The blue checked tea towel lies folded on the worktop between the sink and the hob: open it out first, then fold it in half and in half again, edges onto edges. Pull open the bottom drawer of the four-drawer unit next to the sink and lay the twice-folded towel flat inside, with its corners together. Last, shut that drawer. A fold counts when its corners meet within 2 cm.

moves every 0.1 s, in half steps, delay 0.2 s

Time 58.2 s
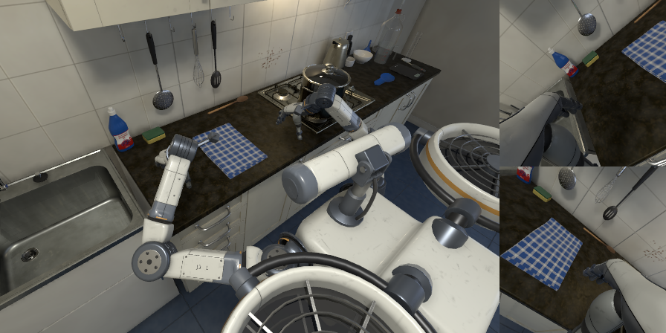C547 R551656444501600499437501578096t515488623i521606624m504606625r487607622l472604602e620649423 L456658384501600500562500422096t515512623i521394624m504394625r487393622l472396602e458643307

hold
Rm500498500
Ri498500500m500481499r500489501l500498501
Ri496500500m500456485r500458494l502476507
Ri495500500m502445462r502437467l506446496
Rm502460457r503451448l507440468
Ri498500500m502484470l505463455
Rm501496488l501490466
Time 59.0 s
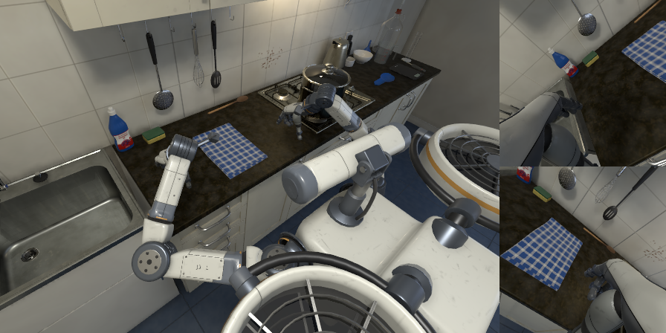C547 R551656444501600499437501578076t515488623i517605624m505552598r489549601l476561605e620649423 L456658384501600500562500422096t515512623i521394624m504394625r487393622l472396602e458643307

Rm500499494l500500486
Rt500501500i500499500m500500495r500500495l500501494
R484502500t500512501i500489501e491492504
R458504496t500515501i500487501e468490511
R440504495t500515501i500485501e451494515
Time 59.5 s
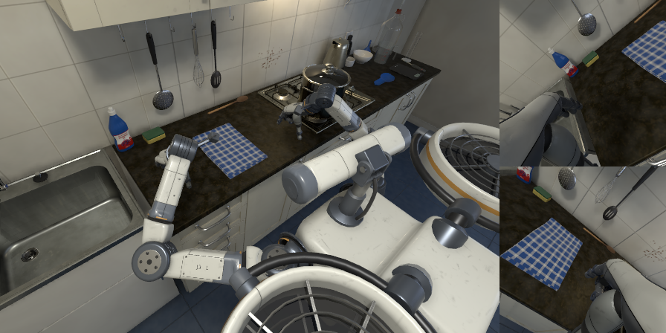C547 R551656444501600499437501578070t515489623i515604624m506544575r490540568l478539561e620649423 L456658384500600500562500422096t515512623i521394624m504394625r487393622l472396602e458643307

R439506494t500513500i500486500
R456504495t500514500i500487500
R480502498t500502500i500498500
Rt500512499i500490499m500500499r500500499l500500499
Rt500503500i500496500m500500501r500501500
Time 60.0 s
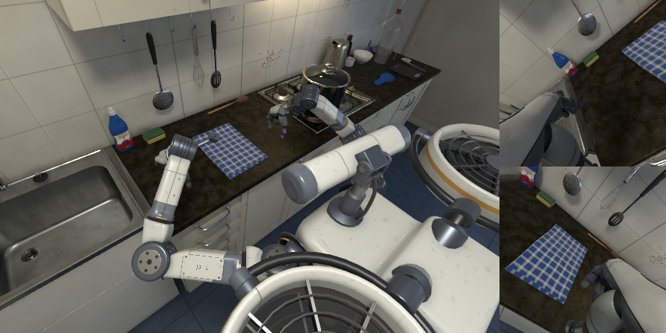C547 R537657443501600500437501578035t515513624i515580625m506544574r490540566l479539560e609648426 L456658384500600500562500422096t515512623i521394624m504394625r487393622l472396602e458643307

hold
Rt500506499i500493499m500499500r499500500
R498500499t500499500i500499500m500500499r500499500l501500501
R495502497499498502500t501511499i501490499m500500498r500500498l501500499
R490504494495496504500t500498501i500504501m500501500r501500500l500500501
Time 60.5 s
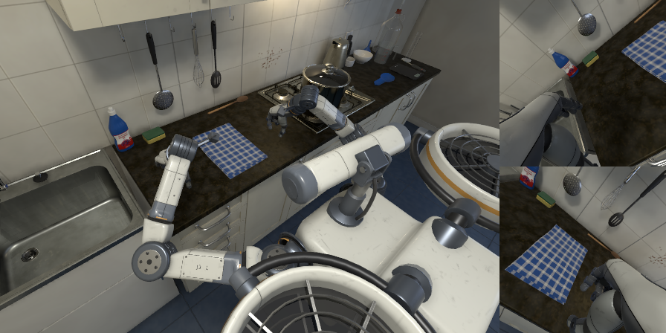C547 R537657443501600500437501578024t515519624i515572625m506543574r490540566l478539559e609648426 L456658384501600500562500422096t515512623i521394624m504394625r487393622l472396602e458643307

R485506491494494506500m500500501r500500501
R479508488493494508500r500500501l500500501e503500499
R473508484492492509500e507498500
R468508479490492513500e500500500
R466510475486492515500e503508499
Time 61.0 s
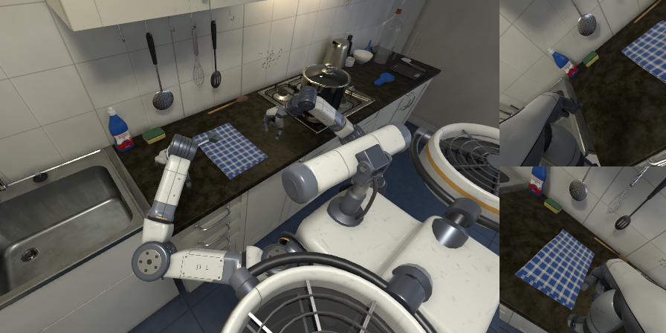C547 R533659440496600495434501575026t515518625i516576626m506543574r490540566l479539560e608649426 L456658384501600500562500422096t515512623i521394624m504394625r487393622l472396602e458643307

R463512468484488516500e503504499
R461510465481488519500e505504499
R456506460478490522500e503504499
R455506454475490522500e498506499
R454504452471490525500e501508498
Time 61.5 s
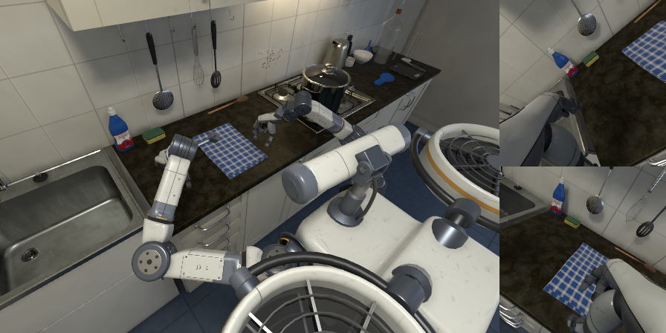C547 R522661431482596479426501568027t515518625i515576626m506543574r490540566l479539560e609649426 L456658384501600500562500422096t515512623i521394624m504394625r487393622l472396602e458643307

R455500450467490527500e501508498
R456494448465492528500e505508499
R457488447459494529500e501508498
R460482450455498529500e504510498
R461478456450500528500e501508498
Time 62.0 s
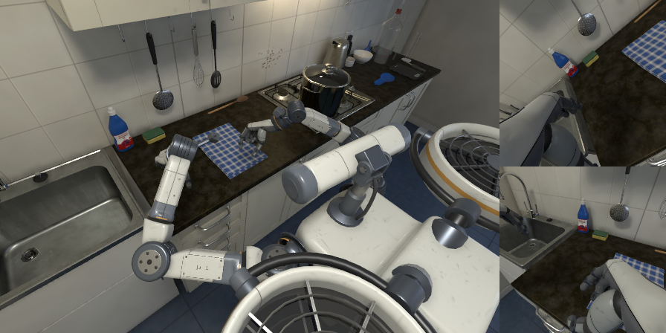C547 R509661415464578449420503560027t515518625i516576626m506543574r490540566l479539560e609651426 L456658384501600500562500422096t515512623i521394624m504394625r487393622l472396602e458643307

R464472462448504529500e501508498
R467468473445508530500e504508498
R472464485441510528500e504508498
R474464501439514529500e504510498
R476468516437520527500e507512497
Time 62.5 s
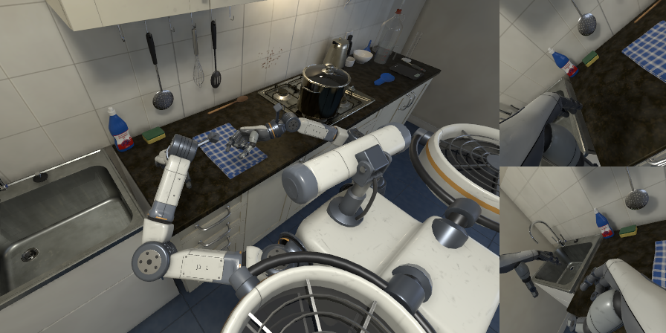C547 R498651403446533422421512560027t515518625i516576626m506543574r490540566l479539560e610653425 L456658384501600500562500422096t515512623i521394624m504394625r487393622l472396602e458643307

R480472533433524525500e504510498
R485480549432528524500e504510498
R492492568431534522500
R499508583430538519500
R507524593432542515500
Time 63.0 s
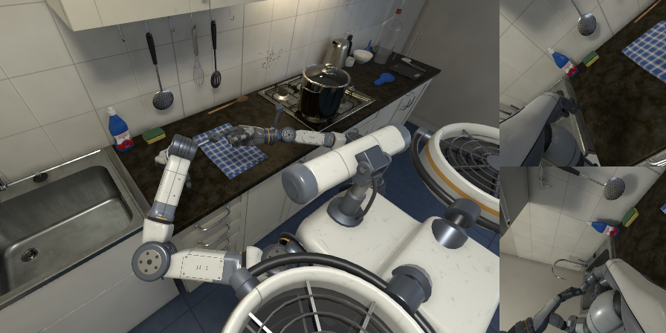C547 R492642412429471436430533563027t515518625i515576626m506543574r490540566l479539560e610656425 L456658384501600500562500422096t515512623i521394624m504394625r487393622l472396602e458643307

R518544602433548514500
R532562606437554511500
R547584605438558507500
R560596601439560505500e502510497
R566592593428562515500e491506499
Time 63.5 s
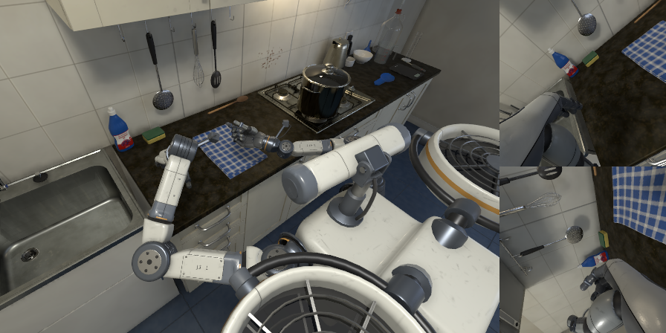C547 R496652442420440501452565558027t515518625i515576626m506543574r490540566l479539560e612659424 L456658384501600500562500422096t515512623i521394624m504394625r487393622l472396602e458643307

R545558576415558537500e469506505
R513524548409548558500e449506507
R495508525411542568500e442502507
R490512505415540568500e441500504
R486518489417540565500e441500502
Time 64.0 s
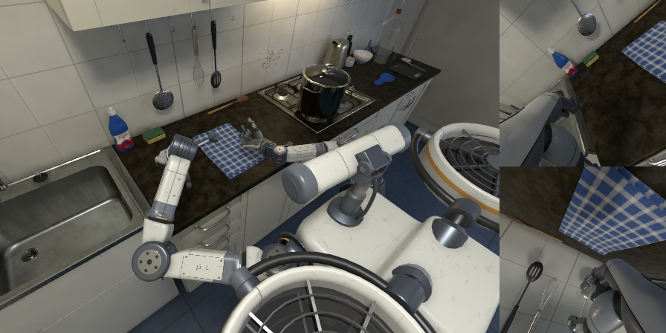C547 R508669465458455579449584520027t515518625i515576626m506543574r490540566l479539560e606661424 L456658384500600500562500422096t515512623i521394624m504394625r487393622l472396602e458643307

R481524473418540558500e442498500
R478526459420540555500e441496497
R479526450426540549500e451494496
R480522448431540545500e454490496
R482516459440540541500e463490496
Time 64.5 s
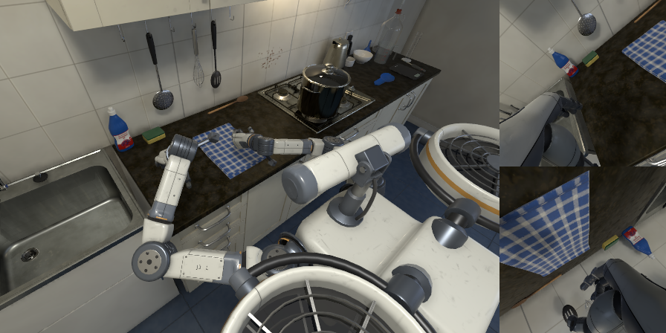C547 R506677459504519598412548494027t515518625i515576626m506543574r490540566l479539560e591661424 L456658384500600500562500422096t515512623i521394624m504394625r487393622l472396602e458643307

R484514472449542539500e472490497
R485510482455540536500e482488499
R485508486461538535500e482488499
R485504486463540531500e485490498
R485502486465538531500e487490499
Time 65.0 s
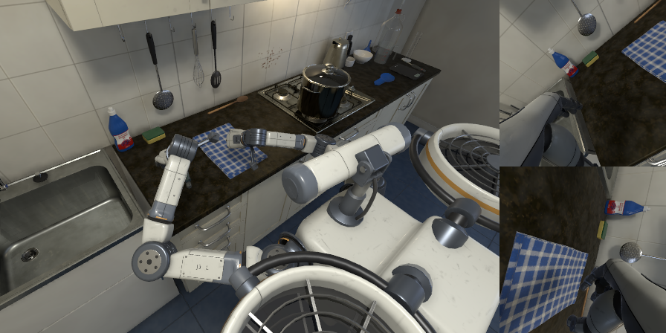C547 R502683449520569569402514515027t515518625i515576626m506543574r490540566l479539560e581658423 L456658384500600500562500422096t515512623i521394624m504394625r487393622l472396602e458643307

R484500488466536529500e487490499
R484500488468536525500e485490498
R485496486471534525500e487488499
R485496486473532521500e489492498
R487496490475530518500e489490498
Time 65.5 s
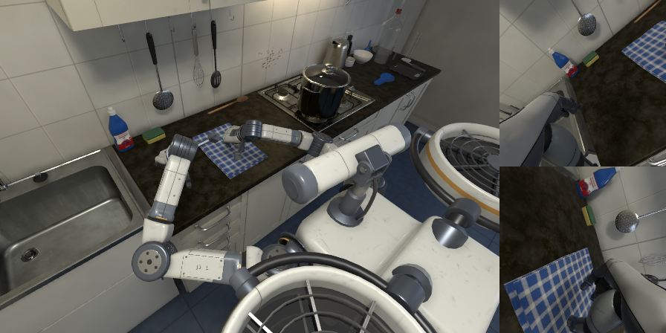C547 R498684444518592535412499547027t515518625i515576626m506543574r490540566l479539560e577655423 L456658384501600500562500422096t515512623i521394624m504394625r487393622l472396602e458643307

R487496490478526517500e489492498
R487496490480524514500e492494498
R489496491483522513500e492498498
R491494495484520511500e494496499
R493496496488516509500e496494500
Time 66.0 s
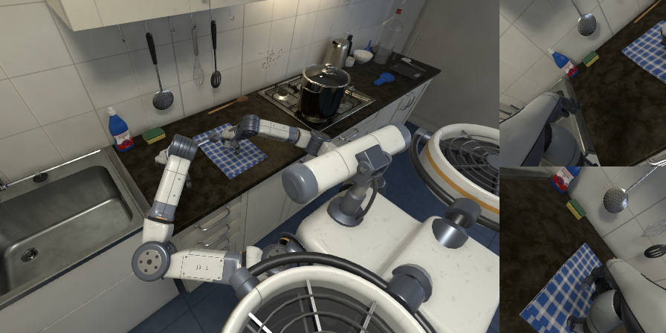C547 R494683440508599511427499569027t515518625i515576626m506543574r490540566l479539560e575653422 L456658384500600500562500422096t515512623i521394624m504394625r487393622l472396602e458643307

R493496496490512508500e496494500
R493496496492508505500
R497498498493506503500
R498500499496504502500
hold
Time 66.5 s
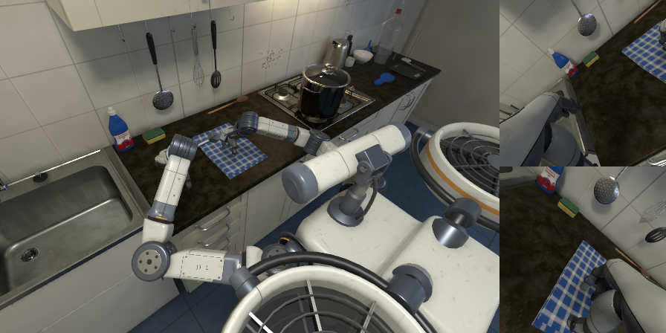C547 R492682439502600500436502577027t515518625i515576626m506543574r490540566l479539560e573652422 L456658384501600500562500422096t515512623i521394624m504394625r487393622l472396602e458643307

hold
R497530501
R493562503
R492576505
R491574504
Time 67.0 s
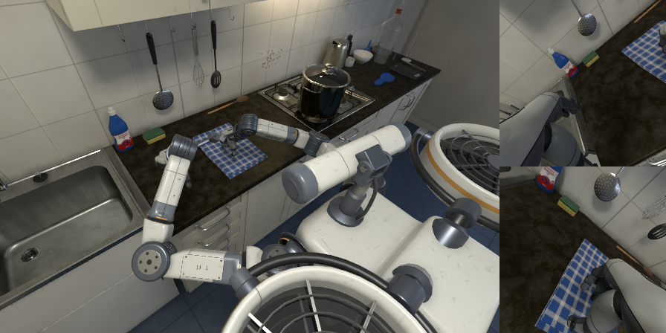C547 R491687439501600498437502578027t515518625i515576626m506543574r490540566l479539560e573654422 L456658384501600500562500422096t515512623i521394624m504394625r487393622l472396602e458643307

R491574504
R492570505e495524492
R493556503
R496542502
R497530501
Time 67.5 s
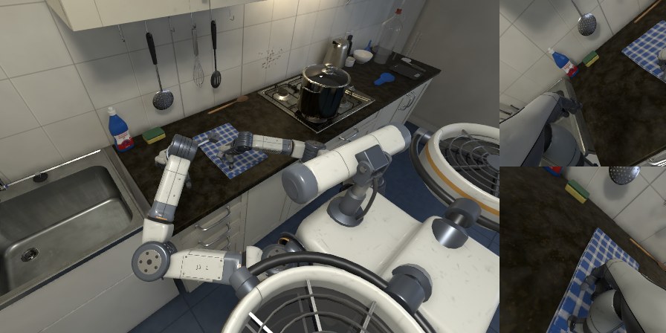C547 R489707440501600498437502578027t515518625i515576626m506543574r490540566l479539560e573662419 L456658384500600500562500422096t515512623i521394624m504394625r487393622l472396602e458643307

R500520500
R503514499501502498500
Rt500500499i500501500
hold
R503512499
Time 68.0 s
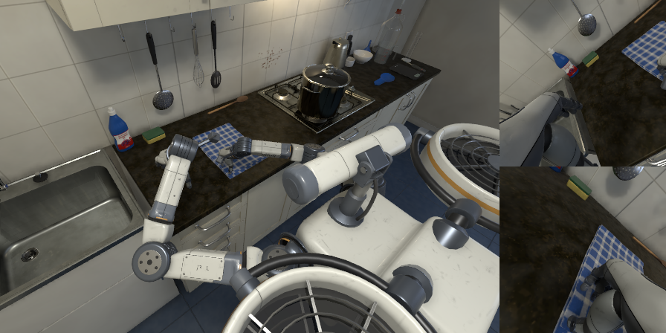C547 R488711440500600499438501578027t515517625i515575625m506543574r490540566l479539560e572665418 L456658384500600500562500422096t515512623i521394624m504394625r487393622l472396602e458643307

Rt500507500i499495500
R503508499t500512500i500489500
R503506499i500489500
R503504499t501510500i501489500
Rt501513497i502486496m500500499r500500499l500500499
Rt503527490i505472489m500500497r500500497l501500497
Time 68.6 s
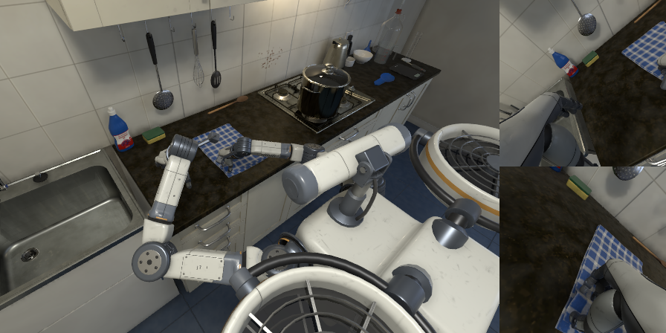C547 R488711440501600499438501578016t515525624i515569626m506543574r490540566l479539560e572665418 L456658384500600500562500422096t515512623i521394624m504394625r487393622l472396602e458643307

Rt504535483i507465482
Rt504528486i504474486m500500497r500500497l501500497
Rm500500497r500500497l501500497
Rt504527487m500500497r500500497
Rt503523490i504479490m500500497r500500497l500500498
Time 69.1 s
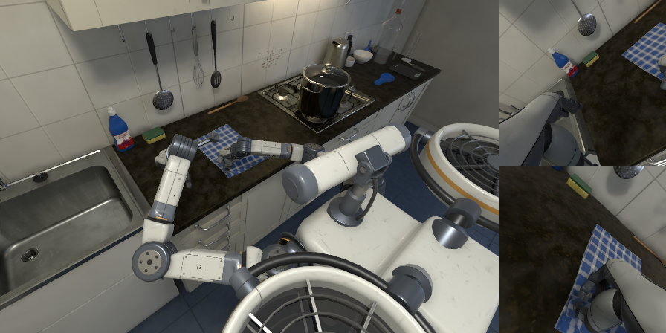C547 R488711440501600499438502578000t515538621i517554622m506543571r490540563l479539557e572665418 L456658384500600500562500422096t515512623i521394624m504394625r487393622l472396602e458643307

Rt503518493i503483493m500500497r500500497l500500498
Rt502512496i502488496m500500497l500500498
Rt502513496m500500497r499501498l500501498
Rt504525489i505477488m500501498l500501499
R500500500t505532484i506471483m500501498
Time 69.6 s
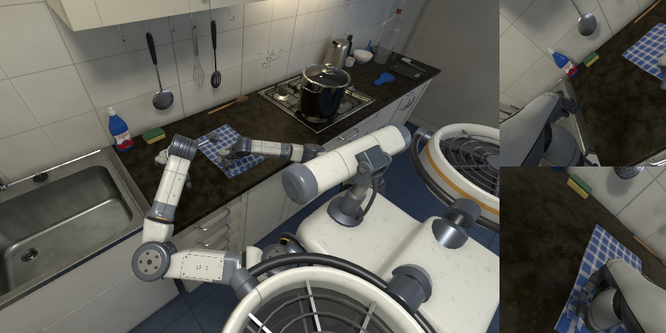C547 R488711440501600499438502578000t515538622i517554623m506544566r491540559l479539553e572665418 L456658384500600500562500422096t515512623i521394624m504394625r487393622l472396602e458643307

Rt505532483i506470482r500501499l500501499
R500498500t505532483
R500494500t505533483m500500499r500501499l500501499
R502488501i506470482r500502499
R502480508i506469482
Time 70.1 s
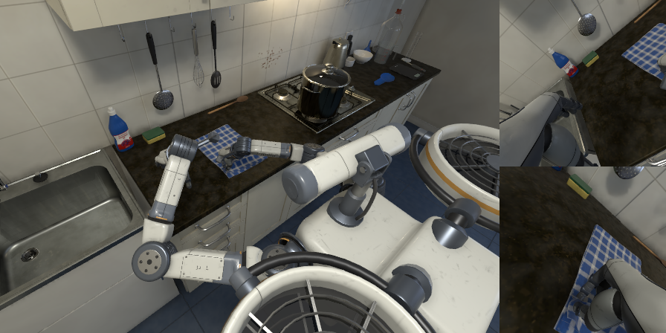C547 R488711440501600499438502578000t515539623i517553623m506545564r490541557l478541551e572665418 L456658384501600500562500422096t515512623i521394624m504394625r487393622l472396602e458643307

R501472514t505533482
R503466518t505534482
R503466518i506468481
R502480513
R500492504t505535481
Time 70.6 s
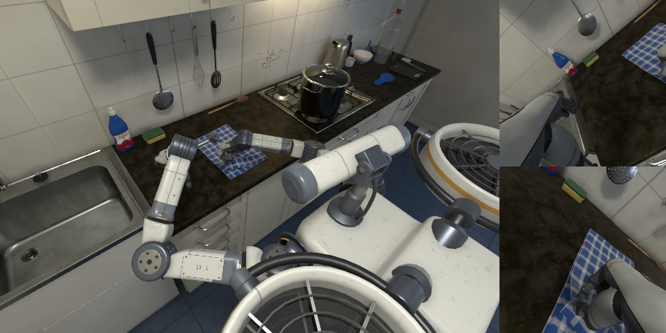C547 R489704443501600499438502578000t515538623i517553624m506545563r490543556l478541551e572662419 L456658384501600500562500422096t515512623i521394624m504394625r487393622l472396602e458643307

Rt505536481i506468480
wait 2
Lm500501500
Li498500500m500515500r500508501l500501501
Li496500500m500547485r500538496l502520507
Li495500500m501554465r502562471l505552498
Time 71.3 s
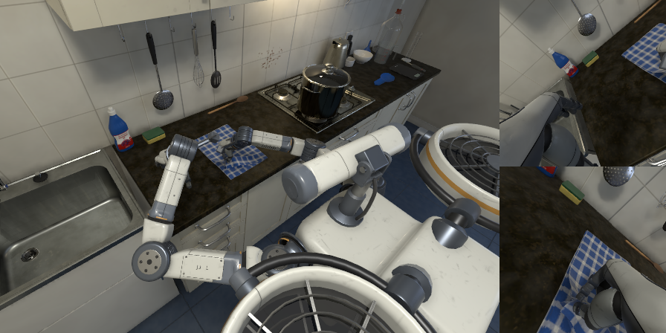C547 R489702444501600499438502578000t515538623i517552624m506545563r490543556l478541551e572661419 L456658384501600500562500422096t515512623i521394624m504395625r487393622l472396602e458643307

Lm502540454r502552451l507562471
Li498500500m502516466r503525452l505539452
Ll502512463
Lm501501494l500499484
Lm500501498
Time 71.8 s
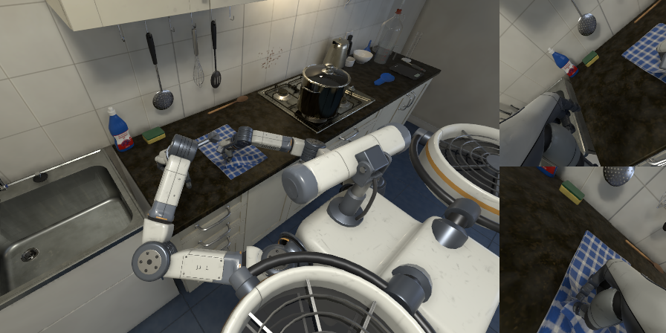C547 R489702444501600499438502578000t515538623i517552624m506545563r490543556l478541551e572661419 L456658384500600500562500422072t515512623i516395624m506456577r490460571l479462569e458643307

R509490512502492504500 L508506514t500489501i500511501r500499499l500500498
R524472531507480509500 L524518538
R533460543512472512500 L535528554t500486501i500514501
R535456547513470513500 L538528558t500488500i500513500
R535456547511468513500i507467480e561482518 L537530559t500487500i500513500
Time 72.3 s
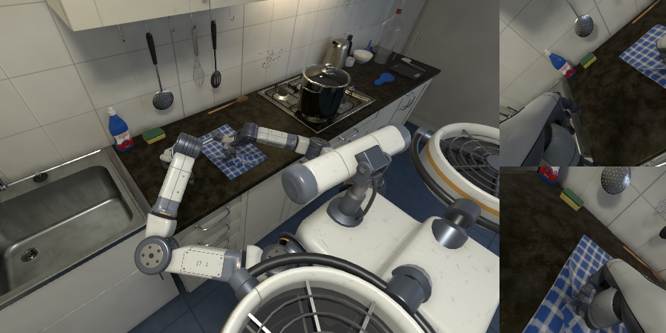C547 R492698449497600502431497572000t515538623i517552624m506545563r490543556l478541551e576660421 L459660390501600500562500422056t515502624i515405625m506457574r490460566l478461560e458644310

R533460546511470513500 L537530559t500488500i500512500
R533468546511472513500 L538534560t500490500i500505500
R532478540505474510500t505537480i507467479 L538536560t500497500i500504500
R531484537504476509500 L538538560500500500500t500498500
R530486536503476511500 L540542561t500499500i500504500l501500499
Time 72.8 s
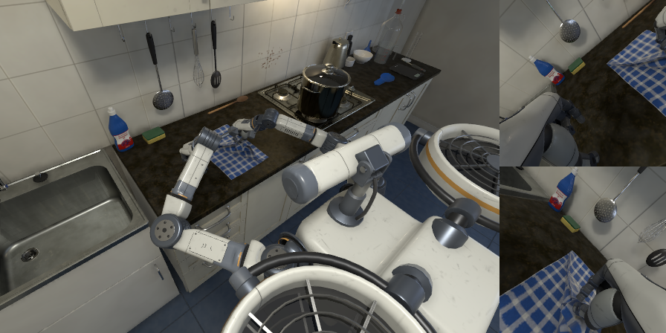C547 R500688461484598509415481549000t515538624i517552624m506545563r490543556l478541551e592657425 L470669406501600500562499422030t515484625i515422625m506457574r490459566l478461560e462647325

R530488536503478511500 L539542563t501487498i501514498m500500498r500500498l501499498
R530490536505478510500 L541542564500500500500t500496499i500504499m500500499r500501500l500500499
R529492534505478510500 L540542561t499502500i499496500m500500501r500500501e538504553
R529490534504476509500 L540542561t499506501r500500501l500500501
R530490536504476509500 L539540563500500500500
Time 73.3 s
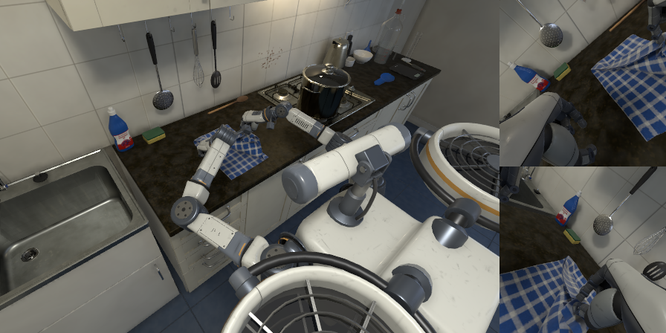C547 R508684471472596508409471529000t515538624i517552624m506545563r490543556l478541551e598657426 L481681423501600499562499422019t516477623i516431624m506457573r490460565l479461559e471651341

R528488535504476512500 L539542563
R522492525504482509500 L531532549
L515514521
L502502504
R498500499
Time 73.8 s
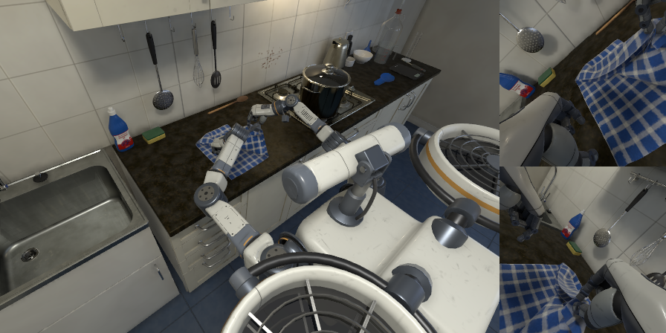C547 R514682480463593504408462511000t516538624i517552625m506545563r490543556l478541551e594657426 L491690438501600498562498422027t515482624i515424625m506457575r490460566l479461560e484652354

hold
hold
hold
hold
hold
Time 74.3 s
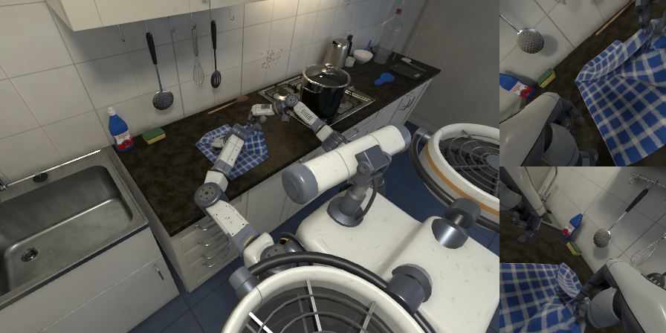C547 R514682480463593504408463511000t516538624i517552625m506545563r490543556l478541551e594656426 L490690438501600499562498422027t515482624i515424625m506457575r490460566l479461560e484652354

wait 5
L506530501500498500500
L513562501
L515574502500498500500
L512566503500498500500
L511554502
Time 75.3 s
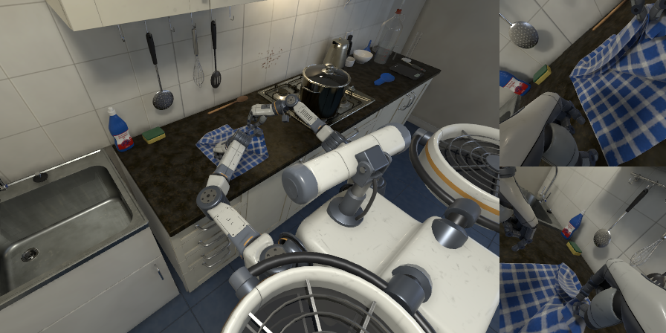C547 R514682480463593505408463511000t516538624i517552625m506545563r490543556l478541551e594656426 L492699438501600499563498422027t515482624i515424625m506457575r490460566l479461560e485656354

L507538500
L503526499
L500518500
L500508500
L500504500
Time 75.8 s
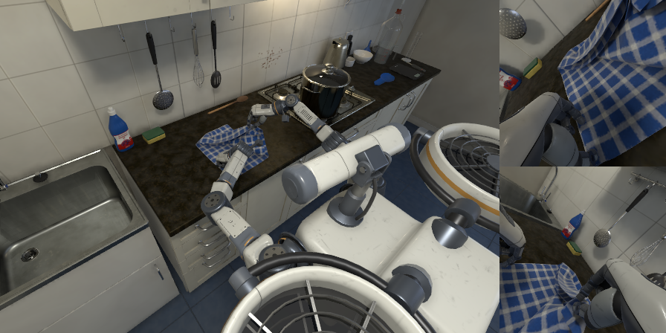C547 R514682480463593505408463511000t516538624i517552625m506545563r490543556l478541551e594656426 L494711439501600499564498423027t515482624i515424625m506457575r490460566l479461560e488662354

hold
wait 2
L500502500
L500504500e499494502
L500504500
hold
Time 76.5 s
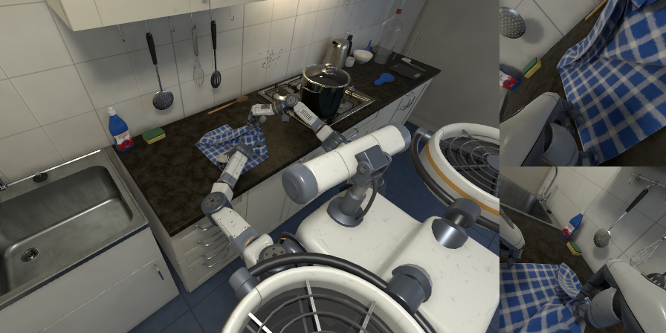C547 R514682480463593505408463511000t516538624i517552625m506545563r490543556l478541551e594656426 L494712439501600499564498423027t515482624i515424625m506457575r490460566l479461560e488663354

Li500499501
hold
Lt500493500i500505500
Lt500487500i500513500
Lt500488500
Lt501493499i501508499m500500499
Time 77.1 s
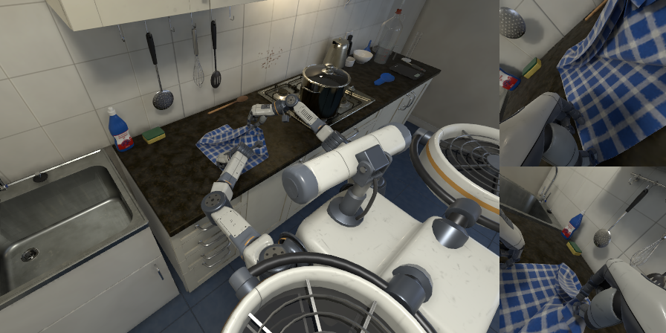C547 R514682480463593505408463511000t516538624i517552625m506545563r490543556l478541551e594656426 L494712439501600499563499423023t515479624i515426626m506457575r490460566l479461560e488662354

Lt502478493i504522492m500500497r500500497l500500498
Lt504466485i506533484l501500497
L500502500t504468484i506530484m500500497r500500497
Lt504473486i505525486m500500497r500500497l501499497
Lt503475488i504524488m500500497r500500497
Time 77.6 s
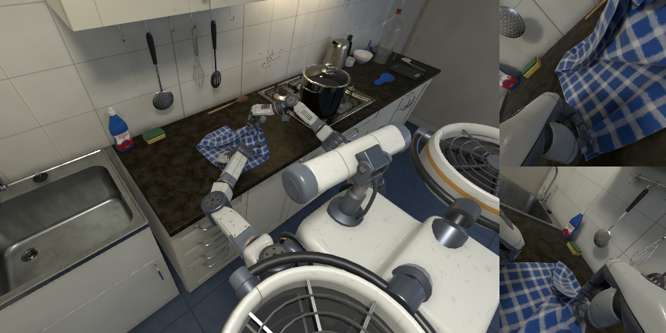C547 R514682480463593504408463511000t516538624i517552625m506545563r490543556l478541551e594656426 L494712439501600499564498423000t516461622i517445622m506457572r490460564l479461557e488662354

Lt503478490i504521490m500500497r500500497l500500498
Lt502483493i503517493m500500497r500500497l500500498
Lt501488496i502512496m500500497l500500498
Lt501493498i501508498m500500497r500499497l500499498
Lt501495499i501505499m500500497l500499498
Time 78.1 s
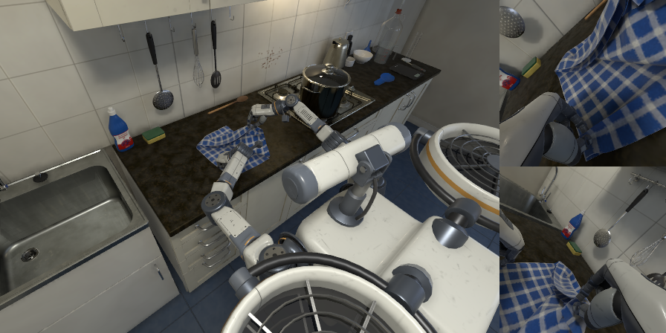C547 R514682480463593505408463511000t516538624i517552625m506545563r490543556l478541551e594656426 L494712439501600499564498423000t515461622i516445623m506456567r491460559l479460554e488662354

Lt500497500i500503500
Lt500498500i500501500m500499499r499498500
Lt500499500i499500500m500499501r499499501l500500501
Lt500496499i500503499m500500503r500500503l500501503
Lt502485494i503514494
Lt503472487i505526487r500500501l501500501
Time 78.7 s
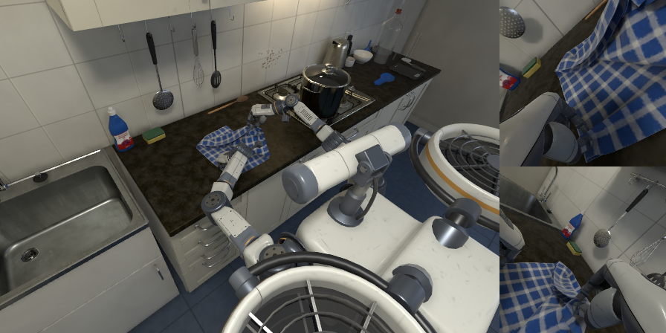C547 R514682480463593505408463511000t516538624i517552625m506545563r490543556l478541551e594656426 L494712439501600499563498423000t515463623i516444624m507456564r490458557l478459552e488662354

Lt505466482i507532481m500499499r500499498l500499499
L500500500m500499498l500499498
Lm500500497r500499498
L500498500t505466482m500500498r499499498l500499498
L500492500i507532481m500500498
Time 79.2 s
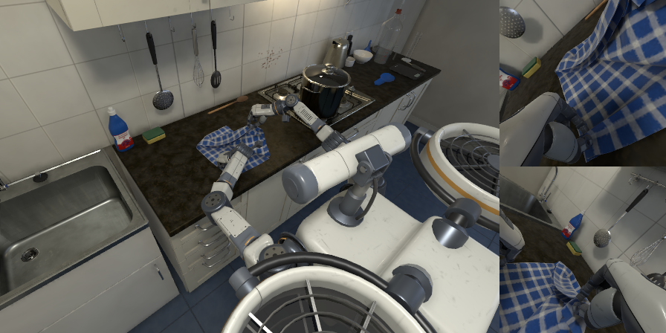C547 R514682480463593505408463511000t516538624i517552625m506545563r490543556l478541551e594656426 L494712439501600499564498423000t515461623i516446624m507455565r490458558l478459553e488662354

L500488500
L500478504
L499468509t505466481i507533480
L498460511
L499462509
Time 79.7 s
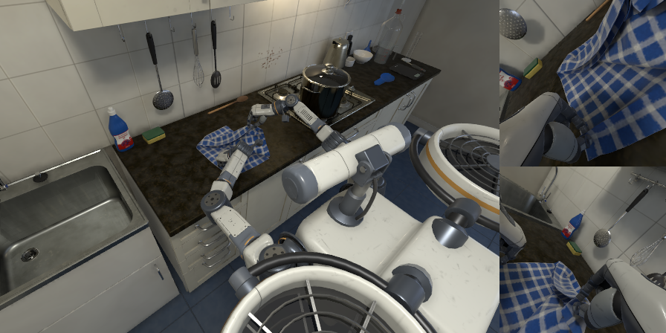C547 R514682480463593504408463511000t516538624i517552625m506545563r490543556l478541551e594656426 L494709439501600499564498423000t515461623i516445624m507455563r489457556l478458551e488661355

L501476505
L501492503
hold
hold
R520496493493506500500 L495458490507506504500
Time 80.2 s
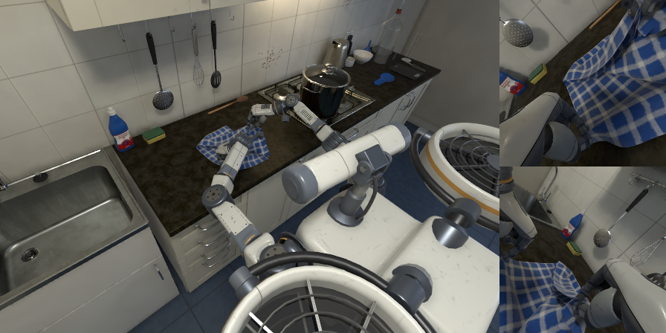C547 R514682480463593504408463511000t516538624i517552625m506545563r490543556l478541551e594656426 L494702441501600499564498423000t515461623i517445624m507455563r489457556l478458551e489657357

R540492484486512501500 L489416479514512508500
R547490479484516500500 L485400475515514509500e450466467
R545490480482516499500 L487402476514514511500e456460469
R545494480481516500500 L486400477514514511500
R542494476481516500500 L487404476514514508500
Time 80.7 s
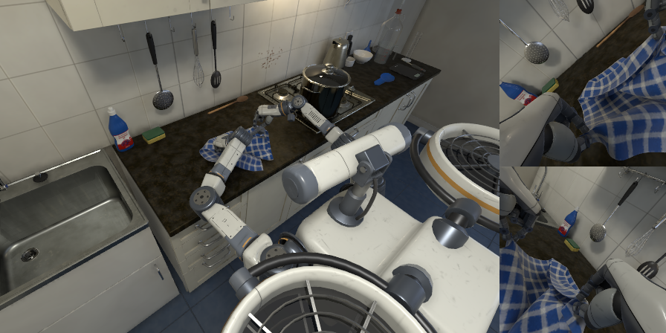C547 R522680476463593499409464523000t515538624i517552625m506545563r490543556l478541551e604658425 L491684437495600509556510418000t515460623i517445624m507455563r489457556l478458551e481653352

R540494473481516500500e559490487 L489402475515516509500
R536496468481516500500 L493402473515516509500
R532500463480514502500 L497402470520516510500
R526502460478512505500 L501406468524516507500
R522502455477510507500 L505404468524518507500
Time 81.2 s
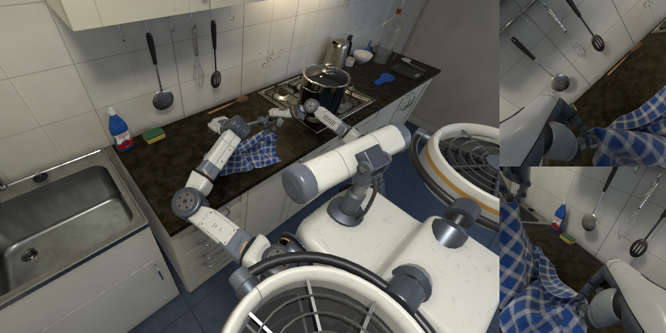C547 R533679468462592488415470543000t515538624i517552625m506545563r490543556l478541551e620657422 L488657431488596525543527414000t516460623i517445624m507455563r489457556l478458551e472643343

R519504453477510507500 L508406467524518507500e479474464
R517506452475510506500 L509406466525518505500
R516506449475510506500 L509404466525518505500
R516506446477510507500 L508404467524518507500
R514508445477510507500 L508406467525518508500
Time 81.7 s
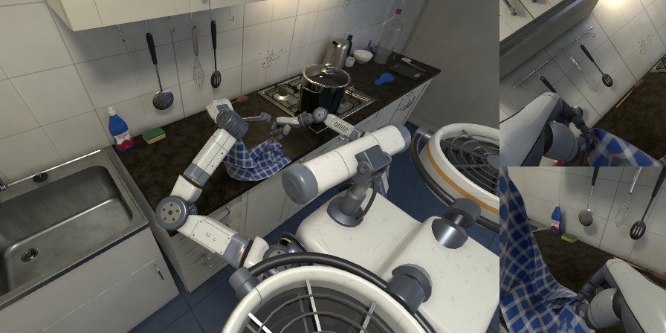C547 R539680455454585472422476558000t515538624i517552624m506545563r490543556l478541551e633655416 L490631422488587549526550417000t516460623i516445624m507455563r489457556l478458551e466637333

R513508447476510504500 L509406466526518507500
R511510446476510504500 L509408466525516505500
R504512442477510507500 L513412463525516505500e494478475
R498514438479510508500 L517420459523518504500
R488516434479506508500 L522426455523520500500
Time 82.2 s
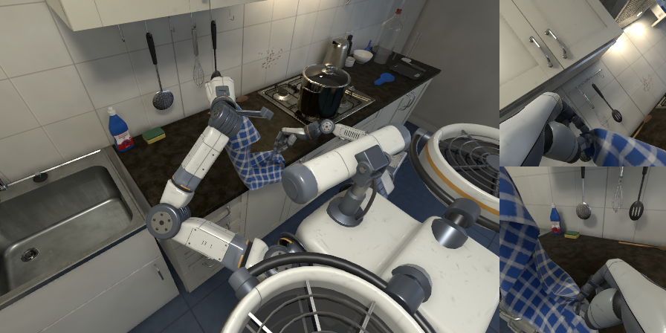C547 R542682439446574460430486570000t515538624i517552624m506545563r490543556l478541551e643648409 L493604414493572569509569429000t516460623i516445625m507455563r489457556l478458551e463633326

R477518433481504508500 L528436454523522497500
R469522428483504509500 L533440450523522497500
R465522426485504510500 L534444448522522499500t504467482
R467520434486502508500 L529452455520518498500
R471518443489502507500 L525460462517516499500
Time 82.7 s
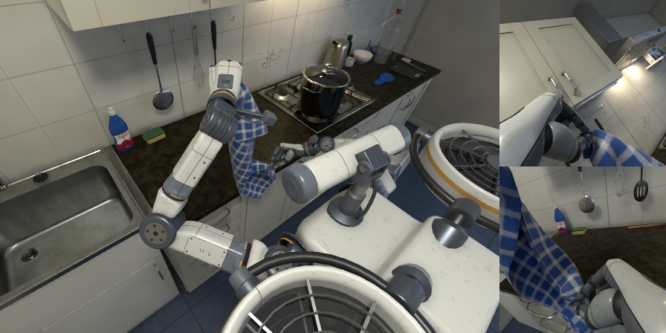C547 R537686420438561451435494576000t515538624i517552624m506545563r490543556l478541551e646645406 L501585401508555583497583445000t516460623i516445625m507455563r489457556l478458551e461630321

R475516448489502507500 L523462465514516499500
R473516444486502508500 L525460462515516498500
R470518440486504508500e488570493 L527456458516516496500
R477514456491504507500 L521466468513514498500
R491506480496504502500 L511482486
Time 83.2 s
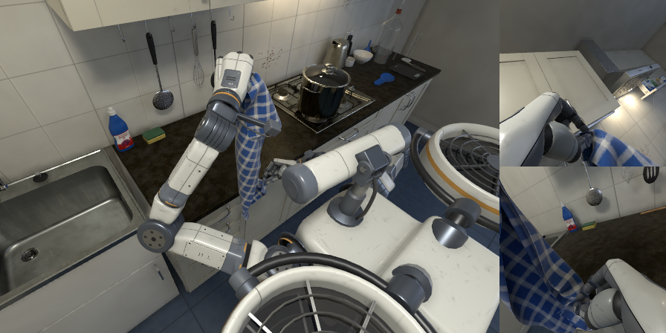C547 R529690403433550445436499577000t515538624i517552624m506545563r490543556l478541551e644653408 L508572390522541588491591460000t516460623i516445625m507455563r489457556l478458551e461630319

hold
hold
hold
hold
hold
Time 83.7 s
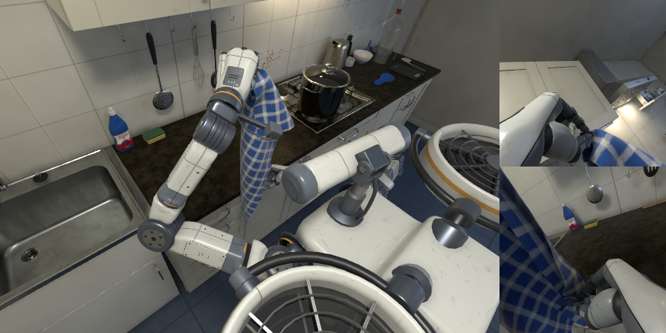C547 R527691399431547445438500578000t515538624i517552624m506545563r490543556l478541551e643661406 L511569387526538589489593464000t516460623i516445625m507455563r489457556l478458551e461630319

hold
hold
hold
hold
hold
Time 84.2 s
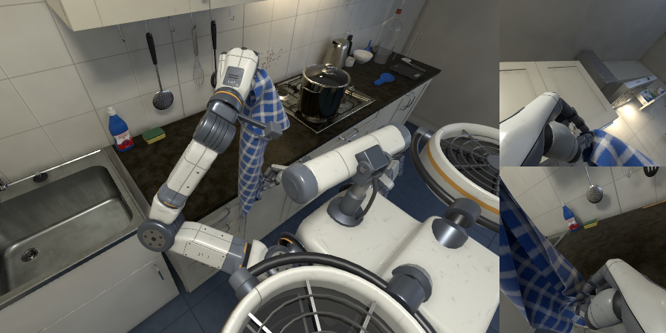C547 R527691399431547445438500578000t515538624i517552624m506545563r490543556l478541551e643661406 L511569387526538589489593464000t516460623i516445625m507455563r489457556l478458551e461630319

L501500498
hold
hold
hold
hold
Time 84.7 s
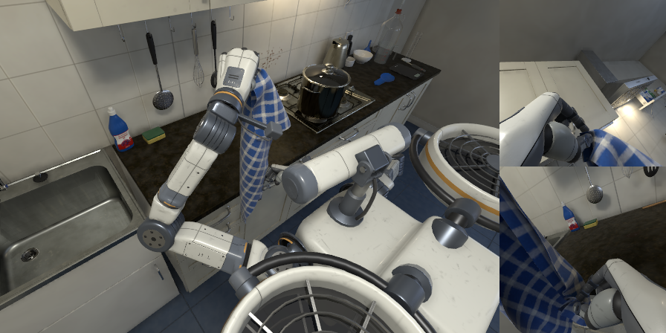C547 R527691399431547445438500578000t515538624i517552624m506545563r490543556l478541551e643661406 L511569387526538589489593464000t516460623i516445625m507455563r489457556l478458551e461630319

hold
hold
hold
hold
hold
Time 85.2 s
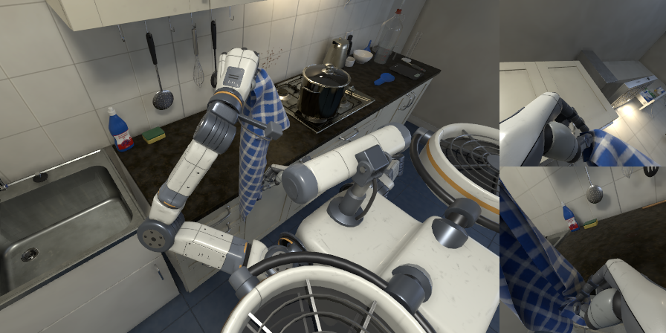C547 R527691399431547445438500578000t515538624i517552624m506545563r490543556l478541551e643661406 L511569387526538589489593464000t516460623i516445625m507455563r489457556l478458551e461630319

hold
hold
hold
hold
hold
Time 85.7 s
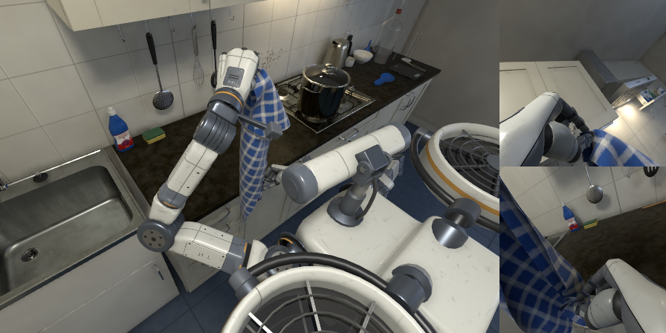C547 R527691399431547445438500578000t515538624i517552624m506545563r490543556l478541551e643661406 L511569387526538589489593464000t516460623i516445625m507455563r489457556l478458551e461630319

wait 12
Rt505532484i506471483m500500501
Rt502512495i502491495m500499505r500498503l500500503
Rt501487500i499516500m500499510r500499505l501498507
Rt500478501i498525501m500500506r500498506l500499505
Rt500475501i497527501m500500503
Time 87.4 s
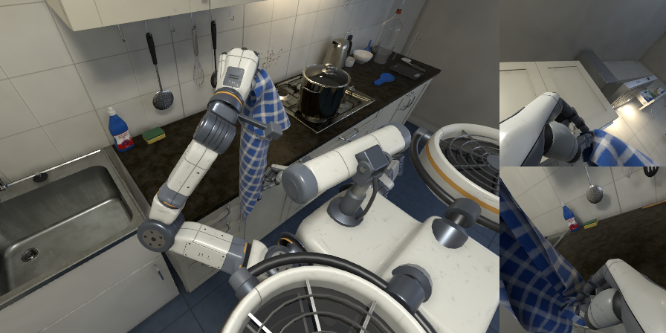C547 R527691399431547445438500578000t515538624i517553625m506544564r490542557l478541552e643661406 L511569387526538589489593464000t516460623i516445625m507455563r489457556l478458551e461630319

Rt500486500i499514500m500500502r500500502l500500502
Rt500496500i500503500m500500503r500500502
Rr500500502
Rt500501500r500500502l500500501
Rt500501500i500499500r500500502
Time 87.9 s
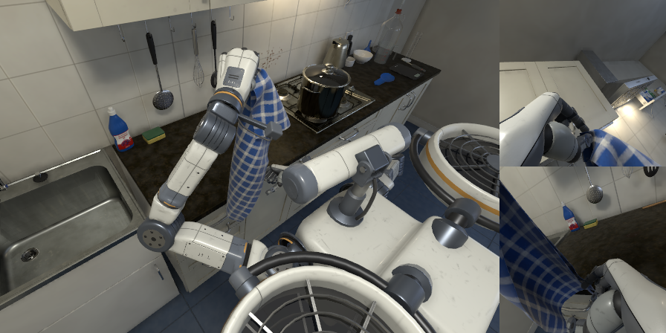C547 R527691399431547445438500578032t515515624i515579625m506544573r490541563l478540558e643661406 L511569387526538589489593464000t516460623i516445625m507455563r489457556l478458551e461630319

hold
Rl501499501
R509510505499500502500
R523524516498500503500
R538534523496498507500
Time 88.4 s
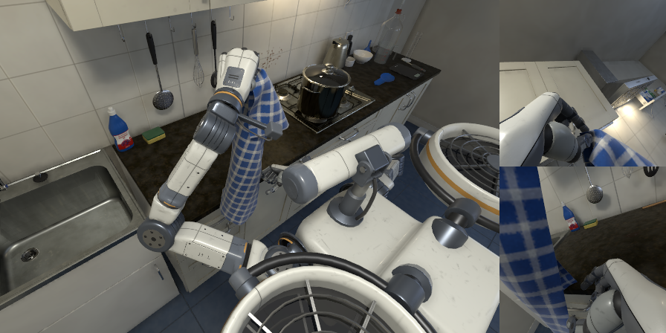C547 R527691399431547445438500578030t515516624i515578625m506544574r490541566l478540559e643661406 L511569387526538589489593464000t516460623i516445625m507455563r489457556l478458551e461630319

R545540527493498508500
R545540529493500508500
R544540531496502507500
R546544528494500506500
R546544528493500508500
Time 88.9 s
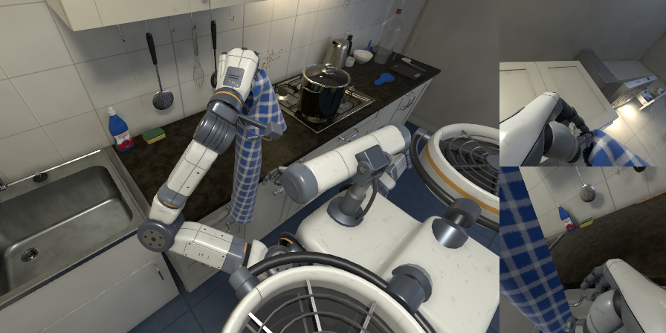C547 R536700405429541443437500578030t515516624i515578625m506544574r490540566l479539560e646653406 L511569387526538589489593464000t516460623i516445625m507455563r489457556l478458551e461630319

R536532522
R516516508499500502500
R503504502
hold
hold
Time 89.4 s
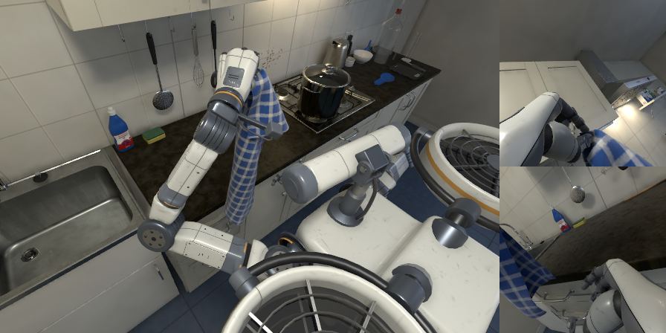C547 R546709411426535442438500578030t515516624i515578625m506544574r490540566l479539560e646652405 L511569387526538589489593464000t516460623i516445625m507455563r489457556l478458551e461630319

hold
hold
hold
hold
hold
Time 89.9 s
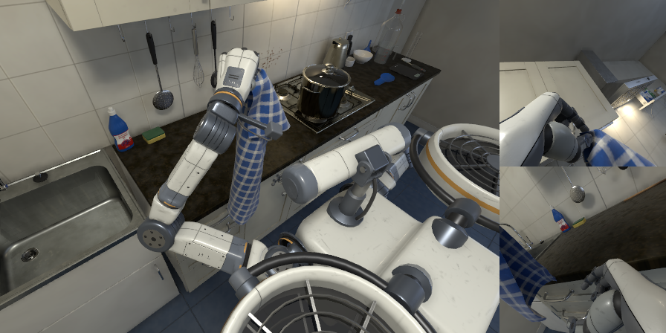C547 R546709411426535442438500578030t515516624i515578625m506544574r490540566l479539560e646653405 L511569387526538589489593464000t516460623i516445625m507455563r489457556l478458551e461630319

hold
hold
hold
hold
hold
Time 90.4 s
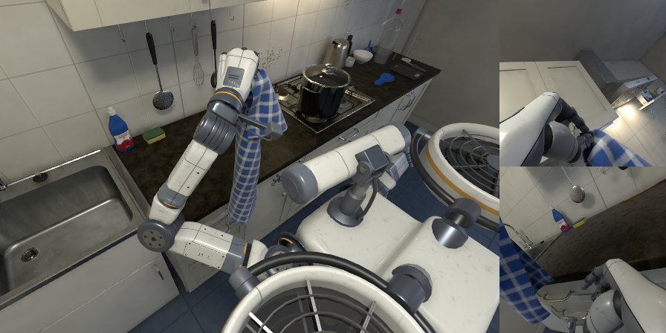C547 R546709411426535442438500578030t515516624i515578625m506544574r490540566l479539560e646653405 L511569387526538589489593464000t516460623i516445625m507455563r489457556l478458551e461630319

hold
hold
hold
hold
hold
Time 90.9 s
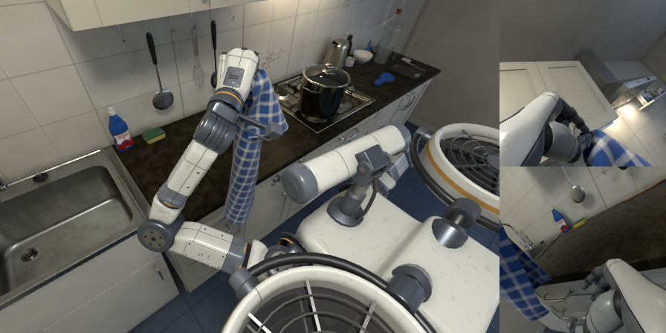C547 R546709411427535442438500578030t515516624i515578625m506544574r490540566l479539560e646653405 L511569387526538589489593464000t516460623i516445625m507455563r489457556l478458551e461630319

hold
hold
hold
hold
hold
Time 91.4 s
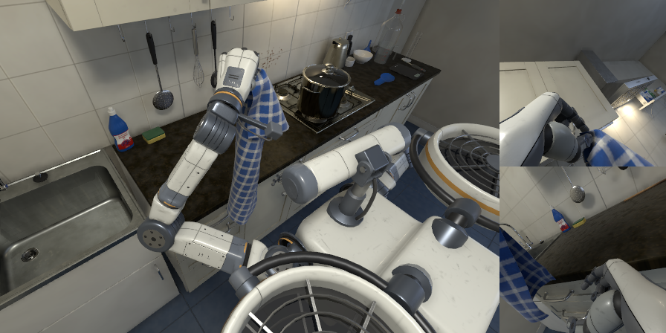C547 R546709411426535442438500578030t515516624i515578625m506544574r490540566l479539560e646653405 L511569387526538589489593464000t516460623i516445625m507455563r489457556l478458551e461630319

hold
hold
hold
hold
hold
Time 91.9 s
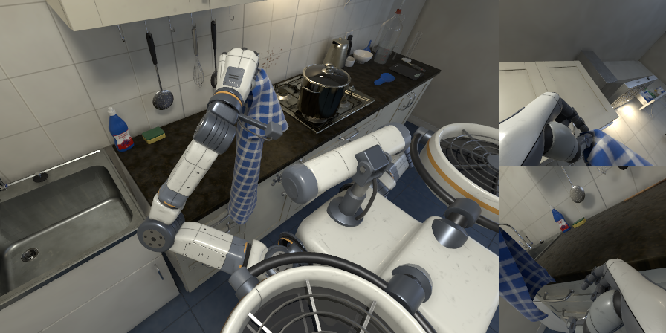C547 R546709411426535442438500578030t515516624i515578625m506544574r490540566l479539560e646653405 L511569387526538589489593464000t516460623i516445625m507455563r489457556l478458551e461630319

hold
hold
hold
hold
hold
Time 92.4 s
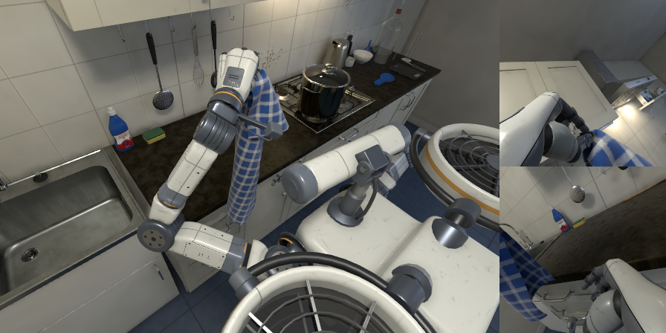C547 R546709411426535442438500578030t515516624i515578625m506544574r490540566l479539560e646653405 L511569387526538589489593464000t516460623i516445625m507455563r489457556l478458551e461630319

hold
hold
hold
hold
hold
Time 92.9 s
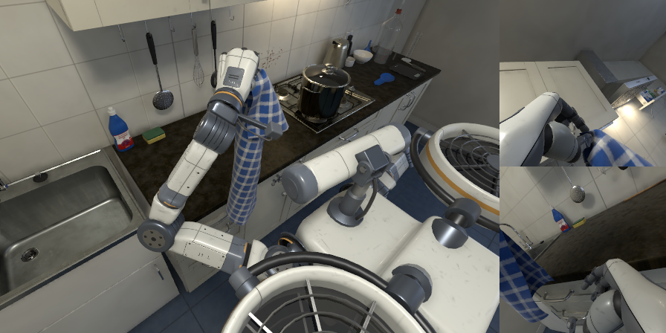C547 R546709411426535442438500578030t515516624i515578625m506544574r490540566l479539560e646653405 L511569387526538589489593464000t516460623i516445625m507455563r489457556l478458551e461630319

hold
hold
hold
hold
hold
hold
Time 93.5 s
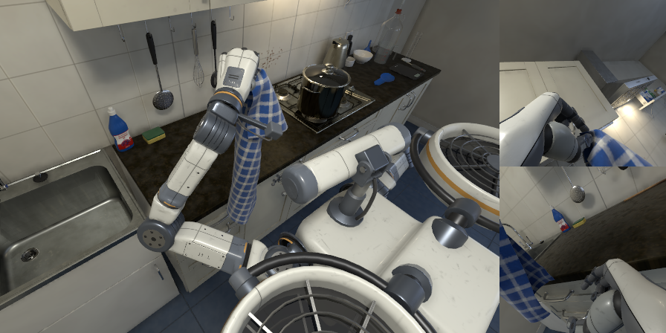C547 R546709411426535442438500578030t515516624i515578625m506544574r490540566l479539560e646653405 L511569387526538589489593464000t516460623i516445625m507455563r489457556l478458551e461630319

hold
hold
hold
hold
hold
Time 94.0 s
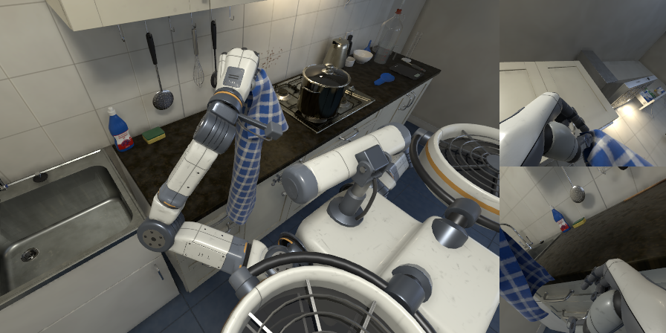C547 R546709411426535442438500578030t515516624i515578625m506544574r490540566l479539560e646653405 L511569387526538589489593464000t516460623i516445625m507455563r489457556l478458551e461630319

hold
hold
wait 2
L498500499500510500500
L497498498502520501500
L496498500503522499500
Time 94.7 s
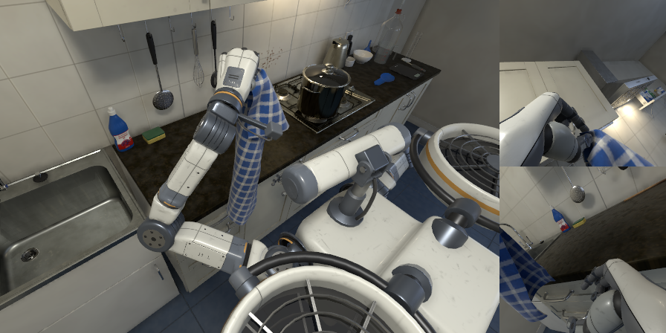C547 R546709411426535442438500578030t515516624i515578625m506544574r490540566l479539560e646653405 L511569387526538589489593464000t516460623i516445625m507455563r489457556l478458551e461630319

L496500500500522500500
L498500499500524500500
L498500499500524500500
L497500498500522500500
L497498498500522500500
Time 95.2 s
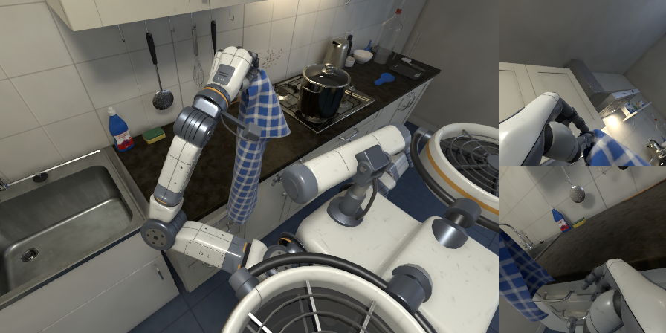C547 R546709411426535442438500578030t515516624i515578625m506544574r490540566l479539560e646653405 L511569386544537582482593467000t516460623i516445625m507455563r489457556l478458551e461634322

L498498499500524500500
L498500499500524500500
L497500501500524500500
L497498501500522500500
L498498499500522500500
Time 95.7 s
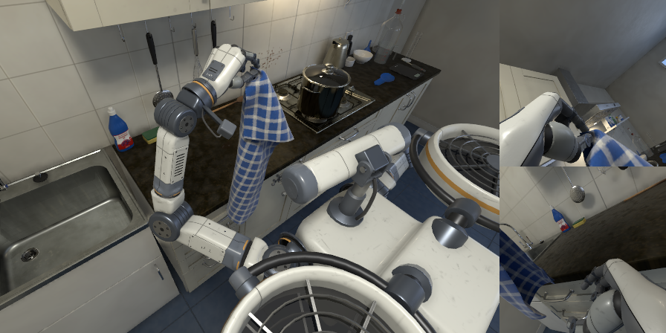C547 R546709411427535442438500578030t515516624i515578625m506544574r490540566l479539560e646653405 L510568386560537571476593472000t516459623i516445625m507455563r489457556l478458551e464637329

L498500499500522500500
L498500499500522500500
L498498499500524500500
L498498499499524502500
L497498501499522502500
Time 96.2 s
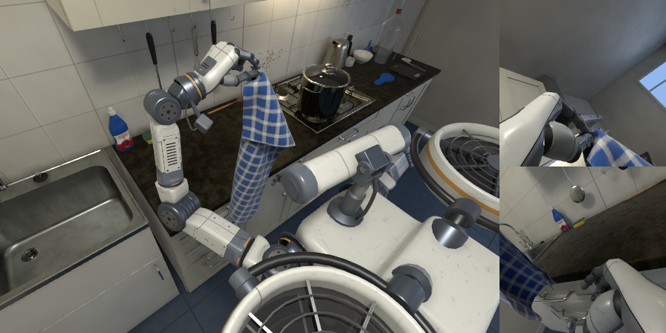C547 R546709411427535442438500578030t515516624i515578625m506544574r490540566l479539560e646653405 L510568385574537556471593478000t517459623i516445625m507455563r489457556l478458551e467637336

L498498499500522500500
L500500500500520500500
L500500500500512500500
hold
hold
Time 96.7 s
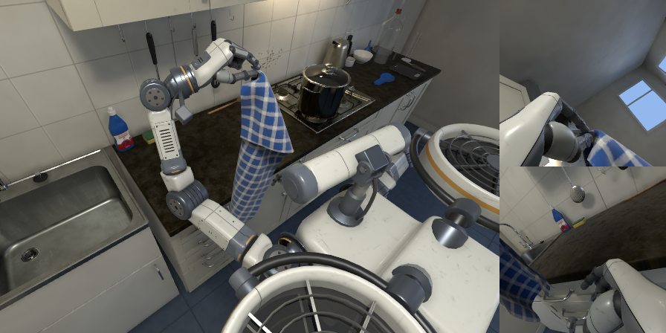C547 R546709411427535442438500578030t515516624i515578625m506544574r490540566l479539560e646653405 L510568384584538539466593484000t517459623i516445625m507455563r489457556l478458551e472633342

hold
hold
hold
hold
hold
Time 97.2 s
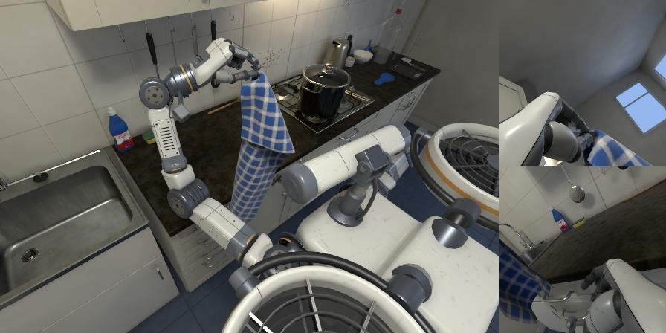C547 R546709411426535442438500578030t515516624i515578625m506544574r490540566l479539560e646653405 L510568384585538538466593485000t517459623i516445625m507455563r489457556l478458551e472633342

hold
hold
hold
hold
L500500500500502500500
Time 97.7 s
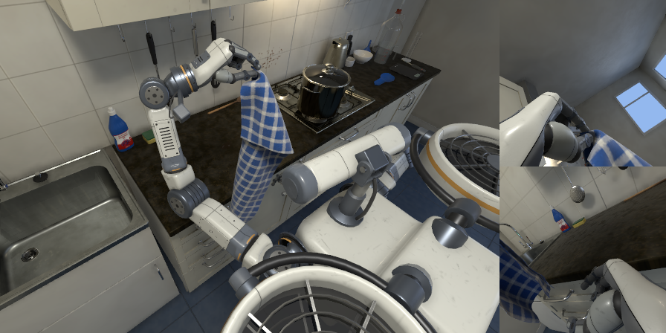C547 R546709411427535442438500578030t515516624i515578625m506544574r490540566l479539560e646653405 L510568384585538538466593485000t517459623i516445625m507455563r489457556l478458551e472633342

hold
hold
hold
hold
hold
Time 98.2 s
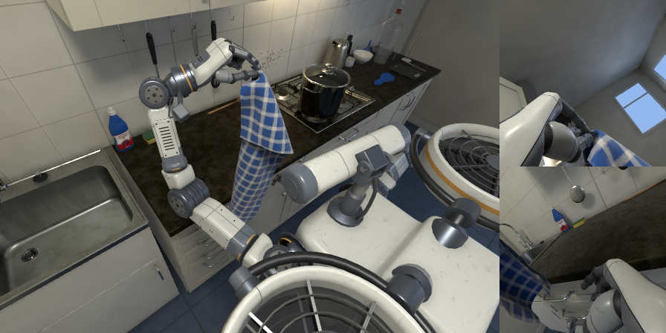C547 R546709411427535442438500578030t515516624i515578625m506544574r490540566l479539560e646653405 L510568384585538537465593485000t517459623i516445625m507455563r489457556l478458551e472633342

hold
hold
hold
hold
hold
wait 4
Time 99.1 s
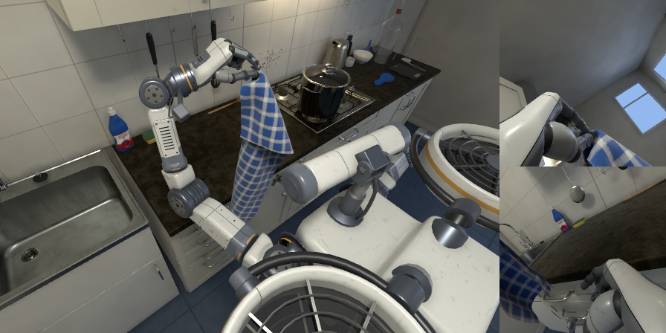C547 R546709411427535442438500578030t515516624i515578625m506544574r490540566l479539560e646653405 L510568384585538537465593485000t517459623i516445625m507455563r489457556l478458551e472633342

R489498487498510503500t500504500i500496500
R479498476498522508500t500512500i500488500
R476498469499528506500i500488500e512534477
R475498468499530506500t500511500i500489500
R476500467499532506500t500503499i500495499
R475500468499532506500t501515496i502484495m500500498r500500498l500500498
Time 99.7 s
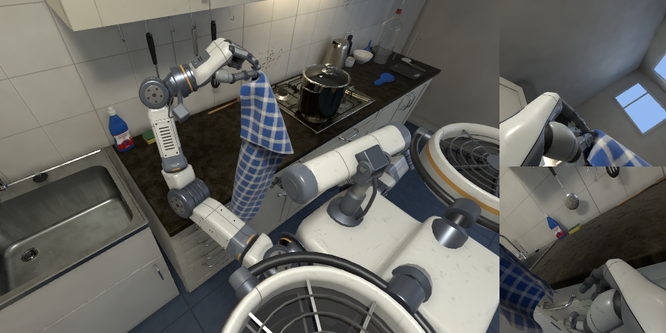C547 R542708408418531452449499586016t515525624i515568625m507544574r490540566l479539560e647656403 L510568384585538537465593485000t517459623i516445625m507455563r489457556l478458551e472633342

R475500468499532506500t500502499i500496499m500500501r499500500l500500499
R473500467499534506500t501514496i502487496m500500499r500500498l500500499e491578445
R473500467499534506500t499496502i499507503m500500501r500500501l500500501e481582438
R472500465496532507500t500505499i500496499m500500499r500500499l501500500e473582432
R479500473497524505500t499493502i499507502m500500501r500500501l500500501
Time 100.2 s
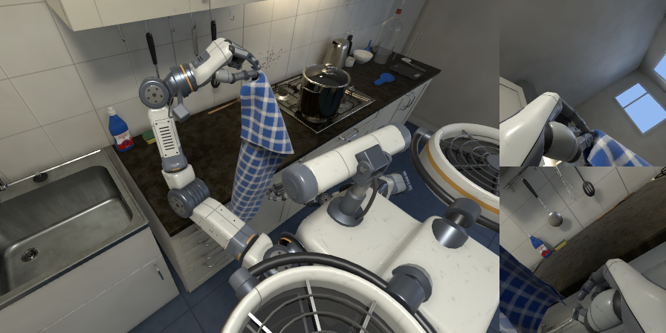C547 R534707400405524479478498598000t516537622i517555623m507544574r490540565l479539559e648675391 L510568384585538537465593485000t517459623i516445625m507455563r489457556l478458551e472633342

R490500489t500495502i499506502r500500501
Ri499507502
R500500500
hold
R498500499
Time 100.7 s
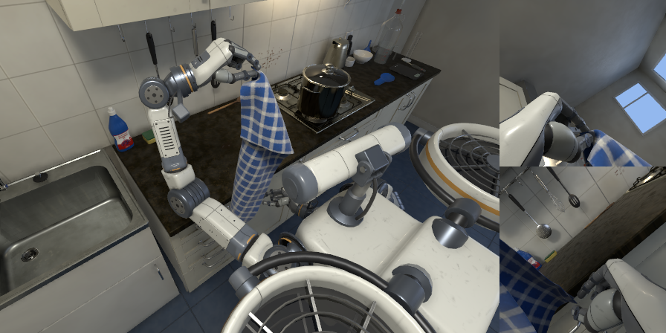C547 R530707396402521495495500600005t515533624i516561625m507544574r490540566l478539560e643687380 L510568384585538537465593485000t517459623i516445625m507455563r489457556l478458551e472633342

R488500504
R479502508
R472502509
R472502509
R472500511500502500500
R473500510
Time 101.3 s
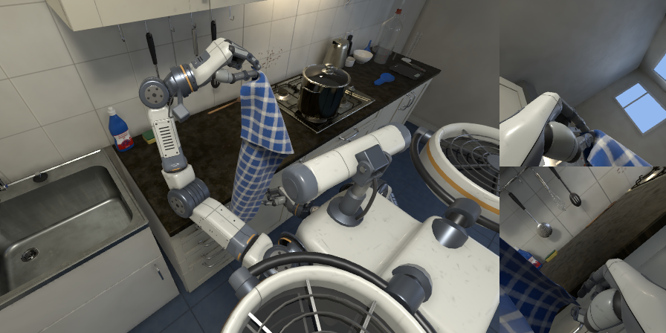C547 R526707397402521495495500600006t515532625i516561625m507544574r490540566l478539560e640690381 L510568384585538537465593485000t517459623i516445625m507455563r489457556l478458551e472633342

R483502506
hold
hold
Rt500506500i501496500
hold
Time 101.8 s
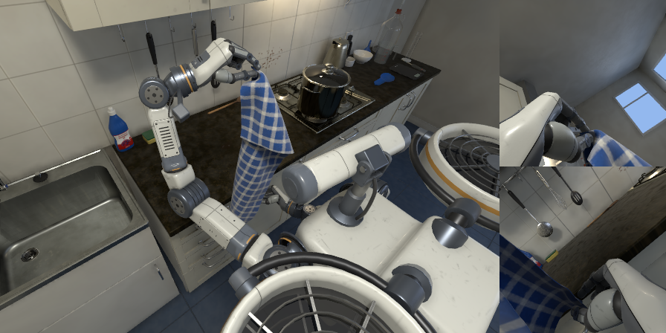C547 R520707399402521496496500600006t515532625i516561625m507544574r490540566l478539560e635694381 L510568384585538537465593485000t517459623i516445625m507455563r489457556l478458551e472633342

Rt499506500i500495500
Rt500506500i500495500
Rt500505500i500495500
Rt500506500i501495500
Rt500507499i501494499
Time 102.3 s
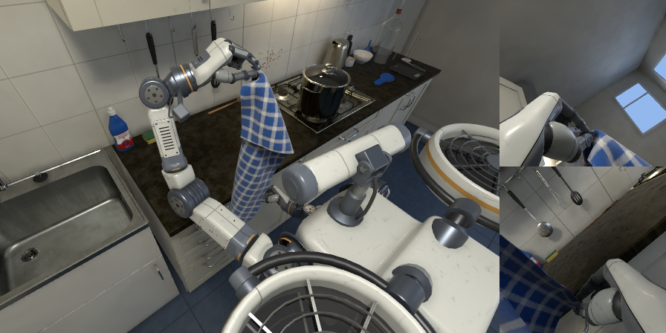C547 R520707398402521496496500600000t515540625i516556626m507544574r490540566l478539560e635694381 L510568384585538537465593485000t517459623i516445625m507455563r489457556l478458551e472633342

Ri501492498
Rt501509497i501490497
Rt503524490i505476490m500500498r500500498l501500498
Rt505537481i508464480m500500497r500500497
Rt506542476i509460475m500500497r500500497l501500497
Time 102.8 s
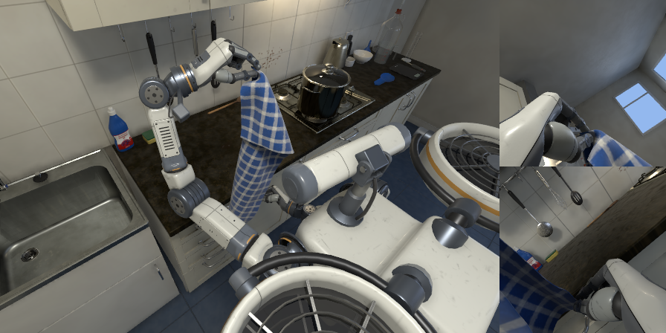C547 R520707398402521496496500600000t514541626i516554626m507544574r490540566l478539560e635694381 L510568384585538537465593485000t517459623i516445625m507455563r489457556l478458551e472633342

Rt506541477m500500497r500500497
Rm500500497r500500497l501500497
Ri508466477m500500497r500500497
R500500500m500500497r500500497l500500498
Rt511528483i504481486m500500497r500501497l500500498
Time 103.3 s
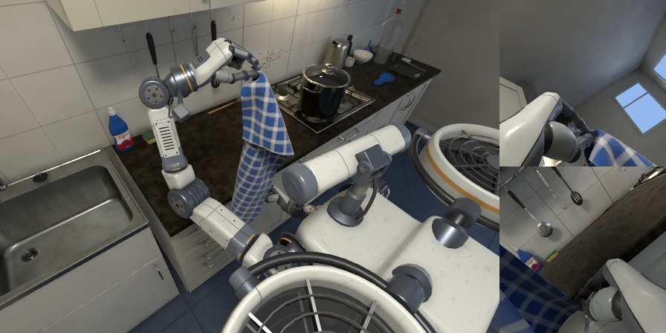C547 R520707399402521496496500600000t508545623i518547624m507544569r490540561l479539555e635694381 L510568384585538537465593485000t517459623i516445625m507455563r489457556l478458551e472633342

Rt511525485i503486490m500500498l500501498
Rm500500498r500501498
Ri504484488l500501499
Rr499501499l500501499
Rt512523486r499501499
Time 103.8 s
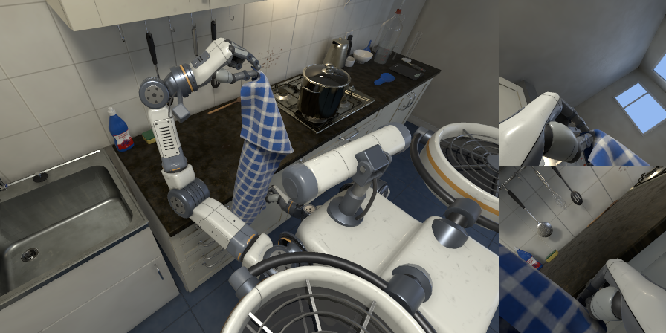C547 R520707399402521496496500600000t508557618i520534618m506548567r490541558l479540552e635694381 L510568384585538537466593485000t517459623i516445625m507455563r489457556l478458551e472633342

Rl500501499
Rr500501499l500501499
hold
Rt511523487r500501499
hold
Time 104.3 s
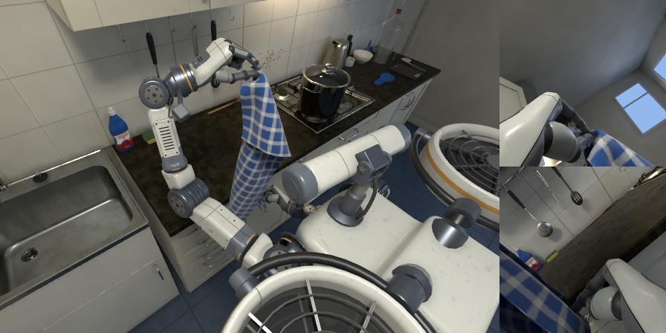C547 R520707399402521496496500600000t508557618i520533617m506548567r490542556l478542551e635694381 L510568384585538537465593485000t517459623i516445625m507455563r489457556l478458551e472633342

hold
hold
hold
hold
hold
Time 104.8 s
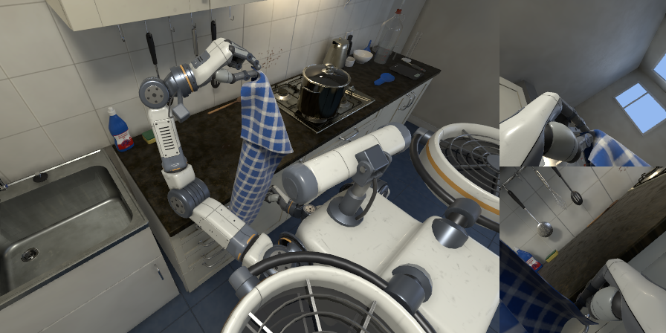C547 R520707399402521496496500600000t507556619i520533617m506548567r490543556l478542551e635694381 L510568384585538537465593485000t517459623i516445625m507455563r489457556l478458551e472633342

hold
hold
hold
hold
hold
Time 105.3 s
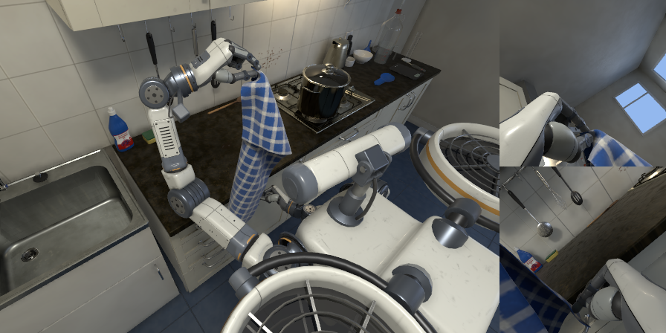C547 R520707399402521496496500600000t507556619i520533617m506548567r490543556l478542551e635694381 L510568384585538537465593485000t517459623i516445625m507455563r489457556l478458551e472633342

hold
hold
hold
hold
hold
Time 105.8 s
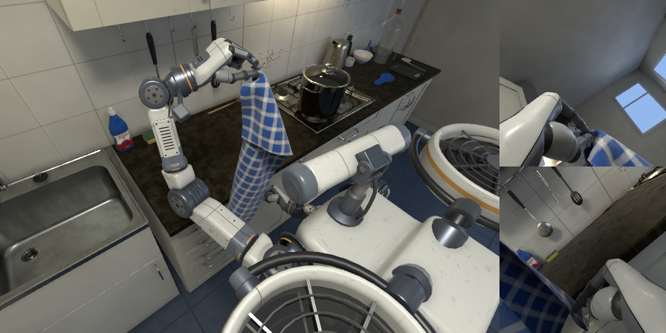C547 R520707399402521496496500600000t507556619i520533617m506548567r490543556l478542551e635694381 L510568384585538537465593485000t517459623i516445625m507455563r489457556l478458551e472633342

hold
hold
hold
hold
hold
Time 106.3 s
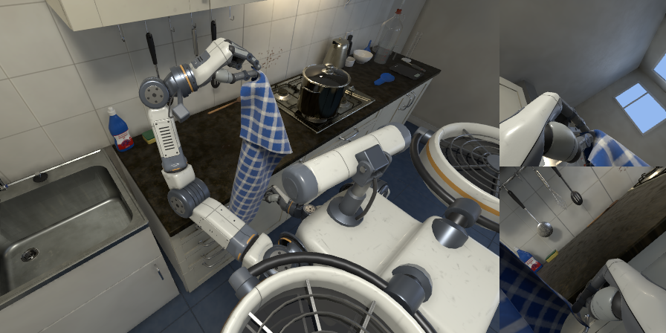C547 R520707399402521496496500600000t507556619i520533617m506548567r490543556l478542551e635694381 L510568384585538537465593485000t517459623i516445625m507455563r489457556l478458551e472633342

hold
hold
R503500499m500499499
R515498498t511518490i502489492m500498500r500500501l500500501
R531494495t509499499i499507502m500499501r500499502l501498503
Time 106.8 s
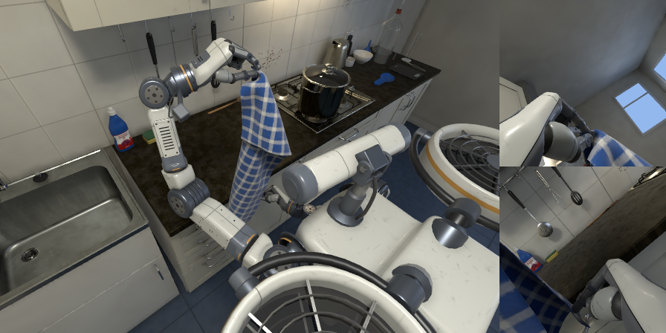C547 R520707398402521496496500600000t507556619i520533617m506548567r490543556l478542551e635694381 L510568384585538537465593485000t517459623i516445625m507455563r489457556l478458551e472633342

R537494492t506479505i497522507m500497504r500498505l501497505
R539494493t506474506i496525507m500496507r500498508l500499504
R538494495t505476506i496528508l500499503
R538494495500498500500t507484504r500500504
R538494495r500500502l500500502
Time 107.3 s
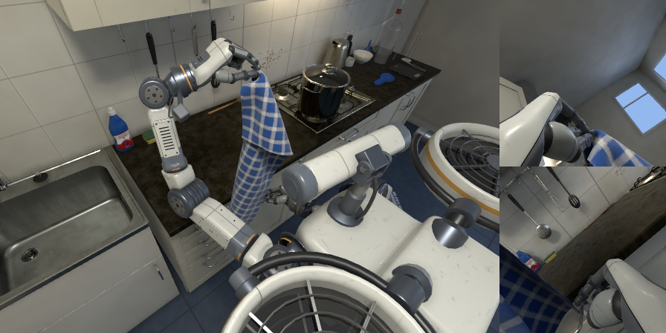C547 R529706397402521496496500600000t509540622i518550622m506544572r490540563l478540556e642688381 L510568384585538537466593485000t517459623i516445625m507455563r489457556l478458551e472633342

R536494494i499502500l501500502
R521496496r500500501
R505500499l501500502
hold
Rl500500501
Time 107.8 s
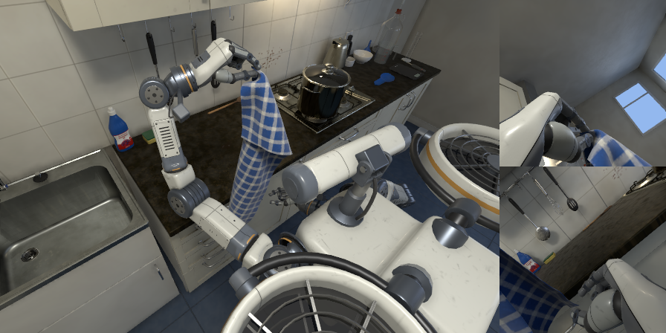C547 R538704396402521495495500600010t515529624i515564626m506544574r490540566l479539558e649679383 L510568384585538537466593485000t517459623i516445625m507455563r489457556l478458551e472633342

hold
Rt500498500i500503500m500500501
Rt500490502i500513502m499501510
Rt500476502i503527502m498513533
Rt500467499i507534499m499542546
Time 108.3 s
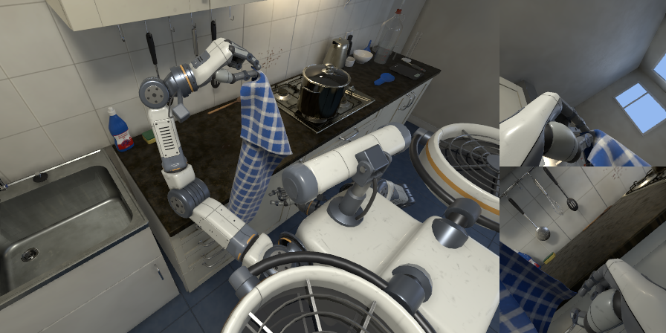C547 R538705396402521495495500600012t515528625i515566626m506544575r490540566l479539560e649679383 L510568384585538537465593485000t517459623i516445625m507455563r489457556l478458551e472633342

Rt500470497i505527497m499556537
Rt500481497i506515497m502542516
Rm502523502
Rm501510499
hold
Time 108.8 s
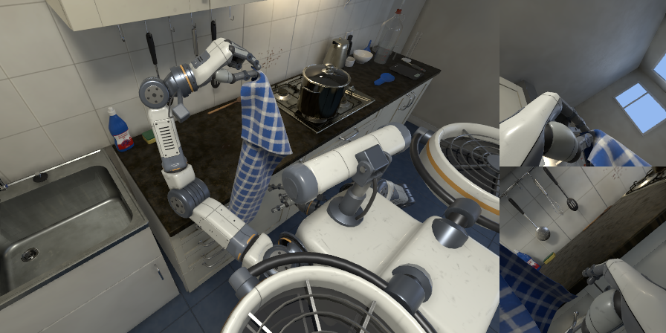C547 R537705396402521495495500600096t515489623i523605625m505598626r490540566l479539560e649679383 L510568384585538537465593485000t517459623i516445625m507455563r489457556l478458551e472633342

Rt500510501i500493501m500494500
Rt500517501i500486501m500488500
Rt500515501i500486500m500488500
Rt500513500i500489500m500488500
Rt500514500i500488500m500488500
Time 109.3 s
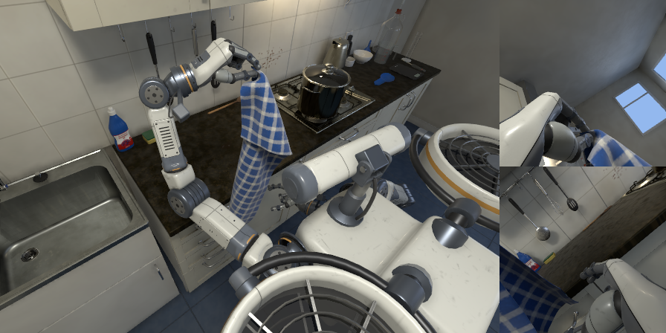C547 R537705396402521495495500600079t515501624i524594626m506596625r490540566l479539560e649679383 L510568384585538537465593485000t517459623i516445625m507455563r489457556l478458551e472633342

Rt500514500i500487500m500488500
Rt500512500i500488500m500488500
Rt500509500i500488500m500488500
Rt500509500i500488500m500488500
Rt500509500i500489500m500488500
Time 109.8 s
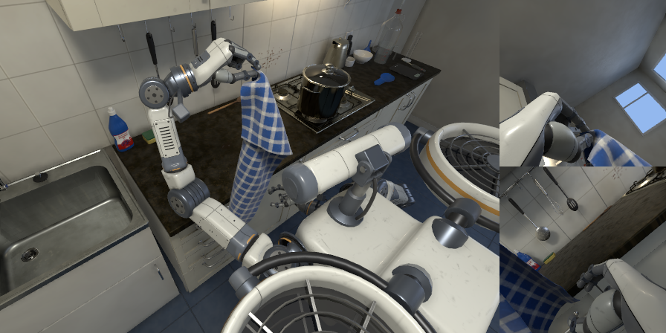C547 R537705396402521495495500600041t515520624i524575625m506577625r490540566l479539560e649679383 L510568384585538537465593485000t517459623i516445625m507455563r489457556l478458551e472633342

Rt500503500i500494500m500495500
Rt500504500i500496500m500495500
Rt501503499i499497499m500498499
Rt502515495i499492497m500492497r500500498l500500498
Rt500505499i500497499m500498499r500500499l501500500
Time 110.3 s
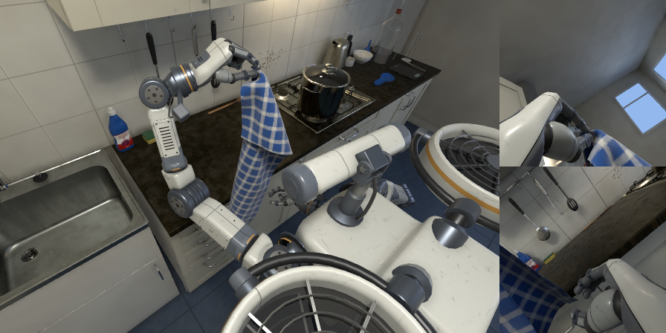C547 R537705396402521495495500600019t515529625i524563626m506564625r490540566l479539560e649679383 L510568384585538537465593485000t517459623i516445625m507455563r489457556l478458551e472633342

Rt501512496i499495498m500494498r500500498l500500498
Rt499492503i500505502m500503502r500500501l500500501
Rt500502500i500500501m500498500r499500500l500501500
Rt499492503i501505502m500504502r500500502l500500502
Rr500500501
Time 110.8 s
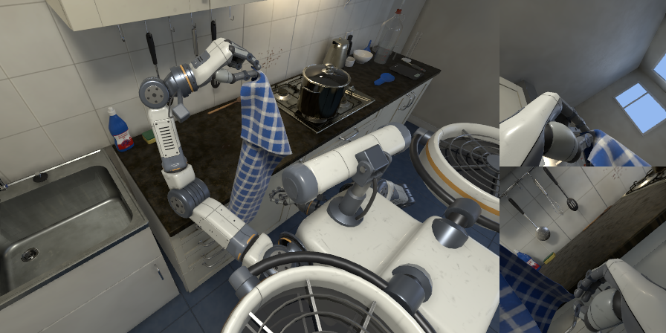C547 R537705396402521495495500600008t516537623i523559624m506560624r490540565l479539559e649679383 L510568384585538537465593485000t517459623i516445625m507455563r489457556l478458551e472633342

hold
hold
hold
hold
hold
hold
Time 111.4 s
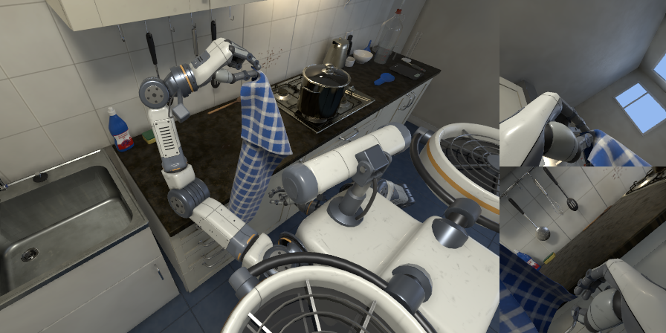C547 R537705396402521495495500600015t515532625i524562626m506562625r490540566l478539560e649679383 L510568384585538537465593485000t517459623i516445625m507455563r489457556l478458551e472633342

hold
hold
hold
R496500500
R489498498
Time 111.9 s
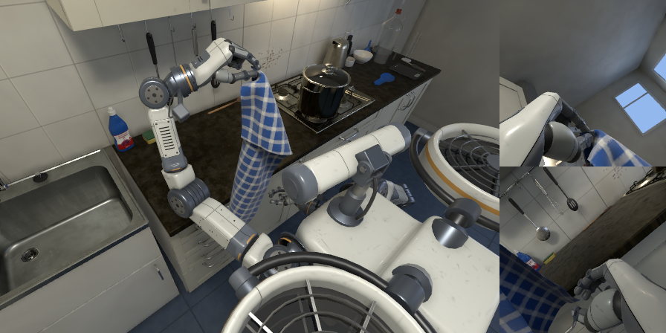C547 R537705396402521495495500600015t515532625i524562626m506562625r490540566l478539560e649679383 L510568384585538537465593485000t517459623i516445625m507455563r489457556l478458551e472633342

R487498499
R487498499
R487500499
R487500499
R487500499
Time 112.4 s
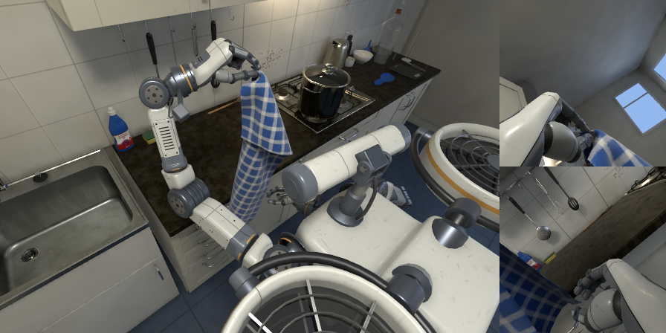C547 R535704396402521495495500600015t515532625i524562626m506562625r490540566l478539560e647682382 L510568384585538537465593485000t517459623i516445625m507455563r489457556l478458551e472633342

R488498500
R488498500
R488500497
hold
hold
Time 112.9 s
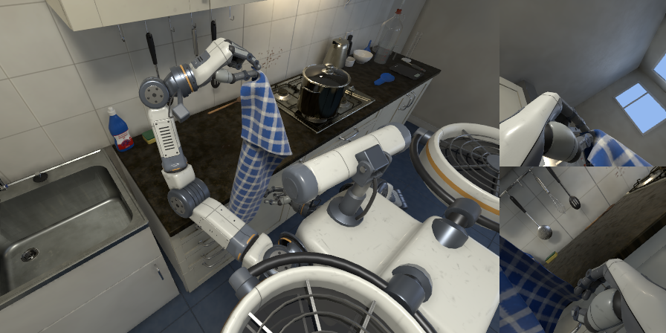C547 R531704396402521495495500600015t515532625i524562626m506562625r490540566l478539560e645685381 L510568384585538537465593485000t517459623i516445625m507455563r489457556l478458551e472633342

hold
hold
hold
hold
hold
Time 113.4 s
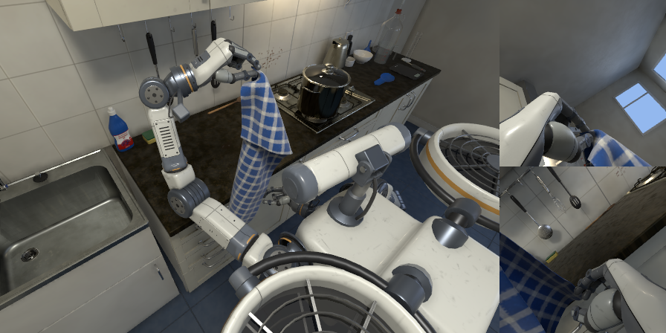C547 R530704395402521495495500600015t515532625i524562626m506562625r490540566l478539560e644686381 L510568384585538537465593485000t517459623i516445625m507455563r489457556l478458551e472633342

hold
hold
hold
hold
hold
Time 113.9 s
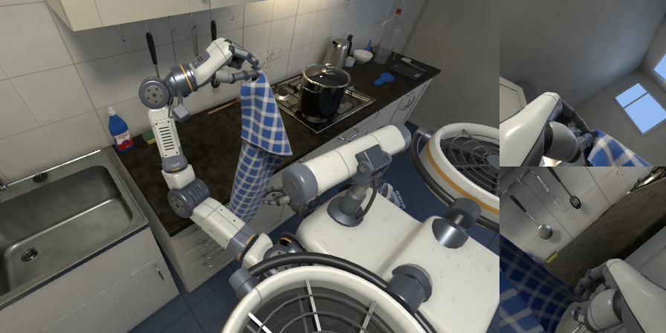C547 R530704395402521495495500600015t515532625i524562626m506562625r490540566l478539560e644686381 L510568384585538537465593485000t517459623i516445625m507455563r489457556l478458551e472633342

hold
hold
hold
hold
hold
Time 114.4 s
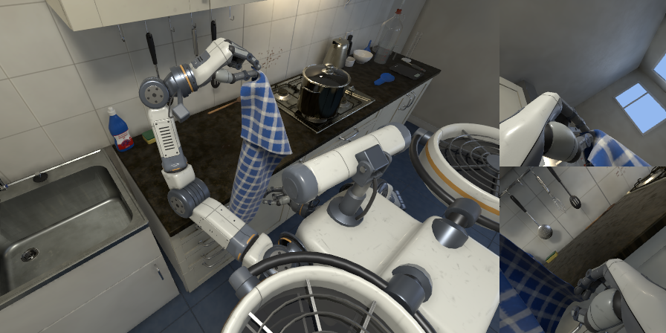C547 R530704395402521495495500600015t515532625i524562626m506562625r490540566l478539560e644686381 L510568384585538537465593485000t517459623i516445625m507455563r489457556l478458551e472633342

hold
hold
hold
R504500509500490500500
R510500518500480500500
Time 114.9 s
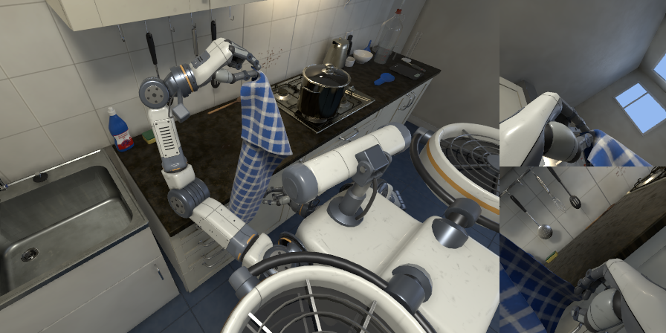C547 R530704395402521495495500600015t515532625i524562626m506562625r490540566l478539560e644686381 L510568384585538537465593485000t517459623i516445625m507455563r489457556l478458551e472633342

R513500522500476500500
R511500521500474500500
R510500518500474500500
R512500519500476500500
R511500521500476500500
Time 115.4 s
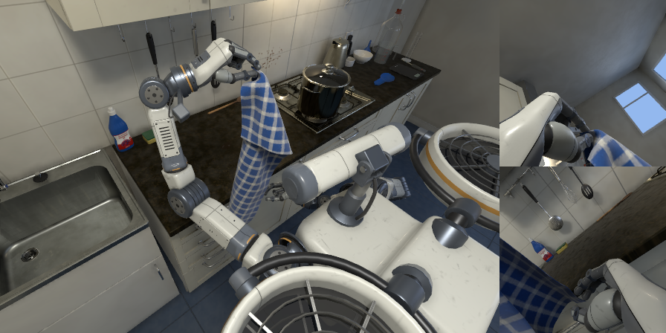C547 R533704399405521476475500597015t515532625i524562626m506562625r490540566l478539560e647677389 L510568384585538537466593485000t517459623i516445625m507455563r489457556l478458551e472633342

R510502518500478500500
R507502511498486499500
hold
hold
hold
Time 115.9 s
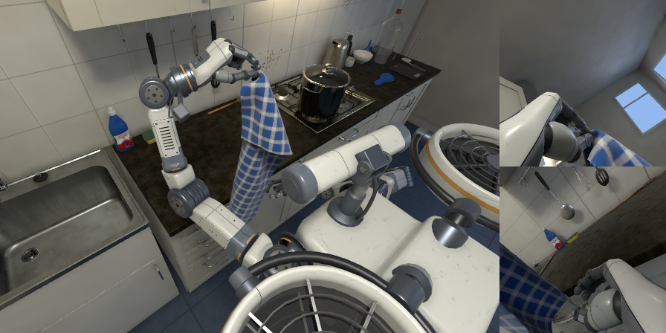C547 R536705402411521459458500591015t515532625i524562626m506563625r490540566l478539560e649668396 L510568384585538537465593485000t517459623i516445625m507455563r489457556l478458551e472633342

hold
R494498494502514501500e502520480
R489498487502528501500
R490500482500534500500
R489502484500534500500
R484504488500526500500
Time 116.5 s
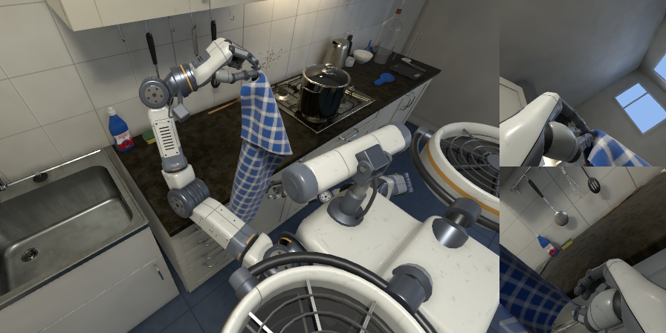C547 R534704401406520472471500596015t515532625i524562626m506563625r490540566l478539560e649672392 L510568384585538537465593485000t517459623i516445625m507455563r489457556l478458551e472633342

R478502494500516500500
R472500500501508498500
R470500503
R470500503
R473498502
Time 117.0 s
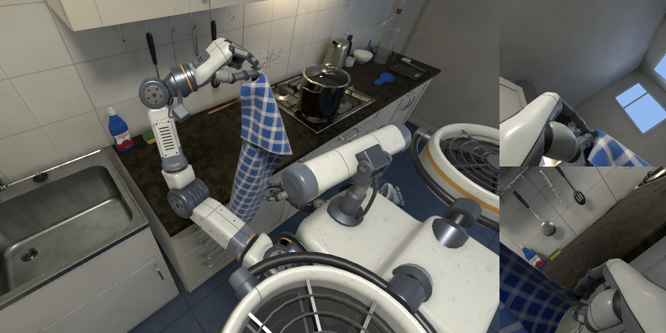C547 R528705400403521489489500599015t515532625i524562626m506563625r490540566l478539560e644684384 L510568384585538537465593485000t517459623i516445625m507455563r489457556l478458551e472633342

R483498501
R495500501
hold
R500500500
Rt500506500i500495500m500495500
hold
Rt500506500i500494500m500495500
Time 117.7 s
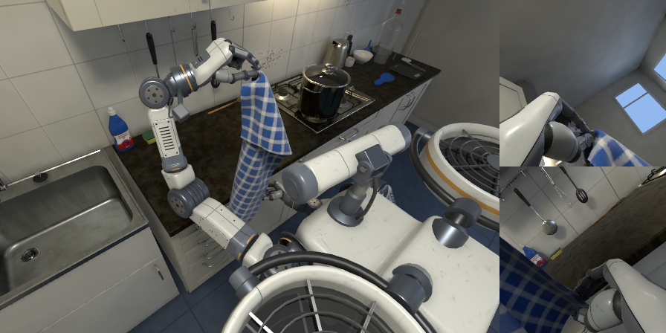C547 R523704400403521489488500599015t515532625i524562626m506563625r490540566l478539560e639689385 L510568384585538537465593485000t517459623i516445625m507455563r489457556l478458551e472633342

Rt500506500i500494500m500495500
Rt500505500i500494500m500495500
Rt500506500i500493500m500495500
Rt500506500i500493499m500494500
Rt500507499m500494499
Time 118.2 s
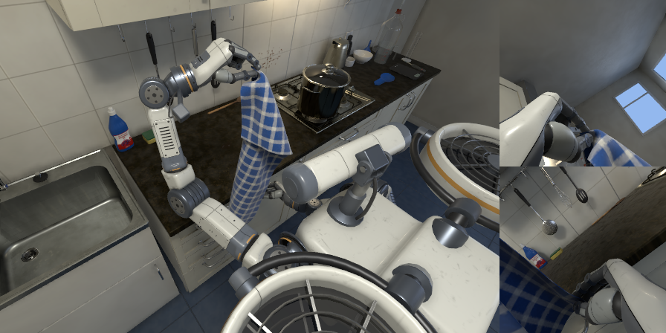C547 R523704400403521489488500599000t515540625i524554626m506555626r490540566l478539560e639689385 L510568384585538537465593485000t517459623i516445625m507455563r489457556l478458551e472633342

Rt500505498i499495498m500495498
Rt501513496i497493497m500493496r500500499l501500499
Rt502520493i496491496m499490494r500500497l501500497
Rt502524492i496489496m499488494
Rr500500497l501500497
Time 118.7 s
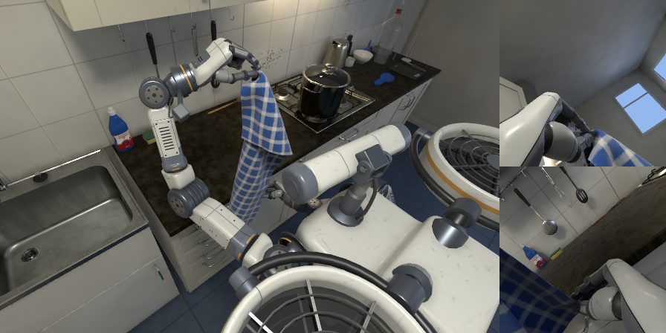C547 R523704400403521489488500599000t515540626i525550625m507552627r490540566l479539560e639689385 L510568384585538537465593485000t517459623i516445625m507455563r489457556l478458551e472633342

Rr500500497l501500497
Rt502524491r500500497
Rm496487494r500500497l500500498
Rr500500497l500500498
Rm498487493l500501498
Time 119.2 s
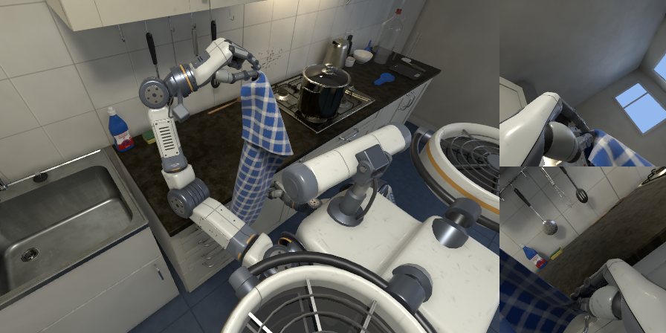C547 R523704400403521489488500599000t516541626i525549625m509553627r490540561l479539555e639689385 L510568384585538537465593485000t517459623i516445625m507455563r489457556l478458551e472633342

Rr500501498l500501498
hold
Rr500501499l500501499
Rr499501499
Rl500501499
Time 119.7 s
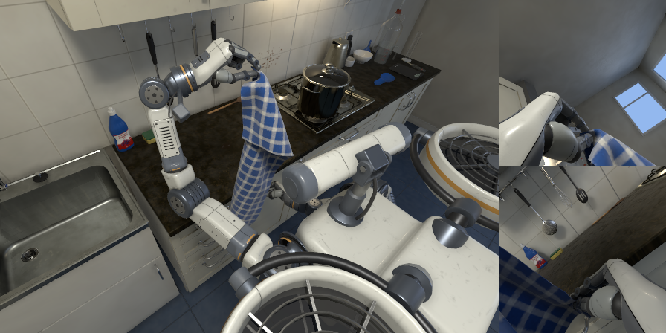C547 R523704400403521489488500599000t516542626i526549625m508551627r490540558l479540552e639689385 L510568384585538537465593485000t517459623i516445625m507455563r489457556l478458551e472633342

Rr500501499l500501499
Rr500502499
hold
hold
hold
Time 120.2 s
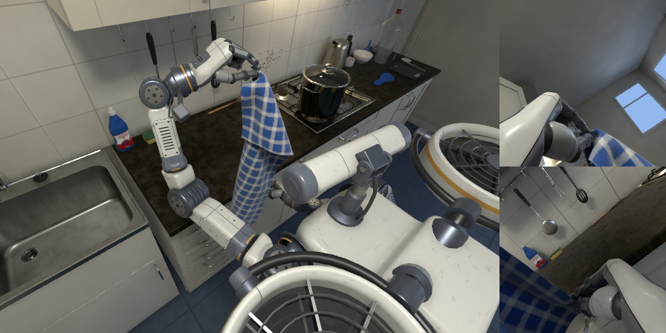C547 R523704400403521489488500599000t516542626i526549625m508551627r490542556l478542551e639689385 L510568384585538537465593485000t517459623i516445625m507455563r489457556l478458551e472633342

hold
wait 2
Re501510482
Re502516469
R508494507500498500500 L492506493498498499500
R527470525501490498500e532454528 L466526475490492494500
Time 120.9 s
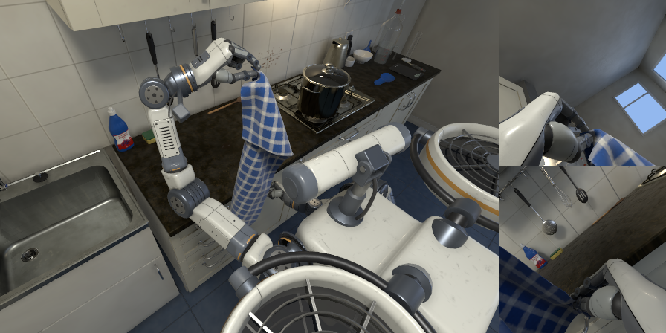C547 R523704400403521489488500599000t516542626i526549625m508551627r490543556l478542551e639689384 L510568384585538537465593485000t517459623i516445625m507455563r489457556l478458551e472633342

R544450543503484495500 L441546458483486490500
R550440549504480493500 L430556449479486488500e458562430
R546444544503480495500 L437552450480488490500
R536454533502484497500 L451542461484490492500
R527464525502488497500 L464532471487492495500
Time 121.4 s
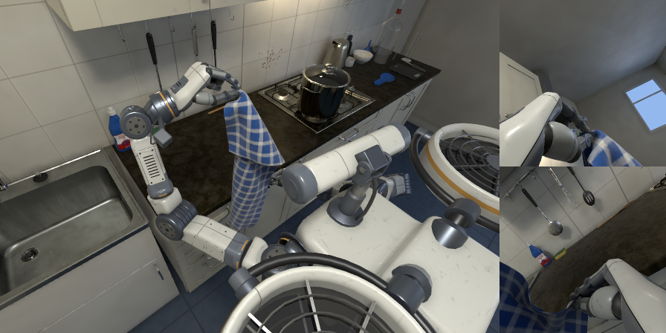C547 R533694409406526478476498597000t516543626i526549625m508551627r490543556l478542551e648673392 L497578375584536541475592470000t516460623i516445625m507455563r489457556l478458551e465643332

R523468523503490499500 L468528476489494496500
R523468523503490499500 L469528474489494496500
R527460528504488498500 L465538472485492493500
R531452530505486496500 L460544469485490491500
R531442530512488500500 L459554471485490491500
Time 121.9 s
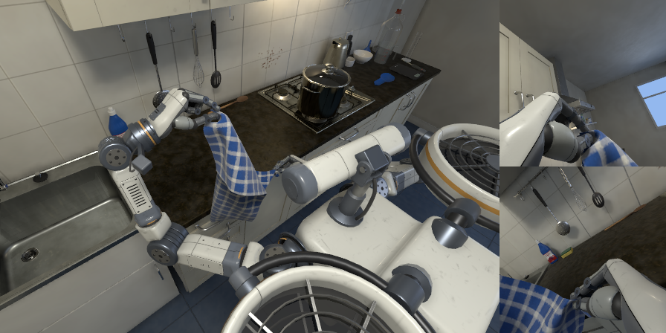C547 R541685416410529467465498594000t516543626i526549625m508551627r490543556l478542551e655656394 L487587367583536543483589457000t516459623i516445625m507455563r489457556l478458551e461651320

R531432530522490506500 L459564471484490492500
R532424528530492513500 L463572473484490492500
R530420525531492514500e498544473 L468578476484488492500
R524418522531490514500e492530493 L471580478484488492500
R524416522532490512500 L471582478482490491500
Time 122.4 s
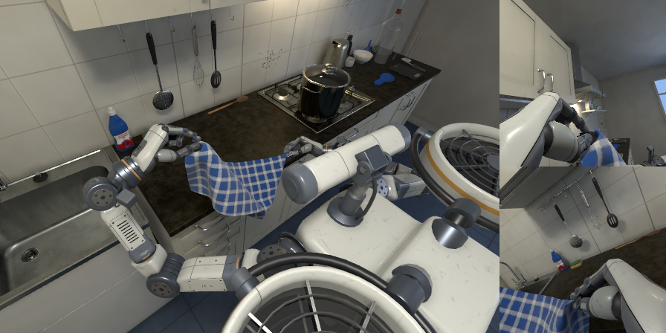C547 R550668424412531464457479588000t516543626i526549625m508551627r490543556l478542551e658660384 L476604359581536546496582443000t516459623i516445625m507455563r489457556l478458551e461663305

R523416521532492512500 L470582480482490491500
R522418518531492514500 L472580481483490494500
R518416513531492514500 L479580485483490494500e528532454
R512414507530492513500 L486580489482490491500
R501414498529494510500 L493580496482488491500
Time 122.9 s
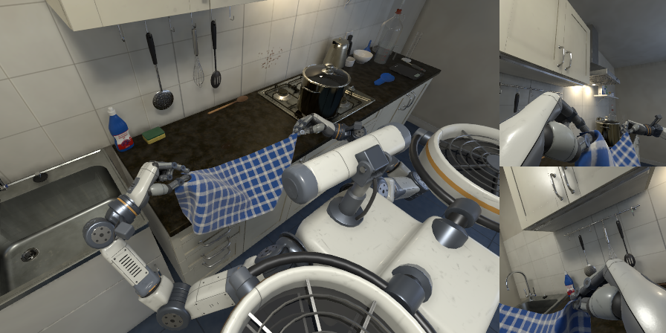C547 R556645430411532466454449573000t516543626i526549625m509552627r490543556l478542551e655667385 L468627354579537549510572431000t516459623i517445625m507455563r489457556l478458551e468676291

R491414488529498506500e494466534 L502578504480486490500
R483410478528500503500 L511578509478486489500
R476408469527502502500 L518578513477486488500
R473406467527502502500 L522578518477486488500
R471408466527502502500 L524578519478486489500
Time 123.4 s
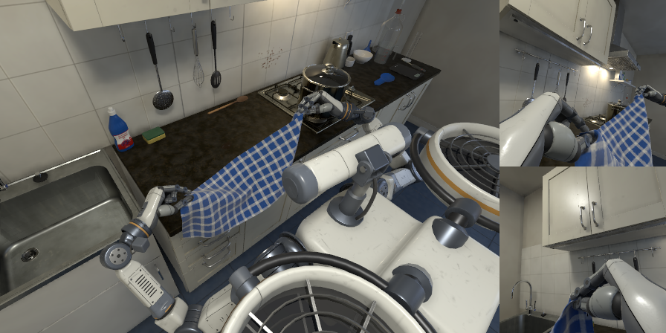C547 R554621427411536472455429554000t516543626i526549625m509552627r490543556l478542551e653661394 L469649354576538552525556421000t516459623i517445625m507455563r489457556l478458551e478685281

R472410465527502502500 L525576520478486489500
R470414464526502504500 L527572521478484489500
R467418462526500504500 L531566523478486489500
R462424459524500503500 L534560525480486490500
R457434455522502502500 L536552526482488491500
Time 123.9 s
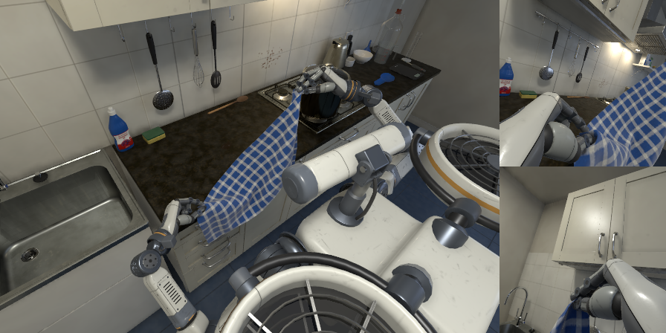C547 R546596418410540484457417535000t516542626i526549625m508552627r490543556l478542551e649643403 L476670360573541554542535416000t515459623i517445625m507455563r489457556l478458551e490692274

R454442452521502503500 L541544529484488492500
R450450451520502502500e471432506 L543538533484490492500
R446452449518502501500 L545534534484490492500
R446456449518500501500 L544530531485488493500
R447454448520500502500 L546530532486488492500
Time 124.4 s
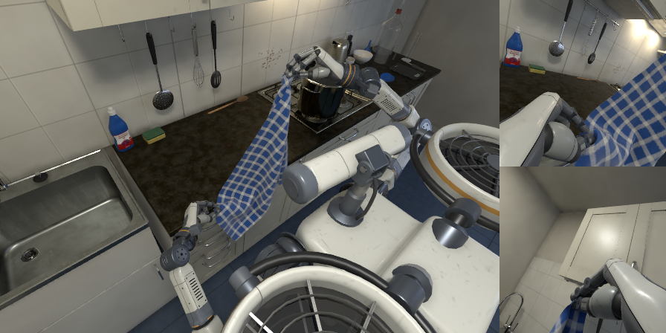C547 R534580406409542494458411518000t516542626i526549625m508551627r490543556l478542551e643623406 L487683368571544554553517417000t515459623i517445625m507455563r489457556l478458551e497695270

R446456449520502502500e460430485 L548530533486490492500
R446454449517502503500e450442494 L547530535485490493500
R460466462512500503500e459462499 L535522528489492496500
R481484481e479482499 L516510512495496497500
R499496497502500501500 L503502502498498499500
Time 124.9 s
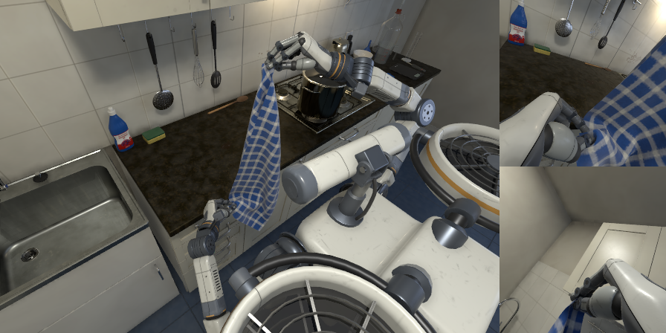C547 R519568392409541501459409502000t515542626i526549625m508551627r490543556l478542551e632603404 L499691377569546555562502421000t515459623i517445625m507455563r489457556l478458551e500697272

hold
hold
R499500502
hold
hold
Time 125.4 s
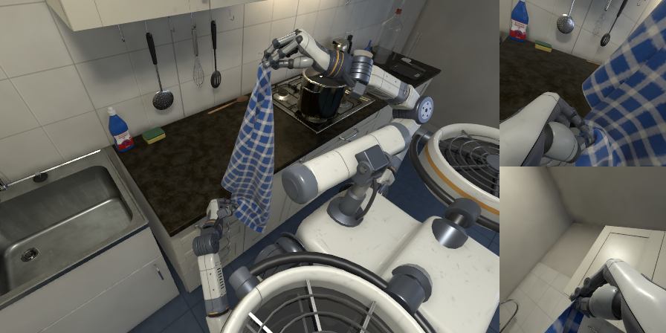C547 R518567391409541502459409501000t515542626i526549625m508551627r490543556l478542551e629601404 L500691378569547556563500422000t515459623i517445625m507455563r489457556l478458551e501698273

hold
hold
hold
hold
hold
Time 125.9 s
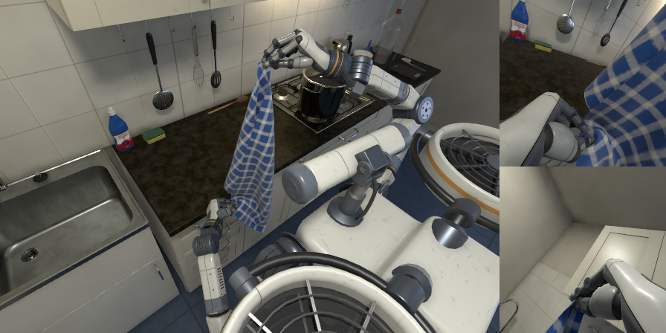C547 R518567391409541502459409501000t515542626i526549625m508551627r490543556l478542551e629601404 L500691378569547556563500422000t515459623i517445625m507455563r489457556l478458551e501698273

hold
hold
hold
hold
hold
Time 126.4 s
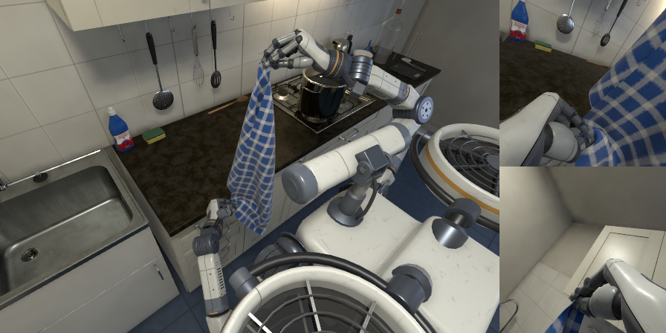C547 R518567391409541502459409501000t515542626i526549625m508551627r490543556l478542551e629601404 L500691378569547556563500422000t515459623i517445625m507455563r489457556l478458551e501698273

hold
hold
hold
hold
hold
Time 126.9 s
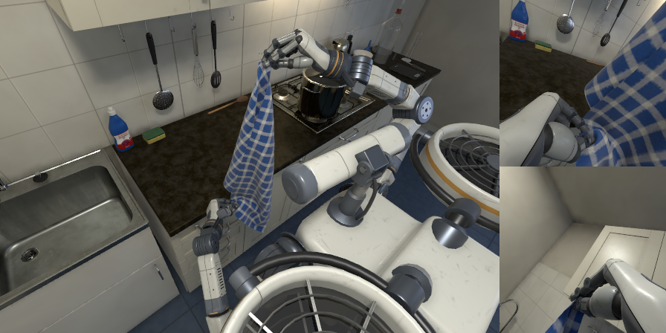C547 R518567391409541502459409501000t515542626i526549625m508551627r490543556l478542551e629601404 L500691378569547556563500422000t515459623i517445625m507455563r489457556l478458551e501698273

hold
hold
hold
hold
hold
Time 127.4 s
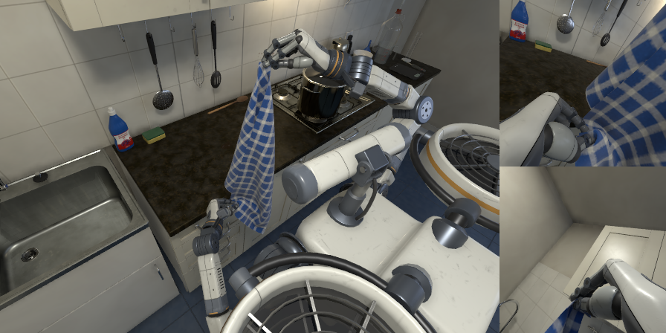C547 R518567391409541502459409501000t515542626i526549625m508551627r490543556l478542551e629601404 L500691378569547556563500422000t515459623i517445625m507455563r489457556l478458551e501698273

hold
Lt504477489i505525487m500500502r500501501l501501501
Lt501504500i500499499m500500504r500500502l501503503
Lt500528502i499475501m500500507r501503506l501502507
Lt500533502i498469501m499501509r500502508l500501504
Lt500528501i499473501r500501506l500500503
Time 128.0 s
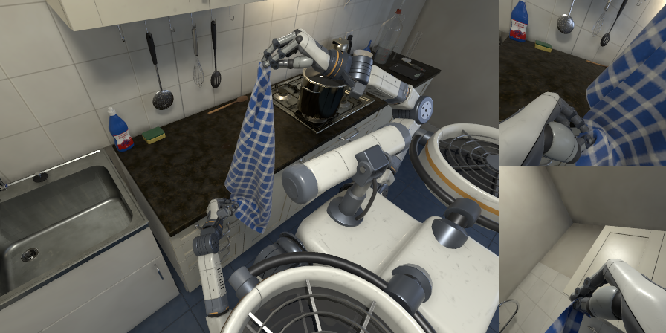C547 R518567391409541502459409501000t515542626i526549625m508551627r490543556l478542551e629601404 L500691378569547556563500422000t515462623i516443624m507455566r490458558l478460553e501698273

Lt500511499i500490499l500500502
Lr500500502
Li500501500m500500501l501500502
hold
hold
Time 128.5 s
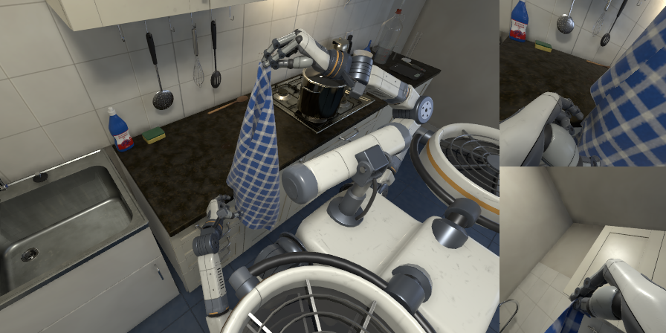C547 R518567391409541502459409501000t515542626i526549625m508551627r490543556l478542551e629601404 L500691378569547556563500422042t515492624i515414625m506456574r490460566l478461558e501698273

hold
hold
hold
L499502497
L486514485502498497500
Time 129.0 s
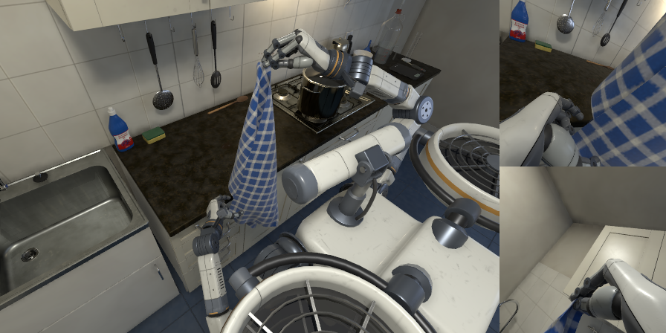C547 R518567391409541502459409501000t515542626i526549625m508551627r490543556l478542551e629601404 L500691378569547556563500422042t515492624i515415625m506456574r490460566l479461559e501698273

L469532465504496493500
L461540456507496492500
L460542455508496491500
L460542455508494491500
L461540456507494492500
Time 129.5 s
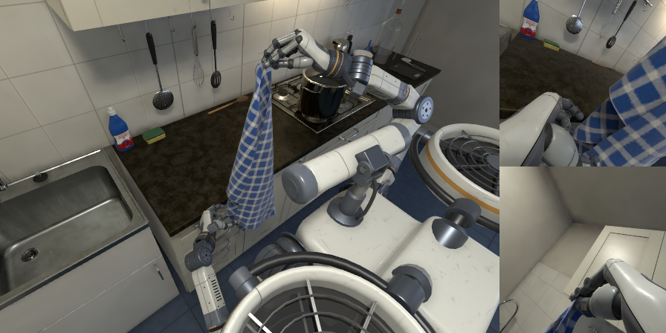C547 R518567391409541502459409501000t515542626i526549625m508551627r490543556l478542551e629601404 L494698371569541559565500424042t515492624i515415625m506456574r490460566l479461559e505696266

L460540455507494492500
L460540457508496491500
L474528470506498494500
hold
hold
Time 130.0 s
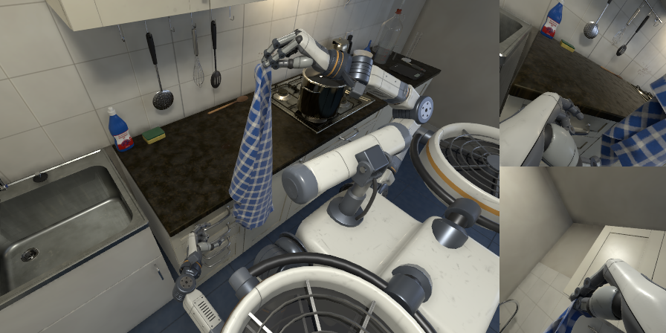C547 R518567391409541502459409501000t515542626i526549625m508551627r490543556l478542551e629601404 L483709359569531565569500428042t515492624i515415625m506456574r490460566l479461559e513696263

hold
L500500500
Li500499500
Lt500504501i502494501m500500510
Lt500511501i505489501m499489532
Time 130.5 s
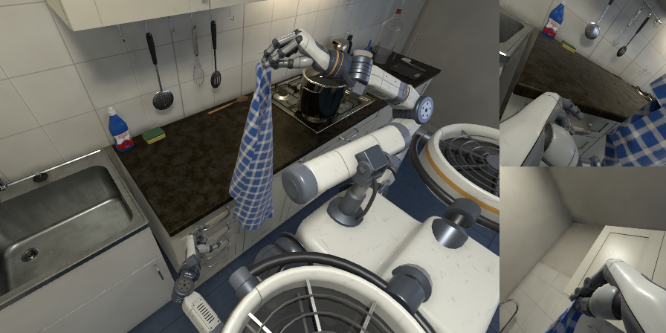C547 R518567391409541502459409501000t515542626i526549625m508551627r490543556l478542551e629601404 L482709359569531565569500427042t515492624i515415625m506456574r490460566l479461559e514696263

Lt500516500i506483499m499460547
Lt500515499i506489499m500447538
Lt500509498i504492498m501456516
Lm502474502
Lm501487499
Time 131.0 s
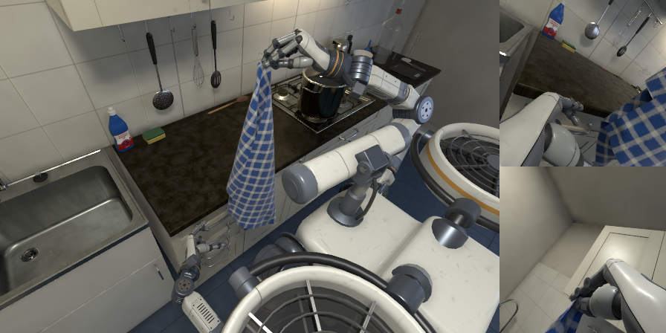C547 R518567391409541502459409501000t515542626i526549625m508551627r490543556l478542551e629601404 L482709358569531565569500427090t515510624i522397625m505413626r490460566l479461559e514696263

hold
hold
Lm500499500
hold
hold
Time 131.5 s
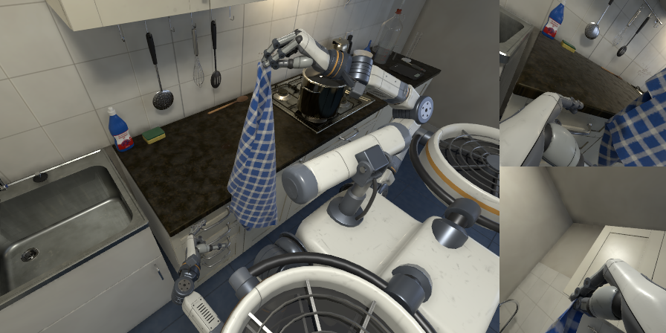C547 R518567391409541502459409501000t515542626i526549625m508551627r490543556l478542551e629601404 L482709359569531565569500427096t515512623i523394624m506394625r490460566l479461559e514696263

hold
hold
hold
hold
hold
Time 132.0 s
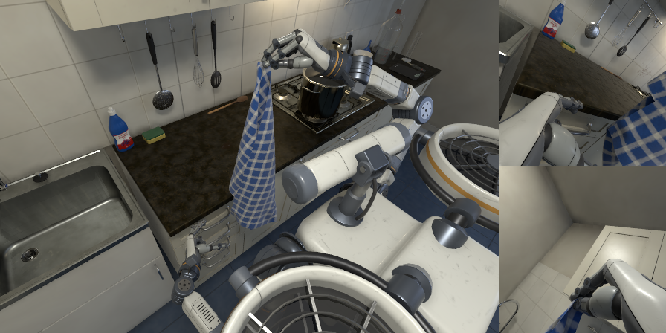C547 R518567391409541502459409501000t515542626i526549625m508551627r490543556l478542551e629601404 L482709359569531565569500427096t515512623i523394624m506394625r490460566l479461559e514696263

hold
hold
hold
hold
hold
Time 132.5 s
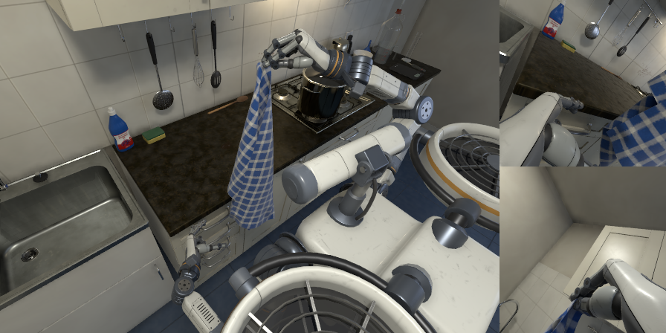C547 R518567391409541502459409501000t515542626i526549625m508551627r490543556l478542551e629601404 L482709359569531565569500427096t515512623i523394624m506394625r490460566l479461559e514696263

hold
hold
hold
hold
hold
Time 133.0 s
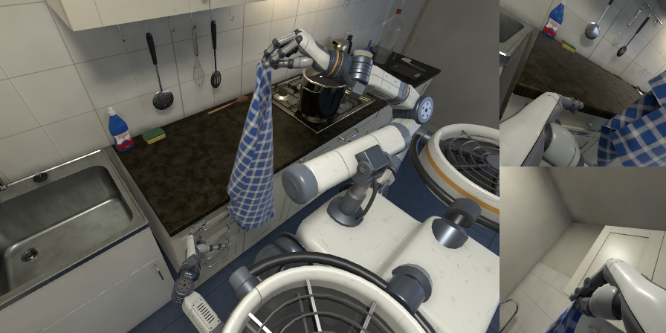C547 R518567391409541502459409501000t515542626i526549625m508551627r490543556l478542551e629601404 L482709359569531565569500427096t515512623i523394624m506394625r490460566l479461559e514696263

hold
hold
hold
hold
hold
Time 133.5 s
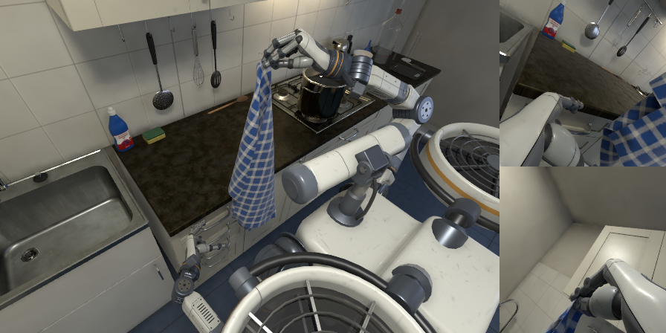C547 R518567391409541502459409501000t515542626i526549625m508551627r490543556l478542551e629601404 L482709359569531565569500427096t515512623i523394624m506394625r490460566l479461559e514696263

hold
hold
hold
hold
hold
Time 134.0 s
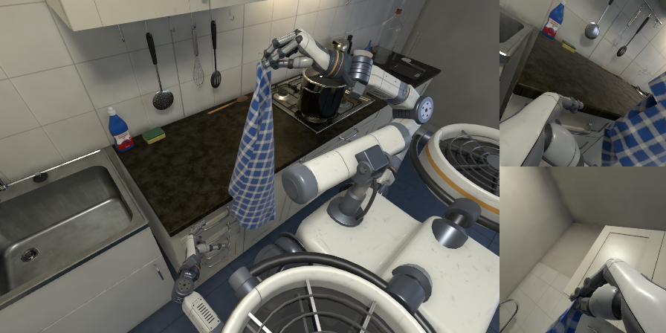C547 R518567391409541502459409501000t515542626i526549625m508551627r490543556l478542551e629601404 L482709359569531565569500427096t515512623i523394624m506394625r490460566l479461559e514696263

hold
hold
hold
hold
hold
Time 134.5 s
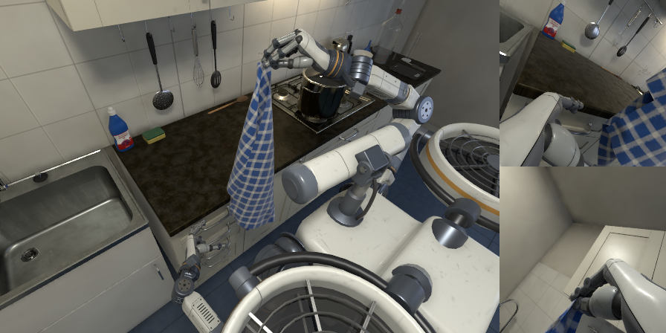C547 R518567391409541502459409501000t515542626i526549625m508551627r490543556l478542551e629601404 L482709359569531565569500427096t515512623i523394624m506394625r490460566l479461559e514696263

hold
hold
hold
hold
hold
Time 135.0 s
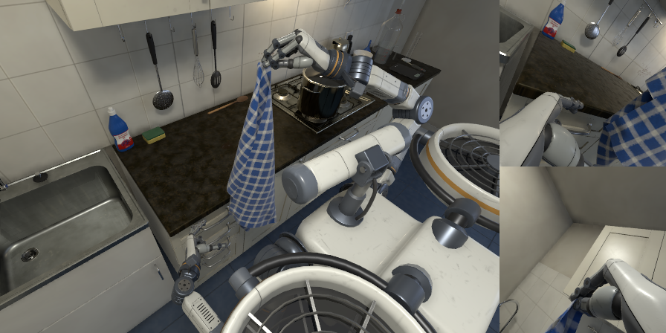C547 R518567391409541502459409501000t515542626i526549625m508551627r490543556l478542551e629601404 L482709359569531565569500427096t515512623i523394624m506394625r490460566l479461559e514696263

hold
hold
hold
hold
hold
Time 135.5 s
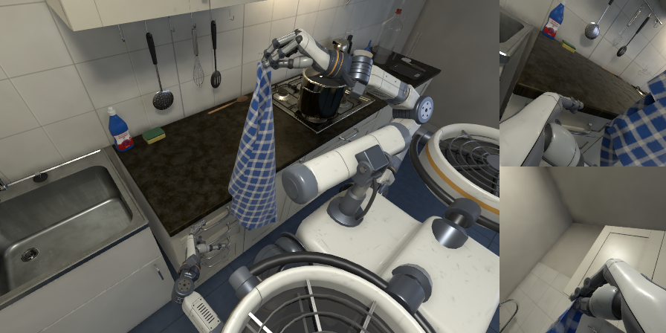C547 R518567391409541502459409501000t515542626i526549625m508551627r490543556l478542551e629601404 L482709359569531565569500427096t515512623i523394624m506394625r490460566l479461559e514696263

hold
hold
hold
hold
hold
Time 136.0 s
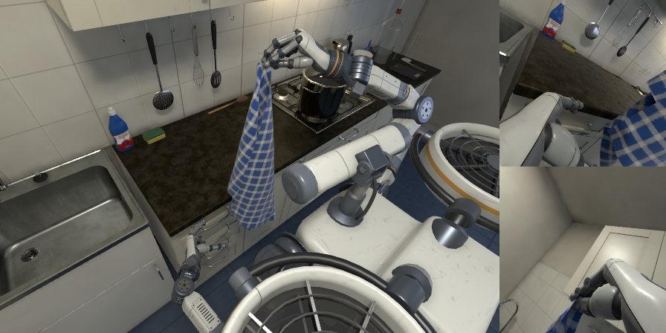C547 R518567391409541502459409501000t515542626i526549625m508551627r490543556l478542551e629601404 L482709359569531565569500427096t515512623i523394624m506394625r490460566l479461559e514696263

hold
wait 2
R501500498500492500500 L499502502500502500500t500485501i500510501m500511500
R504498498500486500500 L498502503501506498500t500484501i500512501m500512500
R505498499500482500500 L498504503501508498500t500486500i500513500m500512500
R505500496500482500500 L499504502501508498500t500488500i500511500m500512500
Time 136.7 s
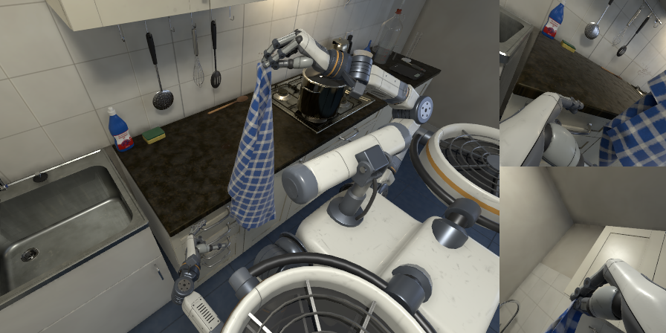C547 R518567391409541500459409500000t515542626i526549625m508551627r490543556l478542551e629602405 L482709359569531565568500427096t515508624i523397625m506397625r490460566l479461559e513696263

R505498499500482500500 L498502503501508498500t500485500i500512500m500512500
R505498499500482500500 L498504503501508498500t500485500i500512500m500512500
R504498498500482500500 L498504503501508498500t500488500i500512500m500512500
R505498496500482500500 L499504502500508500500t500491500i500512500m500512500
R505498496499482502500 L498502503500508500500t500492500i500512500m500512500
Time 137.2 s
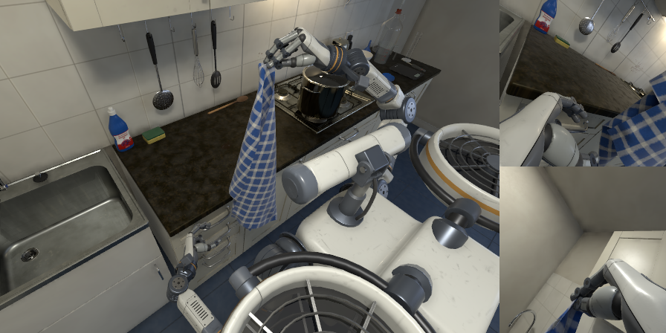C547 R519566390410541485459409493000t515542626i526549625m508552627r490543556l478542551e624609412 L482710359575529560563500422051t515484624i523419625m506417625r490460566l479461559e509697266

R504500498499482502500 L500502504501508498500t500499500i500502500m500502500
R503500499500482500500 L498504503501508498500t501486496i499507498m500507497r500500498l500500499
R504498498500482500500 L499504502501508498500t500499500i500502500m500502500r500500499l500501500
R504498498500482500500 L499502502501508498500t501487496i500509498m500509498r500500498l500500499
R505498499500482500500 L498502503501510498500t500503502i501501501m500502501r500500501l500500501
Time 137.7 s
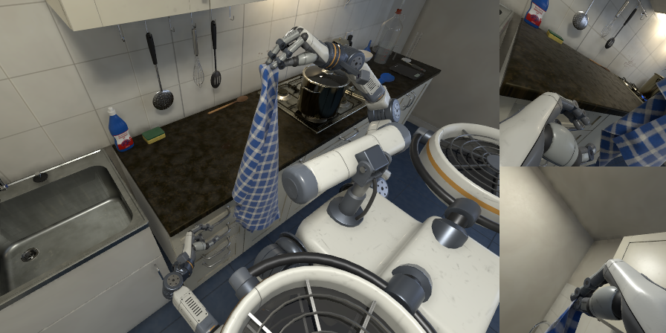C547 R521566388414541470461409487000t515542626i526549625m509552627r490543556l478542551e618614418 L482711360580528554556500417026t515472624i523432625m506431625r490460566l479461559e505697268

R504498498500482500500 L498504503501508498500t501492498i500504499m500504499r500500499l501500500
R504498498500484500500 L499504502500508500500t499506502i500497501m500498501r500500501l500500501
R504498498500484500500 L500502504500508500500i500498501
R504500498500482500500 L500502504501508498500m500498501
R502500497500482500500 L498502503501508498500
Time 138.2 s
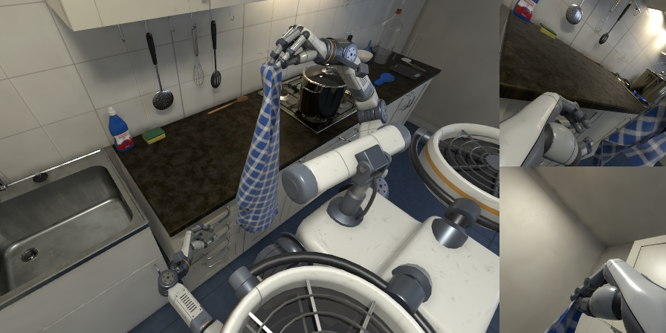C547 R522565387420541456464409480000t515542626i525549625m508552627r490543556l478542551e611618421 L482712360584526547549500413012t516465623i523438624m506437624r490460565l479461559e501697272

R502500497499482502500 L499504502501508498500
R504498498499482502500e482500503 L498504503501508498500
R504498498500484500500 L498504503501508498500
R502498497500490500500
hold
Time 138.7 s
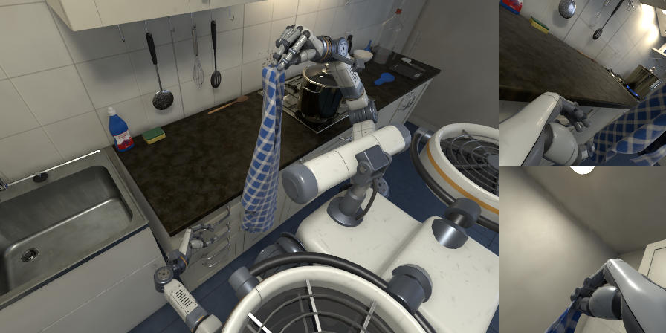C547 R523565386428540443468408475000t515542626i525548625m508552627r490543556l478542551e605620423 L482712361588524541542500409021t515471624i524435626m506435625r490460566l478461560e498698275

hold
hold
hold
hold
hold
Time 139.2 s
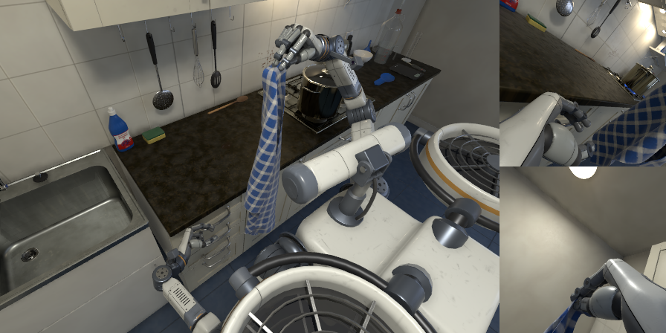C547 R523565385431540440470408474000t515542626i525548625m508552627r490543556l478542551e604620423 L481713361589524539540500408021t515471624i524435626m506435625r490460566l478461560e497698276

hold
hold
hold
hold
hold
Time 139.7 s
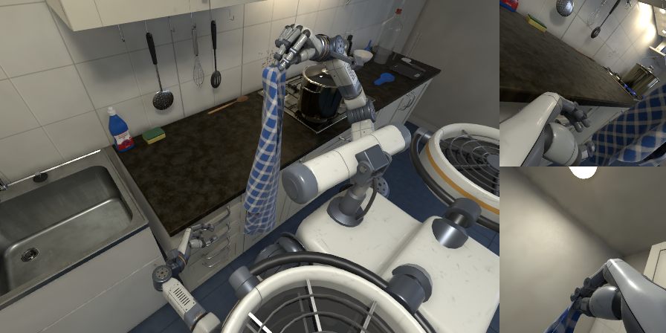C547 R523565385431540440469408474000t515542626i525548625m508552627r490543556l478542551e604620423 L481713361589524539540500409021t515471624i524435626m506435625r490460566l478461560e497698276

hold
hold
hold
hold
hold
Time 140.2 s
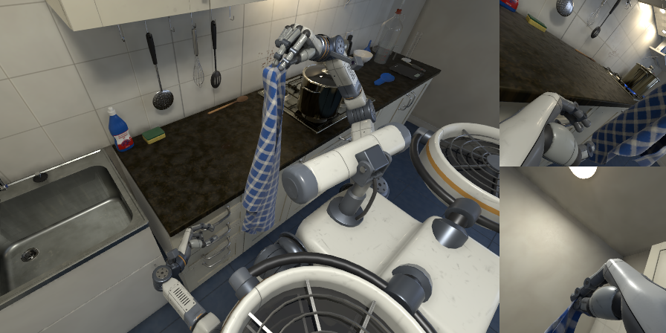C547 R523565385430540440469408474000t515542626i525548625m508552627r490543556l478542551e604620423 L481713361589524539540500409021t515471624i524435626m506435625r490460566l478461560e497698276

hold
hold
hold
hold
hold
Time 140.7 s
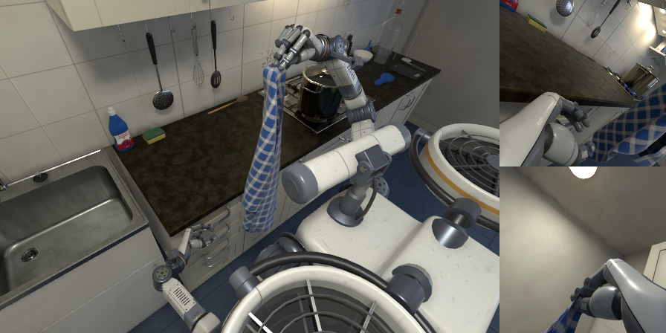C547 R523565385430540440469408474000t515542626i525548625m508552627r490543556l478542551e604620423 L481713361589524539540500409021t515471624i524435626m506435625r490460566l478461560e497698276

hold
hold
hold
hold
hold
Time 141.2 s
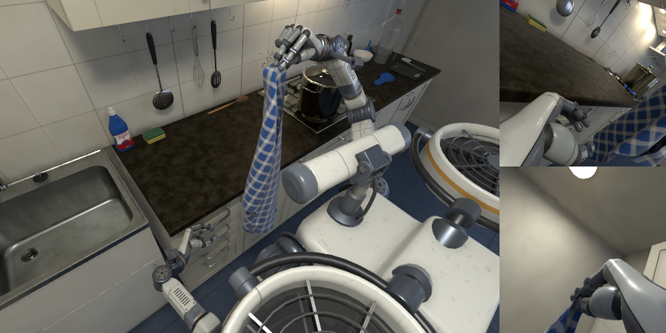C547 R523565385430540440469408474000t515542626i525548625m508552627r490543556l478542551e604620423 L481713361589524539540500409021t515471624i524435626m506435625r490460566l478461560e497698276

hold
hold
hold
hold
hold
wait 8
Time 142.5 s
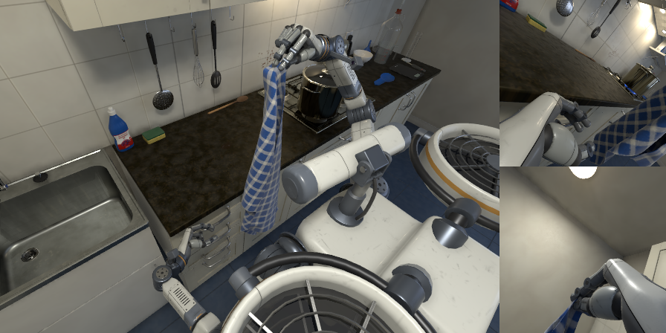C547 R523565385430540440469408474000t515542626i525548625m508552627r490543556l478542551e604620423 L481713361589524539540500409021t515471624i524435626m506435625r490460566l478461560e497698276

hold
hold
hold
hold
hold
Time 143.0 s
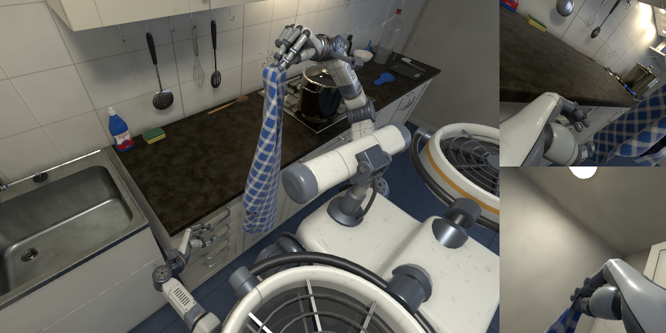C547 R523565385430540440469408474000t515542626i525548625m508552627r490543556l478542551e604620423 L481713361589524539540500409021t515471624i524435626m506435625r490460566l478461560e497698276

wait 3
L525494494500502500500t500498500i500502499m500502500
L549490485501506498500t501491498i500506499m500504499r500500499l501500499
L556488480502506497500t500497500i500504500m500504500r500500501l501500500
L555488482500506496500t501489497i499505499m500505498r500500499l501500499
L553488490500504496500t500502501i500500501m500501501r500500501l500500501
L548490498501504498500t501492497i499505498m500504498r500500499l500500499
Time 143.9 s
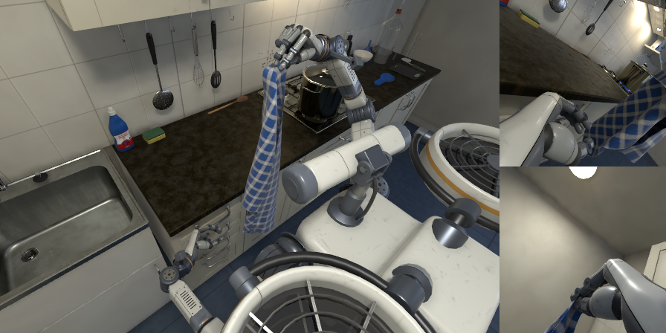C547 R523565385430540440470408474000t515542626i525548625m508552627r490543556l478542551e604620423 L490711359590523537538500407011t515465623i524439625m506439625r490460566l479461559e502698272

L545494506t499505501i501499500m500498501r500500501l500500501
L541496513t499504502m500498501
L539494516
L536496517
L522498511
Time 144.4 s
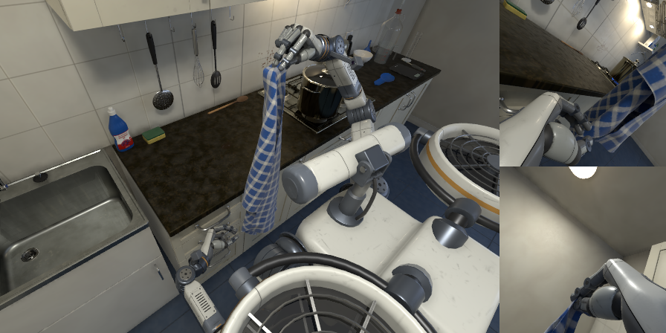C547 R523565385431540440469408474000t515542626i525548625m509552627r490543556l478542551e604620423 L503708359591521534535500406009t515465623i524441625m506440625r490460566l479461560e508698268

hold
hold
hold
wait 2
L513500505
L526500511
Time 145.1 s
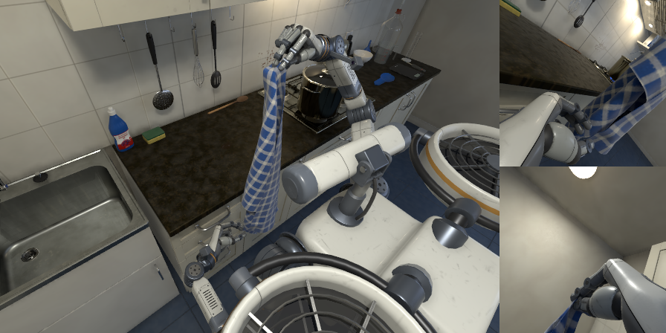C547 R523565385430540440469408474000t515542626i525548625m509552627r490543556l478542551e604620423 L508708361591521534535500406012t515467625i524440625m506439625r490460567l479461560e511698268

L532500512
L532500512
L530500513
L528500512
L516500508
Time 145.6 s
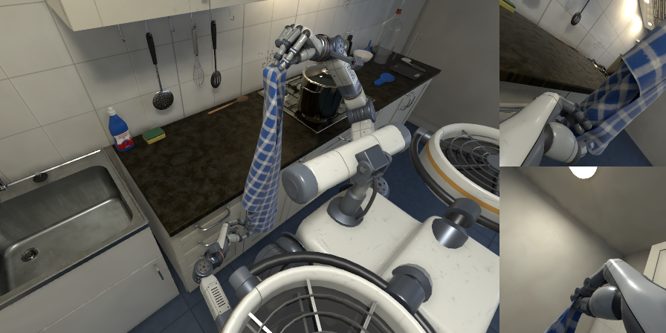C547 R523565385430540440469408474000t515542626i525548625m509552627r490543556l478542551e604620423 L515707364591521534535500406012t515467625i524440625m506439625r490460567l479461560e513699268

hold
hold
hold
Lt500493500i500503501m500505500
hold
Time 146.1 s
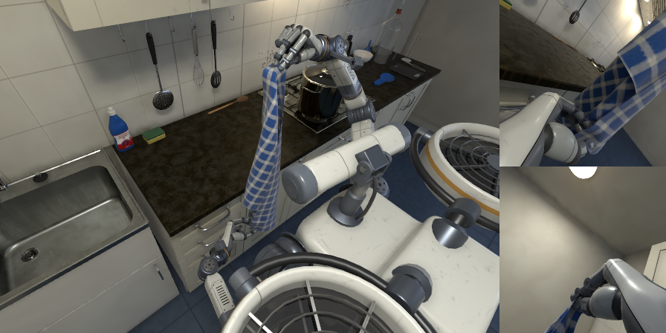C547 R523565385430540440469408474000t515542626i525548625m508552627r490543556l478542551e604620423 L518707365591521534535500406012t515467625i524440625m506439625r490460567l479461560e515699268

Lt500493500i500505500m500505500
Lt500493500i500507500m500505500
Lt500494500i500506500m500505500
Lt500494499i499507499m500506500
Li499507498m500507499
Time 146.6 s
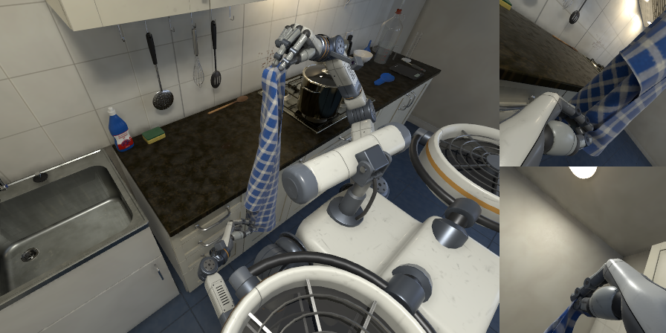C547 R523565385430540440469408474000t515542626i525548625m508552627r490543556l478542551e604620423 L518707365591521534535500406000t514459626i525446626m506445626r490460567l479461560e515700268

Lt501492498i499504499m500503498
Lt502485496i498507498m499506497r500500498l500500499
Lt502478493i497509497m499509495r500500497l501500497
Lt503476491i496511496m499511494r500500497
Lr500500497l501500497
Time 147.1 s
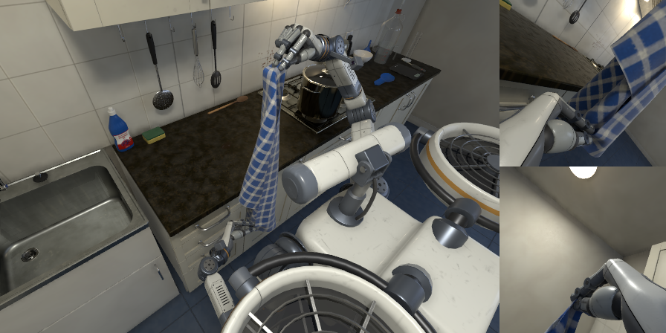C547 R523565385430540440469408474000t515542626i525548625m508552627r490543556l478542551e604620423 L518707365591521534535500406000t514458626i525449626m507446627r490460566l479461559e515699268

Li497510496m498511494r500500497l501500497
Lr500500497
Lr500500497l500500498
Lr500500497l500500498
Ll500500498
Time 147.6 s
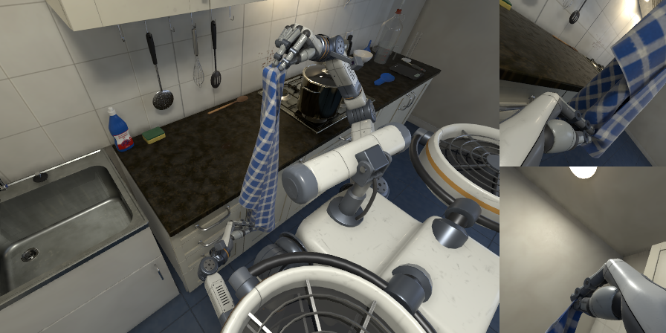C547 R523565385430540440469408474000t515542626i525548625m508552627r490543556l478542551e604620423 L518707365591521534535500406000t514457625i525450626m507447626r490460561l479461555e515699268

Lr500499498l500499498
hold
Lr500499499l500499499
Lr499499499l500499499
hold
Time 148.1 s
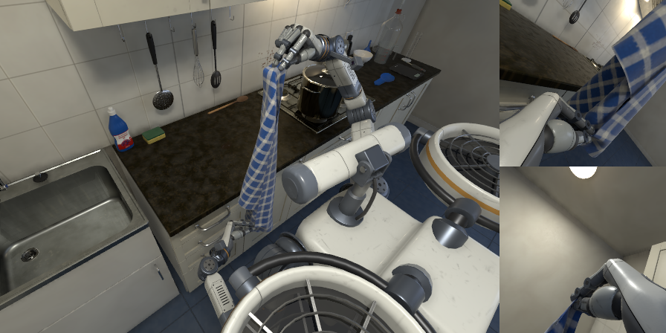C547 R523565385430540440469408474000t515542626i525548625m508552627r490543556l478542551e604620423 L518707365591521534535500406000t514457625i525450626m506447626r490460558l479460552e515699268

Lr500499499l500499499
Lr500498499
hold
hold
hold
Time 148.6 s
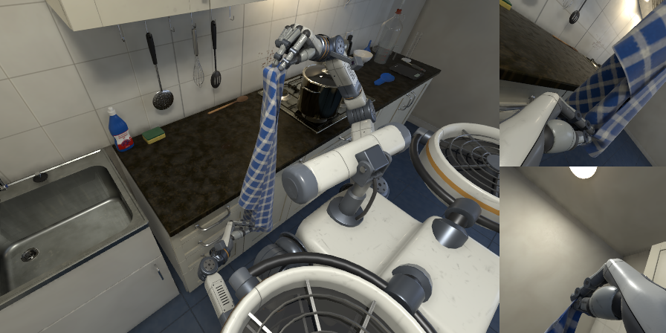C547 R523565385430540440470408474000t515542626i525548625m508552627r490543556l478542551e604620423 L518707365591521534535500406000t514457625i525450626m506447626r490458556l478458551e515699268

hold
hold
hold
hold
hold
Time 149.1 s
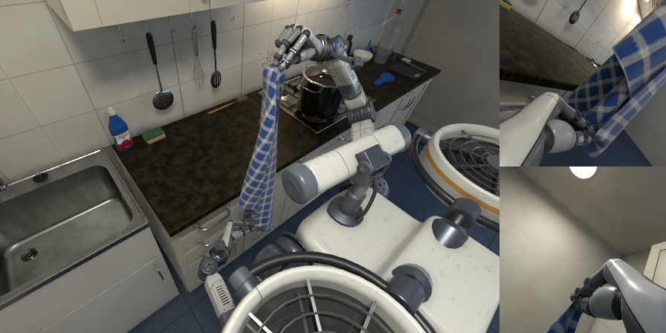C547 R523565385430540440470408474000t515542626i525548625m508552627r490543556l478542551e604620423 L518707365591521534535500406000t514457625i525450626m506447626r490457556l478458551e515699268

hold
hold
hold
hold
hold
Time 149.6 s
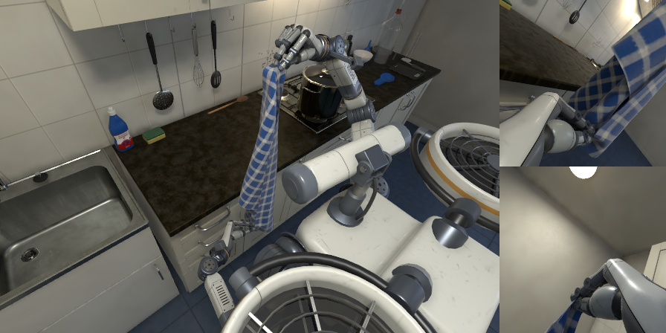C547 R523565385430540440470408474000t515542626i525548625m508552627r490543556l478542551e604620423 L518707365591521534535500406000t514457625i525450626m506447626r490457556l478458551e515699268

hold
hold
hold
hold
hold
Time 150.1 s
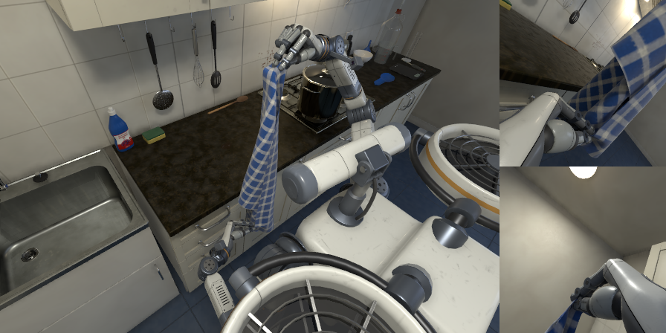C547 R523565385430540440469408474000t515542626i525548625m508552627r490543556l478542551e604620423 L518707365591521534535500406000t514457625i525450626m506447626r490457556l478458551e515699268

hold
hold
R526518527498514496500 L465484484505496515500
R553538552495528490500 L431468468510492527500
R563544561493532489500e609526477 L424462464511492532500
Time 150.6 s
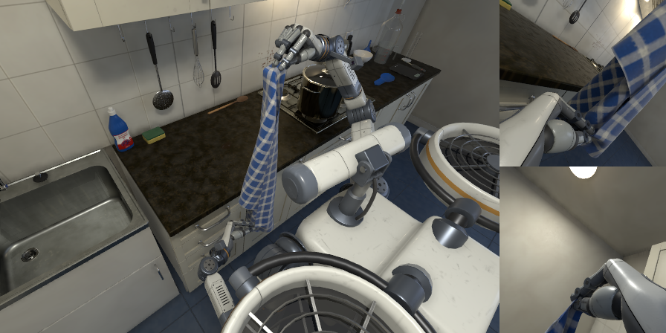C547 R524566386430540441469409474000t515542626i525548625m508552627r490543556l478542551e604620423 L517707365591522535536501407000t514456625i525450626m506447626r490457556l478458551e515699268

R562546563493534489500e609522465 L422460463510492534500
R557546560495532490500e596524460 L425460466511492532500
R557550557495532490500e584528457 L429460471511492532500
R552558557495526490500e569530459 L436458475510494529500
R546562556495516490500e551530465 L446458482510494527500
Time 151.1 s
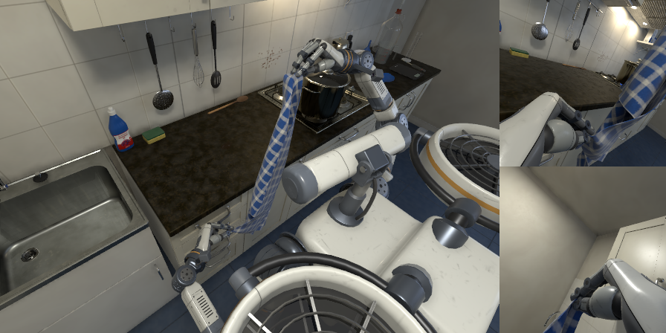C547 R540578404419544462455411493000t516542626i526549625m508551627r490543556l478542551e631626417 L495697356577545546540522411000t514456625i525451625m506447626r490457556l478458551e509694262

R540570554495510490500 L452456487510494527500
R537572550496508491500 L458456491508494526500
R531564542498508492500 L467462497508494521500
R521548531498506492500 L476472497507496516500
R517540526498506492500 L479476497503496514500
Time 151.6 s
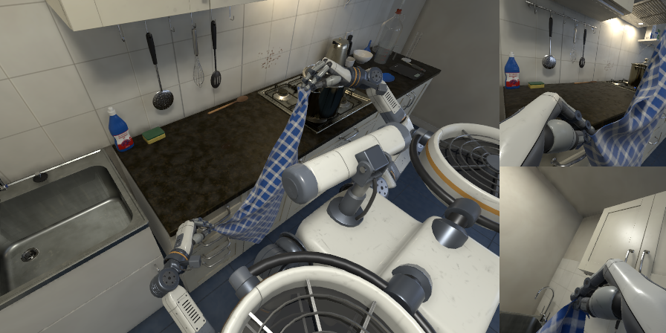C547 R552597419418549471448415504000t516542626i526549625m508551627r490543556l478542551e645636407 L481686352560559554537539416000t514456625i525451625m506447626r490457556l478458551e504692262

R514534523499506495500 L480478498504496512500
R511522516499504495500 L488484500505498508500
R507514509 L493492500502500504500
R505510508 L494494499501500503500
R507510509500502500500 L494494499501498503500
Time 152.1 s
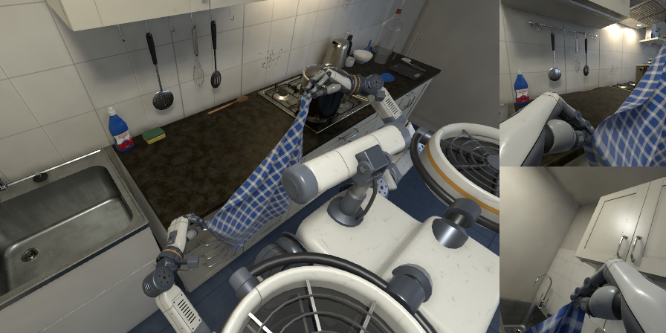C547 R556606425419553474443418508000t516542626i526549625m508551627r490543556l478542551e649640404 L476681351552562558535547419000t514456625i525451625m506447626r490457556l478458551e501691262

R509512508 L496494500500498504500
R508514507 L496494500501500505500
R505514508497500501500e499514502 L494494499502500504500e499502502
R505512508 L494494499501498503500e498498499
R505510508 L496492500501498503500
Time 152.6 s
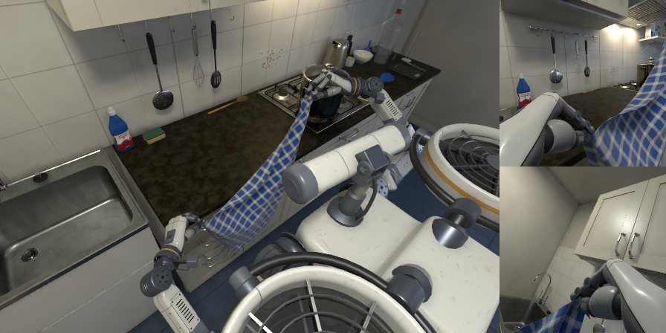C547 R558610427419553474443418509000t516542626i526549625m508551627r490543556l478542551e650641402 L474679351549564559533549419000t514456625i525451625m506447626r490457556l478458551e500691263

R505512508 L496492500502500504500
R505512508499500497500 L496494500502500504500
R505512508499502497500 L494494499500498504500
R505512508 L494492499500498504500
R508514510498502499500 L493490500501498505500
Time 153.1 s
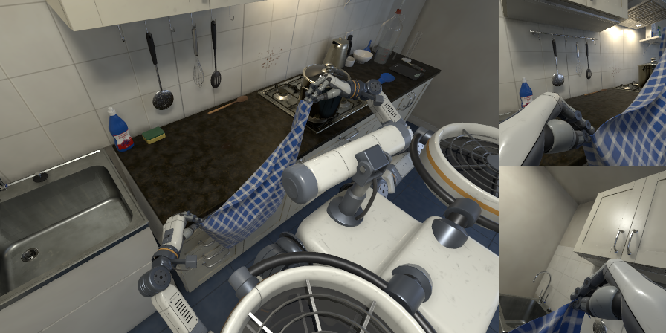C547 R559613429419553474443418510000t516542626i526549625m508551627r490543556l478542551e650644402 L472677351547565560533551420000t514456625i525451625m506447626r490457556l478458551e499690263

R519534523498504496500 L484474500506498513500
R527556537497506493500 L474454501508496521500
R529562541500510493500 L473442502509492528500
R526554534504514493500 L478438505509492531500
R525548529504514493500 L483432506511492532500
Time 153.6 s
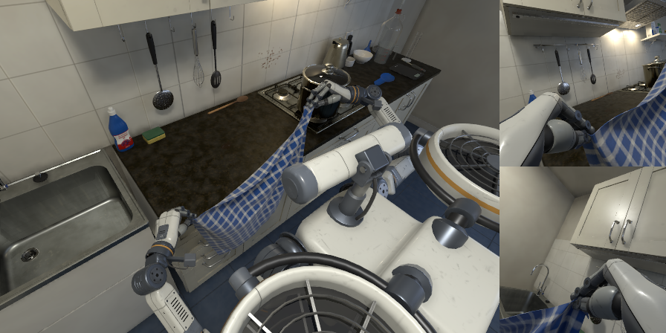C547 R564623435420555476441420514000t516543626i526549625m508551627r490543556l478542551e651647400 L467670351536568564528558423000t514456625i525451625m506447626r490457556l478458551e495689264

R521542527504514493500 L485432510513490533500
R520540526507516492500 L487430511513490533500
R520536526507516492500e503526488 L487426511510492534500
R516518524508516495500e500520493 L488424512509490531500
R513496522508516495500e500508496 L490420513510488527500
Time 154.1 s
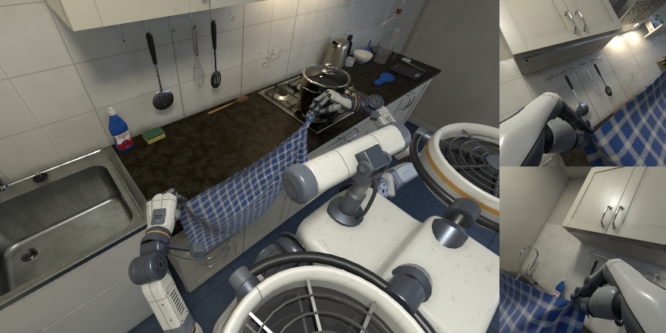C547 R570635443421561490438423519000t516543626i526550626m508551627r490543556l478542551e654653396 L462651354509568573514572432000t514456625i525451625m506447626r490457556l478458551e488685266

R506464517508520498500e505494496 L491414511509484517500
R501436514511526502500 L491408511508480507500
R497416512513528501500 L493402512508478502500
R496404511513528501500 L495400513506478501500
R494400510512528503500 L495400513506478501500
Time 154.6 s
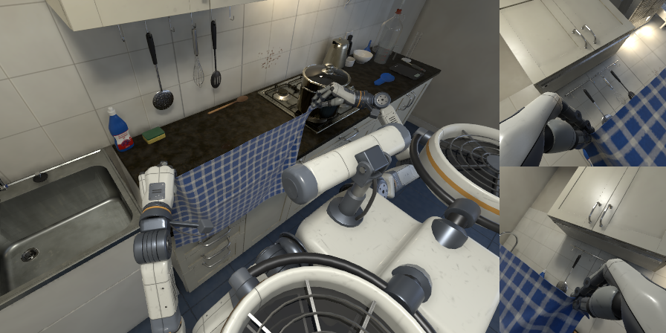C547 R572627449423562511441423524000t516542626i526550626m508551626r490543556l478542551e654654395 L458627358486563577510578438000t514456625i525450626m506448626r490457556l478458551e476671265

R494398510512528503500 L493398515508478502500
R494400510512528503500 L496400514509478501500
R494406510512526503500 L496406514507480500500
R497444505506516501500 L498444508504488500500
R501480503 L499480502
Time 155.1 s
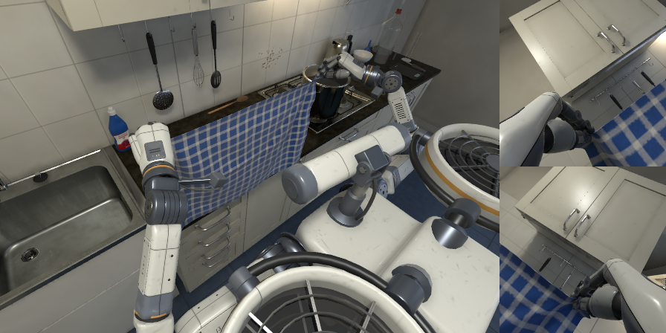C547 R570600453428558538449419529000t516542626i526550626m508550626r490543556l478542551e651644401 L456600362470558576521581446000t514456625i525450626m506448626r490457556l478458551e471640262

hold
R500502500502500501500
hold
hold
hold
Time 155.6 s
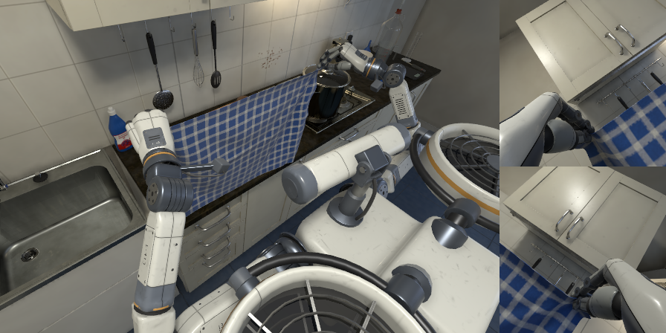C547 R570595454430557543451418530000t516542626i526550626m508550626r490543556l478542551e649640403 L456595362467557575523582448000t515456625i525450626m506448625r490457556l478458551e472631262

hold
hold
hold
hold
hold
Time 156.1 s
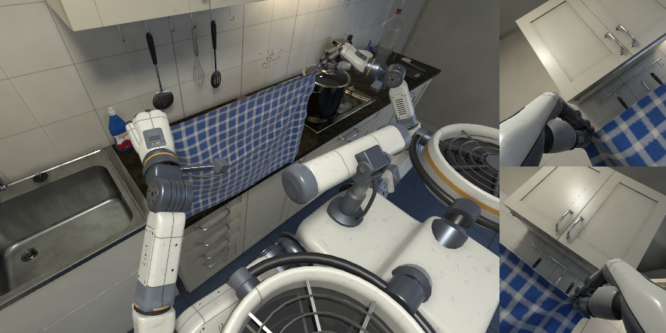C547 R570595454430557543451418530000t516542626i526550626m508550626r490543556l478542551e649640403 L456595362467557575523582448000t515456625i525450626m506448625r490457556l478458551e472631262

hold
hold
hold
hold
hold
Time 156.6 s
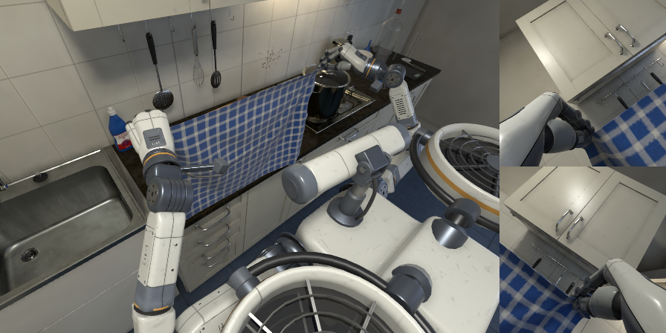C547 R570595454430557543451418530000t516542626i526550626m508550626r490543556l478542551e649640403 L456595362467557575523582448000t515456625i525450626m506448625r490457556l478458551e472631262

hold
hold
hold
hold
hold
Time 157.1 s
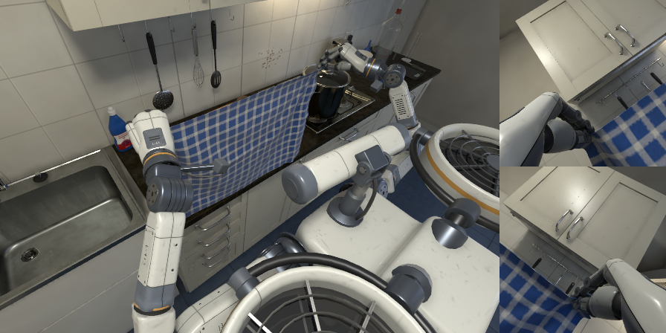C547 R570595454430557543451418530000t516542626i526550626m508550626r490543556l478542551e649640403 L456595362467557575523582448000t515456625i525450626m506448625r490457556l478458551e472631262

hold
hold
hold
hold
hold
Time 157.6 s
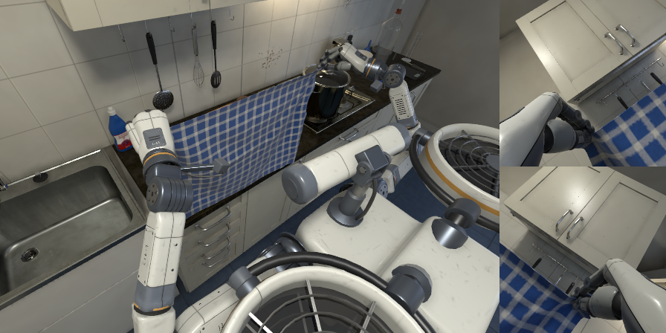C547 R570595454430557543451418530000t516542626i526550626m508550626r490543556l478542551e649640403 L456595362467557575523582448000t515456625i525450626m506448625r490457556l478458551e472631262

hold
hold
hold
hold
R475502534502510504500 L475502534503494502500
R452502569504520505500 L451502571507488504500e499442521
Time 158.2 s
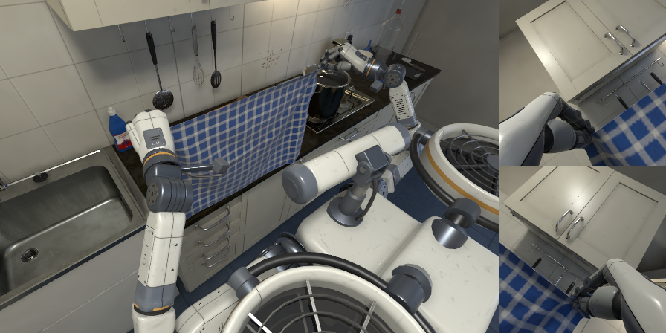C547 R570595454430557543451418530000t516542626i526550626m508550626r490543556l478542551e649640403 L456595362467557575523582448000t515456625i525450626m506448625r490457556l478458551e472631262

R441506583506522506500 L441506586507488504500e497432536
R442504582508522507500 L445504584509488505500e495436548
R442504582508524507500 L446502582509488508500e489444561
R441504583507524509500 L447502585509488508500e482458573
R442504582507524509500 L445504584509488505500e479474581
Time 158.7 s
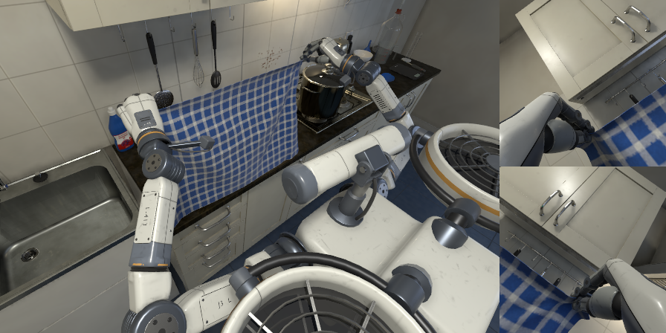C547 R557596473436552557461414534000t517542626i526550626m508550626r490543556l478542551e644633408 L443596381458552574525586455000t515456625i525450626m506448625r490457556l478458551e472618269

R442504582508524507500 L445504584510488503500
R440502581508524507500e426466535 L444504585511488504500
R440502581508524507500e421470530 L445504584510488506500
R444502574508522507500e419478526 L449502577509488505500
R451504566506518506500e416482524 L454502568507490504500
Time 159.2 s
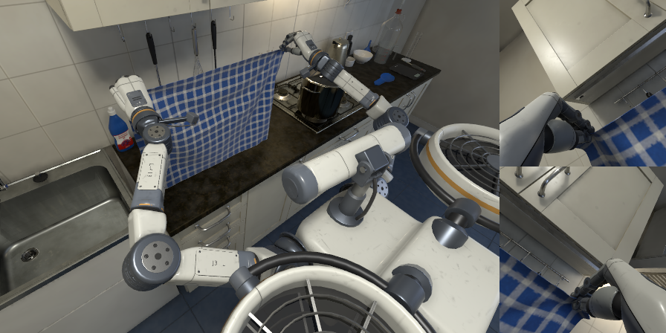C547 R541597496448545572473411536000t517542626i526550626m508550625r490543556l478542551e628623417 L427597404448545573526590464000t515456625i525450626m506448625r490457556l478458551e467610291

R459502553502514504500e426486514 L461502554503494502500
R465500542501512503500e435488508 L468500542502496501500
R468500537502510501500e436492506 L471498536503496499500
R471502536502508501500 L471500536503496499500
R475506530500508500500 L477504531
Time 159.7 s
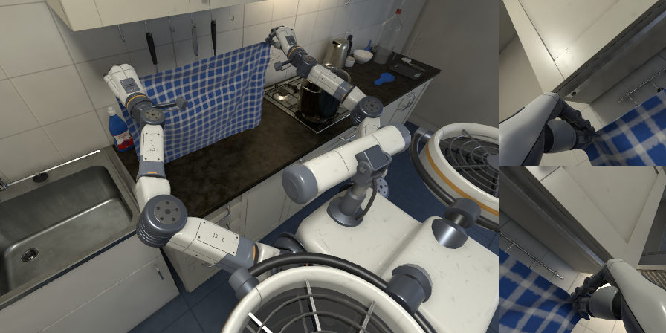C547 R530597512457541580481409536000t517542626i526550626m508549625r490543556l478542551e607617422 L416597420442541570526591468000t515456625i525450626m506448625r490457556l478458551e466611312

R480506521500508500500 L486504524e497526533
R486508515 L485508517500498500500e489544531
R490518513500504500500 L485522510e490536517
R495530509 L492532505e493518503
R505536496 L503534495e492508486
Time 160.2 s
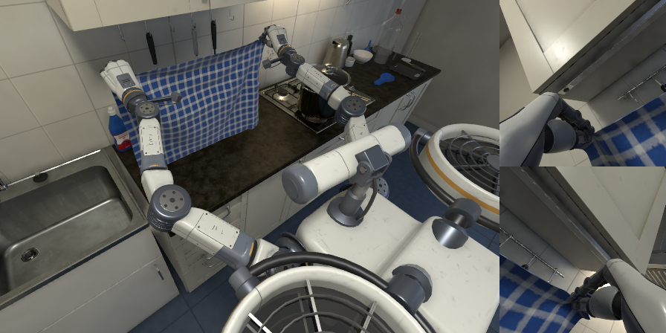C547 R524599518461541583482409537000t517542626i526550626m508549625r490543556l478542551e593618423 L410599427441541570527591469000t515456625i525450626m506448625r490457556l478458551e466617323

R514540485502500501500e543516507 L511540486502498501500e487508471
R522540476e553506501 L520542475e482510459
R526544469e558500497 L526546469e485508451
R529546464e560500494 L527548463498502499500e489502449
R534552460498496499500e562498490 L531552460498504499500e493496445
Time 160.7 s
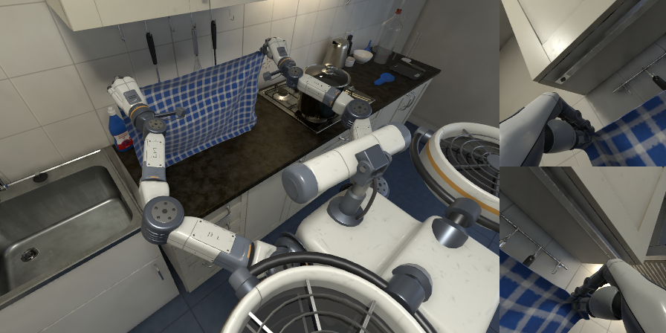C547 R527610515462540583483409537000t517542626i526550626m508549625r490543556l478542551e600622424 L413610423440540569527592470000t515456625i525450626m506448625r490457556l478458551e463621318

R538558455497492498500e568498485 L535558453496510500500e495496439
R546564451495488497500e575502480 L539566446494516499500e498498429
R548566447496486495500e574508477 L541566443495516497500e500500430
R548568447496486495500e575526475 L541568443495516497500e503504432
R548570447495486497500 L541568443493518496500e505510433
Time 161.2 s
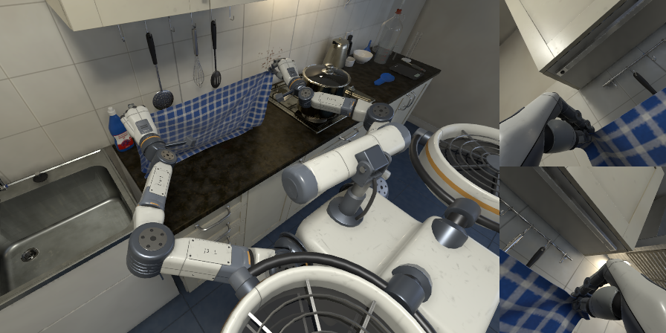C547 R537626502457543579480410538000t517542626i526550626m508549625r490543556l478542551e619622421 L423627410447543573525590465000t515456625i525450626m506448625r490457556l478458551e461621302

R548572447493486496500 L542572441493518496500e504528430
R548568447494486494500e567548463 L541570443495516497500e505536433
R548570447496486495500 L539574442493516496500e510542433
R551572446496486495500 L542572441495516497500e514548434
R551574446496488495500 L542570441496516500500e519550437
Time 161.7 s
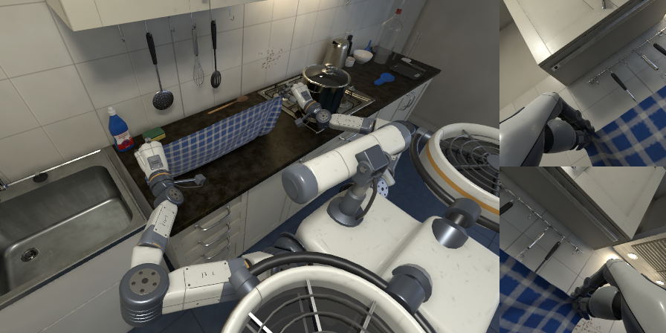C547 R550645486448548571472412539000t517542626i526550626m508549625r490543556l478542551e639633413 L436645395460547578522588458000t515456625i525450626m506448625r490457556l478458551e462626283

R551572446498488499500 L542572441496514500500e524554437
R549568450498488499500m497490495 L538568444498510499500e528554442
R541556459499488497500 L532558454498508499500e528550454
R531546467501490498500 L525546466497508501500e527544463
R530542474501494498500t501524491 L520542470497506501500e529548466
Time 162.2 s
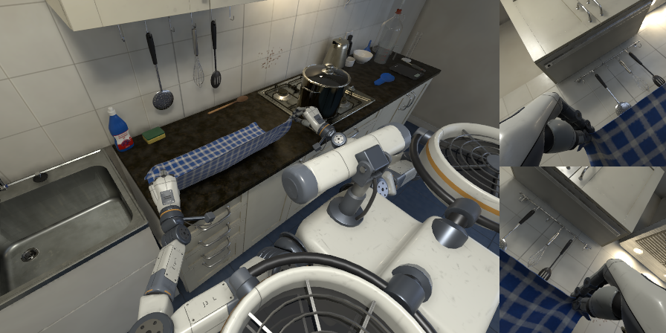C547 R562664471441550564467413537000t516542626i526550626m507550626r490543556l478542551e653653397 L448664380470549582518587454000t515456625i525450626m506448625r490457556l478458551e468640266

R531540476498496499500 L517538471498506499500e531546467
R528536477497496498500 L516532473500506500500e529536471
R521534480497494498500 L514530476e527532479
R519532481 L513530478497504501500e527526479
R520530479501494498500 L514530476497506501500e523514481
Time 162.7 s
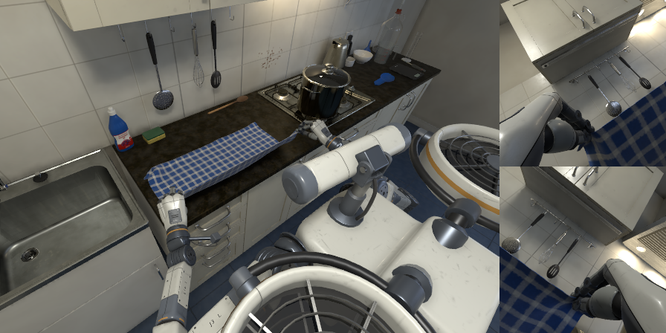C547 R568673463437550560464413535000t516542626i526550626m506549626r490543556l478542551e650681378 L454673372474549583515587453000t515456625i525450626m506448626r490457556l478458551e475652257

R523532477501494498500 L516534473498506499500e523510481
R534548467500492500500 L524550463500506500500e520500482
R541562455498492499500 L530562453500506500500e517486480
R541564455 L533564452
R536560459 L530560457497502501500
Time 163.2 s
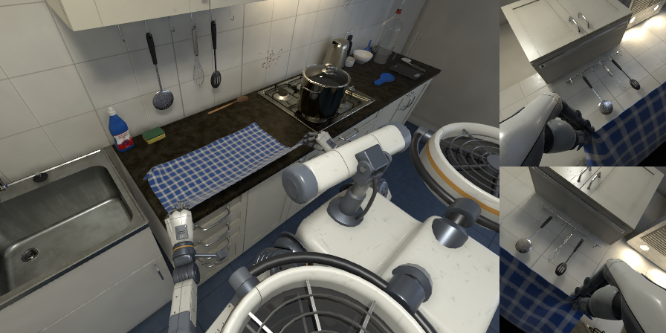C547 R574683455434550556462413532000t516542626i526550626m506549626r490543556l478542551e638695364 L461683364478549584513587452000t515456625i525450626m506448626r490457556l478458551e482656252

R534558462500498500500 L527560458
R534558462 L526560460
R534558462e491498460 L528560461
R531552465e508488467 L524556463
R520532479 L513536478
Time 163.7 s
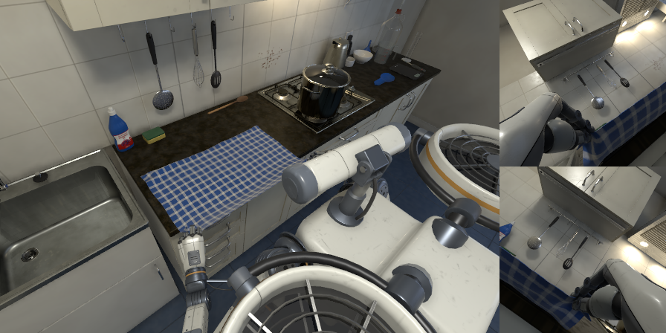C547 R583699444433549555462413532000t516542626i526550626m506549626r490543556l478542551e630700348 L470699352479549585512587452000t515455625i525450626m506448626r490457556l478458551e486655249

hold
hold
hold
hold
hold
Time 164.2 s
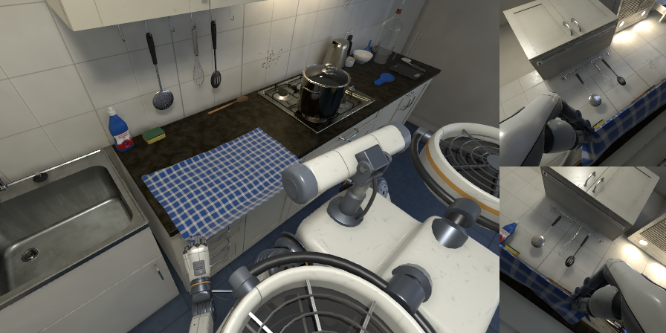C547 R586705440433550555462413532000t516542626i526550626m506549626r490543556l478542551e631698343 L473704349479550584512587452000t515455625i525450626m506448626r490457556l478458551e487657248

hold
Le488494509
Le471480518
Le460476527
Le458474531
Le463476531
Le468480530
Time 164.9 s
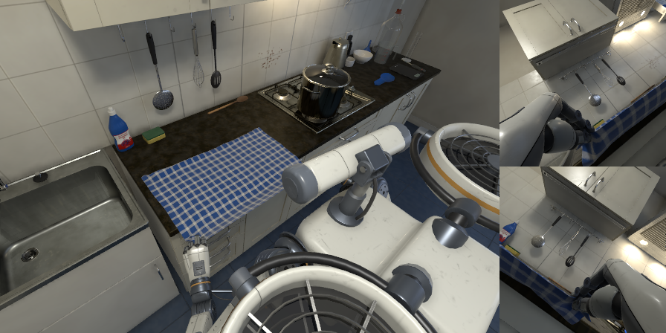C547 R586705440433550555462413532000t516542626i526550626m506549626r490543556l478542551e631698343 L473705349479550584512587452000t515455625i525450626m506448626r490457556l478458551e482654252

Le477484523
hold
Le491492511
L498500499
hold
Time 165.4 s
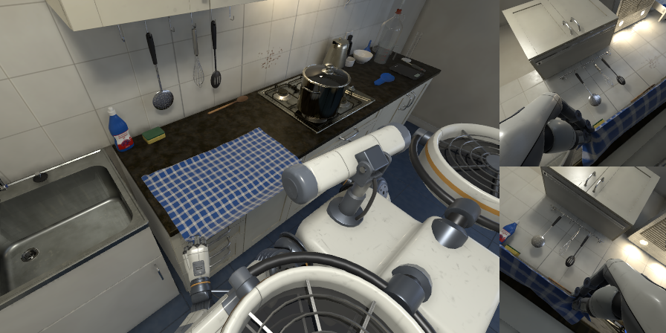C547 R586705440433550555462413532000t516542626i526550626m506549626r490543556l478542551e631698343 L473705349479550584512587451000t515455625i525450626m506448626r490457556l478458551e474649258

Le496494507
R509490496501500498500e515488495 L504490493e485478517
R517474487e531472488 L511476486e476456528
R520466482e532470482 L514468480e475446534
R519466481 L513466478e478448536
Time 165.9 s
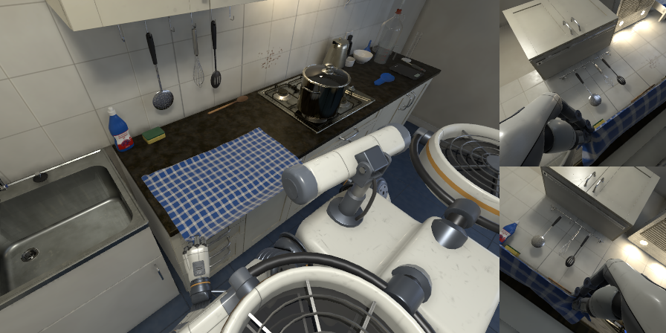C547 R587704440433550555462413532000t516542626i526550626m506549626r490543556l478542551e632698343 L473704348479550584512587451000t515455625i525450626m506448626r490457556l478458551e472647261

R520464482 L516466477500502500500
R521464480 L515466479
R517474487501500498500 L511478486
L503492495
hold
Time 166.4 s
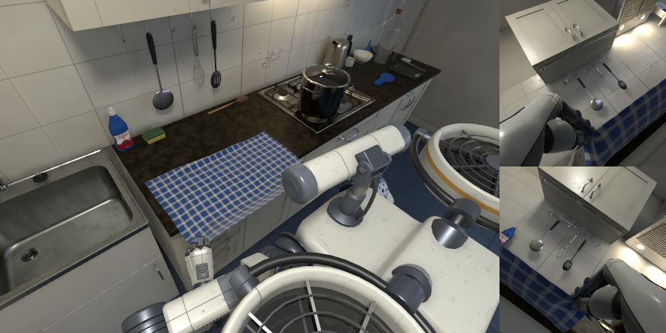C547 R592695434433550555461413532000t516542626i526550626m506549626r490543556l478542551e638691337 L477695342479550584512586451000t514455625i525449626m506448626r490457556l478458551e466633270

L500500500
hold
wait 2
Le502498492
Le509500482
Le512502477
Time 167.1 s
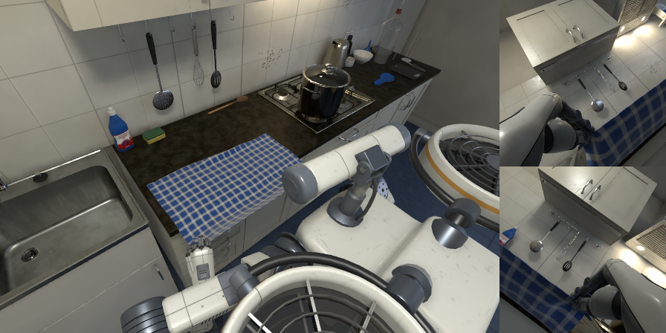C547 R593693434433550555461414532000t516542626i526550626m506549626r490543556l478542551e639690337 L477693342479550584512586451000t514455625i525449626m506448626r490457556l478458551e466632271

Le513502475
Le512504479
Le510504483
R503500502500500500500 L501502498e510504483
Le510504483
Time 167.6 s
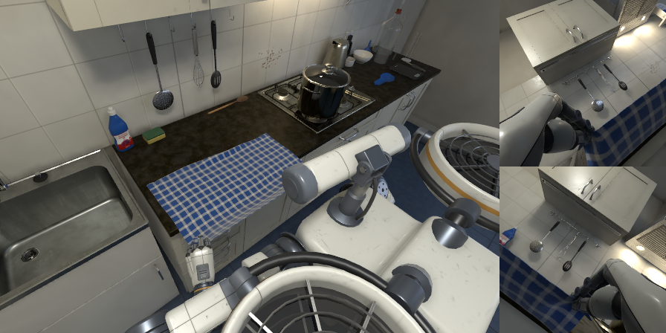C547 R593694434433550555461414532000t516542626i526550626m506549626r490543556l478542551e639690337 L477694342479550584512587451000t514455625i525449626m506448626r490457556l478458551e469633266

R503500502 Le509502485
L500500500499500502500e509498485
L500500500e509498485
Le511504486
hold
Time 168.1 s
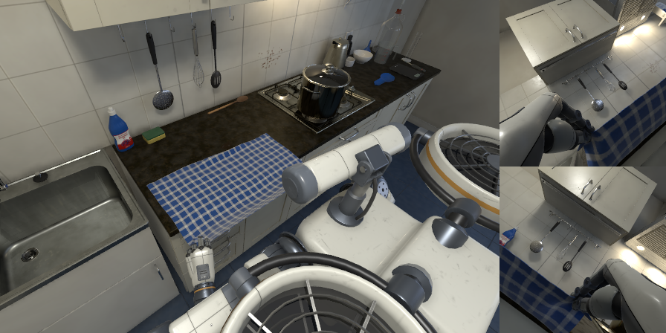C547 R593693433433550554461414532000t516542626i526550626m506549626r490543556l478542551e639690337 L478693342479550584512586451000t515455625i525449626m506448626r490457556l478458551e472633262

Le509504489
hold
Le511504486
hold
Le510504487
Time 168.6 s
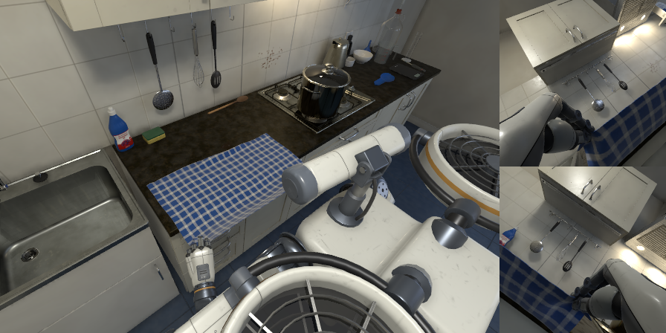C547 R593693433433550554461414532000t516542626i526550626m506549626r490543556l478542551e639690337 L478694342479550584511586451000t515455625i525449626m506448626r490457556l478458551e474634259

L499502497
R500492504 L496492502500500500500e513498487
R487462522500504500500 L485464521498498499500e523484481
R474430540502506501500 L472430539500494500500
R465418547503506499500 L466418545500494500500
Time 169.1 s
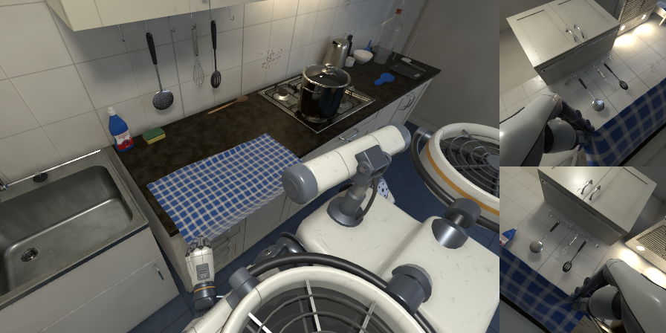C547 R592692434433551555461414532000t516542626i526550626m506549626r490543556l478542551e639690337 L477692342479550584512586451000t515455625i525449626m506448626r490457556l478458551e477635255

R464414548501508498500 L465414547500494500500
R465414547502508501500 L466414545500494500500
R465414547502506501500 L466416545502492501500e518498485
R464412548502506501500 L463416546502492501500e511508486
R463418543502508501500 L465420542502494501500
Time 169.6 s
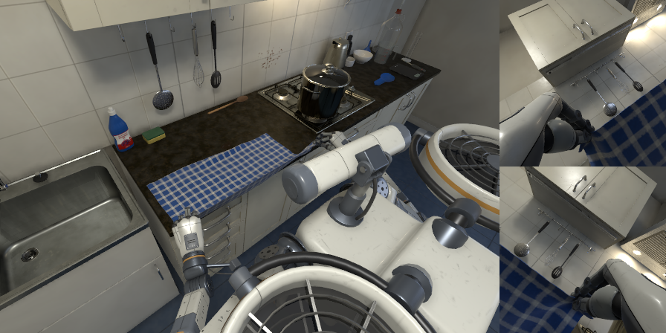C547 R583670446436551558462414534000t516542626i526550626m506549626r490543556l478542551e653680352 L467670355474551582515586452000t515455625i525449626m506448626r490457556l478458551e484627250

R471440534 L476440532502496501500
R479464523502504504500 L488462521500496500500
R487474518 L491474515
R490476517502504501500 L490476517502498501500
R490476517 L487476518502498501500
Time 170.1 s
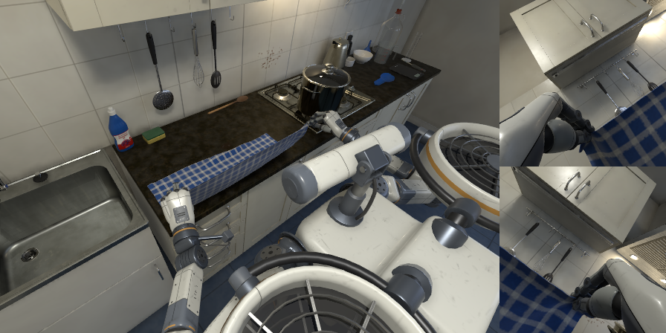C547 R575654455439550561465413535000t516542626i526550626m506549626r490543556l478542551e662657372 L461655363470551581518586453000t515455625i525449626m506448626r490457556l478458551e484630249

R488478516 L488476516501498503500
R480466525500504500500 L482464526501496503500
R465448542502508501500 L469448544502492501500
R455438555503510502500e470474582 L459436557502488501500
R453434558503510502500e462478582 L454432561503488502500
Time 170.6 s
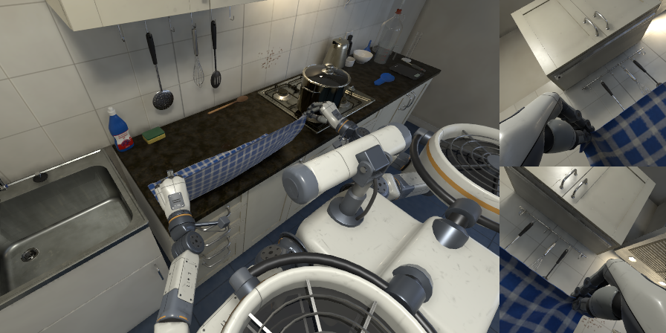C547 R570646461440550563466413536000t516542626i526550626m506549626r490543556l478542551e661653381 L456646369466549580519587454000t515455625i525449626m506448625r490457556l478458551e480631252

R453430556503510502500e453472582 L452430560503488502500
R454432554503510502500e452460572 L454432557504488500500
R453430558502512504500 L455430559504488500500
R454434557502512504500 L457432560503490502500
R453436556503510502500 L457434560502490504500
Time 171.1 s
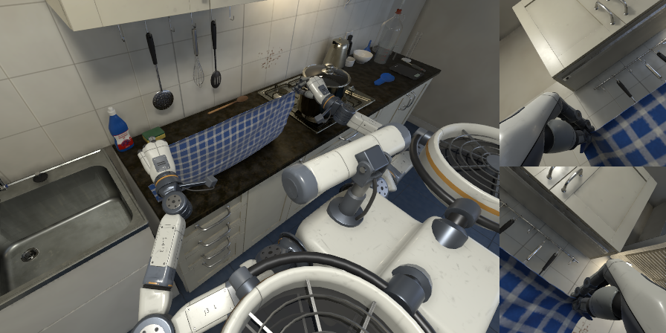C547 R557628477446548569470412537000t516541626i526550626m506549626r490543556l478542551e650644402 L443629385457547577523588459000t515455625i525449626m506448625r490457556l478458551e466647270

R452440557503510502500 L457438560503490502500
R452450557503510502500 L457448560503490502500
R453462556502510504500e433448530 L455458559505490503500
R454468554504510505500e433452523 L456466558505492503500
R454470554505510503500 L456468558505492503500
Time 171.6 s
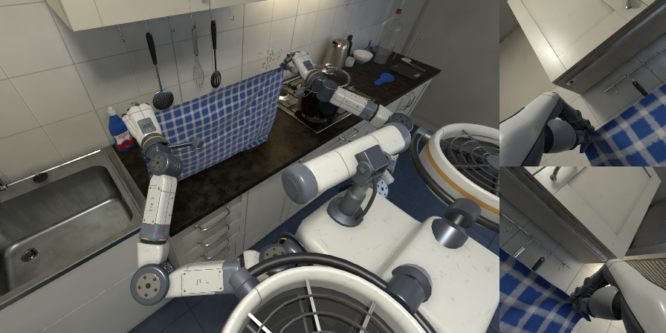C547 R544613493452546575475411538000t516541626i526550626m506549625r490543556l478542551e633627415 L431613402449546573526589462000t515455625i525449626m506448625r490457556l478458551e458650297

R453474556503510502500 L456470558505492503500
R453474556503510502500e416470515 L456470558505492503500
R456476550503510502500e417476511 L460472555505492503500
R461480546503510502500e418488509 L464476548503494502500
R466486540 L470480543503496502500
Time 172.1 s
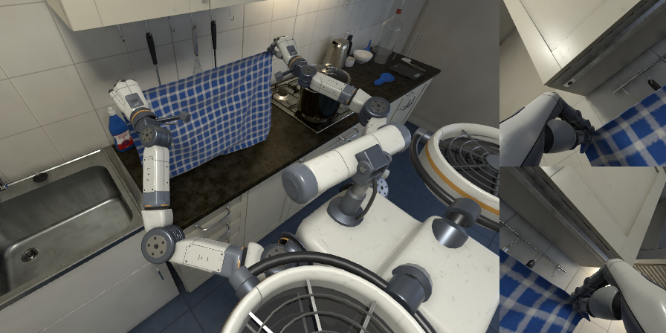C547 R532605509459542581480409537000t516541626i526550626m506549625r490543556l478542551e612616421 L418605417443543570527590467000t515455625i525449626m506449625r490457556l478458551e460646317

R472490535502502501500 L474486536
R480492530 L480490530
R480494525e450522505 L482492526
R487498518e464530509 L486496520
R497504510500502500500
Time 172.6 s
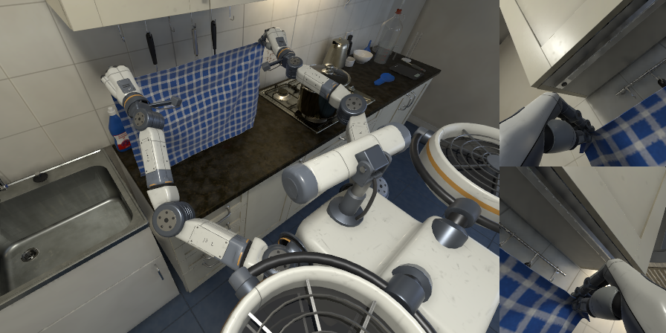C547 R524601519461541583482409537000t516541626i526550626m506549625r490543556l478542551e593615422 L410601428441541569527591469000t515456625i525449626m506449625r490457556l478458551e464639331

hold
hold
hold
hold
hold
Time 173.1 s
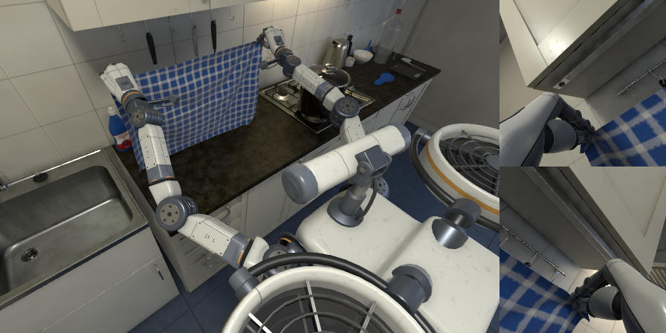C547 R522601520462541583483409537000t516541626i526550626m506549625r490543556l478542551e589619423 L409601429441541570526591469000t515456625i525449626m506449625r490457556l478458551e466637333

hold
hold
hold
hold
hold
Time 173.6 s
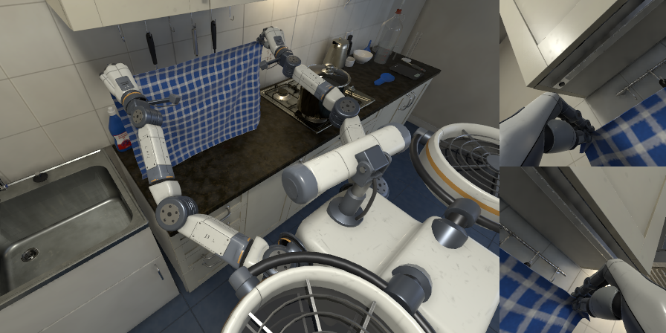C547 R522601520462541583483409537000t516541626i526550626m506549625r490543556l478542551e589619423 L409601429441541570526591469000t515456625i525449626m506449625r490457556l478458551e466637333

hold
hold
hold
hold
hold
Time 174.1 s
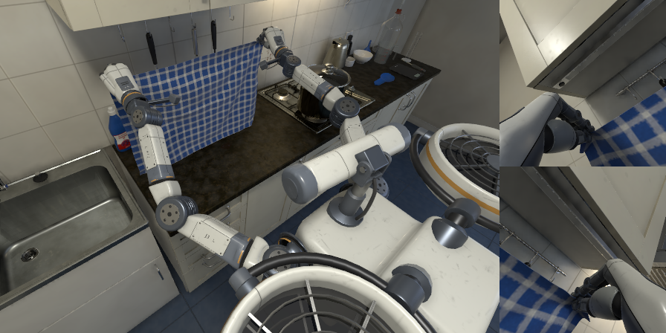C547 R522601520462541583483409537000t516541626i526550626m506549625r490543556l478542551e589619423 L409601429441541570526591469000t515456625i525449626m506449625r490457556l478458551e466637333

hold
hold
hold
hold
hold
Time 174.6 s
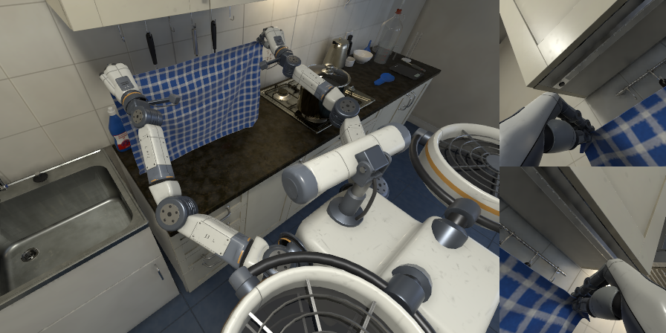C547 R522601520462541583483409537000t516541626i526550626m506549625r490543556l478542551e589619423 L409601429441541570526591469000t515456625i525449626m506449625r490457556l478458551e466637333

hold
hold
hold
hold
hold
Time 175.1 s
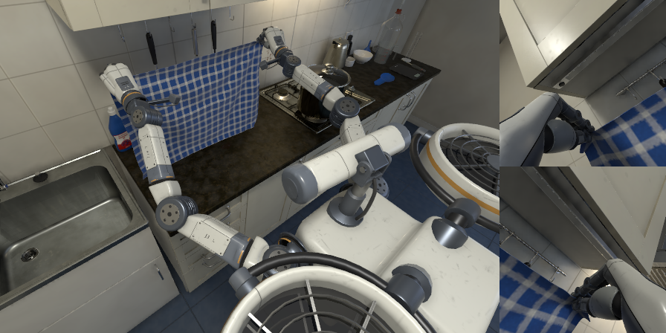C547 R522601520462541583483409537000t516541626i526550626m506549625r490543556l478542551e589619423 L409601429441541570526591469000t515456625i525449626m506449625r490457556l478458551e466637333

hold
hold
hold
hold
hold
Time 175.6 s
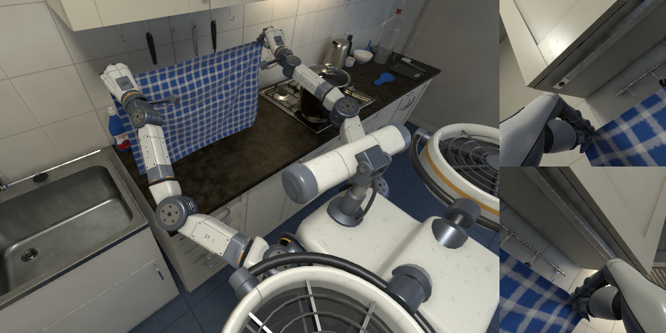C547 R522601520462541583483409537000t516541626i526550626m506549625r490543556l478542551e589619423 L409601429441541570526591469000t515456625i525449626m506449625r490457556l478458551e466637333

hold
hold
hold
hold
hold
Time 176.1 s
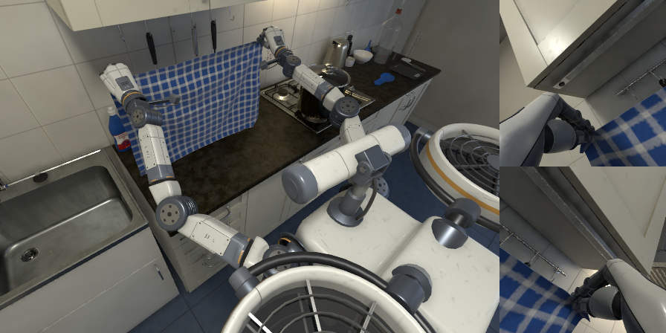C547 R522601520462541583483409537000t516541626i526550626m506549625r490543556l478542551e589619423 L409601429441541570526591469000t515456625i525449626m506449625r490457556l478458551e466637333

hold
hold
hold
hold
hold
hold
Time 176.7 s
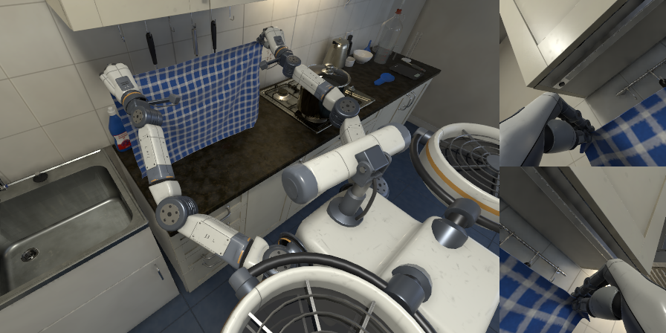C547 R522601520462541583483409537000t516541626i526550626m506549625r490543556l478542551e589619423 L409601429441541570526591469000t515456625i525449626m506449625r490457556l478458551e466637333

hold
hold
hold
hold
hold
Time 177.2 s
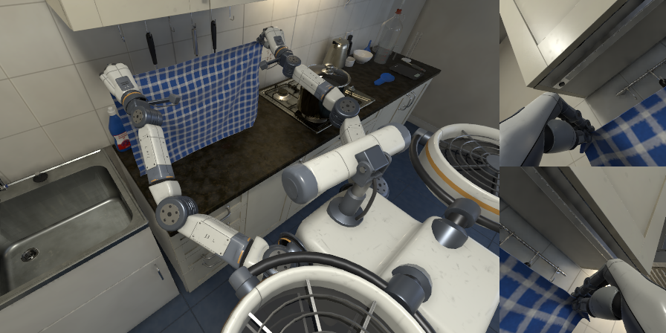C547 R522601520462541583483409537000t516541626i526550626m506549625r490543556l478542551e589619423 L409601429441541570526591469000t515456625i525449626m506449625r490457556l478458551e466637333

hold
R508508491 L503506488
R516516481 L509516477
R523522474e559500503 L517524471
R527530470e564496499 L522532467
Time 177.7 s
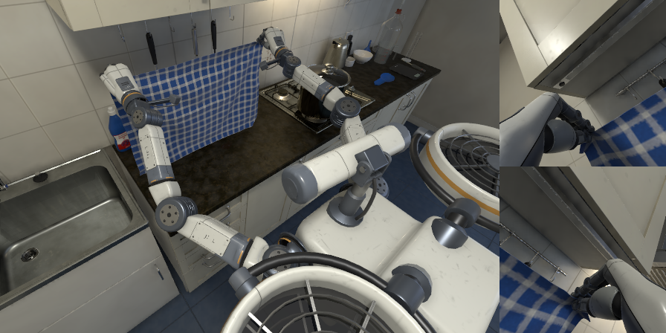C547 R523602520462541583483409537000t516541626i526550626m506549625r490543556l478542551e591619423 L409602428441541570526591469000t515456625i525449626m506449625r490457556l478458551e465638332

R529534466e561496495 L526536464
R531538465e559496491 L527542463
R532542463501500498500e556496489 L530542462
R535548461e557498487 L531548460
R535550461e552504487 L532550458499498502500
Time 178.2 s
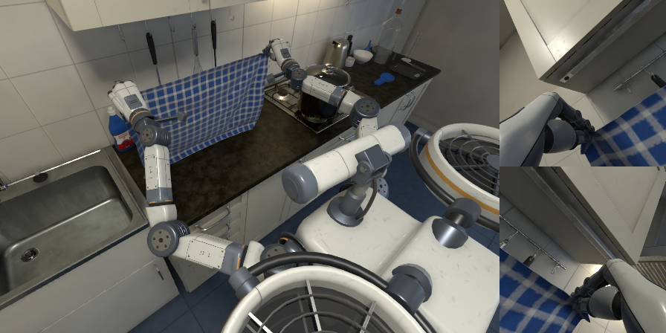C547 R530610511462541583483409537000t516541626i526550626m506549625r490543556l478542551e607619423 L416610419441540570526591469000t515455625i525449626m506449625r490457556l478458551e461649321

R535552461e550508486 L533552457497500501500e499532443
R539558458498496499500e557514483 L534558455497506498500e500524430
R543562456497490498500 L536562452497512498500e502518419
R547568453493486496500 L539566446495518497500
R550572451492482493500 L538570444493520496500
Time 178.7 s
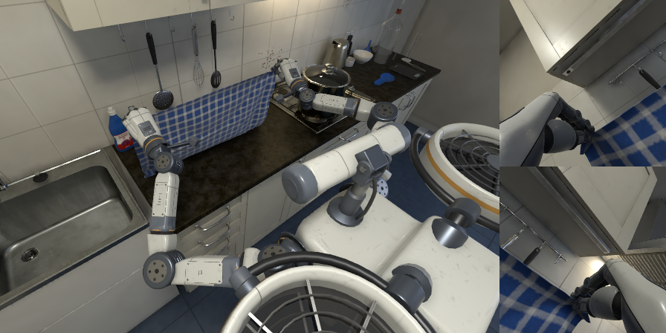C547 R539625499461541582482409537000t516541626i526550626m506549625r490543556l478542551e622621419 L425625408442541570526591468000t515455625i525449626m506449625r490457556l478458551e460659305

R549572450494482494500 L538570444493522496500
R548572452493482496500 L537570445491522495500
R544564458493484496500 L533564452493518496500
R540558464496486495500 L530556457495516497500e522478432
R534554467496488495500 L527550463495514497500
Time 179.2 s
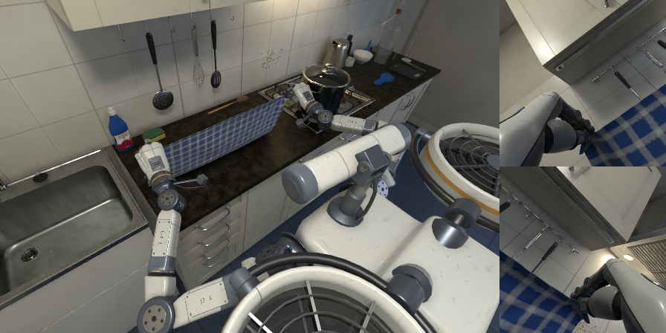C547 R551643484450547573473412538000t516541626i526550626m506549625r490543556l478542551e642636410 L437643393457547577522588459000t515455625i525449626m506448625r490457556l478458551e464661280

R533550468497490498500 L526548464497512498500
R530542474498492499500 L524542468498510499500
R530544474499492497500 L523544469498508499500
R535550469501492498500e518564446 L526550464500508500500
R543560460500490500500e511596423 L531560456500508500500
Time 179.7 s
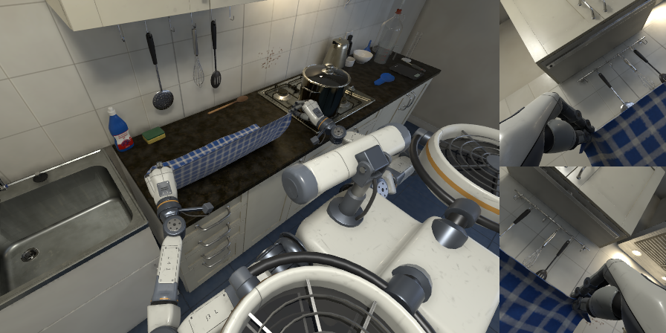C547 R560657474443550565467413538000t516541626i526550626m506549626r490543556l478542551e652651399 L445657383467550580518587454000t515455625i525449626m506448625r490457556l478458551e471658265

R546568455498488499500 L534566448498510499500
R546570455497488498500 L532566447498510499500
R542568457499488497500e454612405 L530564450498508499500
R543570456499490497500e448588411 L533568450498508499500
R544570454498490499500e451564419 L535570449500508500500
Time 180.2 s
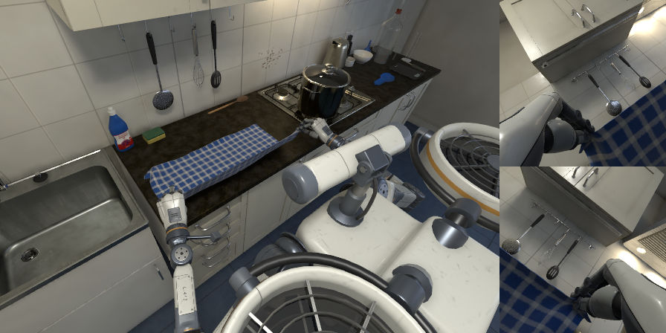C547 R569672463437550559464413534000t516541626i526550626m506549626r490543556l478542551e652678377 L455672371475550583514587452000t515455625i526449626m506448626r490457556l478458551e488675256

R541570459e459542431 L531568453500506500500
R536568463 L527568458
R532564466 L525566462498500499500
R532564466 L525564462
R534564467 L525562462
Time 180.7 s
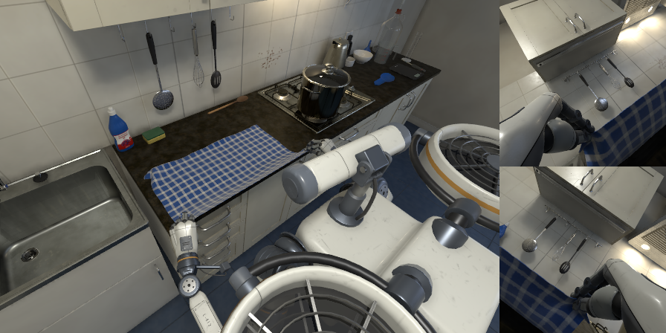C547 R579690451433550555461413532000t516541626i526550626m506549626r490543556l478542551e640695356 L465689359479550584511587452000t515455625i526449626m506448626r490457556l478458551e515689254

R531560467 L524560463
R520536482 L513538478
R510514495 L503514490
hold
hold
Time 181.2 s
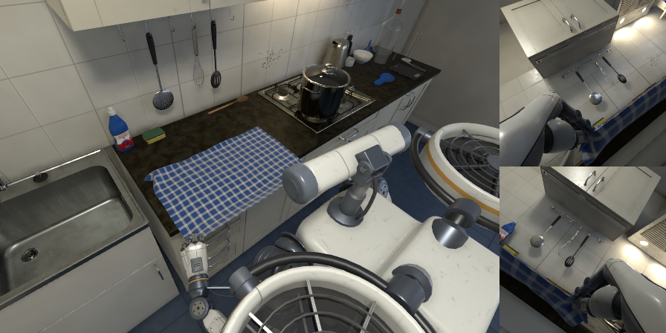C547 R585704442433550555462413531000t516541626i526550626m506549626r490543556l478542551e633698345 L471703351479550584512587452000t515455625i526449626m506448626r490457556l478458551e531692257

L497502498
hold
R492484514502504501500 L487484511500498500500
R475456534505510503500 L470454531500494500500
R465438547509514505500 L459436545500492500500
R463432550510516506500 L458430547500492500500
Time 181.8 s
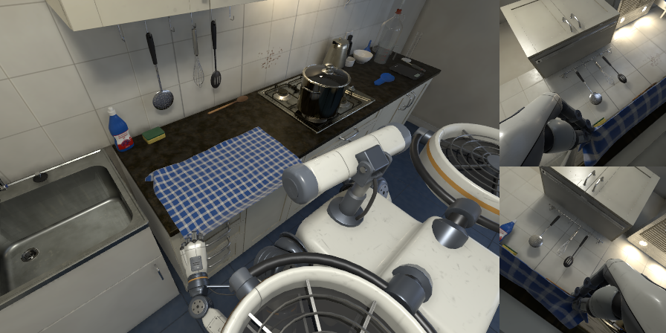C547 R584701444434549557463413532000t516541626i526550626m506549626r490543556l478542551e633698346 L470701352478550584512587451000t515455625i526449626m506448626r490457556l478458551e530692256

R463432550509518508500e494510541 L458430547500492500500
R462432547509518508500e497506547 L458430547500492500500
R462432547510518506500e510496557 L458430547502490501500
R463432550510518506500e522484572 L458430547502490501500
R460430551509518508500 L455428548502492501500
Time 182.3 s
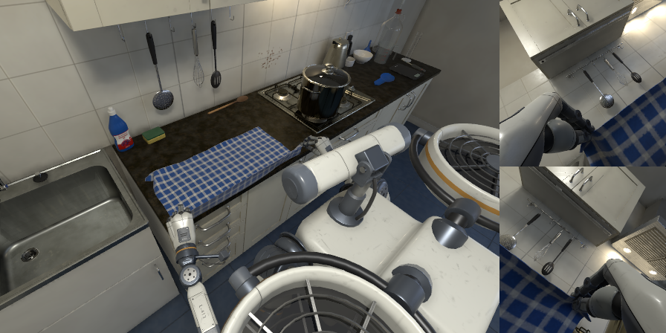C547 R573682457440539570473408529000t516541626i526550626m506549626r490543556l478542551e633700356 L459683366473551582515586452000t515455625i526449626m506448626r490457556l478458551e505685254

R461430549509516508500 L456430546503492499500
R463432546510516506500 L460432544501490498500
R470438543509516505500 L465436539500490500500
R476438537507514504500 L466436533
R480430530 L470428526502494501500e464452530
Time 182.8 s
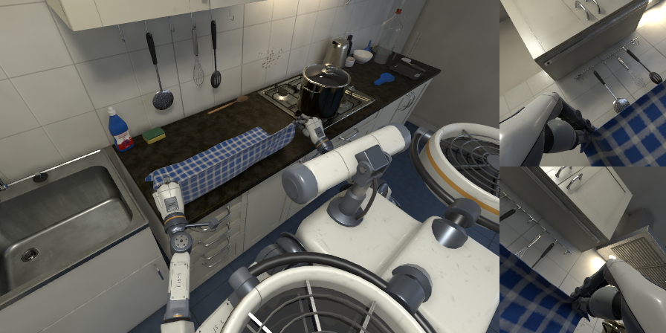C547 R562664470449530581483405525000t516541626i526550626m506549625r490543556l478542551e641690380 L449664379468551580519586453000t515455625i526449626m506448626r490457556l478458551e478667261

R485422526500502500500 L474422520e473460526
R490416520498496499500 L481418512e480460518
R495416513497494498500 L487416506
R497414510495494497500e521394538 L488416504500498500500
R497412510496494495500e520392528 L488414504
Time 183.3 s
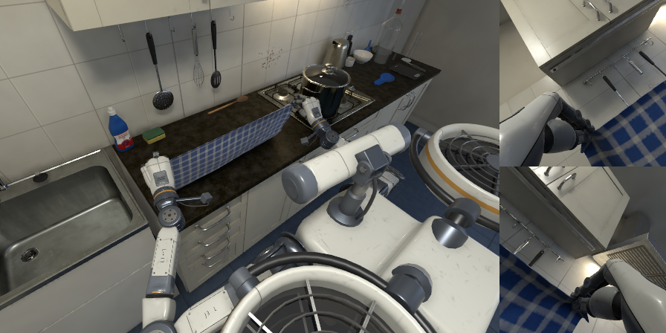C547 R557644476450528582485404524000t516541626i526550626m506549625r490543556l478542551e643673399 L444644385466550579520587454000t515455625i526449626m506448625r490457556l478458551e468653268

R497412510496494495500e511394521 L490416505
R499414509497494498500 L493418503501500498500
R507422500497494498500 L501424494
R514436488495494497500 L510434483
R528450473495494497500 L521448468
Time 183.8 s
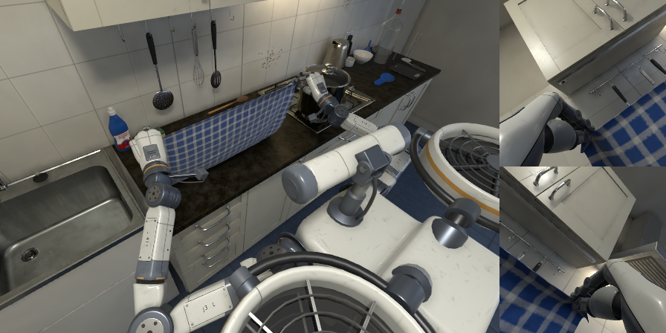C547 R556622478446534577480406527000t516541626i526550626m506549625r490543556l478542551e647646406 L442622386466550579520586454000t515455625i526449626m506448625r490457556l478458551e464648274

R538460460495492497500 L531458456
R546468451496492495500 L540466445
R551472442496492495500 L546470439
R553472439496492495500e513534475 L548472435
R553474439496492495500 L551472435
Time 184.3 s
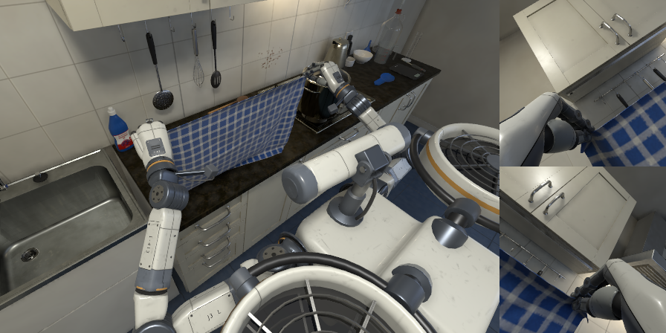C547 R565610467441539571475408530000t516541626i526550626m506549625r490543556l478542551e648653403 L451610376465550579520587454000t515455625i526449626m506448625r490457556l478458551e466642269

R553474439494492494500 L551472435e560472435
R550474444496492495500 L546474439
R531484465498494496500 L527484463
R512494488 L508492486
L498498499
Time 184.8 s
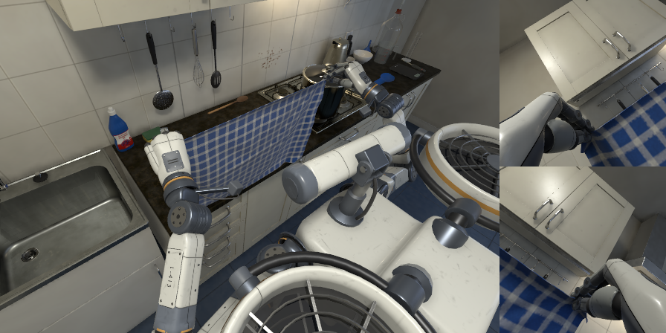C547 R578603451438543565470410531000t516541626i526550626m506549626r490543556l478542551e650660398 L464604359465550579520587454000t515455625i526449626m506448625r490457556l478458551e481634251

hold
hold
R502498501
hold
hold
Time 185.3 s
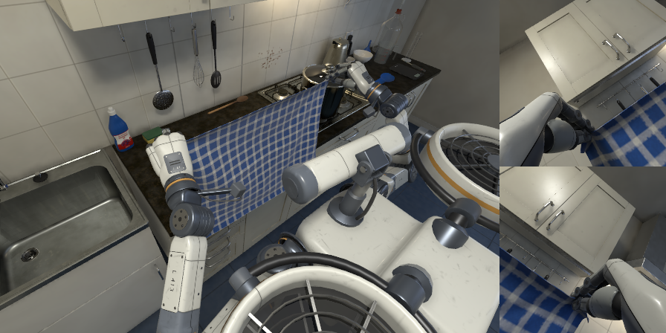C547 R579603450438544565469410531000t516541626i526550626m506549626r490543556l478542551e650661398 L464603359466550579520586454000t515455625i526449626m506448625r490457556l478458551e483634250

hold
hold
hold
hold
hold
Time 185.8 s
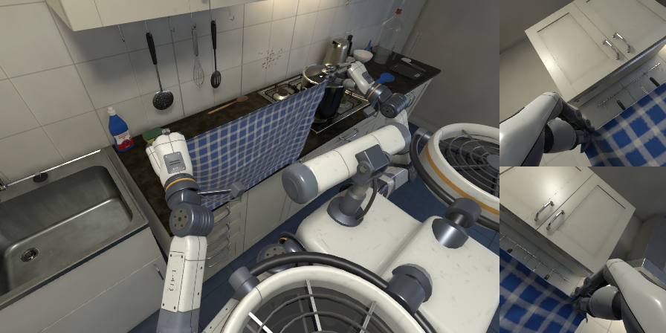C547 R579603450438544565469410532000t516541626i526550626m506549626r490543556l478542551e650660398 L464603359466550579520586454000t515455625i526449626m506448625r490457556l478458551e483634250

hold
hold
hold
hold
hold
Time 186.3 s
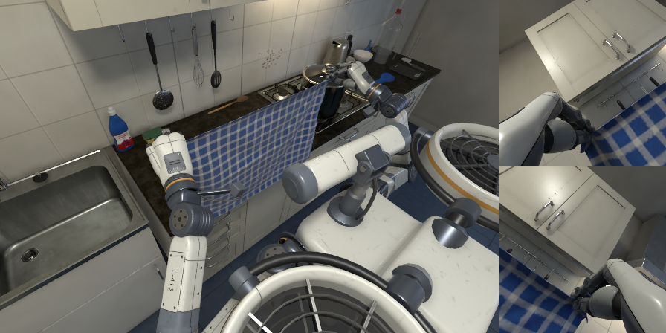C547 R579603450438544565469410532000t516541626i526550626m506549626r490543556l478542551e650660398 L464603359466550579520586454000t515455625i526449626m506448625r490457556l478458551e483634250

hold
hold
hold
hold
hold
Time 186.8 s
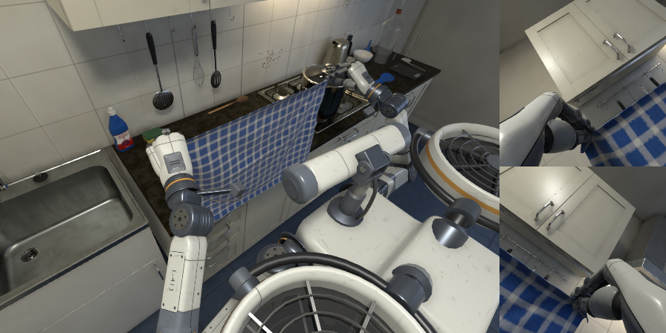C547 R579603450438544565469410532000t516541626i526550626m506549626r490543556l478542551e650660398 L464603359466550579520586454000t515455625i526449626m506448625r490457556l478458551e483634250

hold
hold
hold
hold
hold
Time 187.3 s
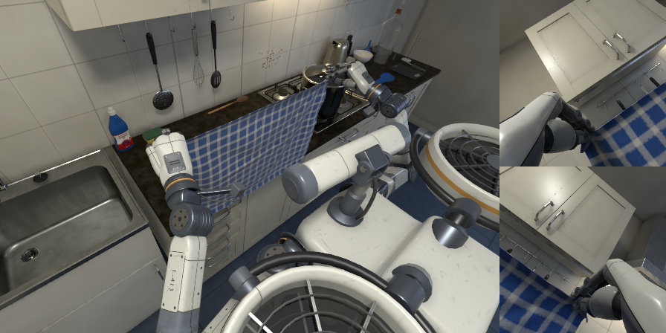C547 R579603450438544565469410532000t516541626i526550626m506549626r490543556l478542551e650660398 L464603359466550579520586454000t515455625i526449626m506448625r490457556l478458551e483634250

R502502501 L498500499
R502512501e500514500 L498510499e500514500
R502524504e500526500 L497524498e499528502
R502536504e501536498 L497536498e504536498
R501546503e499546497 L498546499e508538495
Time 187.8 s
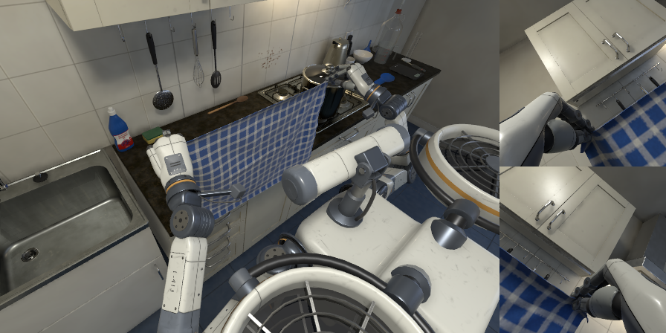C547 R579605450438544565469410532000t516541626i526550626m506549626r490543556l478542551e650662398 L464606359466551579520586454000t515455625i526449626m506448625r490457556l478458551e483634250

R502548501e499548497 L498546499e505540496
R502540501e500542500 L498540499e501540498
R501538503e500538500 L497538498e500540500
R501536503e500536500 L497534498e500536500
R502532504e500534500 L497532501e499534502
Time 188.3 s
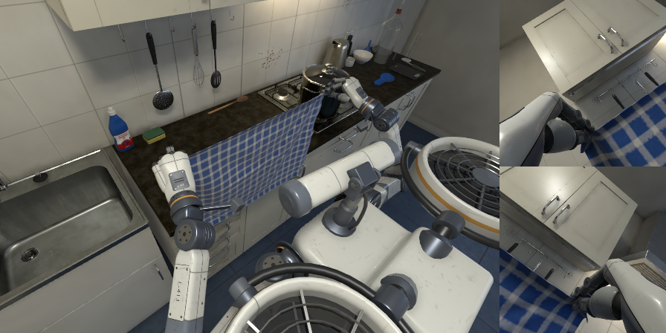C547 R579617450438544565469410531000t516541626i526550626m506549626r490543556l478542551e650674398 L464618359466551579520586454000t515455625i526449626m506448625r490457556l478458551e484645249

R503532502e502534501 L497532501e500534500
R502536501e502538501 L498536499e500538500
R501542503e500544500 L498542499e501542498
R502540504e500540500 L498538499e500540500
R503538502e501540498 L497536498e500540500
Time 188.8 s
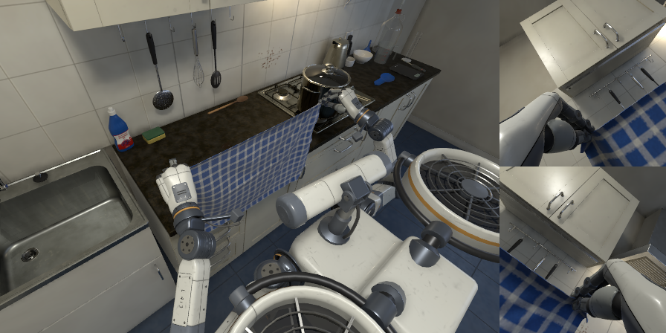C547 R579628450438544565469410531000t516541626i526550626m506549626r490543556l478542551e650684398 L464628359466551579520586454000t515455625i526449626m506448625r490457556l478458551e484655249

R502536501e500536500 L497534498e499540502
R501532503e502534501 L498532499e499536502
R501528503e502530504 L497530501e494540506
R503516502e501518505 L497516498e490532508
Le495514504
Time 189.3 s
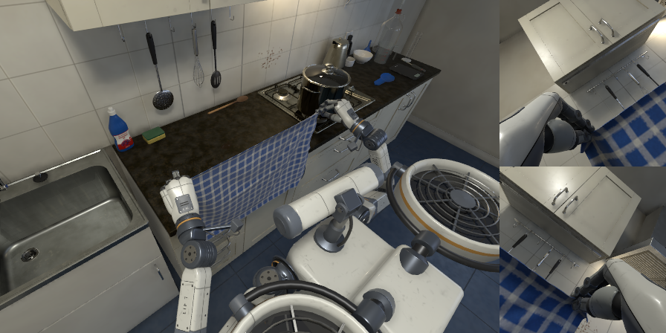C547 R579638450438544565469410531000t516541626i526550626m506549626r490543556l478542551e650694398 L464638359465550579520586454000t515455625i526449626m506448625r490457556l478458551e484666249

R501500503 L498498499
R501500503
hold
hold
hold
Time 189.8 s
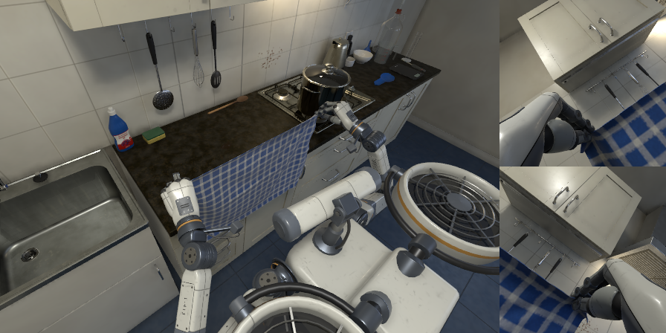C547 R579639450438544565469410532000t516541626i526550626m506549626r490543556l478542551e650697398 L464640359466551579520586454000t515455625i526449626m506448625r490457556l478458551e483670250

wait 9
Re488510512
R503500502e480516518
Re479516520
Re476514521
Re473514521
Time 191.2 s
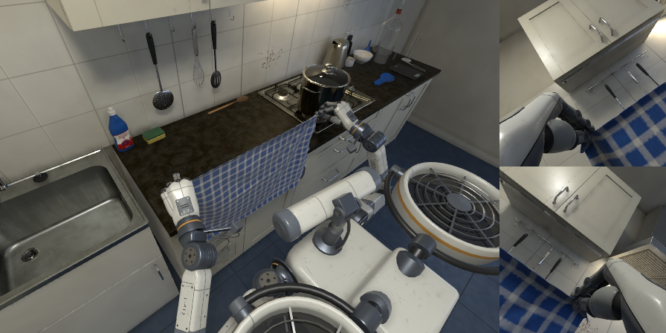C547 R579639450438544565469410531000t516541626i526550626m506549626r490543556l478542551e648699400 L464640359466551579520586454000t515455625i526449626m506448625r490457556l478458551e483670250

Re473514521
R503500502e471514522
Re468514523
R502500504499502502500e465514523
R502500504e462512524
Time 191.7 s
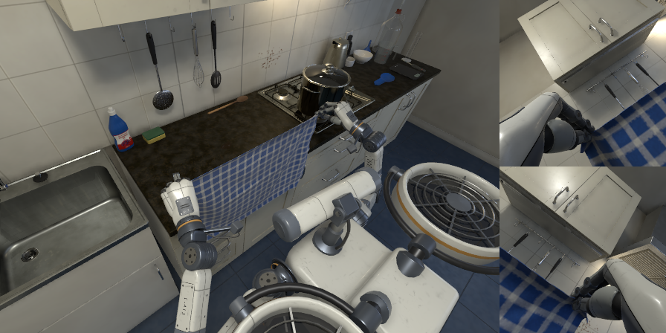C547 R579639450438544565469410531000t516541626i526550626m506549626r490543556l478542551e640702406 L464640359465550579520586454000t515455625i526449626m506448625r490457556l478458551e483670250

R503500502e460510525
Re455508524
R502500504e452506525
R501500505498500499500e452502525 L495498501
R490502520494500494500e475488518 L484500516494498499500
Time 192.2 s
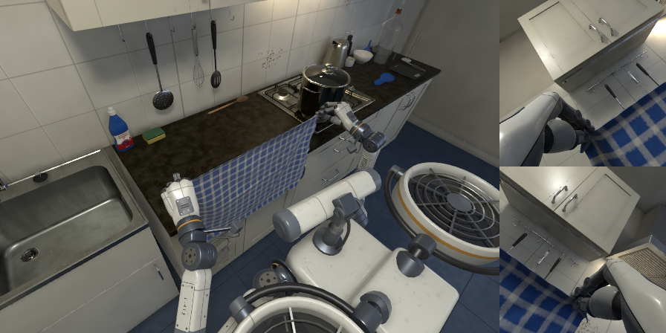C547 R579639450438544565470410531000t516541626i526550626m506549626r490543556l478542551e630706413 L464640359466551579520586454000t515455625i526449626m506448625r490457556l478458551e483670250

R477504535488498488500e505472510 L472502532485496493500
R471506545484498484500e518462509 L464506541483496490500
R464508553481496481500e507450516 L456510546479496488500
R459508561479496480500e504446516 L454510554477496488500
R457514568479500480500e494448517 L453514563476494490500
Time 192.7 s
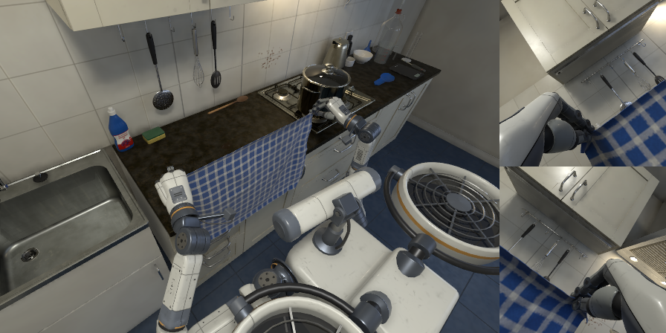C547 R573641457441556559460417539000t516541626i526550626m506549626r490543556l478542551e625701417 L458641366467560573526580446000t515455625i526449626m506448626r490457556l478458551e470675264

R455520571481502484500 L450520568477492491500
R451528571487506490500 L447528566485490493500
R449536570494512494500 L445536565493490496500
R449542570496516495500 L442540566497490498500
R451542571497516498500 L443542564497490498500
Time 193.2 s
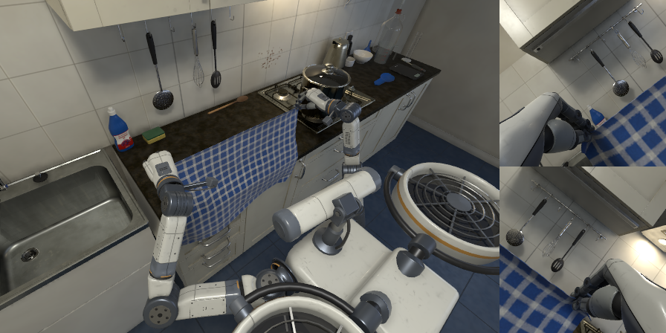C547 R559647474451573548449431552000t516541626i526550626m506549626r490543556l478542551e621689422 L445647383469575558536566434000t515455625i526448626m506448626r490457556l478458551e458678293

R450544572497518498500 L445542565497488498500
R450544572498518496500 L445542565498488499500
R452544569499516497500 L444544562498488499500
R454548566499516497500 L445548560498490499500
R461556558497514498500 L452554553497490501500
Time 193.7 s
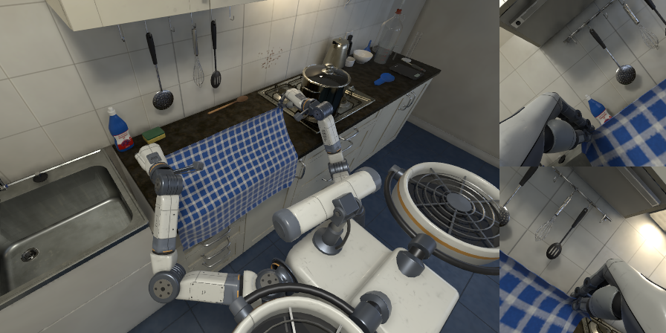C547 R545659492461576552455435561000t516541626i526550626m506549626r490543556l478542551e609691425 L431659401466578552544562435000t515455625i526448626m506448626r490457556l478458551e458681307

R467564550497514498500 L457562544499492502500
R471570548498514496500 L462566540500492500500
R472574546498512496500 L463572538500492500500
R471574545497512498500 L462570536500494500500
R472572544497514498500 L462570536498494499500
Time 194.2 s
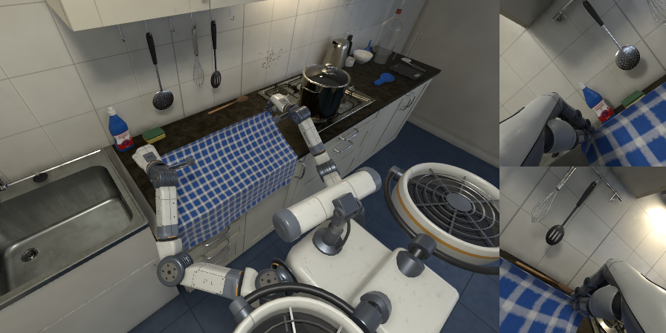C547 R534675506468578553461438568000t517541626i526550626m506549626r490543556l478542551e597694426 L420675415463580547549560437000t515455625i526448626m506448626r490457556l478458551e460686318

R476568539498512496500 L465566531500494500500
R481564535498510496500 L470562526500494500500
R489556526 L477554519
R494550517 L484548511
R499548513500502500500 L488544504
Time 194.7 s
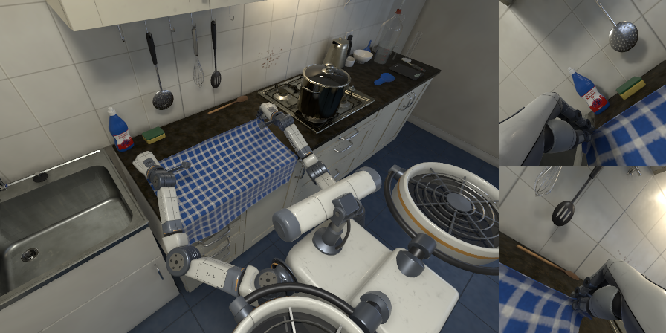C547 R526693515475581553466441573000t517541626i526550626m506549626r490543556l478542551e587696424 L413693424462581545553558438000t516455625i526448626m506448626r490457556l478458551e464691326

R500544512 L487542502
R500546512 L487542502
R501546510 L489542503e503510499
R504532509 L490530501
hold
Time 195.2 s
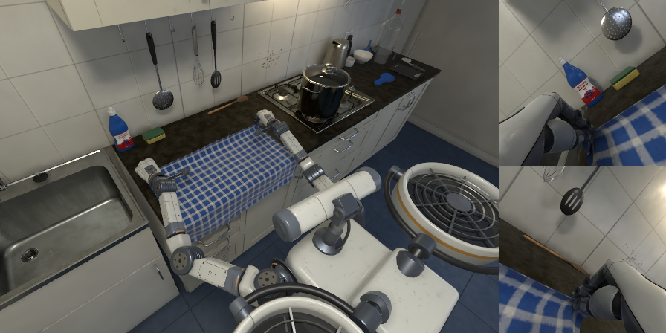C547 R524705518475581553466441573000t517541626i526550626m506549626r490543556l478542551e584699423 L411705427462581545553559438000t516454625i526448626m506448626r490457556l478458551e466696328

R507504504
hold
hold
hold
hold
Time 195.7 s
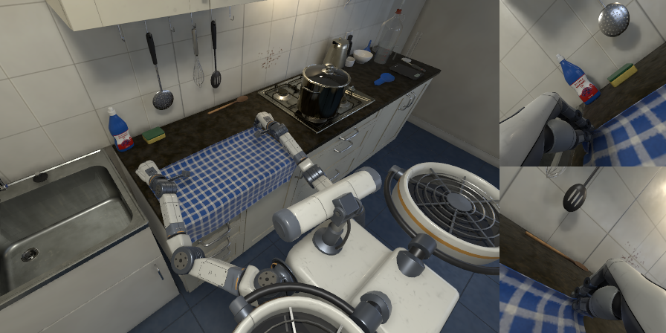C547 R523707518474581553466441573000t517541626i526550626m506549626r490543556l478542551e584699422 L410707427462581545553559438000t516454625i526448626m506448626r490457556l478458551e466696329

hold
hold
Rt500523491m500491495 Lt501481493i495511496m499509496
R507502504t499512496i497497499m501500498r500499502l500499501 L493498496t501492497i497503499m500501498r500501502l500501501
R507500504t498493499i499510501m500514500r500498506l501499503 Lt500512500i500490500m500488500r500502506l500501503
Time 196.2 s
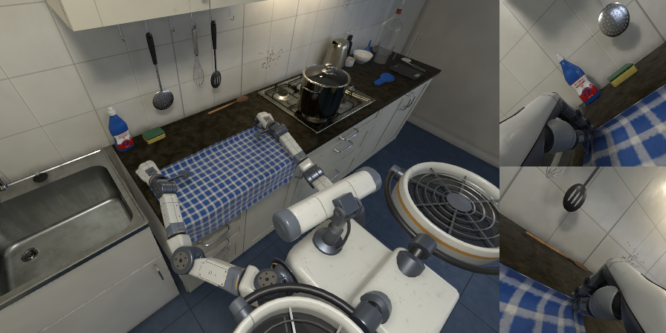C547 R523707518474581553466441573000t517541626i526550626m506549626r490543556l478542551e584699422 L410707427462581545553559438000t516454625i526448626m506448626r490457556l478458551e466696329

Rt498484499i499518501m499517500r500499506l501498508 L496496495t500522500i501482500m500482500r500501506l501502505
R507500504t497478499i500519499m499521500r500499504l500499505 Lt499523499i499483499m500480500r500501504
R502498501i499515499m500513500r500500502 L498496499t499517499i498487498m500489500r500500502
R500494500t500492500i498506499m500506500r500500502l500500502 L497494501t499507500i499495499r500500502l500500502
R500490500t500498500r500500502 L500490500i500499499r500500502
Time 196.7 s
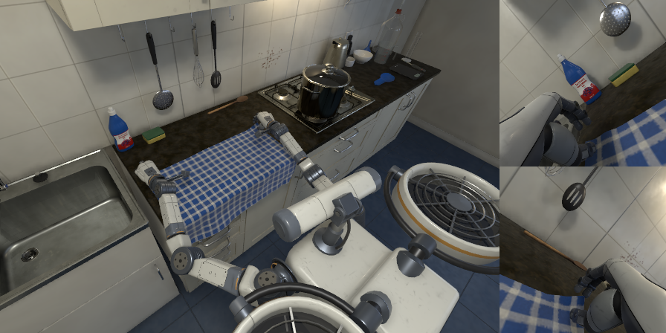C547 R524707519475581553466441573030t515525625i525570626m506570625r490541562l478540557e584699422 L410707427462581545553559439031t516475625i525430626m506429625r490459562l479461556e466696328

R499484502r500500502 L502484501r500500502l500500502
R499478502 L499478502t500499500l500500502
R499472497r500499501 L503470499r500501501
R502464492r500499501 L508462495r500501501l501500501
R505454487t500501500 L511454493l501500501
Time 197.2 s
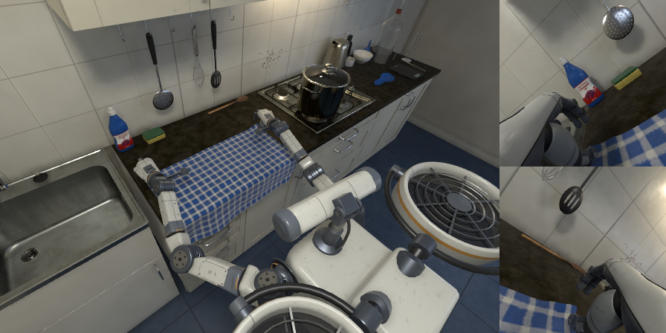C547 R524703519475581553466441574038t515520625i523573626m506573626r490541565l478540559e584697423 L409703427462581545553559439037t515479625i524427625m506427625r490459565l478461558e466694329

R504454481 L517456491
R498474464497494498500 L536474491497502498500
R492494444495488497500 L555494493495506497500
R487510432494486494500 L568510496493508496500
R486518426492484493500 L572518497492508493500
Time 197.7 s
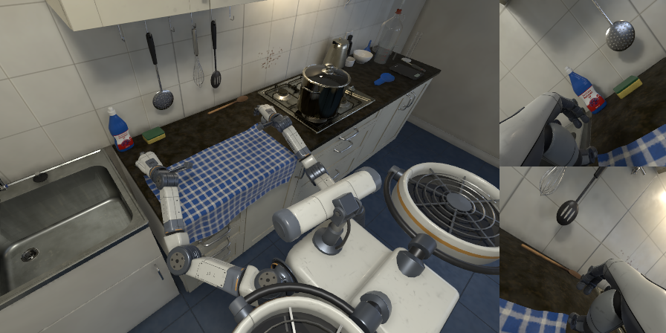C547 R524693512474582552464442573037t515521625i523573626m506573626r490540566l478540559e586697424 L416693425463582544552558437037t515479625i524427625m506427625r490460566l479461559e464692327

R483520422490482494500 L576520497492510493500e497510486
R485520424491482495500e529522494 L574520498491510495500
R483520422491482495500 L575520496491510495500
R482520424490484494500 L575518499492510493500
R482522421490482494500 L576520497491510492500
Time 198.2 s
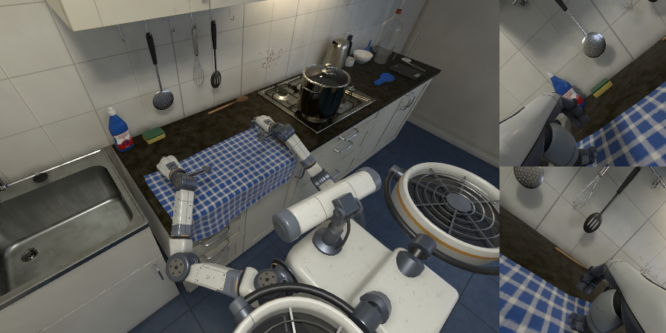C547 R520698490472586542450449570037t515521625i523573626m506573626r490540566l478540559e594705422 L437698423470586541549551429037t515479625i524427625m506427625r490460566l479461559e464695323

R483520427491484495500 L571518498492508493500
R492512455495490497500 L545512499495506497500
R496506484497496498500
hold
hold
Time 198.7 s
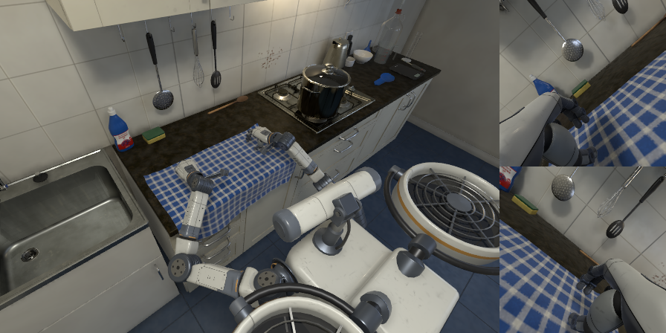C547 R517703474471590533439456566037t515521625i523573626m506573626r490540566l478540559e597710420 L453702423477590538546544423037t515479625i524427625m506427625r490460566l479461559e465698324

R501514503 L500514500
R499528502 L500528500
R500528500 L500530500
R501522498 L500522500
R502516501 L500518500
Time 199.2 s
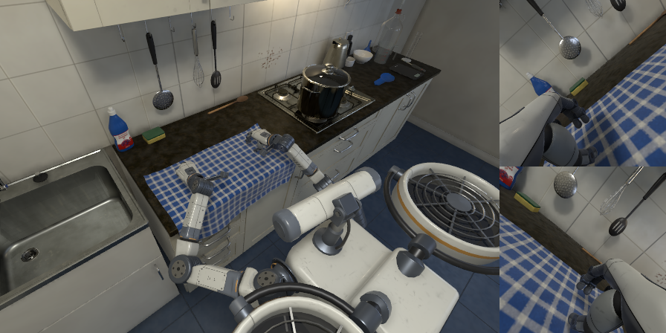C547 R517707474471590532439457567037t515521625i523573626m506573626r490540566l478540559e598711419 L453706423477590538546544423037t515479625i524427625m506427625r490460566l479461559e465699323

R502514501 L500514500
R500512500 L500508500
R499510502t500498500 Lt500501500
Rt500496500
Lt500502500
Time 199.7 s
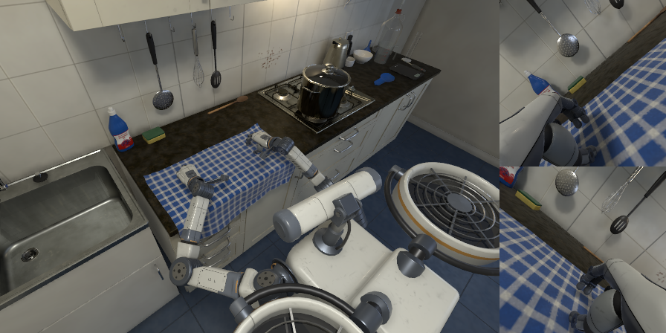C547 R517709473470590533439456566034t515524624i523573626m506573626r490540566l478540559e599713418 L453709422477590538546544423035t515477624i524427625m506427625r490460566l479461559e465702322

Rt499495501 Lt500503500
Rt499494501
R493508508 L493504508t501504500
R484508519t499493501 L484504519
R479510527 L476506528
R475512530 L475506530
R475512530 L477506531
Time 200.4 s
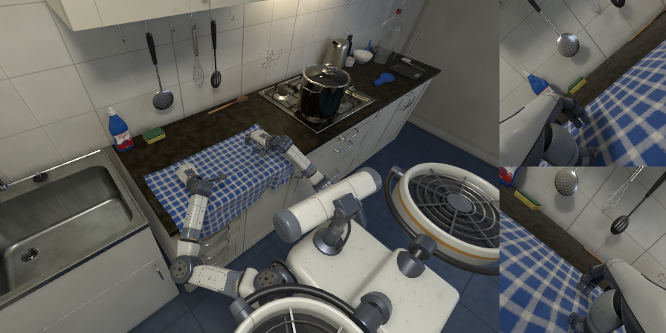C547 R515709476471590533439456566037t515521624i523573626m506573626r490540566l478540559e597712418 L451709425477590538546544423037t516479624i524427625m506427625r490460566l479461559e466701323

R474512531 L476506532
R474512531 L474506531t499502501
R475514530t501496500 L475506530
R477514531 L475506530
R475514530 L477508531
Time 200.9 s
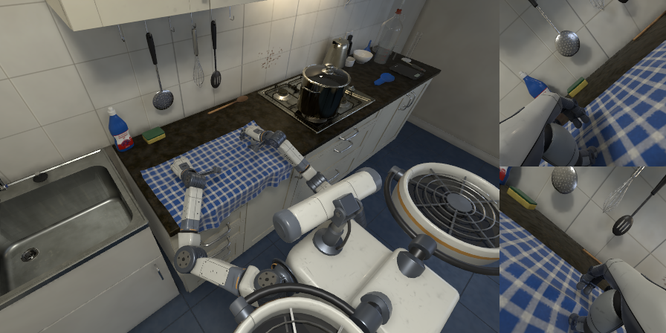C547 R509709484471590532439456566037t514521624i523573626m506573626r490540566l478540559e589708420 L445709433477590538546544423037t515479624i524427625m506427625r490460566l479461559e468699330

R475514530 L477508531
R475514530 L475508530
R475514530t500496501 L474508531
R475514530 L475508530
R481514524 L481508524
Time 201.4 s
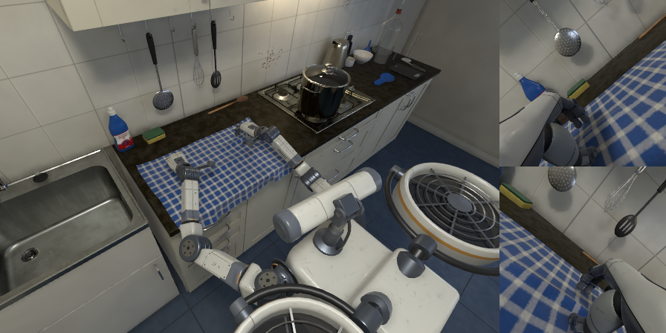C547 R503708491471590533439456566037t515521624i523573626m506573626r490540566l478540559e581702421 L439709440477590538546544423037t515479624i524427625m506427625r490460566l479461559e471695338

R490514513 L490508513
hold
hold
hold
R499514502498500499500
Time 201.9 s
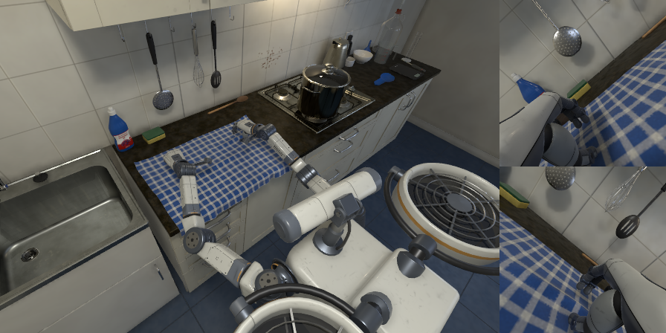C547 R500708495471590533439456566037t515521624i523573626m506573626r490540566l478540559e576698421 L436709444477590538546544423037t515479624i524427625m506427625r490460566l479461559e473692343

hold
hold
hold
hold
Rt500495501
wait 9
Rt499496501 Lt501503500
hold
hold
R495510509 L493504508
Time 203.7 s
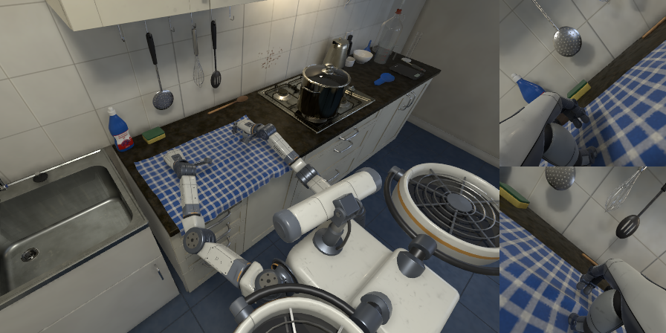C547 R499708495471590533439456566037t515521625i523573626m506573626r490540566l478540559e576697421 L436709444477589538546545423037t515479624i524427625m506427625r490460566l479461559e473692343

R489504514 L489496514
R491488511t500496500 L493482512t500502501
R501474503502500501500 L499466502
R521464492508500507500t501501500 L504462477507498504500t499498500e475502464
R545468483513500513500t501503500 L507468453515498509500
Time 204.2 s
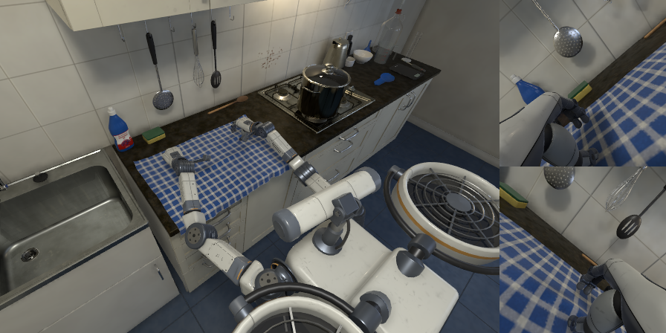C547 R498706497471590532439457567040t514518625i523573626m506573626r490540566l478540559e573694421 L434707446477590538546544423040t516482625i524427625m506427625r490460566l479461559e475689345

R564476475519500516500 L511478434521498512500
R574480470520500517500t500502499 L516482423522498513500t500499500
R582480465521500520500 L519482414524498514500
R587480464524502522500 L519482409527498516500
R590482463526502523500 L521484407527498516500
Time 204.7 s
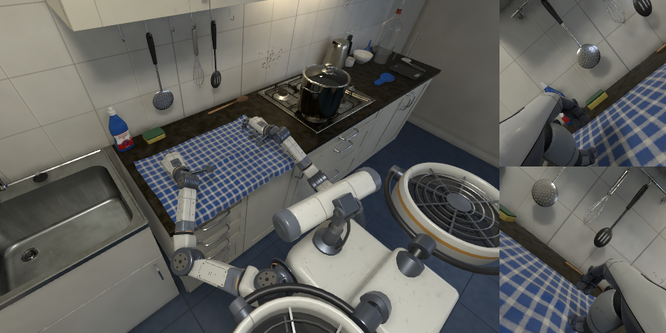C547 R513699491460580545446440559038t515521625i523573626m506573626r490540566l478540559e590706421 L437699430467579551542561433038t515480625i524427625m506427625r490460566l479461559e466697328

R591486461526500523500 L521488403529498517500
R587494459524500522500 L520494405528498519500
R588502457525500520500 L519504402528498519500
R588506457527500521500 L520508400528498519500e532522384
R588508457526500523500 L519508402528498519500e533500387
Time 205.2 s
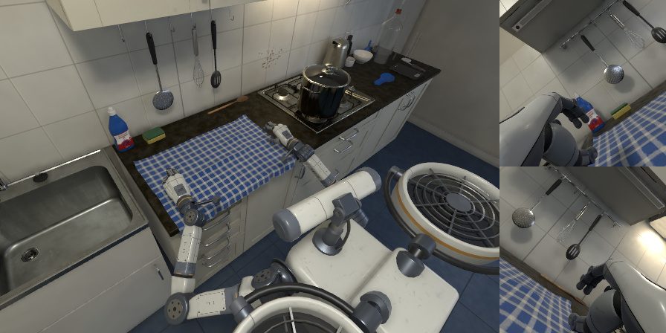C547 R537695481445557562462418542037t515521624i523573626m506573626r490540566l478540559e618720409 L442695405455556569531583453037t515479625i524427625m506427625r490460566l479461559e465709299

R587510459524502522500 L519510406526500518500e533484394
R584510462524502519500 L520510412525500520500e530470406
R572518462524502519500 L526518422525500520500e526468429
R560536454524502522500 L536534433528498519500e534498451
R552550447526502523500 L543546440528498519500
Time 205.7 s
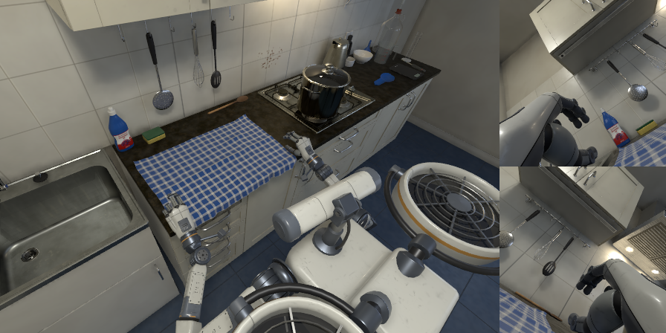C547 R560696470437529572481404521037t515521624i523573626m506573626r490540566l478540559e636727386 L447696380446529579516596476037t515479625i524427625m506427625r490460566l479461559e474708269

R549554445527504521500 L547552442528498519500
R546556446527504521500 L547554444527498521500
R541556450524504522500 L544556450527496521500
R537560457524502522500 L537562457528496519500
R524564472524500519500 L523562474525496517500
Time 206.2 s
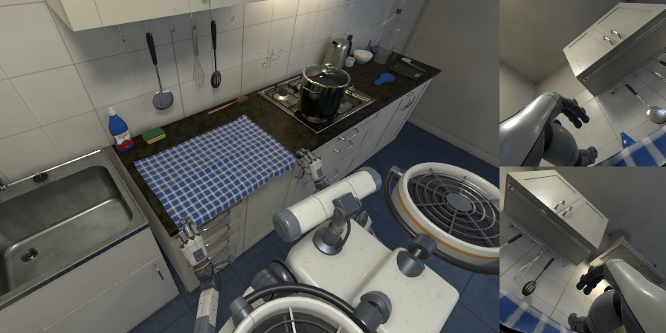C547 R574707456437497577501400497037t515521624i523573626m506573626r490540566l478540559e637732365 L459707363442497581498600502037t515479625i524427625m506427625r490460566l479461559e484712261

R514568485524500519500 L515566486522494518500
R512570488524500519500 L513570489524494519500
R508556491519500516500 L511556493519496516500
R503528495 L505528499508498507500
R501510498 L503508499
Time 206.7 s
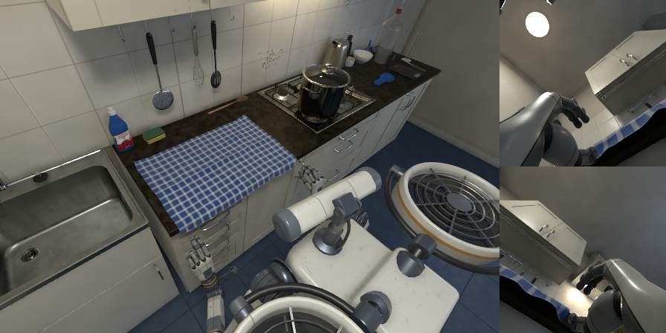C547 R579723449440469574519405476037t515521624i523573626m506573626r490540566l478540559e628738364 L465723357441468574481595525037t515479625i524427625m506427625r490460566l479461559e494728269

R500502500500500500500
hold
L497500501500500500500
hold
L500500500
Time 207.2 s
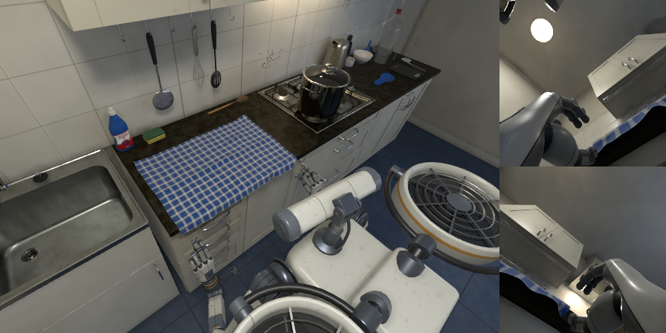C547 R579725448441466573521406473037t515521624i523573626m506573626r490540566l478540559e625740366 L465725357441466573479594527037t515479625i524427625m506427625r490460566l479461559e496731272

R493500508 L496500507
R477500519 L482498522
R466498526 L473496533
R463496527 L472496535
R468496525 L474494531
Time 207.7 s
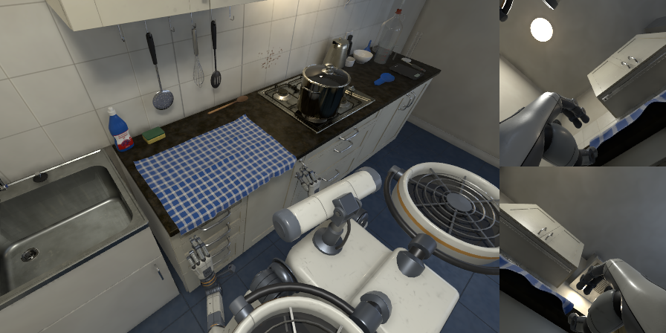C547 R576725451441466573521406474037t515521624i523573626m506573626r490540566l478540559e623740368 L463725360441466573479594527037t515479625i524427625m506427625r490460566l479461559e495731274

R476496525 L477494526
R484498519 L485496517
L495496509
L499498502
hold
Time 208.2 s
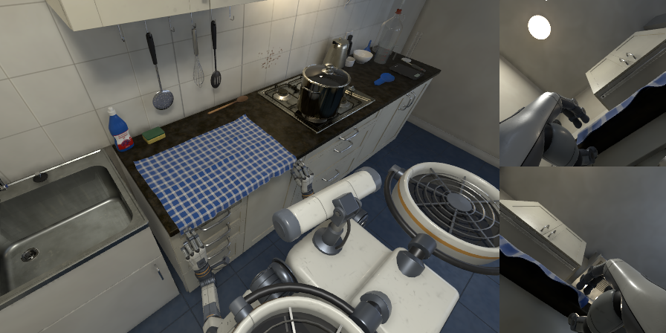C547 R569724457441466573521406473037t515521624i523573626m506573626r490540566l478540559e618741374 L457723367441466573479594527037t515479625i524427625m506427625r490460566l479461559e492733281

hold
R495496497 L500496500
R489492491 L500490500
R491484492 L500482500
R496478495 L501478498
R499474497 L501476498
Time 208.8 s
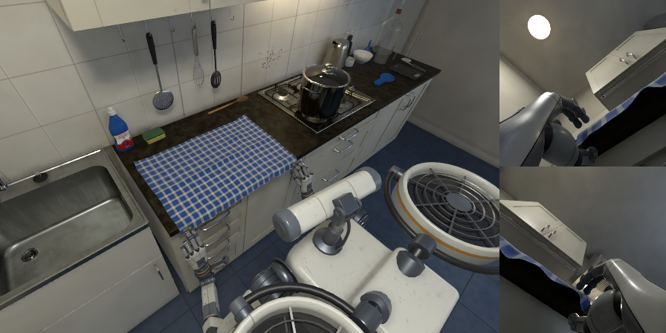C547 R568723456441466573521406473037t515521624i523573626m506573626r490540566l478540559e617741373 L457722367441466573479594527037t515479625i524427625m506427625r490460566l479461559e492733280

R500472500 L500478500
R500472500 L499474502t500497499
R500470500t500503500 L497470501t501494499
R498476503 L495478504t501491499
Rt500511500 Lt502486499
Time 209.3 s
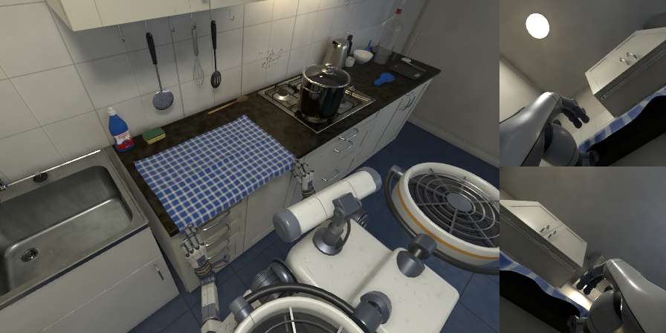C547 R568717455441467573521406474042t515516624i523573626m506573626r490540566l478540559e620741371 L458717366441467574480595526044t514486625i524427625m506427625r490460566l479461559e491730277

Rt500515500 Lt502482499
Rt500517499 Lt503480499
Rt500514499i500498500m500498500 Lt503484499m500501500
Rt500505499i500494500m500495500 Lt502495500i500504501m500505500
R494490506t500503499m500494500 L492488505t501497500
R494492506t500503500i500494500m500494500 L492490505i500505500m500505500
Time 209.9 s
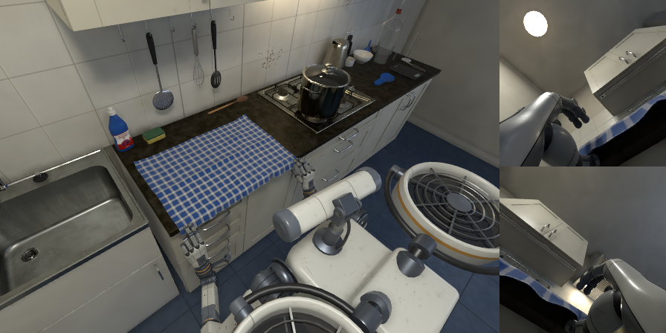C547 R568715455440469574520405476046t515511625i523572626m506572626r490540566l478540559e621741370 L458716366441469574481595524047t514490625i524427625m506427625r490460566l479461559e491730276

R494496506t500503500i500494500m500494500 Lt501497500i500507500m500505500
R494498506i500494500m500494500 L491496507t501497500i500506500m500505500
Ri500494500m500494500 Li500506500m500505500
R495500509i500494500m500494500 L491498507i500507500m500505500
Ri500494499m500494499 Li500506500m500505500
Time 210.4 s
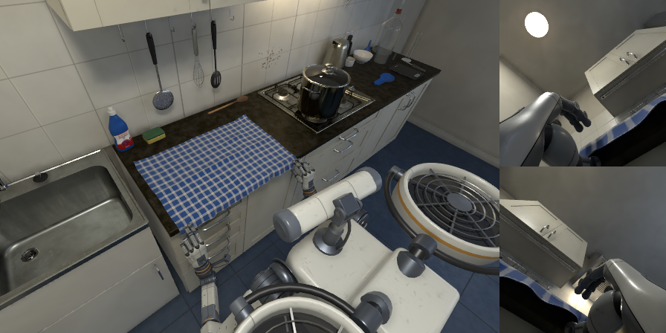C547 R568715455441468574521405475039t515509624i523563626m506563626r490540566l478540559e621741370 L458715366441468574480595525041t514492624i524436626m506436625r490460566l479461559e490730276

R493500508i500493499m500494499 L491498507i499507499m500505500
Ri500494500m500495500 L491498507i499507499m500505500
R494500506m500496500 L491498507i500506500m500505500
R494500506t500507500i500500499m500500499 L491498507i500505500m500505500
R494500506t501512499i499499498m500499498r500500499l501500499 L491500507i500505499m500505500
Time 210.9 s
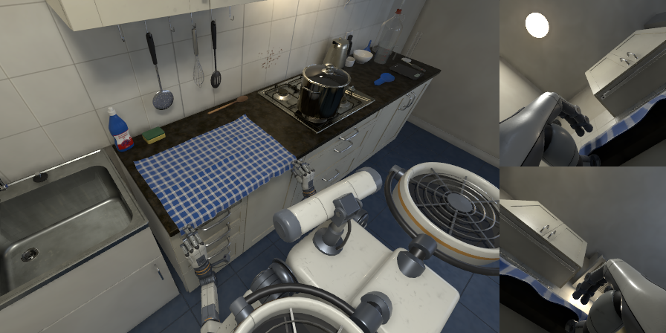C547 R568716455441467573521405475027t515512624i523553626m506554625r490540566l478540559e620741370 L458716366441467574480595526030t515490624i524446625m506443626r490460566l479461559e490730276

R494500506t501518498i499496497m500497497r500500497l501500497 Lt500493500i499502499m500501499
Rt501520497i499495498m500495498 L491498507t500488500i499502499m500502498r500500499l500500499
R495494504r500500497l500500498 Lt501482498i498504498m500504497r500500497l500500497
Rt502519496i499495499m499495499r500500497l500500498 L492494505t501480497i498506498m500505497
Rt502519496m499495499l500501498 Li499504498r500500497l501500497
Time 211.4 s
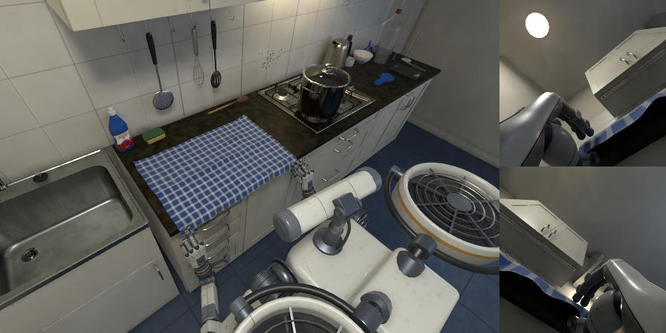C547 R568717455441468574520405475016t515518624i522548623m506549622r490540563l479540557e620741371 L458717366441468574480595525021t515486624i523452625m506449624r490460566l479461559e490730277

Rt502519497i499496500r500500497l501501498 Lr500500497l501499498
Rt502519497i500497500m500497500l500501498 Lr500500497l501499498
Rt502520496i500496499m500497500r500501497l500501498 Lr500500497l500500498
Rt502522496i499496499m500496500l500500498 Lt501479496i499504499m499505499r500500497l500500498
Rt502522495l500501498 Ll500500498
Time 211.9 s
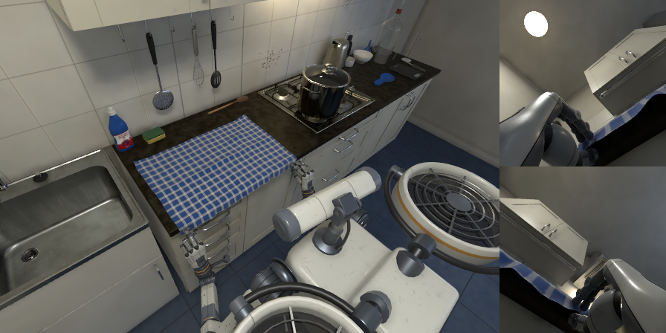C547 R568718456440468574520405476007t515521624i521543623m505543621r490540559l479541554e620741371 L457718366441469574480595525012t515482624i521457622m506454622r490460561l479460555e491730277

Rt502523495r500501499 Lt501479496m500505500r500499498l500499498
Rt502521496i501501501m500500499 Lt501480497i501500500m500501501
Rt501515497i504512504m501510502r500500502l500499501 Lt500486498i503490504m501491503r500500502l500500501
Rt500504499i505526505m501524504r500499504l501498505 Lt500494500i504477505m501482503r499499505l500501503
Rt500499500i503527504m501525503r500499508l500499505 L495486501t500498500i502471503m501472503r500500505l500502507
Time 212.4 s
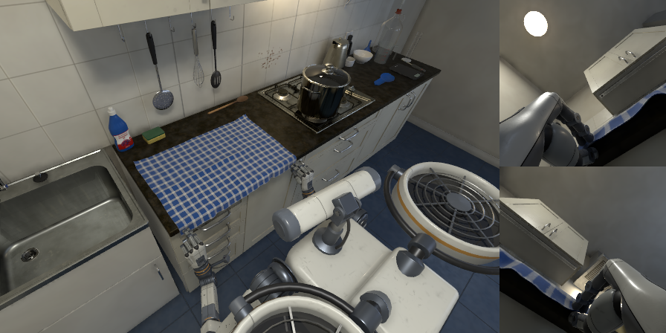C547 R568718456440469574520405476001t515523624i520538621m505540621r490541557l478542551e620741371 L457718367441469574481595524006t515481624i521461621m505459622r490459557l479459552e491730277

Ri500521501m500520501l500499504 Li502479501m500478502l500501505
Ri499512500m500512501 Lt499495500i499487500r500500502l500500504
Rt501505499r500500502l500500502 Lt499493499r500500502
Rt501506499l500500502 Lt499491499
Rt501507499 Lt499490499r500500502
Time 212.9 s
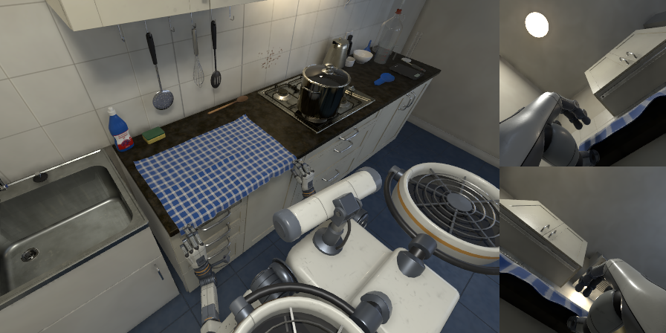C547 R568717455441468574521405475038t514517625i524570625m506569625r490540565l478540557e620741371 L457717366441468574480595525040t516485625i525430626m506429626r490459563l478461558e491730277

Rt501508499l501499502 Lt499489499
Lt499488499
R495492504t501509499
Rt501510499 Lt499487498
L493490503t499486498
R496492502t502511499 Lt499485498
Rt502512499 L496490502
R497490501t502512499 L497488501t498484498
R499488497t502513499 L499486497t499484497
R502484497 L500482496t499483497
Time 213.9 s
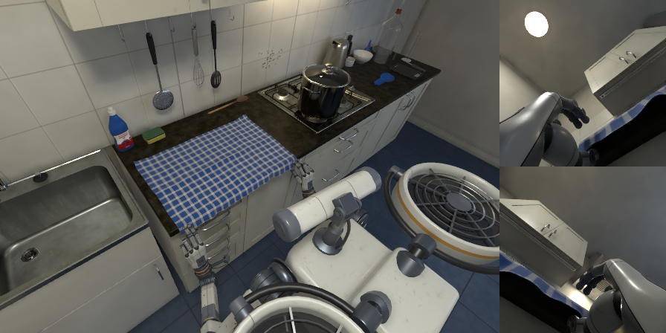C547 R568717455441468574520405475039t514518624i524572626m507572626r491540566l479539560e620741370 L457718366441468574480595525040t515483625i523428626m506428626r490459566l478461559e491730277

R501478498t503515498 L500478496t499482497e501502498
R501474498 L498476496t499479497
R498472499t503519497 L498474496t499476496
R498472499t502522497 L497472498t499473496
Rt503526497 Lt499470495
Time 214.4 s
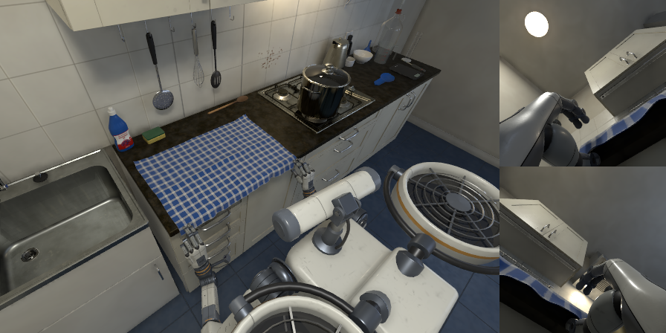C547 R568716455440469574520405476045t515512625i524572626m507572626r491540566l479539560e621741369 L458716366441468574481595525046t515489625i523428626m506428626r490459566l478461559e491730275

Rt503529496 Lt499466495
R497480501t503532496 Lt499464494
Rt503534495 Lt500462493
Rt503536494 Lt500460492
Rt503536493 Lt500460491
R498480499t503536493 L497482498t500459491
R498488499t503537492 L497490498t500459490
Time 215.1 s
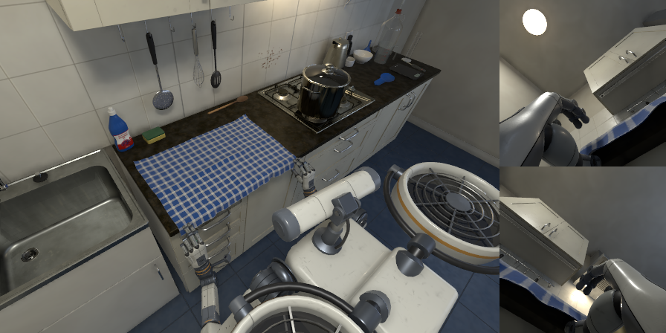C547 R568715455440470574519405477047t514510625i524572626m507572626r491540566l479539560e622741368 L458715366441470575482595524049t515491625i523428626m506428626r490459566l478461559e491729274

R498498499t503537492 L498498499t500459490
R501500498t503536492 L499498497t499461489
R503498495t504534491 L501496494t499464489
R505494491 L503492490
R507488488 L507486488
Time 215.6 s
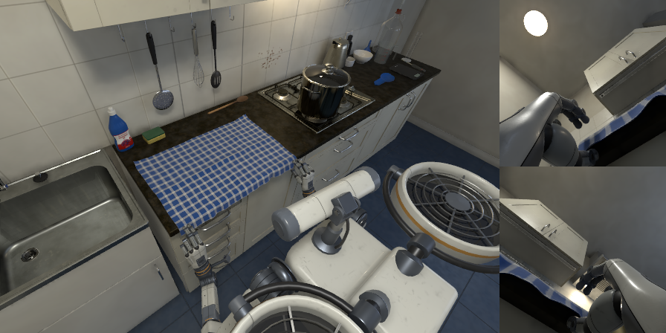C547 R568717455440468574520405475039t514518625i524572626m507572626r491540566l479539560e621741370 L457718366441469574481595525039t515482625i523428626m506428626r490459566l478461559e491730276

R503498495t500496501 L505492496t501498500
R500496500t498478507 L502492501t501521508
R500488500t497477506 L501488498t501525508
R500488500t498486503 L501488498t501517504
R500494500 L500492500
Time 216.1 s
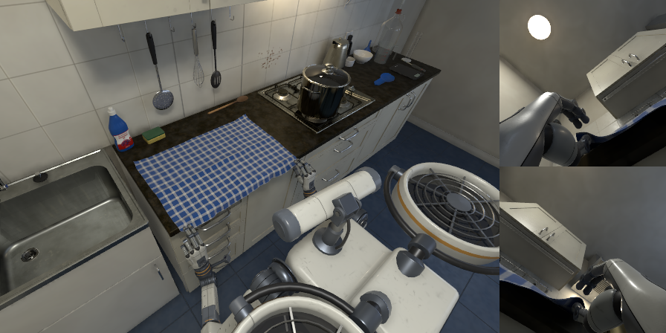C547 R569714453441466573521406473026t516531623i524572626m507572626r491540566l479539560e621741369 L458715365441466573479594527024t514466622i523428626m506428626r490459566l478461559e491730275

Lt500504501
Rt500499500
Lt500501500
hold
Rt500506500i500494500m500494500 L500500500
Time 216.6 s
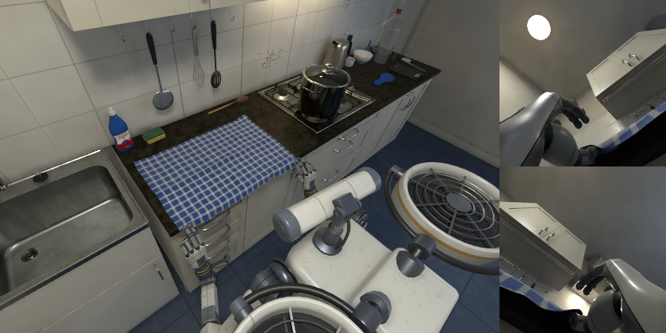C547 R569713453441466573521406473036t515522624i524572626m507572626r491540566l479539560e622741369 L458713364441466573479594527037t515479625i523428626m506428626r490459566l478461559e491729274

R502502501 L501510498497500498500
R502504501i500494500m500494500 L503520499494500494500
R499504502t500505500i500494500m500494500 L504524498492500493500
R499504502t500504500i500494500m500494500 L504524498492500493500
R500506500t500504500i500494500m500494500 L501522498491500495500
R500506500t500505500i500494500m500494500 L500520500491500495500
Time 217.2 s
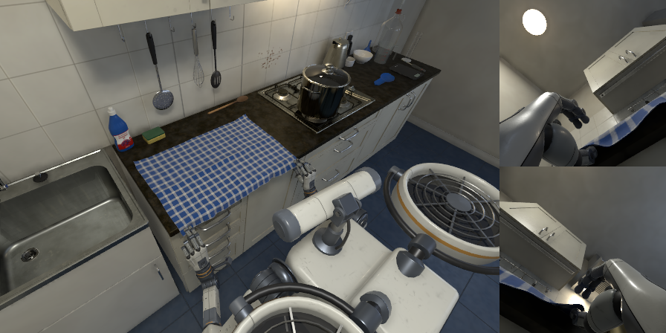C547 R569714453441466573521406473020t515529625i524564626m507563626r491540566l479539560e622741369 L459718364440472575482596522037t515479624i523428626m506428626r490459566l478461559e491729273

R499506502t500505500i500494500m500494500 L499514502492500493500
R499506502t500505500i500493500m500494500 L497508505492500493500
R500506500t500505500i500493500m500494500 L496504507491500495500
R500506500t500505500i500493499m500494499 L495504509491500495500
Rt500505500i499494498m500494499 L493504508494500494500
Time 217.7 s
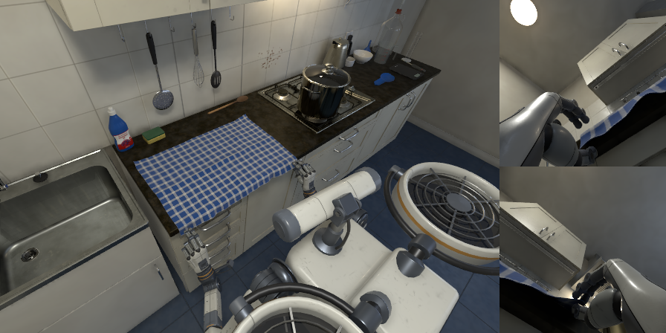C547 R569715454441466573521406473003t515536625i524554626m507554626r491540566l479539560e621741369 L459722365439481577488598515037t515479624i523428626m506428626r490459566l478461559e492729272

R499504502t500506499m500495499 L493502508
R499504502t500507499m499497499 L492500509498500499500
R500504500t501511497i498495499m499495497r500500499l500500499 L492500509
R500504500t501517494i497492497m499492495r500500497l500500497 L492500509
R500504500t502521492i497490496m499489494 L492500509
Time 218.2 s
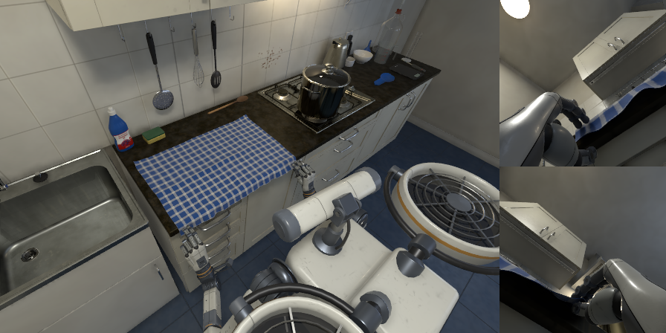C547 R569717454441466573521406473000t515538626i524550625m507551627r491540566l479539560e620741370 L457723367438486577491599511037t515479624i523428626m506428626r490459566l478461559e491728272

Ri497491496r500500497l501500497
Rt502522491r500500497l501501497
Ri497491496m497489494
Rr499500497l500500498
Rt502523492r499500497l500500498 Li501500499m501499500
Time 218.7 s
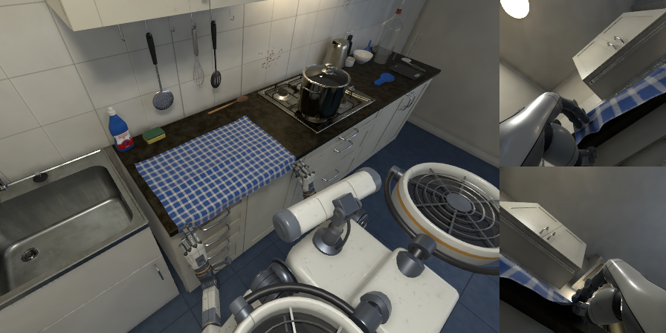C547 R569717454441466573521406473000t515538625i523548625m508550626r491540561l479540555e620741370 L456723368438485577491599511037t515479624i523427626m506428625r490459566l478461559e491729273

Rl500500498
Rr500501498l500501498
hold
Rr500501499l500501499
Rr500501499l500501499 Li499500501
L498502503m500499501
Rr500501499 L498506503
Rr500501499 L495510504
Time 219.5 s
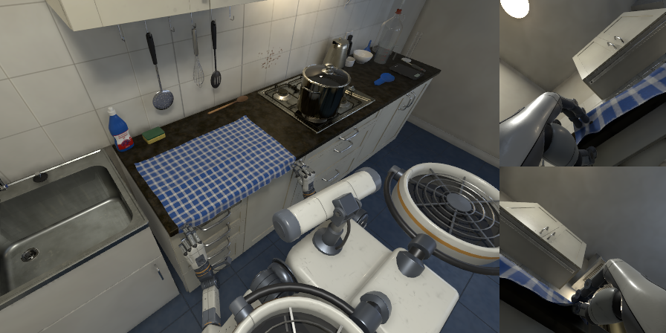C547 R569717454441466573521406473000t515537626i523547624m507550626r490541557l478541551e620741370 L456723368438485577491599511037t515479624i524427625m507427625r490459566l478461559e491729273

Rr500502499 L495514504
L497516505m499501500
L497516505i500502499
L497514501502500501500m499502500
L499512497509500505500
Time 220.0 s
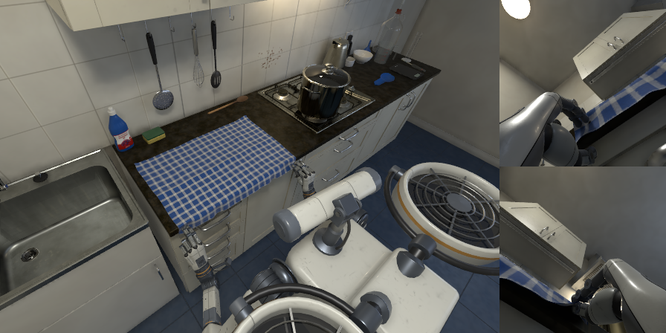C547 R569717454441466573521406473000t515537626i523547624m507550626r490543556l478542551e620741370 L456726368438485577490599512038t515479624i523426626m506426625r490459566l478461559e491730274

L507508492516500512500
L512506488520500517500i500499500m501501500
L507502492514500511500m501500500
hold
hold
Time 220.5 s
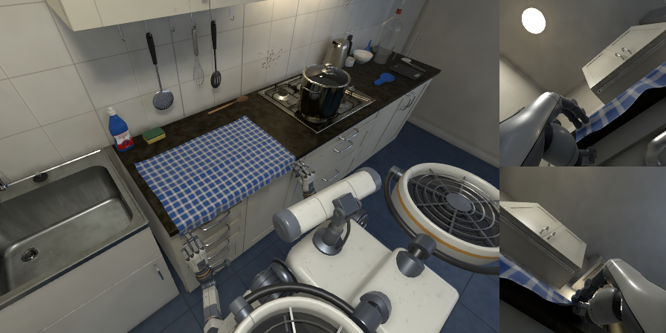C547 R569717454441466573521406473000t515537626i523547624m507550626r490543556l478542551e620741370 L457728366440470574481595524036t515479624i523428625m506428625r490459566l478461559e493733280

hold
hold
L498492503508500507500
L495482509513500513500
L496478507515500514500
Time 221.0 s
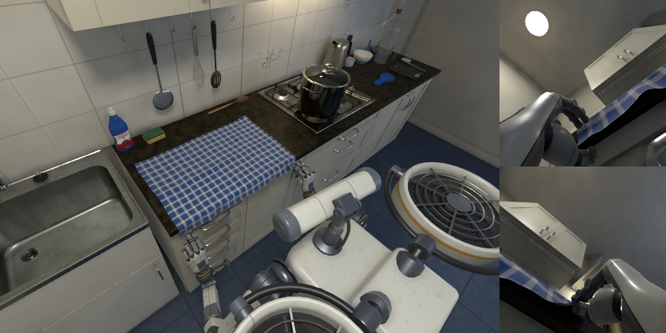C547 R569717454441466573521406473000t515537626i523547624m507550626r490543556l478542551e620741370 L457728366441468574480595525037t515479624i523427625m507428625r490459566l478461559e493734281

L499480502514500511500
L501482498513500510500
L503482495511500509500
L505486491
L508490491
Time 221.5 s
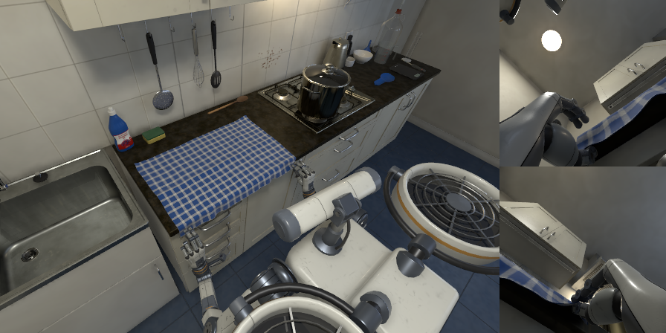C547 R569717454441466573521406473000t515537626i523547624m507550626r490543556l478542551e620741370 L457722367445452568470588538037t515479624i523427625m507428625r490459566l478461559e491735288

L508490491
L508490491t501498500e507500488
L505486491502500501500
L504484493
hold
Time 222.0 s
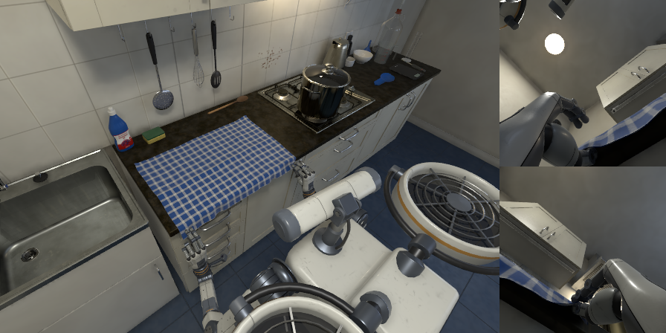C547 R569717454441466573521406473000t515537626i523547624m507550626r490543556l478542551e620741370 L459718364446450567469587539037t515480624i523427625m507428625r490459566l478461559e492734285

hold
L502500501
hold
Lt500495500i500503501m500505500
L499502502498500499500
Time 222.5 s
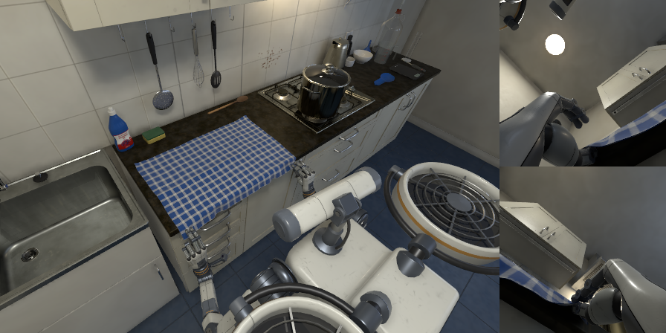C547 R569717454441466573521406473000t515537626i523547624m507550626r490543556l478542551e620741370 L459717364446450567469586539037t515479624i523427625m507428625r490459566l478461559e492734284

L496502502497500498500t500495500i500504500m500505500
L496502502495500497500t500496500i500506500m500505500
Lt500496500i500506500m500505500
L499504502498500496500t499496500i500506500m500505500
L498504503496500495500t499496500i500506500m500505500
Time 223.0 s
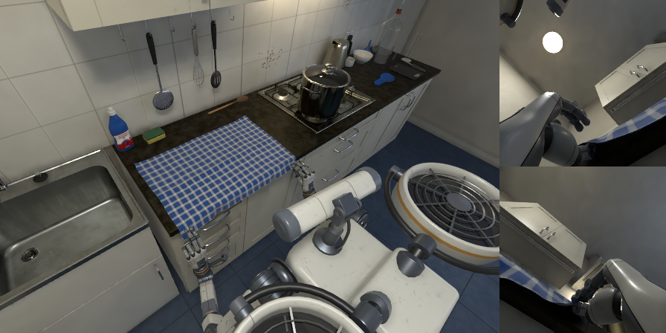C547 R569717454441466573521406473000t515537626i523547624m507550626r490543556l478542551e620741370 L459717364445452569470588537023t516472624i523433626m507435625r490459566l478461559e492733283

L498504503t500496500i500506500m500505500
L498502503497500498500t500495500i500506500m500505500
L498502503497500498500t500495500i500506500m500506500
L497502501497500498500t500495500i500506500m500506500
L497504501495500497500t500495500i500507500m500506500
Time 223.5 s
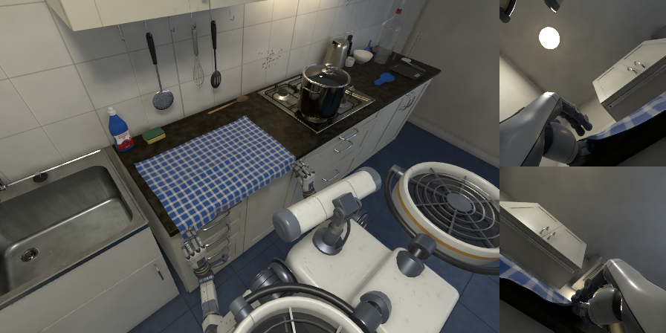C547 R569717454441466573521406473000t515537626i523547624m507550626r490543556l478542551e620741370 L458718365444456570473590534008t515466625i524443626m507443626r490459566l478461559e492733282

L499502502t500495500i500507499m500506500
Lt500494500i500506499m500506500
Lt500492499
Lt500492498i499504499m499504498
Lt501485495i497507498m499508496r500500498l501500498
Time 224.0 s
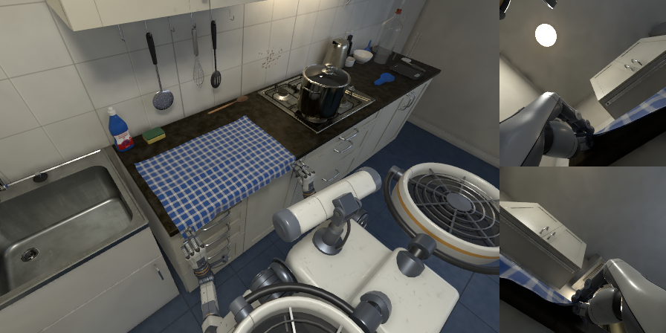C547 R569717454441466573521406473000t515537626i523547624m507550626r490543556l478542551e620741370 L458719366443459571474591532000t515463626i525450626m507450627r490459566l478461559e492733281

Lt502478492i496510496m498511494r500500497
Lt502477491i496511495m498511493l501500497
Li497511496r500500497
Lr500500497l500500498
Ll500500498
Lm502510495r500500497l500499498
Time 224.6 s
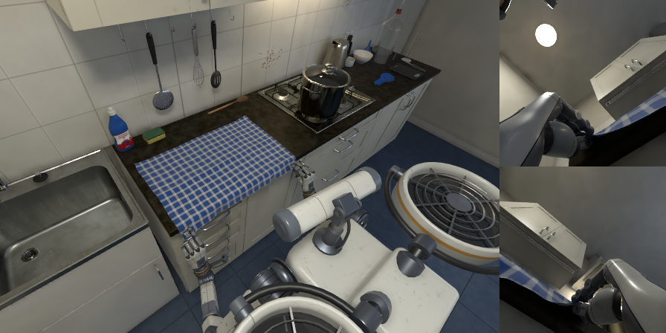C547 R569717454441466573521406473000t515537626i523547624m507550626r490543556l478542551e620741370 L458719366443459571474591532000t514462625i524450626m503451626r490459562l479461556e492733281

Ll500499498
Lr500499497l500499498
Ll500499498
Ll500499498
Lr499499499
Lr499499499
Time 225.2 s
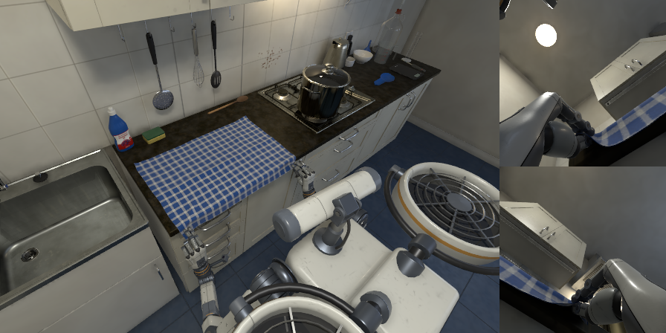C547 R569717454441466573521406473000t515537626i523547624m507550626r490543556l478542551e620741370 L458719366443459571474591532000t514461625i525452625m507451626r491459557l478459552e492733281

hold
Lr500499499
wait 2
R499488502 L499486502498500496500
R498476503 L499470502494500494500
R497470505 L499464502491500495500
R497468510498502499500 L497460505491500492500
R496460514489500491500 L492456509484502488500
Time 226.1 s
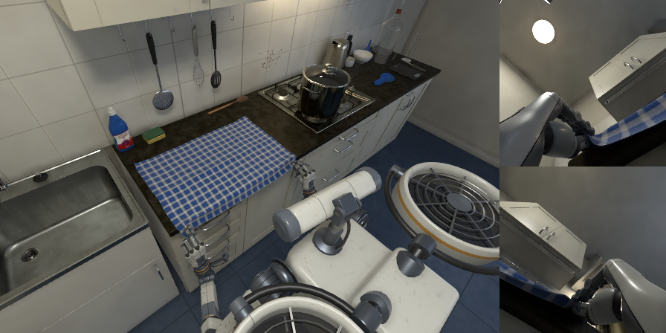C547 R569714454441466573521406474000t515537626i523547624m507550626r490543556l478542551e621741370 L458715366442462572477593529000t514461625i525452625m507451626r490457556l478458551e491731279

R494454517480496483500 L492452514477504484500
R495448520476494481500 L491450518476506481500
R493446524476494481500 L489448522475506480500
R493446524475494480500 L489446522475506480500e484468476
R493444524476494478500 L491444523474506482500
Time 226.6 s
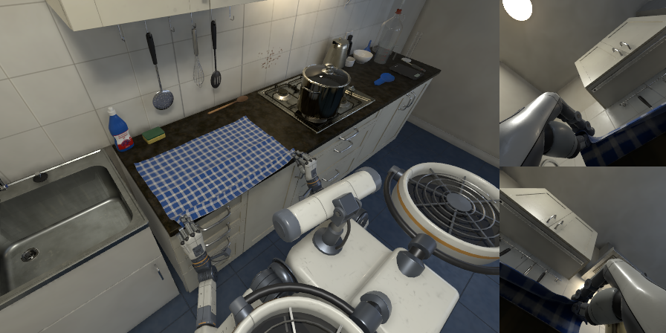C547 R567702459436485575510401488000t515537626i523547624m507550626r490543556l478542551e628738370 L456703370441485579491599512000t514460625i525452625m507451626r490457556l478458551e487723270

R493438526477494479500 L492438525475504483500
R495432527480494483500 L493432526479504485500
R497424528483496485500 L495424527482506487500e454452514
R497416528485496486500 L495416527484506488500e438428521
R499416529487496487500 L492418528483502490500
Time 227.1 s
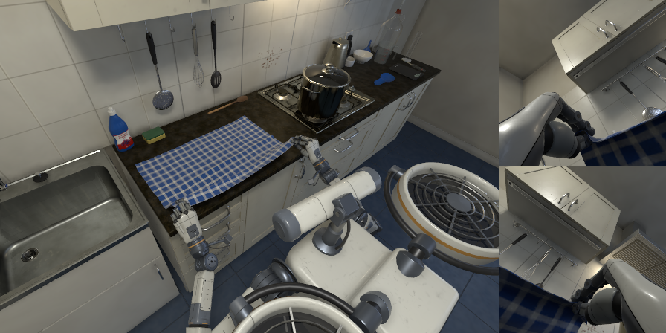C547 R565687466431513571491401509000t515538626i523547624m507550626r490543556l478542551e640727380 L454687377446513583507599489000t514460625i525452625m507451626r490457556l478458551e481716267

R499418529488496488500 L491420527483502490500e454444533
R499420529488496488500 L492420525484502488500e463460543
R498424527487496487500 L493426524486502489500e467472550
R498438520490496489500 L495440520488502493500e476482548
R497452512493498491500 L496454514490502494500e483488541
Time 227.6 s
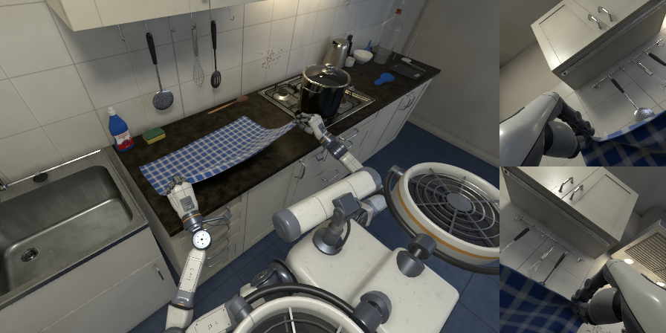C547 R565666474431531565477405521000t515538626i523547624m507550626r490543556l478542551e649702396 L453666385452531582516595473000t514460625i525452625m507451626r490457556l478458551e467699275

R499464509496498495500 L498466511492502493500e487490534
R499468509496498495500 L499468509496502495500e489492531
R499468509496498495500 L499468509495502497500e489492533
R503462507495498497500 L500464507493502496500e490488536
R511440504497498498500 L509442505
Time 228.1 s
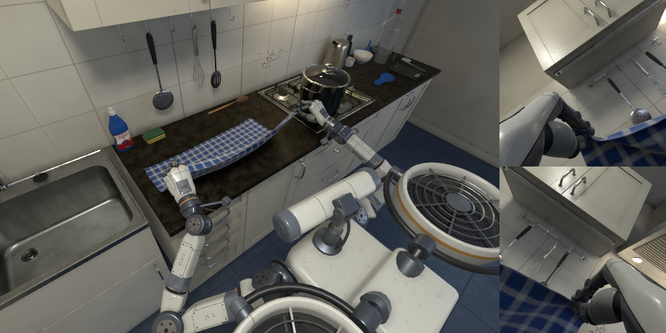C547 R564655478432541561470409527000t515538626i523547624m507550626r490543556l478542551e651681401 L453655389455540580519592465000t514460625i525452625m507451626r490457556l478458551e462696286

R520418502499498497500 L517420503499502497500
R523410500499496497500 L522410499498504496500
R524408496498496499500 L523408497497504498500
R524410496497498498500 L524408496498504499500
R525410497497498498500 L524410496498504499500
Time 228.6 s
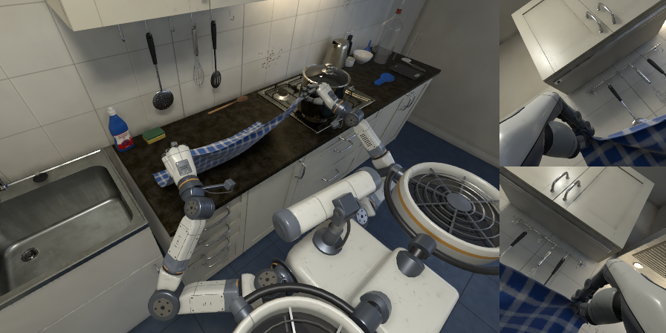C547 R568636479431544558466410528000t515538626i523547624m507550626r490543556l478542551e648675405 L457635390458544579521590461000t514460625i525452625m507451626r490457556l478458551e458687299

R527412493499498497500e477448512 L526412492498502499500
R529422487499498497500 L529420487498502499500
R537434473500498500500 L536434475498504499500
R540448464500496500500 L541448462500504500500e508450498
R545456457500496500500 L544458454502504501500
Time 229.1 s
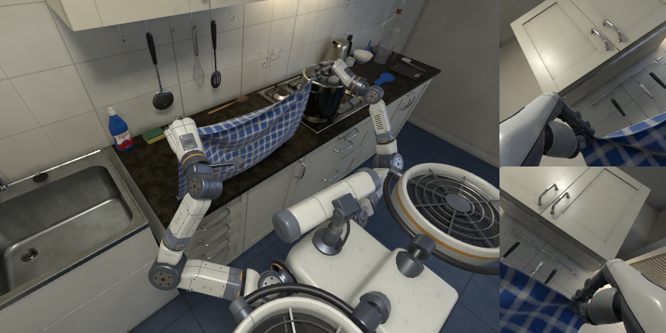C547 R576613476431547555463412529000t515538626i523547624m507550626r490543556l478542551e642664409 L464612387461547579521588458000t514460625i525452625m507451626r490457556l478458551e459669312

R548462452500496500500 L546460451
R548464452 L548462452501504498500
R544468458500498500500 L543468456
R524480475 L524482472500502500500
R508494491500498500500
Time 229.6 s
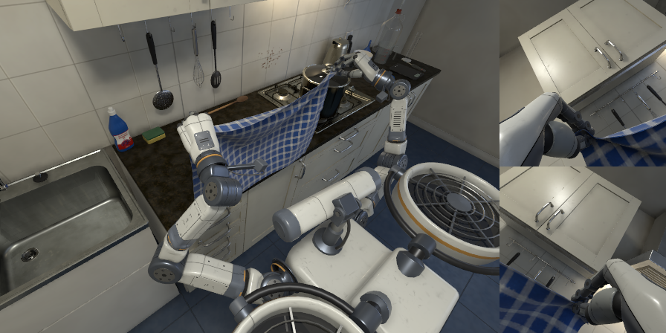C547 R588601464429547553463412528000t515538626i523546624m507550626r490543556l478542551e643660406 L477601375464546581519589458000t514460625i525452625m507451626r490457556l478458551e462657311

L499500502
R499500502
hold
hold
hold
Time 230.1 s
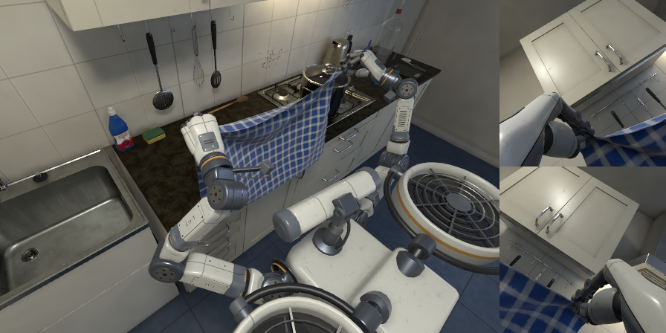C547 R590600462429547553463412528000t515538626i523547624m507550626r490543556l478542551e643659406 L479600373464546581519589458000t514460625i525452625m507451626r490457556l478458551e463654311

hold
hold
hold
hold
hold
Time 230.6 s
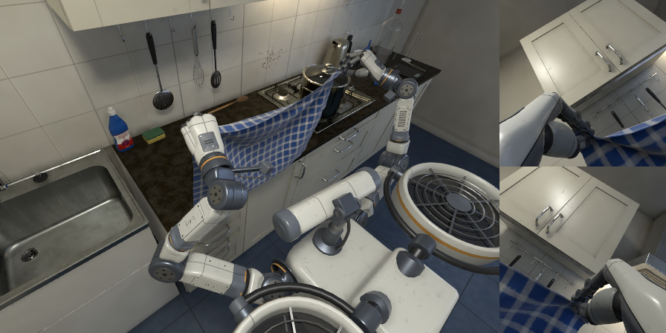C547 R590600462429547553463412528000t515538626i523547624m507550626r490543556l478542551e643659406 L479600373464546581519589458000t514460625i525452625m507451626r490457556l478458551e463654311

hold
hold
hold
hold
hold
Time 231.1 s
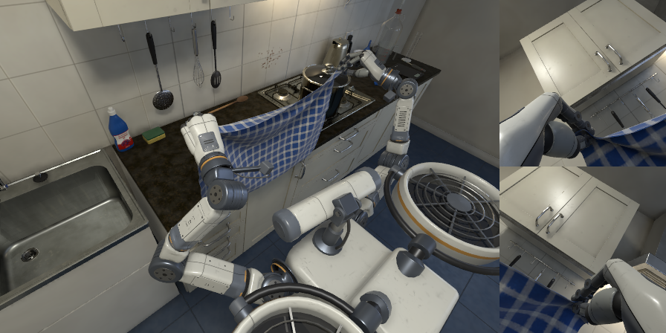C547 R590600462429547553462412528000t515538626i523547624m507550626r490543556l478542551e643659406 L479600373464546581519589458000t514460625i525452625m507451626r490457556l478458551e463654311

hold
hold
hold
hold
hold
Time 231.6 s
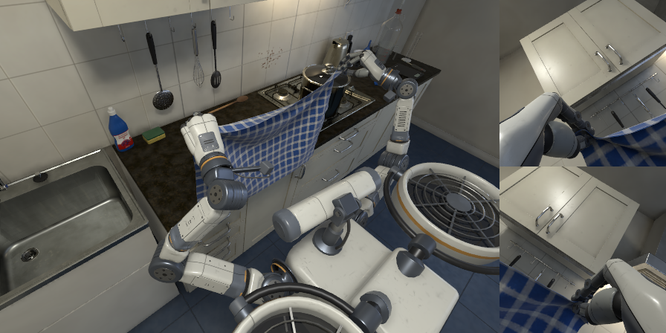C547 R590600462429547553463412528000t515538626i523547624m507550626r490543556l478542551e643659406 L479600373464546581519589458000t514460625i525452625m507451626r490457556l478458551e463654311

hold
hold
hold
hold
hold
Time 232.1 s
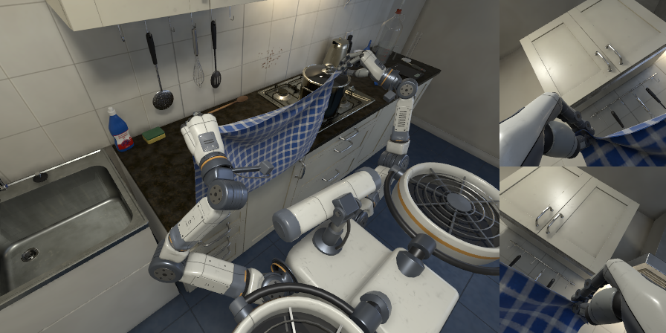C547 R590600462429547553463412528000t515538626i523547624m507550626r490543556l478542551e643659406 L479600373464546581519589458000t514460625i525452625m507451626r490457556l478458551e463654311

hold
hold
hold
hold
hold
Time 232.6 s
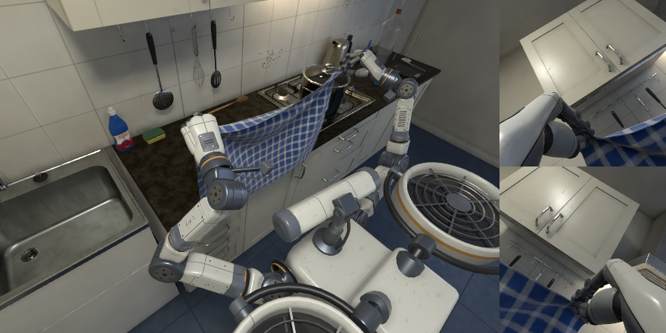C547 R590600462429547553463412528000t515538626i523547624m507550626r490543556l478542551e643659406 L479600373464546581519589458000t514460625i525452625m507451626r490457556l478458551e463654311

hold
hold
hold
hold
hold
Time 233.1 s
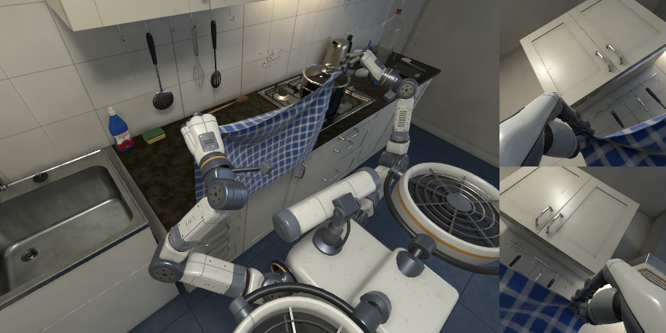C547 R590600462429547553463412528000t515538626i523547624m507550626r490543556l478542551e643659406 L479600373464546581519589458000t514460625i525452625m507451626r490457556l478458551e463654311

hold
hold
hold
hold
hold
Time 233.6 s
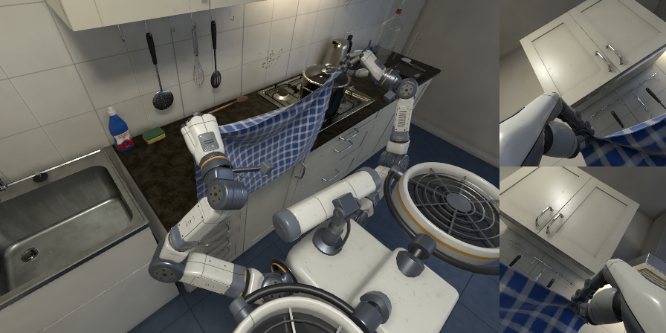C547 R590600462429547553463412528000t515538626i523547624m507550626r490543556l478542551e643659406 L479600373464546581519589458000t514460625i525452625m507451626r490457556l478458551e463654311

hold
hold
hold
hold
hold
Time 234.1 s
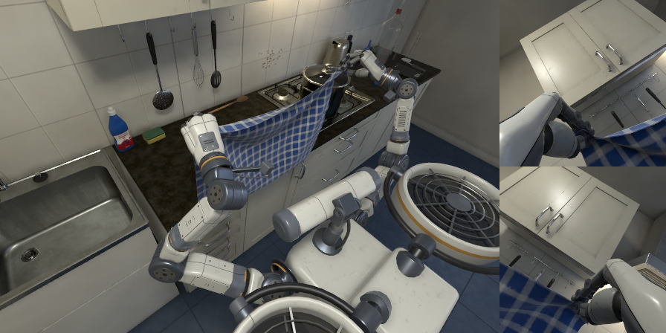C547 R590600462429547553463412528000t515538626i523547624m507550626r490543556l478542551e643659406 L479600373464546581519589458000t514460625i525452625m507451626r490457556l478458551e463654311

hold
hold
R503538499 L503536499
R503574499 L502572501
R492576514498504499500 L489576514498496499500
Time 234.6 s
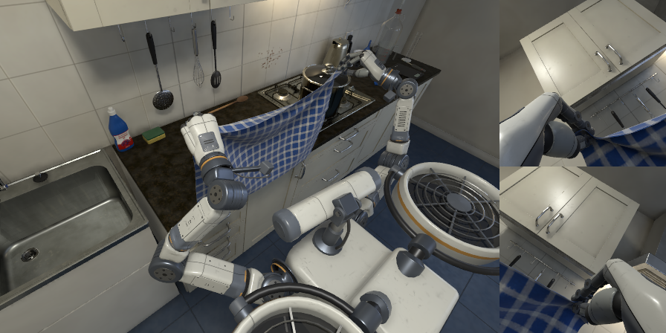C547 R590600462429547553463411528000t515538626i523547624m507550626r490543556l478542551e643659406 L479600372464546581519589458000t514460625i525452625m507451626r490457556l478458551e463654311

R475558530498506499500 L475560530497492498500
R457538549498510496500 L460538551497490498500
R447526566496514495500 L448524567495486497500
R441524572498514496500 L444526574495486497500
R442530570498514499500 L445532572497486501500
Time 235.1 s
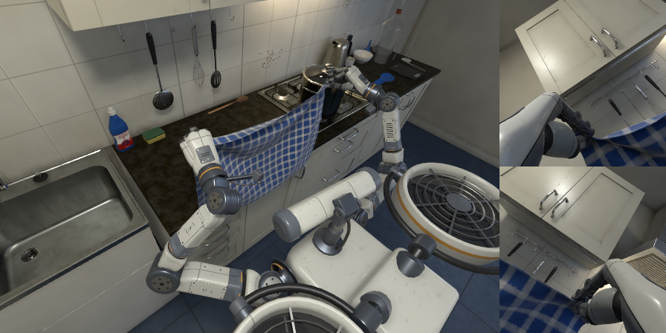C547 R584617470433549556463413531000t515538626i523547624m507550626r490543556l478542551e647670405 L473616381460548578522588457000t514460625i525452625m507451626r490457556l478458551e459666309

R447540566500512500500 L448540567499488502500
R446546563500510500500e476496521 L449548565500490500500
R449550562500510500500e477498519 L449550562500490500500
R450552561502510501500 L451552562500490500500
R451548559502510501500 L454550561502492501500
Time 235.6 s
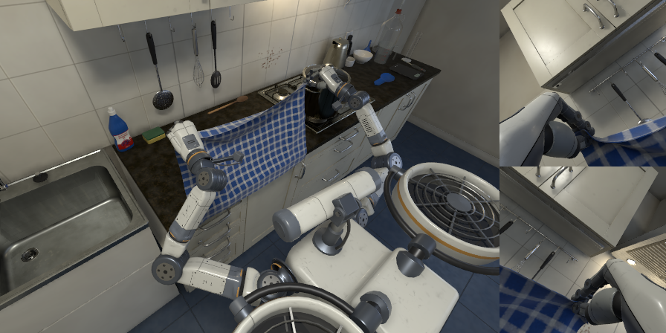C547 R569627488440551562465414537000t515538626i523547624m507550626r490543556l478542551e641665410 L458627399452550572528586458000t514460625i525452625m507451626r490457556l478458551e460673316

R450550561500510500500 L452550560502492501500
R451548562500510500500 L451550559500492500500
R453546558499512502500m498489494 L453548558500494500500
R454546557499514502500 L456544558e509514520
R455542555502516501500e441516532 L455542555
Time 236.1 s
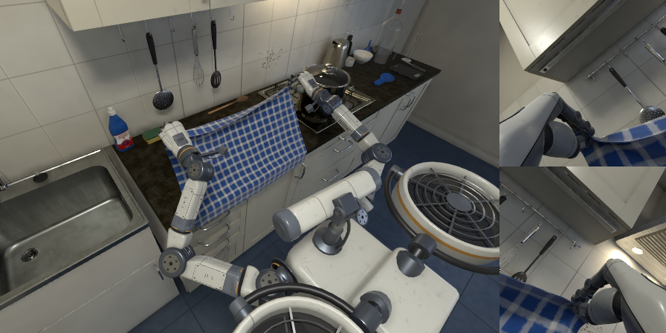C547 R555641505447551568469414540000t515538626i523547624m507550626r490543556l478542551e632661416 L444641416446550568531586461000t514460625i525452625m507451626r490457556l478458551e461681323

R458540554502516501500e440518527 L457540551
R457538551499516502500e433504523 L459542550
R461538546499514502500e431488517 L462536547
R463532543502512501500e431486510 L465534542
R467530539502512501500e427488510 L469532540
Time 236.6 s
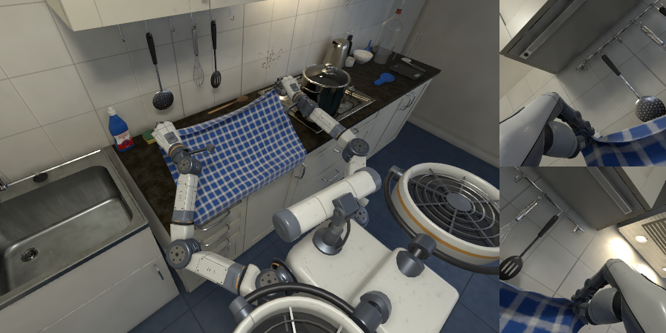C547 R543653520456551574475414544000t515538626i523546624m506550626r490543556l478542551e615663423 L432653431446550567532586461000t514460625i525452625m507451626r490457556l478458551e464685330

R476520525e447492503 L479522527
Re481498500 L492508509
hold
hold
hold
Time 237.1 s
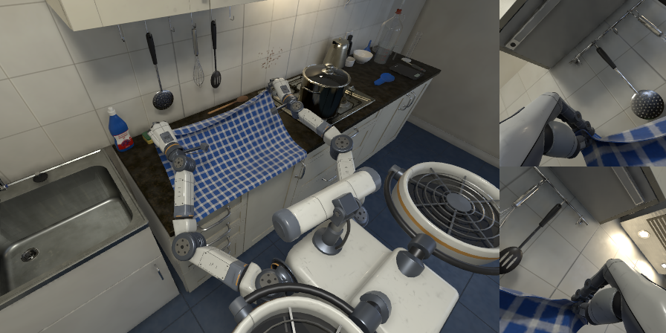C547 R538658527461550577477413545000t515538626i523546624m506550626r490543556l478542551e600660425 L427658438446550568531587461000t514460625i525452625m507451626r490457556l478458551e467686335

hold
R502498501
hold
R500500500
hold
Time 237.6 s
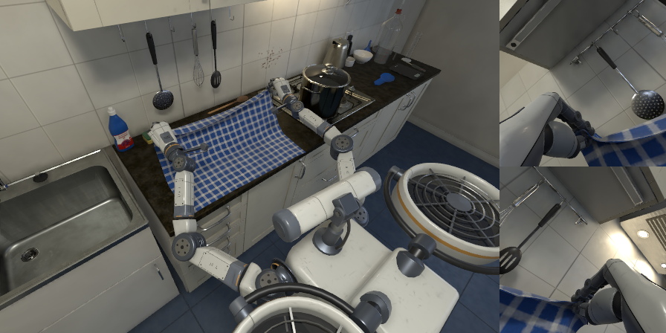C547 R538658527461550577478413545000t515538626i523546624m506550626r490543556l478542551e601660425 L427658438446550568532587461000t514460625i525452625m507451626r490457556l478458551e467686335

hold
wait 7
Re496486495
hold
R498498499e491480495
Re490480494
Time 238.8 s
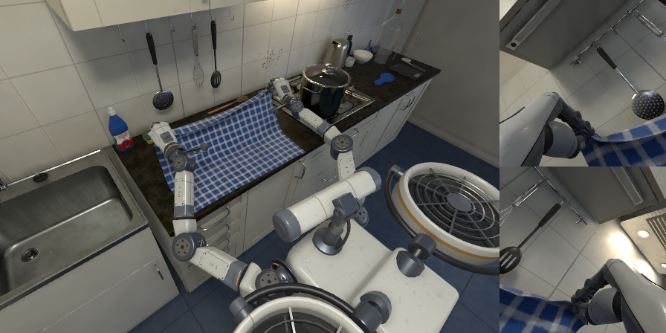C547 R538658527461550577477414545000t515538626i523546624m506550626r490543556l478542551e600659425 L427658438446550568532587461000t514460625i525452625m507451626r490457556l478458551e467686335

R498498499e490482494
Re488482493
R499500497e488480493
R507520485e511476490 L502520492498500499500
R519546469497500498500 L506548483497500498500
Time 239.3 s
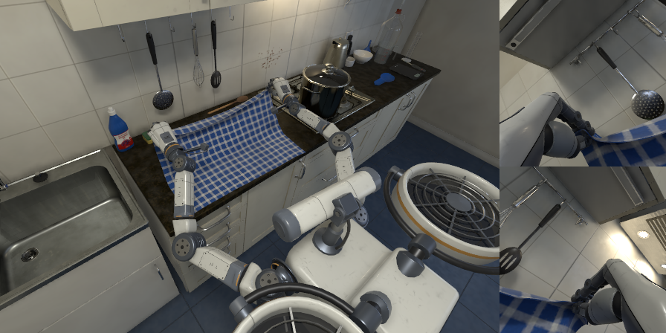C547 R538658527461550577478414545000t515538626i523546624m506550626r490543556l478542551e598654423 L427658438446550568532587461000t514460625i525452625m507451626r490457556l478458551e467686335

R532556454493494496500 L513558470495502497500
R540552445492488493500 L522554460494502494500
R544546438492482493500 L533544450492504493500
R546540434492476493500 L536540444491506495500
R550538432492472493500 L538540441491508495500
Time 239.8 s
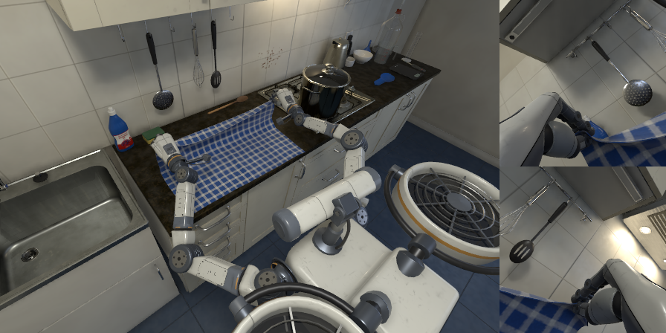C547 R544670517459554573474416548000t515538626i523546624m506550626r490543556l478542551e611650420 L430670432448554566533584458000t514460625i525452625m507451626r490457556l478458551e465694328

R553538431492472493500 L539540439491508492500e487514432
R549542438494478494500 L539544442492508493500e490508431
R546546446494484494500 L536548447493508496500
R536540459496490495500 L529542459495506497500
R525528473497494498500 L520528475497506498500
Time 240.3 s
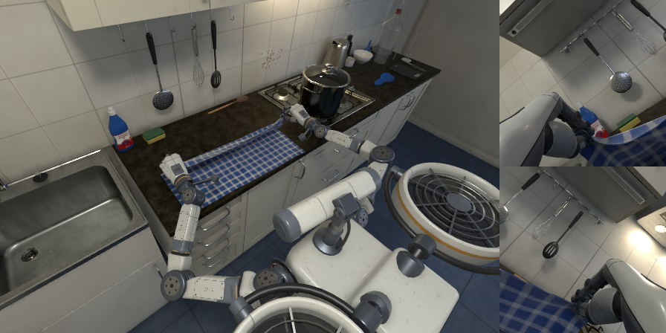C547 R556681499447561559459421545000t515538626i523546624m506550626r490543556l478542551e638664412 L441681416455561566535579450000t514460625i525452625m507451626r490457556l478458551e462699310

R520520482498496499500 L513520482
R515520483499494497500 L513520482498504499500
R508522479499494497500 L515520483498504499500
R519528476497496498500e519562476 L518526478497504498500
R537540466497494498500e521602461 L529542464497508498500
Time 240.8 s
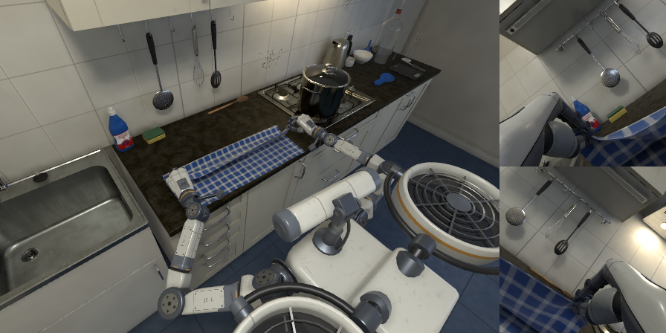C547 R562689490444563554454423544000t515538626i523546624m506550626r490543556l478542551e647676406 L447689408459563566533577446000t514460625i525452625m507451626r490457556l478458551e462701299

R550554460496494495500e518614450 L534552455495510497500
R543550456496492495500e509594450 L534546455497510498500
R532544463496492495500 L529544464495506497500
R525536470498496496500 L524536472494504499500
R518528478498498496500 L517526480496502500500
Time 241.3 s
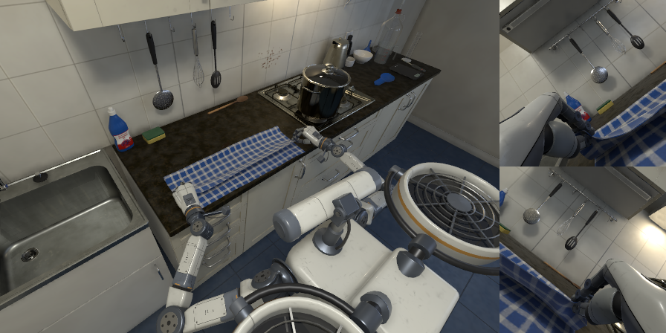C547 R570701480443566548450425543000t515538626i523546624m506550626r490543556l478542551e651699396 L454700398465566567531575442000t514460625i525452625m507451626r490457556l478458551e464702286

R514524480496500495500 L514526480497500498500
R511518486 L511520486497500498500
L505510491
L501502498498500499500
R500500500
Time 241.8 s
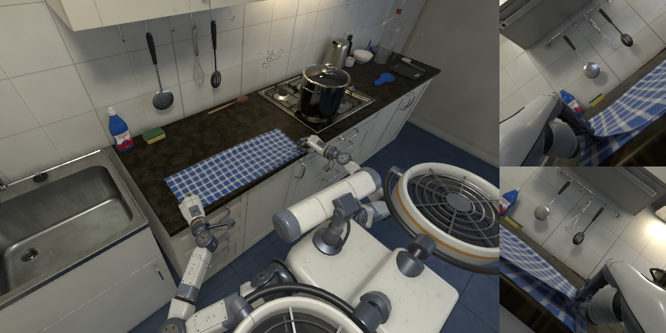C547 R575708474444569546447428544000t515538626i523546624m506550626r490543556l478542551e652706389 L460708392468569565531573438000t514460625i525452625m507451626r490457556l478458551e466701279

hold
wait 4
R500498500t502516494i499498499m499494496r499499501l500500501 L500498500t502486495i498504498m499505496r500500501l500500501
R501496498t501501498i501510502m500507499r500498504l500499503 L501496498t501501499i500490502m500492499r500501504l501502503
R501496498t501488499i501520502m500517500r500498508l501498507 L501496498t501514500i500482501m500480501r500502508l501503505
Rt501485500i501523501m500519500r500499505l501499504 L501496498t500518500i499483500m499482499r500501505l501502506
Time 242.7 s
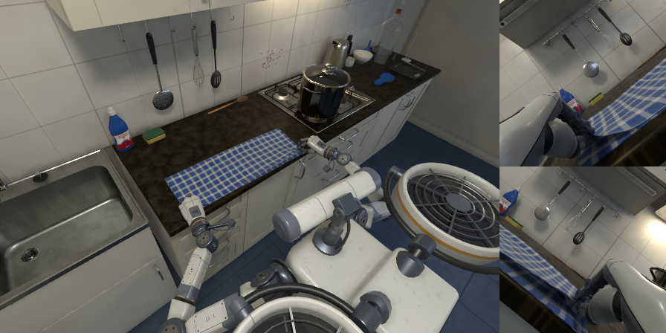C547 R575708474444569546447428544000t515538626i523547624m506550626r490543556l478542551e652706389 L460708391468569564531572438000t514460625i525451625m507451626r490457556l478458551e466701279

R501498498t500486500i500517499 Lt500516500i499485499m499486499
R505496496t500494500i499508499r500500502l500500502 L503498495t500507500i499494499m500495499r500500502l500500503
R510496492m500501500 L506496490t500502500m500499500
R520498486i500499500r500500502 L510496480r500500502
R527498481r500500502l500500501 L512498468r500500502
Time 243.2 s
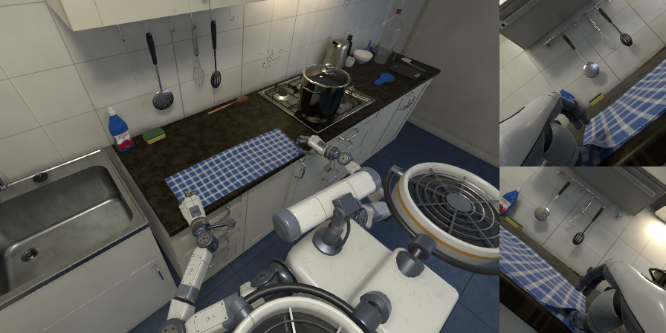C547 R576707473444569546446428544032t515523625i524570626m506570626r490541563l479540557e652706388 L460707391468569564531572438032t515477624i524430626m506429625r490459563l479461558e466700278

R536496475 L516496458
R543494467r500499501 L519494453r500501501
R549492464l501499501 L515494463
R547492465 L508498484
R531496476 L502500497500500500500
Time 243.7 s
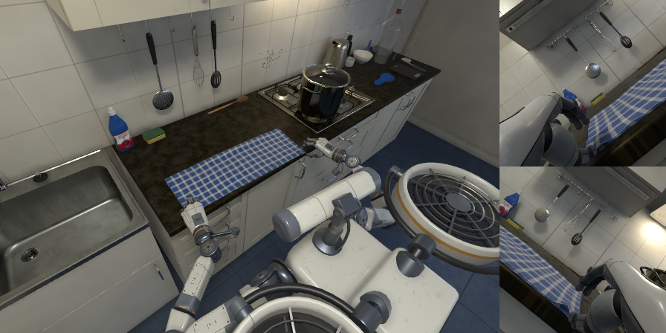C547 R585706467444569546447428544032t515523625i524570626m506570626r490541566l478540559e653711380 L464706381468570564531572438032t515477624i524430625m506430625r490459566l479461559e468691269

hold
hold
hold
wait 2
R499500502
hold
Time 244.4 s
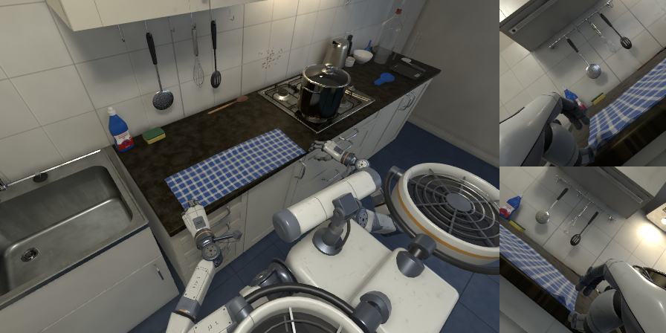C547 R591705462444569546447428544032t515523625i524569626m506570626r490540566l479539560e654713374 L465706379468569564531572438032t515477624i524430625m506430625r490460566l479461559e468688267

hold
hold
R468494525492508493500t500498500i500503500m500503500 L485494528493498496500t500502500i500497500m500497500
R444490546487516490500 L477490554486500492500e478548564
R450492537491512492500m500502500 L484492546488502493500i500498500e482530554
R476494516498506496500 L492494521494500499500
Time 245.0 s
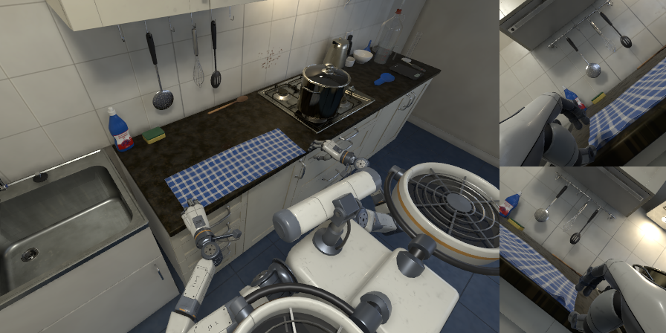C547 R589705465447571545446430547033t515523625i524570626m506571626r490540566l479539560e655710377 L464705381468571563533570437033t515477624i524430625m506429625r490460566l479461559e467692270

R488494509498504499500 L496496511497500501500
R488498509498502499500e493502515 L496498511497500498500
R489498510497504498500e485518517 L496496511
R494496510e481526516 L497496510498500499500
R503498511499506497500e466556514 L496498511497500498500
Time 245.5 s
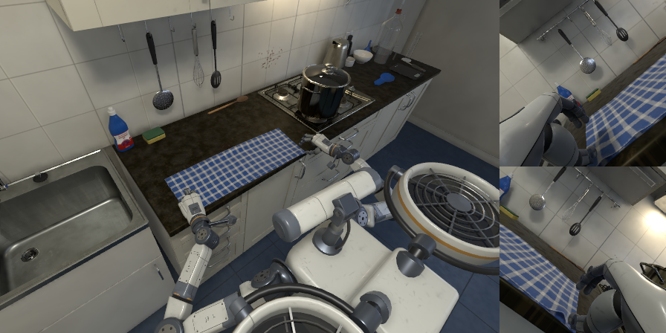C547 R581704471453576545446435554036t515521625i524572626m506573626r490540566l479539560e656701386 L461704389471576558534565432036t515479624i524427625m506427625r490460566l479461559e464696279

R503502511498508496500e439584520 L496498511
R486500508497504498500e424582529 L496498511498500499500
R477498507497500498500e438552530 L496498511497500498500
R483498509497502498500e462522524 L496498511
R488496512497504498500e471512522 L495496513497500498500
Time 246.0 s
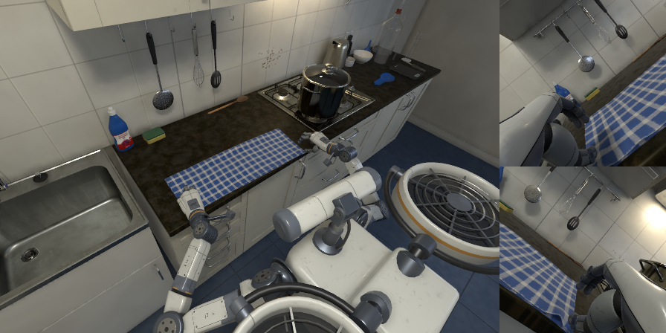C547 R579703473457578545447438558036t515521625i524572626m506573626r490540566l479539560e643717391 L460704392472578556535562430036t515479624i524427625m506427625r490460566l479461559e463697283

R481496519495506497500e440524534 L490494520494500499500
R469496528494510494500e411528547 L488494532492500498500
R463496531492512493500e407516549 L486494536491500495500
R461494535491512492500e405504550 L483490541490500494500
R449492546487516490500e387488556 L477488554486500492500
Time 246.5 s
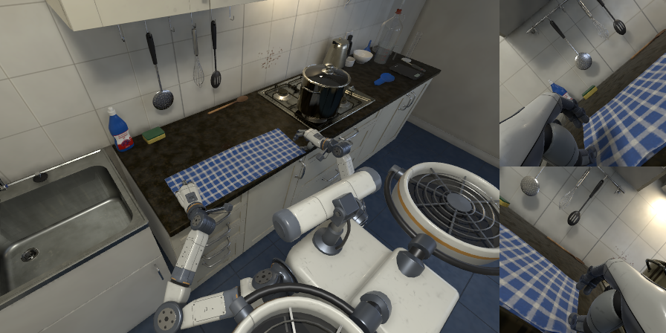C547 R573702478462582544448442563036t515521625i524572626m506573626r490540566l479539560e627723400 L458703397474581552536558427036t515479624i524427625m506427625r490460566l479461559e462698291

R441496551487516490500e388478547 L476494560486500492500
R452510541492510493500e423486524 L477512547490500497500
R470526531e460500504 L479524532
R479532527e481506496 L480532525500500500500
R486532520e492508493 L484532519
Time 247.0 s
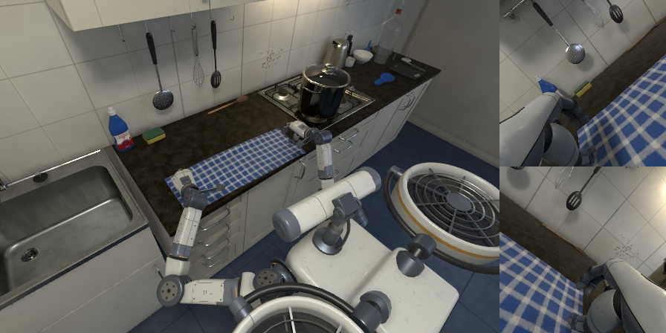C547 R560702489474588539452453574036t515521625i524572626m506573626r490540566l479539560e601721412 L452702410479588542539547421036t515479624i524427625m506427625r490460566l479461559e461697308

R492526509e498510492 L494528510
R499518502500502500500e502510492 L499518502
R502508501
R508506507500500500500 L509504501500498500500
R520506517500496500500t500497500 L531504502500496500500
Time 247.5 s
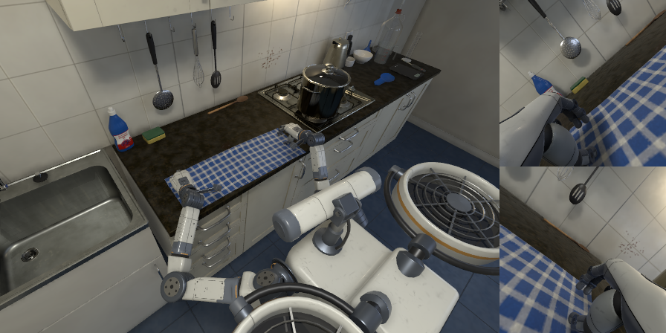C547 R557709493474588539452453574035t515523624i524572626m506573626r490540566l479539560e599722411 L449709414479588542539547421036t515478624i524427625m506427625r490460566l479461559e462700310

R534504525500494500500 L553502501500494500500t500502500
R538504530500494500500t498495501 L559502503500492500500t501503501
R538504530500496500500t498495501 L556502503498492499500t501504501
R536504529500496500500t498494501 L557502502498492499500
R538504530500494500500 L557502502500492500500
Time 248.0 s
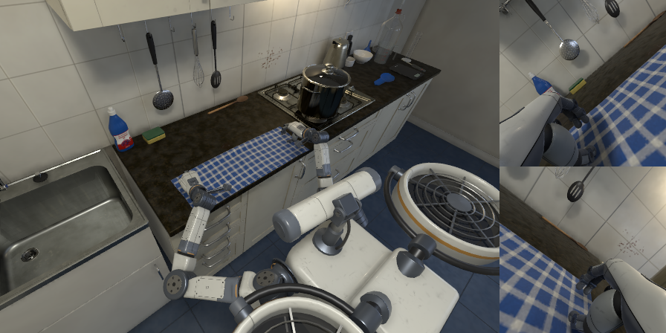C547 R563709498473588539450453573034t516524624i524572626m506573626r490540566l479539560e602720413 L458709414477588542543548423035t515477624i524427625m506427625r490460566l479461559e463702313

R539504528500494500500 L557504502500492500500t501504500
R539504528500494500500t497493501 L557504502500494500500
R535506528500494500500t497493500 L555504502498494499500
R528504524e518478509 L545504503498494499500t501504501
R518504513 L524502503t501505501
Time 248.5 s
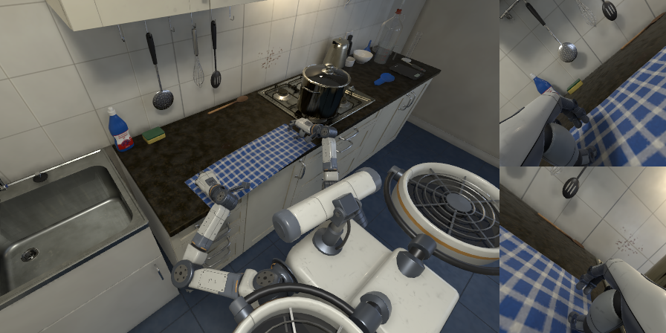C547 R572709505471588537446453570035t516523624i524572626m506573626r490540566l479539560e606713417 L474709414474588540548548427036t515478624i524427625m506427625r490460566l479461559e467705322

R507494504 L506492501
R502468501 L502466501t500505501e495476513
R502454501 L499452502t500502500
R500468500t501503500 L498468499t499498499
Rt502504500 Lt499497499
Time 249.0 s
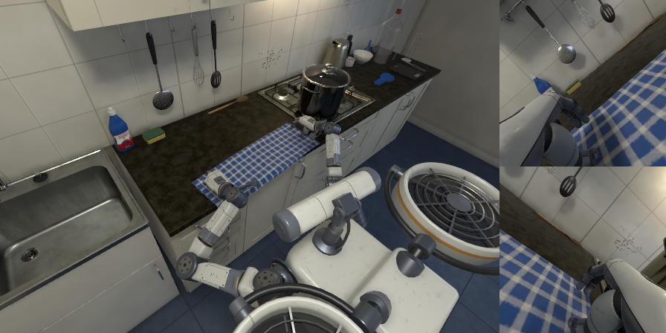C547 R576706509471589536445454570041t513517624i524572626m506573626r490540566l479539560e608708419 L480706415474588539550547427040t516482625i524427625m506427625r490460566l479461559e468704327

R500500500t502504500
Lt500499500
L500500500t500499500
R499500497502498501500t500501500 L498500499t500497500i500503500m500503500
R484488472509496508500 L481486481505502491500t500496500i500505500m500505500
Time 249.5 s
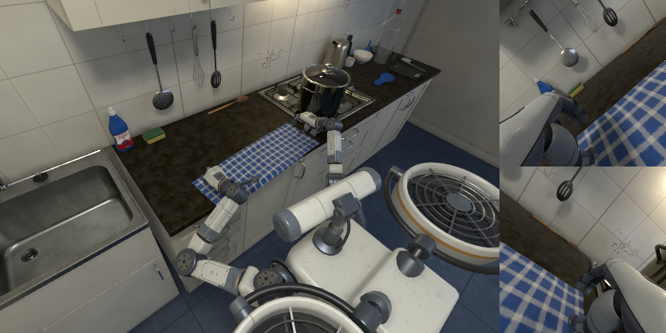C547 R576702509471588536445453569037t515520624i524572626m506573626r490540566l479539560e608706420 L480702414474588539550547427038t515480624i524427625m506427625r490460566l479461559e468702329

R463476438519492516500 L458466461512504477500t500496500
R452470417525488520500 L446458447514506469500t500496500i500505500m500505500
R451470415526488523500 L446460447516506470500t500496500m500504500
R448476415523488523500 L449466449514504469500t500496500
R446480419523488521500 L453472451511504469500t500498500i500501500
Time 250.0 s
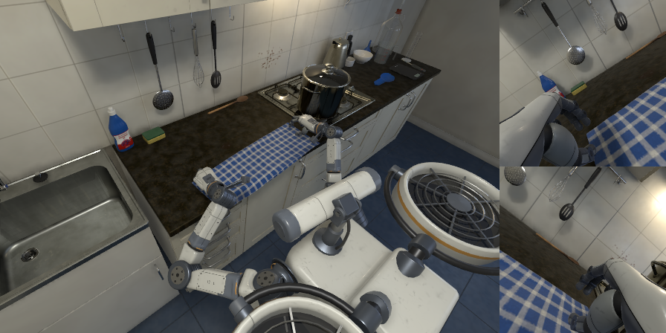C547 R569697497460580545447440560037t515521624i524572626m506573626r490540566l479539560e608717414 L473696408487588545555544429028t515475624i524433625m506432625r490460566l479461559e464702318

R438490421521490520500 L453476453511504469500t500499500
R431498424516492519500 L455482454512504468500t500496499i500502499m500502499e498492429
R427504424515492518500 L457484455512504468500t500499500i500501500m501500500
R425506423515492518500 L456482453512504468500i500499500
R428506426515494518500 L460486457511504469500i500499501m500499501
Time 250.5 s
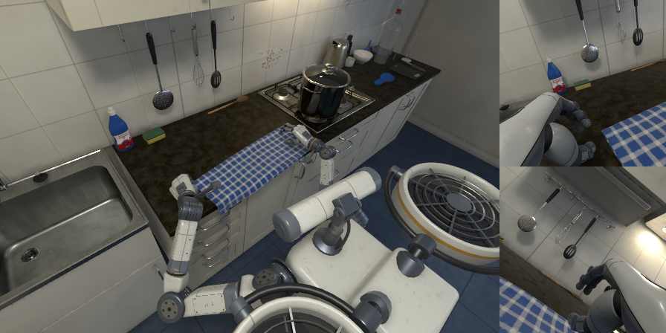C547 R553692475441559555457419541037t515521624i524572626m506573626r490540566l479539560e600734398 L460688395515582556564535432021t515471624i524436625m506436625r490460566l479461559e462700297

R426506425518494517500 L463488461511506469500
R424504424518492517500e488524423 L463490464511508469500
R428504426515492518500e506518431 L467492466511508469500
R428508422515494518500e508516432 L468494467510508468500
R432508422516496516500e520512444 L469496470510510468500
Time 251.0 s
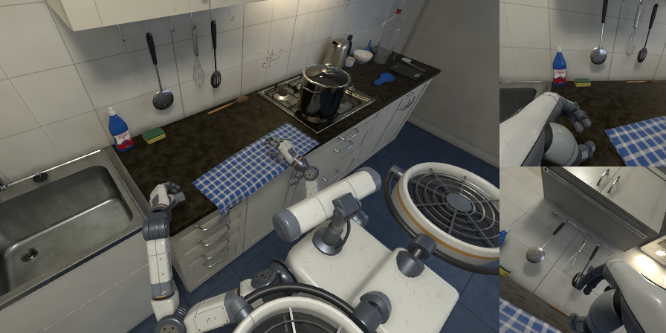C547 R532692454429539559470408525037t515521624i524572626m506573626r490540566l479539560e590743377 L450684383540567563569522432021t515471624i524435626m506435626r490460566l479461559e464700285

R433512418518496517500 L469494470512510468500
R436514415515496518500 L471496471511510469500
R439516415515498518500 L482498480507506481500
R438516416515500518500
R439516415513500517500 L500500500
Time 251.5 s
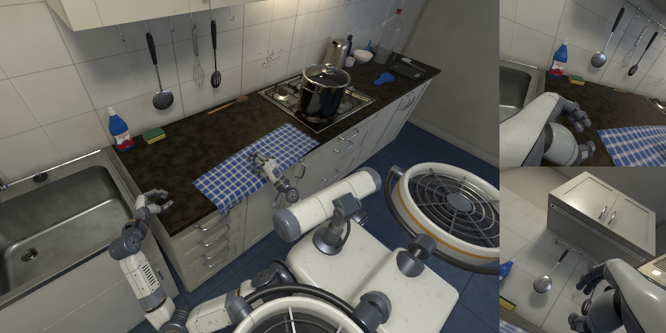C547 R514693431422517560487401510037t515521624i524572626m506573626r490540566l479539560e594746361 L442681375563544564568509427021t515471624i524435626m506435626r490460566l479461559e465702285

R441514416513498517500 L500500500500500500500
R449520418515498518500e500496547
R458530421513498517500e495494555
R476546427512500514500e498492555
R493562433511500513500e499492548
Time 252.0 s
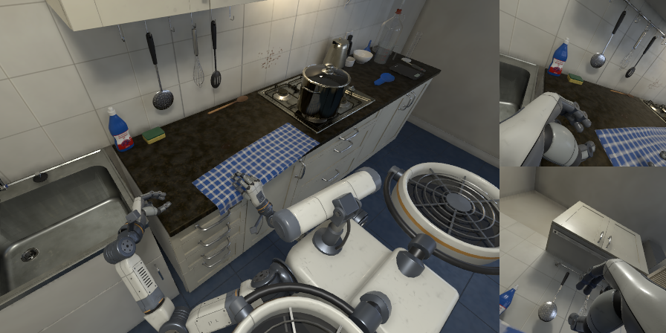C547 R498697408421495561504400497037t515521624i524572626m506573626r490540566l479539560e598745366 L442681374565541564568508427021t515471624i524435626m506435626r490460566l479461559e465703285

R503572444511498513500e495492536
R503576455509498512500e483496520
R499580471508500510500e473496514
R496584488507500509500
R496556500
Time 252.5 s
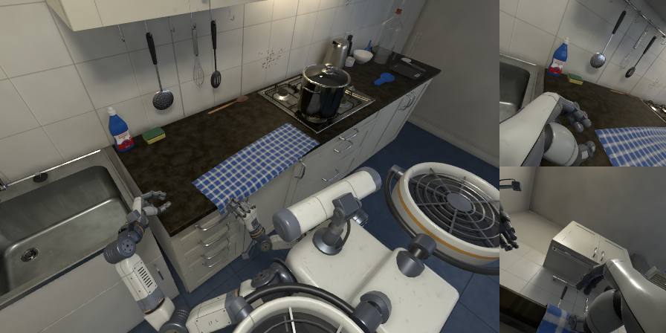C547 R496714390422479559517402488037t515521624i524572626m506573626r490540566l479539560e596744376 L442681374565542564568508427021t515471624i524435626m506435626r490460566l479461559e465703285

R497520501502500501500
R500502500500500500500
hold
R499500502
R489500510499500497500
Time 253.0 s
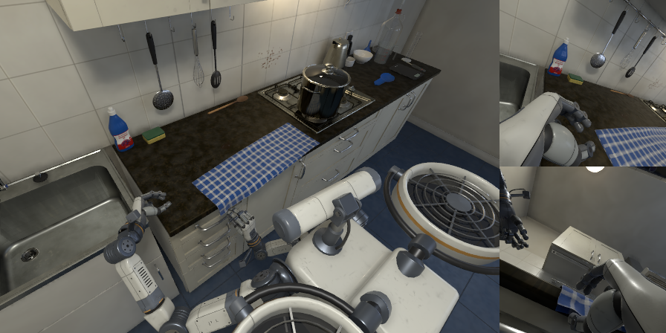C547 R495726389423474559521404484037t515521624i524572626m506573626r490540566l479539560e591743377 L442681374565542564568508427021t515471624i524435626m506435626r490460566l479461559e465703285

R479496523496500495500
R475494530494500494500
R474494528496500495500
R479492523500500500500
R487488513505500508500
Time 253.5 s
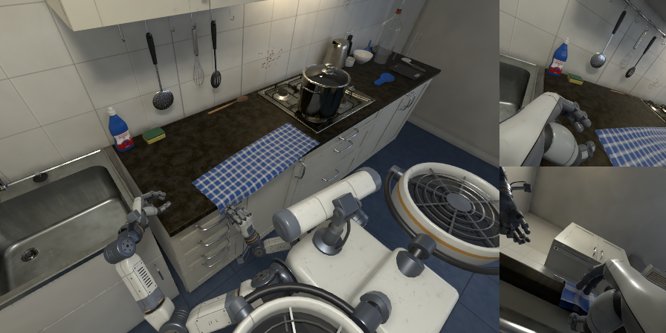C547 R491725393423478559518403487037t515521624i524572626m506573626r490540566l479539560e589743378 L442681374565542564568508427021t515471624i524435626m506435626r490460566l479461559e465703285

R489486510511500516500
R494482506515500521500m500504503
R500484500515500518500
R504488493512500514500m500503502e474488512
R507492488509500512500m500501500
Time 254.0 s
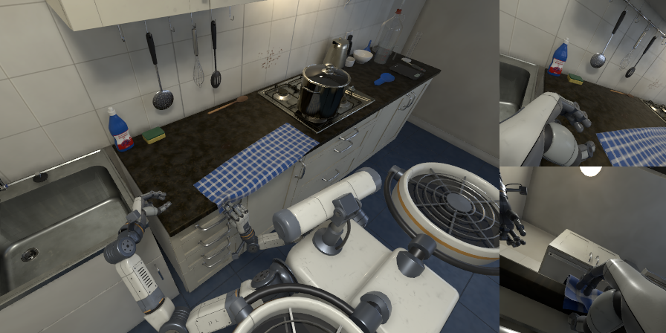C547 R489722395426465557528406479036t515521624i524572626m506571624r490540566l479539560e581741380 L442681374565542564568508427021t515471624i524435626m506435626r490460566l479461559e465703285

R509494489508500510500m500499499
R510494487507500509500
R510492487505500508500
R508486491
R506482494t500502500
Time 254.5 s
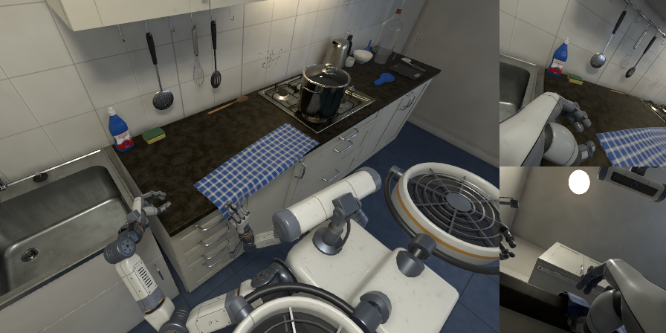C547 R491719392430452553538412471039t515519625i524572626m506573625r490540566l479539560e577739381 L442681374565542564568508427021t515471624i524435626m506435626r490460566l479461559e465703285

R502484497502500501500
Rt501509499
R500494500t501512499
Rt501515498
Rt502516498
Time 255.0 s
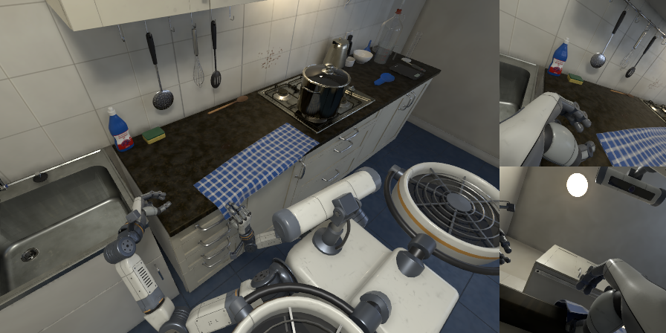C547 R492717390431451553539413470046t514512625i524572626m506573625r490540566l479539560e579739382 L441681374565541564568508427021t515471624i524435626m506435626r490460566l479461559e465703285

Rt502518498
R501500498t502519497
R502506497t502521497
R505506491t502521497
R505508491t500504500
R508506491t499492502
R509500489t499490502
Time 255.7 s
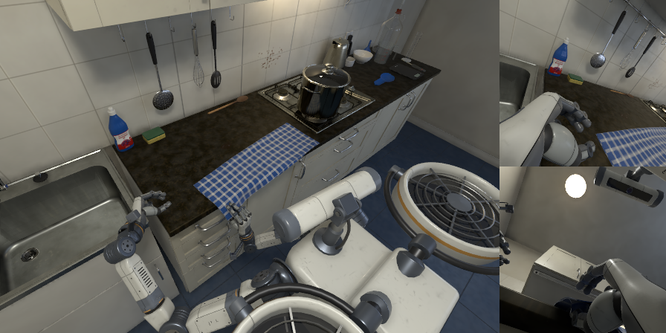C547 R493717390431450552540414470027t516531622i524572626m506573625r490540566l479539560e578739381 L442681374565542564568508427021t515471624i524435626m506435626r490460566l479461559e465703285

R505498491t499493501
hold
hold
R500500500t500499500
hold
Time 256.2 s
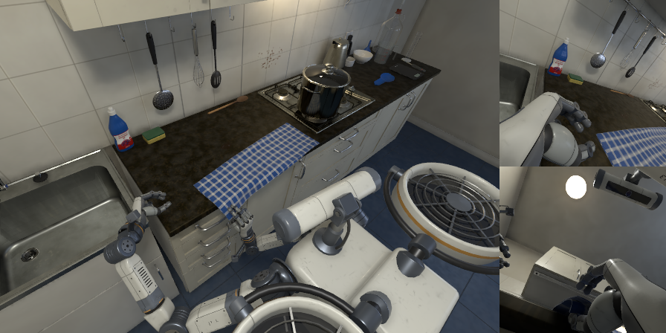C547 R494717388431450552540413470036t515522624i524572626m506573625r490540566l479539560e580740381 L442681374565542564568508427021t515471624i524435626m506435626r490460566l479461559e465703285

R500502500507500509500
R500502500514500520500
R498502499518500525500
R501500498520500526500
R503498495515500518500e451476501
R505496491507500509500
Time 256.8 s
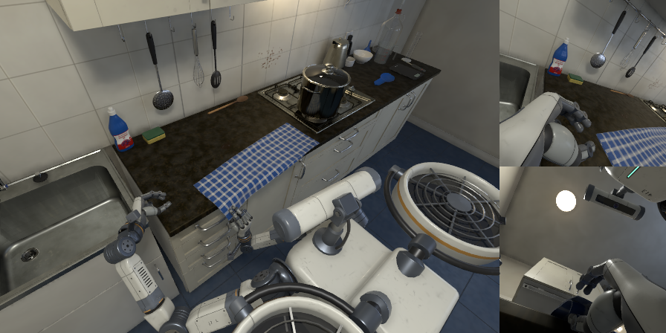C547 R495717387440435546552424461036t515521624i524572626m506573625r490540566l479539560e572737380 L442681374565542564568508427021t515471624i524435626m506435626r490460566l479461559e465703285

R507498492
R508498491e511502509
R507498488e511500513
R507496488e510500511
hold
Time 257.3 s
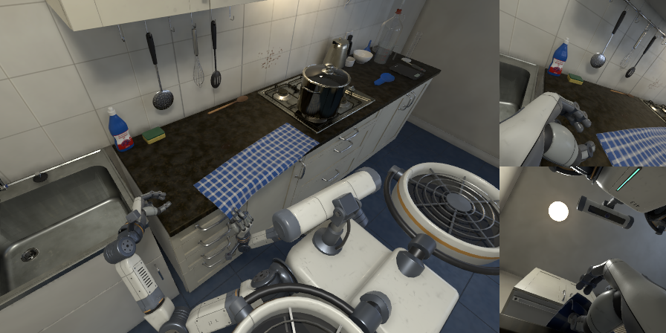C547 R497716385444429543557429458036t515521624i524572626m506573625r490540566l479539560e567735381 L442681374565542564568508427021t515471624i524435626m506435626r490460566l479461559e465703285

R502500497
hold
R500500500
hold
Rt500502500i500497500m500499500
Rt500505500i500493500m500495500
R497502501t500505500
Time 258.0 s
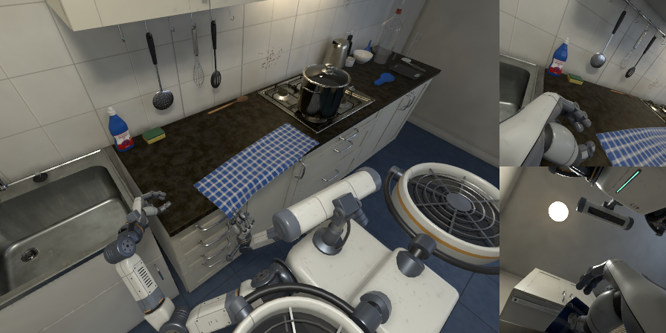C547 R498716383444429543556429457036t515521624i524572626m506573625r490540566l479539560e568735382 L442681374565542564568508427021t515471624i524435626m506435626r490460566l479461559e465703285

R495504504t500505500i500493500m500495500
R495504504t500504500i500493500m500495500
R498506503t500504500i500493499m500495500
R498506503t500505500i500493499m500495500
R495504504t500505500i500494500m500495500
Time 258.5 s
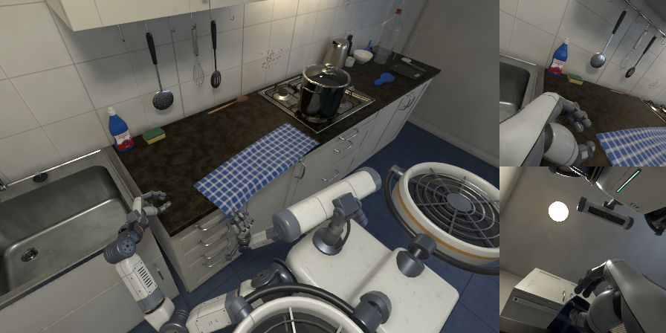C547 R497717384444429543556429457022t515528624i524563626m506566625r490540566l479539560e566734381 L442681374565542564568508427021t515471624i524435626m506435626r490460566l479461559e465703285

R495504504t500505500m500495500
R496504502t500505500i500495500m500495500e496502488
R496506502t500505500i500494500m500495500e498504485
R496506502t500505500i500494499m500495500e497502486
Rt500505500i499494499m500495500e499500490
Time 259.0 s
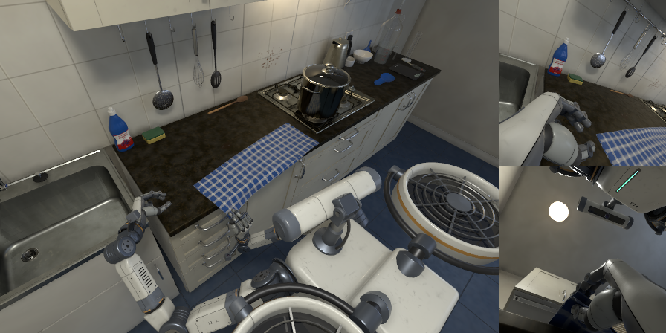C547 R496718385444429543557429457006t515535625i524554626m506558625r490540566l479539560e564734379 L442681374565542564568508427021t515471624i524435626m506435626r490460566l479461559e465703285

Rt500506500m500495500
Rt500508500m500494500
Rt500504498i499498499m500494499
Rt501512496i498495498m500495497r500500499l500500499
Rt502522493i497492497m499491495r500500497l500500498
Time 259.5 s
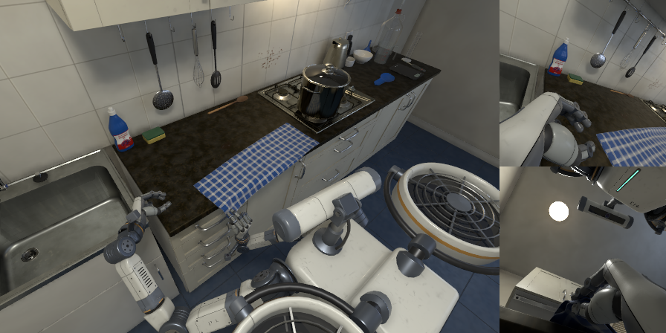C547 R495719385444429543556429457000t514537626i524549625m506552626r490540566l479539560e564734377 L442681374565542564568508427021t515471624i524435626m506435626r490460566l479461559e465703285

Rt503528491i497491496m498490494l501500497
Rm498489495r500500497
Rr500500497l501501497
Rr500500497
Rr500500497l500500498
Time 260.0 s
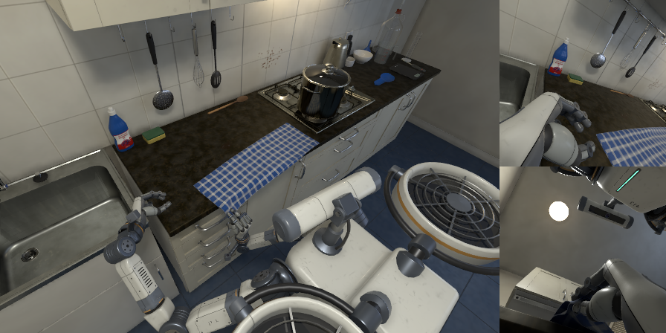C547 R495719385444429543556429457000t514539626i524549625m504550626r490540563l479539557e564734377 L442681374565542564568508427021t515471624i524435626m506435626r490460566l479461559e465703285

Rr500500497l500500498
Rl500500498
R498494503496500495500r500501498l500501498
R499478506491500488500
R500468507486500480500l500501499e567518540
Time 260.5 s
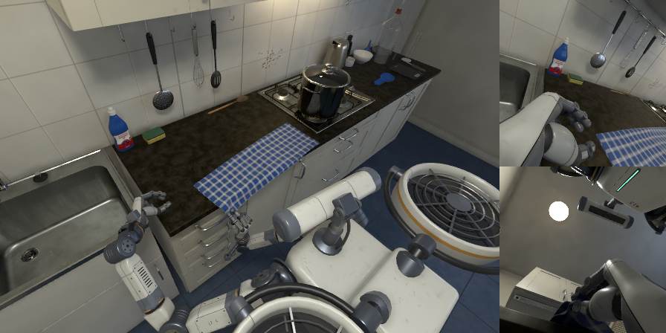C547 R495719385444429543556429457000t514539626i524549625m504550626r490540559l479540553e564734377 L442681374565542564568508427021t515471624i524435626m506435626r490460566l479461559e465703285

R502464508483500478500r499501499l500501499
R501458510480500474500
R500456512479500473500r500501499l500501499
R500458512479500476500r500501499
R499464513477496484500r500502499
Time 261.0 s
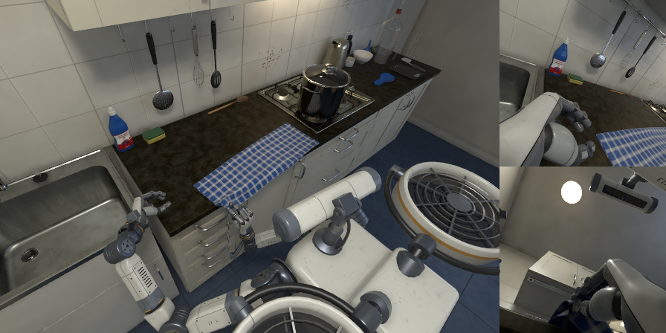C547 R495711388432448552542415468000t514539626i524549625m504550626r490541557l478541552e580738385 L442681374565541564568508427021t515471624i524435626m506435626r490460566l479461559e465703285

R500466516473490495500
R499470518468488502500
R497472521466488506500
R497474521468488507500
R498476522469490505500
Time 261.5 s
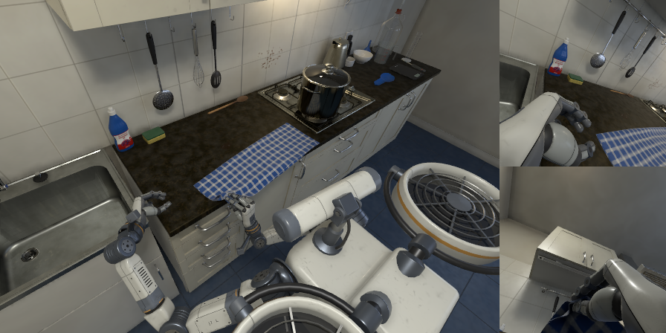C547 R494702392423470557531405493000t514539626i524549625m504550627r490543556l478542551e589739387 L442681374565541564568508427021t515471624i524435626m506435626r490460566l479461559e465703285

R498476522467490504500
R498476522467488504500
R497476524467488504500
R497476524467490504500
R498478522470490503500
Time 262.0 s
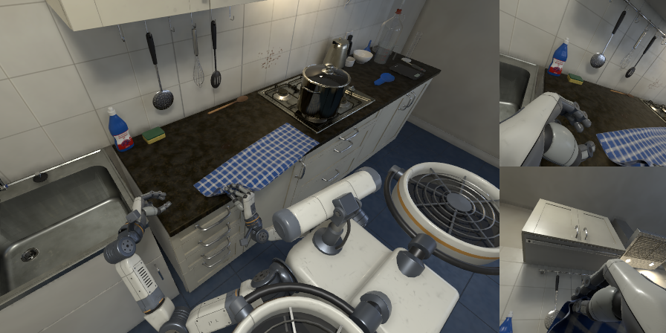C547 R493695398418485555534409526000t514539626i524549625m504550627r490543556l478542551e588740384 L442681374565541564568508427021t515471624i524435626m506435626r490460566l479461559e465703285

R501480522467488504500
R501482522467488504500
R501482522467490504500
R501484522467490504500e485498498
R502484520469488505500e487492518
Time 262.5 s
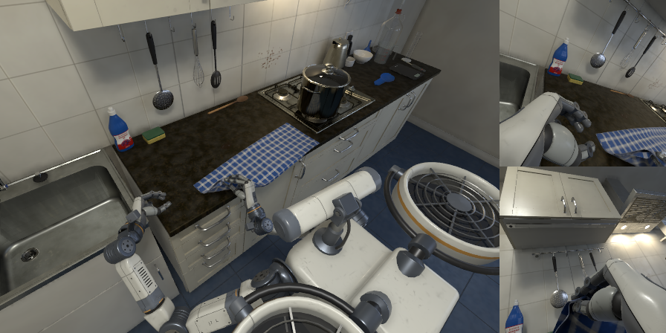C547 R492690404412499548532423556000t514539626i524549625m504550627r490543556l478542551e586741381 L442681374565542564568508427021t515471624i524435626m506435626r490460566l479461559e465703285

R504484521469490505500e487488530
R504486521467490504500e488484532
R504488521467488504500e488482535
R503488523467488504500e489480538
R502488520467488504500e489478538
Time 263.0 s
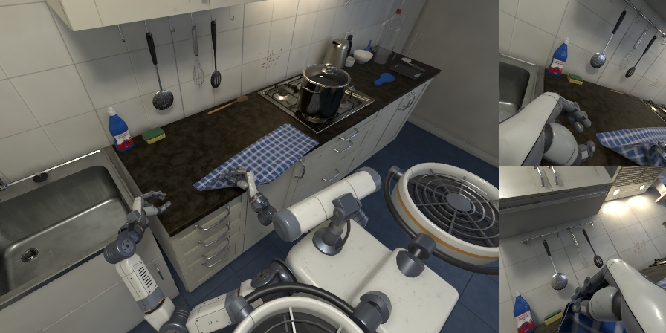C547 R493686410407509537527445579000t514539626i524549625m504550627r490543556l478542551e583739385 L442681374565542564568508427021t515471624i524435626m506435626r490460566l479461559e465703285

R504486521467490504500e489476538
R504486521467490504500e491474539
R502488520469488505500e495472539
R502492513480492502500e499480525
hold
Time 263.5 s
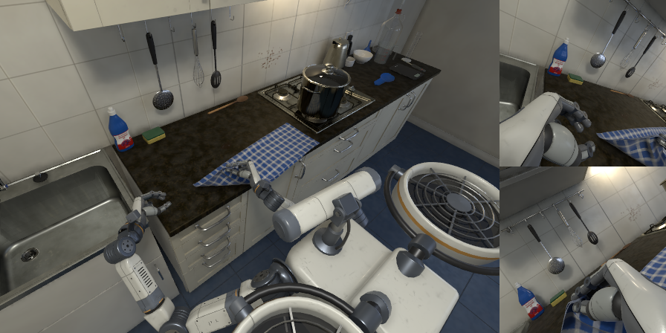C547 R493683415404515522518473595000t514539626i524549625m504550627r490543556l478542551e580733396 L442681374565542564568508427021t515471624i524435626m506435626r490460566l479461559e465703285

R500500500498500499500
hold
hold
R500498500 L500498500
R500490500e499492502 L500492500e500490500
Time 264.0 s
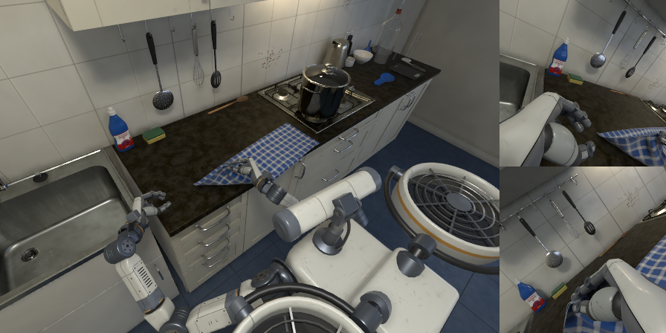C547 R493682417403516517514482597000t514539626i524549625m504550627r490543556l478542551e580730399 L442681374565542564568508427021t515471624i524435626m506435626r490460566l479461559e465703285

R500480500e502480501 L500482500e500480500
R500470500e503470499 L498470499e500468500
R500462500e503462499 L500462500e500460500
R500454500e497456501 L500454500e499454502
R500444500e492452502 L500444500e496450502
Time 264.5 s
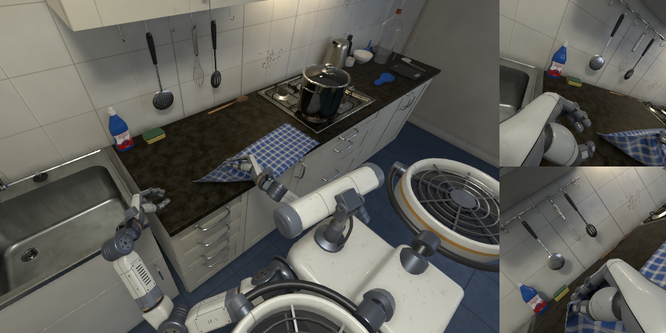C547 R493677417403516518515482597000t514539626i524549625m504550627r490543556l478542551e579726399 L441676374565541564568508427021t515471624i524435626m506435626r490460566l479461559e465699285

R500448500e493454503 L500446500e496452502
R500456500e499458502 L500456500e499458502
R500458500e500460500 L500460500e500458500
R500462500e503462499 L500462500e500460500
R500462500e503462499 L500462500e500460500
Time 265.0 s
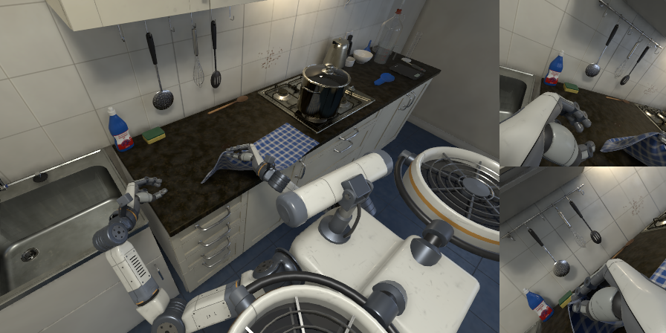C547 R493663417403516518515482597000t514539626i524549625m504550627r490543556l478542551e578713399 L441662374565542564568508427021t515471624i524435626m506435626r490460566l479461559e464686285

R500458500e500460500 L500458500e500460500
R500460500e500460500 L500460500e500460500
R500462500e500462500 L500462500e500462500
R500462500e503462499 L500462500e500462500
R500458500e500460500 L500460500e500460500
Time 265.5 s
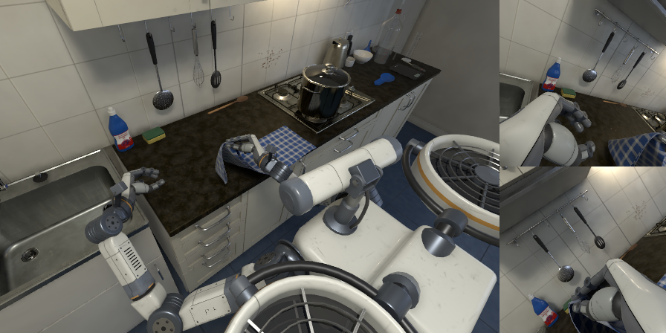C547 R494652417403516518515482597000t514539626i524549625m504550627r490543556l478542551e578702399 L441651374565542564568508427021t515471624i524435626m506435626r490460566l479461559e464675285

R500460500e500460500 L500460500e500460500
R500460500e500460500 L500460500e500460500
R500462500e503462499 L500462500e500460500
R500460500e503460499 L500460500e500460500
R500460500e503460499 L500460500e500458500
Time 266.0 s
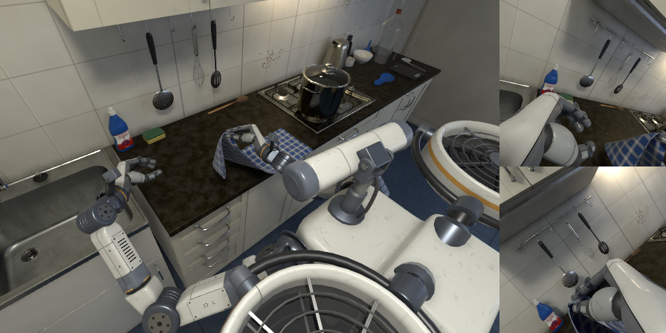C547 R494641417403516518515482597000t514539626i524549625m504550627r490543556l478542551e578691399 L441640374565542564568508427021t515471624i524435626m506435626r490460566l479461559e464664285

R500466500e505462499 L500466500e501462498
R500478500e508470498 L500478500e502470497
R500488500e505484499 L500488500
hold
hold
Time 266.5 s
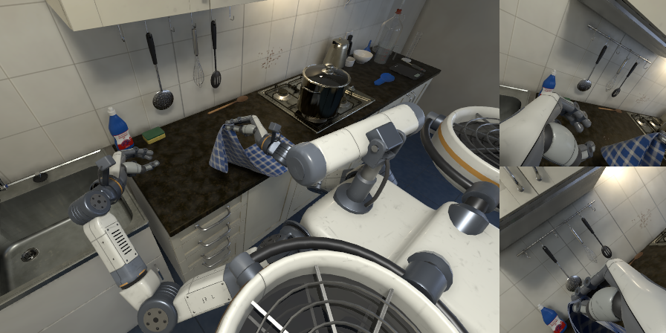C547 R494632417403516518515482597000t514539626i524549625m504550627r490543556l478542551e579681399 L441631374565541564568508427021t515471624i524435626m506435626r490460566l479461559e465653285

hold
hold
hold
hold
hold
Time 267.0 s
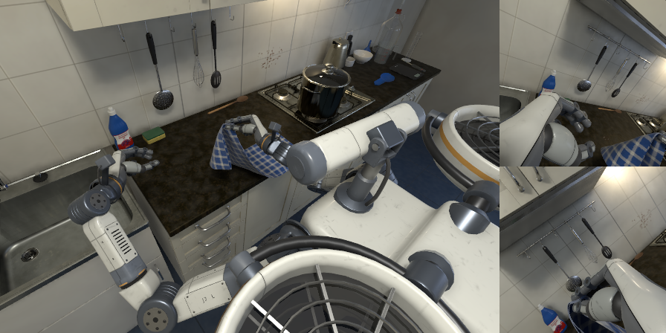C547 R493632417403516518515482597000t514539626i524549625m504550627r490543556l478542551e580680399 L441631374565542564568508427021t515471624i524435626m506435626r490460566l479461559e465653285

hold
R500500500
hold
hold
hold
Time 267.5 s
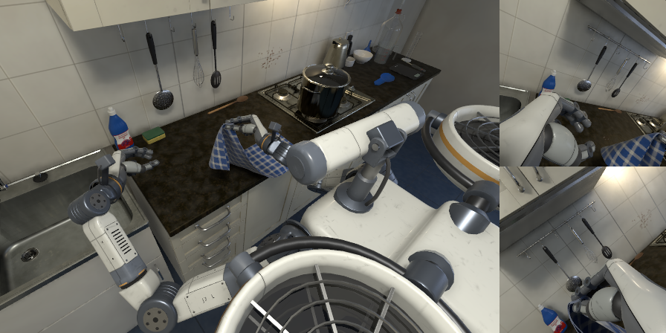C547 R493632417403516518515482597000t514539626i524549625m504550627r490543556l478542551e580680399 L441631374565542564568508427021t515471624i524435626m506435626r490460566l479461559e465653285

hold
hold
hold
hold
hold
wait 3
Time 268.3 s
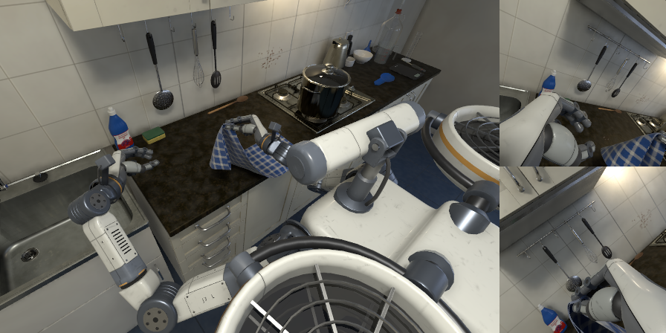C547 R493632417403516518515482597000t514539626i524549625m504550627r490543556l478542551e580680399 L441631374565542564568508427021t515471624i524435626m506435626r490460566l479461559e465653285

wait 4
Le502512513
Le503520523
L502504501t500505500i500496500m500496500e506522522
L519522504507490497500t500512500i500489500m500489500e524550503
L537544504516480493500e551580477
L546554502521476492500
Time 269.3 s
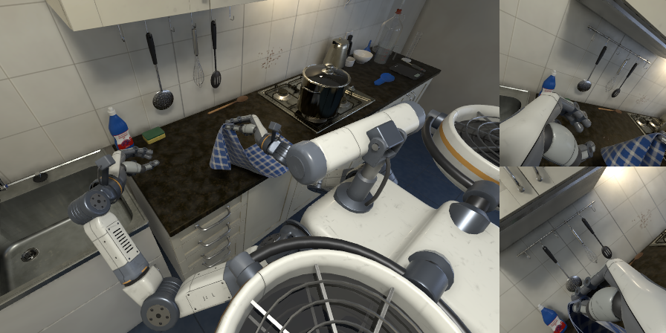C547 R493632417403516518515482597000t514539626i524549625m504550627r490543556l478542551e580680399 L442631374565541564568508427023t515472624i524434626m506434626r490460566l479461559e465656288

L547552503524476491500t500502500
L548554505522476490500
L546554504521476492500
L548556505521476492500
L550556506521476492500
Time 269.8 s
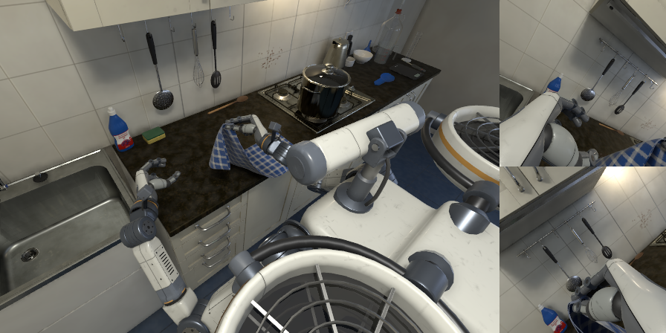C547 R493632417403516517515482597000t514539626i524549625m504550627r490543556l478542551e580680399 L453644375551523583583514446043t515483624i524424626m506424626r490460566l479461559e484678282

L550554506521478492500
L551556508521476492500
L552550515521476492500e632522528
L552544522521478492500e620510530
L548536529520480491500e589498518
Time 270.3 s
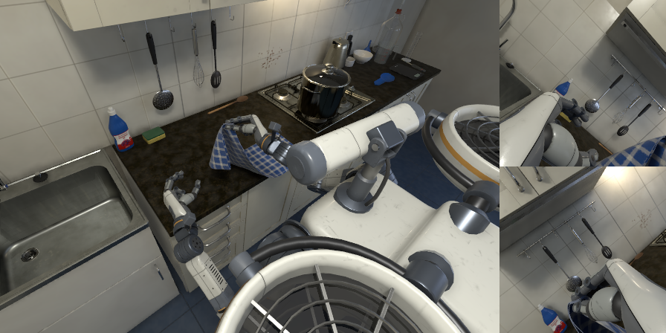C547 R493632417403516518515482597000t514539626i524549625m504550627r490543556l478542551e580680399 L465658377530501595594516470043t515483624i524424626m506424626r490460566l479461559e517693282

L543528530517482494500e546494497
L540522531516482496500e479494464
L535528531513482494500e429494451
L533528527513484494500e441498478
L535526528516484493500e471504510
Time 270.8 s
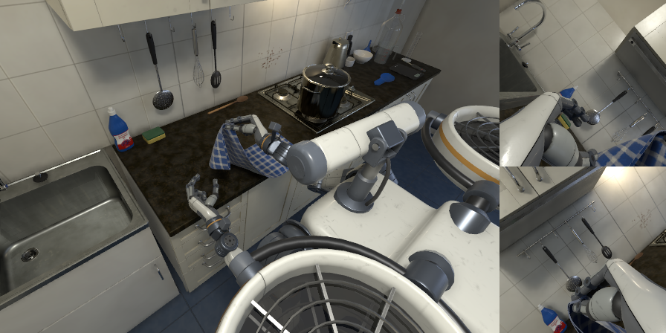C547 R494632417403516518515482597000t514539626i524549625m504550627r490543556l478542551e580680399 L477666385510481598599513493043t515483624i524424626m506424626r490460566l479461559e534693283

L544524536519480492500e489512538
L551530540520476493500e497516559
L553532544521476492500e504514575
L550528541521478492500e517510578
L533516527512486496500e518504552
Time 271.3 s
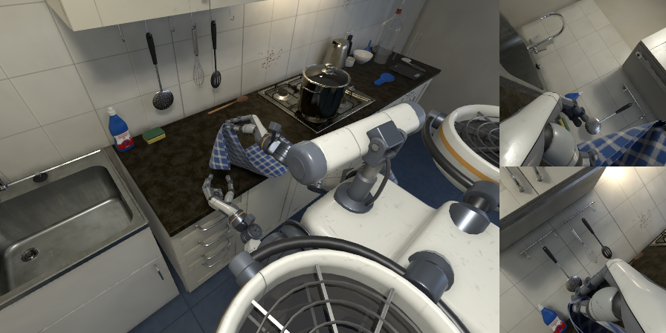C547 R493632417403516518515482597000t514539626i524549625m504550627r490543556l478542551e580680399 L488673393490466594599505513043t515483624i524424626m506424626r490460566l479461559e526695288

hold
L498502499500500500500
L498502499
L500500500
hold
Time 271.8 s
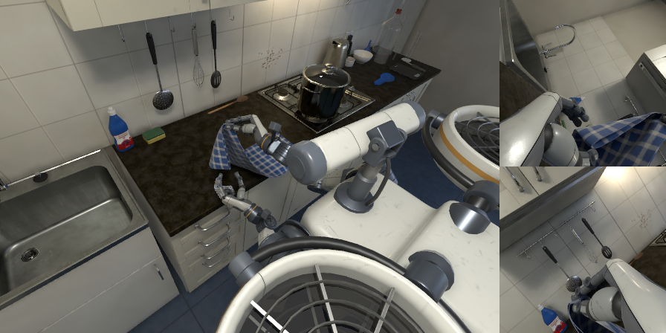C547 R493632417403516518515482597000t514539626i524549625m504550627r490543556l478542551e580680399 L494677399478458588597500524043t515483624i524424626m506424626r490460566l479461559e528696299

L500500500
L499496513
L497492528
L495488532
L492488528
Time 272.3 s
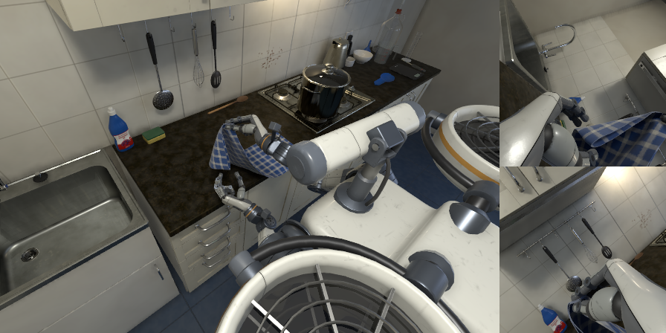C547 R493632417403516518515482597000t514539626i524549625m504550627r490543556l478542551e580680399 L494677400479458588597500524043t515483624i524424626m506424626r490460566l479461559e528696300

L487488525
L484490523e482500522
L483490520e473500521
L484490519e479498520
L490494513e490498513
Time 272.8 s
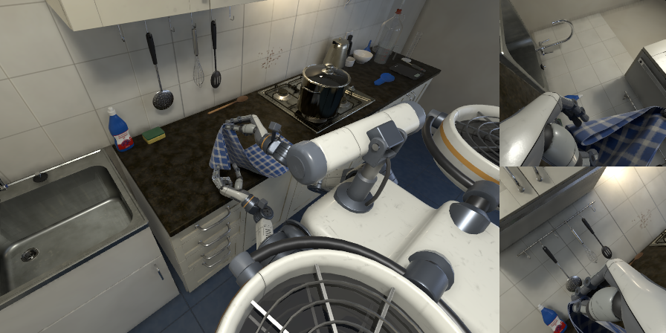C547 R494632417403516518515482597000t514539626i524549625m504550627r490543556l478542551e580680399 L492674408479458588597500524043t515483624i524424626m506424626r490460566l479461559e527696307

hold
hold
hold
Lt500495500i500506500m500505500
Lt500494500m500506500
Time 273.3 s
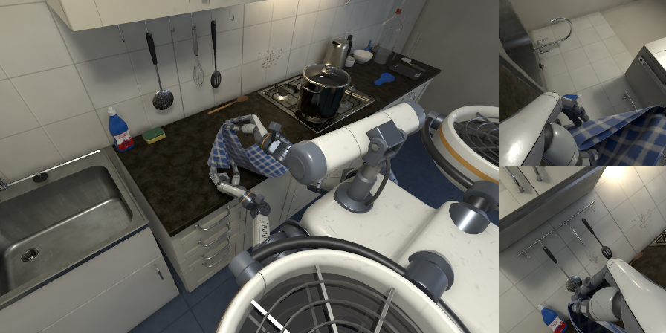C547 R493632417403516518515482597000t514539626i524549625m504550627r490543556l478542551e580680399 L489672411479458588597500523043t515483624i524424626m506424626r490460566l479461559e524695310

Li500506500m500506500
Lt500496500i500507500m500506500
Lt500496500i500507500m500506500
Lt500496500i500507500m500506500
Lt500496500i500507500m500506500
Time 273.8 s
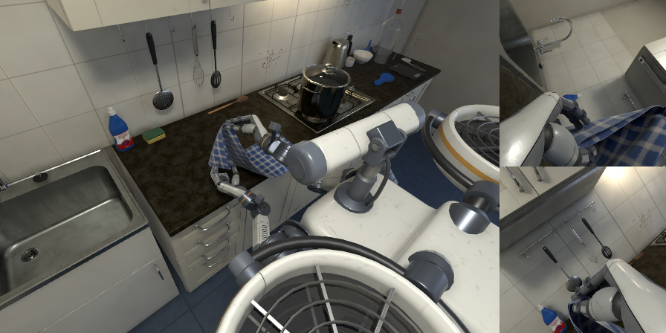C547 R493632417403516518515482597000t514539626i524549625m504550627r490543556l478542551e580680399 L489672410479458588597500523030t515477624i524432626m506432626r490460566l479461559e524695310

Lt500496500i500507500m500506500
Lt500495500i500507499m500506499
Lt500495500i500507499m500506499
Lt500495500i500506500m500505500
Lt500495500i500505500m500504500
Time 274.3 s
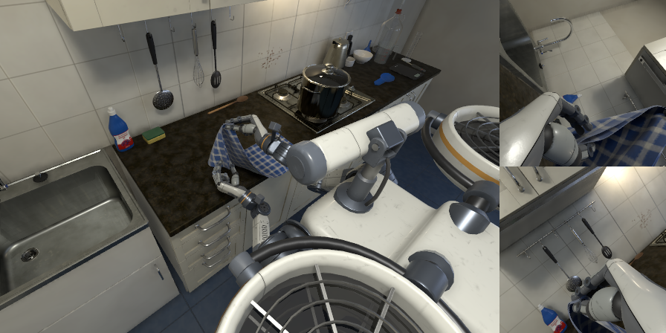C547 R493632417403516518515482597000t514539626i524549625m504550627r490543556l478542551e580680399 L489672410479458588597500523013t515470624i524444626m506441626r490460566l479461559e524695310

Lt500495500i500506499m500505500
Lt500495500m500505500
Lt500494500m500505500
Lm500505499
Lt500490497i498505498m499504498r500500499
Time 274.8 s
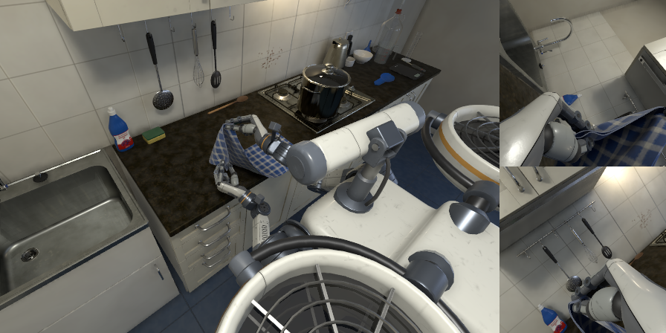C547 R493632417403516518515482597000t514539626i524549625m504550627r490543556l478542551e580680399 L489672410479458588597500523000t515465625i525451625m506448626r490460566l479461559e524695310

Lt501482494i497508497m499508496r500500497l500499498
Lt502477491i496510495m499510494l501500497
Lt502477492i496510496r500500497l501499497
Lr500500497l501499498
Lr500500497l500500498
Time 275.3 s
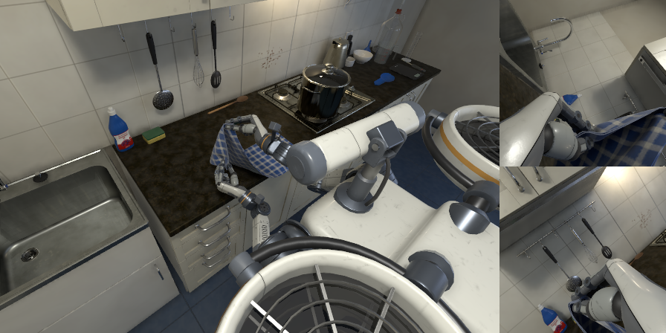C547 R493632417403516518515482597000t514539626i524549625m504550627r490543556l478542551e580680399 L489672410479458588597500523000t515464625i525451625m508450626r490460563l479461557e524695310

Lr500500497l500500498
Lr500500497l500500498
R502496501 L497496498501504505500l500499498
R506490506500498500500 L488490497502514515500r500499498l500499498
R505486510500496500500 L480484495503522523500l500499498
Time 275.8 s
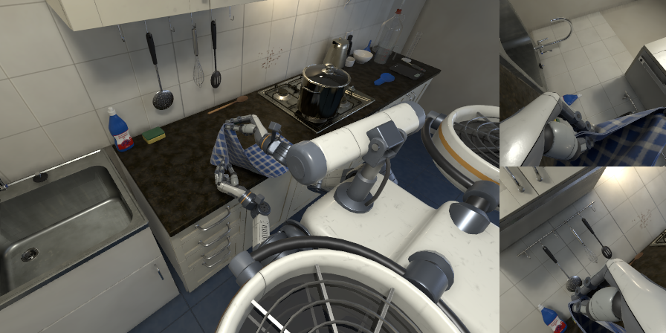C547 R494632417403516518515482597000t514539626i524549625m504550627r490543556l478542551e580680399 L489672410479458588597500523000t515464625i525451625m508450626r490460559l479460554e524695310

R507486511500496500500 L478482494501524526500r500499498
R507486511500496500500 L480482495501524526500r499499499l500499499
R508486510 L480480495502524527500
R509484512500496500500 L478478494502524527500r500498499
R509484512 L480476495498522527500
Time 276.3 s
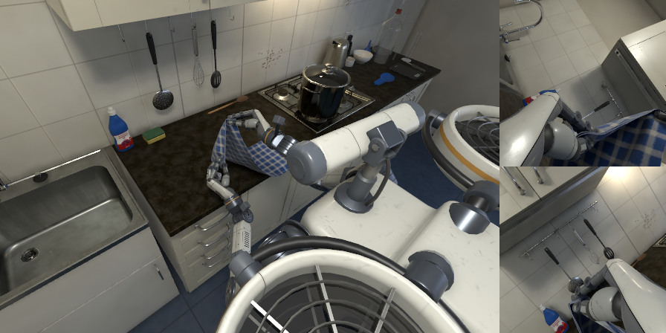C547 R495629419402517514511482598000t514539626i524549625m504550627r490543556l478542551e581679401 L486668409508455589597522503000t515464625i525451625m508450626r490459557l478458551e507694304

R509484512498496499500 L481474496495520527500
R509484512 L480470495491518530500
R509482512501498498500 L480466495490516532500
R509484512501496498500 L483464497491514530500r499500500
R510482515 L481460496490514532500
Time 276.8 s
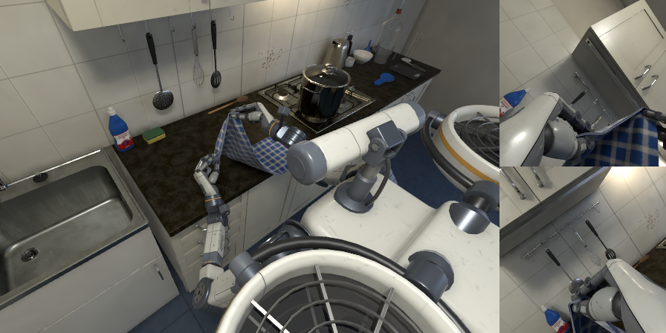C547 R498625423402518511508483598000t514539626i524549625m504550627r490543556l478542551e582676405 L481660408536464586586547483000t515464625i525451625m508450626r490457556l478458551e488684299

R510482515498496499500e510484518 L484460495488512532500
R509482512498496499500e509482520 L486458496486508531500
R511482513500496500500 L488454497484504530500
R510482515500496500500 L488452497483500529500
R510480515500496500500 L488450497483498532500
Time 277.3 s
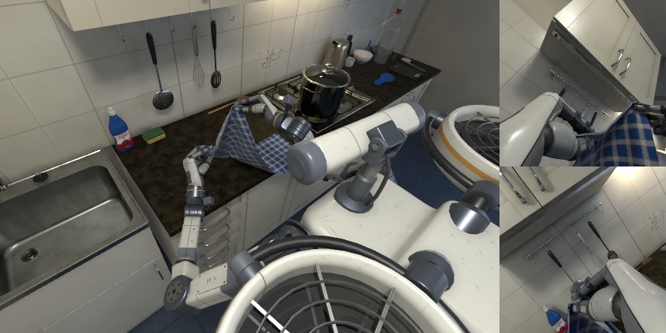C547 R500620426402519507504483598000t514539626i524549625m504550627r490543556l478542551e584672409 L478650407553488584567567468000t515464625i525451625m508450626r490457556l478458551e473670295

R510480515498496499500 L489448498481496531500
R511482516498496499500 L493448500481492528500
R512482514500496500500 L495448501483488525500
R511480513501496498500 L496446502483484525500
R510480515 L499444502483480525500
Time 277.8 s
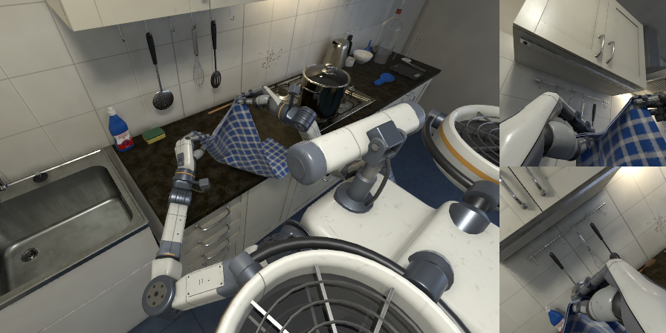C547 R503615430402520503500483599000t514539626i524549625m504550627r490543556l478542551e585668413 L475638407548517586548577458000t515464625i525451625m508450626r490457556l478458551e465657291

R511482516498496499500 L501446503483478525500
R511482516498496499500 L503448507485478521500
R510482515500496500500 L503446507487474518500
R511482513500496500500 L503448507490468513500
R511482513499496497500 L505448508491466511500
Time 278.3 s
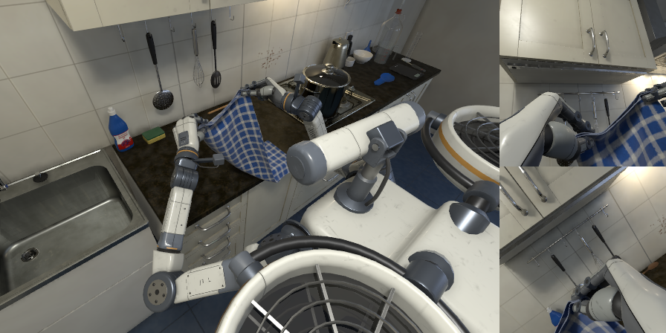C547 R505610434402521500496484599000t514539626i524549625m504550627r490543556l478542551e587664416 L475624409525539589539580454000t515464625i525451625m508450626r490457556l478458551e465657295

R511478513499496497500 L507446509494466510500
R512474512500496500500 L508442510494466510500
R514464511500494500500 L510438506493476508500
R516448508499492497500 L514428504491494504500
R519434504498490496500 L514420504488510500500
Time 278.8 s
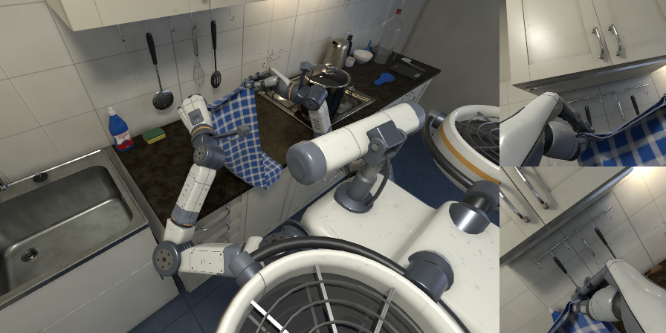C547 R508604437403522496492484598000t514540626i524549625m504550627r490543556l478542551e588660419 L475608411493546588544581461000t515464625i525451625m508450626r490457556l478458551e465656314

R520426502498488496500 L517414503488516497500
R521424503499488497500 L519412500489518496500
R523420504499488497500 L519410500490518497500
R522422499499488497500 L519412500490516497500
R521428496499490497500 L518420497490514497500
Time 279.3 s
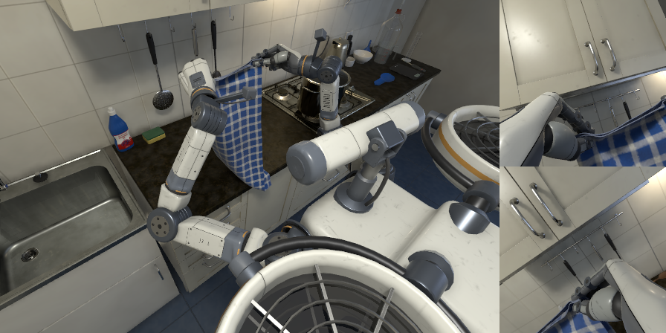C547 R513585438404525485481485597000t514540626i524549625m504550627r490543556l478542551e586644424 L480586412502556583540576448000t515464625i525451625m508450626r490457556l478458551e463636327

R521436492499492497500 L517430491494510499500
R518442485 L518440485
R516450481 L517450480500502500500
R518452478 L518452478
R519460476 L519458476
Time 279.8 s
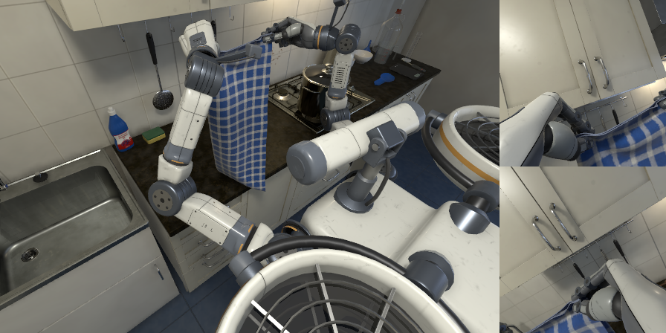C547 R519567436406528479474486596000t514540626i524549625m504550627r490543556l478542551e584626426 L486567409510561579536572440000t515464625i525451625m508450626r490457556l478458551e466617333

R522462476 L520460475
R521470473 L522468471
R524476468 L524476468
R527484467e517480499 L527484467
R531488465e534482502 L529490464
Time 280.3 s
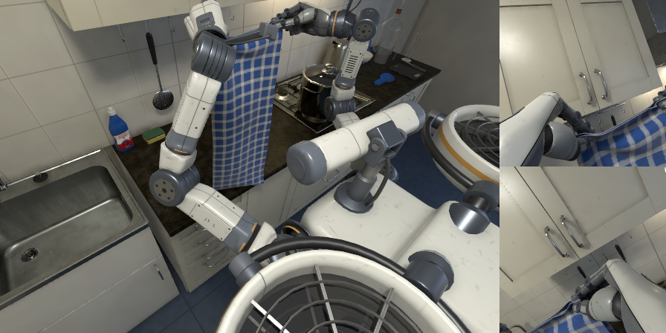C547 R524557429406528479475486596000t514540626i524549625m504550627r490543556l478542551e584615425 L491557402510561579535572440000t515464625i525451625m508450626r490457556l478458551e469607333

R532492463e537482501 L530492462
R531494460e535484500 L530494462
R524496468e531488500 L524496468
R514498485 L512498484
L504500498500500500500
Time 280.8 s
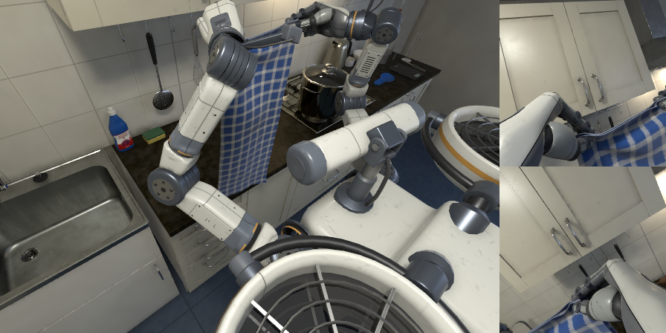C547 R532554419406528480475486596000t514540626i524549625m504550627r490543556l478542551e591610425 L499554392510561579536572440000t515464625i525451625m508450626r490457556l478458551e470602331

L499500502
hold
hold
hold
hold
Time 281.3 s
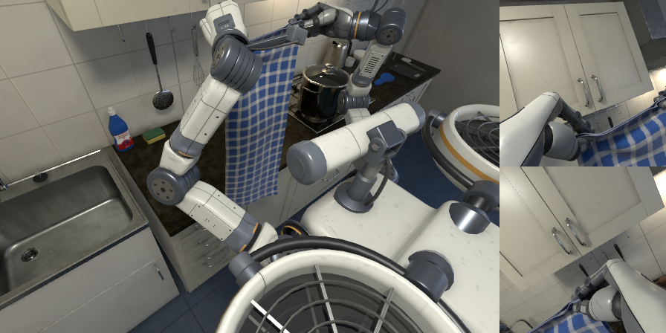C547 R533554418406528479475486596000t514540626i524549625m504550627r490543556l478542551e594610425 L500554391510560579536572440000t515464625i525451625m508450626r490457556l478458551e470602330

hold
hold
hold
hold
hold
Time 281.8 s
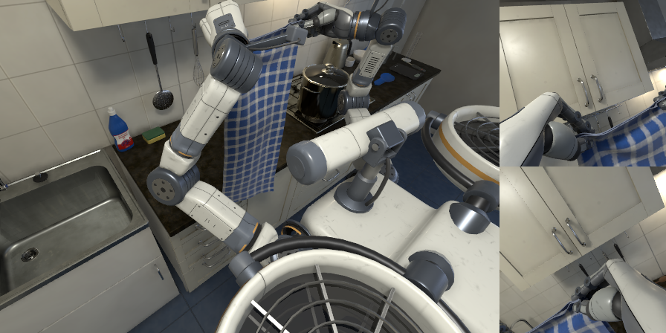C547 R533554418406528479475486596000t514540626i524549625m504550627r490543556l478542551e594610425 L500554391510560579536572440000t515464625i525451625m508450626r490457556l478458551e470602330

hold
hold
hold
hold
hold
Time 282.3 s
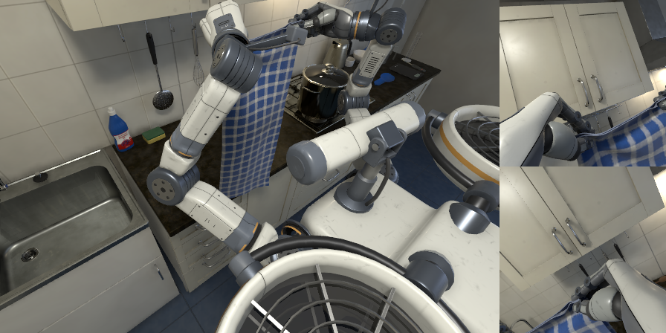C547 R533554418406528479475486596000t514540626i524549625m504550627r490543556l478542551e594610425 L500554391510560579536572440000t515464625i525451625m508450626r490457556l478458551e470602330

hold
hold
hold
hold
hold
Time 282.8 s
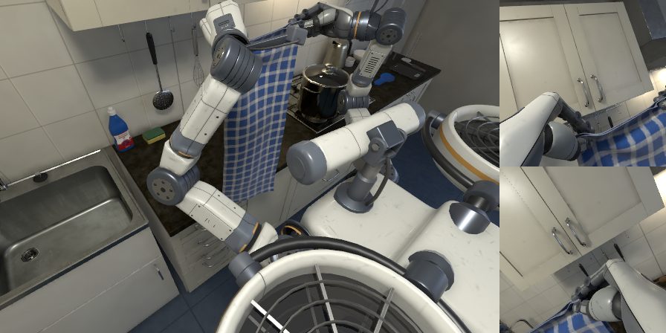C547 R533554418406528479475486596000t514540626i524549625m504550627r490543556l478542551e594610425 L500554391510560579536572440000t515464625i525451625m508450626r490457556l478458551e470602330

hold
hold
hold
hold
hold
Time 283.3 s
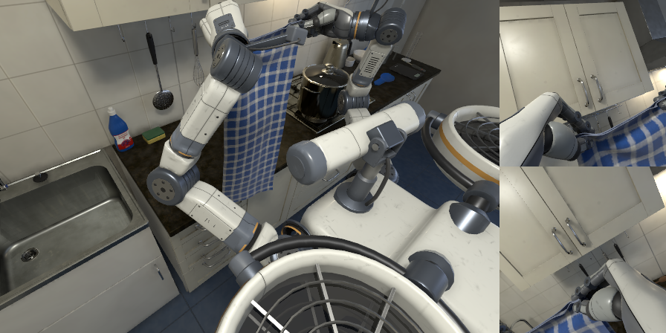C547 R533554418406528479475486596000t514540626i524549625m504550627r490543556l478542551e594610425 L500554391510560579536572440000t515464625i525451625m508450626r490457556l478458551e470602330

hold
hold
hold
hold
hold
hold
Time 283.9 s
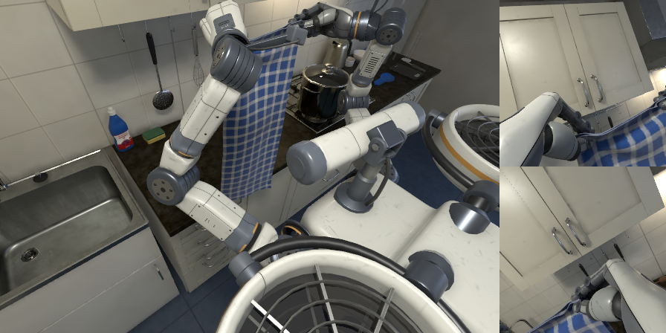C547 R533554418406528479475486596000t514540626i524549625m504550627r490543556l478542551e594610425 L500554391510560579536572440000t515464625i525451625m508450626r490457556l478458551e470602330

hold
hold
hold
hold
hold
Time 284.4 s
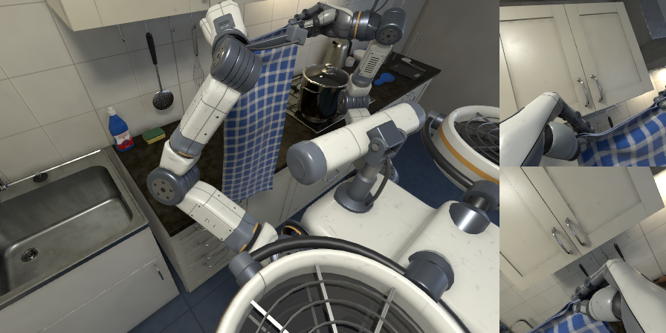C547 R533554418406528479475486596000t514540626i524549625m504550627r490543556l478542551e594610425 L500554391510560579536572440000t515464625i525451625m508450626r490457556l478458551e470602330

hold
hold
hold
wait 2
R509516489e519510504 L509516489
R517534480e535524507 L517536480
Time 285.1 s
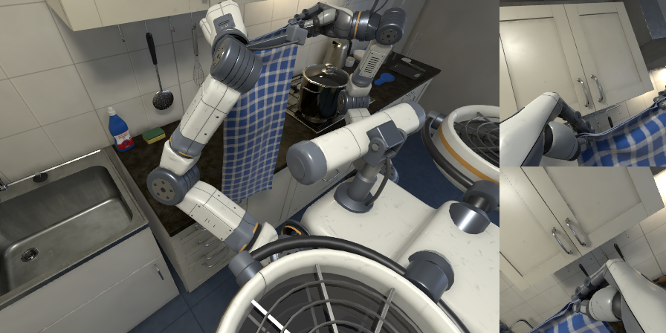C547 R533554418406528479475486596000t514540626i524549625m504550627r490543556l478542551e594610425 L500554391510560579536572440000t515464625i525451625m508450626r490457556l478458551e470602330

R513548482e537536508 L515550483
R505558491e525546508 L507558492
R501564498 L501564498
R498564503 L496562502
R488556516 L486554515
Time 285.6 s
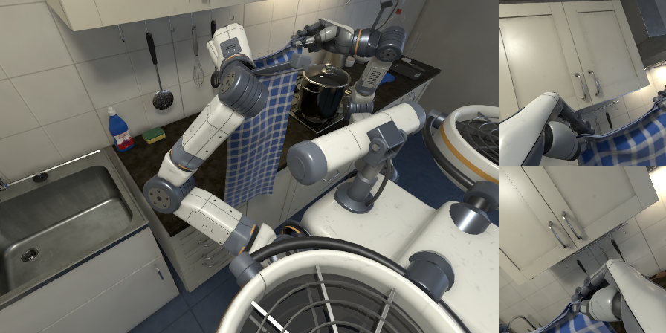C547 R536565415406528479475487596000t514540626i524549625m504550627r490543556l478542551e600617426 L503564388510560579536572441000t515464625i525451625m508450626r490457556l478458551e467608329

R474544531 L474544531
R461536549 L461538549
R455528559 L452530560
R452526565 L449526562
R450526563500502500500 L450524561
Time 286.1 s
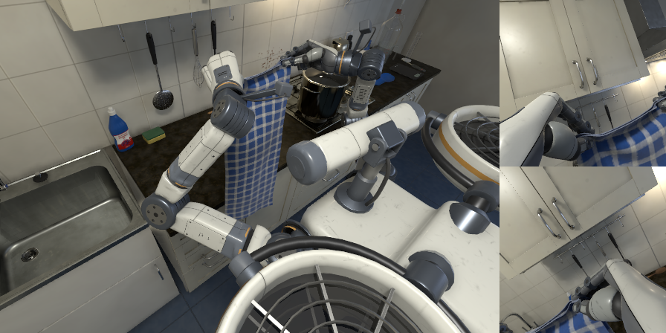C547 R531578421406528479474487596000t514540626i524549625m504550627r490543556l478542551e603631427 L497578394510560579536572440000t515464625i525451625m508450626r490457556l478458551e463622328

R450528563503506499500 L449528562502496501500
R450530563505510499500 L450530563502492501500
R451532562507514500500 L451534562503486502500
R452536560509518501500 L452536560506482501500
R452538560510522499500 L452538560508482502500
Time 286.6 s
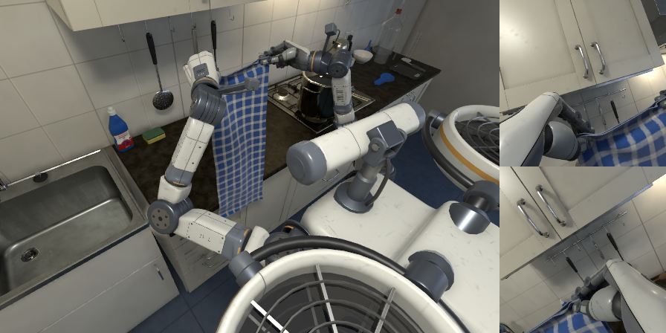C547 R517586439406529482477485596000t514540626i524549625m504550627r490543556l478542551e598638427 L483586412508560579537572441000t515464625i525451625m508450626r490457556l478458551e464631330

R452538560510522499500 L452538560508482502500
R452536560510522499500 L452538560506480501500
R451538562510522499500 L451540562506480501500
R452538560512520500500 L452538560506482501500e517516522
R454538557512520500500 L454538557505482503500
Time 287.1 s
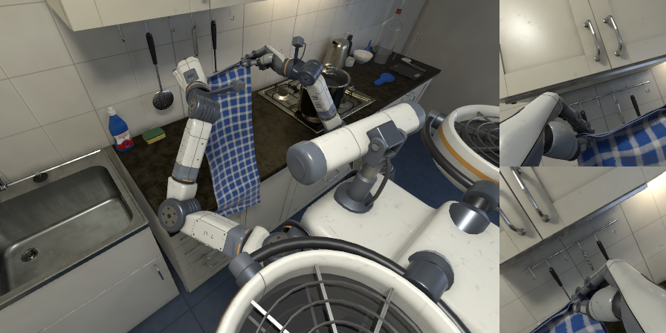C547 R503596455405530502494476597000t514540626i524549625m504550627r490543556l478542551e591644425 L470596429494556583545576452000t515464625i525451625m508450626r490457556l478458551e468639335

R458540554510518499500 L455540552505484503500
R463542550507514500500 L460540548503490502500
R464542548507512500500 L460540548501490503500
R466540549507512500500e473504491 L459540545501490503500
R467542550507512500500e468502490 L459540545502490504500
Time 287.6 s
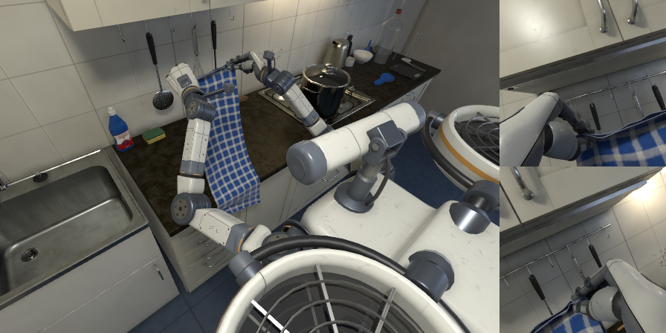C547 R490607471406530519509467594000t514539626i524549625m504550627r490543556l478542551e581648422 L458607445482552583549578462000t515464625i525452625m508450626r490457556l478458551e473644342

R466542552507514500500e462500486 L458542547502490504500
R465542551507514500500 L459540545501490503500
R468540546507512500500 L461536542501490503500
R484524530 L474520524
R500506512 L490506505
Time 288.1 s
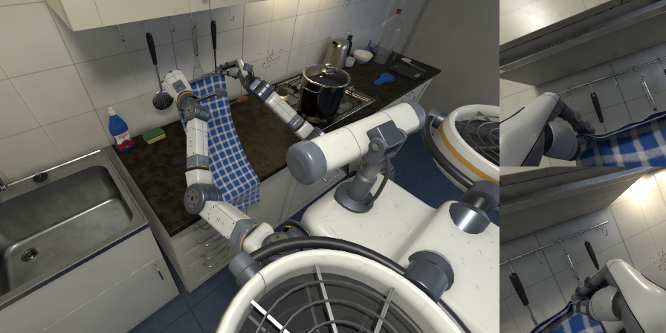C547 R479618484409528531518460590000t514539626i524549625m504550627r490543556l478542551e571648419 L447619459473551582549580466000t515464625i525452625m508450626r490457556l478458551e480643350

hold
L496496495
hold
R504498505
hold
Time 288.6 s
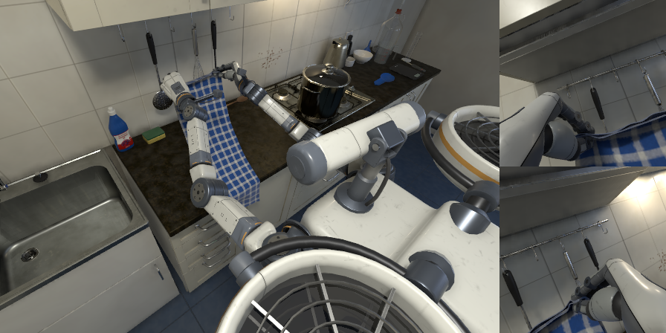C547 R476622487410528533520458589000t514539626i524549625m504550627r490543556l478542551e567648417 L445622462471551581549581467000t515464625i525452625m508450626r490457556l478458551e483642353

hold
hold
hold
hold
hold
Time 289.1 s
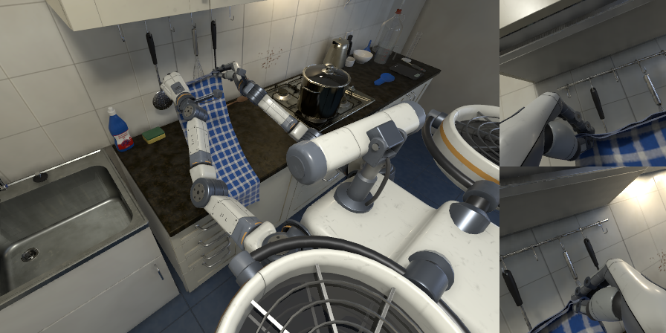C547 R476622487410528534520458589000t514539626i524549625m504550627r490543556l478542551e567648417 L445622462471551581549581467000t515464625i525452625m508450626r490457556l478458551e483642353

hold
hold
hold
R507482504 L495482497
R507468504 L495466497
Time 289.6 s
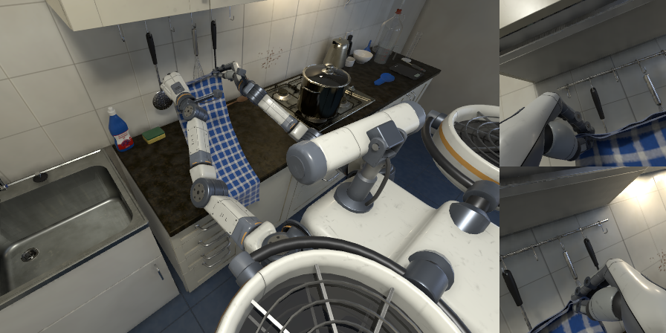C547 R476622487410528534520458589000t514539626i524549625m504550627r490543556l478542551e567648417 L445622462471551581549581467000t515464625i525452625m508450626r490457556l478458551e483642353

R507462504 L496460495
R505464503 L496462495
R505462503 L495462497
R505462503 L495462497
R505462503 L496462495
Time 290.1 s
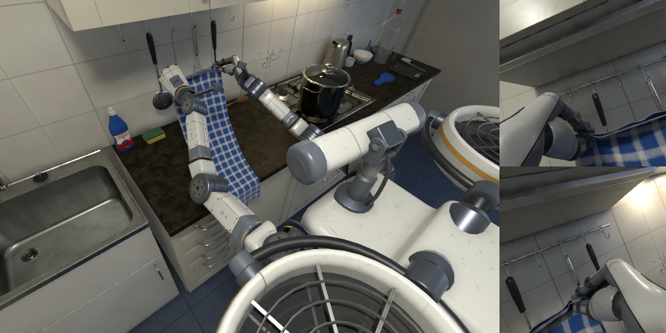C547 R476615487410528534520458588000t514539626i524549625m504550627r490543556l478542551e566644418 L444615462471550581549581467000t515464625i525452625m508450626r490457556l478458551e483637354

R505466503 L496464495
R507478504 L496476495
R507490504
L497494498
hold
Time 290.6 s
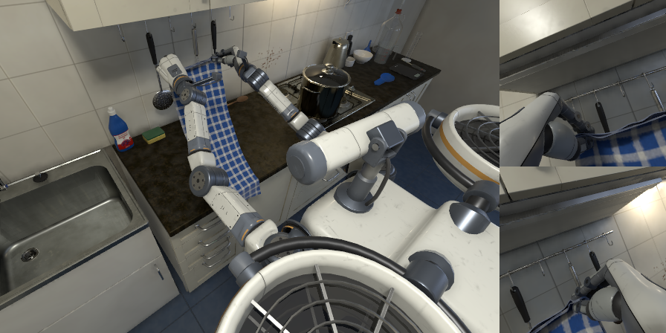C547 R476607487410528534520458588000t514539626i524549625m504550627r490543556l478542551e565638418 L444607462471551581549581467000t515464625i525452625m508450626r490457556l478458551e483632355

hold
hold
hold
hold
hold
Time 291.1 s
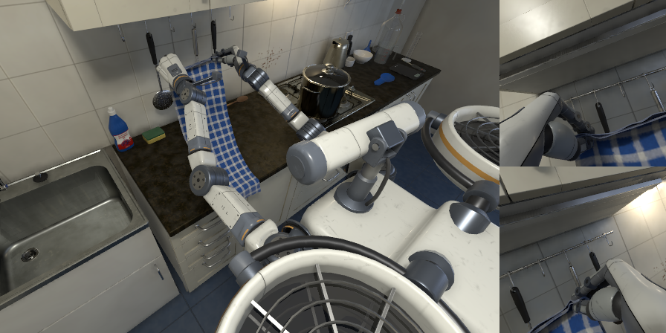C547 R476607487410528534520458588000t514539626i524549625m504550627r490543556l478542551e565638418 L444607462471551581549581467000t515464625i525452625m508450626r490457556l478458551e483631355

hold
hold
hold
hold
hold
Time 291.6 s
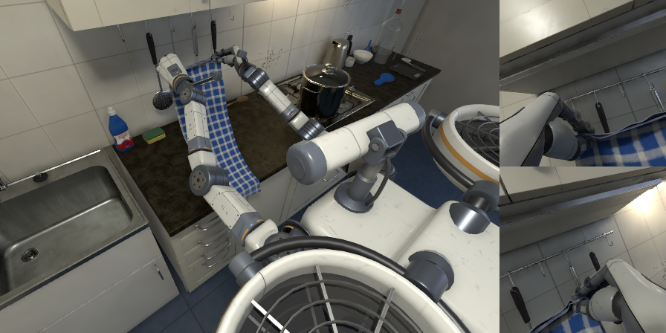C547 R476607487410528534520458588000t514539626i524549625m504550627r490543556l478542551e565638418 L444607462471551581549581467000t515464625i525452625m508450626r490457556l478458551e484631355

hold
hold
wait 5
R506496506
R506488506 L495488497
R504480505 L494478499
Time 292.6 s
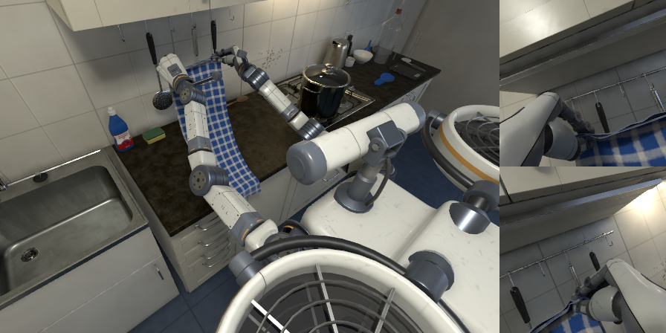C547 R476607487410528534520458588000t514539626i524549625m504550627r490543556l478542551e565638418 L444607462471551581549581467000t515464625i525452625m508450626r490457556l478458551e484631355

R503474507 L494472499
R503474507 L497474498
R504484505 L495482497
hold
hold
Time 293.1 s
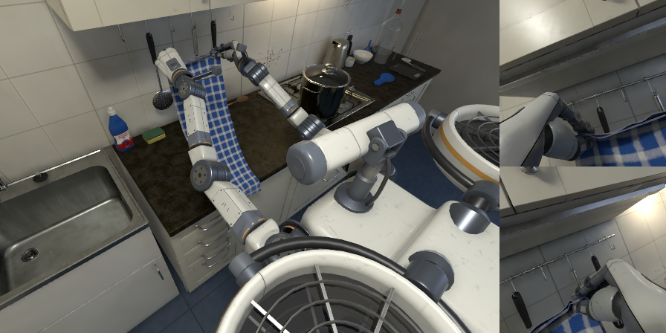C547 R476602488410528534520458588000t514539626i524549625m504550627r490543556l478542551e563634418 L444602463471550581549581467000t515464625i525452625m508450626r490457556l478458551e485627356

hold
hold
hold
hold
hold
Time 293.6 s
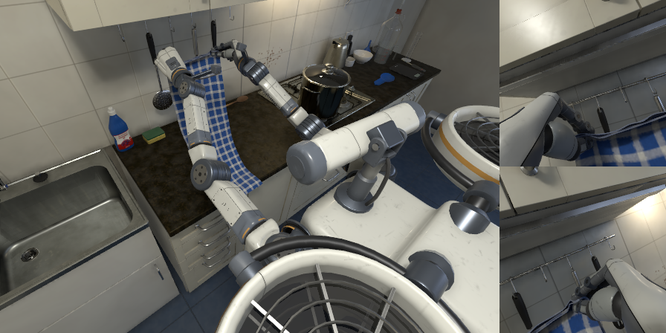C547 R476602488410528534520458588000t514539626i524549625m504550627r490543556l478542551e563634418 L444602463471550581549581467000t515464625i525452625m508450626r490457556l478458551e485627356

hold
hold
hold
hold
hold
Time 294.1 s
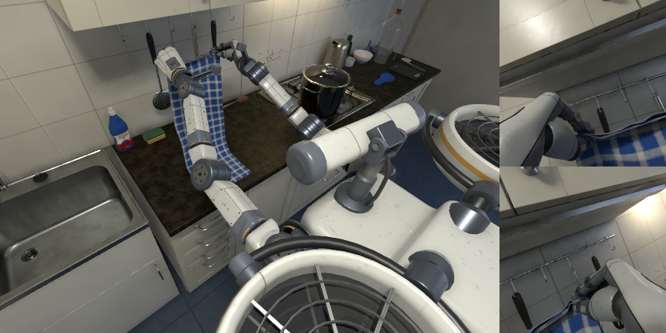C547 R476602488410528534520458588000t514539626i524549625m504550627r490543556l478542551e563634418 L444602463471550581549581467000t515464625i525452625m508450626r490457556l478458551e485627356

hold
hold
hold
hold
hold
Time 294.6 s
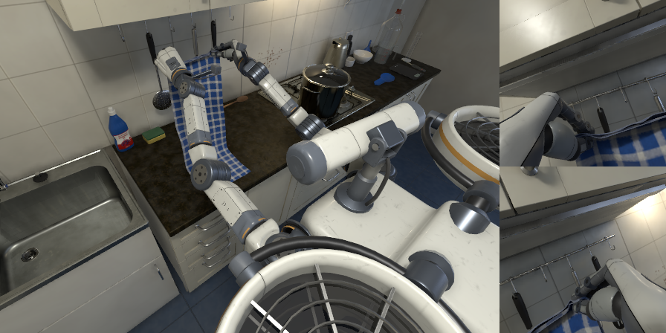C547 R476602488410528534520458588000t514539626i524549625m504550627r490543556l478542551e563634418 L444602463471550581549581467000t515464625i525452625m508450626r490457556l478458551e485627356

hold
hold
hold
hold
hold
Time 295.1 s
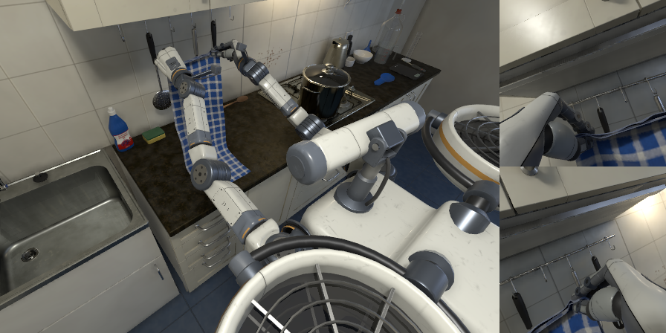C547 R476602488410528534520458588000t514539626i524549625m504550627r490543556l478542551e563634418 L444602463471550581549581467000t515464625i525452625m508450626r490457556l478458551e485627356

hold
hold
R492532505 L486532501
R480566507 L475566503
R472582509 L469580505
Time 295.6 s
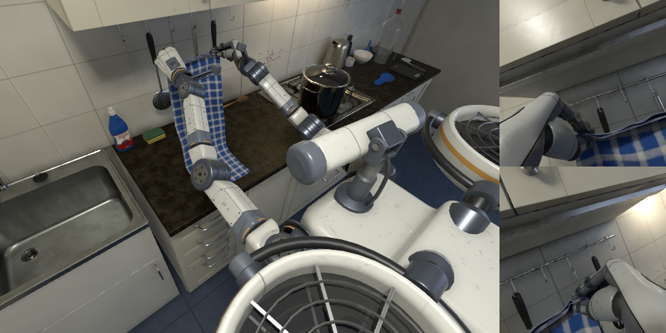C547 R475602488410528534520458588000t514539626i524549625m504550627r490543556l478542551e563634418 L444602463471550581549581468000t515464625i525452625m508450626r490457556l478458551e485627356

R475580506e488526488 L472578504
R485580502e492530490 L480578502
R490580501e494536487 L488578500
R493580500e497536486 L491576499
R496576500 L494576499
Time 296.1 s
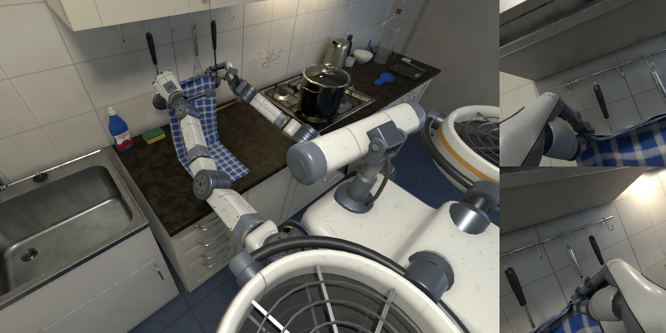C547 R469624489410528534520458588000t514539626i524549625m504550627r490543556l478542551e560642414 L438624464471550581549581468000t515464625i525452625m508450626r490457556l478458551e485636356

R499578497 L498578496
R501578494502500497500 L500576493
R510572487511492490500 L506570483496504502500e489550472
R520564479518484485500 L514566473492508505500e470554452
R526566472522480483500 L522570467491510507500e474558447
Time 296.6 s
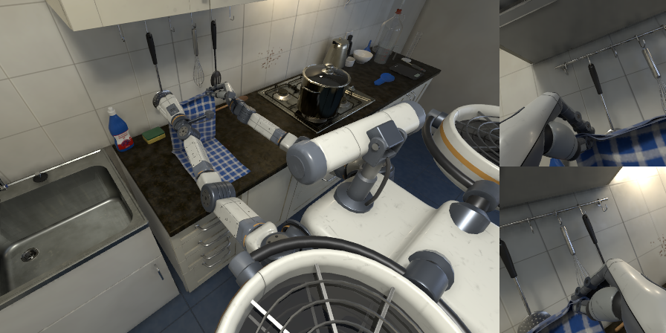C547 R468646488410529533519457588000t514540626i524549625m504550627r490543556l478542551e559652410 L437645463471551581549581467000t515464625i525452625m508450626r490457556l478458551e489648355

R529564471523480481500 L523568465491510507500
R531560467523480481500 L524564463491510507500
R533554464523480481500 L526558460491510507500
R536548463523480481500 L527550458490510505500
R537544462523480481500 L528548456490510505500
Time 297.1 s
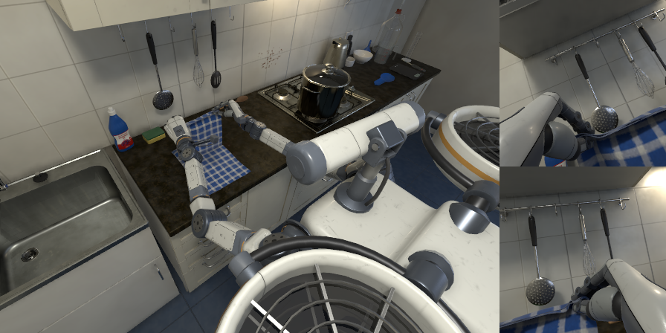C547 R475664479410537523495438579000t514540626i524549625m504550627r490543556l478542551e573666410 L444664454476555580541580457000t515464625i525452625m508450626r490457556l478458551e483663341

R538542460523480481500 L528546454491510507500
R538542460526480480500 L528548454491510507500
R538542460526480480500 L528546454490510505500
R539542463523482481500 L529546455490510505500
R540544461524480479500 L529548455490510508500
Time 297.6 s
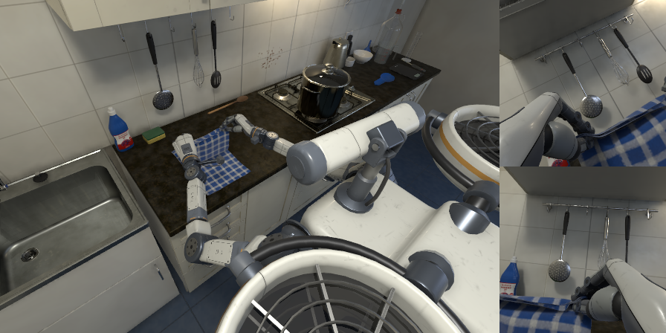C547 R484677466414548516470426560000t515540626i524549625m504550627r490543556l478542551e589673409 L453676442480560578532579448000t515464625i525452625m508450626r490457556l478458551e479671326

R539544463523480481500e544512489 L527548455490510508500
R540546461524480479500e541514485 L528550454490510505500
R537544462523482481500e540508487 L528548454490508505500
R540544461523480481500e541504490 L529550452489508507500
R539544463524480479500 L528548454490510508500
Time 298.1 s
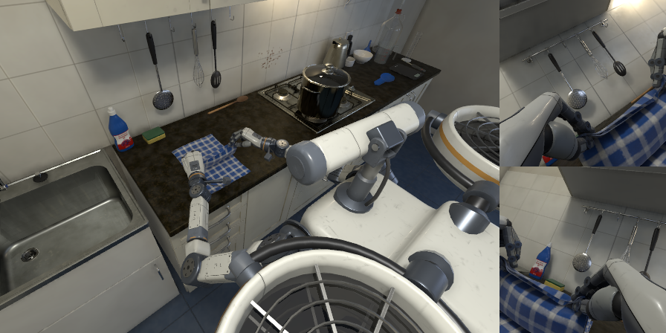C547 R494690454421560511447423536000t515541626i525550626m504550627r490543556l478542551e601677406 L463689430485565575523576439000t515464625i525452625m508450626r490457556l478458551e479676313

R535542465523484481500 L526546457491510507500
R533538468519486484500 L522544460492508505500
R529532475512490491500 L515536467
R525530482 L512532472496500502500
R522526487 L510528476
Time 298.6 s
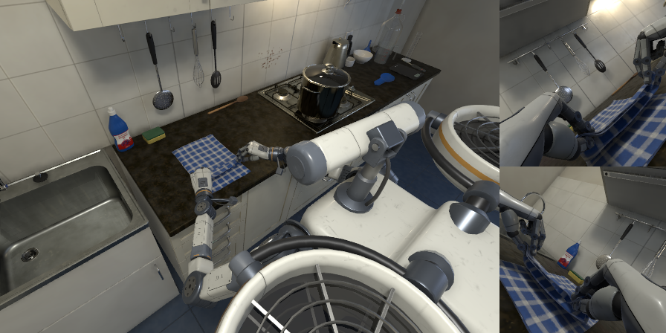C547 R503702443429569511432428512000t515541626i525551626m504550627r490543556l478542551e610678403 L471702419488569572513573433000t515464626i525451625m508450626r490457556l478458551e481680302

R520522491501502498500 L508524479
R514512497 L503516488
L494506494
L493504496
hold
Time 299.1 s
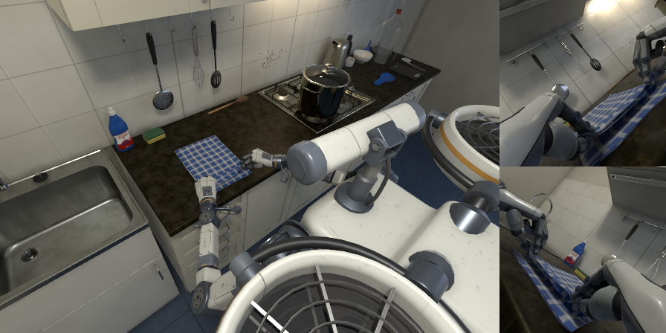C547 R507707439429569510432428511000t515541626i525551626m504550627r490543556l478542551e613681399 L475707415488569571513572432000t515464626i525451625m508450626r490457556l478458551e487684297

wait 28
R503498507t501520493i496489496m501490494 Lt502479492i496509496m497508495
Rt500508497i498498499m501500497r500498502l500499501 L494500499t501490496i498499499m498499498r500501502l500501501
R501496505t500491499i500512501m501513498r500498506l501498505 Lt500505499i500487501m499487500r500502506l501502505
Rt499482499i500516500m500516498l501498508 L496498500t500511499i500483500m499482500l501502507
Rt500481498i500518499m501517499r500499504 Lt499514499i500481498m499482500r500501504l501501506
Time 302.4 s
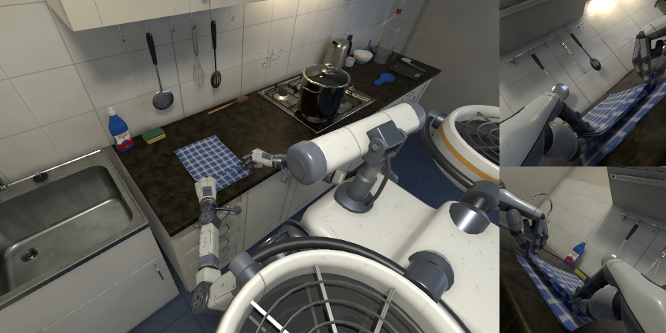C547 R507707439429569511431428511000t515541626i525552626m506553627r490542557l478541552e614681399 L475707415487569571513572432000t515465625i524450626m507449625r490458557l478459552e487684297

R498496499t500488499i499511498m500509500r500500502 L503498502t500509500i499488499m500491500r500500502l500501504
R502496497t500496500i499504499r500500502 L505498496t500503500m500497500r500500502l500500502
R509496493r500500502 L506498490r500500502
R520498486t500501500r500500502 L511498478r500500502
R531496484t500501500r500500502 L514496469r500500502
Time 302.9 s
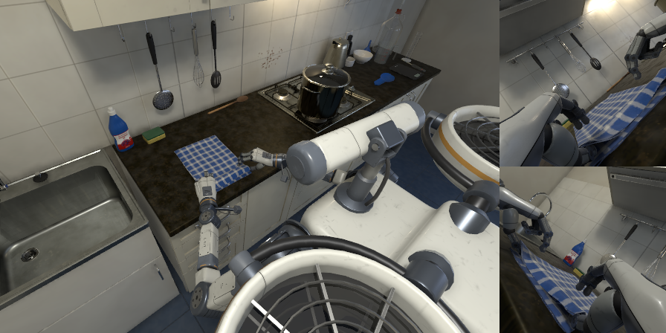C547 R508707439429570511431428511033t515523624i524571625m506570625r490541563l479540559e614681399 L475707414487570571513572432032t515477624i523430625m506430625r490459564l478461559e487683297

R539494481 L517494459
R543490479 L518490455
R550486474 L520486447
R551482473 L522484448
R532488482 L515490467
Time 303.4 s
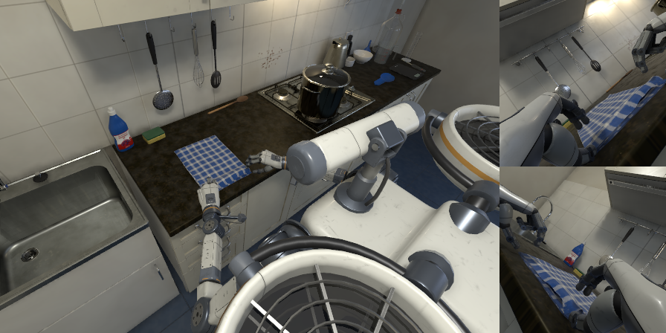C547 R518705434429569512431428511032t515524624i524570625m506570625r490541566l479540559e624679396 L479705403487569571513572432032t515476624i523430625m506430625r490459566l478461560e488683287

R510496495 L504496489
hold
hold
R518500485 L505504464507502492500t500501500m500499500
R537500469 L508510428513500487500
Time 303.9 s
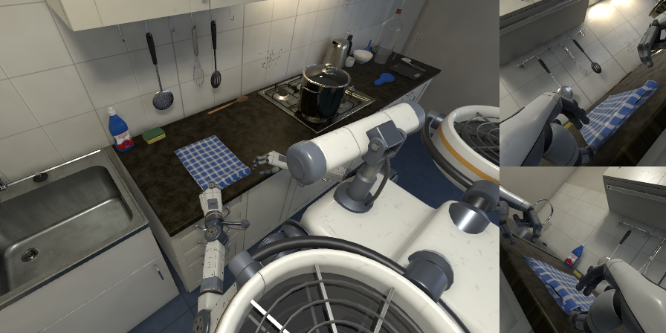C547 R524703431429569511432428511032t515524624i524570625m506570625r490541566l479540559e632676393 L481703397487570571513572432032t515476624i523430625m506430625r490459566l478461560e490681280

R543500463 L510514413516500484500
R541500466 L506518415516500484500
R538500472 L498530426514498485500
R538500472 L491544437514498485500e578510491
R534502474 L484560449514500485500e557518513
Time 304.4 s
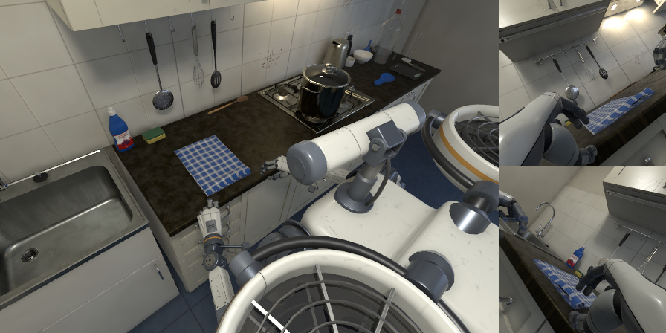C547 R534703423429569512432428512032t515524624i524570625m506570625r490541566l479540559e640674385 L483705379495561579523578441033t515477624i523430625m506429625r490459566l478461560e509683266

R533502480500498500500e518496462 L478572454515500483500
R530502481 L475576460515500483500
R527502481 L478568463513498487500
R518500490 L486542477508498491500
R507500497 L497514493
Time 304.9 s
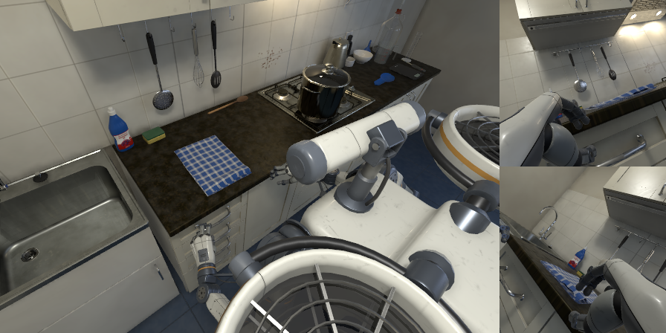C547 R543703417429569511432428511032t515524624i524570625m506570625r490541566l479540559e646672375 L478723365502550587535581452033t515477624i523430625m506429625r490459566l478461560e522687269

hold
hold
hold
R500504500 L500502500
R500510500e502510501 L500508500e499510497
R500516500e502518501 L500516500e499520497
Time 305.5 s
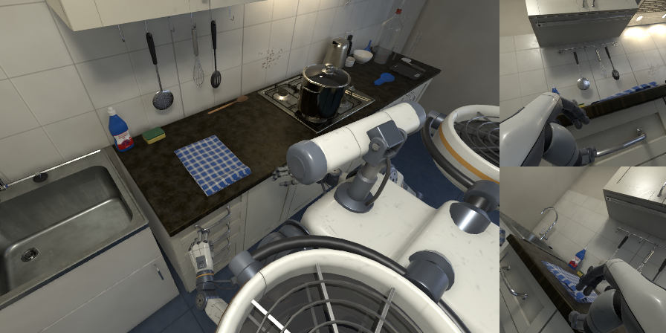C547 R545703416429569511432428511032t515524624i524570625m506570625r490541566l479540559e648672373 L477726364503548588537581454033t515477624i523430625m506429625r490459566l478461560e522689272

R499520502e502522501 L500522500e501524498
R500528500e500528500 L500528500e500528500
R500536500e500534500 L500534500e500536500
R500540500e500540500 L500540500e500540500
R500544500e498542499 L500544500e499542502
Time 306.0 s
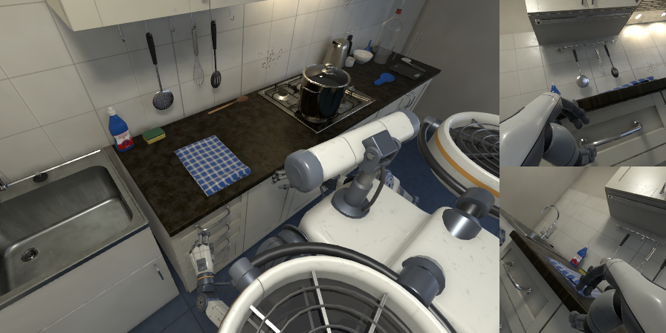C547 R545709416429569511432428511032t515524624i524570625m506570625r490541566l479540559e648677373 L477732364503548588537581454033t515477624i523430625m506429625r490459566l478461560e522694272

R500550500e496546495 L500550500e499544506
R500548500e497544498 L500548500e499542506
R500544500e498542499 L500544500e498542503
R500540500e500540500 L499540502e500540500
R500538500e500538500 L500538500e500540500
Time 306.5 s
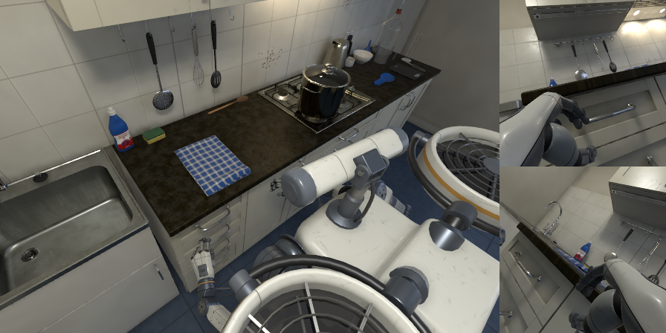C547 R545722416429569511432428511032t515524624i524570625m506570625r490541566l479540559e647689372 L477745364503548588537581454033t515477624i523430625m506429625r490459566l478461560e521705273

R500534500e502536501 L500536500e501538498
R500536500e502538501 L500538500e500538500
R500542500e500540500 L500542500e500540500
R500540500e500540500 L500538500e500540500
R500542500e500542500 L500542500e500542500
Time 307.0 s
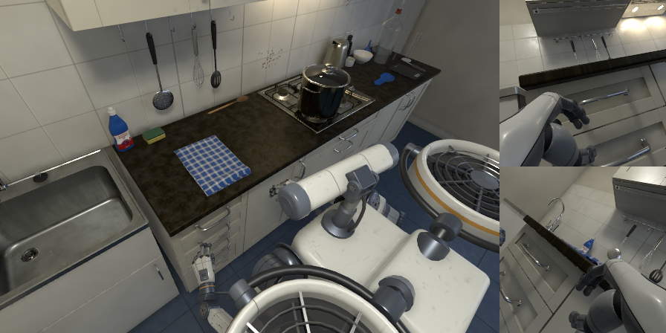C547 R545733416429569511432428511032t515524624i524570625m506570625r490541566l479540559e647700372 L477756364503548588537581454033t515477624i523430625m506429625r490459566l478461560e521716273

R500540500e500542500 L500540500e498542499
R500538500e502540501 L500538500e499540497
R500540500e500540500 L500542500e500542500
R500542500e500540500 L500542500e500542500
R500542500e498542499 L500542500e499540502
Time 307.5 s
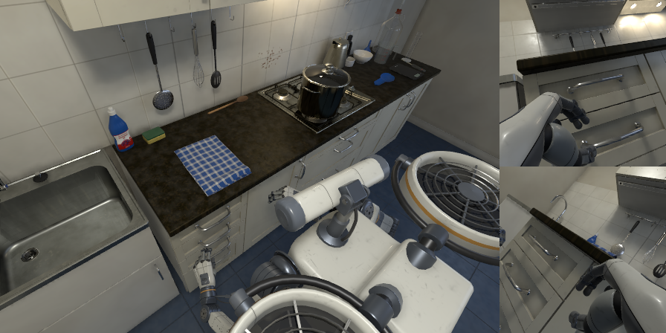C547 R545744416429569511432428511032t515524624i524570625m506570625r490541566l479540559e647711372 L477767364503548588537581454033t515477624i523430625m506429625r490459566l478461560e521728273

R500538500e500540500 L500538500e501540498
R500540500e500540500 L500538500e500540500
R500540500e500538500 L500540500e500540500
R500538500e500538500 L500540500e500540500
R500538500e502538501 L500540500e500540500
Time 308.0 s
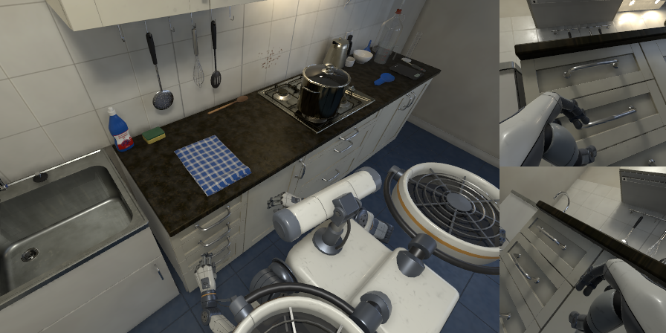C547 R545755416429569511432428511032t515524624i524570625m506570625r490541566l479540559e647722372 L477778364503548588537581454033t515477624i523430625m506429625r490459566l478461560e521739273

R500540500e502540501 L500538500e500540500
R500542500e500540500 L500540500e500540500
R500542500e500542500 L500542500e500540500
R500536500e500538500 L500538500e500540500
R500538500e500538500 L500538500e500538500
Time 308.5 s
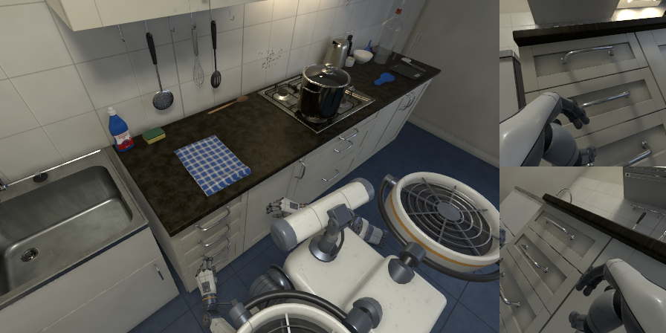C547 R545766416429569511432428511032t515524624i524570625m506570625r490541566l479540559e647733372 L477790364503548588537581454033t515477624i523430625m506429625r490459566l478461560e521750273

R500540500e500540500 L500540500e500540500
R500540500e500540500 L500540500e500540500
R500540500e500540500 L500540500e500540500
R500540500e500540500 L500540500e500540500
R500538500e502540501 L500540500e500540500
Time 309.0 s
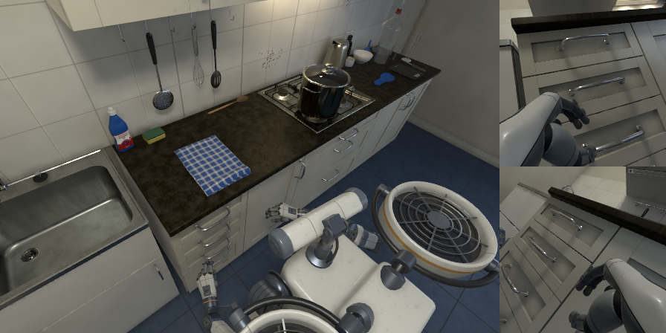C547 R545777416429569511432428511032t515524624i524570625m506570625r490541566l479540559e647744372 L477800364503548588537581454033t515477624i523430625m506429625r490459566l478461560e521761273

R500540500e500540500 L500540500e500540500
R500540500e500540500 L500538500e500538500
R500540500e500540500 L500540500e500540500
R500540500e502540501 L500540500e500540500
R500540500e500540500 L500540500e500540500
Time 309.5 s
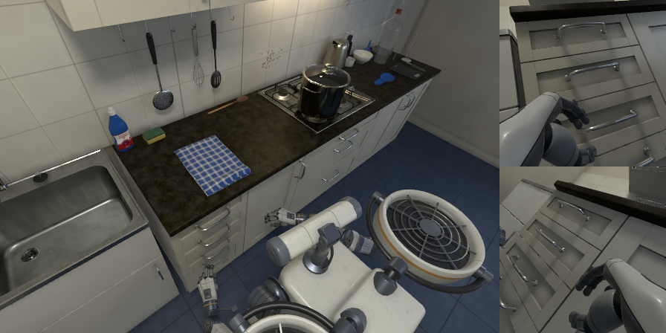C547 R544788416429569511432428511032t515524624i524570625m506570625r490541566l479540559e647755372 L477811364503548588537581454033t515477624i523430625m506429625r490459566l478461560e521772273

R500538500e500540500 L500538500e498540499
R500536500e502538501 L500536500e499538497
R500534500e503536502 L500534500e500538496
R500526500e504530505 L500526500e501534494
R500520500e502522504 L501522498e500526496
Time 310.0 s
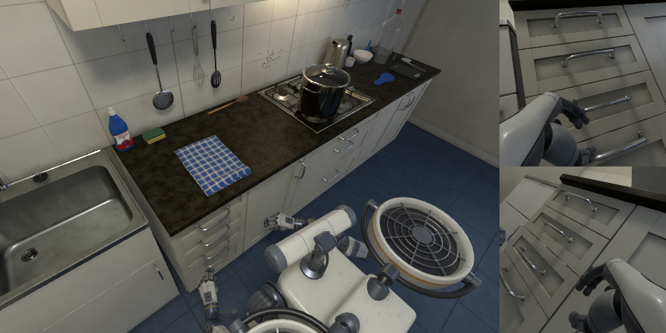C547 R544799416429569511432428511032t515524624i524570625m506570625r490541566l479540559e647766372 L477822364503548588537581454033t515477624i523430625m506429625r490459566l478461560e521783273

R500514500e502514501 L500514500e501516498
R500508500 L500508500
R500504500
hold
hold
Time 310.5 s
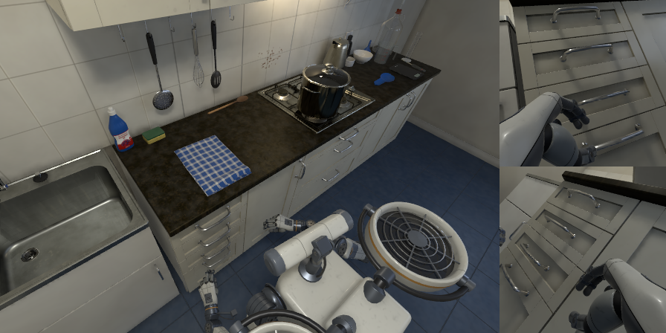C547 R545802416429569511432428511032t515524624i524570625m506570625r490541566l479540559e648772373 L477826364503548588537581454033t515477624i523430625m506429625r490459566l478461560e522789272

L500504504
L502514524
L504526547
L504530556
L503530553
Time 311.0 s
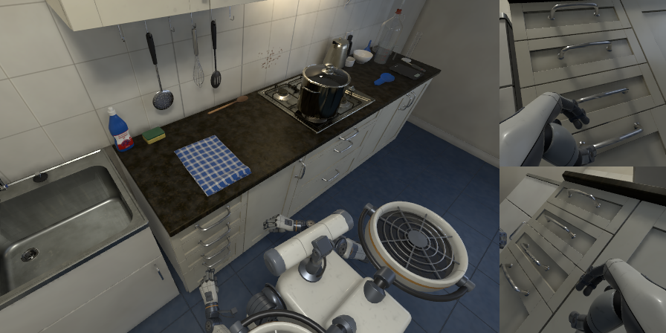C547 R544803416429569511432428511032t515524624i524570625m506570625r490541566l479540559e648772373 L477828367503548588537581454033t515477624i523430625m506429625r490459566l478461560e521790274

L504524544
L503518534
L502516527
L501516526
L501516526
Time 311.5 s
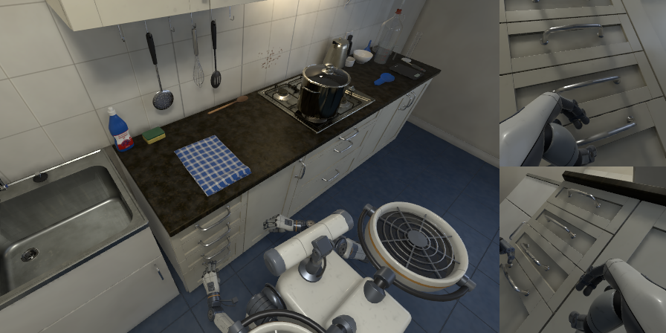C547 R544803416429569511432428511032t515524624i524570625m506570625r490541566l479540559e648772373 L478834380503548588537581455033t515477624i523430625m506429625r490459566l478461560e519794287

L502514524
L501508514
hold
hold
hold
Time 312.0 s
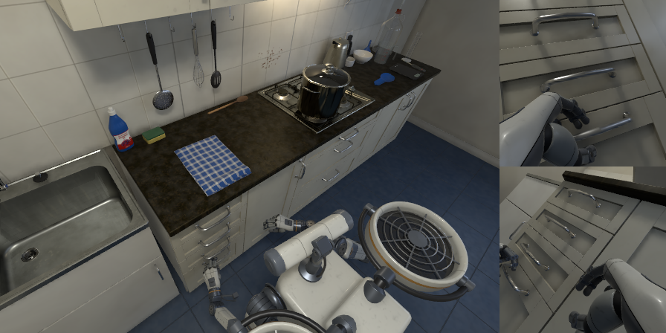C547 R544803416429569511432428511032t515524624i524570625m506570625r490541566l479540559e648772373 L478838385503548588537581454033t515477624i523430625m506429625r490459566l478461560e517795294

Lt500495500i500504500m500505500
hold
Lt500495500i500504500m500505500
Lt500496500i500504500m500505500
Lt500496500i500504500m500505500
Lt500496500i500504500m500505500
Lt500496500i500504500m500505500
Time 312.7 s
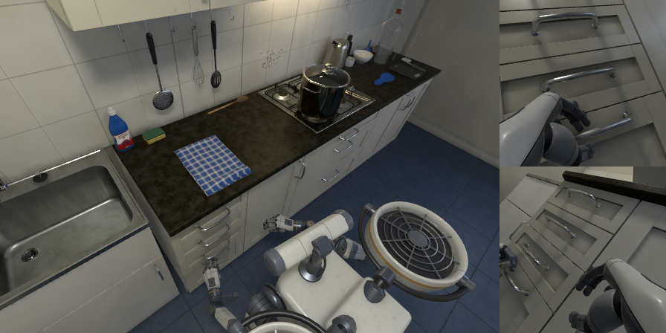C547 R544803416429569511432428511032t515524624i524570625m506570625r490541566l479540559e648772373 L478838385503548588537581454022t515471624i523435625m506435625r490459566l478461560e517795294

Lt500496500i500504500m500505500
Lt500496500i500504500m500505500
Lt500496500i500504500m500505500
L502500501500502500500t499500500i500504500m500505500
Lt500493498i500503499m500503498
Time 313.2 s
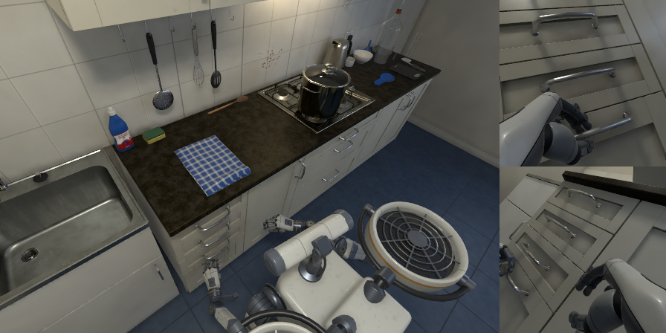C547 R544803416429569511432428511032t515524624i524570625m506570625r490541566l479540559e648772373 L478838385503548588537581454009t515466624i523441625m506443625r490459566l478461560e517795294

Lt502478491i498509496m499509494r500500498l501500498
Lt505466483i497515493m499514491r500500497
L500500500t506464481i496518492m499517490l501500497
Li497519491r500500497
Lr500500497l501500498
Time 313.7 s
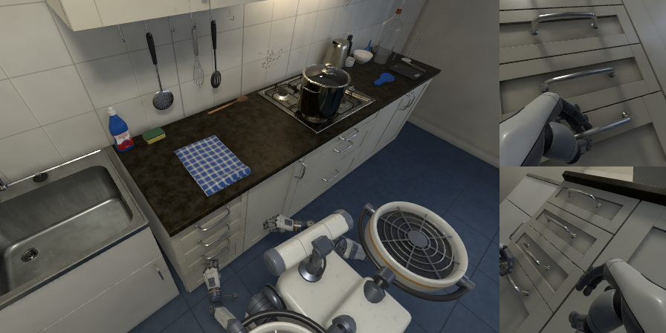C547 R544803416429569511432428511032t515524624i524570625m506570625r490541566l479540559e648772373 L478838385504548588537581454003t515462623i523442625m507446625r490459564l479461558e517795294

Ll500500498
Lm500511493r500500497l500500498
L507496497
L513498487t505465481i490518492m499509494r500499497l500499498
L523498477
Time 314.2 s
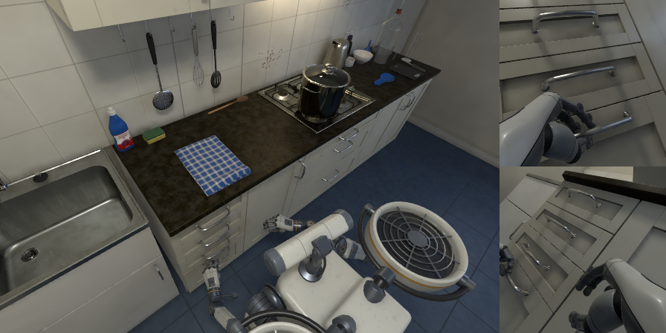C547 R544803416429569511432428511032t515524624i524570625m506570625r490541566l479540559e648772373 L478838386504548588537581454000t516462624i530444624m506451623r490460560l479460555e516795294

L532498466i489519491r500499498l500499498
L536500456i489520490m503510493r500499498l500499498
L544500447
L550500439i490522489m502509494r500499499l500499499
L554496432e530480434
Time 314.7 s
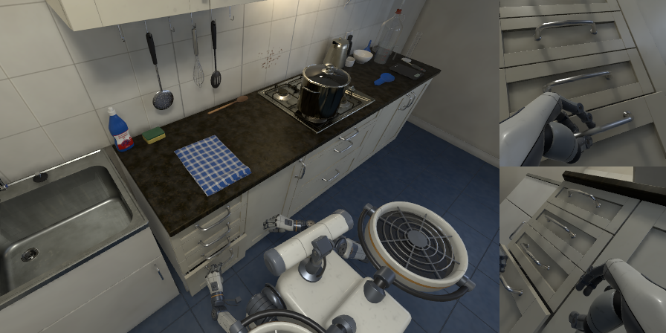C547 R544803416429569511432428511032t515524624i524570625m506570625r490541566l479540559e648772373 L483838379504548588537581454000t515461623i529443625m503451623r490459557l478459552e521794289

L556496431e525474431
L554496430
L554496430
L555496428
L555496428
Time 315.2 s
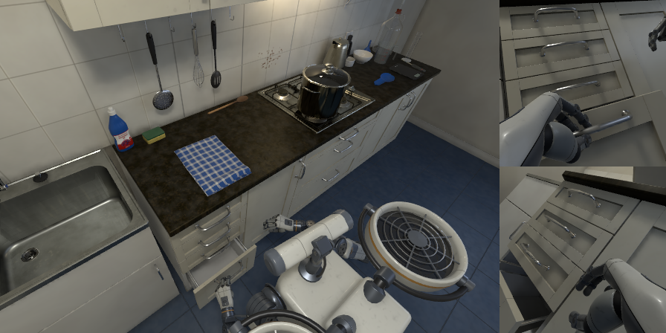C547 R544803416429569511432428511032t515524624i524570625m506570625r490541566l479540559e648772373 L497839362504548587537581454000t515459623i524442625m503452622r490458556l478458551e530790273

L554496430
L554496430
L554496430e516468461
L552496433
L545496441
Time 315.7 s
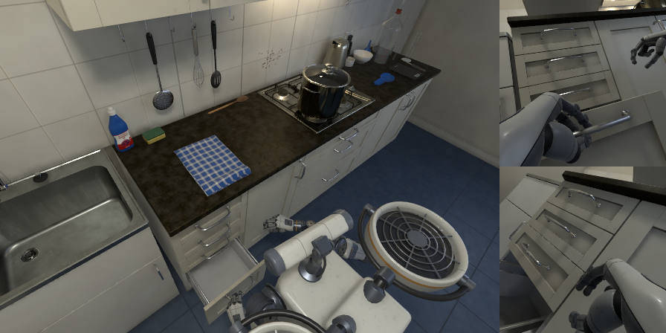C547 R544803416429569511432428511032t515524624i524570625m506570625r490541566l479540559e648772373 L512839344503548588537581454000t515459623i524442625m503452622r490458556l478458551e539782263

L540496449t506468483i495524488m502508496r500499500
L532496458
L525496466
L514496480499502502500i494525487
hold
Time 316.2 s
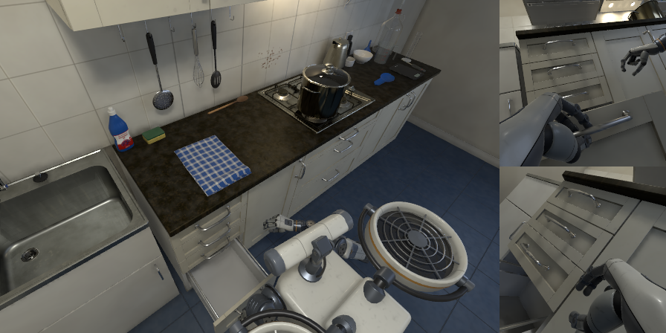C547 R544803416429569511432428511032t515524624i524570625m506570625r490541566l479540559e648772373 L523838329503548588537581454000t515460623i525442625m503453622r490457556l478458551e543776257

hold
hold
Rt500497500i500502500m500502500 Lt503482493i497513495m502504498
Lt500499500i501500500m500500501
Rt500498500 Lt500502500i500498500m499498500
Lt500503500i501496500m498496500
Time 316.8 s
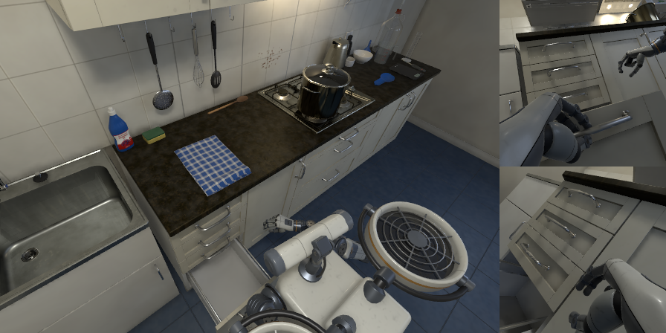C547 R544803416429569511432428511034t515522624i524571625m506571625r490541566l479540559e648772373 L525838327504548587537581454000t515461623i523443625m504453623r490457556l478458551e543775256

Lt500509500i500489500m498486501r500501502l500501501
Lt501517500i500486500m499477501r500503503l501503503
Li500490500m501481502r500502506l500501504
Lt500508500m504489501r500501504l500501503
Lt500501500l500499504
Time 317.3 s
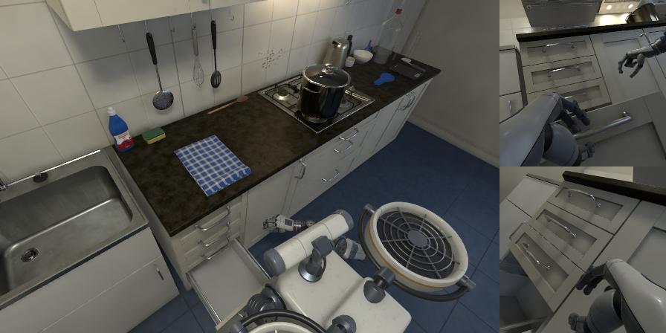C547 R544803416429569511432428511036t515521624i524572625m506572625r490541566l479540559e648772373 L525838327504548588536581454028t515475624i524430625m501434624r490459558l478460553e543775256

Lm503499500r500500502l501501504
Ll501501504
Lr500500502
Lr500500502
Lm501500500r500500502
Lr500500502
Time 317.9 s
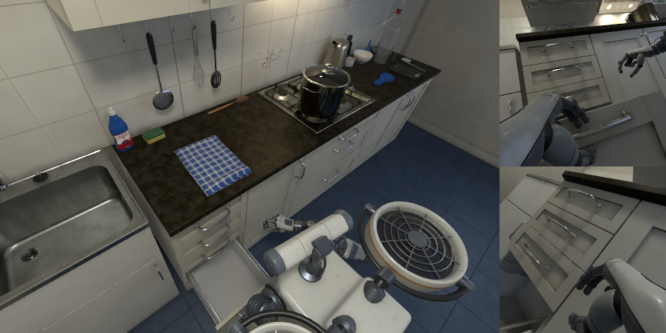C547 R544803416429569511432428511036t515521624i524572625m506572625r490541566l479540559e648772373 L525838327504548587536581454036t515479624i524428625m506428625r490460564l479461559e543775256

hold
L498494492
L494482478
L490472466
L488468462
R498496499502502501500 L480460474499498502500
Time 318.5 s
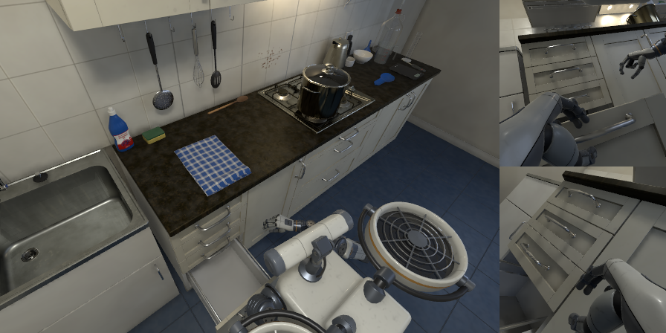C547 R544803416429569511432428511036t515521624i524572625m506572625r490541566l479540559e648772373 L524835323504549587536581454036t515479624i524428625m507428625r490460566l479461560e543773254

R494490499502506501500 L465446493499496506500
R491484499501510503500 L454434510498496508500
R489484498502512504500 L447430519497496510500
R489482496504512505500 L447430531497496510500e529472494
R489482496501510505500 L452434541497494510500e557492518
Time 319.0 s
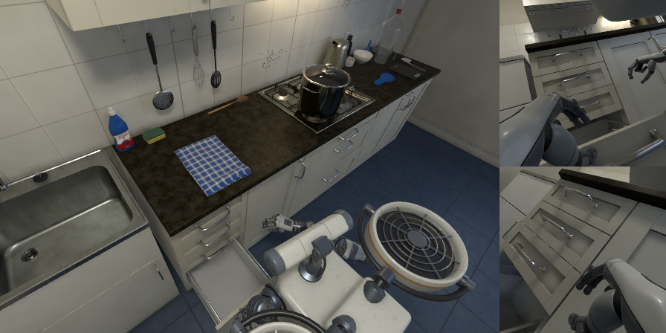C547 R543800416428568516434427514036t515521624i524572625m506572625r490541566l479540559e648772372 L515821321499550586534581453036t515479624i524428625m507428625r490460566l479461560e543763246

R489484498501510505500 L460442555497492510500e546504521
R489486498502510504500 L470450573497494510500e517512515
R489486496502510504500 L475454585497496510500e498520511
R490484494501510505500 L477456589497496510500
R491484495501510505500 L478458587497494510500
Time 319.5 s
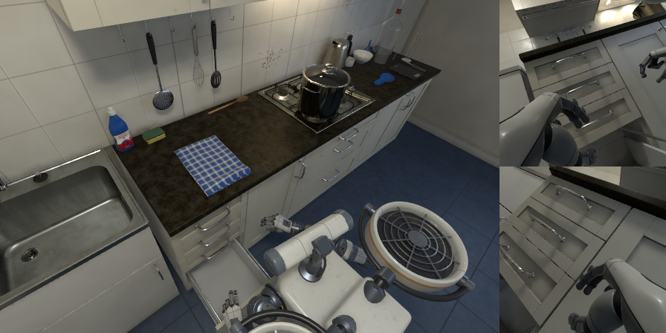C547 R540795416427564525438423519036t515521624i524572625m506572625r490541566l479540559e647774368 L504805336491554584528582450036t515479624i524428625m507428625r490460566l479461560e550760248

R490486497502510504500 L477456589497494510500
R489484496502510504500 L483458590497496510500
R490482497501510503500 L495464590497496510500
R489482498500510504500 L504470591495496509500
R489482498501508505500 L510472592495496509500
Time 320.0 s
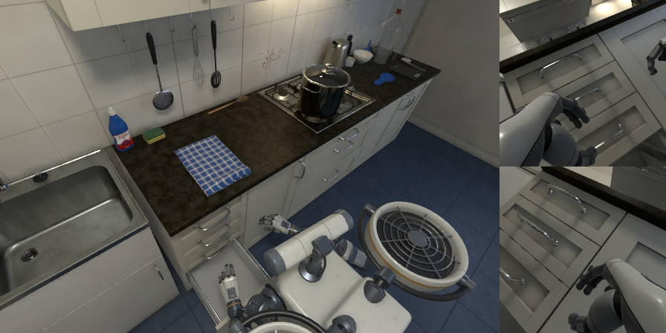C547 R537791415428561533444421524036t515521624i524572625m506572625r490541566l479540559e646776365 L498794360483556581523582448036t515479624i524428625m507428625r490460566l479461560e542770251

R489480498502510504500 L512472593497496510500
R489482498502510504500 L512474593497496510500
R492484498502508504500 L511480574495498509500
L507492535
hold
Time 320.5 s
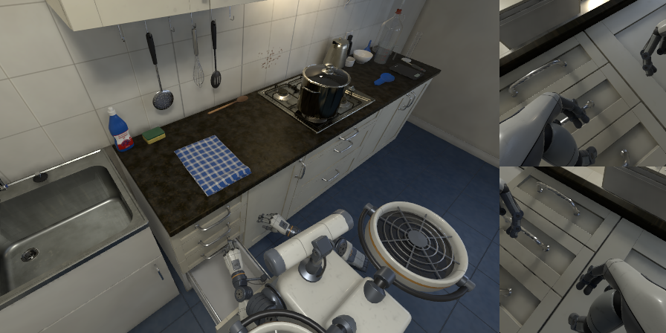C547 R534786415429558540449418528036t515521624i524572625m506572625r490541566l479540559e644777364 L499785385474557578519582446036t515479624i524428625m507428625r490460566l479461560e526786266

hold
L502502501
hold
hold
L501502503
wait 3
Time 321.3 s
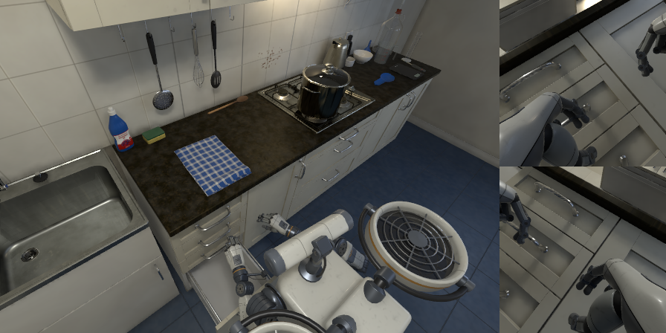C547 R534785415429557541450418528036t515521624i524572625m506572625r490541566l479540559e643778364 L500785387474558577518582445036t515479624i524428625m507428625r490460566l479461560e522788270

R500498500 L500498500
R500494500 L500492500
R500486500e501484505 L500486500e500486500
R500478500e500474500 L500478500e505474499
R500472500e498470496 L500472500e505466499
R500466500e499466497 L500466500e501462498
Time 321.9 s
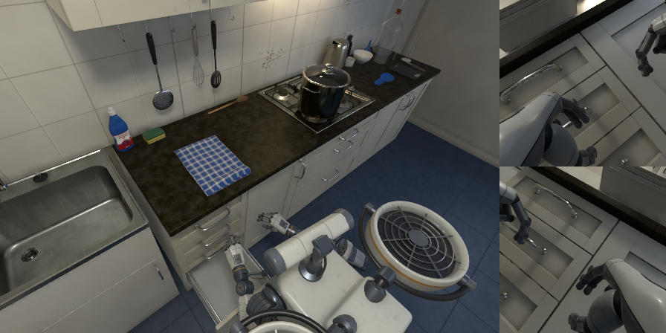C547 R534783415429557541450418528036t515521624i524572625m506572625r490541566l479540559e644776365 L500783387474558577518582445036t515479624i524428625m507428625r490460566l479461560e522787270

R500458500e501458503 L500458500e498458499
R500452500e502454508 L500452500e494458499
R500448500e504452512 L500448500e491458499
R500452500e502456508 L500452500e496458500
R498454499e500458504 L500456500e497458501
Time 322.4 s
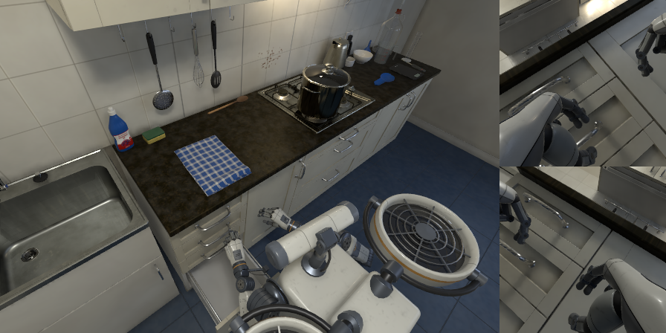C547 R534771415429557541450418528036t515521624i524572625m506572625r490541566l479540559e644765365 L500771387474558577518582445036t515479624i524428625m507428625r490460566l479461560e521776270

R498458499e499460502 L500458500e500458500
R500460500e500460500 L500458500e500460500
R502462501e499462497 L500462500e503460499
R500460500e499460497 L500460500e500460500
R500462500e499460497 L500462500e503458499
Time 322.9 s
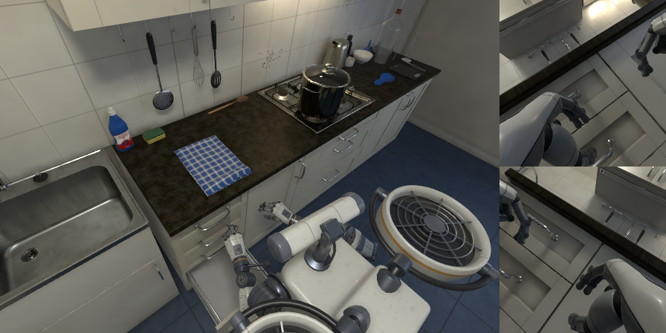C547 R534759415429557541450418528036t515521624i524572625m506572625r490541566l479540559e645753367 L500759387474558577518582445036t515479624i524428625m507428625r490460566l479461560e521765270

R500458500e500460500 L500458500e500458500
R500460500e498460499 L500460500e500460500
R500462500e499462497 L500462500e502460501
R500458500e500460500 L500458500e500460500
R500458500e501460503 L500460500e500460500
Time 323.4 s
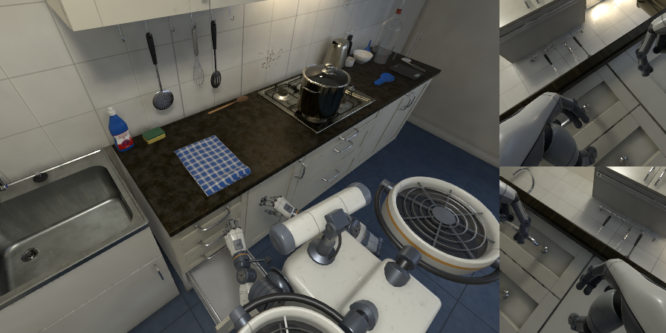C547 R534748415429557541450418528036t515521624i524572625m506572625r490541566l479540559e645742367 L500748387474558577518582445036t515479624i524428625m507428625r490460566l479461560e521754270

R500460500e500460500 L500460500e500460500
R500464500e499462497 L500462500e503460499
R500460500e500460500 L500458500e500460500
R500460500e500460500 L500460500e500460500
R500460500e498462499 L502462501e500460500
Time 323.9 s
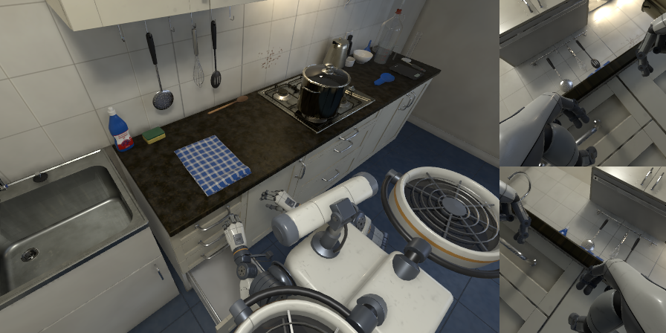C547 R534737415429557541450418528036t515521624i524572625m506572625r490541566l479540559e645731367 L500737387474558577518582445036t515479624i524428625m507428625r490460566l479461560e521743270

R500460500e500460500 L500460500e500460500
R500462500e498460499 L500460500e502460501
R500460500e498460499 L500460500e500460500
R500458500e500460500 L500460500e500458500
R500462500e498462499 L500462500e502460501
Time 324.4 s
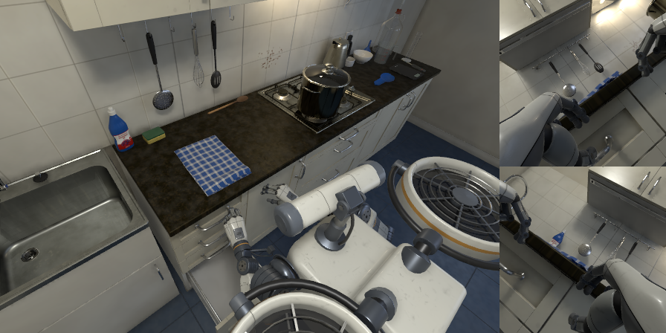C547 R534726415429557541450418528036t515521624i524572625m506572625r490541566l479540559e645720367 L500726387474558577518582445036t515479624i524428625m507428625r490460566l479461560e521732270

R500460500e500460500 L500460500e500460500
R500462500e498462499 L500462500e500460500
R500460500e498462499 L500460500e502460501
R500460500e500460500 L500460500e500460500
R500458500e499460502 L500458500e500460500
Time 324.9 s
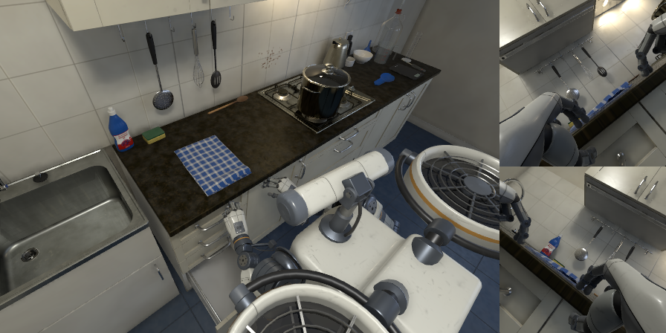C547 R534715415429557541450418528036t515521624i524572625m506572625r490541566l479540559e645709366 L500715387474558577518582445036t515479624i524428625m507428625r490460566l479461560e521720270

R500460500e498460499 L500460500e500460500
R500464500e498464496 L500464500e504460500
R500470500e495466490 L500470500e510460499
R500476500e494472487 L500476500e510466499
R500484500e497482493 L500484500e504478500
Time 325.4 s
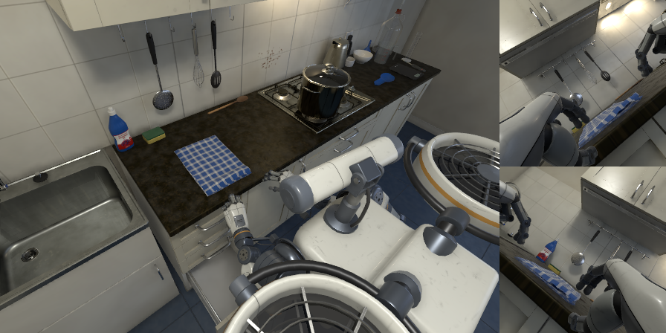C547 R534704415429557541450418528036t515521624i524572625m506572625r490541566l479540559e644698366 L500704387474558577518582445036t515479624i524428625m507428625r490460566l479461560e521709270

R500490500e498490499 L500490500e500490500
Re502496501 Le498498499
hold
hold
R469490521496500495500e494490585 L478492529495500497500
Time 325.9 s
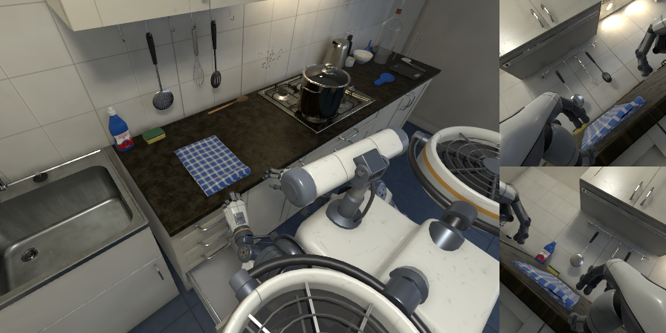C547 R534701415429557541450418528036t515521624i524572625m506572625r490541566l479540559e643694364 L500702387474558577518582445036t515479624i524428625m507428625r490460566l479461560e522704270

R439484543491500488500e472482649 L456486558487500495500e394512567
R429488556490500482500e450482645 L443484571483500494500e382502583
R433486553490500482500e434490610 L447482566483502494500e396490584
R430482554490502482500e423496589 L445482568481502493500e407480589
R424482557490500482500e411494579 L440482576481500493500e416468594
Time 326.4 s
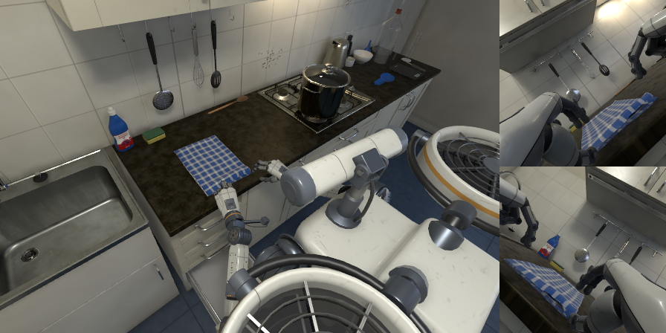C547 R522699423434566537442425532036t515521624i524572625m506572625r490541566l479540559e637691388 L491699399476566572521575438036t515479624i524428625m507428625r490460566l479461560e505706282

R424488557487500483500e409486569 L442486577481500493500e429462591
R429498556487500483500 L446498570481502493500
R439510555489500484500 L453510563481502493500
R449520554490500485500 L456520558481502493500
R456526550490500485500 L461526554483502494500
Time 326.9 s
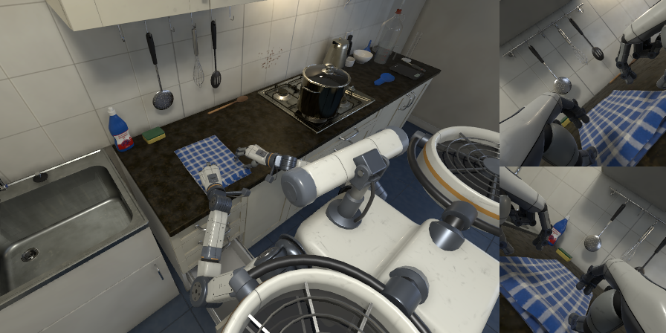C547 R503698438448580529430440539036t515521624i524572625m506572625r490541566l479540559e615688408 L476698418482580558524561424036t515479624i524428625m507428625r490460566l479461560e483697306

R459528545490500485500 L464528548484500495500
R467526536493500489500 L471528541487500495500
R481524519 L487526522
R495520504 L497520505
R500516500500500500500 L503518499
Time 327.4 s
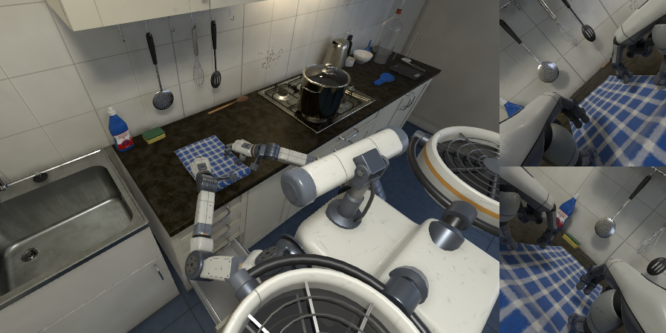C547 R493706450459588523423453543036t515521624i524572625m506572625r490541566l479540559e599683415 L467705431486588545526547416036t515479624i524428625m507428625r490460566l479461560e479689321

R501512498 L503514499500500500500
R507506497 L507506497
R517504491 L518504490
R532504482 L533502480t500501501
R543502475501500498500t500497500 L544502473
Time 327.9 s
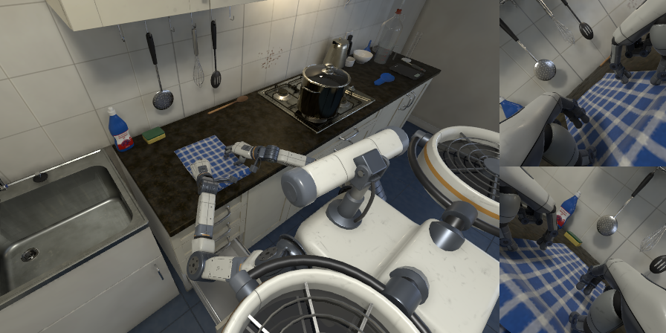C547 R494708449459588523423453543034t515523624i524572625m506572625r490541566l479540559e599684415 L468708430487588545526547416035t515478624i524428625m507428625r490460566l479461560e480690321

R547502472t500496501 L548502470
R546502474t500495501 L547502472t500503500
R546502474 L547502472
R544502473 L547504472
R542504476t500495500 L546504474t501504501
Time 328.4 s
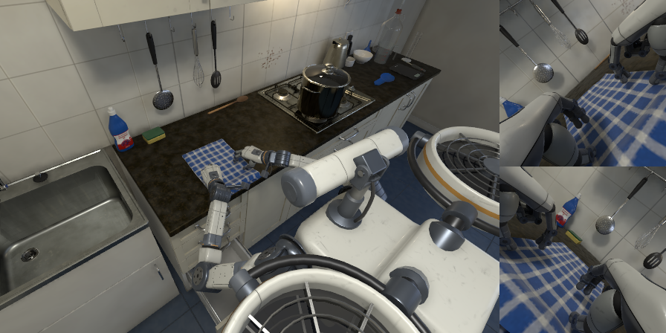C547 R505708443459588523423453543034t515523624i524572625m506572625r490541566l479540559e610685412 L480708423486588546526548416035t515477624i524428625m507428625r490460566l479461560e483695316

R535502481e537486497 L537502480
R518500490 L520498491t501505501
R505488496t501495501 L507488497
R503462495t501496501 L502462497e485486510
R504450493t500499500 L503450495t500501500
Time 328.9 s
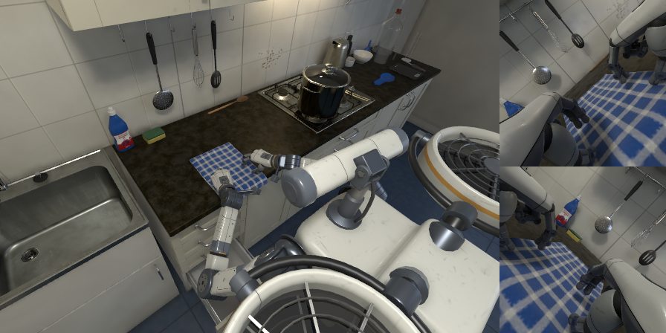C547 R514708438459588523423453543037t515520624i524572625m506572625r490541566l479540559e620683411 L489708417487588545526547416036t515479625i524428625m507428625r490460566l479461560e487699312

R502470497t500503499 L505470496t500498499
R500492500 L500492500
Rt500503500 Lt500498500
hold
hold
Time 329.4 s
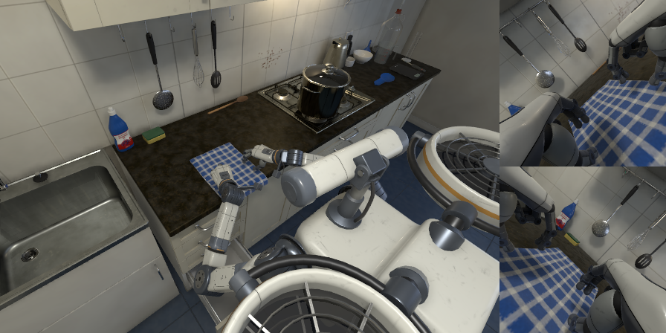C547 R514701437459588523423453543037t515520624i524572625m506572625r490541566l479540559e621679413 L490701417487588545526547416037t516480624i524428625m507428625r490460566l479461560e485697314

hold
hold
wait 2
L500498500e488492500
Le471476499
Le460464497
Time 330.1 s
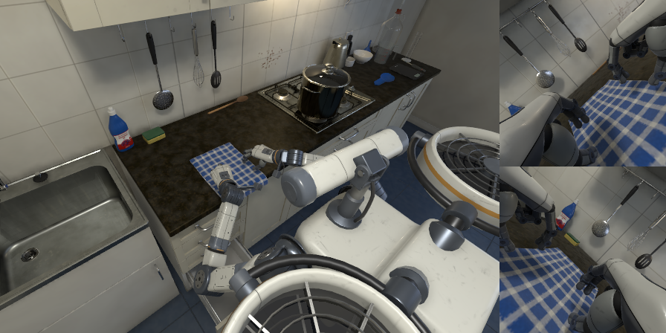C547 R514701437459588523423453543036t515521624i524572625m506572625r490541566l479540559e621679413 L490701417487588545526547416036t516479625i524428625m507428625r490460566l479461560e485697314

Le457460498
L497500501e461458500
Le464458502
Re496514491 L500498500
Re492534479
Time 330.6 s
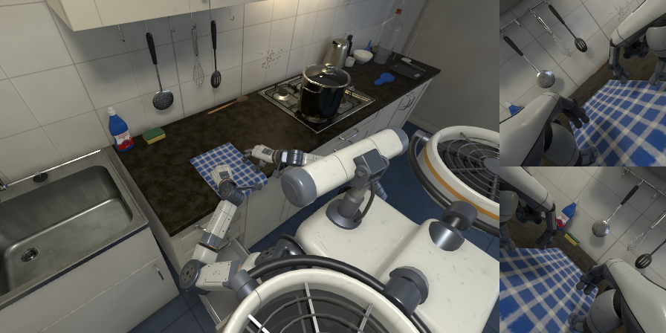C547 R514701437459588523423453543036t515521624i524572625m506572625r490541566l479540559e621679413 L490701417487588545526547416036t516479625i524428625m507428625r490460566l479461560e475688313

Re487544471
R500502500e484546469
Re480546467
Re477546465
R501502498e473544460 Le496494500
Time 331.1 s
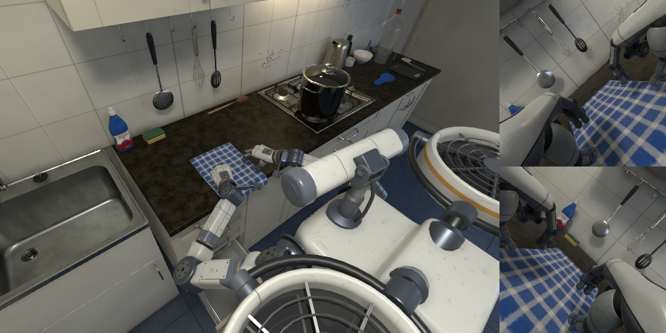C547 R514701437459588523423453543036t515521624i524572625m506572625r490541566l479540559e618688407 L490700417487588545526547415036t516479625i524428625m507428625r490460566l479461560e473685314

Re469542458
Re463540457
R500502500e460538455 L500502500502500501500
R508502491504500505500e482532452 L506502490510498506500
R518502478509502512500e516524446 L516502477522496511500
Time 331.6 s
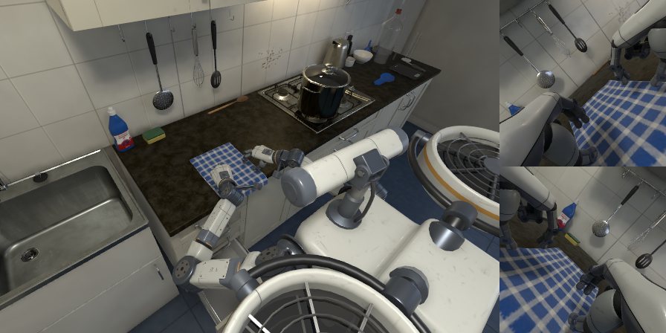C547 R514701437459588523423453543036t515521624i524572625m506572625r490541566l479540559e610700396 L490700417487588545526547415036t516479625i524428625m507428625r490460566l479461560e472684314

R522500471513504517500 L523500469530496513500
R522500471515506518500 L524502468532496512500
R522502471515504518500 L524504468531496514500
R523502469514504520500 L524502468531496514500
R523502469514504520500 L523500469531496514500
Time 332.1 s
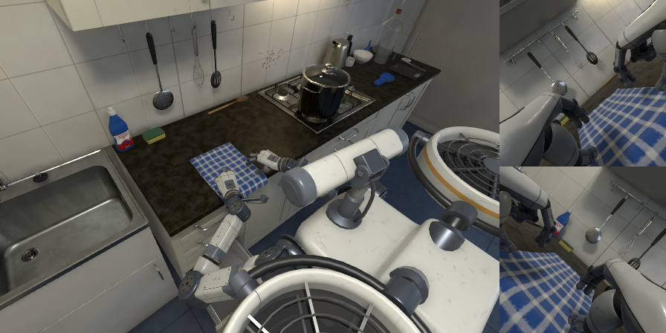C547 R518701432450580531431441541036t515521624i524572625m506572625r490541566l479540559e614706381 L493700411478576561523565428036t516479625i524428625m507428625r490460566l479461560e478692304

R520502470515504518500 L523502469531496514500
R520502470515504518500 L523504469533496515500
R522502471514504520500 L522502471531496514500
R522504471514504520500 L525502470531496514500
R519504472515504518500 L523502469533496515500
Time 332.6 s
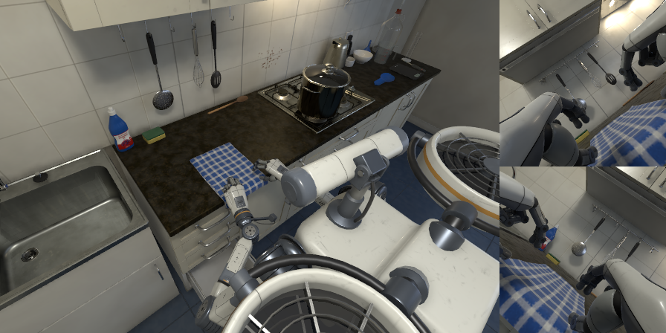C547 R524700424437565544445424534036t515521624i524572625m506572625r490541566l479540559e623707363 L499700403467551579516586451036t516479625i524428625m507428625r490460566l479461560e490701291

R517506475515504518500 L520506475533496515500
R515512479512504519500 L517512480531496514500
R512518484512504519500 L515520483531496514500
R510522487514504520500 L511524486531496514500
R511526490514504520500 L509528489531498514500
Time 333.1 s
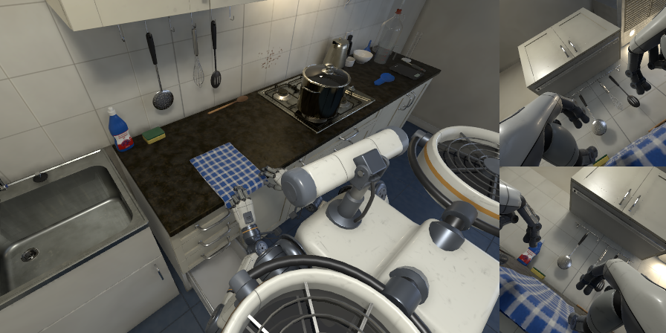C547 R529701418429546554462411526036t515521624i524572625m506572625r490541566l479540559e628704349 L505701396459521589506598479036t516479625i524428625m507428625r490460566l479461560e496704287

R510528492514504520500 L509530489532498512500
R508526491515504518500 L509530489532496512500
R508526491515504518500 L506530490530496513500
R507528492513504517500 L505532491528496512500
R505530496511504516500e483512520 L503536495524496510500
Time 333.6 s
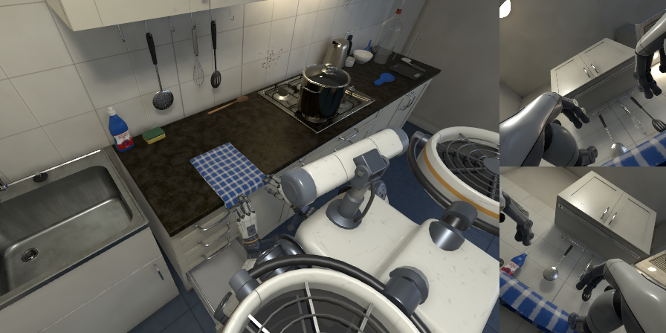C547 R532707415425524562480403515036t515521624i524572625m506572625r490541566l479540559e626704346 L507707392455488588494599510036t516479625i524428625m507428625r490460566l479461560e502708297

R501540503505502510500e484512527 L499542502515496507500
R497550510e481512531 L493552508505498503500
R493538508500500500500e486508524 L493538508
R498516503 L496516502
hold
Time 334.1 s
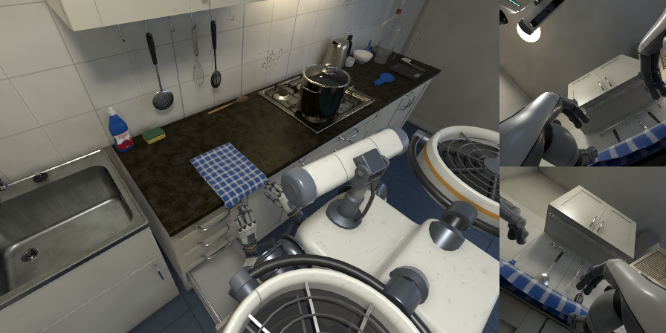C547 R533717415425511565492401507036t515521624i524572625m506572625r490541566l479540559e621707351 L508717392455468583485595528036t516479625i524428625m507428625r490460566l479461560e512709314

hold
hold
hold
hold
R500498500 L500500500e494506494
Re504510498 Le488512486
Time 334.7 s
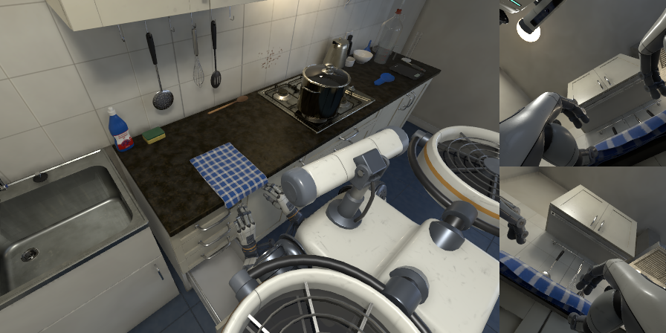C547 R532719415425511565492401507036t515521624i524572625m506572625r490541566l479540559e621707352 L507719392454469583485595528036t516479625i524428625m507428625r490460566l479461560e513709316

Re507516497 Le484520481
Re508522495 Le481524477
R500498500e509526493 L500498500e479530476
Re511530493 Le478532475
Re510532495 Le478534475
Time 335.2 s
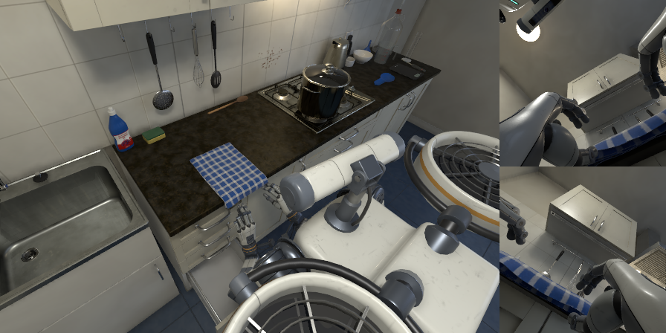C547 R532719415425511565492401507036t515521624i524572625m506572625r490541566l479540559e622711351 L507719392454469583485595527036t516479625i524428625m507428625r490460566l479461560e510713312

R498500499e509534493 Le480534479
Re509536493 Le482536480
Re509536493 Le482536483
Re506536494 L500500500e483534485
R500500500e503532495 Le486530489
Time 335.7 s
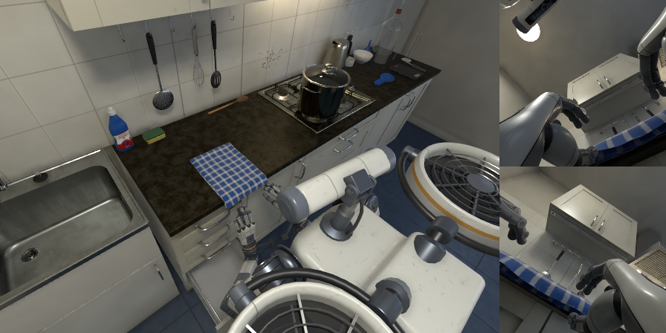C547 R532719415425511565492401507036t515521624i524572625m506572625r490541566l479540559e625719349 L507719392454469583485595527036t516479625i524428625m507428625r490460566l479461560e504723305

Re502528497 Le489526491
R500500500e502524497 L500500500e492522493
R500502500e501518498 Le496518495
Re501512498 L500502500
hold
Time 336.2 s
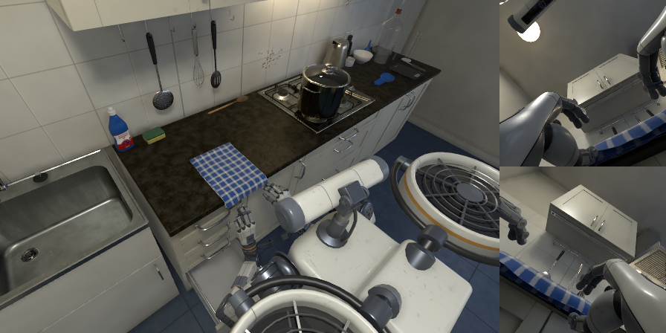C547 R532719415425511565492401507036t515521624i524572625m506572625r490541566l479540559e626728348 L507719392454469583485595527036t516479625i524428625m507428625r490460566l479461560e501731302

hold
hold
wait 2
Rt500497500i500503500m500503500 L498480503487502495500
L497458505471506490500
L497450505468508488500
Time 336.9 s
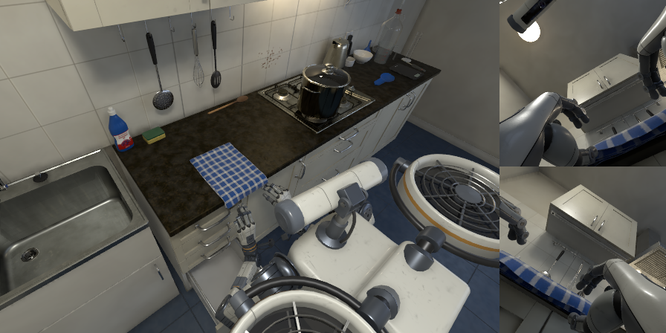C547 R532719415425511565492401507036t515521624i524572625m506572625r490541566l479540559e626729347 L507719392454469583485595527036t516479625i524428625m507428625r490460566l479461560e500732301

L496450507468508488500
L496454511468508488500
L495458516468508488500
L495466525468508488500
L492474533468508488500
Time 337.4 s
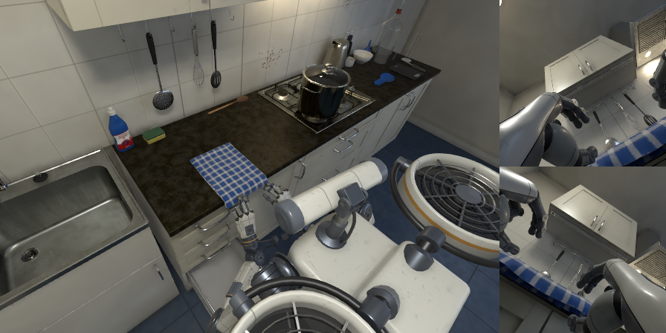C547 R532719415425511565492401507042t515519624i524575625m506575625r490541566l479540559e626729348 L506708394459499591497600499036t516479625i524428625m507428625r490460566l479461560e494728290

L492474537468508488500
L491474539469508489500
L491474539469508489500
R500500500502500501500 L491478542468508488500
R501504498506500506500 L492490549468508488500
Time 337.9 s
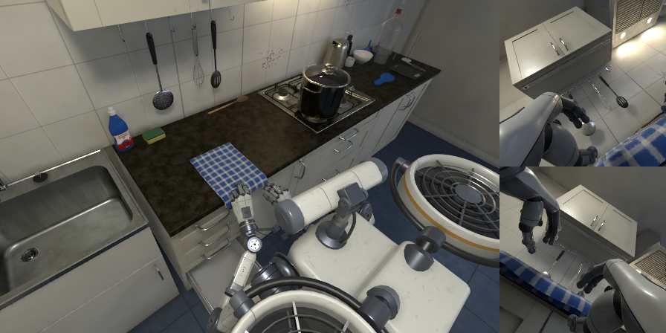C547 R532719415425511565492401507042t515519624i524575625m506575625r490541566l479540559e626729348 L504701403468531589507595469036t516479625i524428625m507428625r490460566l479461560e493728293

R502508497512502512500 L491504558465508488500e451460578
R504510498514502515500 L491510562465508488500e457454579
R503510499516502516500 L492512563468508488500e467454574
R501510498516502516500 L493514559472508488500
R501510498514502515500 L492514551476506490500
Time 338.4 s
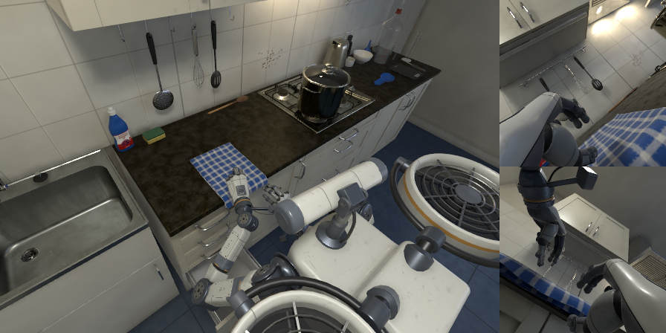C547 R533720415425500567500400500042t515519624i524575625m506575625r490541566l479540559e624730349 L503700417479560577512580441036t516479625i524428625m507428625r490460566l479461560e481719313

R501508498512500512500 L496516535485504493500
R503506499509500508500e490506520 L498520515
R503506499509500508500 L499520509
R501506498508502510500e489504522 L499520509
R500508500510502511500 L500514504
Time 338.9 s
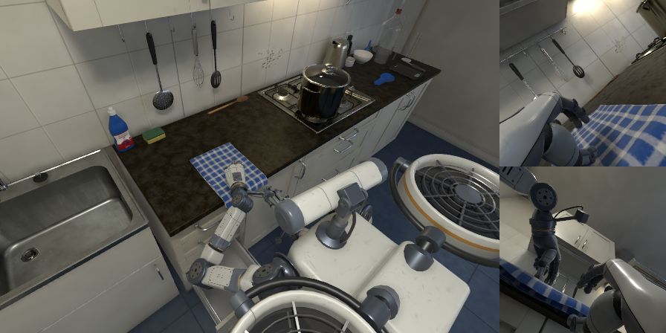C547 R533721414427482566513402487042t515519624i524575625m506575625r490541566l479540559e619733354 L502705428487574566514567427036t516479625i524428625m507428625r490460566l479461560e478712324

R502508501512502512500 L500508500
R501508498511502513500e478508522 L504506493
R501508498511502513500e480506530 L511504486t499501500
R503508499513502513500 L516502481t499503500
R503508499513500513500 L516502481
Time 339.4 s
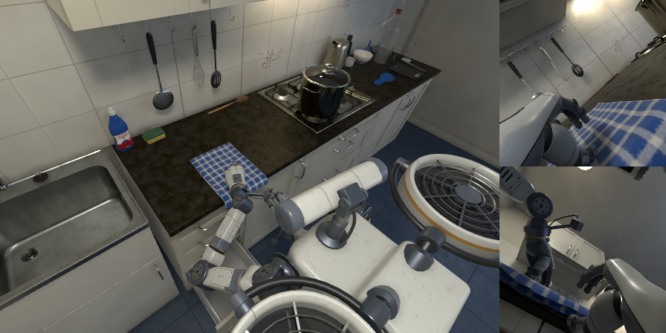C547 R534723414431468565523405478042t515519624i524575625m506575625r490541566l479540559e614735359 L502707428487574566514567427034t515477624i524428625m507428625r490460566l479461560e479714323

R501508498512500512500 L510502487t500504500
R500508500512502512500 L504496493t500505500
R500510500513502513500 L498474492t500505501
R501508498511502513500 L490454482t501505501
R501506498508502510500 L474460459512496503500t501500500
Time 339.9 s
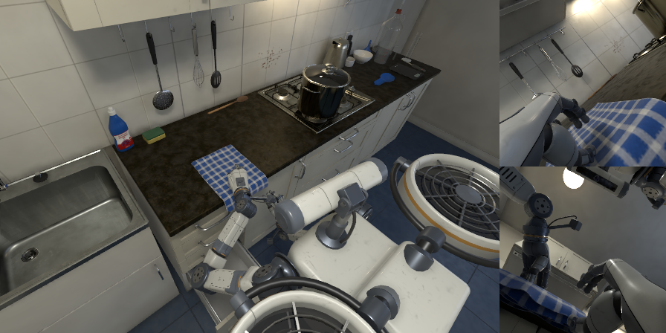C547 R535725413437452561534412466042t515519624i524575625m506575625r490541566l479540559e606736365 L505707424488574566514567427035t514477624i524428625m507428625r490460566l479461560e480715322

R500504500508500507500 L456474437522490506500t500498500
R500502500506500506500 L449486425528488508500e490514396
R500502500504500505500 L447488424530488509500
R500504500504502505500 L445490420532488510500t500499500
R500504500504502505500 L449492425530488509500
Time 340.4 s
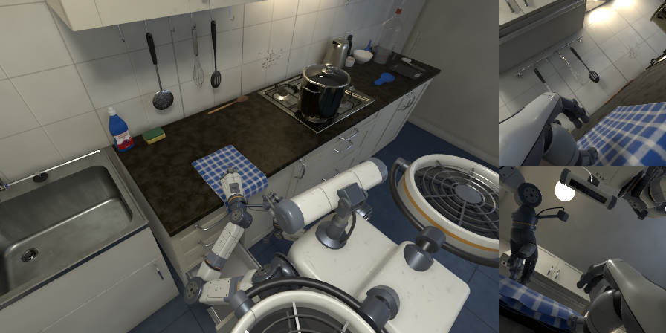C547 R535726413442441557541419459042t515519624i524575625m506575625r490541566l479540559e599736369 L497699412481564575515577438037t515480624i524428625m507428625r490460566l479461560e476715308

L471496455517494506500
R500500500
L498500499
L500500500500498500500
L500500500
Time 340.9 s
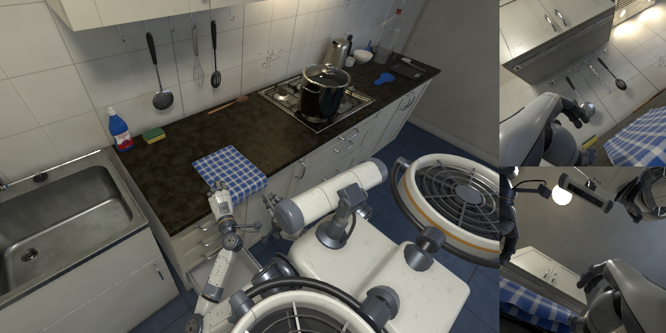C547 R535726413445438556543421456042t515519624i524575625m506575625r490541566l479540559e596736371 L486696397472547584515588456036t515479624i524428625m507428625r490460566l479461560e480717285

hold
hold
hold
hold
hold
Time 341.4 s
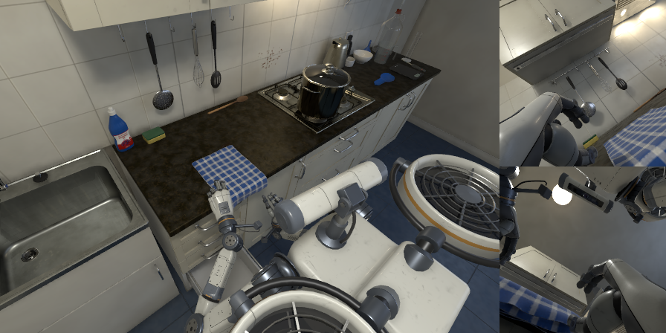C547 R535726413445438556543421456042t515519624i524575625m506575625r490541566l479540559e596736371 L486696397471547584515588456036t515479624i524428625m507428625r490460566l479461560e480717286

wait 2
R489502519
R476506537
R473504537
R477500531
R481500524
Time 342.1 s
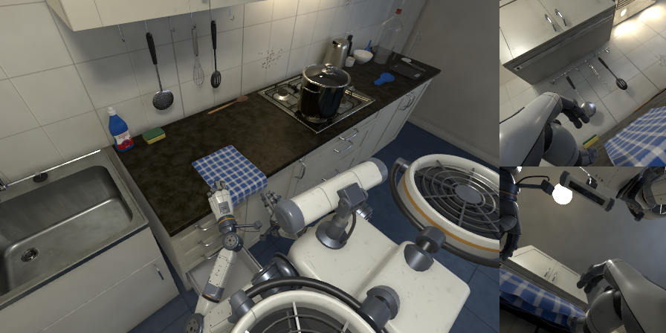C547 R533727417445438556543421456042t515519624i524575625m506575625r490541566l479540559e591735374 L486696398471547584515588456036t515479624i524428625m507428625r490460566l479461560e480717286

R483498520e462488512
R487496518e461492495
R490494513e476498490
R492490509e497502493
R495482504
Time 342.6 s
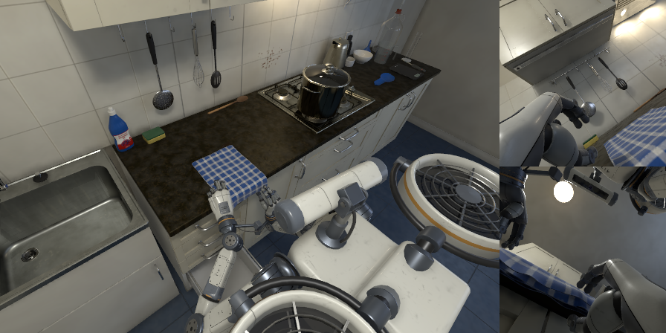C547 R528726423445438556543422455042t515519624i524575625m506575625r490541566l479540559e580732379 L486696398471547584515588456036t515479624i524428625m507428625r490460566l479461560e480717286

R500478500
R505482496
R507488492
R509492489
R510496487
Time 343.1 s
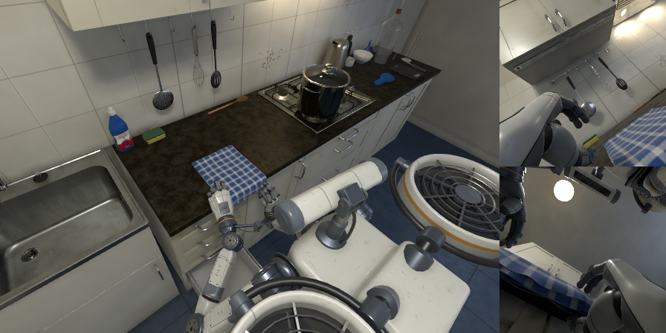C547 R527722424445438556543421456042t515519624i524575625m506575625r490541566l479540559e583734375 L486696398471547584515588456036t515479624i524428625m507428625r490460566l479461560e480717286

R511496486
R511496486
R511498486
R510498487
R509492489
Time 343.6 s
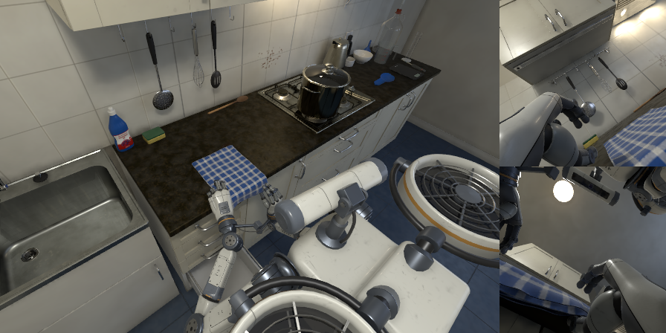C547 R530720421445438556543421456042t515518624i524575625m506575625r490541566l479540559e588735369 L486696398471547584515588456036t515479624i524428625m507428625r490460566l479461560e480717286

R509488489e522504490
R508484491e525502494
R507484492e521502496
R503490495
hold
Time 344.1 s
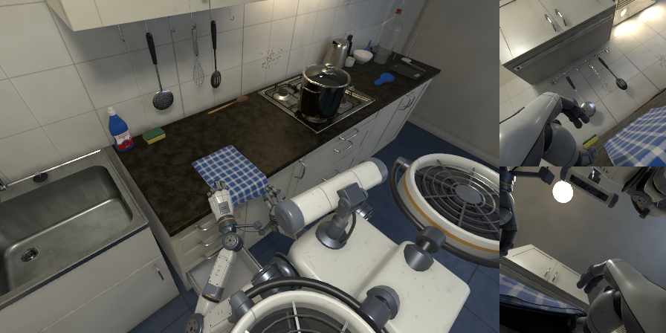C547 R532718418445438556543421456042t515518624i524575625m506575625r490541566l479540559e593736366 L486696398471547584515588456036t515479624i524428625m507428625r490460566l479461560e480717286

hold
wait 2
R499502502498500499500t500506500i500495500m500496500
R498502503e506500506
R496502502497500498500i500495500m500496500e511500509
R497504505498500496500t500504500i500495500m500496500e509500508
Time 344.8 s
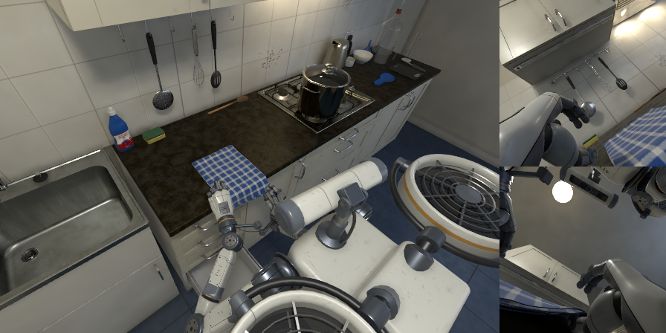C547 R533717417445439556543421456040t515520624i524574625m506574625r490541566l479540559e594736366 L486696398471547584515588456036t515479624i524428625m507428625r490460566l479461560e480717286

R498504503498500496500t500504500i500495500m500496500e509500505
R496504502497500498500t500504500i500495500m500496500e509500505
R496504502497500498500t499504500i500495500m500496500e509498508
R498502503498500496500t499505500i500495500m500496500e508498507
R498504503498500496500i500495500m500496500e506498501
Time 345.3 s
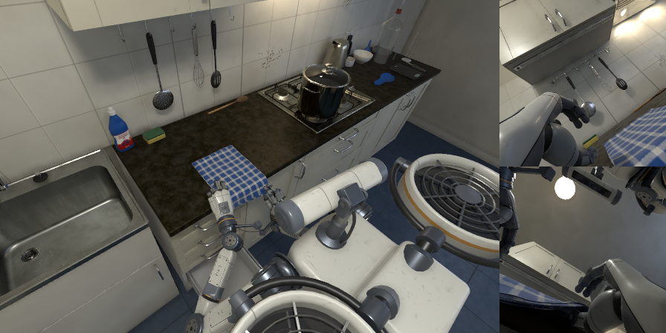C547 R532718418443442558541419459025t516527625i524566625m506567625r490541566l479540559e597737368 L486696398471547584515588456036t515479624i524428625m507428625r490460566l479461560e480717286

R498504503497500498500t500505500i500495500m500496500
R496504502497500498500t500505500i500495500m500496500
R496502502498500496500t500505500i500495500m500495500
R499502502498500496500t500505500i500495500m500495500
R499502502t500505500i500494500m500495500
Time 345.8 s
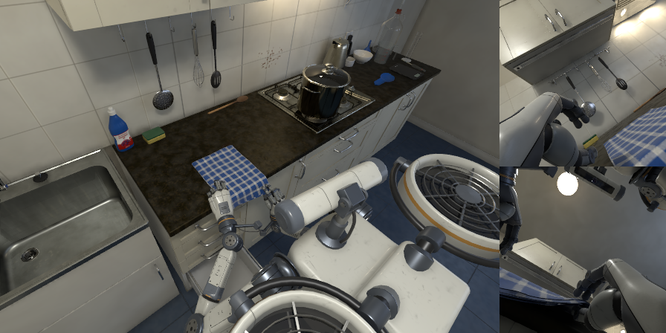C547 R531719419442445559539417461011t515534625i524558626m506561625r490541566l479540559e598736368 L486696398471547584515588456036t515479624i524428625m507428625r490460566l479461560e480717286

Rt500505500i500494500m500495500
Rt500506500i500493499m500495500
Rt500509499i499494498m500494499
Rt500505499m500493499
Ri498498499m500492498
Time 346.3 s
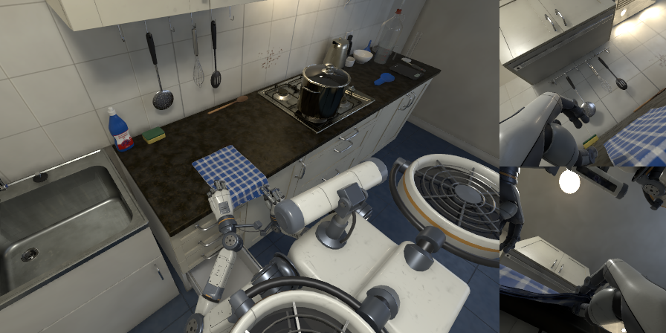C547 R530719419441446560538416462002t515537626i525552626m506556626r490541566l479540559e598736368 L486696398471547584515588456036t515479624i524428625m507428625r490460566l479461560e480717286

Rt501511497i498496499m500495497
Rt502520493i497493497m499493495r500500498l500500499
R500500500497500498500t503527490i497489495m499490493r500500497l500500497 L501502498t500504500i500496500m500496500
R502496501488500488500t503528489i496488495m499488493e535500488 L505506484505500503500
R503492499480500479500t503527490r500500497l501500498e562498481 L510512468511498504500t500503500
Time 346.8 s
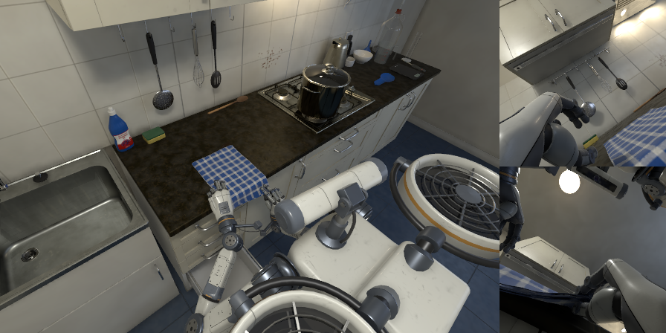C547 R530719419441447560537415462000t514538626i524551626m507554627r490541565l479540558e598736368 L486696397471547584515588456037t515479624i524427625m507428625r490460566l479461560e480717286

R502490497475500476500r500500497l501501498e566494472 L514516462513496505500
R499490497473500475500m497488494l501501498e560492466 L513516463515496507500
R501490498475500476500r500500497l500500498 L514522469516496508500e574528458
R501490498475500476500l500500498 L514528476516496508500
R501490498477500477500r500501497l500500498 L516532484516496508500e572522478
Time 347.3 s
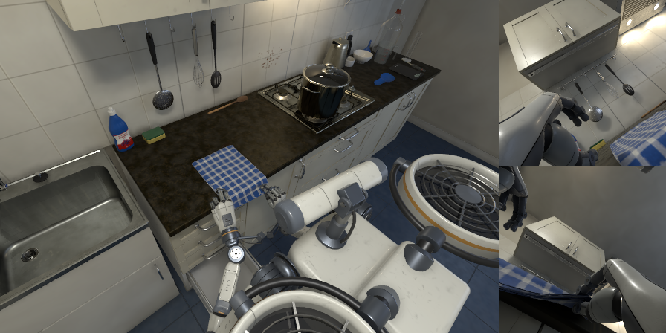C547 R530718419432473568519404481000t514538626i523551626m508554626r490541560l479540554e612735362 L489699389467536587512593466044t515482624i524424625m507424625r490460566l479461560e491721275

R501492498479500480500l500501498 L516534489515496509500e529506490
R501492498479500480500 L519536492519496511500e497496498
R499492497481500481500r499501499l500501499 L520536493523496512500e487500511
R501494498484500484500 L524536496526494511500e491510523
Rr499501499 L524538498530494513500e502520536
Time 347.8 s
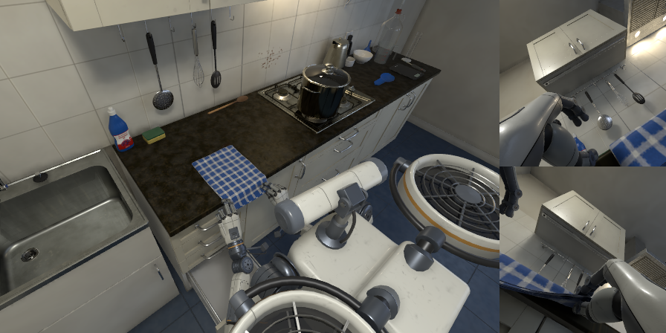C547 R530716419430503571498400502000t513538626i523551626m507554626r490541557l479541552e622732353 L493708385461518590505598483044t515482624i524424625m507424625r490460566l479461560e504725270

Rr500501499 L526536504532494517500
L525536508532492517500
L526538511531492514500
L528536515530494513500
L533534522527494514500e519520581
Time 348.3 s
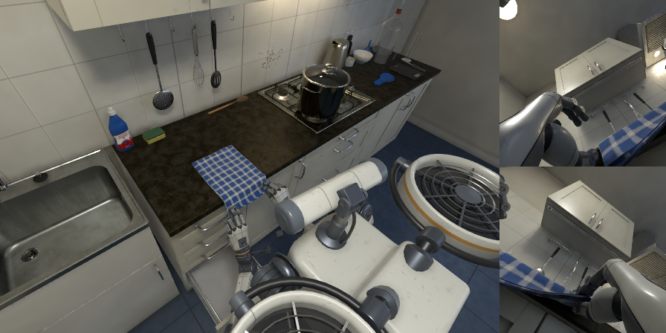C547 R530716419430510571493401507000t513538626i523551626m507554626r490543556l478542551e624731350 L500717386454486588492599512044t515482624i524424625m507424625r490460566l479461560e505730281

L537532532523494512500e513512592
L533524531518496509500e510506581
L516510516e506502541
Le499500509
hold
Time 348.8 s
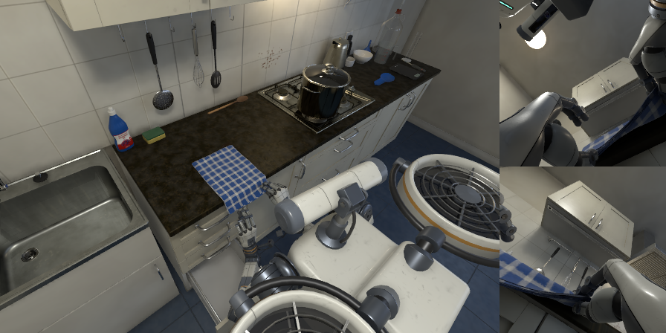C547 R530716419430510571493400507000t513538626i523551626m507554626r490543556l478542551e624731350 L509724392453462580481592533044t515482624i524424625m507424625r490460566l479461560e510735303

R500500500
L495502504502498501500
L485502517505498503500e489494531
L478500529507500504500e482490545
L474500531507500504500
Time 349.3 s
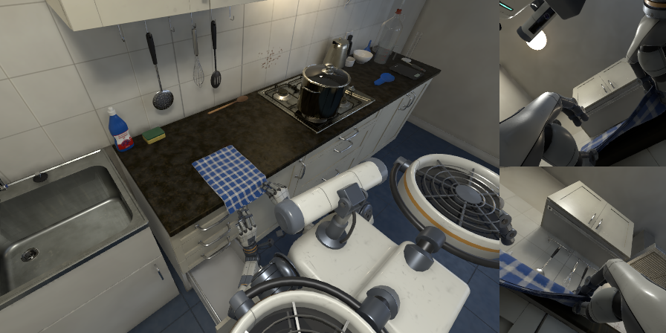C547 R530716419430510571493400507000t513538626i523551626m507554626r490543556l478542551e624731350 L508724393453461579480592533044t515482624i524424625m507424625r490460566l479461560e510735305

L477500526507500504500
L482496522509500505500
L489490514509500505500
L497484505510500506500
L502482497509500505500
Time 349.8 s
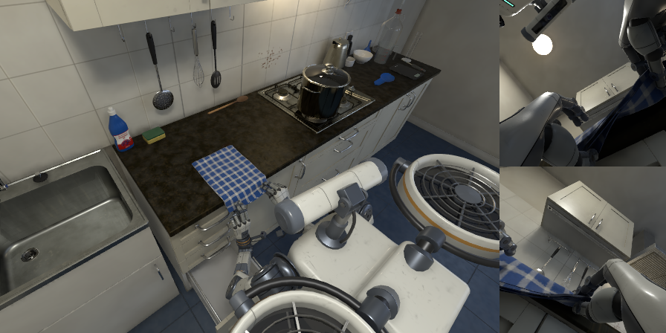C547 R530716419430510571493400507000t513538626i523551626m507554626r490543556l478542551e624731350 L502723400455453576476588541044t515482624i524424625m507424625r490460566l479461560e508733318

L505486491505500503500
L506490490503500502500
L509492489
L511492490
L508488491
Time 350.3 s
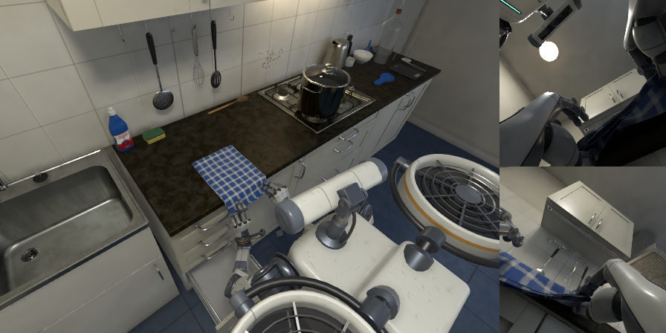C547 R530716419430510571493400507000t513538626i523551626m507554626r490543556l478542551e624731350 L503719398457447573473585546044t515482624i524424625m507424625r490460566l479461560e506732319

L505484491e487498487
L505484491e483496490
L505486496e486498492
Le493500496
hold
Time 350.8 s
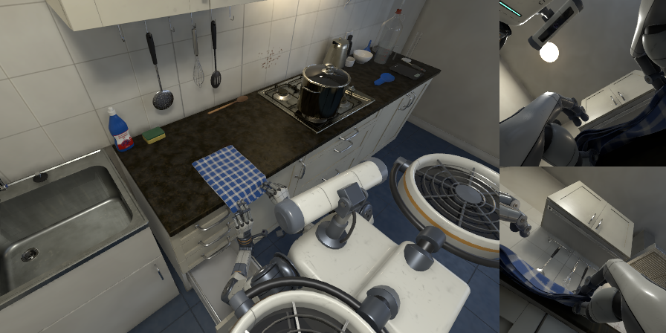C547 R530716419430510571493400507000t513538626i523551626m507554626r490543556l478542551e624731350 L505716396457447573473585546044t515482624i524424625m507424625r490460566l479461560e504732315

hold
L497512501t500506500i500495500m500494500
L496522502t500507500i500493500m500493500
L498526503498500499500
L501526503497500498500
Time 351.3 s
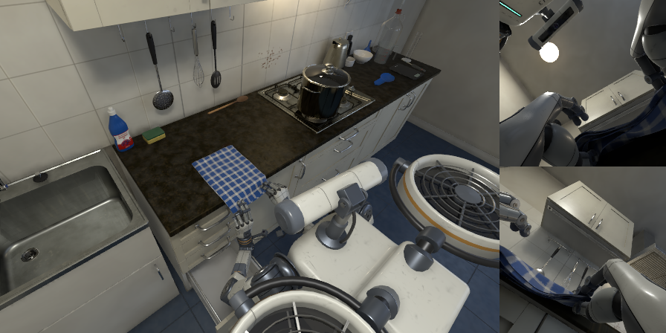C547 R530716419430510571493400507000t513538626i523551626m507554626r490543556l478542551e624731350 L505717396457447573473585546050t515485625i524421625m507421625r490460566l479461560e503732315

L504526500488500493500
L508524498481500489500
L507514497486500492500
hold
L500500500498500499500
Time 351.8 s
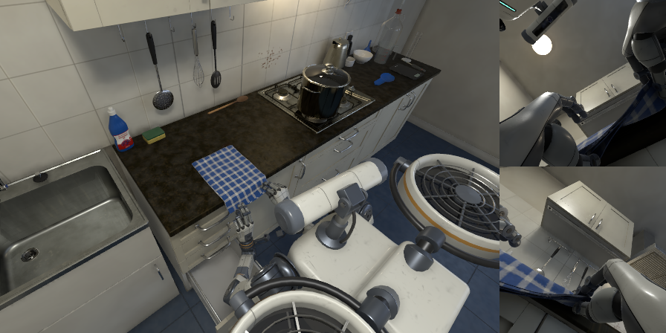C547 R530716419430510571493400507000t513538626i523551626m507554626r490543556l478542551e624731350 L506724396454456577478590538057t515489624i524417625m507417625r490460566l479461560e506733314

hold
hold
L501500517503500502500
L504502533507500504500
L505502538509500505500
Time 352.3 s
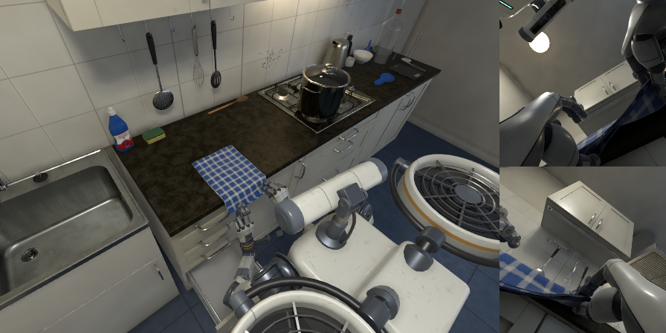C547 R530716419430510571493400507000t513538626i523551626m507554626r490543556l478542551e624731350 L506724397454458578478591537057t515489624i524417625m507417625r490460566l479461560e506733313

L504500535509500505500
L502494524507500504500
L501486514507500504500
L500482507509500505500
L498482503507500504500
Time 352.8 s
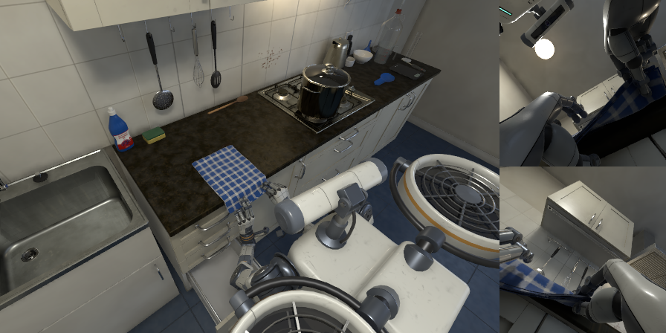C547 R530716419430510571493400507000t513538626i523551626m507554626r490543556l478542551e624731350 L507723405456449574474586544057t515489624i524417625m507417625r490460566l479461560e511731327

L490486497505500503500
L485492491503500502500
L482496487
L482498487
L483498485
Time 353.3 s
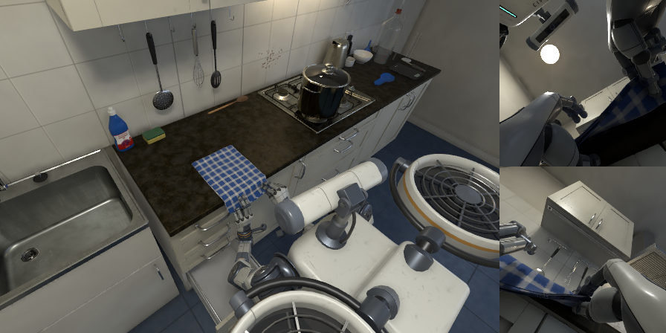C547 R530716419430510571493400507000t513538626i523551626m507554626r490543556l478542551e624731350 L505719404458444571471583548058t515489624i524417625m507417625r490460566l479461560e509729329

L486498485
L498498485
L507498485
L511498486
L513496487t500498500
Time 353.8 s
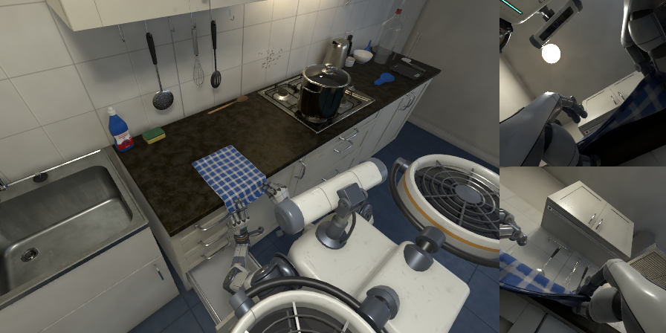C547 R530716419430510571493400507000t513538626i523551626m507554626r490543556l478542551e624731350 L502719400458444571472583548059t515490624i524417625m507417625r490460566l479461560e505730324

L512496488t500499500
L510494487
L509492489
L507488492
L506486494
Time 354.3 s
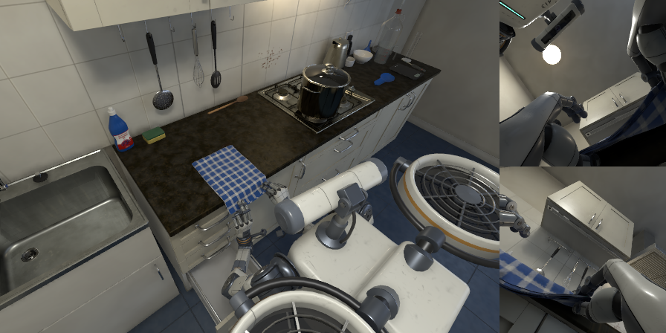C547 R530716419430510571493400507000t513538626i523551626m507554626r490543556l478542551e624731350 L505717397458444571472583548057t515489624i524417625m507417625r490460566l479461560e504731319

L503484495
L502490497
hold
hold
hold
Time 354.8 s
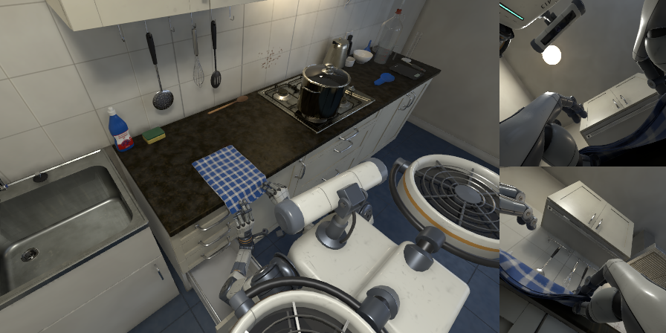C547 R530716419430510571493400507000t513538626i523551626m507554626r490543556l478542551e624731350 L506714395458444571472583548057t515489624i524417625m507417625r490460566l479461560e502731316

L499500502498500499500t500495500i500506500m500505500
L498502503497498498500
L498504503495498497500t500495500m500505500
L499504502495500497500t500496500i500505500m500505500
L499504502495500497500t500496500i500505500m500505500
L499504502495500497500t500496500i500505500m500504500
L498504503495500497500t500496500i500504500m500504500
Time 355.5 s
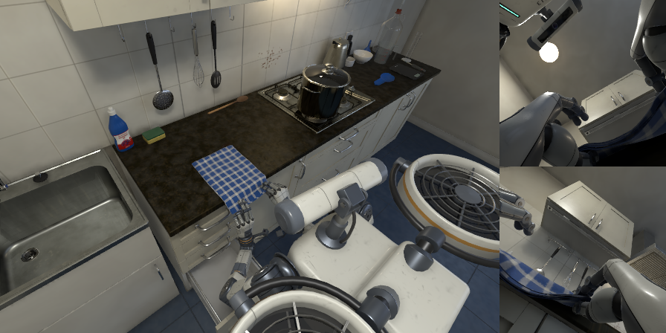C547 R530716419430510571493400507000t513538626i523551626m507554626r490543556l478542551e624731350 L506715396456447573473585545046t515484624i524423625m507423625r490460566l479461560e502732315

L498502503497500498500t500496500i500504500m500504500
L499502502497500498500t500495500i500504500m500504500
L499504502495498497500t500495500i500504500m500504500
L498504503495498497500t500495500i500504500m500504500
L498502503495500497500t500495500i500504500m500504500
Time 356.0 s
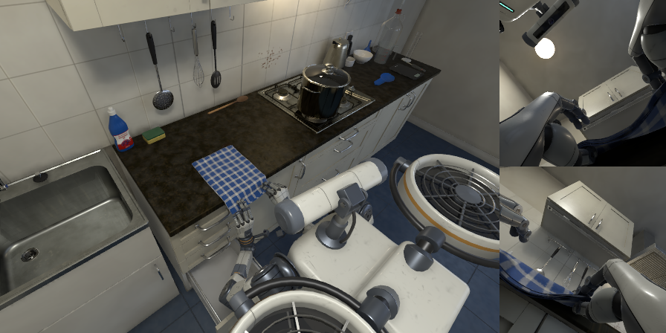C547 R530716419430510571493400507000t513538626i523551626m507554626r490543556l478542551e624731350 L505716397455452575475587541032t515478625i524431625m507430625r490460566l479461560e502732313

L499504502495500497500t500495500i500504500m500504500
L499504502495500497500t500495500i500504500m500504500
L498504503495500497500t500495500i500504500m500504500
L498502503495500497500t500495500i500505500m500504500
L499502502497500498500t500495500i500505500m500504500
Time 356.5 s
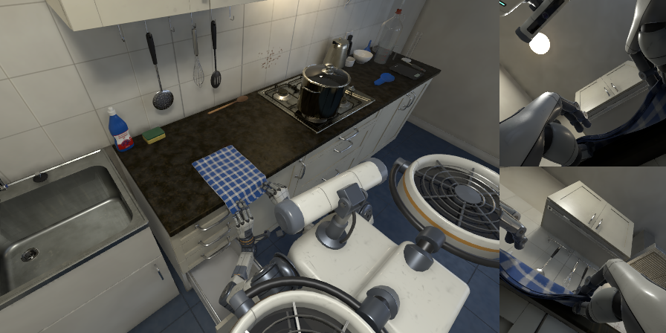C547 R530716419430510571493400507000t513538626i523551626m507554626r490543556l478542551e624731350 L505717398453457577477590537019t515470625i524437625m507437625r490460566l479461560e502732312

L499502502497498498500t500495500i499505500m500505500
L499502502t500495500i499505500m500505500
Lt500495500i500505500m500505500
Lt500494500i500505500m500505500
Lt500493500i500506500m500505500
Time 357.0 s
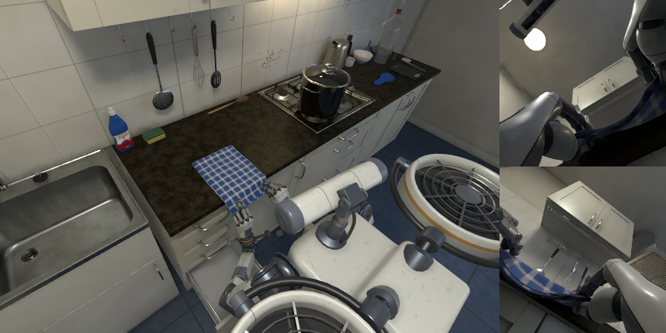C547 R530716419430510571493400507000t513538626i523551626m507554626r490543556l478542551e624731350 L504718398451461578479592533004t515463625i524444625m507444625r490460566l479461560e502732311

Lt500492499i499507498m500506499
Lt500496498i499508498m499507499
Lt500489496i498506498m499505497
Lt502479493i497508497m499508495r500500498l500499498
Lt502472491i496512496m499510494r500500497l501500497
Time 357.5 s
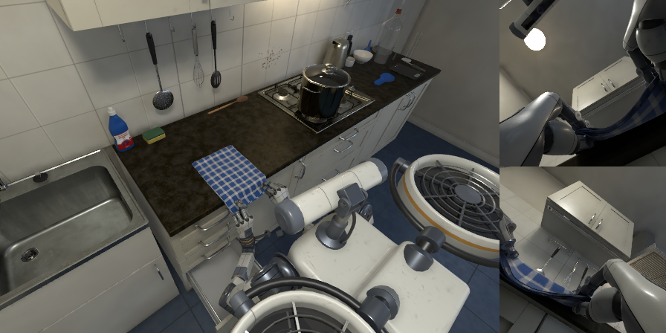C547 R530716419430510571493400507000t513538626i523551626m507554626r490543556l478542551e624731350 L504718398451461578479592533001t515464627i525449626m507447627r490460566l479461560e502732311

Lt503471490i496513495m499511494l501500497
Lm498511494r500500497l501500497
Lr500500497
Ll500500498
Lr499500497l500500498
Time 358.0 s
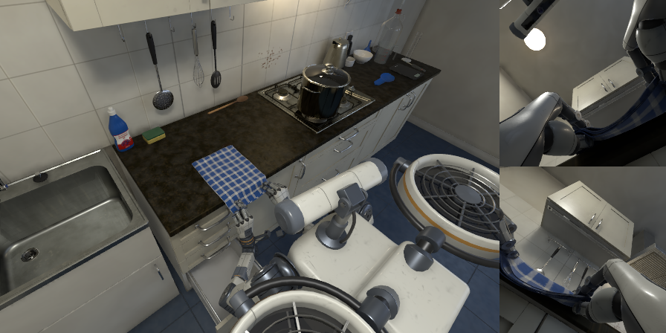C547 R530716419430510571493400507000t513538626i523551626m507554626r490543556l478542551e624731350 L504718398451461578479592533000t515462626i525448626m508447626r491460563l479461556e503732311

Ll500500498
Lr500499497l500499498
R499494502494502494500 L500492500491500492500l500499498e503502479
R497484501487502487500 L499480502479498485500r500499498e499502455
R497478501482502483500 L497474501471498483500r499499499l500499499e494502448
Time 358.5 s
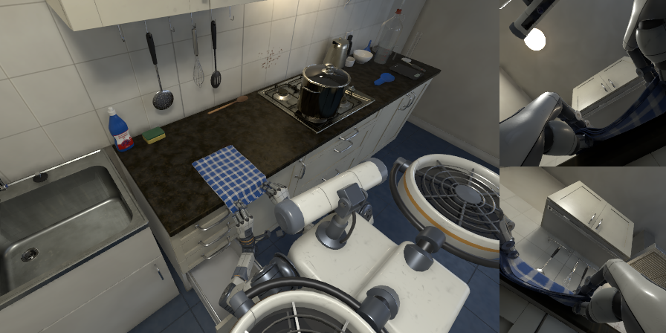C547 R530716419430510571493400507000t513538626i523551626m507554626r490543556l478542551e624731350 L504718398451461578479592533000t514462626i525448626m505447626r490460558l479460553e503732311

R497480501481502481500 L499474502471498483500
R497480501480502483500 L500472500472498481500r500498499l500499499
R497480501481500481500 L500472500472498481500
R499486502487500487500 L500480500479500488500
hold
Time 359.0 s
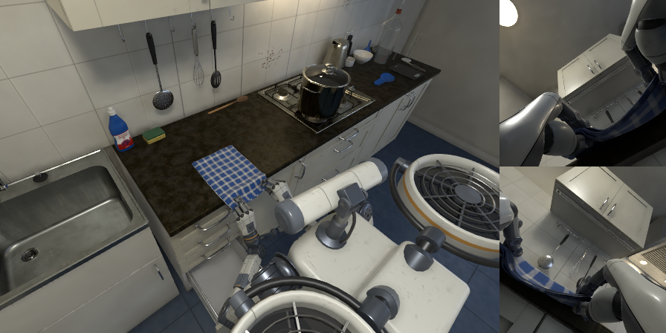C547 R530712420434531569479405523000t513538626i523551626m507554626r490543556l478542551e618731340 L504713399446489583494599510000t514462626i525449626m505447626r490458556l478459551e502733299

hold
hold
R498500499
R500496500 L500496500
R500488500e498488499 L500488500e503488499
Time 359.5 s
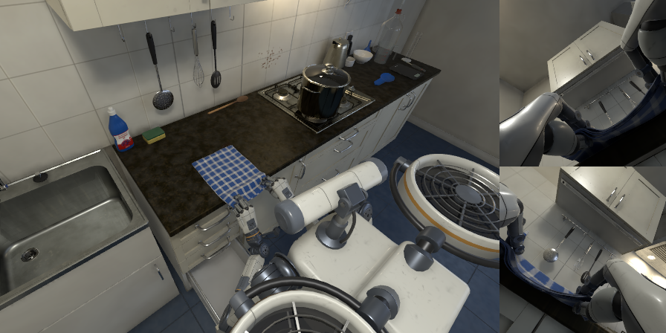C547 R530710420436538567473408528000t513538626i523551626m507554626r490543556l478542551e614731336 L504711399446500584500600500000t514462626i525449626m505447626r490457556l478458551e503733295

R500478500e498476499 L500478500e503476499
R500472500e500468500 L500472500e500468500
R500466500e502464501 L500466500e500464500
R500456500e497460501 L500456500e500460500
R500448500e494460499 L500448500e498458499
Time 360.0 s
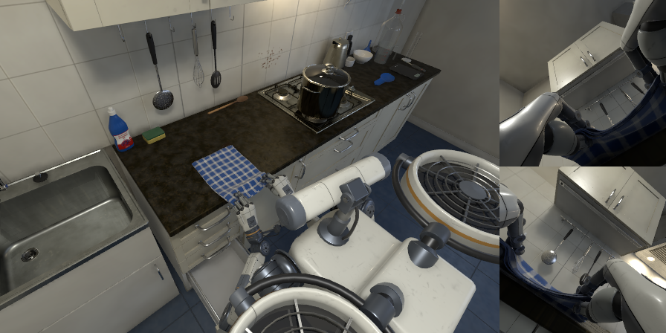C547 R530705420436538567474408528000t513538626i523551626m507554626r490543556l478542551e613726336 L504705399446499584500600501000t514462626i525449626m505447626r490457556l478458551e503729296

R500450500e496460500 L500450500e498458499
R500456500e497460501 L500456500e500460500
R500458500e500460500 L500460500e500460500
R500458500e500458500 L500458500e500458500
R500458500e500458500 L500458500e500458500
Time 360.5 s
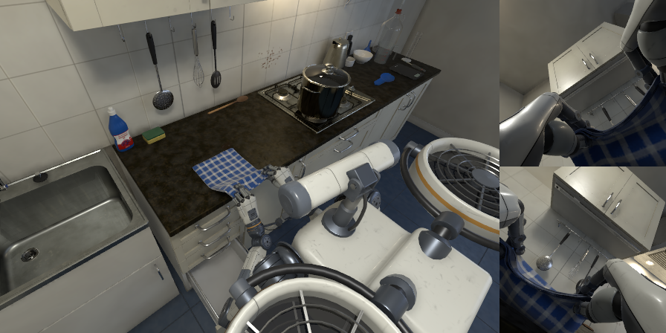C547 R530692420436538566474408528000t513538626i523551626m507554626r490543556l478542551e612715335 L504692399446499584500600501000t514462626i525449626m505447626r490457556l478458551e503718296

R500462500e502460501 L500462500e500460500
R500460500e500460500 L500460500e500460500
R500462500e500460500 L500460500e500460500
R500462500e502458501 L500460500e500458500
R500460500e502458501 L500460500e500458500
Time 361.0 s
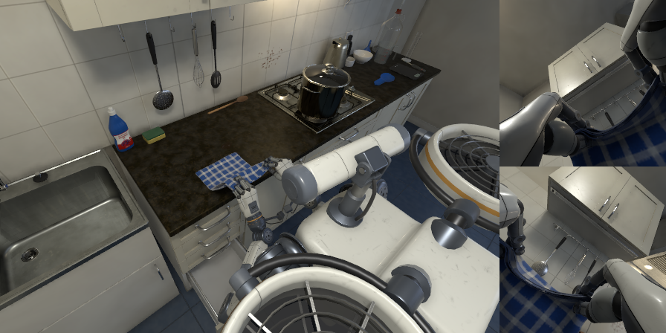C547 R530680420436538567474408528000t513538626i523551626m507554626r490543556l478542551e612704335 L504681399446499584500600501000t514462626i525449626m505447626r490457556l478458551e503706296

R500460500e500460500 L500462500e500460500
R500458500e498460499 L500458500e500460500
R500460500e500460500 L500460500e500460500
R500458500e500460500 L500460500e500460500
R500458500e500460500 L500458500e500460500
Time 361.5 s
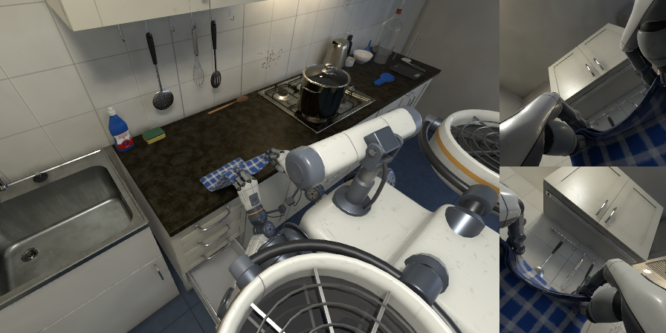C547 R530669420436538567473408528000t513538626i523551626m507554626r490543556l478542551e612693335 L504669399446499584500600501000t514462626i525449626m505447626r490457556l478458551e503695296

R500460500e502458501 L500460500e500460500
R500460500e500458500 L500458500e500458500
R500462500e501458498 L500460500e500460500
R500460500e500458500 L500460500e498460499
R500458500e500460500 L500460500e498458499
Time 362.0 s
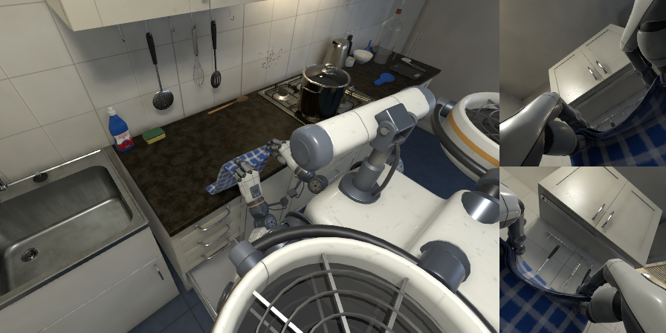C547 R529658420436538567473408528000t513538626i523551626m507554626r490543556l478542551e612681336 L504658399446499584500600501000t514462626i525449626m505447626r490457556l478458551e503684296

R501458498e500458500 L500458500e498458499
R501460498e502458501 L500460500e501460498
R500462500e502460501 L500462500e501460498
R500466500e503460502 L500468500e500460500
R500474500e508462502 L500476500e500464500
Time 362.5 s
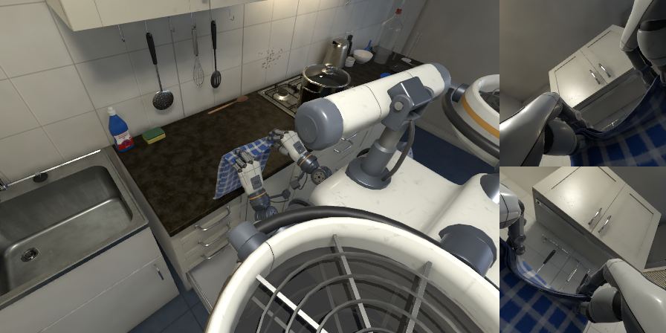C547 R530647420436538566474408528000t513538626i523551626m507554626r490543556l478542551e612670335 L504647399446499584500600501000t514462626i525449626m505447626r490457556l478458551e503672296

R500484500e506476501 L500484500e500476500
Re500492500
L500496500
hold
hold
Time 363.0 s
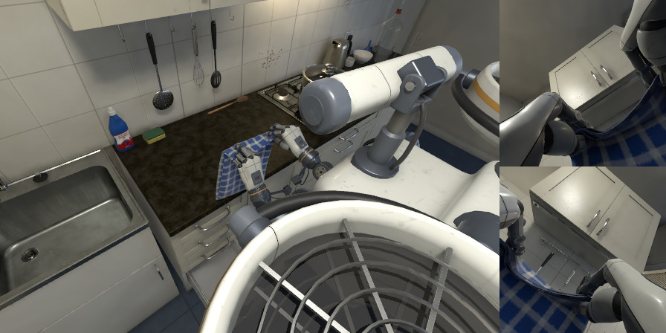C547 R530642420436538566473408528000t513538626i523551626m507554626r490543556l478542551e614662336 L504643399446499584500600501000t514462626i525449626m505447626r490457556l478458551e503665296

hold
hold
hold
hold
hold
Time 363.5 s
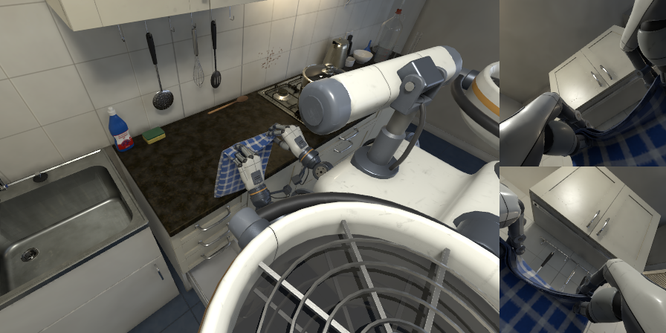C547 R530642420436538567474408528000t513538626i523551626m507554626r490543556l478542551e613663336 L504642399446499584500600501000t514462626i525449626m505447626r490457556l478458551e503665296

hold
hold
hold
hold
hold
hold
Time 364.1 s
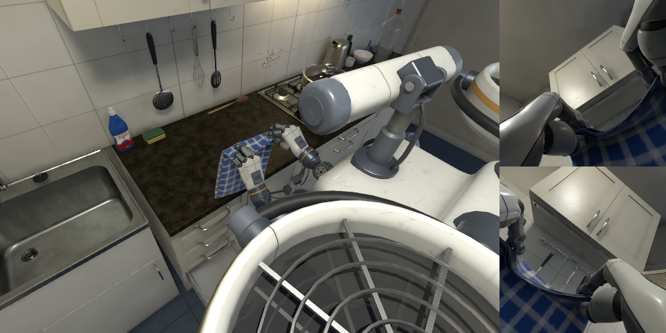C547 R530642420436538567474408528000t513538626i523551626m507554626r490543556l478542551e613663336 L504642399446499584500600501000t514462626i525449626m505447626r490457556l478458551e503665296

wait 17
Re504500505
hold
Re506500506
hold
Re508502507
R502500501
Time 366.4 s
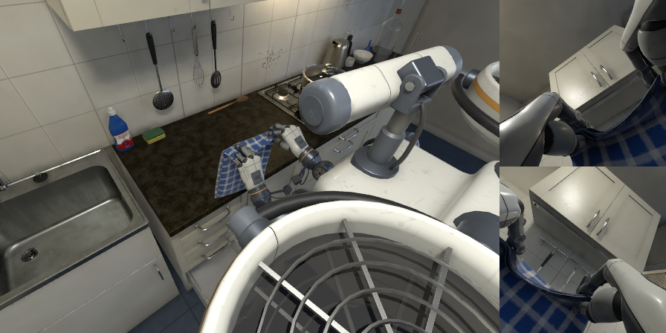C547 R530642420436538566474408528000t513538626i523551626m507554626r490543556l478542551e614663337 L504642399446499584500600501000t514462626i525449626m505447626r490457556l478458551e503665296

Re506500506
R502498501500502500500e508500507
hold
hold
Re508500510
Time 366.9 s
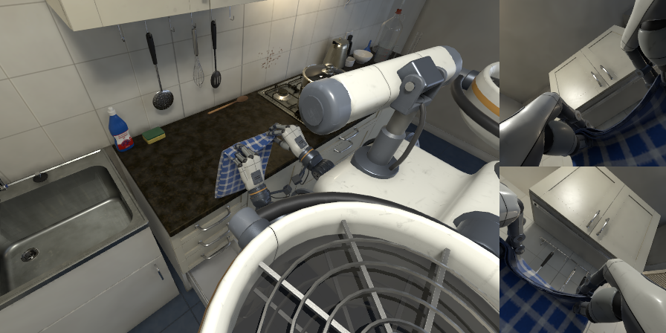C547 R530642420436538567473408528000t513538626i523551626m507554626r490543556l478542551e616663338 L504642399446499584500600501000t514462626i525449626m505447626r490457556l478458551e503665296

hold
R509504489498500496500e522492499 L510506487497500498500
R523512469492500493500e538478476 L524514468491500495500
R527528463488500488500e543474475 L527528463485500491500
R516546473482500483500e542480500 L515546472479500488500
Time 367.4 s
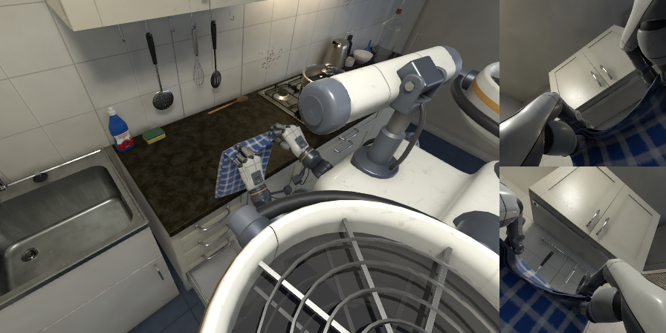C547 R530643419437540566472408529000t513538626i523551626m507554626r490543556l478542551e619662339 L505643398446501584500600499000t514462626i525449626m505447626r490457556l478458551e504665294

R504562486478500478500e538490525 L503562483475500483500
R499572495477502477500e529498541 L497570489472500481500
R495574492475502476500e520504545 L495574490469500481500
R495572490475500476500 L493572489471498483500
R489572487473500475500 L489572484469498481500
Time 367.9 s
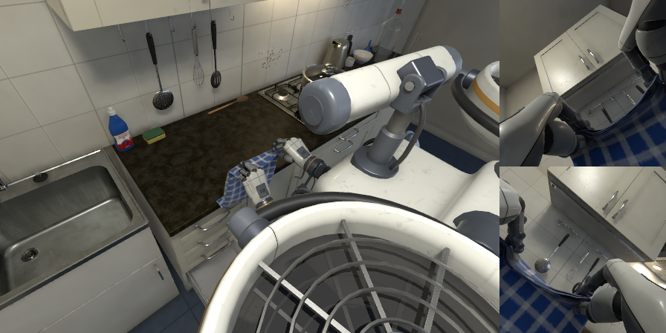C547 R534657412445561558458420544000t513538626i523551626m507554626r490543556l478542551e629658341 L508658391448525582514597479000t514462626i525449626m505447626r490457556l478458551e508664284

R487570483473500475500 L486568480470500480500
R485564479475500476500 L484562476472500481500
R483564478475502476500 L480562474471500483500
R482564475472502476500 L481562473469500481500
R483562474472500476500 L481562470469498481500
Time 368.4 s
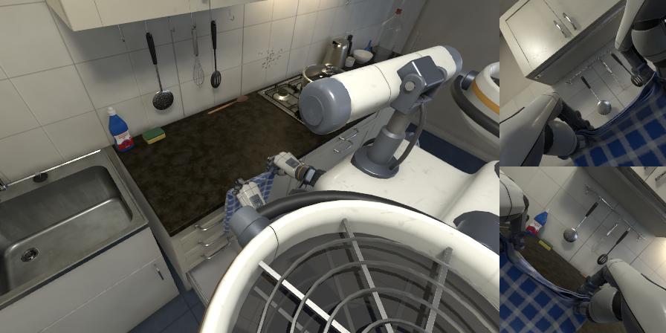C547 R531677407462583540442445560000t513538626i523551626m507554626r490543556l478542551e628661350 L506678386455555571530584454000t514462626i525449626m505448626r490457556l478458551e510662278

R484560469475500476500 L479560464469498481500
R481560461477502477500e461516519 L479558457469500481500e476482478
R481558454477502477500e467514539 L479554450471500483500e469478477
R483556450475500476500e467512548 L479554445471498483500e468474476
R484554446474500477500e464508548 L479554441469498481500
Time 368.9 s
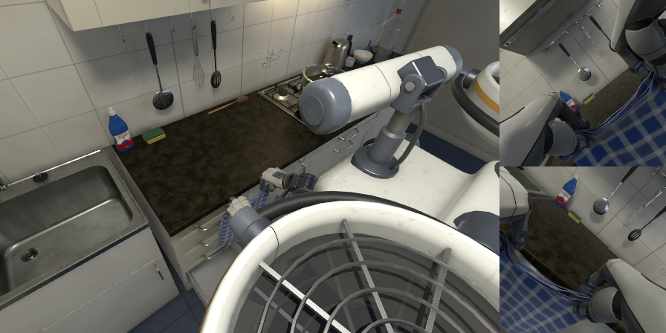C547 R527695397483597518433475570000t513538626i523551626m507554626r490543556l478542551e617666353 L501695377468580551543561433000t514462626i525449626m505448626r490457556l478458551e507659271

R483554443476502478500e460506548 L479554438469498481500
R485550444477502477500e456504542 L482550440471500483500
R490544447478502478500e457504528 L487544441473500484500
R498536450479502480500e467504504 L493534445474498485500
R505528449481500484500e478504487 L500526446477498488500
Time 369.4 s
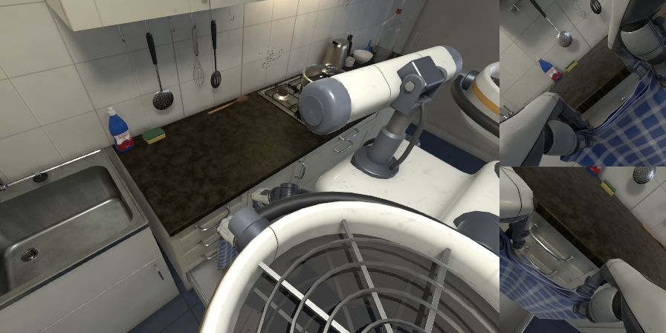C547 R523710381505600495431507572000t514538626i523551626m507554626r490543556l478542551e606668365 L498711360483595527551532420000t514462626i525449626m505448626r490457556l478458551e498651266

R509522450483500485500 L504520446478500489500
R511520451483500485500 L508518449481500489500
R510514464488500488500 L505514461485500493500
R505506484 L500506481492500498500
R503502499498502499500
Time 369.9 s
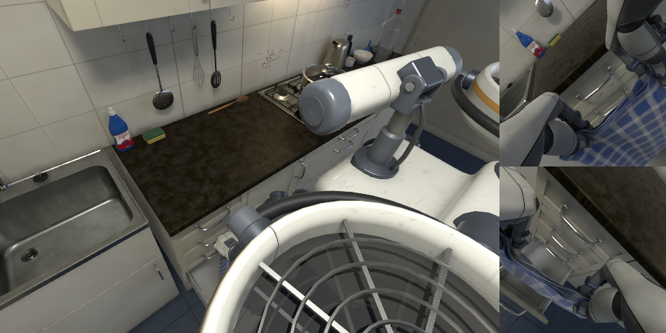C547 R524718366521595479434530569000t514538626i523551626m507554626r490543556l478542551e600669363 L499718346496600507554508416000t514462626i525449626m505448626r490457556l478458551e492645262

hold
hold
L497500498
R501500503
hold
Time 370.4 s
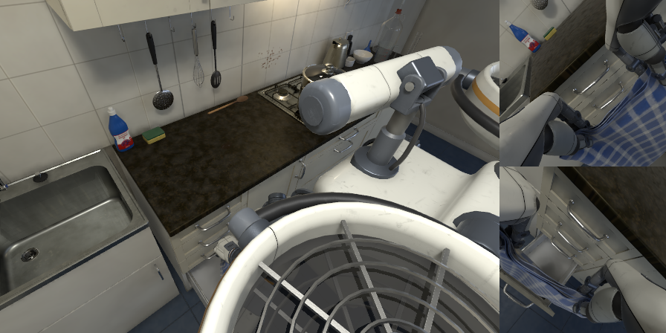C547 R525719364523594476435533568000t514538626i523552626m507554626r490543556l478542551e599669362 L500719343498600504554505416000t514462626i525449626m505448626r490457556l478458551e492644261

hold
hold
hold
hold
hold
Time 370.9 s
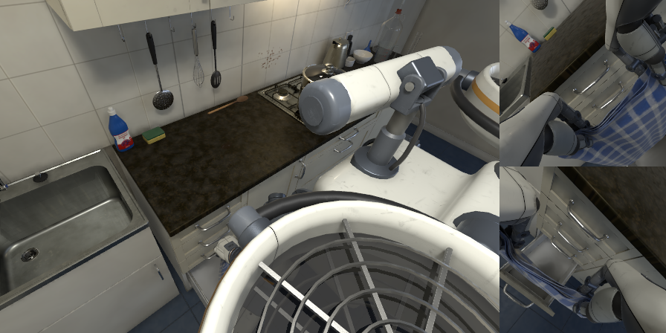C547 R525719364523594476435533568000t514538626i523552626m507554626r490543556l478542551e599669362 L500719343498600504554505416000t514462626i525449626m505448626r490457556l478458551e492644261

hold
hold
hold
hold
hold
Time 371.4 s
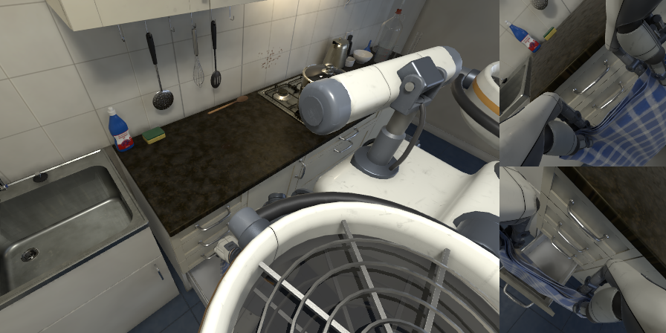C547 R525719364523594476435533568000t514538626i523552626m507554626r490543556l478542551e599669362 L500719343498600504554505416000t514462626i525449626m505448626r490457556l478458551e492644261

hold
hold
hold
hold
hold
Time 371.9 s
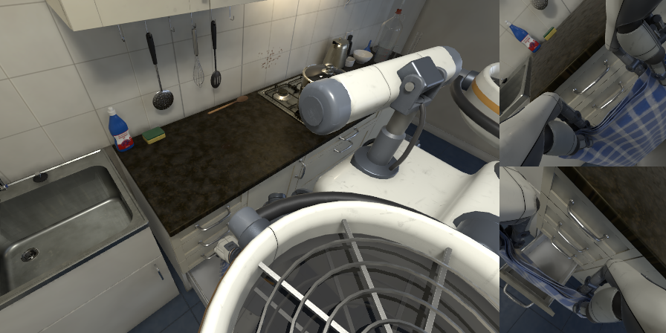C547 R525719364523594476435533568000t514538626i523552626m507554626r490543556l478542551e599669362 L500719343498600504554505416000t514462626i525449626m505448626r490457556l478458551e492644261

hold
hold
hold
hold
hold
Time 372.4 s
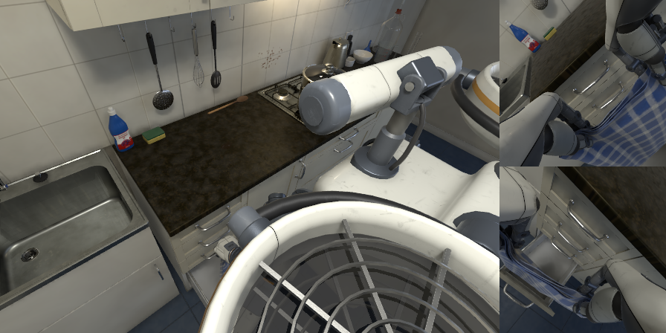C547 R525719364523594476435533568000t514538626i523552626m507554626r490543556l478542551e599669362 L500719343498600504554505416000t514462626i525449626m505448626r490457556l478458551e492644261

hold
hold
hold
hold
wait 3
R501504503 L496506500
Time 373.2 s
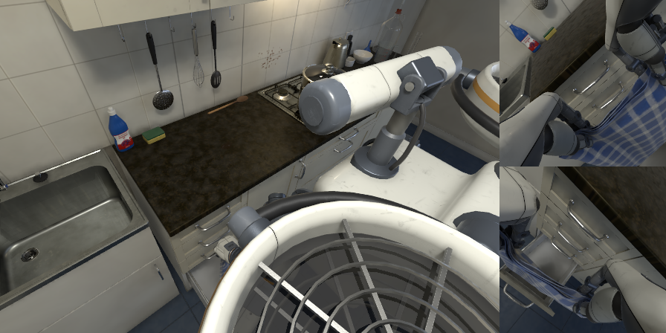C547 R525719364523594476435533568000t514538626i523552626m507554626r490543556l478542551e599669362 L500719343498600504554505416000t514462626i525449626m505448626r490457556l478458551e492644261

R501512503e501510503 L496512500e497510501
R501520503e501520503 L497518498e497518501
R500526504e500528500 L497526498e498526499
R500530504e500532500 L497532498e498532499
R501538503e500540500 L497540498e498538499
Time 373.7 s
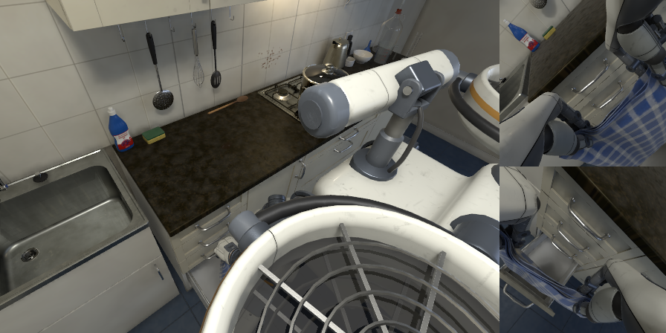C547 R525721364523594476435533568000t514538626i523552626m507554626r490543556l478542551e599671362 L500721343498600504554504416000t514462626i525449626m505448626r490457556l478458551e492646262

R501544503e502542501 L496544500e500542500
R501550503e501542498 L496550500e502544501
R501550503e501542498 L497550498e502544501
R501544503e500540500 L497544498e500542500
R501542503e502540501 L497542498e500540500
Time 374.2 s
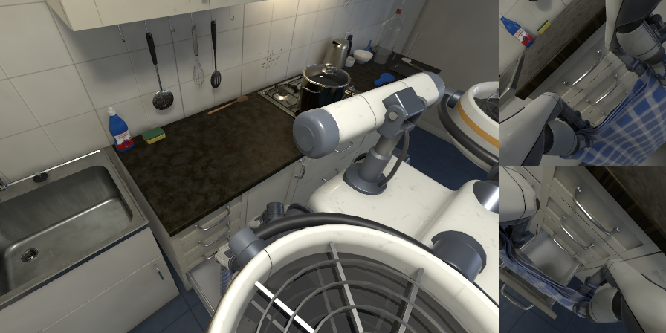C547 R525733364523594476435533568000t514538626i523552626m507554626r490543556l478542551e599682362 L500733343498600504554504416000t514462626i525449626m505448626r490457556l478458551e492657262

R501540503e502540501 L496540500e500540500
R501542503e500542500 L496542500e500540500
R500542504e500540500 L497542501e500540500
R500540504e500540500 L498540499e497540501
R501540503e502540501 L497540498e498540499
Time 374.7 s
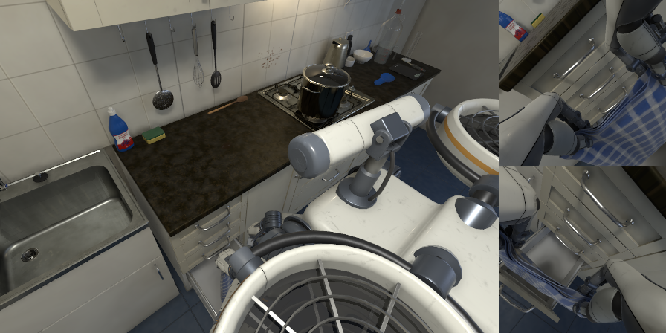C547 R525745364523594476435533568000t514538626i523552626m507554626r490543556l478542551e599693362 L500744343498600504554504416000t514462626i525449626m505448626r490457556l478458551e492669262

R501538503e503542499 L496540500e498540499
R501542503e501542498 L496542500e500542500
R501540503e500540500 L496540500e498540499
R501538503e502540501 L497540498e498538499
R501538503e502540501 L497538498e497538501
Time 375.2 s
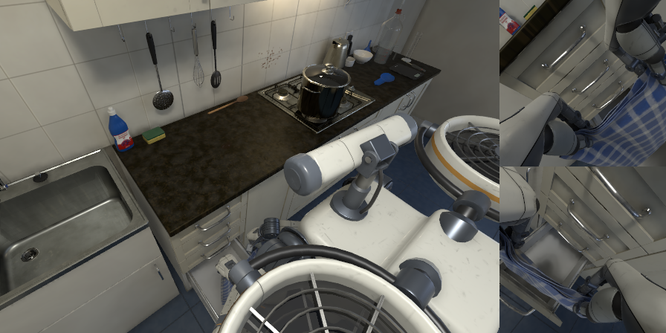C547 R525756364523594476435533568000t514538626i523552626m507554626r490543556l478542551e599704362 L500756343498600504554505416000t514462626i525449626m505448626r490457556l478458551e492680262

R501542503e503540499 L498540499e500540500
R502542504e501540498 L497540501e500540500
R501538503e500540500 L496540500e498540499
R501540503e500540500 L496540500e498540499
R501540503e500540500 L497540498e498540499
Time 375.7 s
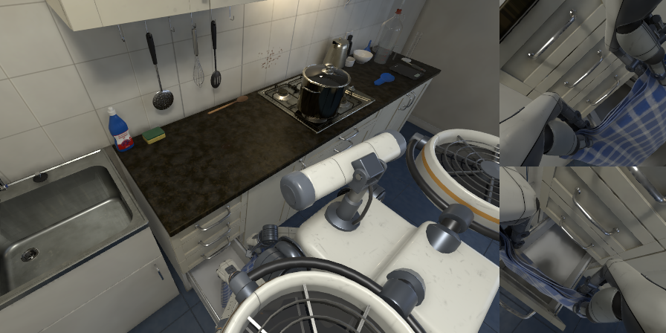C547 R525767364523594476435533568000t514538626i523551626m507554626r490543556l478542551e599716362 L500767343498600504554504416000t514462626i525449626m505448626r490457556l478458551e492691262

R501540503e500540500 L497542498e500540500
R500540504e500540500 L497540498e498540499
R501540503e500540500 L496540500e497540501
R501540503e502540501 L496540500e499540502
R501540503e502540501 L497542498e500540500
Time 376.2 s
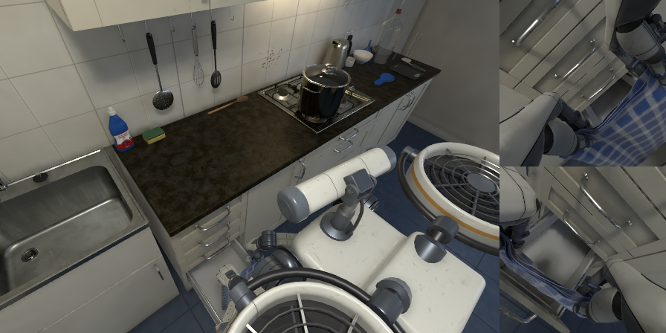C547 R525778364523594476435533568000t514538626i523552626m507554626r490543556l478542551e599727362 L500778343498600504554505416000t514462626i525449626m505448626r490457556l478458551e492703262

R501540503e500540500 L498540499e500540500
R501542503e501540498 L498542499e500540500
R501542503e501540498 L496542500e500540500
R501538503e502540501 L496538500e498538499
R501538503e502540501 L497538498e498538499
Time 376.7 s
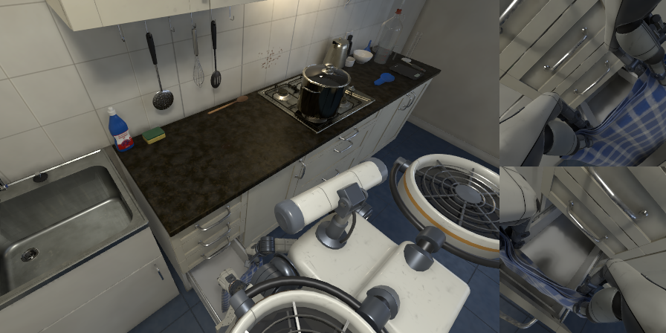C547 R525790364523594476435533568000t514538626i523551626m507554626r490543556l478542551e599738362 L500790343498600504554504416000t514462626i525449626m505448626r490457556l478458551e492714262

R501540503e502540501 L497540498e498540499
R501540503e501540498 L496540500e497540501
R502536504e500540500 L497536501e497538501
R501530503e500540500 L498530499e496536500
R501524503e500534500 L497524498e497528498
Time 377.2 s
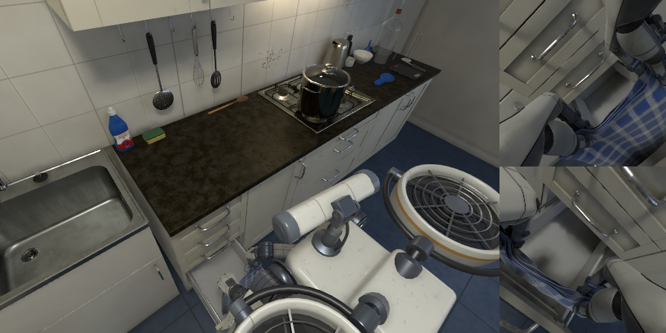C547 R525800364523594476435533568000t514538626i523552626m507554626r490543556l478542551e599749362 L500800343498600504554505416000t514462626i525449626m505448626r490457556l478458551e492725262

R500514504e500520500 L497516498e498516499
hold
R501502503
hold
hold
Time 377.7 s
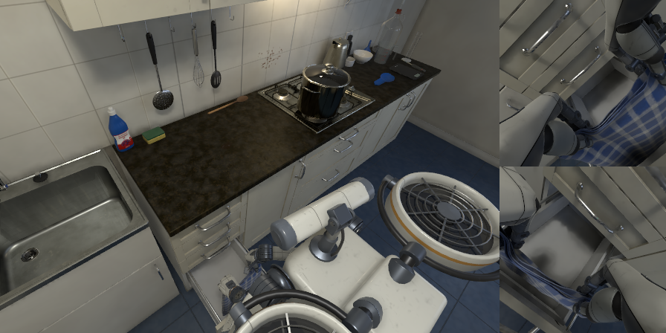C547 R525806364523594476435533568000t514538626i523551626m507554626r490543556l478542551e599756362 L500806343498600504554505416000t514462626i525449626m505448626r490457556l478458551e491731262

L496502500
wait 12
R509504493500500500500 L503504490
R515506486 L510506480499500502500
R514510488500500500500 L509510482
R510514495 L502516489
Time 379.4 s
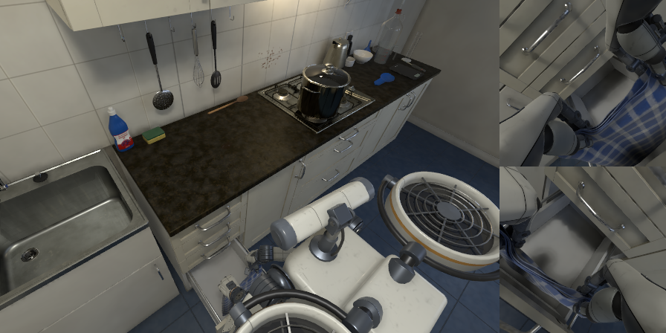C547 R526806362523594476435534568000t514538626i523552626m507554626r490543556l478542551e600756362 L501806342498600504554504416000t514462626i525449626m505448626r490457556l478458551e492731261

R502520504 L496520500498500503500
R495524513 L489522507
R487524522502500501500 L481524516501500503500
R483524529503500502500 L475524522
R479526534505500503500 L469524528502500504500
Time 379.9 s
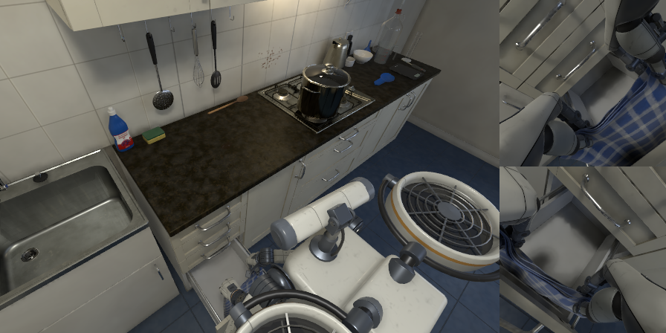C547 R526811362523594475435534568000t514538626i523552626m507554626r490543556l478542551e601756361 L501811342498600503554504416000t514462626i525448626m505448626r490457556l478458551e494732261

R476526537 L468526530504500505500
R476534537504500505500 L468534530504500505500
R477542538506500506500 L467542532506500506500
R478546536506502506500 L468546530506500506500
R478548536506502506500 L469548528506500506500
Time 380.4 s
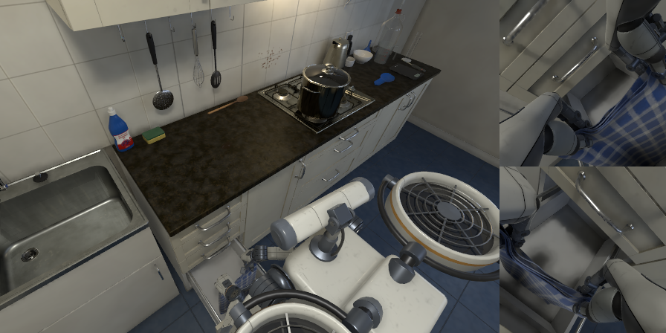C547 R520819370521595478433530568000t514538626i523552626m507554626r490543556l478542551e595756364 L495819350496600507554508416000t514462626i525448626m505448626r490457556l478458551e495738267

R478550536506500506500 L468550530506500506500
R477552538509500505500 L466550529505500508500e516528543
R478550536509500505500 L466548529505500508500
R480546533506500506500e463490520 L470546526506500506500
R491528523e477492519 L479528515
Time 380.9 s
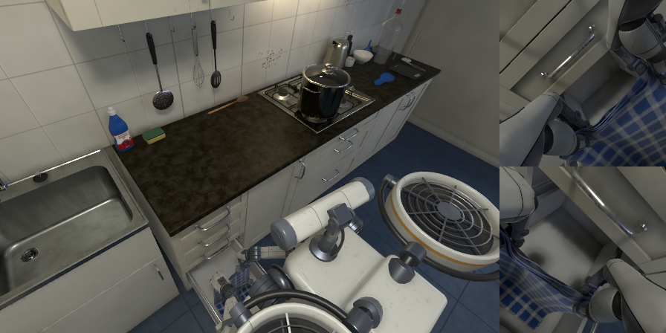C547 R512832379516597483433523570000t514538626i523552626m507554626r490543556l478542551e587755367 L487832359492599513553515417000t514462626i525448626m505448626r490457556l478458551e500746277

Re493498508 L489510503
hold
hold
hold
hold
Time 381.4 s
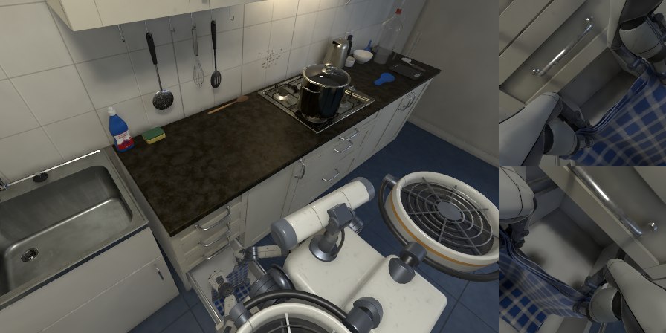C547 R510837383514598485432521570000t514538626i523552626m507554626r490543556l478542551e581753370 L485837362491598515553518417000t514462626i525448626m505448626r490457556l478458551e504750284

hold
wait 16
R502502504
hold
Re506508501 Le491502495
L492498498
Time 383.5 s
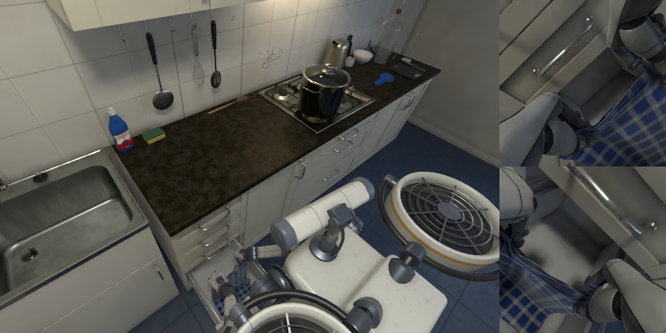C547 R510837383514598485432521570000t514538626i523552626m507554626r490543556l478542551e581753370 L485837362491598515553518417000t514462626i525448626m505448626r490457556l478458551e504750284

Re512518503 Le487508490
Re514522504 Le487510487
Re515526502 Le484512488
R504500505e515526502 Le484512488
Re514530504 Le482514487
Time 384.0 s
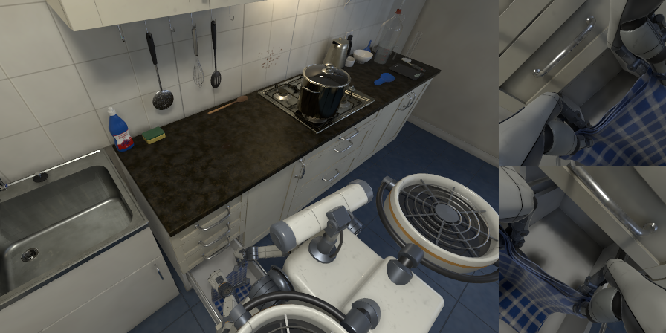C547 R510837383514598485432521570000t514538626i523552626m507554626r490543556l478542551e583757370 L485837362491598515553518417000t514462626i525448626m505448626r490457556l478458551e502752282

Re514532504 Le480516486
Re514534504 Le480518486
Re514536504 Le480518486
R502500504e512538503 Le479520485
Re511540504 Le478522487
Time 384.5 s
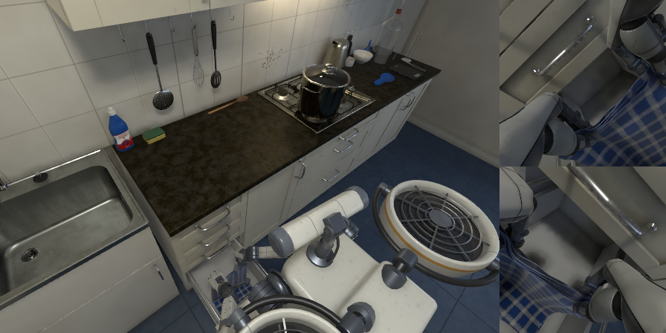C547 R510837383514598485432521570000t514538626i523552626m507554626r490543556l478542551e586765371 L485837362491598515553518417000t514462626i525448626m505448626r490457556l478458551e498756278

Re510540506 Le478522487
Re509542505 L494498499e479522488
Re507540504 Le481522489
Re505540503 Le480522490
Re502540504 Le480522490
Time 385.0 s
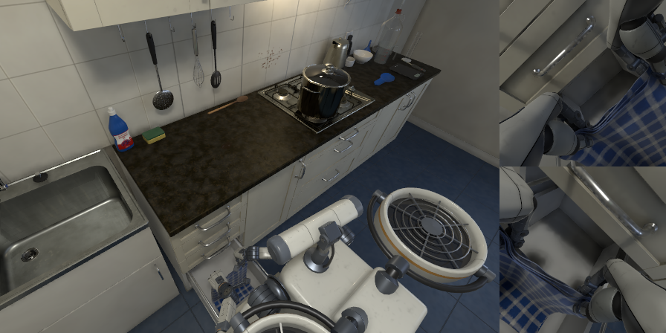C547 R510837383514598485432521570000t514538626i523552626m507554626r490543556l478542551e589776372 L485837362491598515553518417000t514462626i525448626m505448626r490457556l478458551e493762275

R501500505e501540505 Le482522491
Re500540504 Le484524492
Re500540504 Le483524494
Re499540506 Le483522494
Re497538505 Le483522494
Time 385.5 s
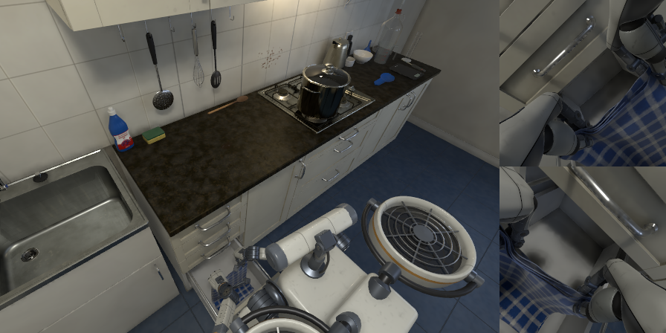C547 R510837383514598485432521570000t514538626i523552626m507554626r490543556l478542551e589787373 L485837362491598515553517417000t514462626i525448626m505448626r490457556l478458551e488769272

Re495538504 Le484522495
Re492538505 Le483524497
R501498503e491538507 Le485524498
Re490538505 L496500500e485524498
Re490538505 Le485524498
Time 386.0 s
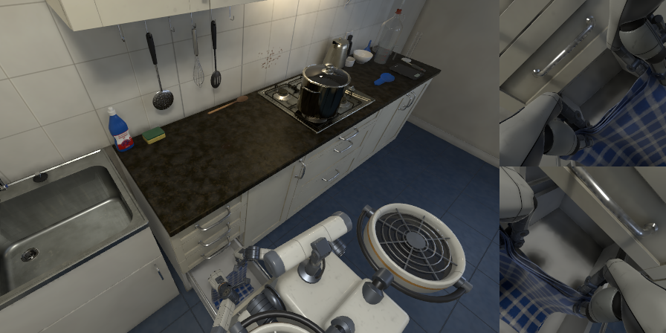C547 R510837383514598485432521570000t514538626i523552626m507554626r490543556l478542551e588798374 L485837362491598515553517417000t514462626i525448626m505448626r490457556l478458551e484776270

R500500504e488538504 Le485524498
Re487536506 Le485524498
Re488530504 Le488518500
Re491524504 Le490514501
Re493518503 Le493512500
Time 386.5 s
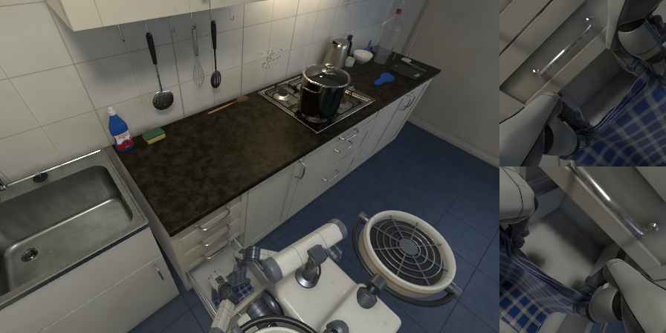C547 R510837383514598485432521570000t514538626i523552626m507554626r490543556l478542551e585808375 L485838362491598515553517417000t514462626i525448626m505448626r490457556l478458551e481783270

R501500503e493516503 Le493510500
Re495514501 Le495508501
hold
Re497508501 Le497504501
hold
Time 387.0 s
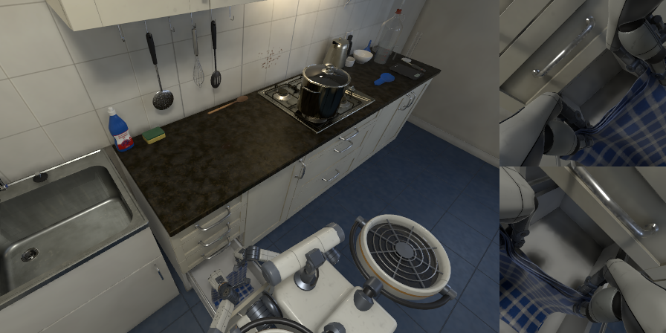C547 R510837383515598485432521570000t514538626i523552626m507554626r490543556l478542551e582813376 L485837362491598515553517417000t514462626i525448626m505448626r490457556l478458551e479786270

hold
L494500499501498503500
hold
hold
hold
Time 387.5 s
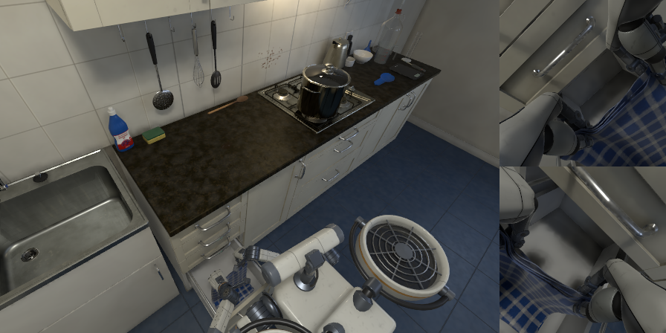C547 R510837383515598485432521570000t514538626i523552626m507554626r490543556l478542551e582814376 L485837362491598515553518417000t514462626i525448626m505448626r490457556l478458551e478787270

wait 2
L496500500
Le483486509
Le473474514
Le473472514
Le475474515
Le477476514
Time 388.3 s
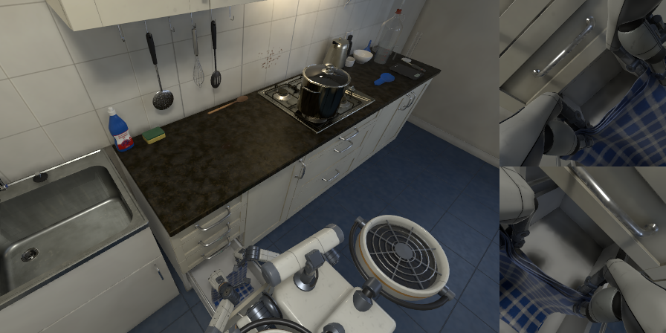C547 R510837383515598485432521570000t514538626i523552626m507554626r490543556l478542551e582814376 L485837362490598515553518417000t514462626i525448626m505448626r490457556l478458551e476785271

Le480476514
L493500500e482478515
L493500500e482478515
Le487482511
hold
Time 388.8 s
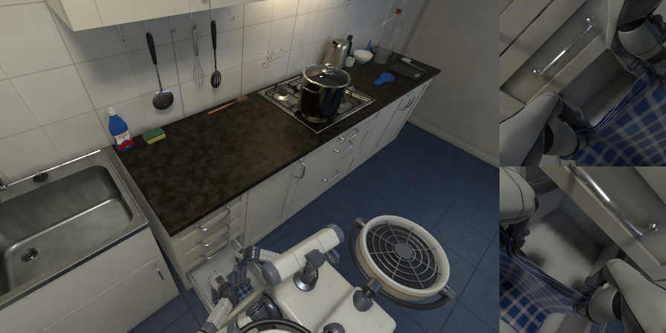C547 R510837383515598485432521570000t514538626i523552626m507554626r490543556l478542551e582814376 L485838362490598515553518417000t514462626i525448626m505448626r490457556l478458551e470779275

hold
R501502503
hold
hold
R496510511503502502500 L489510507502498504500
R486526524506502506500 L479524520506496506500
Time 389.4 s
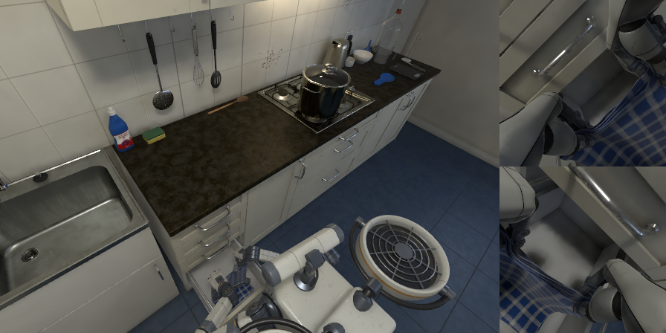C547 R510837383515598485432521570000t514538626i523552626m507554626r490543556l478542551e582814376 L485838362491598515553517417000t514462626i525448626m505448626r490457556l478458551e468777277

R479536532508502507500 L473534526508496507500
R477538535508504507500 L471538529508496507500
R477538538509504508500 L470538531509496508500
R478538536509504508500 L471536529509496508500
R478538536509502508500 L471538529509496508500
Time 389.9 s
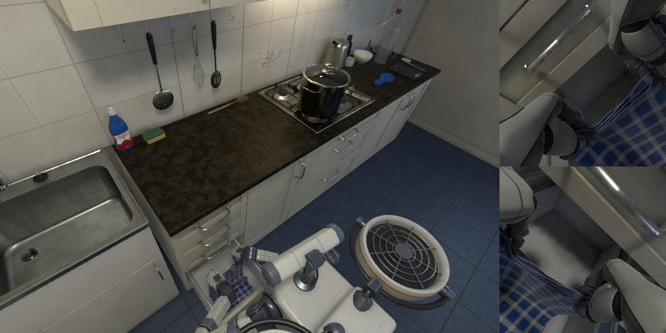C547 R505845389510599490432515572000t514538626i523552626m507554626r490543556l478542551e583814377 L479845369486597520555524420000t514462626i525448626m505448626r490457556l478458551e470782280

R478538536508502510500 L469538528509496508500
R477538538508504510500 L469538528509496508500
R477538538509504508500 L471538529509496508500
R485528528509502505500 L476528521506496506500
R495514513 L486512508
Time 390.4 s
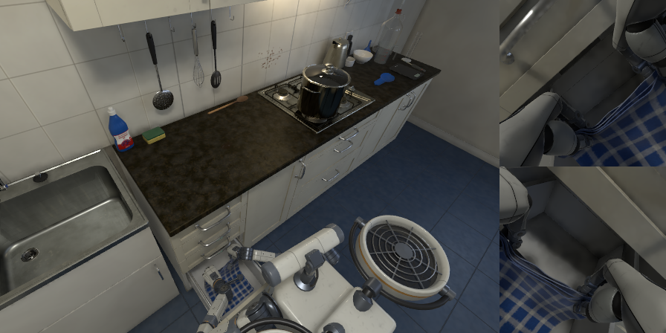C547 R498855398503600496433505574000t514538626i523552626m507554626r490543556l478542551e582814378 L473855377481594527555533424000t514462626i525448626m505448626r490457556l478458551e473790285

hold
R501500505
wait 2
Re505500510
R501500505502502501500e505492531 Le493496503
R500498504e504484547
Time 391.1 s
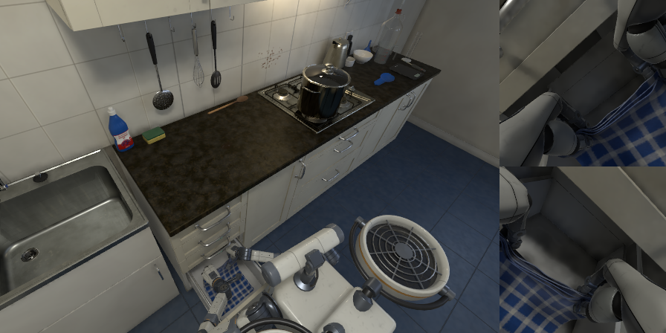C547 R496858400501600499433502575000t514538626i523552626m507554626r490543556l478542551e581813378 L471858379479594529556535425000t514462626i525448626m505448626r490457556l478458551e475793288

Re502478555
R501498505e500474554
Re499472553
R500500504501500503500e496470549
R500500504e493466547
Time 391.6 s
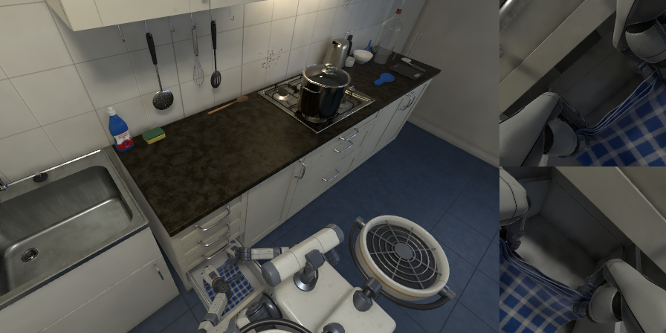C547 R496858400501600499434502575000t514538626i523552626m507554626r490543556l478542551e581809390 L471858379479594529556535425000t514462626i525448626m505448626r490457556l478458551e474792288

Re493472535
hold
hold
hold
R501498503 L494498499
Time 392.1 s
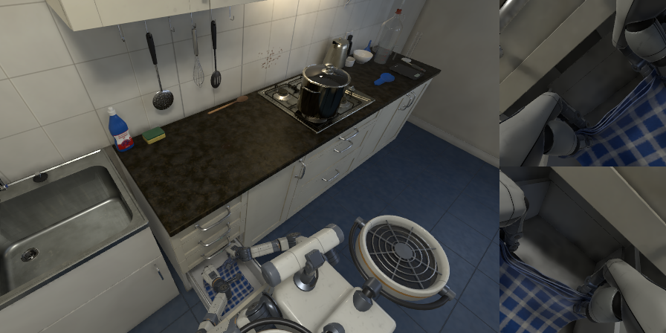C547 R496858400501600499434501575000t514538626i523552626m507554626r490543556l478542551e579802400 L471858379479594529556535425000t514462626i525448626m505448626r490457556l478458551e474792288

Re500502504 Le497502498
Re500510507 Le495508497
Re502520508 Le491514495
Re501524510 Le490516494
Re499524509 Le490516494
Re499524509 Le491516495
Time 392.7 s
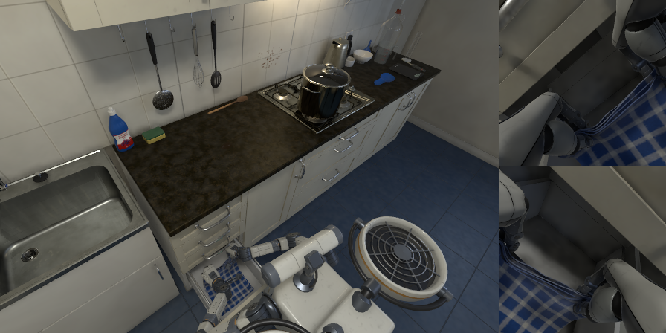C547 R496858400501600499434501575000t514538626i523552626m507554626r490543556l478542551e579804401 L471858379479594529556535425000t514462626i525448626m505448626r490457556l478458551e473794288

Re499520506 Le493514496
R501500503 L494500499
R501500503
hold
hold
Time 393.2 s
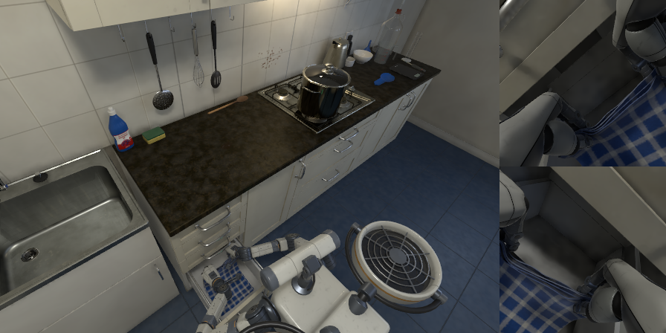C547 R496858400501600499434501575000t514538626i523552626m507554626r490543556l478542551e579810403 L471858379479594529556535425000t514462626i525448626m505448626r490457556l478458551e471798286

hold
Le491494507
L496500500e483484513
Le480476518
L494498499501498503500e480474521
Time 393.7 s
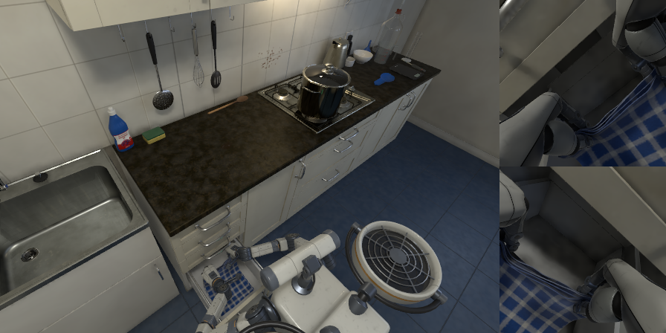C547 R496858400501600499434501575000t514538626i523552626m507554626r490543556l478542551e579810403 L471858379479594529556535425000t514462626i525448626m505448626r490457556l478458551e471798287

Le480474521
Le482472522
Le484472523
L496498500e484472523
Le485474526
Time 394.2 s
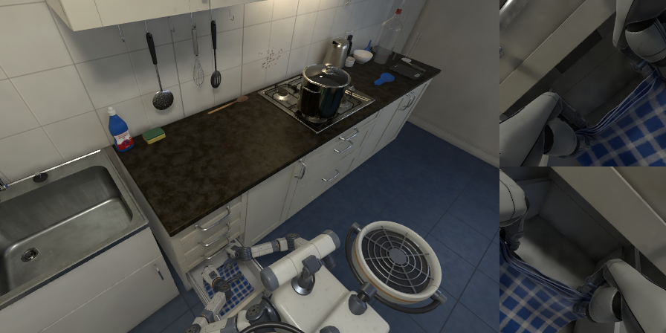C547 R496858400501600499434501575000t514538626i523552626m507554626r490543556l478542551e579810403 L471858379479593529556536425000t514462626i525448626m505448626r490457556l478458551e466791293

Le487476522
hold
hold
hold
hold
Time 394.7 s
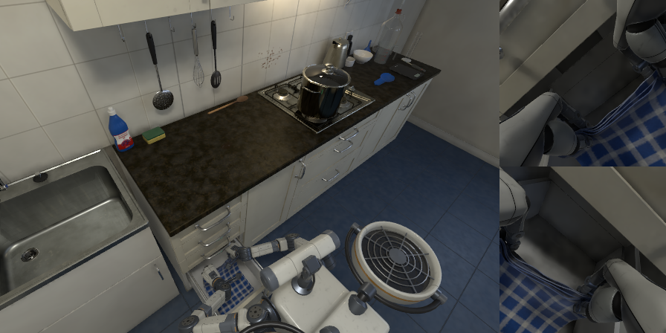C547 R496858400501600499434501575000t514538626i523552626m507554626r490543556l478542551e579810403 L471858379478593528556536425000t514462626i525448626m505448626r490457556l478458551e462786298

R493516512 L487516511503500502500
R484534523502500501500 L478532522
R481542528503500502500 L476540525502498504500
R481540528502500504500 L473538526504498505500
R482540526502500504500 L474538524504498505500
R482540526 L474538524504498505500e513520533
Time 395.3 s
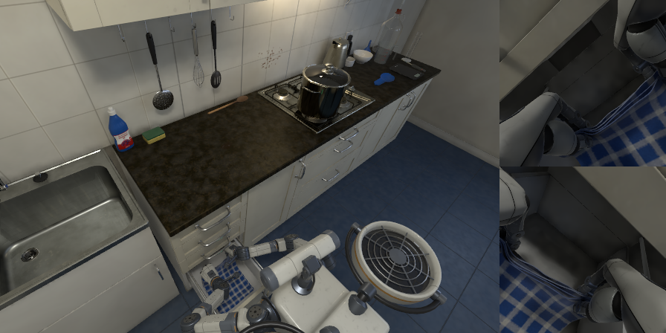C547 R493864404500600500434500575000t514538626i523552626m507554626r490543556l478542551e577811401 L468864383478593530556537426000t514462626i525448626m505448626r490457556l478458551e464789302

R482540526503500502500 L476538525502498504500
R481540528504500505500 L475536527504498505500
R481540528504500505500 L474538524
R483538525 L477536523502498504500
R488524516 L482522515502498504500
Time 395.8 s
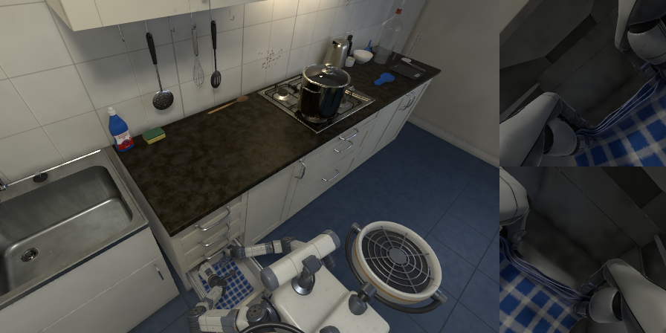C547 R487874411498600502434497575000t514539626i523552626m507554626r490543556l478542551e572811398 L462874391475591532556541428000t514462626i525449626m505448626r490457556l478458551e468796310

hold
R501502503
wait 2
Li500496501m499496500
hold
Li499496501m499496500
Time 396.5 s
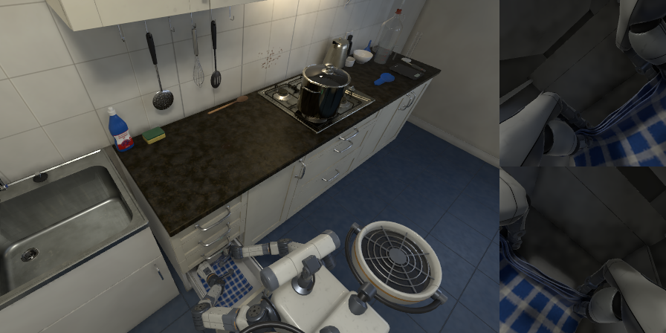C547 R485879415497600503434496575000t514539626i523552626m507554626r490543556l478542551e568811395 L459880394474591533557542429000t514462626i525449626m505448626r490457556l478458551e471799314

Li499496501m500496500
Li499496501m500496500
Li499496501m500496500
Li498496500m500496499
Li498496500m500496499
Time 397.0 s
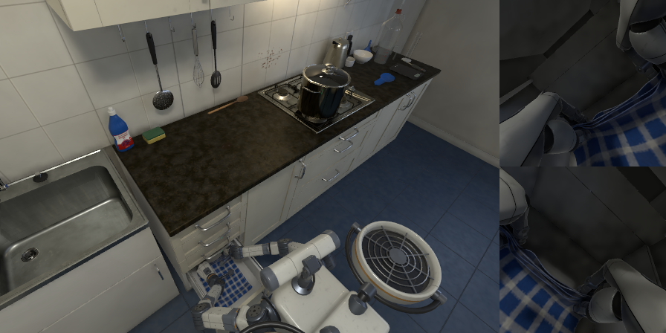C547 R485879415497600503434496575000t514539626i523552626m507554626r490543556l478542551e568811395 L459880394474591533557542429001t516451623i526435629m505435628r490457556l478458551e471799313

Li498496500m500495499
Li498496500m500494500
Li497496500m500494500
Li497496499m500493500
Ri498490496m498491496 Li497496500m500494500
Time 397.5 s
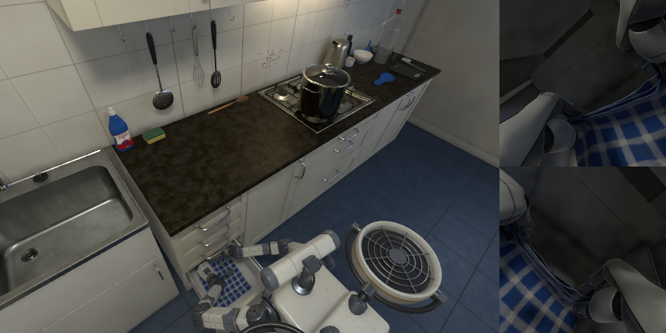C547 R485879415497600503434495575000t514539626i523552626m507554626r490543556l478542551e568811395 L459880394474591533557542429001t518441619i524424629m505425628r490457556l478458551e471799313

Ri499504501m499504500 Li499496500m500494500
Rm499504500 Li500496499m500494499
Ri499504501m499504500 Li500496499m500494499
Ri498504501m498504500 Lm500494499
Ri498504500m498504499 Lm500493499
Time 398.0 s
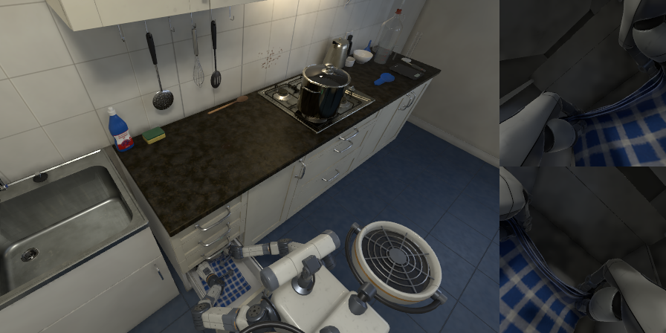C547 R485880415497600503434495575000t514546624i523559628m507562628r490543556l478542551e568811395 L459879394473590533556543429006t517437617i521417629m504415627r490457556l478458551e471799313

Ri498504500m499504499 Lm500493499
Ri498504500m500504499 Lm500493499
Ri499504500m500506500 Lm500494499
Ri499504500m500506500
Ri499504500m500506500 Li500496500
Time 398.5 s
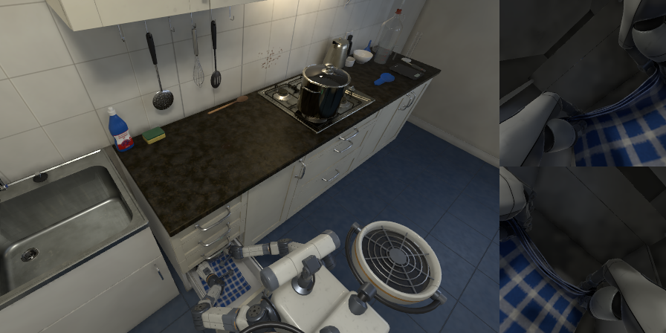C547 R485880415497600503434495575001t513553621i521568629m504570627r490543556l478542551e568811395 L459879394473590533556543429012t517437617i520417629m504404626r490457556l478458551e471799313

Ri499504500m500507500
Ri500504500m500507500 Li500496499
Ri500504500m500507500 Li500496499
Ri500504500m500507500 Li500496499
Ri500504500m500507500 Li500496499
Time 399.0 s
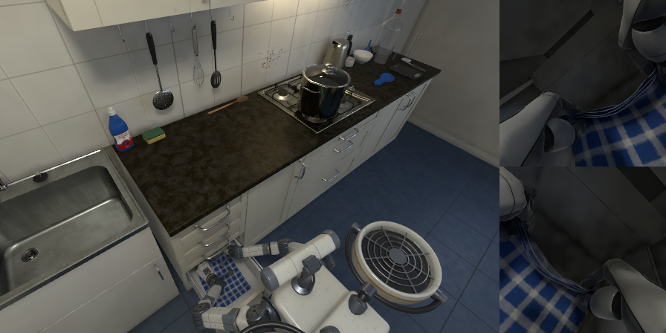C547 R485880415497600503434495575005t514557620i520574629m504581628r490543556l478542551e568811395 L459879394473590533556543429014t518435616i520413629m504400625r490457556l478458551e471799313

R497504505502500501500i500504500m500506499 L497506505502500501500i500496499
R493510508503500502500i500504500m500506499 L492510509i500495499
R492512509503500502500i500504500m500506499 L492512509502500501500i500494498
R493512512503500502500i500504500m500507499 L492512509502500504500i500494498
R491512511502500504500i500504500m500506499 L491512511503500502500
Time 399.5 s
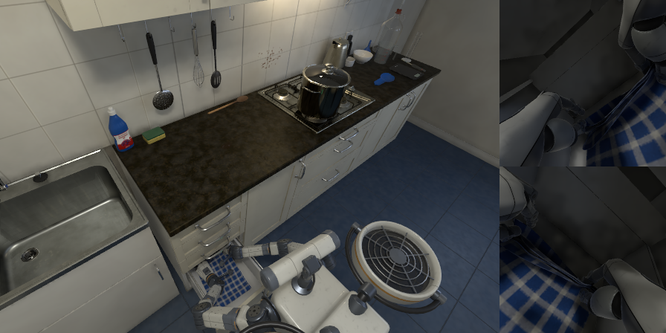C547 R484881416496600505434494575009t516562617i521581629m504591627r490543556l478542551e567811395 L458881395473590534556544430017t518435616i521406627m504400625r490457556l478458551e472800314

R491510511502500504500i500504500 L493510512503500502500
R491508511i500504499 L490508513503500502500
R488508512503500502500i500504499e479488497 L490508513503500502500
R490508513505500503500i500504499e477486496 L490508513502500504500
R490506513i500504499e481488493 L491506511502500504500
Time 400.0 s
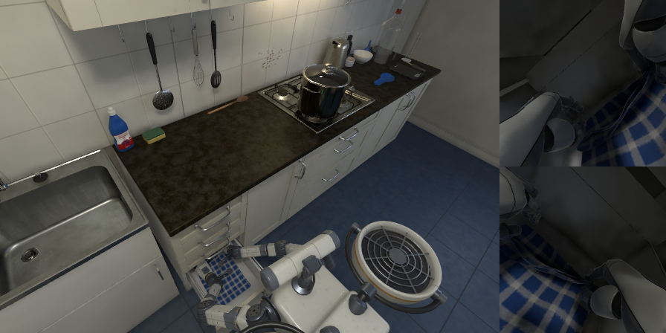C547 R481884419494600507434491574014t517564616i521587629m504599626r490543556l478542551e563810392 L455883398471588537555547431020t518435616i521400625m504400625r490457556l478458551e475803318

R495504509i500504499e487494495 L494504506
Ri500505499m500501500 L499502502
Ri500506499
Ri500506499
Ri500504499
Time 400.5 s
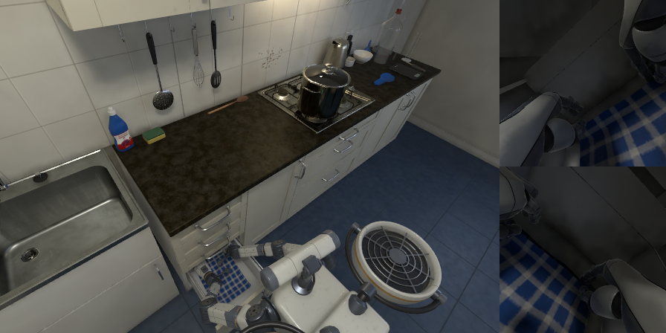C547 R479885421493599509434488574017t517565616i521593627m504599626r490543556l478542551e559807391 L453885400469587538554549432020t518435616i521400625m504400625r490457556l478458551e477805320

Ri500503499
hold
Ri500500499
hold
hold
Le504508489
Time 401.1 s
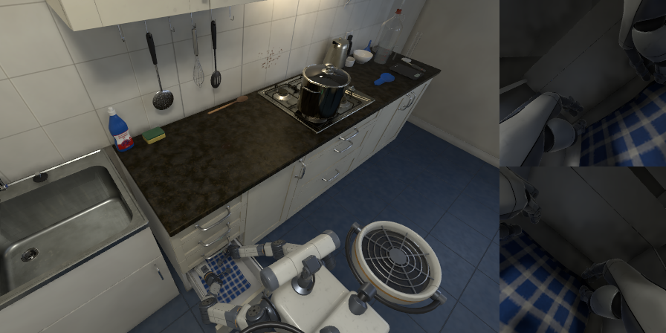C547 R480885421493599509434488574020t517565616i521600625m504600626r490543556l478542551e559807391 L453885400469587538554549432020t518435616i521400625m504400625r490457556l478458551e477805320

Ri500499501 Le511518478
Le514522476
Ri500500501 L498502499e516522477
Ri500501500 L499502497e518522478
Le520522479
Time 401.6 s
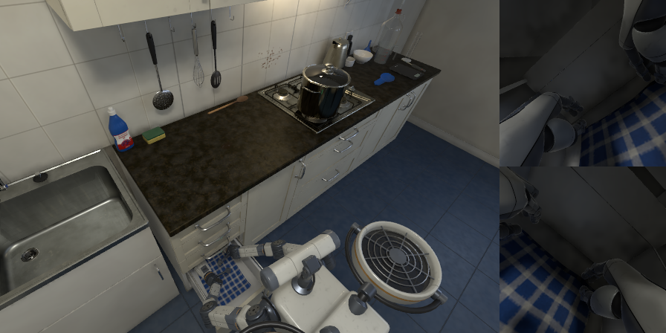C547 R480885421493599509434488574020t517565616i521599626m504600626r490543556l478542551e559807391 L453885401469587538554549432020t518435616i521400625m504400625r490457556l478458551e479808317

Le520522482
L500502500e524522484
Le525522485
L501502498498500499500e527522486
Le528522489
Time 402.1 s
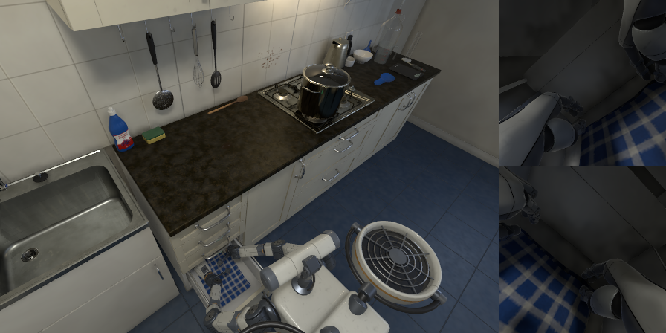C547 R480885421493599509434488574020t517565616i521600626m504600626r490543556l478542551e559807391 L453885401469587538554549432020t518435616i521400625m504400625r490457556l478458551e484814311

L500500500
hold
hold
hold
hold
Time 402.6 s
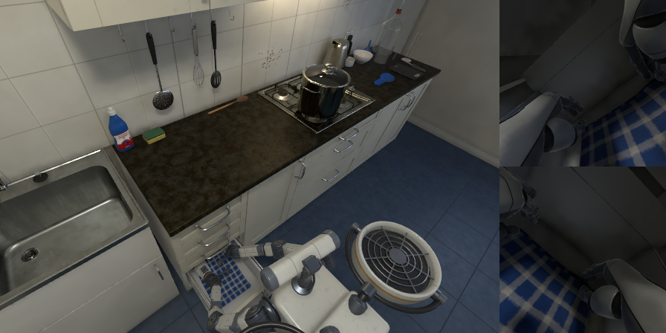C547 R480885421493599509434488574020t517565616i521600626m504600626r490543556l478542551e559807391 L453885400469587538554549432020t518435616i521400625m504400625r490457556l478458551e487816310

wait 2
Le486488508
Le476480513
L497498501e476480513
Le479480515
Le481480516
Le483480518
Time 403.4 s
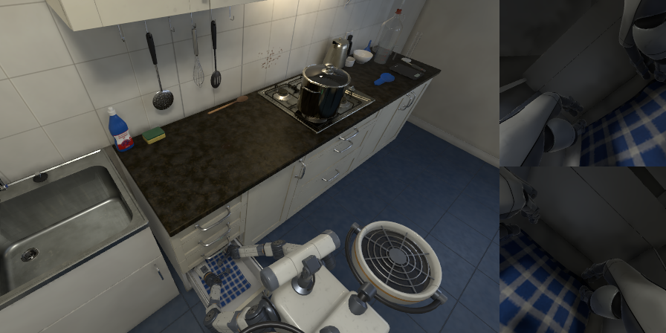C547 R480885421493599509434488574020t517565616i521600626m504600626r490543556l478542551e559807391 L453885400469587538554549432020t518435616i521400625m504400625r490457556l478458551e483813312

L500500500502500501500e484480519
L499498502e485480521
Le488480521
Le490480520
hold
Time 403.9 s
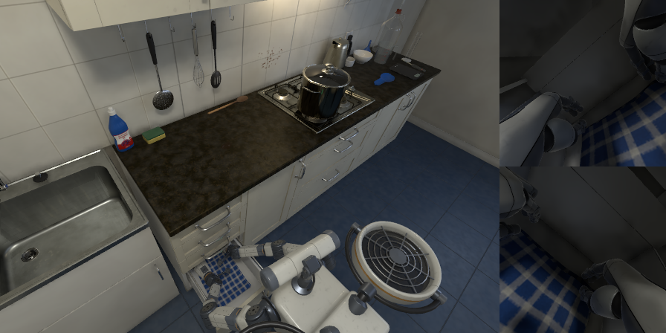C547 R480885421493599509434488574020t517565616i521600626m504600626r490543556l478542551e559808391 L453885400469587538554549432020t518435616i521400625m504400625r490457556l478458551e478808317

hold
hold
R505482491 L509484493
R509464485 L518466485498500499500
R515454479 L521456480
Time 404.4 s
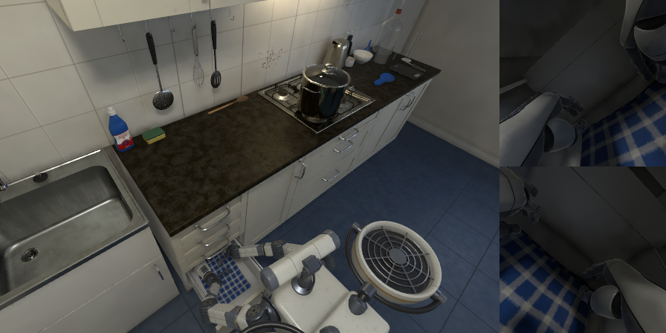C547 R480885421493599509434488574020t517565616i521600626m504600626r490543556l478542551e559807391 L453885400469587538554549432020t518435616i521400625m504400625r490457556l478458551e477805320

R518452474 L524454475499500497500e468468467
R526444464 L531446465498500496500e465462461
R534436455498500499500 L537438454497502498500e467460450
R539432451497500498500 L539434451497502498500e472460446
R536438452495498497500 L538438453498502496500e478464452
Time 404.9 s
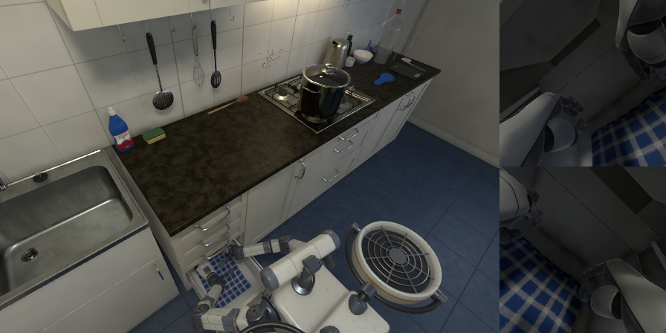C547 R485873414492599509434488574020t517565616i521600626m504600626r490543556l478542551e571809399 L459873394470588537555547431020t518435616i521400625m504400625r490457556l478458551e469798310

R523464469 L524464472
R509488489499500497500 L508488491
hold
R497500501
hold
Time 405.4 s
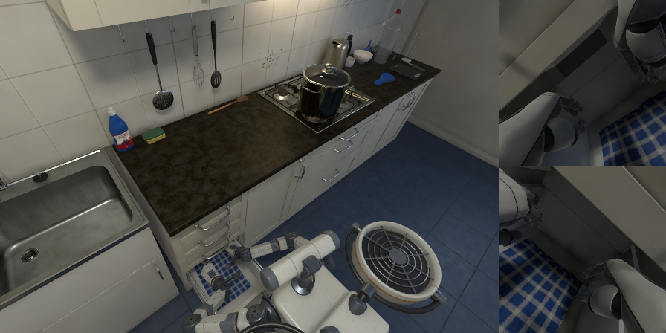C547 R492860405494600507434491574020t517565616i521600626m504600626r490543556l478542551e578809404 L467860384472589536555545430020t518435616i521400625m504400625r490457556l478458551e464791301

hold
R519466484 L511468478
R540430468498498499500e526486523 L521436457500502500500
R549418464e527482525 L524424449
R550422467498498499500e522484522 L523430451
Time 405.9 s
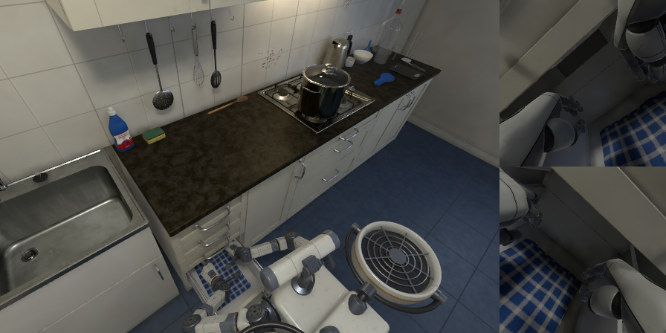C547 R494858404494600507434491574020t517565616i521600626m504600626r490543556l478542551e579809404 L468858383473589536555545430020t518435616i521400625m504400625r490457556l478458551e464789299

R558430481498498499500 L517438456499502502500
R567442501499496497500 L513452463497504501500
R573458525499496497500m499501499 L504468474
R582472542499496497500 L498482485500502500500
R587484552500496500500 L496488488
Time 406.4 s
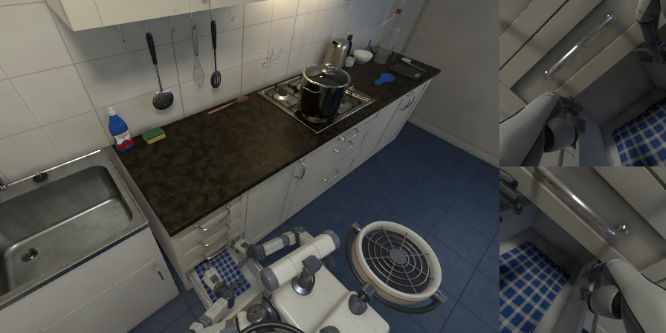C547 R509838398494600505432492573020t517565616i521600626m504600626r490543556l478542551e589804411 L473840370473589536553545428020t518435616i521400625m504400625r490457556l478458551e463779284

R584492555502494501500e616450516 L496492491
R584504555503494502500e616440504 L498496496
R584510558503494502500 L499498497
R583514559503494502500 L499498497
R583514559505496503500 L498498499
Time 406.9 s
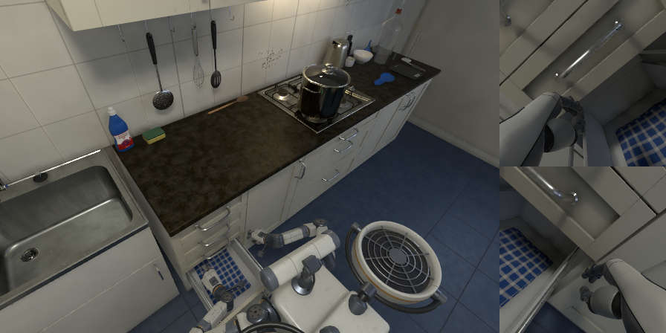C547 R532834412493600506429491570020t517565616i521600626m503600625r490543556l478542551e618793416 L472836367473589536552545428020t518435616i521400625m504400625r490457556l478458551e463776280

R583514559505496503500 L498498499
R577512555502494504500
R549506534
R515502509502498501500
R502500501
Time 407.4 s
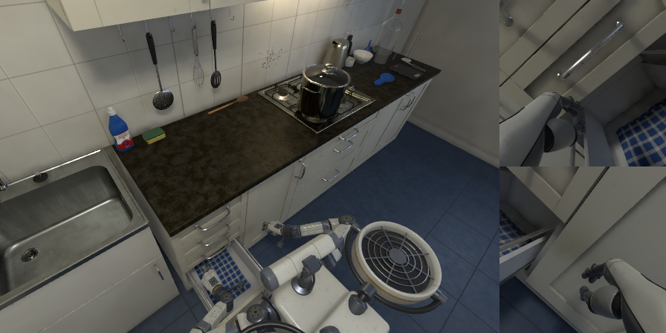C547 R554838428490599509426487566020t517565616i521600626m503600625r490543556l478542551e643772409 L472836367473589536552545428020t518435616i521400625m504400625r490457556l478458551e463776279

hold
R498498499500498500500t499485505i502482500m503480500r500498507l501498506
R501498491500486500500t498452509i503483501
R507496485501472503500i502487499m502485500
R509494482501466503500t499467503i501495499r500500502
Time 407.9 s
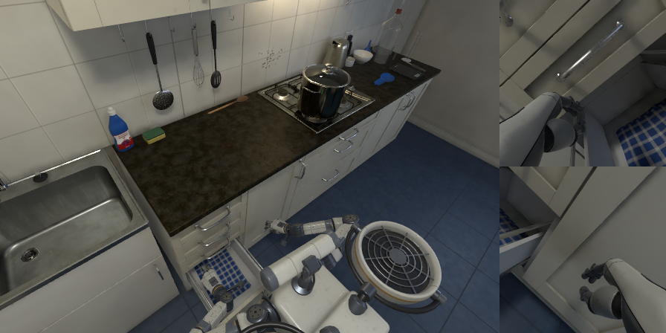C547 R556838429489599509425486564018t517562617i522595626m504595625r490542558l479541553e645770408 L472836367473589536552545428020t518435616i521400625m504400625r490457556l478458551e463776279

R510494480501466503500t500486499r500500502l500500502 L500500500500502500500
R508494479501466503500r500500502
R508496479501464503500t500497500r500500502l500500502
R507494481501468503500r500500502
R508494484501470503500
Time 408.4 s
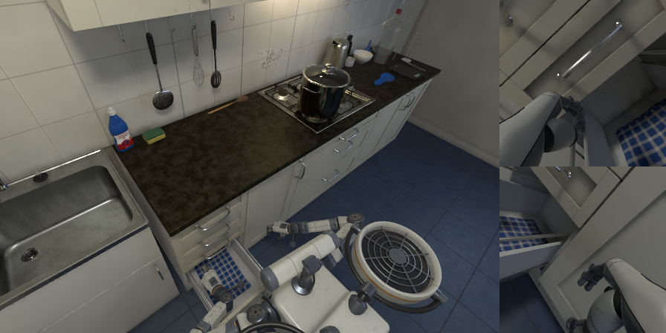C547 R558837424484599506410483539051t515514624i524581625m506580625r490541564l479539558e648763404 L472836367473589536552545427020t518435616i521400625m504400625r490457556l478458551e463775279

R507496485501472503500
R504496486501474503500
R504496486502476501500
R503496488502482501500
hold
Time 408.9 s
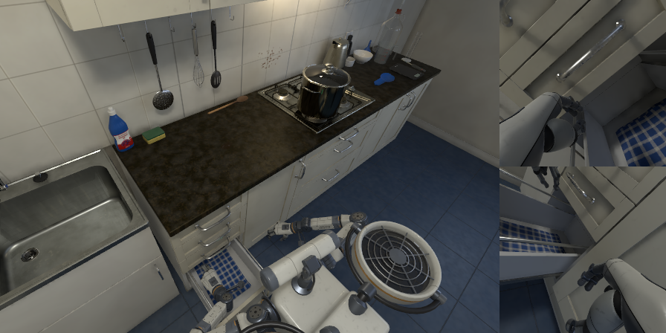C547 R560835419480598502403480514053t515513625i524581625m506580625r490541566l479540559e649758403 L472836367473589536552545427020t518435616i521400625m504400625r490457556l478458551e463775278

hold
hold
L480490463505506503500t498529508i503513500m502512500r500503510l501503509
L462478424510514506500t497533508
L457478409510518506500t498527506i502512500m501512500
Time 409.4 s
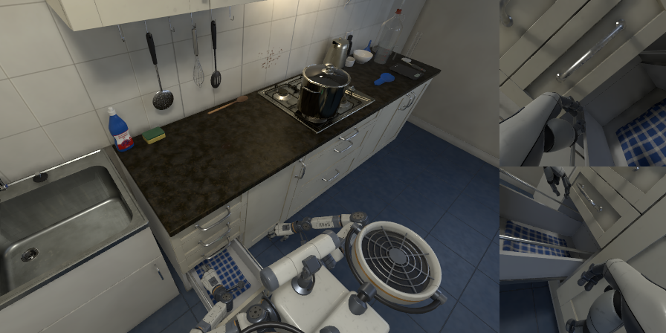C547 R561835418479598501402479506053t515513625i524581625m506580625r490541566l479540559e649758403 L472836367474589536552545427020t518435616i521400625m504400625r490457556l478458551e463775278

L461484406510518506500i501513500m500512500
L467492408512514507500i500513500m500512500
L474498412513510505500i500512500m500512500
L479502410513510505500i500512500m500512500
L479502406515512507500i500512500m500512500
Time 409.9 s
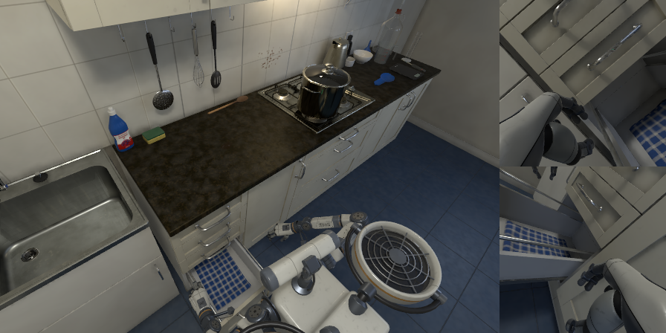C547 R560835418479598501402479506053t515513625i524581625m506580625r490541566l479540559e649758403 L461831344474583549539556426031t515467624i524422625m506420625r490460566l479461559e478758254

L491504422513510505500t500502500i500507500
L505502449508508502500t501494498i500501499m500501499e491486511
L509500466506506501500t500499500i500503500m500504500e477484523
L509502470t500495498i499504499m500503499r500500499l500500499e469488533
L510502468503502502500t501490497i499507499m500507498r500500497l500500498e468490534
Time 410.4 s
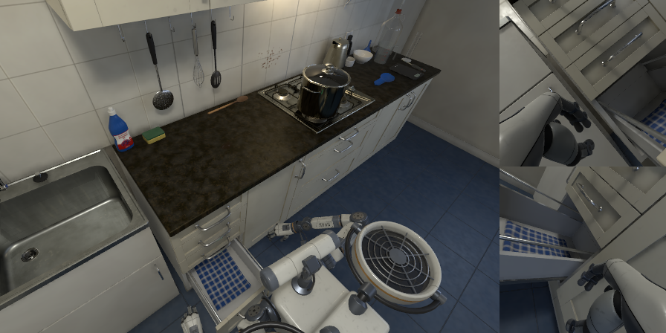C547 R560835418479598501402479506053t515513625i524581625m506580625r490541566l479540559e649758403 L458831323474576560530565430017t515467624i524436625m506435625r490460566l479461559e482751251

L526504457505504503500t500503500i500499500m500499500r500500501l500499500e476498525
L547508437508504502500t500499500i500501500m500501500r500500501
L561508425508506502500t500493498i500504499m500504499r500499498l500499498
L564508424506506501500t501485495i499507498m500508497r500500497l501500497
L566510425506506501500t500506502i500497501m500498501r500500501l500501501
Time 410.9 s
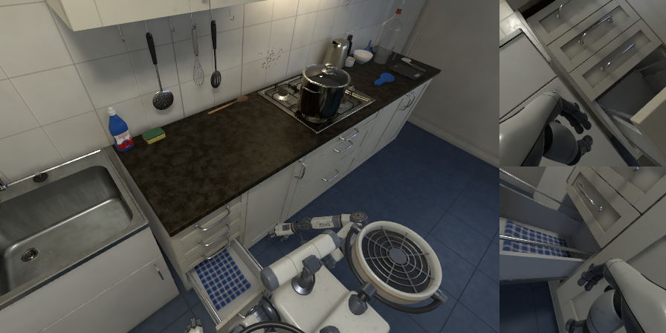C547 R561835418479598501402479506053t515513625i524581625m506580625r490541566l479540559e649758403 L464832311474572564527569433009t516463623i523440625m506438624r490460566l479461559e476750257

L564510431506506501500t499513504i501495502m500496503r500500502
L564508455506504501500r500500502l500500502
L562508490505500503500r500500501l500500501
L558508521505498503500
L558508539506498501500
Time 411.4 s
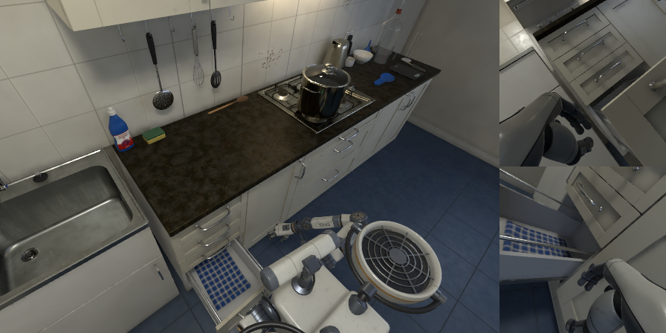C547 R560835418479598501402479506053t515513625i524581625m506580625r490541566l479540559e649758403 L482833293476567570522574437012t515466624i524439625m506439626r490460565l478461559e474761258

L556508547506498501500
L555506549506498501500
L541504536504498500500
L517502515
hold
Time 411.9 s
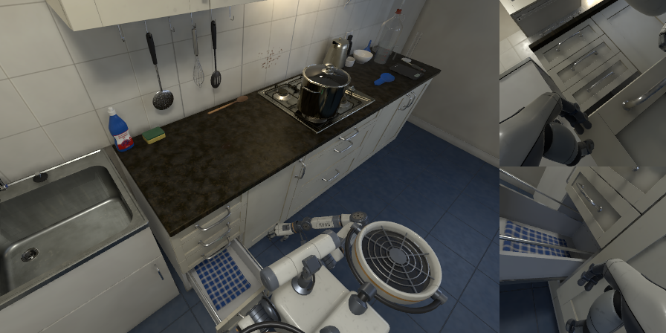C547 R560835418479598501402479506053t515513625i524581625m506580625r490541566l479540559e649758403 L497835303473563573522578441014t515467624i524439626m506439626r490460566l478461560e475772258

hold
L495510509503500502500
L490518520505498503500
L485518526505498503500
L481514528505498503500
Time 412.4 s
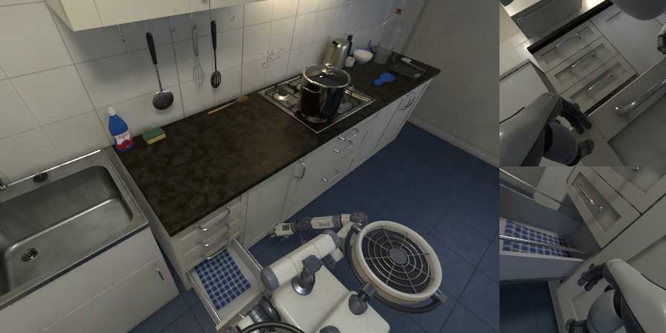C547 R561835418479598501402479506053t515513625i524581625m506580625r490541566l479540559e649758403 L499836306472561574522579443014t515467624i524439626m506439626r490460566l478461560e475775259

L472508535505498503500
L463506546503498502500m500497501
L453502558505498503500m500496501
L447500566508496502500
L443500568508496502500m500495502
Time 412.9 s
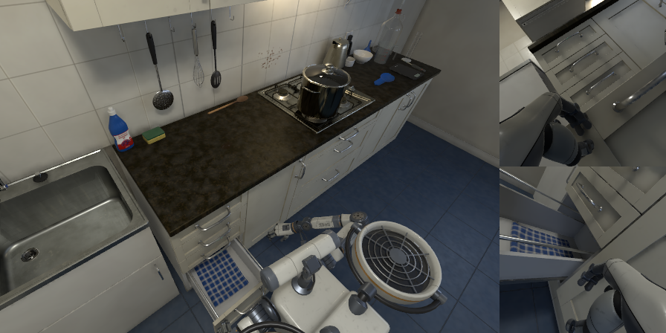C547 R561835418479598501402479506053t515513625i524581625m506580625r490541566l479540559e649758403 L493839314469557576520582447012t515467624i524439626m506441625r490460566l478461560e475778260

L443500568508496502500m500494502
L444500569508496502500
L444498569508496502500m500493502
L443498568509496505500e487516525
L443498568509496505500m501492503
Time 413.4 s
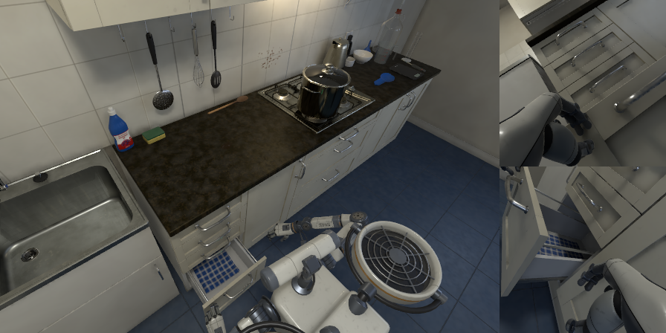C547 R560835418479598501402479506053t515513625i524581625m506580625r490541566l479540559e649758403 L479839332466550579520586454012t515467624i524439626m506442624r490460566l478461560e473779264

L444498569509496505500
L446498568508496502500m501492504
L451500562508496502500m500491504
L455500555507498504500
L462498547505498503500
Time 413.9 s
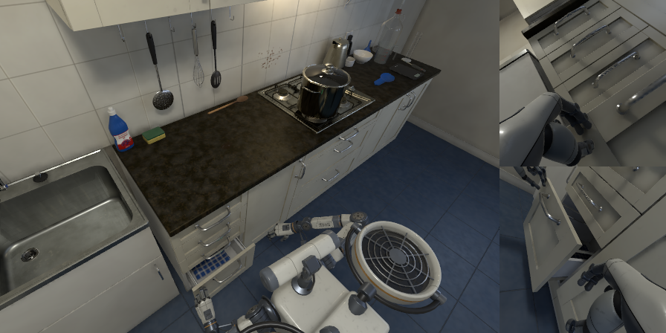C547 R560835418479598501402479506053t515513625i524581625m506580625r490541566l479540559e649758403 L464839351461543582518590461013t515467624i524439626m507440624r490460566l478461560e470785271

L469498540503496502500
L474500531
L480500525502500501500
L483500520m500496502
L485500517
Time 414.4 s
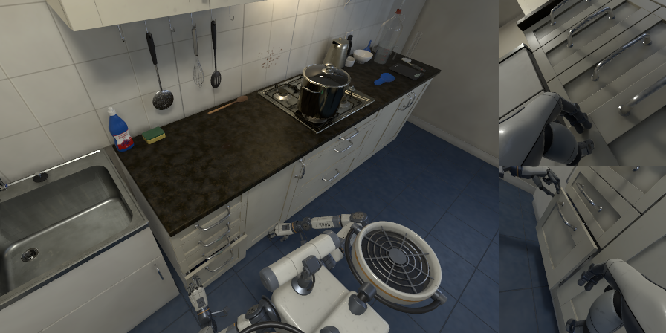C547 R561835418479598501402479506053t515513625i524581625m506580625r490541566l479540559e649758403 L454839363458538583517593466015t515467624i524439626m506437626r490460566l478461560e469790277

L486500515
L489500514m500501499
L495500509m500505498
L498502503
Lm500503499
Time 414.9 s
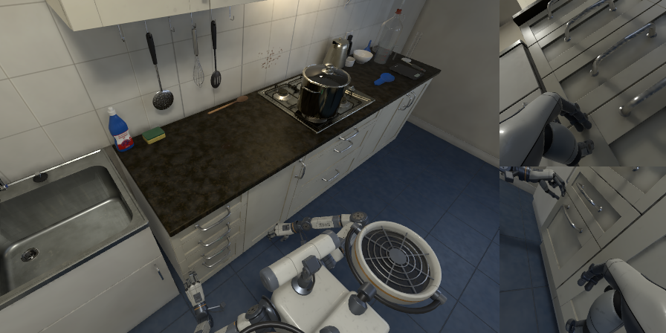C547 R561835418479598501402479506053t515513625i524581625m506580625r490541566l479540559e649758403 L450839368459537583516593467016t515468624i524439626m506435627r490460566l478461560e469791280

hold
hold
hold
Lm500499500
hold
L501502498
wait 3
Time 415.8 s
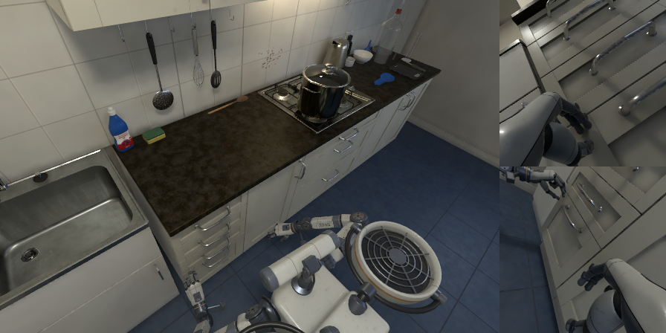C547 R560835418479598501402479506053t515513625i524581625m506580625r490541566l479540559e649758403 L450839368458537583516593467014t515468624i524439626m506439625r490460566l478461560e469791280

L509498482498500499500t500512500i500488500m500488500
L519496460497502498500t500519500i500481500m500481500
L522496448497504498500
L524496444497504498500
L526492434494504499500
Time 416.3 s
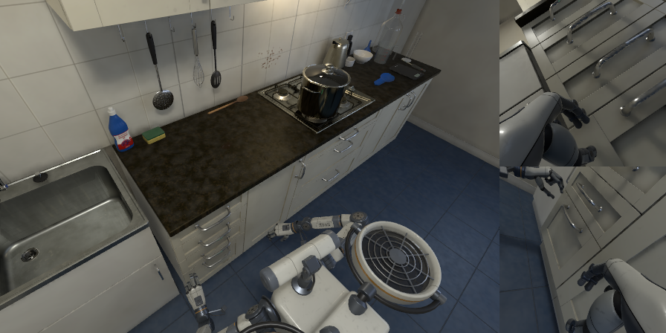C547 R560835418479598501402479506053t515513625i524581625m506580625r490541566l479540559e649758403 L453839362460539583517592465042t515481625i524425626m506424625r490460566l478461560e469789277

L526490429492504498500
L527490428491504495500
L528490426491504495500
L526490425492504498500
L525492431492504498500
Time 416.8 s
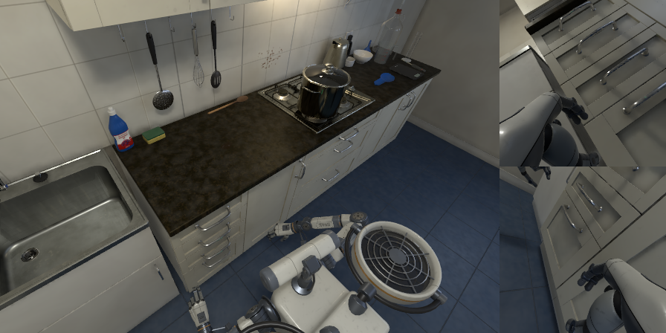C547 R560835418479598501402479506053t515513625i524581625m506580625r490541566l479540559e649758403 L460836344464546581519589458052t515487624i524420626m506420625r490460566l478461560e470779267

L516494461
L505498487498502499500
hold
hold
hold
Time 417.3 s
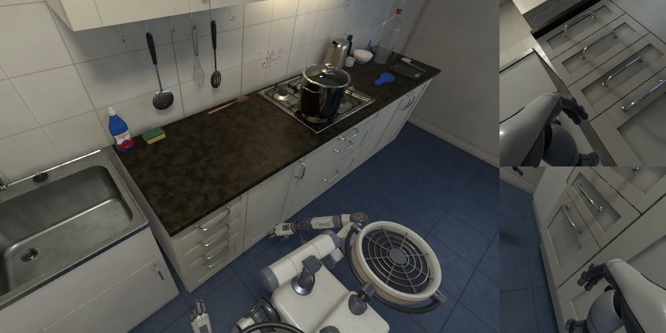C547 R560835418479598501402479506053t515513625i524581625m506580625r490541566l479540559e649758403 L464835332466550580519587454052t515487624i524420626m506420625r490460566l478461560e472771262

hold
L499500502
hold
hold
hold
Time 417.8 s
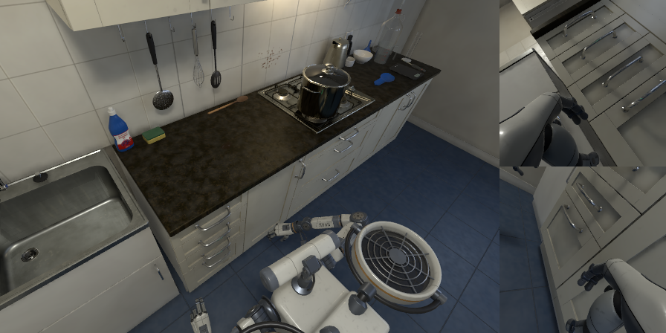C547 R560835418479598501402479506053t515513625i524581625m506580625r490541566l479540559e649758403 L464835332466550580519587454052t515487624i524420626m506420625r490460566l478461560e472771262

hold
hold
hold
hold
hold
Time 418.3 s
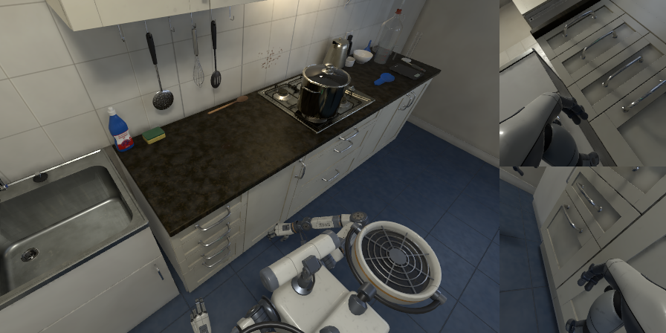C547 R560835418479598501402479506053t515513625i524581625m506580625r490541566l479540559e649758403 L464835332466550580519587454052t515487624i524420626m506420625r490460566l478461560e472771262

done
